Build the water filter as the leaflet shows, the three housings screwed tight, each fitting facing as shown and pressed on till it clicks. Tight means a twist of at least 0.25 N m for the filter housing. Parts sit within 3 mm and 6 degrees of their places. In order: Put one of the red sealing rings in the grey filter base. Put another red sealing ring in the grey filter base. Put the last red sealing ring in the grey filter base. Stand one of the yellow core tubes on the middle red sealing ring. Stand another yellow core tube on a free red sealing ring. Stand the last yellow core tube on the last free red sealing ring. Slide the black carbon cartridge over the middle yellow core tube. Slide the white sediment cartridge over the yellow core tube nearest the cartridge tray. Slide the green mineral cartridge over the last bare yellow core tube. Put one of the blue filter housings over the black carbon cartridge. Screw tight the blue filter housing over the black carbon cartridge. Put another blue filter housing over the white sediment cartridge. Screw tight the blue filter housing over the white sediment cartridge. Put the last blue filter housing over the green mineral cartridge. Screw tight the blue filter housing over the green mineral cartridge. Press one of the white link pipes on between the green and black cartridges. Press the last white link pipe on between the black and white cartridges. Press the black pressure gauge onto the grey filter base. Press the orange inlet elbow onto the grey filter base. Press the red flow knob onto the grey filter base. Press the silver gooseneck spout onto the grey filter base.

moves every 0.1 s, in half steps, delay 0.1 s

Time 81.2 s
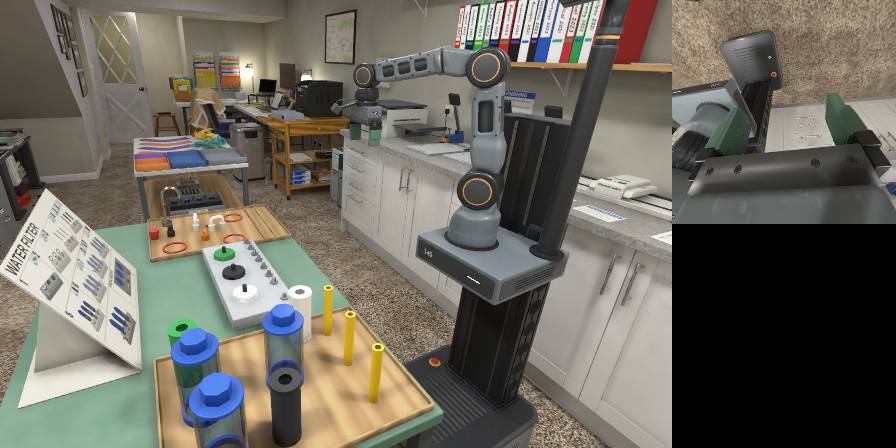C524 R523565551501600499449501586094e597506509

hold
R500494500
R500480500e500482500
R500462500e500464500
R500452500e500456500
R500454500e500458500
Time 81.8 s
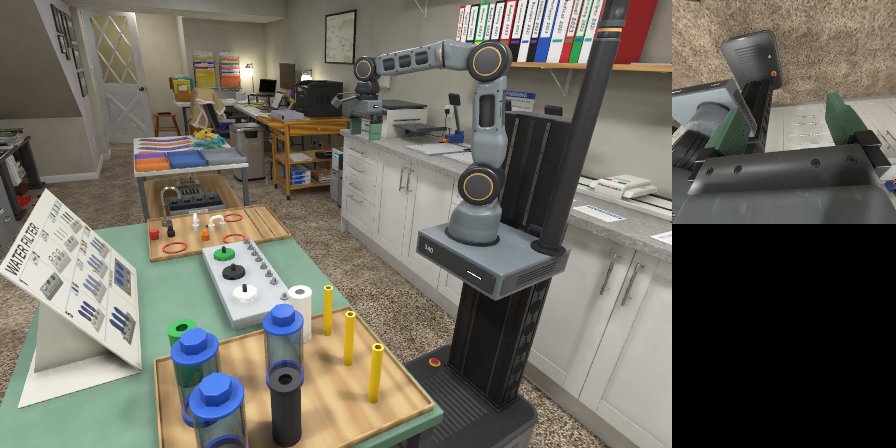C524 R523559551500600499449501586094e597502509

R500460500e500458500
R500474500e498462500
R500490500
hold
hold
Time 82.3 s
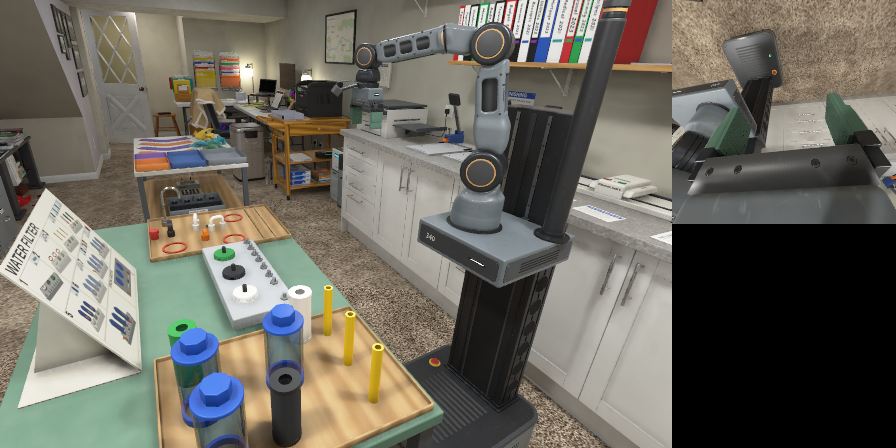C524 R523552551501600499449501586094e597492509

hold
hold
B500500498
B500500491
B499500478
B498500464
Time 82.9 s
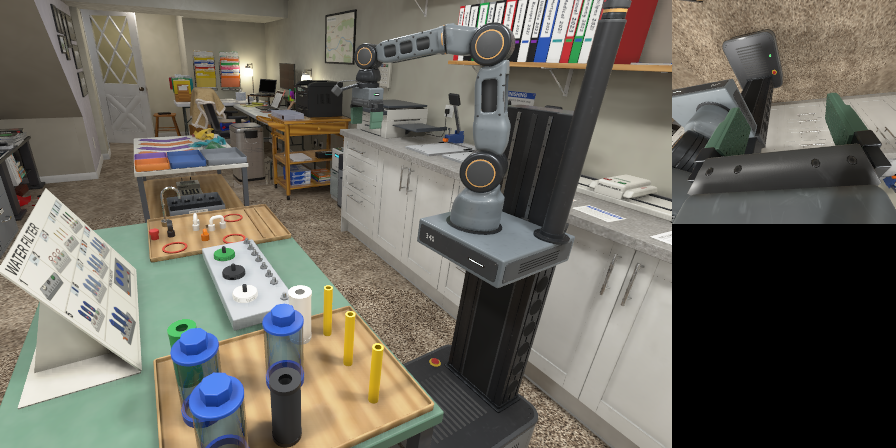C524 R524552552500600499450501587094e597493509

R500500502 B498500452
B498500442
B497500434
R502500502 B497500428
B497500425
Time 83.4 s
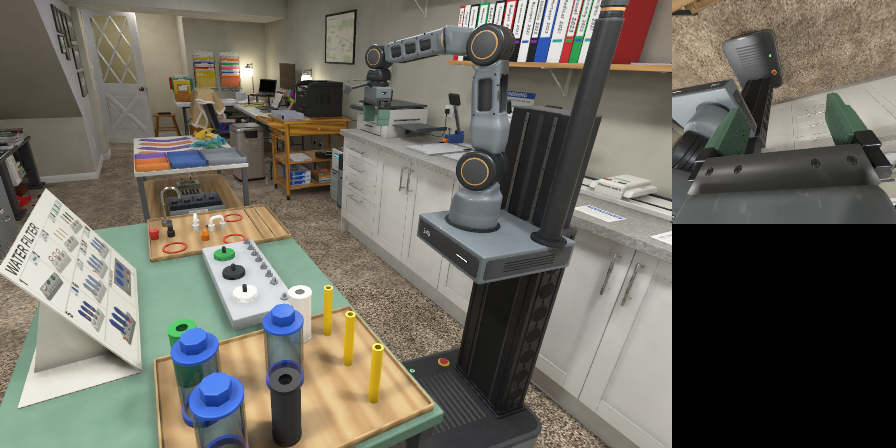C524 R537552573500600499472501596094e598493515

B497500422
B496500422
B497500426
B497500431
B497500438
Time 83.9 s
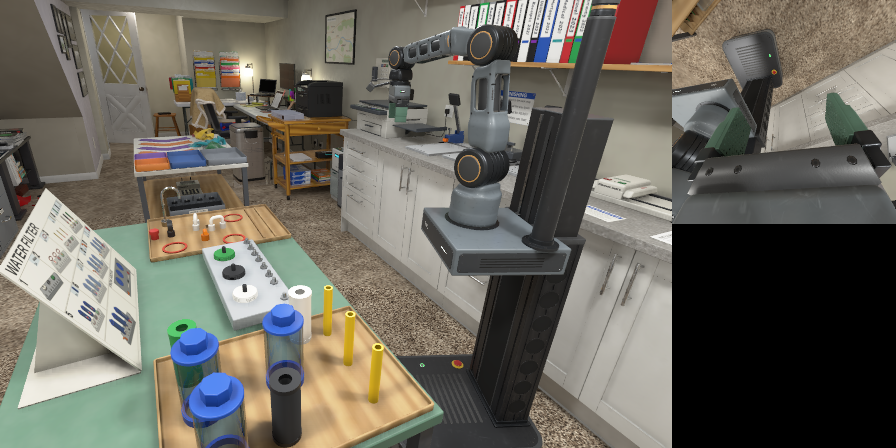C524 R556552592500600499496501600094e600493520

B498500447
R500498500 B498500459
B499500471
R498500498 B499500484
B502500498
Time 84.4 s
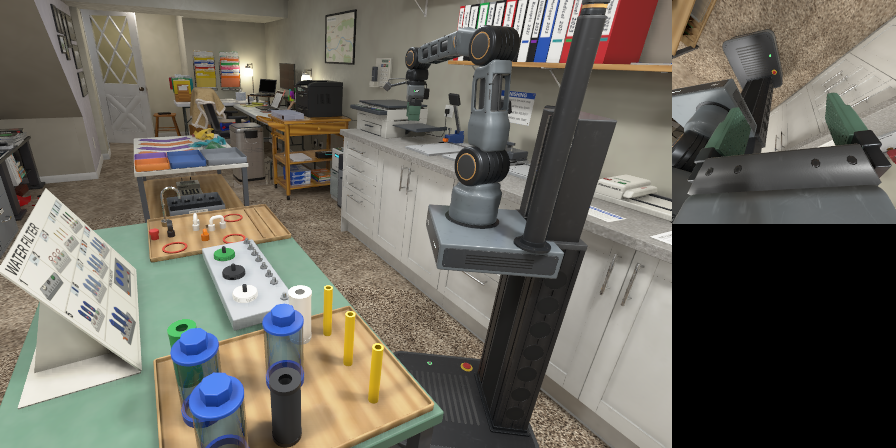C524 R570552601500600499513501599094e603493523

B508500512
B518500527
R494500499 B528501541
B538502554
B545503563
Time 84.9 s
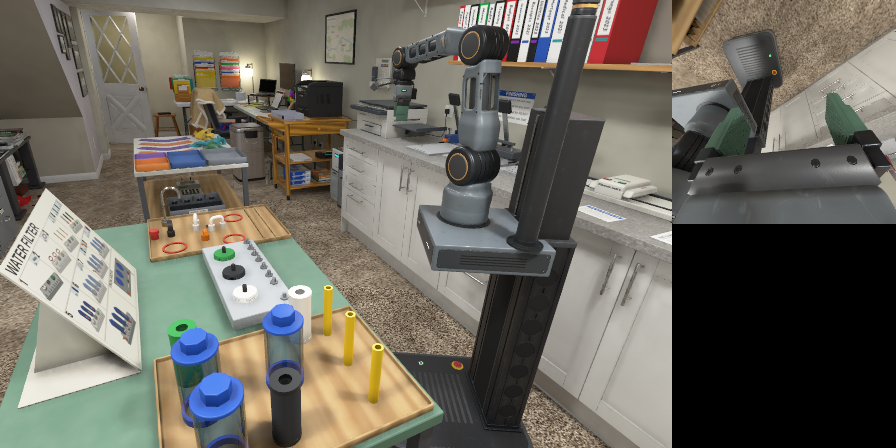C524 R554552597500600499504501600094e595493523

B551503569
B554504573
R498500498 B555504576
B555504575
B553504570
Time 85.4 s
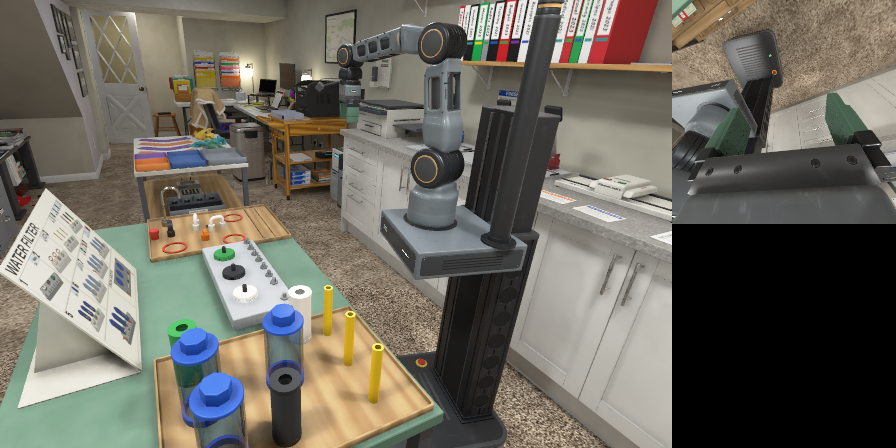C524 R502552574500600499475501597094e561493514

B548503564
B541503555
B533502543
R502500502 B524501530
R503500504 B513501515
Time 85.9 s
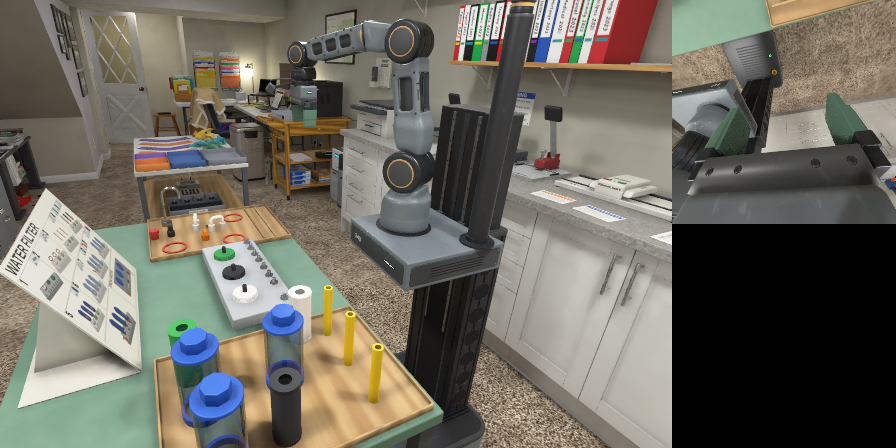C524 R472552550501600500457501590094e542493503

hold
R505498503
hold
hold
hold
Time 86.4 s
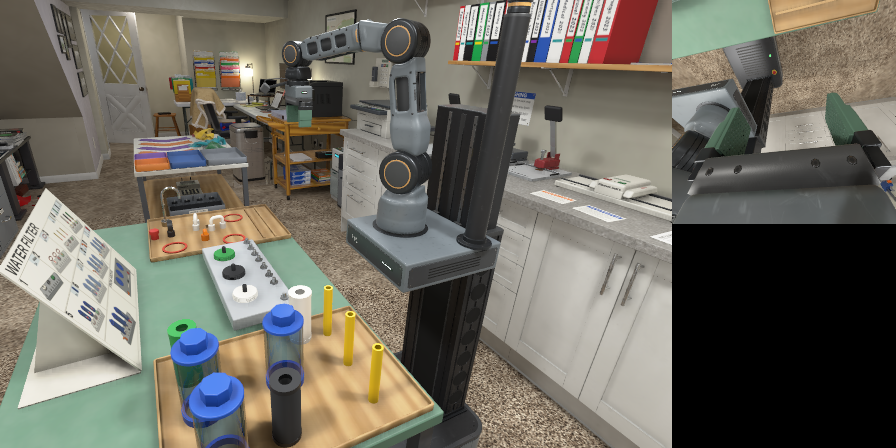C524 R471552550500600499457501590094e541493502

hold
R481526493500510502496 B500500500
R457554487499522504500
R442574483497528505500
R439578484499530504506
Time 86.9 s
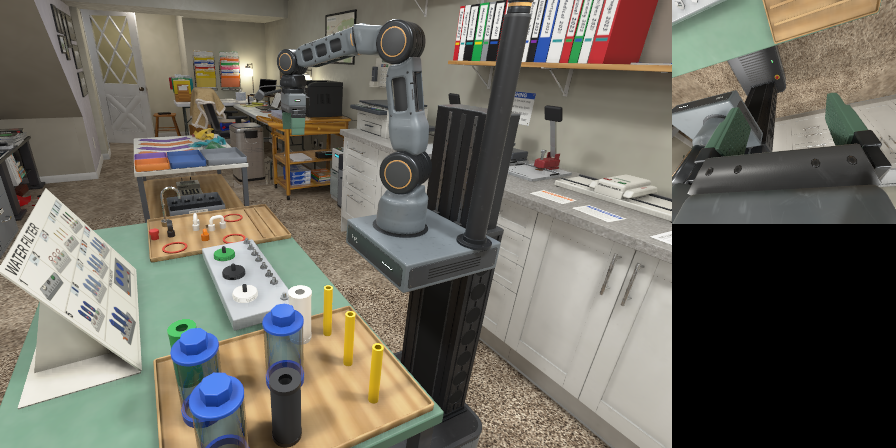C524 R465559548499600499466501594094e538493504

R438580482499532506500
R436582482499532506500
R436582482499532506500
R436582482499534506500
R436582482501534508500
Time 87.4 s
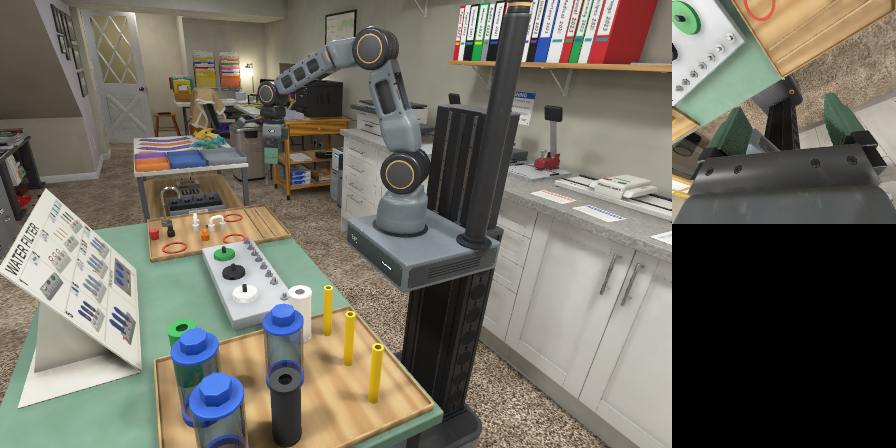C524 R449581543494600499495501600090e524497509

R436582482501532508500
R436582482501532506500
R436582482501532506500
R435582485501532508500
R437582484501532508500
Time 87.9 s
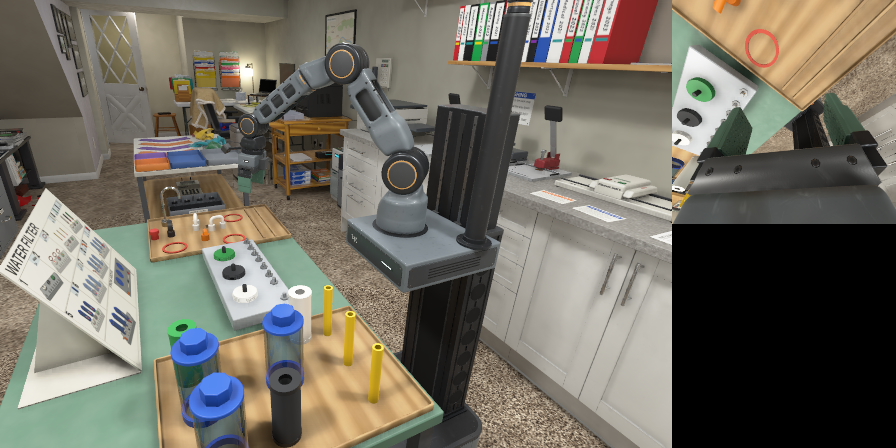C524 R432603539490599503525500597090e507506513

R439584484501532506500
R443586485503530506500
R449590486503526506500
R460588490503520506500
R475574494501512504500
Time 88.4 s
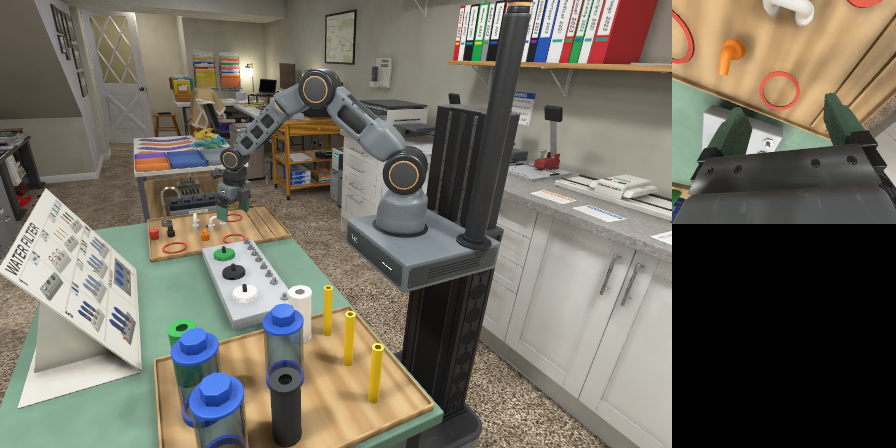C524 R416629535487599508551500586090e487525514

R488556498500506502500
R496530499
hold
R500500500
hold
R500504500
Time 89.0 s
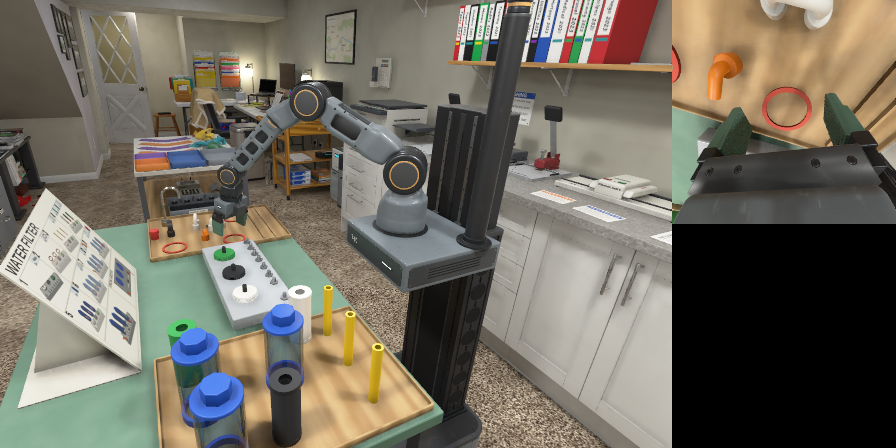C524 R415636534486599509553500585090e483530514

R502518500
R504534499
R504536499
R502530500
R500516500
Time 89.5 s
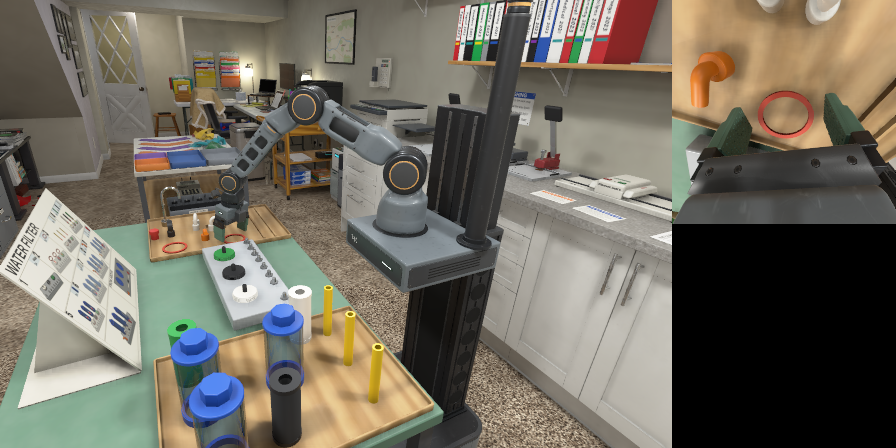C524 R416642534486599509553500585090e482533515

hold
hold
R500500500500502500474
hold
R500500500500500500500
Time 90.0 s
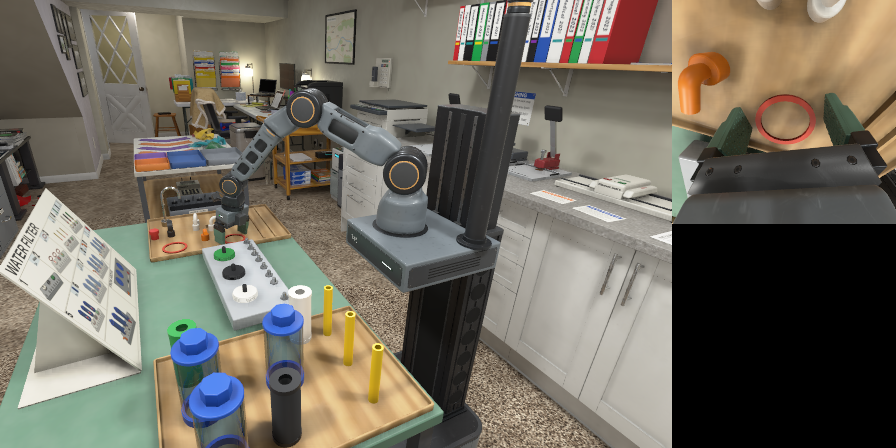C524 R416644534486599509554500584090e481534515

hold
hold
hold
hold
hold
R500478500
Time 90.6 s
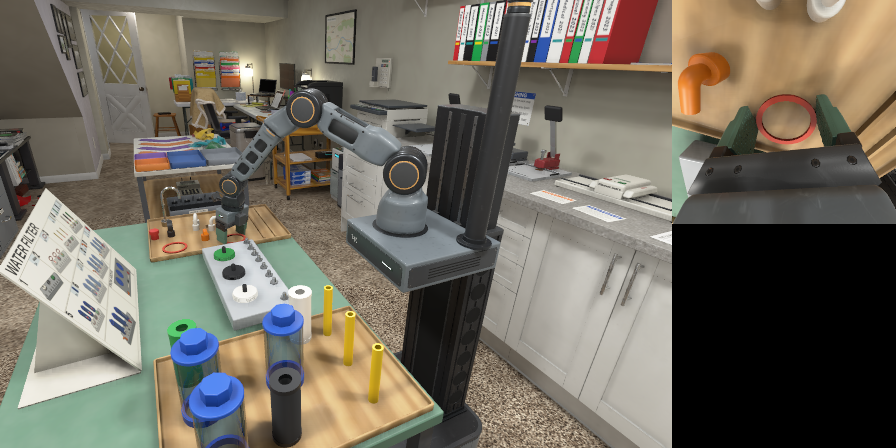C524 R416644534486599509554500584073e481534515

R499454496
R503434483500496500500
R508428464500492500500
R516438439500486500500
R521456417500482500500
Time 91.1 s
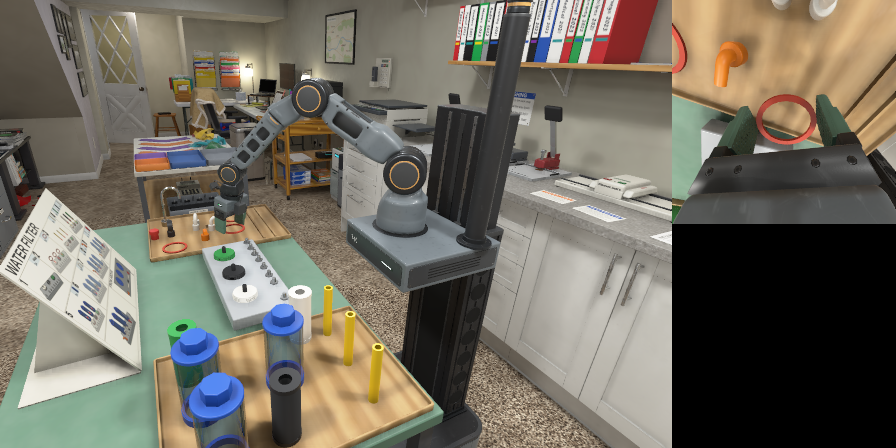C524 R417630529485599509550500586073e487523510

R522472403500480498500
R524482399500478498500
R524488399500478500500
R524488399500478500500
R524488399498478498500
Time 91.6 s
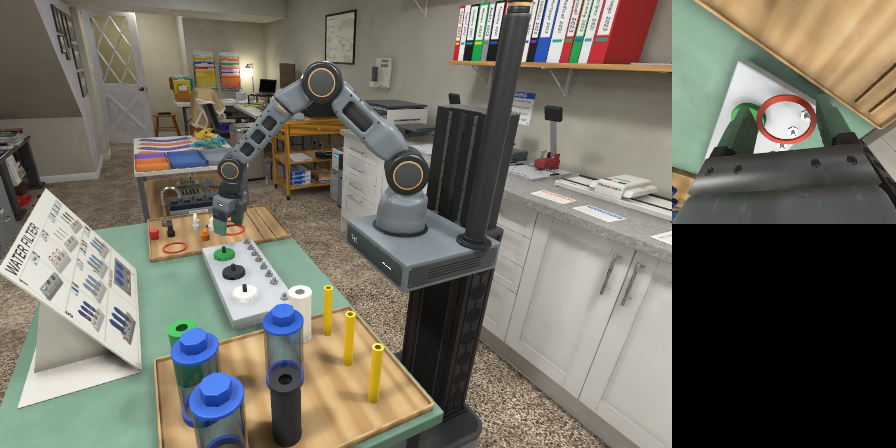C524 R423624503484599506533499594073e493515498

R526490398498478498500
R524492401500478500500
R524498401500478500500
R522510403498478500500
R522528413498480500500
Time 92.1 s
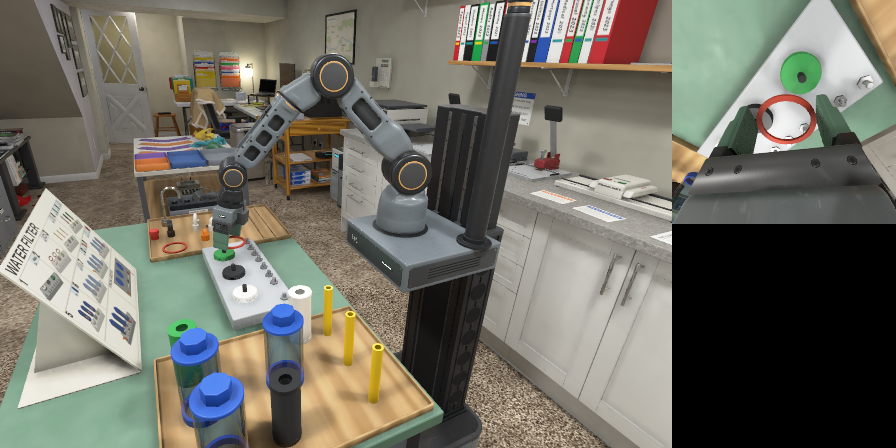C524 R428621479484599503515499599073e497512488

R515540443500486500500
R506542473
R501528492
hold
R502500500
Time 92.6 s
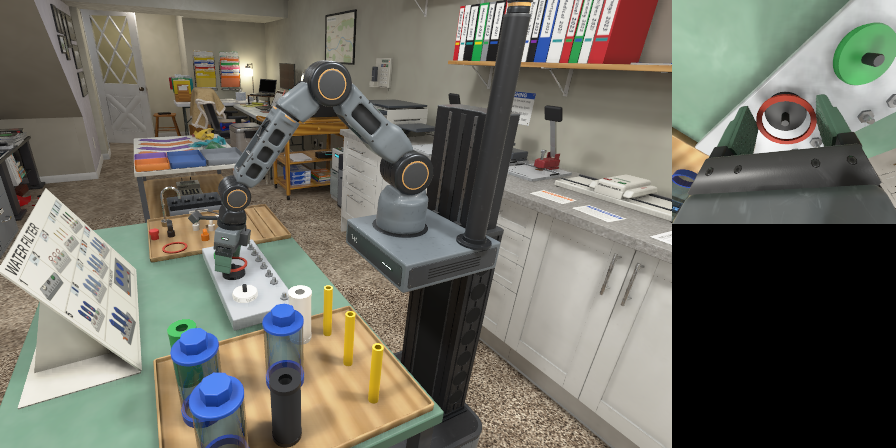C524 R431630466483599501505500600073e494517481

hold
R500502500
R500510500
R500518500
R500524500
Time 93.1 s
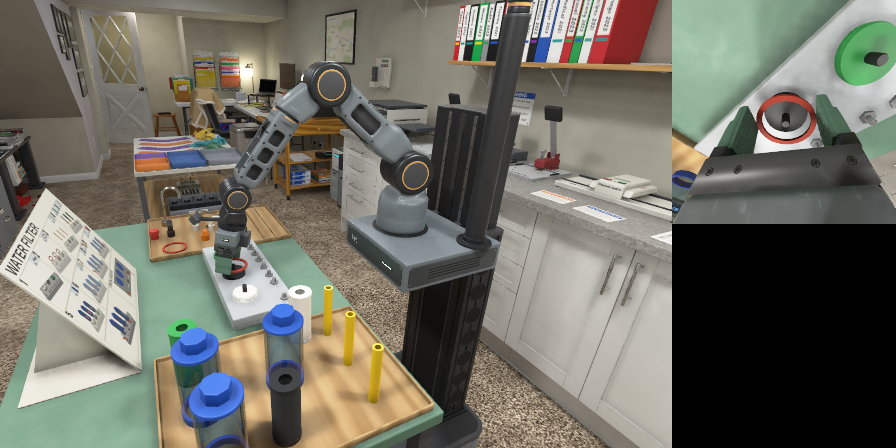C524 R432631465483599501505500600073e493517481

R500526500498500498500
R500520500
R500514500500500500514
R500506500500500500512
hold
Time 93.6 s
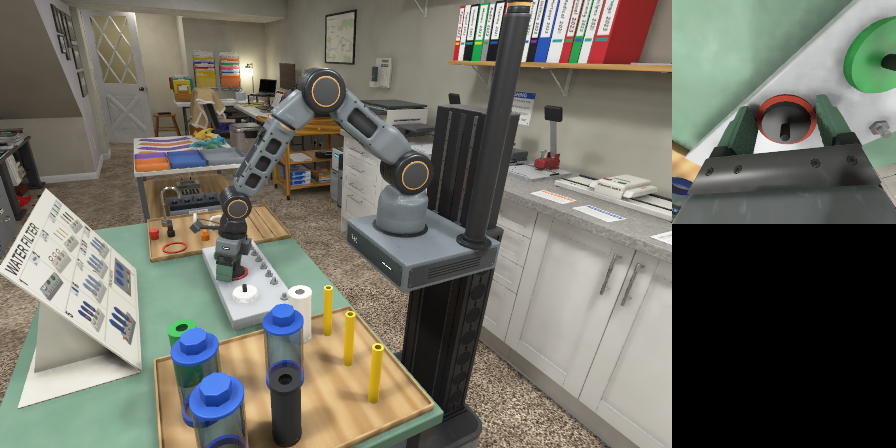C524 R432637466484599500505500600073e491520481

hold
hold
hold
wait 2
R499466504
R494432515500500502505
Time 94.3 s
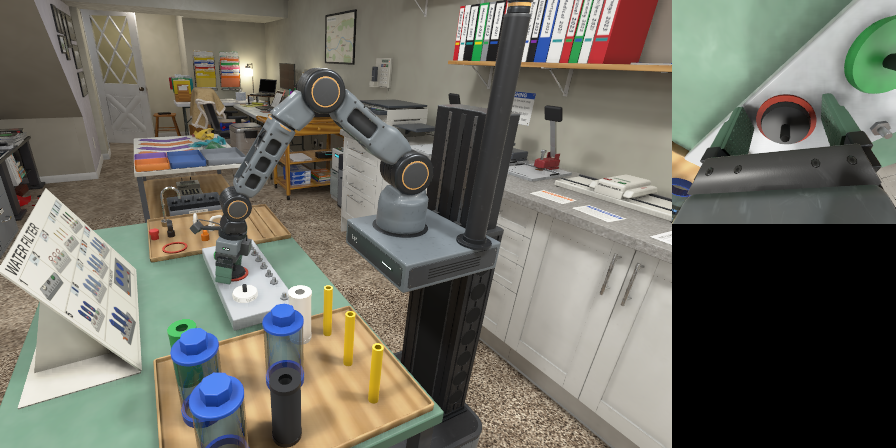C524 R432637465484599500505500600085e491520481

R489420542501502504500
R483432570
R476454589500504502500
R472474600501504504500
R471490606501506506500
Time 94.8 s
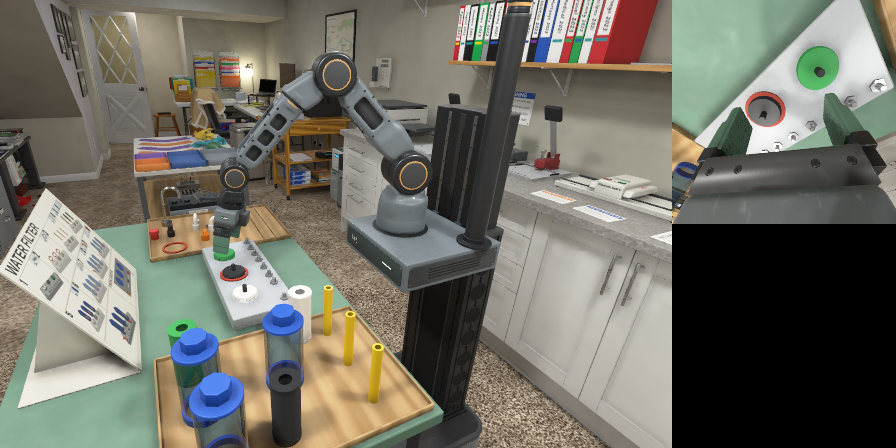C524 R428620479482598501506501600090e498511489

R471500606501506506500
R471508606501504504500
R471508606501504504500
R471508606503506506500
R471508606503506506500
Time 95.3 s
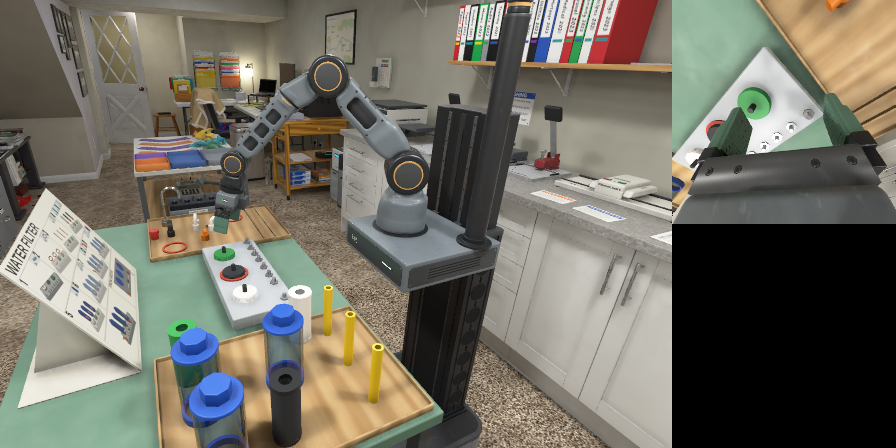C524 R420620510477597502511501599090e494514504

R473510606501504506500
R473508606501504506500
R471506606501506506500
R471508606501506504500
R471508606503504504500
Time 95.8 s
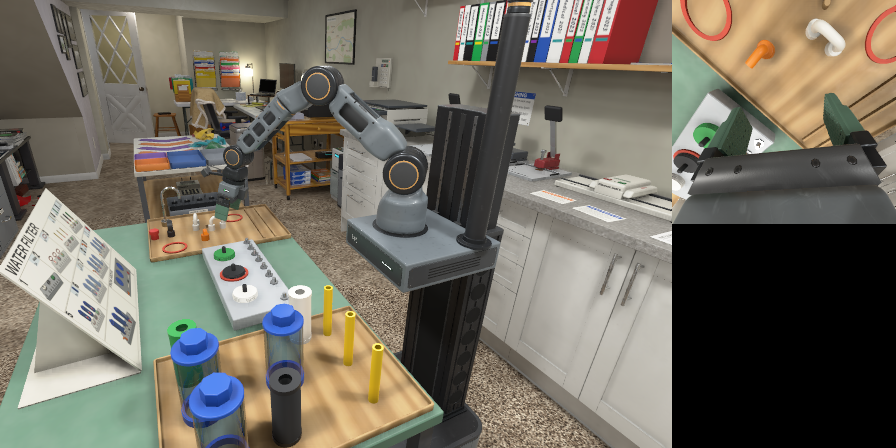C524 R413622536473596503515501599090e491520515

R471508606503504506500
R473510606501506506500
R473514604501506506500
R472528598503504506500
R476542587503504504500
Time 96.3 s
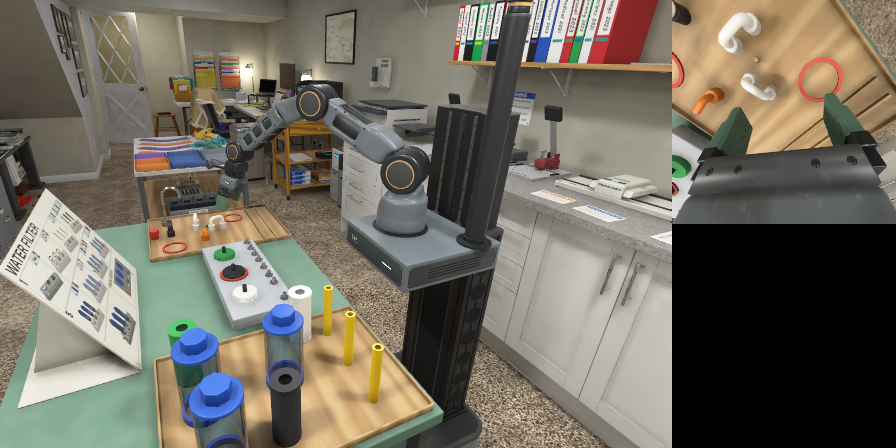C524 R406625564469595505519501598090e487534529

R483552558
R492550528500502502500
R497532507
hold
hold
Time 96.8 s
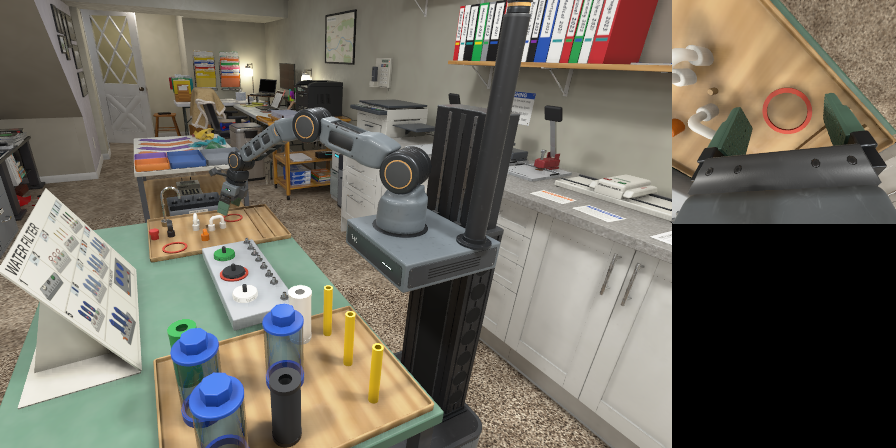C524 R402636578468594506521501598090e484549536

hold
R500518498
R500534498500500502500
R500536498
R500526500
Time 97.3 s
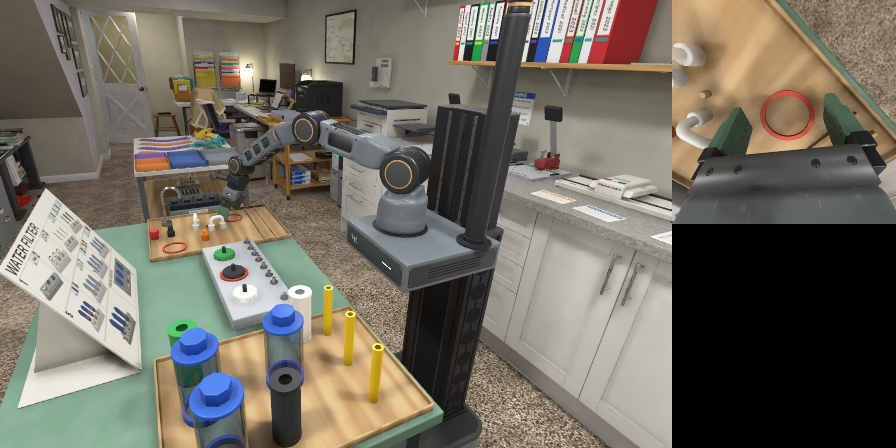C524 R402641577467594507521501598090e483551536

R500514500
hold
R500500500
R500500500500500500474
hold
hold
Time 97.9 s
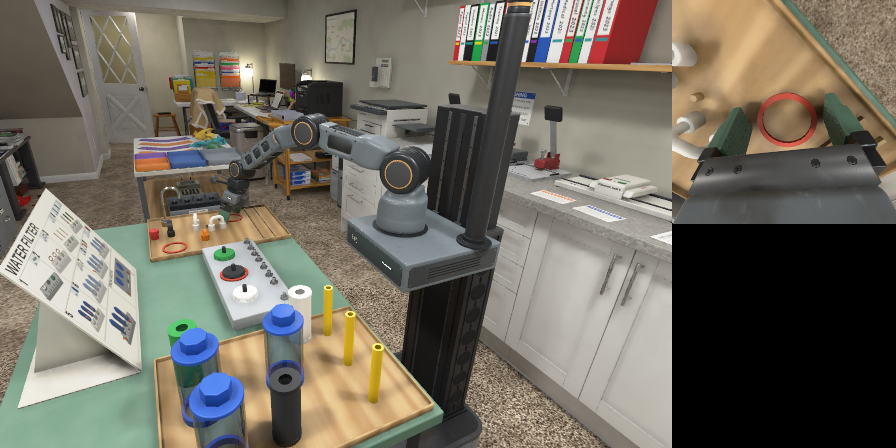C524 R402643577467594507521501598090e482554537

hold
hold
hold
hold
hold
R500478500500500500490
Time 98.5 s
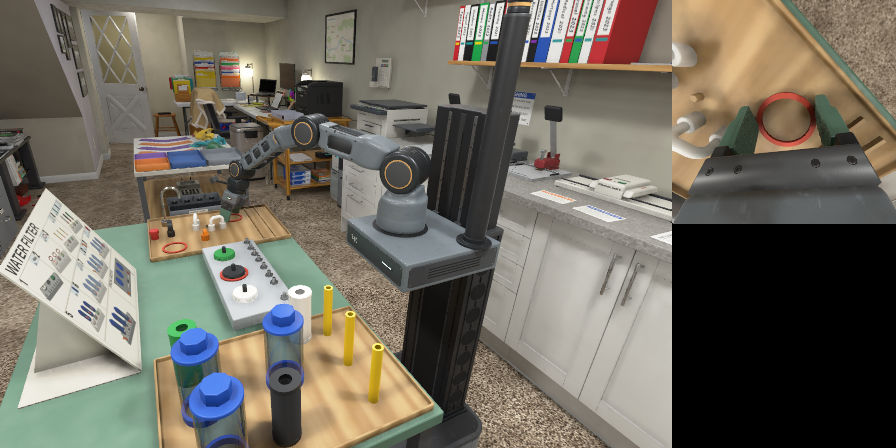C524 R402643577467594507521501598071e482554537

R501454496
R505432481500498500500
R509428458
R512438429500494498500
R517456406500492498500
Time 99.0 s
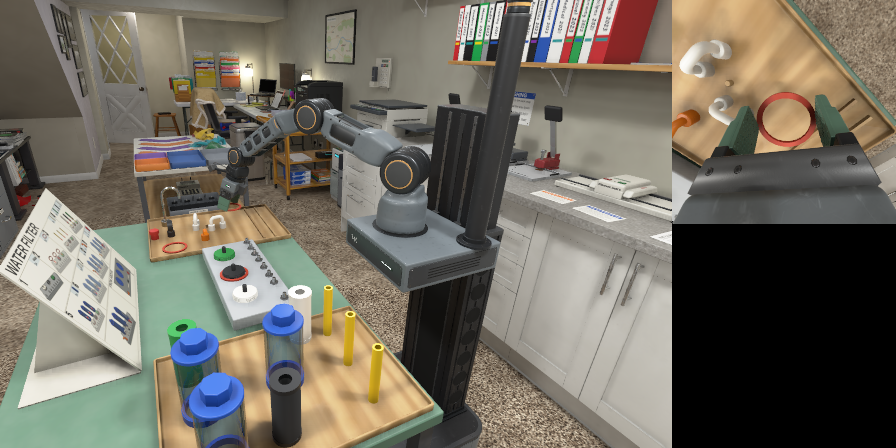C524 R403629571466594507520500598071e485542534

R521474393500490500500
R522484389500490500500
R522490389500490498500
R522492389500490498500
R522492389500490500500
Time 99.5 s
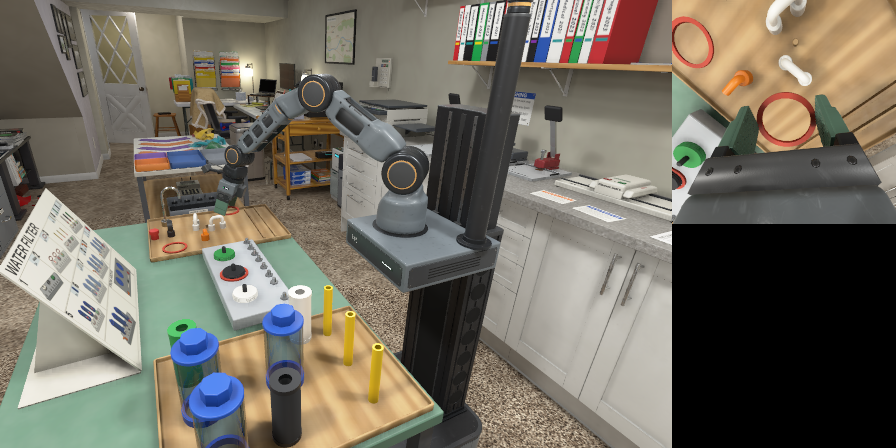C524 R409623540467594504511500599071e490523517

R522490387498490500500
R522490389498490498500
R520492389500490498500
R520492389500490500500
R520496389500490500500
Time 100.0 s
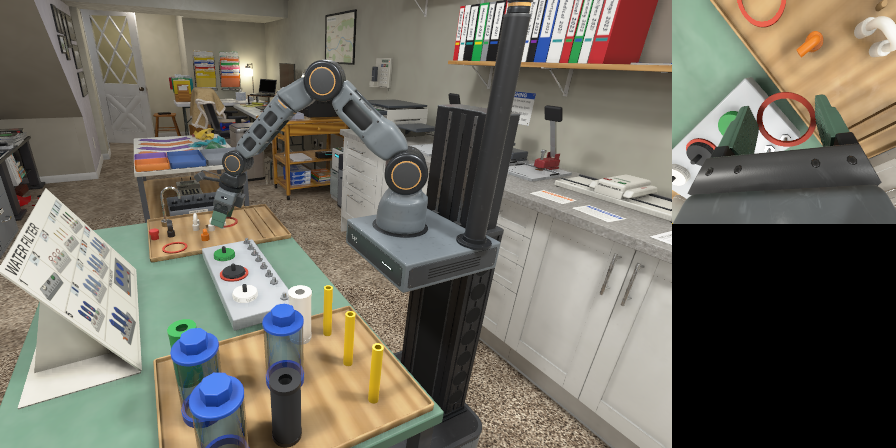C524 R415621510466594501502500600071e494515503

R521510393498490500500
R518526404498492500500
R513542433500494498500
R507546466
R502532489
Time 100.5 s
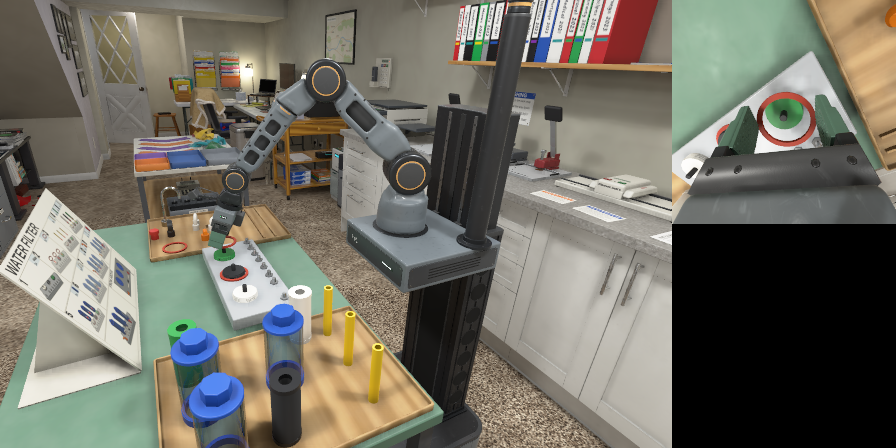C524 R419627490467594499496500600071e493515495

hold
hold
hold
R498508502498500502500
R500516502
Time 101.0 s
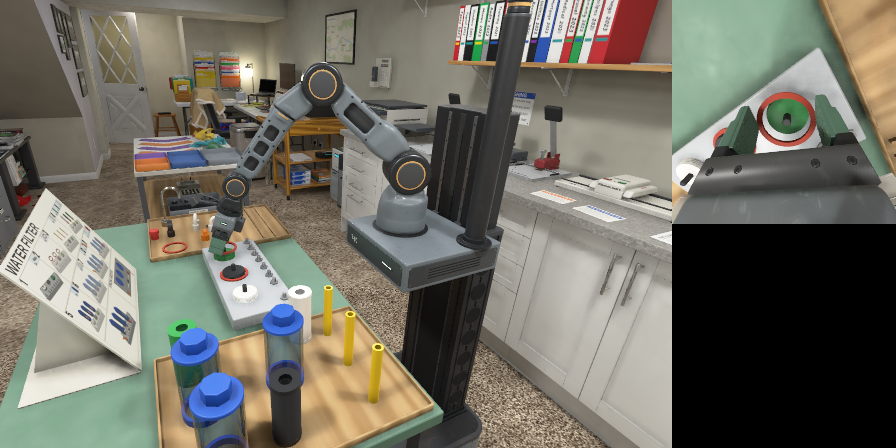C524 R419630489466594498496500600071e491518494

R500524502498500502500
R500526502498500500500
R500520500
R500514500500500500514
hold
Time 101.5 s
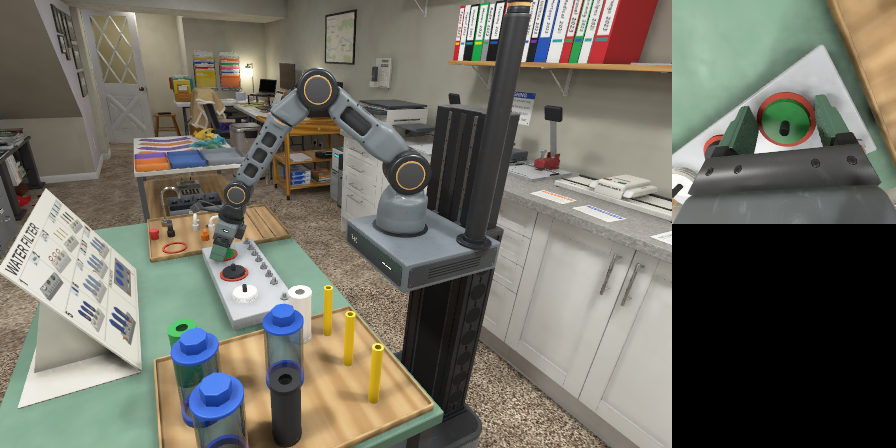C524 R419635489466594497496502600071e488520494

hold
hold
hold
hold
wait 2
R489468506500504502500
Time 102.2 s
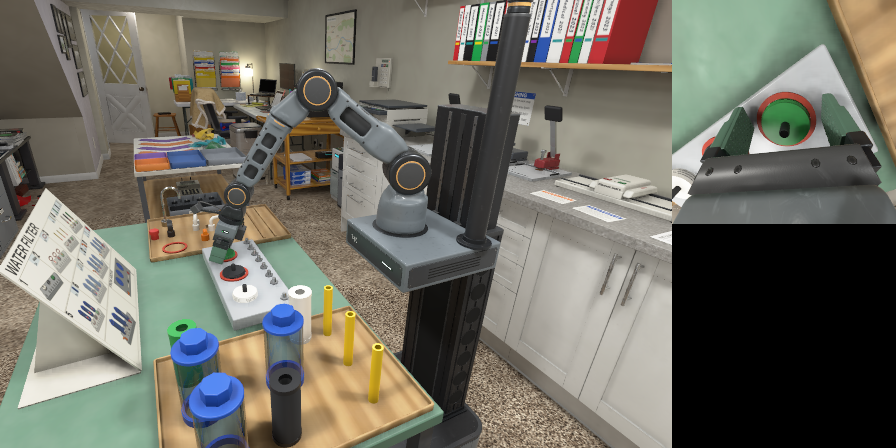C524 R419636489466594497495501600085e488521494

R472440515500510502505
R444444532501522506500
R418468546501530508500
R405492552502536510500
R404504555502538510500
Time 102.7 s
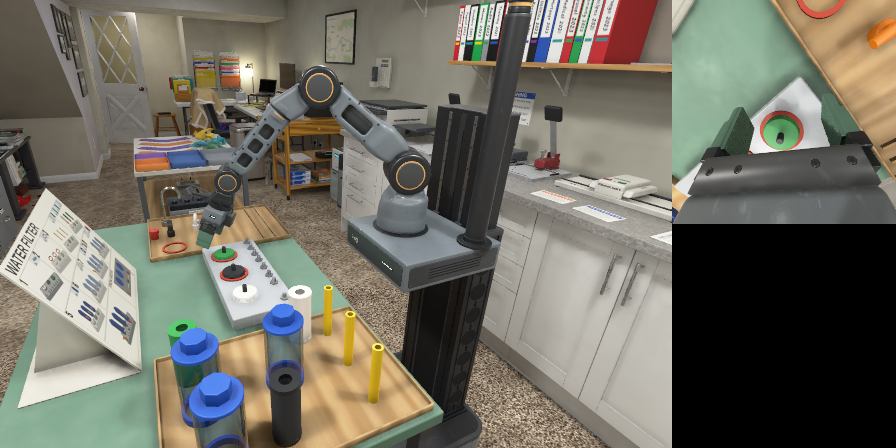C524 R408626496462593503510501600085e488520496

R404510555504538510500
R404512555504536510500
R406518554506536511500
R413524551506534509500
R437534537503524508500
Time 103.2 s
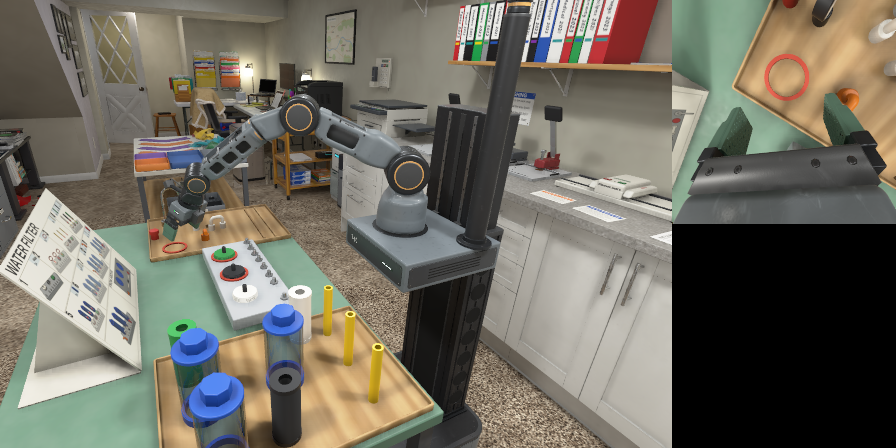C524 R383628510458589519542500591090e476540499

R463538520503514506500
R483526509
hold
hold
hold
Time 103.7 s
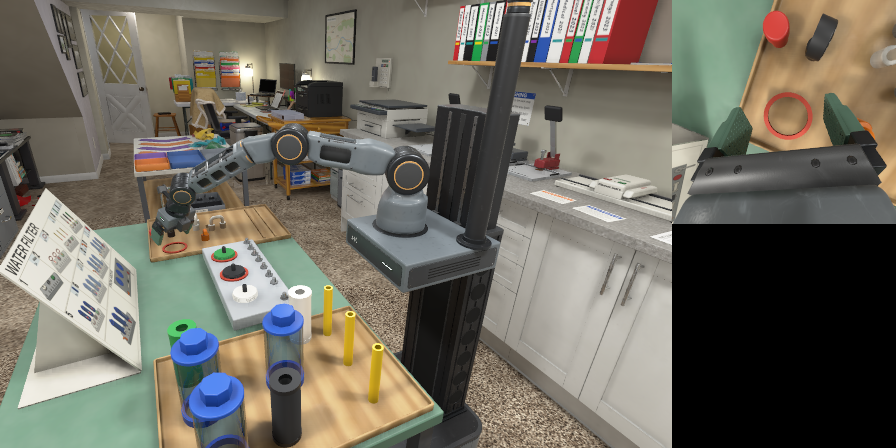C524 R373635516458587527553500585090e471556500

R500520498
R502536498
R502540500
R500528500
R500516500498502500500
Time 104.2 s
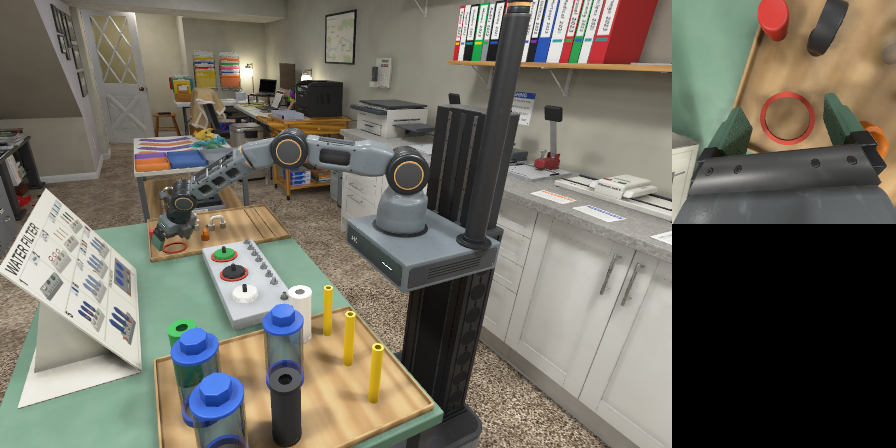C524 R374642516458587527553500585090e470561500

hold
R500500500500500500500
R500500500500500500474
R500500500500500500500
hold
hold
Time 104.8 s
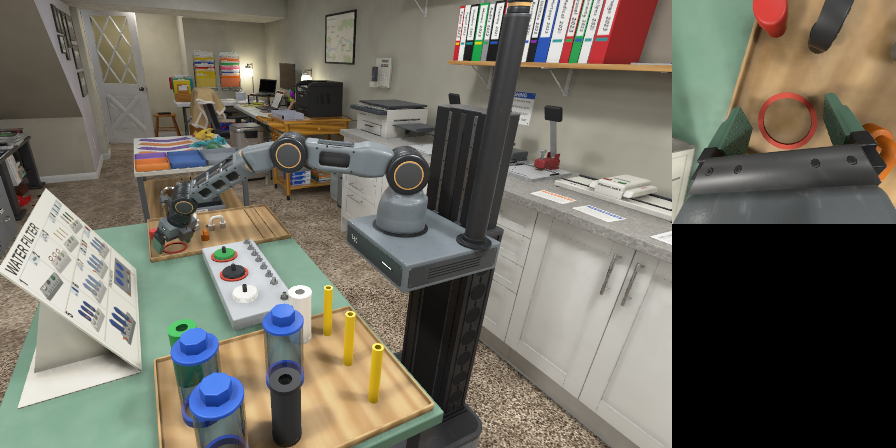C524 R373643516458587526554500584088e470561500

hold
hold
hold
hold
hold
R500500500500500500490
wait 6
R500478500
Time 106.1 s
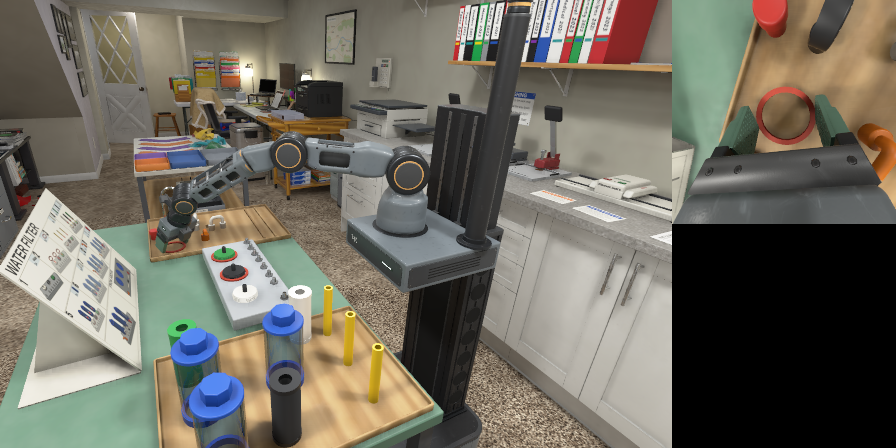C524 R373643516458587526554500584071e470561500

R504456497
R523444478500496500500
R543448456500494500500
R560460437500492500500
R573474425500490498500
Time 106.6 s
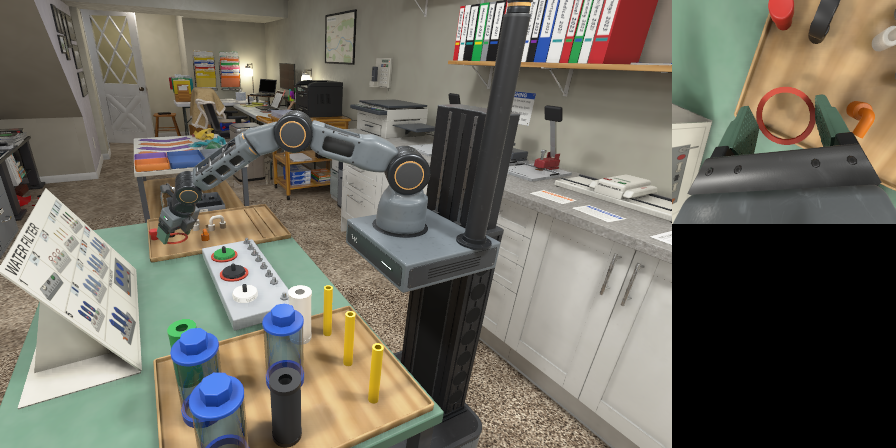C524 R379631510457587525551501586071e473547498

R578484420500490498500
R578486420500490498500
R578486420500490498500
R576486420500490500500
R576486420500488500500
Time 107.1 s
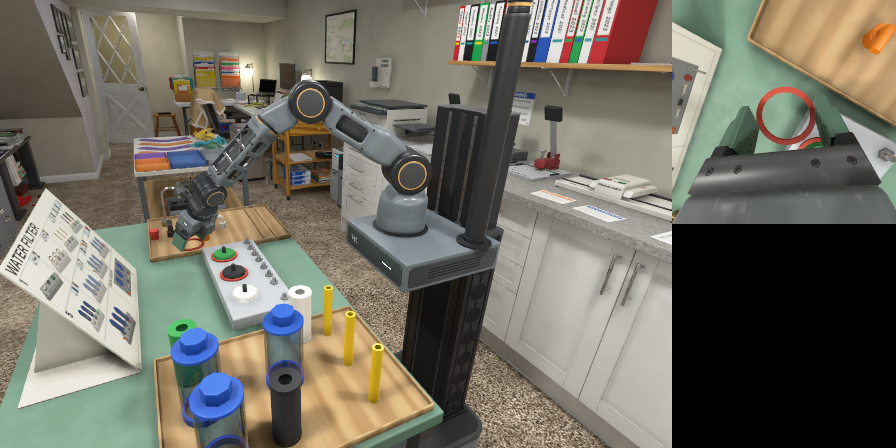C524 R400627489455587521543500590071e483527489

R578488420500488498500
R578488420500490498500
R578486420500490500500
R578486420500490500500
R576486420500490500500
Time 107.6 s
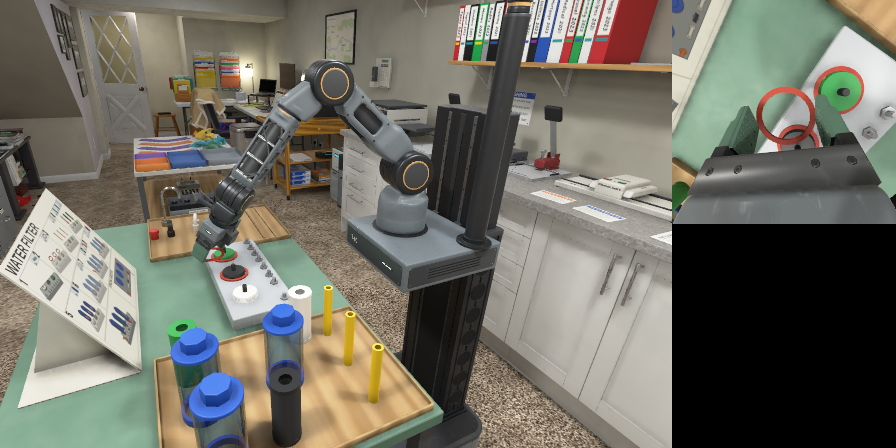C524 R422622465453587516532500595071e498514478

R576488420500488498500
R576492420500488498500
R574508423500490500500
R567524430500490500500
R546540450
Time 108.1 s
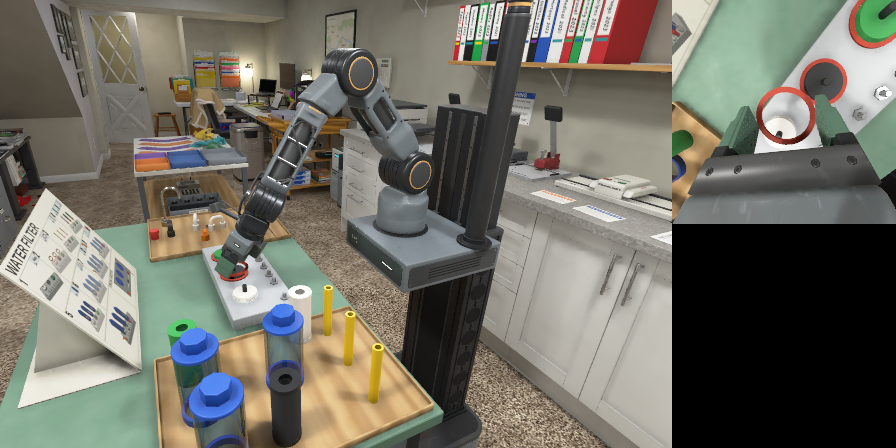C524 R440622447452587512524500597071e506510471

R524544474
R507532491
R502512498500498500500
hold
hold
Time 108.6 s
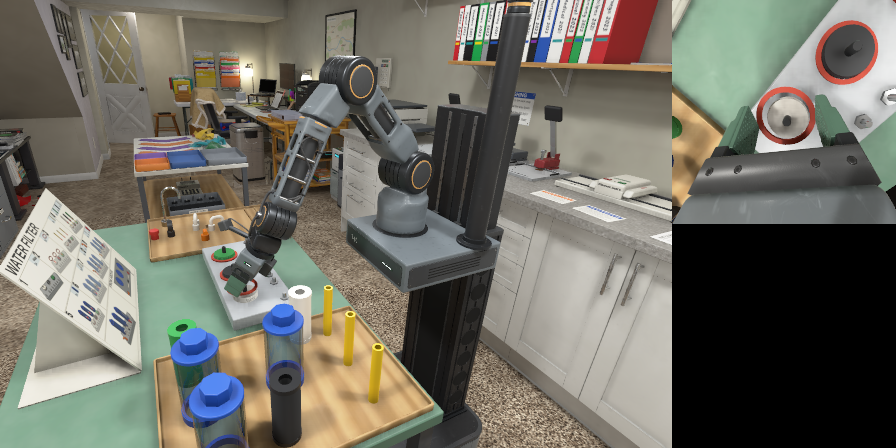C524 R445629442452587511521500598071e506514465

R504498501
R510496500
R508498499498500500500
hold
hold
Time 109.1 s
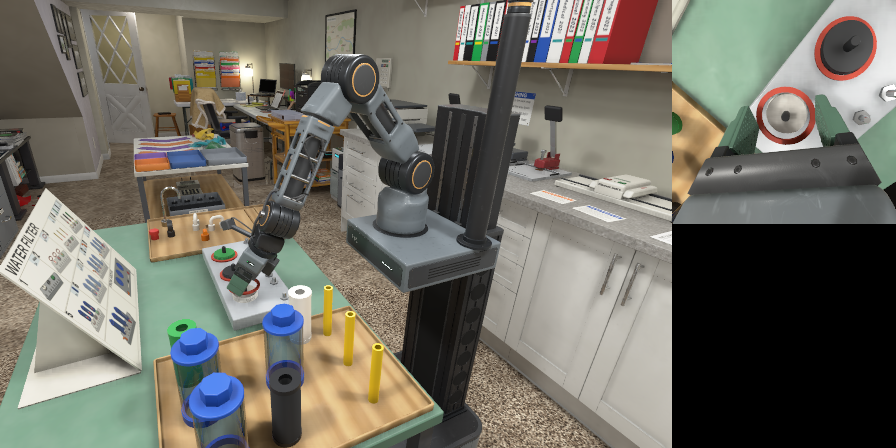C524 R446629441452587510521501598071e506513465

hold
R502508502
R502518502
R500524500
R500526498
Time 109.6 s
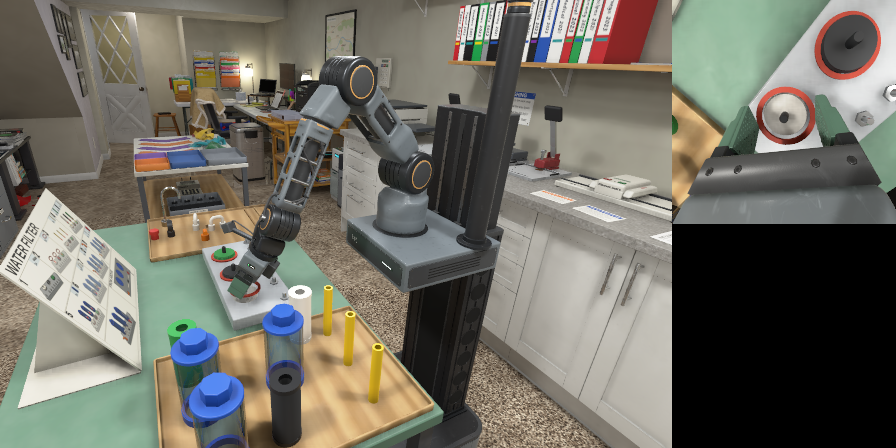C524 R447631442452587510521500598071e506514464

R500520500
R500512500500500500514
R500506500
hold
hold
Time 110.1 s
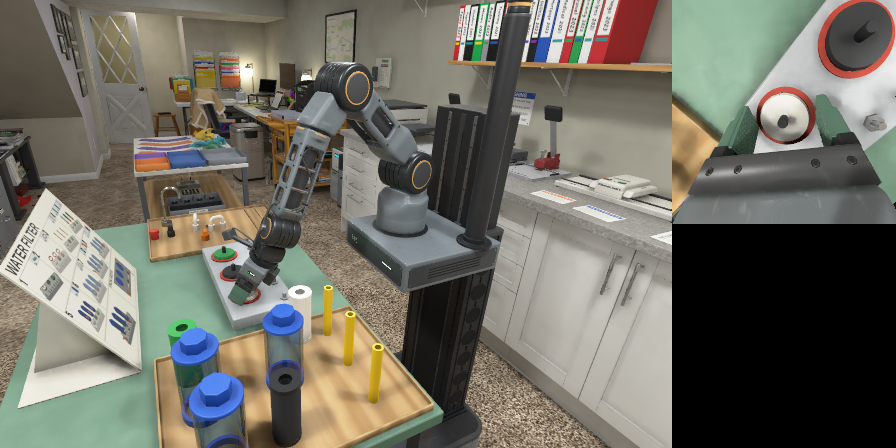C524 R447635442452587510521500598077e503517462

hold
hold
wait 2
R504468499500500498500
R510434496499498496460
R526418487499492492460
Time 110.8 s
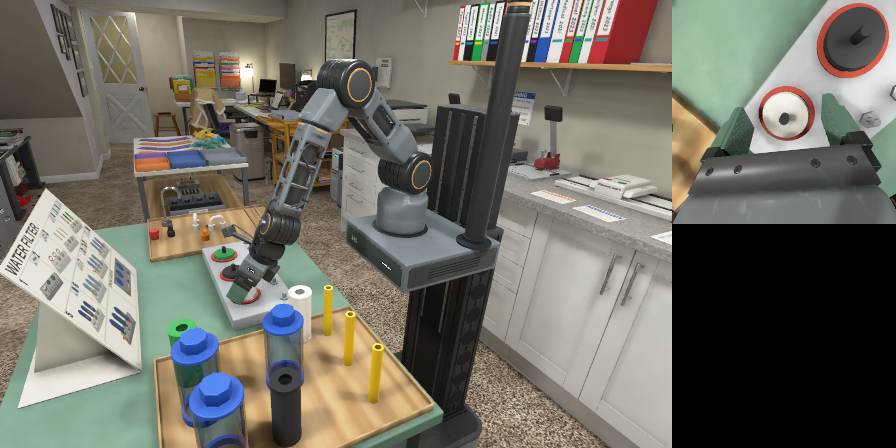C524 R447630441452587510521500598085e505515463

R543420479500486488460
R560428470499482482500
R573440465498480478500
R581454462498476476461
R584464460500476474500
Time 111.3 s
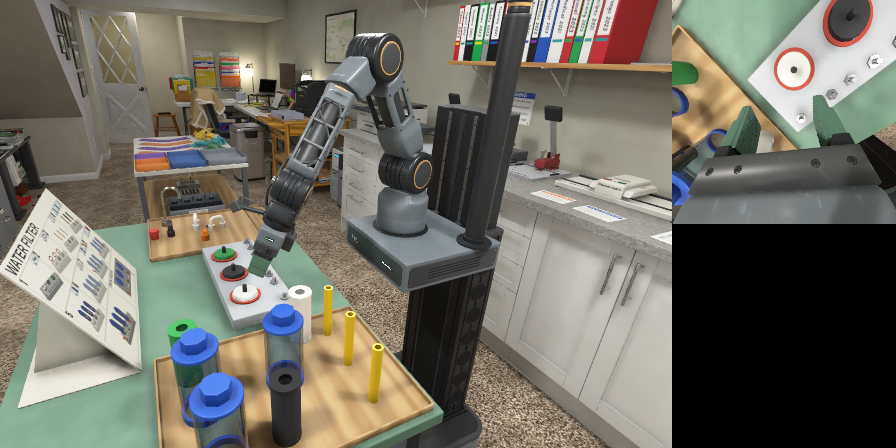C524 R463610433466594501504500600057e522501473

R586470459502476473500
R586474459502474473500
R587478461504474473500
R587482461504474473500
R585498461506476475500
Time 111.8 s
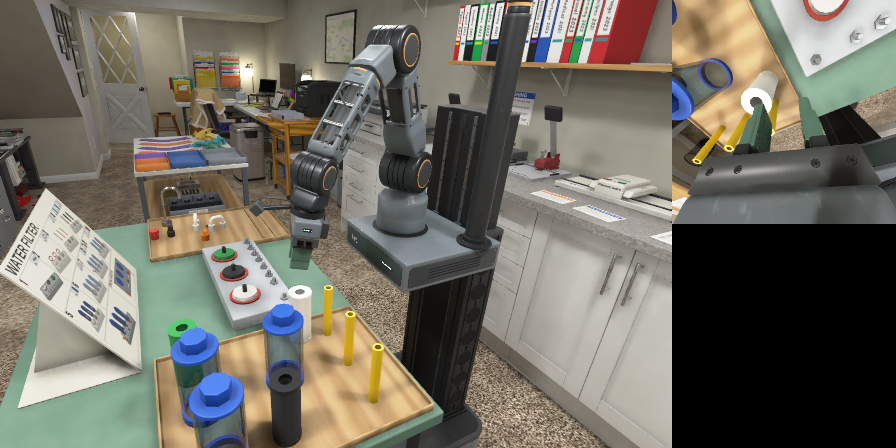C524 R486603422488599498481500598036e531498475

R577514465506478477500
R551532477503484483500
R525540490503492491500
R508528499
hold
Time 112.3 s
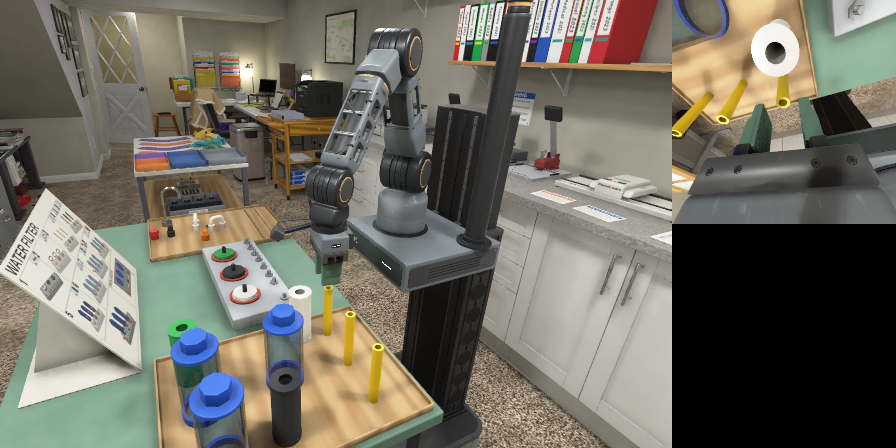C524 R498610417500600501470499595036e530500468

hold
hold
R500522500
R502542500500500498500
R502552500
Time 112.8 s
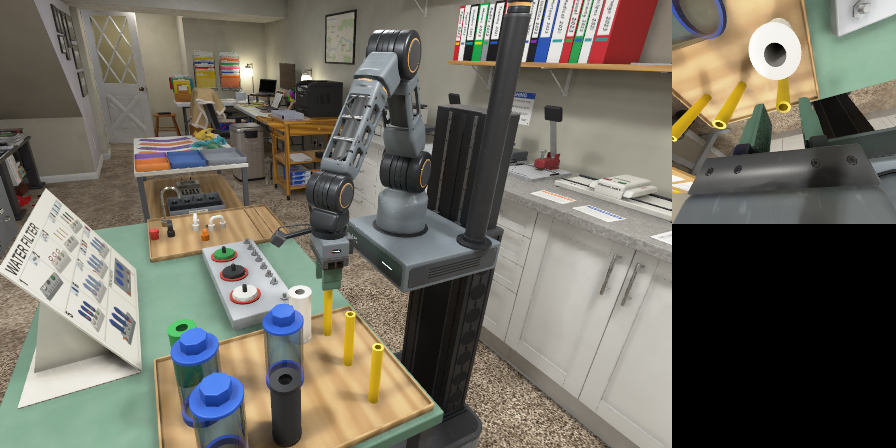C524 R498614417501600501470499595036e528502466

R500554500
R500548500
R500536500
R500518500
hold
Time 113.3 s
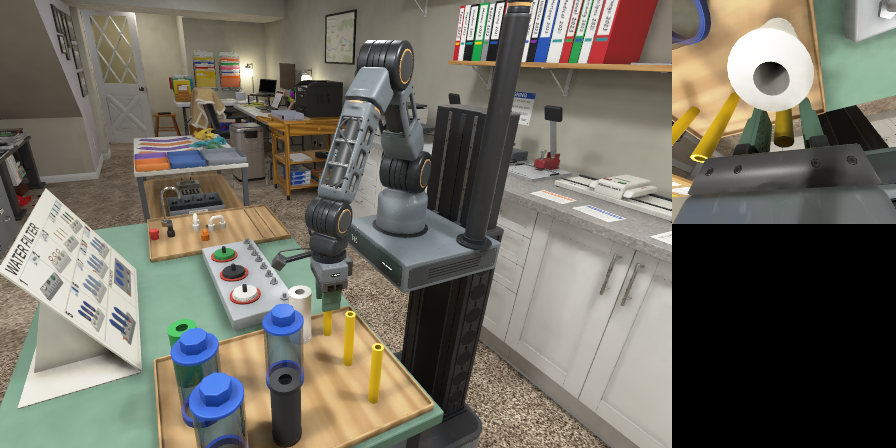C524 R498625417501600501470499595036e525506460

R500500500
R500500500498500500473
hold
R500500500500500500500
hold
hold
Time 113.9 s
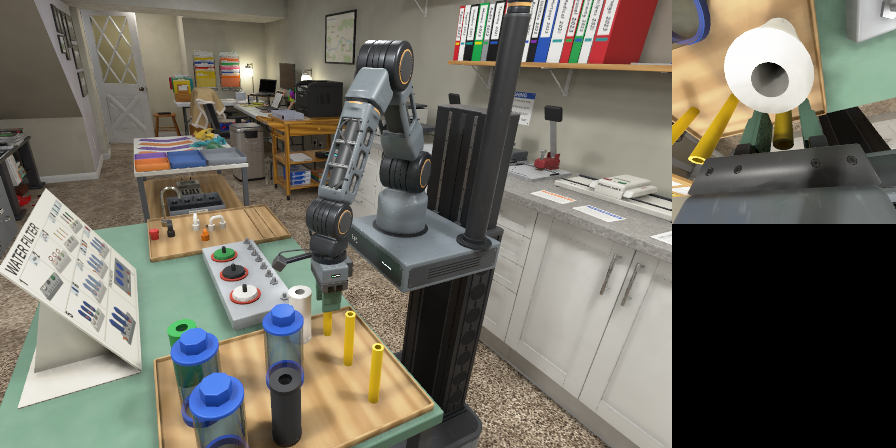C524 R498625417501600500470500595030e524506460

hold
hold
hold
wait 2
R500476500
R499454506
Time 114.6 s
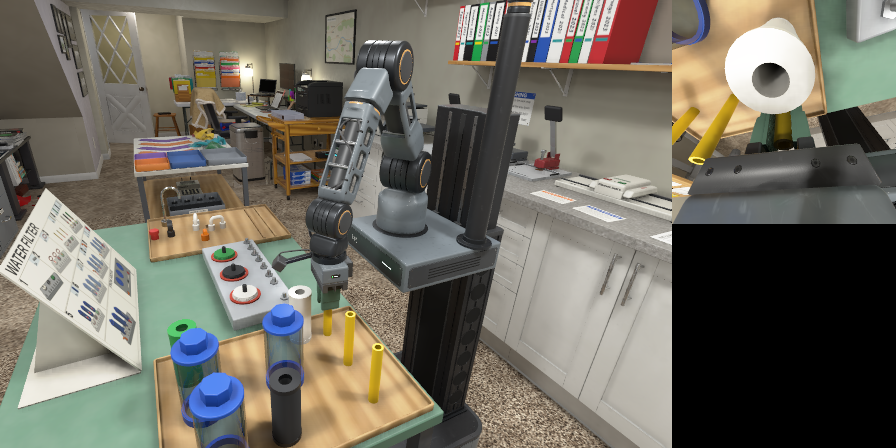C524 R498625417501600500470500595018e524506460

R501446532
R500450563
R486464585
R467478593
R439484585
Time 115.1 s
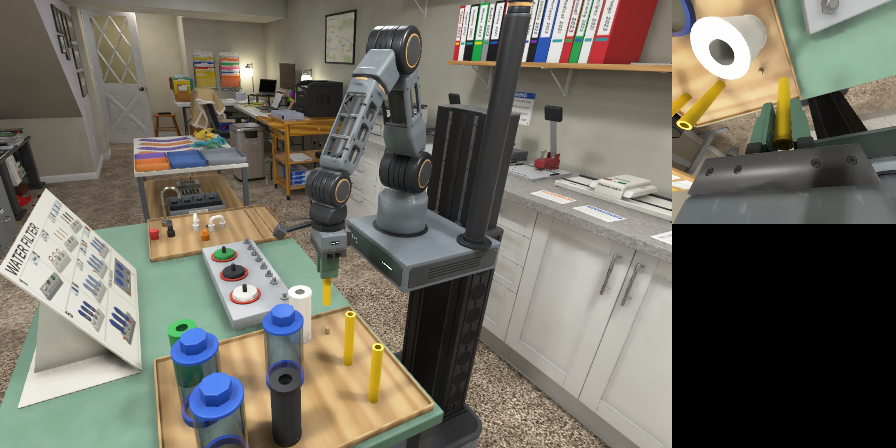C524 R495612433501600500470501595018e530497476

R417484573
R405484563
R400484555
R397484550
R394484546
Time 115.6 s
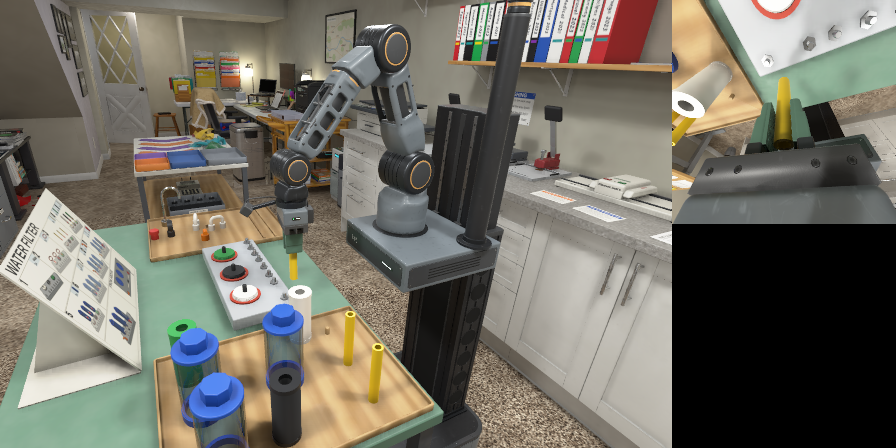C524 R474608449502600500470501595018e525498482

R392484544
R392486542
R392488544
R395492542
R415510535
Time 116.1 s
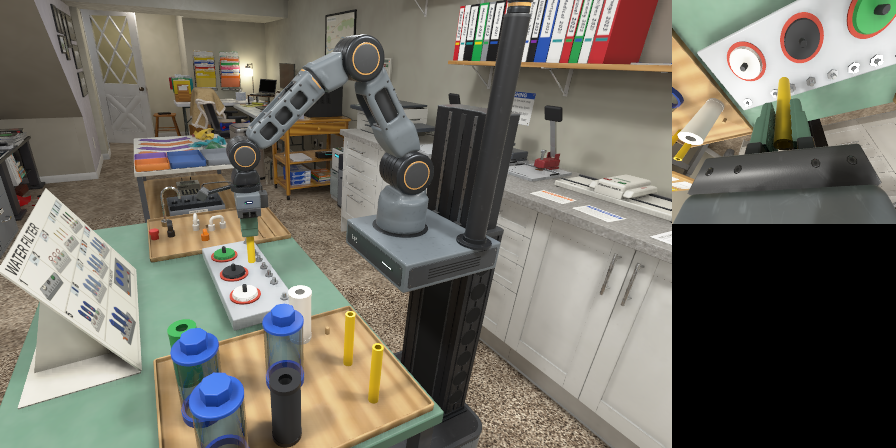C524 R443604462502600500470501595018e508504484

R439528524
R468528513
R488516504
hold
hold
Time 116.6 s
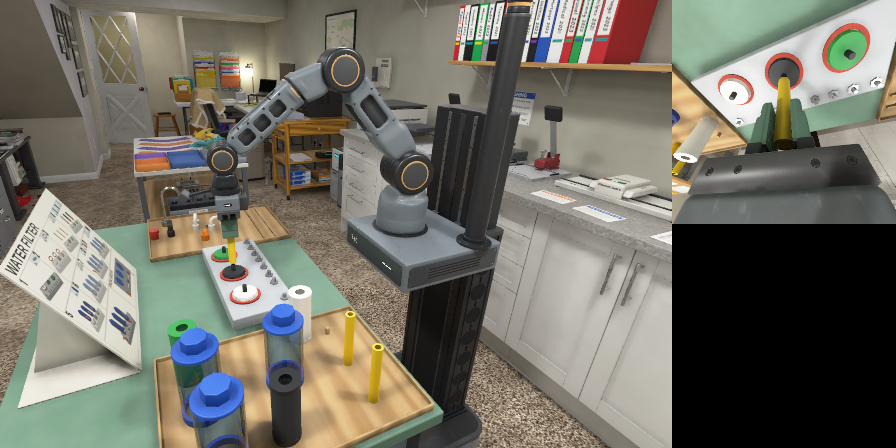C524 R435609465501600500470501595018e501509484

hold
R500502500
R500504500
R500506500
R500508500
R500510500
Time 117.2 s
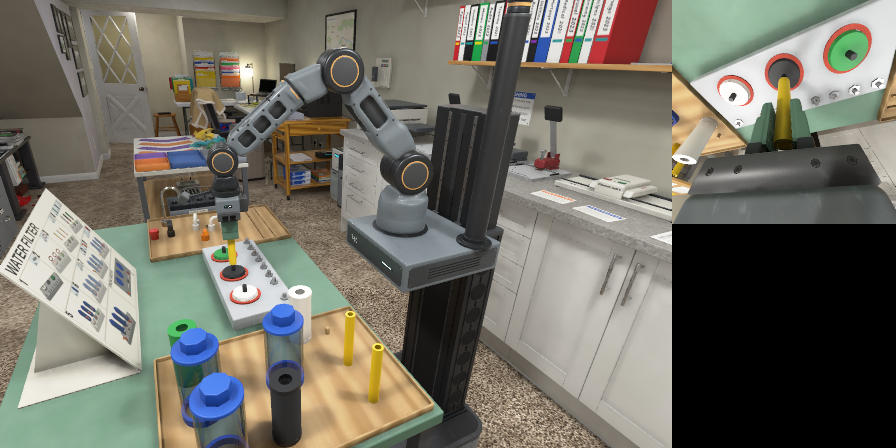C524 R435610465501600500470501595018e501510484

R500512500
R500510500
hold
hold
hold
R500506500
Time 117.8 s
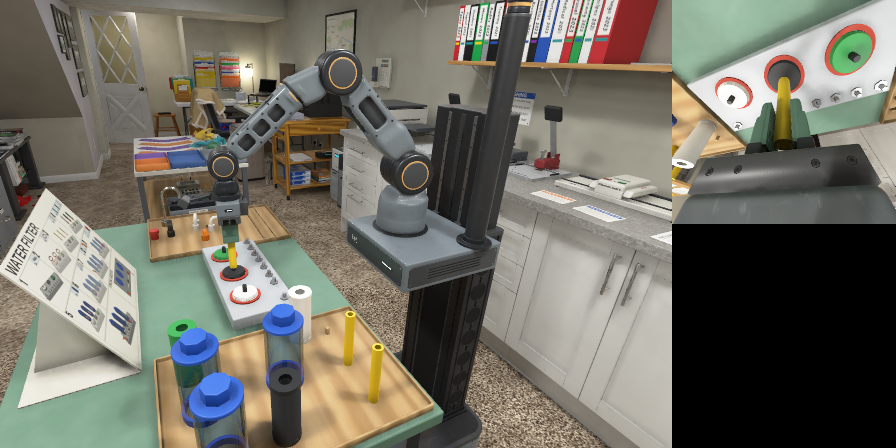C524 R435612465501600500470501595018e500510484

R500514500
R500516500
R498510500500500502518
R500504500
R500502500500500500500
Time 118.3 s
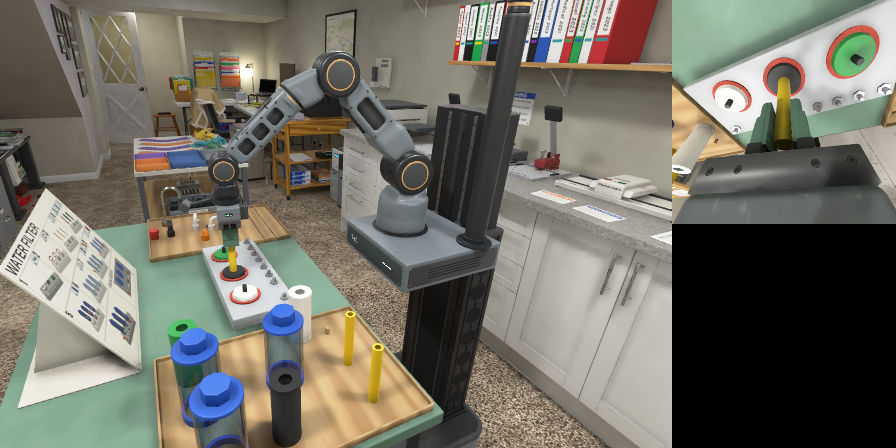C524 R435615465501600500470500595018e499511484

hold
hold
R500498500
hold
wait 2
R500466500
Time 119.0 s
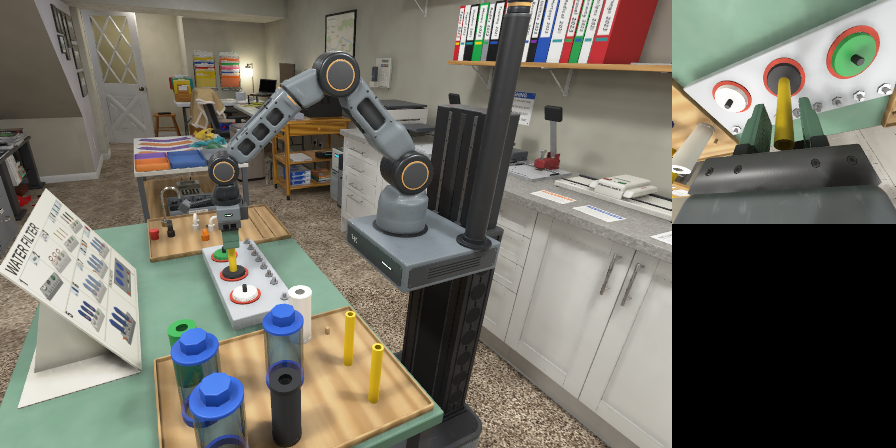C524 R435615465501600500470500595036e499512484

R502430500
R507406493500498500500
R515404483500494500500
R535418464500488500500
R554438444500482500500
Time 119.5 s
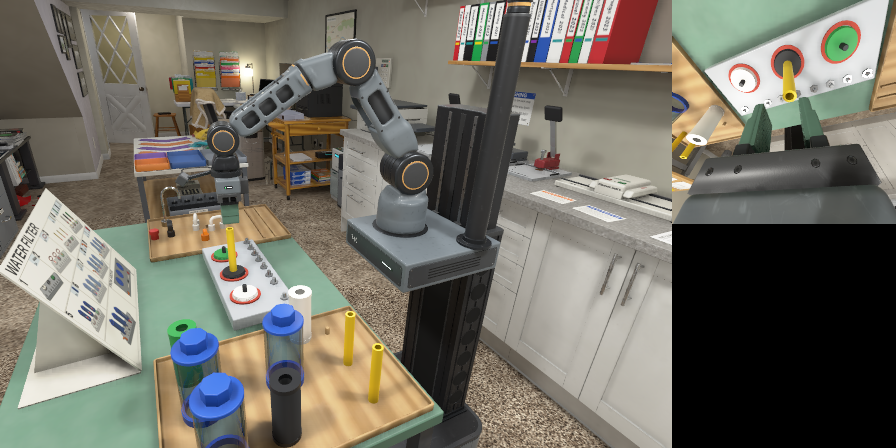C524 R437595463500600500467500594036e507505485

R565464430500478500500
R568484424500474498500
R570500421500474498500
R572508421500474498500
R574512421500474500500
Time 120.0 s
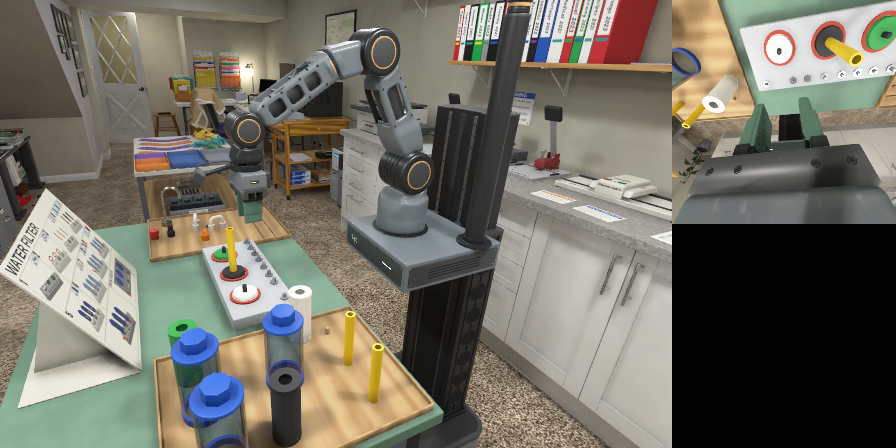C524 R455588443501600500448500585036e519499482

R574514421500474500500
R572514421500474498500
R572512421500474498500
R572514423498474498500
R572514423498476500500
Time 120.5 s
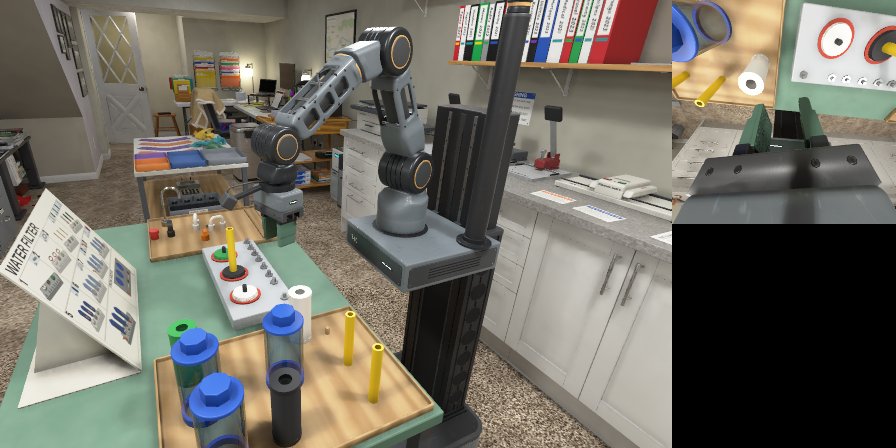C524 R474592422501600501429500570036e525499475

R572514421500476500500
R572512421500474500500
R572512421500474498500
R572512421498474498500
R572514421498474498500
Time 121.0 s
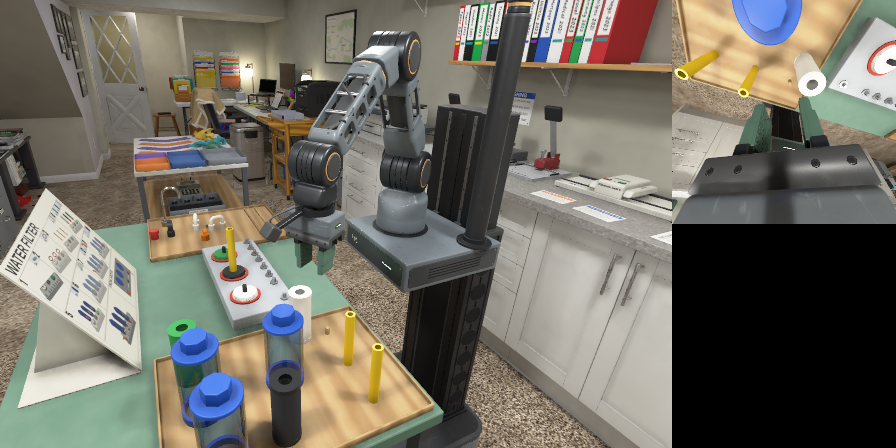C524 R495595399501600501413500549036e530502464

R572514421498474500500
R570514421500476500500
R570520423500476500500
R565534428500476500500
R556546436498478498500
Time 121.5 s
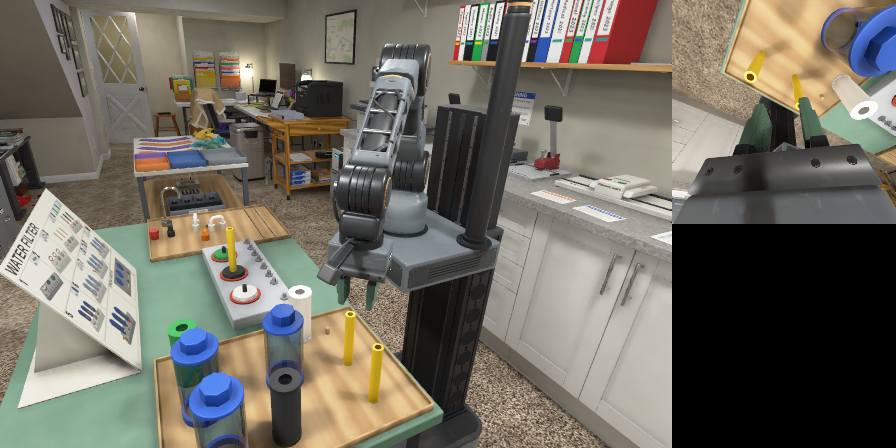C524 R514601379500600501404500528036e535510450

R537552457498486498500
R517550481
R505530495498498500500
R500510500
hold
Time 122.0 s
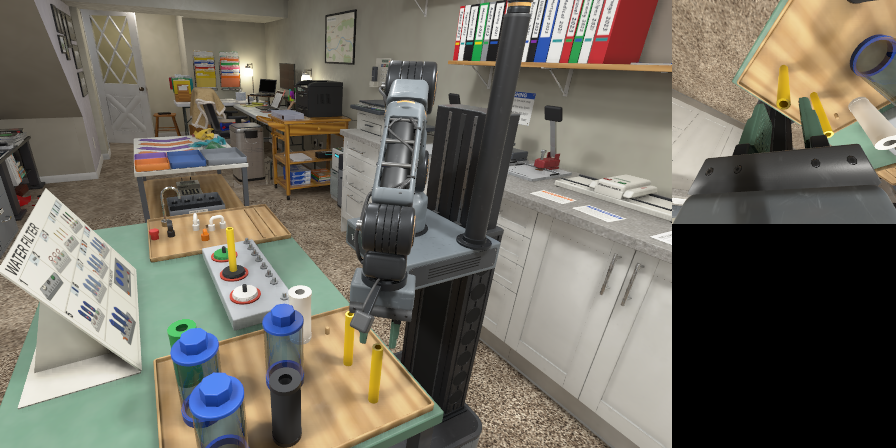C524 R520610373500600501402500521036e536515443

R498500500
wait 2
R500520500502500500500
R502540500
R502552500
R500552500
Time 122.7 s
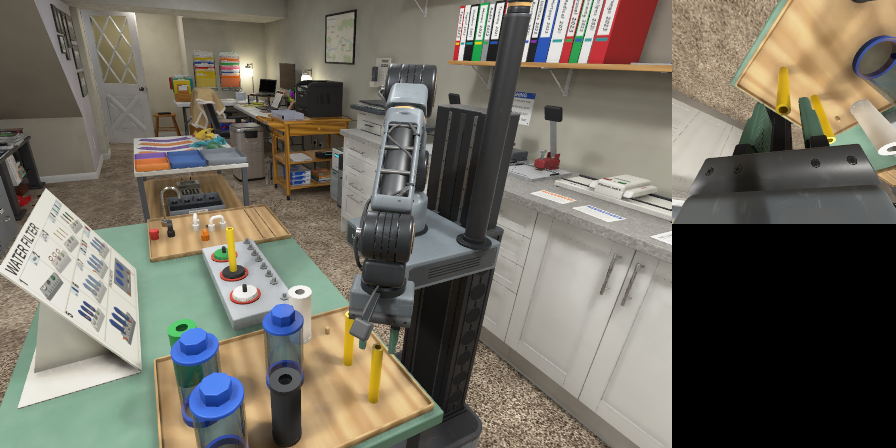C524 R520616373500600501402500522036e535518440

R500546502
R500536500
R500520500
hold
hold
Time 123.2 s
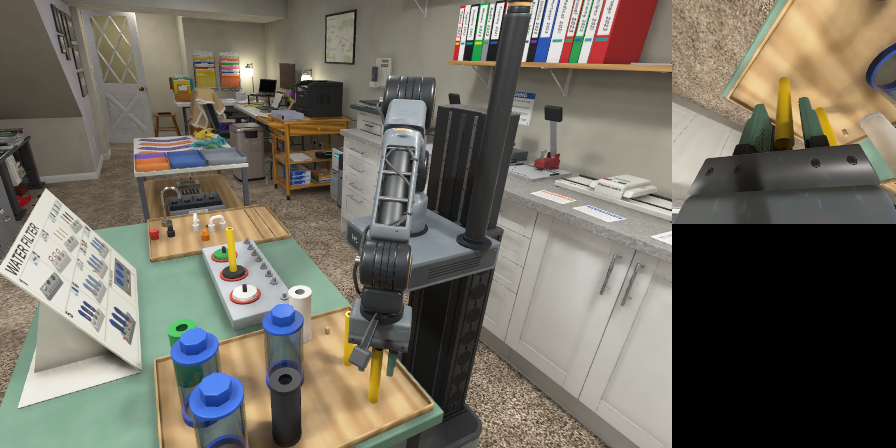C524 R520625373500600501402500522036e534522437

R500498500500500500473
hold
hold
hold
hold
hold
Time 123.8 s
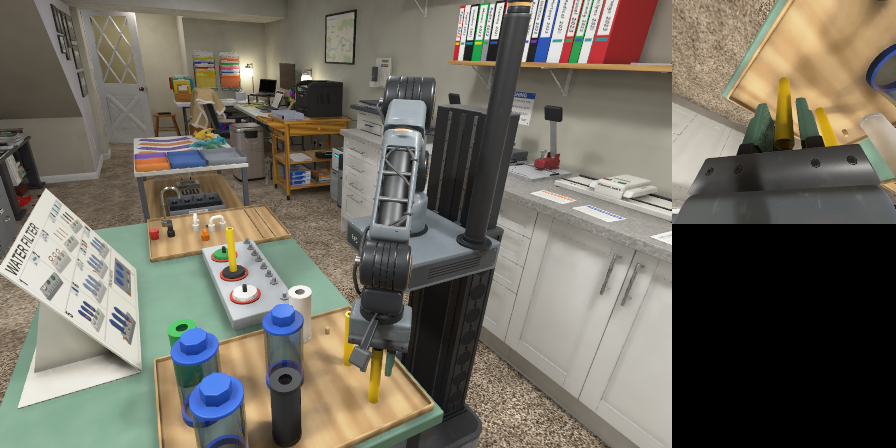C524 R520625373500600501402500522026e534522438

hold
hold
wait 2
R500478500
R498452500
R495426505500502500500
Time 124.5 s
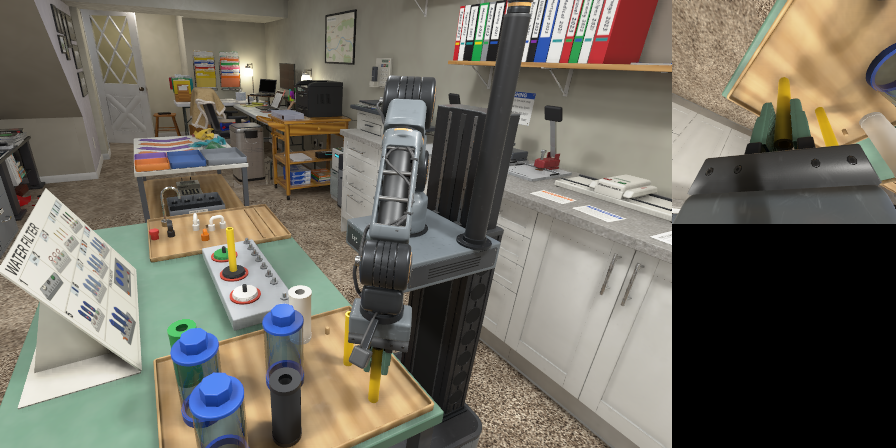C524 R520622373500600501402500522018e535520439

R488410512500504500500
R474404525500510500500
R460408539500514500500
R444422552502520500500
R433436562502524500500
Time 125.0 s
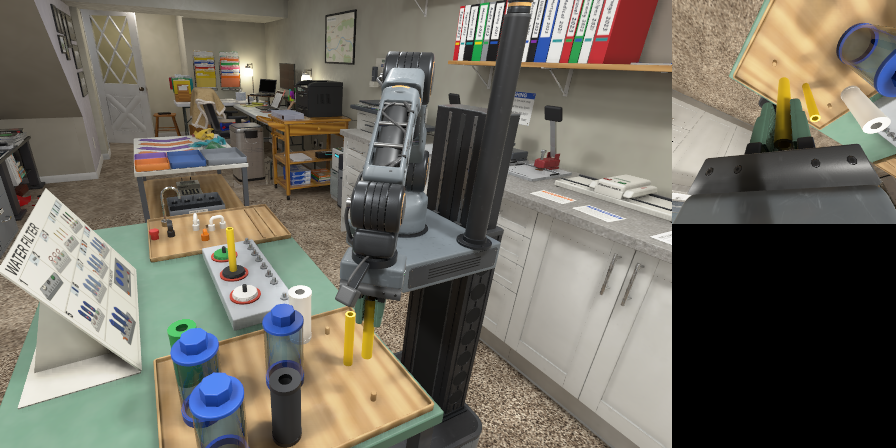C524 R513599379500600500404500530018e534508453

R425452571500526500500
R421466576500526500500
R418478577502528500500
R416484577502528500500
R416488579500530502500
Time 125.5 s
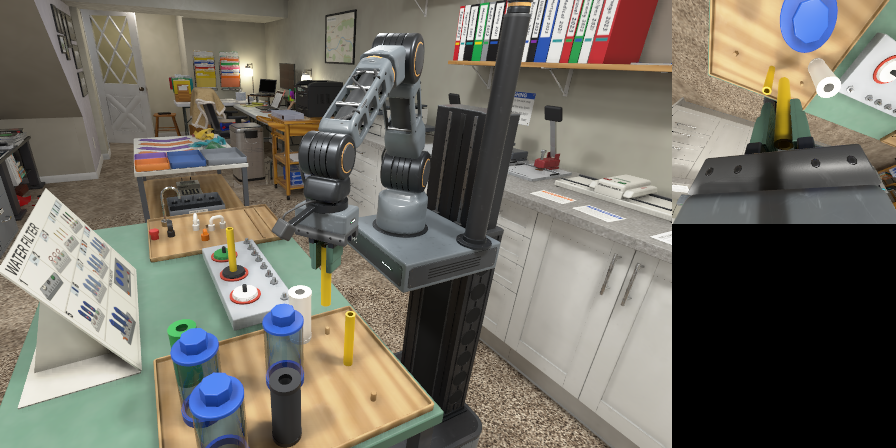C524 R495589396501600500413501550018e530502464

R416488579500530502500
R416490579502528500500
R416492577502528500500
R416496579500530502500
R416502579500530502500
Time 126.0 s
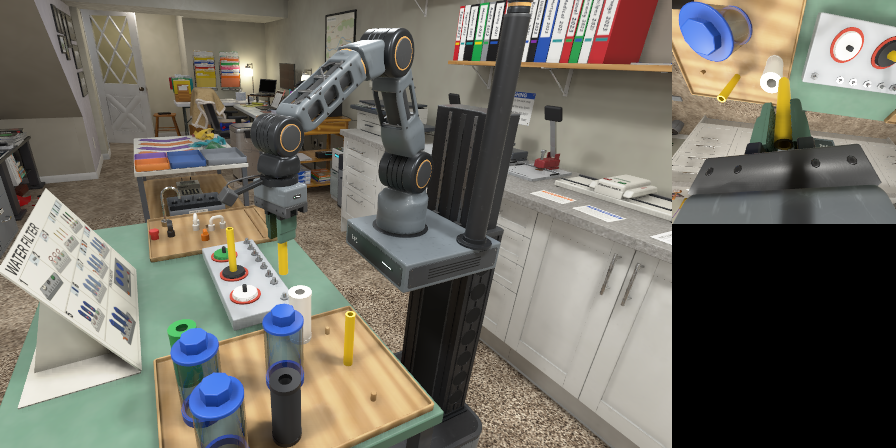C524 R470585419501600500432501573018e524500475

R418518577500528500500
R420536570500526500500
R433562560502522502500
R449582547502518502500
R468586530
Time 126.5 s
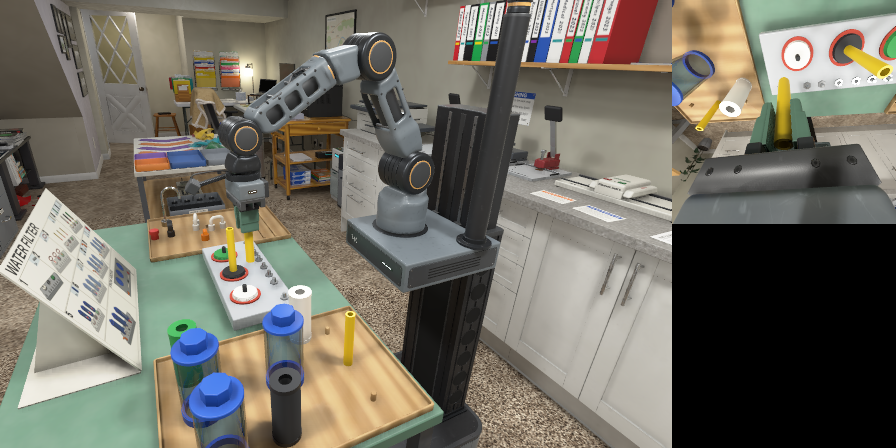C524 R452592437501600500449501586018e515503477

R484578513500504500500
R497552505
R500524500
hold
hold
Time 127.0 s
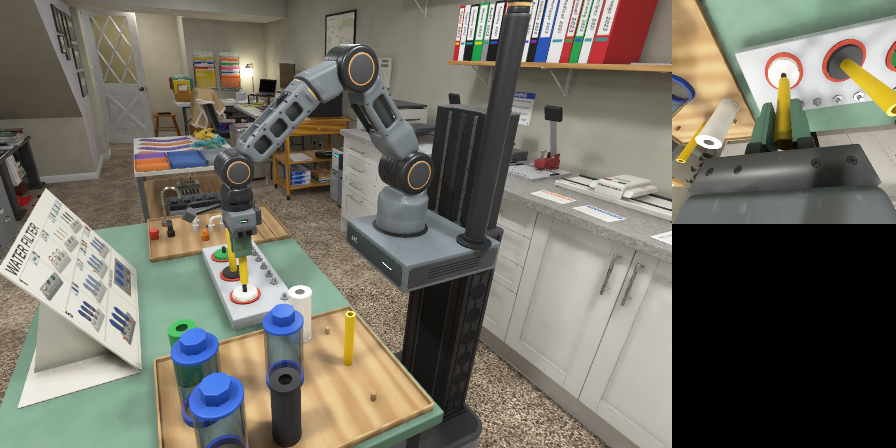C524 R448609441501600500454500589018e507508474

hold
R500502498
R500504498
R500506500
R500506500
R500510500
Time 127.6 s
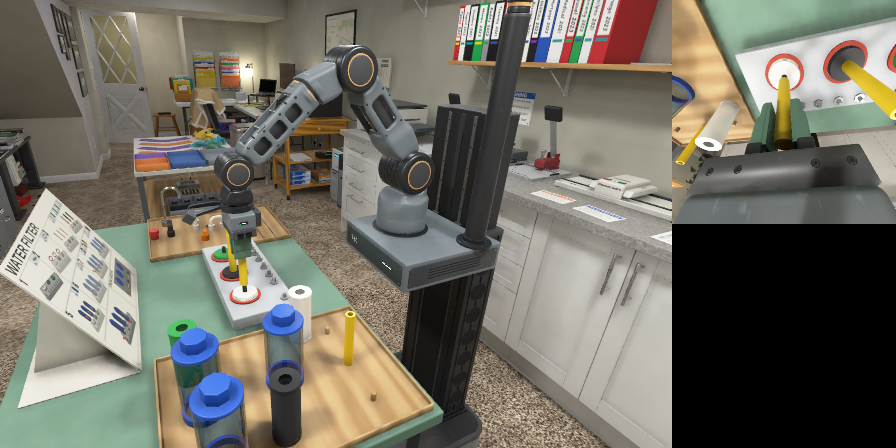C524 R448609441501600500454500589018e507508474

R500514500
hold
hold
hold
R500508500
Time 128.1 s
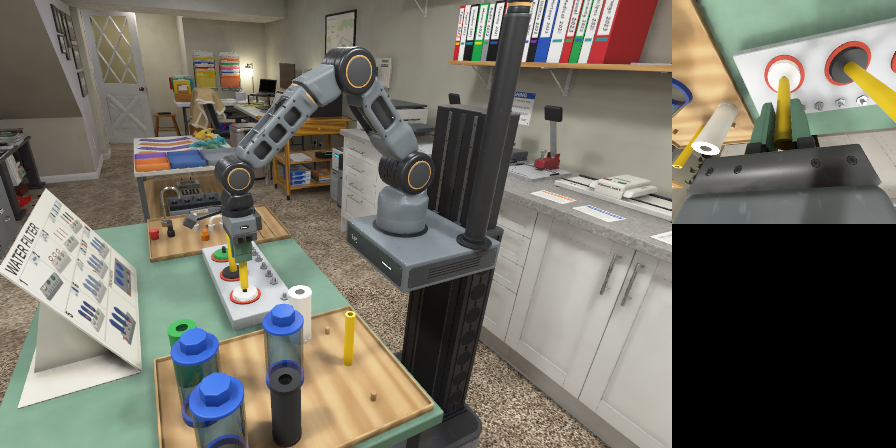C524 R448612441501600500454500589018e506509474

R500514500
R500516500
R500510500498500502518
hold
R500500500500500500500
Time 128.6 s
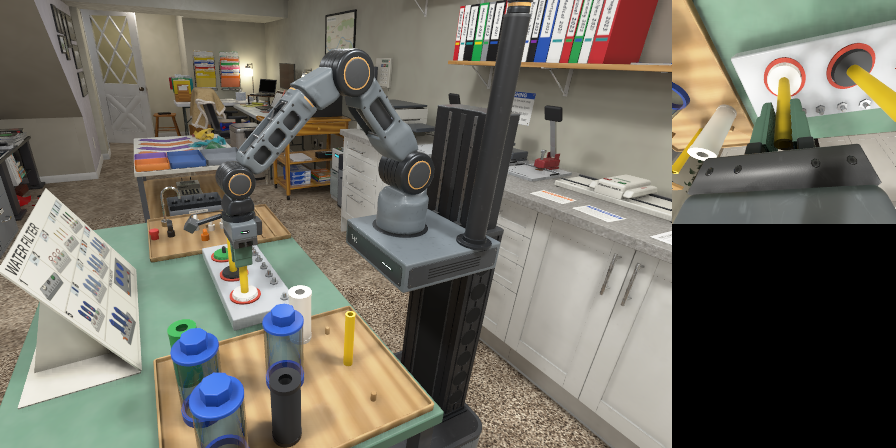C524 R448614441500600500454500589018e505510473

hold
hold
hold
hold
hold
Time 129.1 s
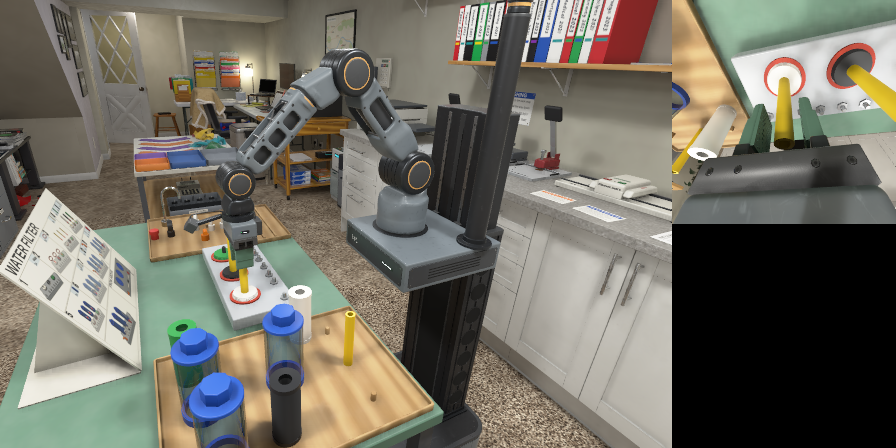C524 R448615441501600500454500589036e505510473

hold
R500466500
R502432500
R507408495500498500500
R516406487500494500500
R538422471500488500500
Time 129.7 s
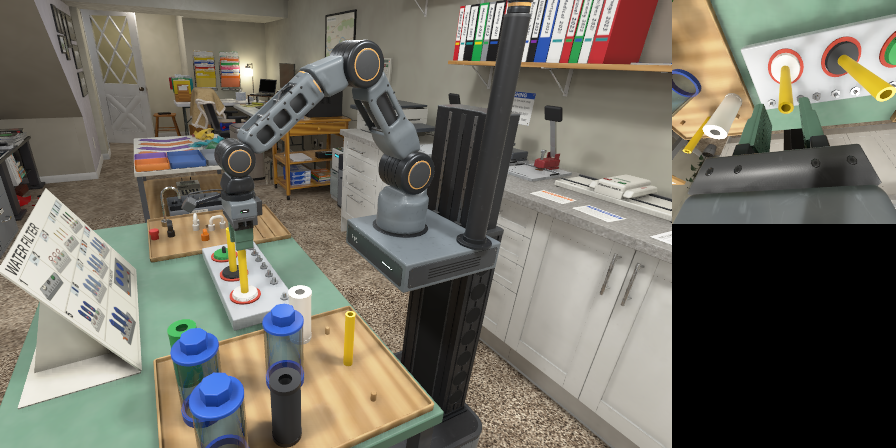C524 R449597439501600500452500588036e512504477

R561444455500482500500
R576470445500476500500
R581490438500472500500
R583508437500472498500
R583516437500474498500
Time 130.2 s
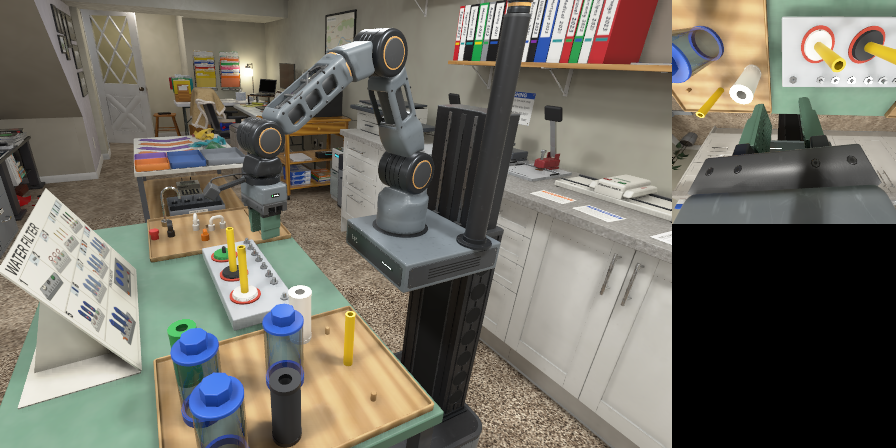C524 R469590425500600500434500575036e524499475

R581518440500474500500
R583520439500472500500
R583520437500472498500
R583522439500474498500
R581524440500474500500
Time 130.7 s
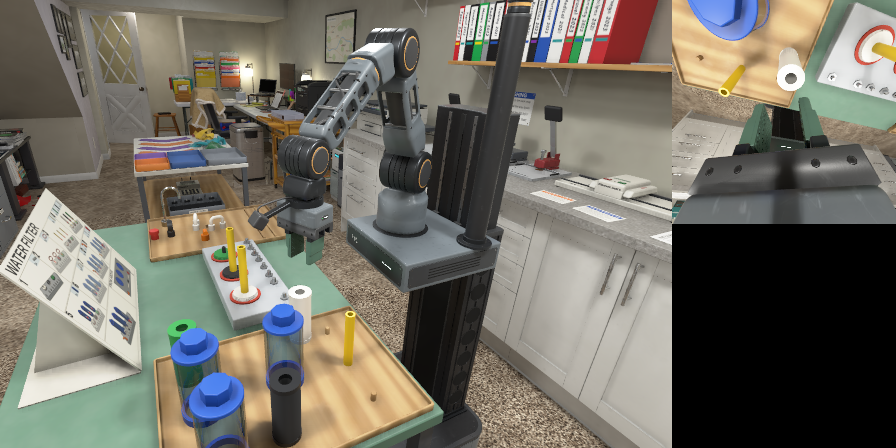C524 R488595410500600501419500558036e529500470

R579528440500474500500
R574540445500476498500
R563554453500480498500
R539556469498486498500
R520548485
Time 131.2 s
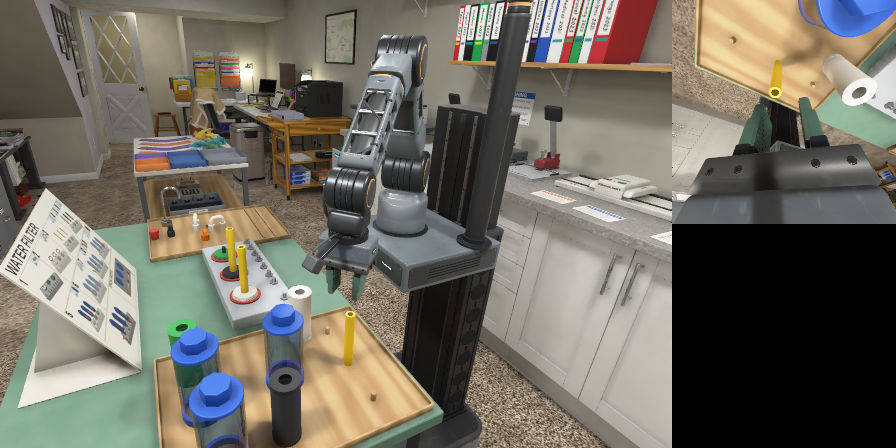C524 R508607395500600501408500539036e533505458

R505530495498498500500
hold
R500500500500500500500
hold
R498502500
R498520502
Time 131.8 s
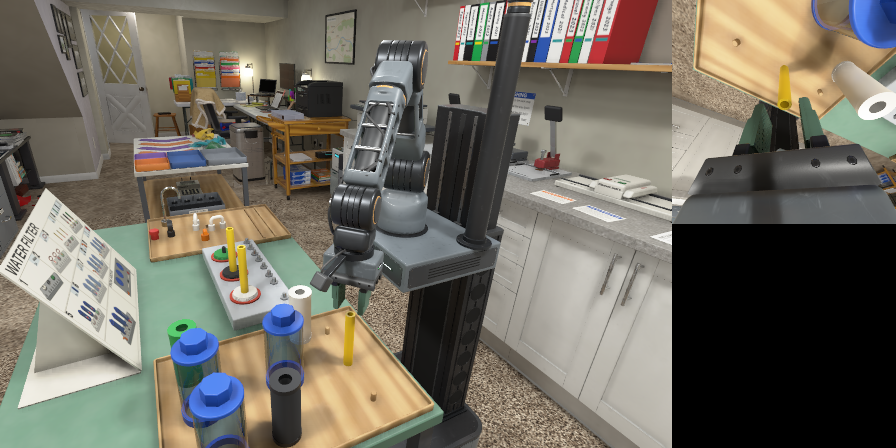C524 R509610395500600501408500538036e532506456

R498538502
R500550502
R500552502
R500546502
R500536500
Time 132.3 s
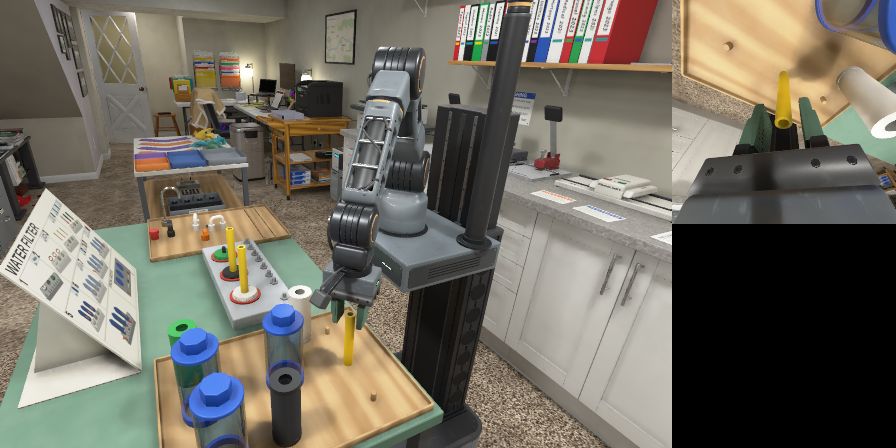C524 R509620395500600501408500539036e530510451

R500520500
hold
hold
R500500500500500500473
R500500500
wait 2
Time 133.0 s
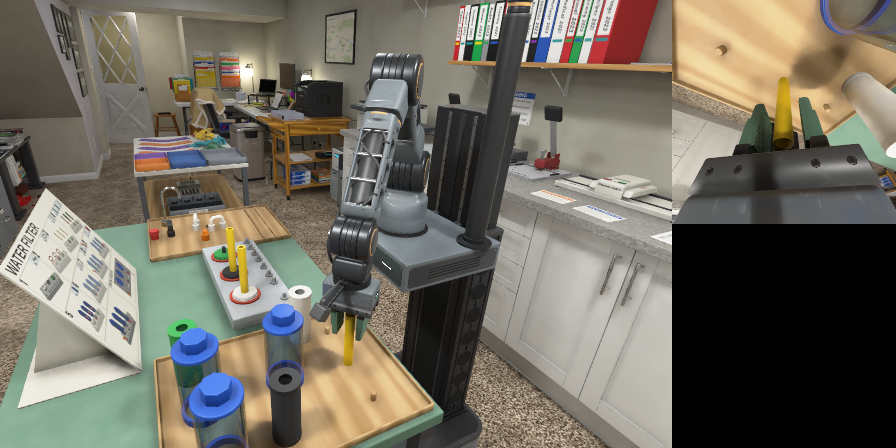C524 R509625395500600501408500539036e529512449

hold
hold
hold
hold
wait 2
R500478500
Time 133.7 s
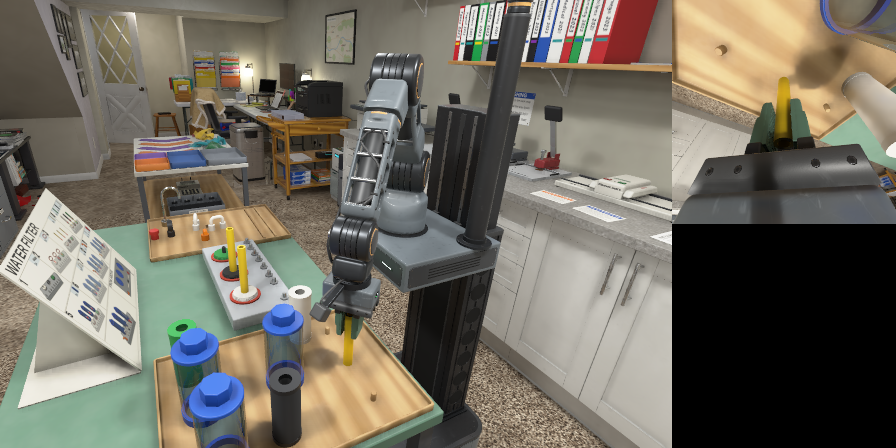C524 R509625395500600501408500539019e529512449

R497454505
R485444529500508500500
R471448556502516500500
R458462578502522500500
R451476593500524500500
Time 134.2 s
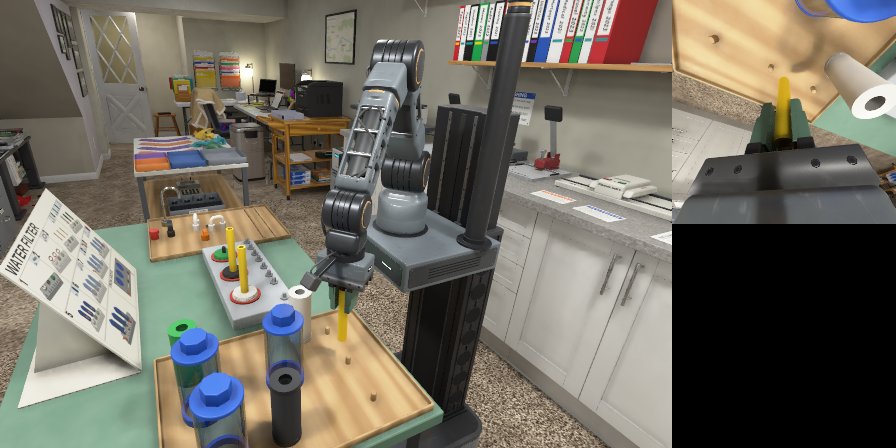C524 R503613405501600501412500548019e530504461

R447484598500526500500
R445484598500528500500
R441484597502528500500
R439486595502528500500
R437486594502528502500
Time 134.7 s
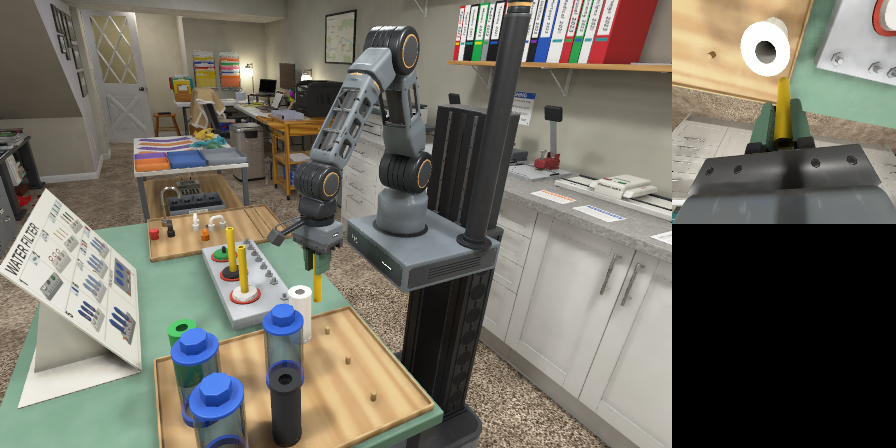C524 R490609429501600500425501566019e529499473

R434486592502528502500
R432484590502528500500
R427484587500528500500
R423486584500528502500
R420486580502528502500
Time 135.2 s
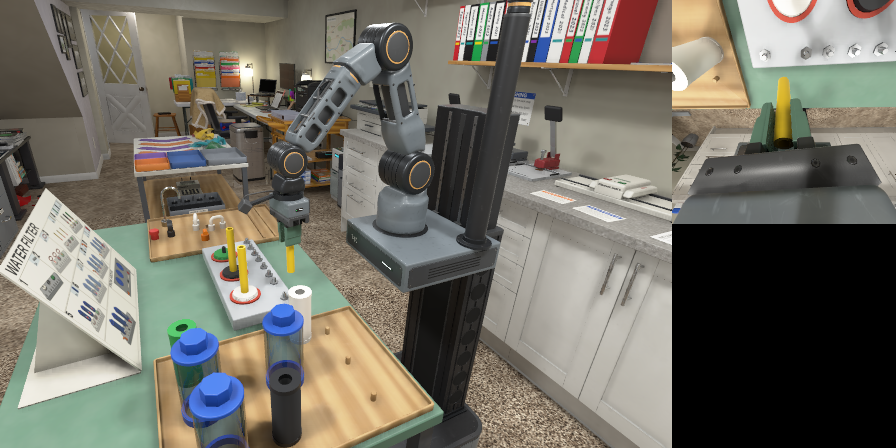C524 R473605453502600499445501583019e526497484

R415486575502528502500
R413486571502528500500
R408486568500528500500
R405486564500528502500
R403486561502528502500
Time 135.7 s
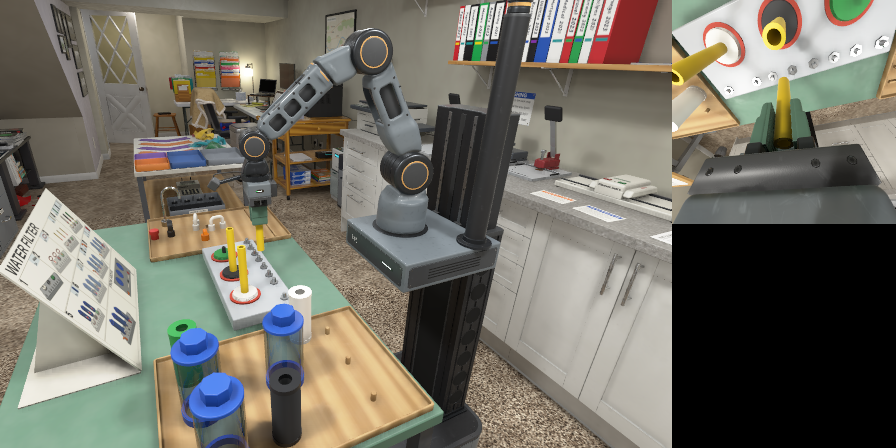C524 R450601472502600499468501595019e517499489

R402488559502528502500
R402500559500528502500
R408514558500526500500
R432536542500520500500
R457552523500512502500
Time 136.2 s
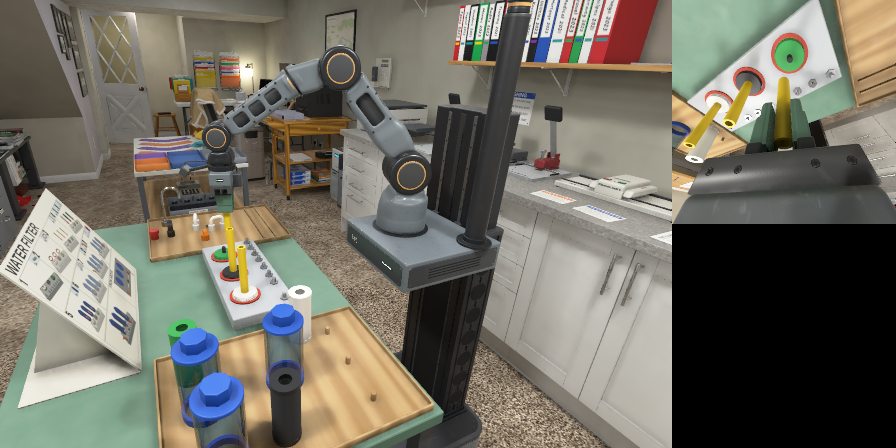C524 R424603488502600499494501600019e498511494

R481542509
R494520503
R500506500
R500502500
hold
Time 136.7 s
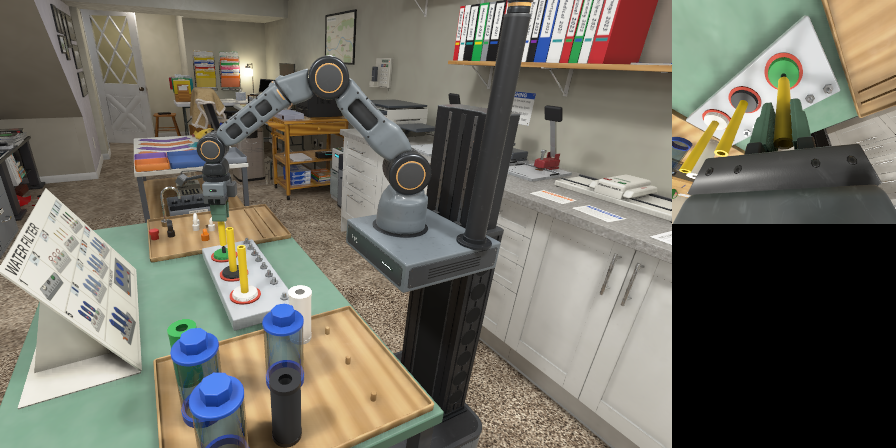C524 R422608490501600500496500600019e494514494

hold
R500504500
R502506498502500500500
R502508498
R500508500
R500510500
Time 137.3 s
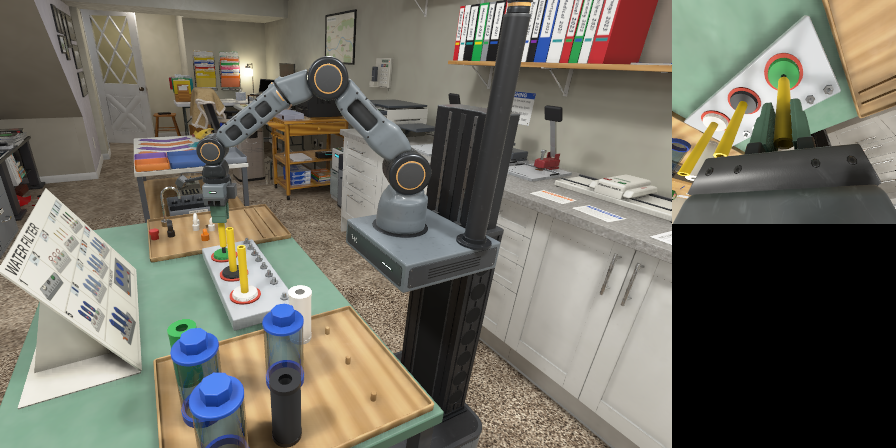C524 R422610489501600500496500600019e494514494

R500512500
hold
R500504500
R500500500
hold
R500500500
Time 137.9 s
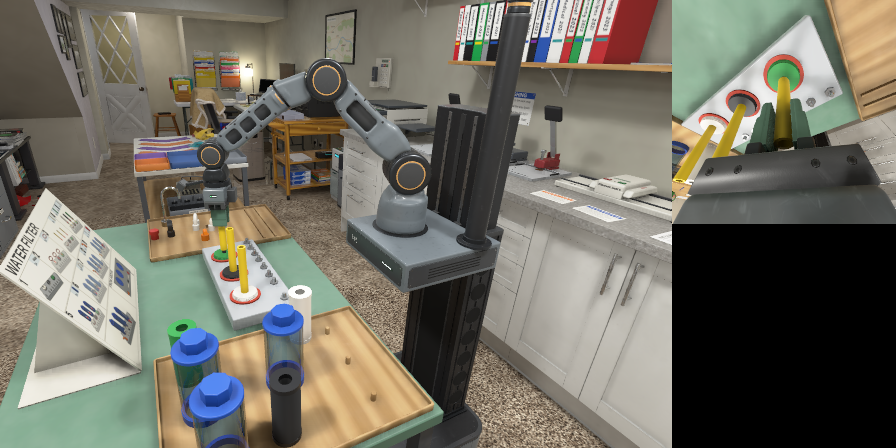C524 R422612489501600500496500600019e493515494

R500506500
R500514500
R500514500
R500512500500500500518
hold
hold
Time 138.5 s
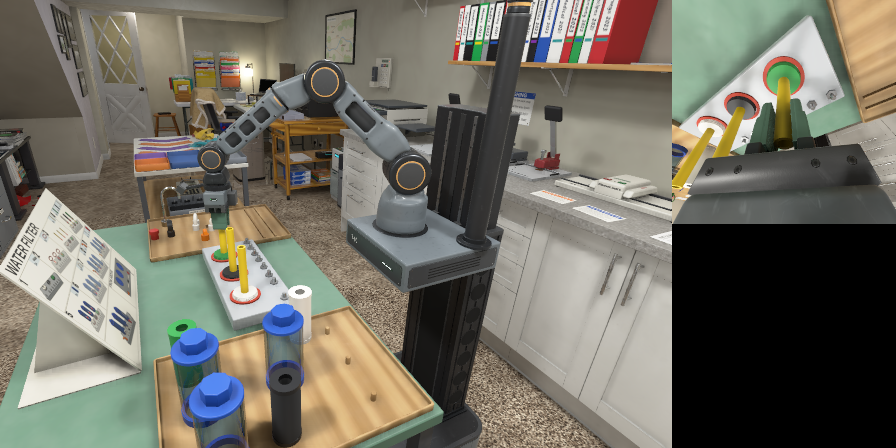C524 R422615489501600500496500600019e492516494

hold
hold
hold
hold
hold
R500464500
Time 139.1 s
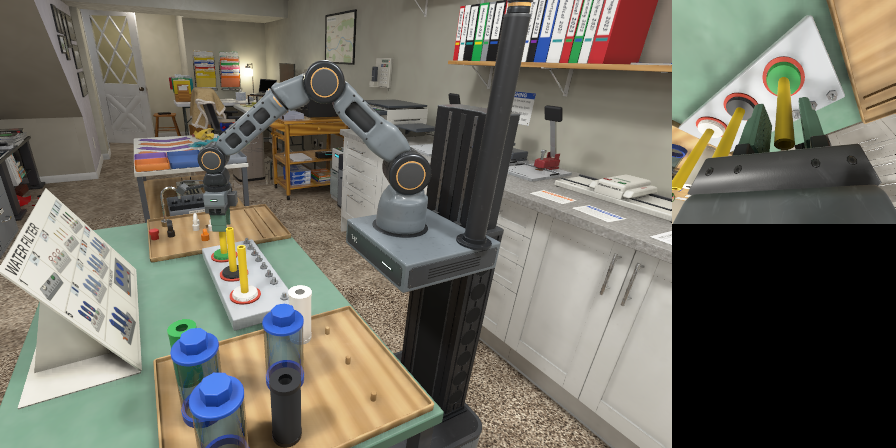C524 R422615489501600500496500600037e492516494

R500428498
R505404491500498500500
R511404478500496500526
R520416452500490500500
R531436430500486500500
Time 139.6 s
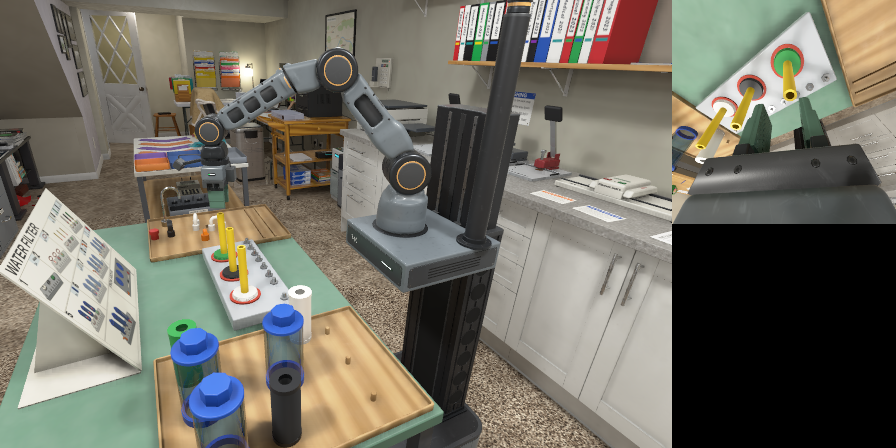C524 R424593484500600500492500600037e502508492

R540460412500482498500
R543480406500480498500
R545494403500480500500
R544502401500480500500
R544506401498480500500
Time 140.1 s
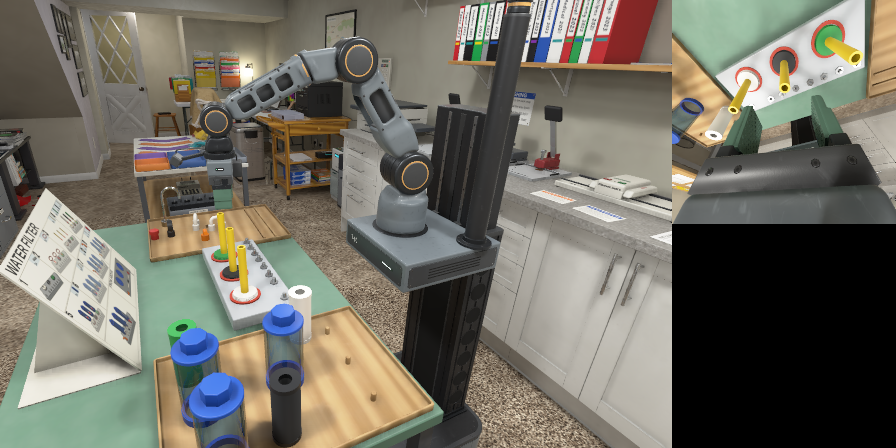C524 R436587459500600501474499597063e510504484

R544508401498480498500
R546506401500480498500
R546506401500480500500
R544506401498480500500
R544506401498480498500
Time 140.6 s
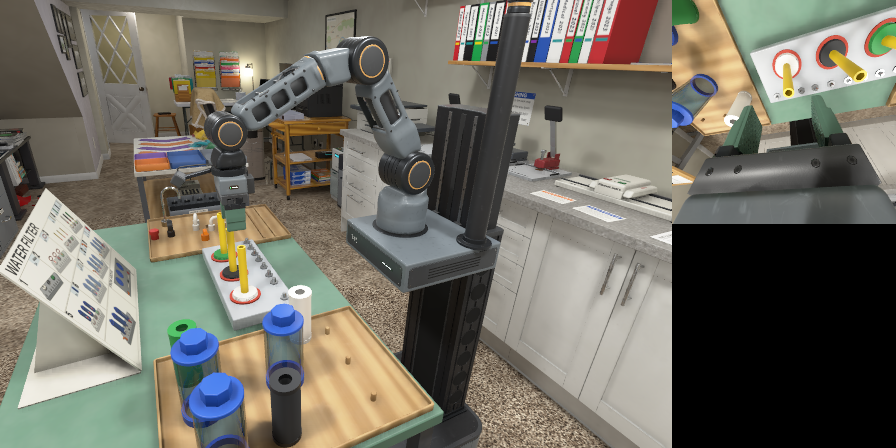C524 R448589433500600501457499590063e513504475

R545508403500480498500
R544508401500480500500
R544506401498480500500
R544506401498480500500
R544506401500480500500
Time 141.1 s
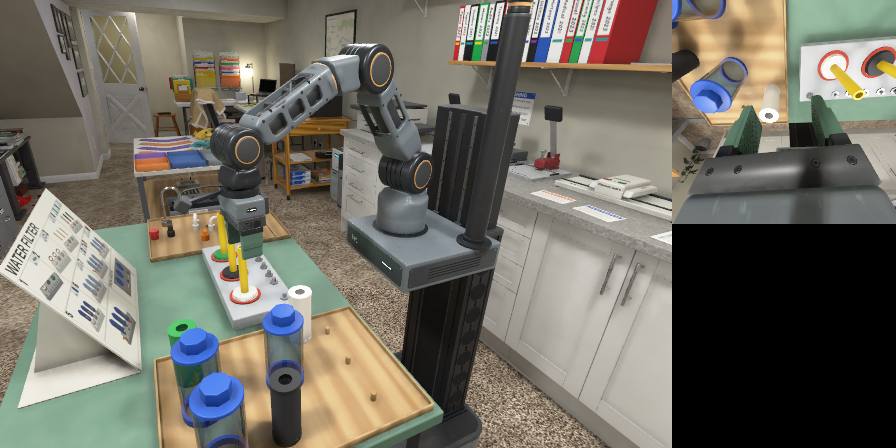C524 R460591406501600501441500581063e514509463

R544506401500478500500
R544508401498478498500
R545508403498480498500
R545508403500480500500
R544510401500480500500
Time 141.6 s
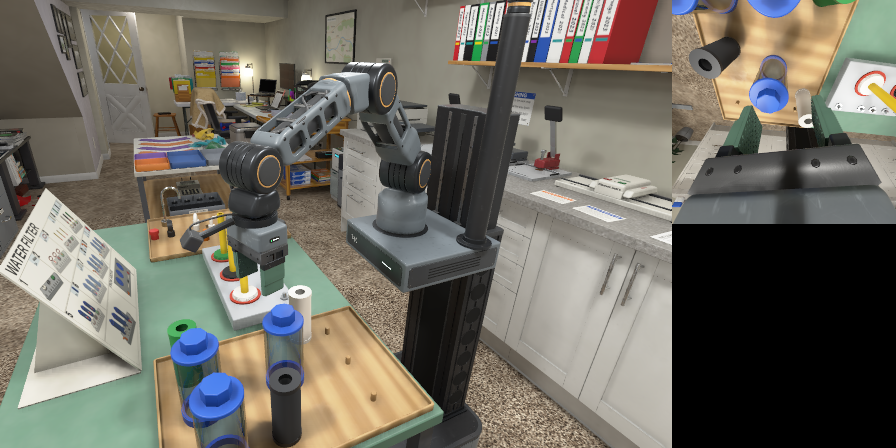C524 R471593380501600501426500568063e516519448

R545520403498480500500
R541532408498482500500
R535552421498484500500
R530568436500486500500
R518570461
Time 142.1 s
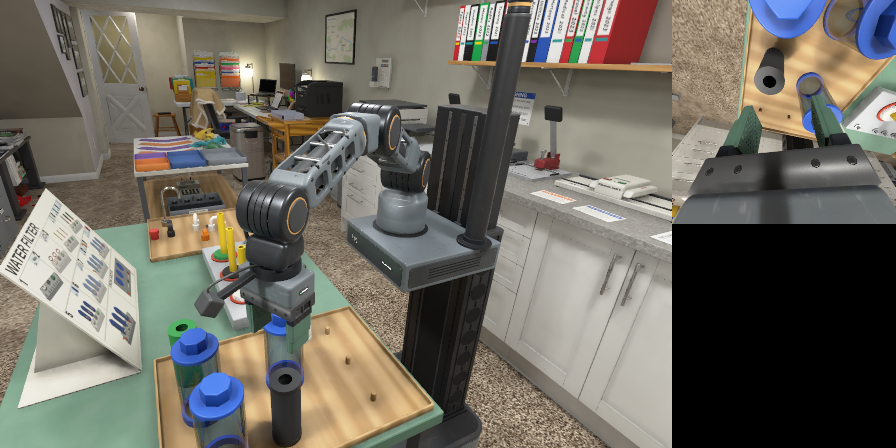C524 R481602359500600501417500556063e517535435

R505558483
R499532496
hold
hold
hold
hold
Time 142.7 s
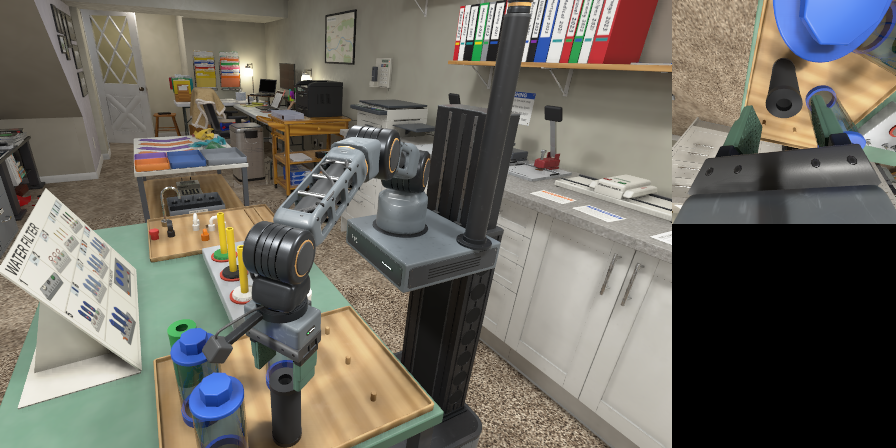C524 R483611355500600501416500554063e517544430

hold
R500528502498498498500
R500556502
R500566502
R500554500
R500532502
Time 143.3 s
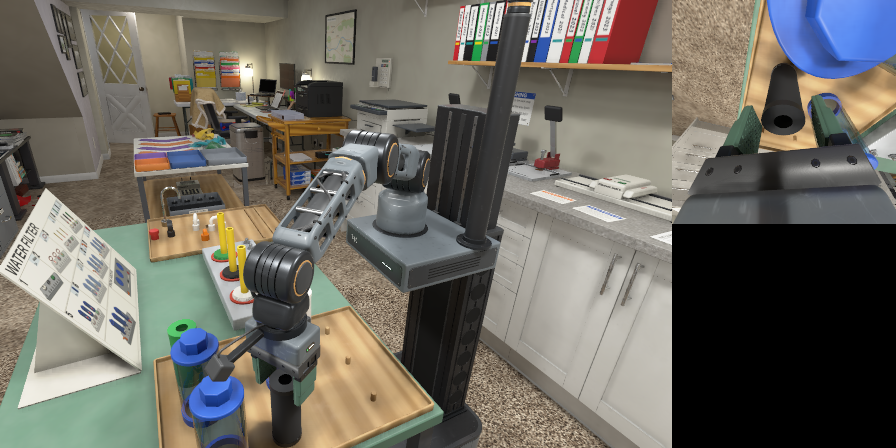C524 R483621355501600500416501554063e516547430

R500510500
hold
R500500500500500500474
hold
hold
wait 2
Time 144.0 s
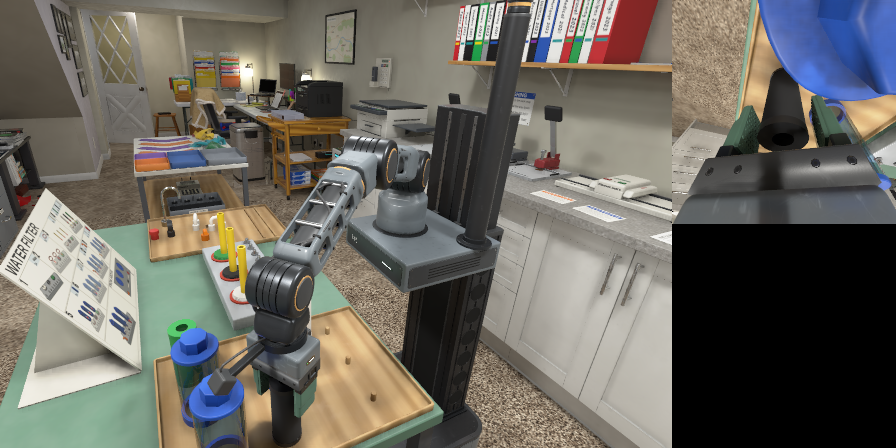C524 R483625355501600500416501554063e516549429

hold
hold
hold
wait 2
R500462502
R498422502
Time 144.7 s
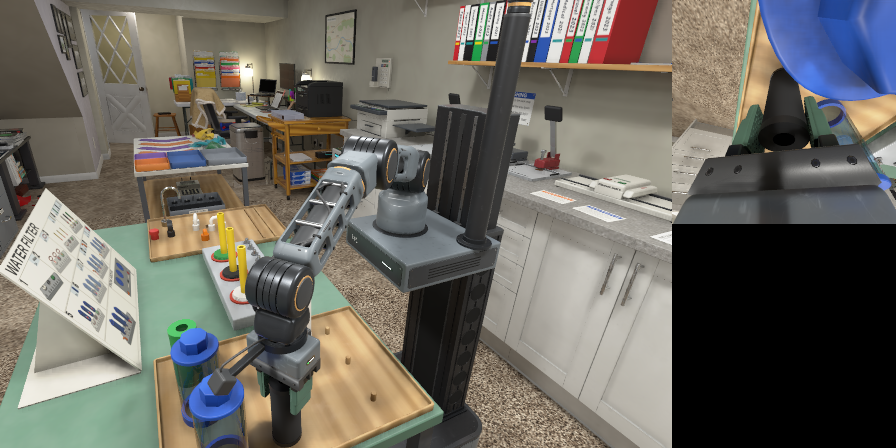C524 R483623355501600500416501554048e516548429

R497394507
R496388513500502500500
R491388520500504500500
R488388526502506500500
R482394537502506500500
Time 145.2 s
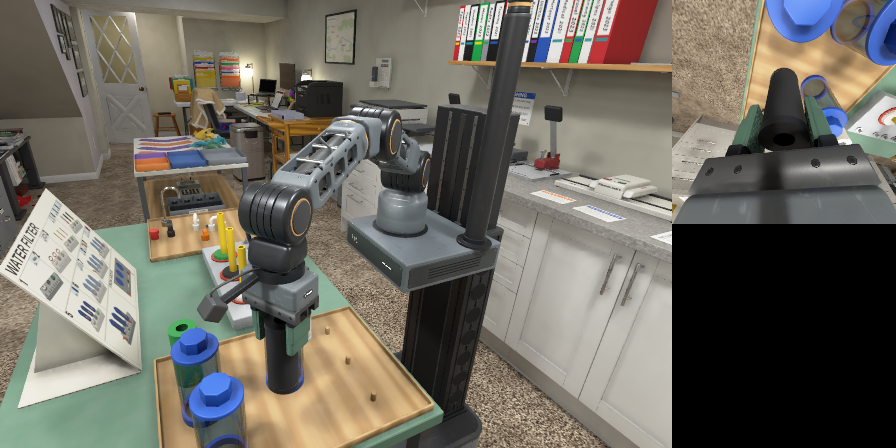C524 R481593359501600500417501556048e518534435

R477398546500508500500
R473408559500510500500
R469418570500514500500
R463434583500516500500
R459448592502516500500
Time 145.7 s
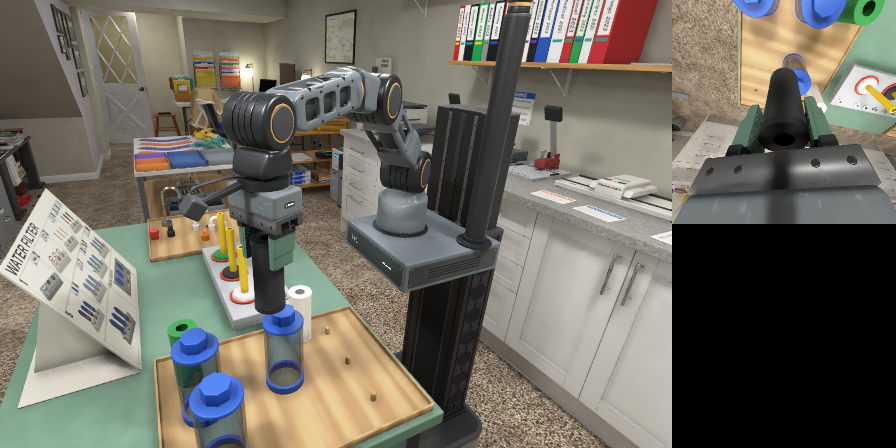C524 R474570376501600500423501564048e518517448

R456462599502518500500
R456478601502518500500
R455492605500518500500
R453500605500520500500
R453508605500520500500
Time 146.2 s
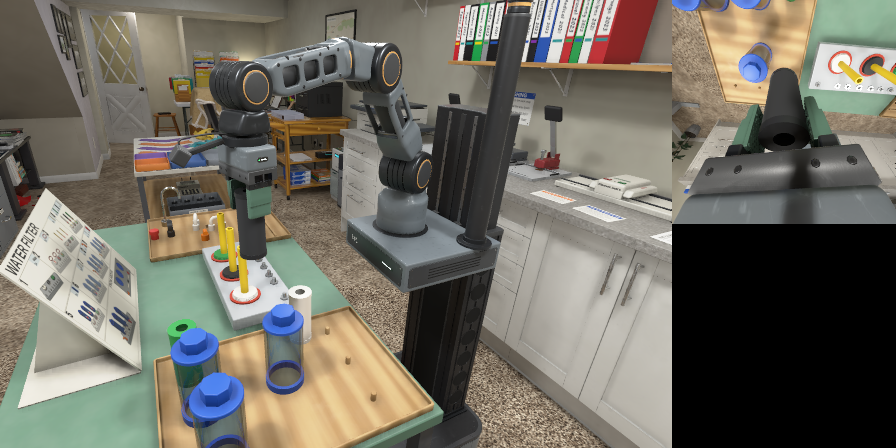C524 R463565400501600500434501575048e518507462

R454514603502518500500
R454518603502518500500
R454518603502520502500
R454518603500520502500
R454518603500518500500
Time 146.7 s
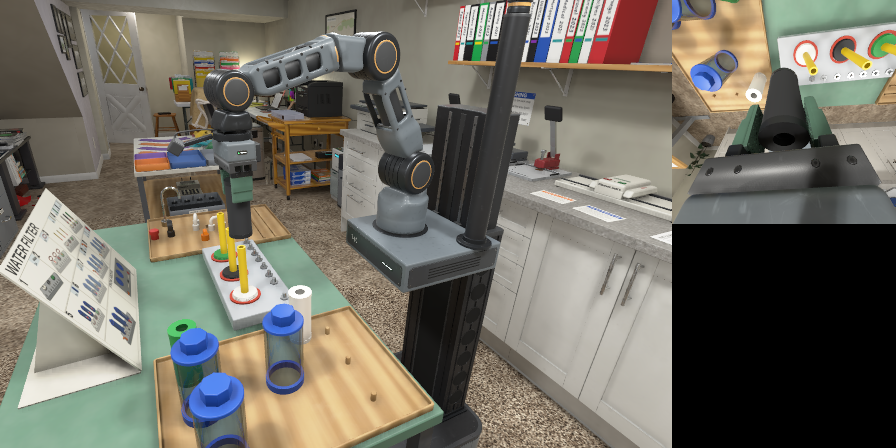C524 R451569428501600500449500586048e518502475

R454518603502518500500
R454520603502518500500
R454520601500518500500
R455526597500518500500
R464538577502516502500
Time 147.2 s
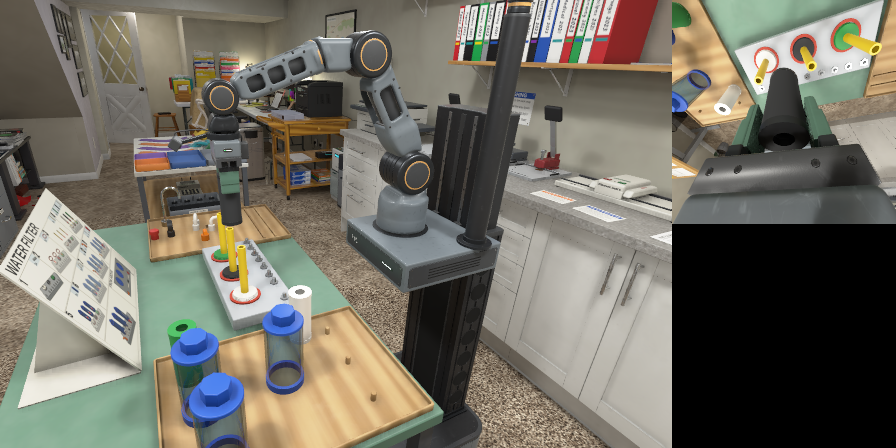C524 R439574456502600499464501593048e515501484

R476546553502510502500
R488534526
R497516507500502500500
hold
hold
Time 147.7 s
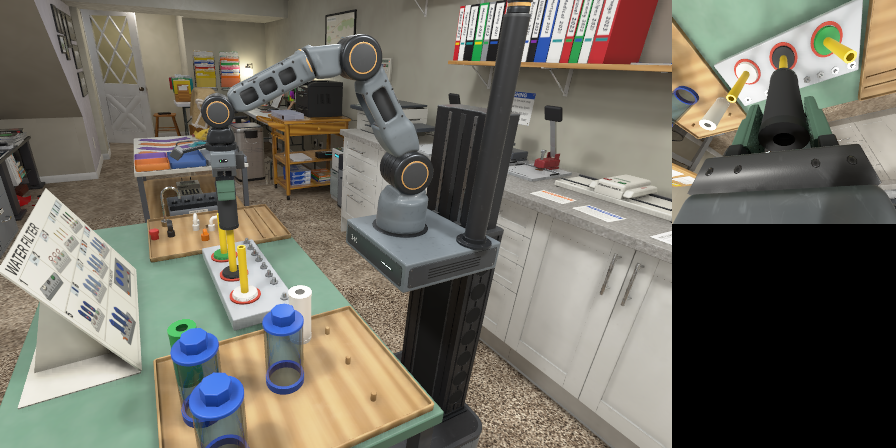C524 R435583465501600500470500595048e511502487

hold
hold
R500502500
R500506500
R500510500
R500514500
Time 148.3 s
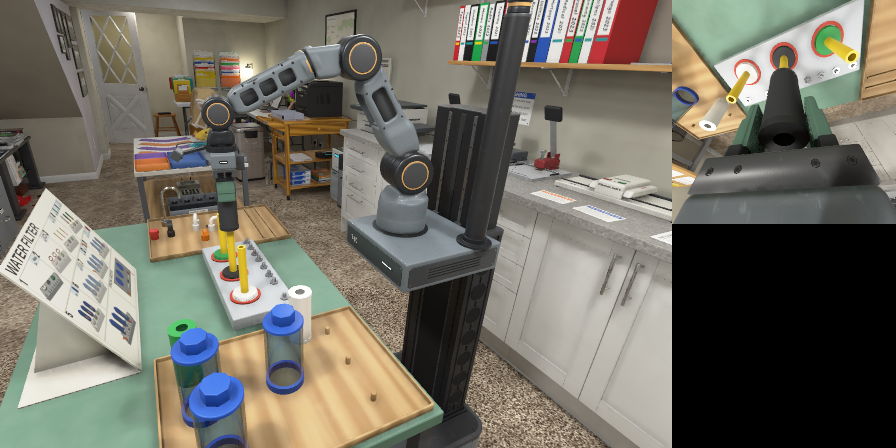C524 R435584465501600500470500595048e511503487

hold
hold
hold
R502526500
R500556500
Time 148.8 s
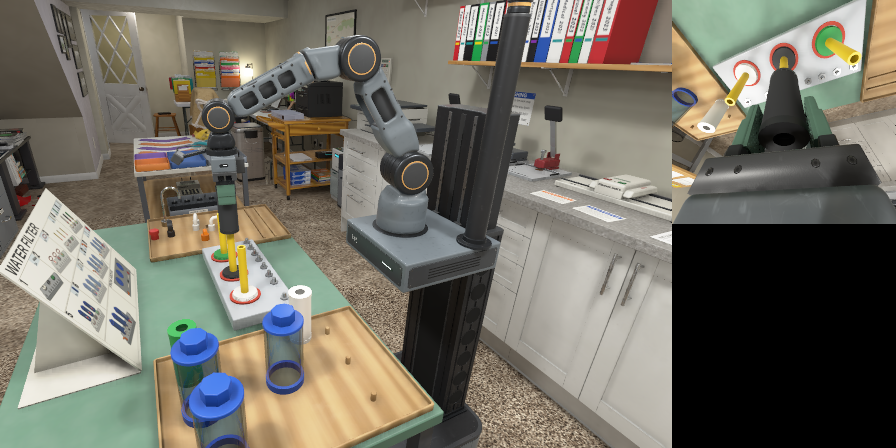C524 R435587465501600500470500595048e510503487

R500574500
R500576500
R502578500
R500576500
R500562500
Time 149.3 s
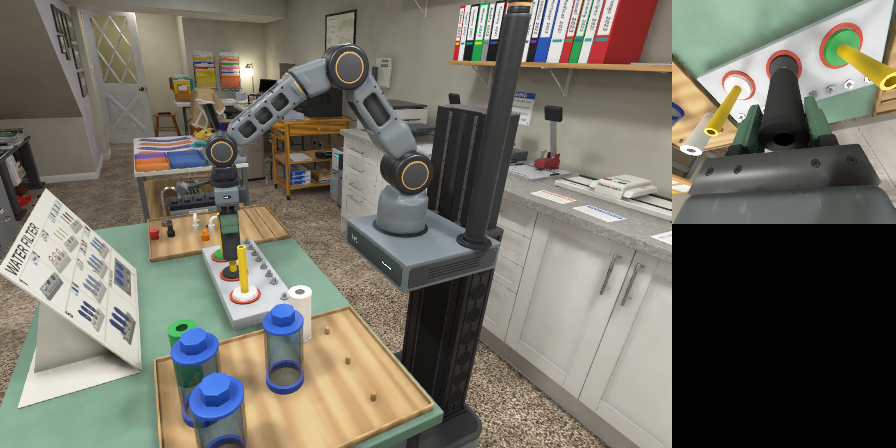C524 R435608465501600500470500595048e502509484

R500544502500500500514
R502522502
R500508500
hold
hold
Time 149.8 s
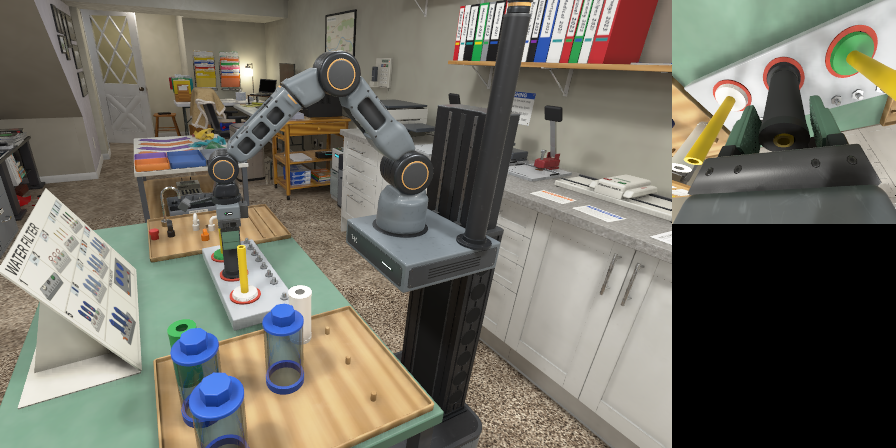C524 R435614465501600500470500595062e499511484

hold
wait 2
R500462500
R502424500
R507400495500498500500
R515398483500494500500
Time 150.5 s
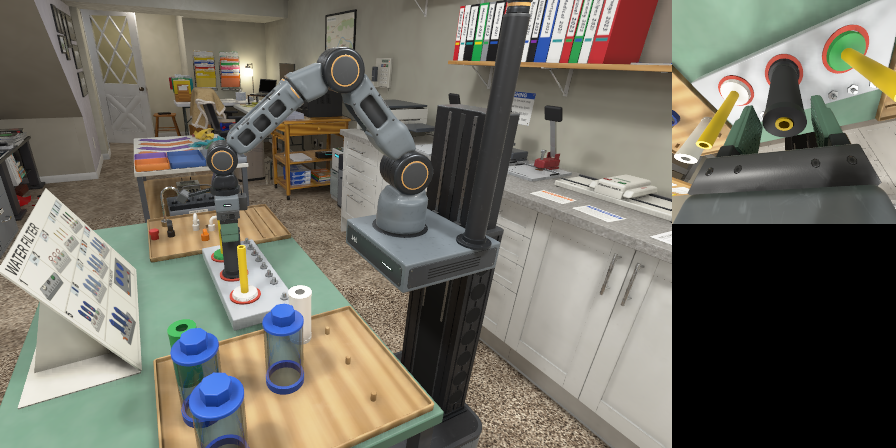C524 R435603465501600500470500595062e505506485

R534412462500488500500
R553434442500484500500
R567470428500480500500
R574498421500476498500
R576520420500476498500
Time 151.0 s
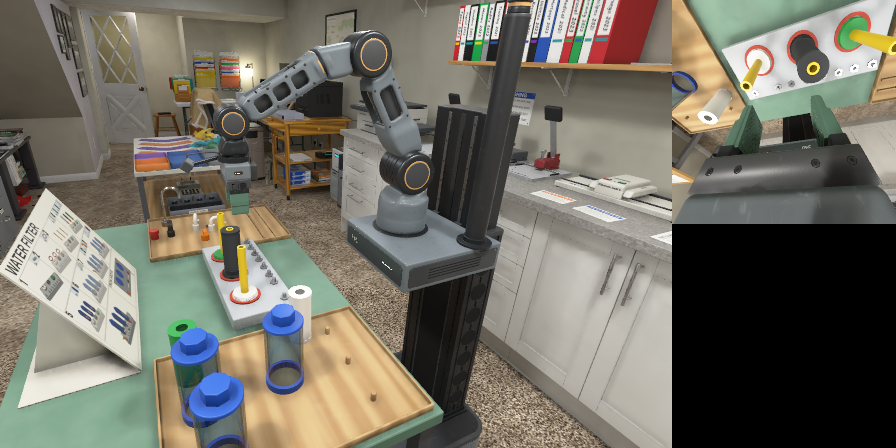C524 R447587451500600500457500590062e518500483

R574532423500478500500
R574538423500478500500
R574540423498478498500
R572542423498478498500
R571544425500478500500
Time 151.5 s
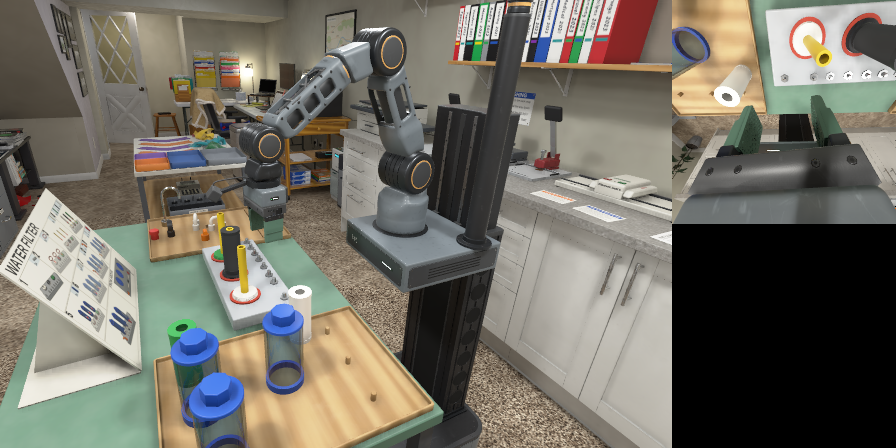C524 R465594433501600501441500581062e522499477

R571548427500478500500
R566552432500480498500
R546552450498486498500
R526548471498492500500
R510530488
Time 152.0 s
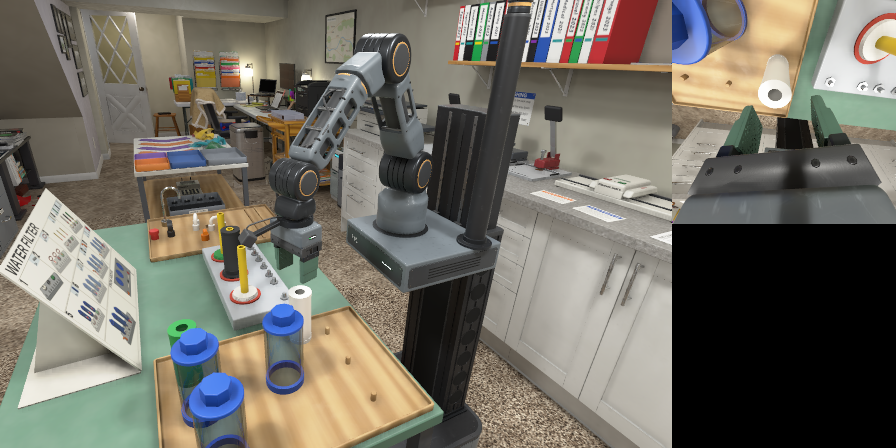C524 R483608414501600501427500568062e523504465

hold
hold
hold
hold
R500530500
R500558500
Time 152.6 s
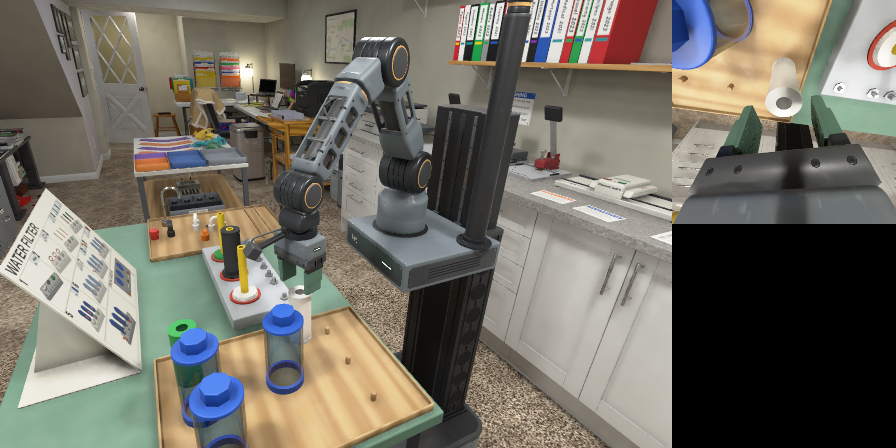C524 R484611413501600500426500568062e523504464

R500566500
R500554500500498498500
R500532502
R500512500500500500500
R500500500
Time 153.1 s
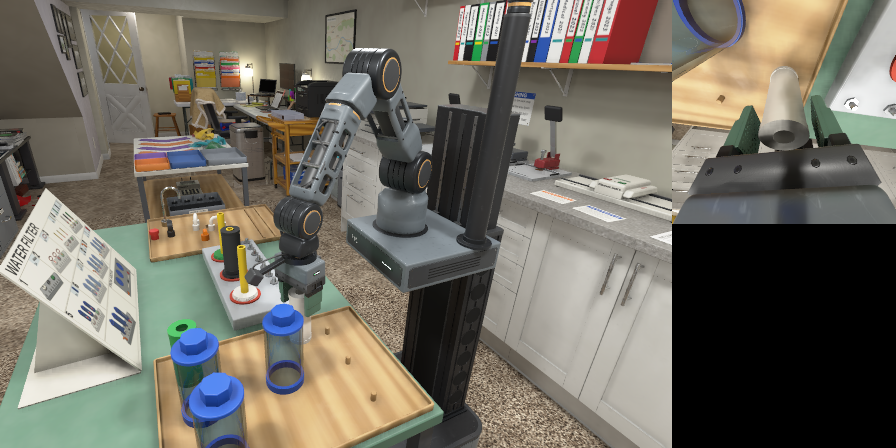C524 R484624413502600500426501567062e517510458

R500498500500500500475
hold
hold
hold
hold
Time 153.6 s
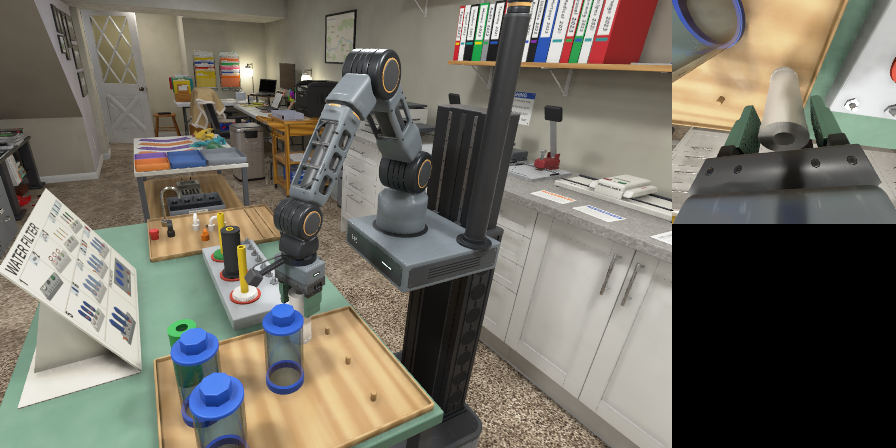C524 R484624413501600501426501567051e518510458

hold
hold
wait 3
R498464502
R494426503500502500500
R488400510500504500500
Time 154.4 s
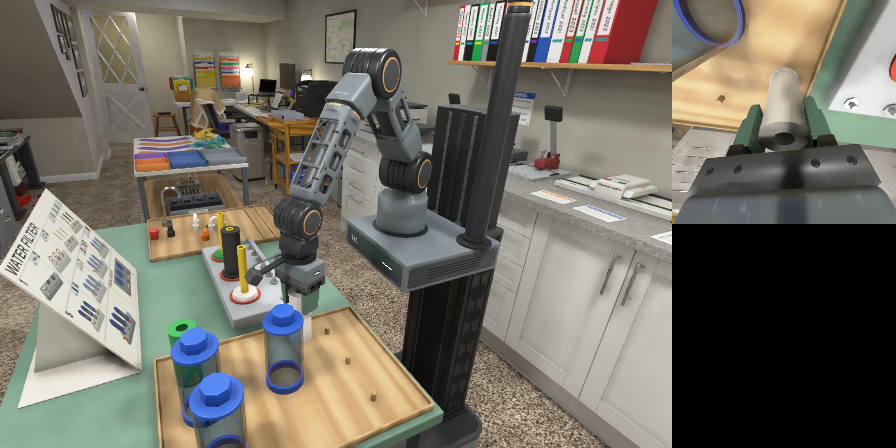C524 R483619413501600500426501567046e520507462

R479396518500506500500
R465398524500508500500
R455404534500512500500
R444414542502516500500
R435424549502518500500
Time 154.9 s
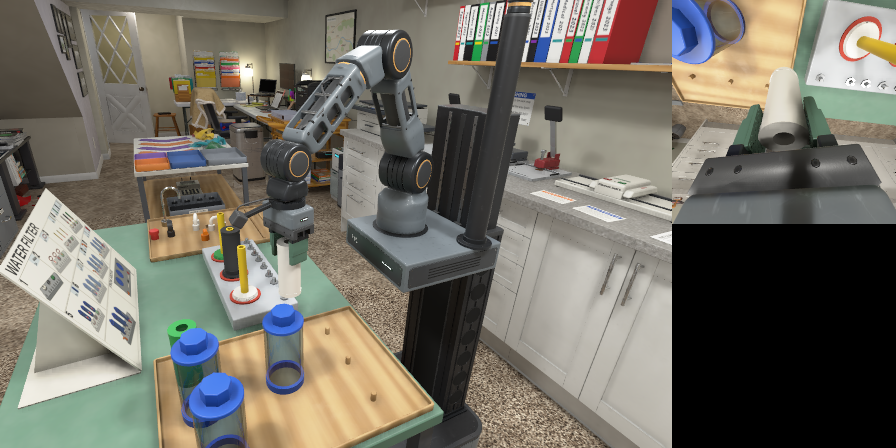C524 R475593420501600500432501573046e525499474

R428436553500520500500
R422444558500522502500
R419454562502522502500
R421468560502522500500
R437504547500518500500
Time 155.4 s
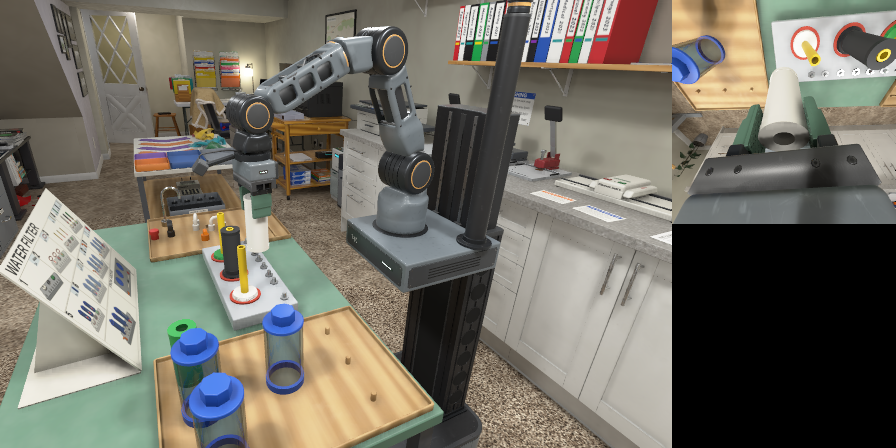C524 R457578433501600500445500584046e522499479

R458534529500512502500
R482534513
R494518503
hold
hold
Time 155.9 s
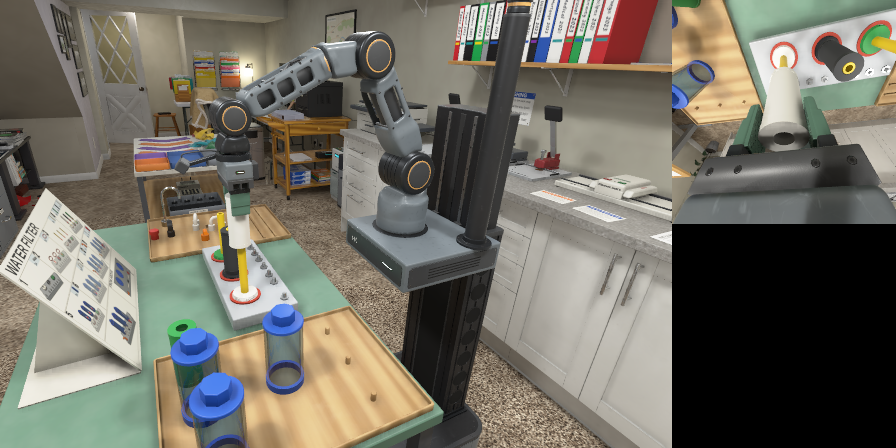C524 R447582441501600500454500589046e516501480

hold
R502502500500500498500
R502506500
R502512500
R502514500
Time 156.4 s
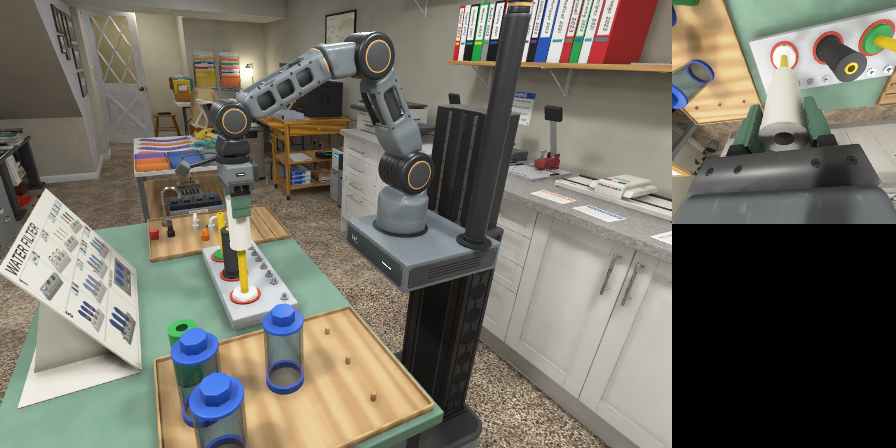C524 R448584441502600500454501589046e516502479

R500510500
hold
hold
hold
R500526500
R500556500
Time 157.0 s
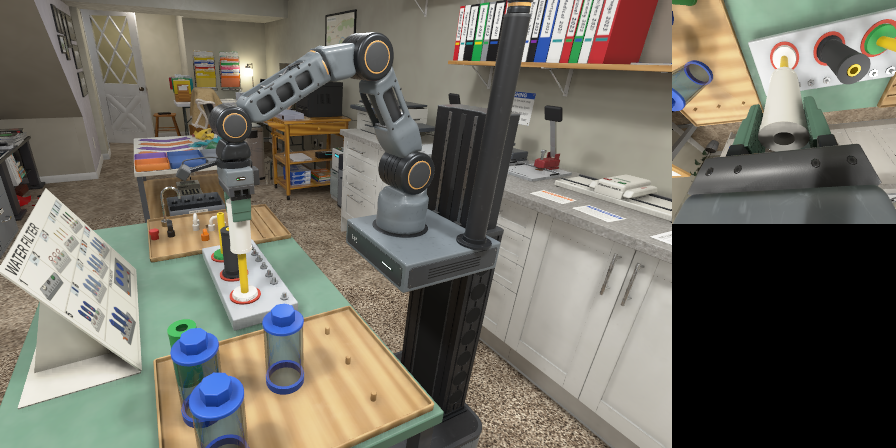C524 R448585440501600500453501589046e515502479

R500576500
R502578500
R502578500
R500576500
R500562500
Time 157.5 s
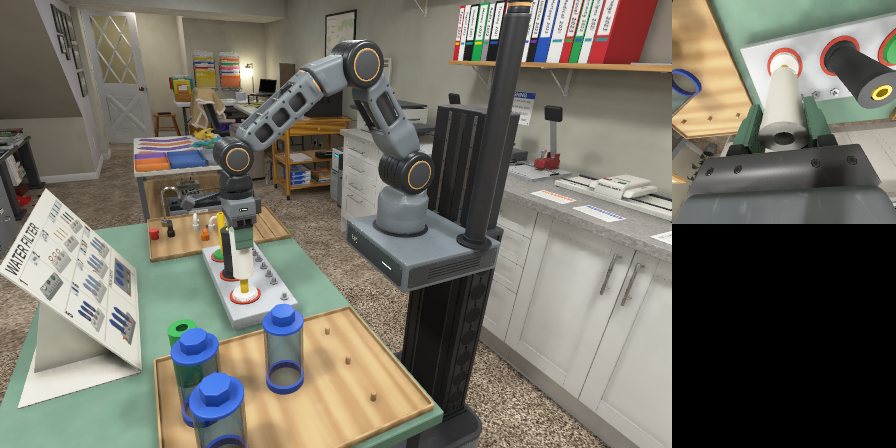C524 R448604440502600500454500589046e509506475

R500544502498500500516
R500522502
hold
hold
hold
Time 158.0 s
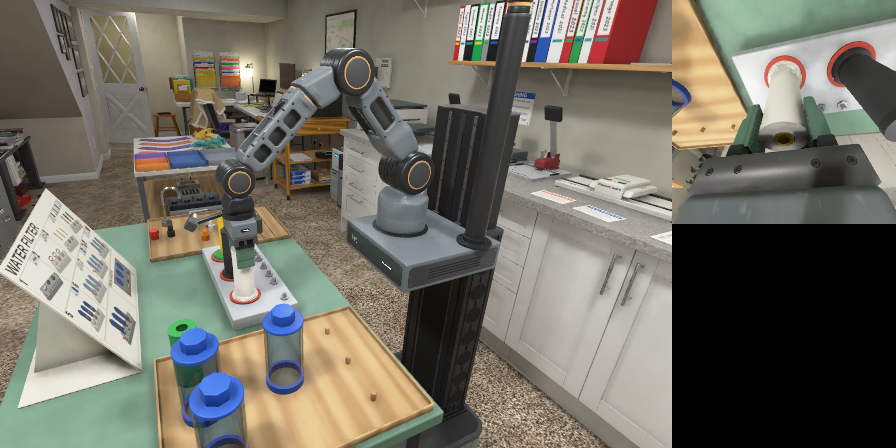C524 R448614441502600500454501589049e505510473

hold
hold
hold
R500464500
R500428498
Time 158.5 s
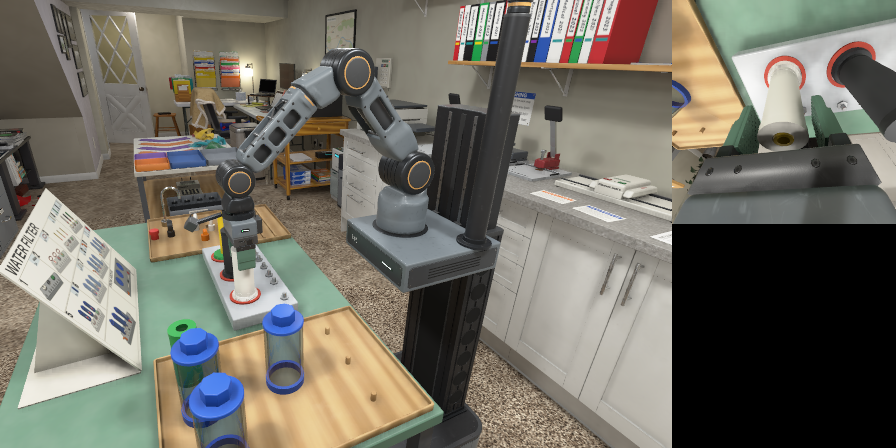C524 R448613441502600500454501589062e505510473

R498406488500494500500
R494406477500488500500
R488428455498478502500
R485458438497468505500
R482488428497462505500
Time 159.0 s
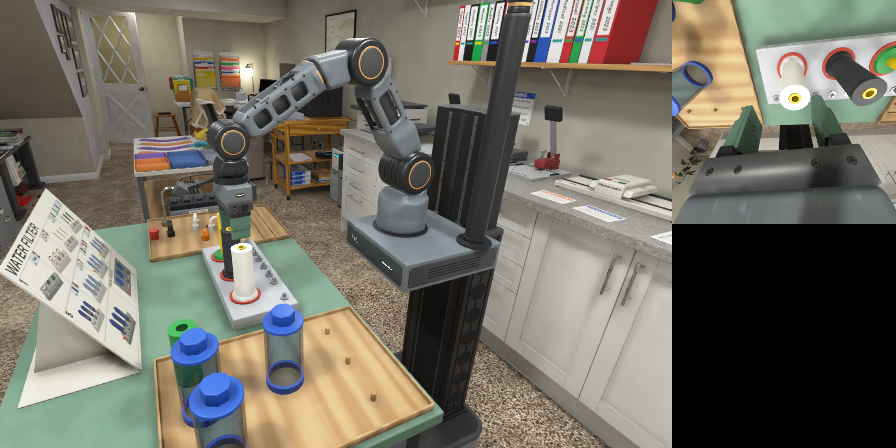C524 R446591434500600498443501582062e512505476

R482506428497462505500
R482516430495464505500
R484520428495464505500
R484522428495464505500
R484524428492464503500
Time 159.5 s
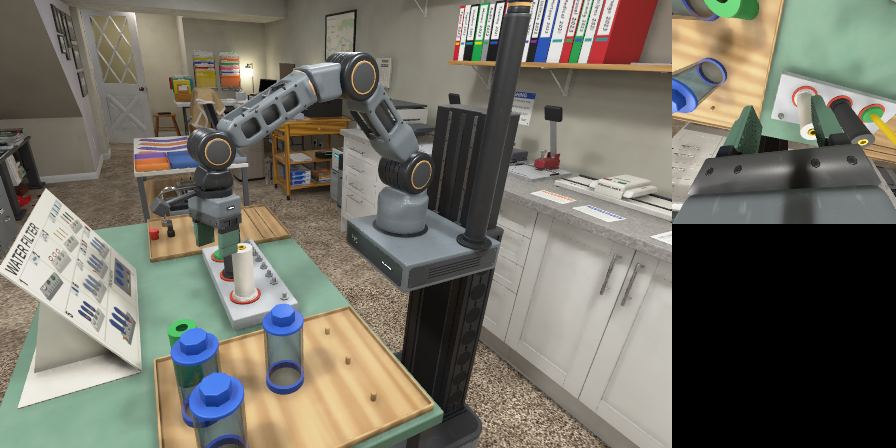C524 R441595412497600494417501555062e505514464

R482524430492464503500
R482524430492464503500
R484522428492464503500
R484524428492464503500
R484528428494464501500
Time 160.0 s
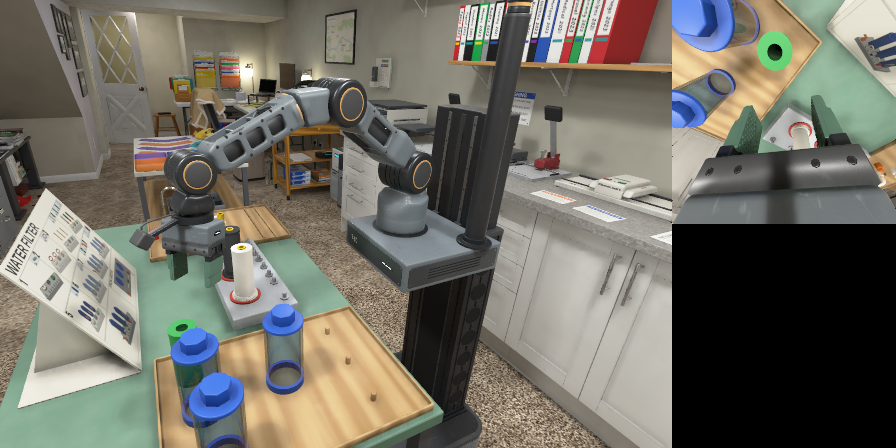C524 R437600395498599487404501527062e500524456

R485534432494466501500
R489542449494474501500
R493542471496484501500
R496526488
hold
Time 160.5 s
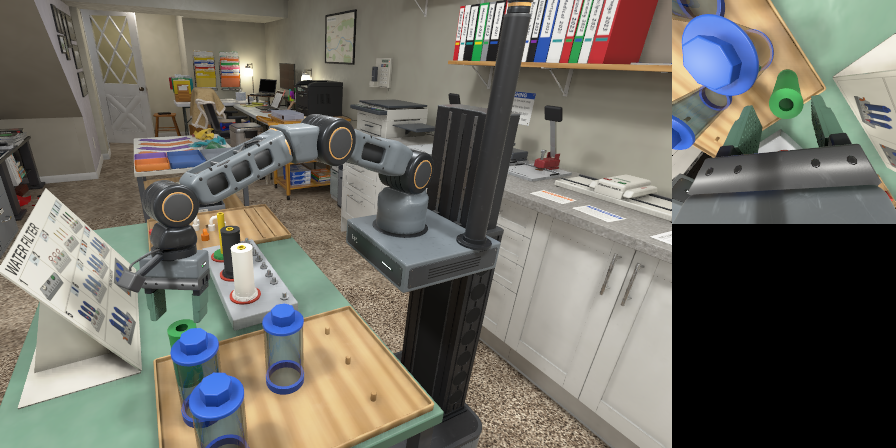C524 R434610382501599484400502504062e495542448

hold
hold
hold
hold
R500530502
R498562502498500502500
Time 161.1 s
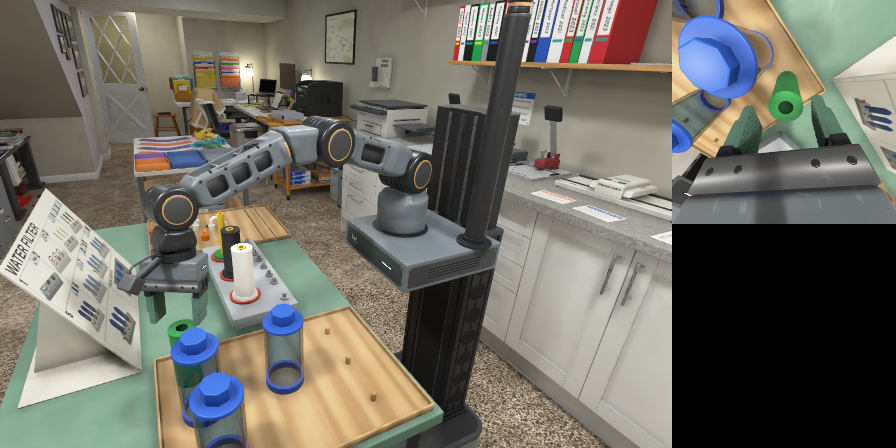C524 R434612382501599483400501504062e494544447

R498572500
R500558500
R500534500
R500512500
hold
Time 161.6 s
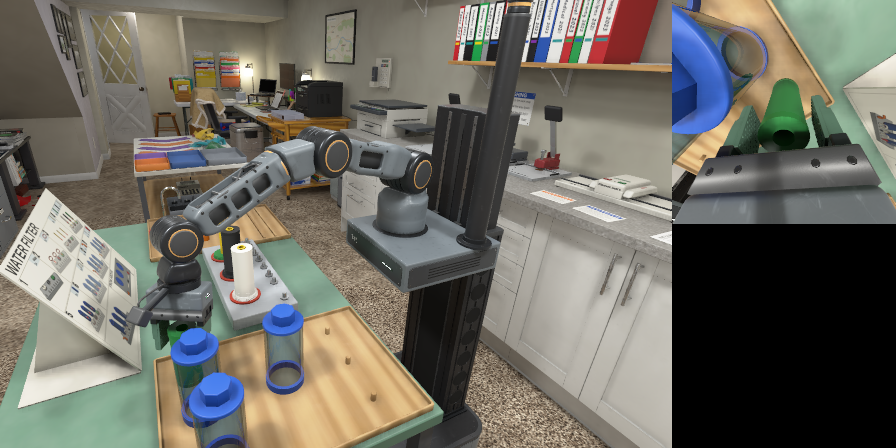C524 R434625382500598483400500504062e493549446

R500498502500500500474
hold
R500500500
hold
hold
hold
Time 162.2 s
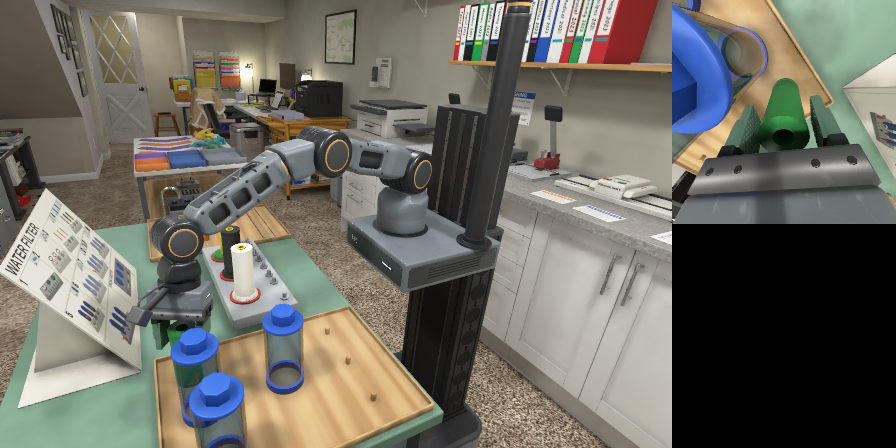C524 R434625382500598483400500504051e493548446

hold
hold
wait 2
R499466508500502500500
R497434521500506500500
R493416546500514500500
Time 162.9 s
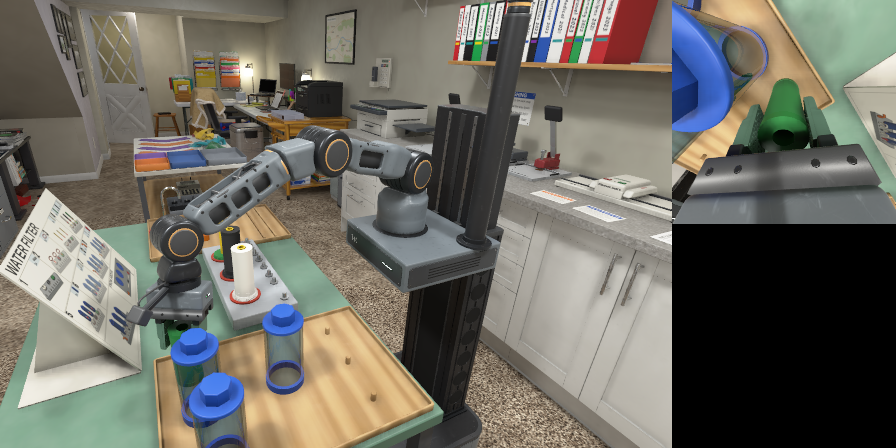C524 R434620383499598482400500505046e494543448

R491424568502520500500
R488434585500526500500
R489444593500528500500
R488452597500530500500
R488454597502530498500
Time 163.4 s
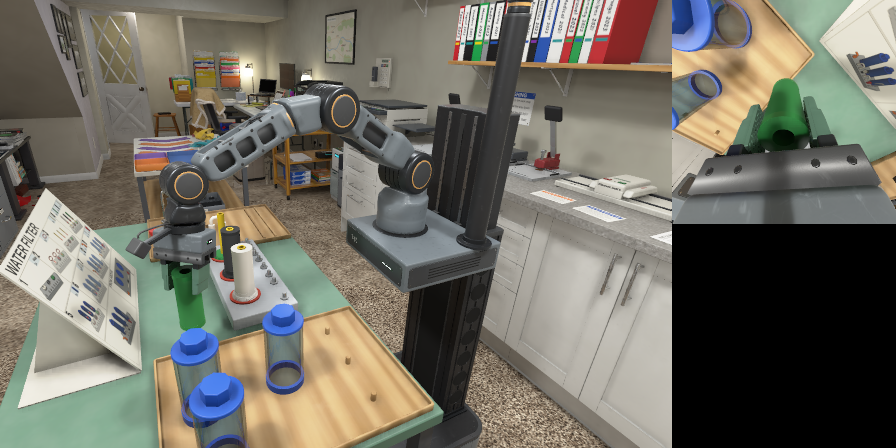C524 R432604401496598483403500524046e497526458

R488456599502530498500
R488456599500530500500
R486456598500530500500
R486454598500530500500
R486456600502530500500
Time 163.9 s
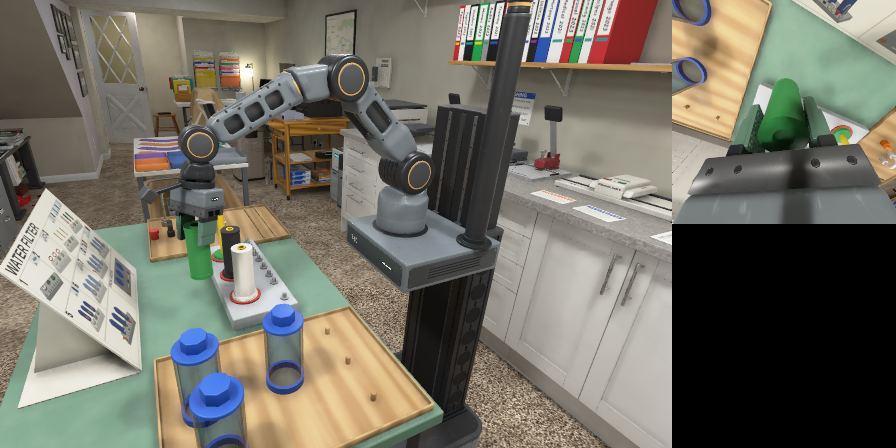C524 R428592427492598484413501550046e502512473

R488456599502530500500
R488456599500530498500
R488456597500530500500
R486456598502530500500
R486456598502530500500
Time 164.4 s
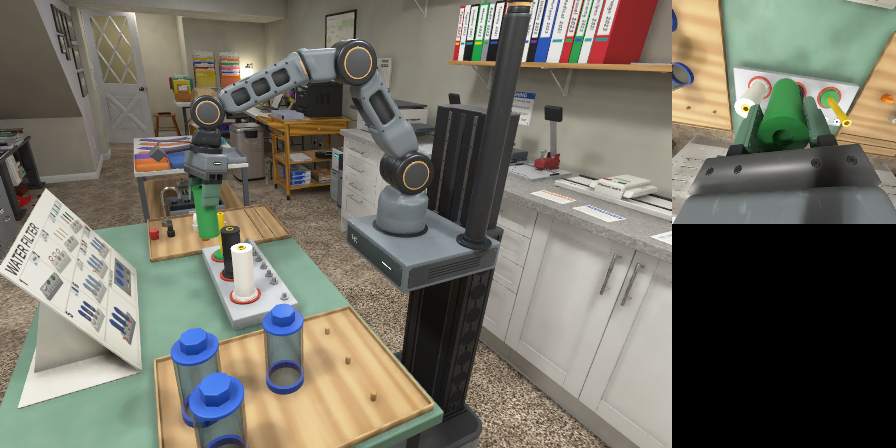C524 R425581453488598487430501572046e508504485

R486460600500530500500
R487468602500530500500
R489492601500530500500
R489518593502528500500
R492542562502520500500
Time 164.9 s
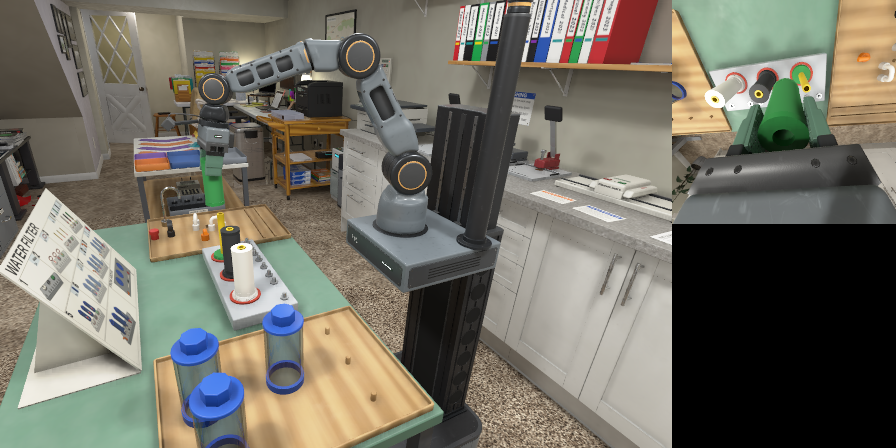C524 R422573483485599491455501589046e511502495

R495556529500510500500
R499544508
R500520502
hold
hold
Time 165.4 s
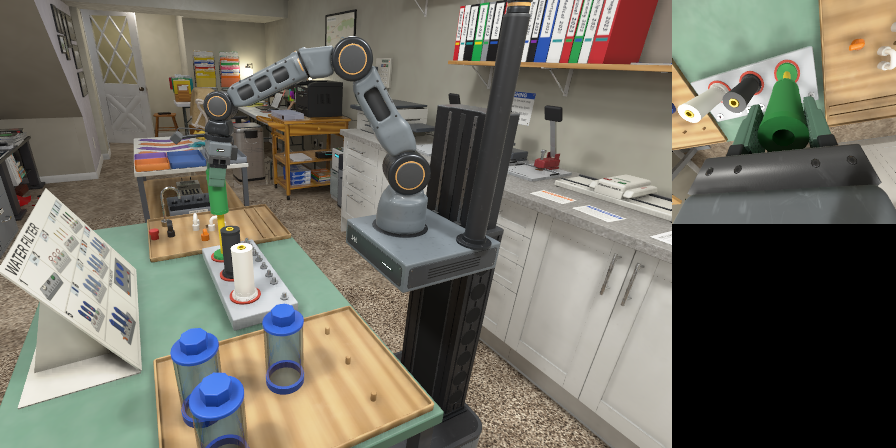C524 R421582489485599493461501592046e508503496

hold
R502502500
R502506500500500502500
R500512500
R500514500
hold
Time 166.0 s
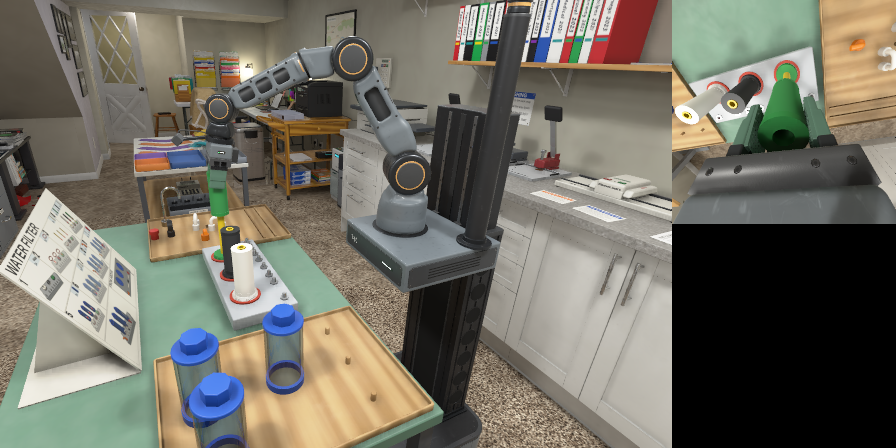C524 R421584489484598493461500592046e508503496

R500502500
hold
hold
R500526500
R502556500
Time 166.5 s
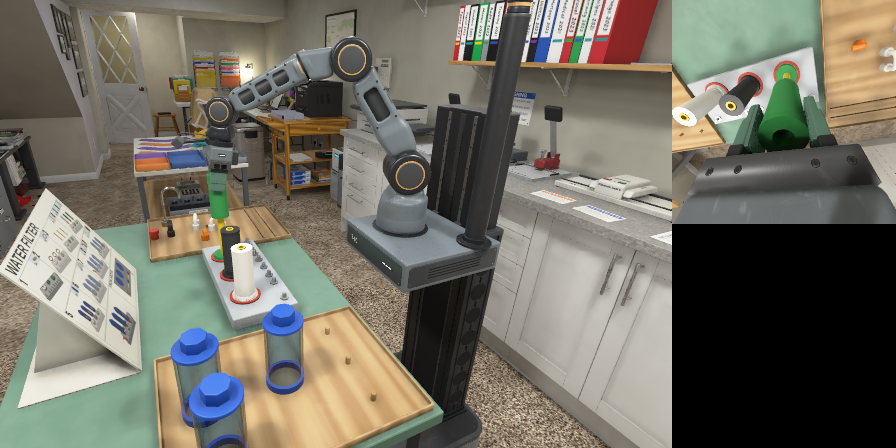C524 R421587489484598493461500592046e507504496

R502574500
R500576500
R500576500
R500574500
R502562500
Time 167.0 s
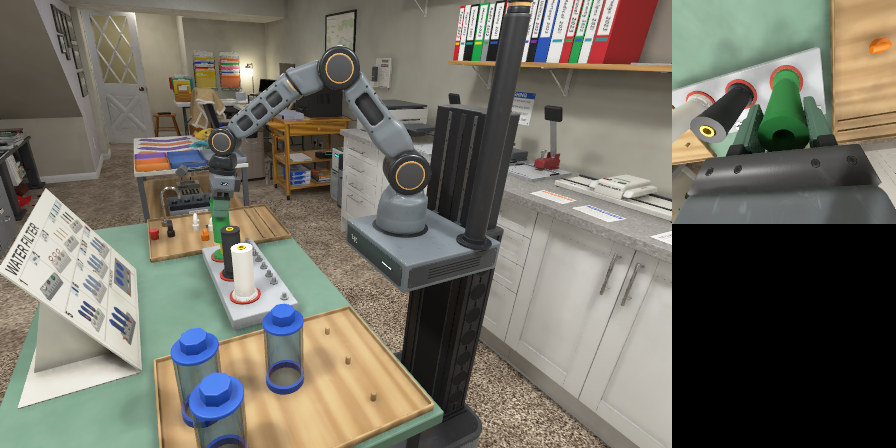C524 R421606489484598493461501592046e501508496

R502544500500500500516
R500522500
R500506500
hold
hold
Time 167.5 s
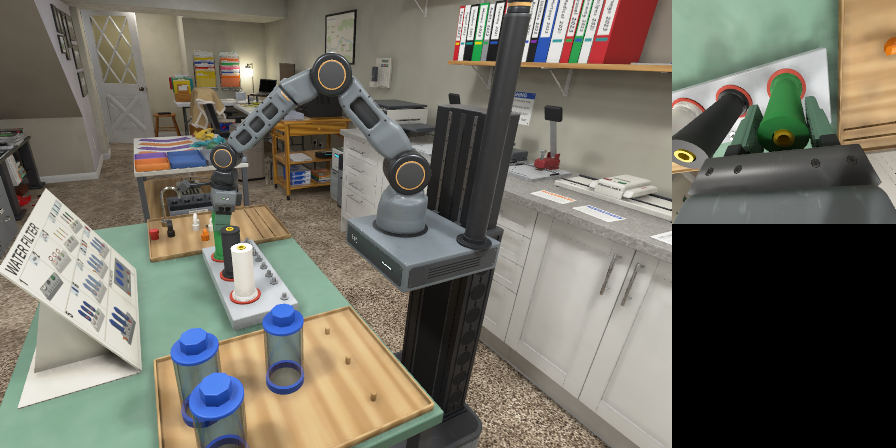C524 R421614489484598493461501592059e496512495

hold
hold
hold
R500464500
R500428498
R506404489500498500500
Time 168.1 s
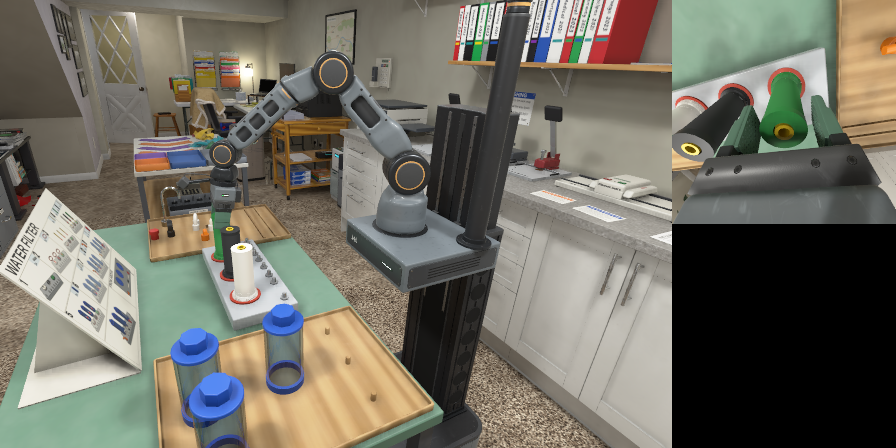C524 R421607489484598493461500592062e500509496

R512404476502496500495
R527418453502490498500
R539440431501486496500
R546464413501484496505
R549484407501482496500
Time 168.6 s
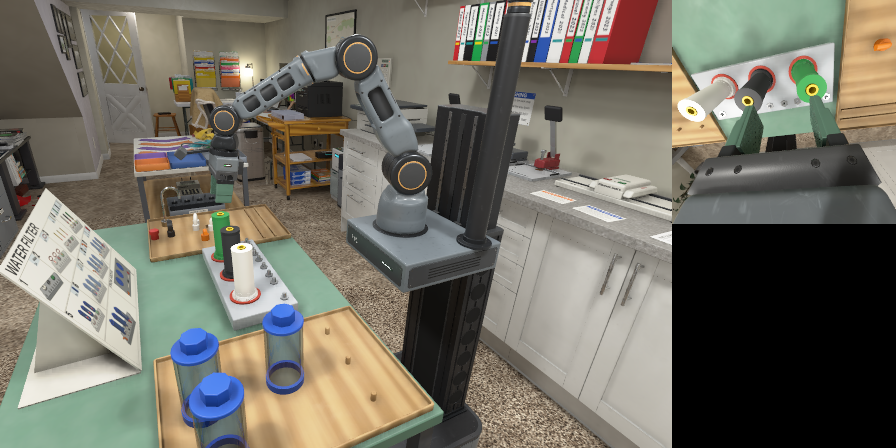C524 R428588477486599493454500589057e510503493

R553500404501480494500
R553506404501480496500
R553510404503480495500
R553508406503480495500
R553510406501482496500
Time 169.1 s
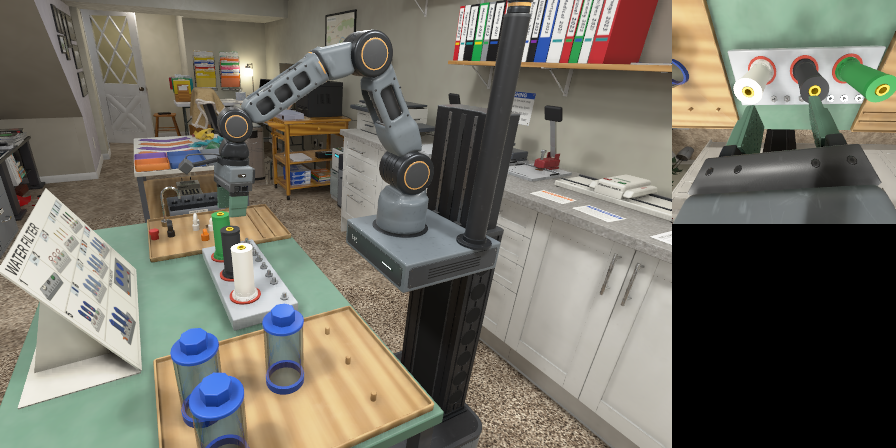C524 R443588449492599494437500578057e517500483

R553510404501482496500
R553510404501480496500
R553510404501480496500
R553510404503480495500
R551508404504480497500
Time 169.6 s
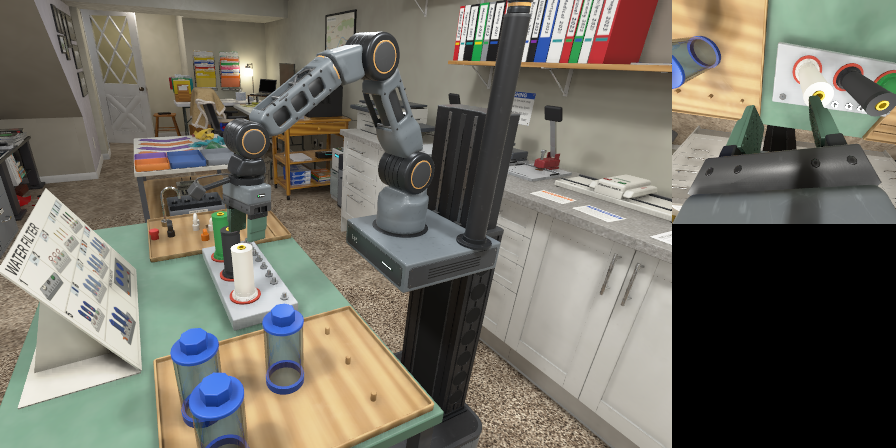C524 R457591423496600496425500566057e518502473

R551508406504482497500
R551508406501482496500
R553510404501480496500
R551512404504480497500
R552516408504482497500
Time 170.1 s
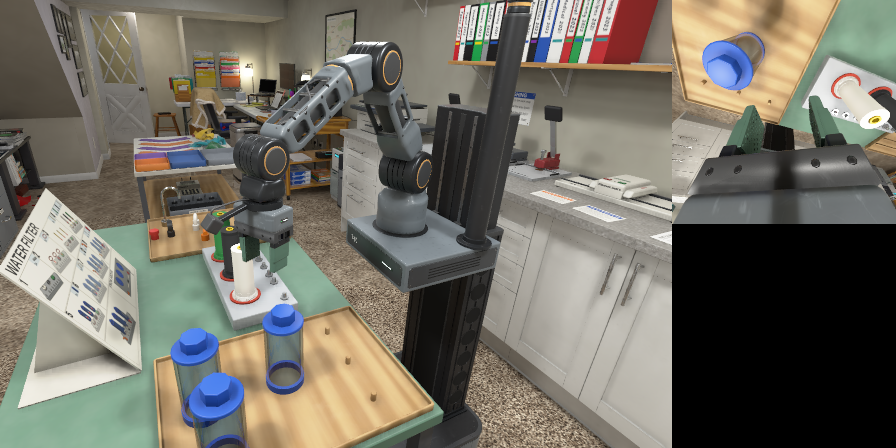C524 R471594398499600499414500551057e519508460

R549520415502484498500
R534530438502488498500
R520536462502492498500
R508524485
R501508496
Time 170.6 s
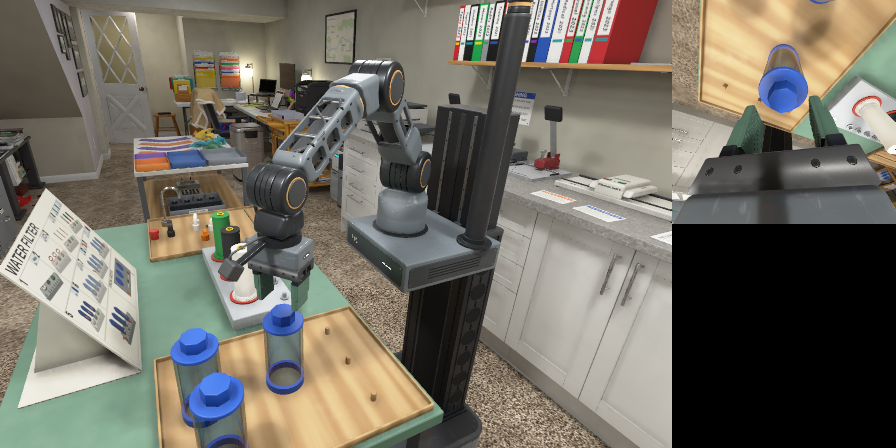C524 R479601383501600501409501543057e519516449

hold
hold
hold
hold
R498518502
R498536502498500502500
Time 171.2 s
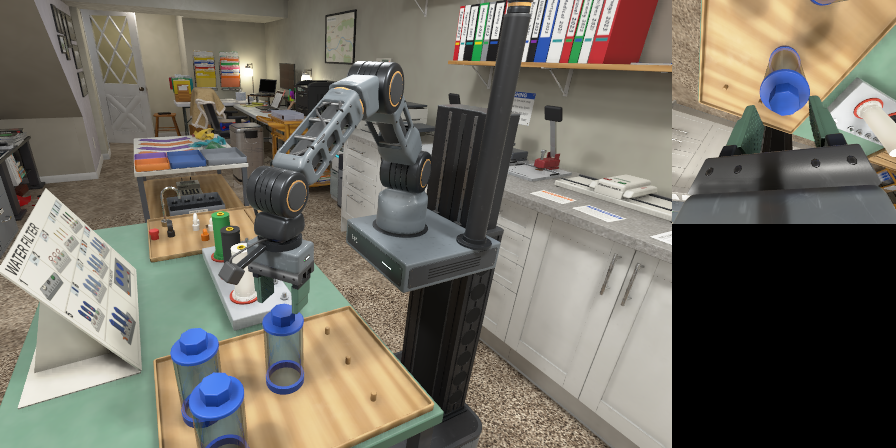C524 R479601383501600501410501543057e519516449

R500540502
R502530502
R500518500
hold
hold
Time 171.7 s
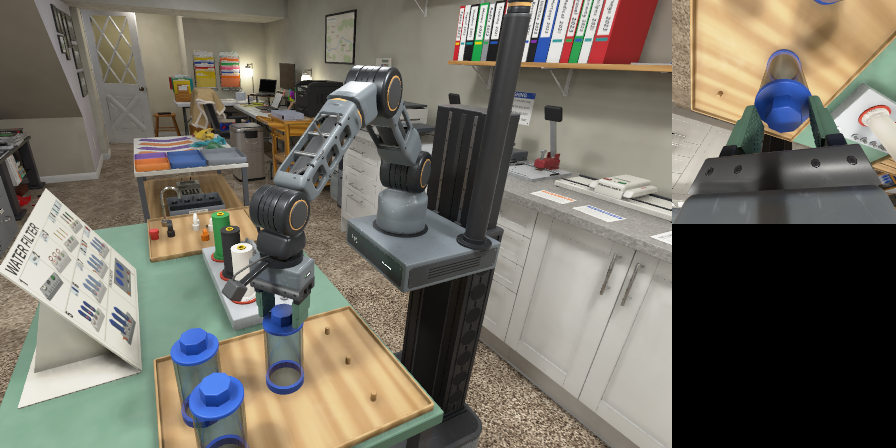C524 R479609384500600500410500543057e518518448

R500498502500500500474
hold
hold
hold
hold
hold
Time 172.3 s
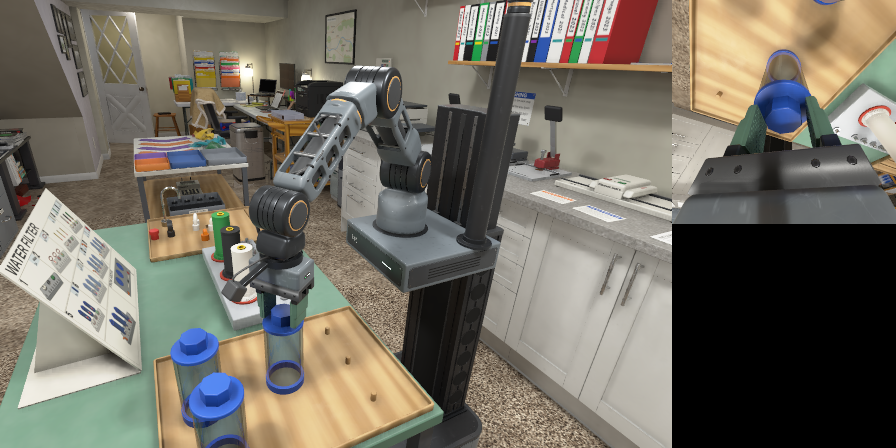C524 R479609384500600500410500543046e518518448

hold
hold
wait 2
R498462502
R497424505
R490400516
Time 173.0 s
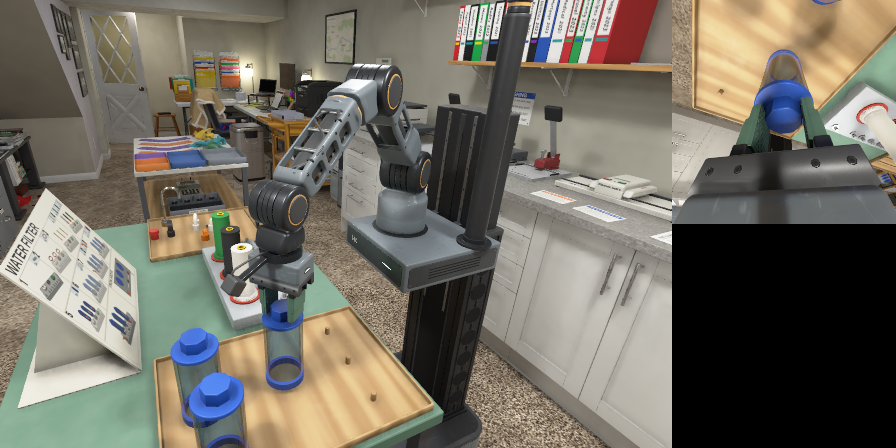C524 R478601384500600500410500543041e519515450

R486394527500498500500
R478398540500494500500
R470406554500494500500
R463418567500492500500
R458428576502492500500
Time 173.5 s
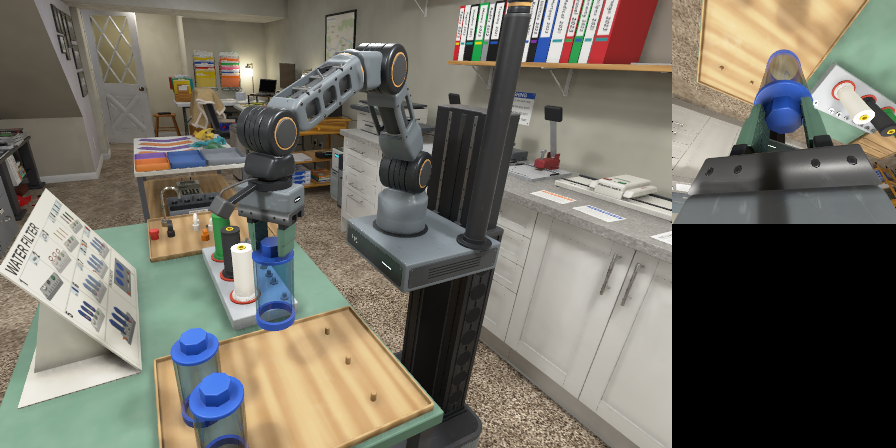C524 R473578394500600500408500539041e521507460

R453442585502492500500
R452452589500490500500
R449462594500490500500
R447470596500490500500
R447476598502490500500
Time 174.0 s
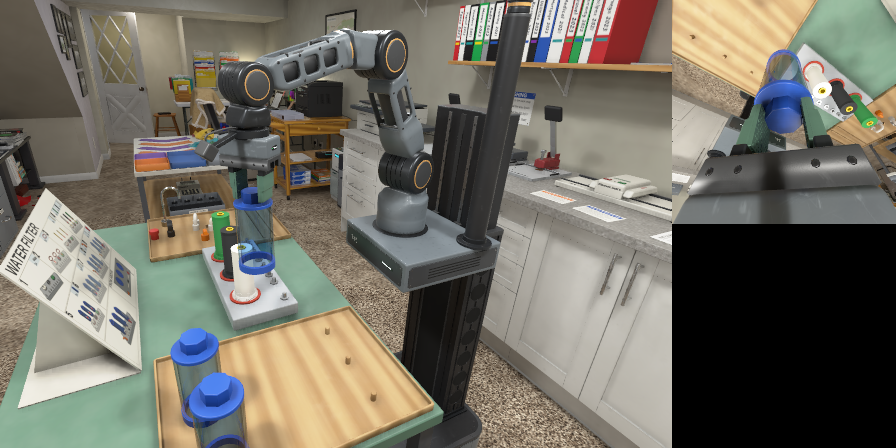C524 R459564420501600499405501530041e522500475

R447480598502488500500
R445482598500488500500
R445482598500490502500
R445484598502490502500
R447486598502490500500
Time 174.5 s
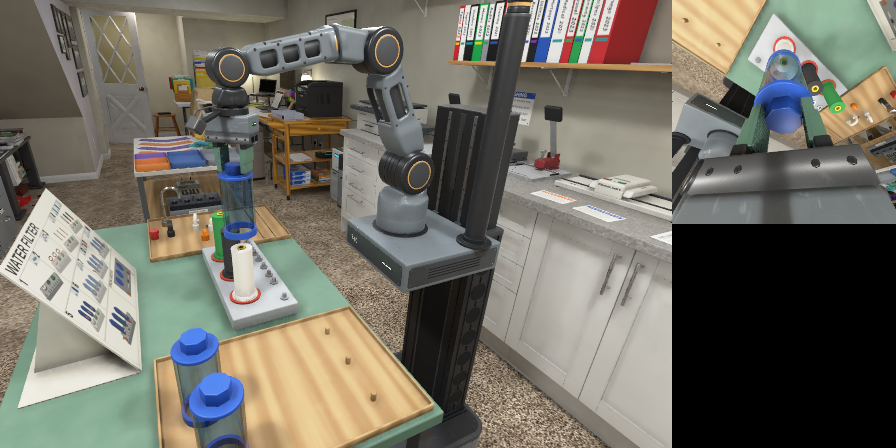C524 R446559443501600500402501521041e521499482

R447500596500490500500
R452518587500490500500
R466536561
R483544529500496502500
R495532509
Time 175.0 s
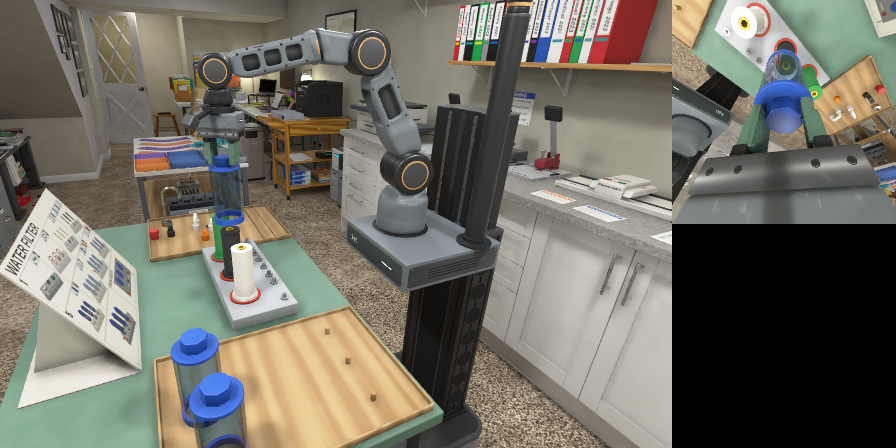C524 R435563465501600500401501514041e516500488

hold
hold
hold
R500512500
R500528500
R500544500
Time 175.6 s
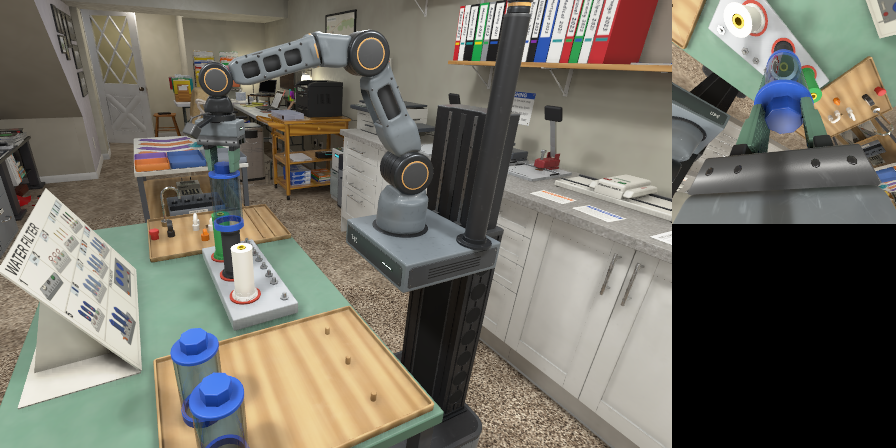C524 R435567465500600500401500513041e515500488

R500556500
R500568500
R500574500
R500574500
R502572500
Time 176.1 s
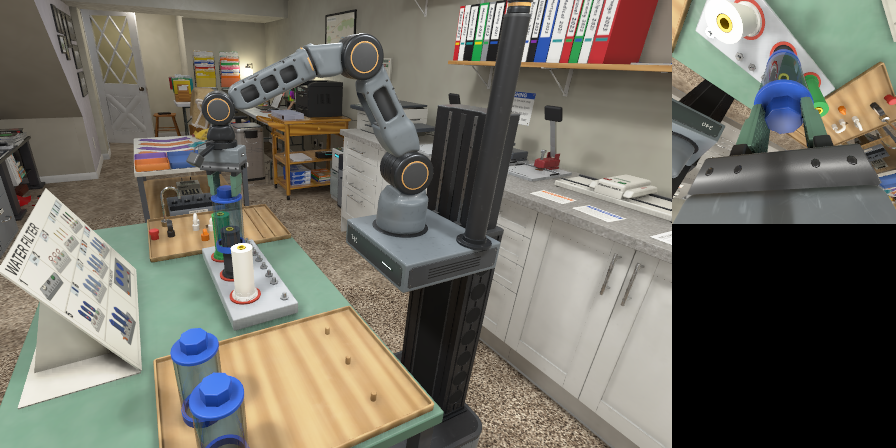C524 R435583465501600500401501513041e511502487

R502560500
R502546500
R500530500
R500518500
R500506500
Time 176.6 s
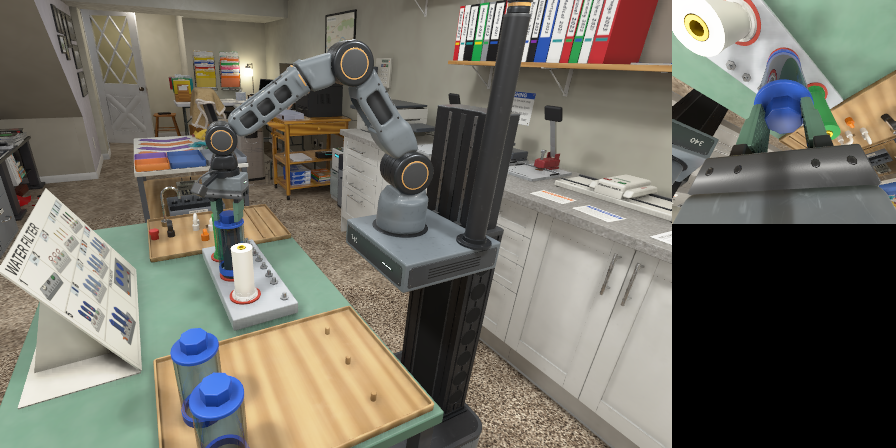C524 R435598465501600500401501513041e506506486

hold
hold
R500504500500544500500
R500502500500588500500
R500502500500604500500
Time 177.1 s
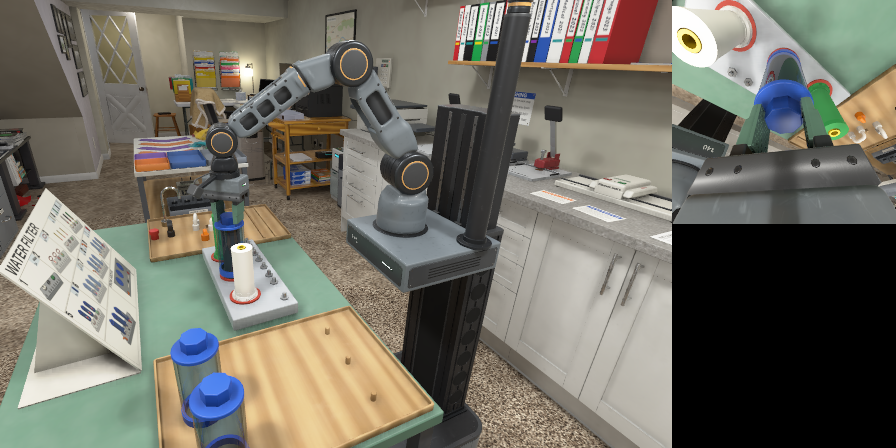C524 R435599465500600500409500542041e506506486

R500502500500606500500
R500502498500606500500
R500502498500606500500
R500502498500608500500
R500502498500608500500
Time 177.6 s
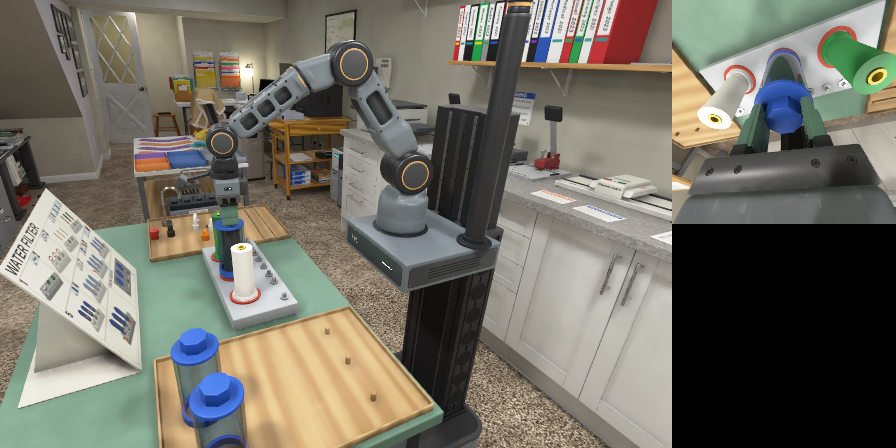C524 R435599465500600500475500597041e506506485

R500502498500606500500
R500502498502606500500
R500502498502606500500
R500500498502606500500
R500500498502606500500
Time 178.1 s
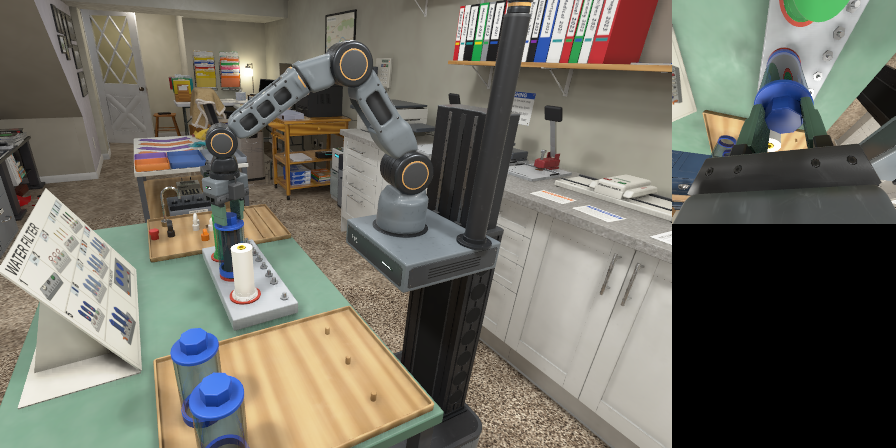C524 R435599465501600500567499574041e506506485

R498500498502606500500
R498500500502606500500
R498500500502606500500
R498500500500606500500
R498500500500606500500
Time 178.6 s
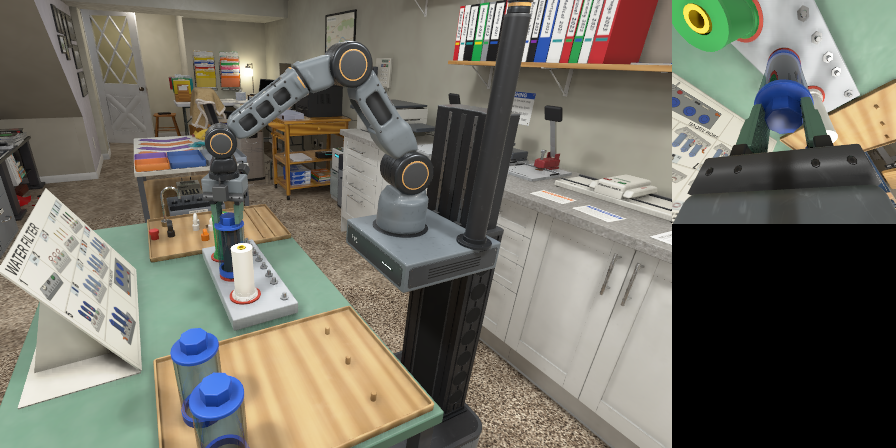C524 R435599465501600501597499476041e505506485

R498500500500606500500
R498500500500600500515
R500500500500562500512
R500500498500522500500
hold
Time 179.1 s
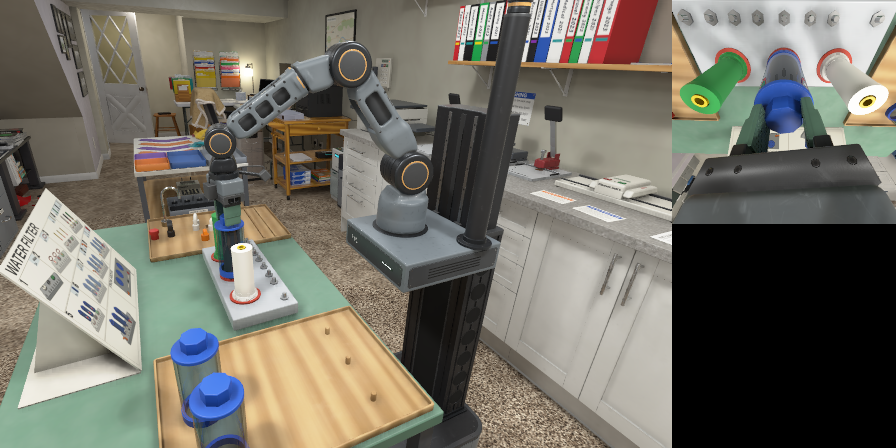C524 R435599465502600500561499421041e505506485

hold
R500500500
hold
hold
R500500500500458500500
R500500500500414500500
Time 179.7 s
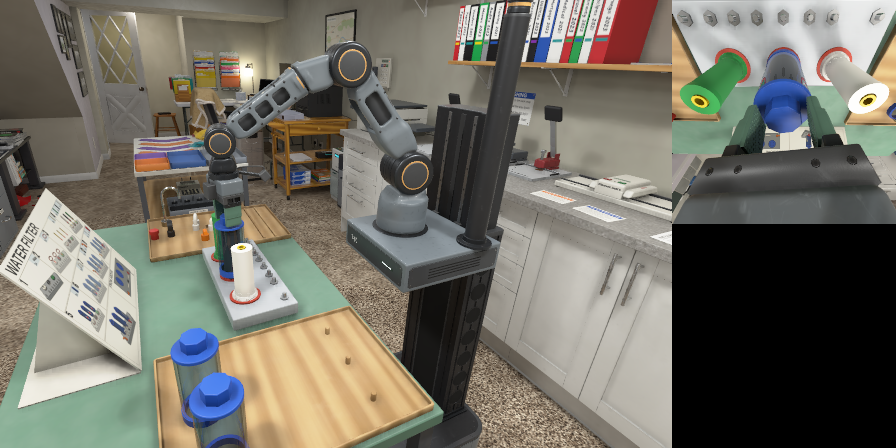C524 R435599465502600500570499428053e505506485

R502500500500394500500
R502500502500394500500
R500500502500394500500
R500500500500394500500
R500500500498394498500
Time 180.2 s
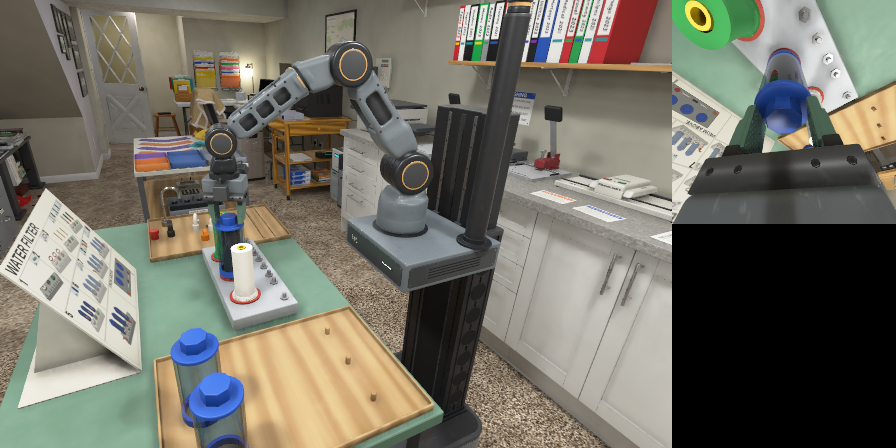C524 R435599465501600501600499508053e505506485

R500500500498394498500
R498500502500394500500
R500500500500394500500
R500500500500394500500
R500500500500394500500
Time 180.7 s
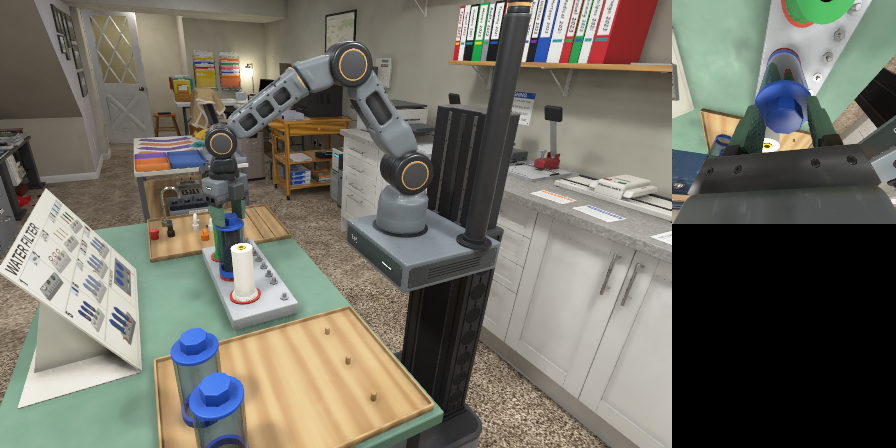C524 R435599465501600500540499592053e506506485

R500500500500394500500
R500500500500394498500
R500500500500394498500
R500500500500394500500
R500500500500394500500
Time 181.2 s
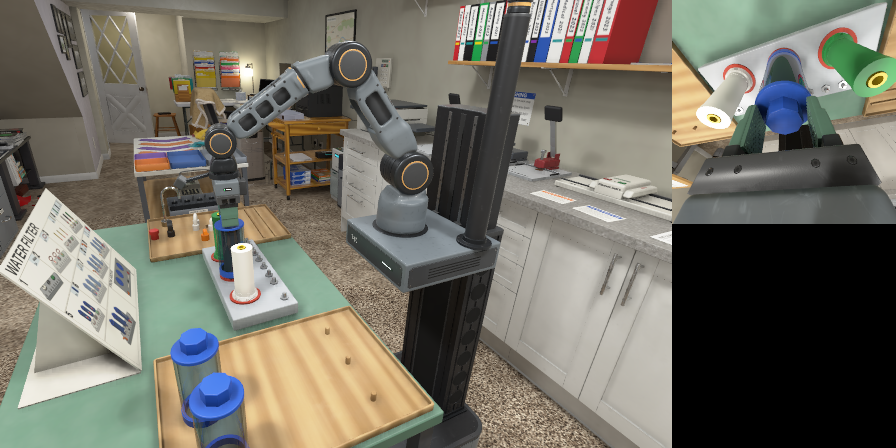C524 R435599465501600500454500589053e505506485

R500500500500394500500
R500500500500394500500
R500500500500394500500
R500500500500394500500
R500500500500394498500
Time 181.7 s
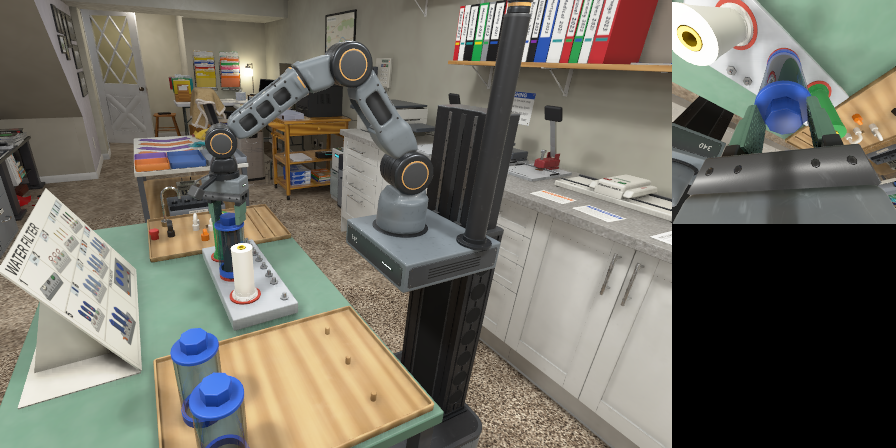C524 R435599465501600500401501511053e505506485

R500500500500394498500
R500500500500394500500
R500500500498394500500
R500500500498394500500
R500500500500396500500
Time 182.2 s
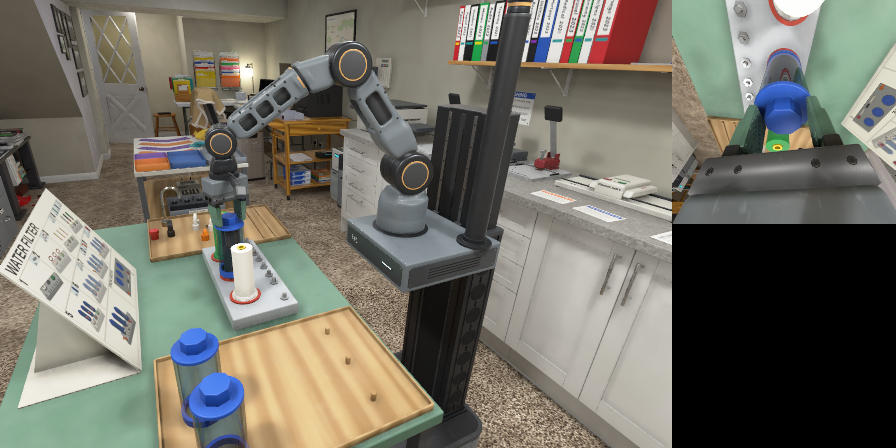C524 R435599465501600500436501423053e505506485

R500500500500402500500
R500500500500438500500
R500500502500476500500
hold
R500500500500502500478
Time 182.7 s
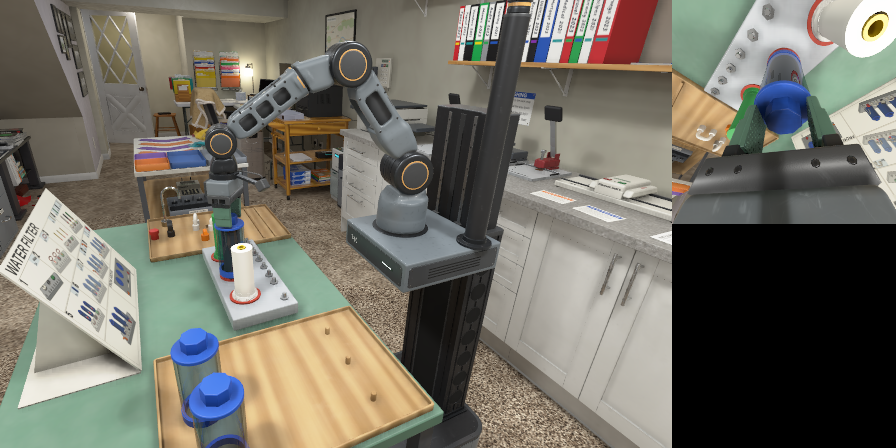C524 R435599465501600500488500401053e505506485

R500500500500502500500
hold
hold
hold
hold
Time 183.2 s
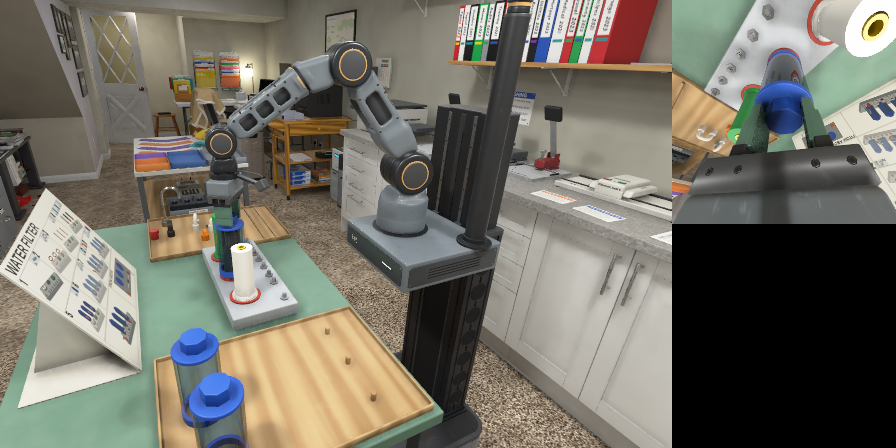C524 R435599465501600500487501401041e505506485

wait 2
R500500500500544500500
R500500500500588500500
R500500500500604500500
R500500500500606500500
R500500500500606500500
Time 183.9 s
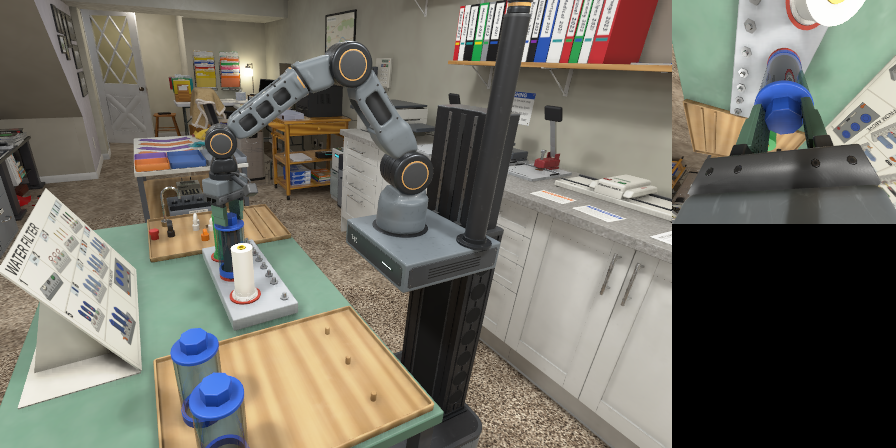C524 R435599465501600500440501420041e505506485

R500500500500606500500
R500500500502606500500
R500500500502606500500
R500500500502606500500
R500500500500606500500
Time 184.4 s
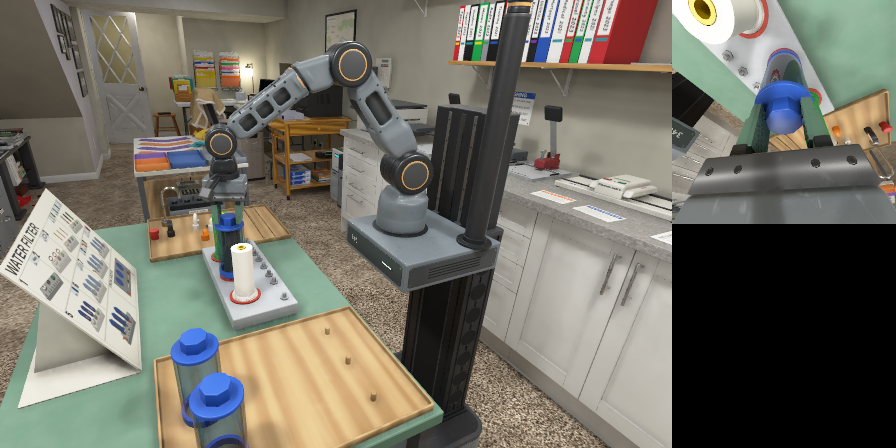C524 R435599465501600500400501505041e505506485

R500500500500606500500
R500500500500606500500
R500500500502606500500
R500500500502606500500
R500500500502606500500
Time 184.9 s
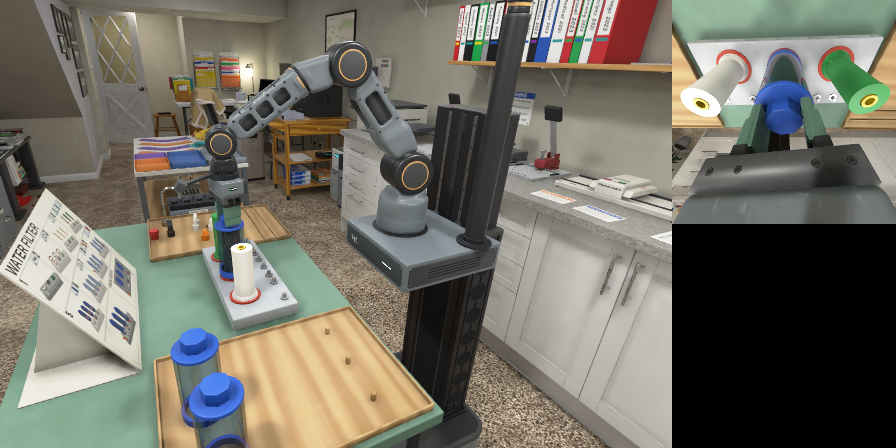C524 R435599465501600500457501590041e505506485

R500500500502606502500
R500500500502606500500
R500500500502606500500
R500500500502606500500
R500500500502606500500
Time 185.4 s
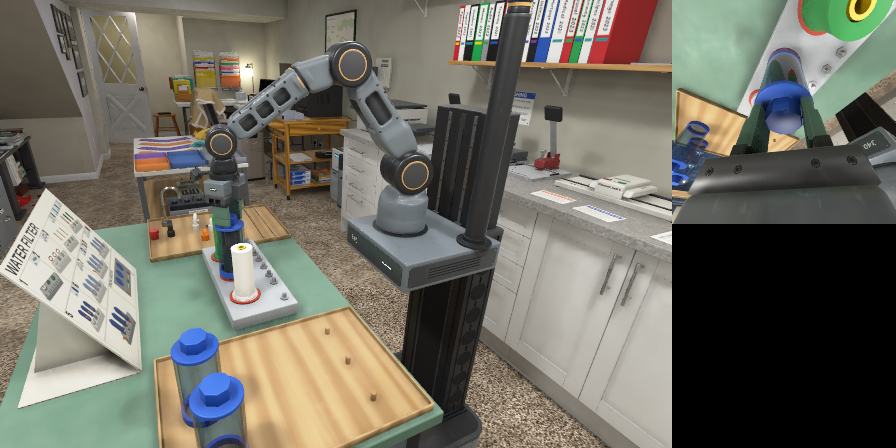C524 R435599465501600500543500590041e505506485

R500500500502606500500
R500500500502606500500
R500500500502606500500
R500500500502606498500
R500500500500606498500
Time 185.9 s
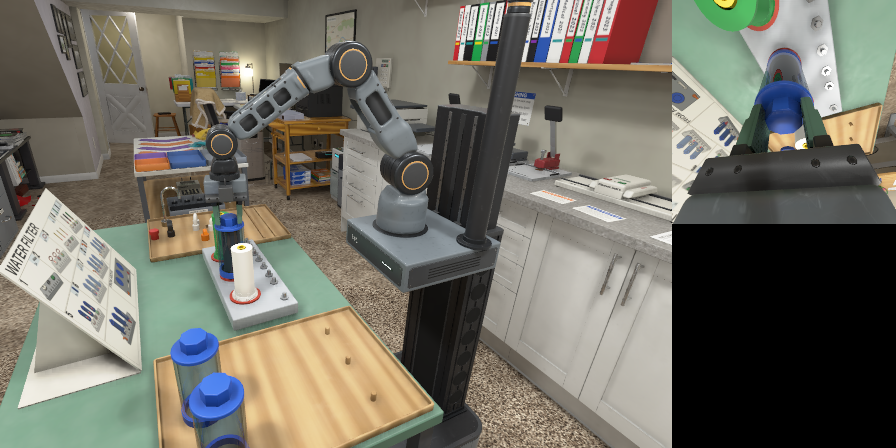C524 R435599465500600500599500515041e505506485

R500500500500606500500
R500500498500606500500
R500500498500598500514
R500500500500564500512
hold
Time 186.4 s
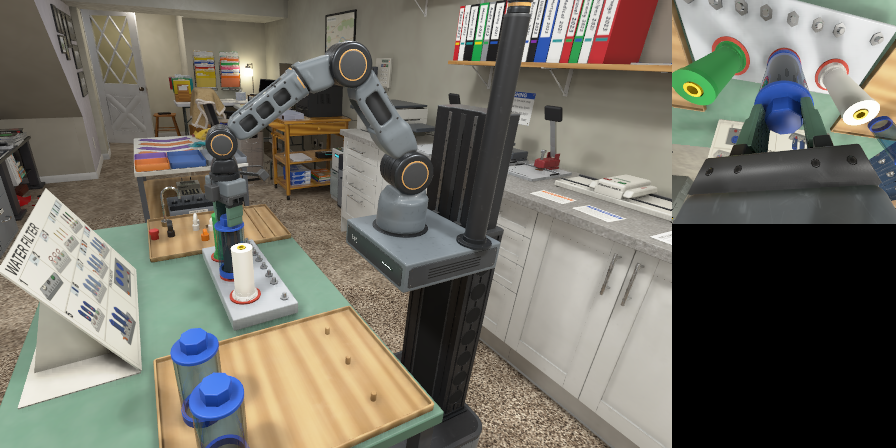C524 R435600465501600500564500423041e505506485

hold
hold
hold
hold
hold
R500500500500456498500
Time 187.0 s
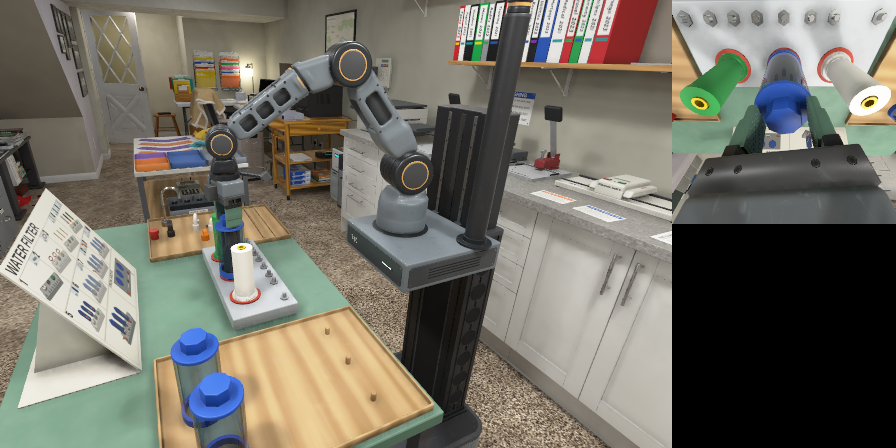C524 R435600465501600500561500421053e505506485

R500500500500414498500
R500500500500396500500
R500500500500394500500
R500500500500394500500
R498500500500394500500
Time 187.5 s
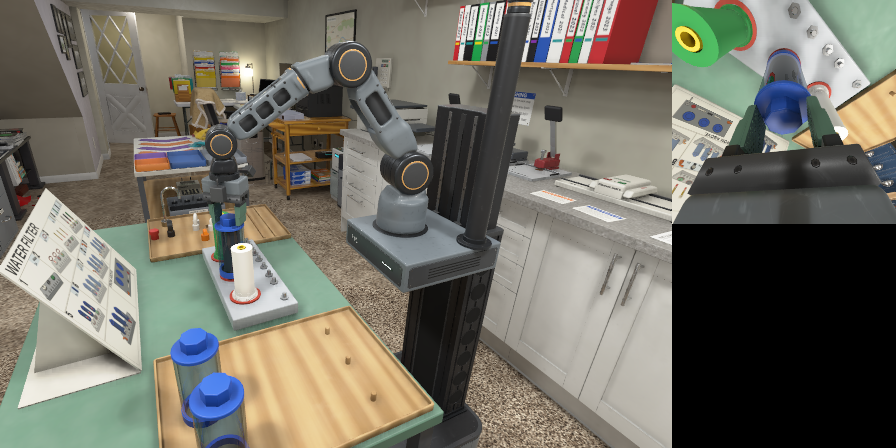C524 R435600465501600501600499498053e505506485

R500500500498394500500
R500500500498394498500
R500500500500394498500
R500500500500394500500
R500500500500394500500
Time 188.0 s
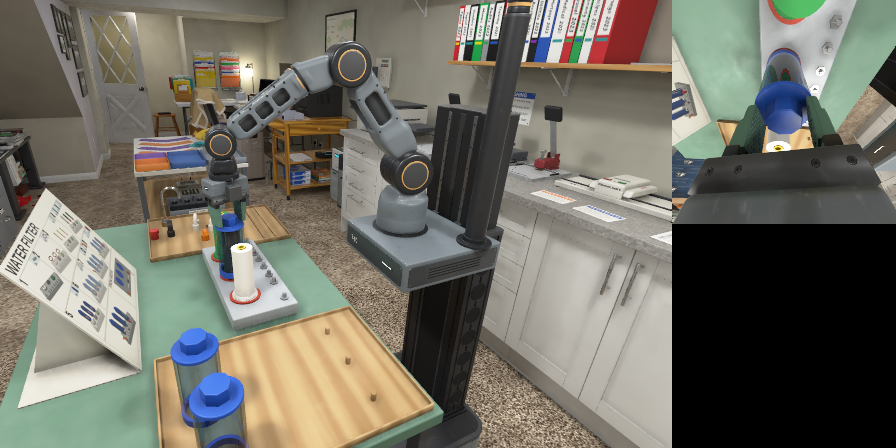C524 R435600465501600500557499582053e505506485

R500498500500394500500
R500500500500394500500
R500500500500394500500
R500500500500394500500
R500500500500394500500
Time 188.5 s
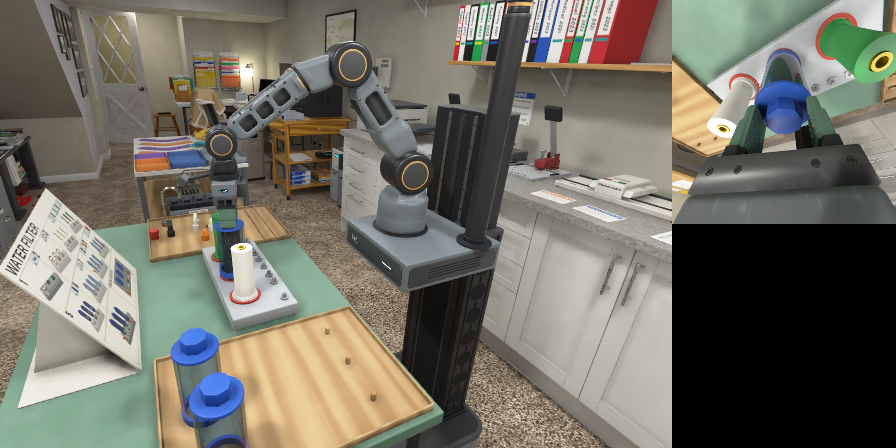C524 R435600465501600500472500596053e505506485

R500500500500394500500
R500500500500394498500
R500500500500394498500
R500500500500394500500
R500500500500394500500
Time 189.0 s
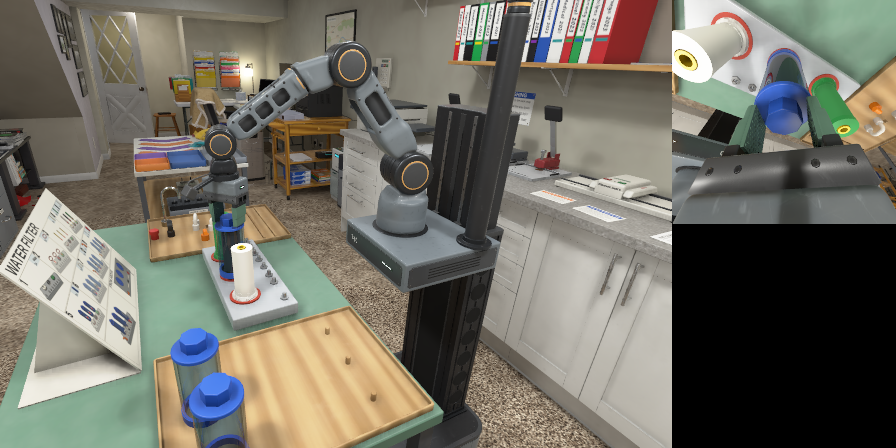C524 R435600465501600500402501521053e505506485

R500500500500394500500
R500500500500394500500
R500500500498394500500
R500498500500394500500
R500500500500394500500
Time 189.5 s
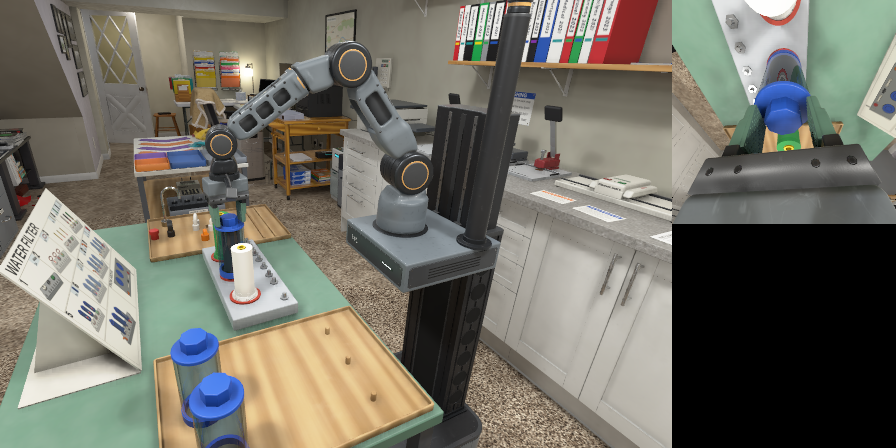C524 R435600465501600500428501430053e505506485

R500500500500394500500
R500500500500402498500
R500500500500438500500
R500500500500476500500
hold
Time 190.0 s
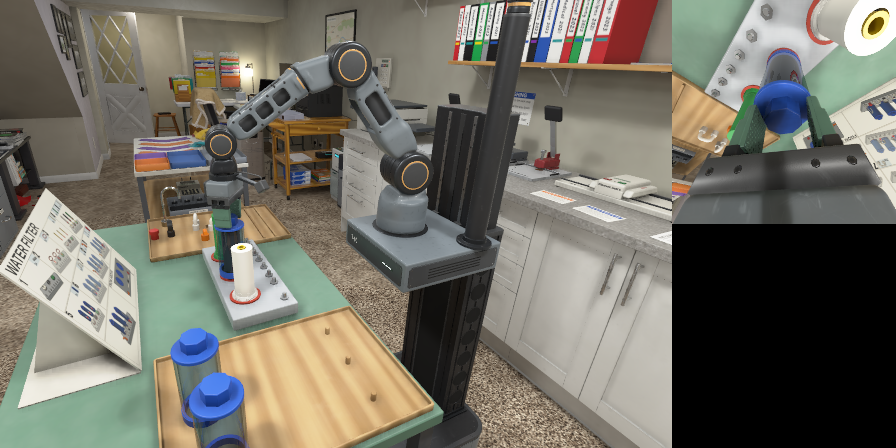C524 R435600465501600500488501401053e505506485

R500500500500502500478
hold
hold
hold
hold
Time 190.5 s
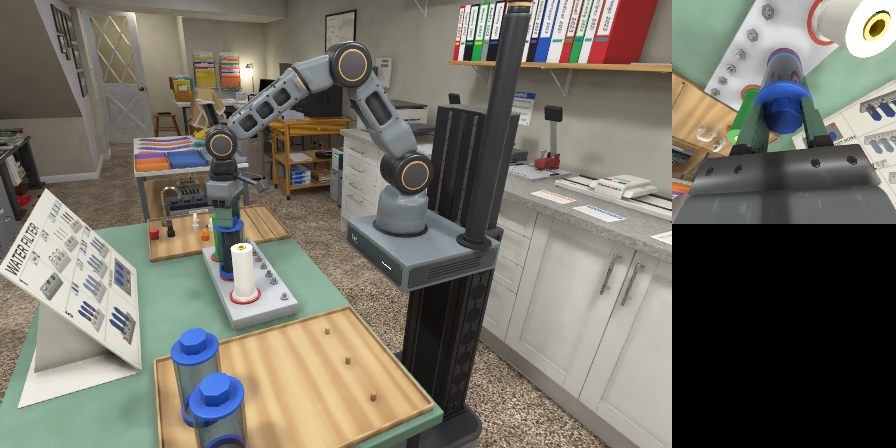C524 R435600465501600501487501401041e505506485

hold
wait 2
R500500500500542500500
R500500500500586500500
R500500500500606500500
R500500500500606500500
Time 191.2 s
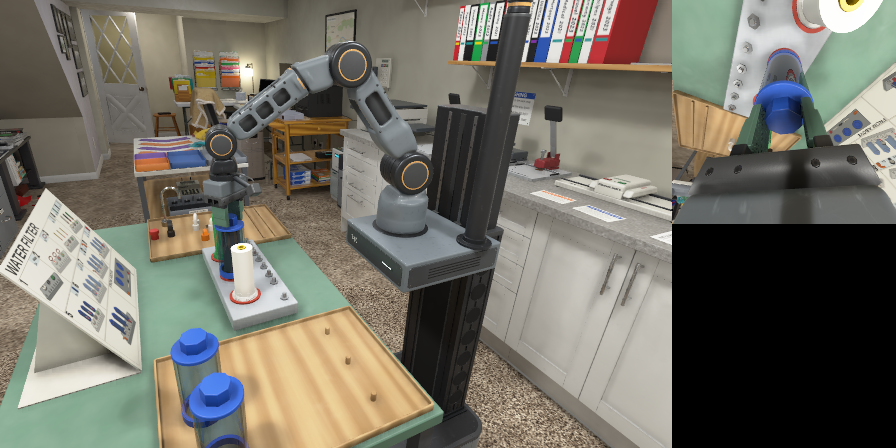C524 R435600465501600500449501414041e505506485

R500500500500606500500
R500500500500606500500
R500500500500606500500
R500500500500606500500
R500500500502606500500
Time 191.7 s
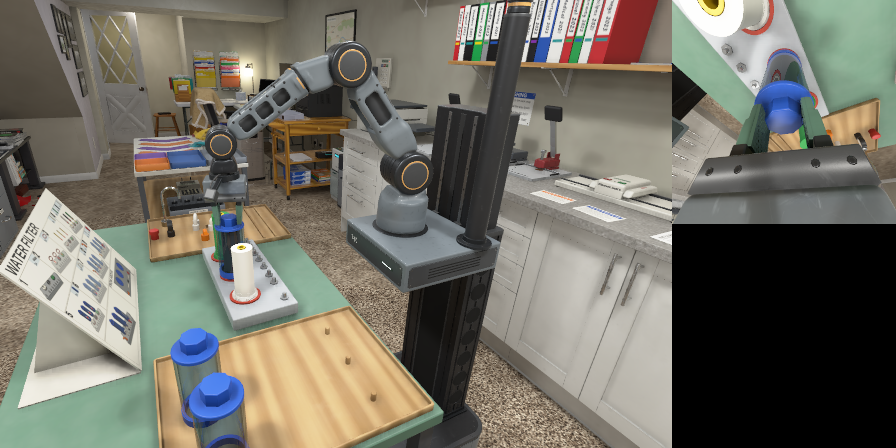C524 R435600465501600500400501495041e505506485

R500500500502606500500
R500500500502606500500
R500500500500606502500
R500500500500606502500
R500500500502606502500
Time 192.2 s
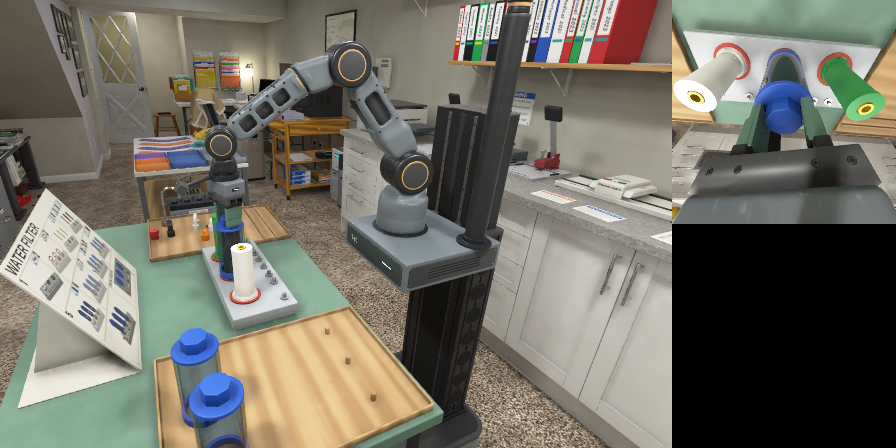C524 R435600465501600500440501580041e505506485

R500500500502606500500
R500500500502606500500
R500500500502606500500
R500500500502606500500
R500500500502606500500
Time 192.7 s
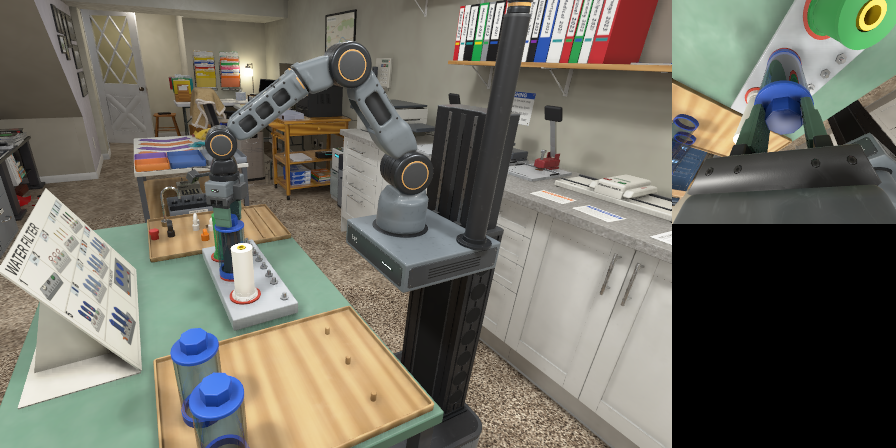C524 R435600465501600499542500591041e505506485

R500500500502606500500
R500500500502606500500
R500500500502606500500
R500500500502606500500
R500500500502606498500
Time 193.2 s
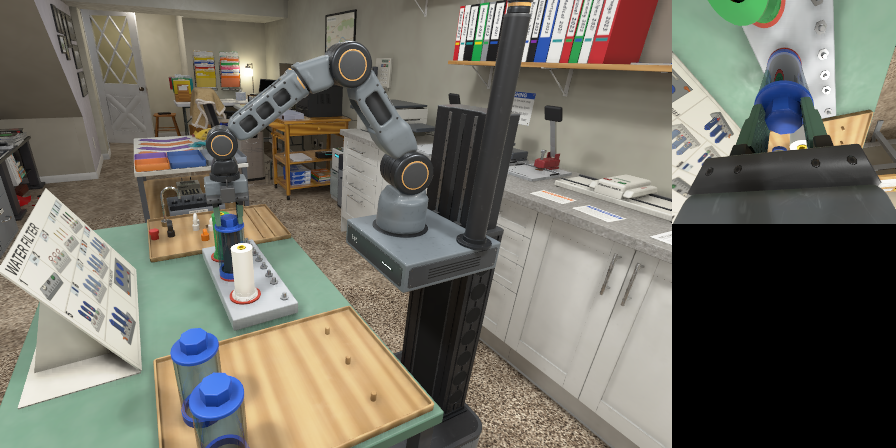C524 R435600465500600500599500515041e505506485

R500500500502606498500
R500500500502606498500
R500500500500606498500
R500500500500600498514
R500500500500564500512
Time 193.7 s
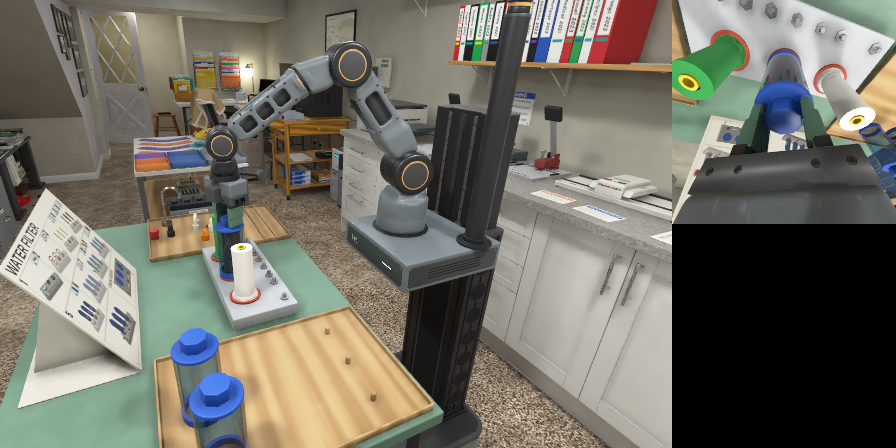C524 R435600465501600500575500433041e505506485

hold
hold
hold
hold
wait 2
R500500500500456498500
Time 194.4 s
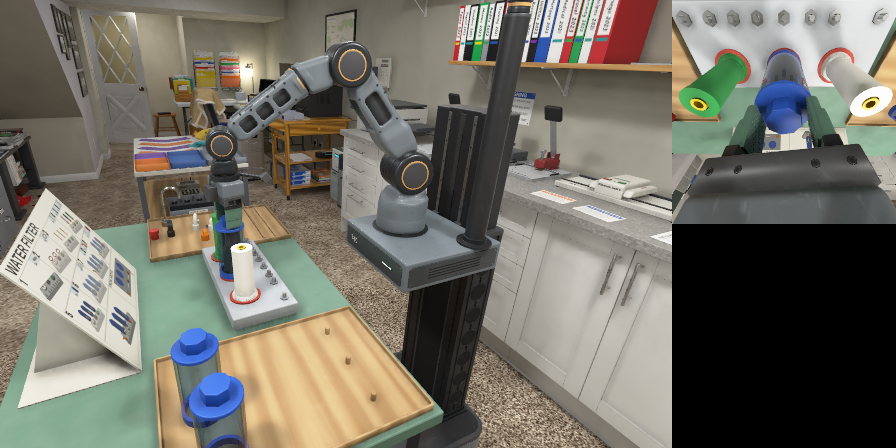C524 R435600465501600500561500421053e505506485

R500500500500414498500
R500500500500396500500
R500500500500394500500
R500498500500394500500
R500500500498394500500
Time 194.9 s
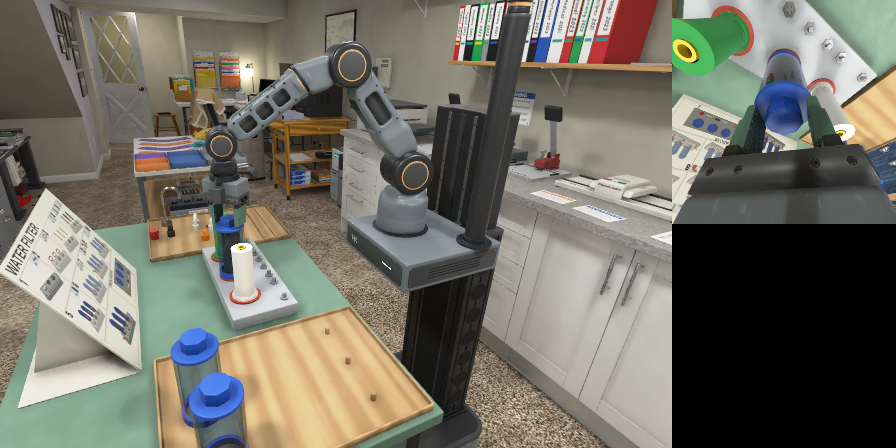C524 R435600465501600501598499479053e505506485

R500500500498392500500
R500500500500394500500
R498500500500394500500
R500500500500394498500
R500500500500394498500
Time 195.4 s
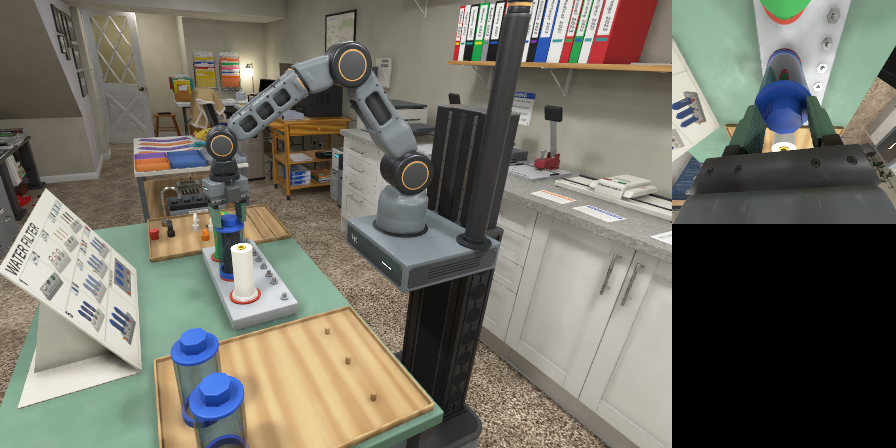C524 R435600465501600500572500570053e505506485

R500500500500394500500
R500500500500394500500
R500500500500394500500
R500500500500394500500
R500500500500394500500
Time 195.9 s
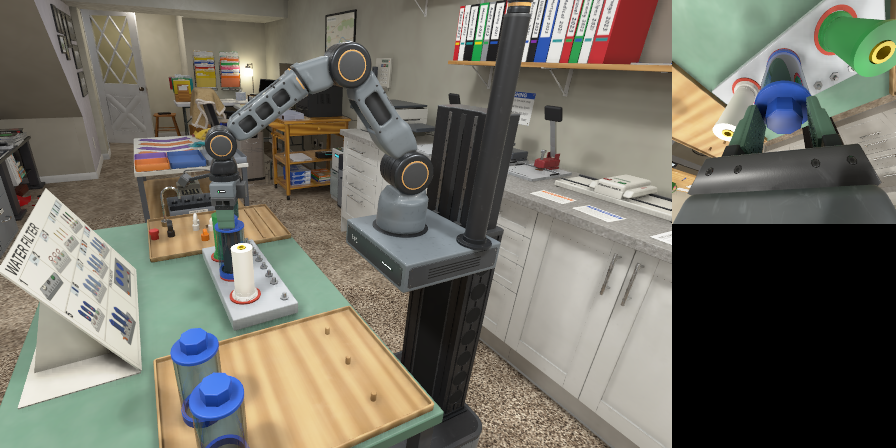C524 R435600465501600500472500596053e505506485

R500500500500394500500
R500500500500394500500
R500500500500394500500
R500498500500394500500
R500500500500394498500
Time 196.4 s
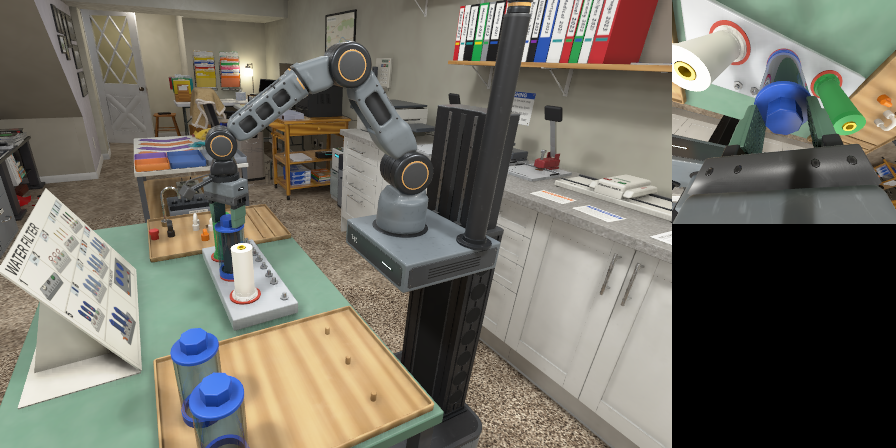C524 R435600465501600500405501530053e505506485

R500500500500394498500
R500500500500396500500
R500500500498396500500
R500500500500394500500
R500500500500392500500
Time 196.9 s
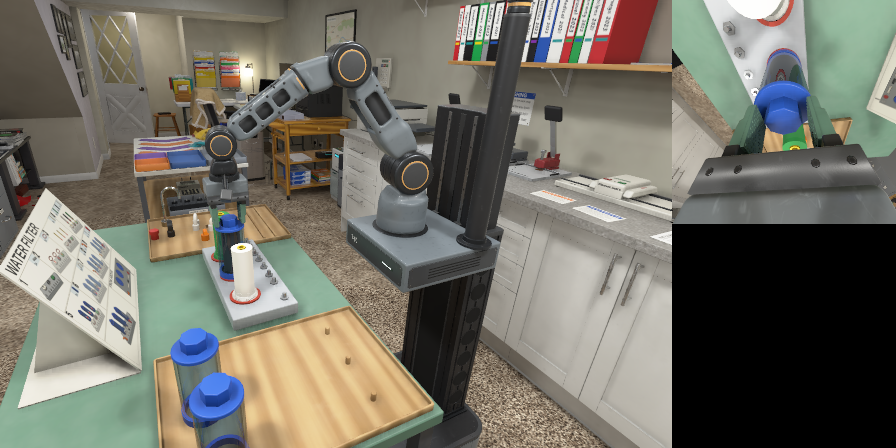C524 R435600465501600500416501446053e505506485

R500500500500394500500
R500500500500402500500
R500500500500438500500
hold
hold
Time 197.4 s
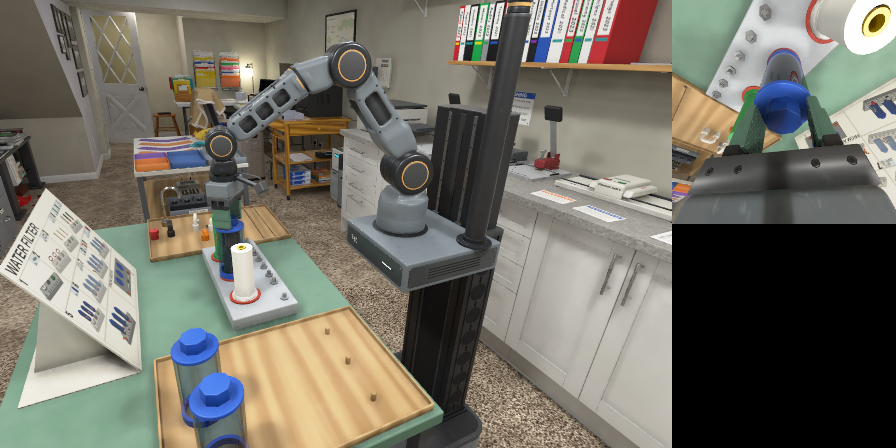C524 R435600465501600501487501401053e505506485

R500500500500500500478
hold
hold
hold
hold
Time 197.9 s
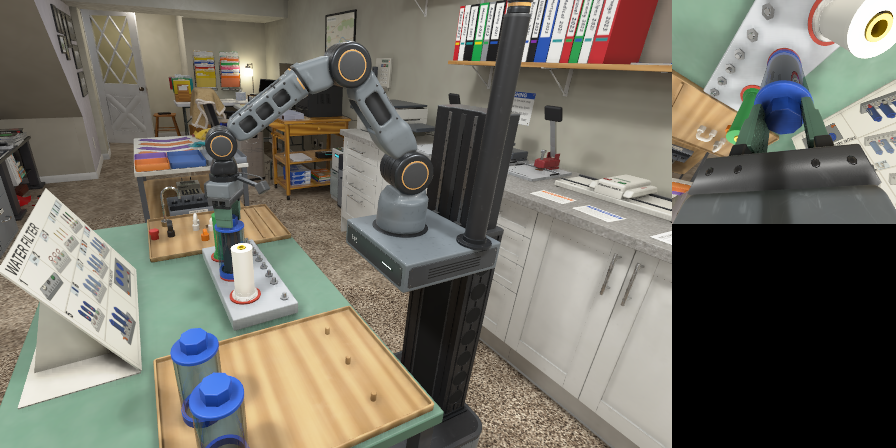C524 R435600465501600501487501401041e505506485

hold
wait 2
R500500500500544500500
R500500500500588500500
R500500500500606500500
R500500500500606500500
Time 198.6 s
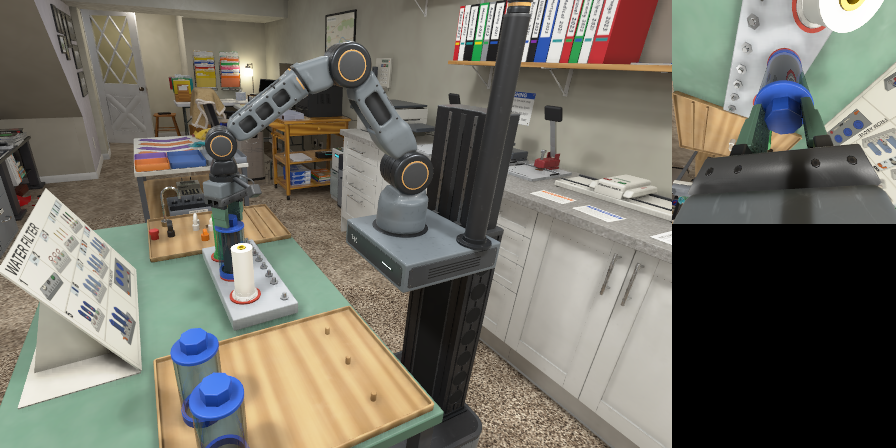C524 R435600465501600501449501414041e505506485

R500500500500606500500
R500500500500606500500
R500500500500608502500
R500500500500608502500
R500500500500608502500
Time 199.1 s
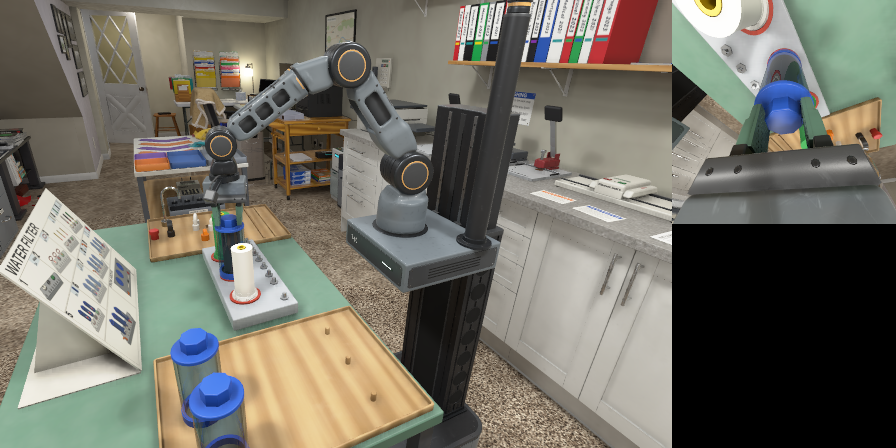C524 R435600465501600500400501506041e505507485

R500500500500606502500
R500500500502606502500
R500500500502606502500
R500500500502608502500
R500500500502608502500
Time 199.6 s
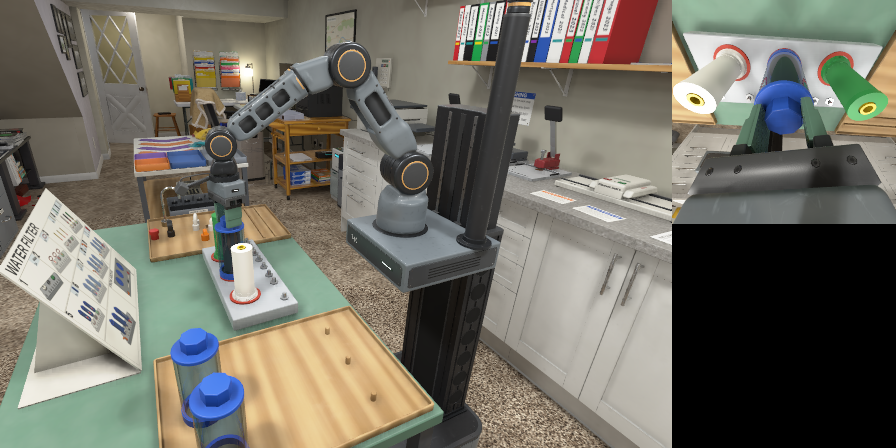C524 R435600465501600500442501581041e505507485

R500500500502606502500
R500500500502606500500
R500500500502606500500
R500500500502608500500
R500500500502608500500
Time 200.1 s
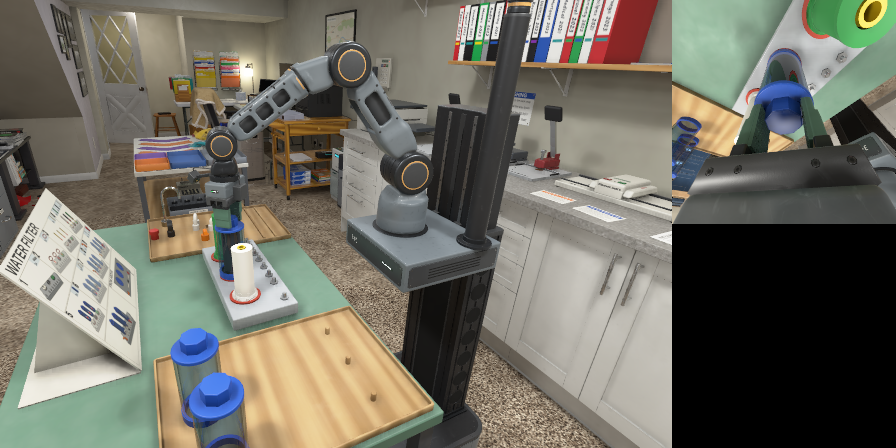C524 R435601465501600499536500593041e505506485

R500500500502604500500
R500500500502588500500
R500500500502566500500
R500500500502538498500
hold
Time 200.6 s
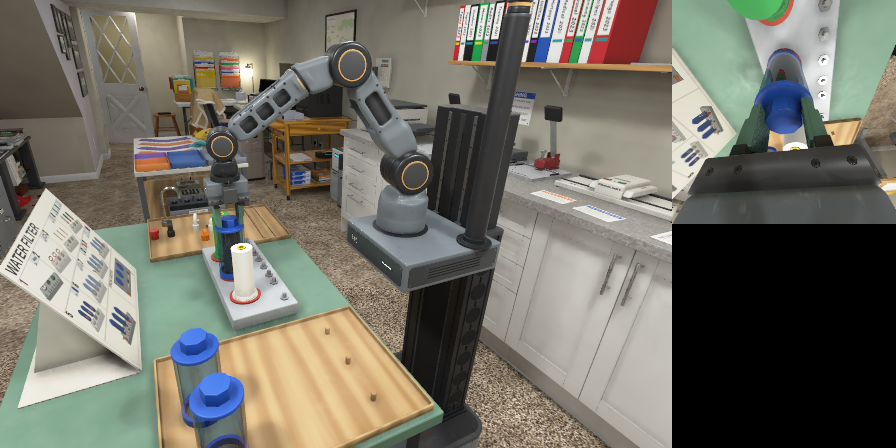C524 R435601465501600500591499541042e505507485

R500500500500506500500
hold
hold
R500500500500504500515
hold
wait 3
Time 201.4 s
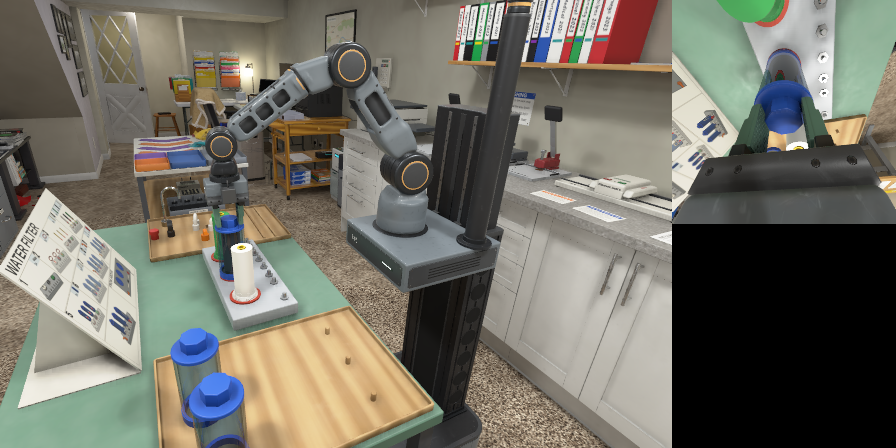C524 R435601465501600500592499540047e505507485

hold
hold
hold
R502468488502494500500
R506442473502488502500
R512450449505478503500
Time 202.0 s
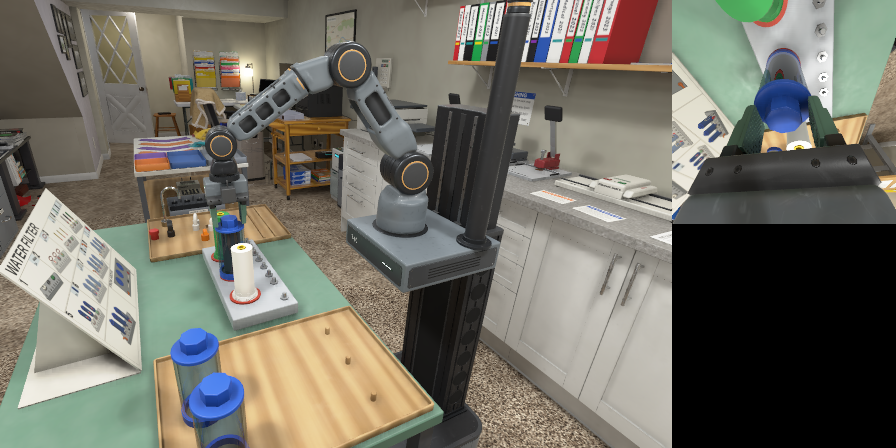C524 R435598464501600501592498540056e506506485

R515478431507468505500
R515496418509462505500
R516500416509460507500
R517500418507462507500
R517502418505462507500
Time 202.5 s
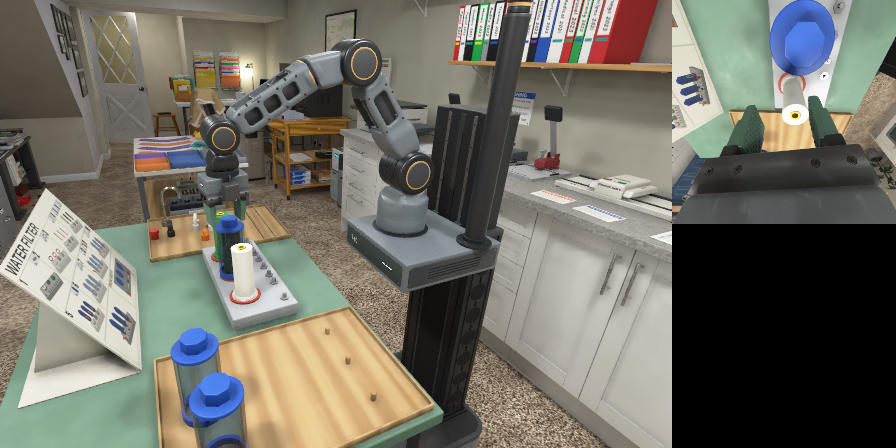C524 R439592444495600507574499567056e510506476

R516502416505462507500
R516502416506462509500
R517500418506462509500
R516500416504462510500
R514502416504462510500
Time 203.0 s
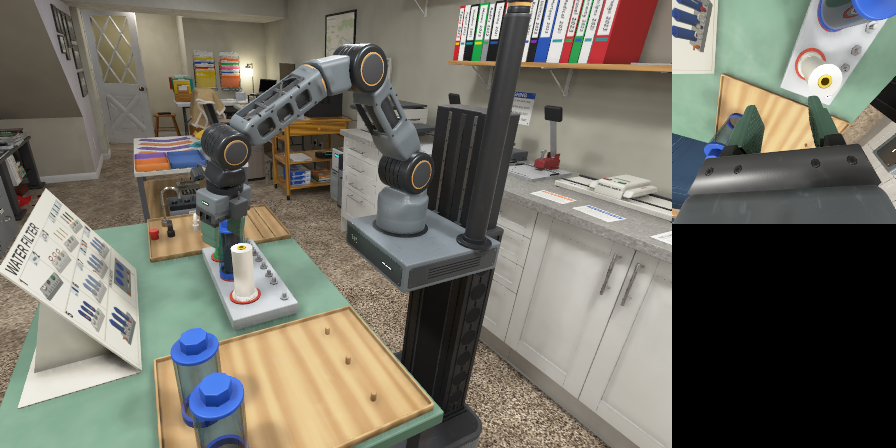C524 R443592422484598509546499589056e512509466

R516502416504462510500
R516500416502462510500
R516500414500462510500
R514500415500462510500
R516502416500462510500
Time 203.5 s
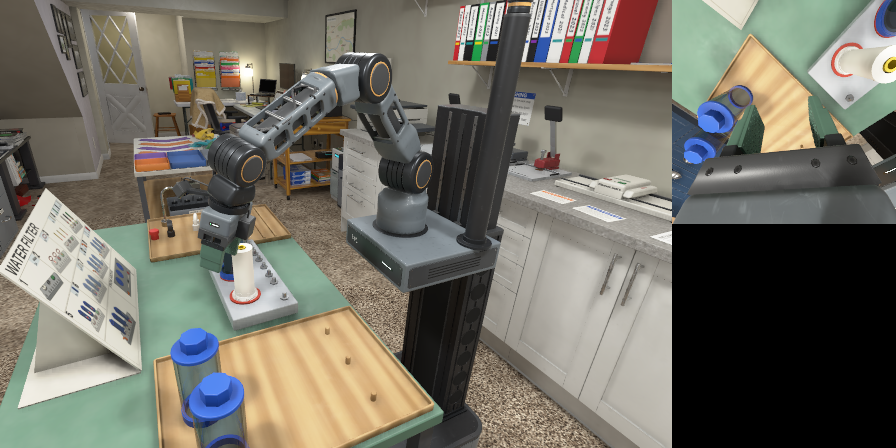C524 R447592401474596505516500599056e513513458

R516500416500460510500
R516500414500460510500
R518502414498462511500
R518502414496462511500
R518500414495462509500
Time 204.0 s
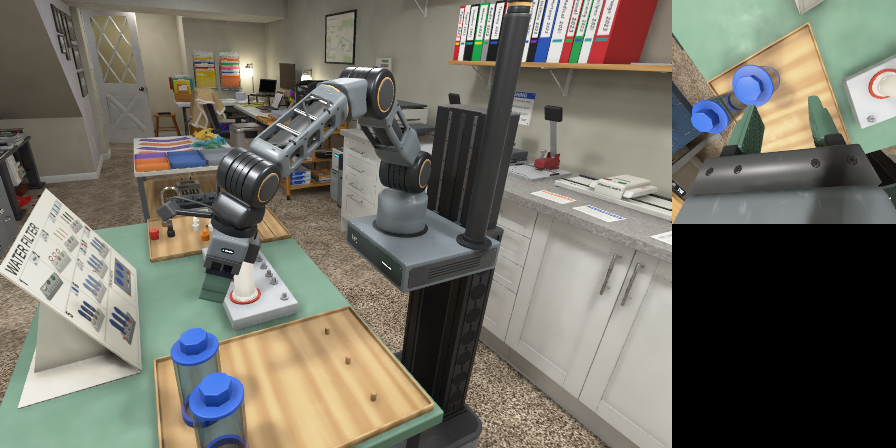C524 R451593378465594493479499598056e514519448

R516500414495462509500
R516500412495462509500
R518500412493462509500
R520504414493462509500
R519510418493464507500
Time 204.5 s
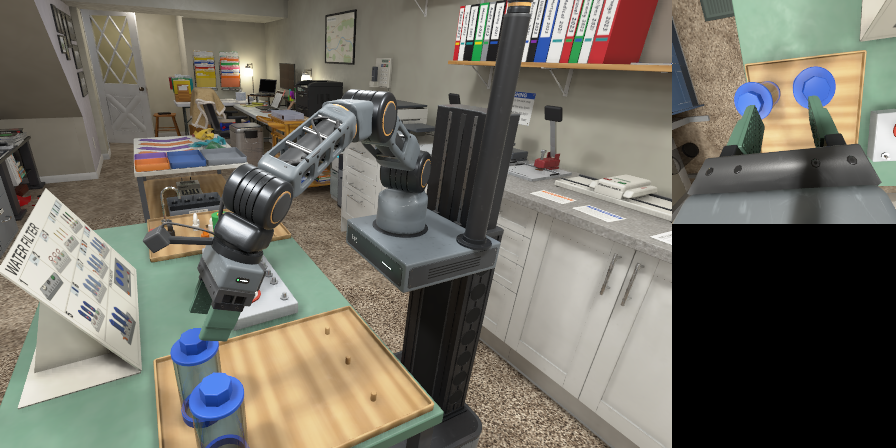C524 R456593355463590477447500585056e515530439

R512524437495472505500
R508534460494482503500
R503526483496492503500
hold
hold
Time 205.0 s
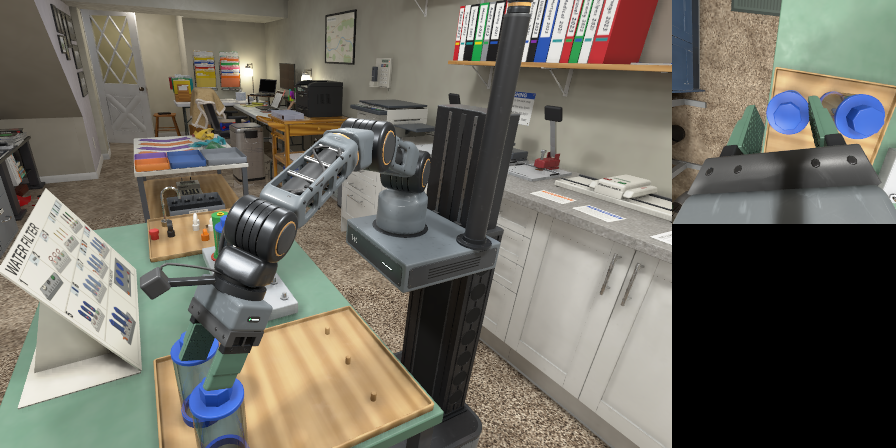C524 R459599340465587466430500571056e515542433

hold
hold
hold
R498520500
R498538498502498498500
R500544500
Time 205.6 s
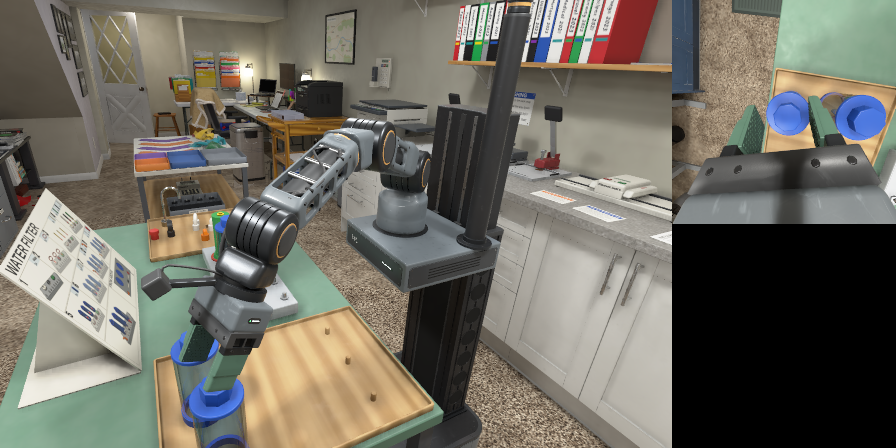C524 R459602341465587465430500571056e514543432

R500534500
R500518502
R500508500
hold
R500500500500500500475
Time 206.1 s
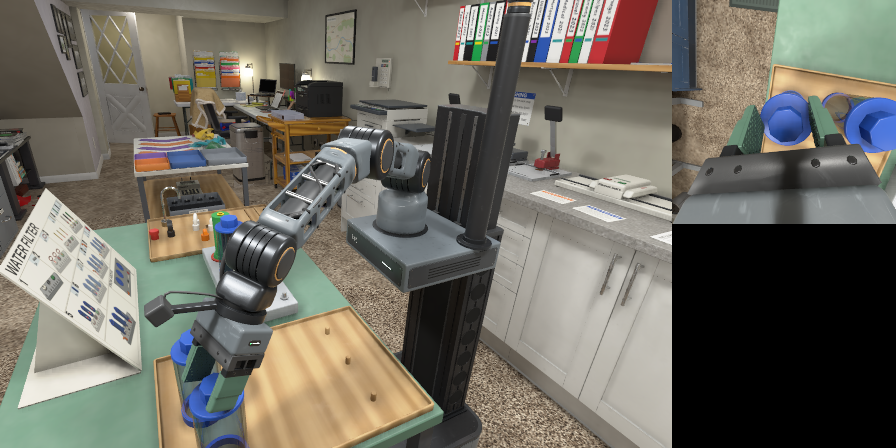C524 R459608340466587466429500570056e514545432

hold
hold
hold
hold
hold
hold
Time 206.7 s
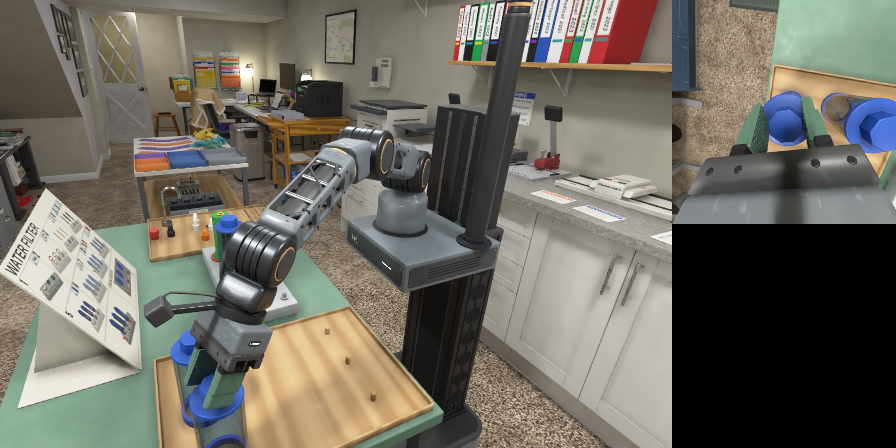C524 R459608340466587466429500570041e514545431

hold
R513472516500496500500
R528446532500494500500
R544434556498488502500
R551448575500484500500
R538454591500480500500
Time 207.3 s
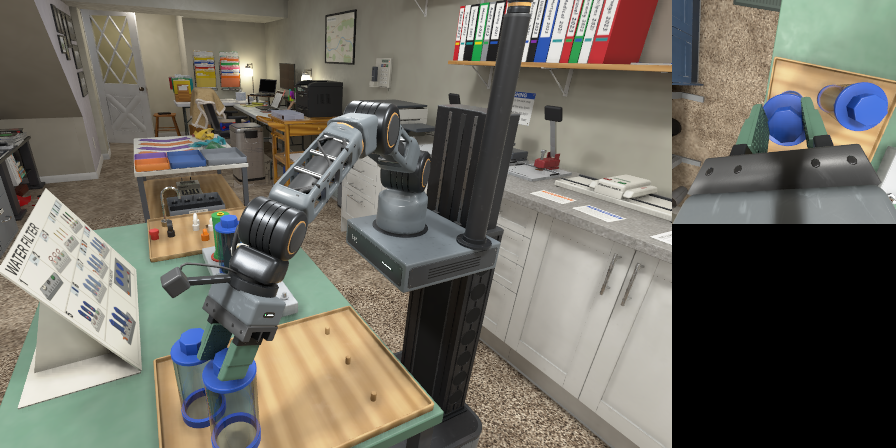C524 R464599347467587463426500567041e517530438

R515454599502478500500
R496452600502476498500
R486450598500476498500
R480450597500476500500
R474452598500476500500
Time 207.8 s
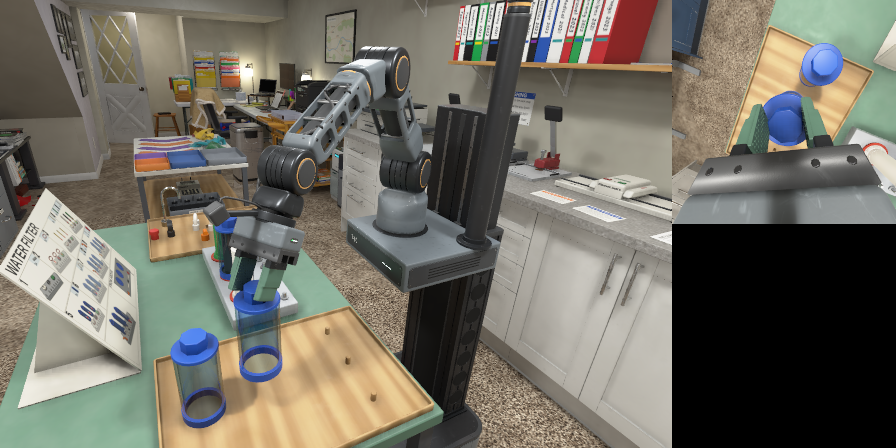C524 R468587372476587457414501551041e523508458

R471452596502476500500
R469452594500476500500
R468450597500476500500
R466450597500476500500
R465450595500476500500
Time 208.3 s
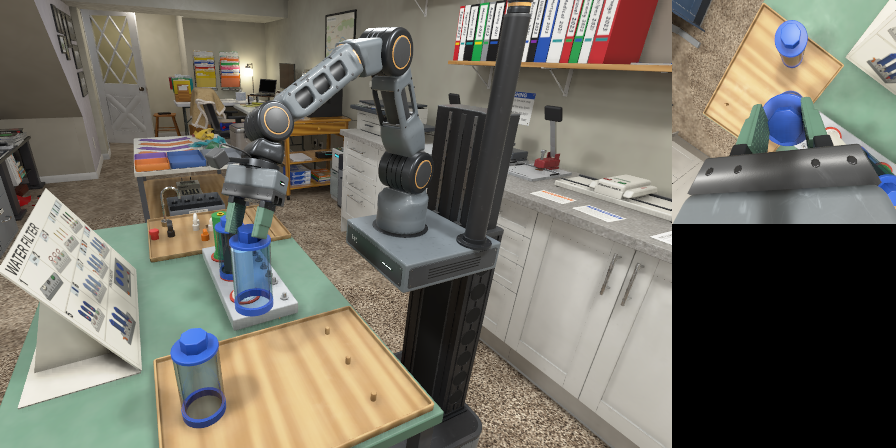C524 R461574397486587453405501531041e526499476

R467452593500476500500
R465452595500476500500
R465454595500474500500
R464468597500474500500
R465484593500476500500
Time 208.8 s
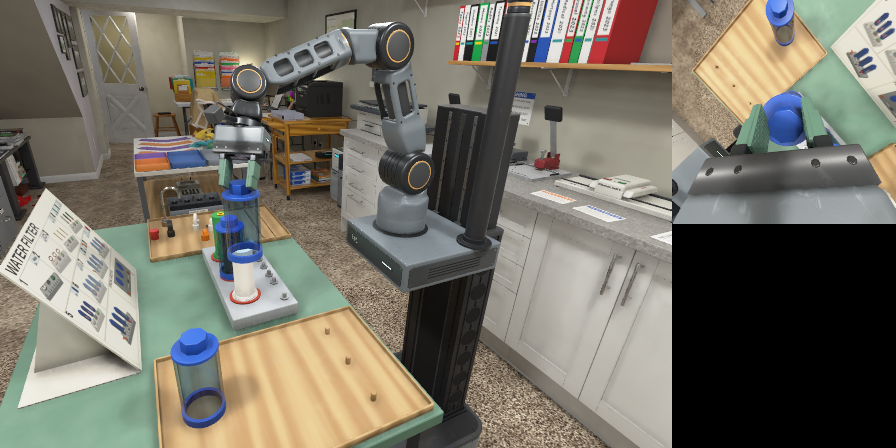C524 R453561423497587450400501508041e527496486

R475512567500484500500
R488534535502492500500
R496530511502496500500
hold
hold
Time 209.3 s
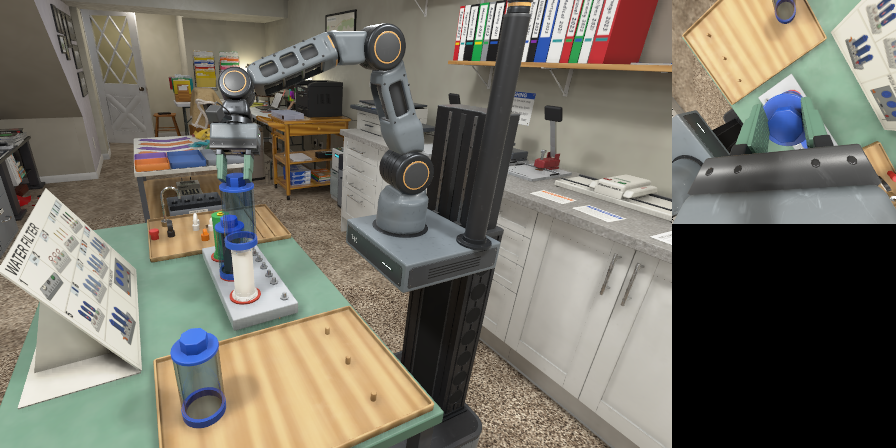C524 R448565437503587450400501496041e523497489

hold
R500510498
R500526498
R500544500
R498556500
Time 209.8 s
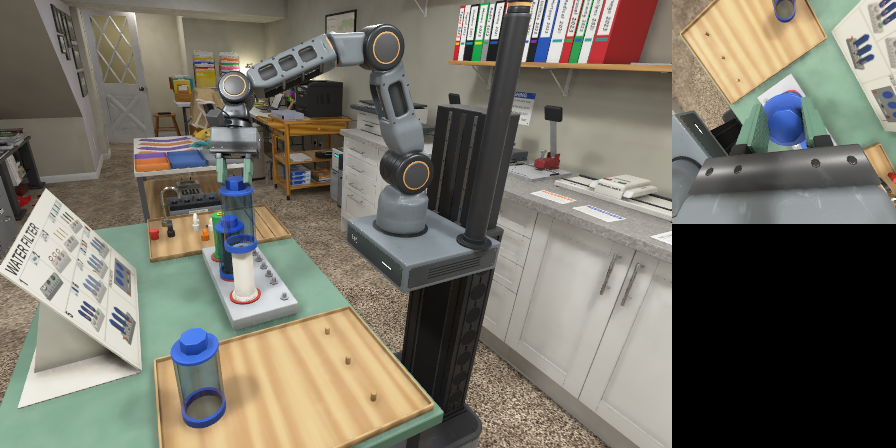C524 R448568437503587450400501495041e522497488

R500568500
R500574500
R500576502
R500572502
R500560502
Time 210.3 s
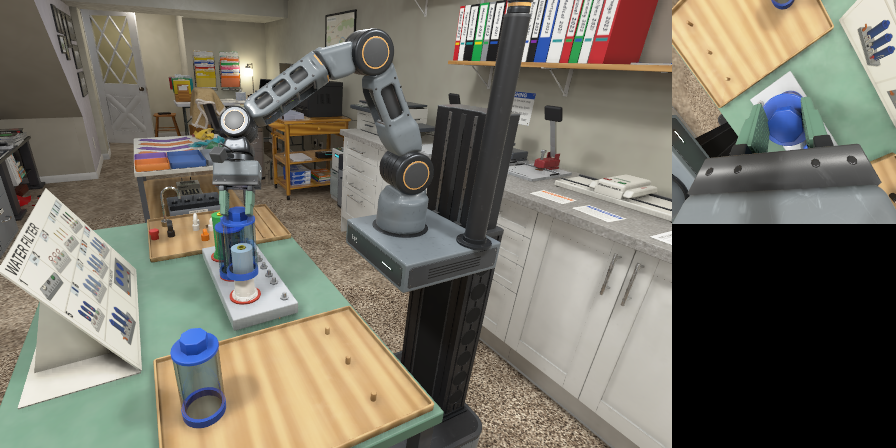C524 R448585437503587450400501495041e516500486

R502546500
R500530500
R500518502
R500508502
hold
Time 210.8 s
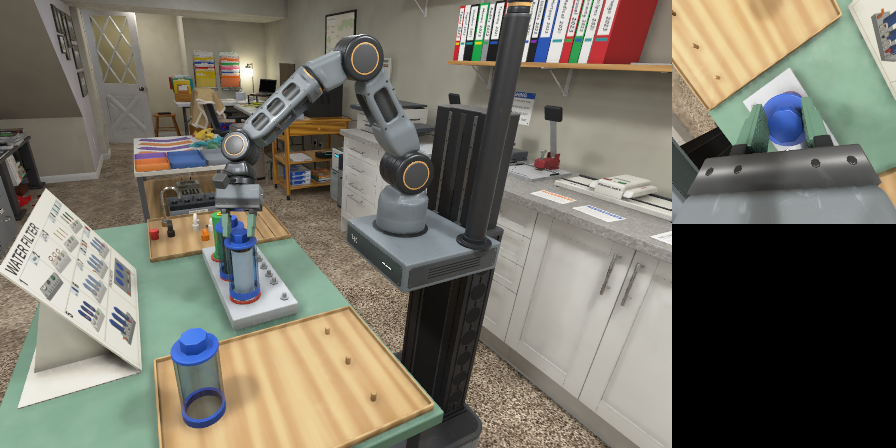C524 R448597437503587450400501496041e511503485

hold
R500504500502500500514
R500504500502500500512
hold
R500504500500500500500
hold
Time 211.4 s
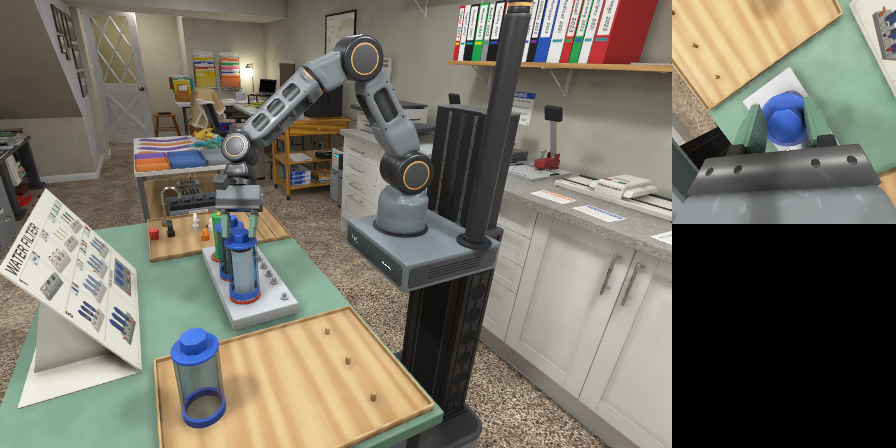C524 R448597437503587451400501496051e511503485

hold
R498498502508500501500
R499498504522500500500
R501498506533500501500
R501502508535500502500
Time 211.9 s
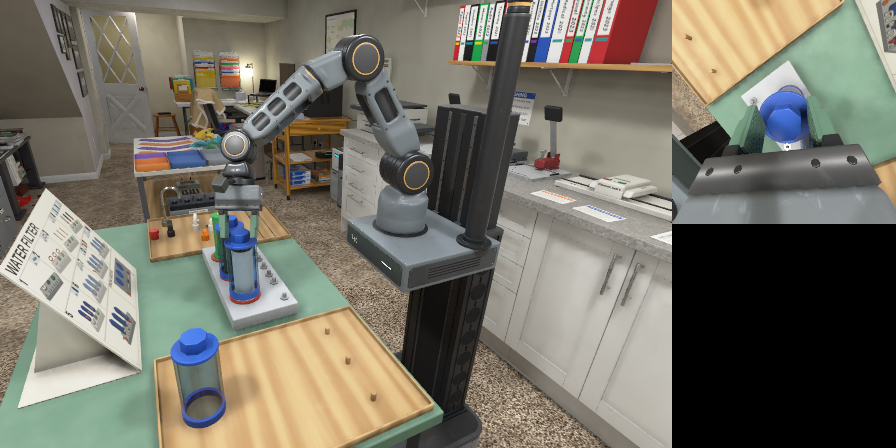C524 R448597438503593463400502496053e512503483

R499504508535500502500
R499504508537500502500
R499504508537498502500
R499504508533498503500
R499504506525500502500
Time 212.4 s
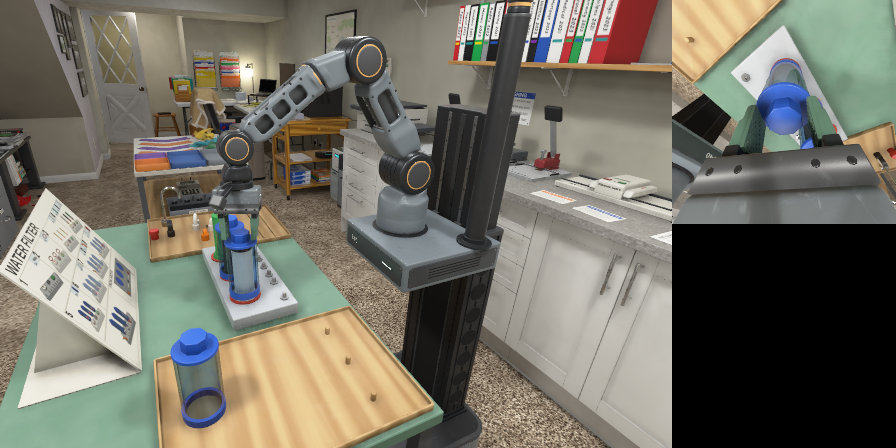C524 R448598440502600495400501495053e511504478

hold
hold
R500500500500500500500
R500500500500500500478
hold
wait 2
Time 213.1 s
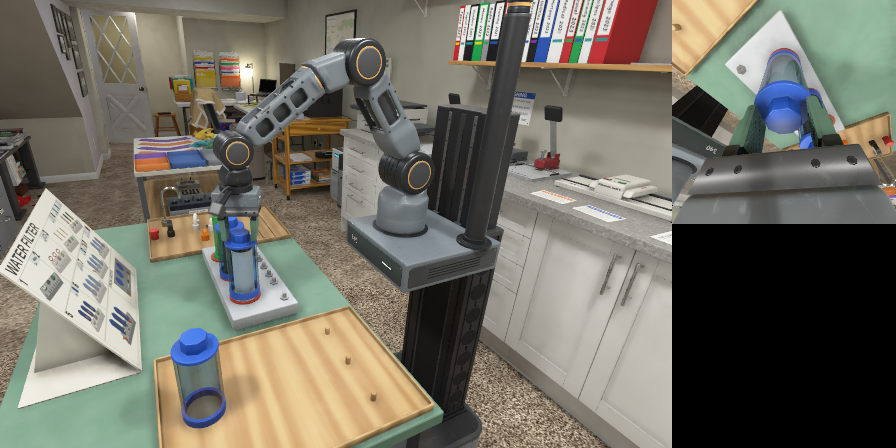C524 R448599441501600500400501495053e511505477

hold
hold
hold
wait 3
R500500500500542500500
R500500500500586500500
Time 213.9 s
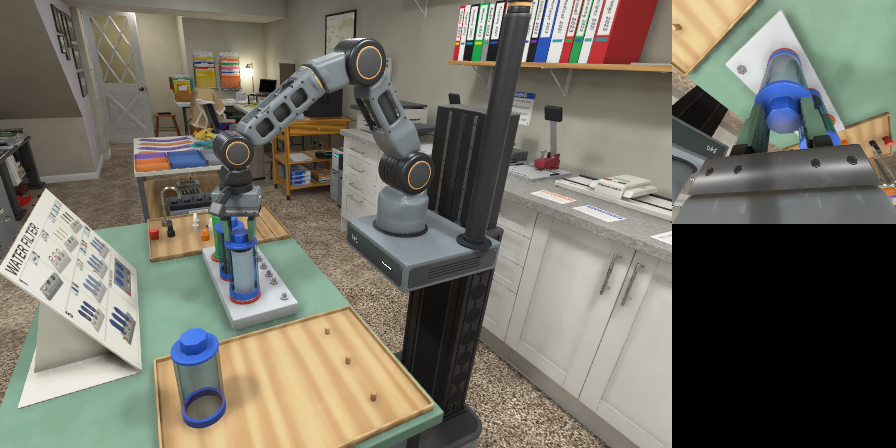C524 R448599441501600500400501495041e511505477

R500500500502604500500
R500500500502604500500
R500500500500604500500
R500500500500606500500
R500500500500604500500
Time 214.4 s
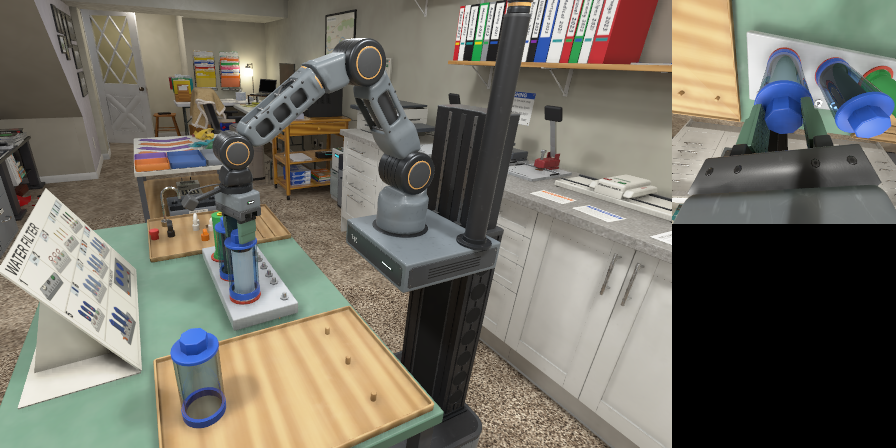C524 R448599441501600500433501574041e511505477

R500500500500604500500
R500500500500606500500
R498500500500604500500
R500500500502604500500
R500500500502604500500
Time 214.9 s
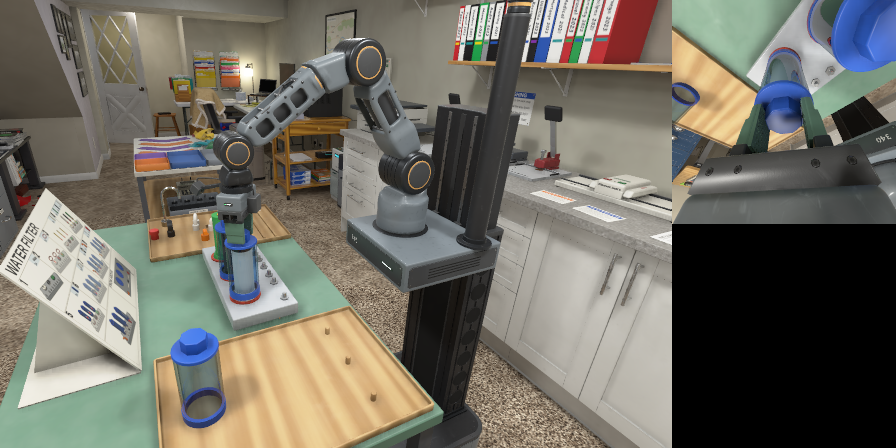C524 R448599441501600500533500595041e511505477

R500500500502604500500
R500500500502604500500
R500500500502604500500
R500500500502604500500
R500500500500606498500
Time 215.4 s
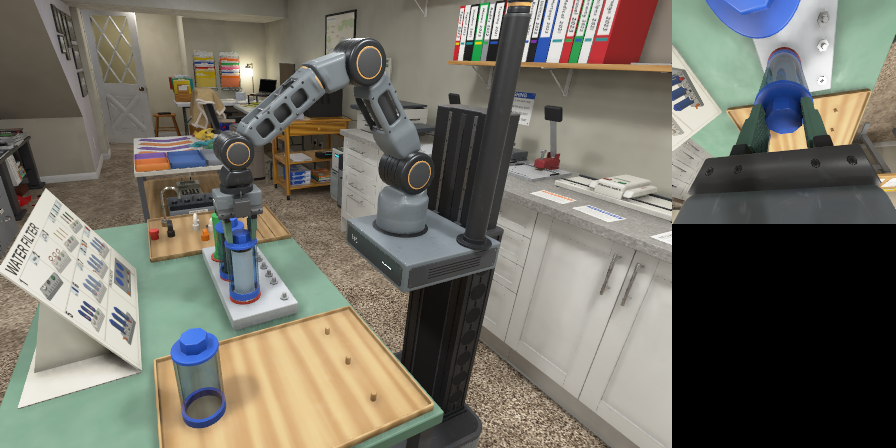C524 R448599441500600500596500527041e511505477

R500500500500604498500
R500500500500604498500
R500500500500598498514
R500500500500562498512
R500500500500522498500
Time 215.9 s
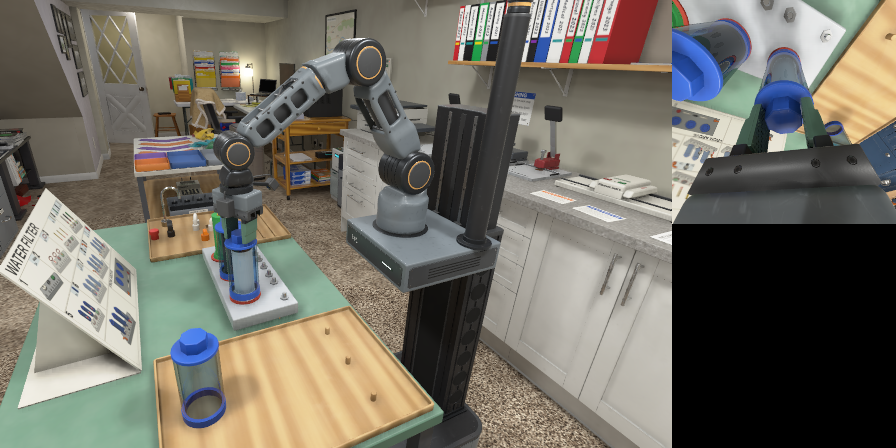C524 R448599441500600500584500445041e511505477

R500500500500504498500
hold
hold
hold
hold
R500500500500456500500
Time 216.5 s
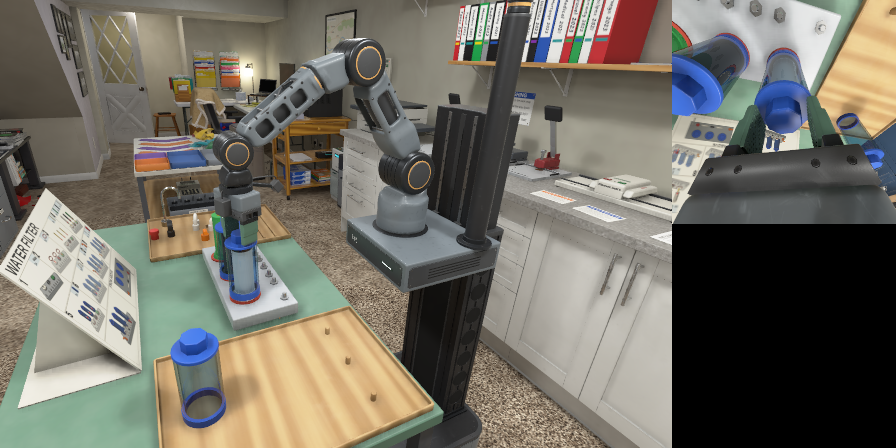C524 R448599441501600500577499437053e511505477

R500498500500412500500
R500498500500396500500
R500500500500394500500
R500500500500394500500
R500500500498394500500
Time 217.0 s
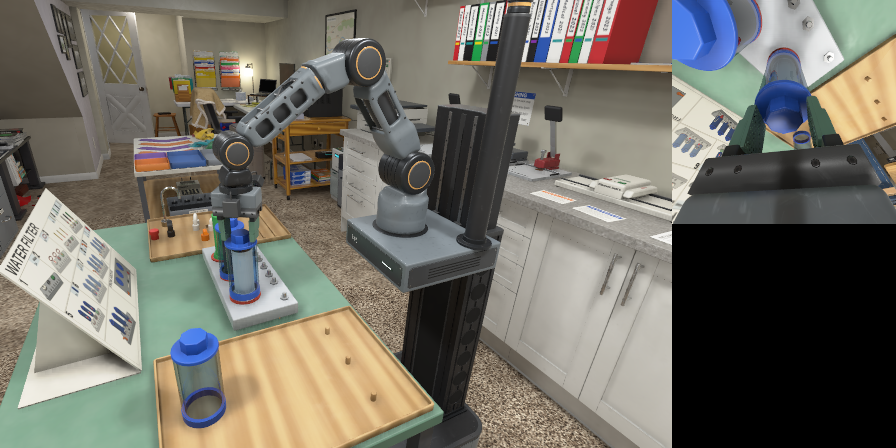C524 R448599441501600500600499502053e511505477

R500500500498394500500
R500500500500394500500
R500500500500394500500
R500500500500394500500
R500500502500394500500
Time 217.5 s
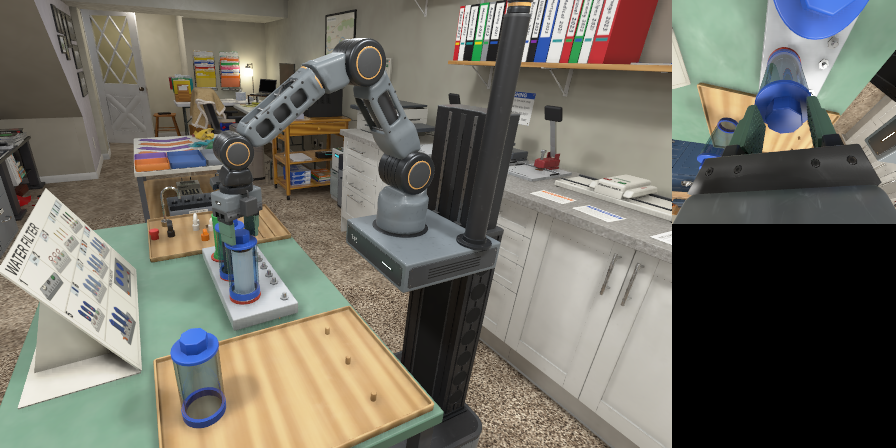C524 R448599441501600500554499584053e511505477

R500500500500394500500
R500500500500394500500
R500500500500394500500
R500500500500394500500
R500500500500394500500
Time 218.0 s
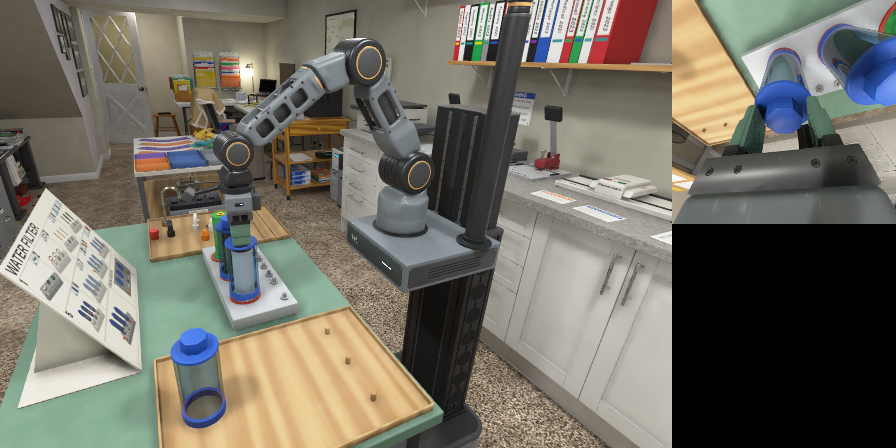C524 R448599441501600500460500592053e511505477

R500500500500394500500
R500500500500394500500
R500500500500394500500
R500500500500394500500
R500500500500394500500
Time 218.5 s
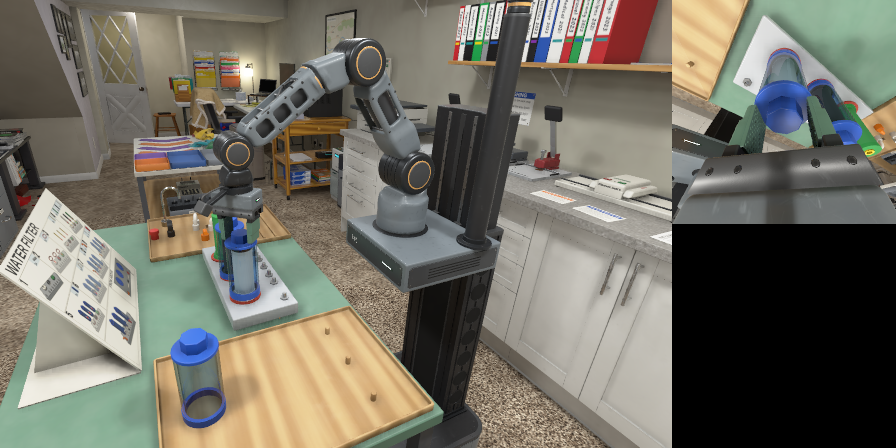C524 R448599441501600500402501518053e511505477

R500500500500394500500
R500500500500394500500
R500500500500394500500
R500500500500394500500
R498500500500394500500
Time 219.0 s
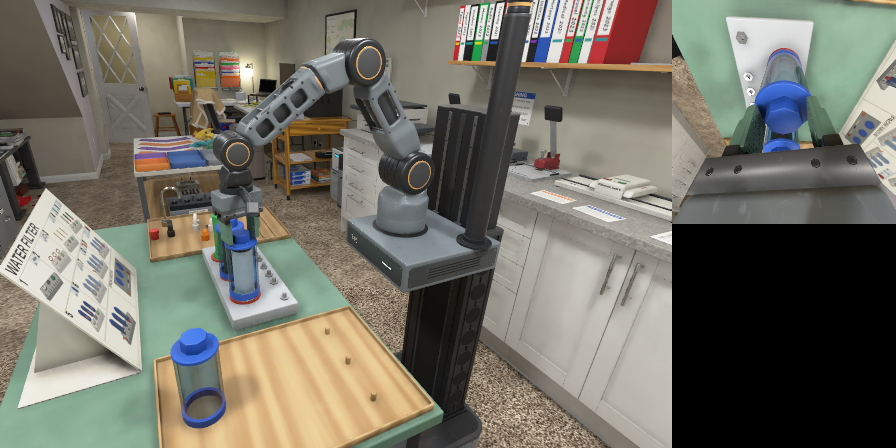C524 R448599441501600500431501428053e511505477

R498500500500394500500
R500500500500402500500
R500500500500438500500
R500498500498476500500
hold
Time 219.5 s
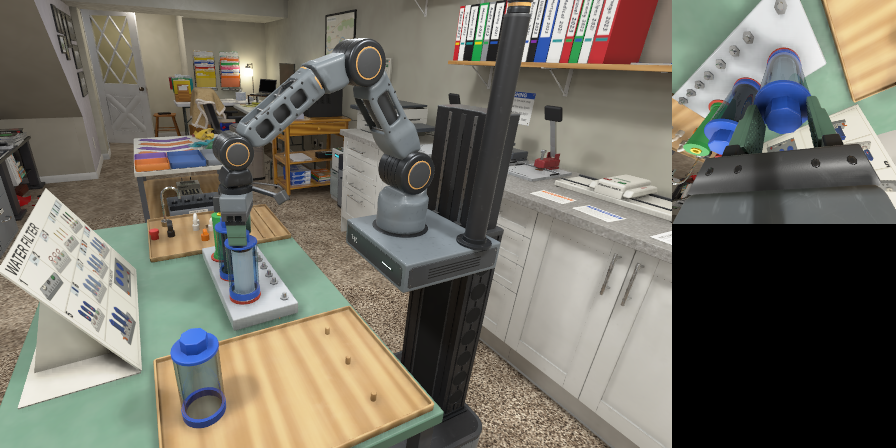C524 R448599441501600501509501400053e511505476

R500500502500502500478
hold
hold
hold
hold
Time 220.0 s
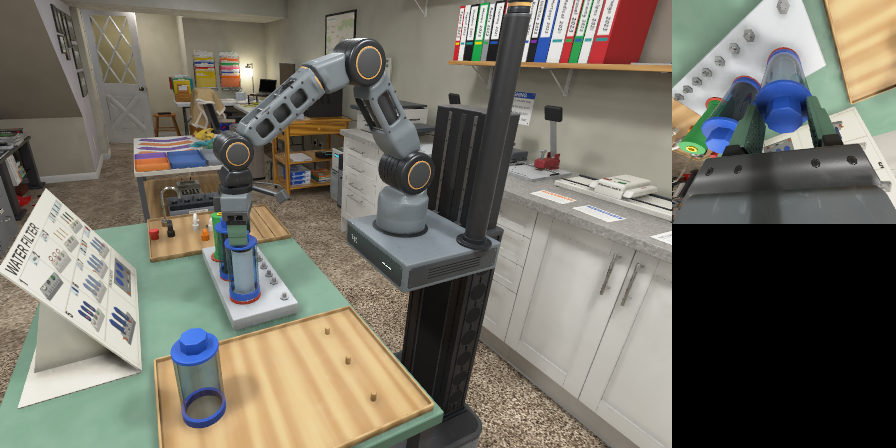C524 R448599441501600500510500401051e511505477

hold
R500500500
hold
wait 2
R500500500500542500500
R500500500500586500500
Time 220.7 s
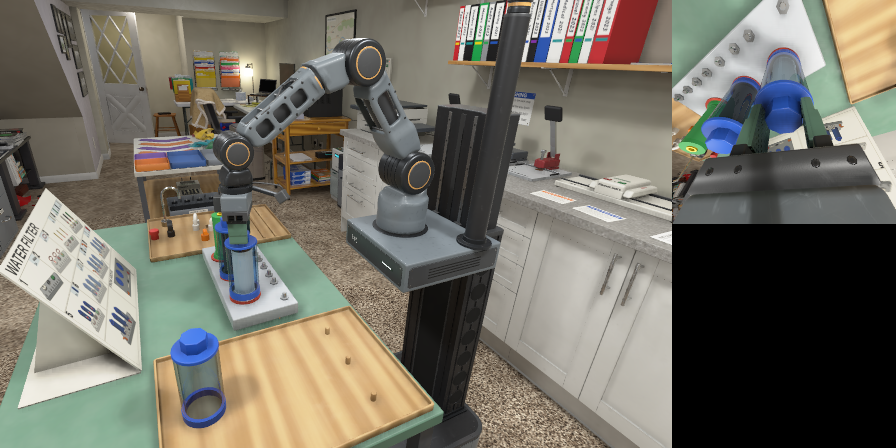C524 R448599441501600500507500400041e511505477

R500500500500606500500
R500500500500606500500
R500500500500606500500
R500500500500606500500
R500500500500606500500
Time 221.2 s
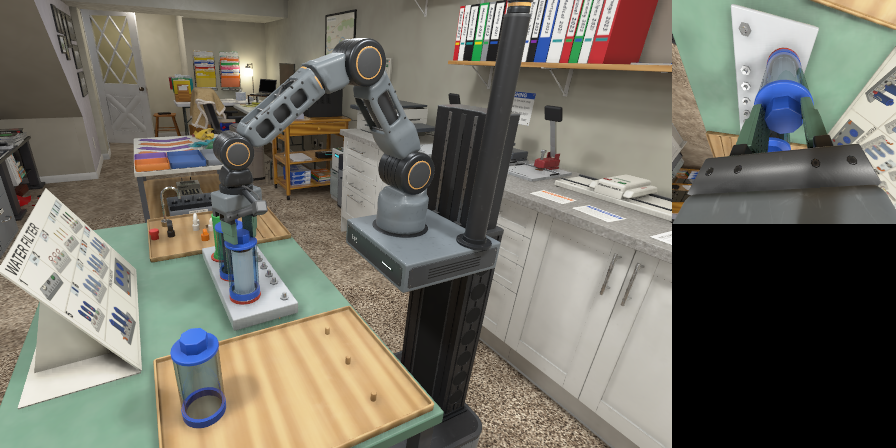C524 R448599441501600500428501430041e511505477

R500500500500606500500
R500500500500606500500
R500500500500606500500
R500500500500606500500
R500500500500606500500
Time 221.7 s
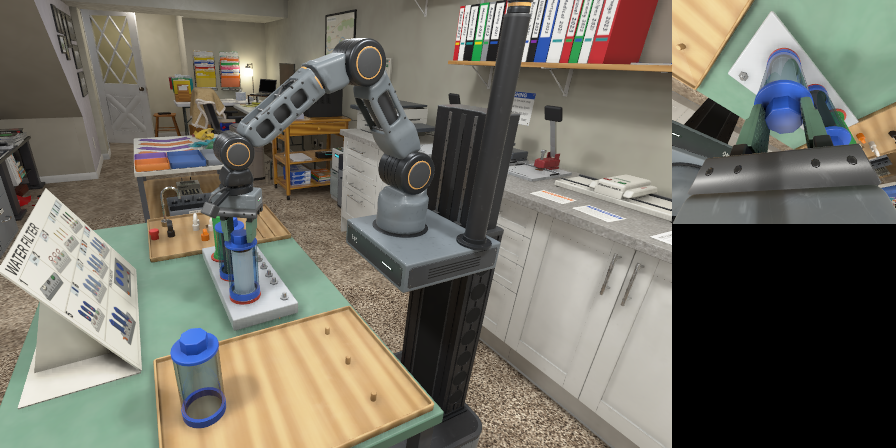C524 R448599441501600500405501530041e511505477

R500500500500606500500
R498500500500606500500
R498500500500606500500
R498500500500606500500
R498500500500606500500
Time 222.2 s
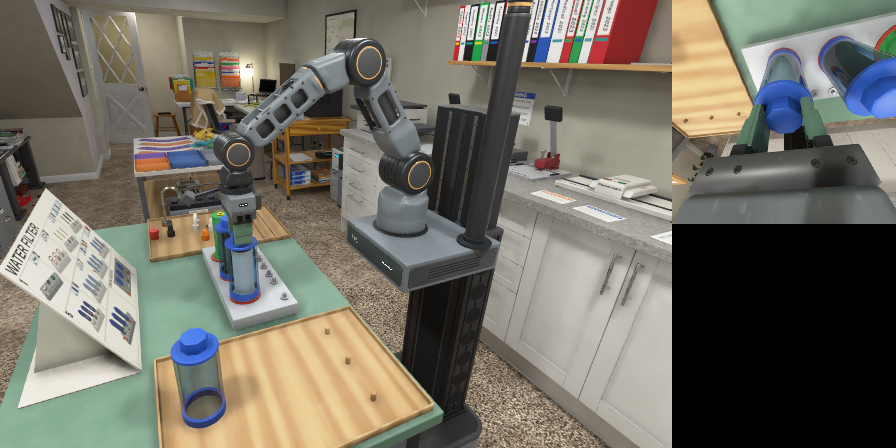C524 R448599441501600500463500593041e511505477

R498500500500606500500
R498500500500606500500
R498500500500606500500
R498500500500606500500
R498500500500606500500
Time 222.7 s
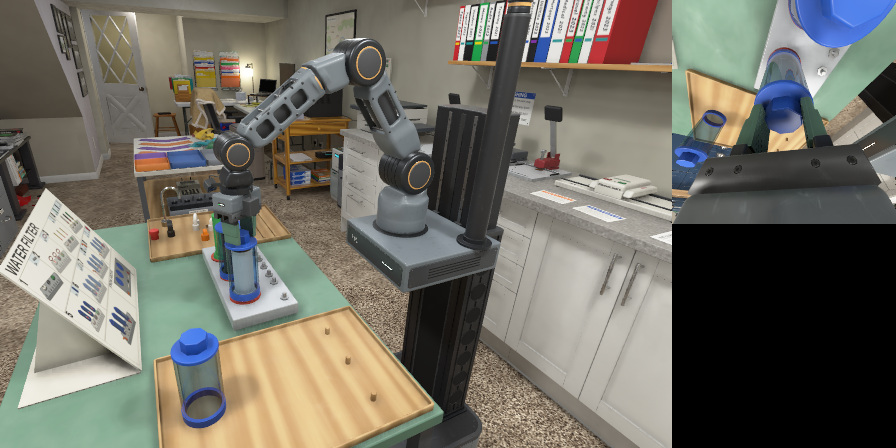C524 R448599441501600500557499582041e511505477

R498500500500606500500
R498500500500606500500
R498500500500606500500
R500500500500606500500
R500500500500606500500
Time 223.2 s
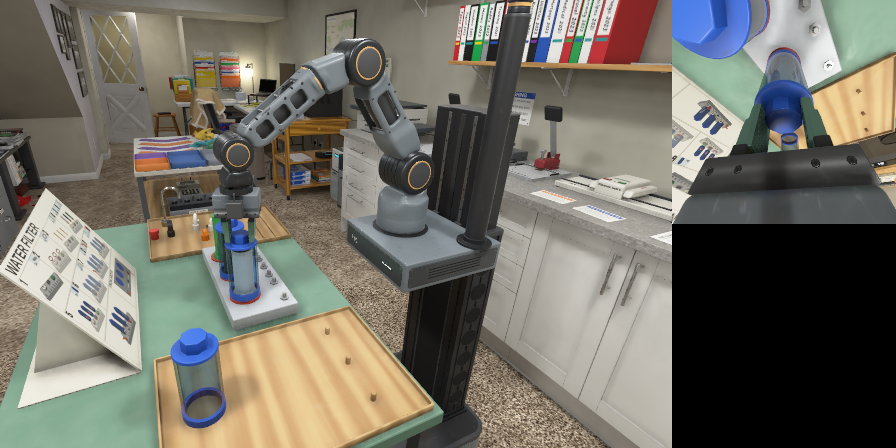C524 R448599441501600500599499489041e511505477

R500500500500598500515
R500500500500562500512
R500500500500524500500
hold
hold
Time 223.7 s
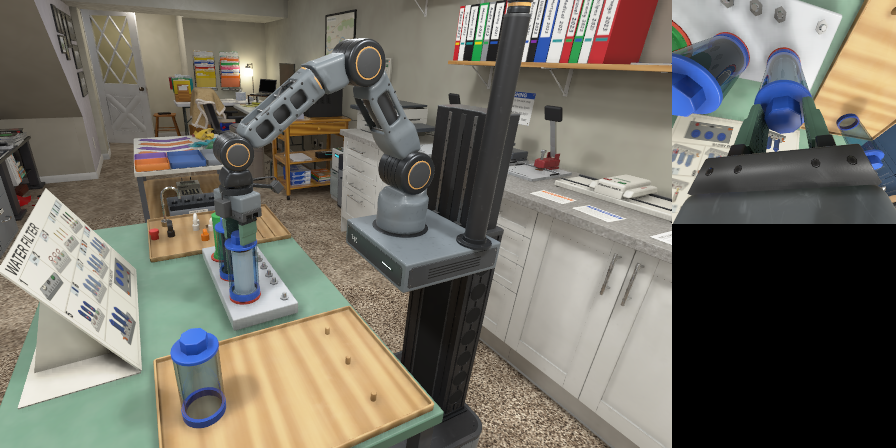C524 R448599441501600500577500436052e511505477

hold
hold
hold
R500500500500456500500
R500500500500412500500
R500500500500394500500
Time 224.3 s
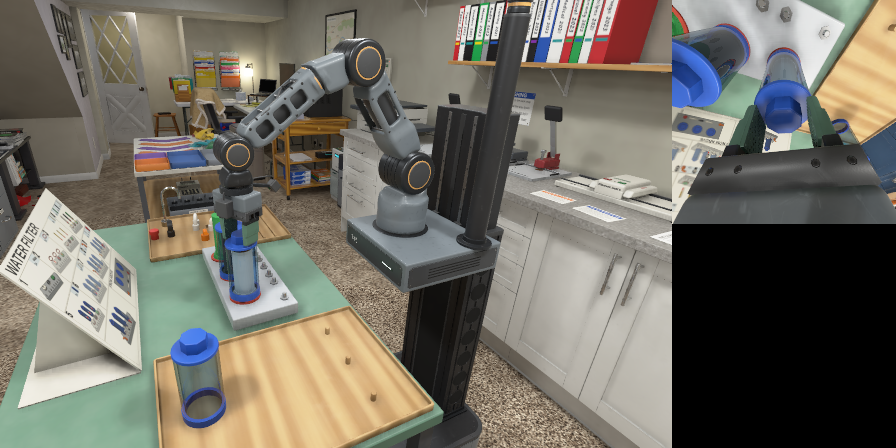C524 R448599441501600500589499455053e511505477

R500500502500394500500
R500500502500394500500
R500500500500394500500
R500500500500394500500
R500500500500396500500
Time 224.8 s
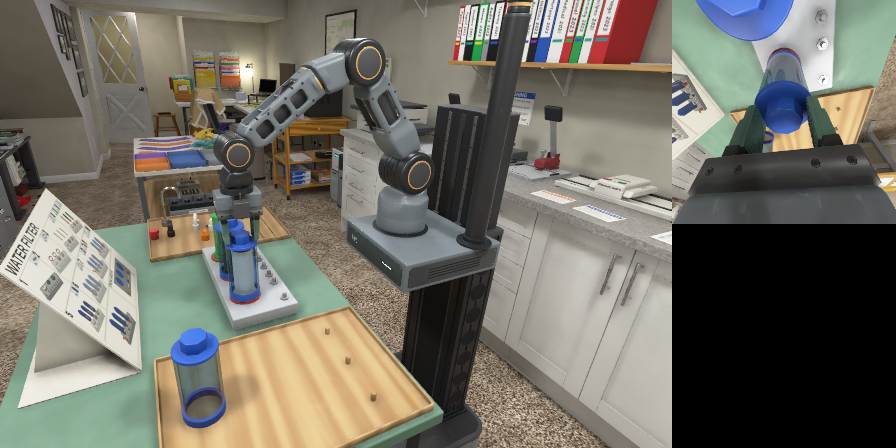C524 R448599441501600500582499558053e511505477

R500498500500394498500
R500500500500394498500
R498500500500394500500
R500500500500394500500
R500500500500394500500
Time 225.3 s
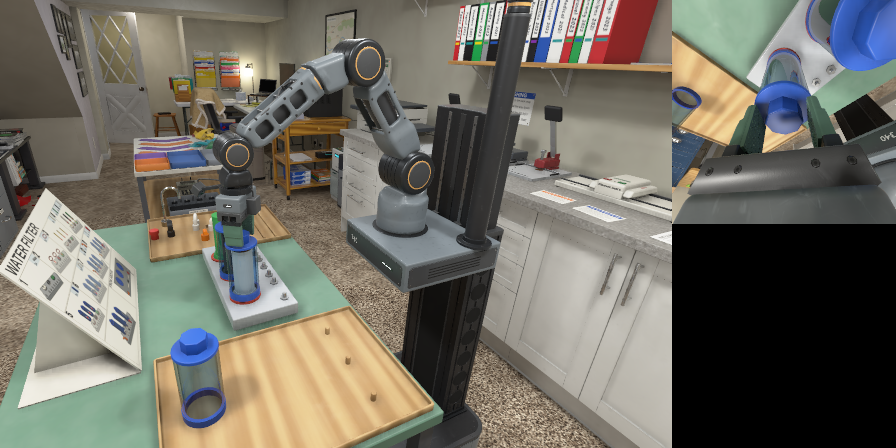C524 R448599441501600500508500600053e511505477

R500500500500394500500
R500500500500394500500
R500500500500394500500
R500500500500394500500
R500500500500394500500
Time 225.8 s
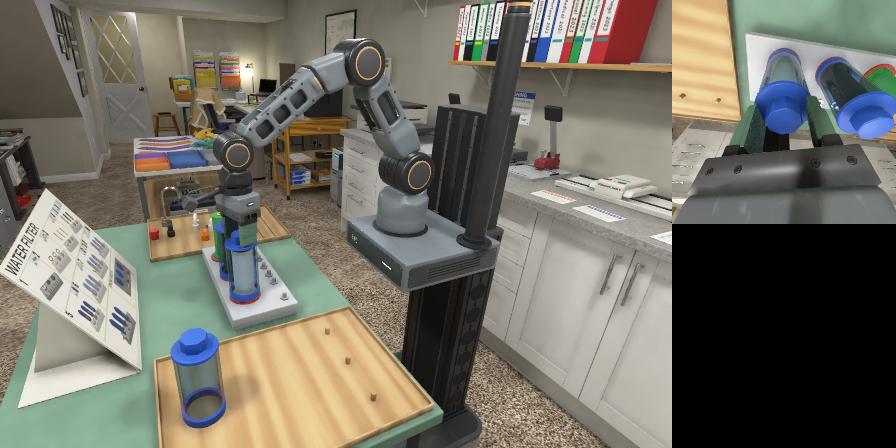C524 R448599441501600500421500562053e511505476

R500500500500394500500
R500498500500394500500
R500500500500394500500
R500500500500394500500
R500500500500394500500
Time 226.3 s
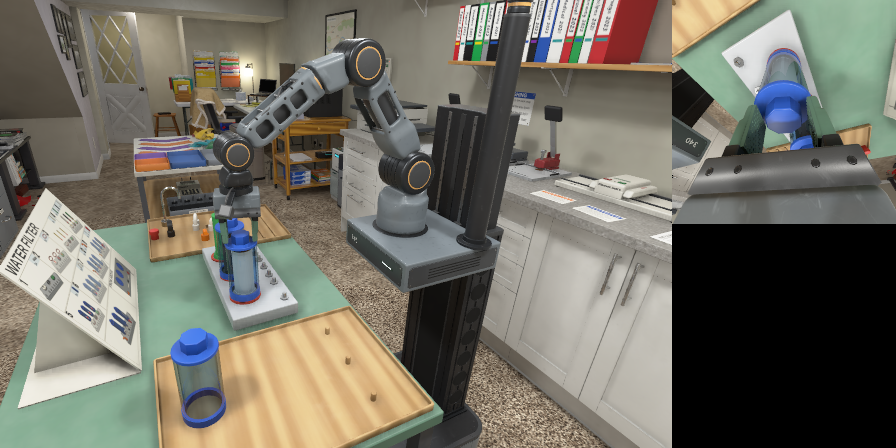C524 R448599441501600500405501469053e511505476

R500500500500394500500
R500500500500394500500
R500500500500396498500
R500500500500396498500
R500500500498402500500
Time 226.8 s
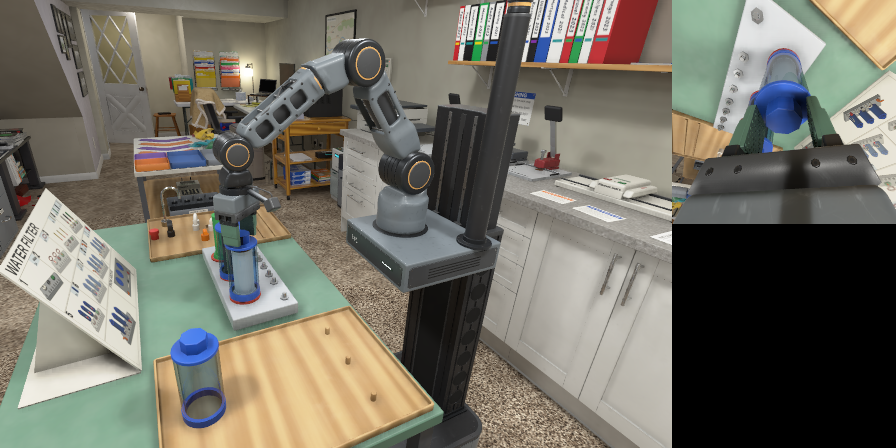C524 R448599441501600501473501404053e511505476

R500500500498438500500
R500498502500476500500
hold
R500500500500500500478
hold
hold
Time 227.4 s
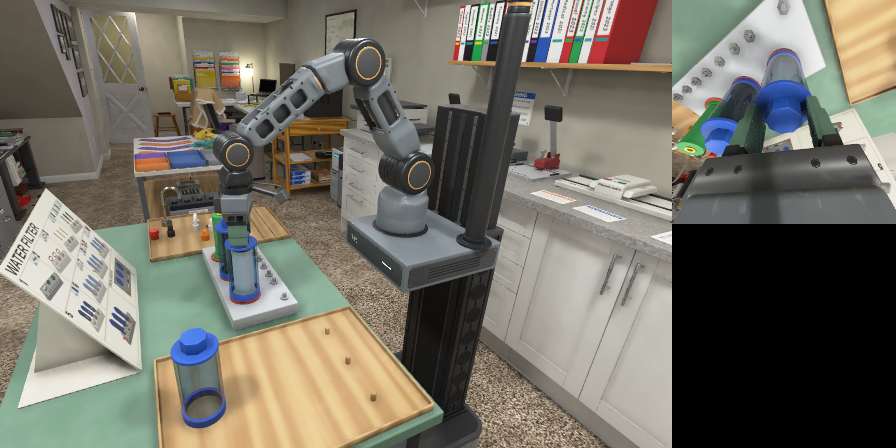C524 R448599441501600500511500401053e511505477

hold
hold
hold
hold
hold
R500500500500544500500
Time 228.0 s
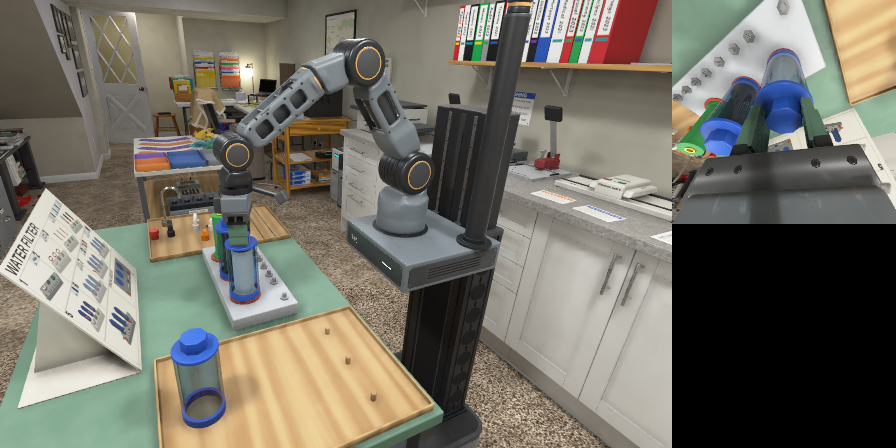C524 R448599441501600500511500401041e511505477

R500500500500588500500
R500500500500606500500
R500500500500606500500
R500500500502606500500
R500500500502606500500
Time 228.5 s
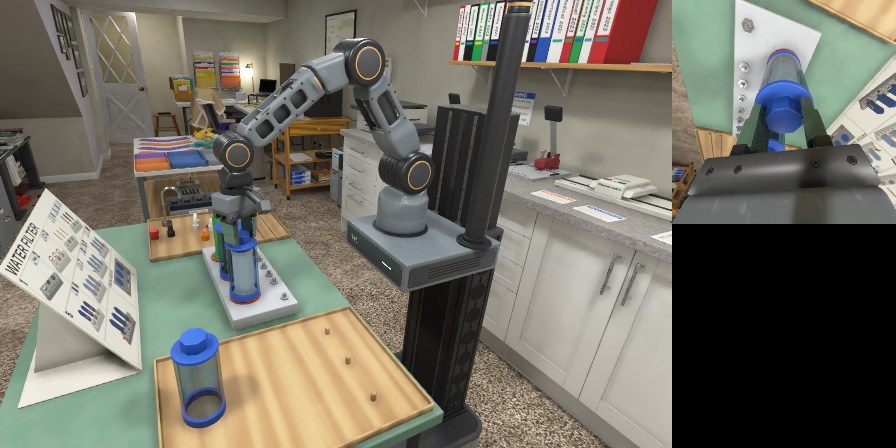C524 R448599441501600500436500423041e511505477

R500500500502606500500
R500500500502606500500
R500500500502606500500
R500500500500606500500
R500500500500606498500
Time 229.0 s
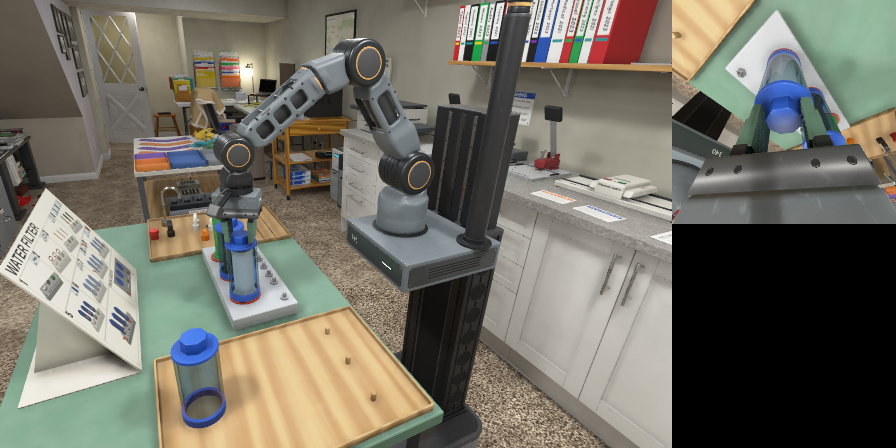C524 R448600441501600500402500521041e511505477

R500500500500606498500
R500500500500606500500
R500500500500606500500
R500500500500606500500
R500500500500606500500
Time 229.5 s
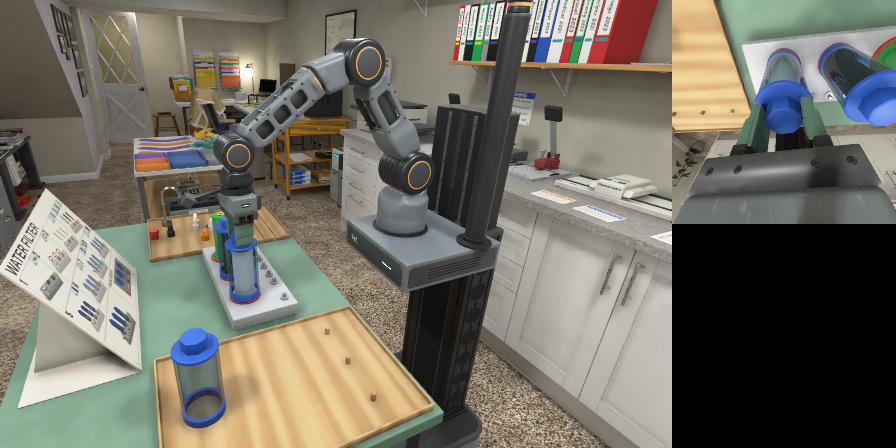C524 R448600441501600500454500589041e511505476

R500500500500606500500
R500500500500606500500
R500500500500606500500
R500500500500606500500
R500500500500606500500
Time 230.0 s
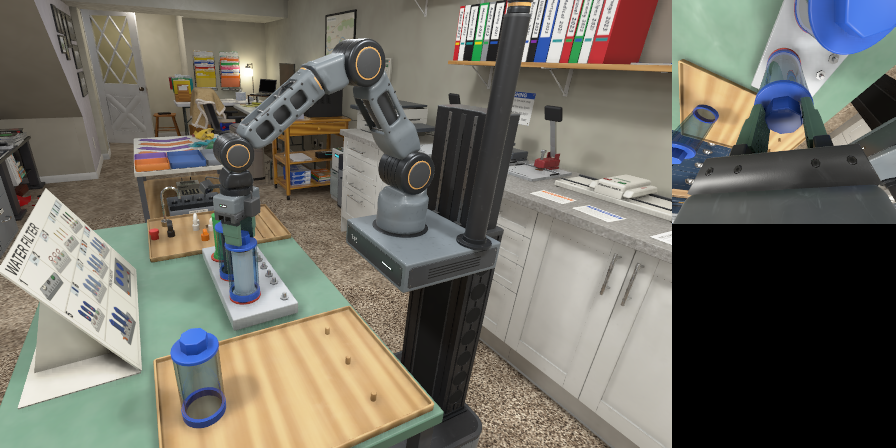C524 R448600441501600500556499583041e511505476

R500500500500606500500
R500500500500606500500
R500500500500606500500
R500500500500606500500
R500500500500606500500
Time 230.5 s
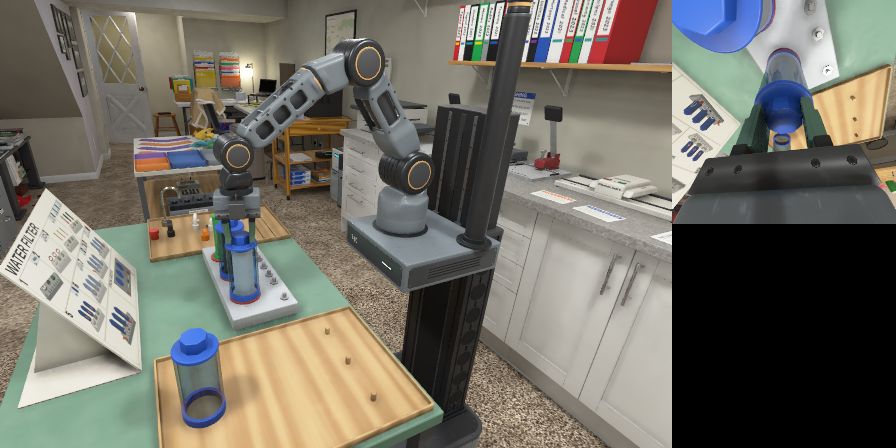C524 R448600441501600500600499509041e511505476

R500500500500606500500
R500500500500600500515
R500500500500562500512
R500500500500522500500
hold
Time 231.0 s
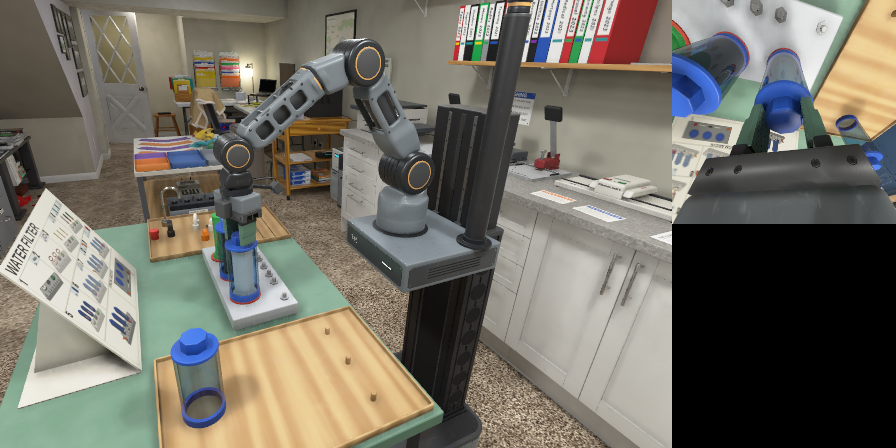C524 R448600441501600500578499437042e511505476

R500500500500500500500
hold
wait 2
R500500500500456500500
R500500500500412500500
R500500500500396500500
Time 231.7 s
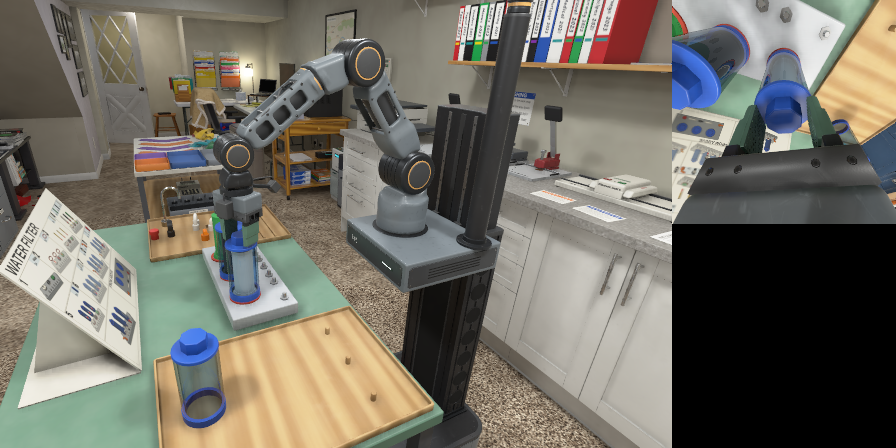C524 R448600441501600500589499455053e511505476

R500500500500394500500
R500500500500394500500
R500500500500394500500
R500500500500394500500
R500500500500394500500
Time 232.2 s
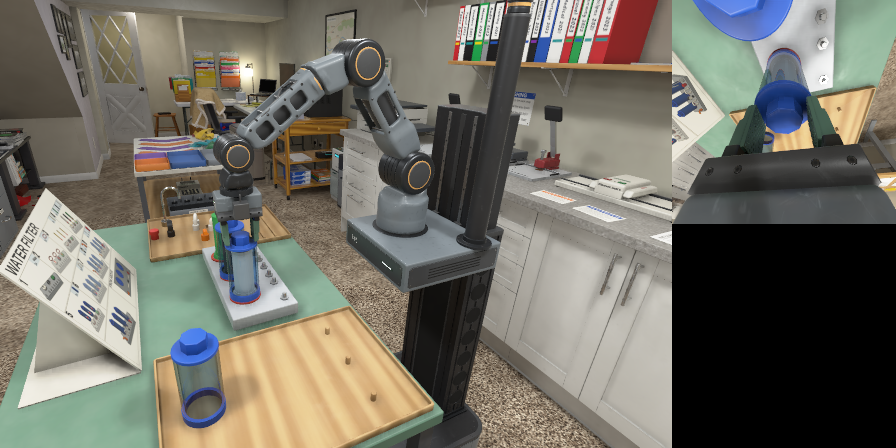C524 R448600441501600500582499557053e511505476

R500498500500394500500
R500498500500394498500
R500500500500394498500
R498502500500394500500
R498500500500394500500
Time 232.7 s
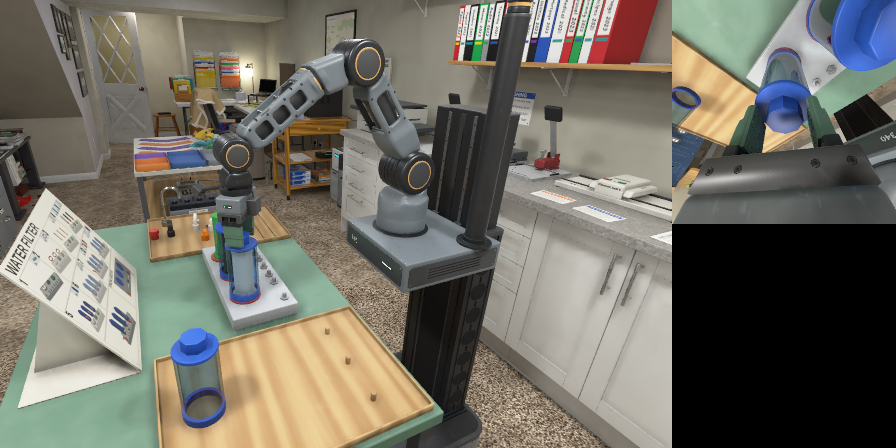C524 R448600441501600500498500600053e511505476

R500500500500394500500
R500500500500394500500
R500500500500394500500
R500498500500394500500
R500500500498394500500
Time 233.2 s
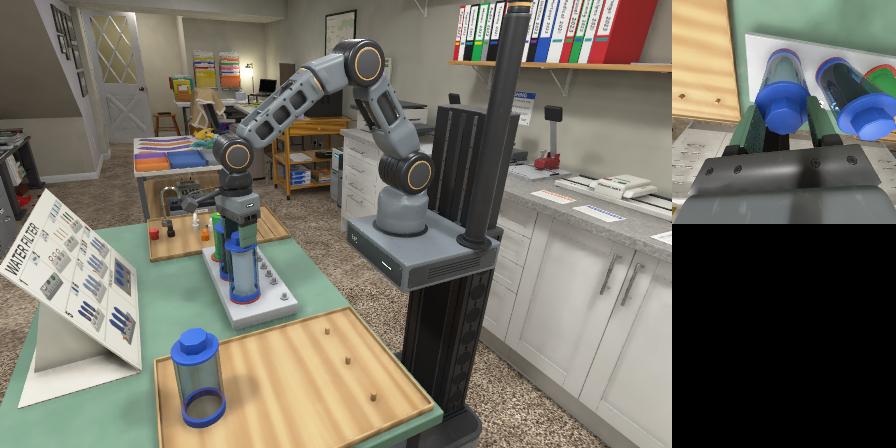C524 R448600441501600501421500562053e511505476

R500500500500394500500
R500500502500394500500
R500500500500394500500
R500500500500394500500
R500500500500394500500
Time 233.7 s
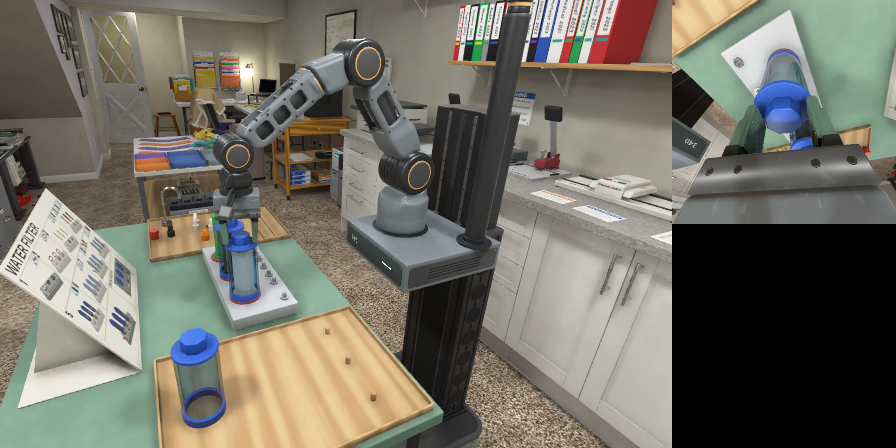C524 R448600441501600500408501460053e511505476

R500500500500394500500
R500500500500396500500
R500500500500394500500
R500500500500394500500
R500500500500400500500
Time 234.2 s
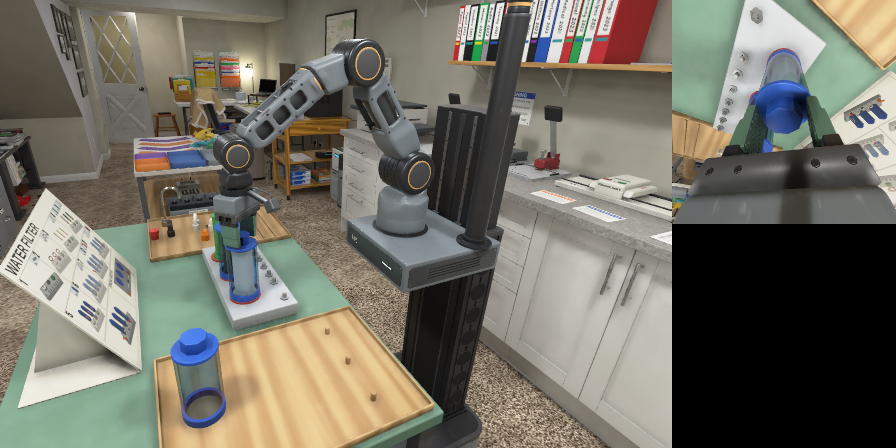C524 R448600441501600500473501404053e511505476

R500500500500438500500
R500500500500478500500
hold
R500500500500500500478
hold
hold
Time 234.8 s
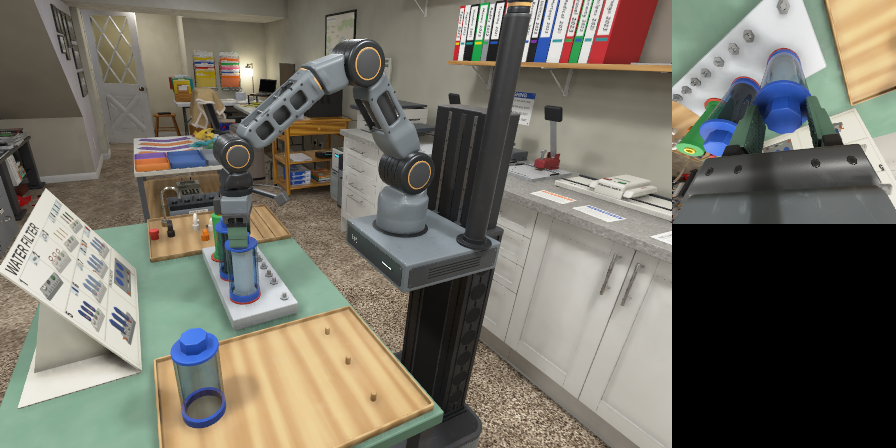C524 R448600441501600501511500401053e511505476

hold
hold
R500498500
hold
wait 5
R500496500500544500500
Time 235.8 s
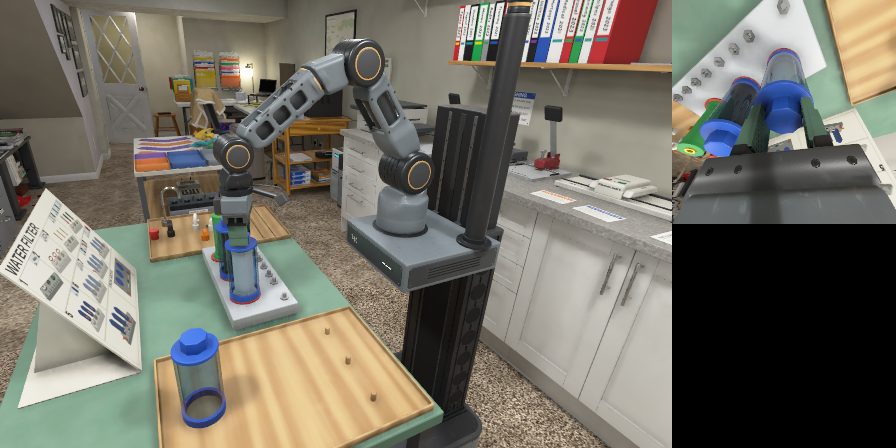C524 R448600441501600501510501401041e511505476

R500498500500590500500
R500498500500608500500
R500498500500608500500
R500498500500608500500
R500498500500608500500
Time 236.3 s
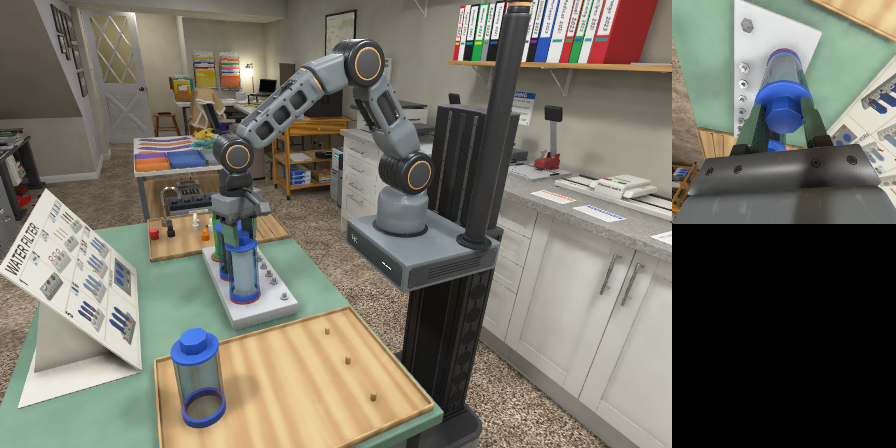C524 R448600441501600500434501425041e511505476

R500498500500608500500
R500498500500610500500
R500498500500608500500
R500498500500608500500
R500498500500608500500
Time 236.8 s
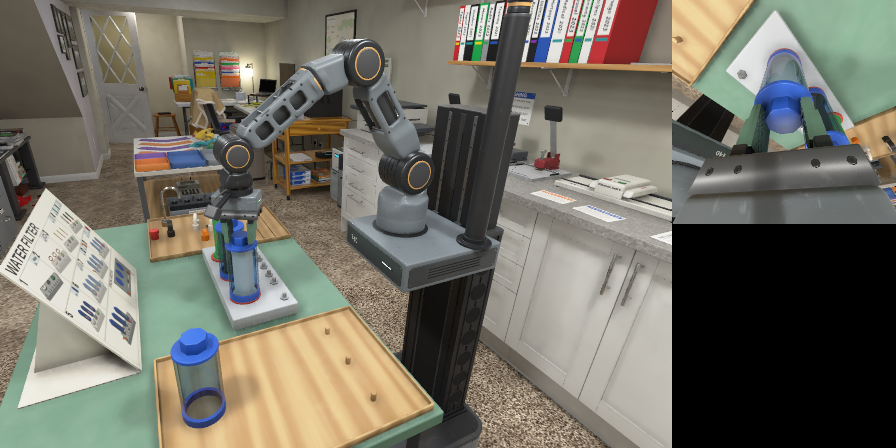C524 R448600441501600500401501515041e511505476

R498498500500610500500
R498498500500608500500
R498498500500608500500
R498498500502608500500
R498498500502608500500
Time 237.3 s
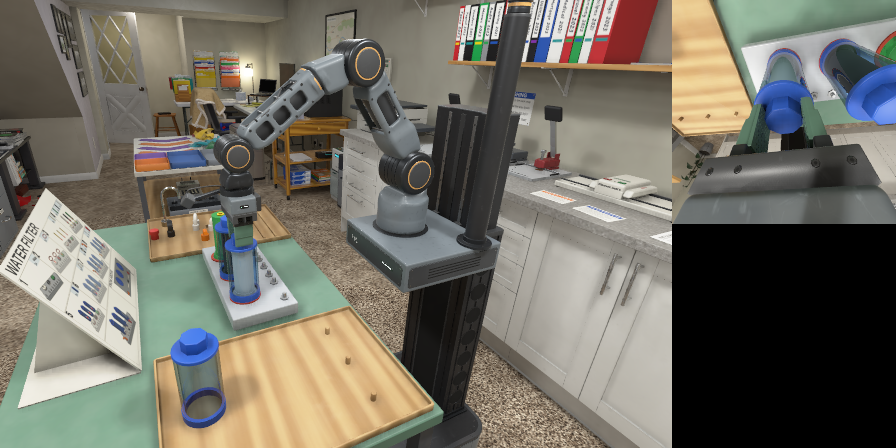C524 R448600441501600500459501591041e511505476

R498498500502610500500
R498498500502608500500
R498498500502608500500
R498498500502606500500
R498498500502590500500
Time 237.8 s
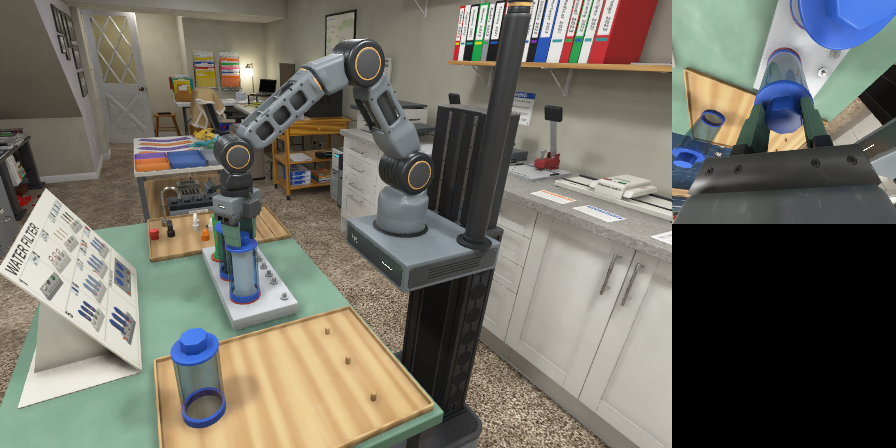C524 R448600441501600500556500583041e510505476

R498498500502566500500
R498496500502538500500
hold
hold
hold
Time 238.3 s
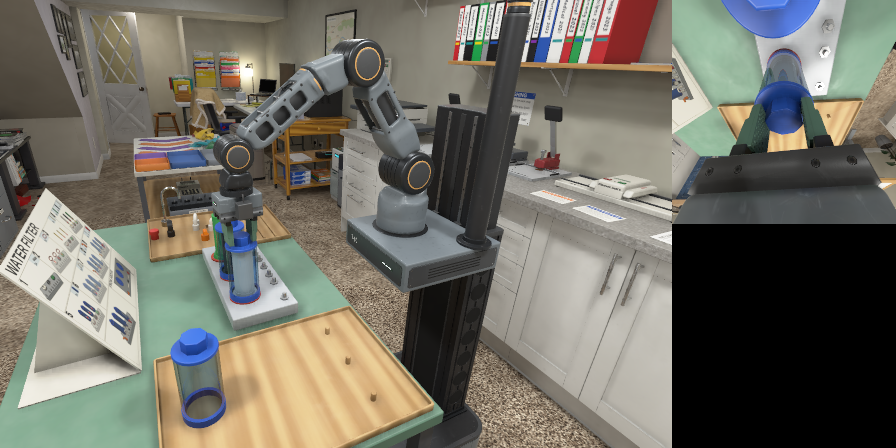C524 R448600441501600500583499555041e511505476

R500496500500504500515
hold
hold
R500498500
R500502500
hold
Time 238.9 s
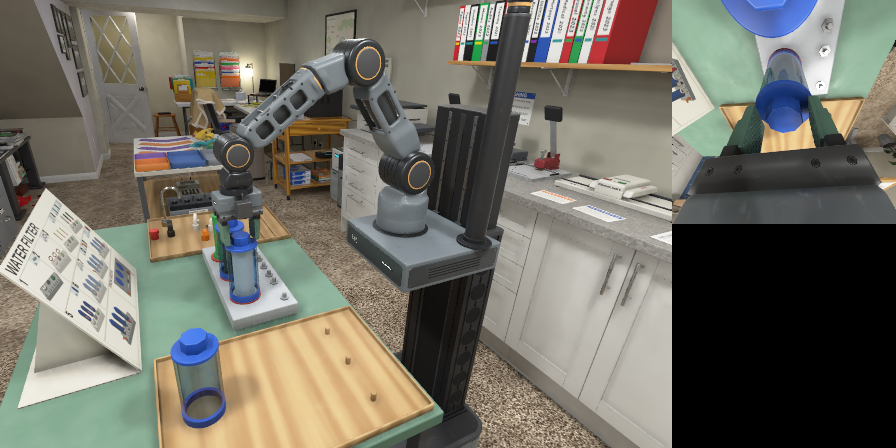C524 R447600441501600500584499554056e511505476

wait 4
R500502500
hold
hold
hold
R499464496500498500500
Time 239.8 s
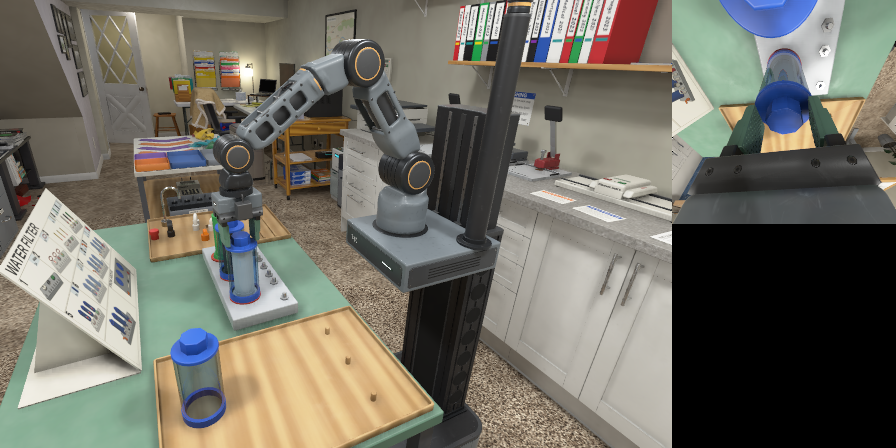C524 R448600441501600500584499554056e510505476

R500430486502494500500
R500428462505482503500
R497452436507470505500
R495480420509464507500
R496498416508462509500
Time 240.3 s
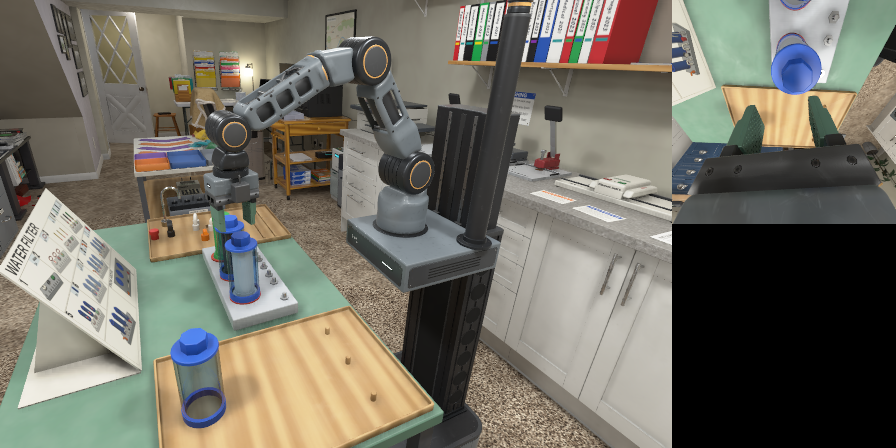C524 R447587431498600504575499567056e514504475

R496506417506464509500
R494508418506464509500
R494510418506462509500
R496510416506462509500
R496508417504464510500
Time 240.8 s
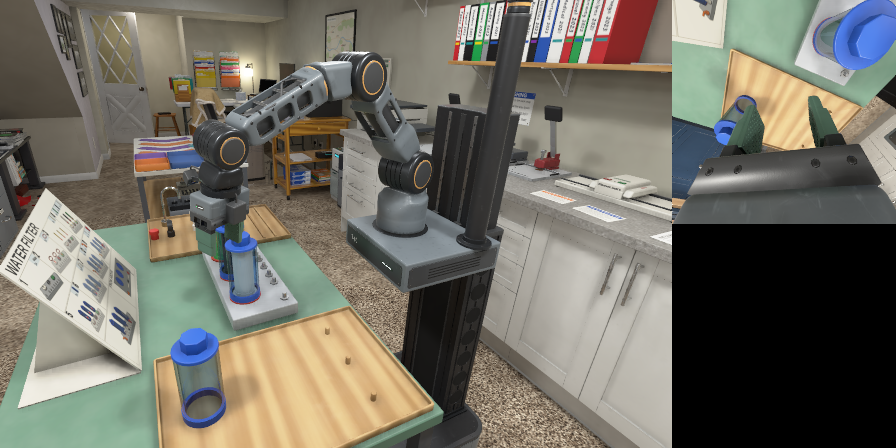C524 R446589408488599508547499588056e510512462

R494510418504464512500
R494510416502462512500
R496510414502462512500
R496508414500464512500
R494510416500464512500
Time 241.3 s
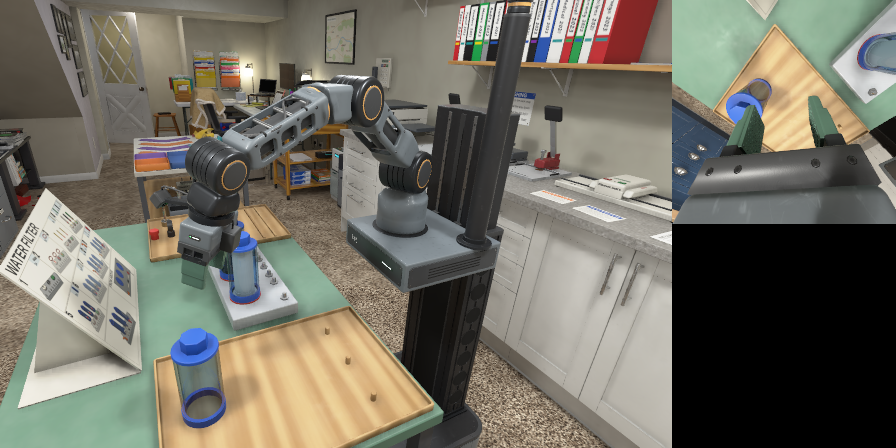C524 R444591386476597505515499599056e509523450

R494514416500464510500
R495520420500464510500
R496530440497472509500
R498536462497484507500
R497524484498494502500
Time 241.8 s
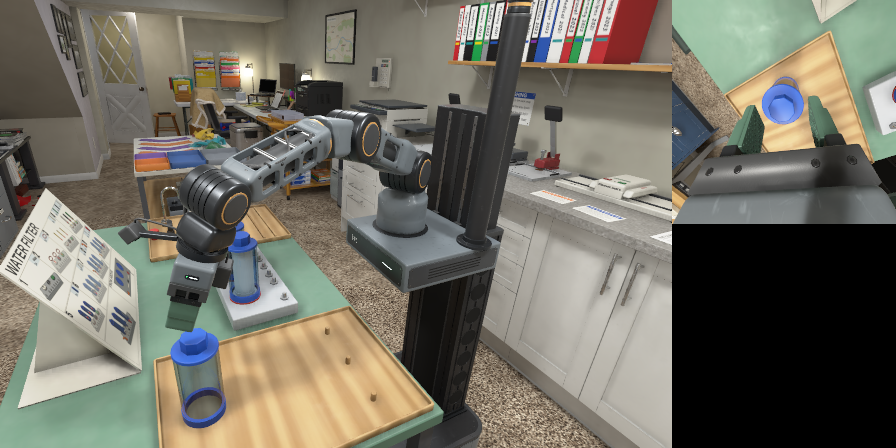C524 R443597366468595496486499599056e507538439

R497510494
hold
hold
R500518502500498500500
R500538502500496500500
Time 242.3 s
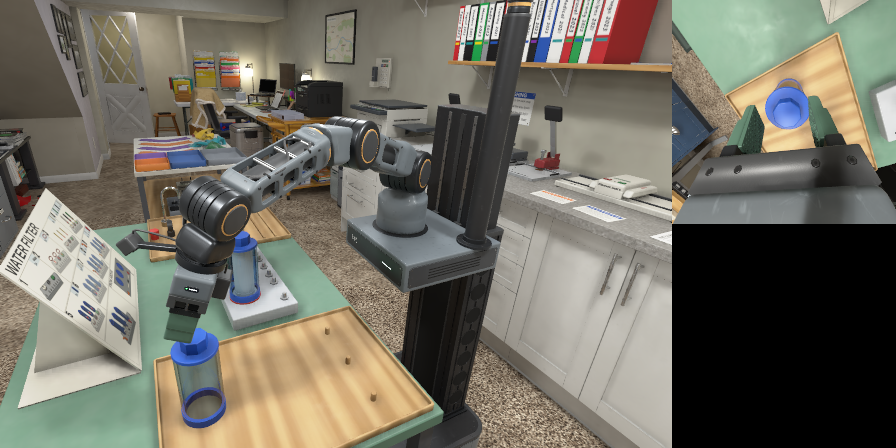C524 R443600365467594495484500599056e507542437

R500544500
R500536500
R500520500
hold
hold
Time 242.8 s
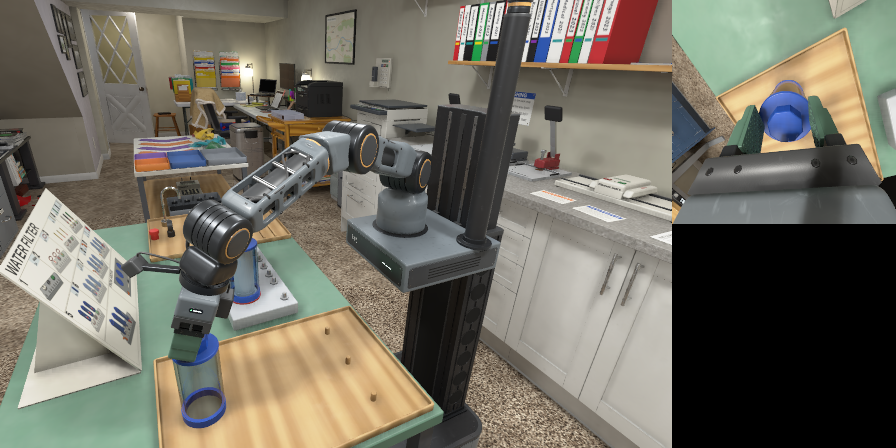C524 R443608365467594495483500598056e506544437

R500500502500500500475
hold
hold
hold
hold
hold
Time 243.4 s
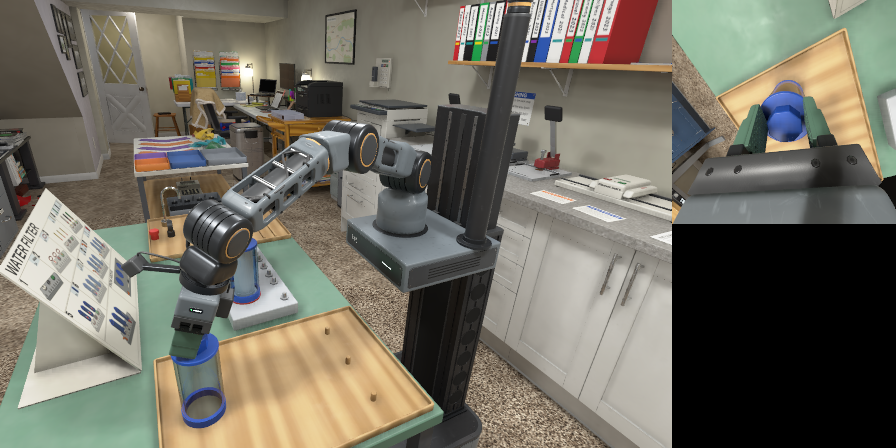C524 R443608365467594495483500598042e506543437

hold
hold
R499464504
R498428511498498500500
R494402527498494500500
R493402544500490500500
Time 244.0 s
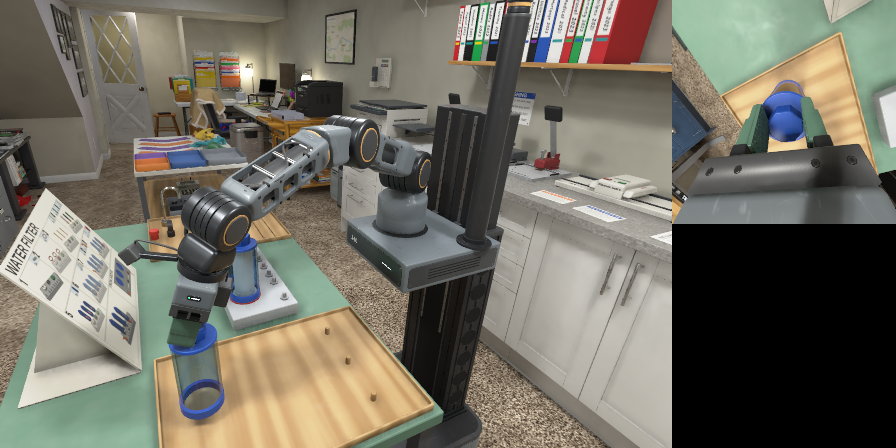C524 R443601366467594494482500598041e507539438

R489408557500486500500
R487416569500484500500
R485426580500482500500
R484432586502480500500
R483438590502478500500
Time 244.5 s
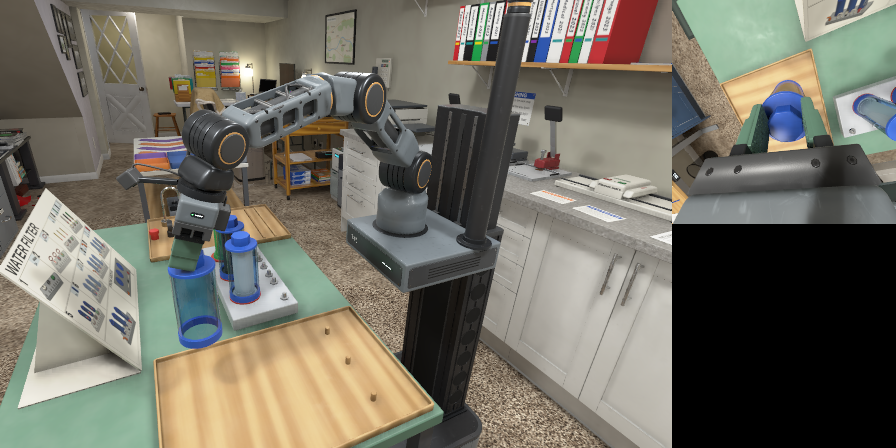C524 R440578382468594489469501595041e510519452

R483442592500478500500
R481444594500478500500
R481448594502478500500
R482454596502478500500
R480458599500478500500
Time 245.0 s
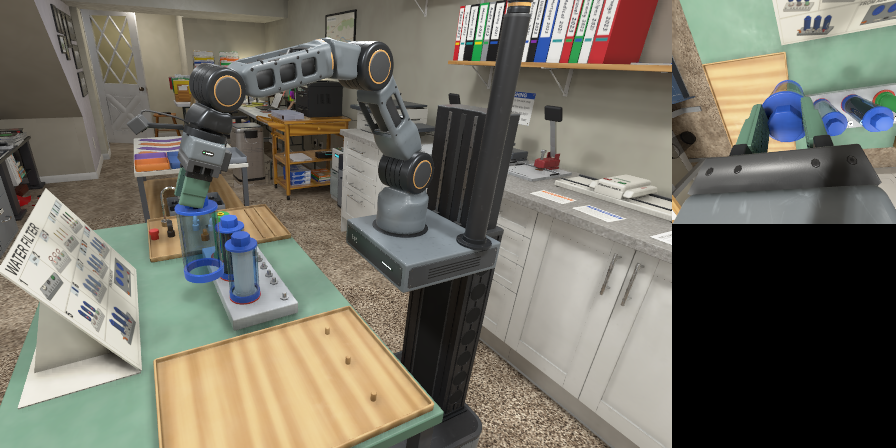C524 R435563406471594483450500587041e515506469

R480460601500476500500
R481466603500476500500
R481474603502476500500
R481480605502476500500
R481488605502474500500
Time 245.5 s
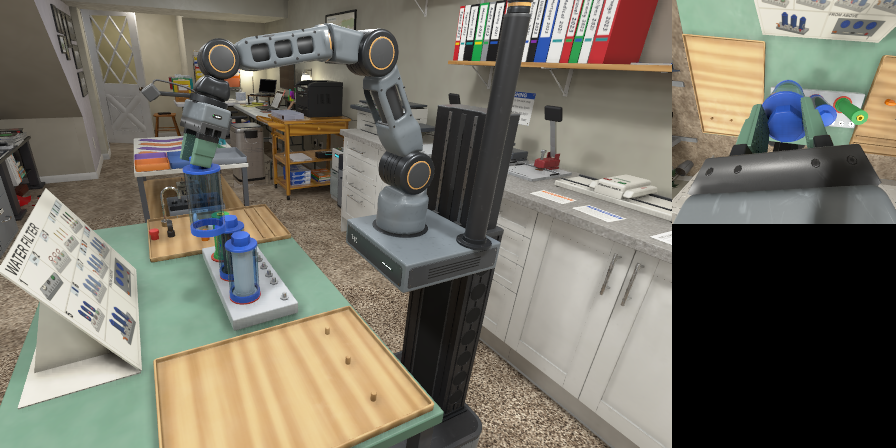C524 R429553436476594476431501572041e519499485

R479492607500474500500
R479500607500476500500
R479506607500476500500
R481512605502474500500
R481518605502474500500
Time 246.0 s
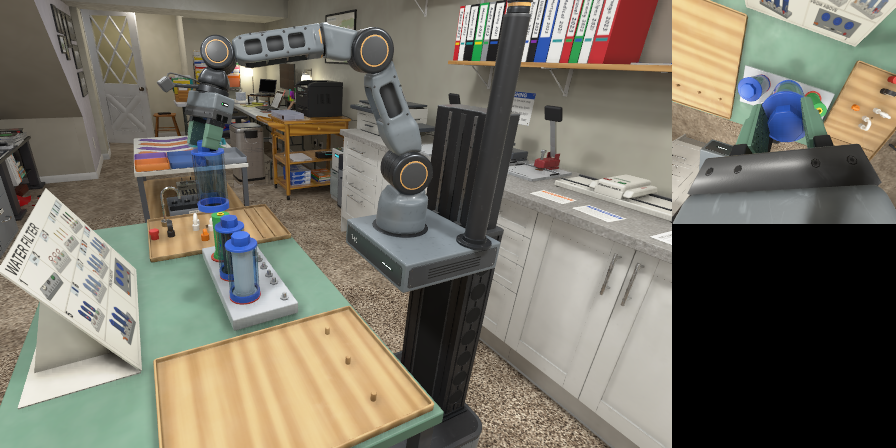C524 R425552462482594471417501556041e518499492

R482530598500476500500
R484542588500480500500
R490552559502488500500
R495550529502494500500
R499530508
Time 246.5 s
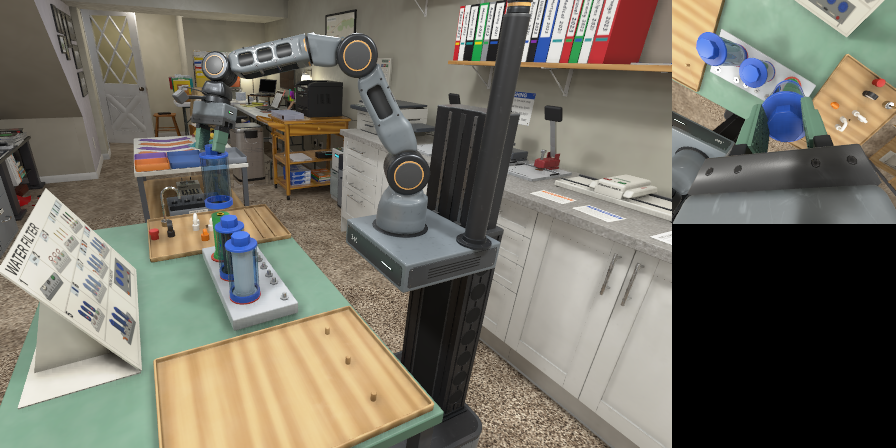C524 R420563486488594468408501539041e511502499

hold
hold
hold
R500512498500500502500
R499526496
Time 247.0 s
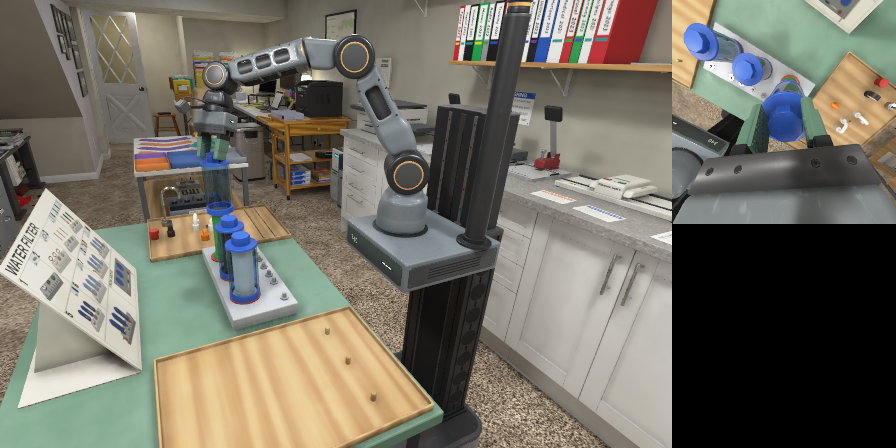C524 R420566487488594469408501538041e510502499

R502544498
R502556500
R500568500
R500574500
R500576500
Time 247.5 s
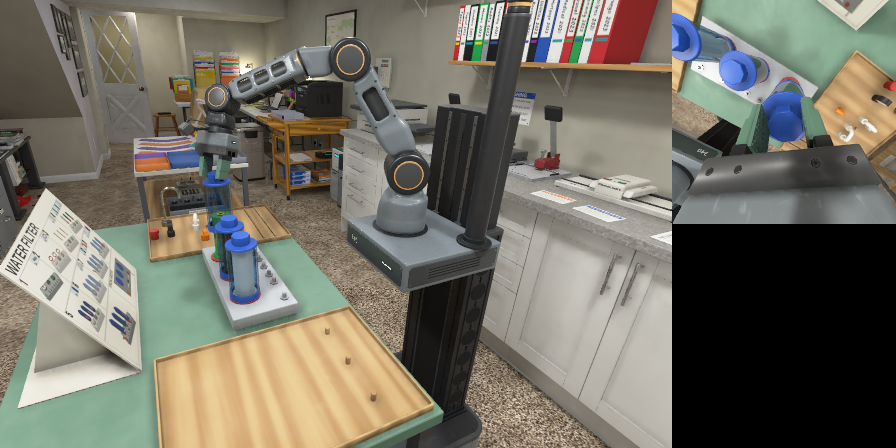C524 R421580486487594469408500538041e508504499

R500572502
R502560502
R502546500
R500530500
R500518500
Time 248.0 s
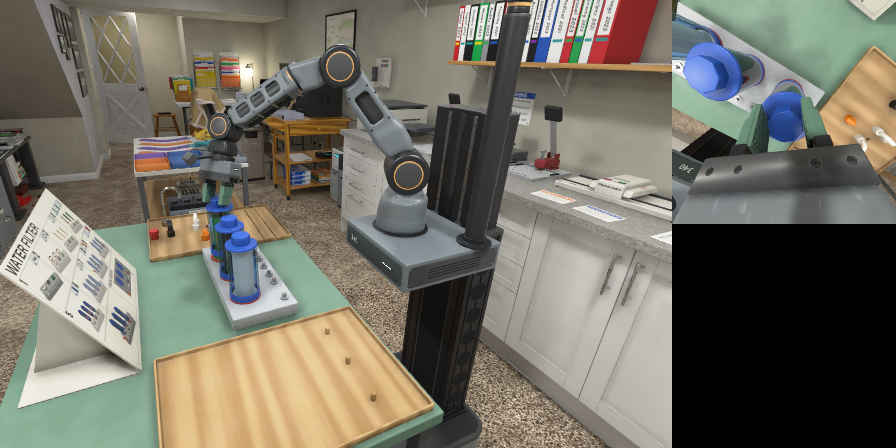C524 R421597486487594469408500538041e502507499

hold
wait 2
R500504498500500500514
R500504498500500500512
hold
hold
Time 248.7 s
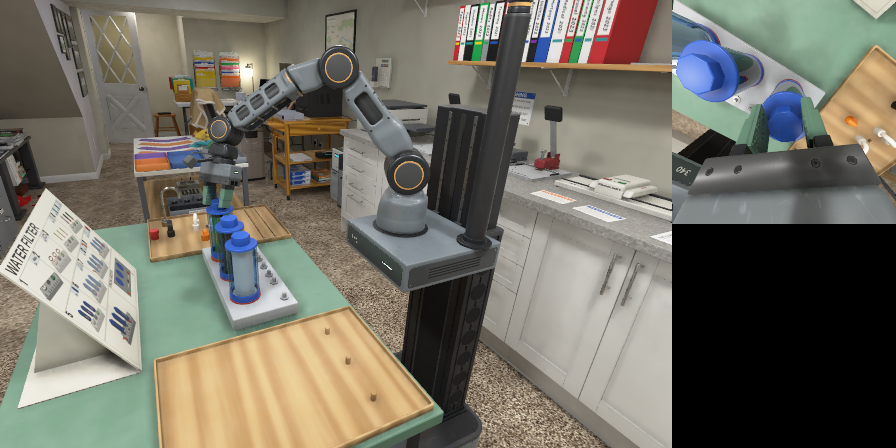C524 R421598486487594469408500538049e501508499

hold
hold
R500500502502500500500
R501498504512500496500
R503496508523500490500
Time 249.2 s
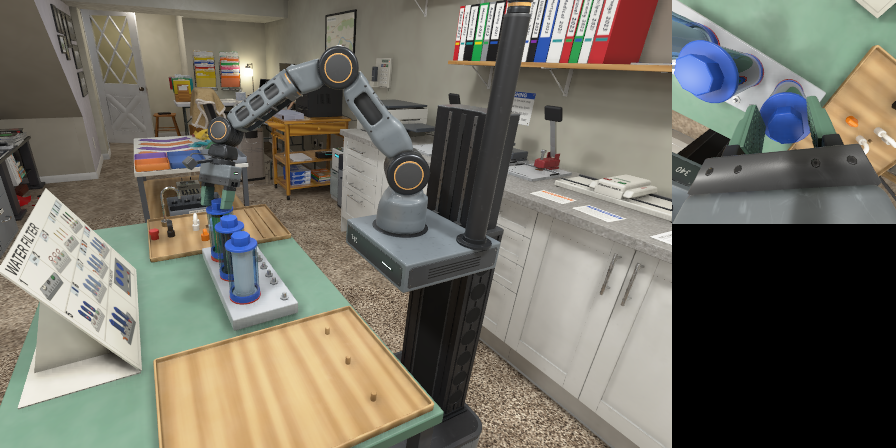C524 R421598486488595470408500538053e501508499

R503498508530500487500
R504502510530500487500
R504504510529500489500
R504504510527500489500
R501502504517500493500
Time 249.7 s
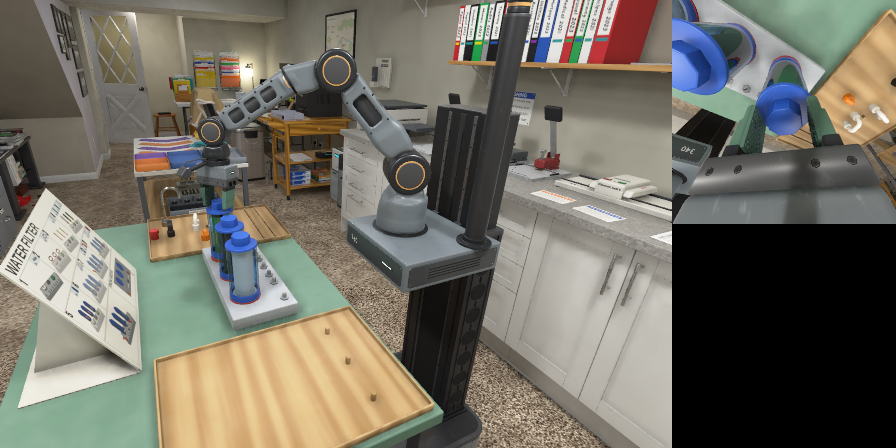C524 R422598489498600495408501538053e499510496

hold
hold
R502500500500500500478
hold
R500500500
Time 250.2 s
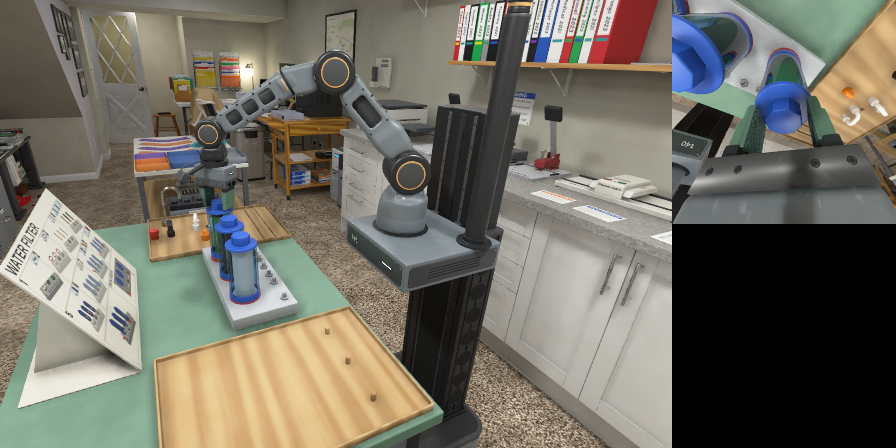C524 R422599489501600500408501538053e498511494

hold
hold
hold
hold
hold
R500500500500542500500
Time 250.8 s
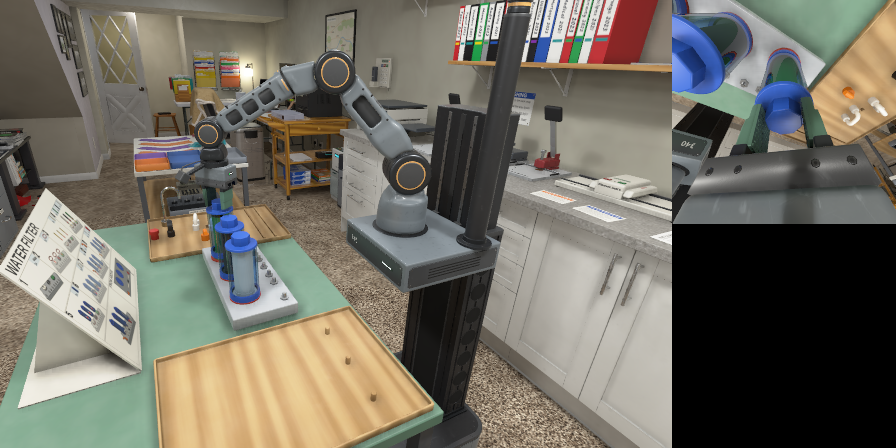C524 R422599489501600500408501538041e498511494

R500500500500586500500
R500500500500604500500
R500500500500604500500
R500500500500604500500
R502500500500604500500
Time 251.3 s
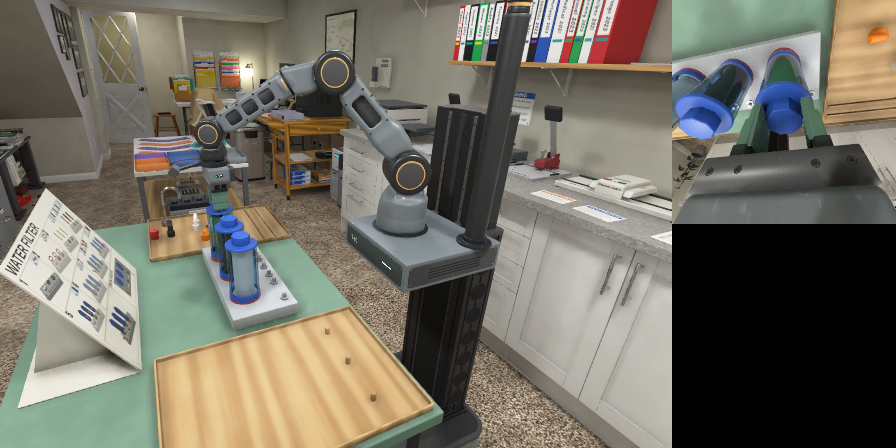C524 R422599489501600500462500593041e498511494

R502500498500604500500
R502500498500606500500
R502500498500606500500
R502500498500604500500
R502500498500604500500
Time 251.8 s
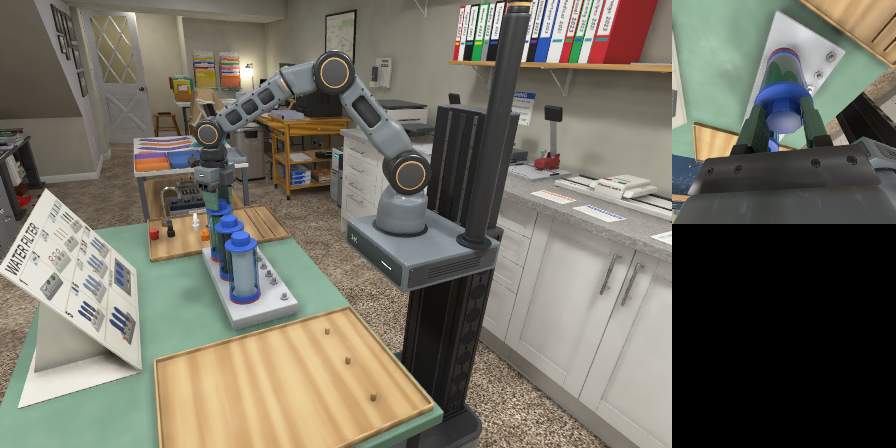C524 R422599489501600500555500584041e498511494

R502500498500604500500
R502500498500604500500
R500500498500606500500
R499500496500606500500
R499500496500604500500
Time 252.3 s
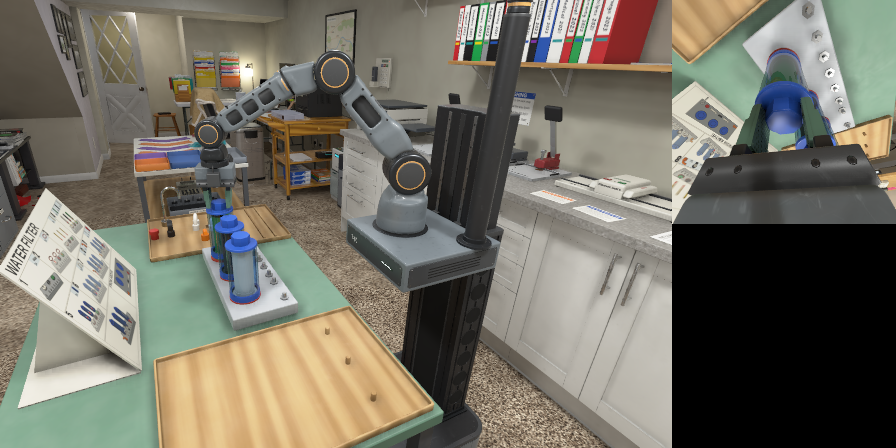C524 R422599490501600500600499502041e498511494

R499500496500604500500
R499500496500604500500
R499500496500604500500
R499500496500598500514
R497500496500562500512
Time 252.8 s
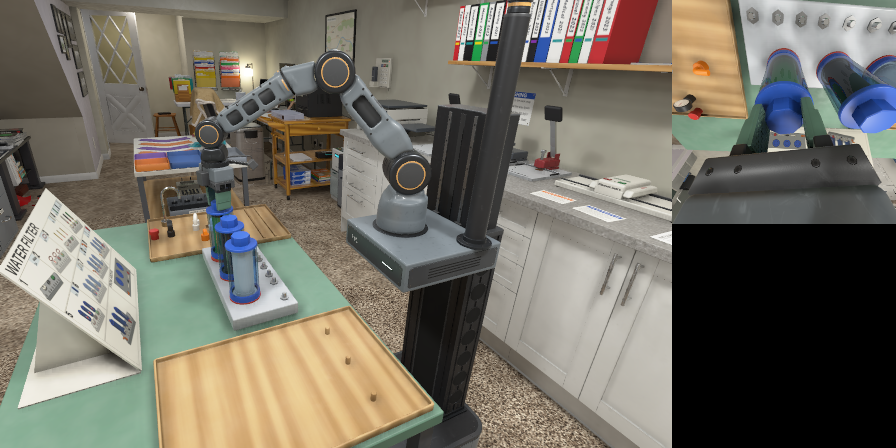C524 R422599490501600500559499419041e498511494

hold
hold
R502500502500500500500
hold
R500500500
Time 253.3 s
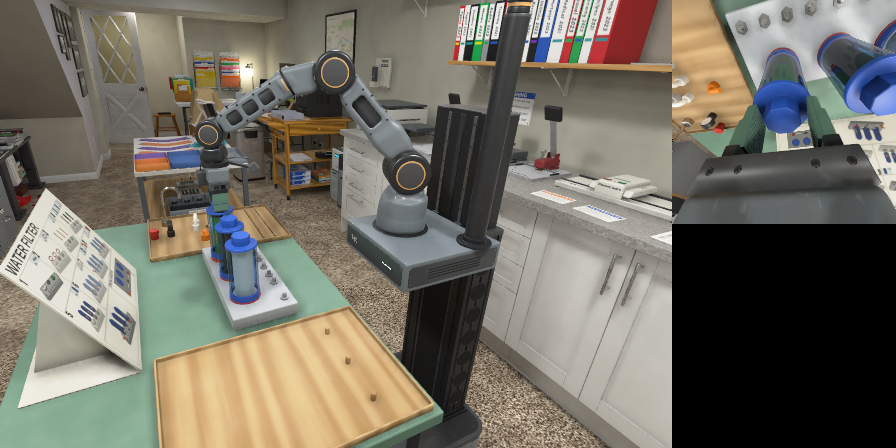C524 R422599489501600500543499410053e498511494

hold
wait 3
R500500500500456500500
R500500500500412500500
R500500500500394500500
R500500500500396500500
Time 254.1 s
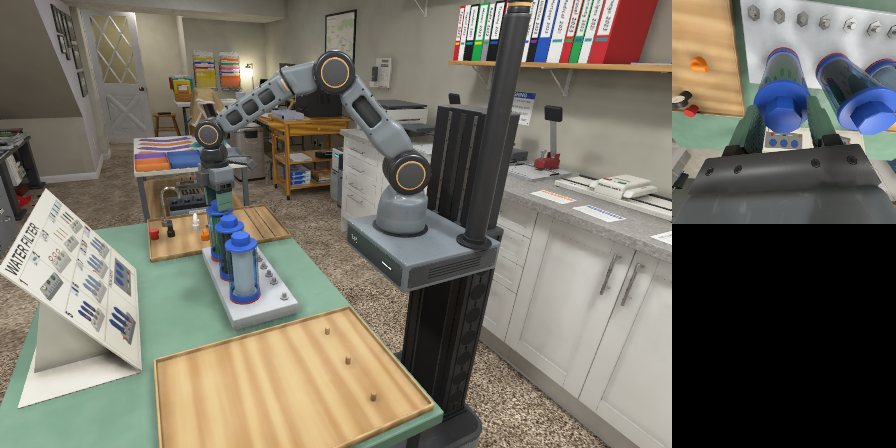C524 R422599489501600500576499435053e498511494

R500500500500394500500
R500500500500394500500
R500500500500394500500
R500500500500394500500
R500500500500394500500
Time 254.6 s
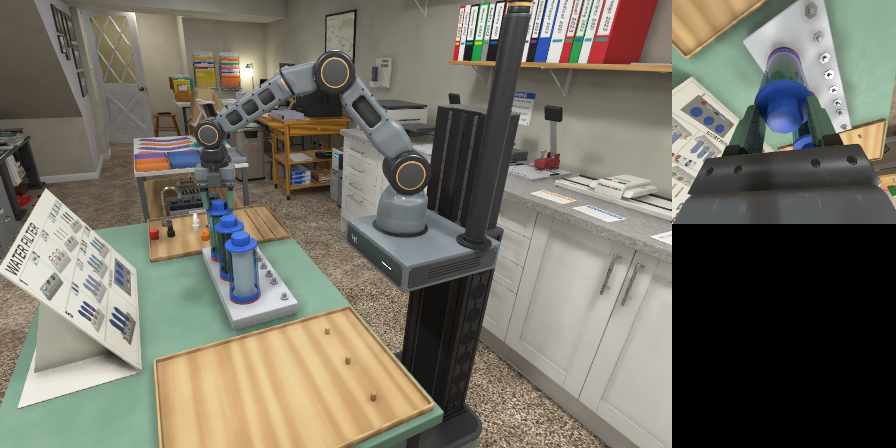C524 R422599489501600500593499536053e498511494

R500500500500394500500
R500500500500394500500
R500500500500394500500
R500500500500394500500
R500500500500394500500
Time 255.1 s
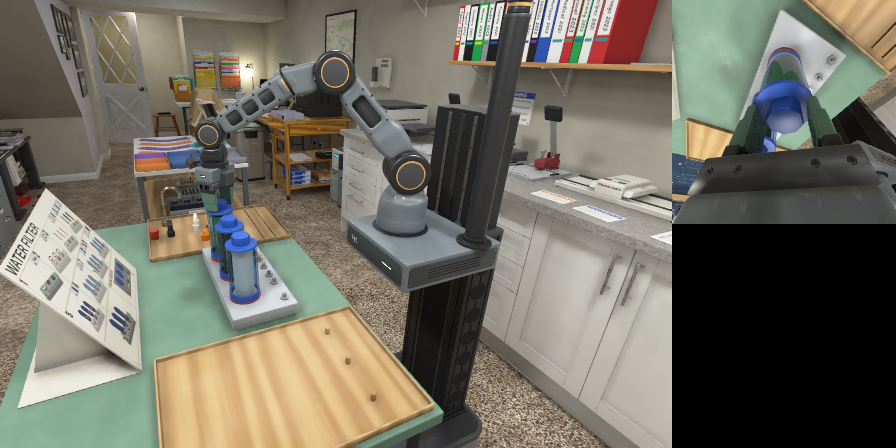C524 R422599489501600500531500595053e498511494

R500500500500394500500
R500500500500394500500
R500500500500394500500
R500500500500394500500
R500498500500394500500
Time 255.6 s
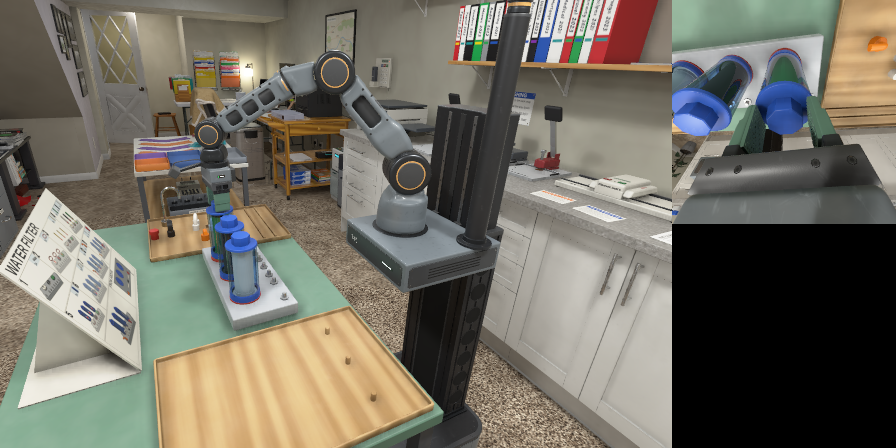C524 R422599489501600500438501579053e498511494

R500498500500394500500
R500500500500394500500
R500500500500394500500
R500500500500394500500
R500500500500394500500
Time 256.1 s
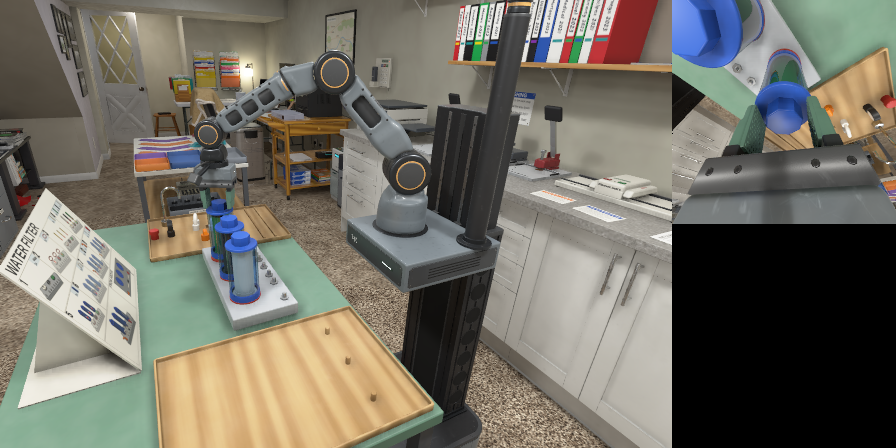C524 R422599489501600500401501483053e498511494

R500500500500394500500
R500500500500394500500
R500500500500394502500
R500500500500402500500
R500500500500438500500
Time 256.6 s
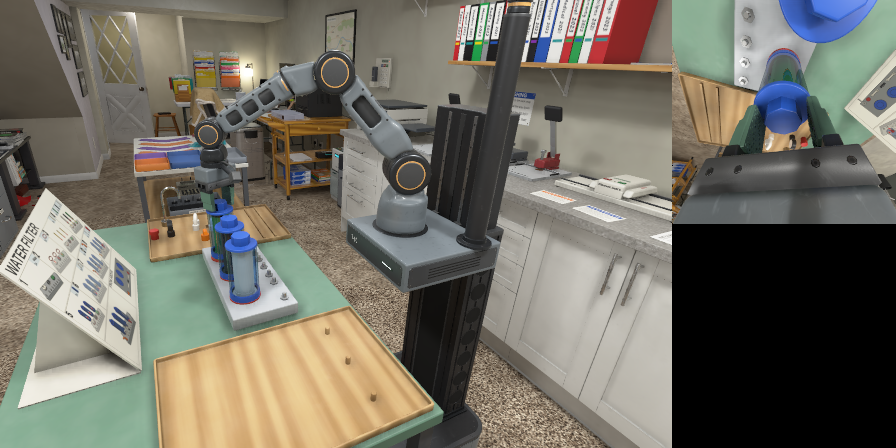C524 R422599489501600500458500409053e498511494

hold
hold
R500500500500500500478
R500500500
hold
hold
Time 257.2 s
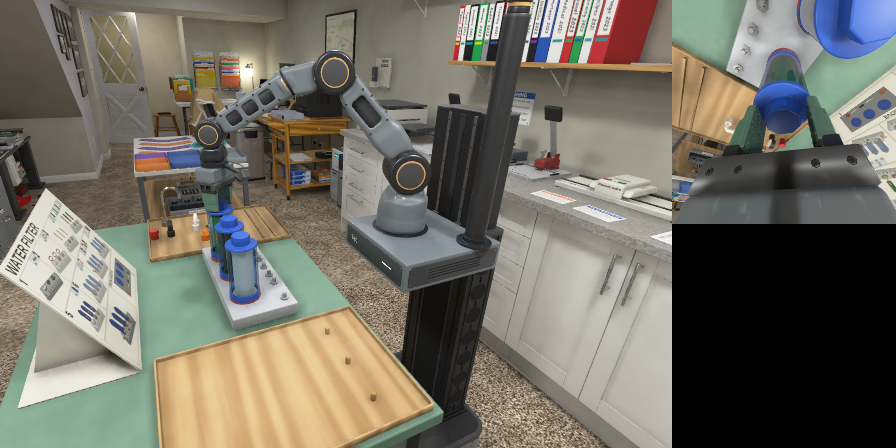C524 R422599489501600500467500405051e498511494

hold
hold
hold
hold
R500500498500544500500
R500500498500588500500
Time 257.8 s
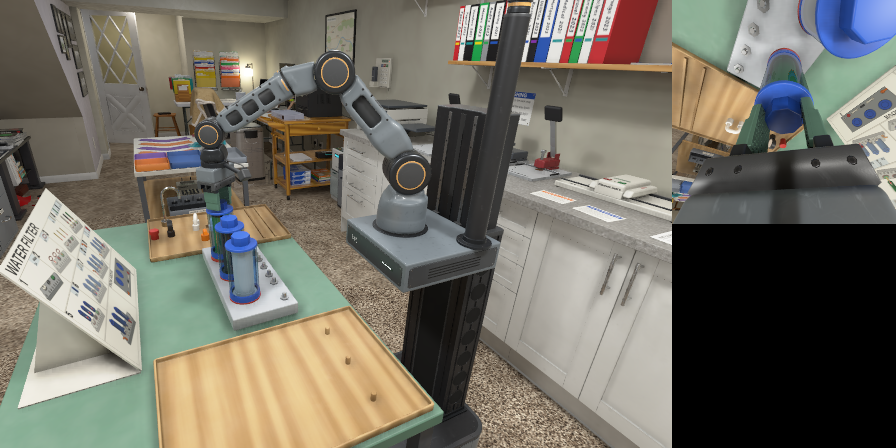C524 R422599489501600500464500407041e498511494

R500500498500606500500
R500500498500606500500
R500500498500606500500
R500500498500608500500
R500500498500608500500
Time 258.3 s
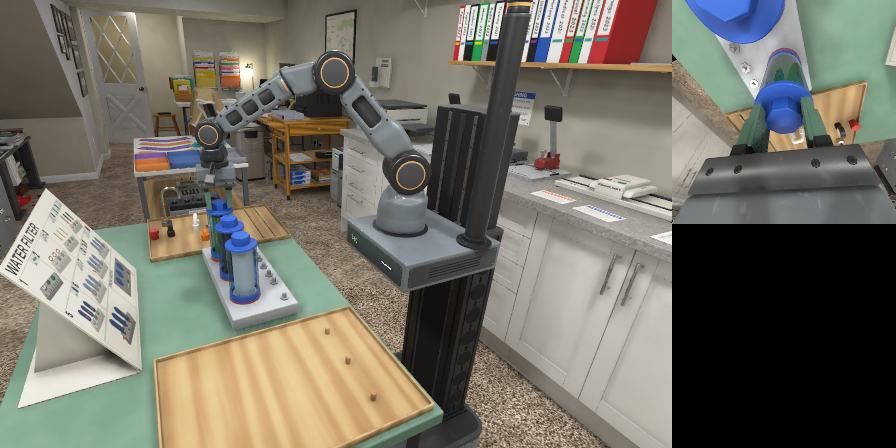C524 R422599489501600500401501485041e498511494

R500500498500608500500
R500500498500608500500
R500500498500608500500
R500500498500608500500
R500500498500606500500
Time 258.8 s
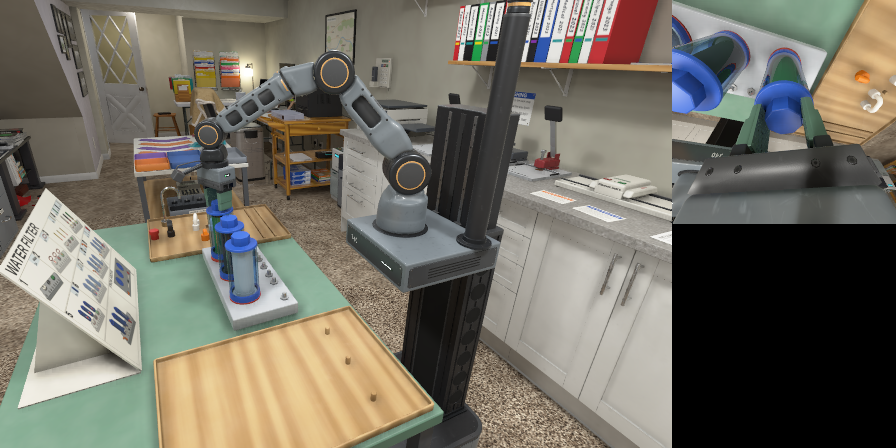C524 R422599489501600500433501574041e498511494

R500500498500606500500
R500500498500608500500
R500500498500608500500
R500500498500608500500
R500500498500608500500
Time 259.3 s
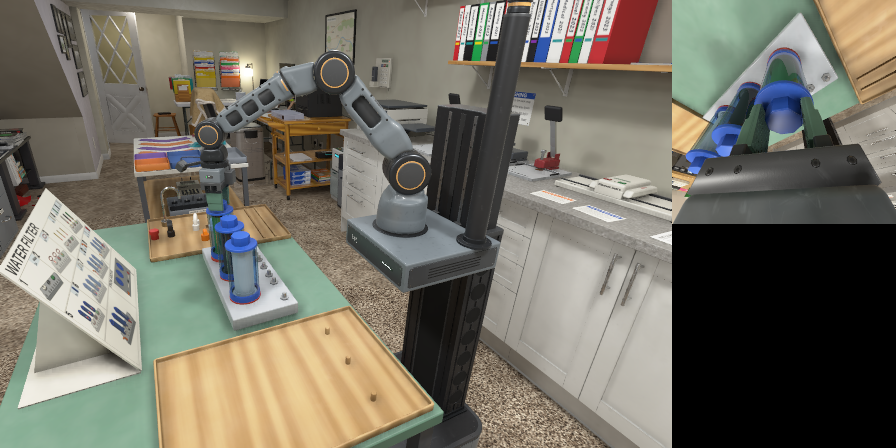C524 R422599489501600499515500599041e498511494

R500500498500608500500
R500500498500606500500
R500500498500606500500
R500500498500608500500
R500500498500608500500
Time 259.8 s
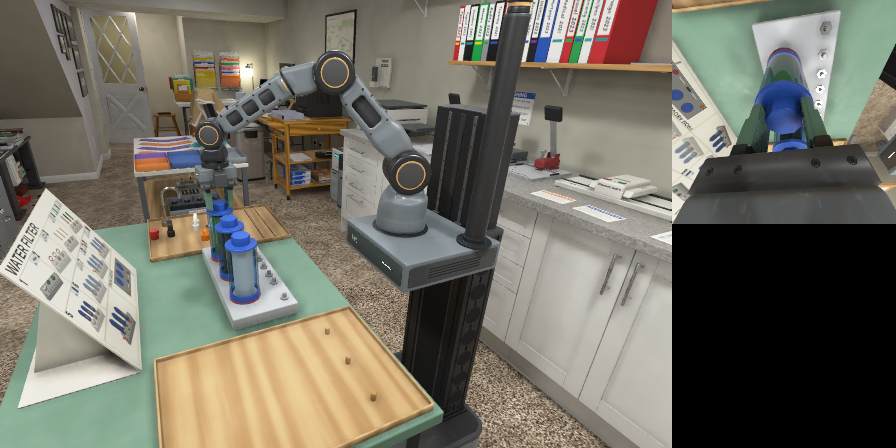C524 R422599489500600500590500543041e498511494

R500500498500608500500
R500500498500608500500
R500500498500608500500
R500500498500606500500
R500500498500606500500
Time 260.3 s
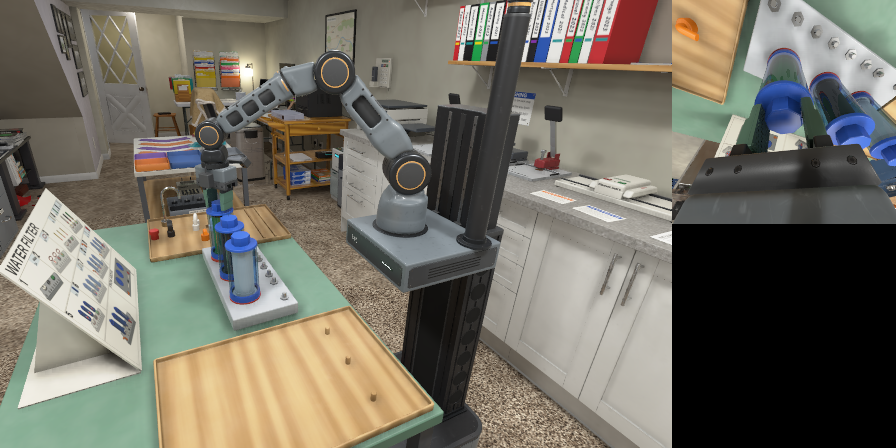C524 R422599489500600500586500448041e498511494

R500500498500600500514
R500500498500564500512
R500500498500526500500
hold
hold
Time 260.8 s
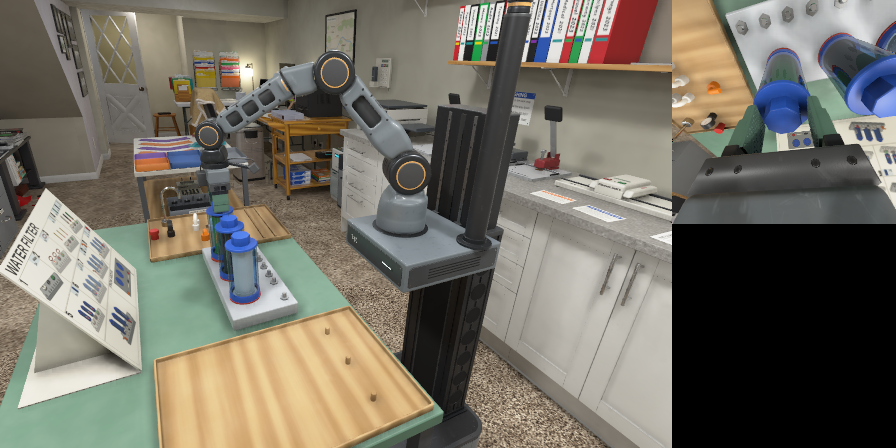C524 R422600489500600500543500410055e498511494

hold
hold
hold
R500500500500456500500
R500500500500412500500
R500500500500396500500
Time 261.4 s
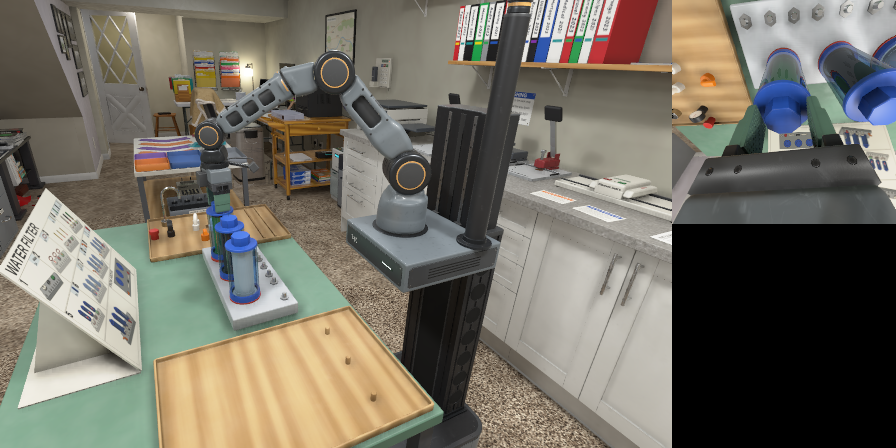C524 R422600489500600500569500428053e498511494

R500500500500394498500
R500500500500394498500
R500500500500394500500
R500500500500394500500
R500498500500394500500
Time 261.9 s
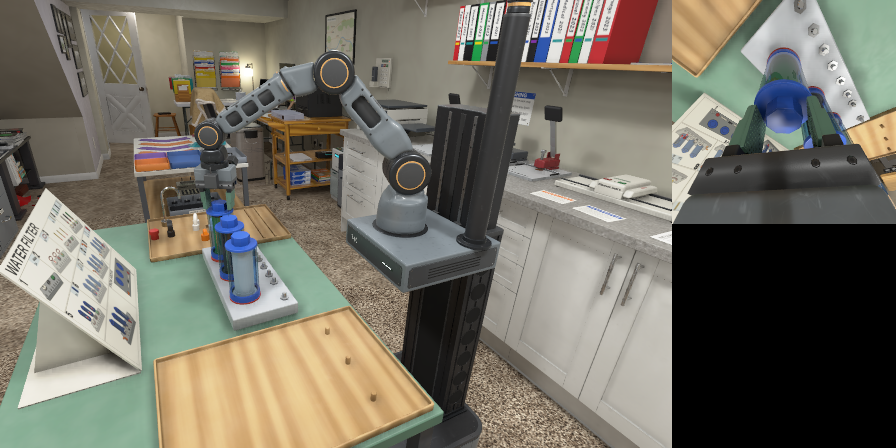C524 R422600489501600500600499507053e498511494

R500500500500394500500
R500500500500394500500
R500500500500394500500
R500500500500394500500
R500500500500394500500
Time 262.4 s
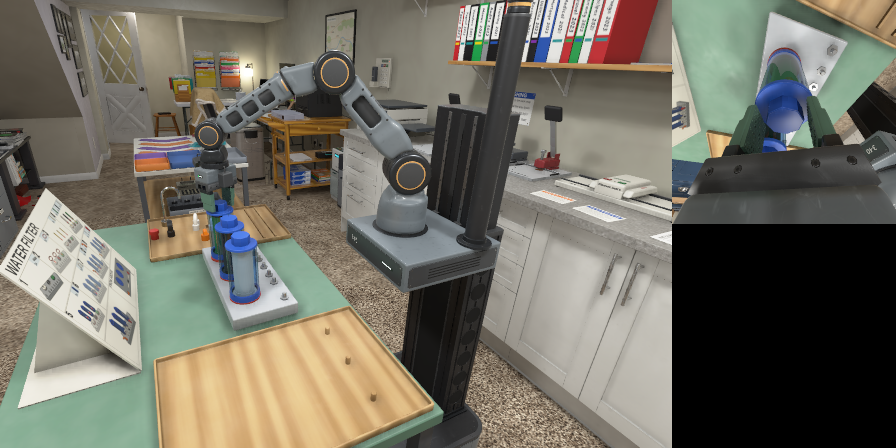C524 R422600489500600500549500587053e498511494

R500500500500394500500
R500500500500394500500
R500500500500394500500
R500500500500394500500
R500500500500394500500
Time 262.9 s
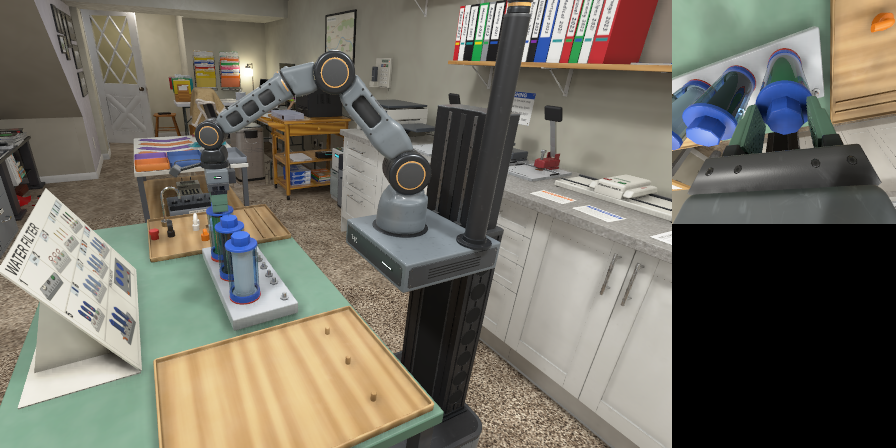C524 R422600489500600500446501584053e498511494

R500500500500394500500
R500500500502394500500
R500500500502394500500
R500500500500394500500
R500500500500394500500
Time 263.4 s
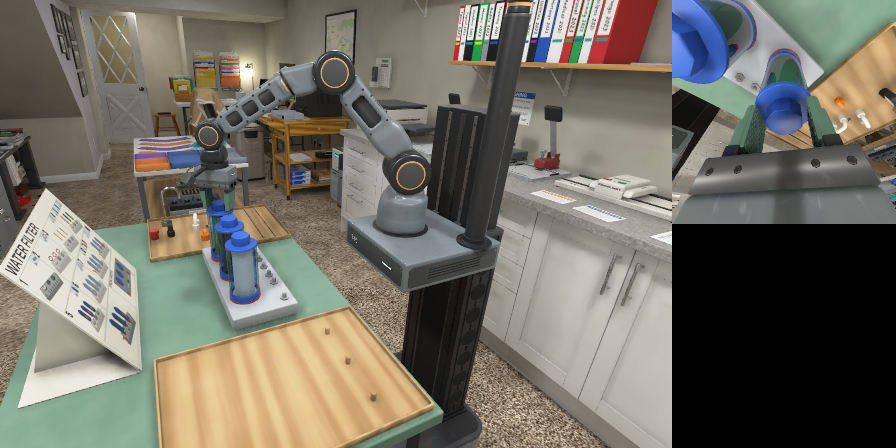C524 R422600489501600500400501502053e498511494

R500500500500394500500
R500498500500394500500
R500500500500394500500
R500500500500394500500
R500500500500402500500
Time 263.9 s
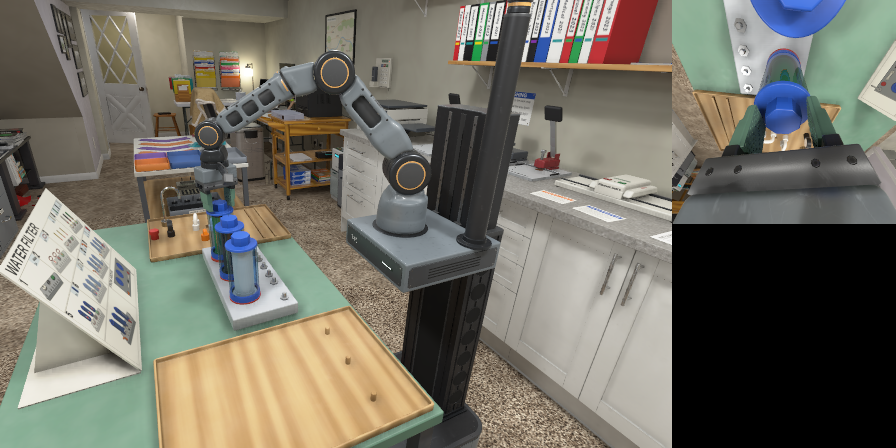C524 R422600489501600500435500424053e498511494

R500500500500438500500
R500500500500478500500
R500500500500496500500
R500500500500500500478
hold
hold
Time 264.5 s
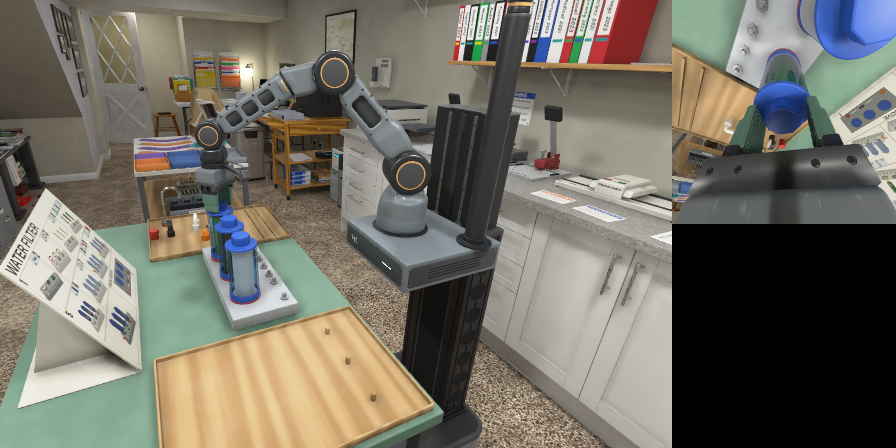C524 R422600489501600500467500405053e498511494

hold
hold
hold
hold
hold
R500500498500544500500
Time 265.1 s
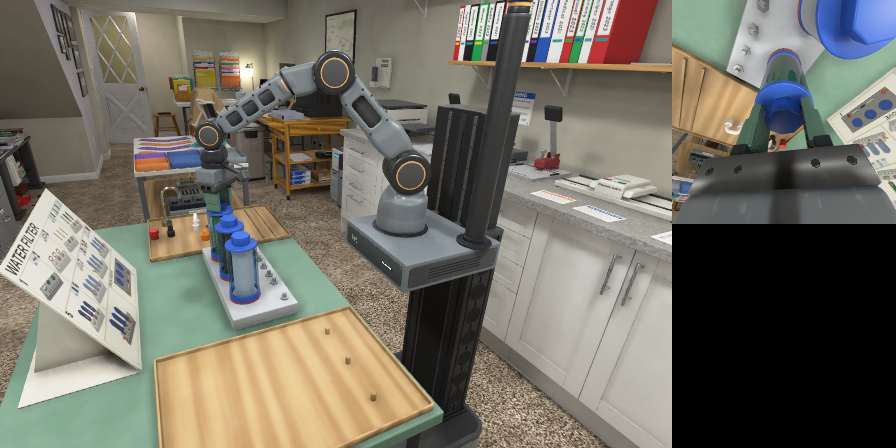C524 R422600489501600500467500406041e498511494

R500500498500588500500
R500500498500606500500
R500500498500606500500
R500500498500606500500
R500500498500608500500
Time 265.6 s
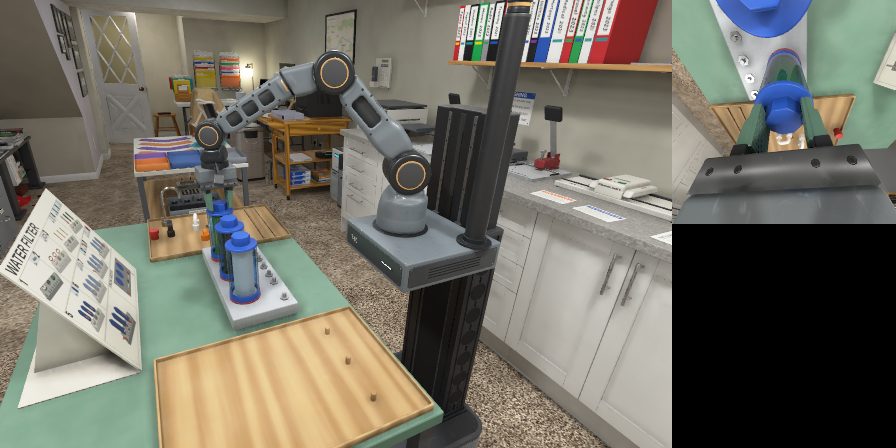C524 R422600489501600500406501466041e498511494

R500500498500608500500
R500500498500608500500
R500500498500608500500
R500500498500608500500
R500500498500606500500
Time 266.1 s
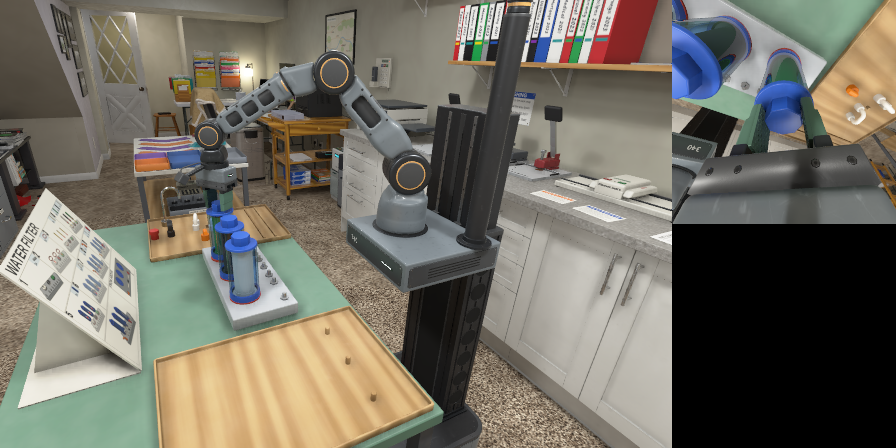C524 R422600489501600500420501560041e498511494

R500500498500608500500
R500500498500608500500
R500500498500608500500
R500500498500606500500
R500500498500606500500
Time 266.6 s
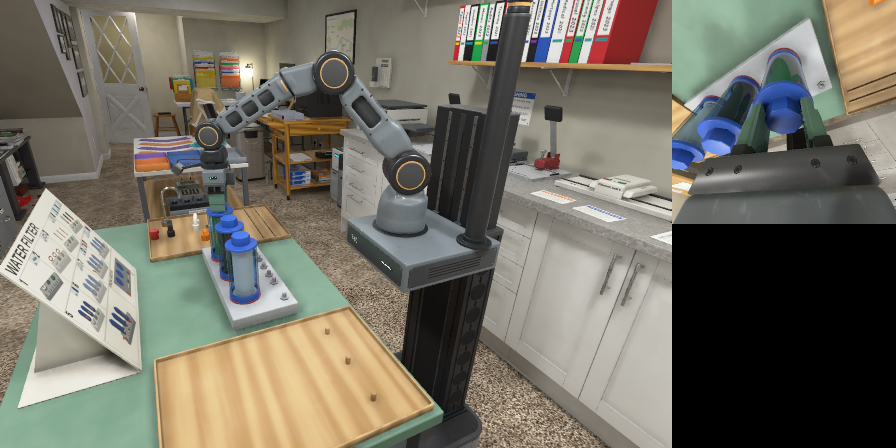C524 R422600489501600500495500600041e498511494

R500500498500608500500
R500500498500608500500
R500500498500608500500
R500500498500608500500
R500500498500608500500
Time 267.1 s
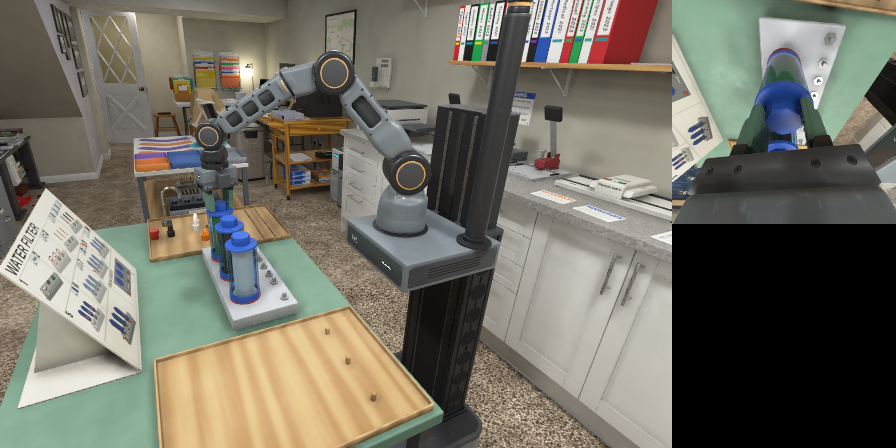C524 R422600489501600500580500560041e498511494

R500500498500606500500
R500500498500608500500
R500500498500608500500
R500500498500608500500
R500500498500608500500
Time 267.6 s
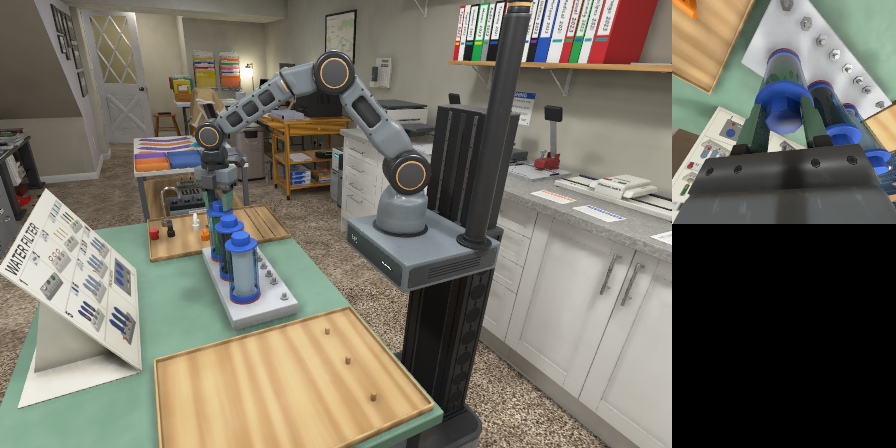C524 R422600489501600500590499457041e498511494

R500500498500608500500
R500500498500600500514
R500500498500562500512
R500500498500524500500
hold
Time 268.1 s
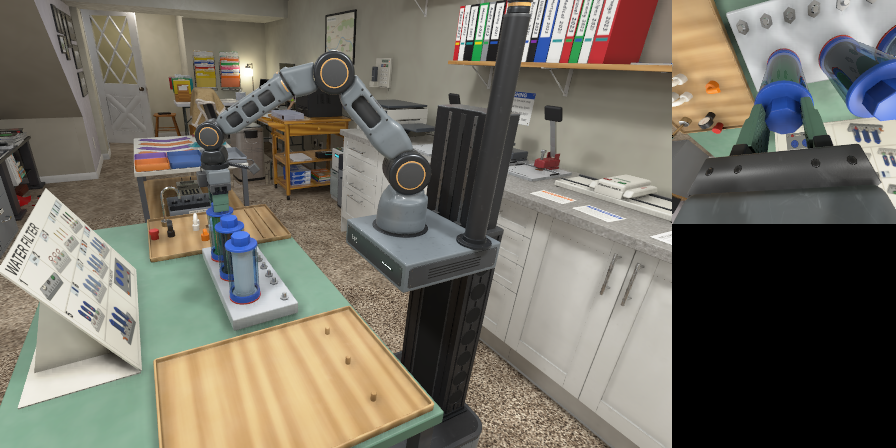C524 R422600489501600500544500410047e498511494

hold
hold
hold
hold
R500500500500456500500
R500500500500412500500
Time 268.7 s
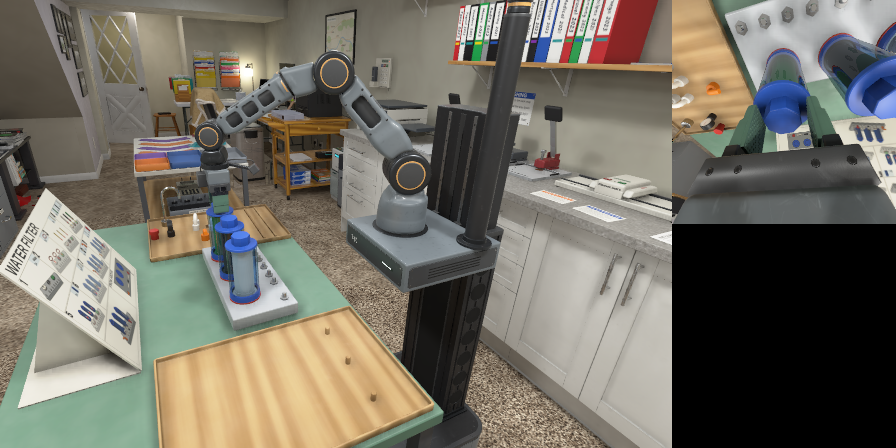C524 R422600489501600500546500411053e498511494

R500500500500396500500
R500498500500394500500
R500498500500394500500
R500500500500394500500
R500500500500394500500
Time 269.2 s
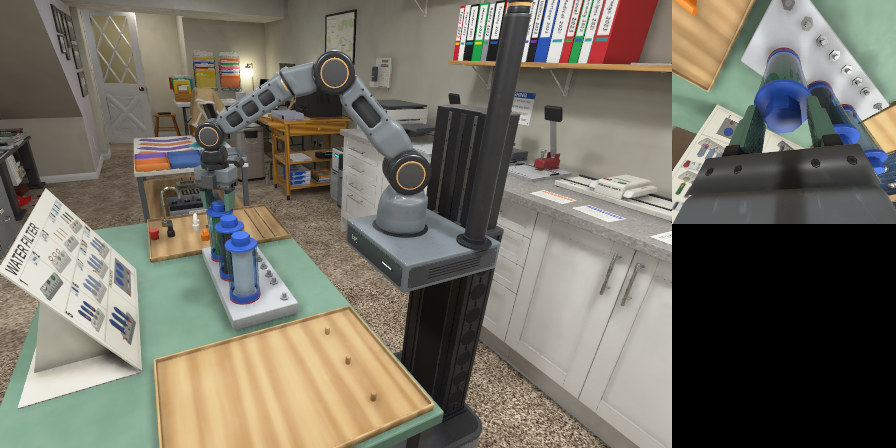C524 R422600489500600500599500488053e498511494

R500500500500394500500
R500500500500394500500
R500500500500394500500
R500500500500394500500
R500500500500394500500
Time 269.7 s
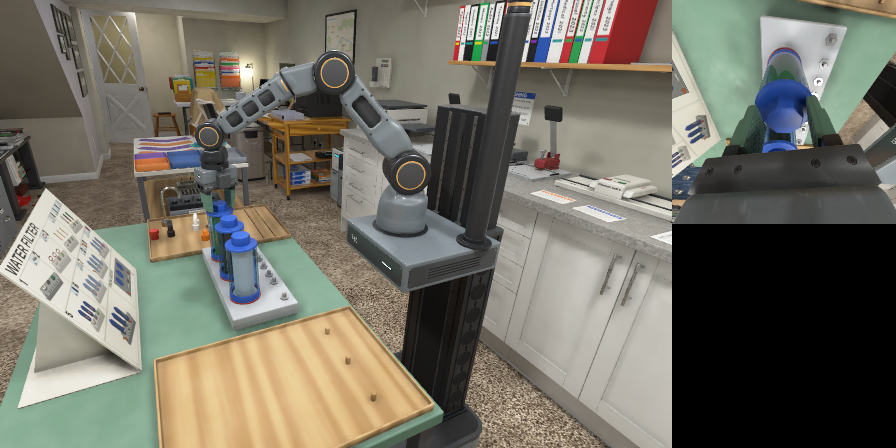C524 R422600489500600500557500582053e498511494

R500500500500394500500
R500500500502394500500
R500500500502394500500
R500500500500394500500
R500500500500396500500
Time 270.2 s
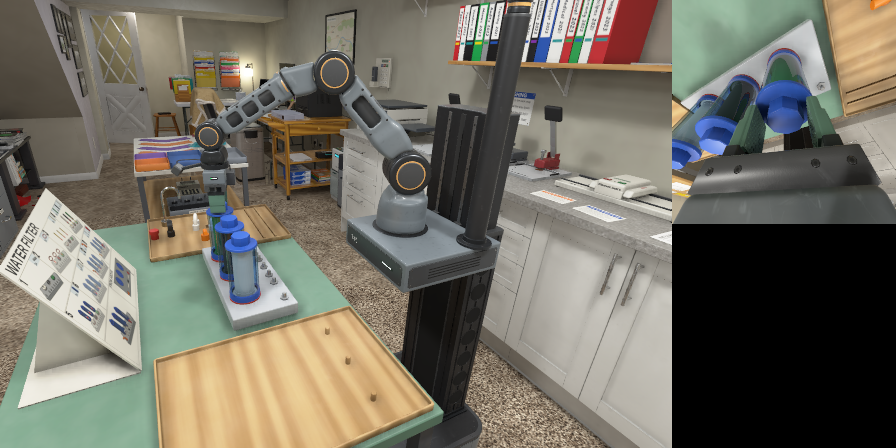C524 R422600489501600500473500596053e498511494

R500500500500394500500
R500500500500394500500
R500500500500394500500
R500500500500394500500
R500500500500394500500
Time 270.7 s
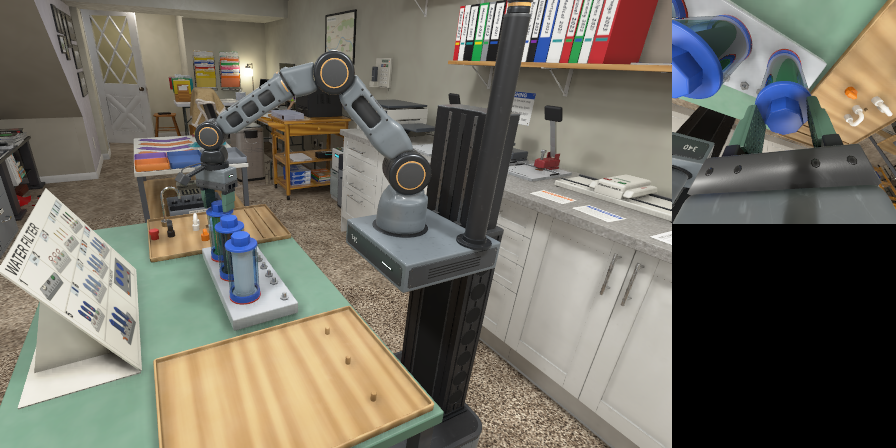C524 R422600489501600500405501531053e498511494

R500500500500394500500
R500500500500394500500
R500500500500394500500
R500500500500394500500
R500500500500394500500
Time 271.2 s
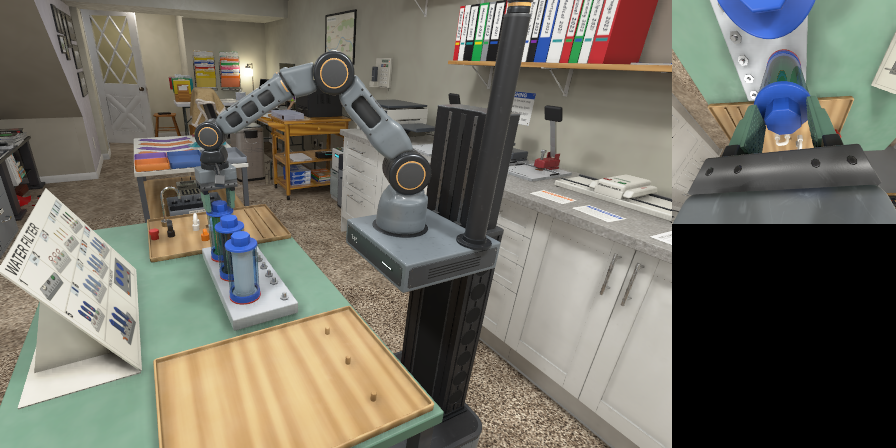C524 R422600489501600500421500438053e497511494

R500500500500402500500
R500500500500438500500
R500500500500476500500
hold
R500500500500500500478
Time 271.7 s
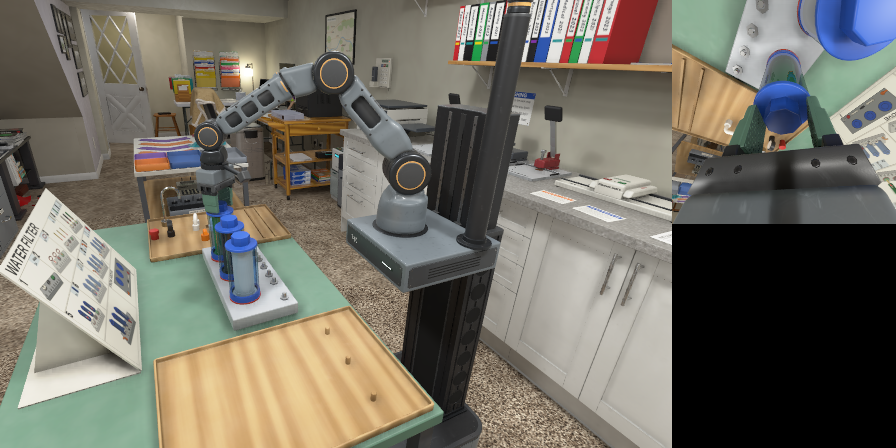C524 R422600489501600500468500405053e497511494

hold
hold
hold
hold
hold
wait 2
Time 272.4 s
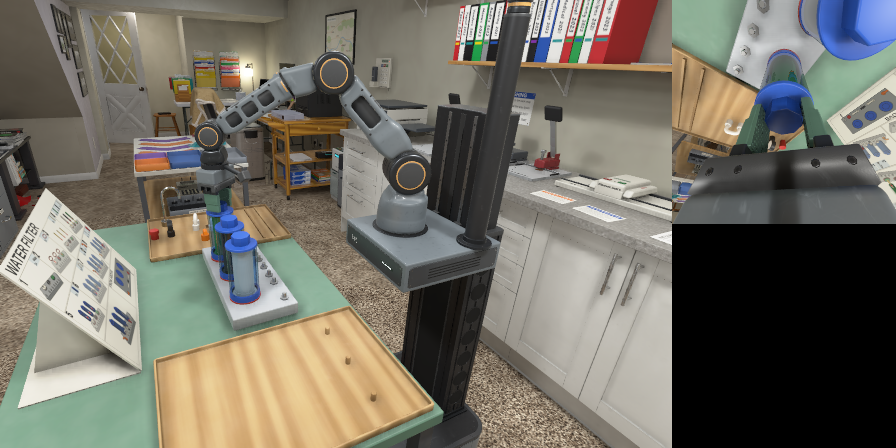C524 R422600489501600500468500405041e497511494

R500500498500546502500
R500500498500590502500
R500500498500608500500
R500500498500608500500
R500500498500610500500
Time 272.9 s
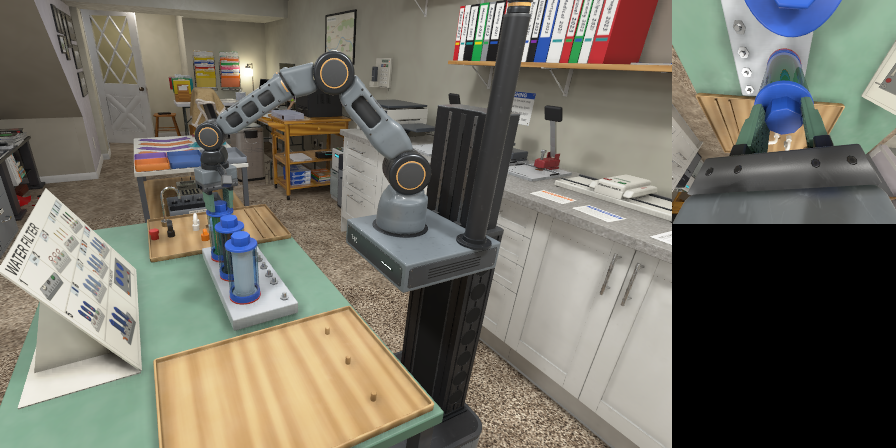C524 R422600489501600500413501450041e497511494

R500500498500610500500
R500500498500610500500
R500500498500608500500
R500500498500608500500
R500500498500610500500
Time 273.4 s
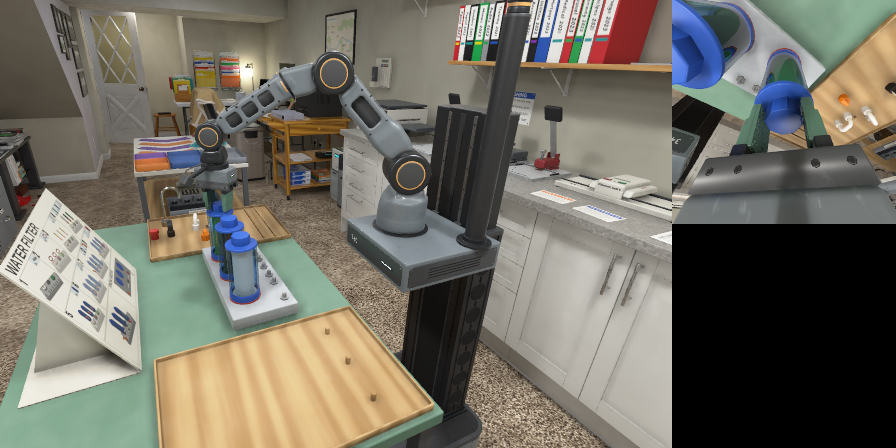C524 R422600489501600500407501537041e497511494

R500500498500610500500
R500500498500610500500
R500500498500610500500
R500500498500608500500
R500500498500608500500
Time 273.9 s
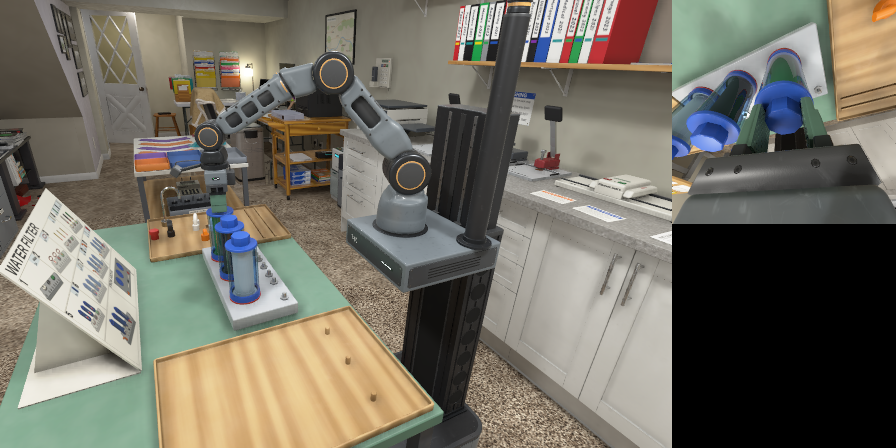C524 R422600489501600500482500598041e497511494

R500500498500610500500
R500500498500610500500
R500500498500610500500
R500500498500610500500
R500500498500606500500
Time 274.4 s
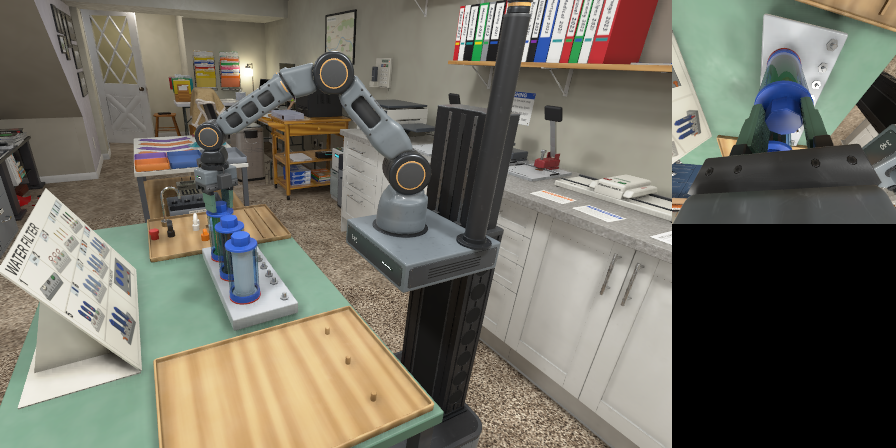C524 R422601489501600499574500568041e497511494

R500500498500588500500
R500500498500568500500
R500500498500540500500
hold
hold
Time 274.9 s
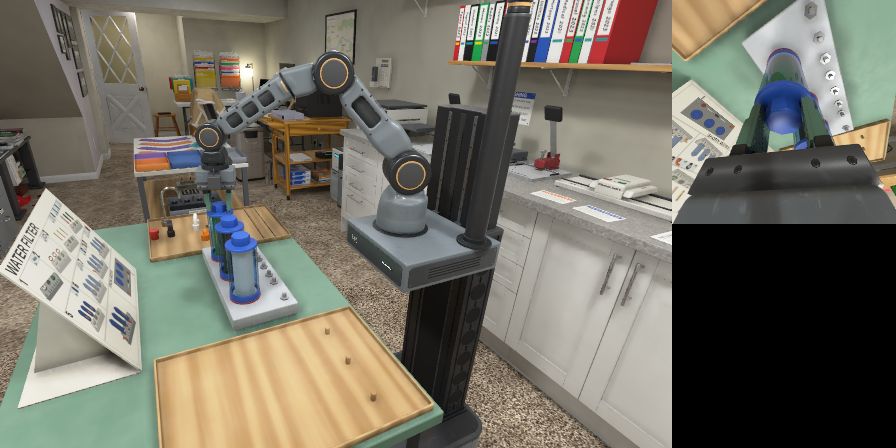C524 R422601489501600500599499515041e497511494

hold
R500498498500510500500
R500498498500514500500
R500500498500512500500
hold
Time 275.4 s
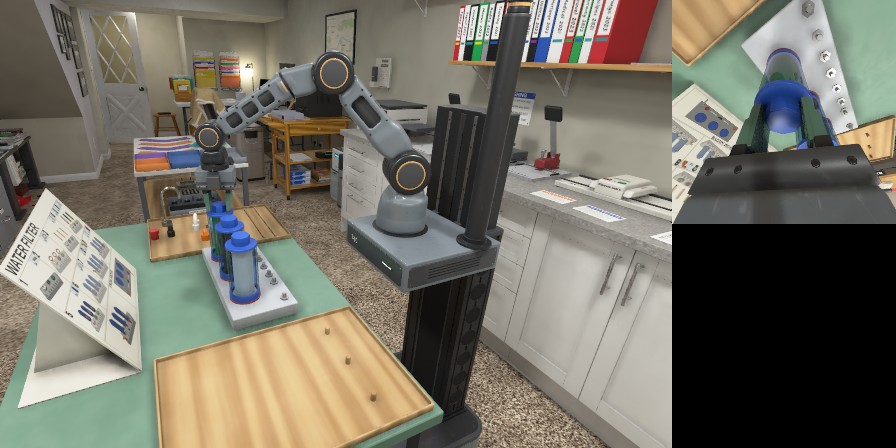C524 R422601489501600500600499510041e497511494

hold
R500500500500502500515
hold
hold
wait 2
R500500500500502500500
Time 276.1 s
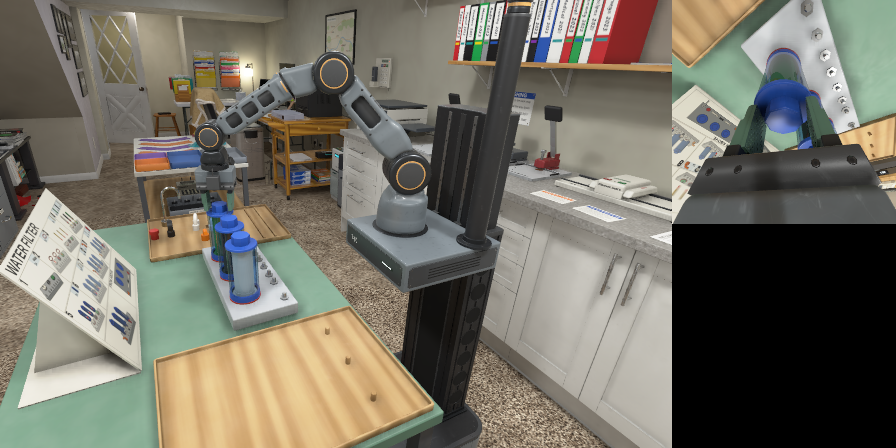C524 R422601489501600500600499509056e497511494

hold
hold
R500464500500498500500
R504432501500494500521
R516426501500484500500
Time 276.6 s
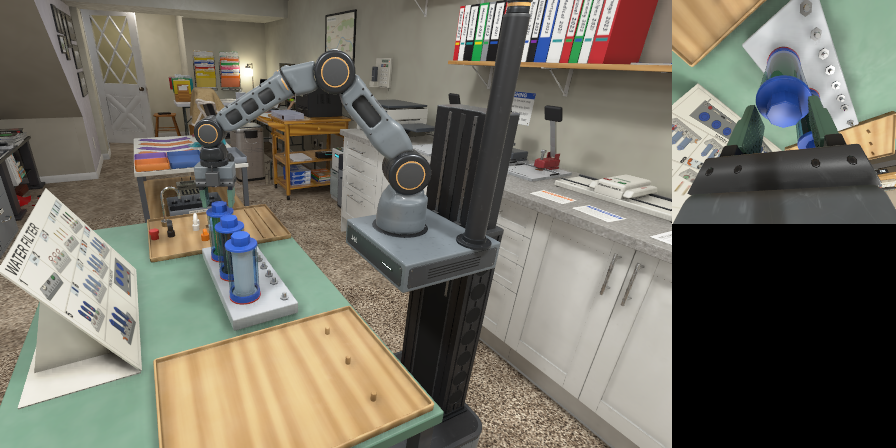C524 R422593489501600500600499510056e500509494

R527444502500472500500
R531468501500464500500
R535488502500462500500
R535498502500464498500
R533502503500464498500
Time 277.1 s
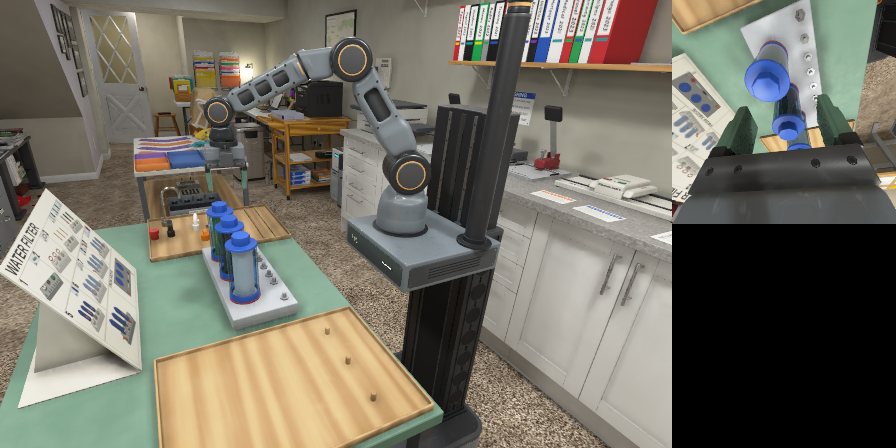C524 R430585490500600500593500536077e508504495

R533502503500464500500
R533502503500462500500
R535502502500462500500
R533504503500464500500
R533502503500464500500
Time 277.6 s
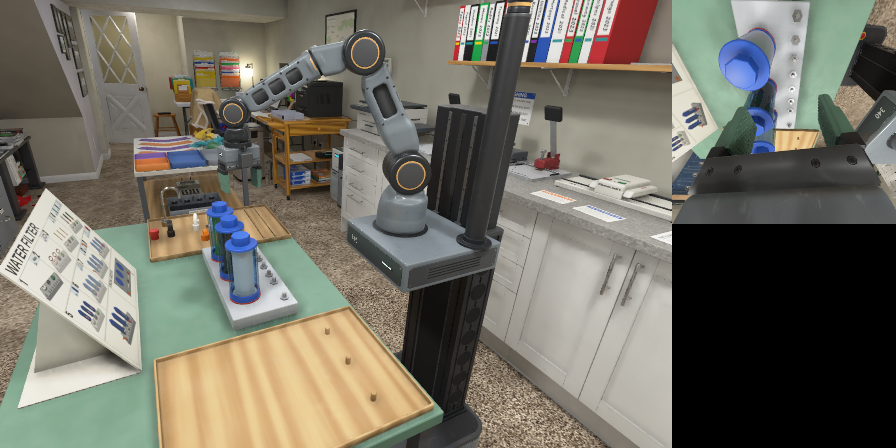C524 R440586490500600500573500568077e516499495

R533500503500464500500
R535502502500464498500
R535502502500464498500
R533502503500464500500
R533502503500464500500
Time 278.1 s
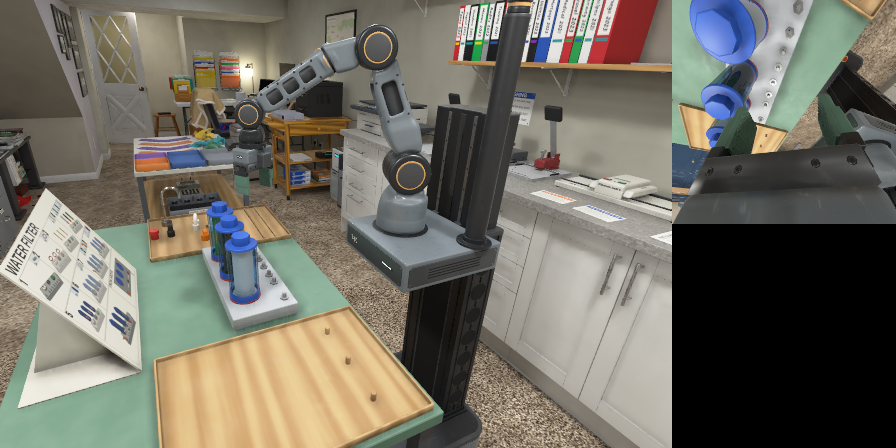C524 R449587491501600500546500589077e524496496

R533502503500462500500
R533502503500464500500
R533502503502464500500
R533502503502464500500
R533502501500464498500
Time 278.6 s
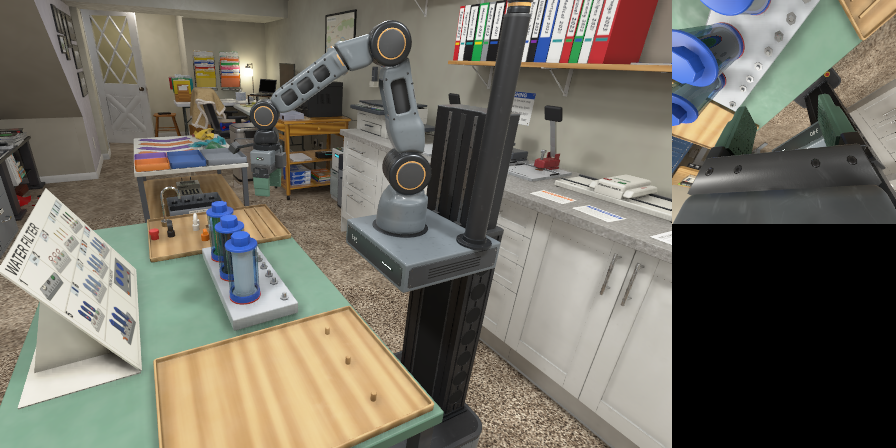C524 R457587491500600500513500599077e531494496

R533502501500466498500
R527502502500472500500
R519502503500480500500
R508500501500488500500
R502500500
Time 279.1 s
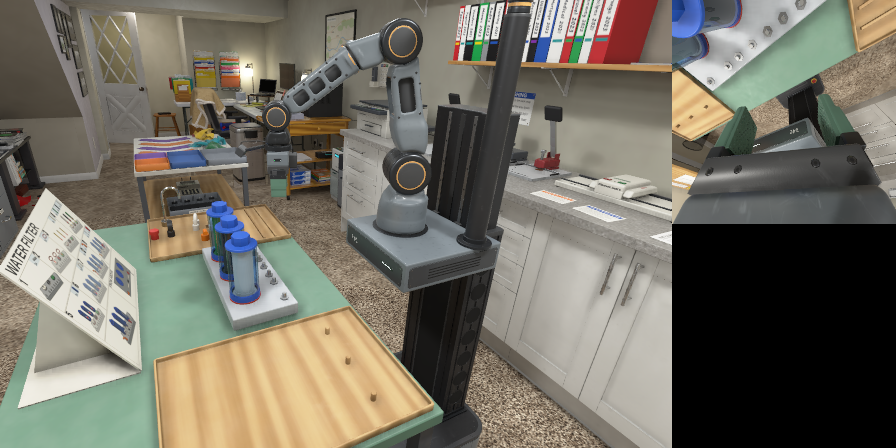C524 R463587492501600500490500600077e536493497

hold
hold
B499500498
B497500493
B493500485
B489500476
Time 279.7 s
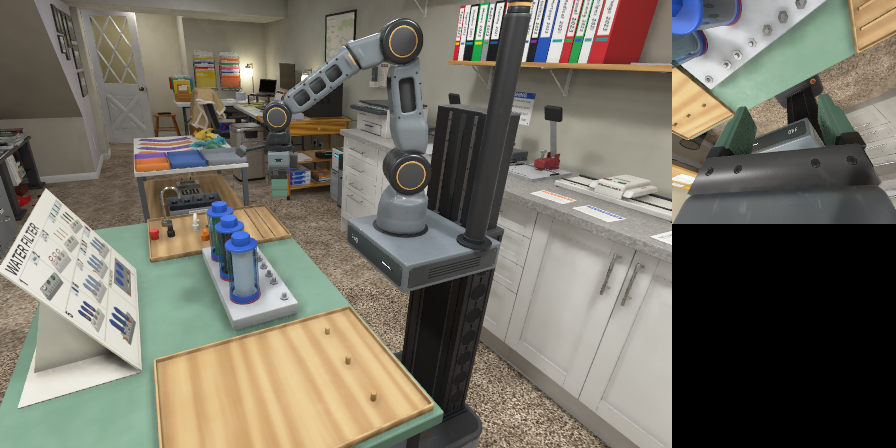C524 R464587493501600500491500600077e537493498

R502500502 B486500468
B483501461
R500500502 B479501454
B476501448
B473501443
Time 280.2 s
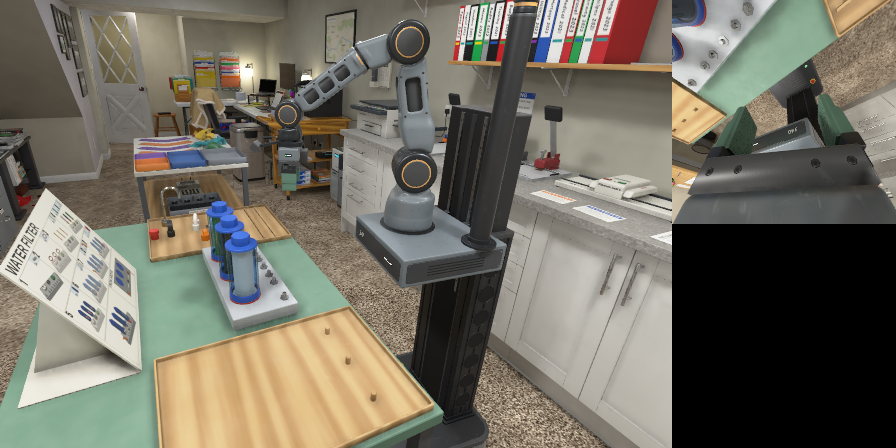C524 R472588510501600500505500600077e546493505

R500500500500502500500 B470502436
B468502430
R502498502 B466502427
B464503425
R500500500 B462503420
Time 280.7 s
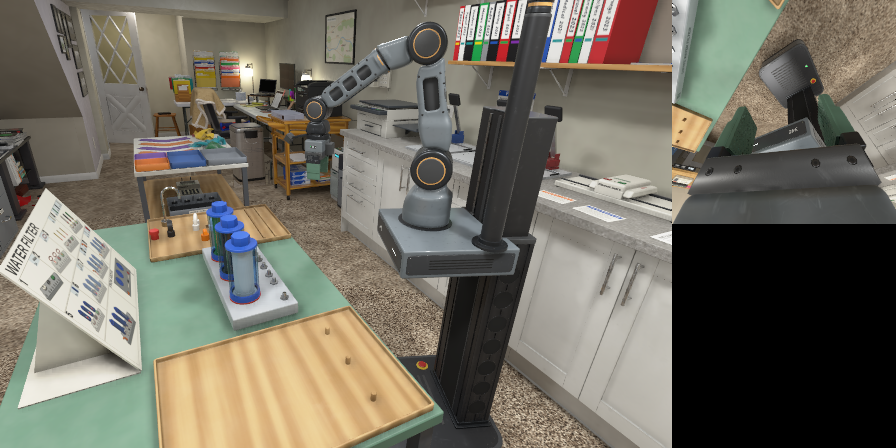C524 R490587535501600500528500596077e559493513

B462503418
B461503418
B461503416
B461503416
B461503416
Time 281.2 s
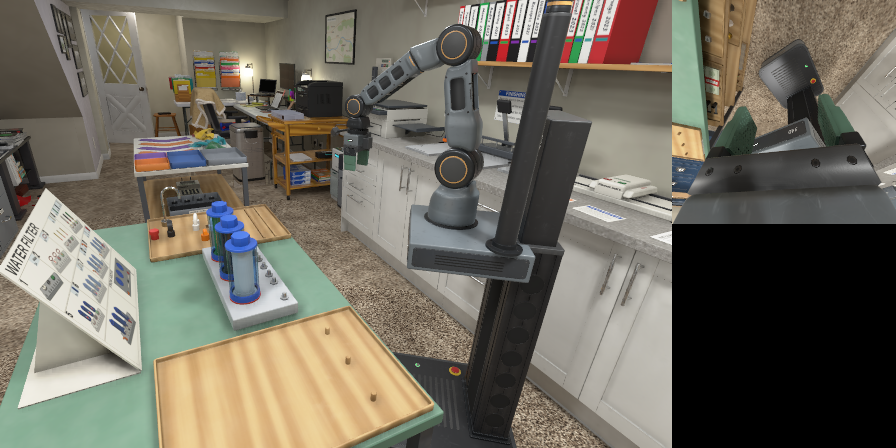C524 R522587562501600500555500583077e581493519

B462503418
B463503420
B464503423
B465503427
B468503432
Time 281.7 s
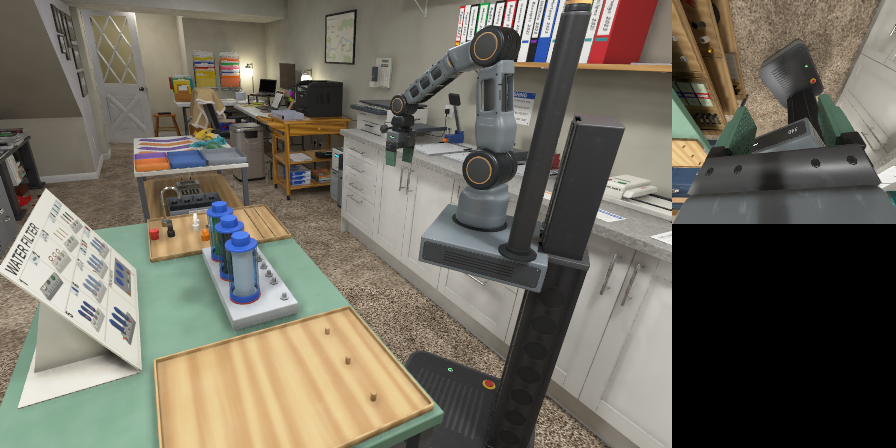C524 R561587577500600499578500562077e605493519

B470502437
B473502443
B475502449
B478502454
R498500500 B482501462
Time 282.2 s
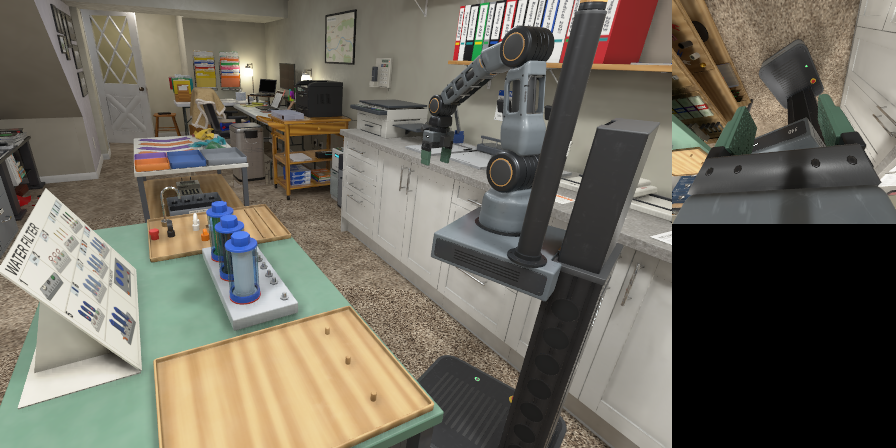C524 R595587580500600499591500541077e624493512

B486501469
B489501476
B492501483
R498500498500498500500 B496501491
B503501496
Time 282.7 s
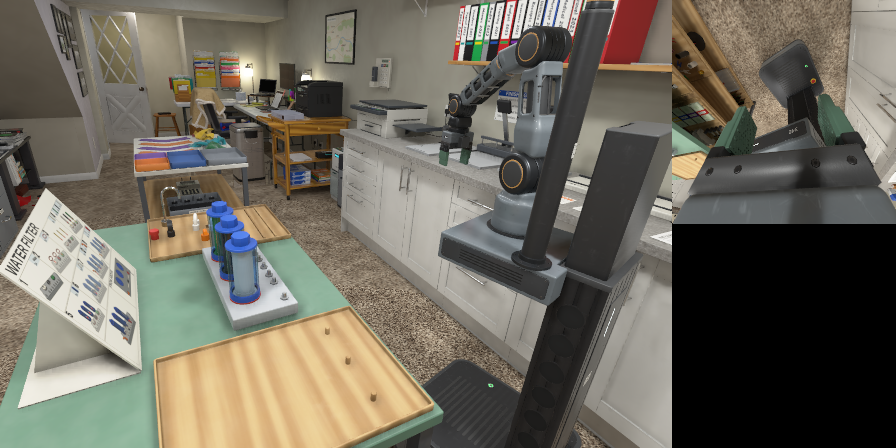C524 R607587579500600499594500533077e629493509

B512501498
B523501497
B534501495
B544500493
B552500493
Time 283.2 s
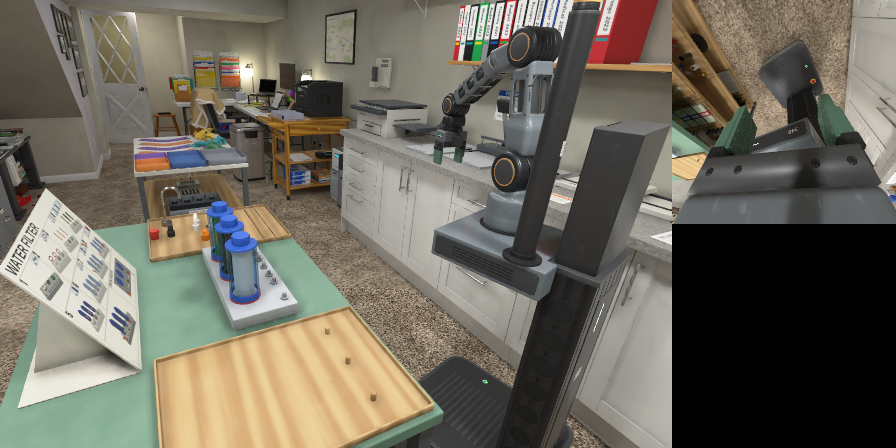C524 R599587587500600500594500534077e620493520

B559500494
B564500495
B567499495
B568499495
B567499496
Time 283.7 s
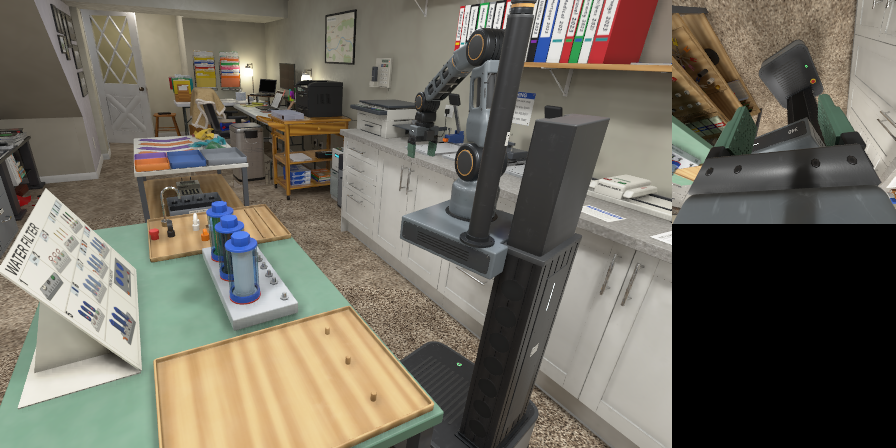C524 R579587612500600499594500534077e599493546

B563499497
B558499498
B551499499
B543499500
B533499500
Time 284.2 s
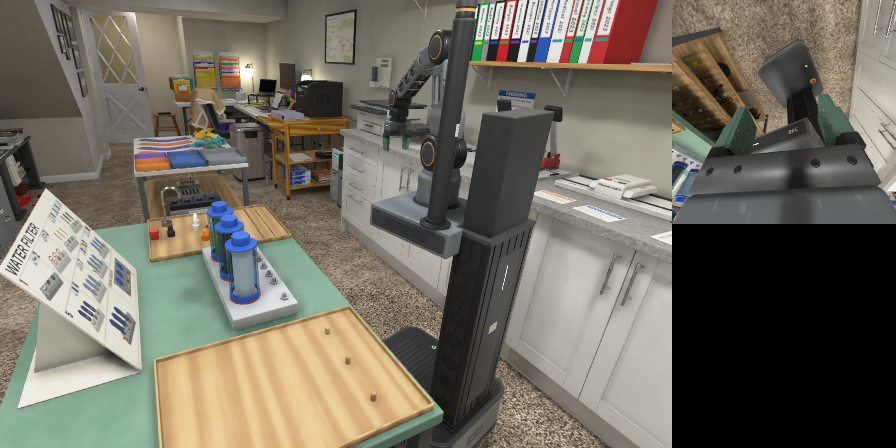C524 R560588637500600499594500533077e580493569

B522499501
B510499502
B503499505
B502499511
B505499519
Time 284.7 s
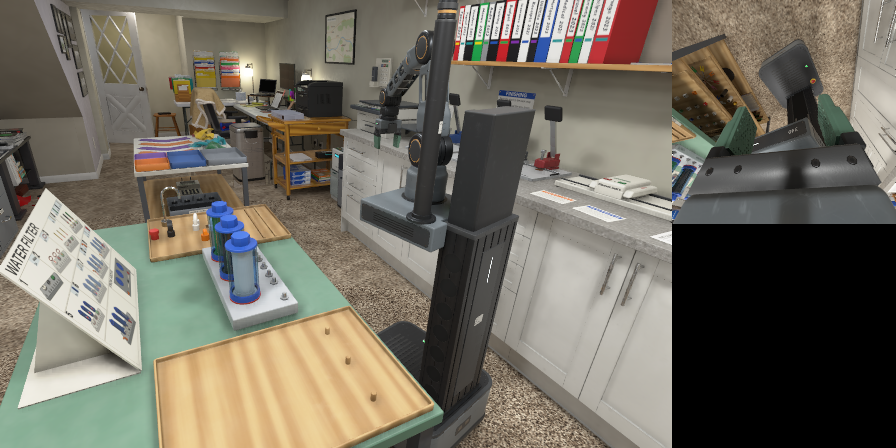C524 R555587642500600499594500533077e576493573

B508499527
B511499534
B513500541
R498500500 B515500549
B518500555
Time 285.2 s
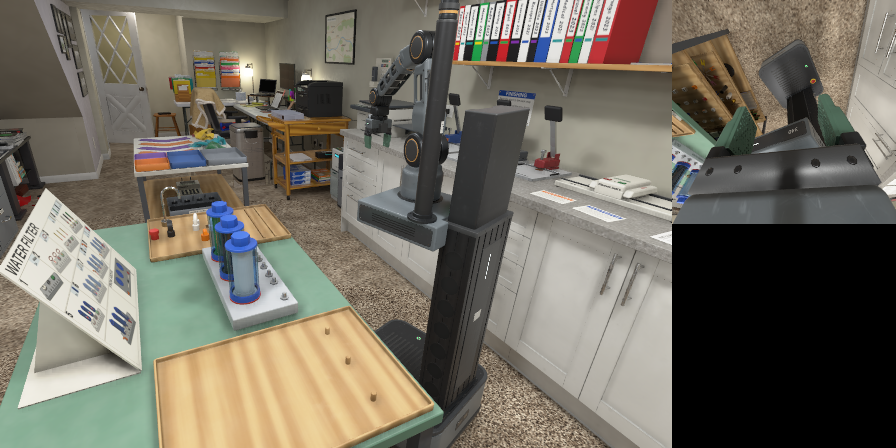C524 R543587642500600499591500542077e571493575

B520500560
B522501567
B523501574
B525501578
B526501581
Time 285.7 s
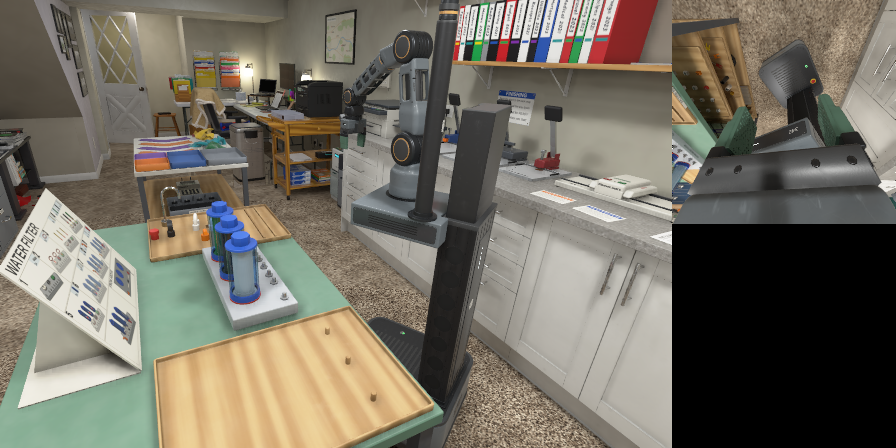C524 R513587636500600499577500563077e555493578

B527502585
R500500498 B528502589
B528502589
B529502590
B529503590
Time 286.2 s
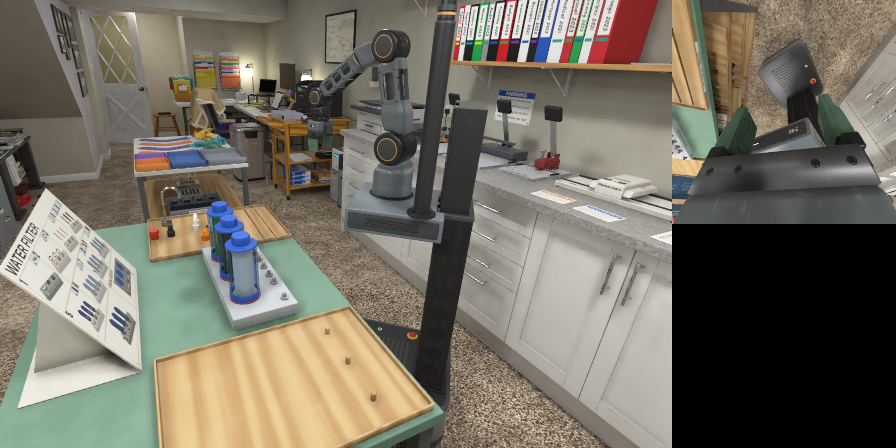C524 R483587621501600500558500582077e541493577

B529503590
B528503587
B527503583
B527503580
B526502576
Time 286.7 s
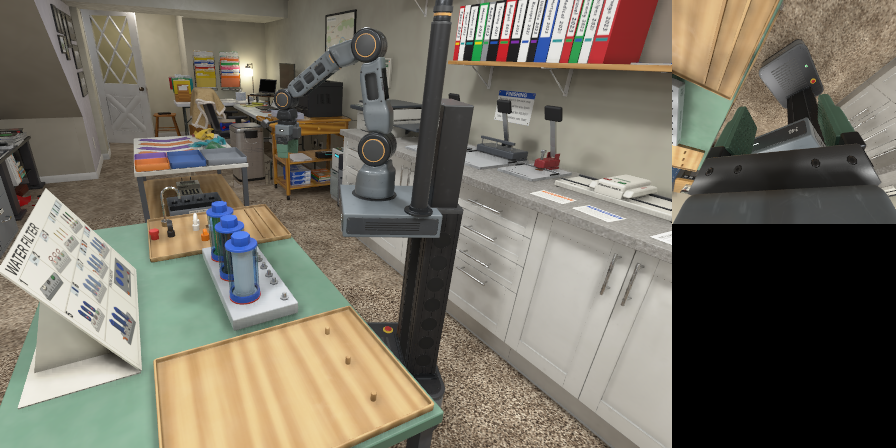C524 R453587591501600500526500597077e521493569

B524502571
B522502567
B521502561
B519502554
B516501547
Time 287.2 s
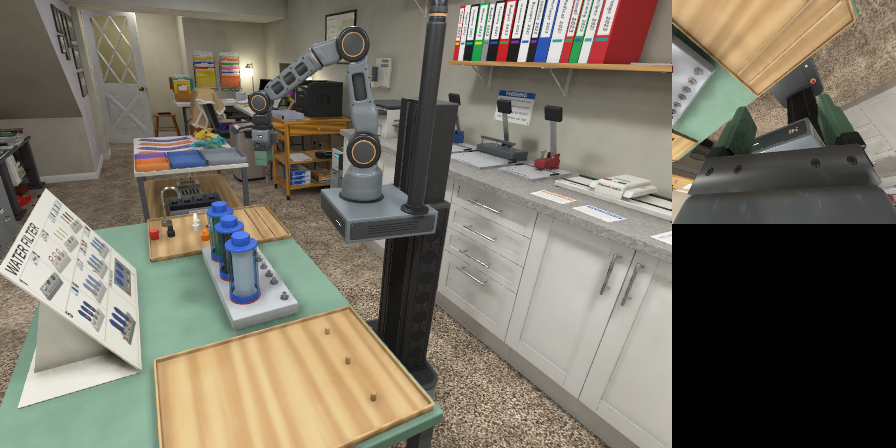C524 R438587563501600500501500600077e510493560

B514501540
R500500502 B512501534
B509501528
B506501520
R502498502 B504501512
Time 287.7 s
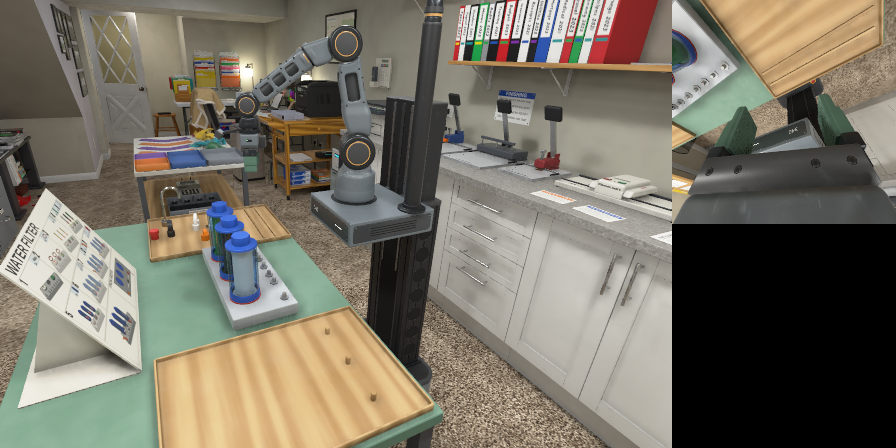C524 R433588549501600500488500599077e505493555

hold
hold
R500500502
hold
hold
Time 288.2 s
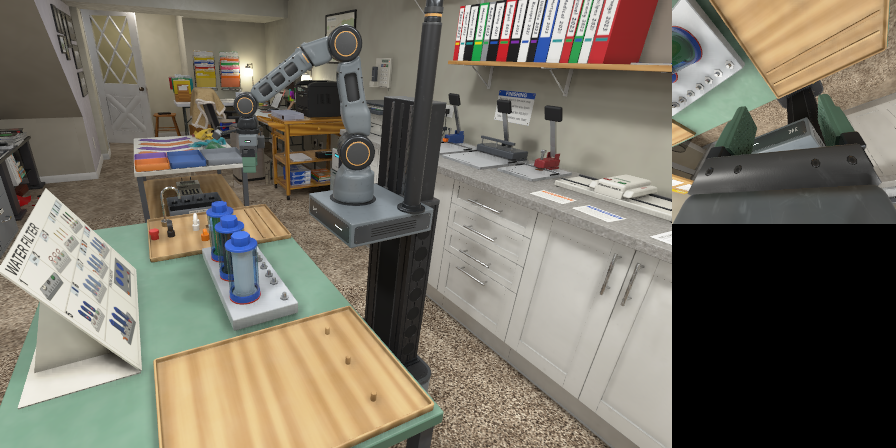C524 R433587547501600500486500599077e505493554

hold
R496502501500500500490 B500500500
R472516505500498500500
R442532508500496500500
R421542511500494500500
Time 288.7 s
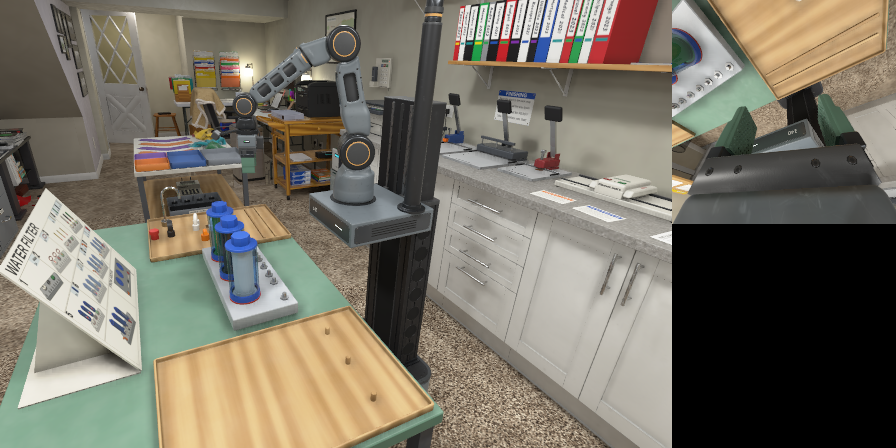C524 R429590547501600500485500599069e498495554

R415548512500492500500
R413550513500492500500
R411550513500492502500
R409550515500492502500
R409550515500492502500
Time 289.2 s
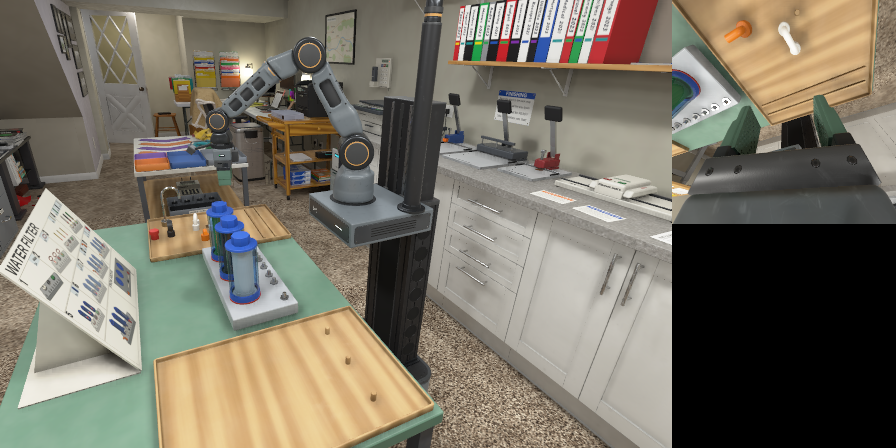C524 R408601550501600500479500598067e478503554

R411552513500492502500
R417558512500494502500
R427566510500494500500
R439572508500494500500
R460564505
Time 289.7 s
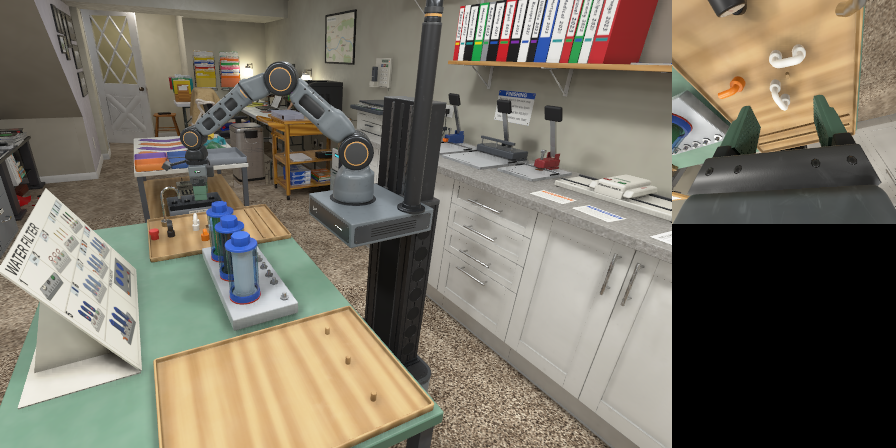C524 R385619554502600500472501596067e454524555

R482550503
R494528501
hold
hold
hold
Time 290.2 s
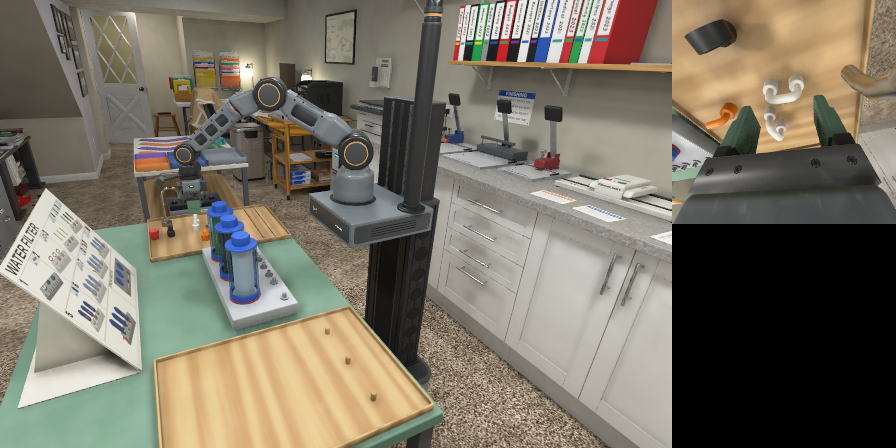C524 R381628555501600500472500596067e450529555

hold
R500526500
R500552500500498502500
R500560500
R500548500
R500526500
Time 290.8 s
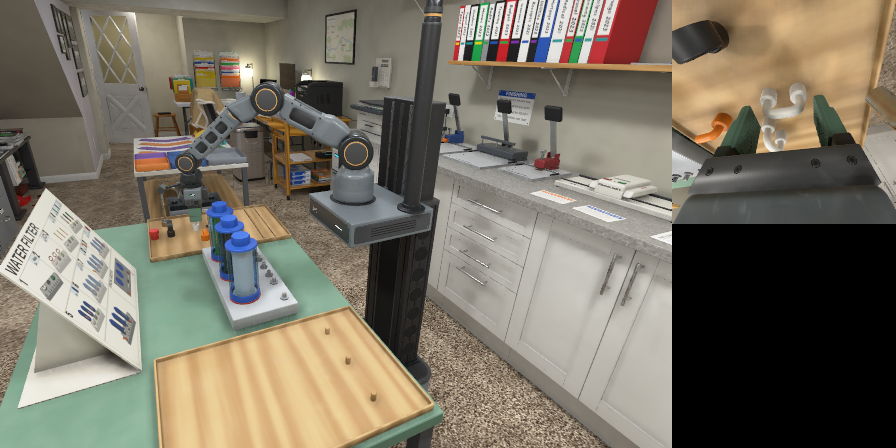C524 R381636555500600500471500596067e448534555

R500508500
hold
R502500500500500500475
R500500500
hold
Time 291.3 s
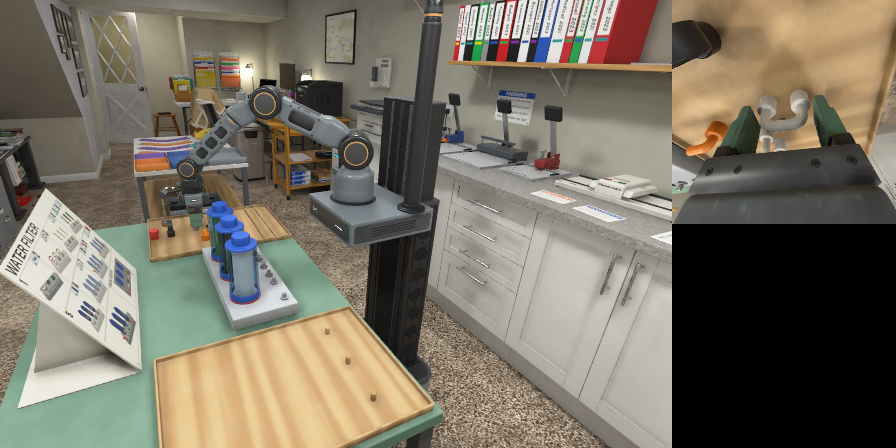C524 R381640555500600500471500596067e447535555

hold
hold
hold
hold
hold
R500478500
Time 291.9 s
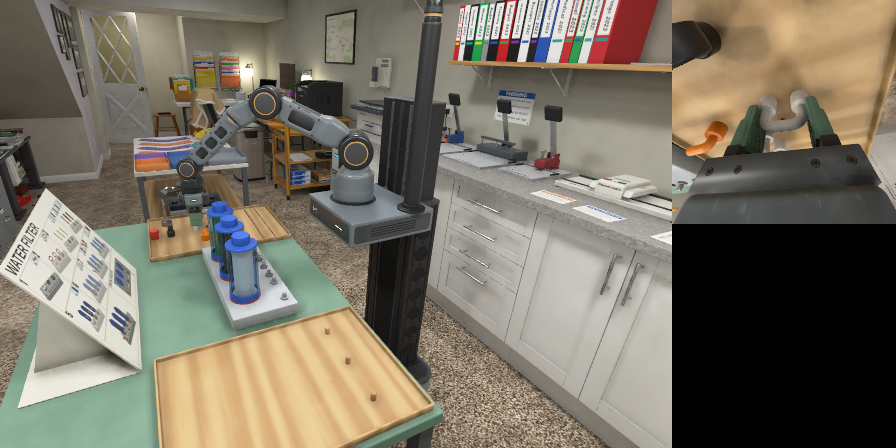C524 R381640555500600500471500596050e447536555

R502454500
R517434491
R535428478500498498500
R559438462500496498500
R577458453500494498500
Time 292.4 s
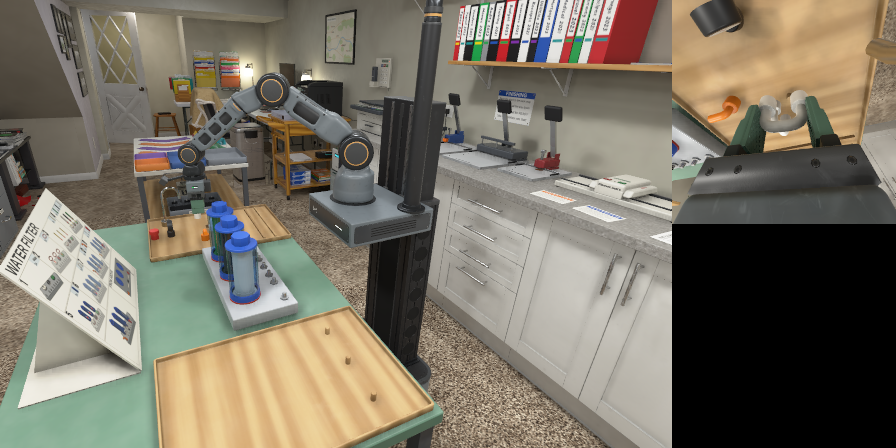C524 R386626552500600500470500595050e452526554

R588476447500494500500
R592486444500494500500
R594490442500494498500
R594490442500494498500
R594492442500494498500
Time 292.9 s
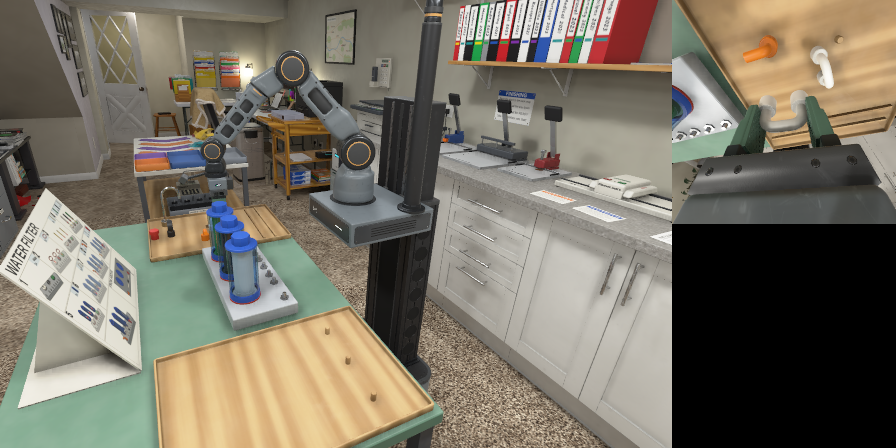C524 R409620537500600500465500594050e467511548

R593492440498494498500
R591492438498494500500
R588492435500492500500
R586492431500492498500
R581492428500494498500
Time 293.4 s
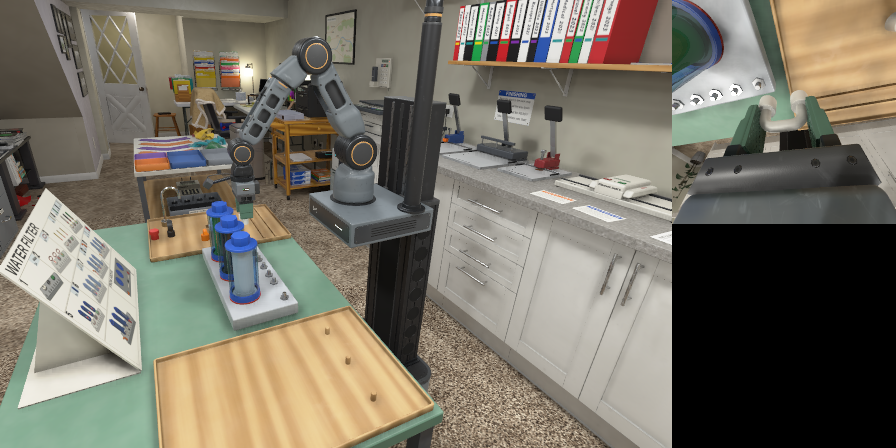C524 R434618520500600501459499591050e482502542

R572492421500494498500
R560494411500494498500
R532506401498494500500
R506522404498496500500
R494544430
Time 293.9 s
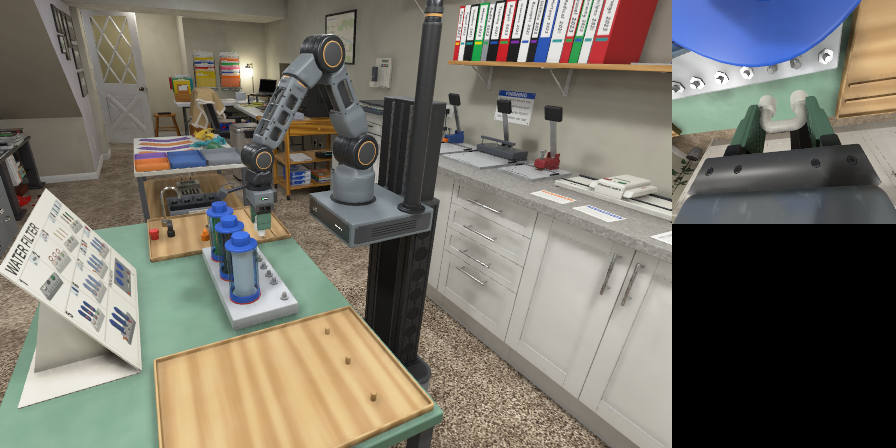C524 R448617498500600501454499589050e490500534

R494556463
R498542486498498500500
R499520494
R500506498
hold
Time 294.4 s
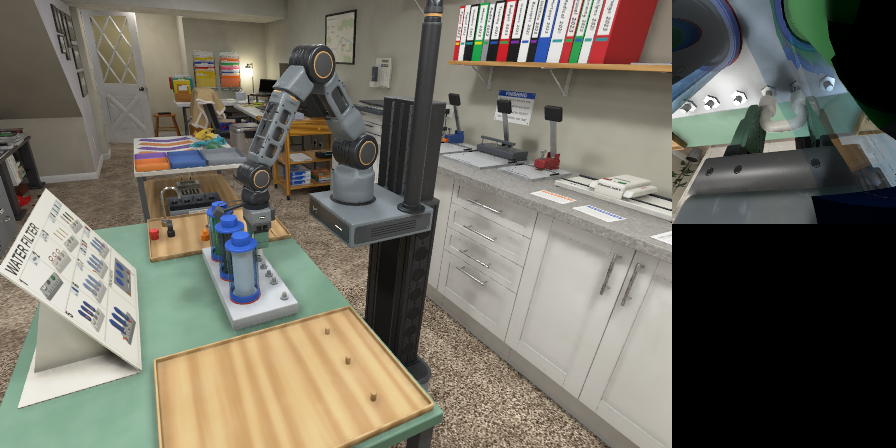C524 R447627490500600500453500588050e483507524

hold
R498504500
R496508499
R496512499
R498514500
R500516500
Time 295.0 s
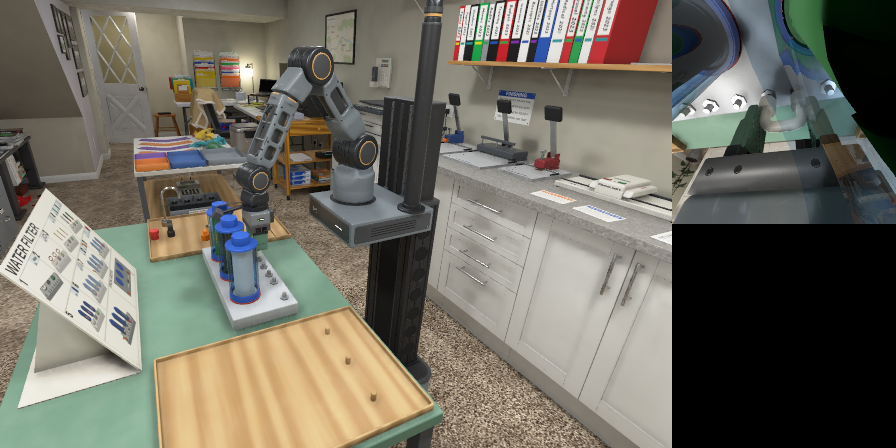C524 R447628490500600500453500589050e482508523

R500520500
R500518500
R500512500
hold
hold
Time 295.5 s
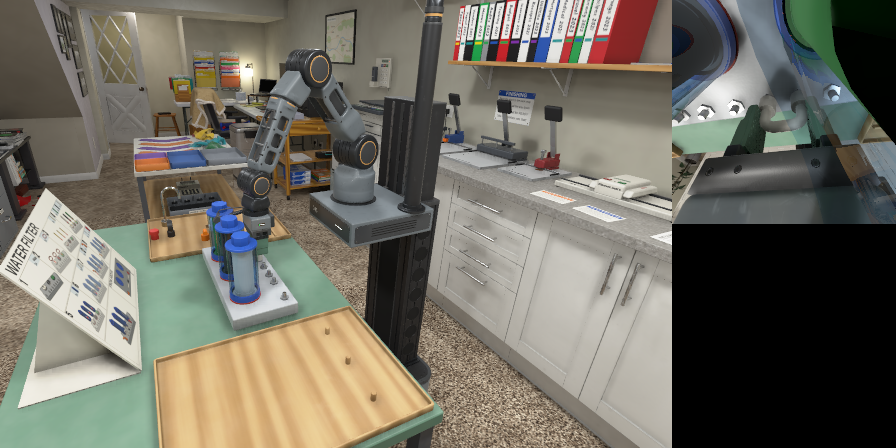C524 R447631490500600500453500588051e481510522

R498504500
R498498500
hold
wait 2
R498502500500500500514
R498502500500500500510
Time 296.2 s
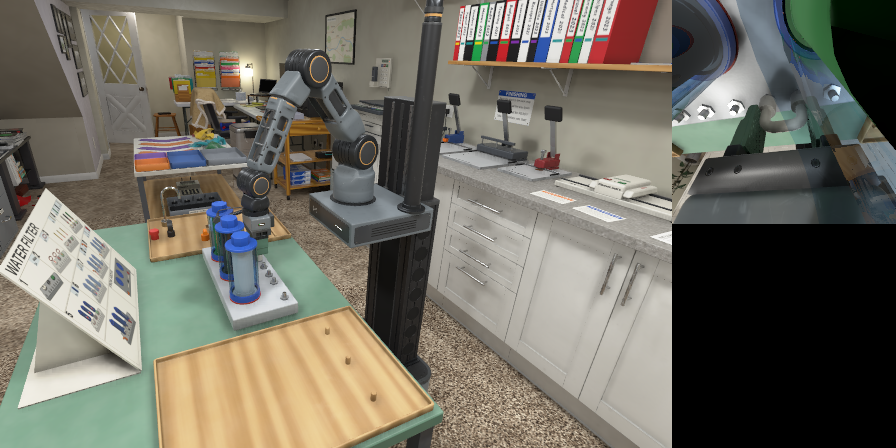C524 R447631490500600500453500588051e481510522

hold
hold
hold
hold
hold
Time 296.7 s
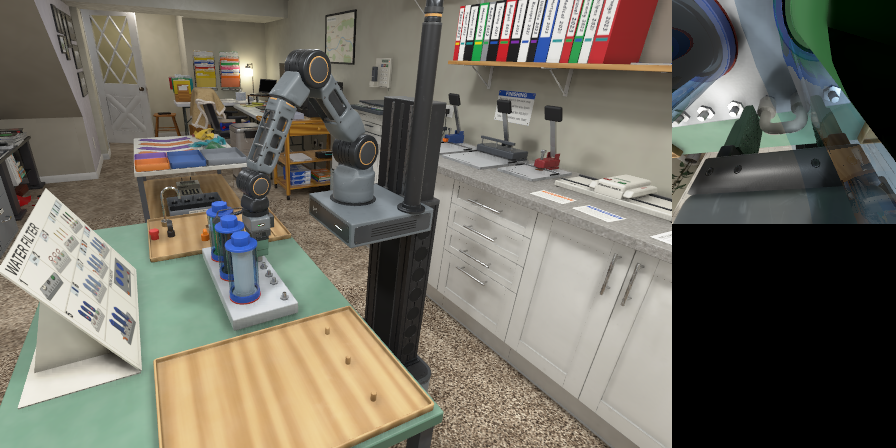C524 R447632490500600500453500588061e480510522

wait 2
R500464502
R501432508500504500506
R503434540500516500500
R506460572500528500500
R505482590500534500500
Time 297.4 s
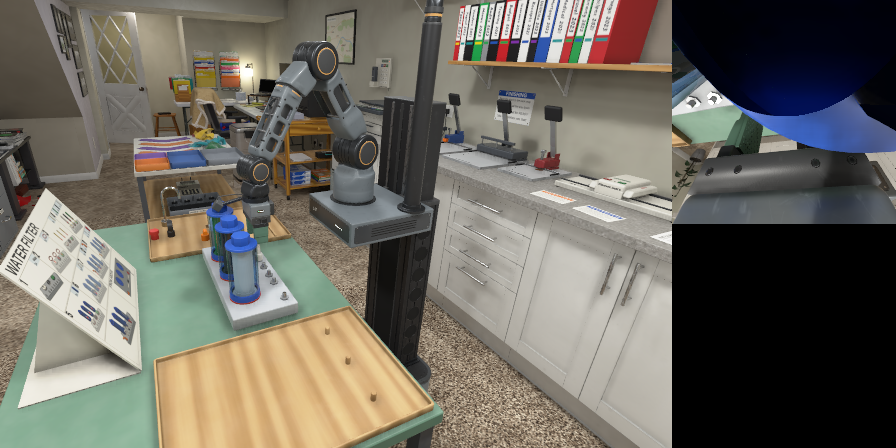C524 R447620495500600500460500592061e488502531

R506496594502538500500
R501504591502538498500
R496504588502538500500
R490504585500538500500
R487504579500538500500
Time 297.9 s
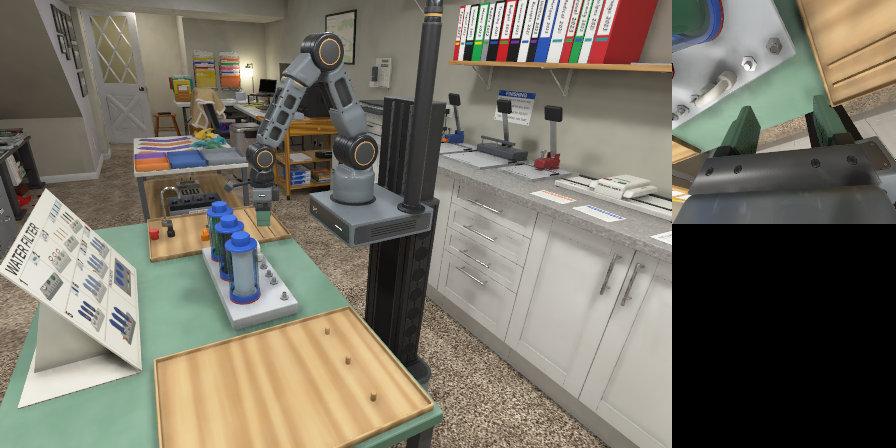C524 R447619519500600500494500600067e489498542

R480504574502538500500
R471504570502538500500
R464504563502538500500
R457504558502538500500
R447504549500536502500
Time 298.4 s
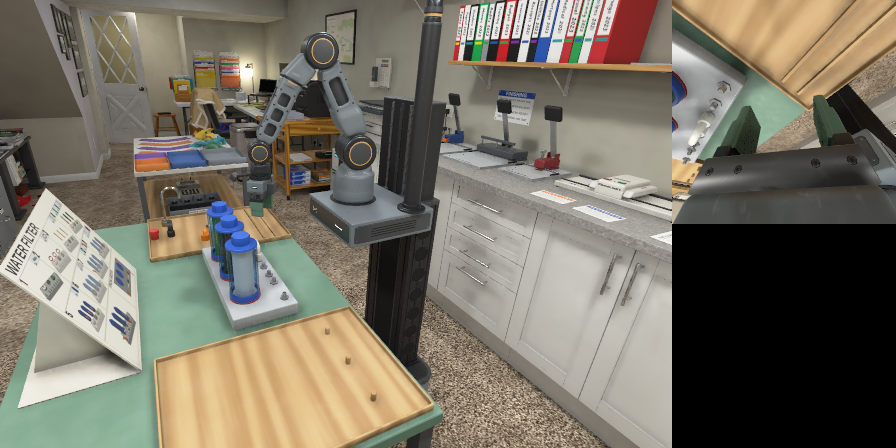C524 R440620538501600500528500596067e485499549

R436504543500538502500
R424502533502538500500
R417502526502536500500
R410504521500536500500
R408504517500538502500
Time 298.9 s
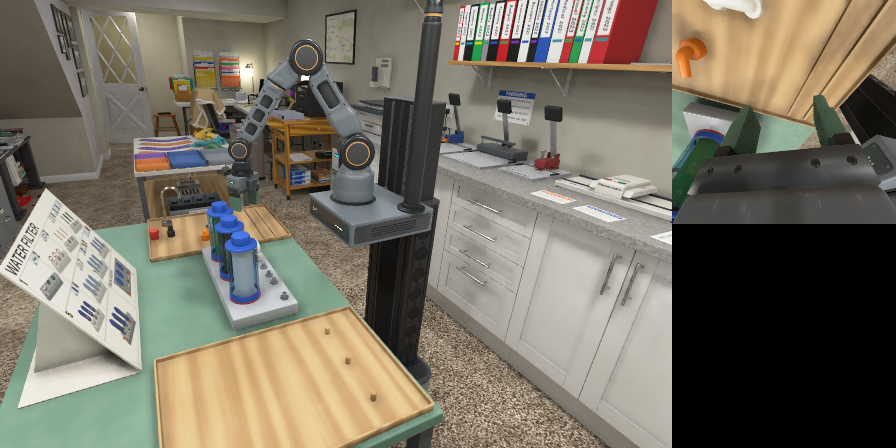C524 R424621547501600500556499583067e476504552

R407508516500538502500
R413514515500534500500
R435526513500526500500
R461534507500516502500
R482524503
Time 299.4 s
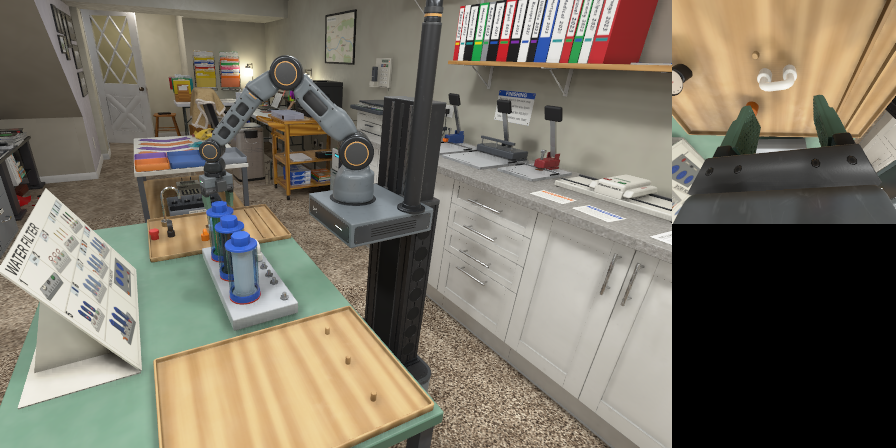C524 R401626551502600500580499560067e460517554

R496510501
R500502500500500500500
hold
hold
R502524500
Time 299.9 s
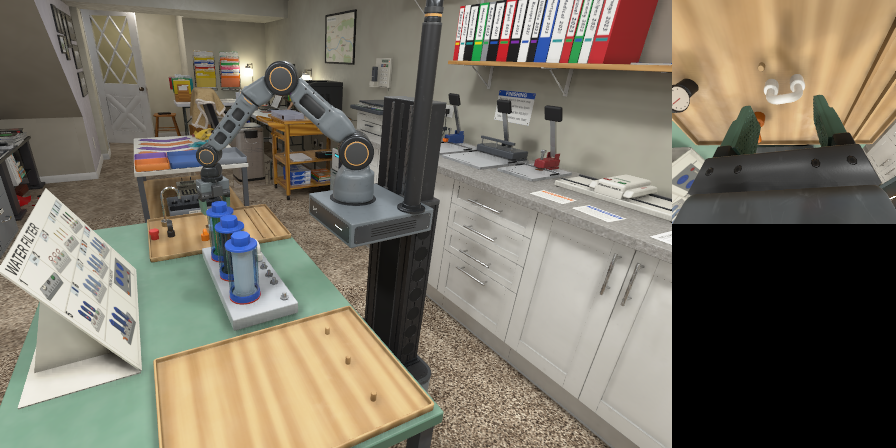C524 R399628552501600500581499558067e459518554

R502550500
R502558500
R500546500
R502526500
R500510500
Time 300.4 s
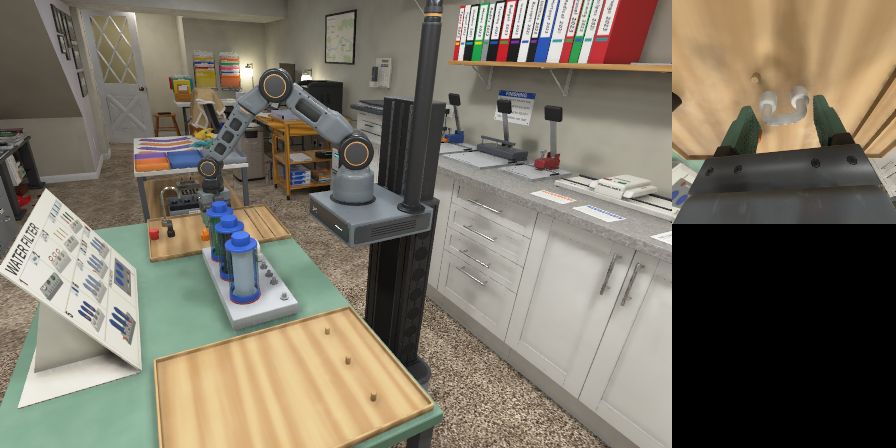C524 R400639552501600500581499558067e454524554

hold
R500498500500500500475
hold
hold
hold
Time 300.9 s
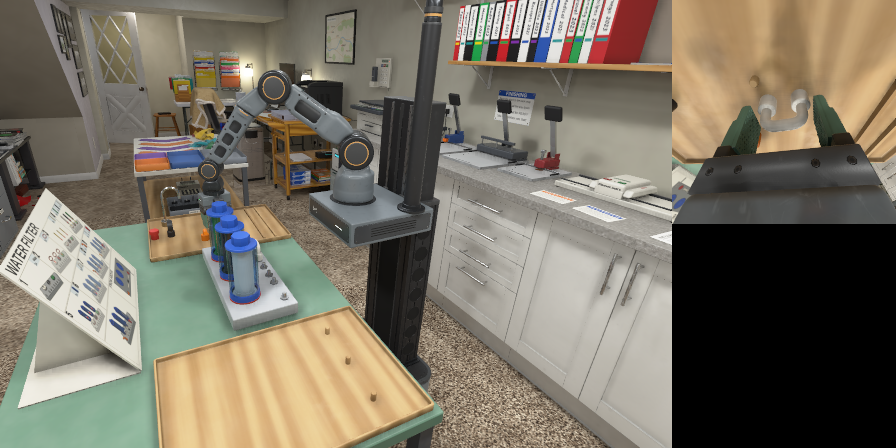C524 R400640552501600500581499558063e454524554

hold
hold
hold
hold
R500478500
R502454498
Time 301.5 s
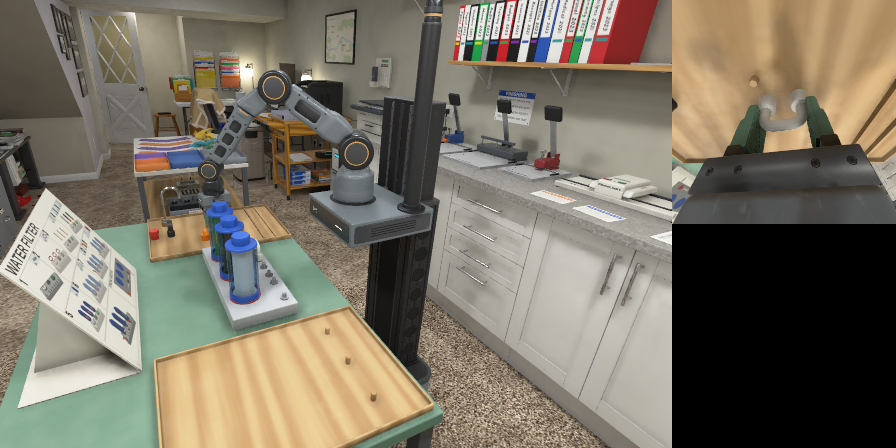C524 R400639552501600500581499558051e454524554

R514432487500492500500
R530426473500484500500
R549436451500476500500
R566454436500468500500
R575472427500462500500
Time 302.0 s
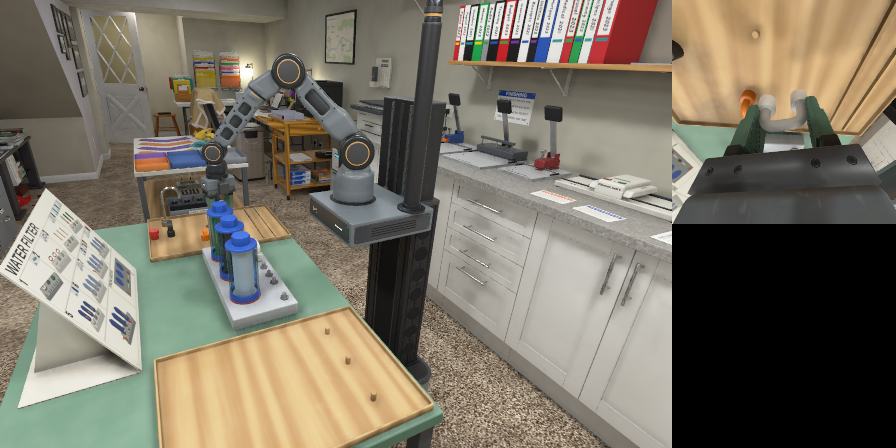C524 R407623544500600500573500569051e465512551

R577482426500460498500
R575486427500460498500
R575488425500462498500
R577488424500462498500
R577488424498460498500
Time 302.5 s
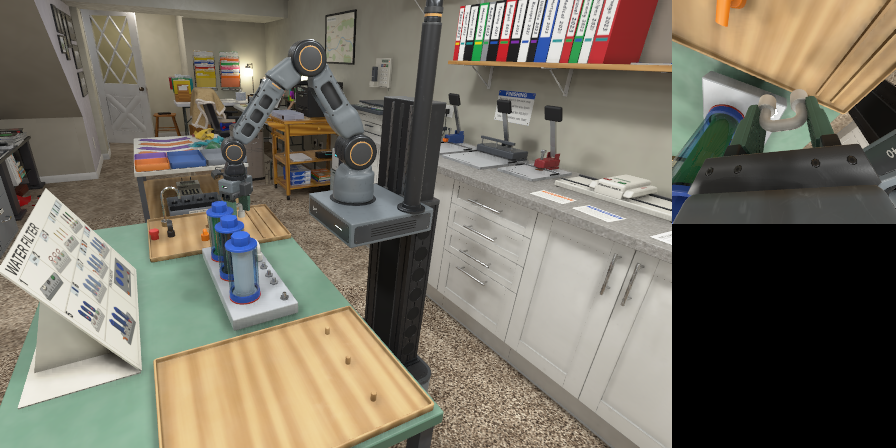C524 R429617522501600501541499591051e481502542

R577488424498460500500
R575488425500460500500
R572488423500460498500
R570488421500462498500
R570486419500462498500
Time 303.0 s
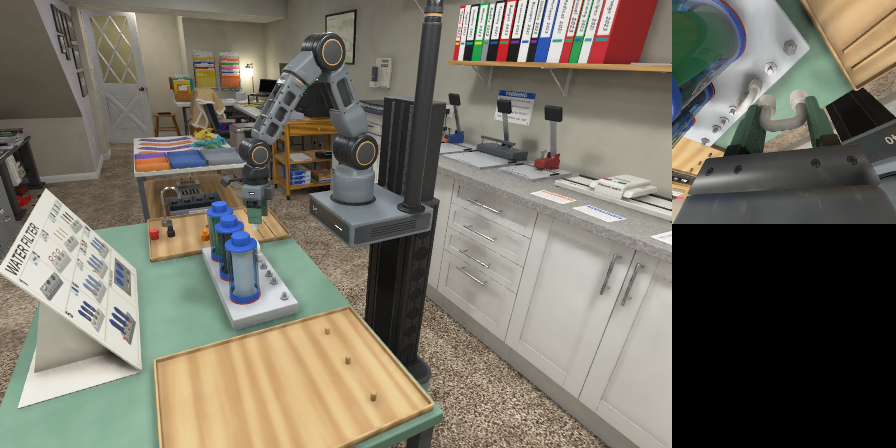C524 R449614502500600501505499600051e492499536

R567488416500460498500
R560488413498460498500
R554488408498462498500
R536488401500462500500
R517496396500464500500
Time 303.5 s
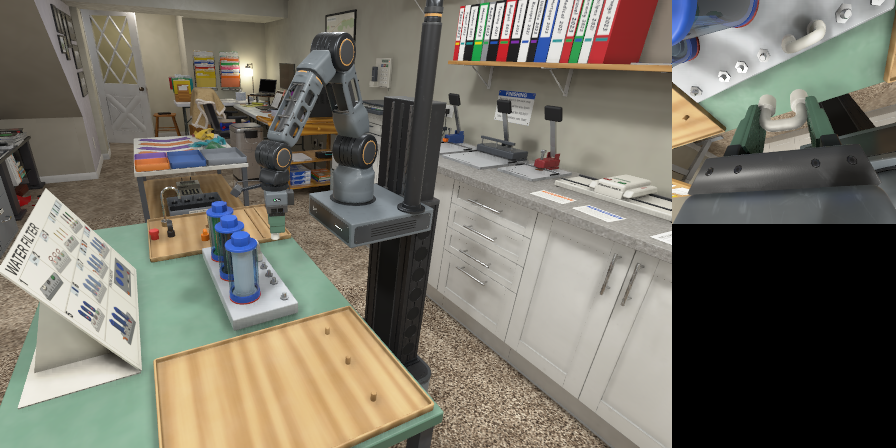C524 R463611481500600501473499596051e497499530

R498526403500470498500
R489558421498478498500
R490576451498488500500
R494572477
R497548494
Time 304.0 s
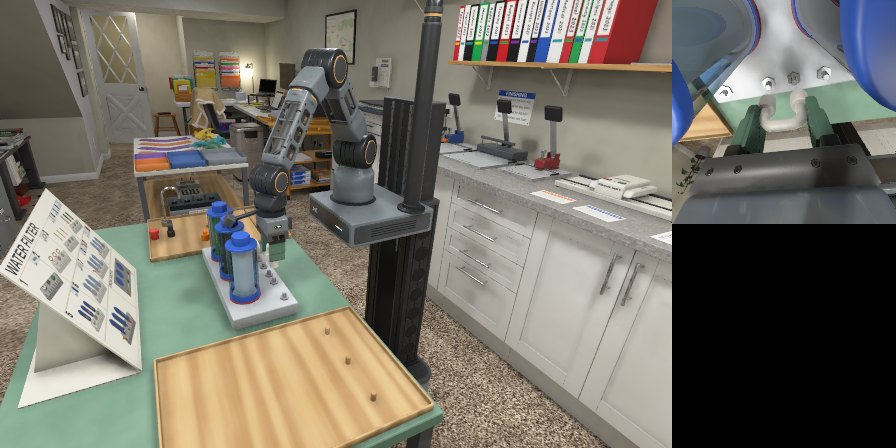C524 R462624461501600501454499589051e491511511

R498524498
hold
hold
R500500500500498500500
hold
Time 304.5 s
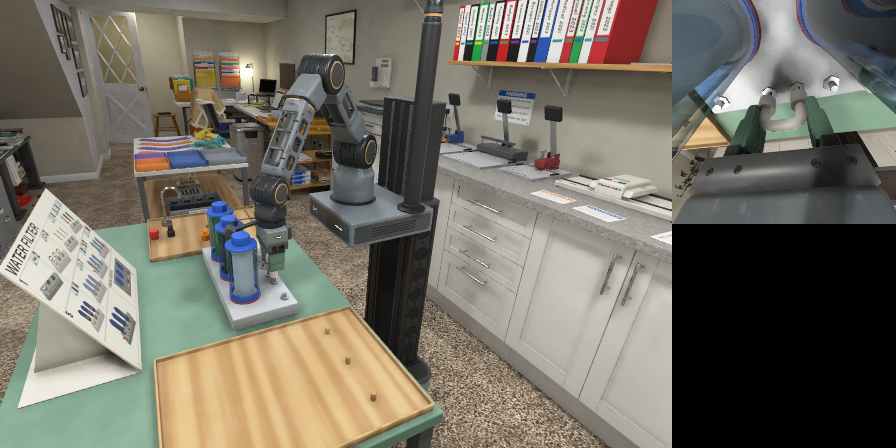C524 R462627461500600501454500589051e490513510

R500500500500500500500
hold
R500502502
R500506502
R500510502
R500514500
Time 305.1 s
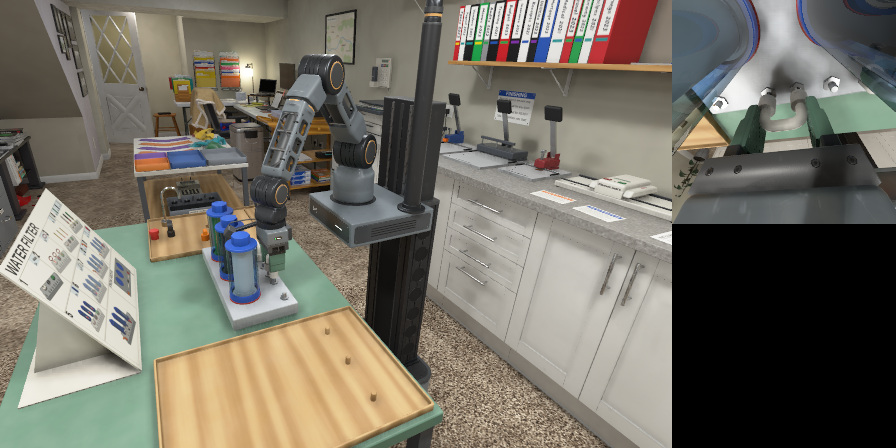C524 R462628462500600501454500589051e490513510

R500516500
R500520500
R500516500
R500510500
R500508500
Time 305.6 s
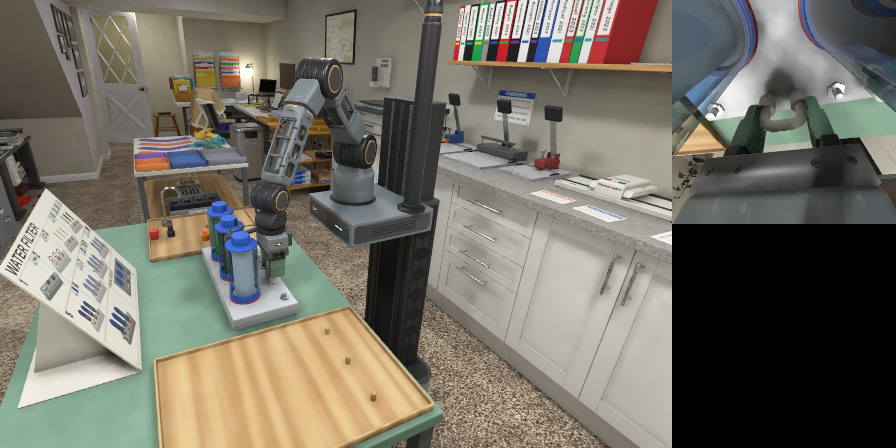C524 R462631461500600501454500589051e489515508

hold
hold
R500502500
R500498500
hold
R500496500
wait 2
R500498500
R500500500500500500514
R500502500500500500510
hold
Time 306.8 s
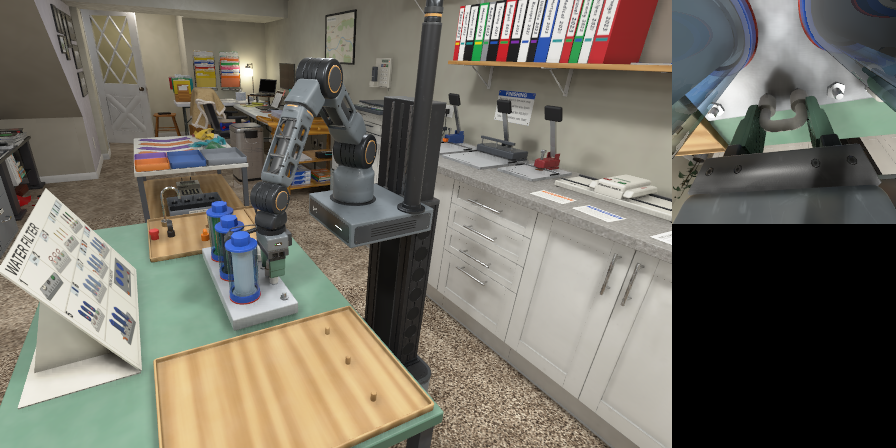C524 R462631461500600501454500589051e489515508

hold
hold
hold
hold
hold
R500464502
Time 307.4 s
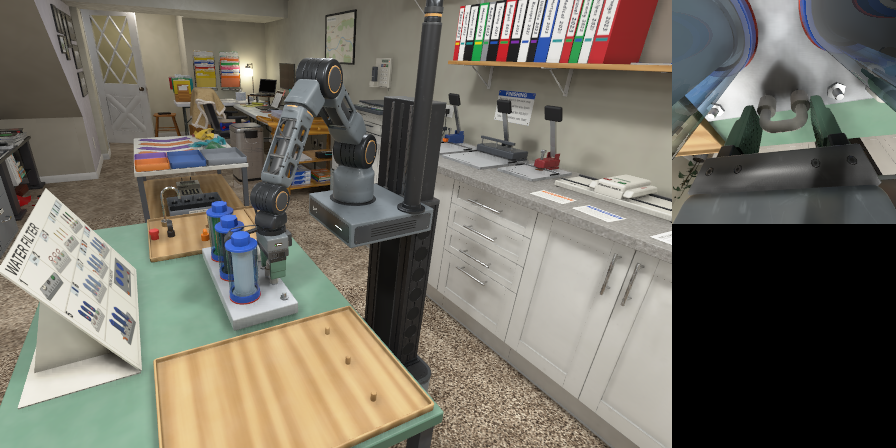C524 R462632461500600501454500589061e489515508

R502430510500500500493
R507430543
R514454581
R513476601500502502500
R506488607498502502500
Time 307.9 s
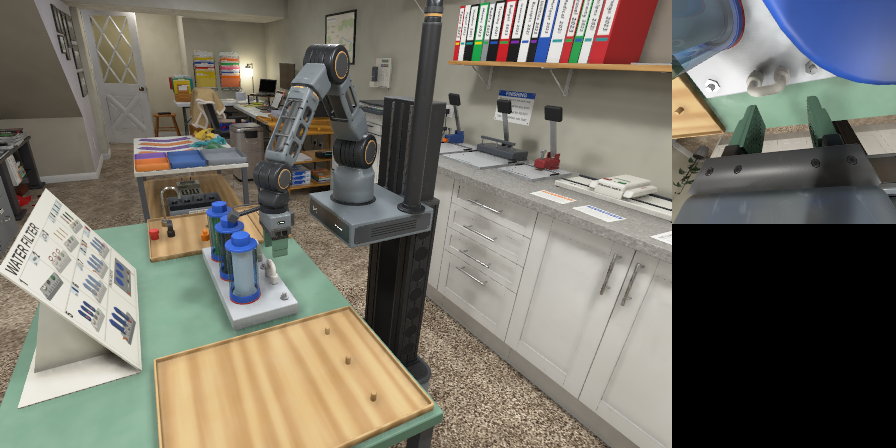C524 R464619470500600500454500589054e494505519

R483494606499500504500
R460494602499500504500
R438492589499500504500
R424492578499502504500
R412492567499502506500
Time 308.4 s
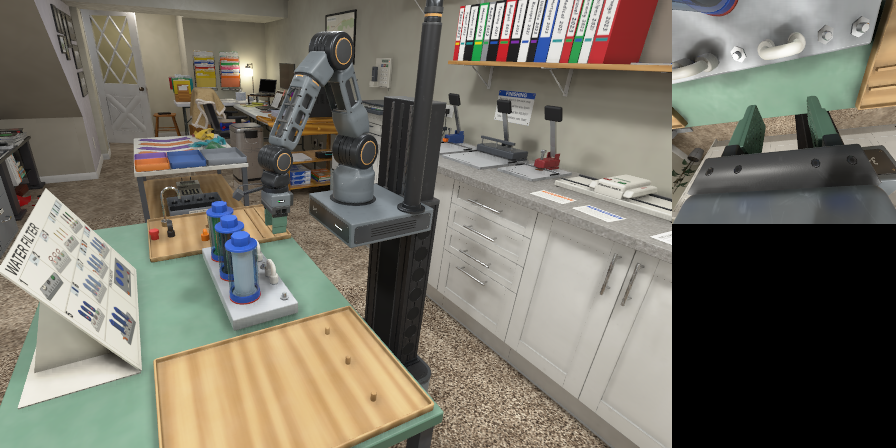C524 R455616499497600498455501589054e494498536

R405490561499500506500
R399490553499500506500
R396492548499502506500
R394492544499502504500
R393492540499500504500
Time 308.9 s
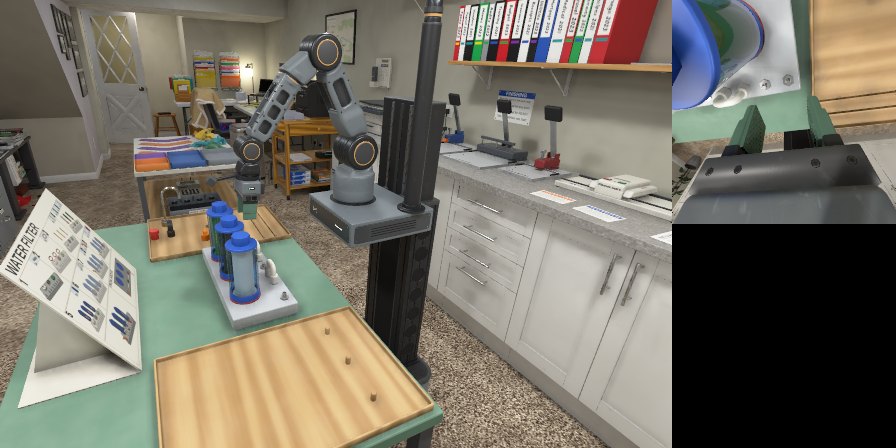C524 R433614512492600496456500590054e487500540

R393492538499500506500
R393492536499502506500
R393490536499502506500
R393490536497500507500
R393492536497500507500
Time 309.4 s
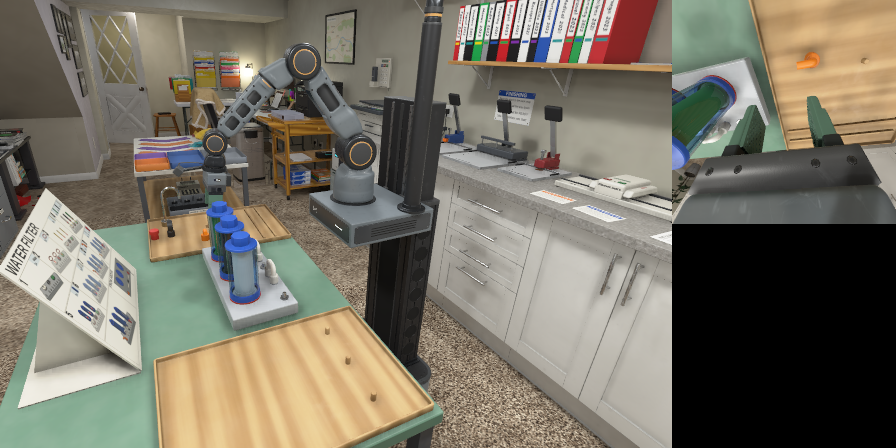C524 R402611523488599494456500590054e471508544

R393496536499502506500
R393504536499502506500
R396514536497500507500
R408538532
R423558525499502504500
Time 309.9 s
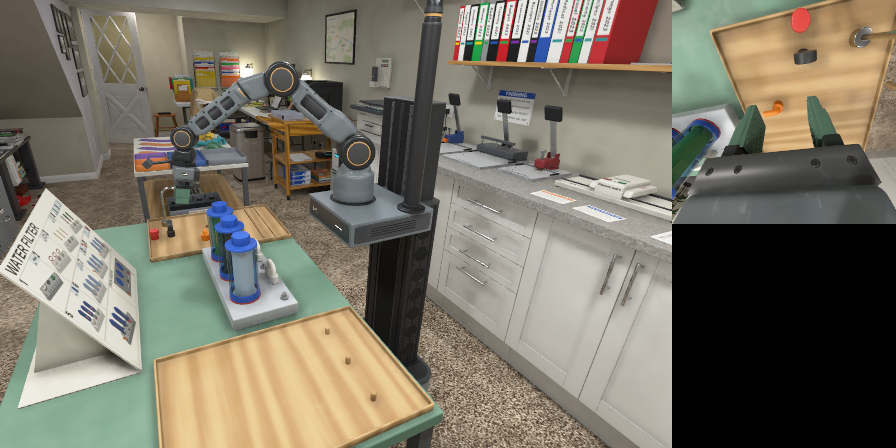C524 R374612533483598491457501590054e455524548

R452566514
R479556508
R494534501
hold
hold
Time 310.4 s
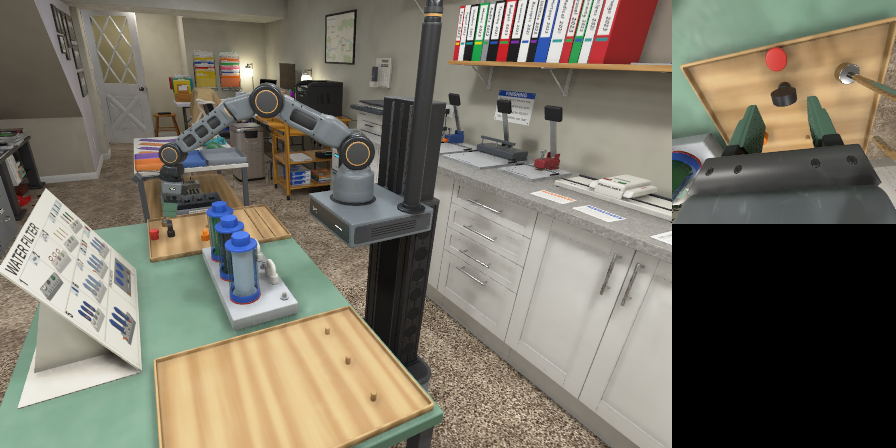C524 R366625536482598491457500590054e448534548

hold
R500528500
R500556500
R502566498
R500552498
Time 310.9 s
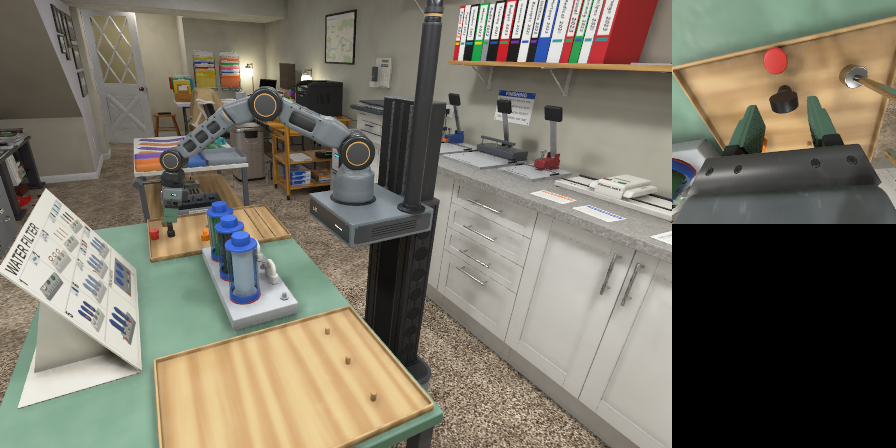C524 R366633536482598491457500591054e446539548

R500530500
hold
hold
R502498500500500500473
hold
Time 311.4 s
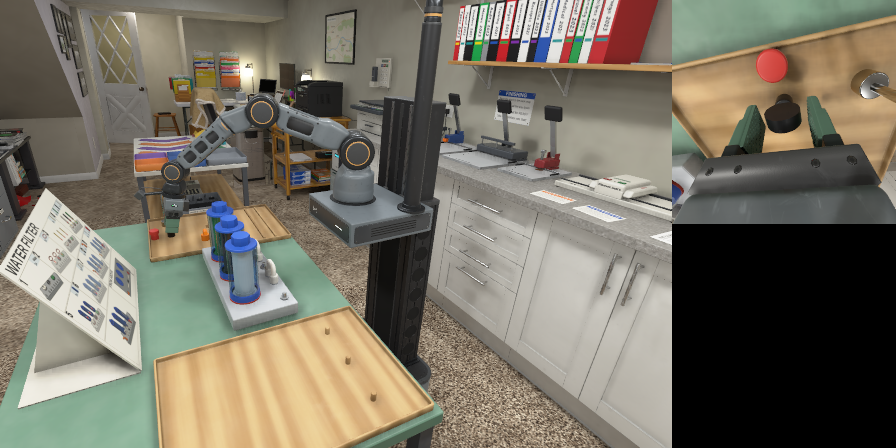C524 R366638536482598491457500590054e445541548

R500500500
hold
hold
hold
hold
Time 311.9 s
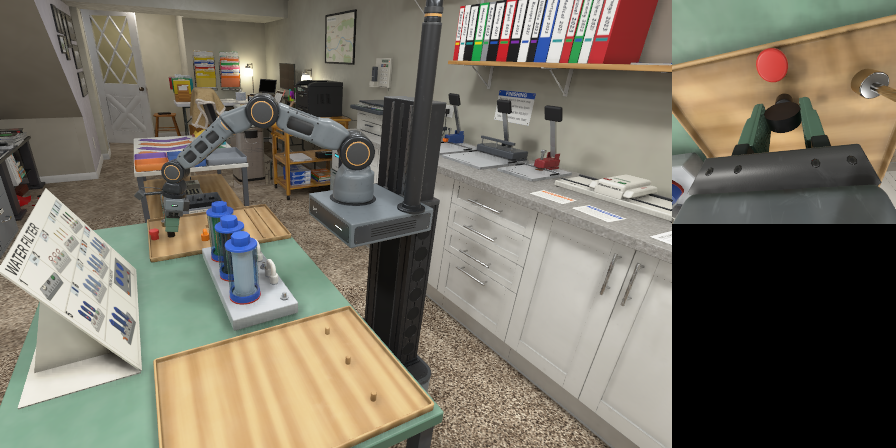C524 R366638536482598491457500590037e445541548

hold
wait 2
R500478500
R506456499
R530442499
R559442498500498500500
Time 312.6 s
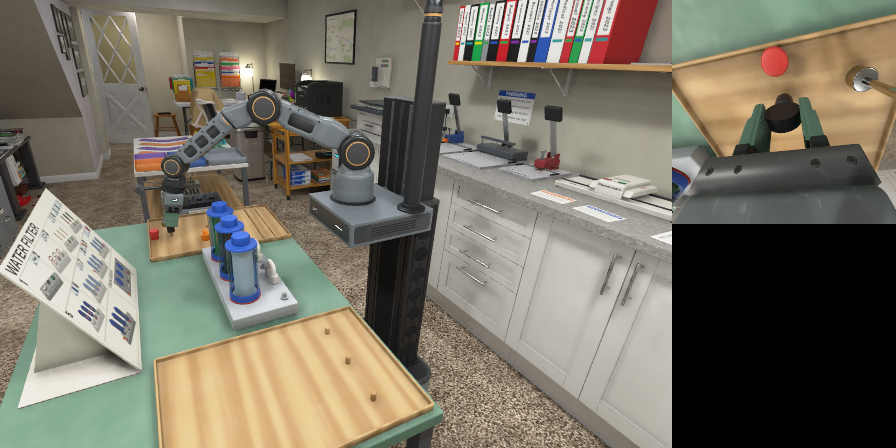C524 R367632536482598491457500591037e446538548

R585452498
R601466499
R609474496
R610474492
R609474486
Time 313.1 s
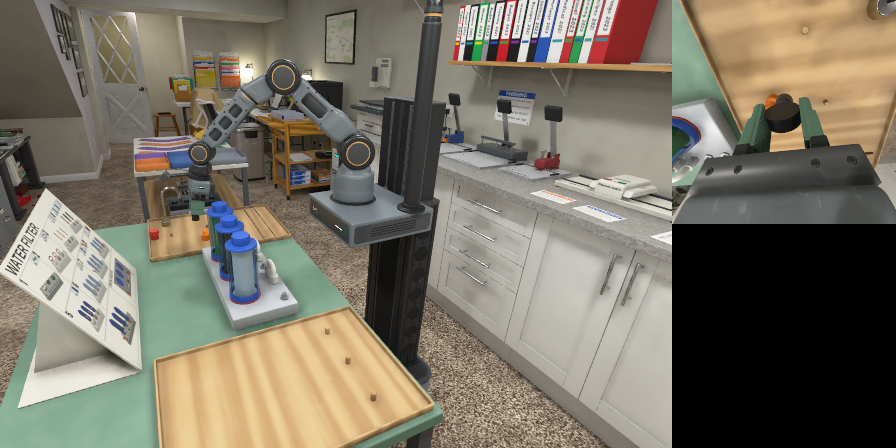C524 R394621535481598491457500590037e464513548

R608474480500498498500
R607474474
R604472466
R598472455
R592472446
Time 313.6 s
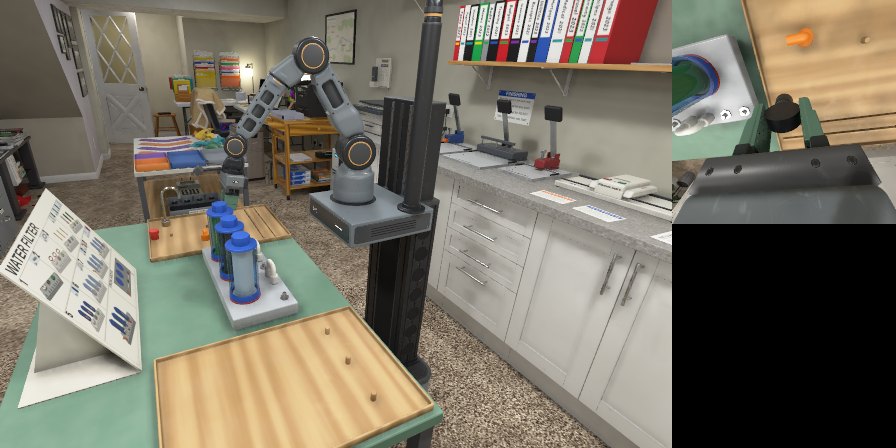C524 R419614528482598491456500590037e481502547

R587472437500498498500
R579472426
R567474414
R556476408
R548480401498498500500
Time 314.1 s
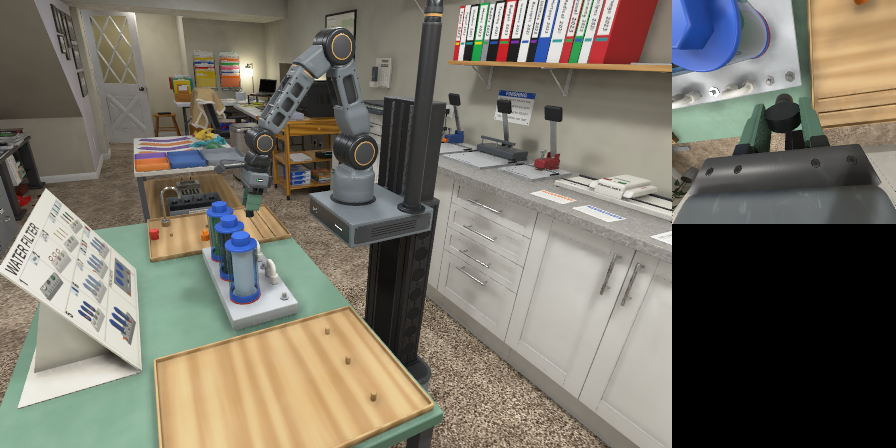C524 R440607509482598492455500589037e497496544

R546486397498498500500
R543502395
R540522400
R534550415
R527574433
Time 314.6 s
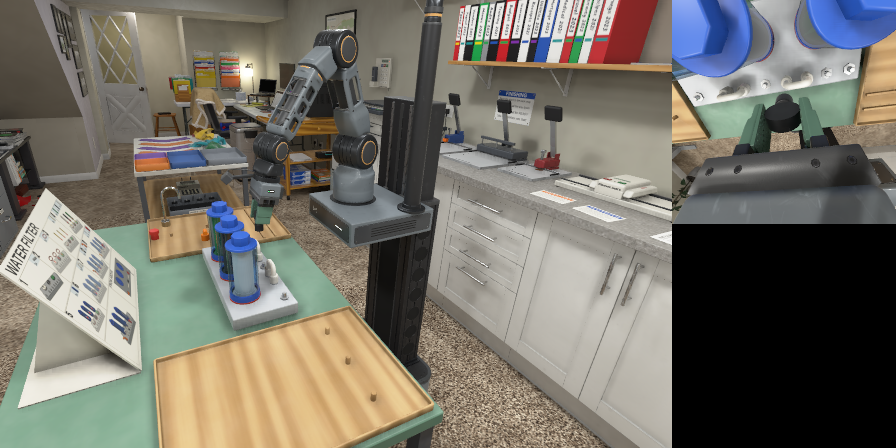C524 R451608483482598491455499589037e499497535

R515582459
R507576481
R501548494500498500500
R500522498500498500500
hold
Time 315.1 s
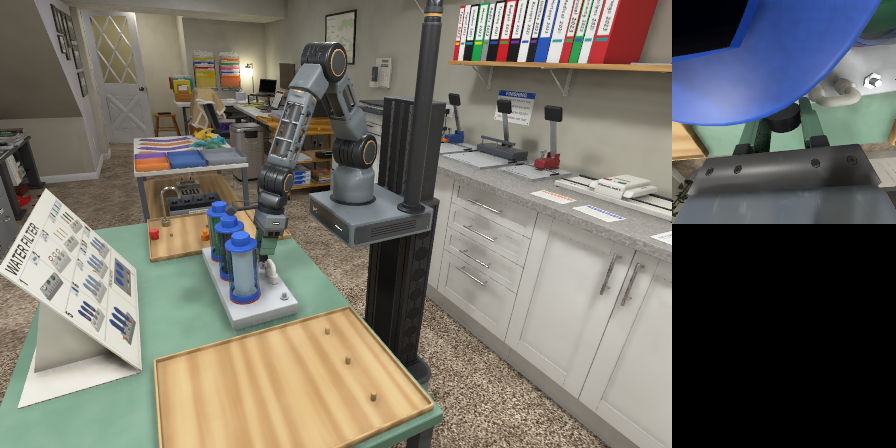C524 R454625475482598491454499589037e492505520

hold
R500500500
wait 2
R500502500500502500500
R498506498
R498510498
R500514500
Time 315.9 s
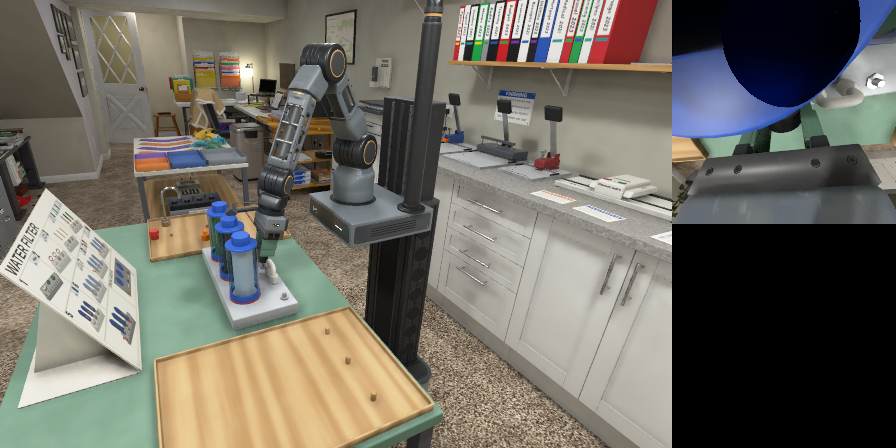C524 R454626475482598491455500589037e491507519

R500516500
R500518500
R500516500
R500512500
hold
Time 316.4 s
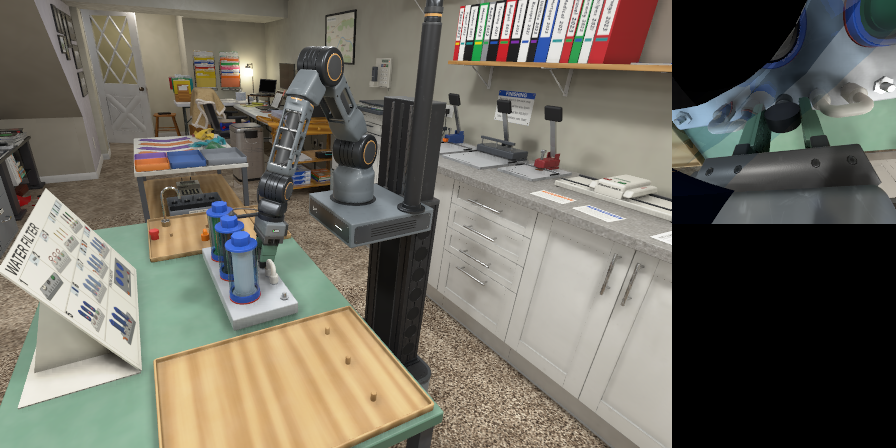C524 R454630475482598491455500589037e489508517

R500510500500500498500
hold
hold
R500504500
R500498500
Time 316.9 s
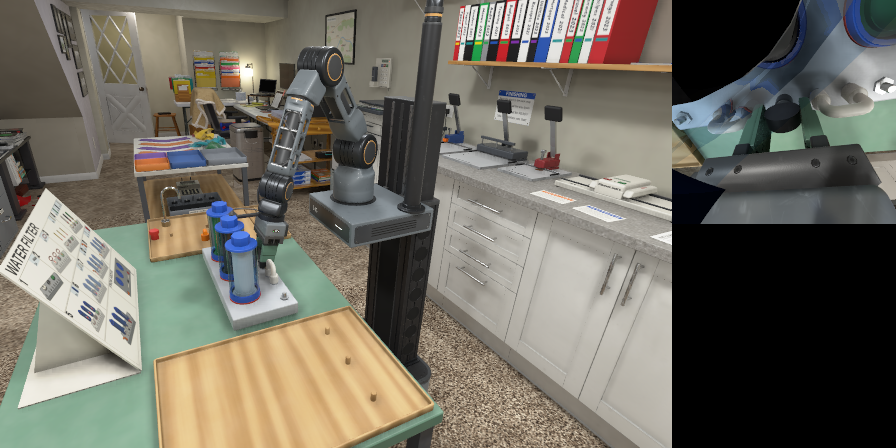C524 R454630475482598491455500589037e489508517

hold
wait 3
R500496500
hold
hold
R500498500
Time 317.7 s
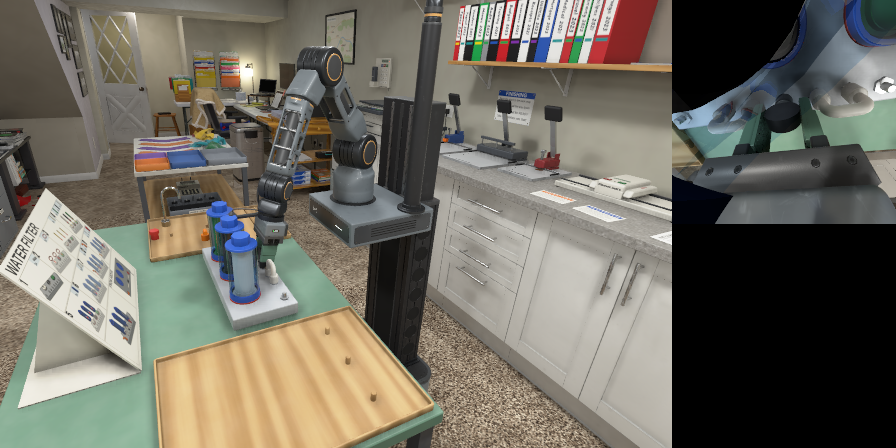C524 R454630475483598491455500589037e489508517

R500500500500500500515
R500500500500500500509
hold
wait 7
R500502500
hold
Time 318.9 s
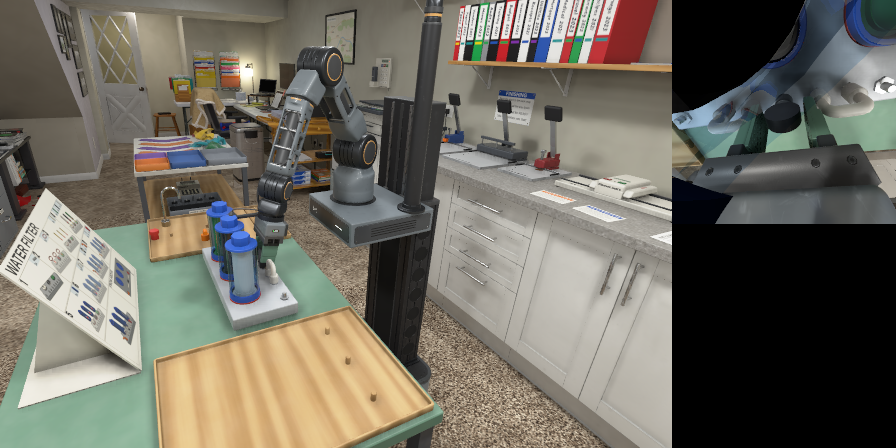C524 R454630475483598491455500589046e489508517

hold
hold
R500464500
R499432506500504500495
R496432539500514498500
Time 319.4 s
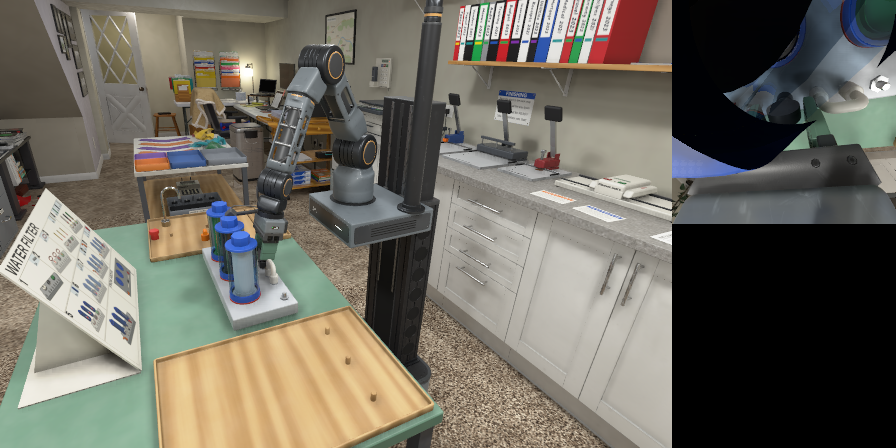C524 R454623476482598491456500590046e492505521

R491454570501526496500
R489480589503534495505
R488498597503538495514
R484508596503538495500
R479508591501538494500
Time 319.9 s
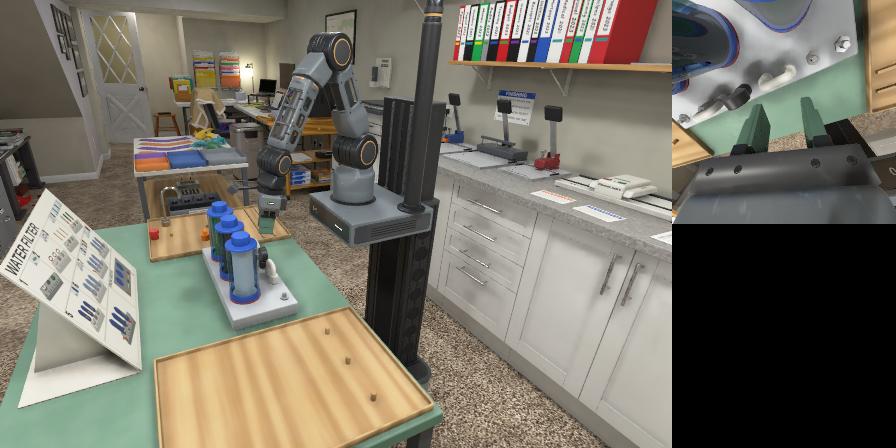C524 R451617498485599497484500599041e495499534

R474508586501538494500
R471508582501538496492
R466510575501538496500
R459508568501538494500
R451508559501538494500
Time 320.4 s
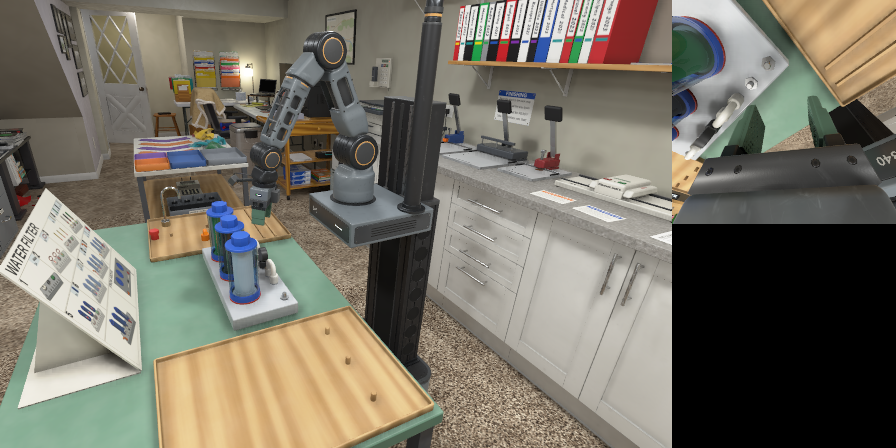C524 R444619517489599501515500599055e491498540

R446508554499538496500
R438508543499538496500
R431508534499538494500
R419508524499538496500
R411508515497538496500
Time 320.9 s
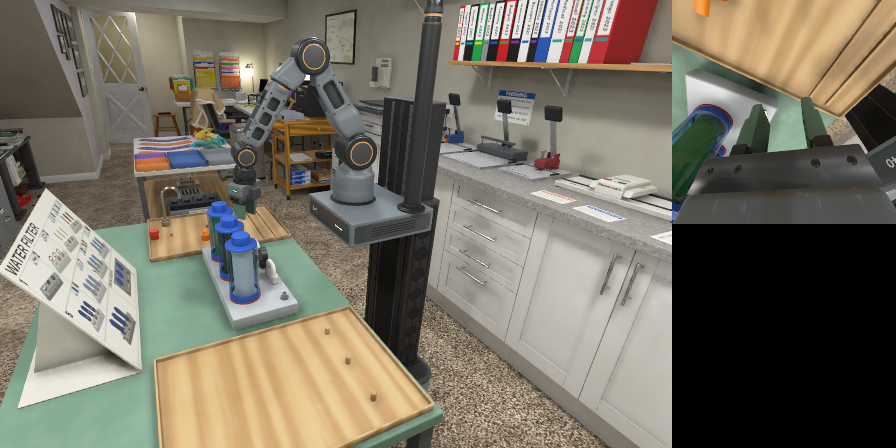C524 R426621529496600503551499586041e478504543

R406508508497538496500
R403508504497538496500
R403512502497536496500
R409518501496534499500
R433530501498526498500
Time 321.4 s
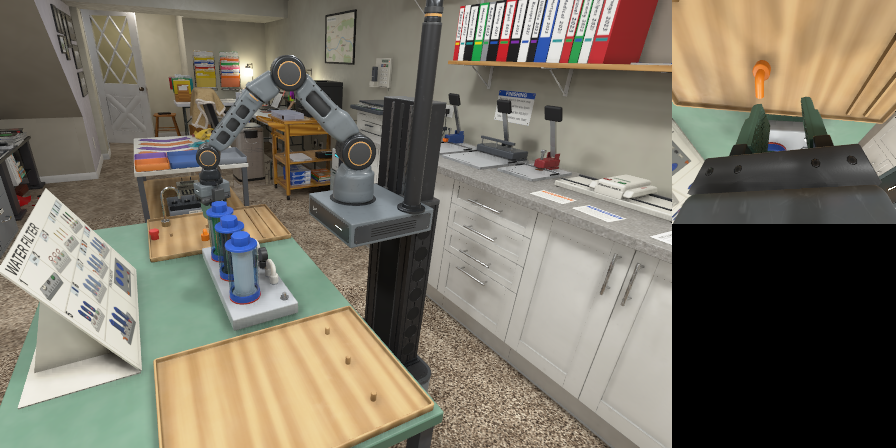C524 R403624531501600501575499566041e464514544

R460536501498516500500
R482524499
hold
R500500500
R500500500500500500500
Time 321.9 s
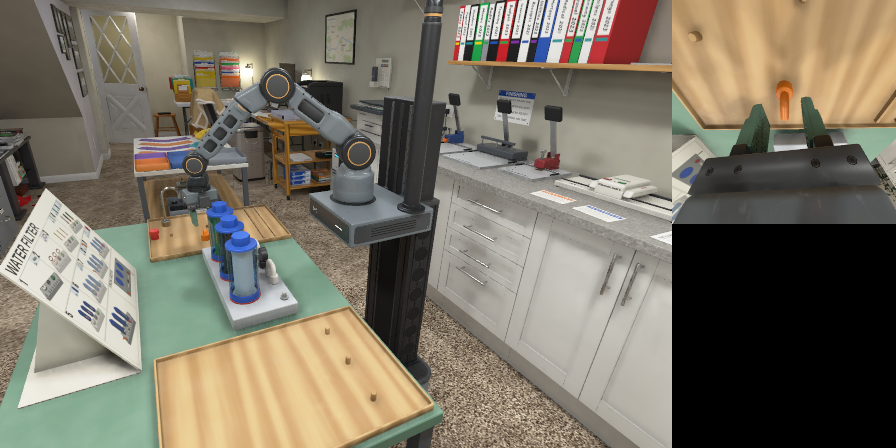C524 R395630531501600500582500558041e456522544

hold
hold
R502528500
R502558498
R502566498
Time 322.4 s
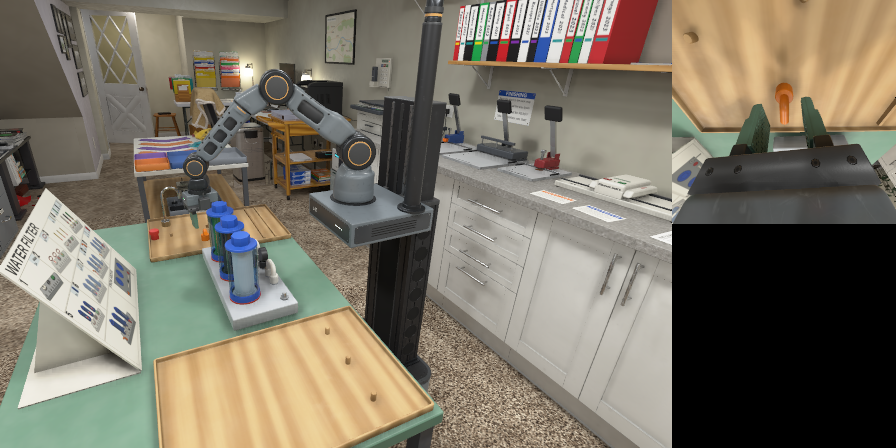C524 R395636531501600500582499558041e454525543

R500554500
R502532502
hold
hold
R500498500500500500475
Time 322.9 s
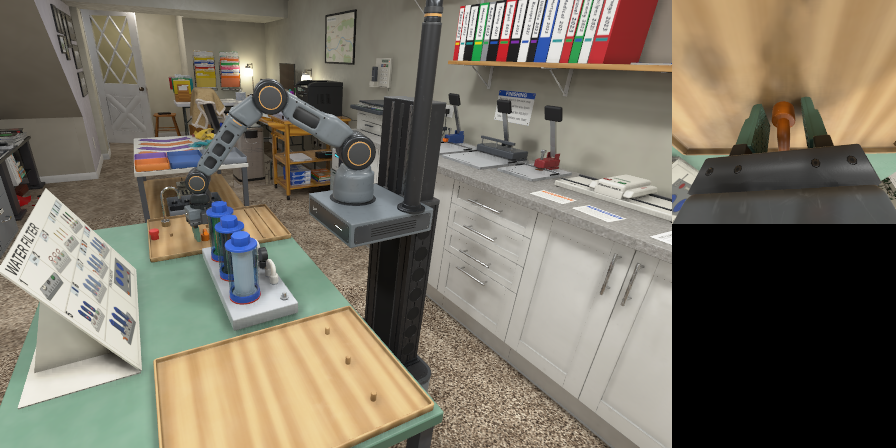C524 R396643531501600500582499558041e451530542

hold
hold
hold
hold
hold
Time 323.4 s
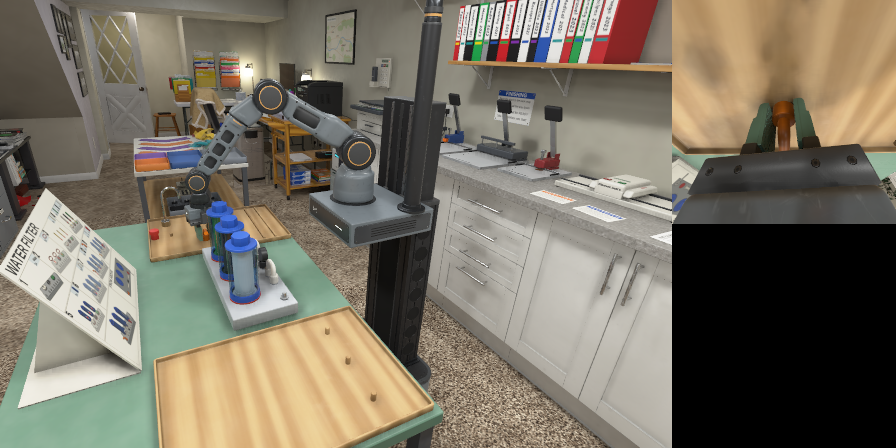C524 R396643531501600500582499558025e451530542

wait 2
R500478500
R500452500
R504426497
R509412494
R522402486
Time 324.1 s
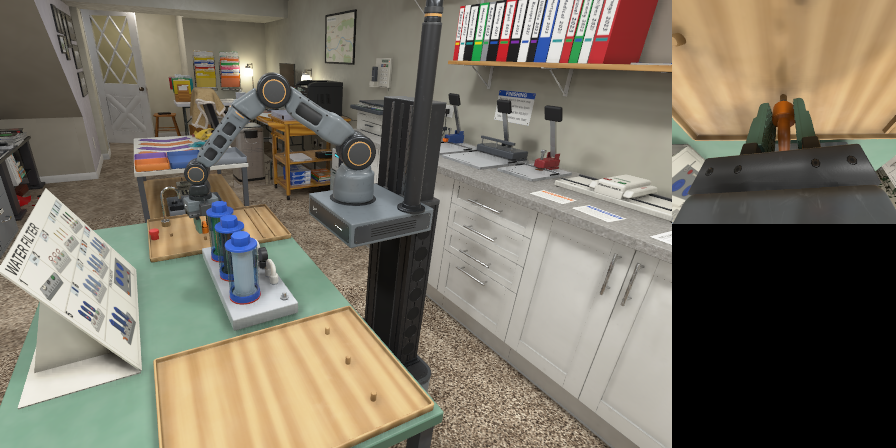C524 R396632530501600500582500558025e457521543

R537402478
R556414468
R572430460
R585450451500498500500
R592468446
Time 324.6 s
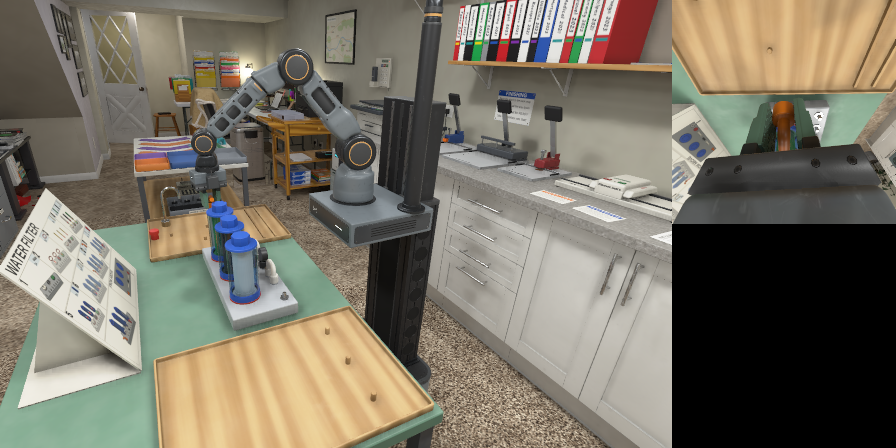C524 R407610524500600500582500558025e472508542

R596486443
R596498441
R598506441
R598512441500498498500
R598516443
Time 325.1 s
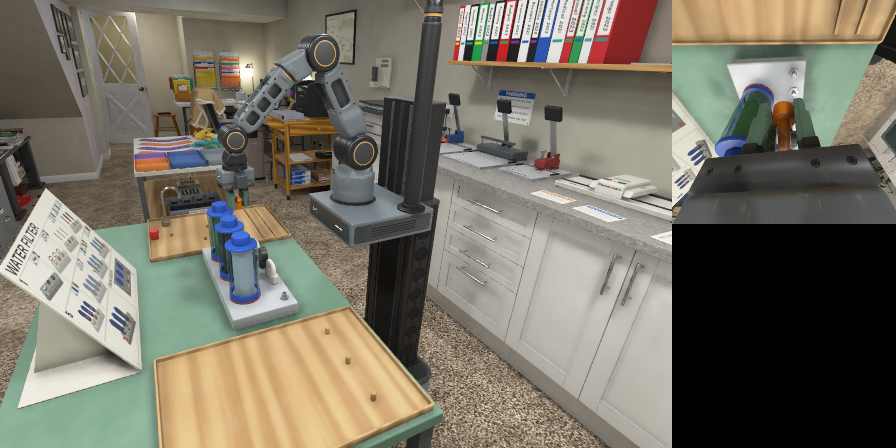C524 R432606509500600500581500558025e488500539

R596518443
R595518439
R593518438500498498500
R590520434
R588520431
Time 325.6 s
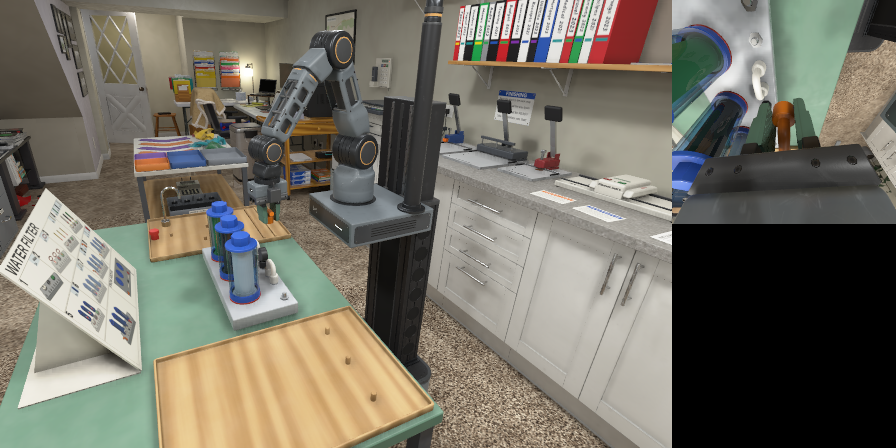C524 R457610493500600501580499559025e497498535

R584520423
R575518416
R561518407
R542518400500498500500
R513518394
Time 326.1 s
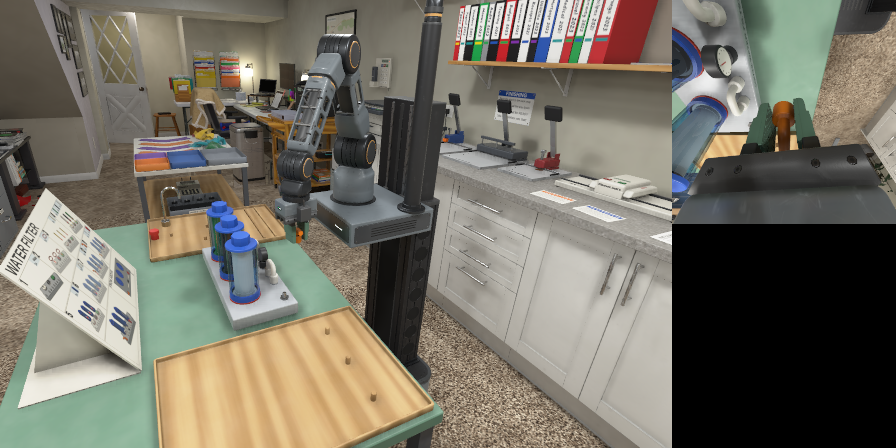C524 R478615472500600501580499560025e501501523

R484518391
R466526394498500498500
R463538403
R470552430
R481560461
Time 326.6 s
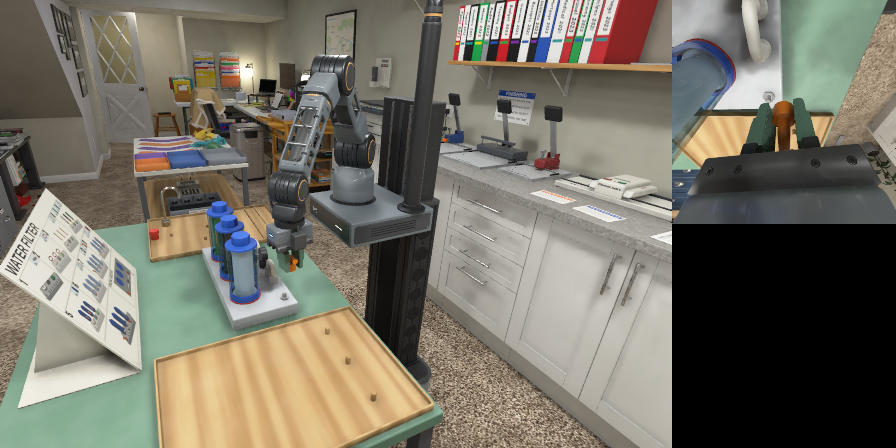C524 R474621445501600502580498560025e497515504

R491544483
R497522494
R500508498
hold
hold
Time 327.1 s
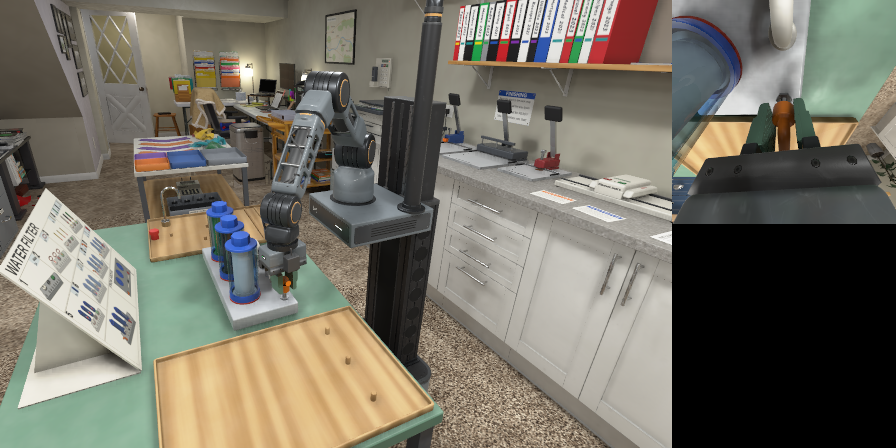C524 R472631440501600501580499560025e494522498

hold
R500502500
R500506500
R500510500
R500512502
R500516502
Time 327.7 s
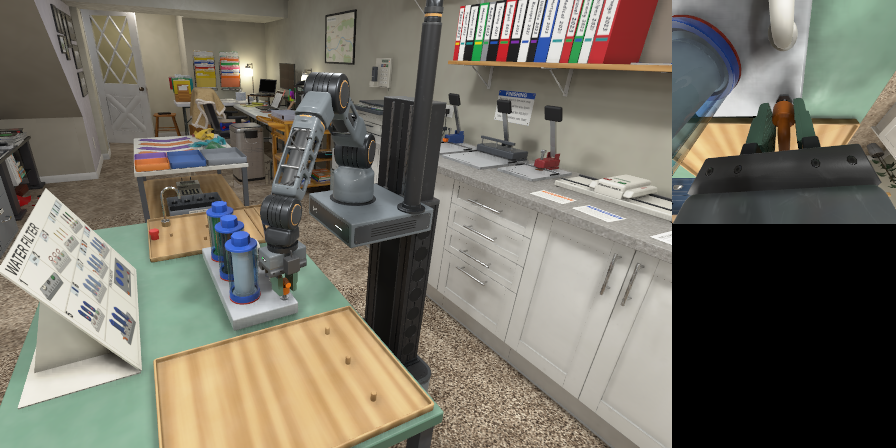C524 R472632439501600501580499560025e494523497

R500520500
R500518500
R500512500
hold
hold
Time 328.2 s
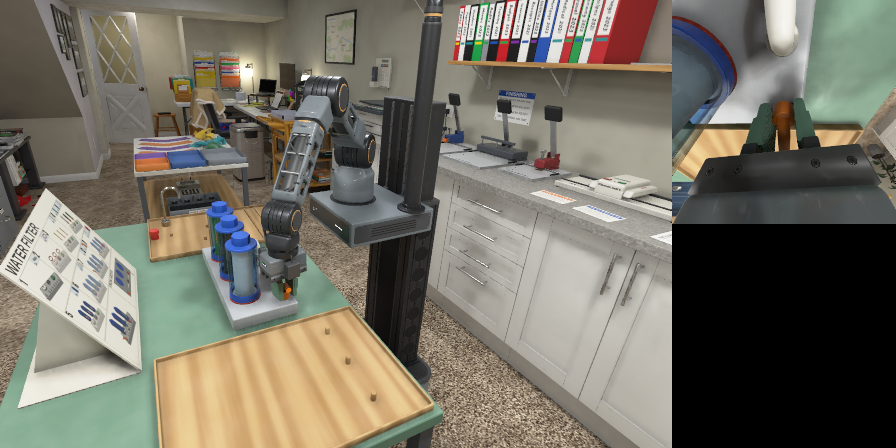C524 R472635440501600501580499560025e494525496

R500502500
R500498500
R500496500
hold
hold
R500498500
R500500500500500500514
R500500500500500500511
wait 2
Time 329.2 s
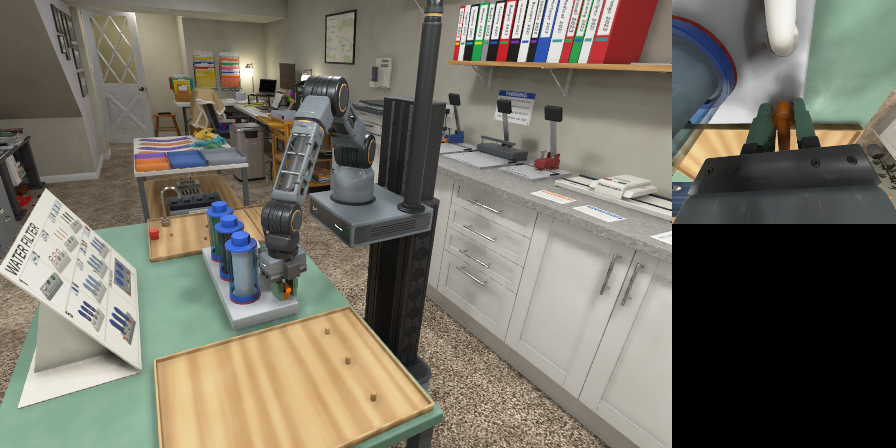C524 R472635440501600501580499561025e494525496

hold
hold
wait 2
R498464500
R498428500
R498402502
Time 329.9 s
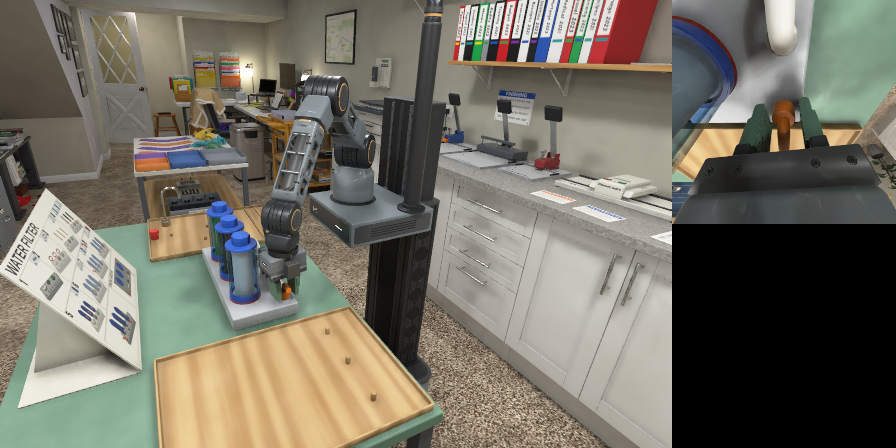C524 R472633440501600501580499561036e494524497

R497396505500498500509
R491392508500496500500
R484392513502494500500
R475396518502492502500
R467400524502488502500
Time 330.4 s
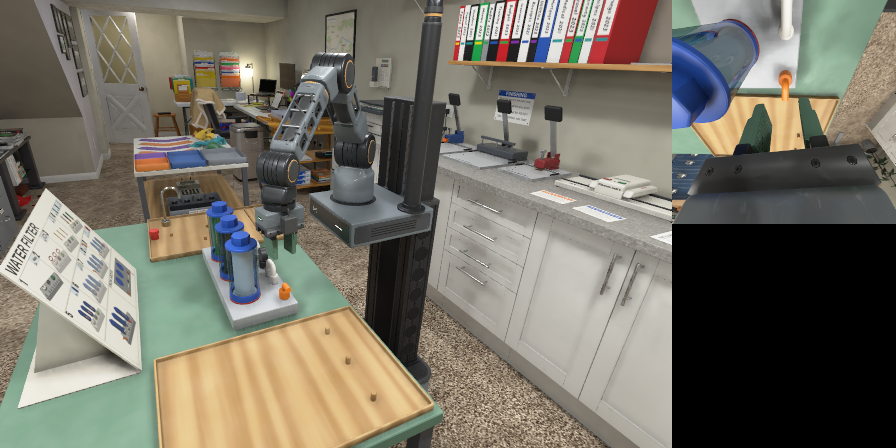C524 R469602442500600501577499563043e498509511

R457408534502484502500
R446416541502480502500
R435430549505476503500
R426446557505472503500
R419464562503468504500
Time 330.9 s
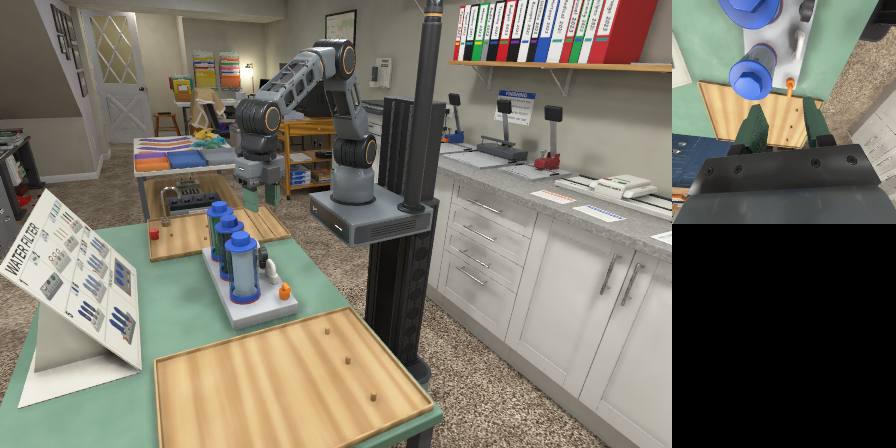C524 R458581451498600502567499574045e497503520

R416476565503468506500
R414490567503468506500
R414500567503468506500
R414510567503468506500
R414516567503466506500
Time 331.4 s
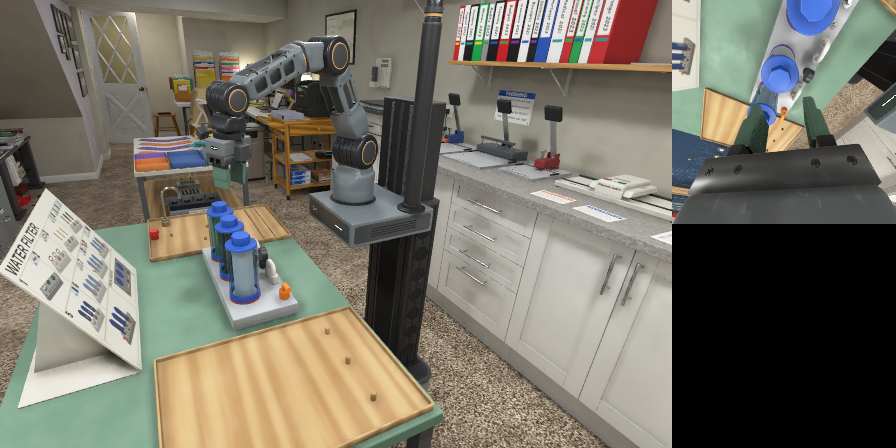C524 R433576470493600503539500592045e491502529

R414522565503466506500
R415528563503468506500
R415532563501468506500
R415532563501468506500
R418534564501468506500
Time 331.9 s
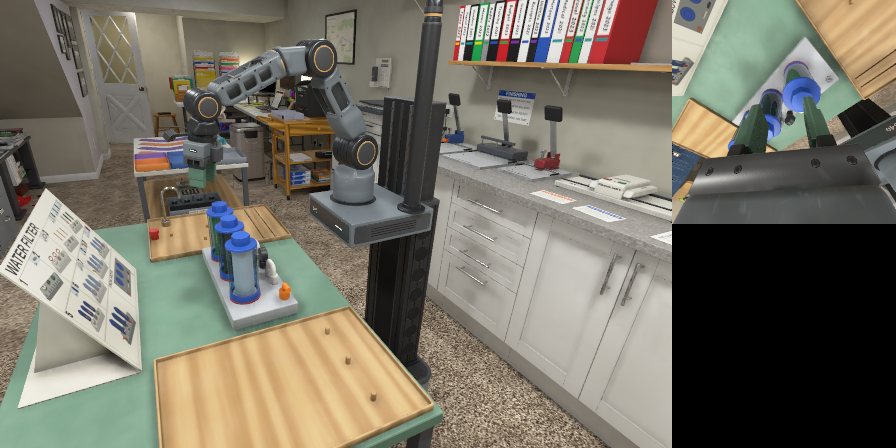C524 R412582486489599502513500599045e484504532

R417534563499468506500
R417534561499470506500
R417534563499470506500
R417534563499468506500
R417534561499468504500
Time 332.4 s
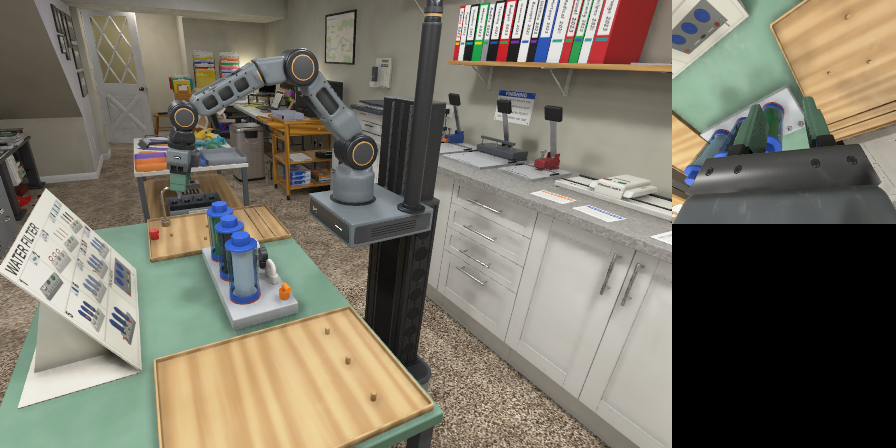C524 R390591503484599497484500599045e471510536

R417536561499468504500
R419542560499470506500
R422548558499470506500
R428558553497472505500
R433570548497474505500
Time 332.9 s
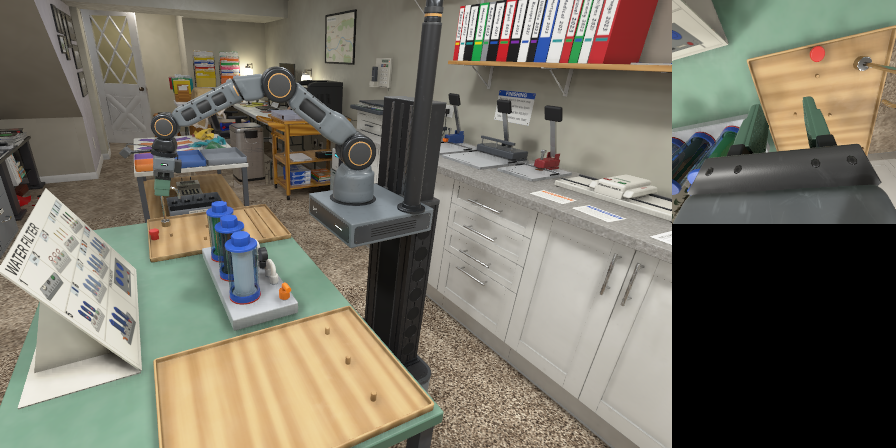C524 R369602519482598491456500590045e456523542

R442580542499478504500
R455588532499484504500
R467594522498488502500
R482582511
R492564503500498502500
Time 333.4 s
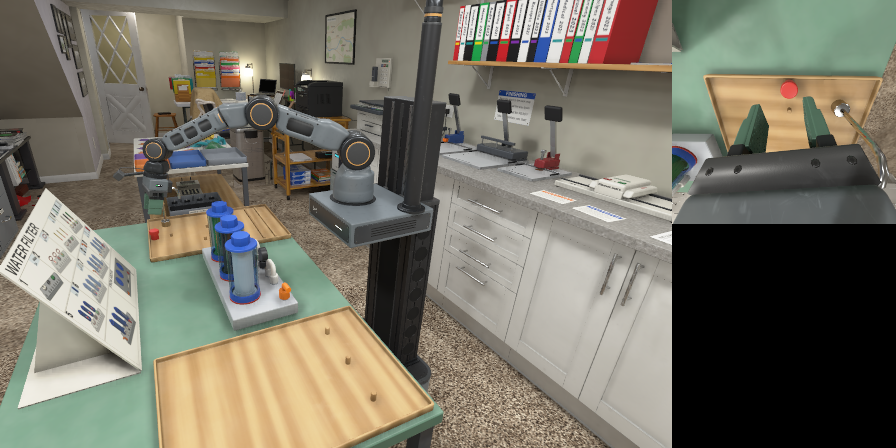C524 R355626530482597485439501580045e442548547

R500534498
hold
hold
hold
R502520500
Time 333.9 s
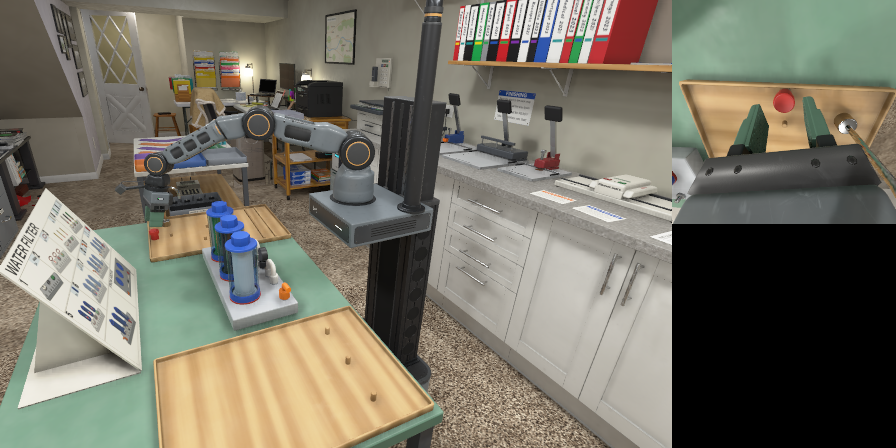C524 R354632530481597485439500579045e442550547

R502538500
R502542500
R500532500
R500518500
hold
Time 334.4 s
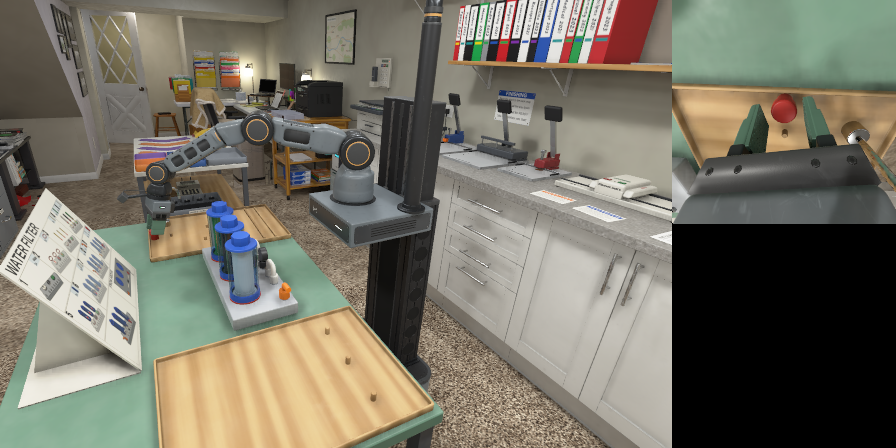C524 R355639530481597485439500579045e441554547

hold
R500500500500500500474
hold
hold
hold
hold
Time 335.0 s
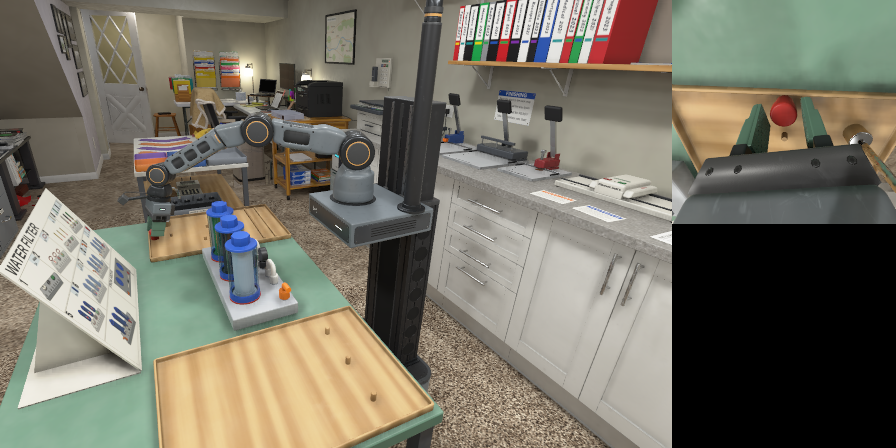C524 R355640530481597485439500579036e440555547

hold
hold
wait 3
R500476500
R506454501500498500500
R532446499500490500500
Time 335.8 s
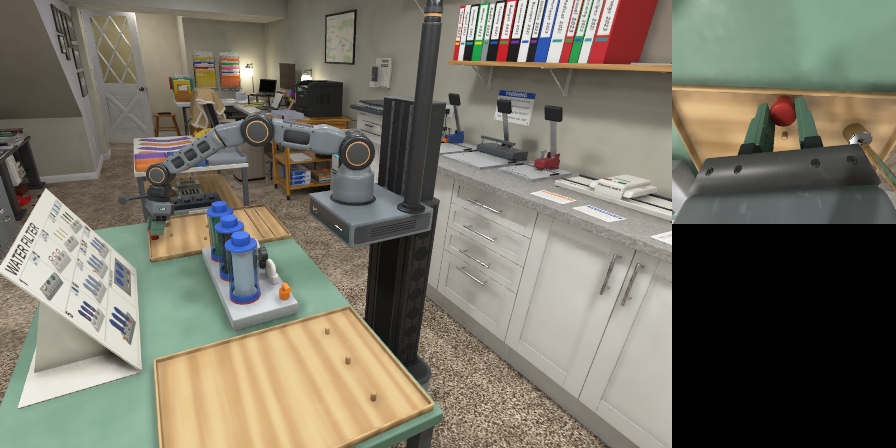C524 R355639530481597485439500579028e441554547

R562452496500482498500
R586464492500474498500
R602478491500468500500
R610488492500466500500
R610490492500466498500
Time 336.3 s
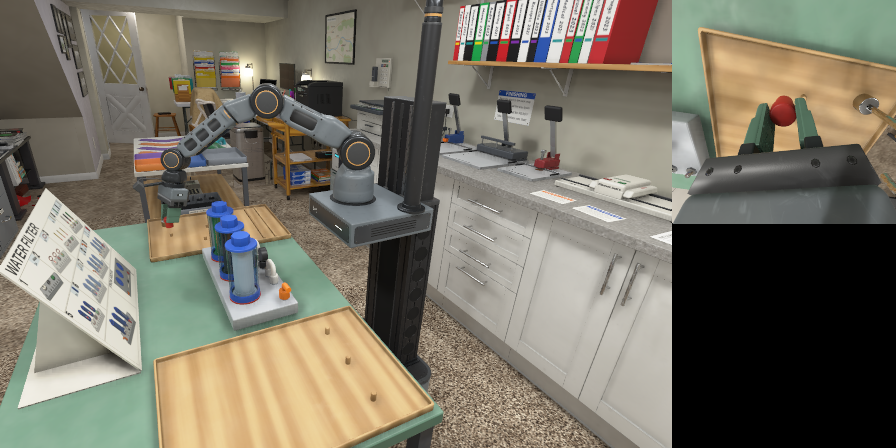C524 R372628529484597482426500567028e450531547

R610490490500466498500
R609490488500466498500
R609490486500466498500
R609492486500464498500
R610490482500464498500
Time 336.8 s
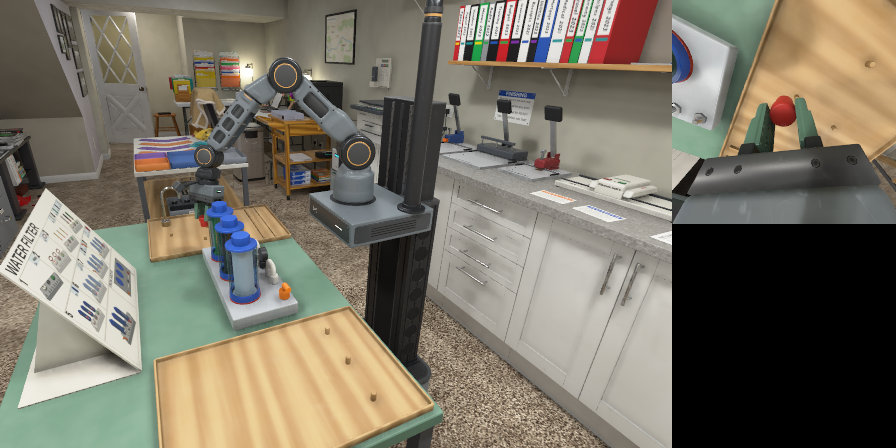C524 R401625526490597478409500542028e464514547

R608490476500466498500
R606490468500466500500
R601492459500466500500
R583494439500468498500
R562500421500474498500
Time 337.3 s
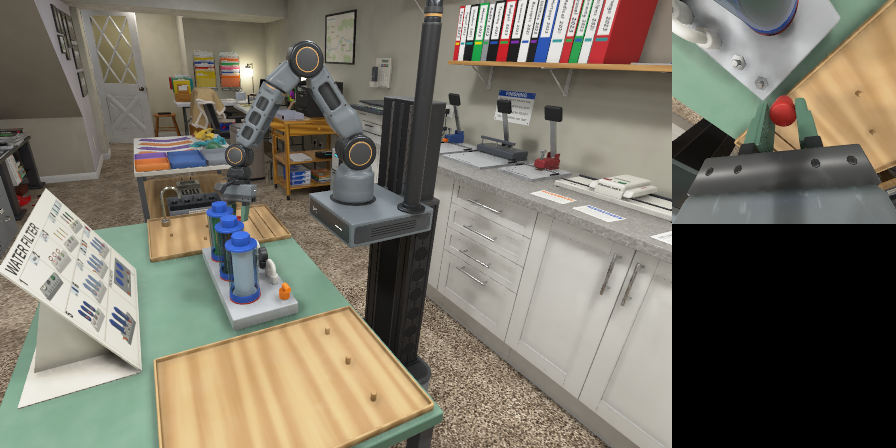C524 R429622519497597476401500511028e478504544

R538518427500482498500
R522532448500488498500
R508528472
R500516490
hold
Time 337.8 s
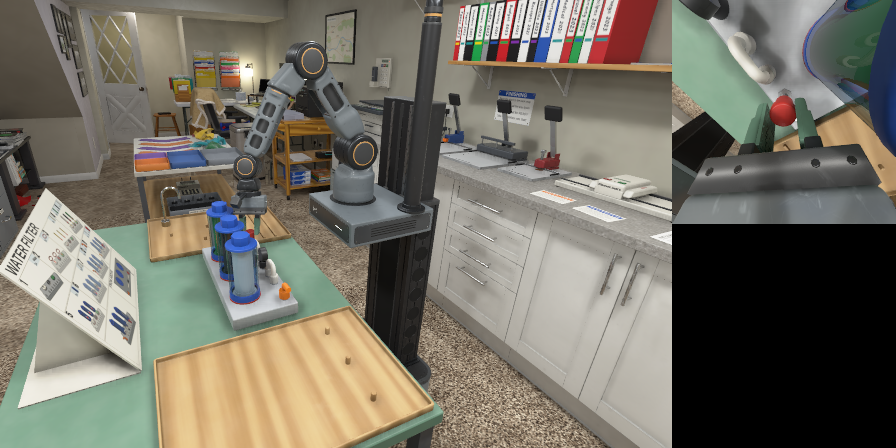C524 R439627504502597476400502496028e478506536

hold
R500500500
hold
hold
R500504498500500502500
R500508498
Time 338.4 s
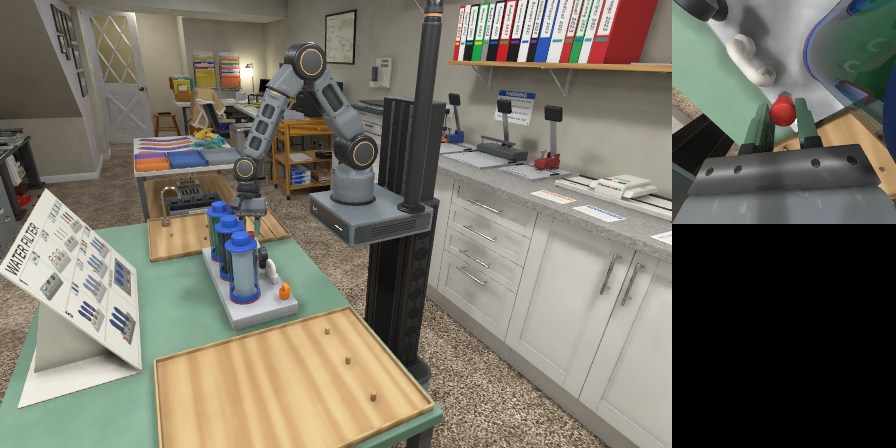C524 R439627504502597476400501496028e478506536

R500510500
R500512500
R500516500
R500520500
R500516500
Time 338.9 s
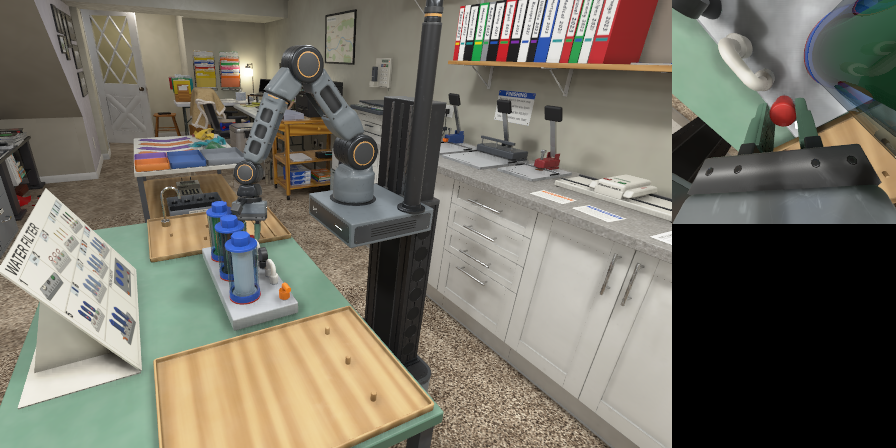C524 R439631503501597476400500496028e476507535

R500512500
hold
hold
R500504500
R500500500
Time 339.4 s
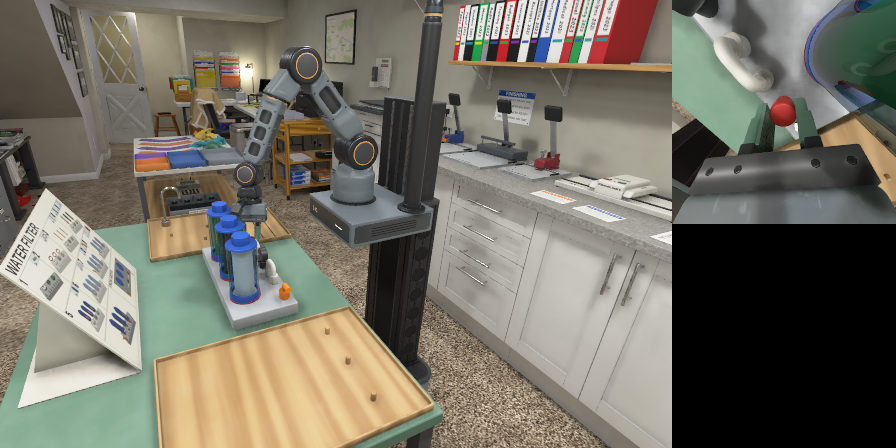C524 R439631503501597476400500496029e475508534

R500498500
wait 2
R500500500
R500502500500500500514
R500502500500500500506
hold
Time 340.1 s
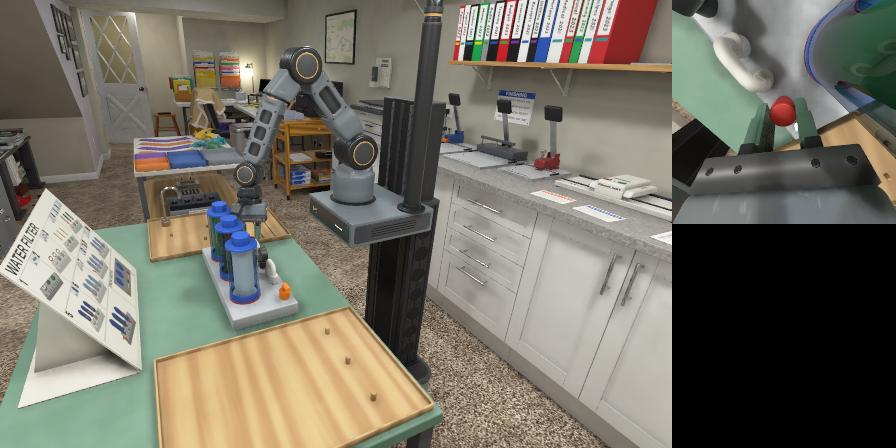C524 R439631503501597476400500496029e475508534

hold
hold
hold
hold
hold
R498466500
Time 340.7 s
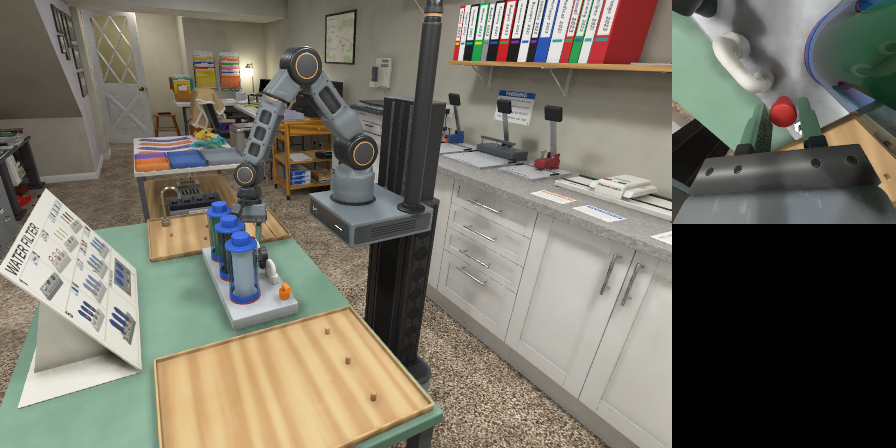C524 R439632503501597476400500496035e475508534

R494430503500502500494
R480412515500508500500
R460414527500516500500
R437428537502524500500
R425446547502530500500
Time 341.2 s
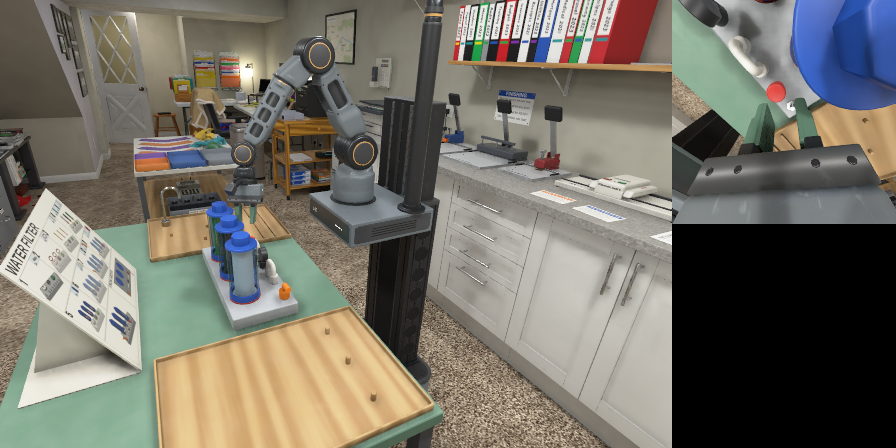C524 R434615506500597476400500502029e484501541

R416462553502532500500
R410474556502534500500
R408484556500536500500
R408488558500536500500
R406490558502536500500
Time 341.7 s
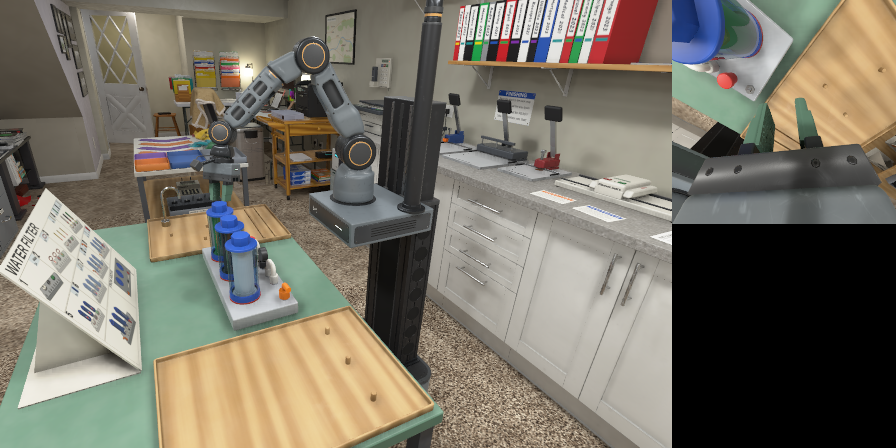C524 R412605520493597478405501532029e480502547

R406490558502536500500
R408490558502536500500
R408490558502536500500
R408490558500536500500
R408490558500536500500
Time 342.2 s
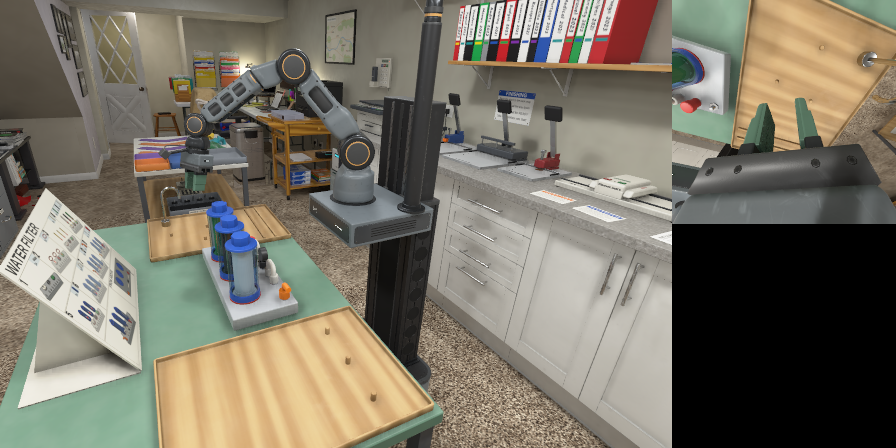C524 R387602536488598483421501561029e467510551

R408490558502536502500
R408490558502536502500
R410494558500536500500
R416502555500534500500
R438518541500526500500
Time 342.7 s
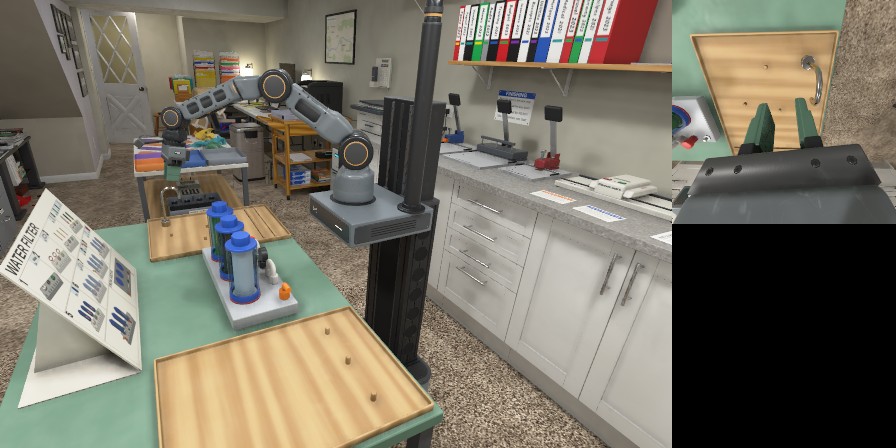C524 R363600552483598488446501584029e453525557

R461530523500516502500
R483522509
R494508501
hold
hold
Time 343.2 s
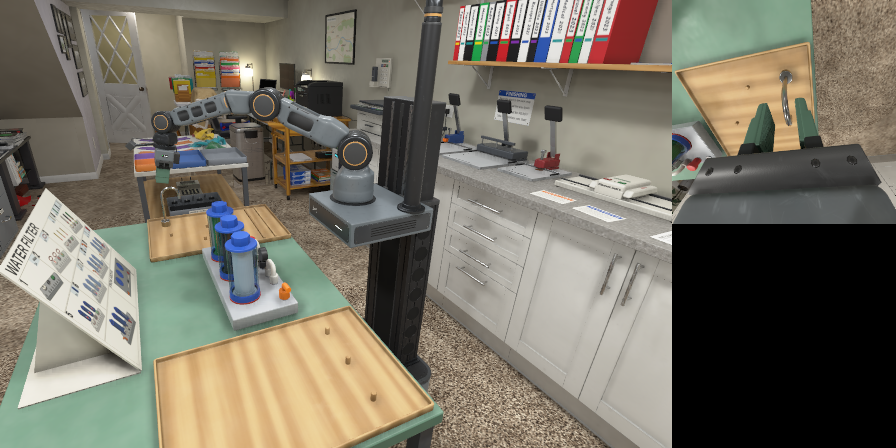C524 R354604558482598490457501590029e446537559

hold
hold
R502522500
R502546500
R500562500
R500564500
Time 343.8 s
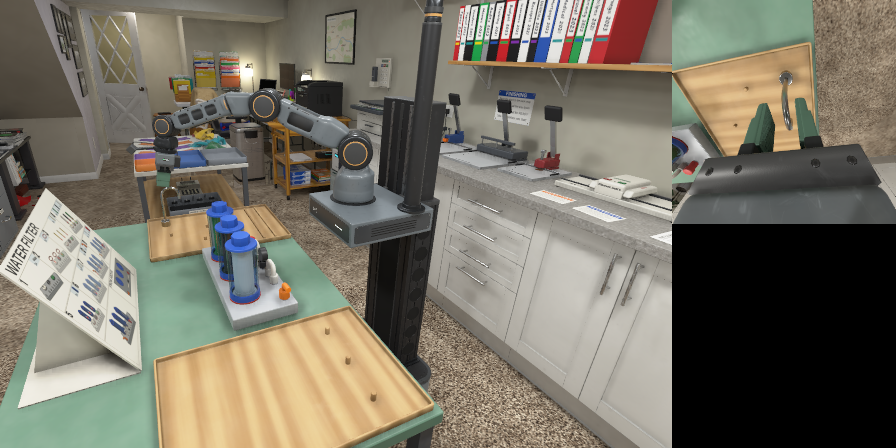C524 R354609558481598491457501590029e445538559

R500556500
R500542500
R500522500
R500508500
hold
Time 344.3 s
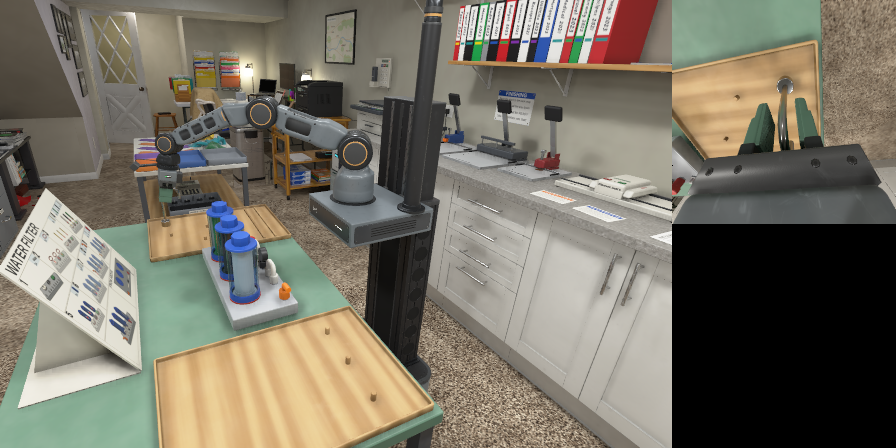C524 R354622558482598491457501590029e443544559

R500500500500500498471
hold
hold
hold
hold
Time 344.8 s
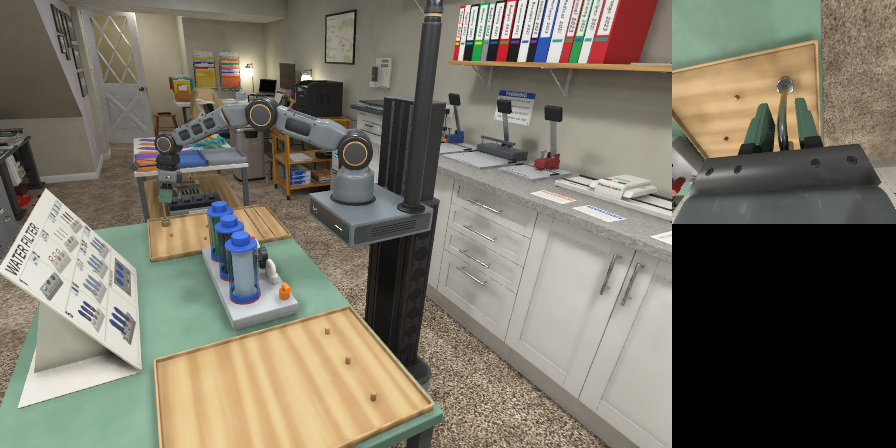C524 R354622558482598490457501590020e443544559

hold
hold
hold
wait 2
R500478500
R506456497
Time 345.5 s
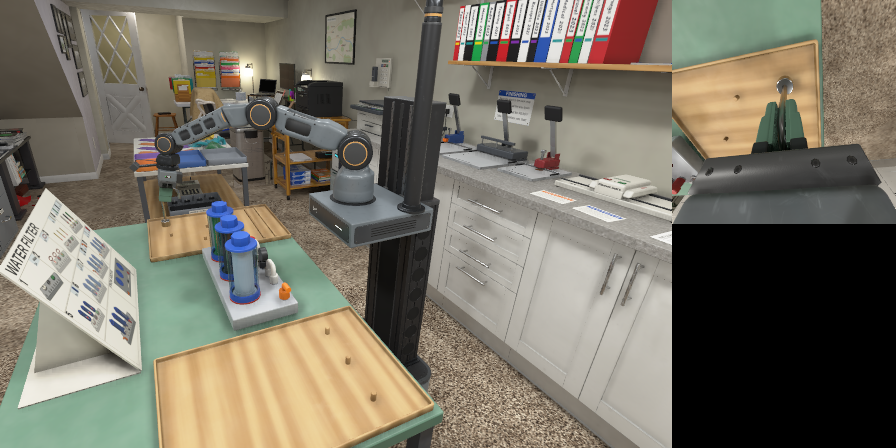C524 R354622558482598490457501590009e443544559

R526444486
R552448471
R576462459
R589478453502500500500
R595488448502498500500
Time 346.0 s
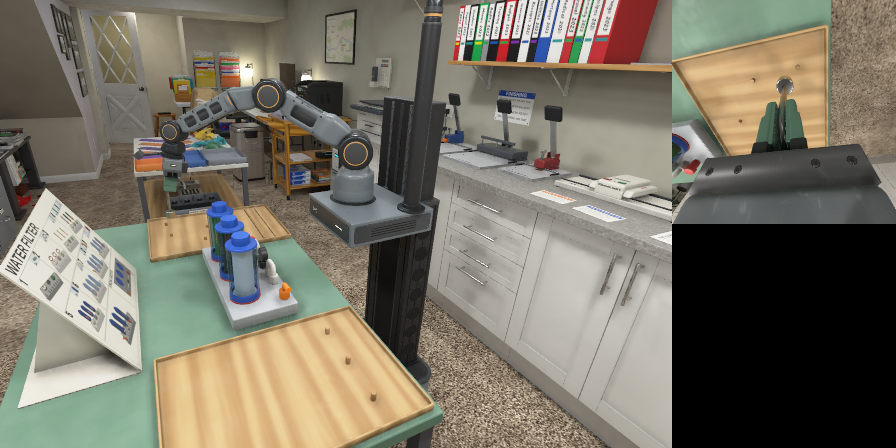C524 R366610551482598491457501590009e455523555

R595488448
R595490450500498498500
R595490450
R595490450
R593490450
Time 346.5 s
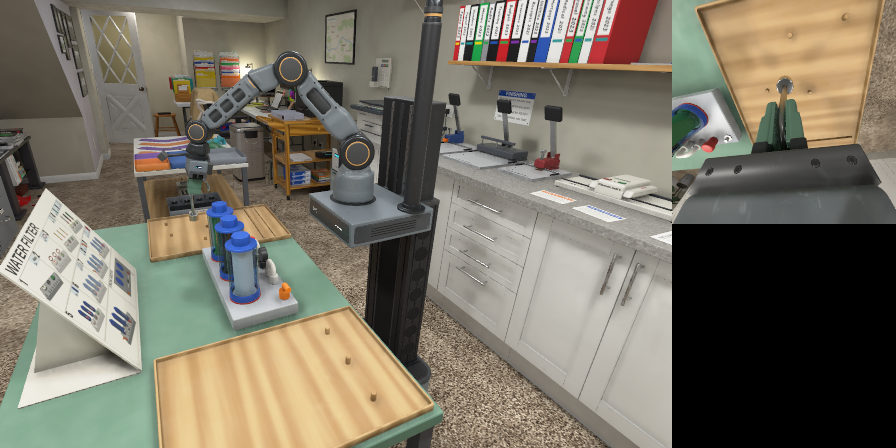C524 R389607539482598491456500590009e468510550

R595490448500498498500
R595490448
R593488448500498500500
R593490450
R595492448500498498500
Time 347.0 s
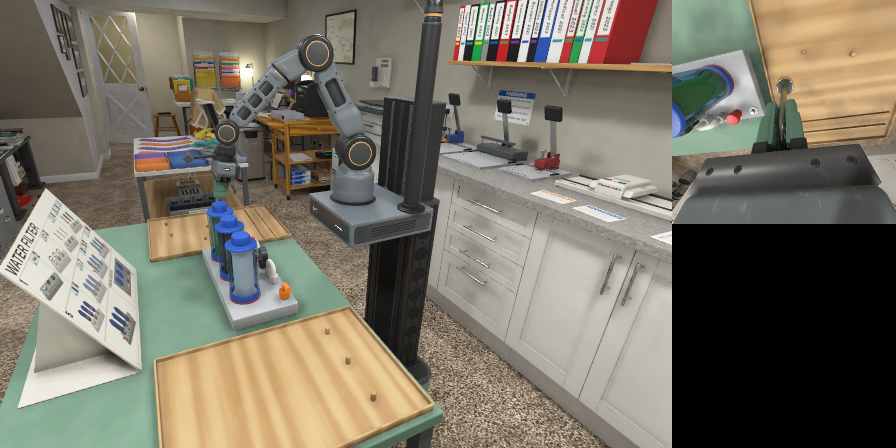C524 R414604525482598491455500589009e485499547

R591498450
R572516460
R550530471
R524528486
R507514495
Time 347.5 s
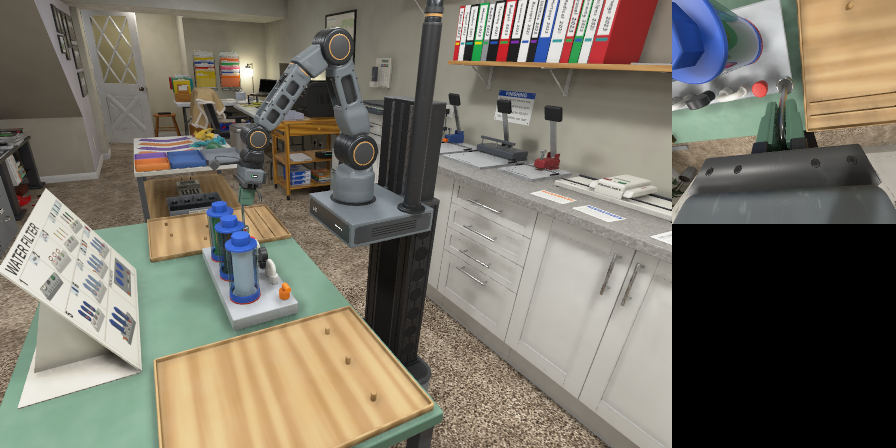C524 R435606514482598491454500589009e496496545

hold
hold
R498504500498498500500
R498508500498498502500
R498510500
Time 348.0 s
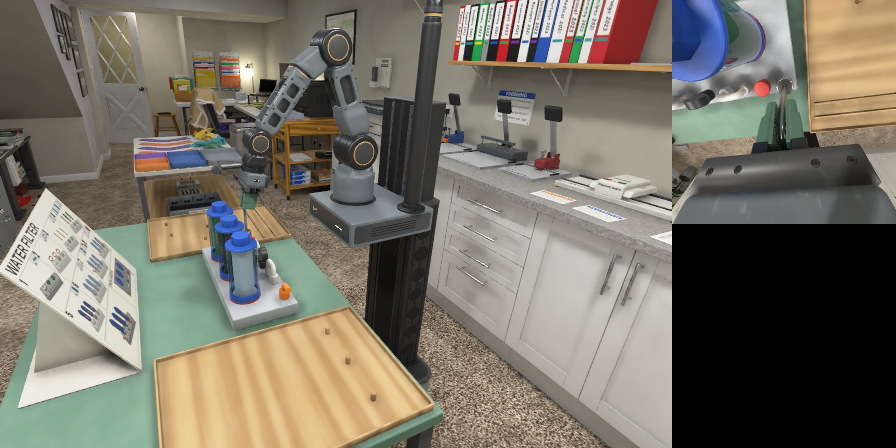C524 R436609513483598490454500589009e495496544

R500512500
R500516500
R498520500
R500516500
R500510500
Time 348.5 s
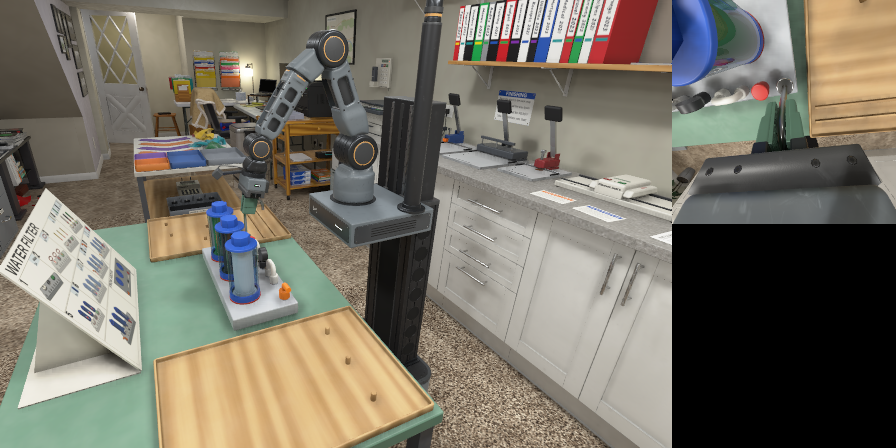C524 R436613513482598490454500589009e492497543

R500510500
hold
hold
R500504500
R500498500
hold
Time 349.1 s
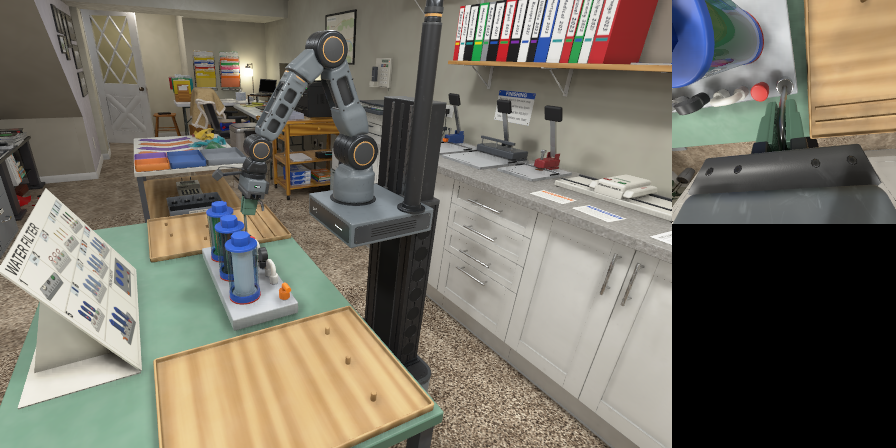C524 R436613513482598490453500589009e492497543

R500496500
hold
hold
R500498500
R500500500500500500515
R500502500
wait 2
R500500500
hold
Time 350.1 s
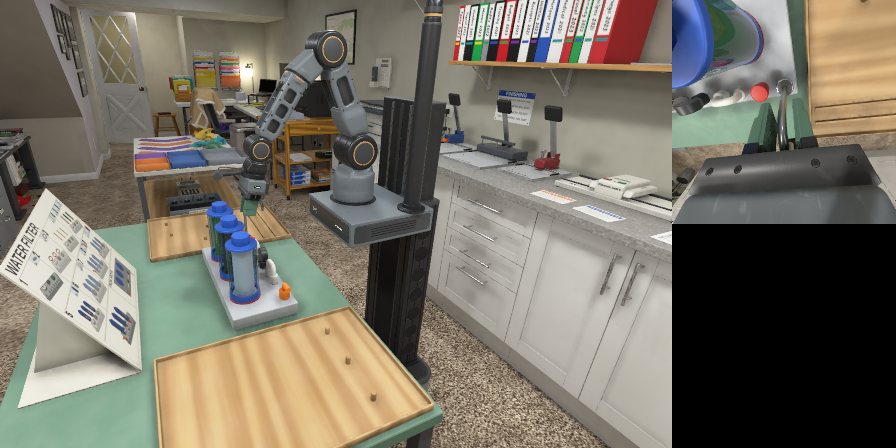C524 R436613513482598490453500589024e492497542

hold
hold
R500468500
R500436500
R500412502
R503402504
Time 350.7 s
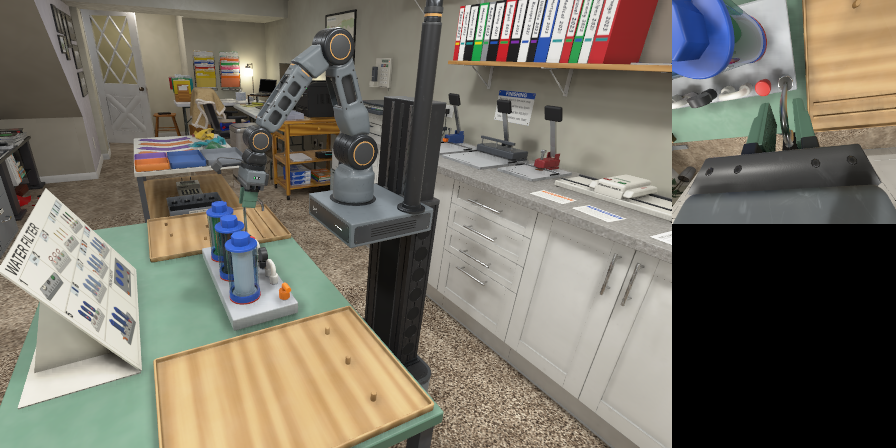C524 R436601513482598490453500588024e500495547

R508400513
R520404525500500500540
R536420545500500500540
R547438563500500498540
R555456574500500498540
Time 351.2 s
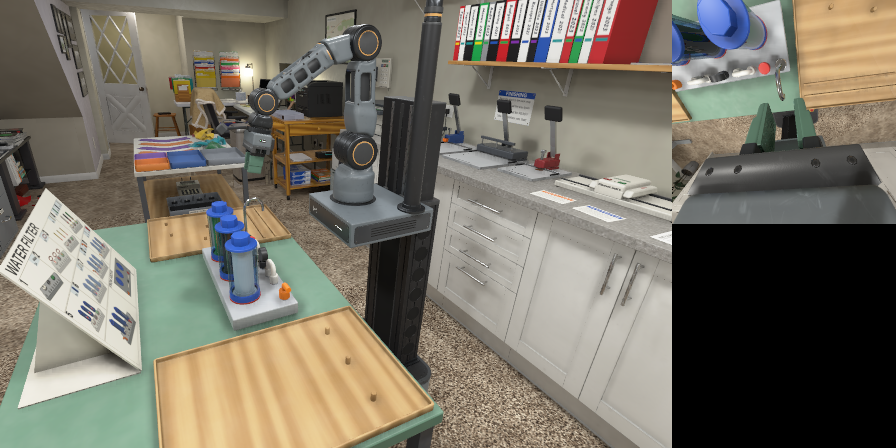C524 R441580520481598490453500588031e517492556

R557466576502502500540
R552474566502502500540
R539482550502500498540
R521492529502500498532
hold
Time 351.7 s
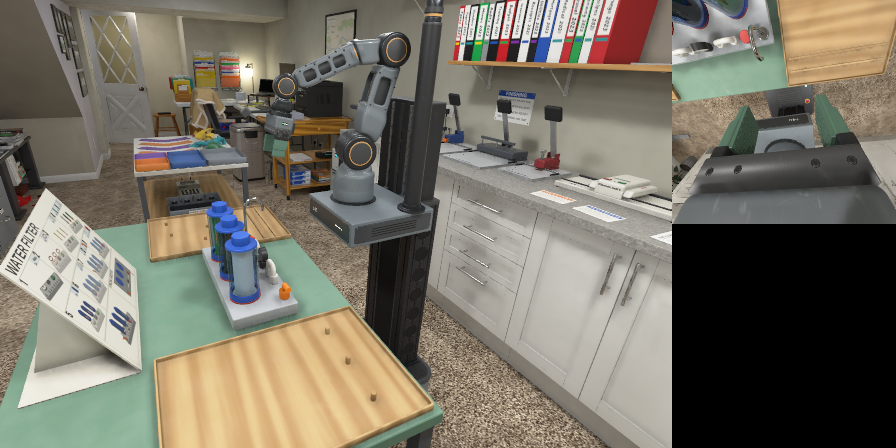C524 R454572536482598490454501589076e540496562

hold
hold
hold
hold
hold
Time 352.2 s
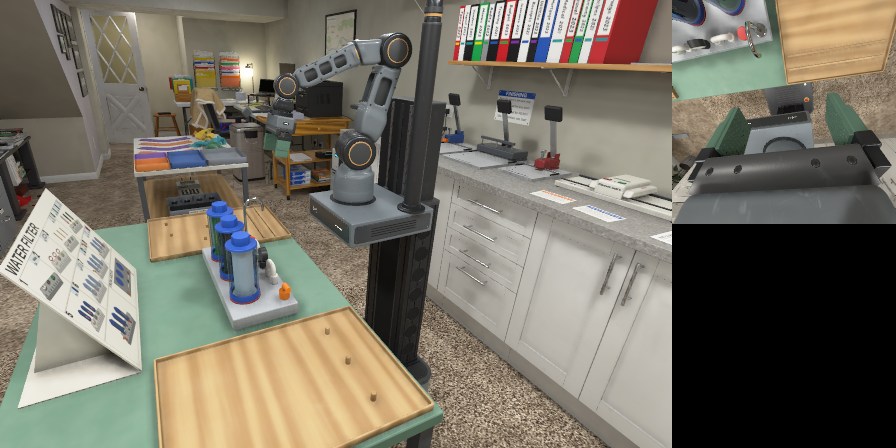C524 R454572537482598490454500589094e542496561

hold
hold
hold
hold
hold
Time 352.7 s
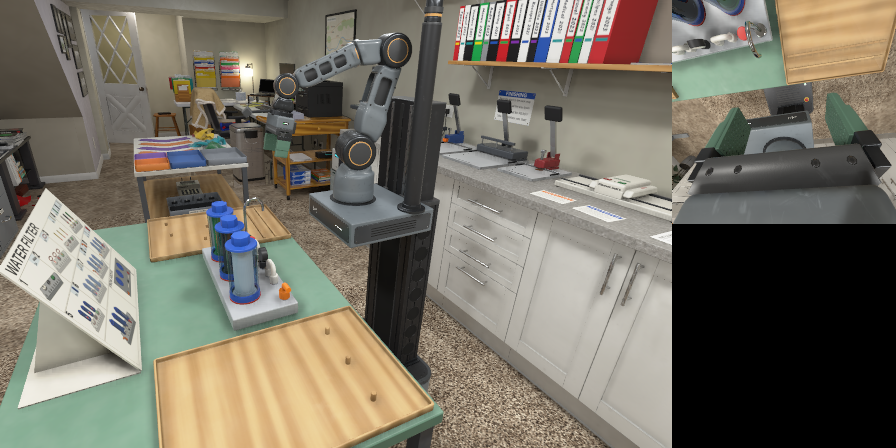C524 R454572537482598490454500589094e541496561

done
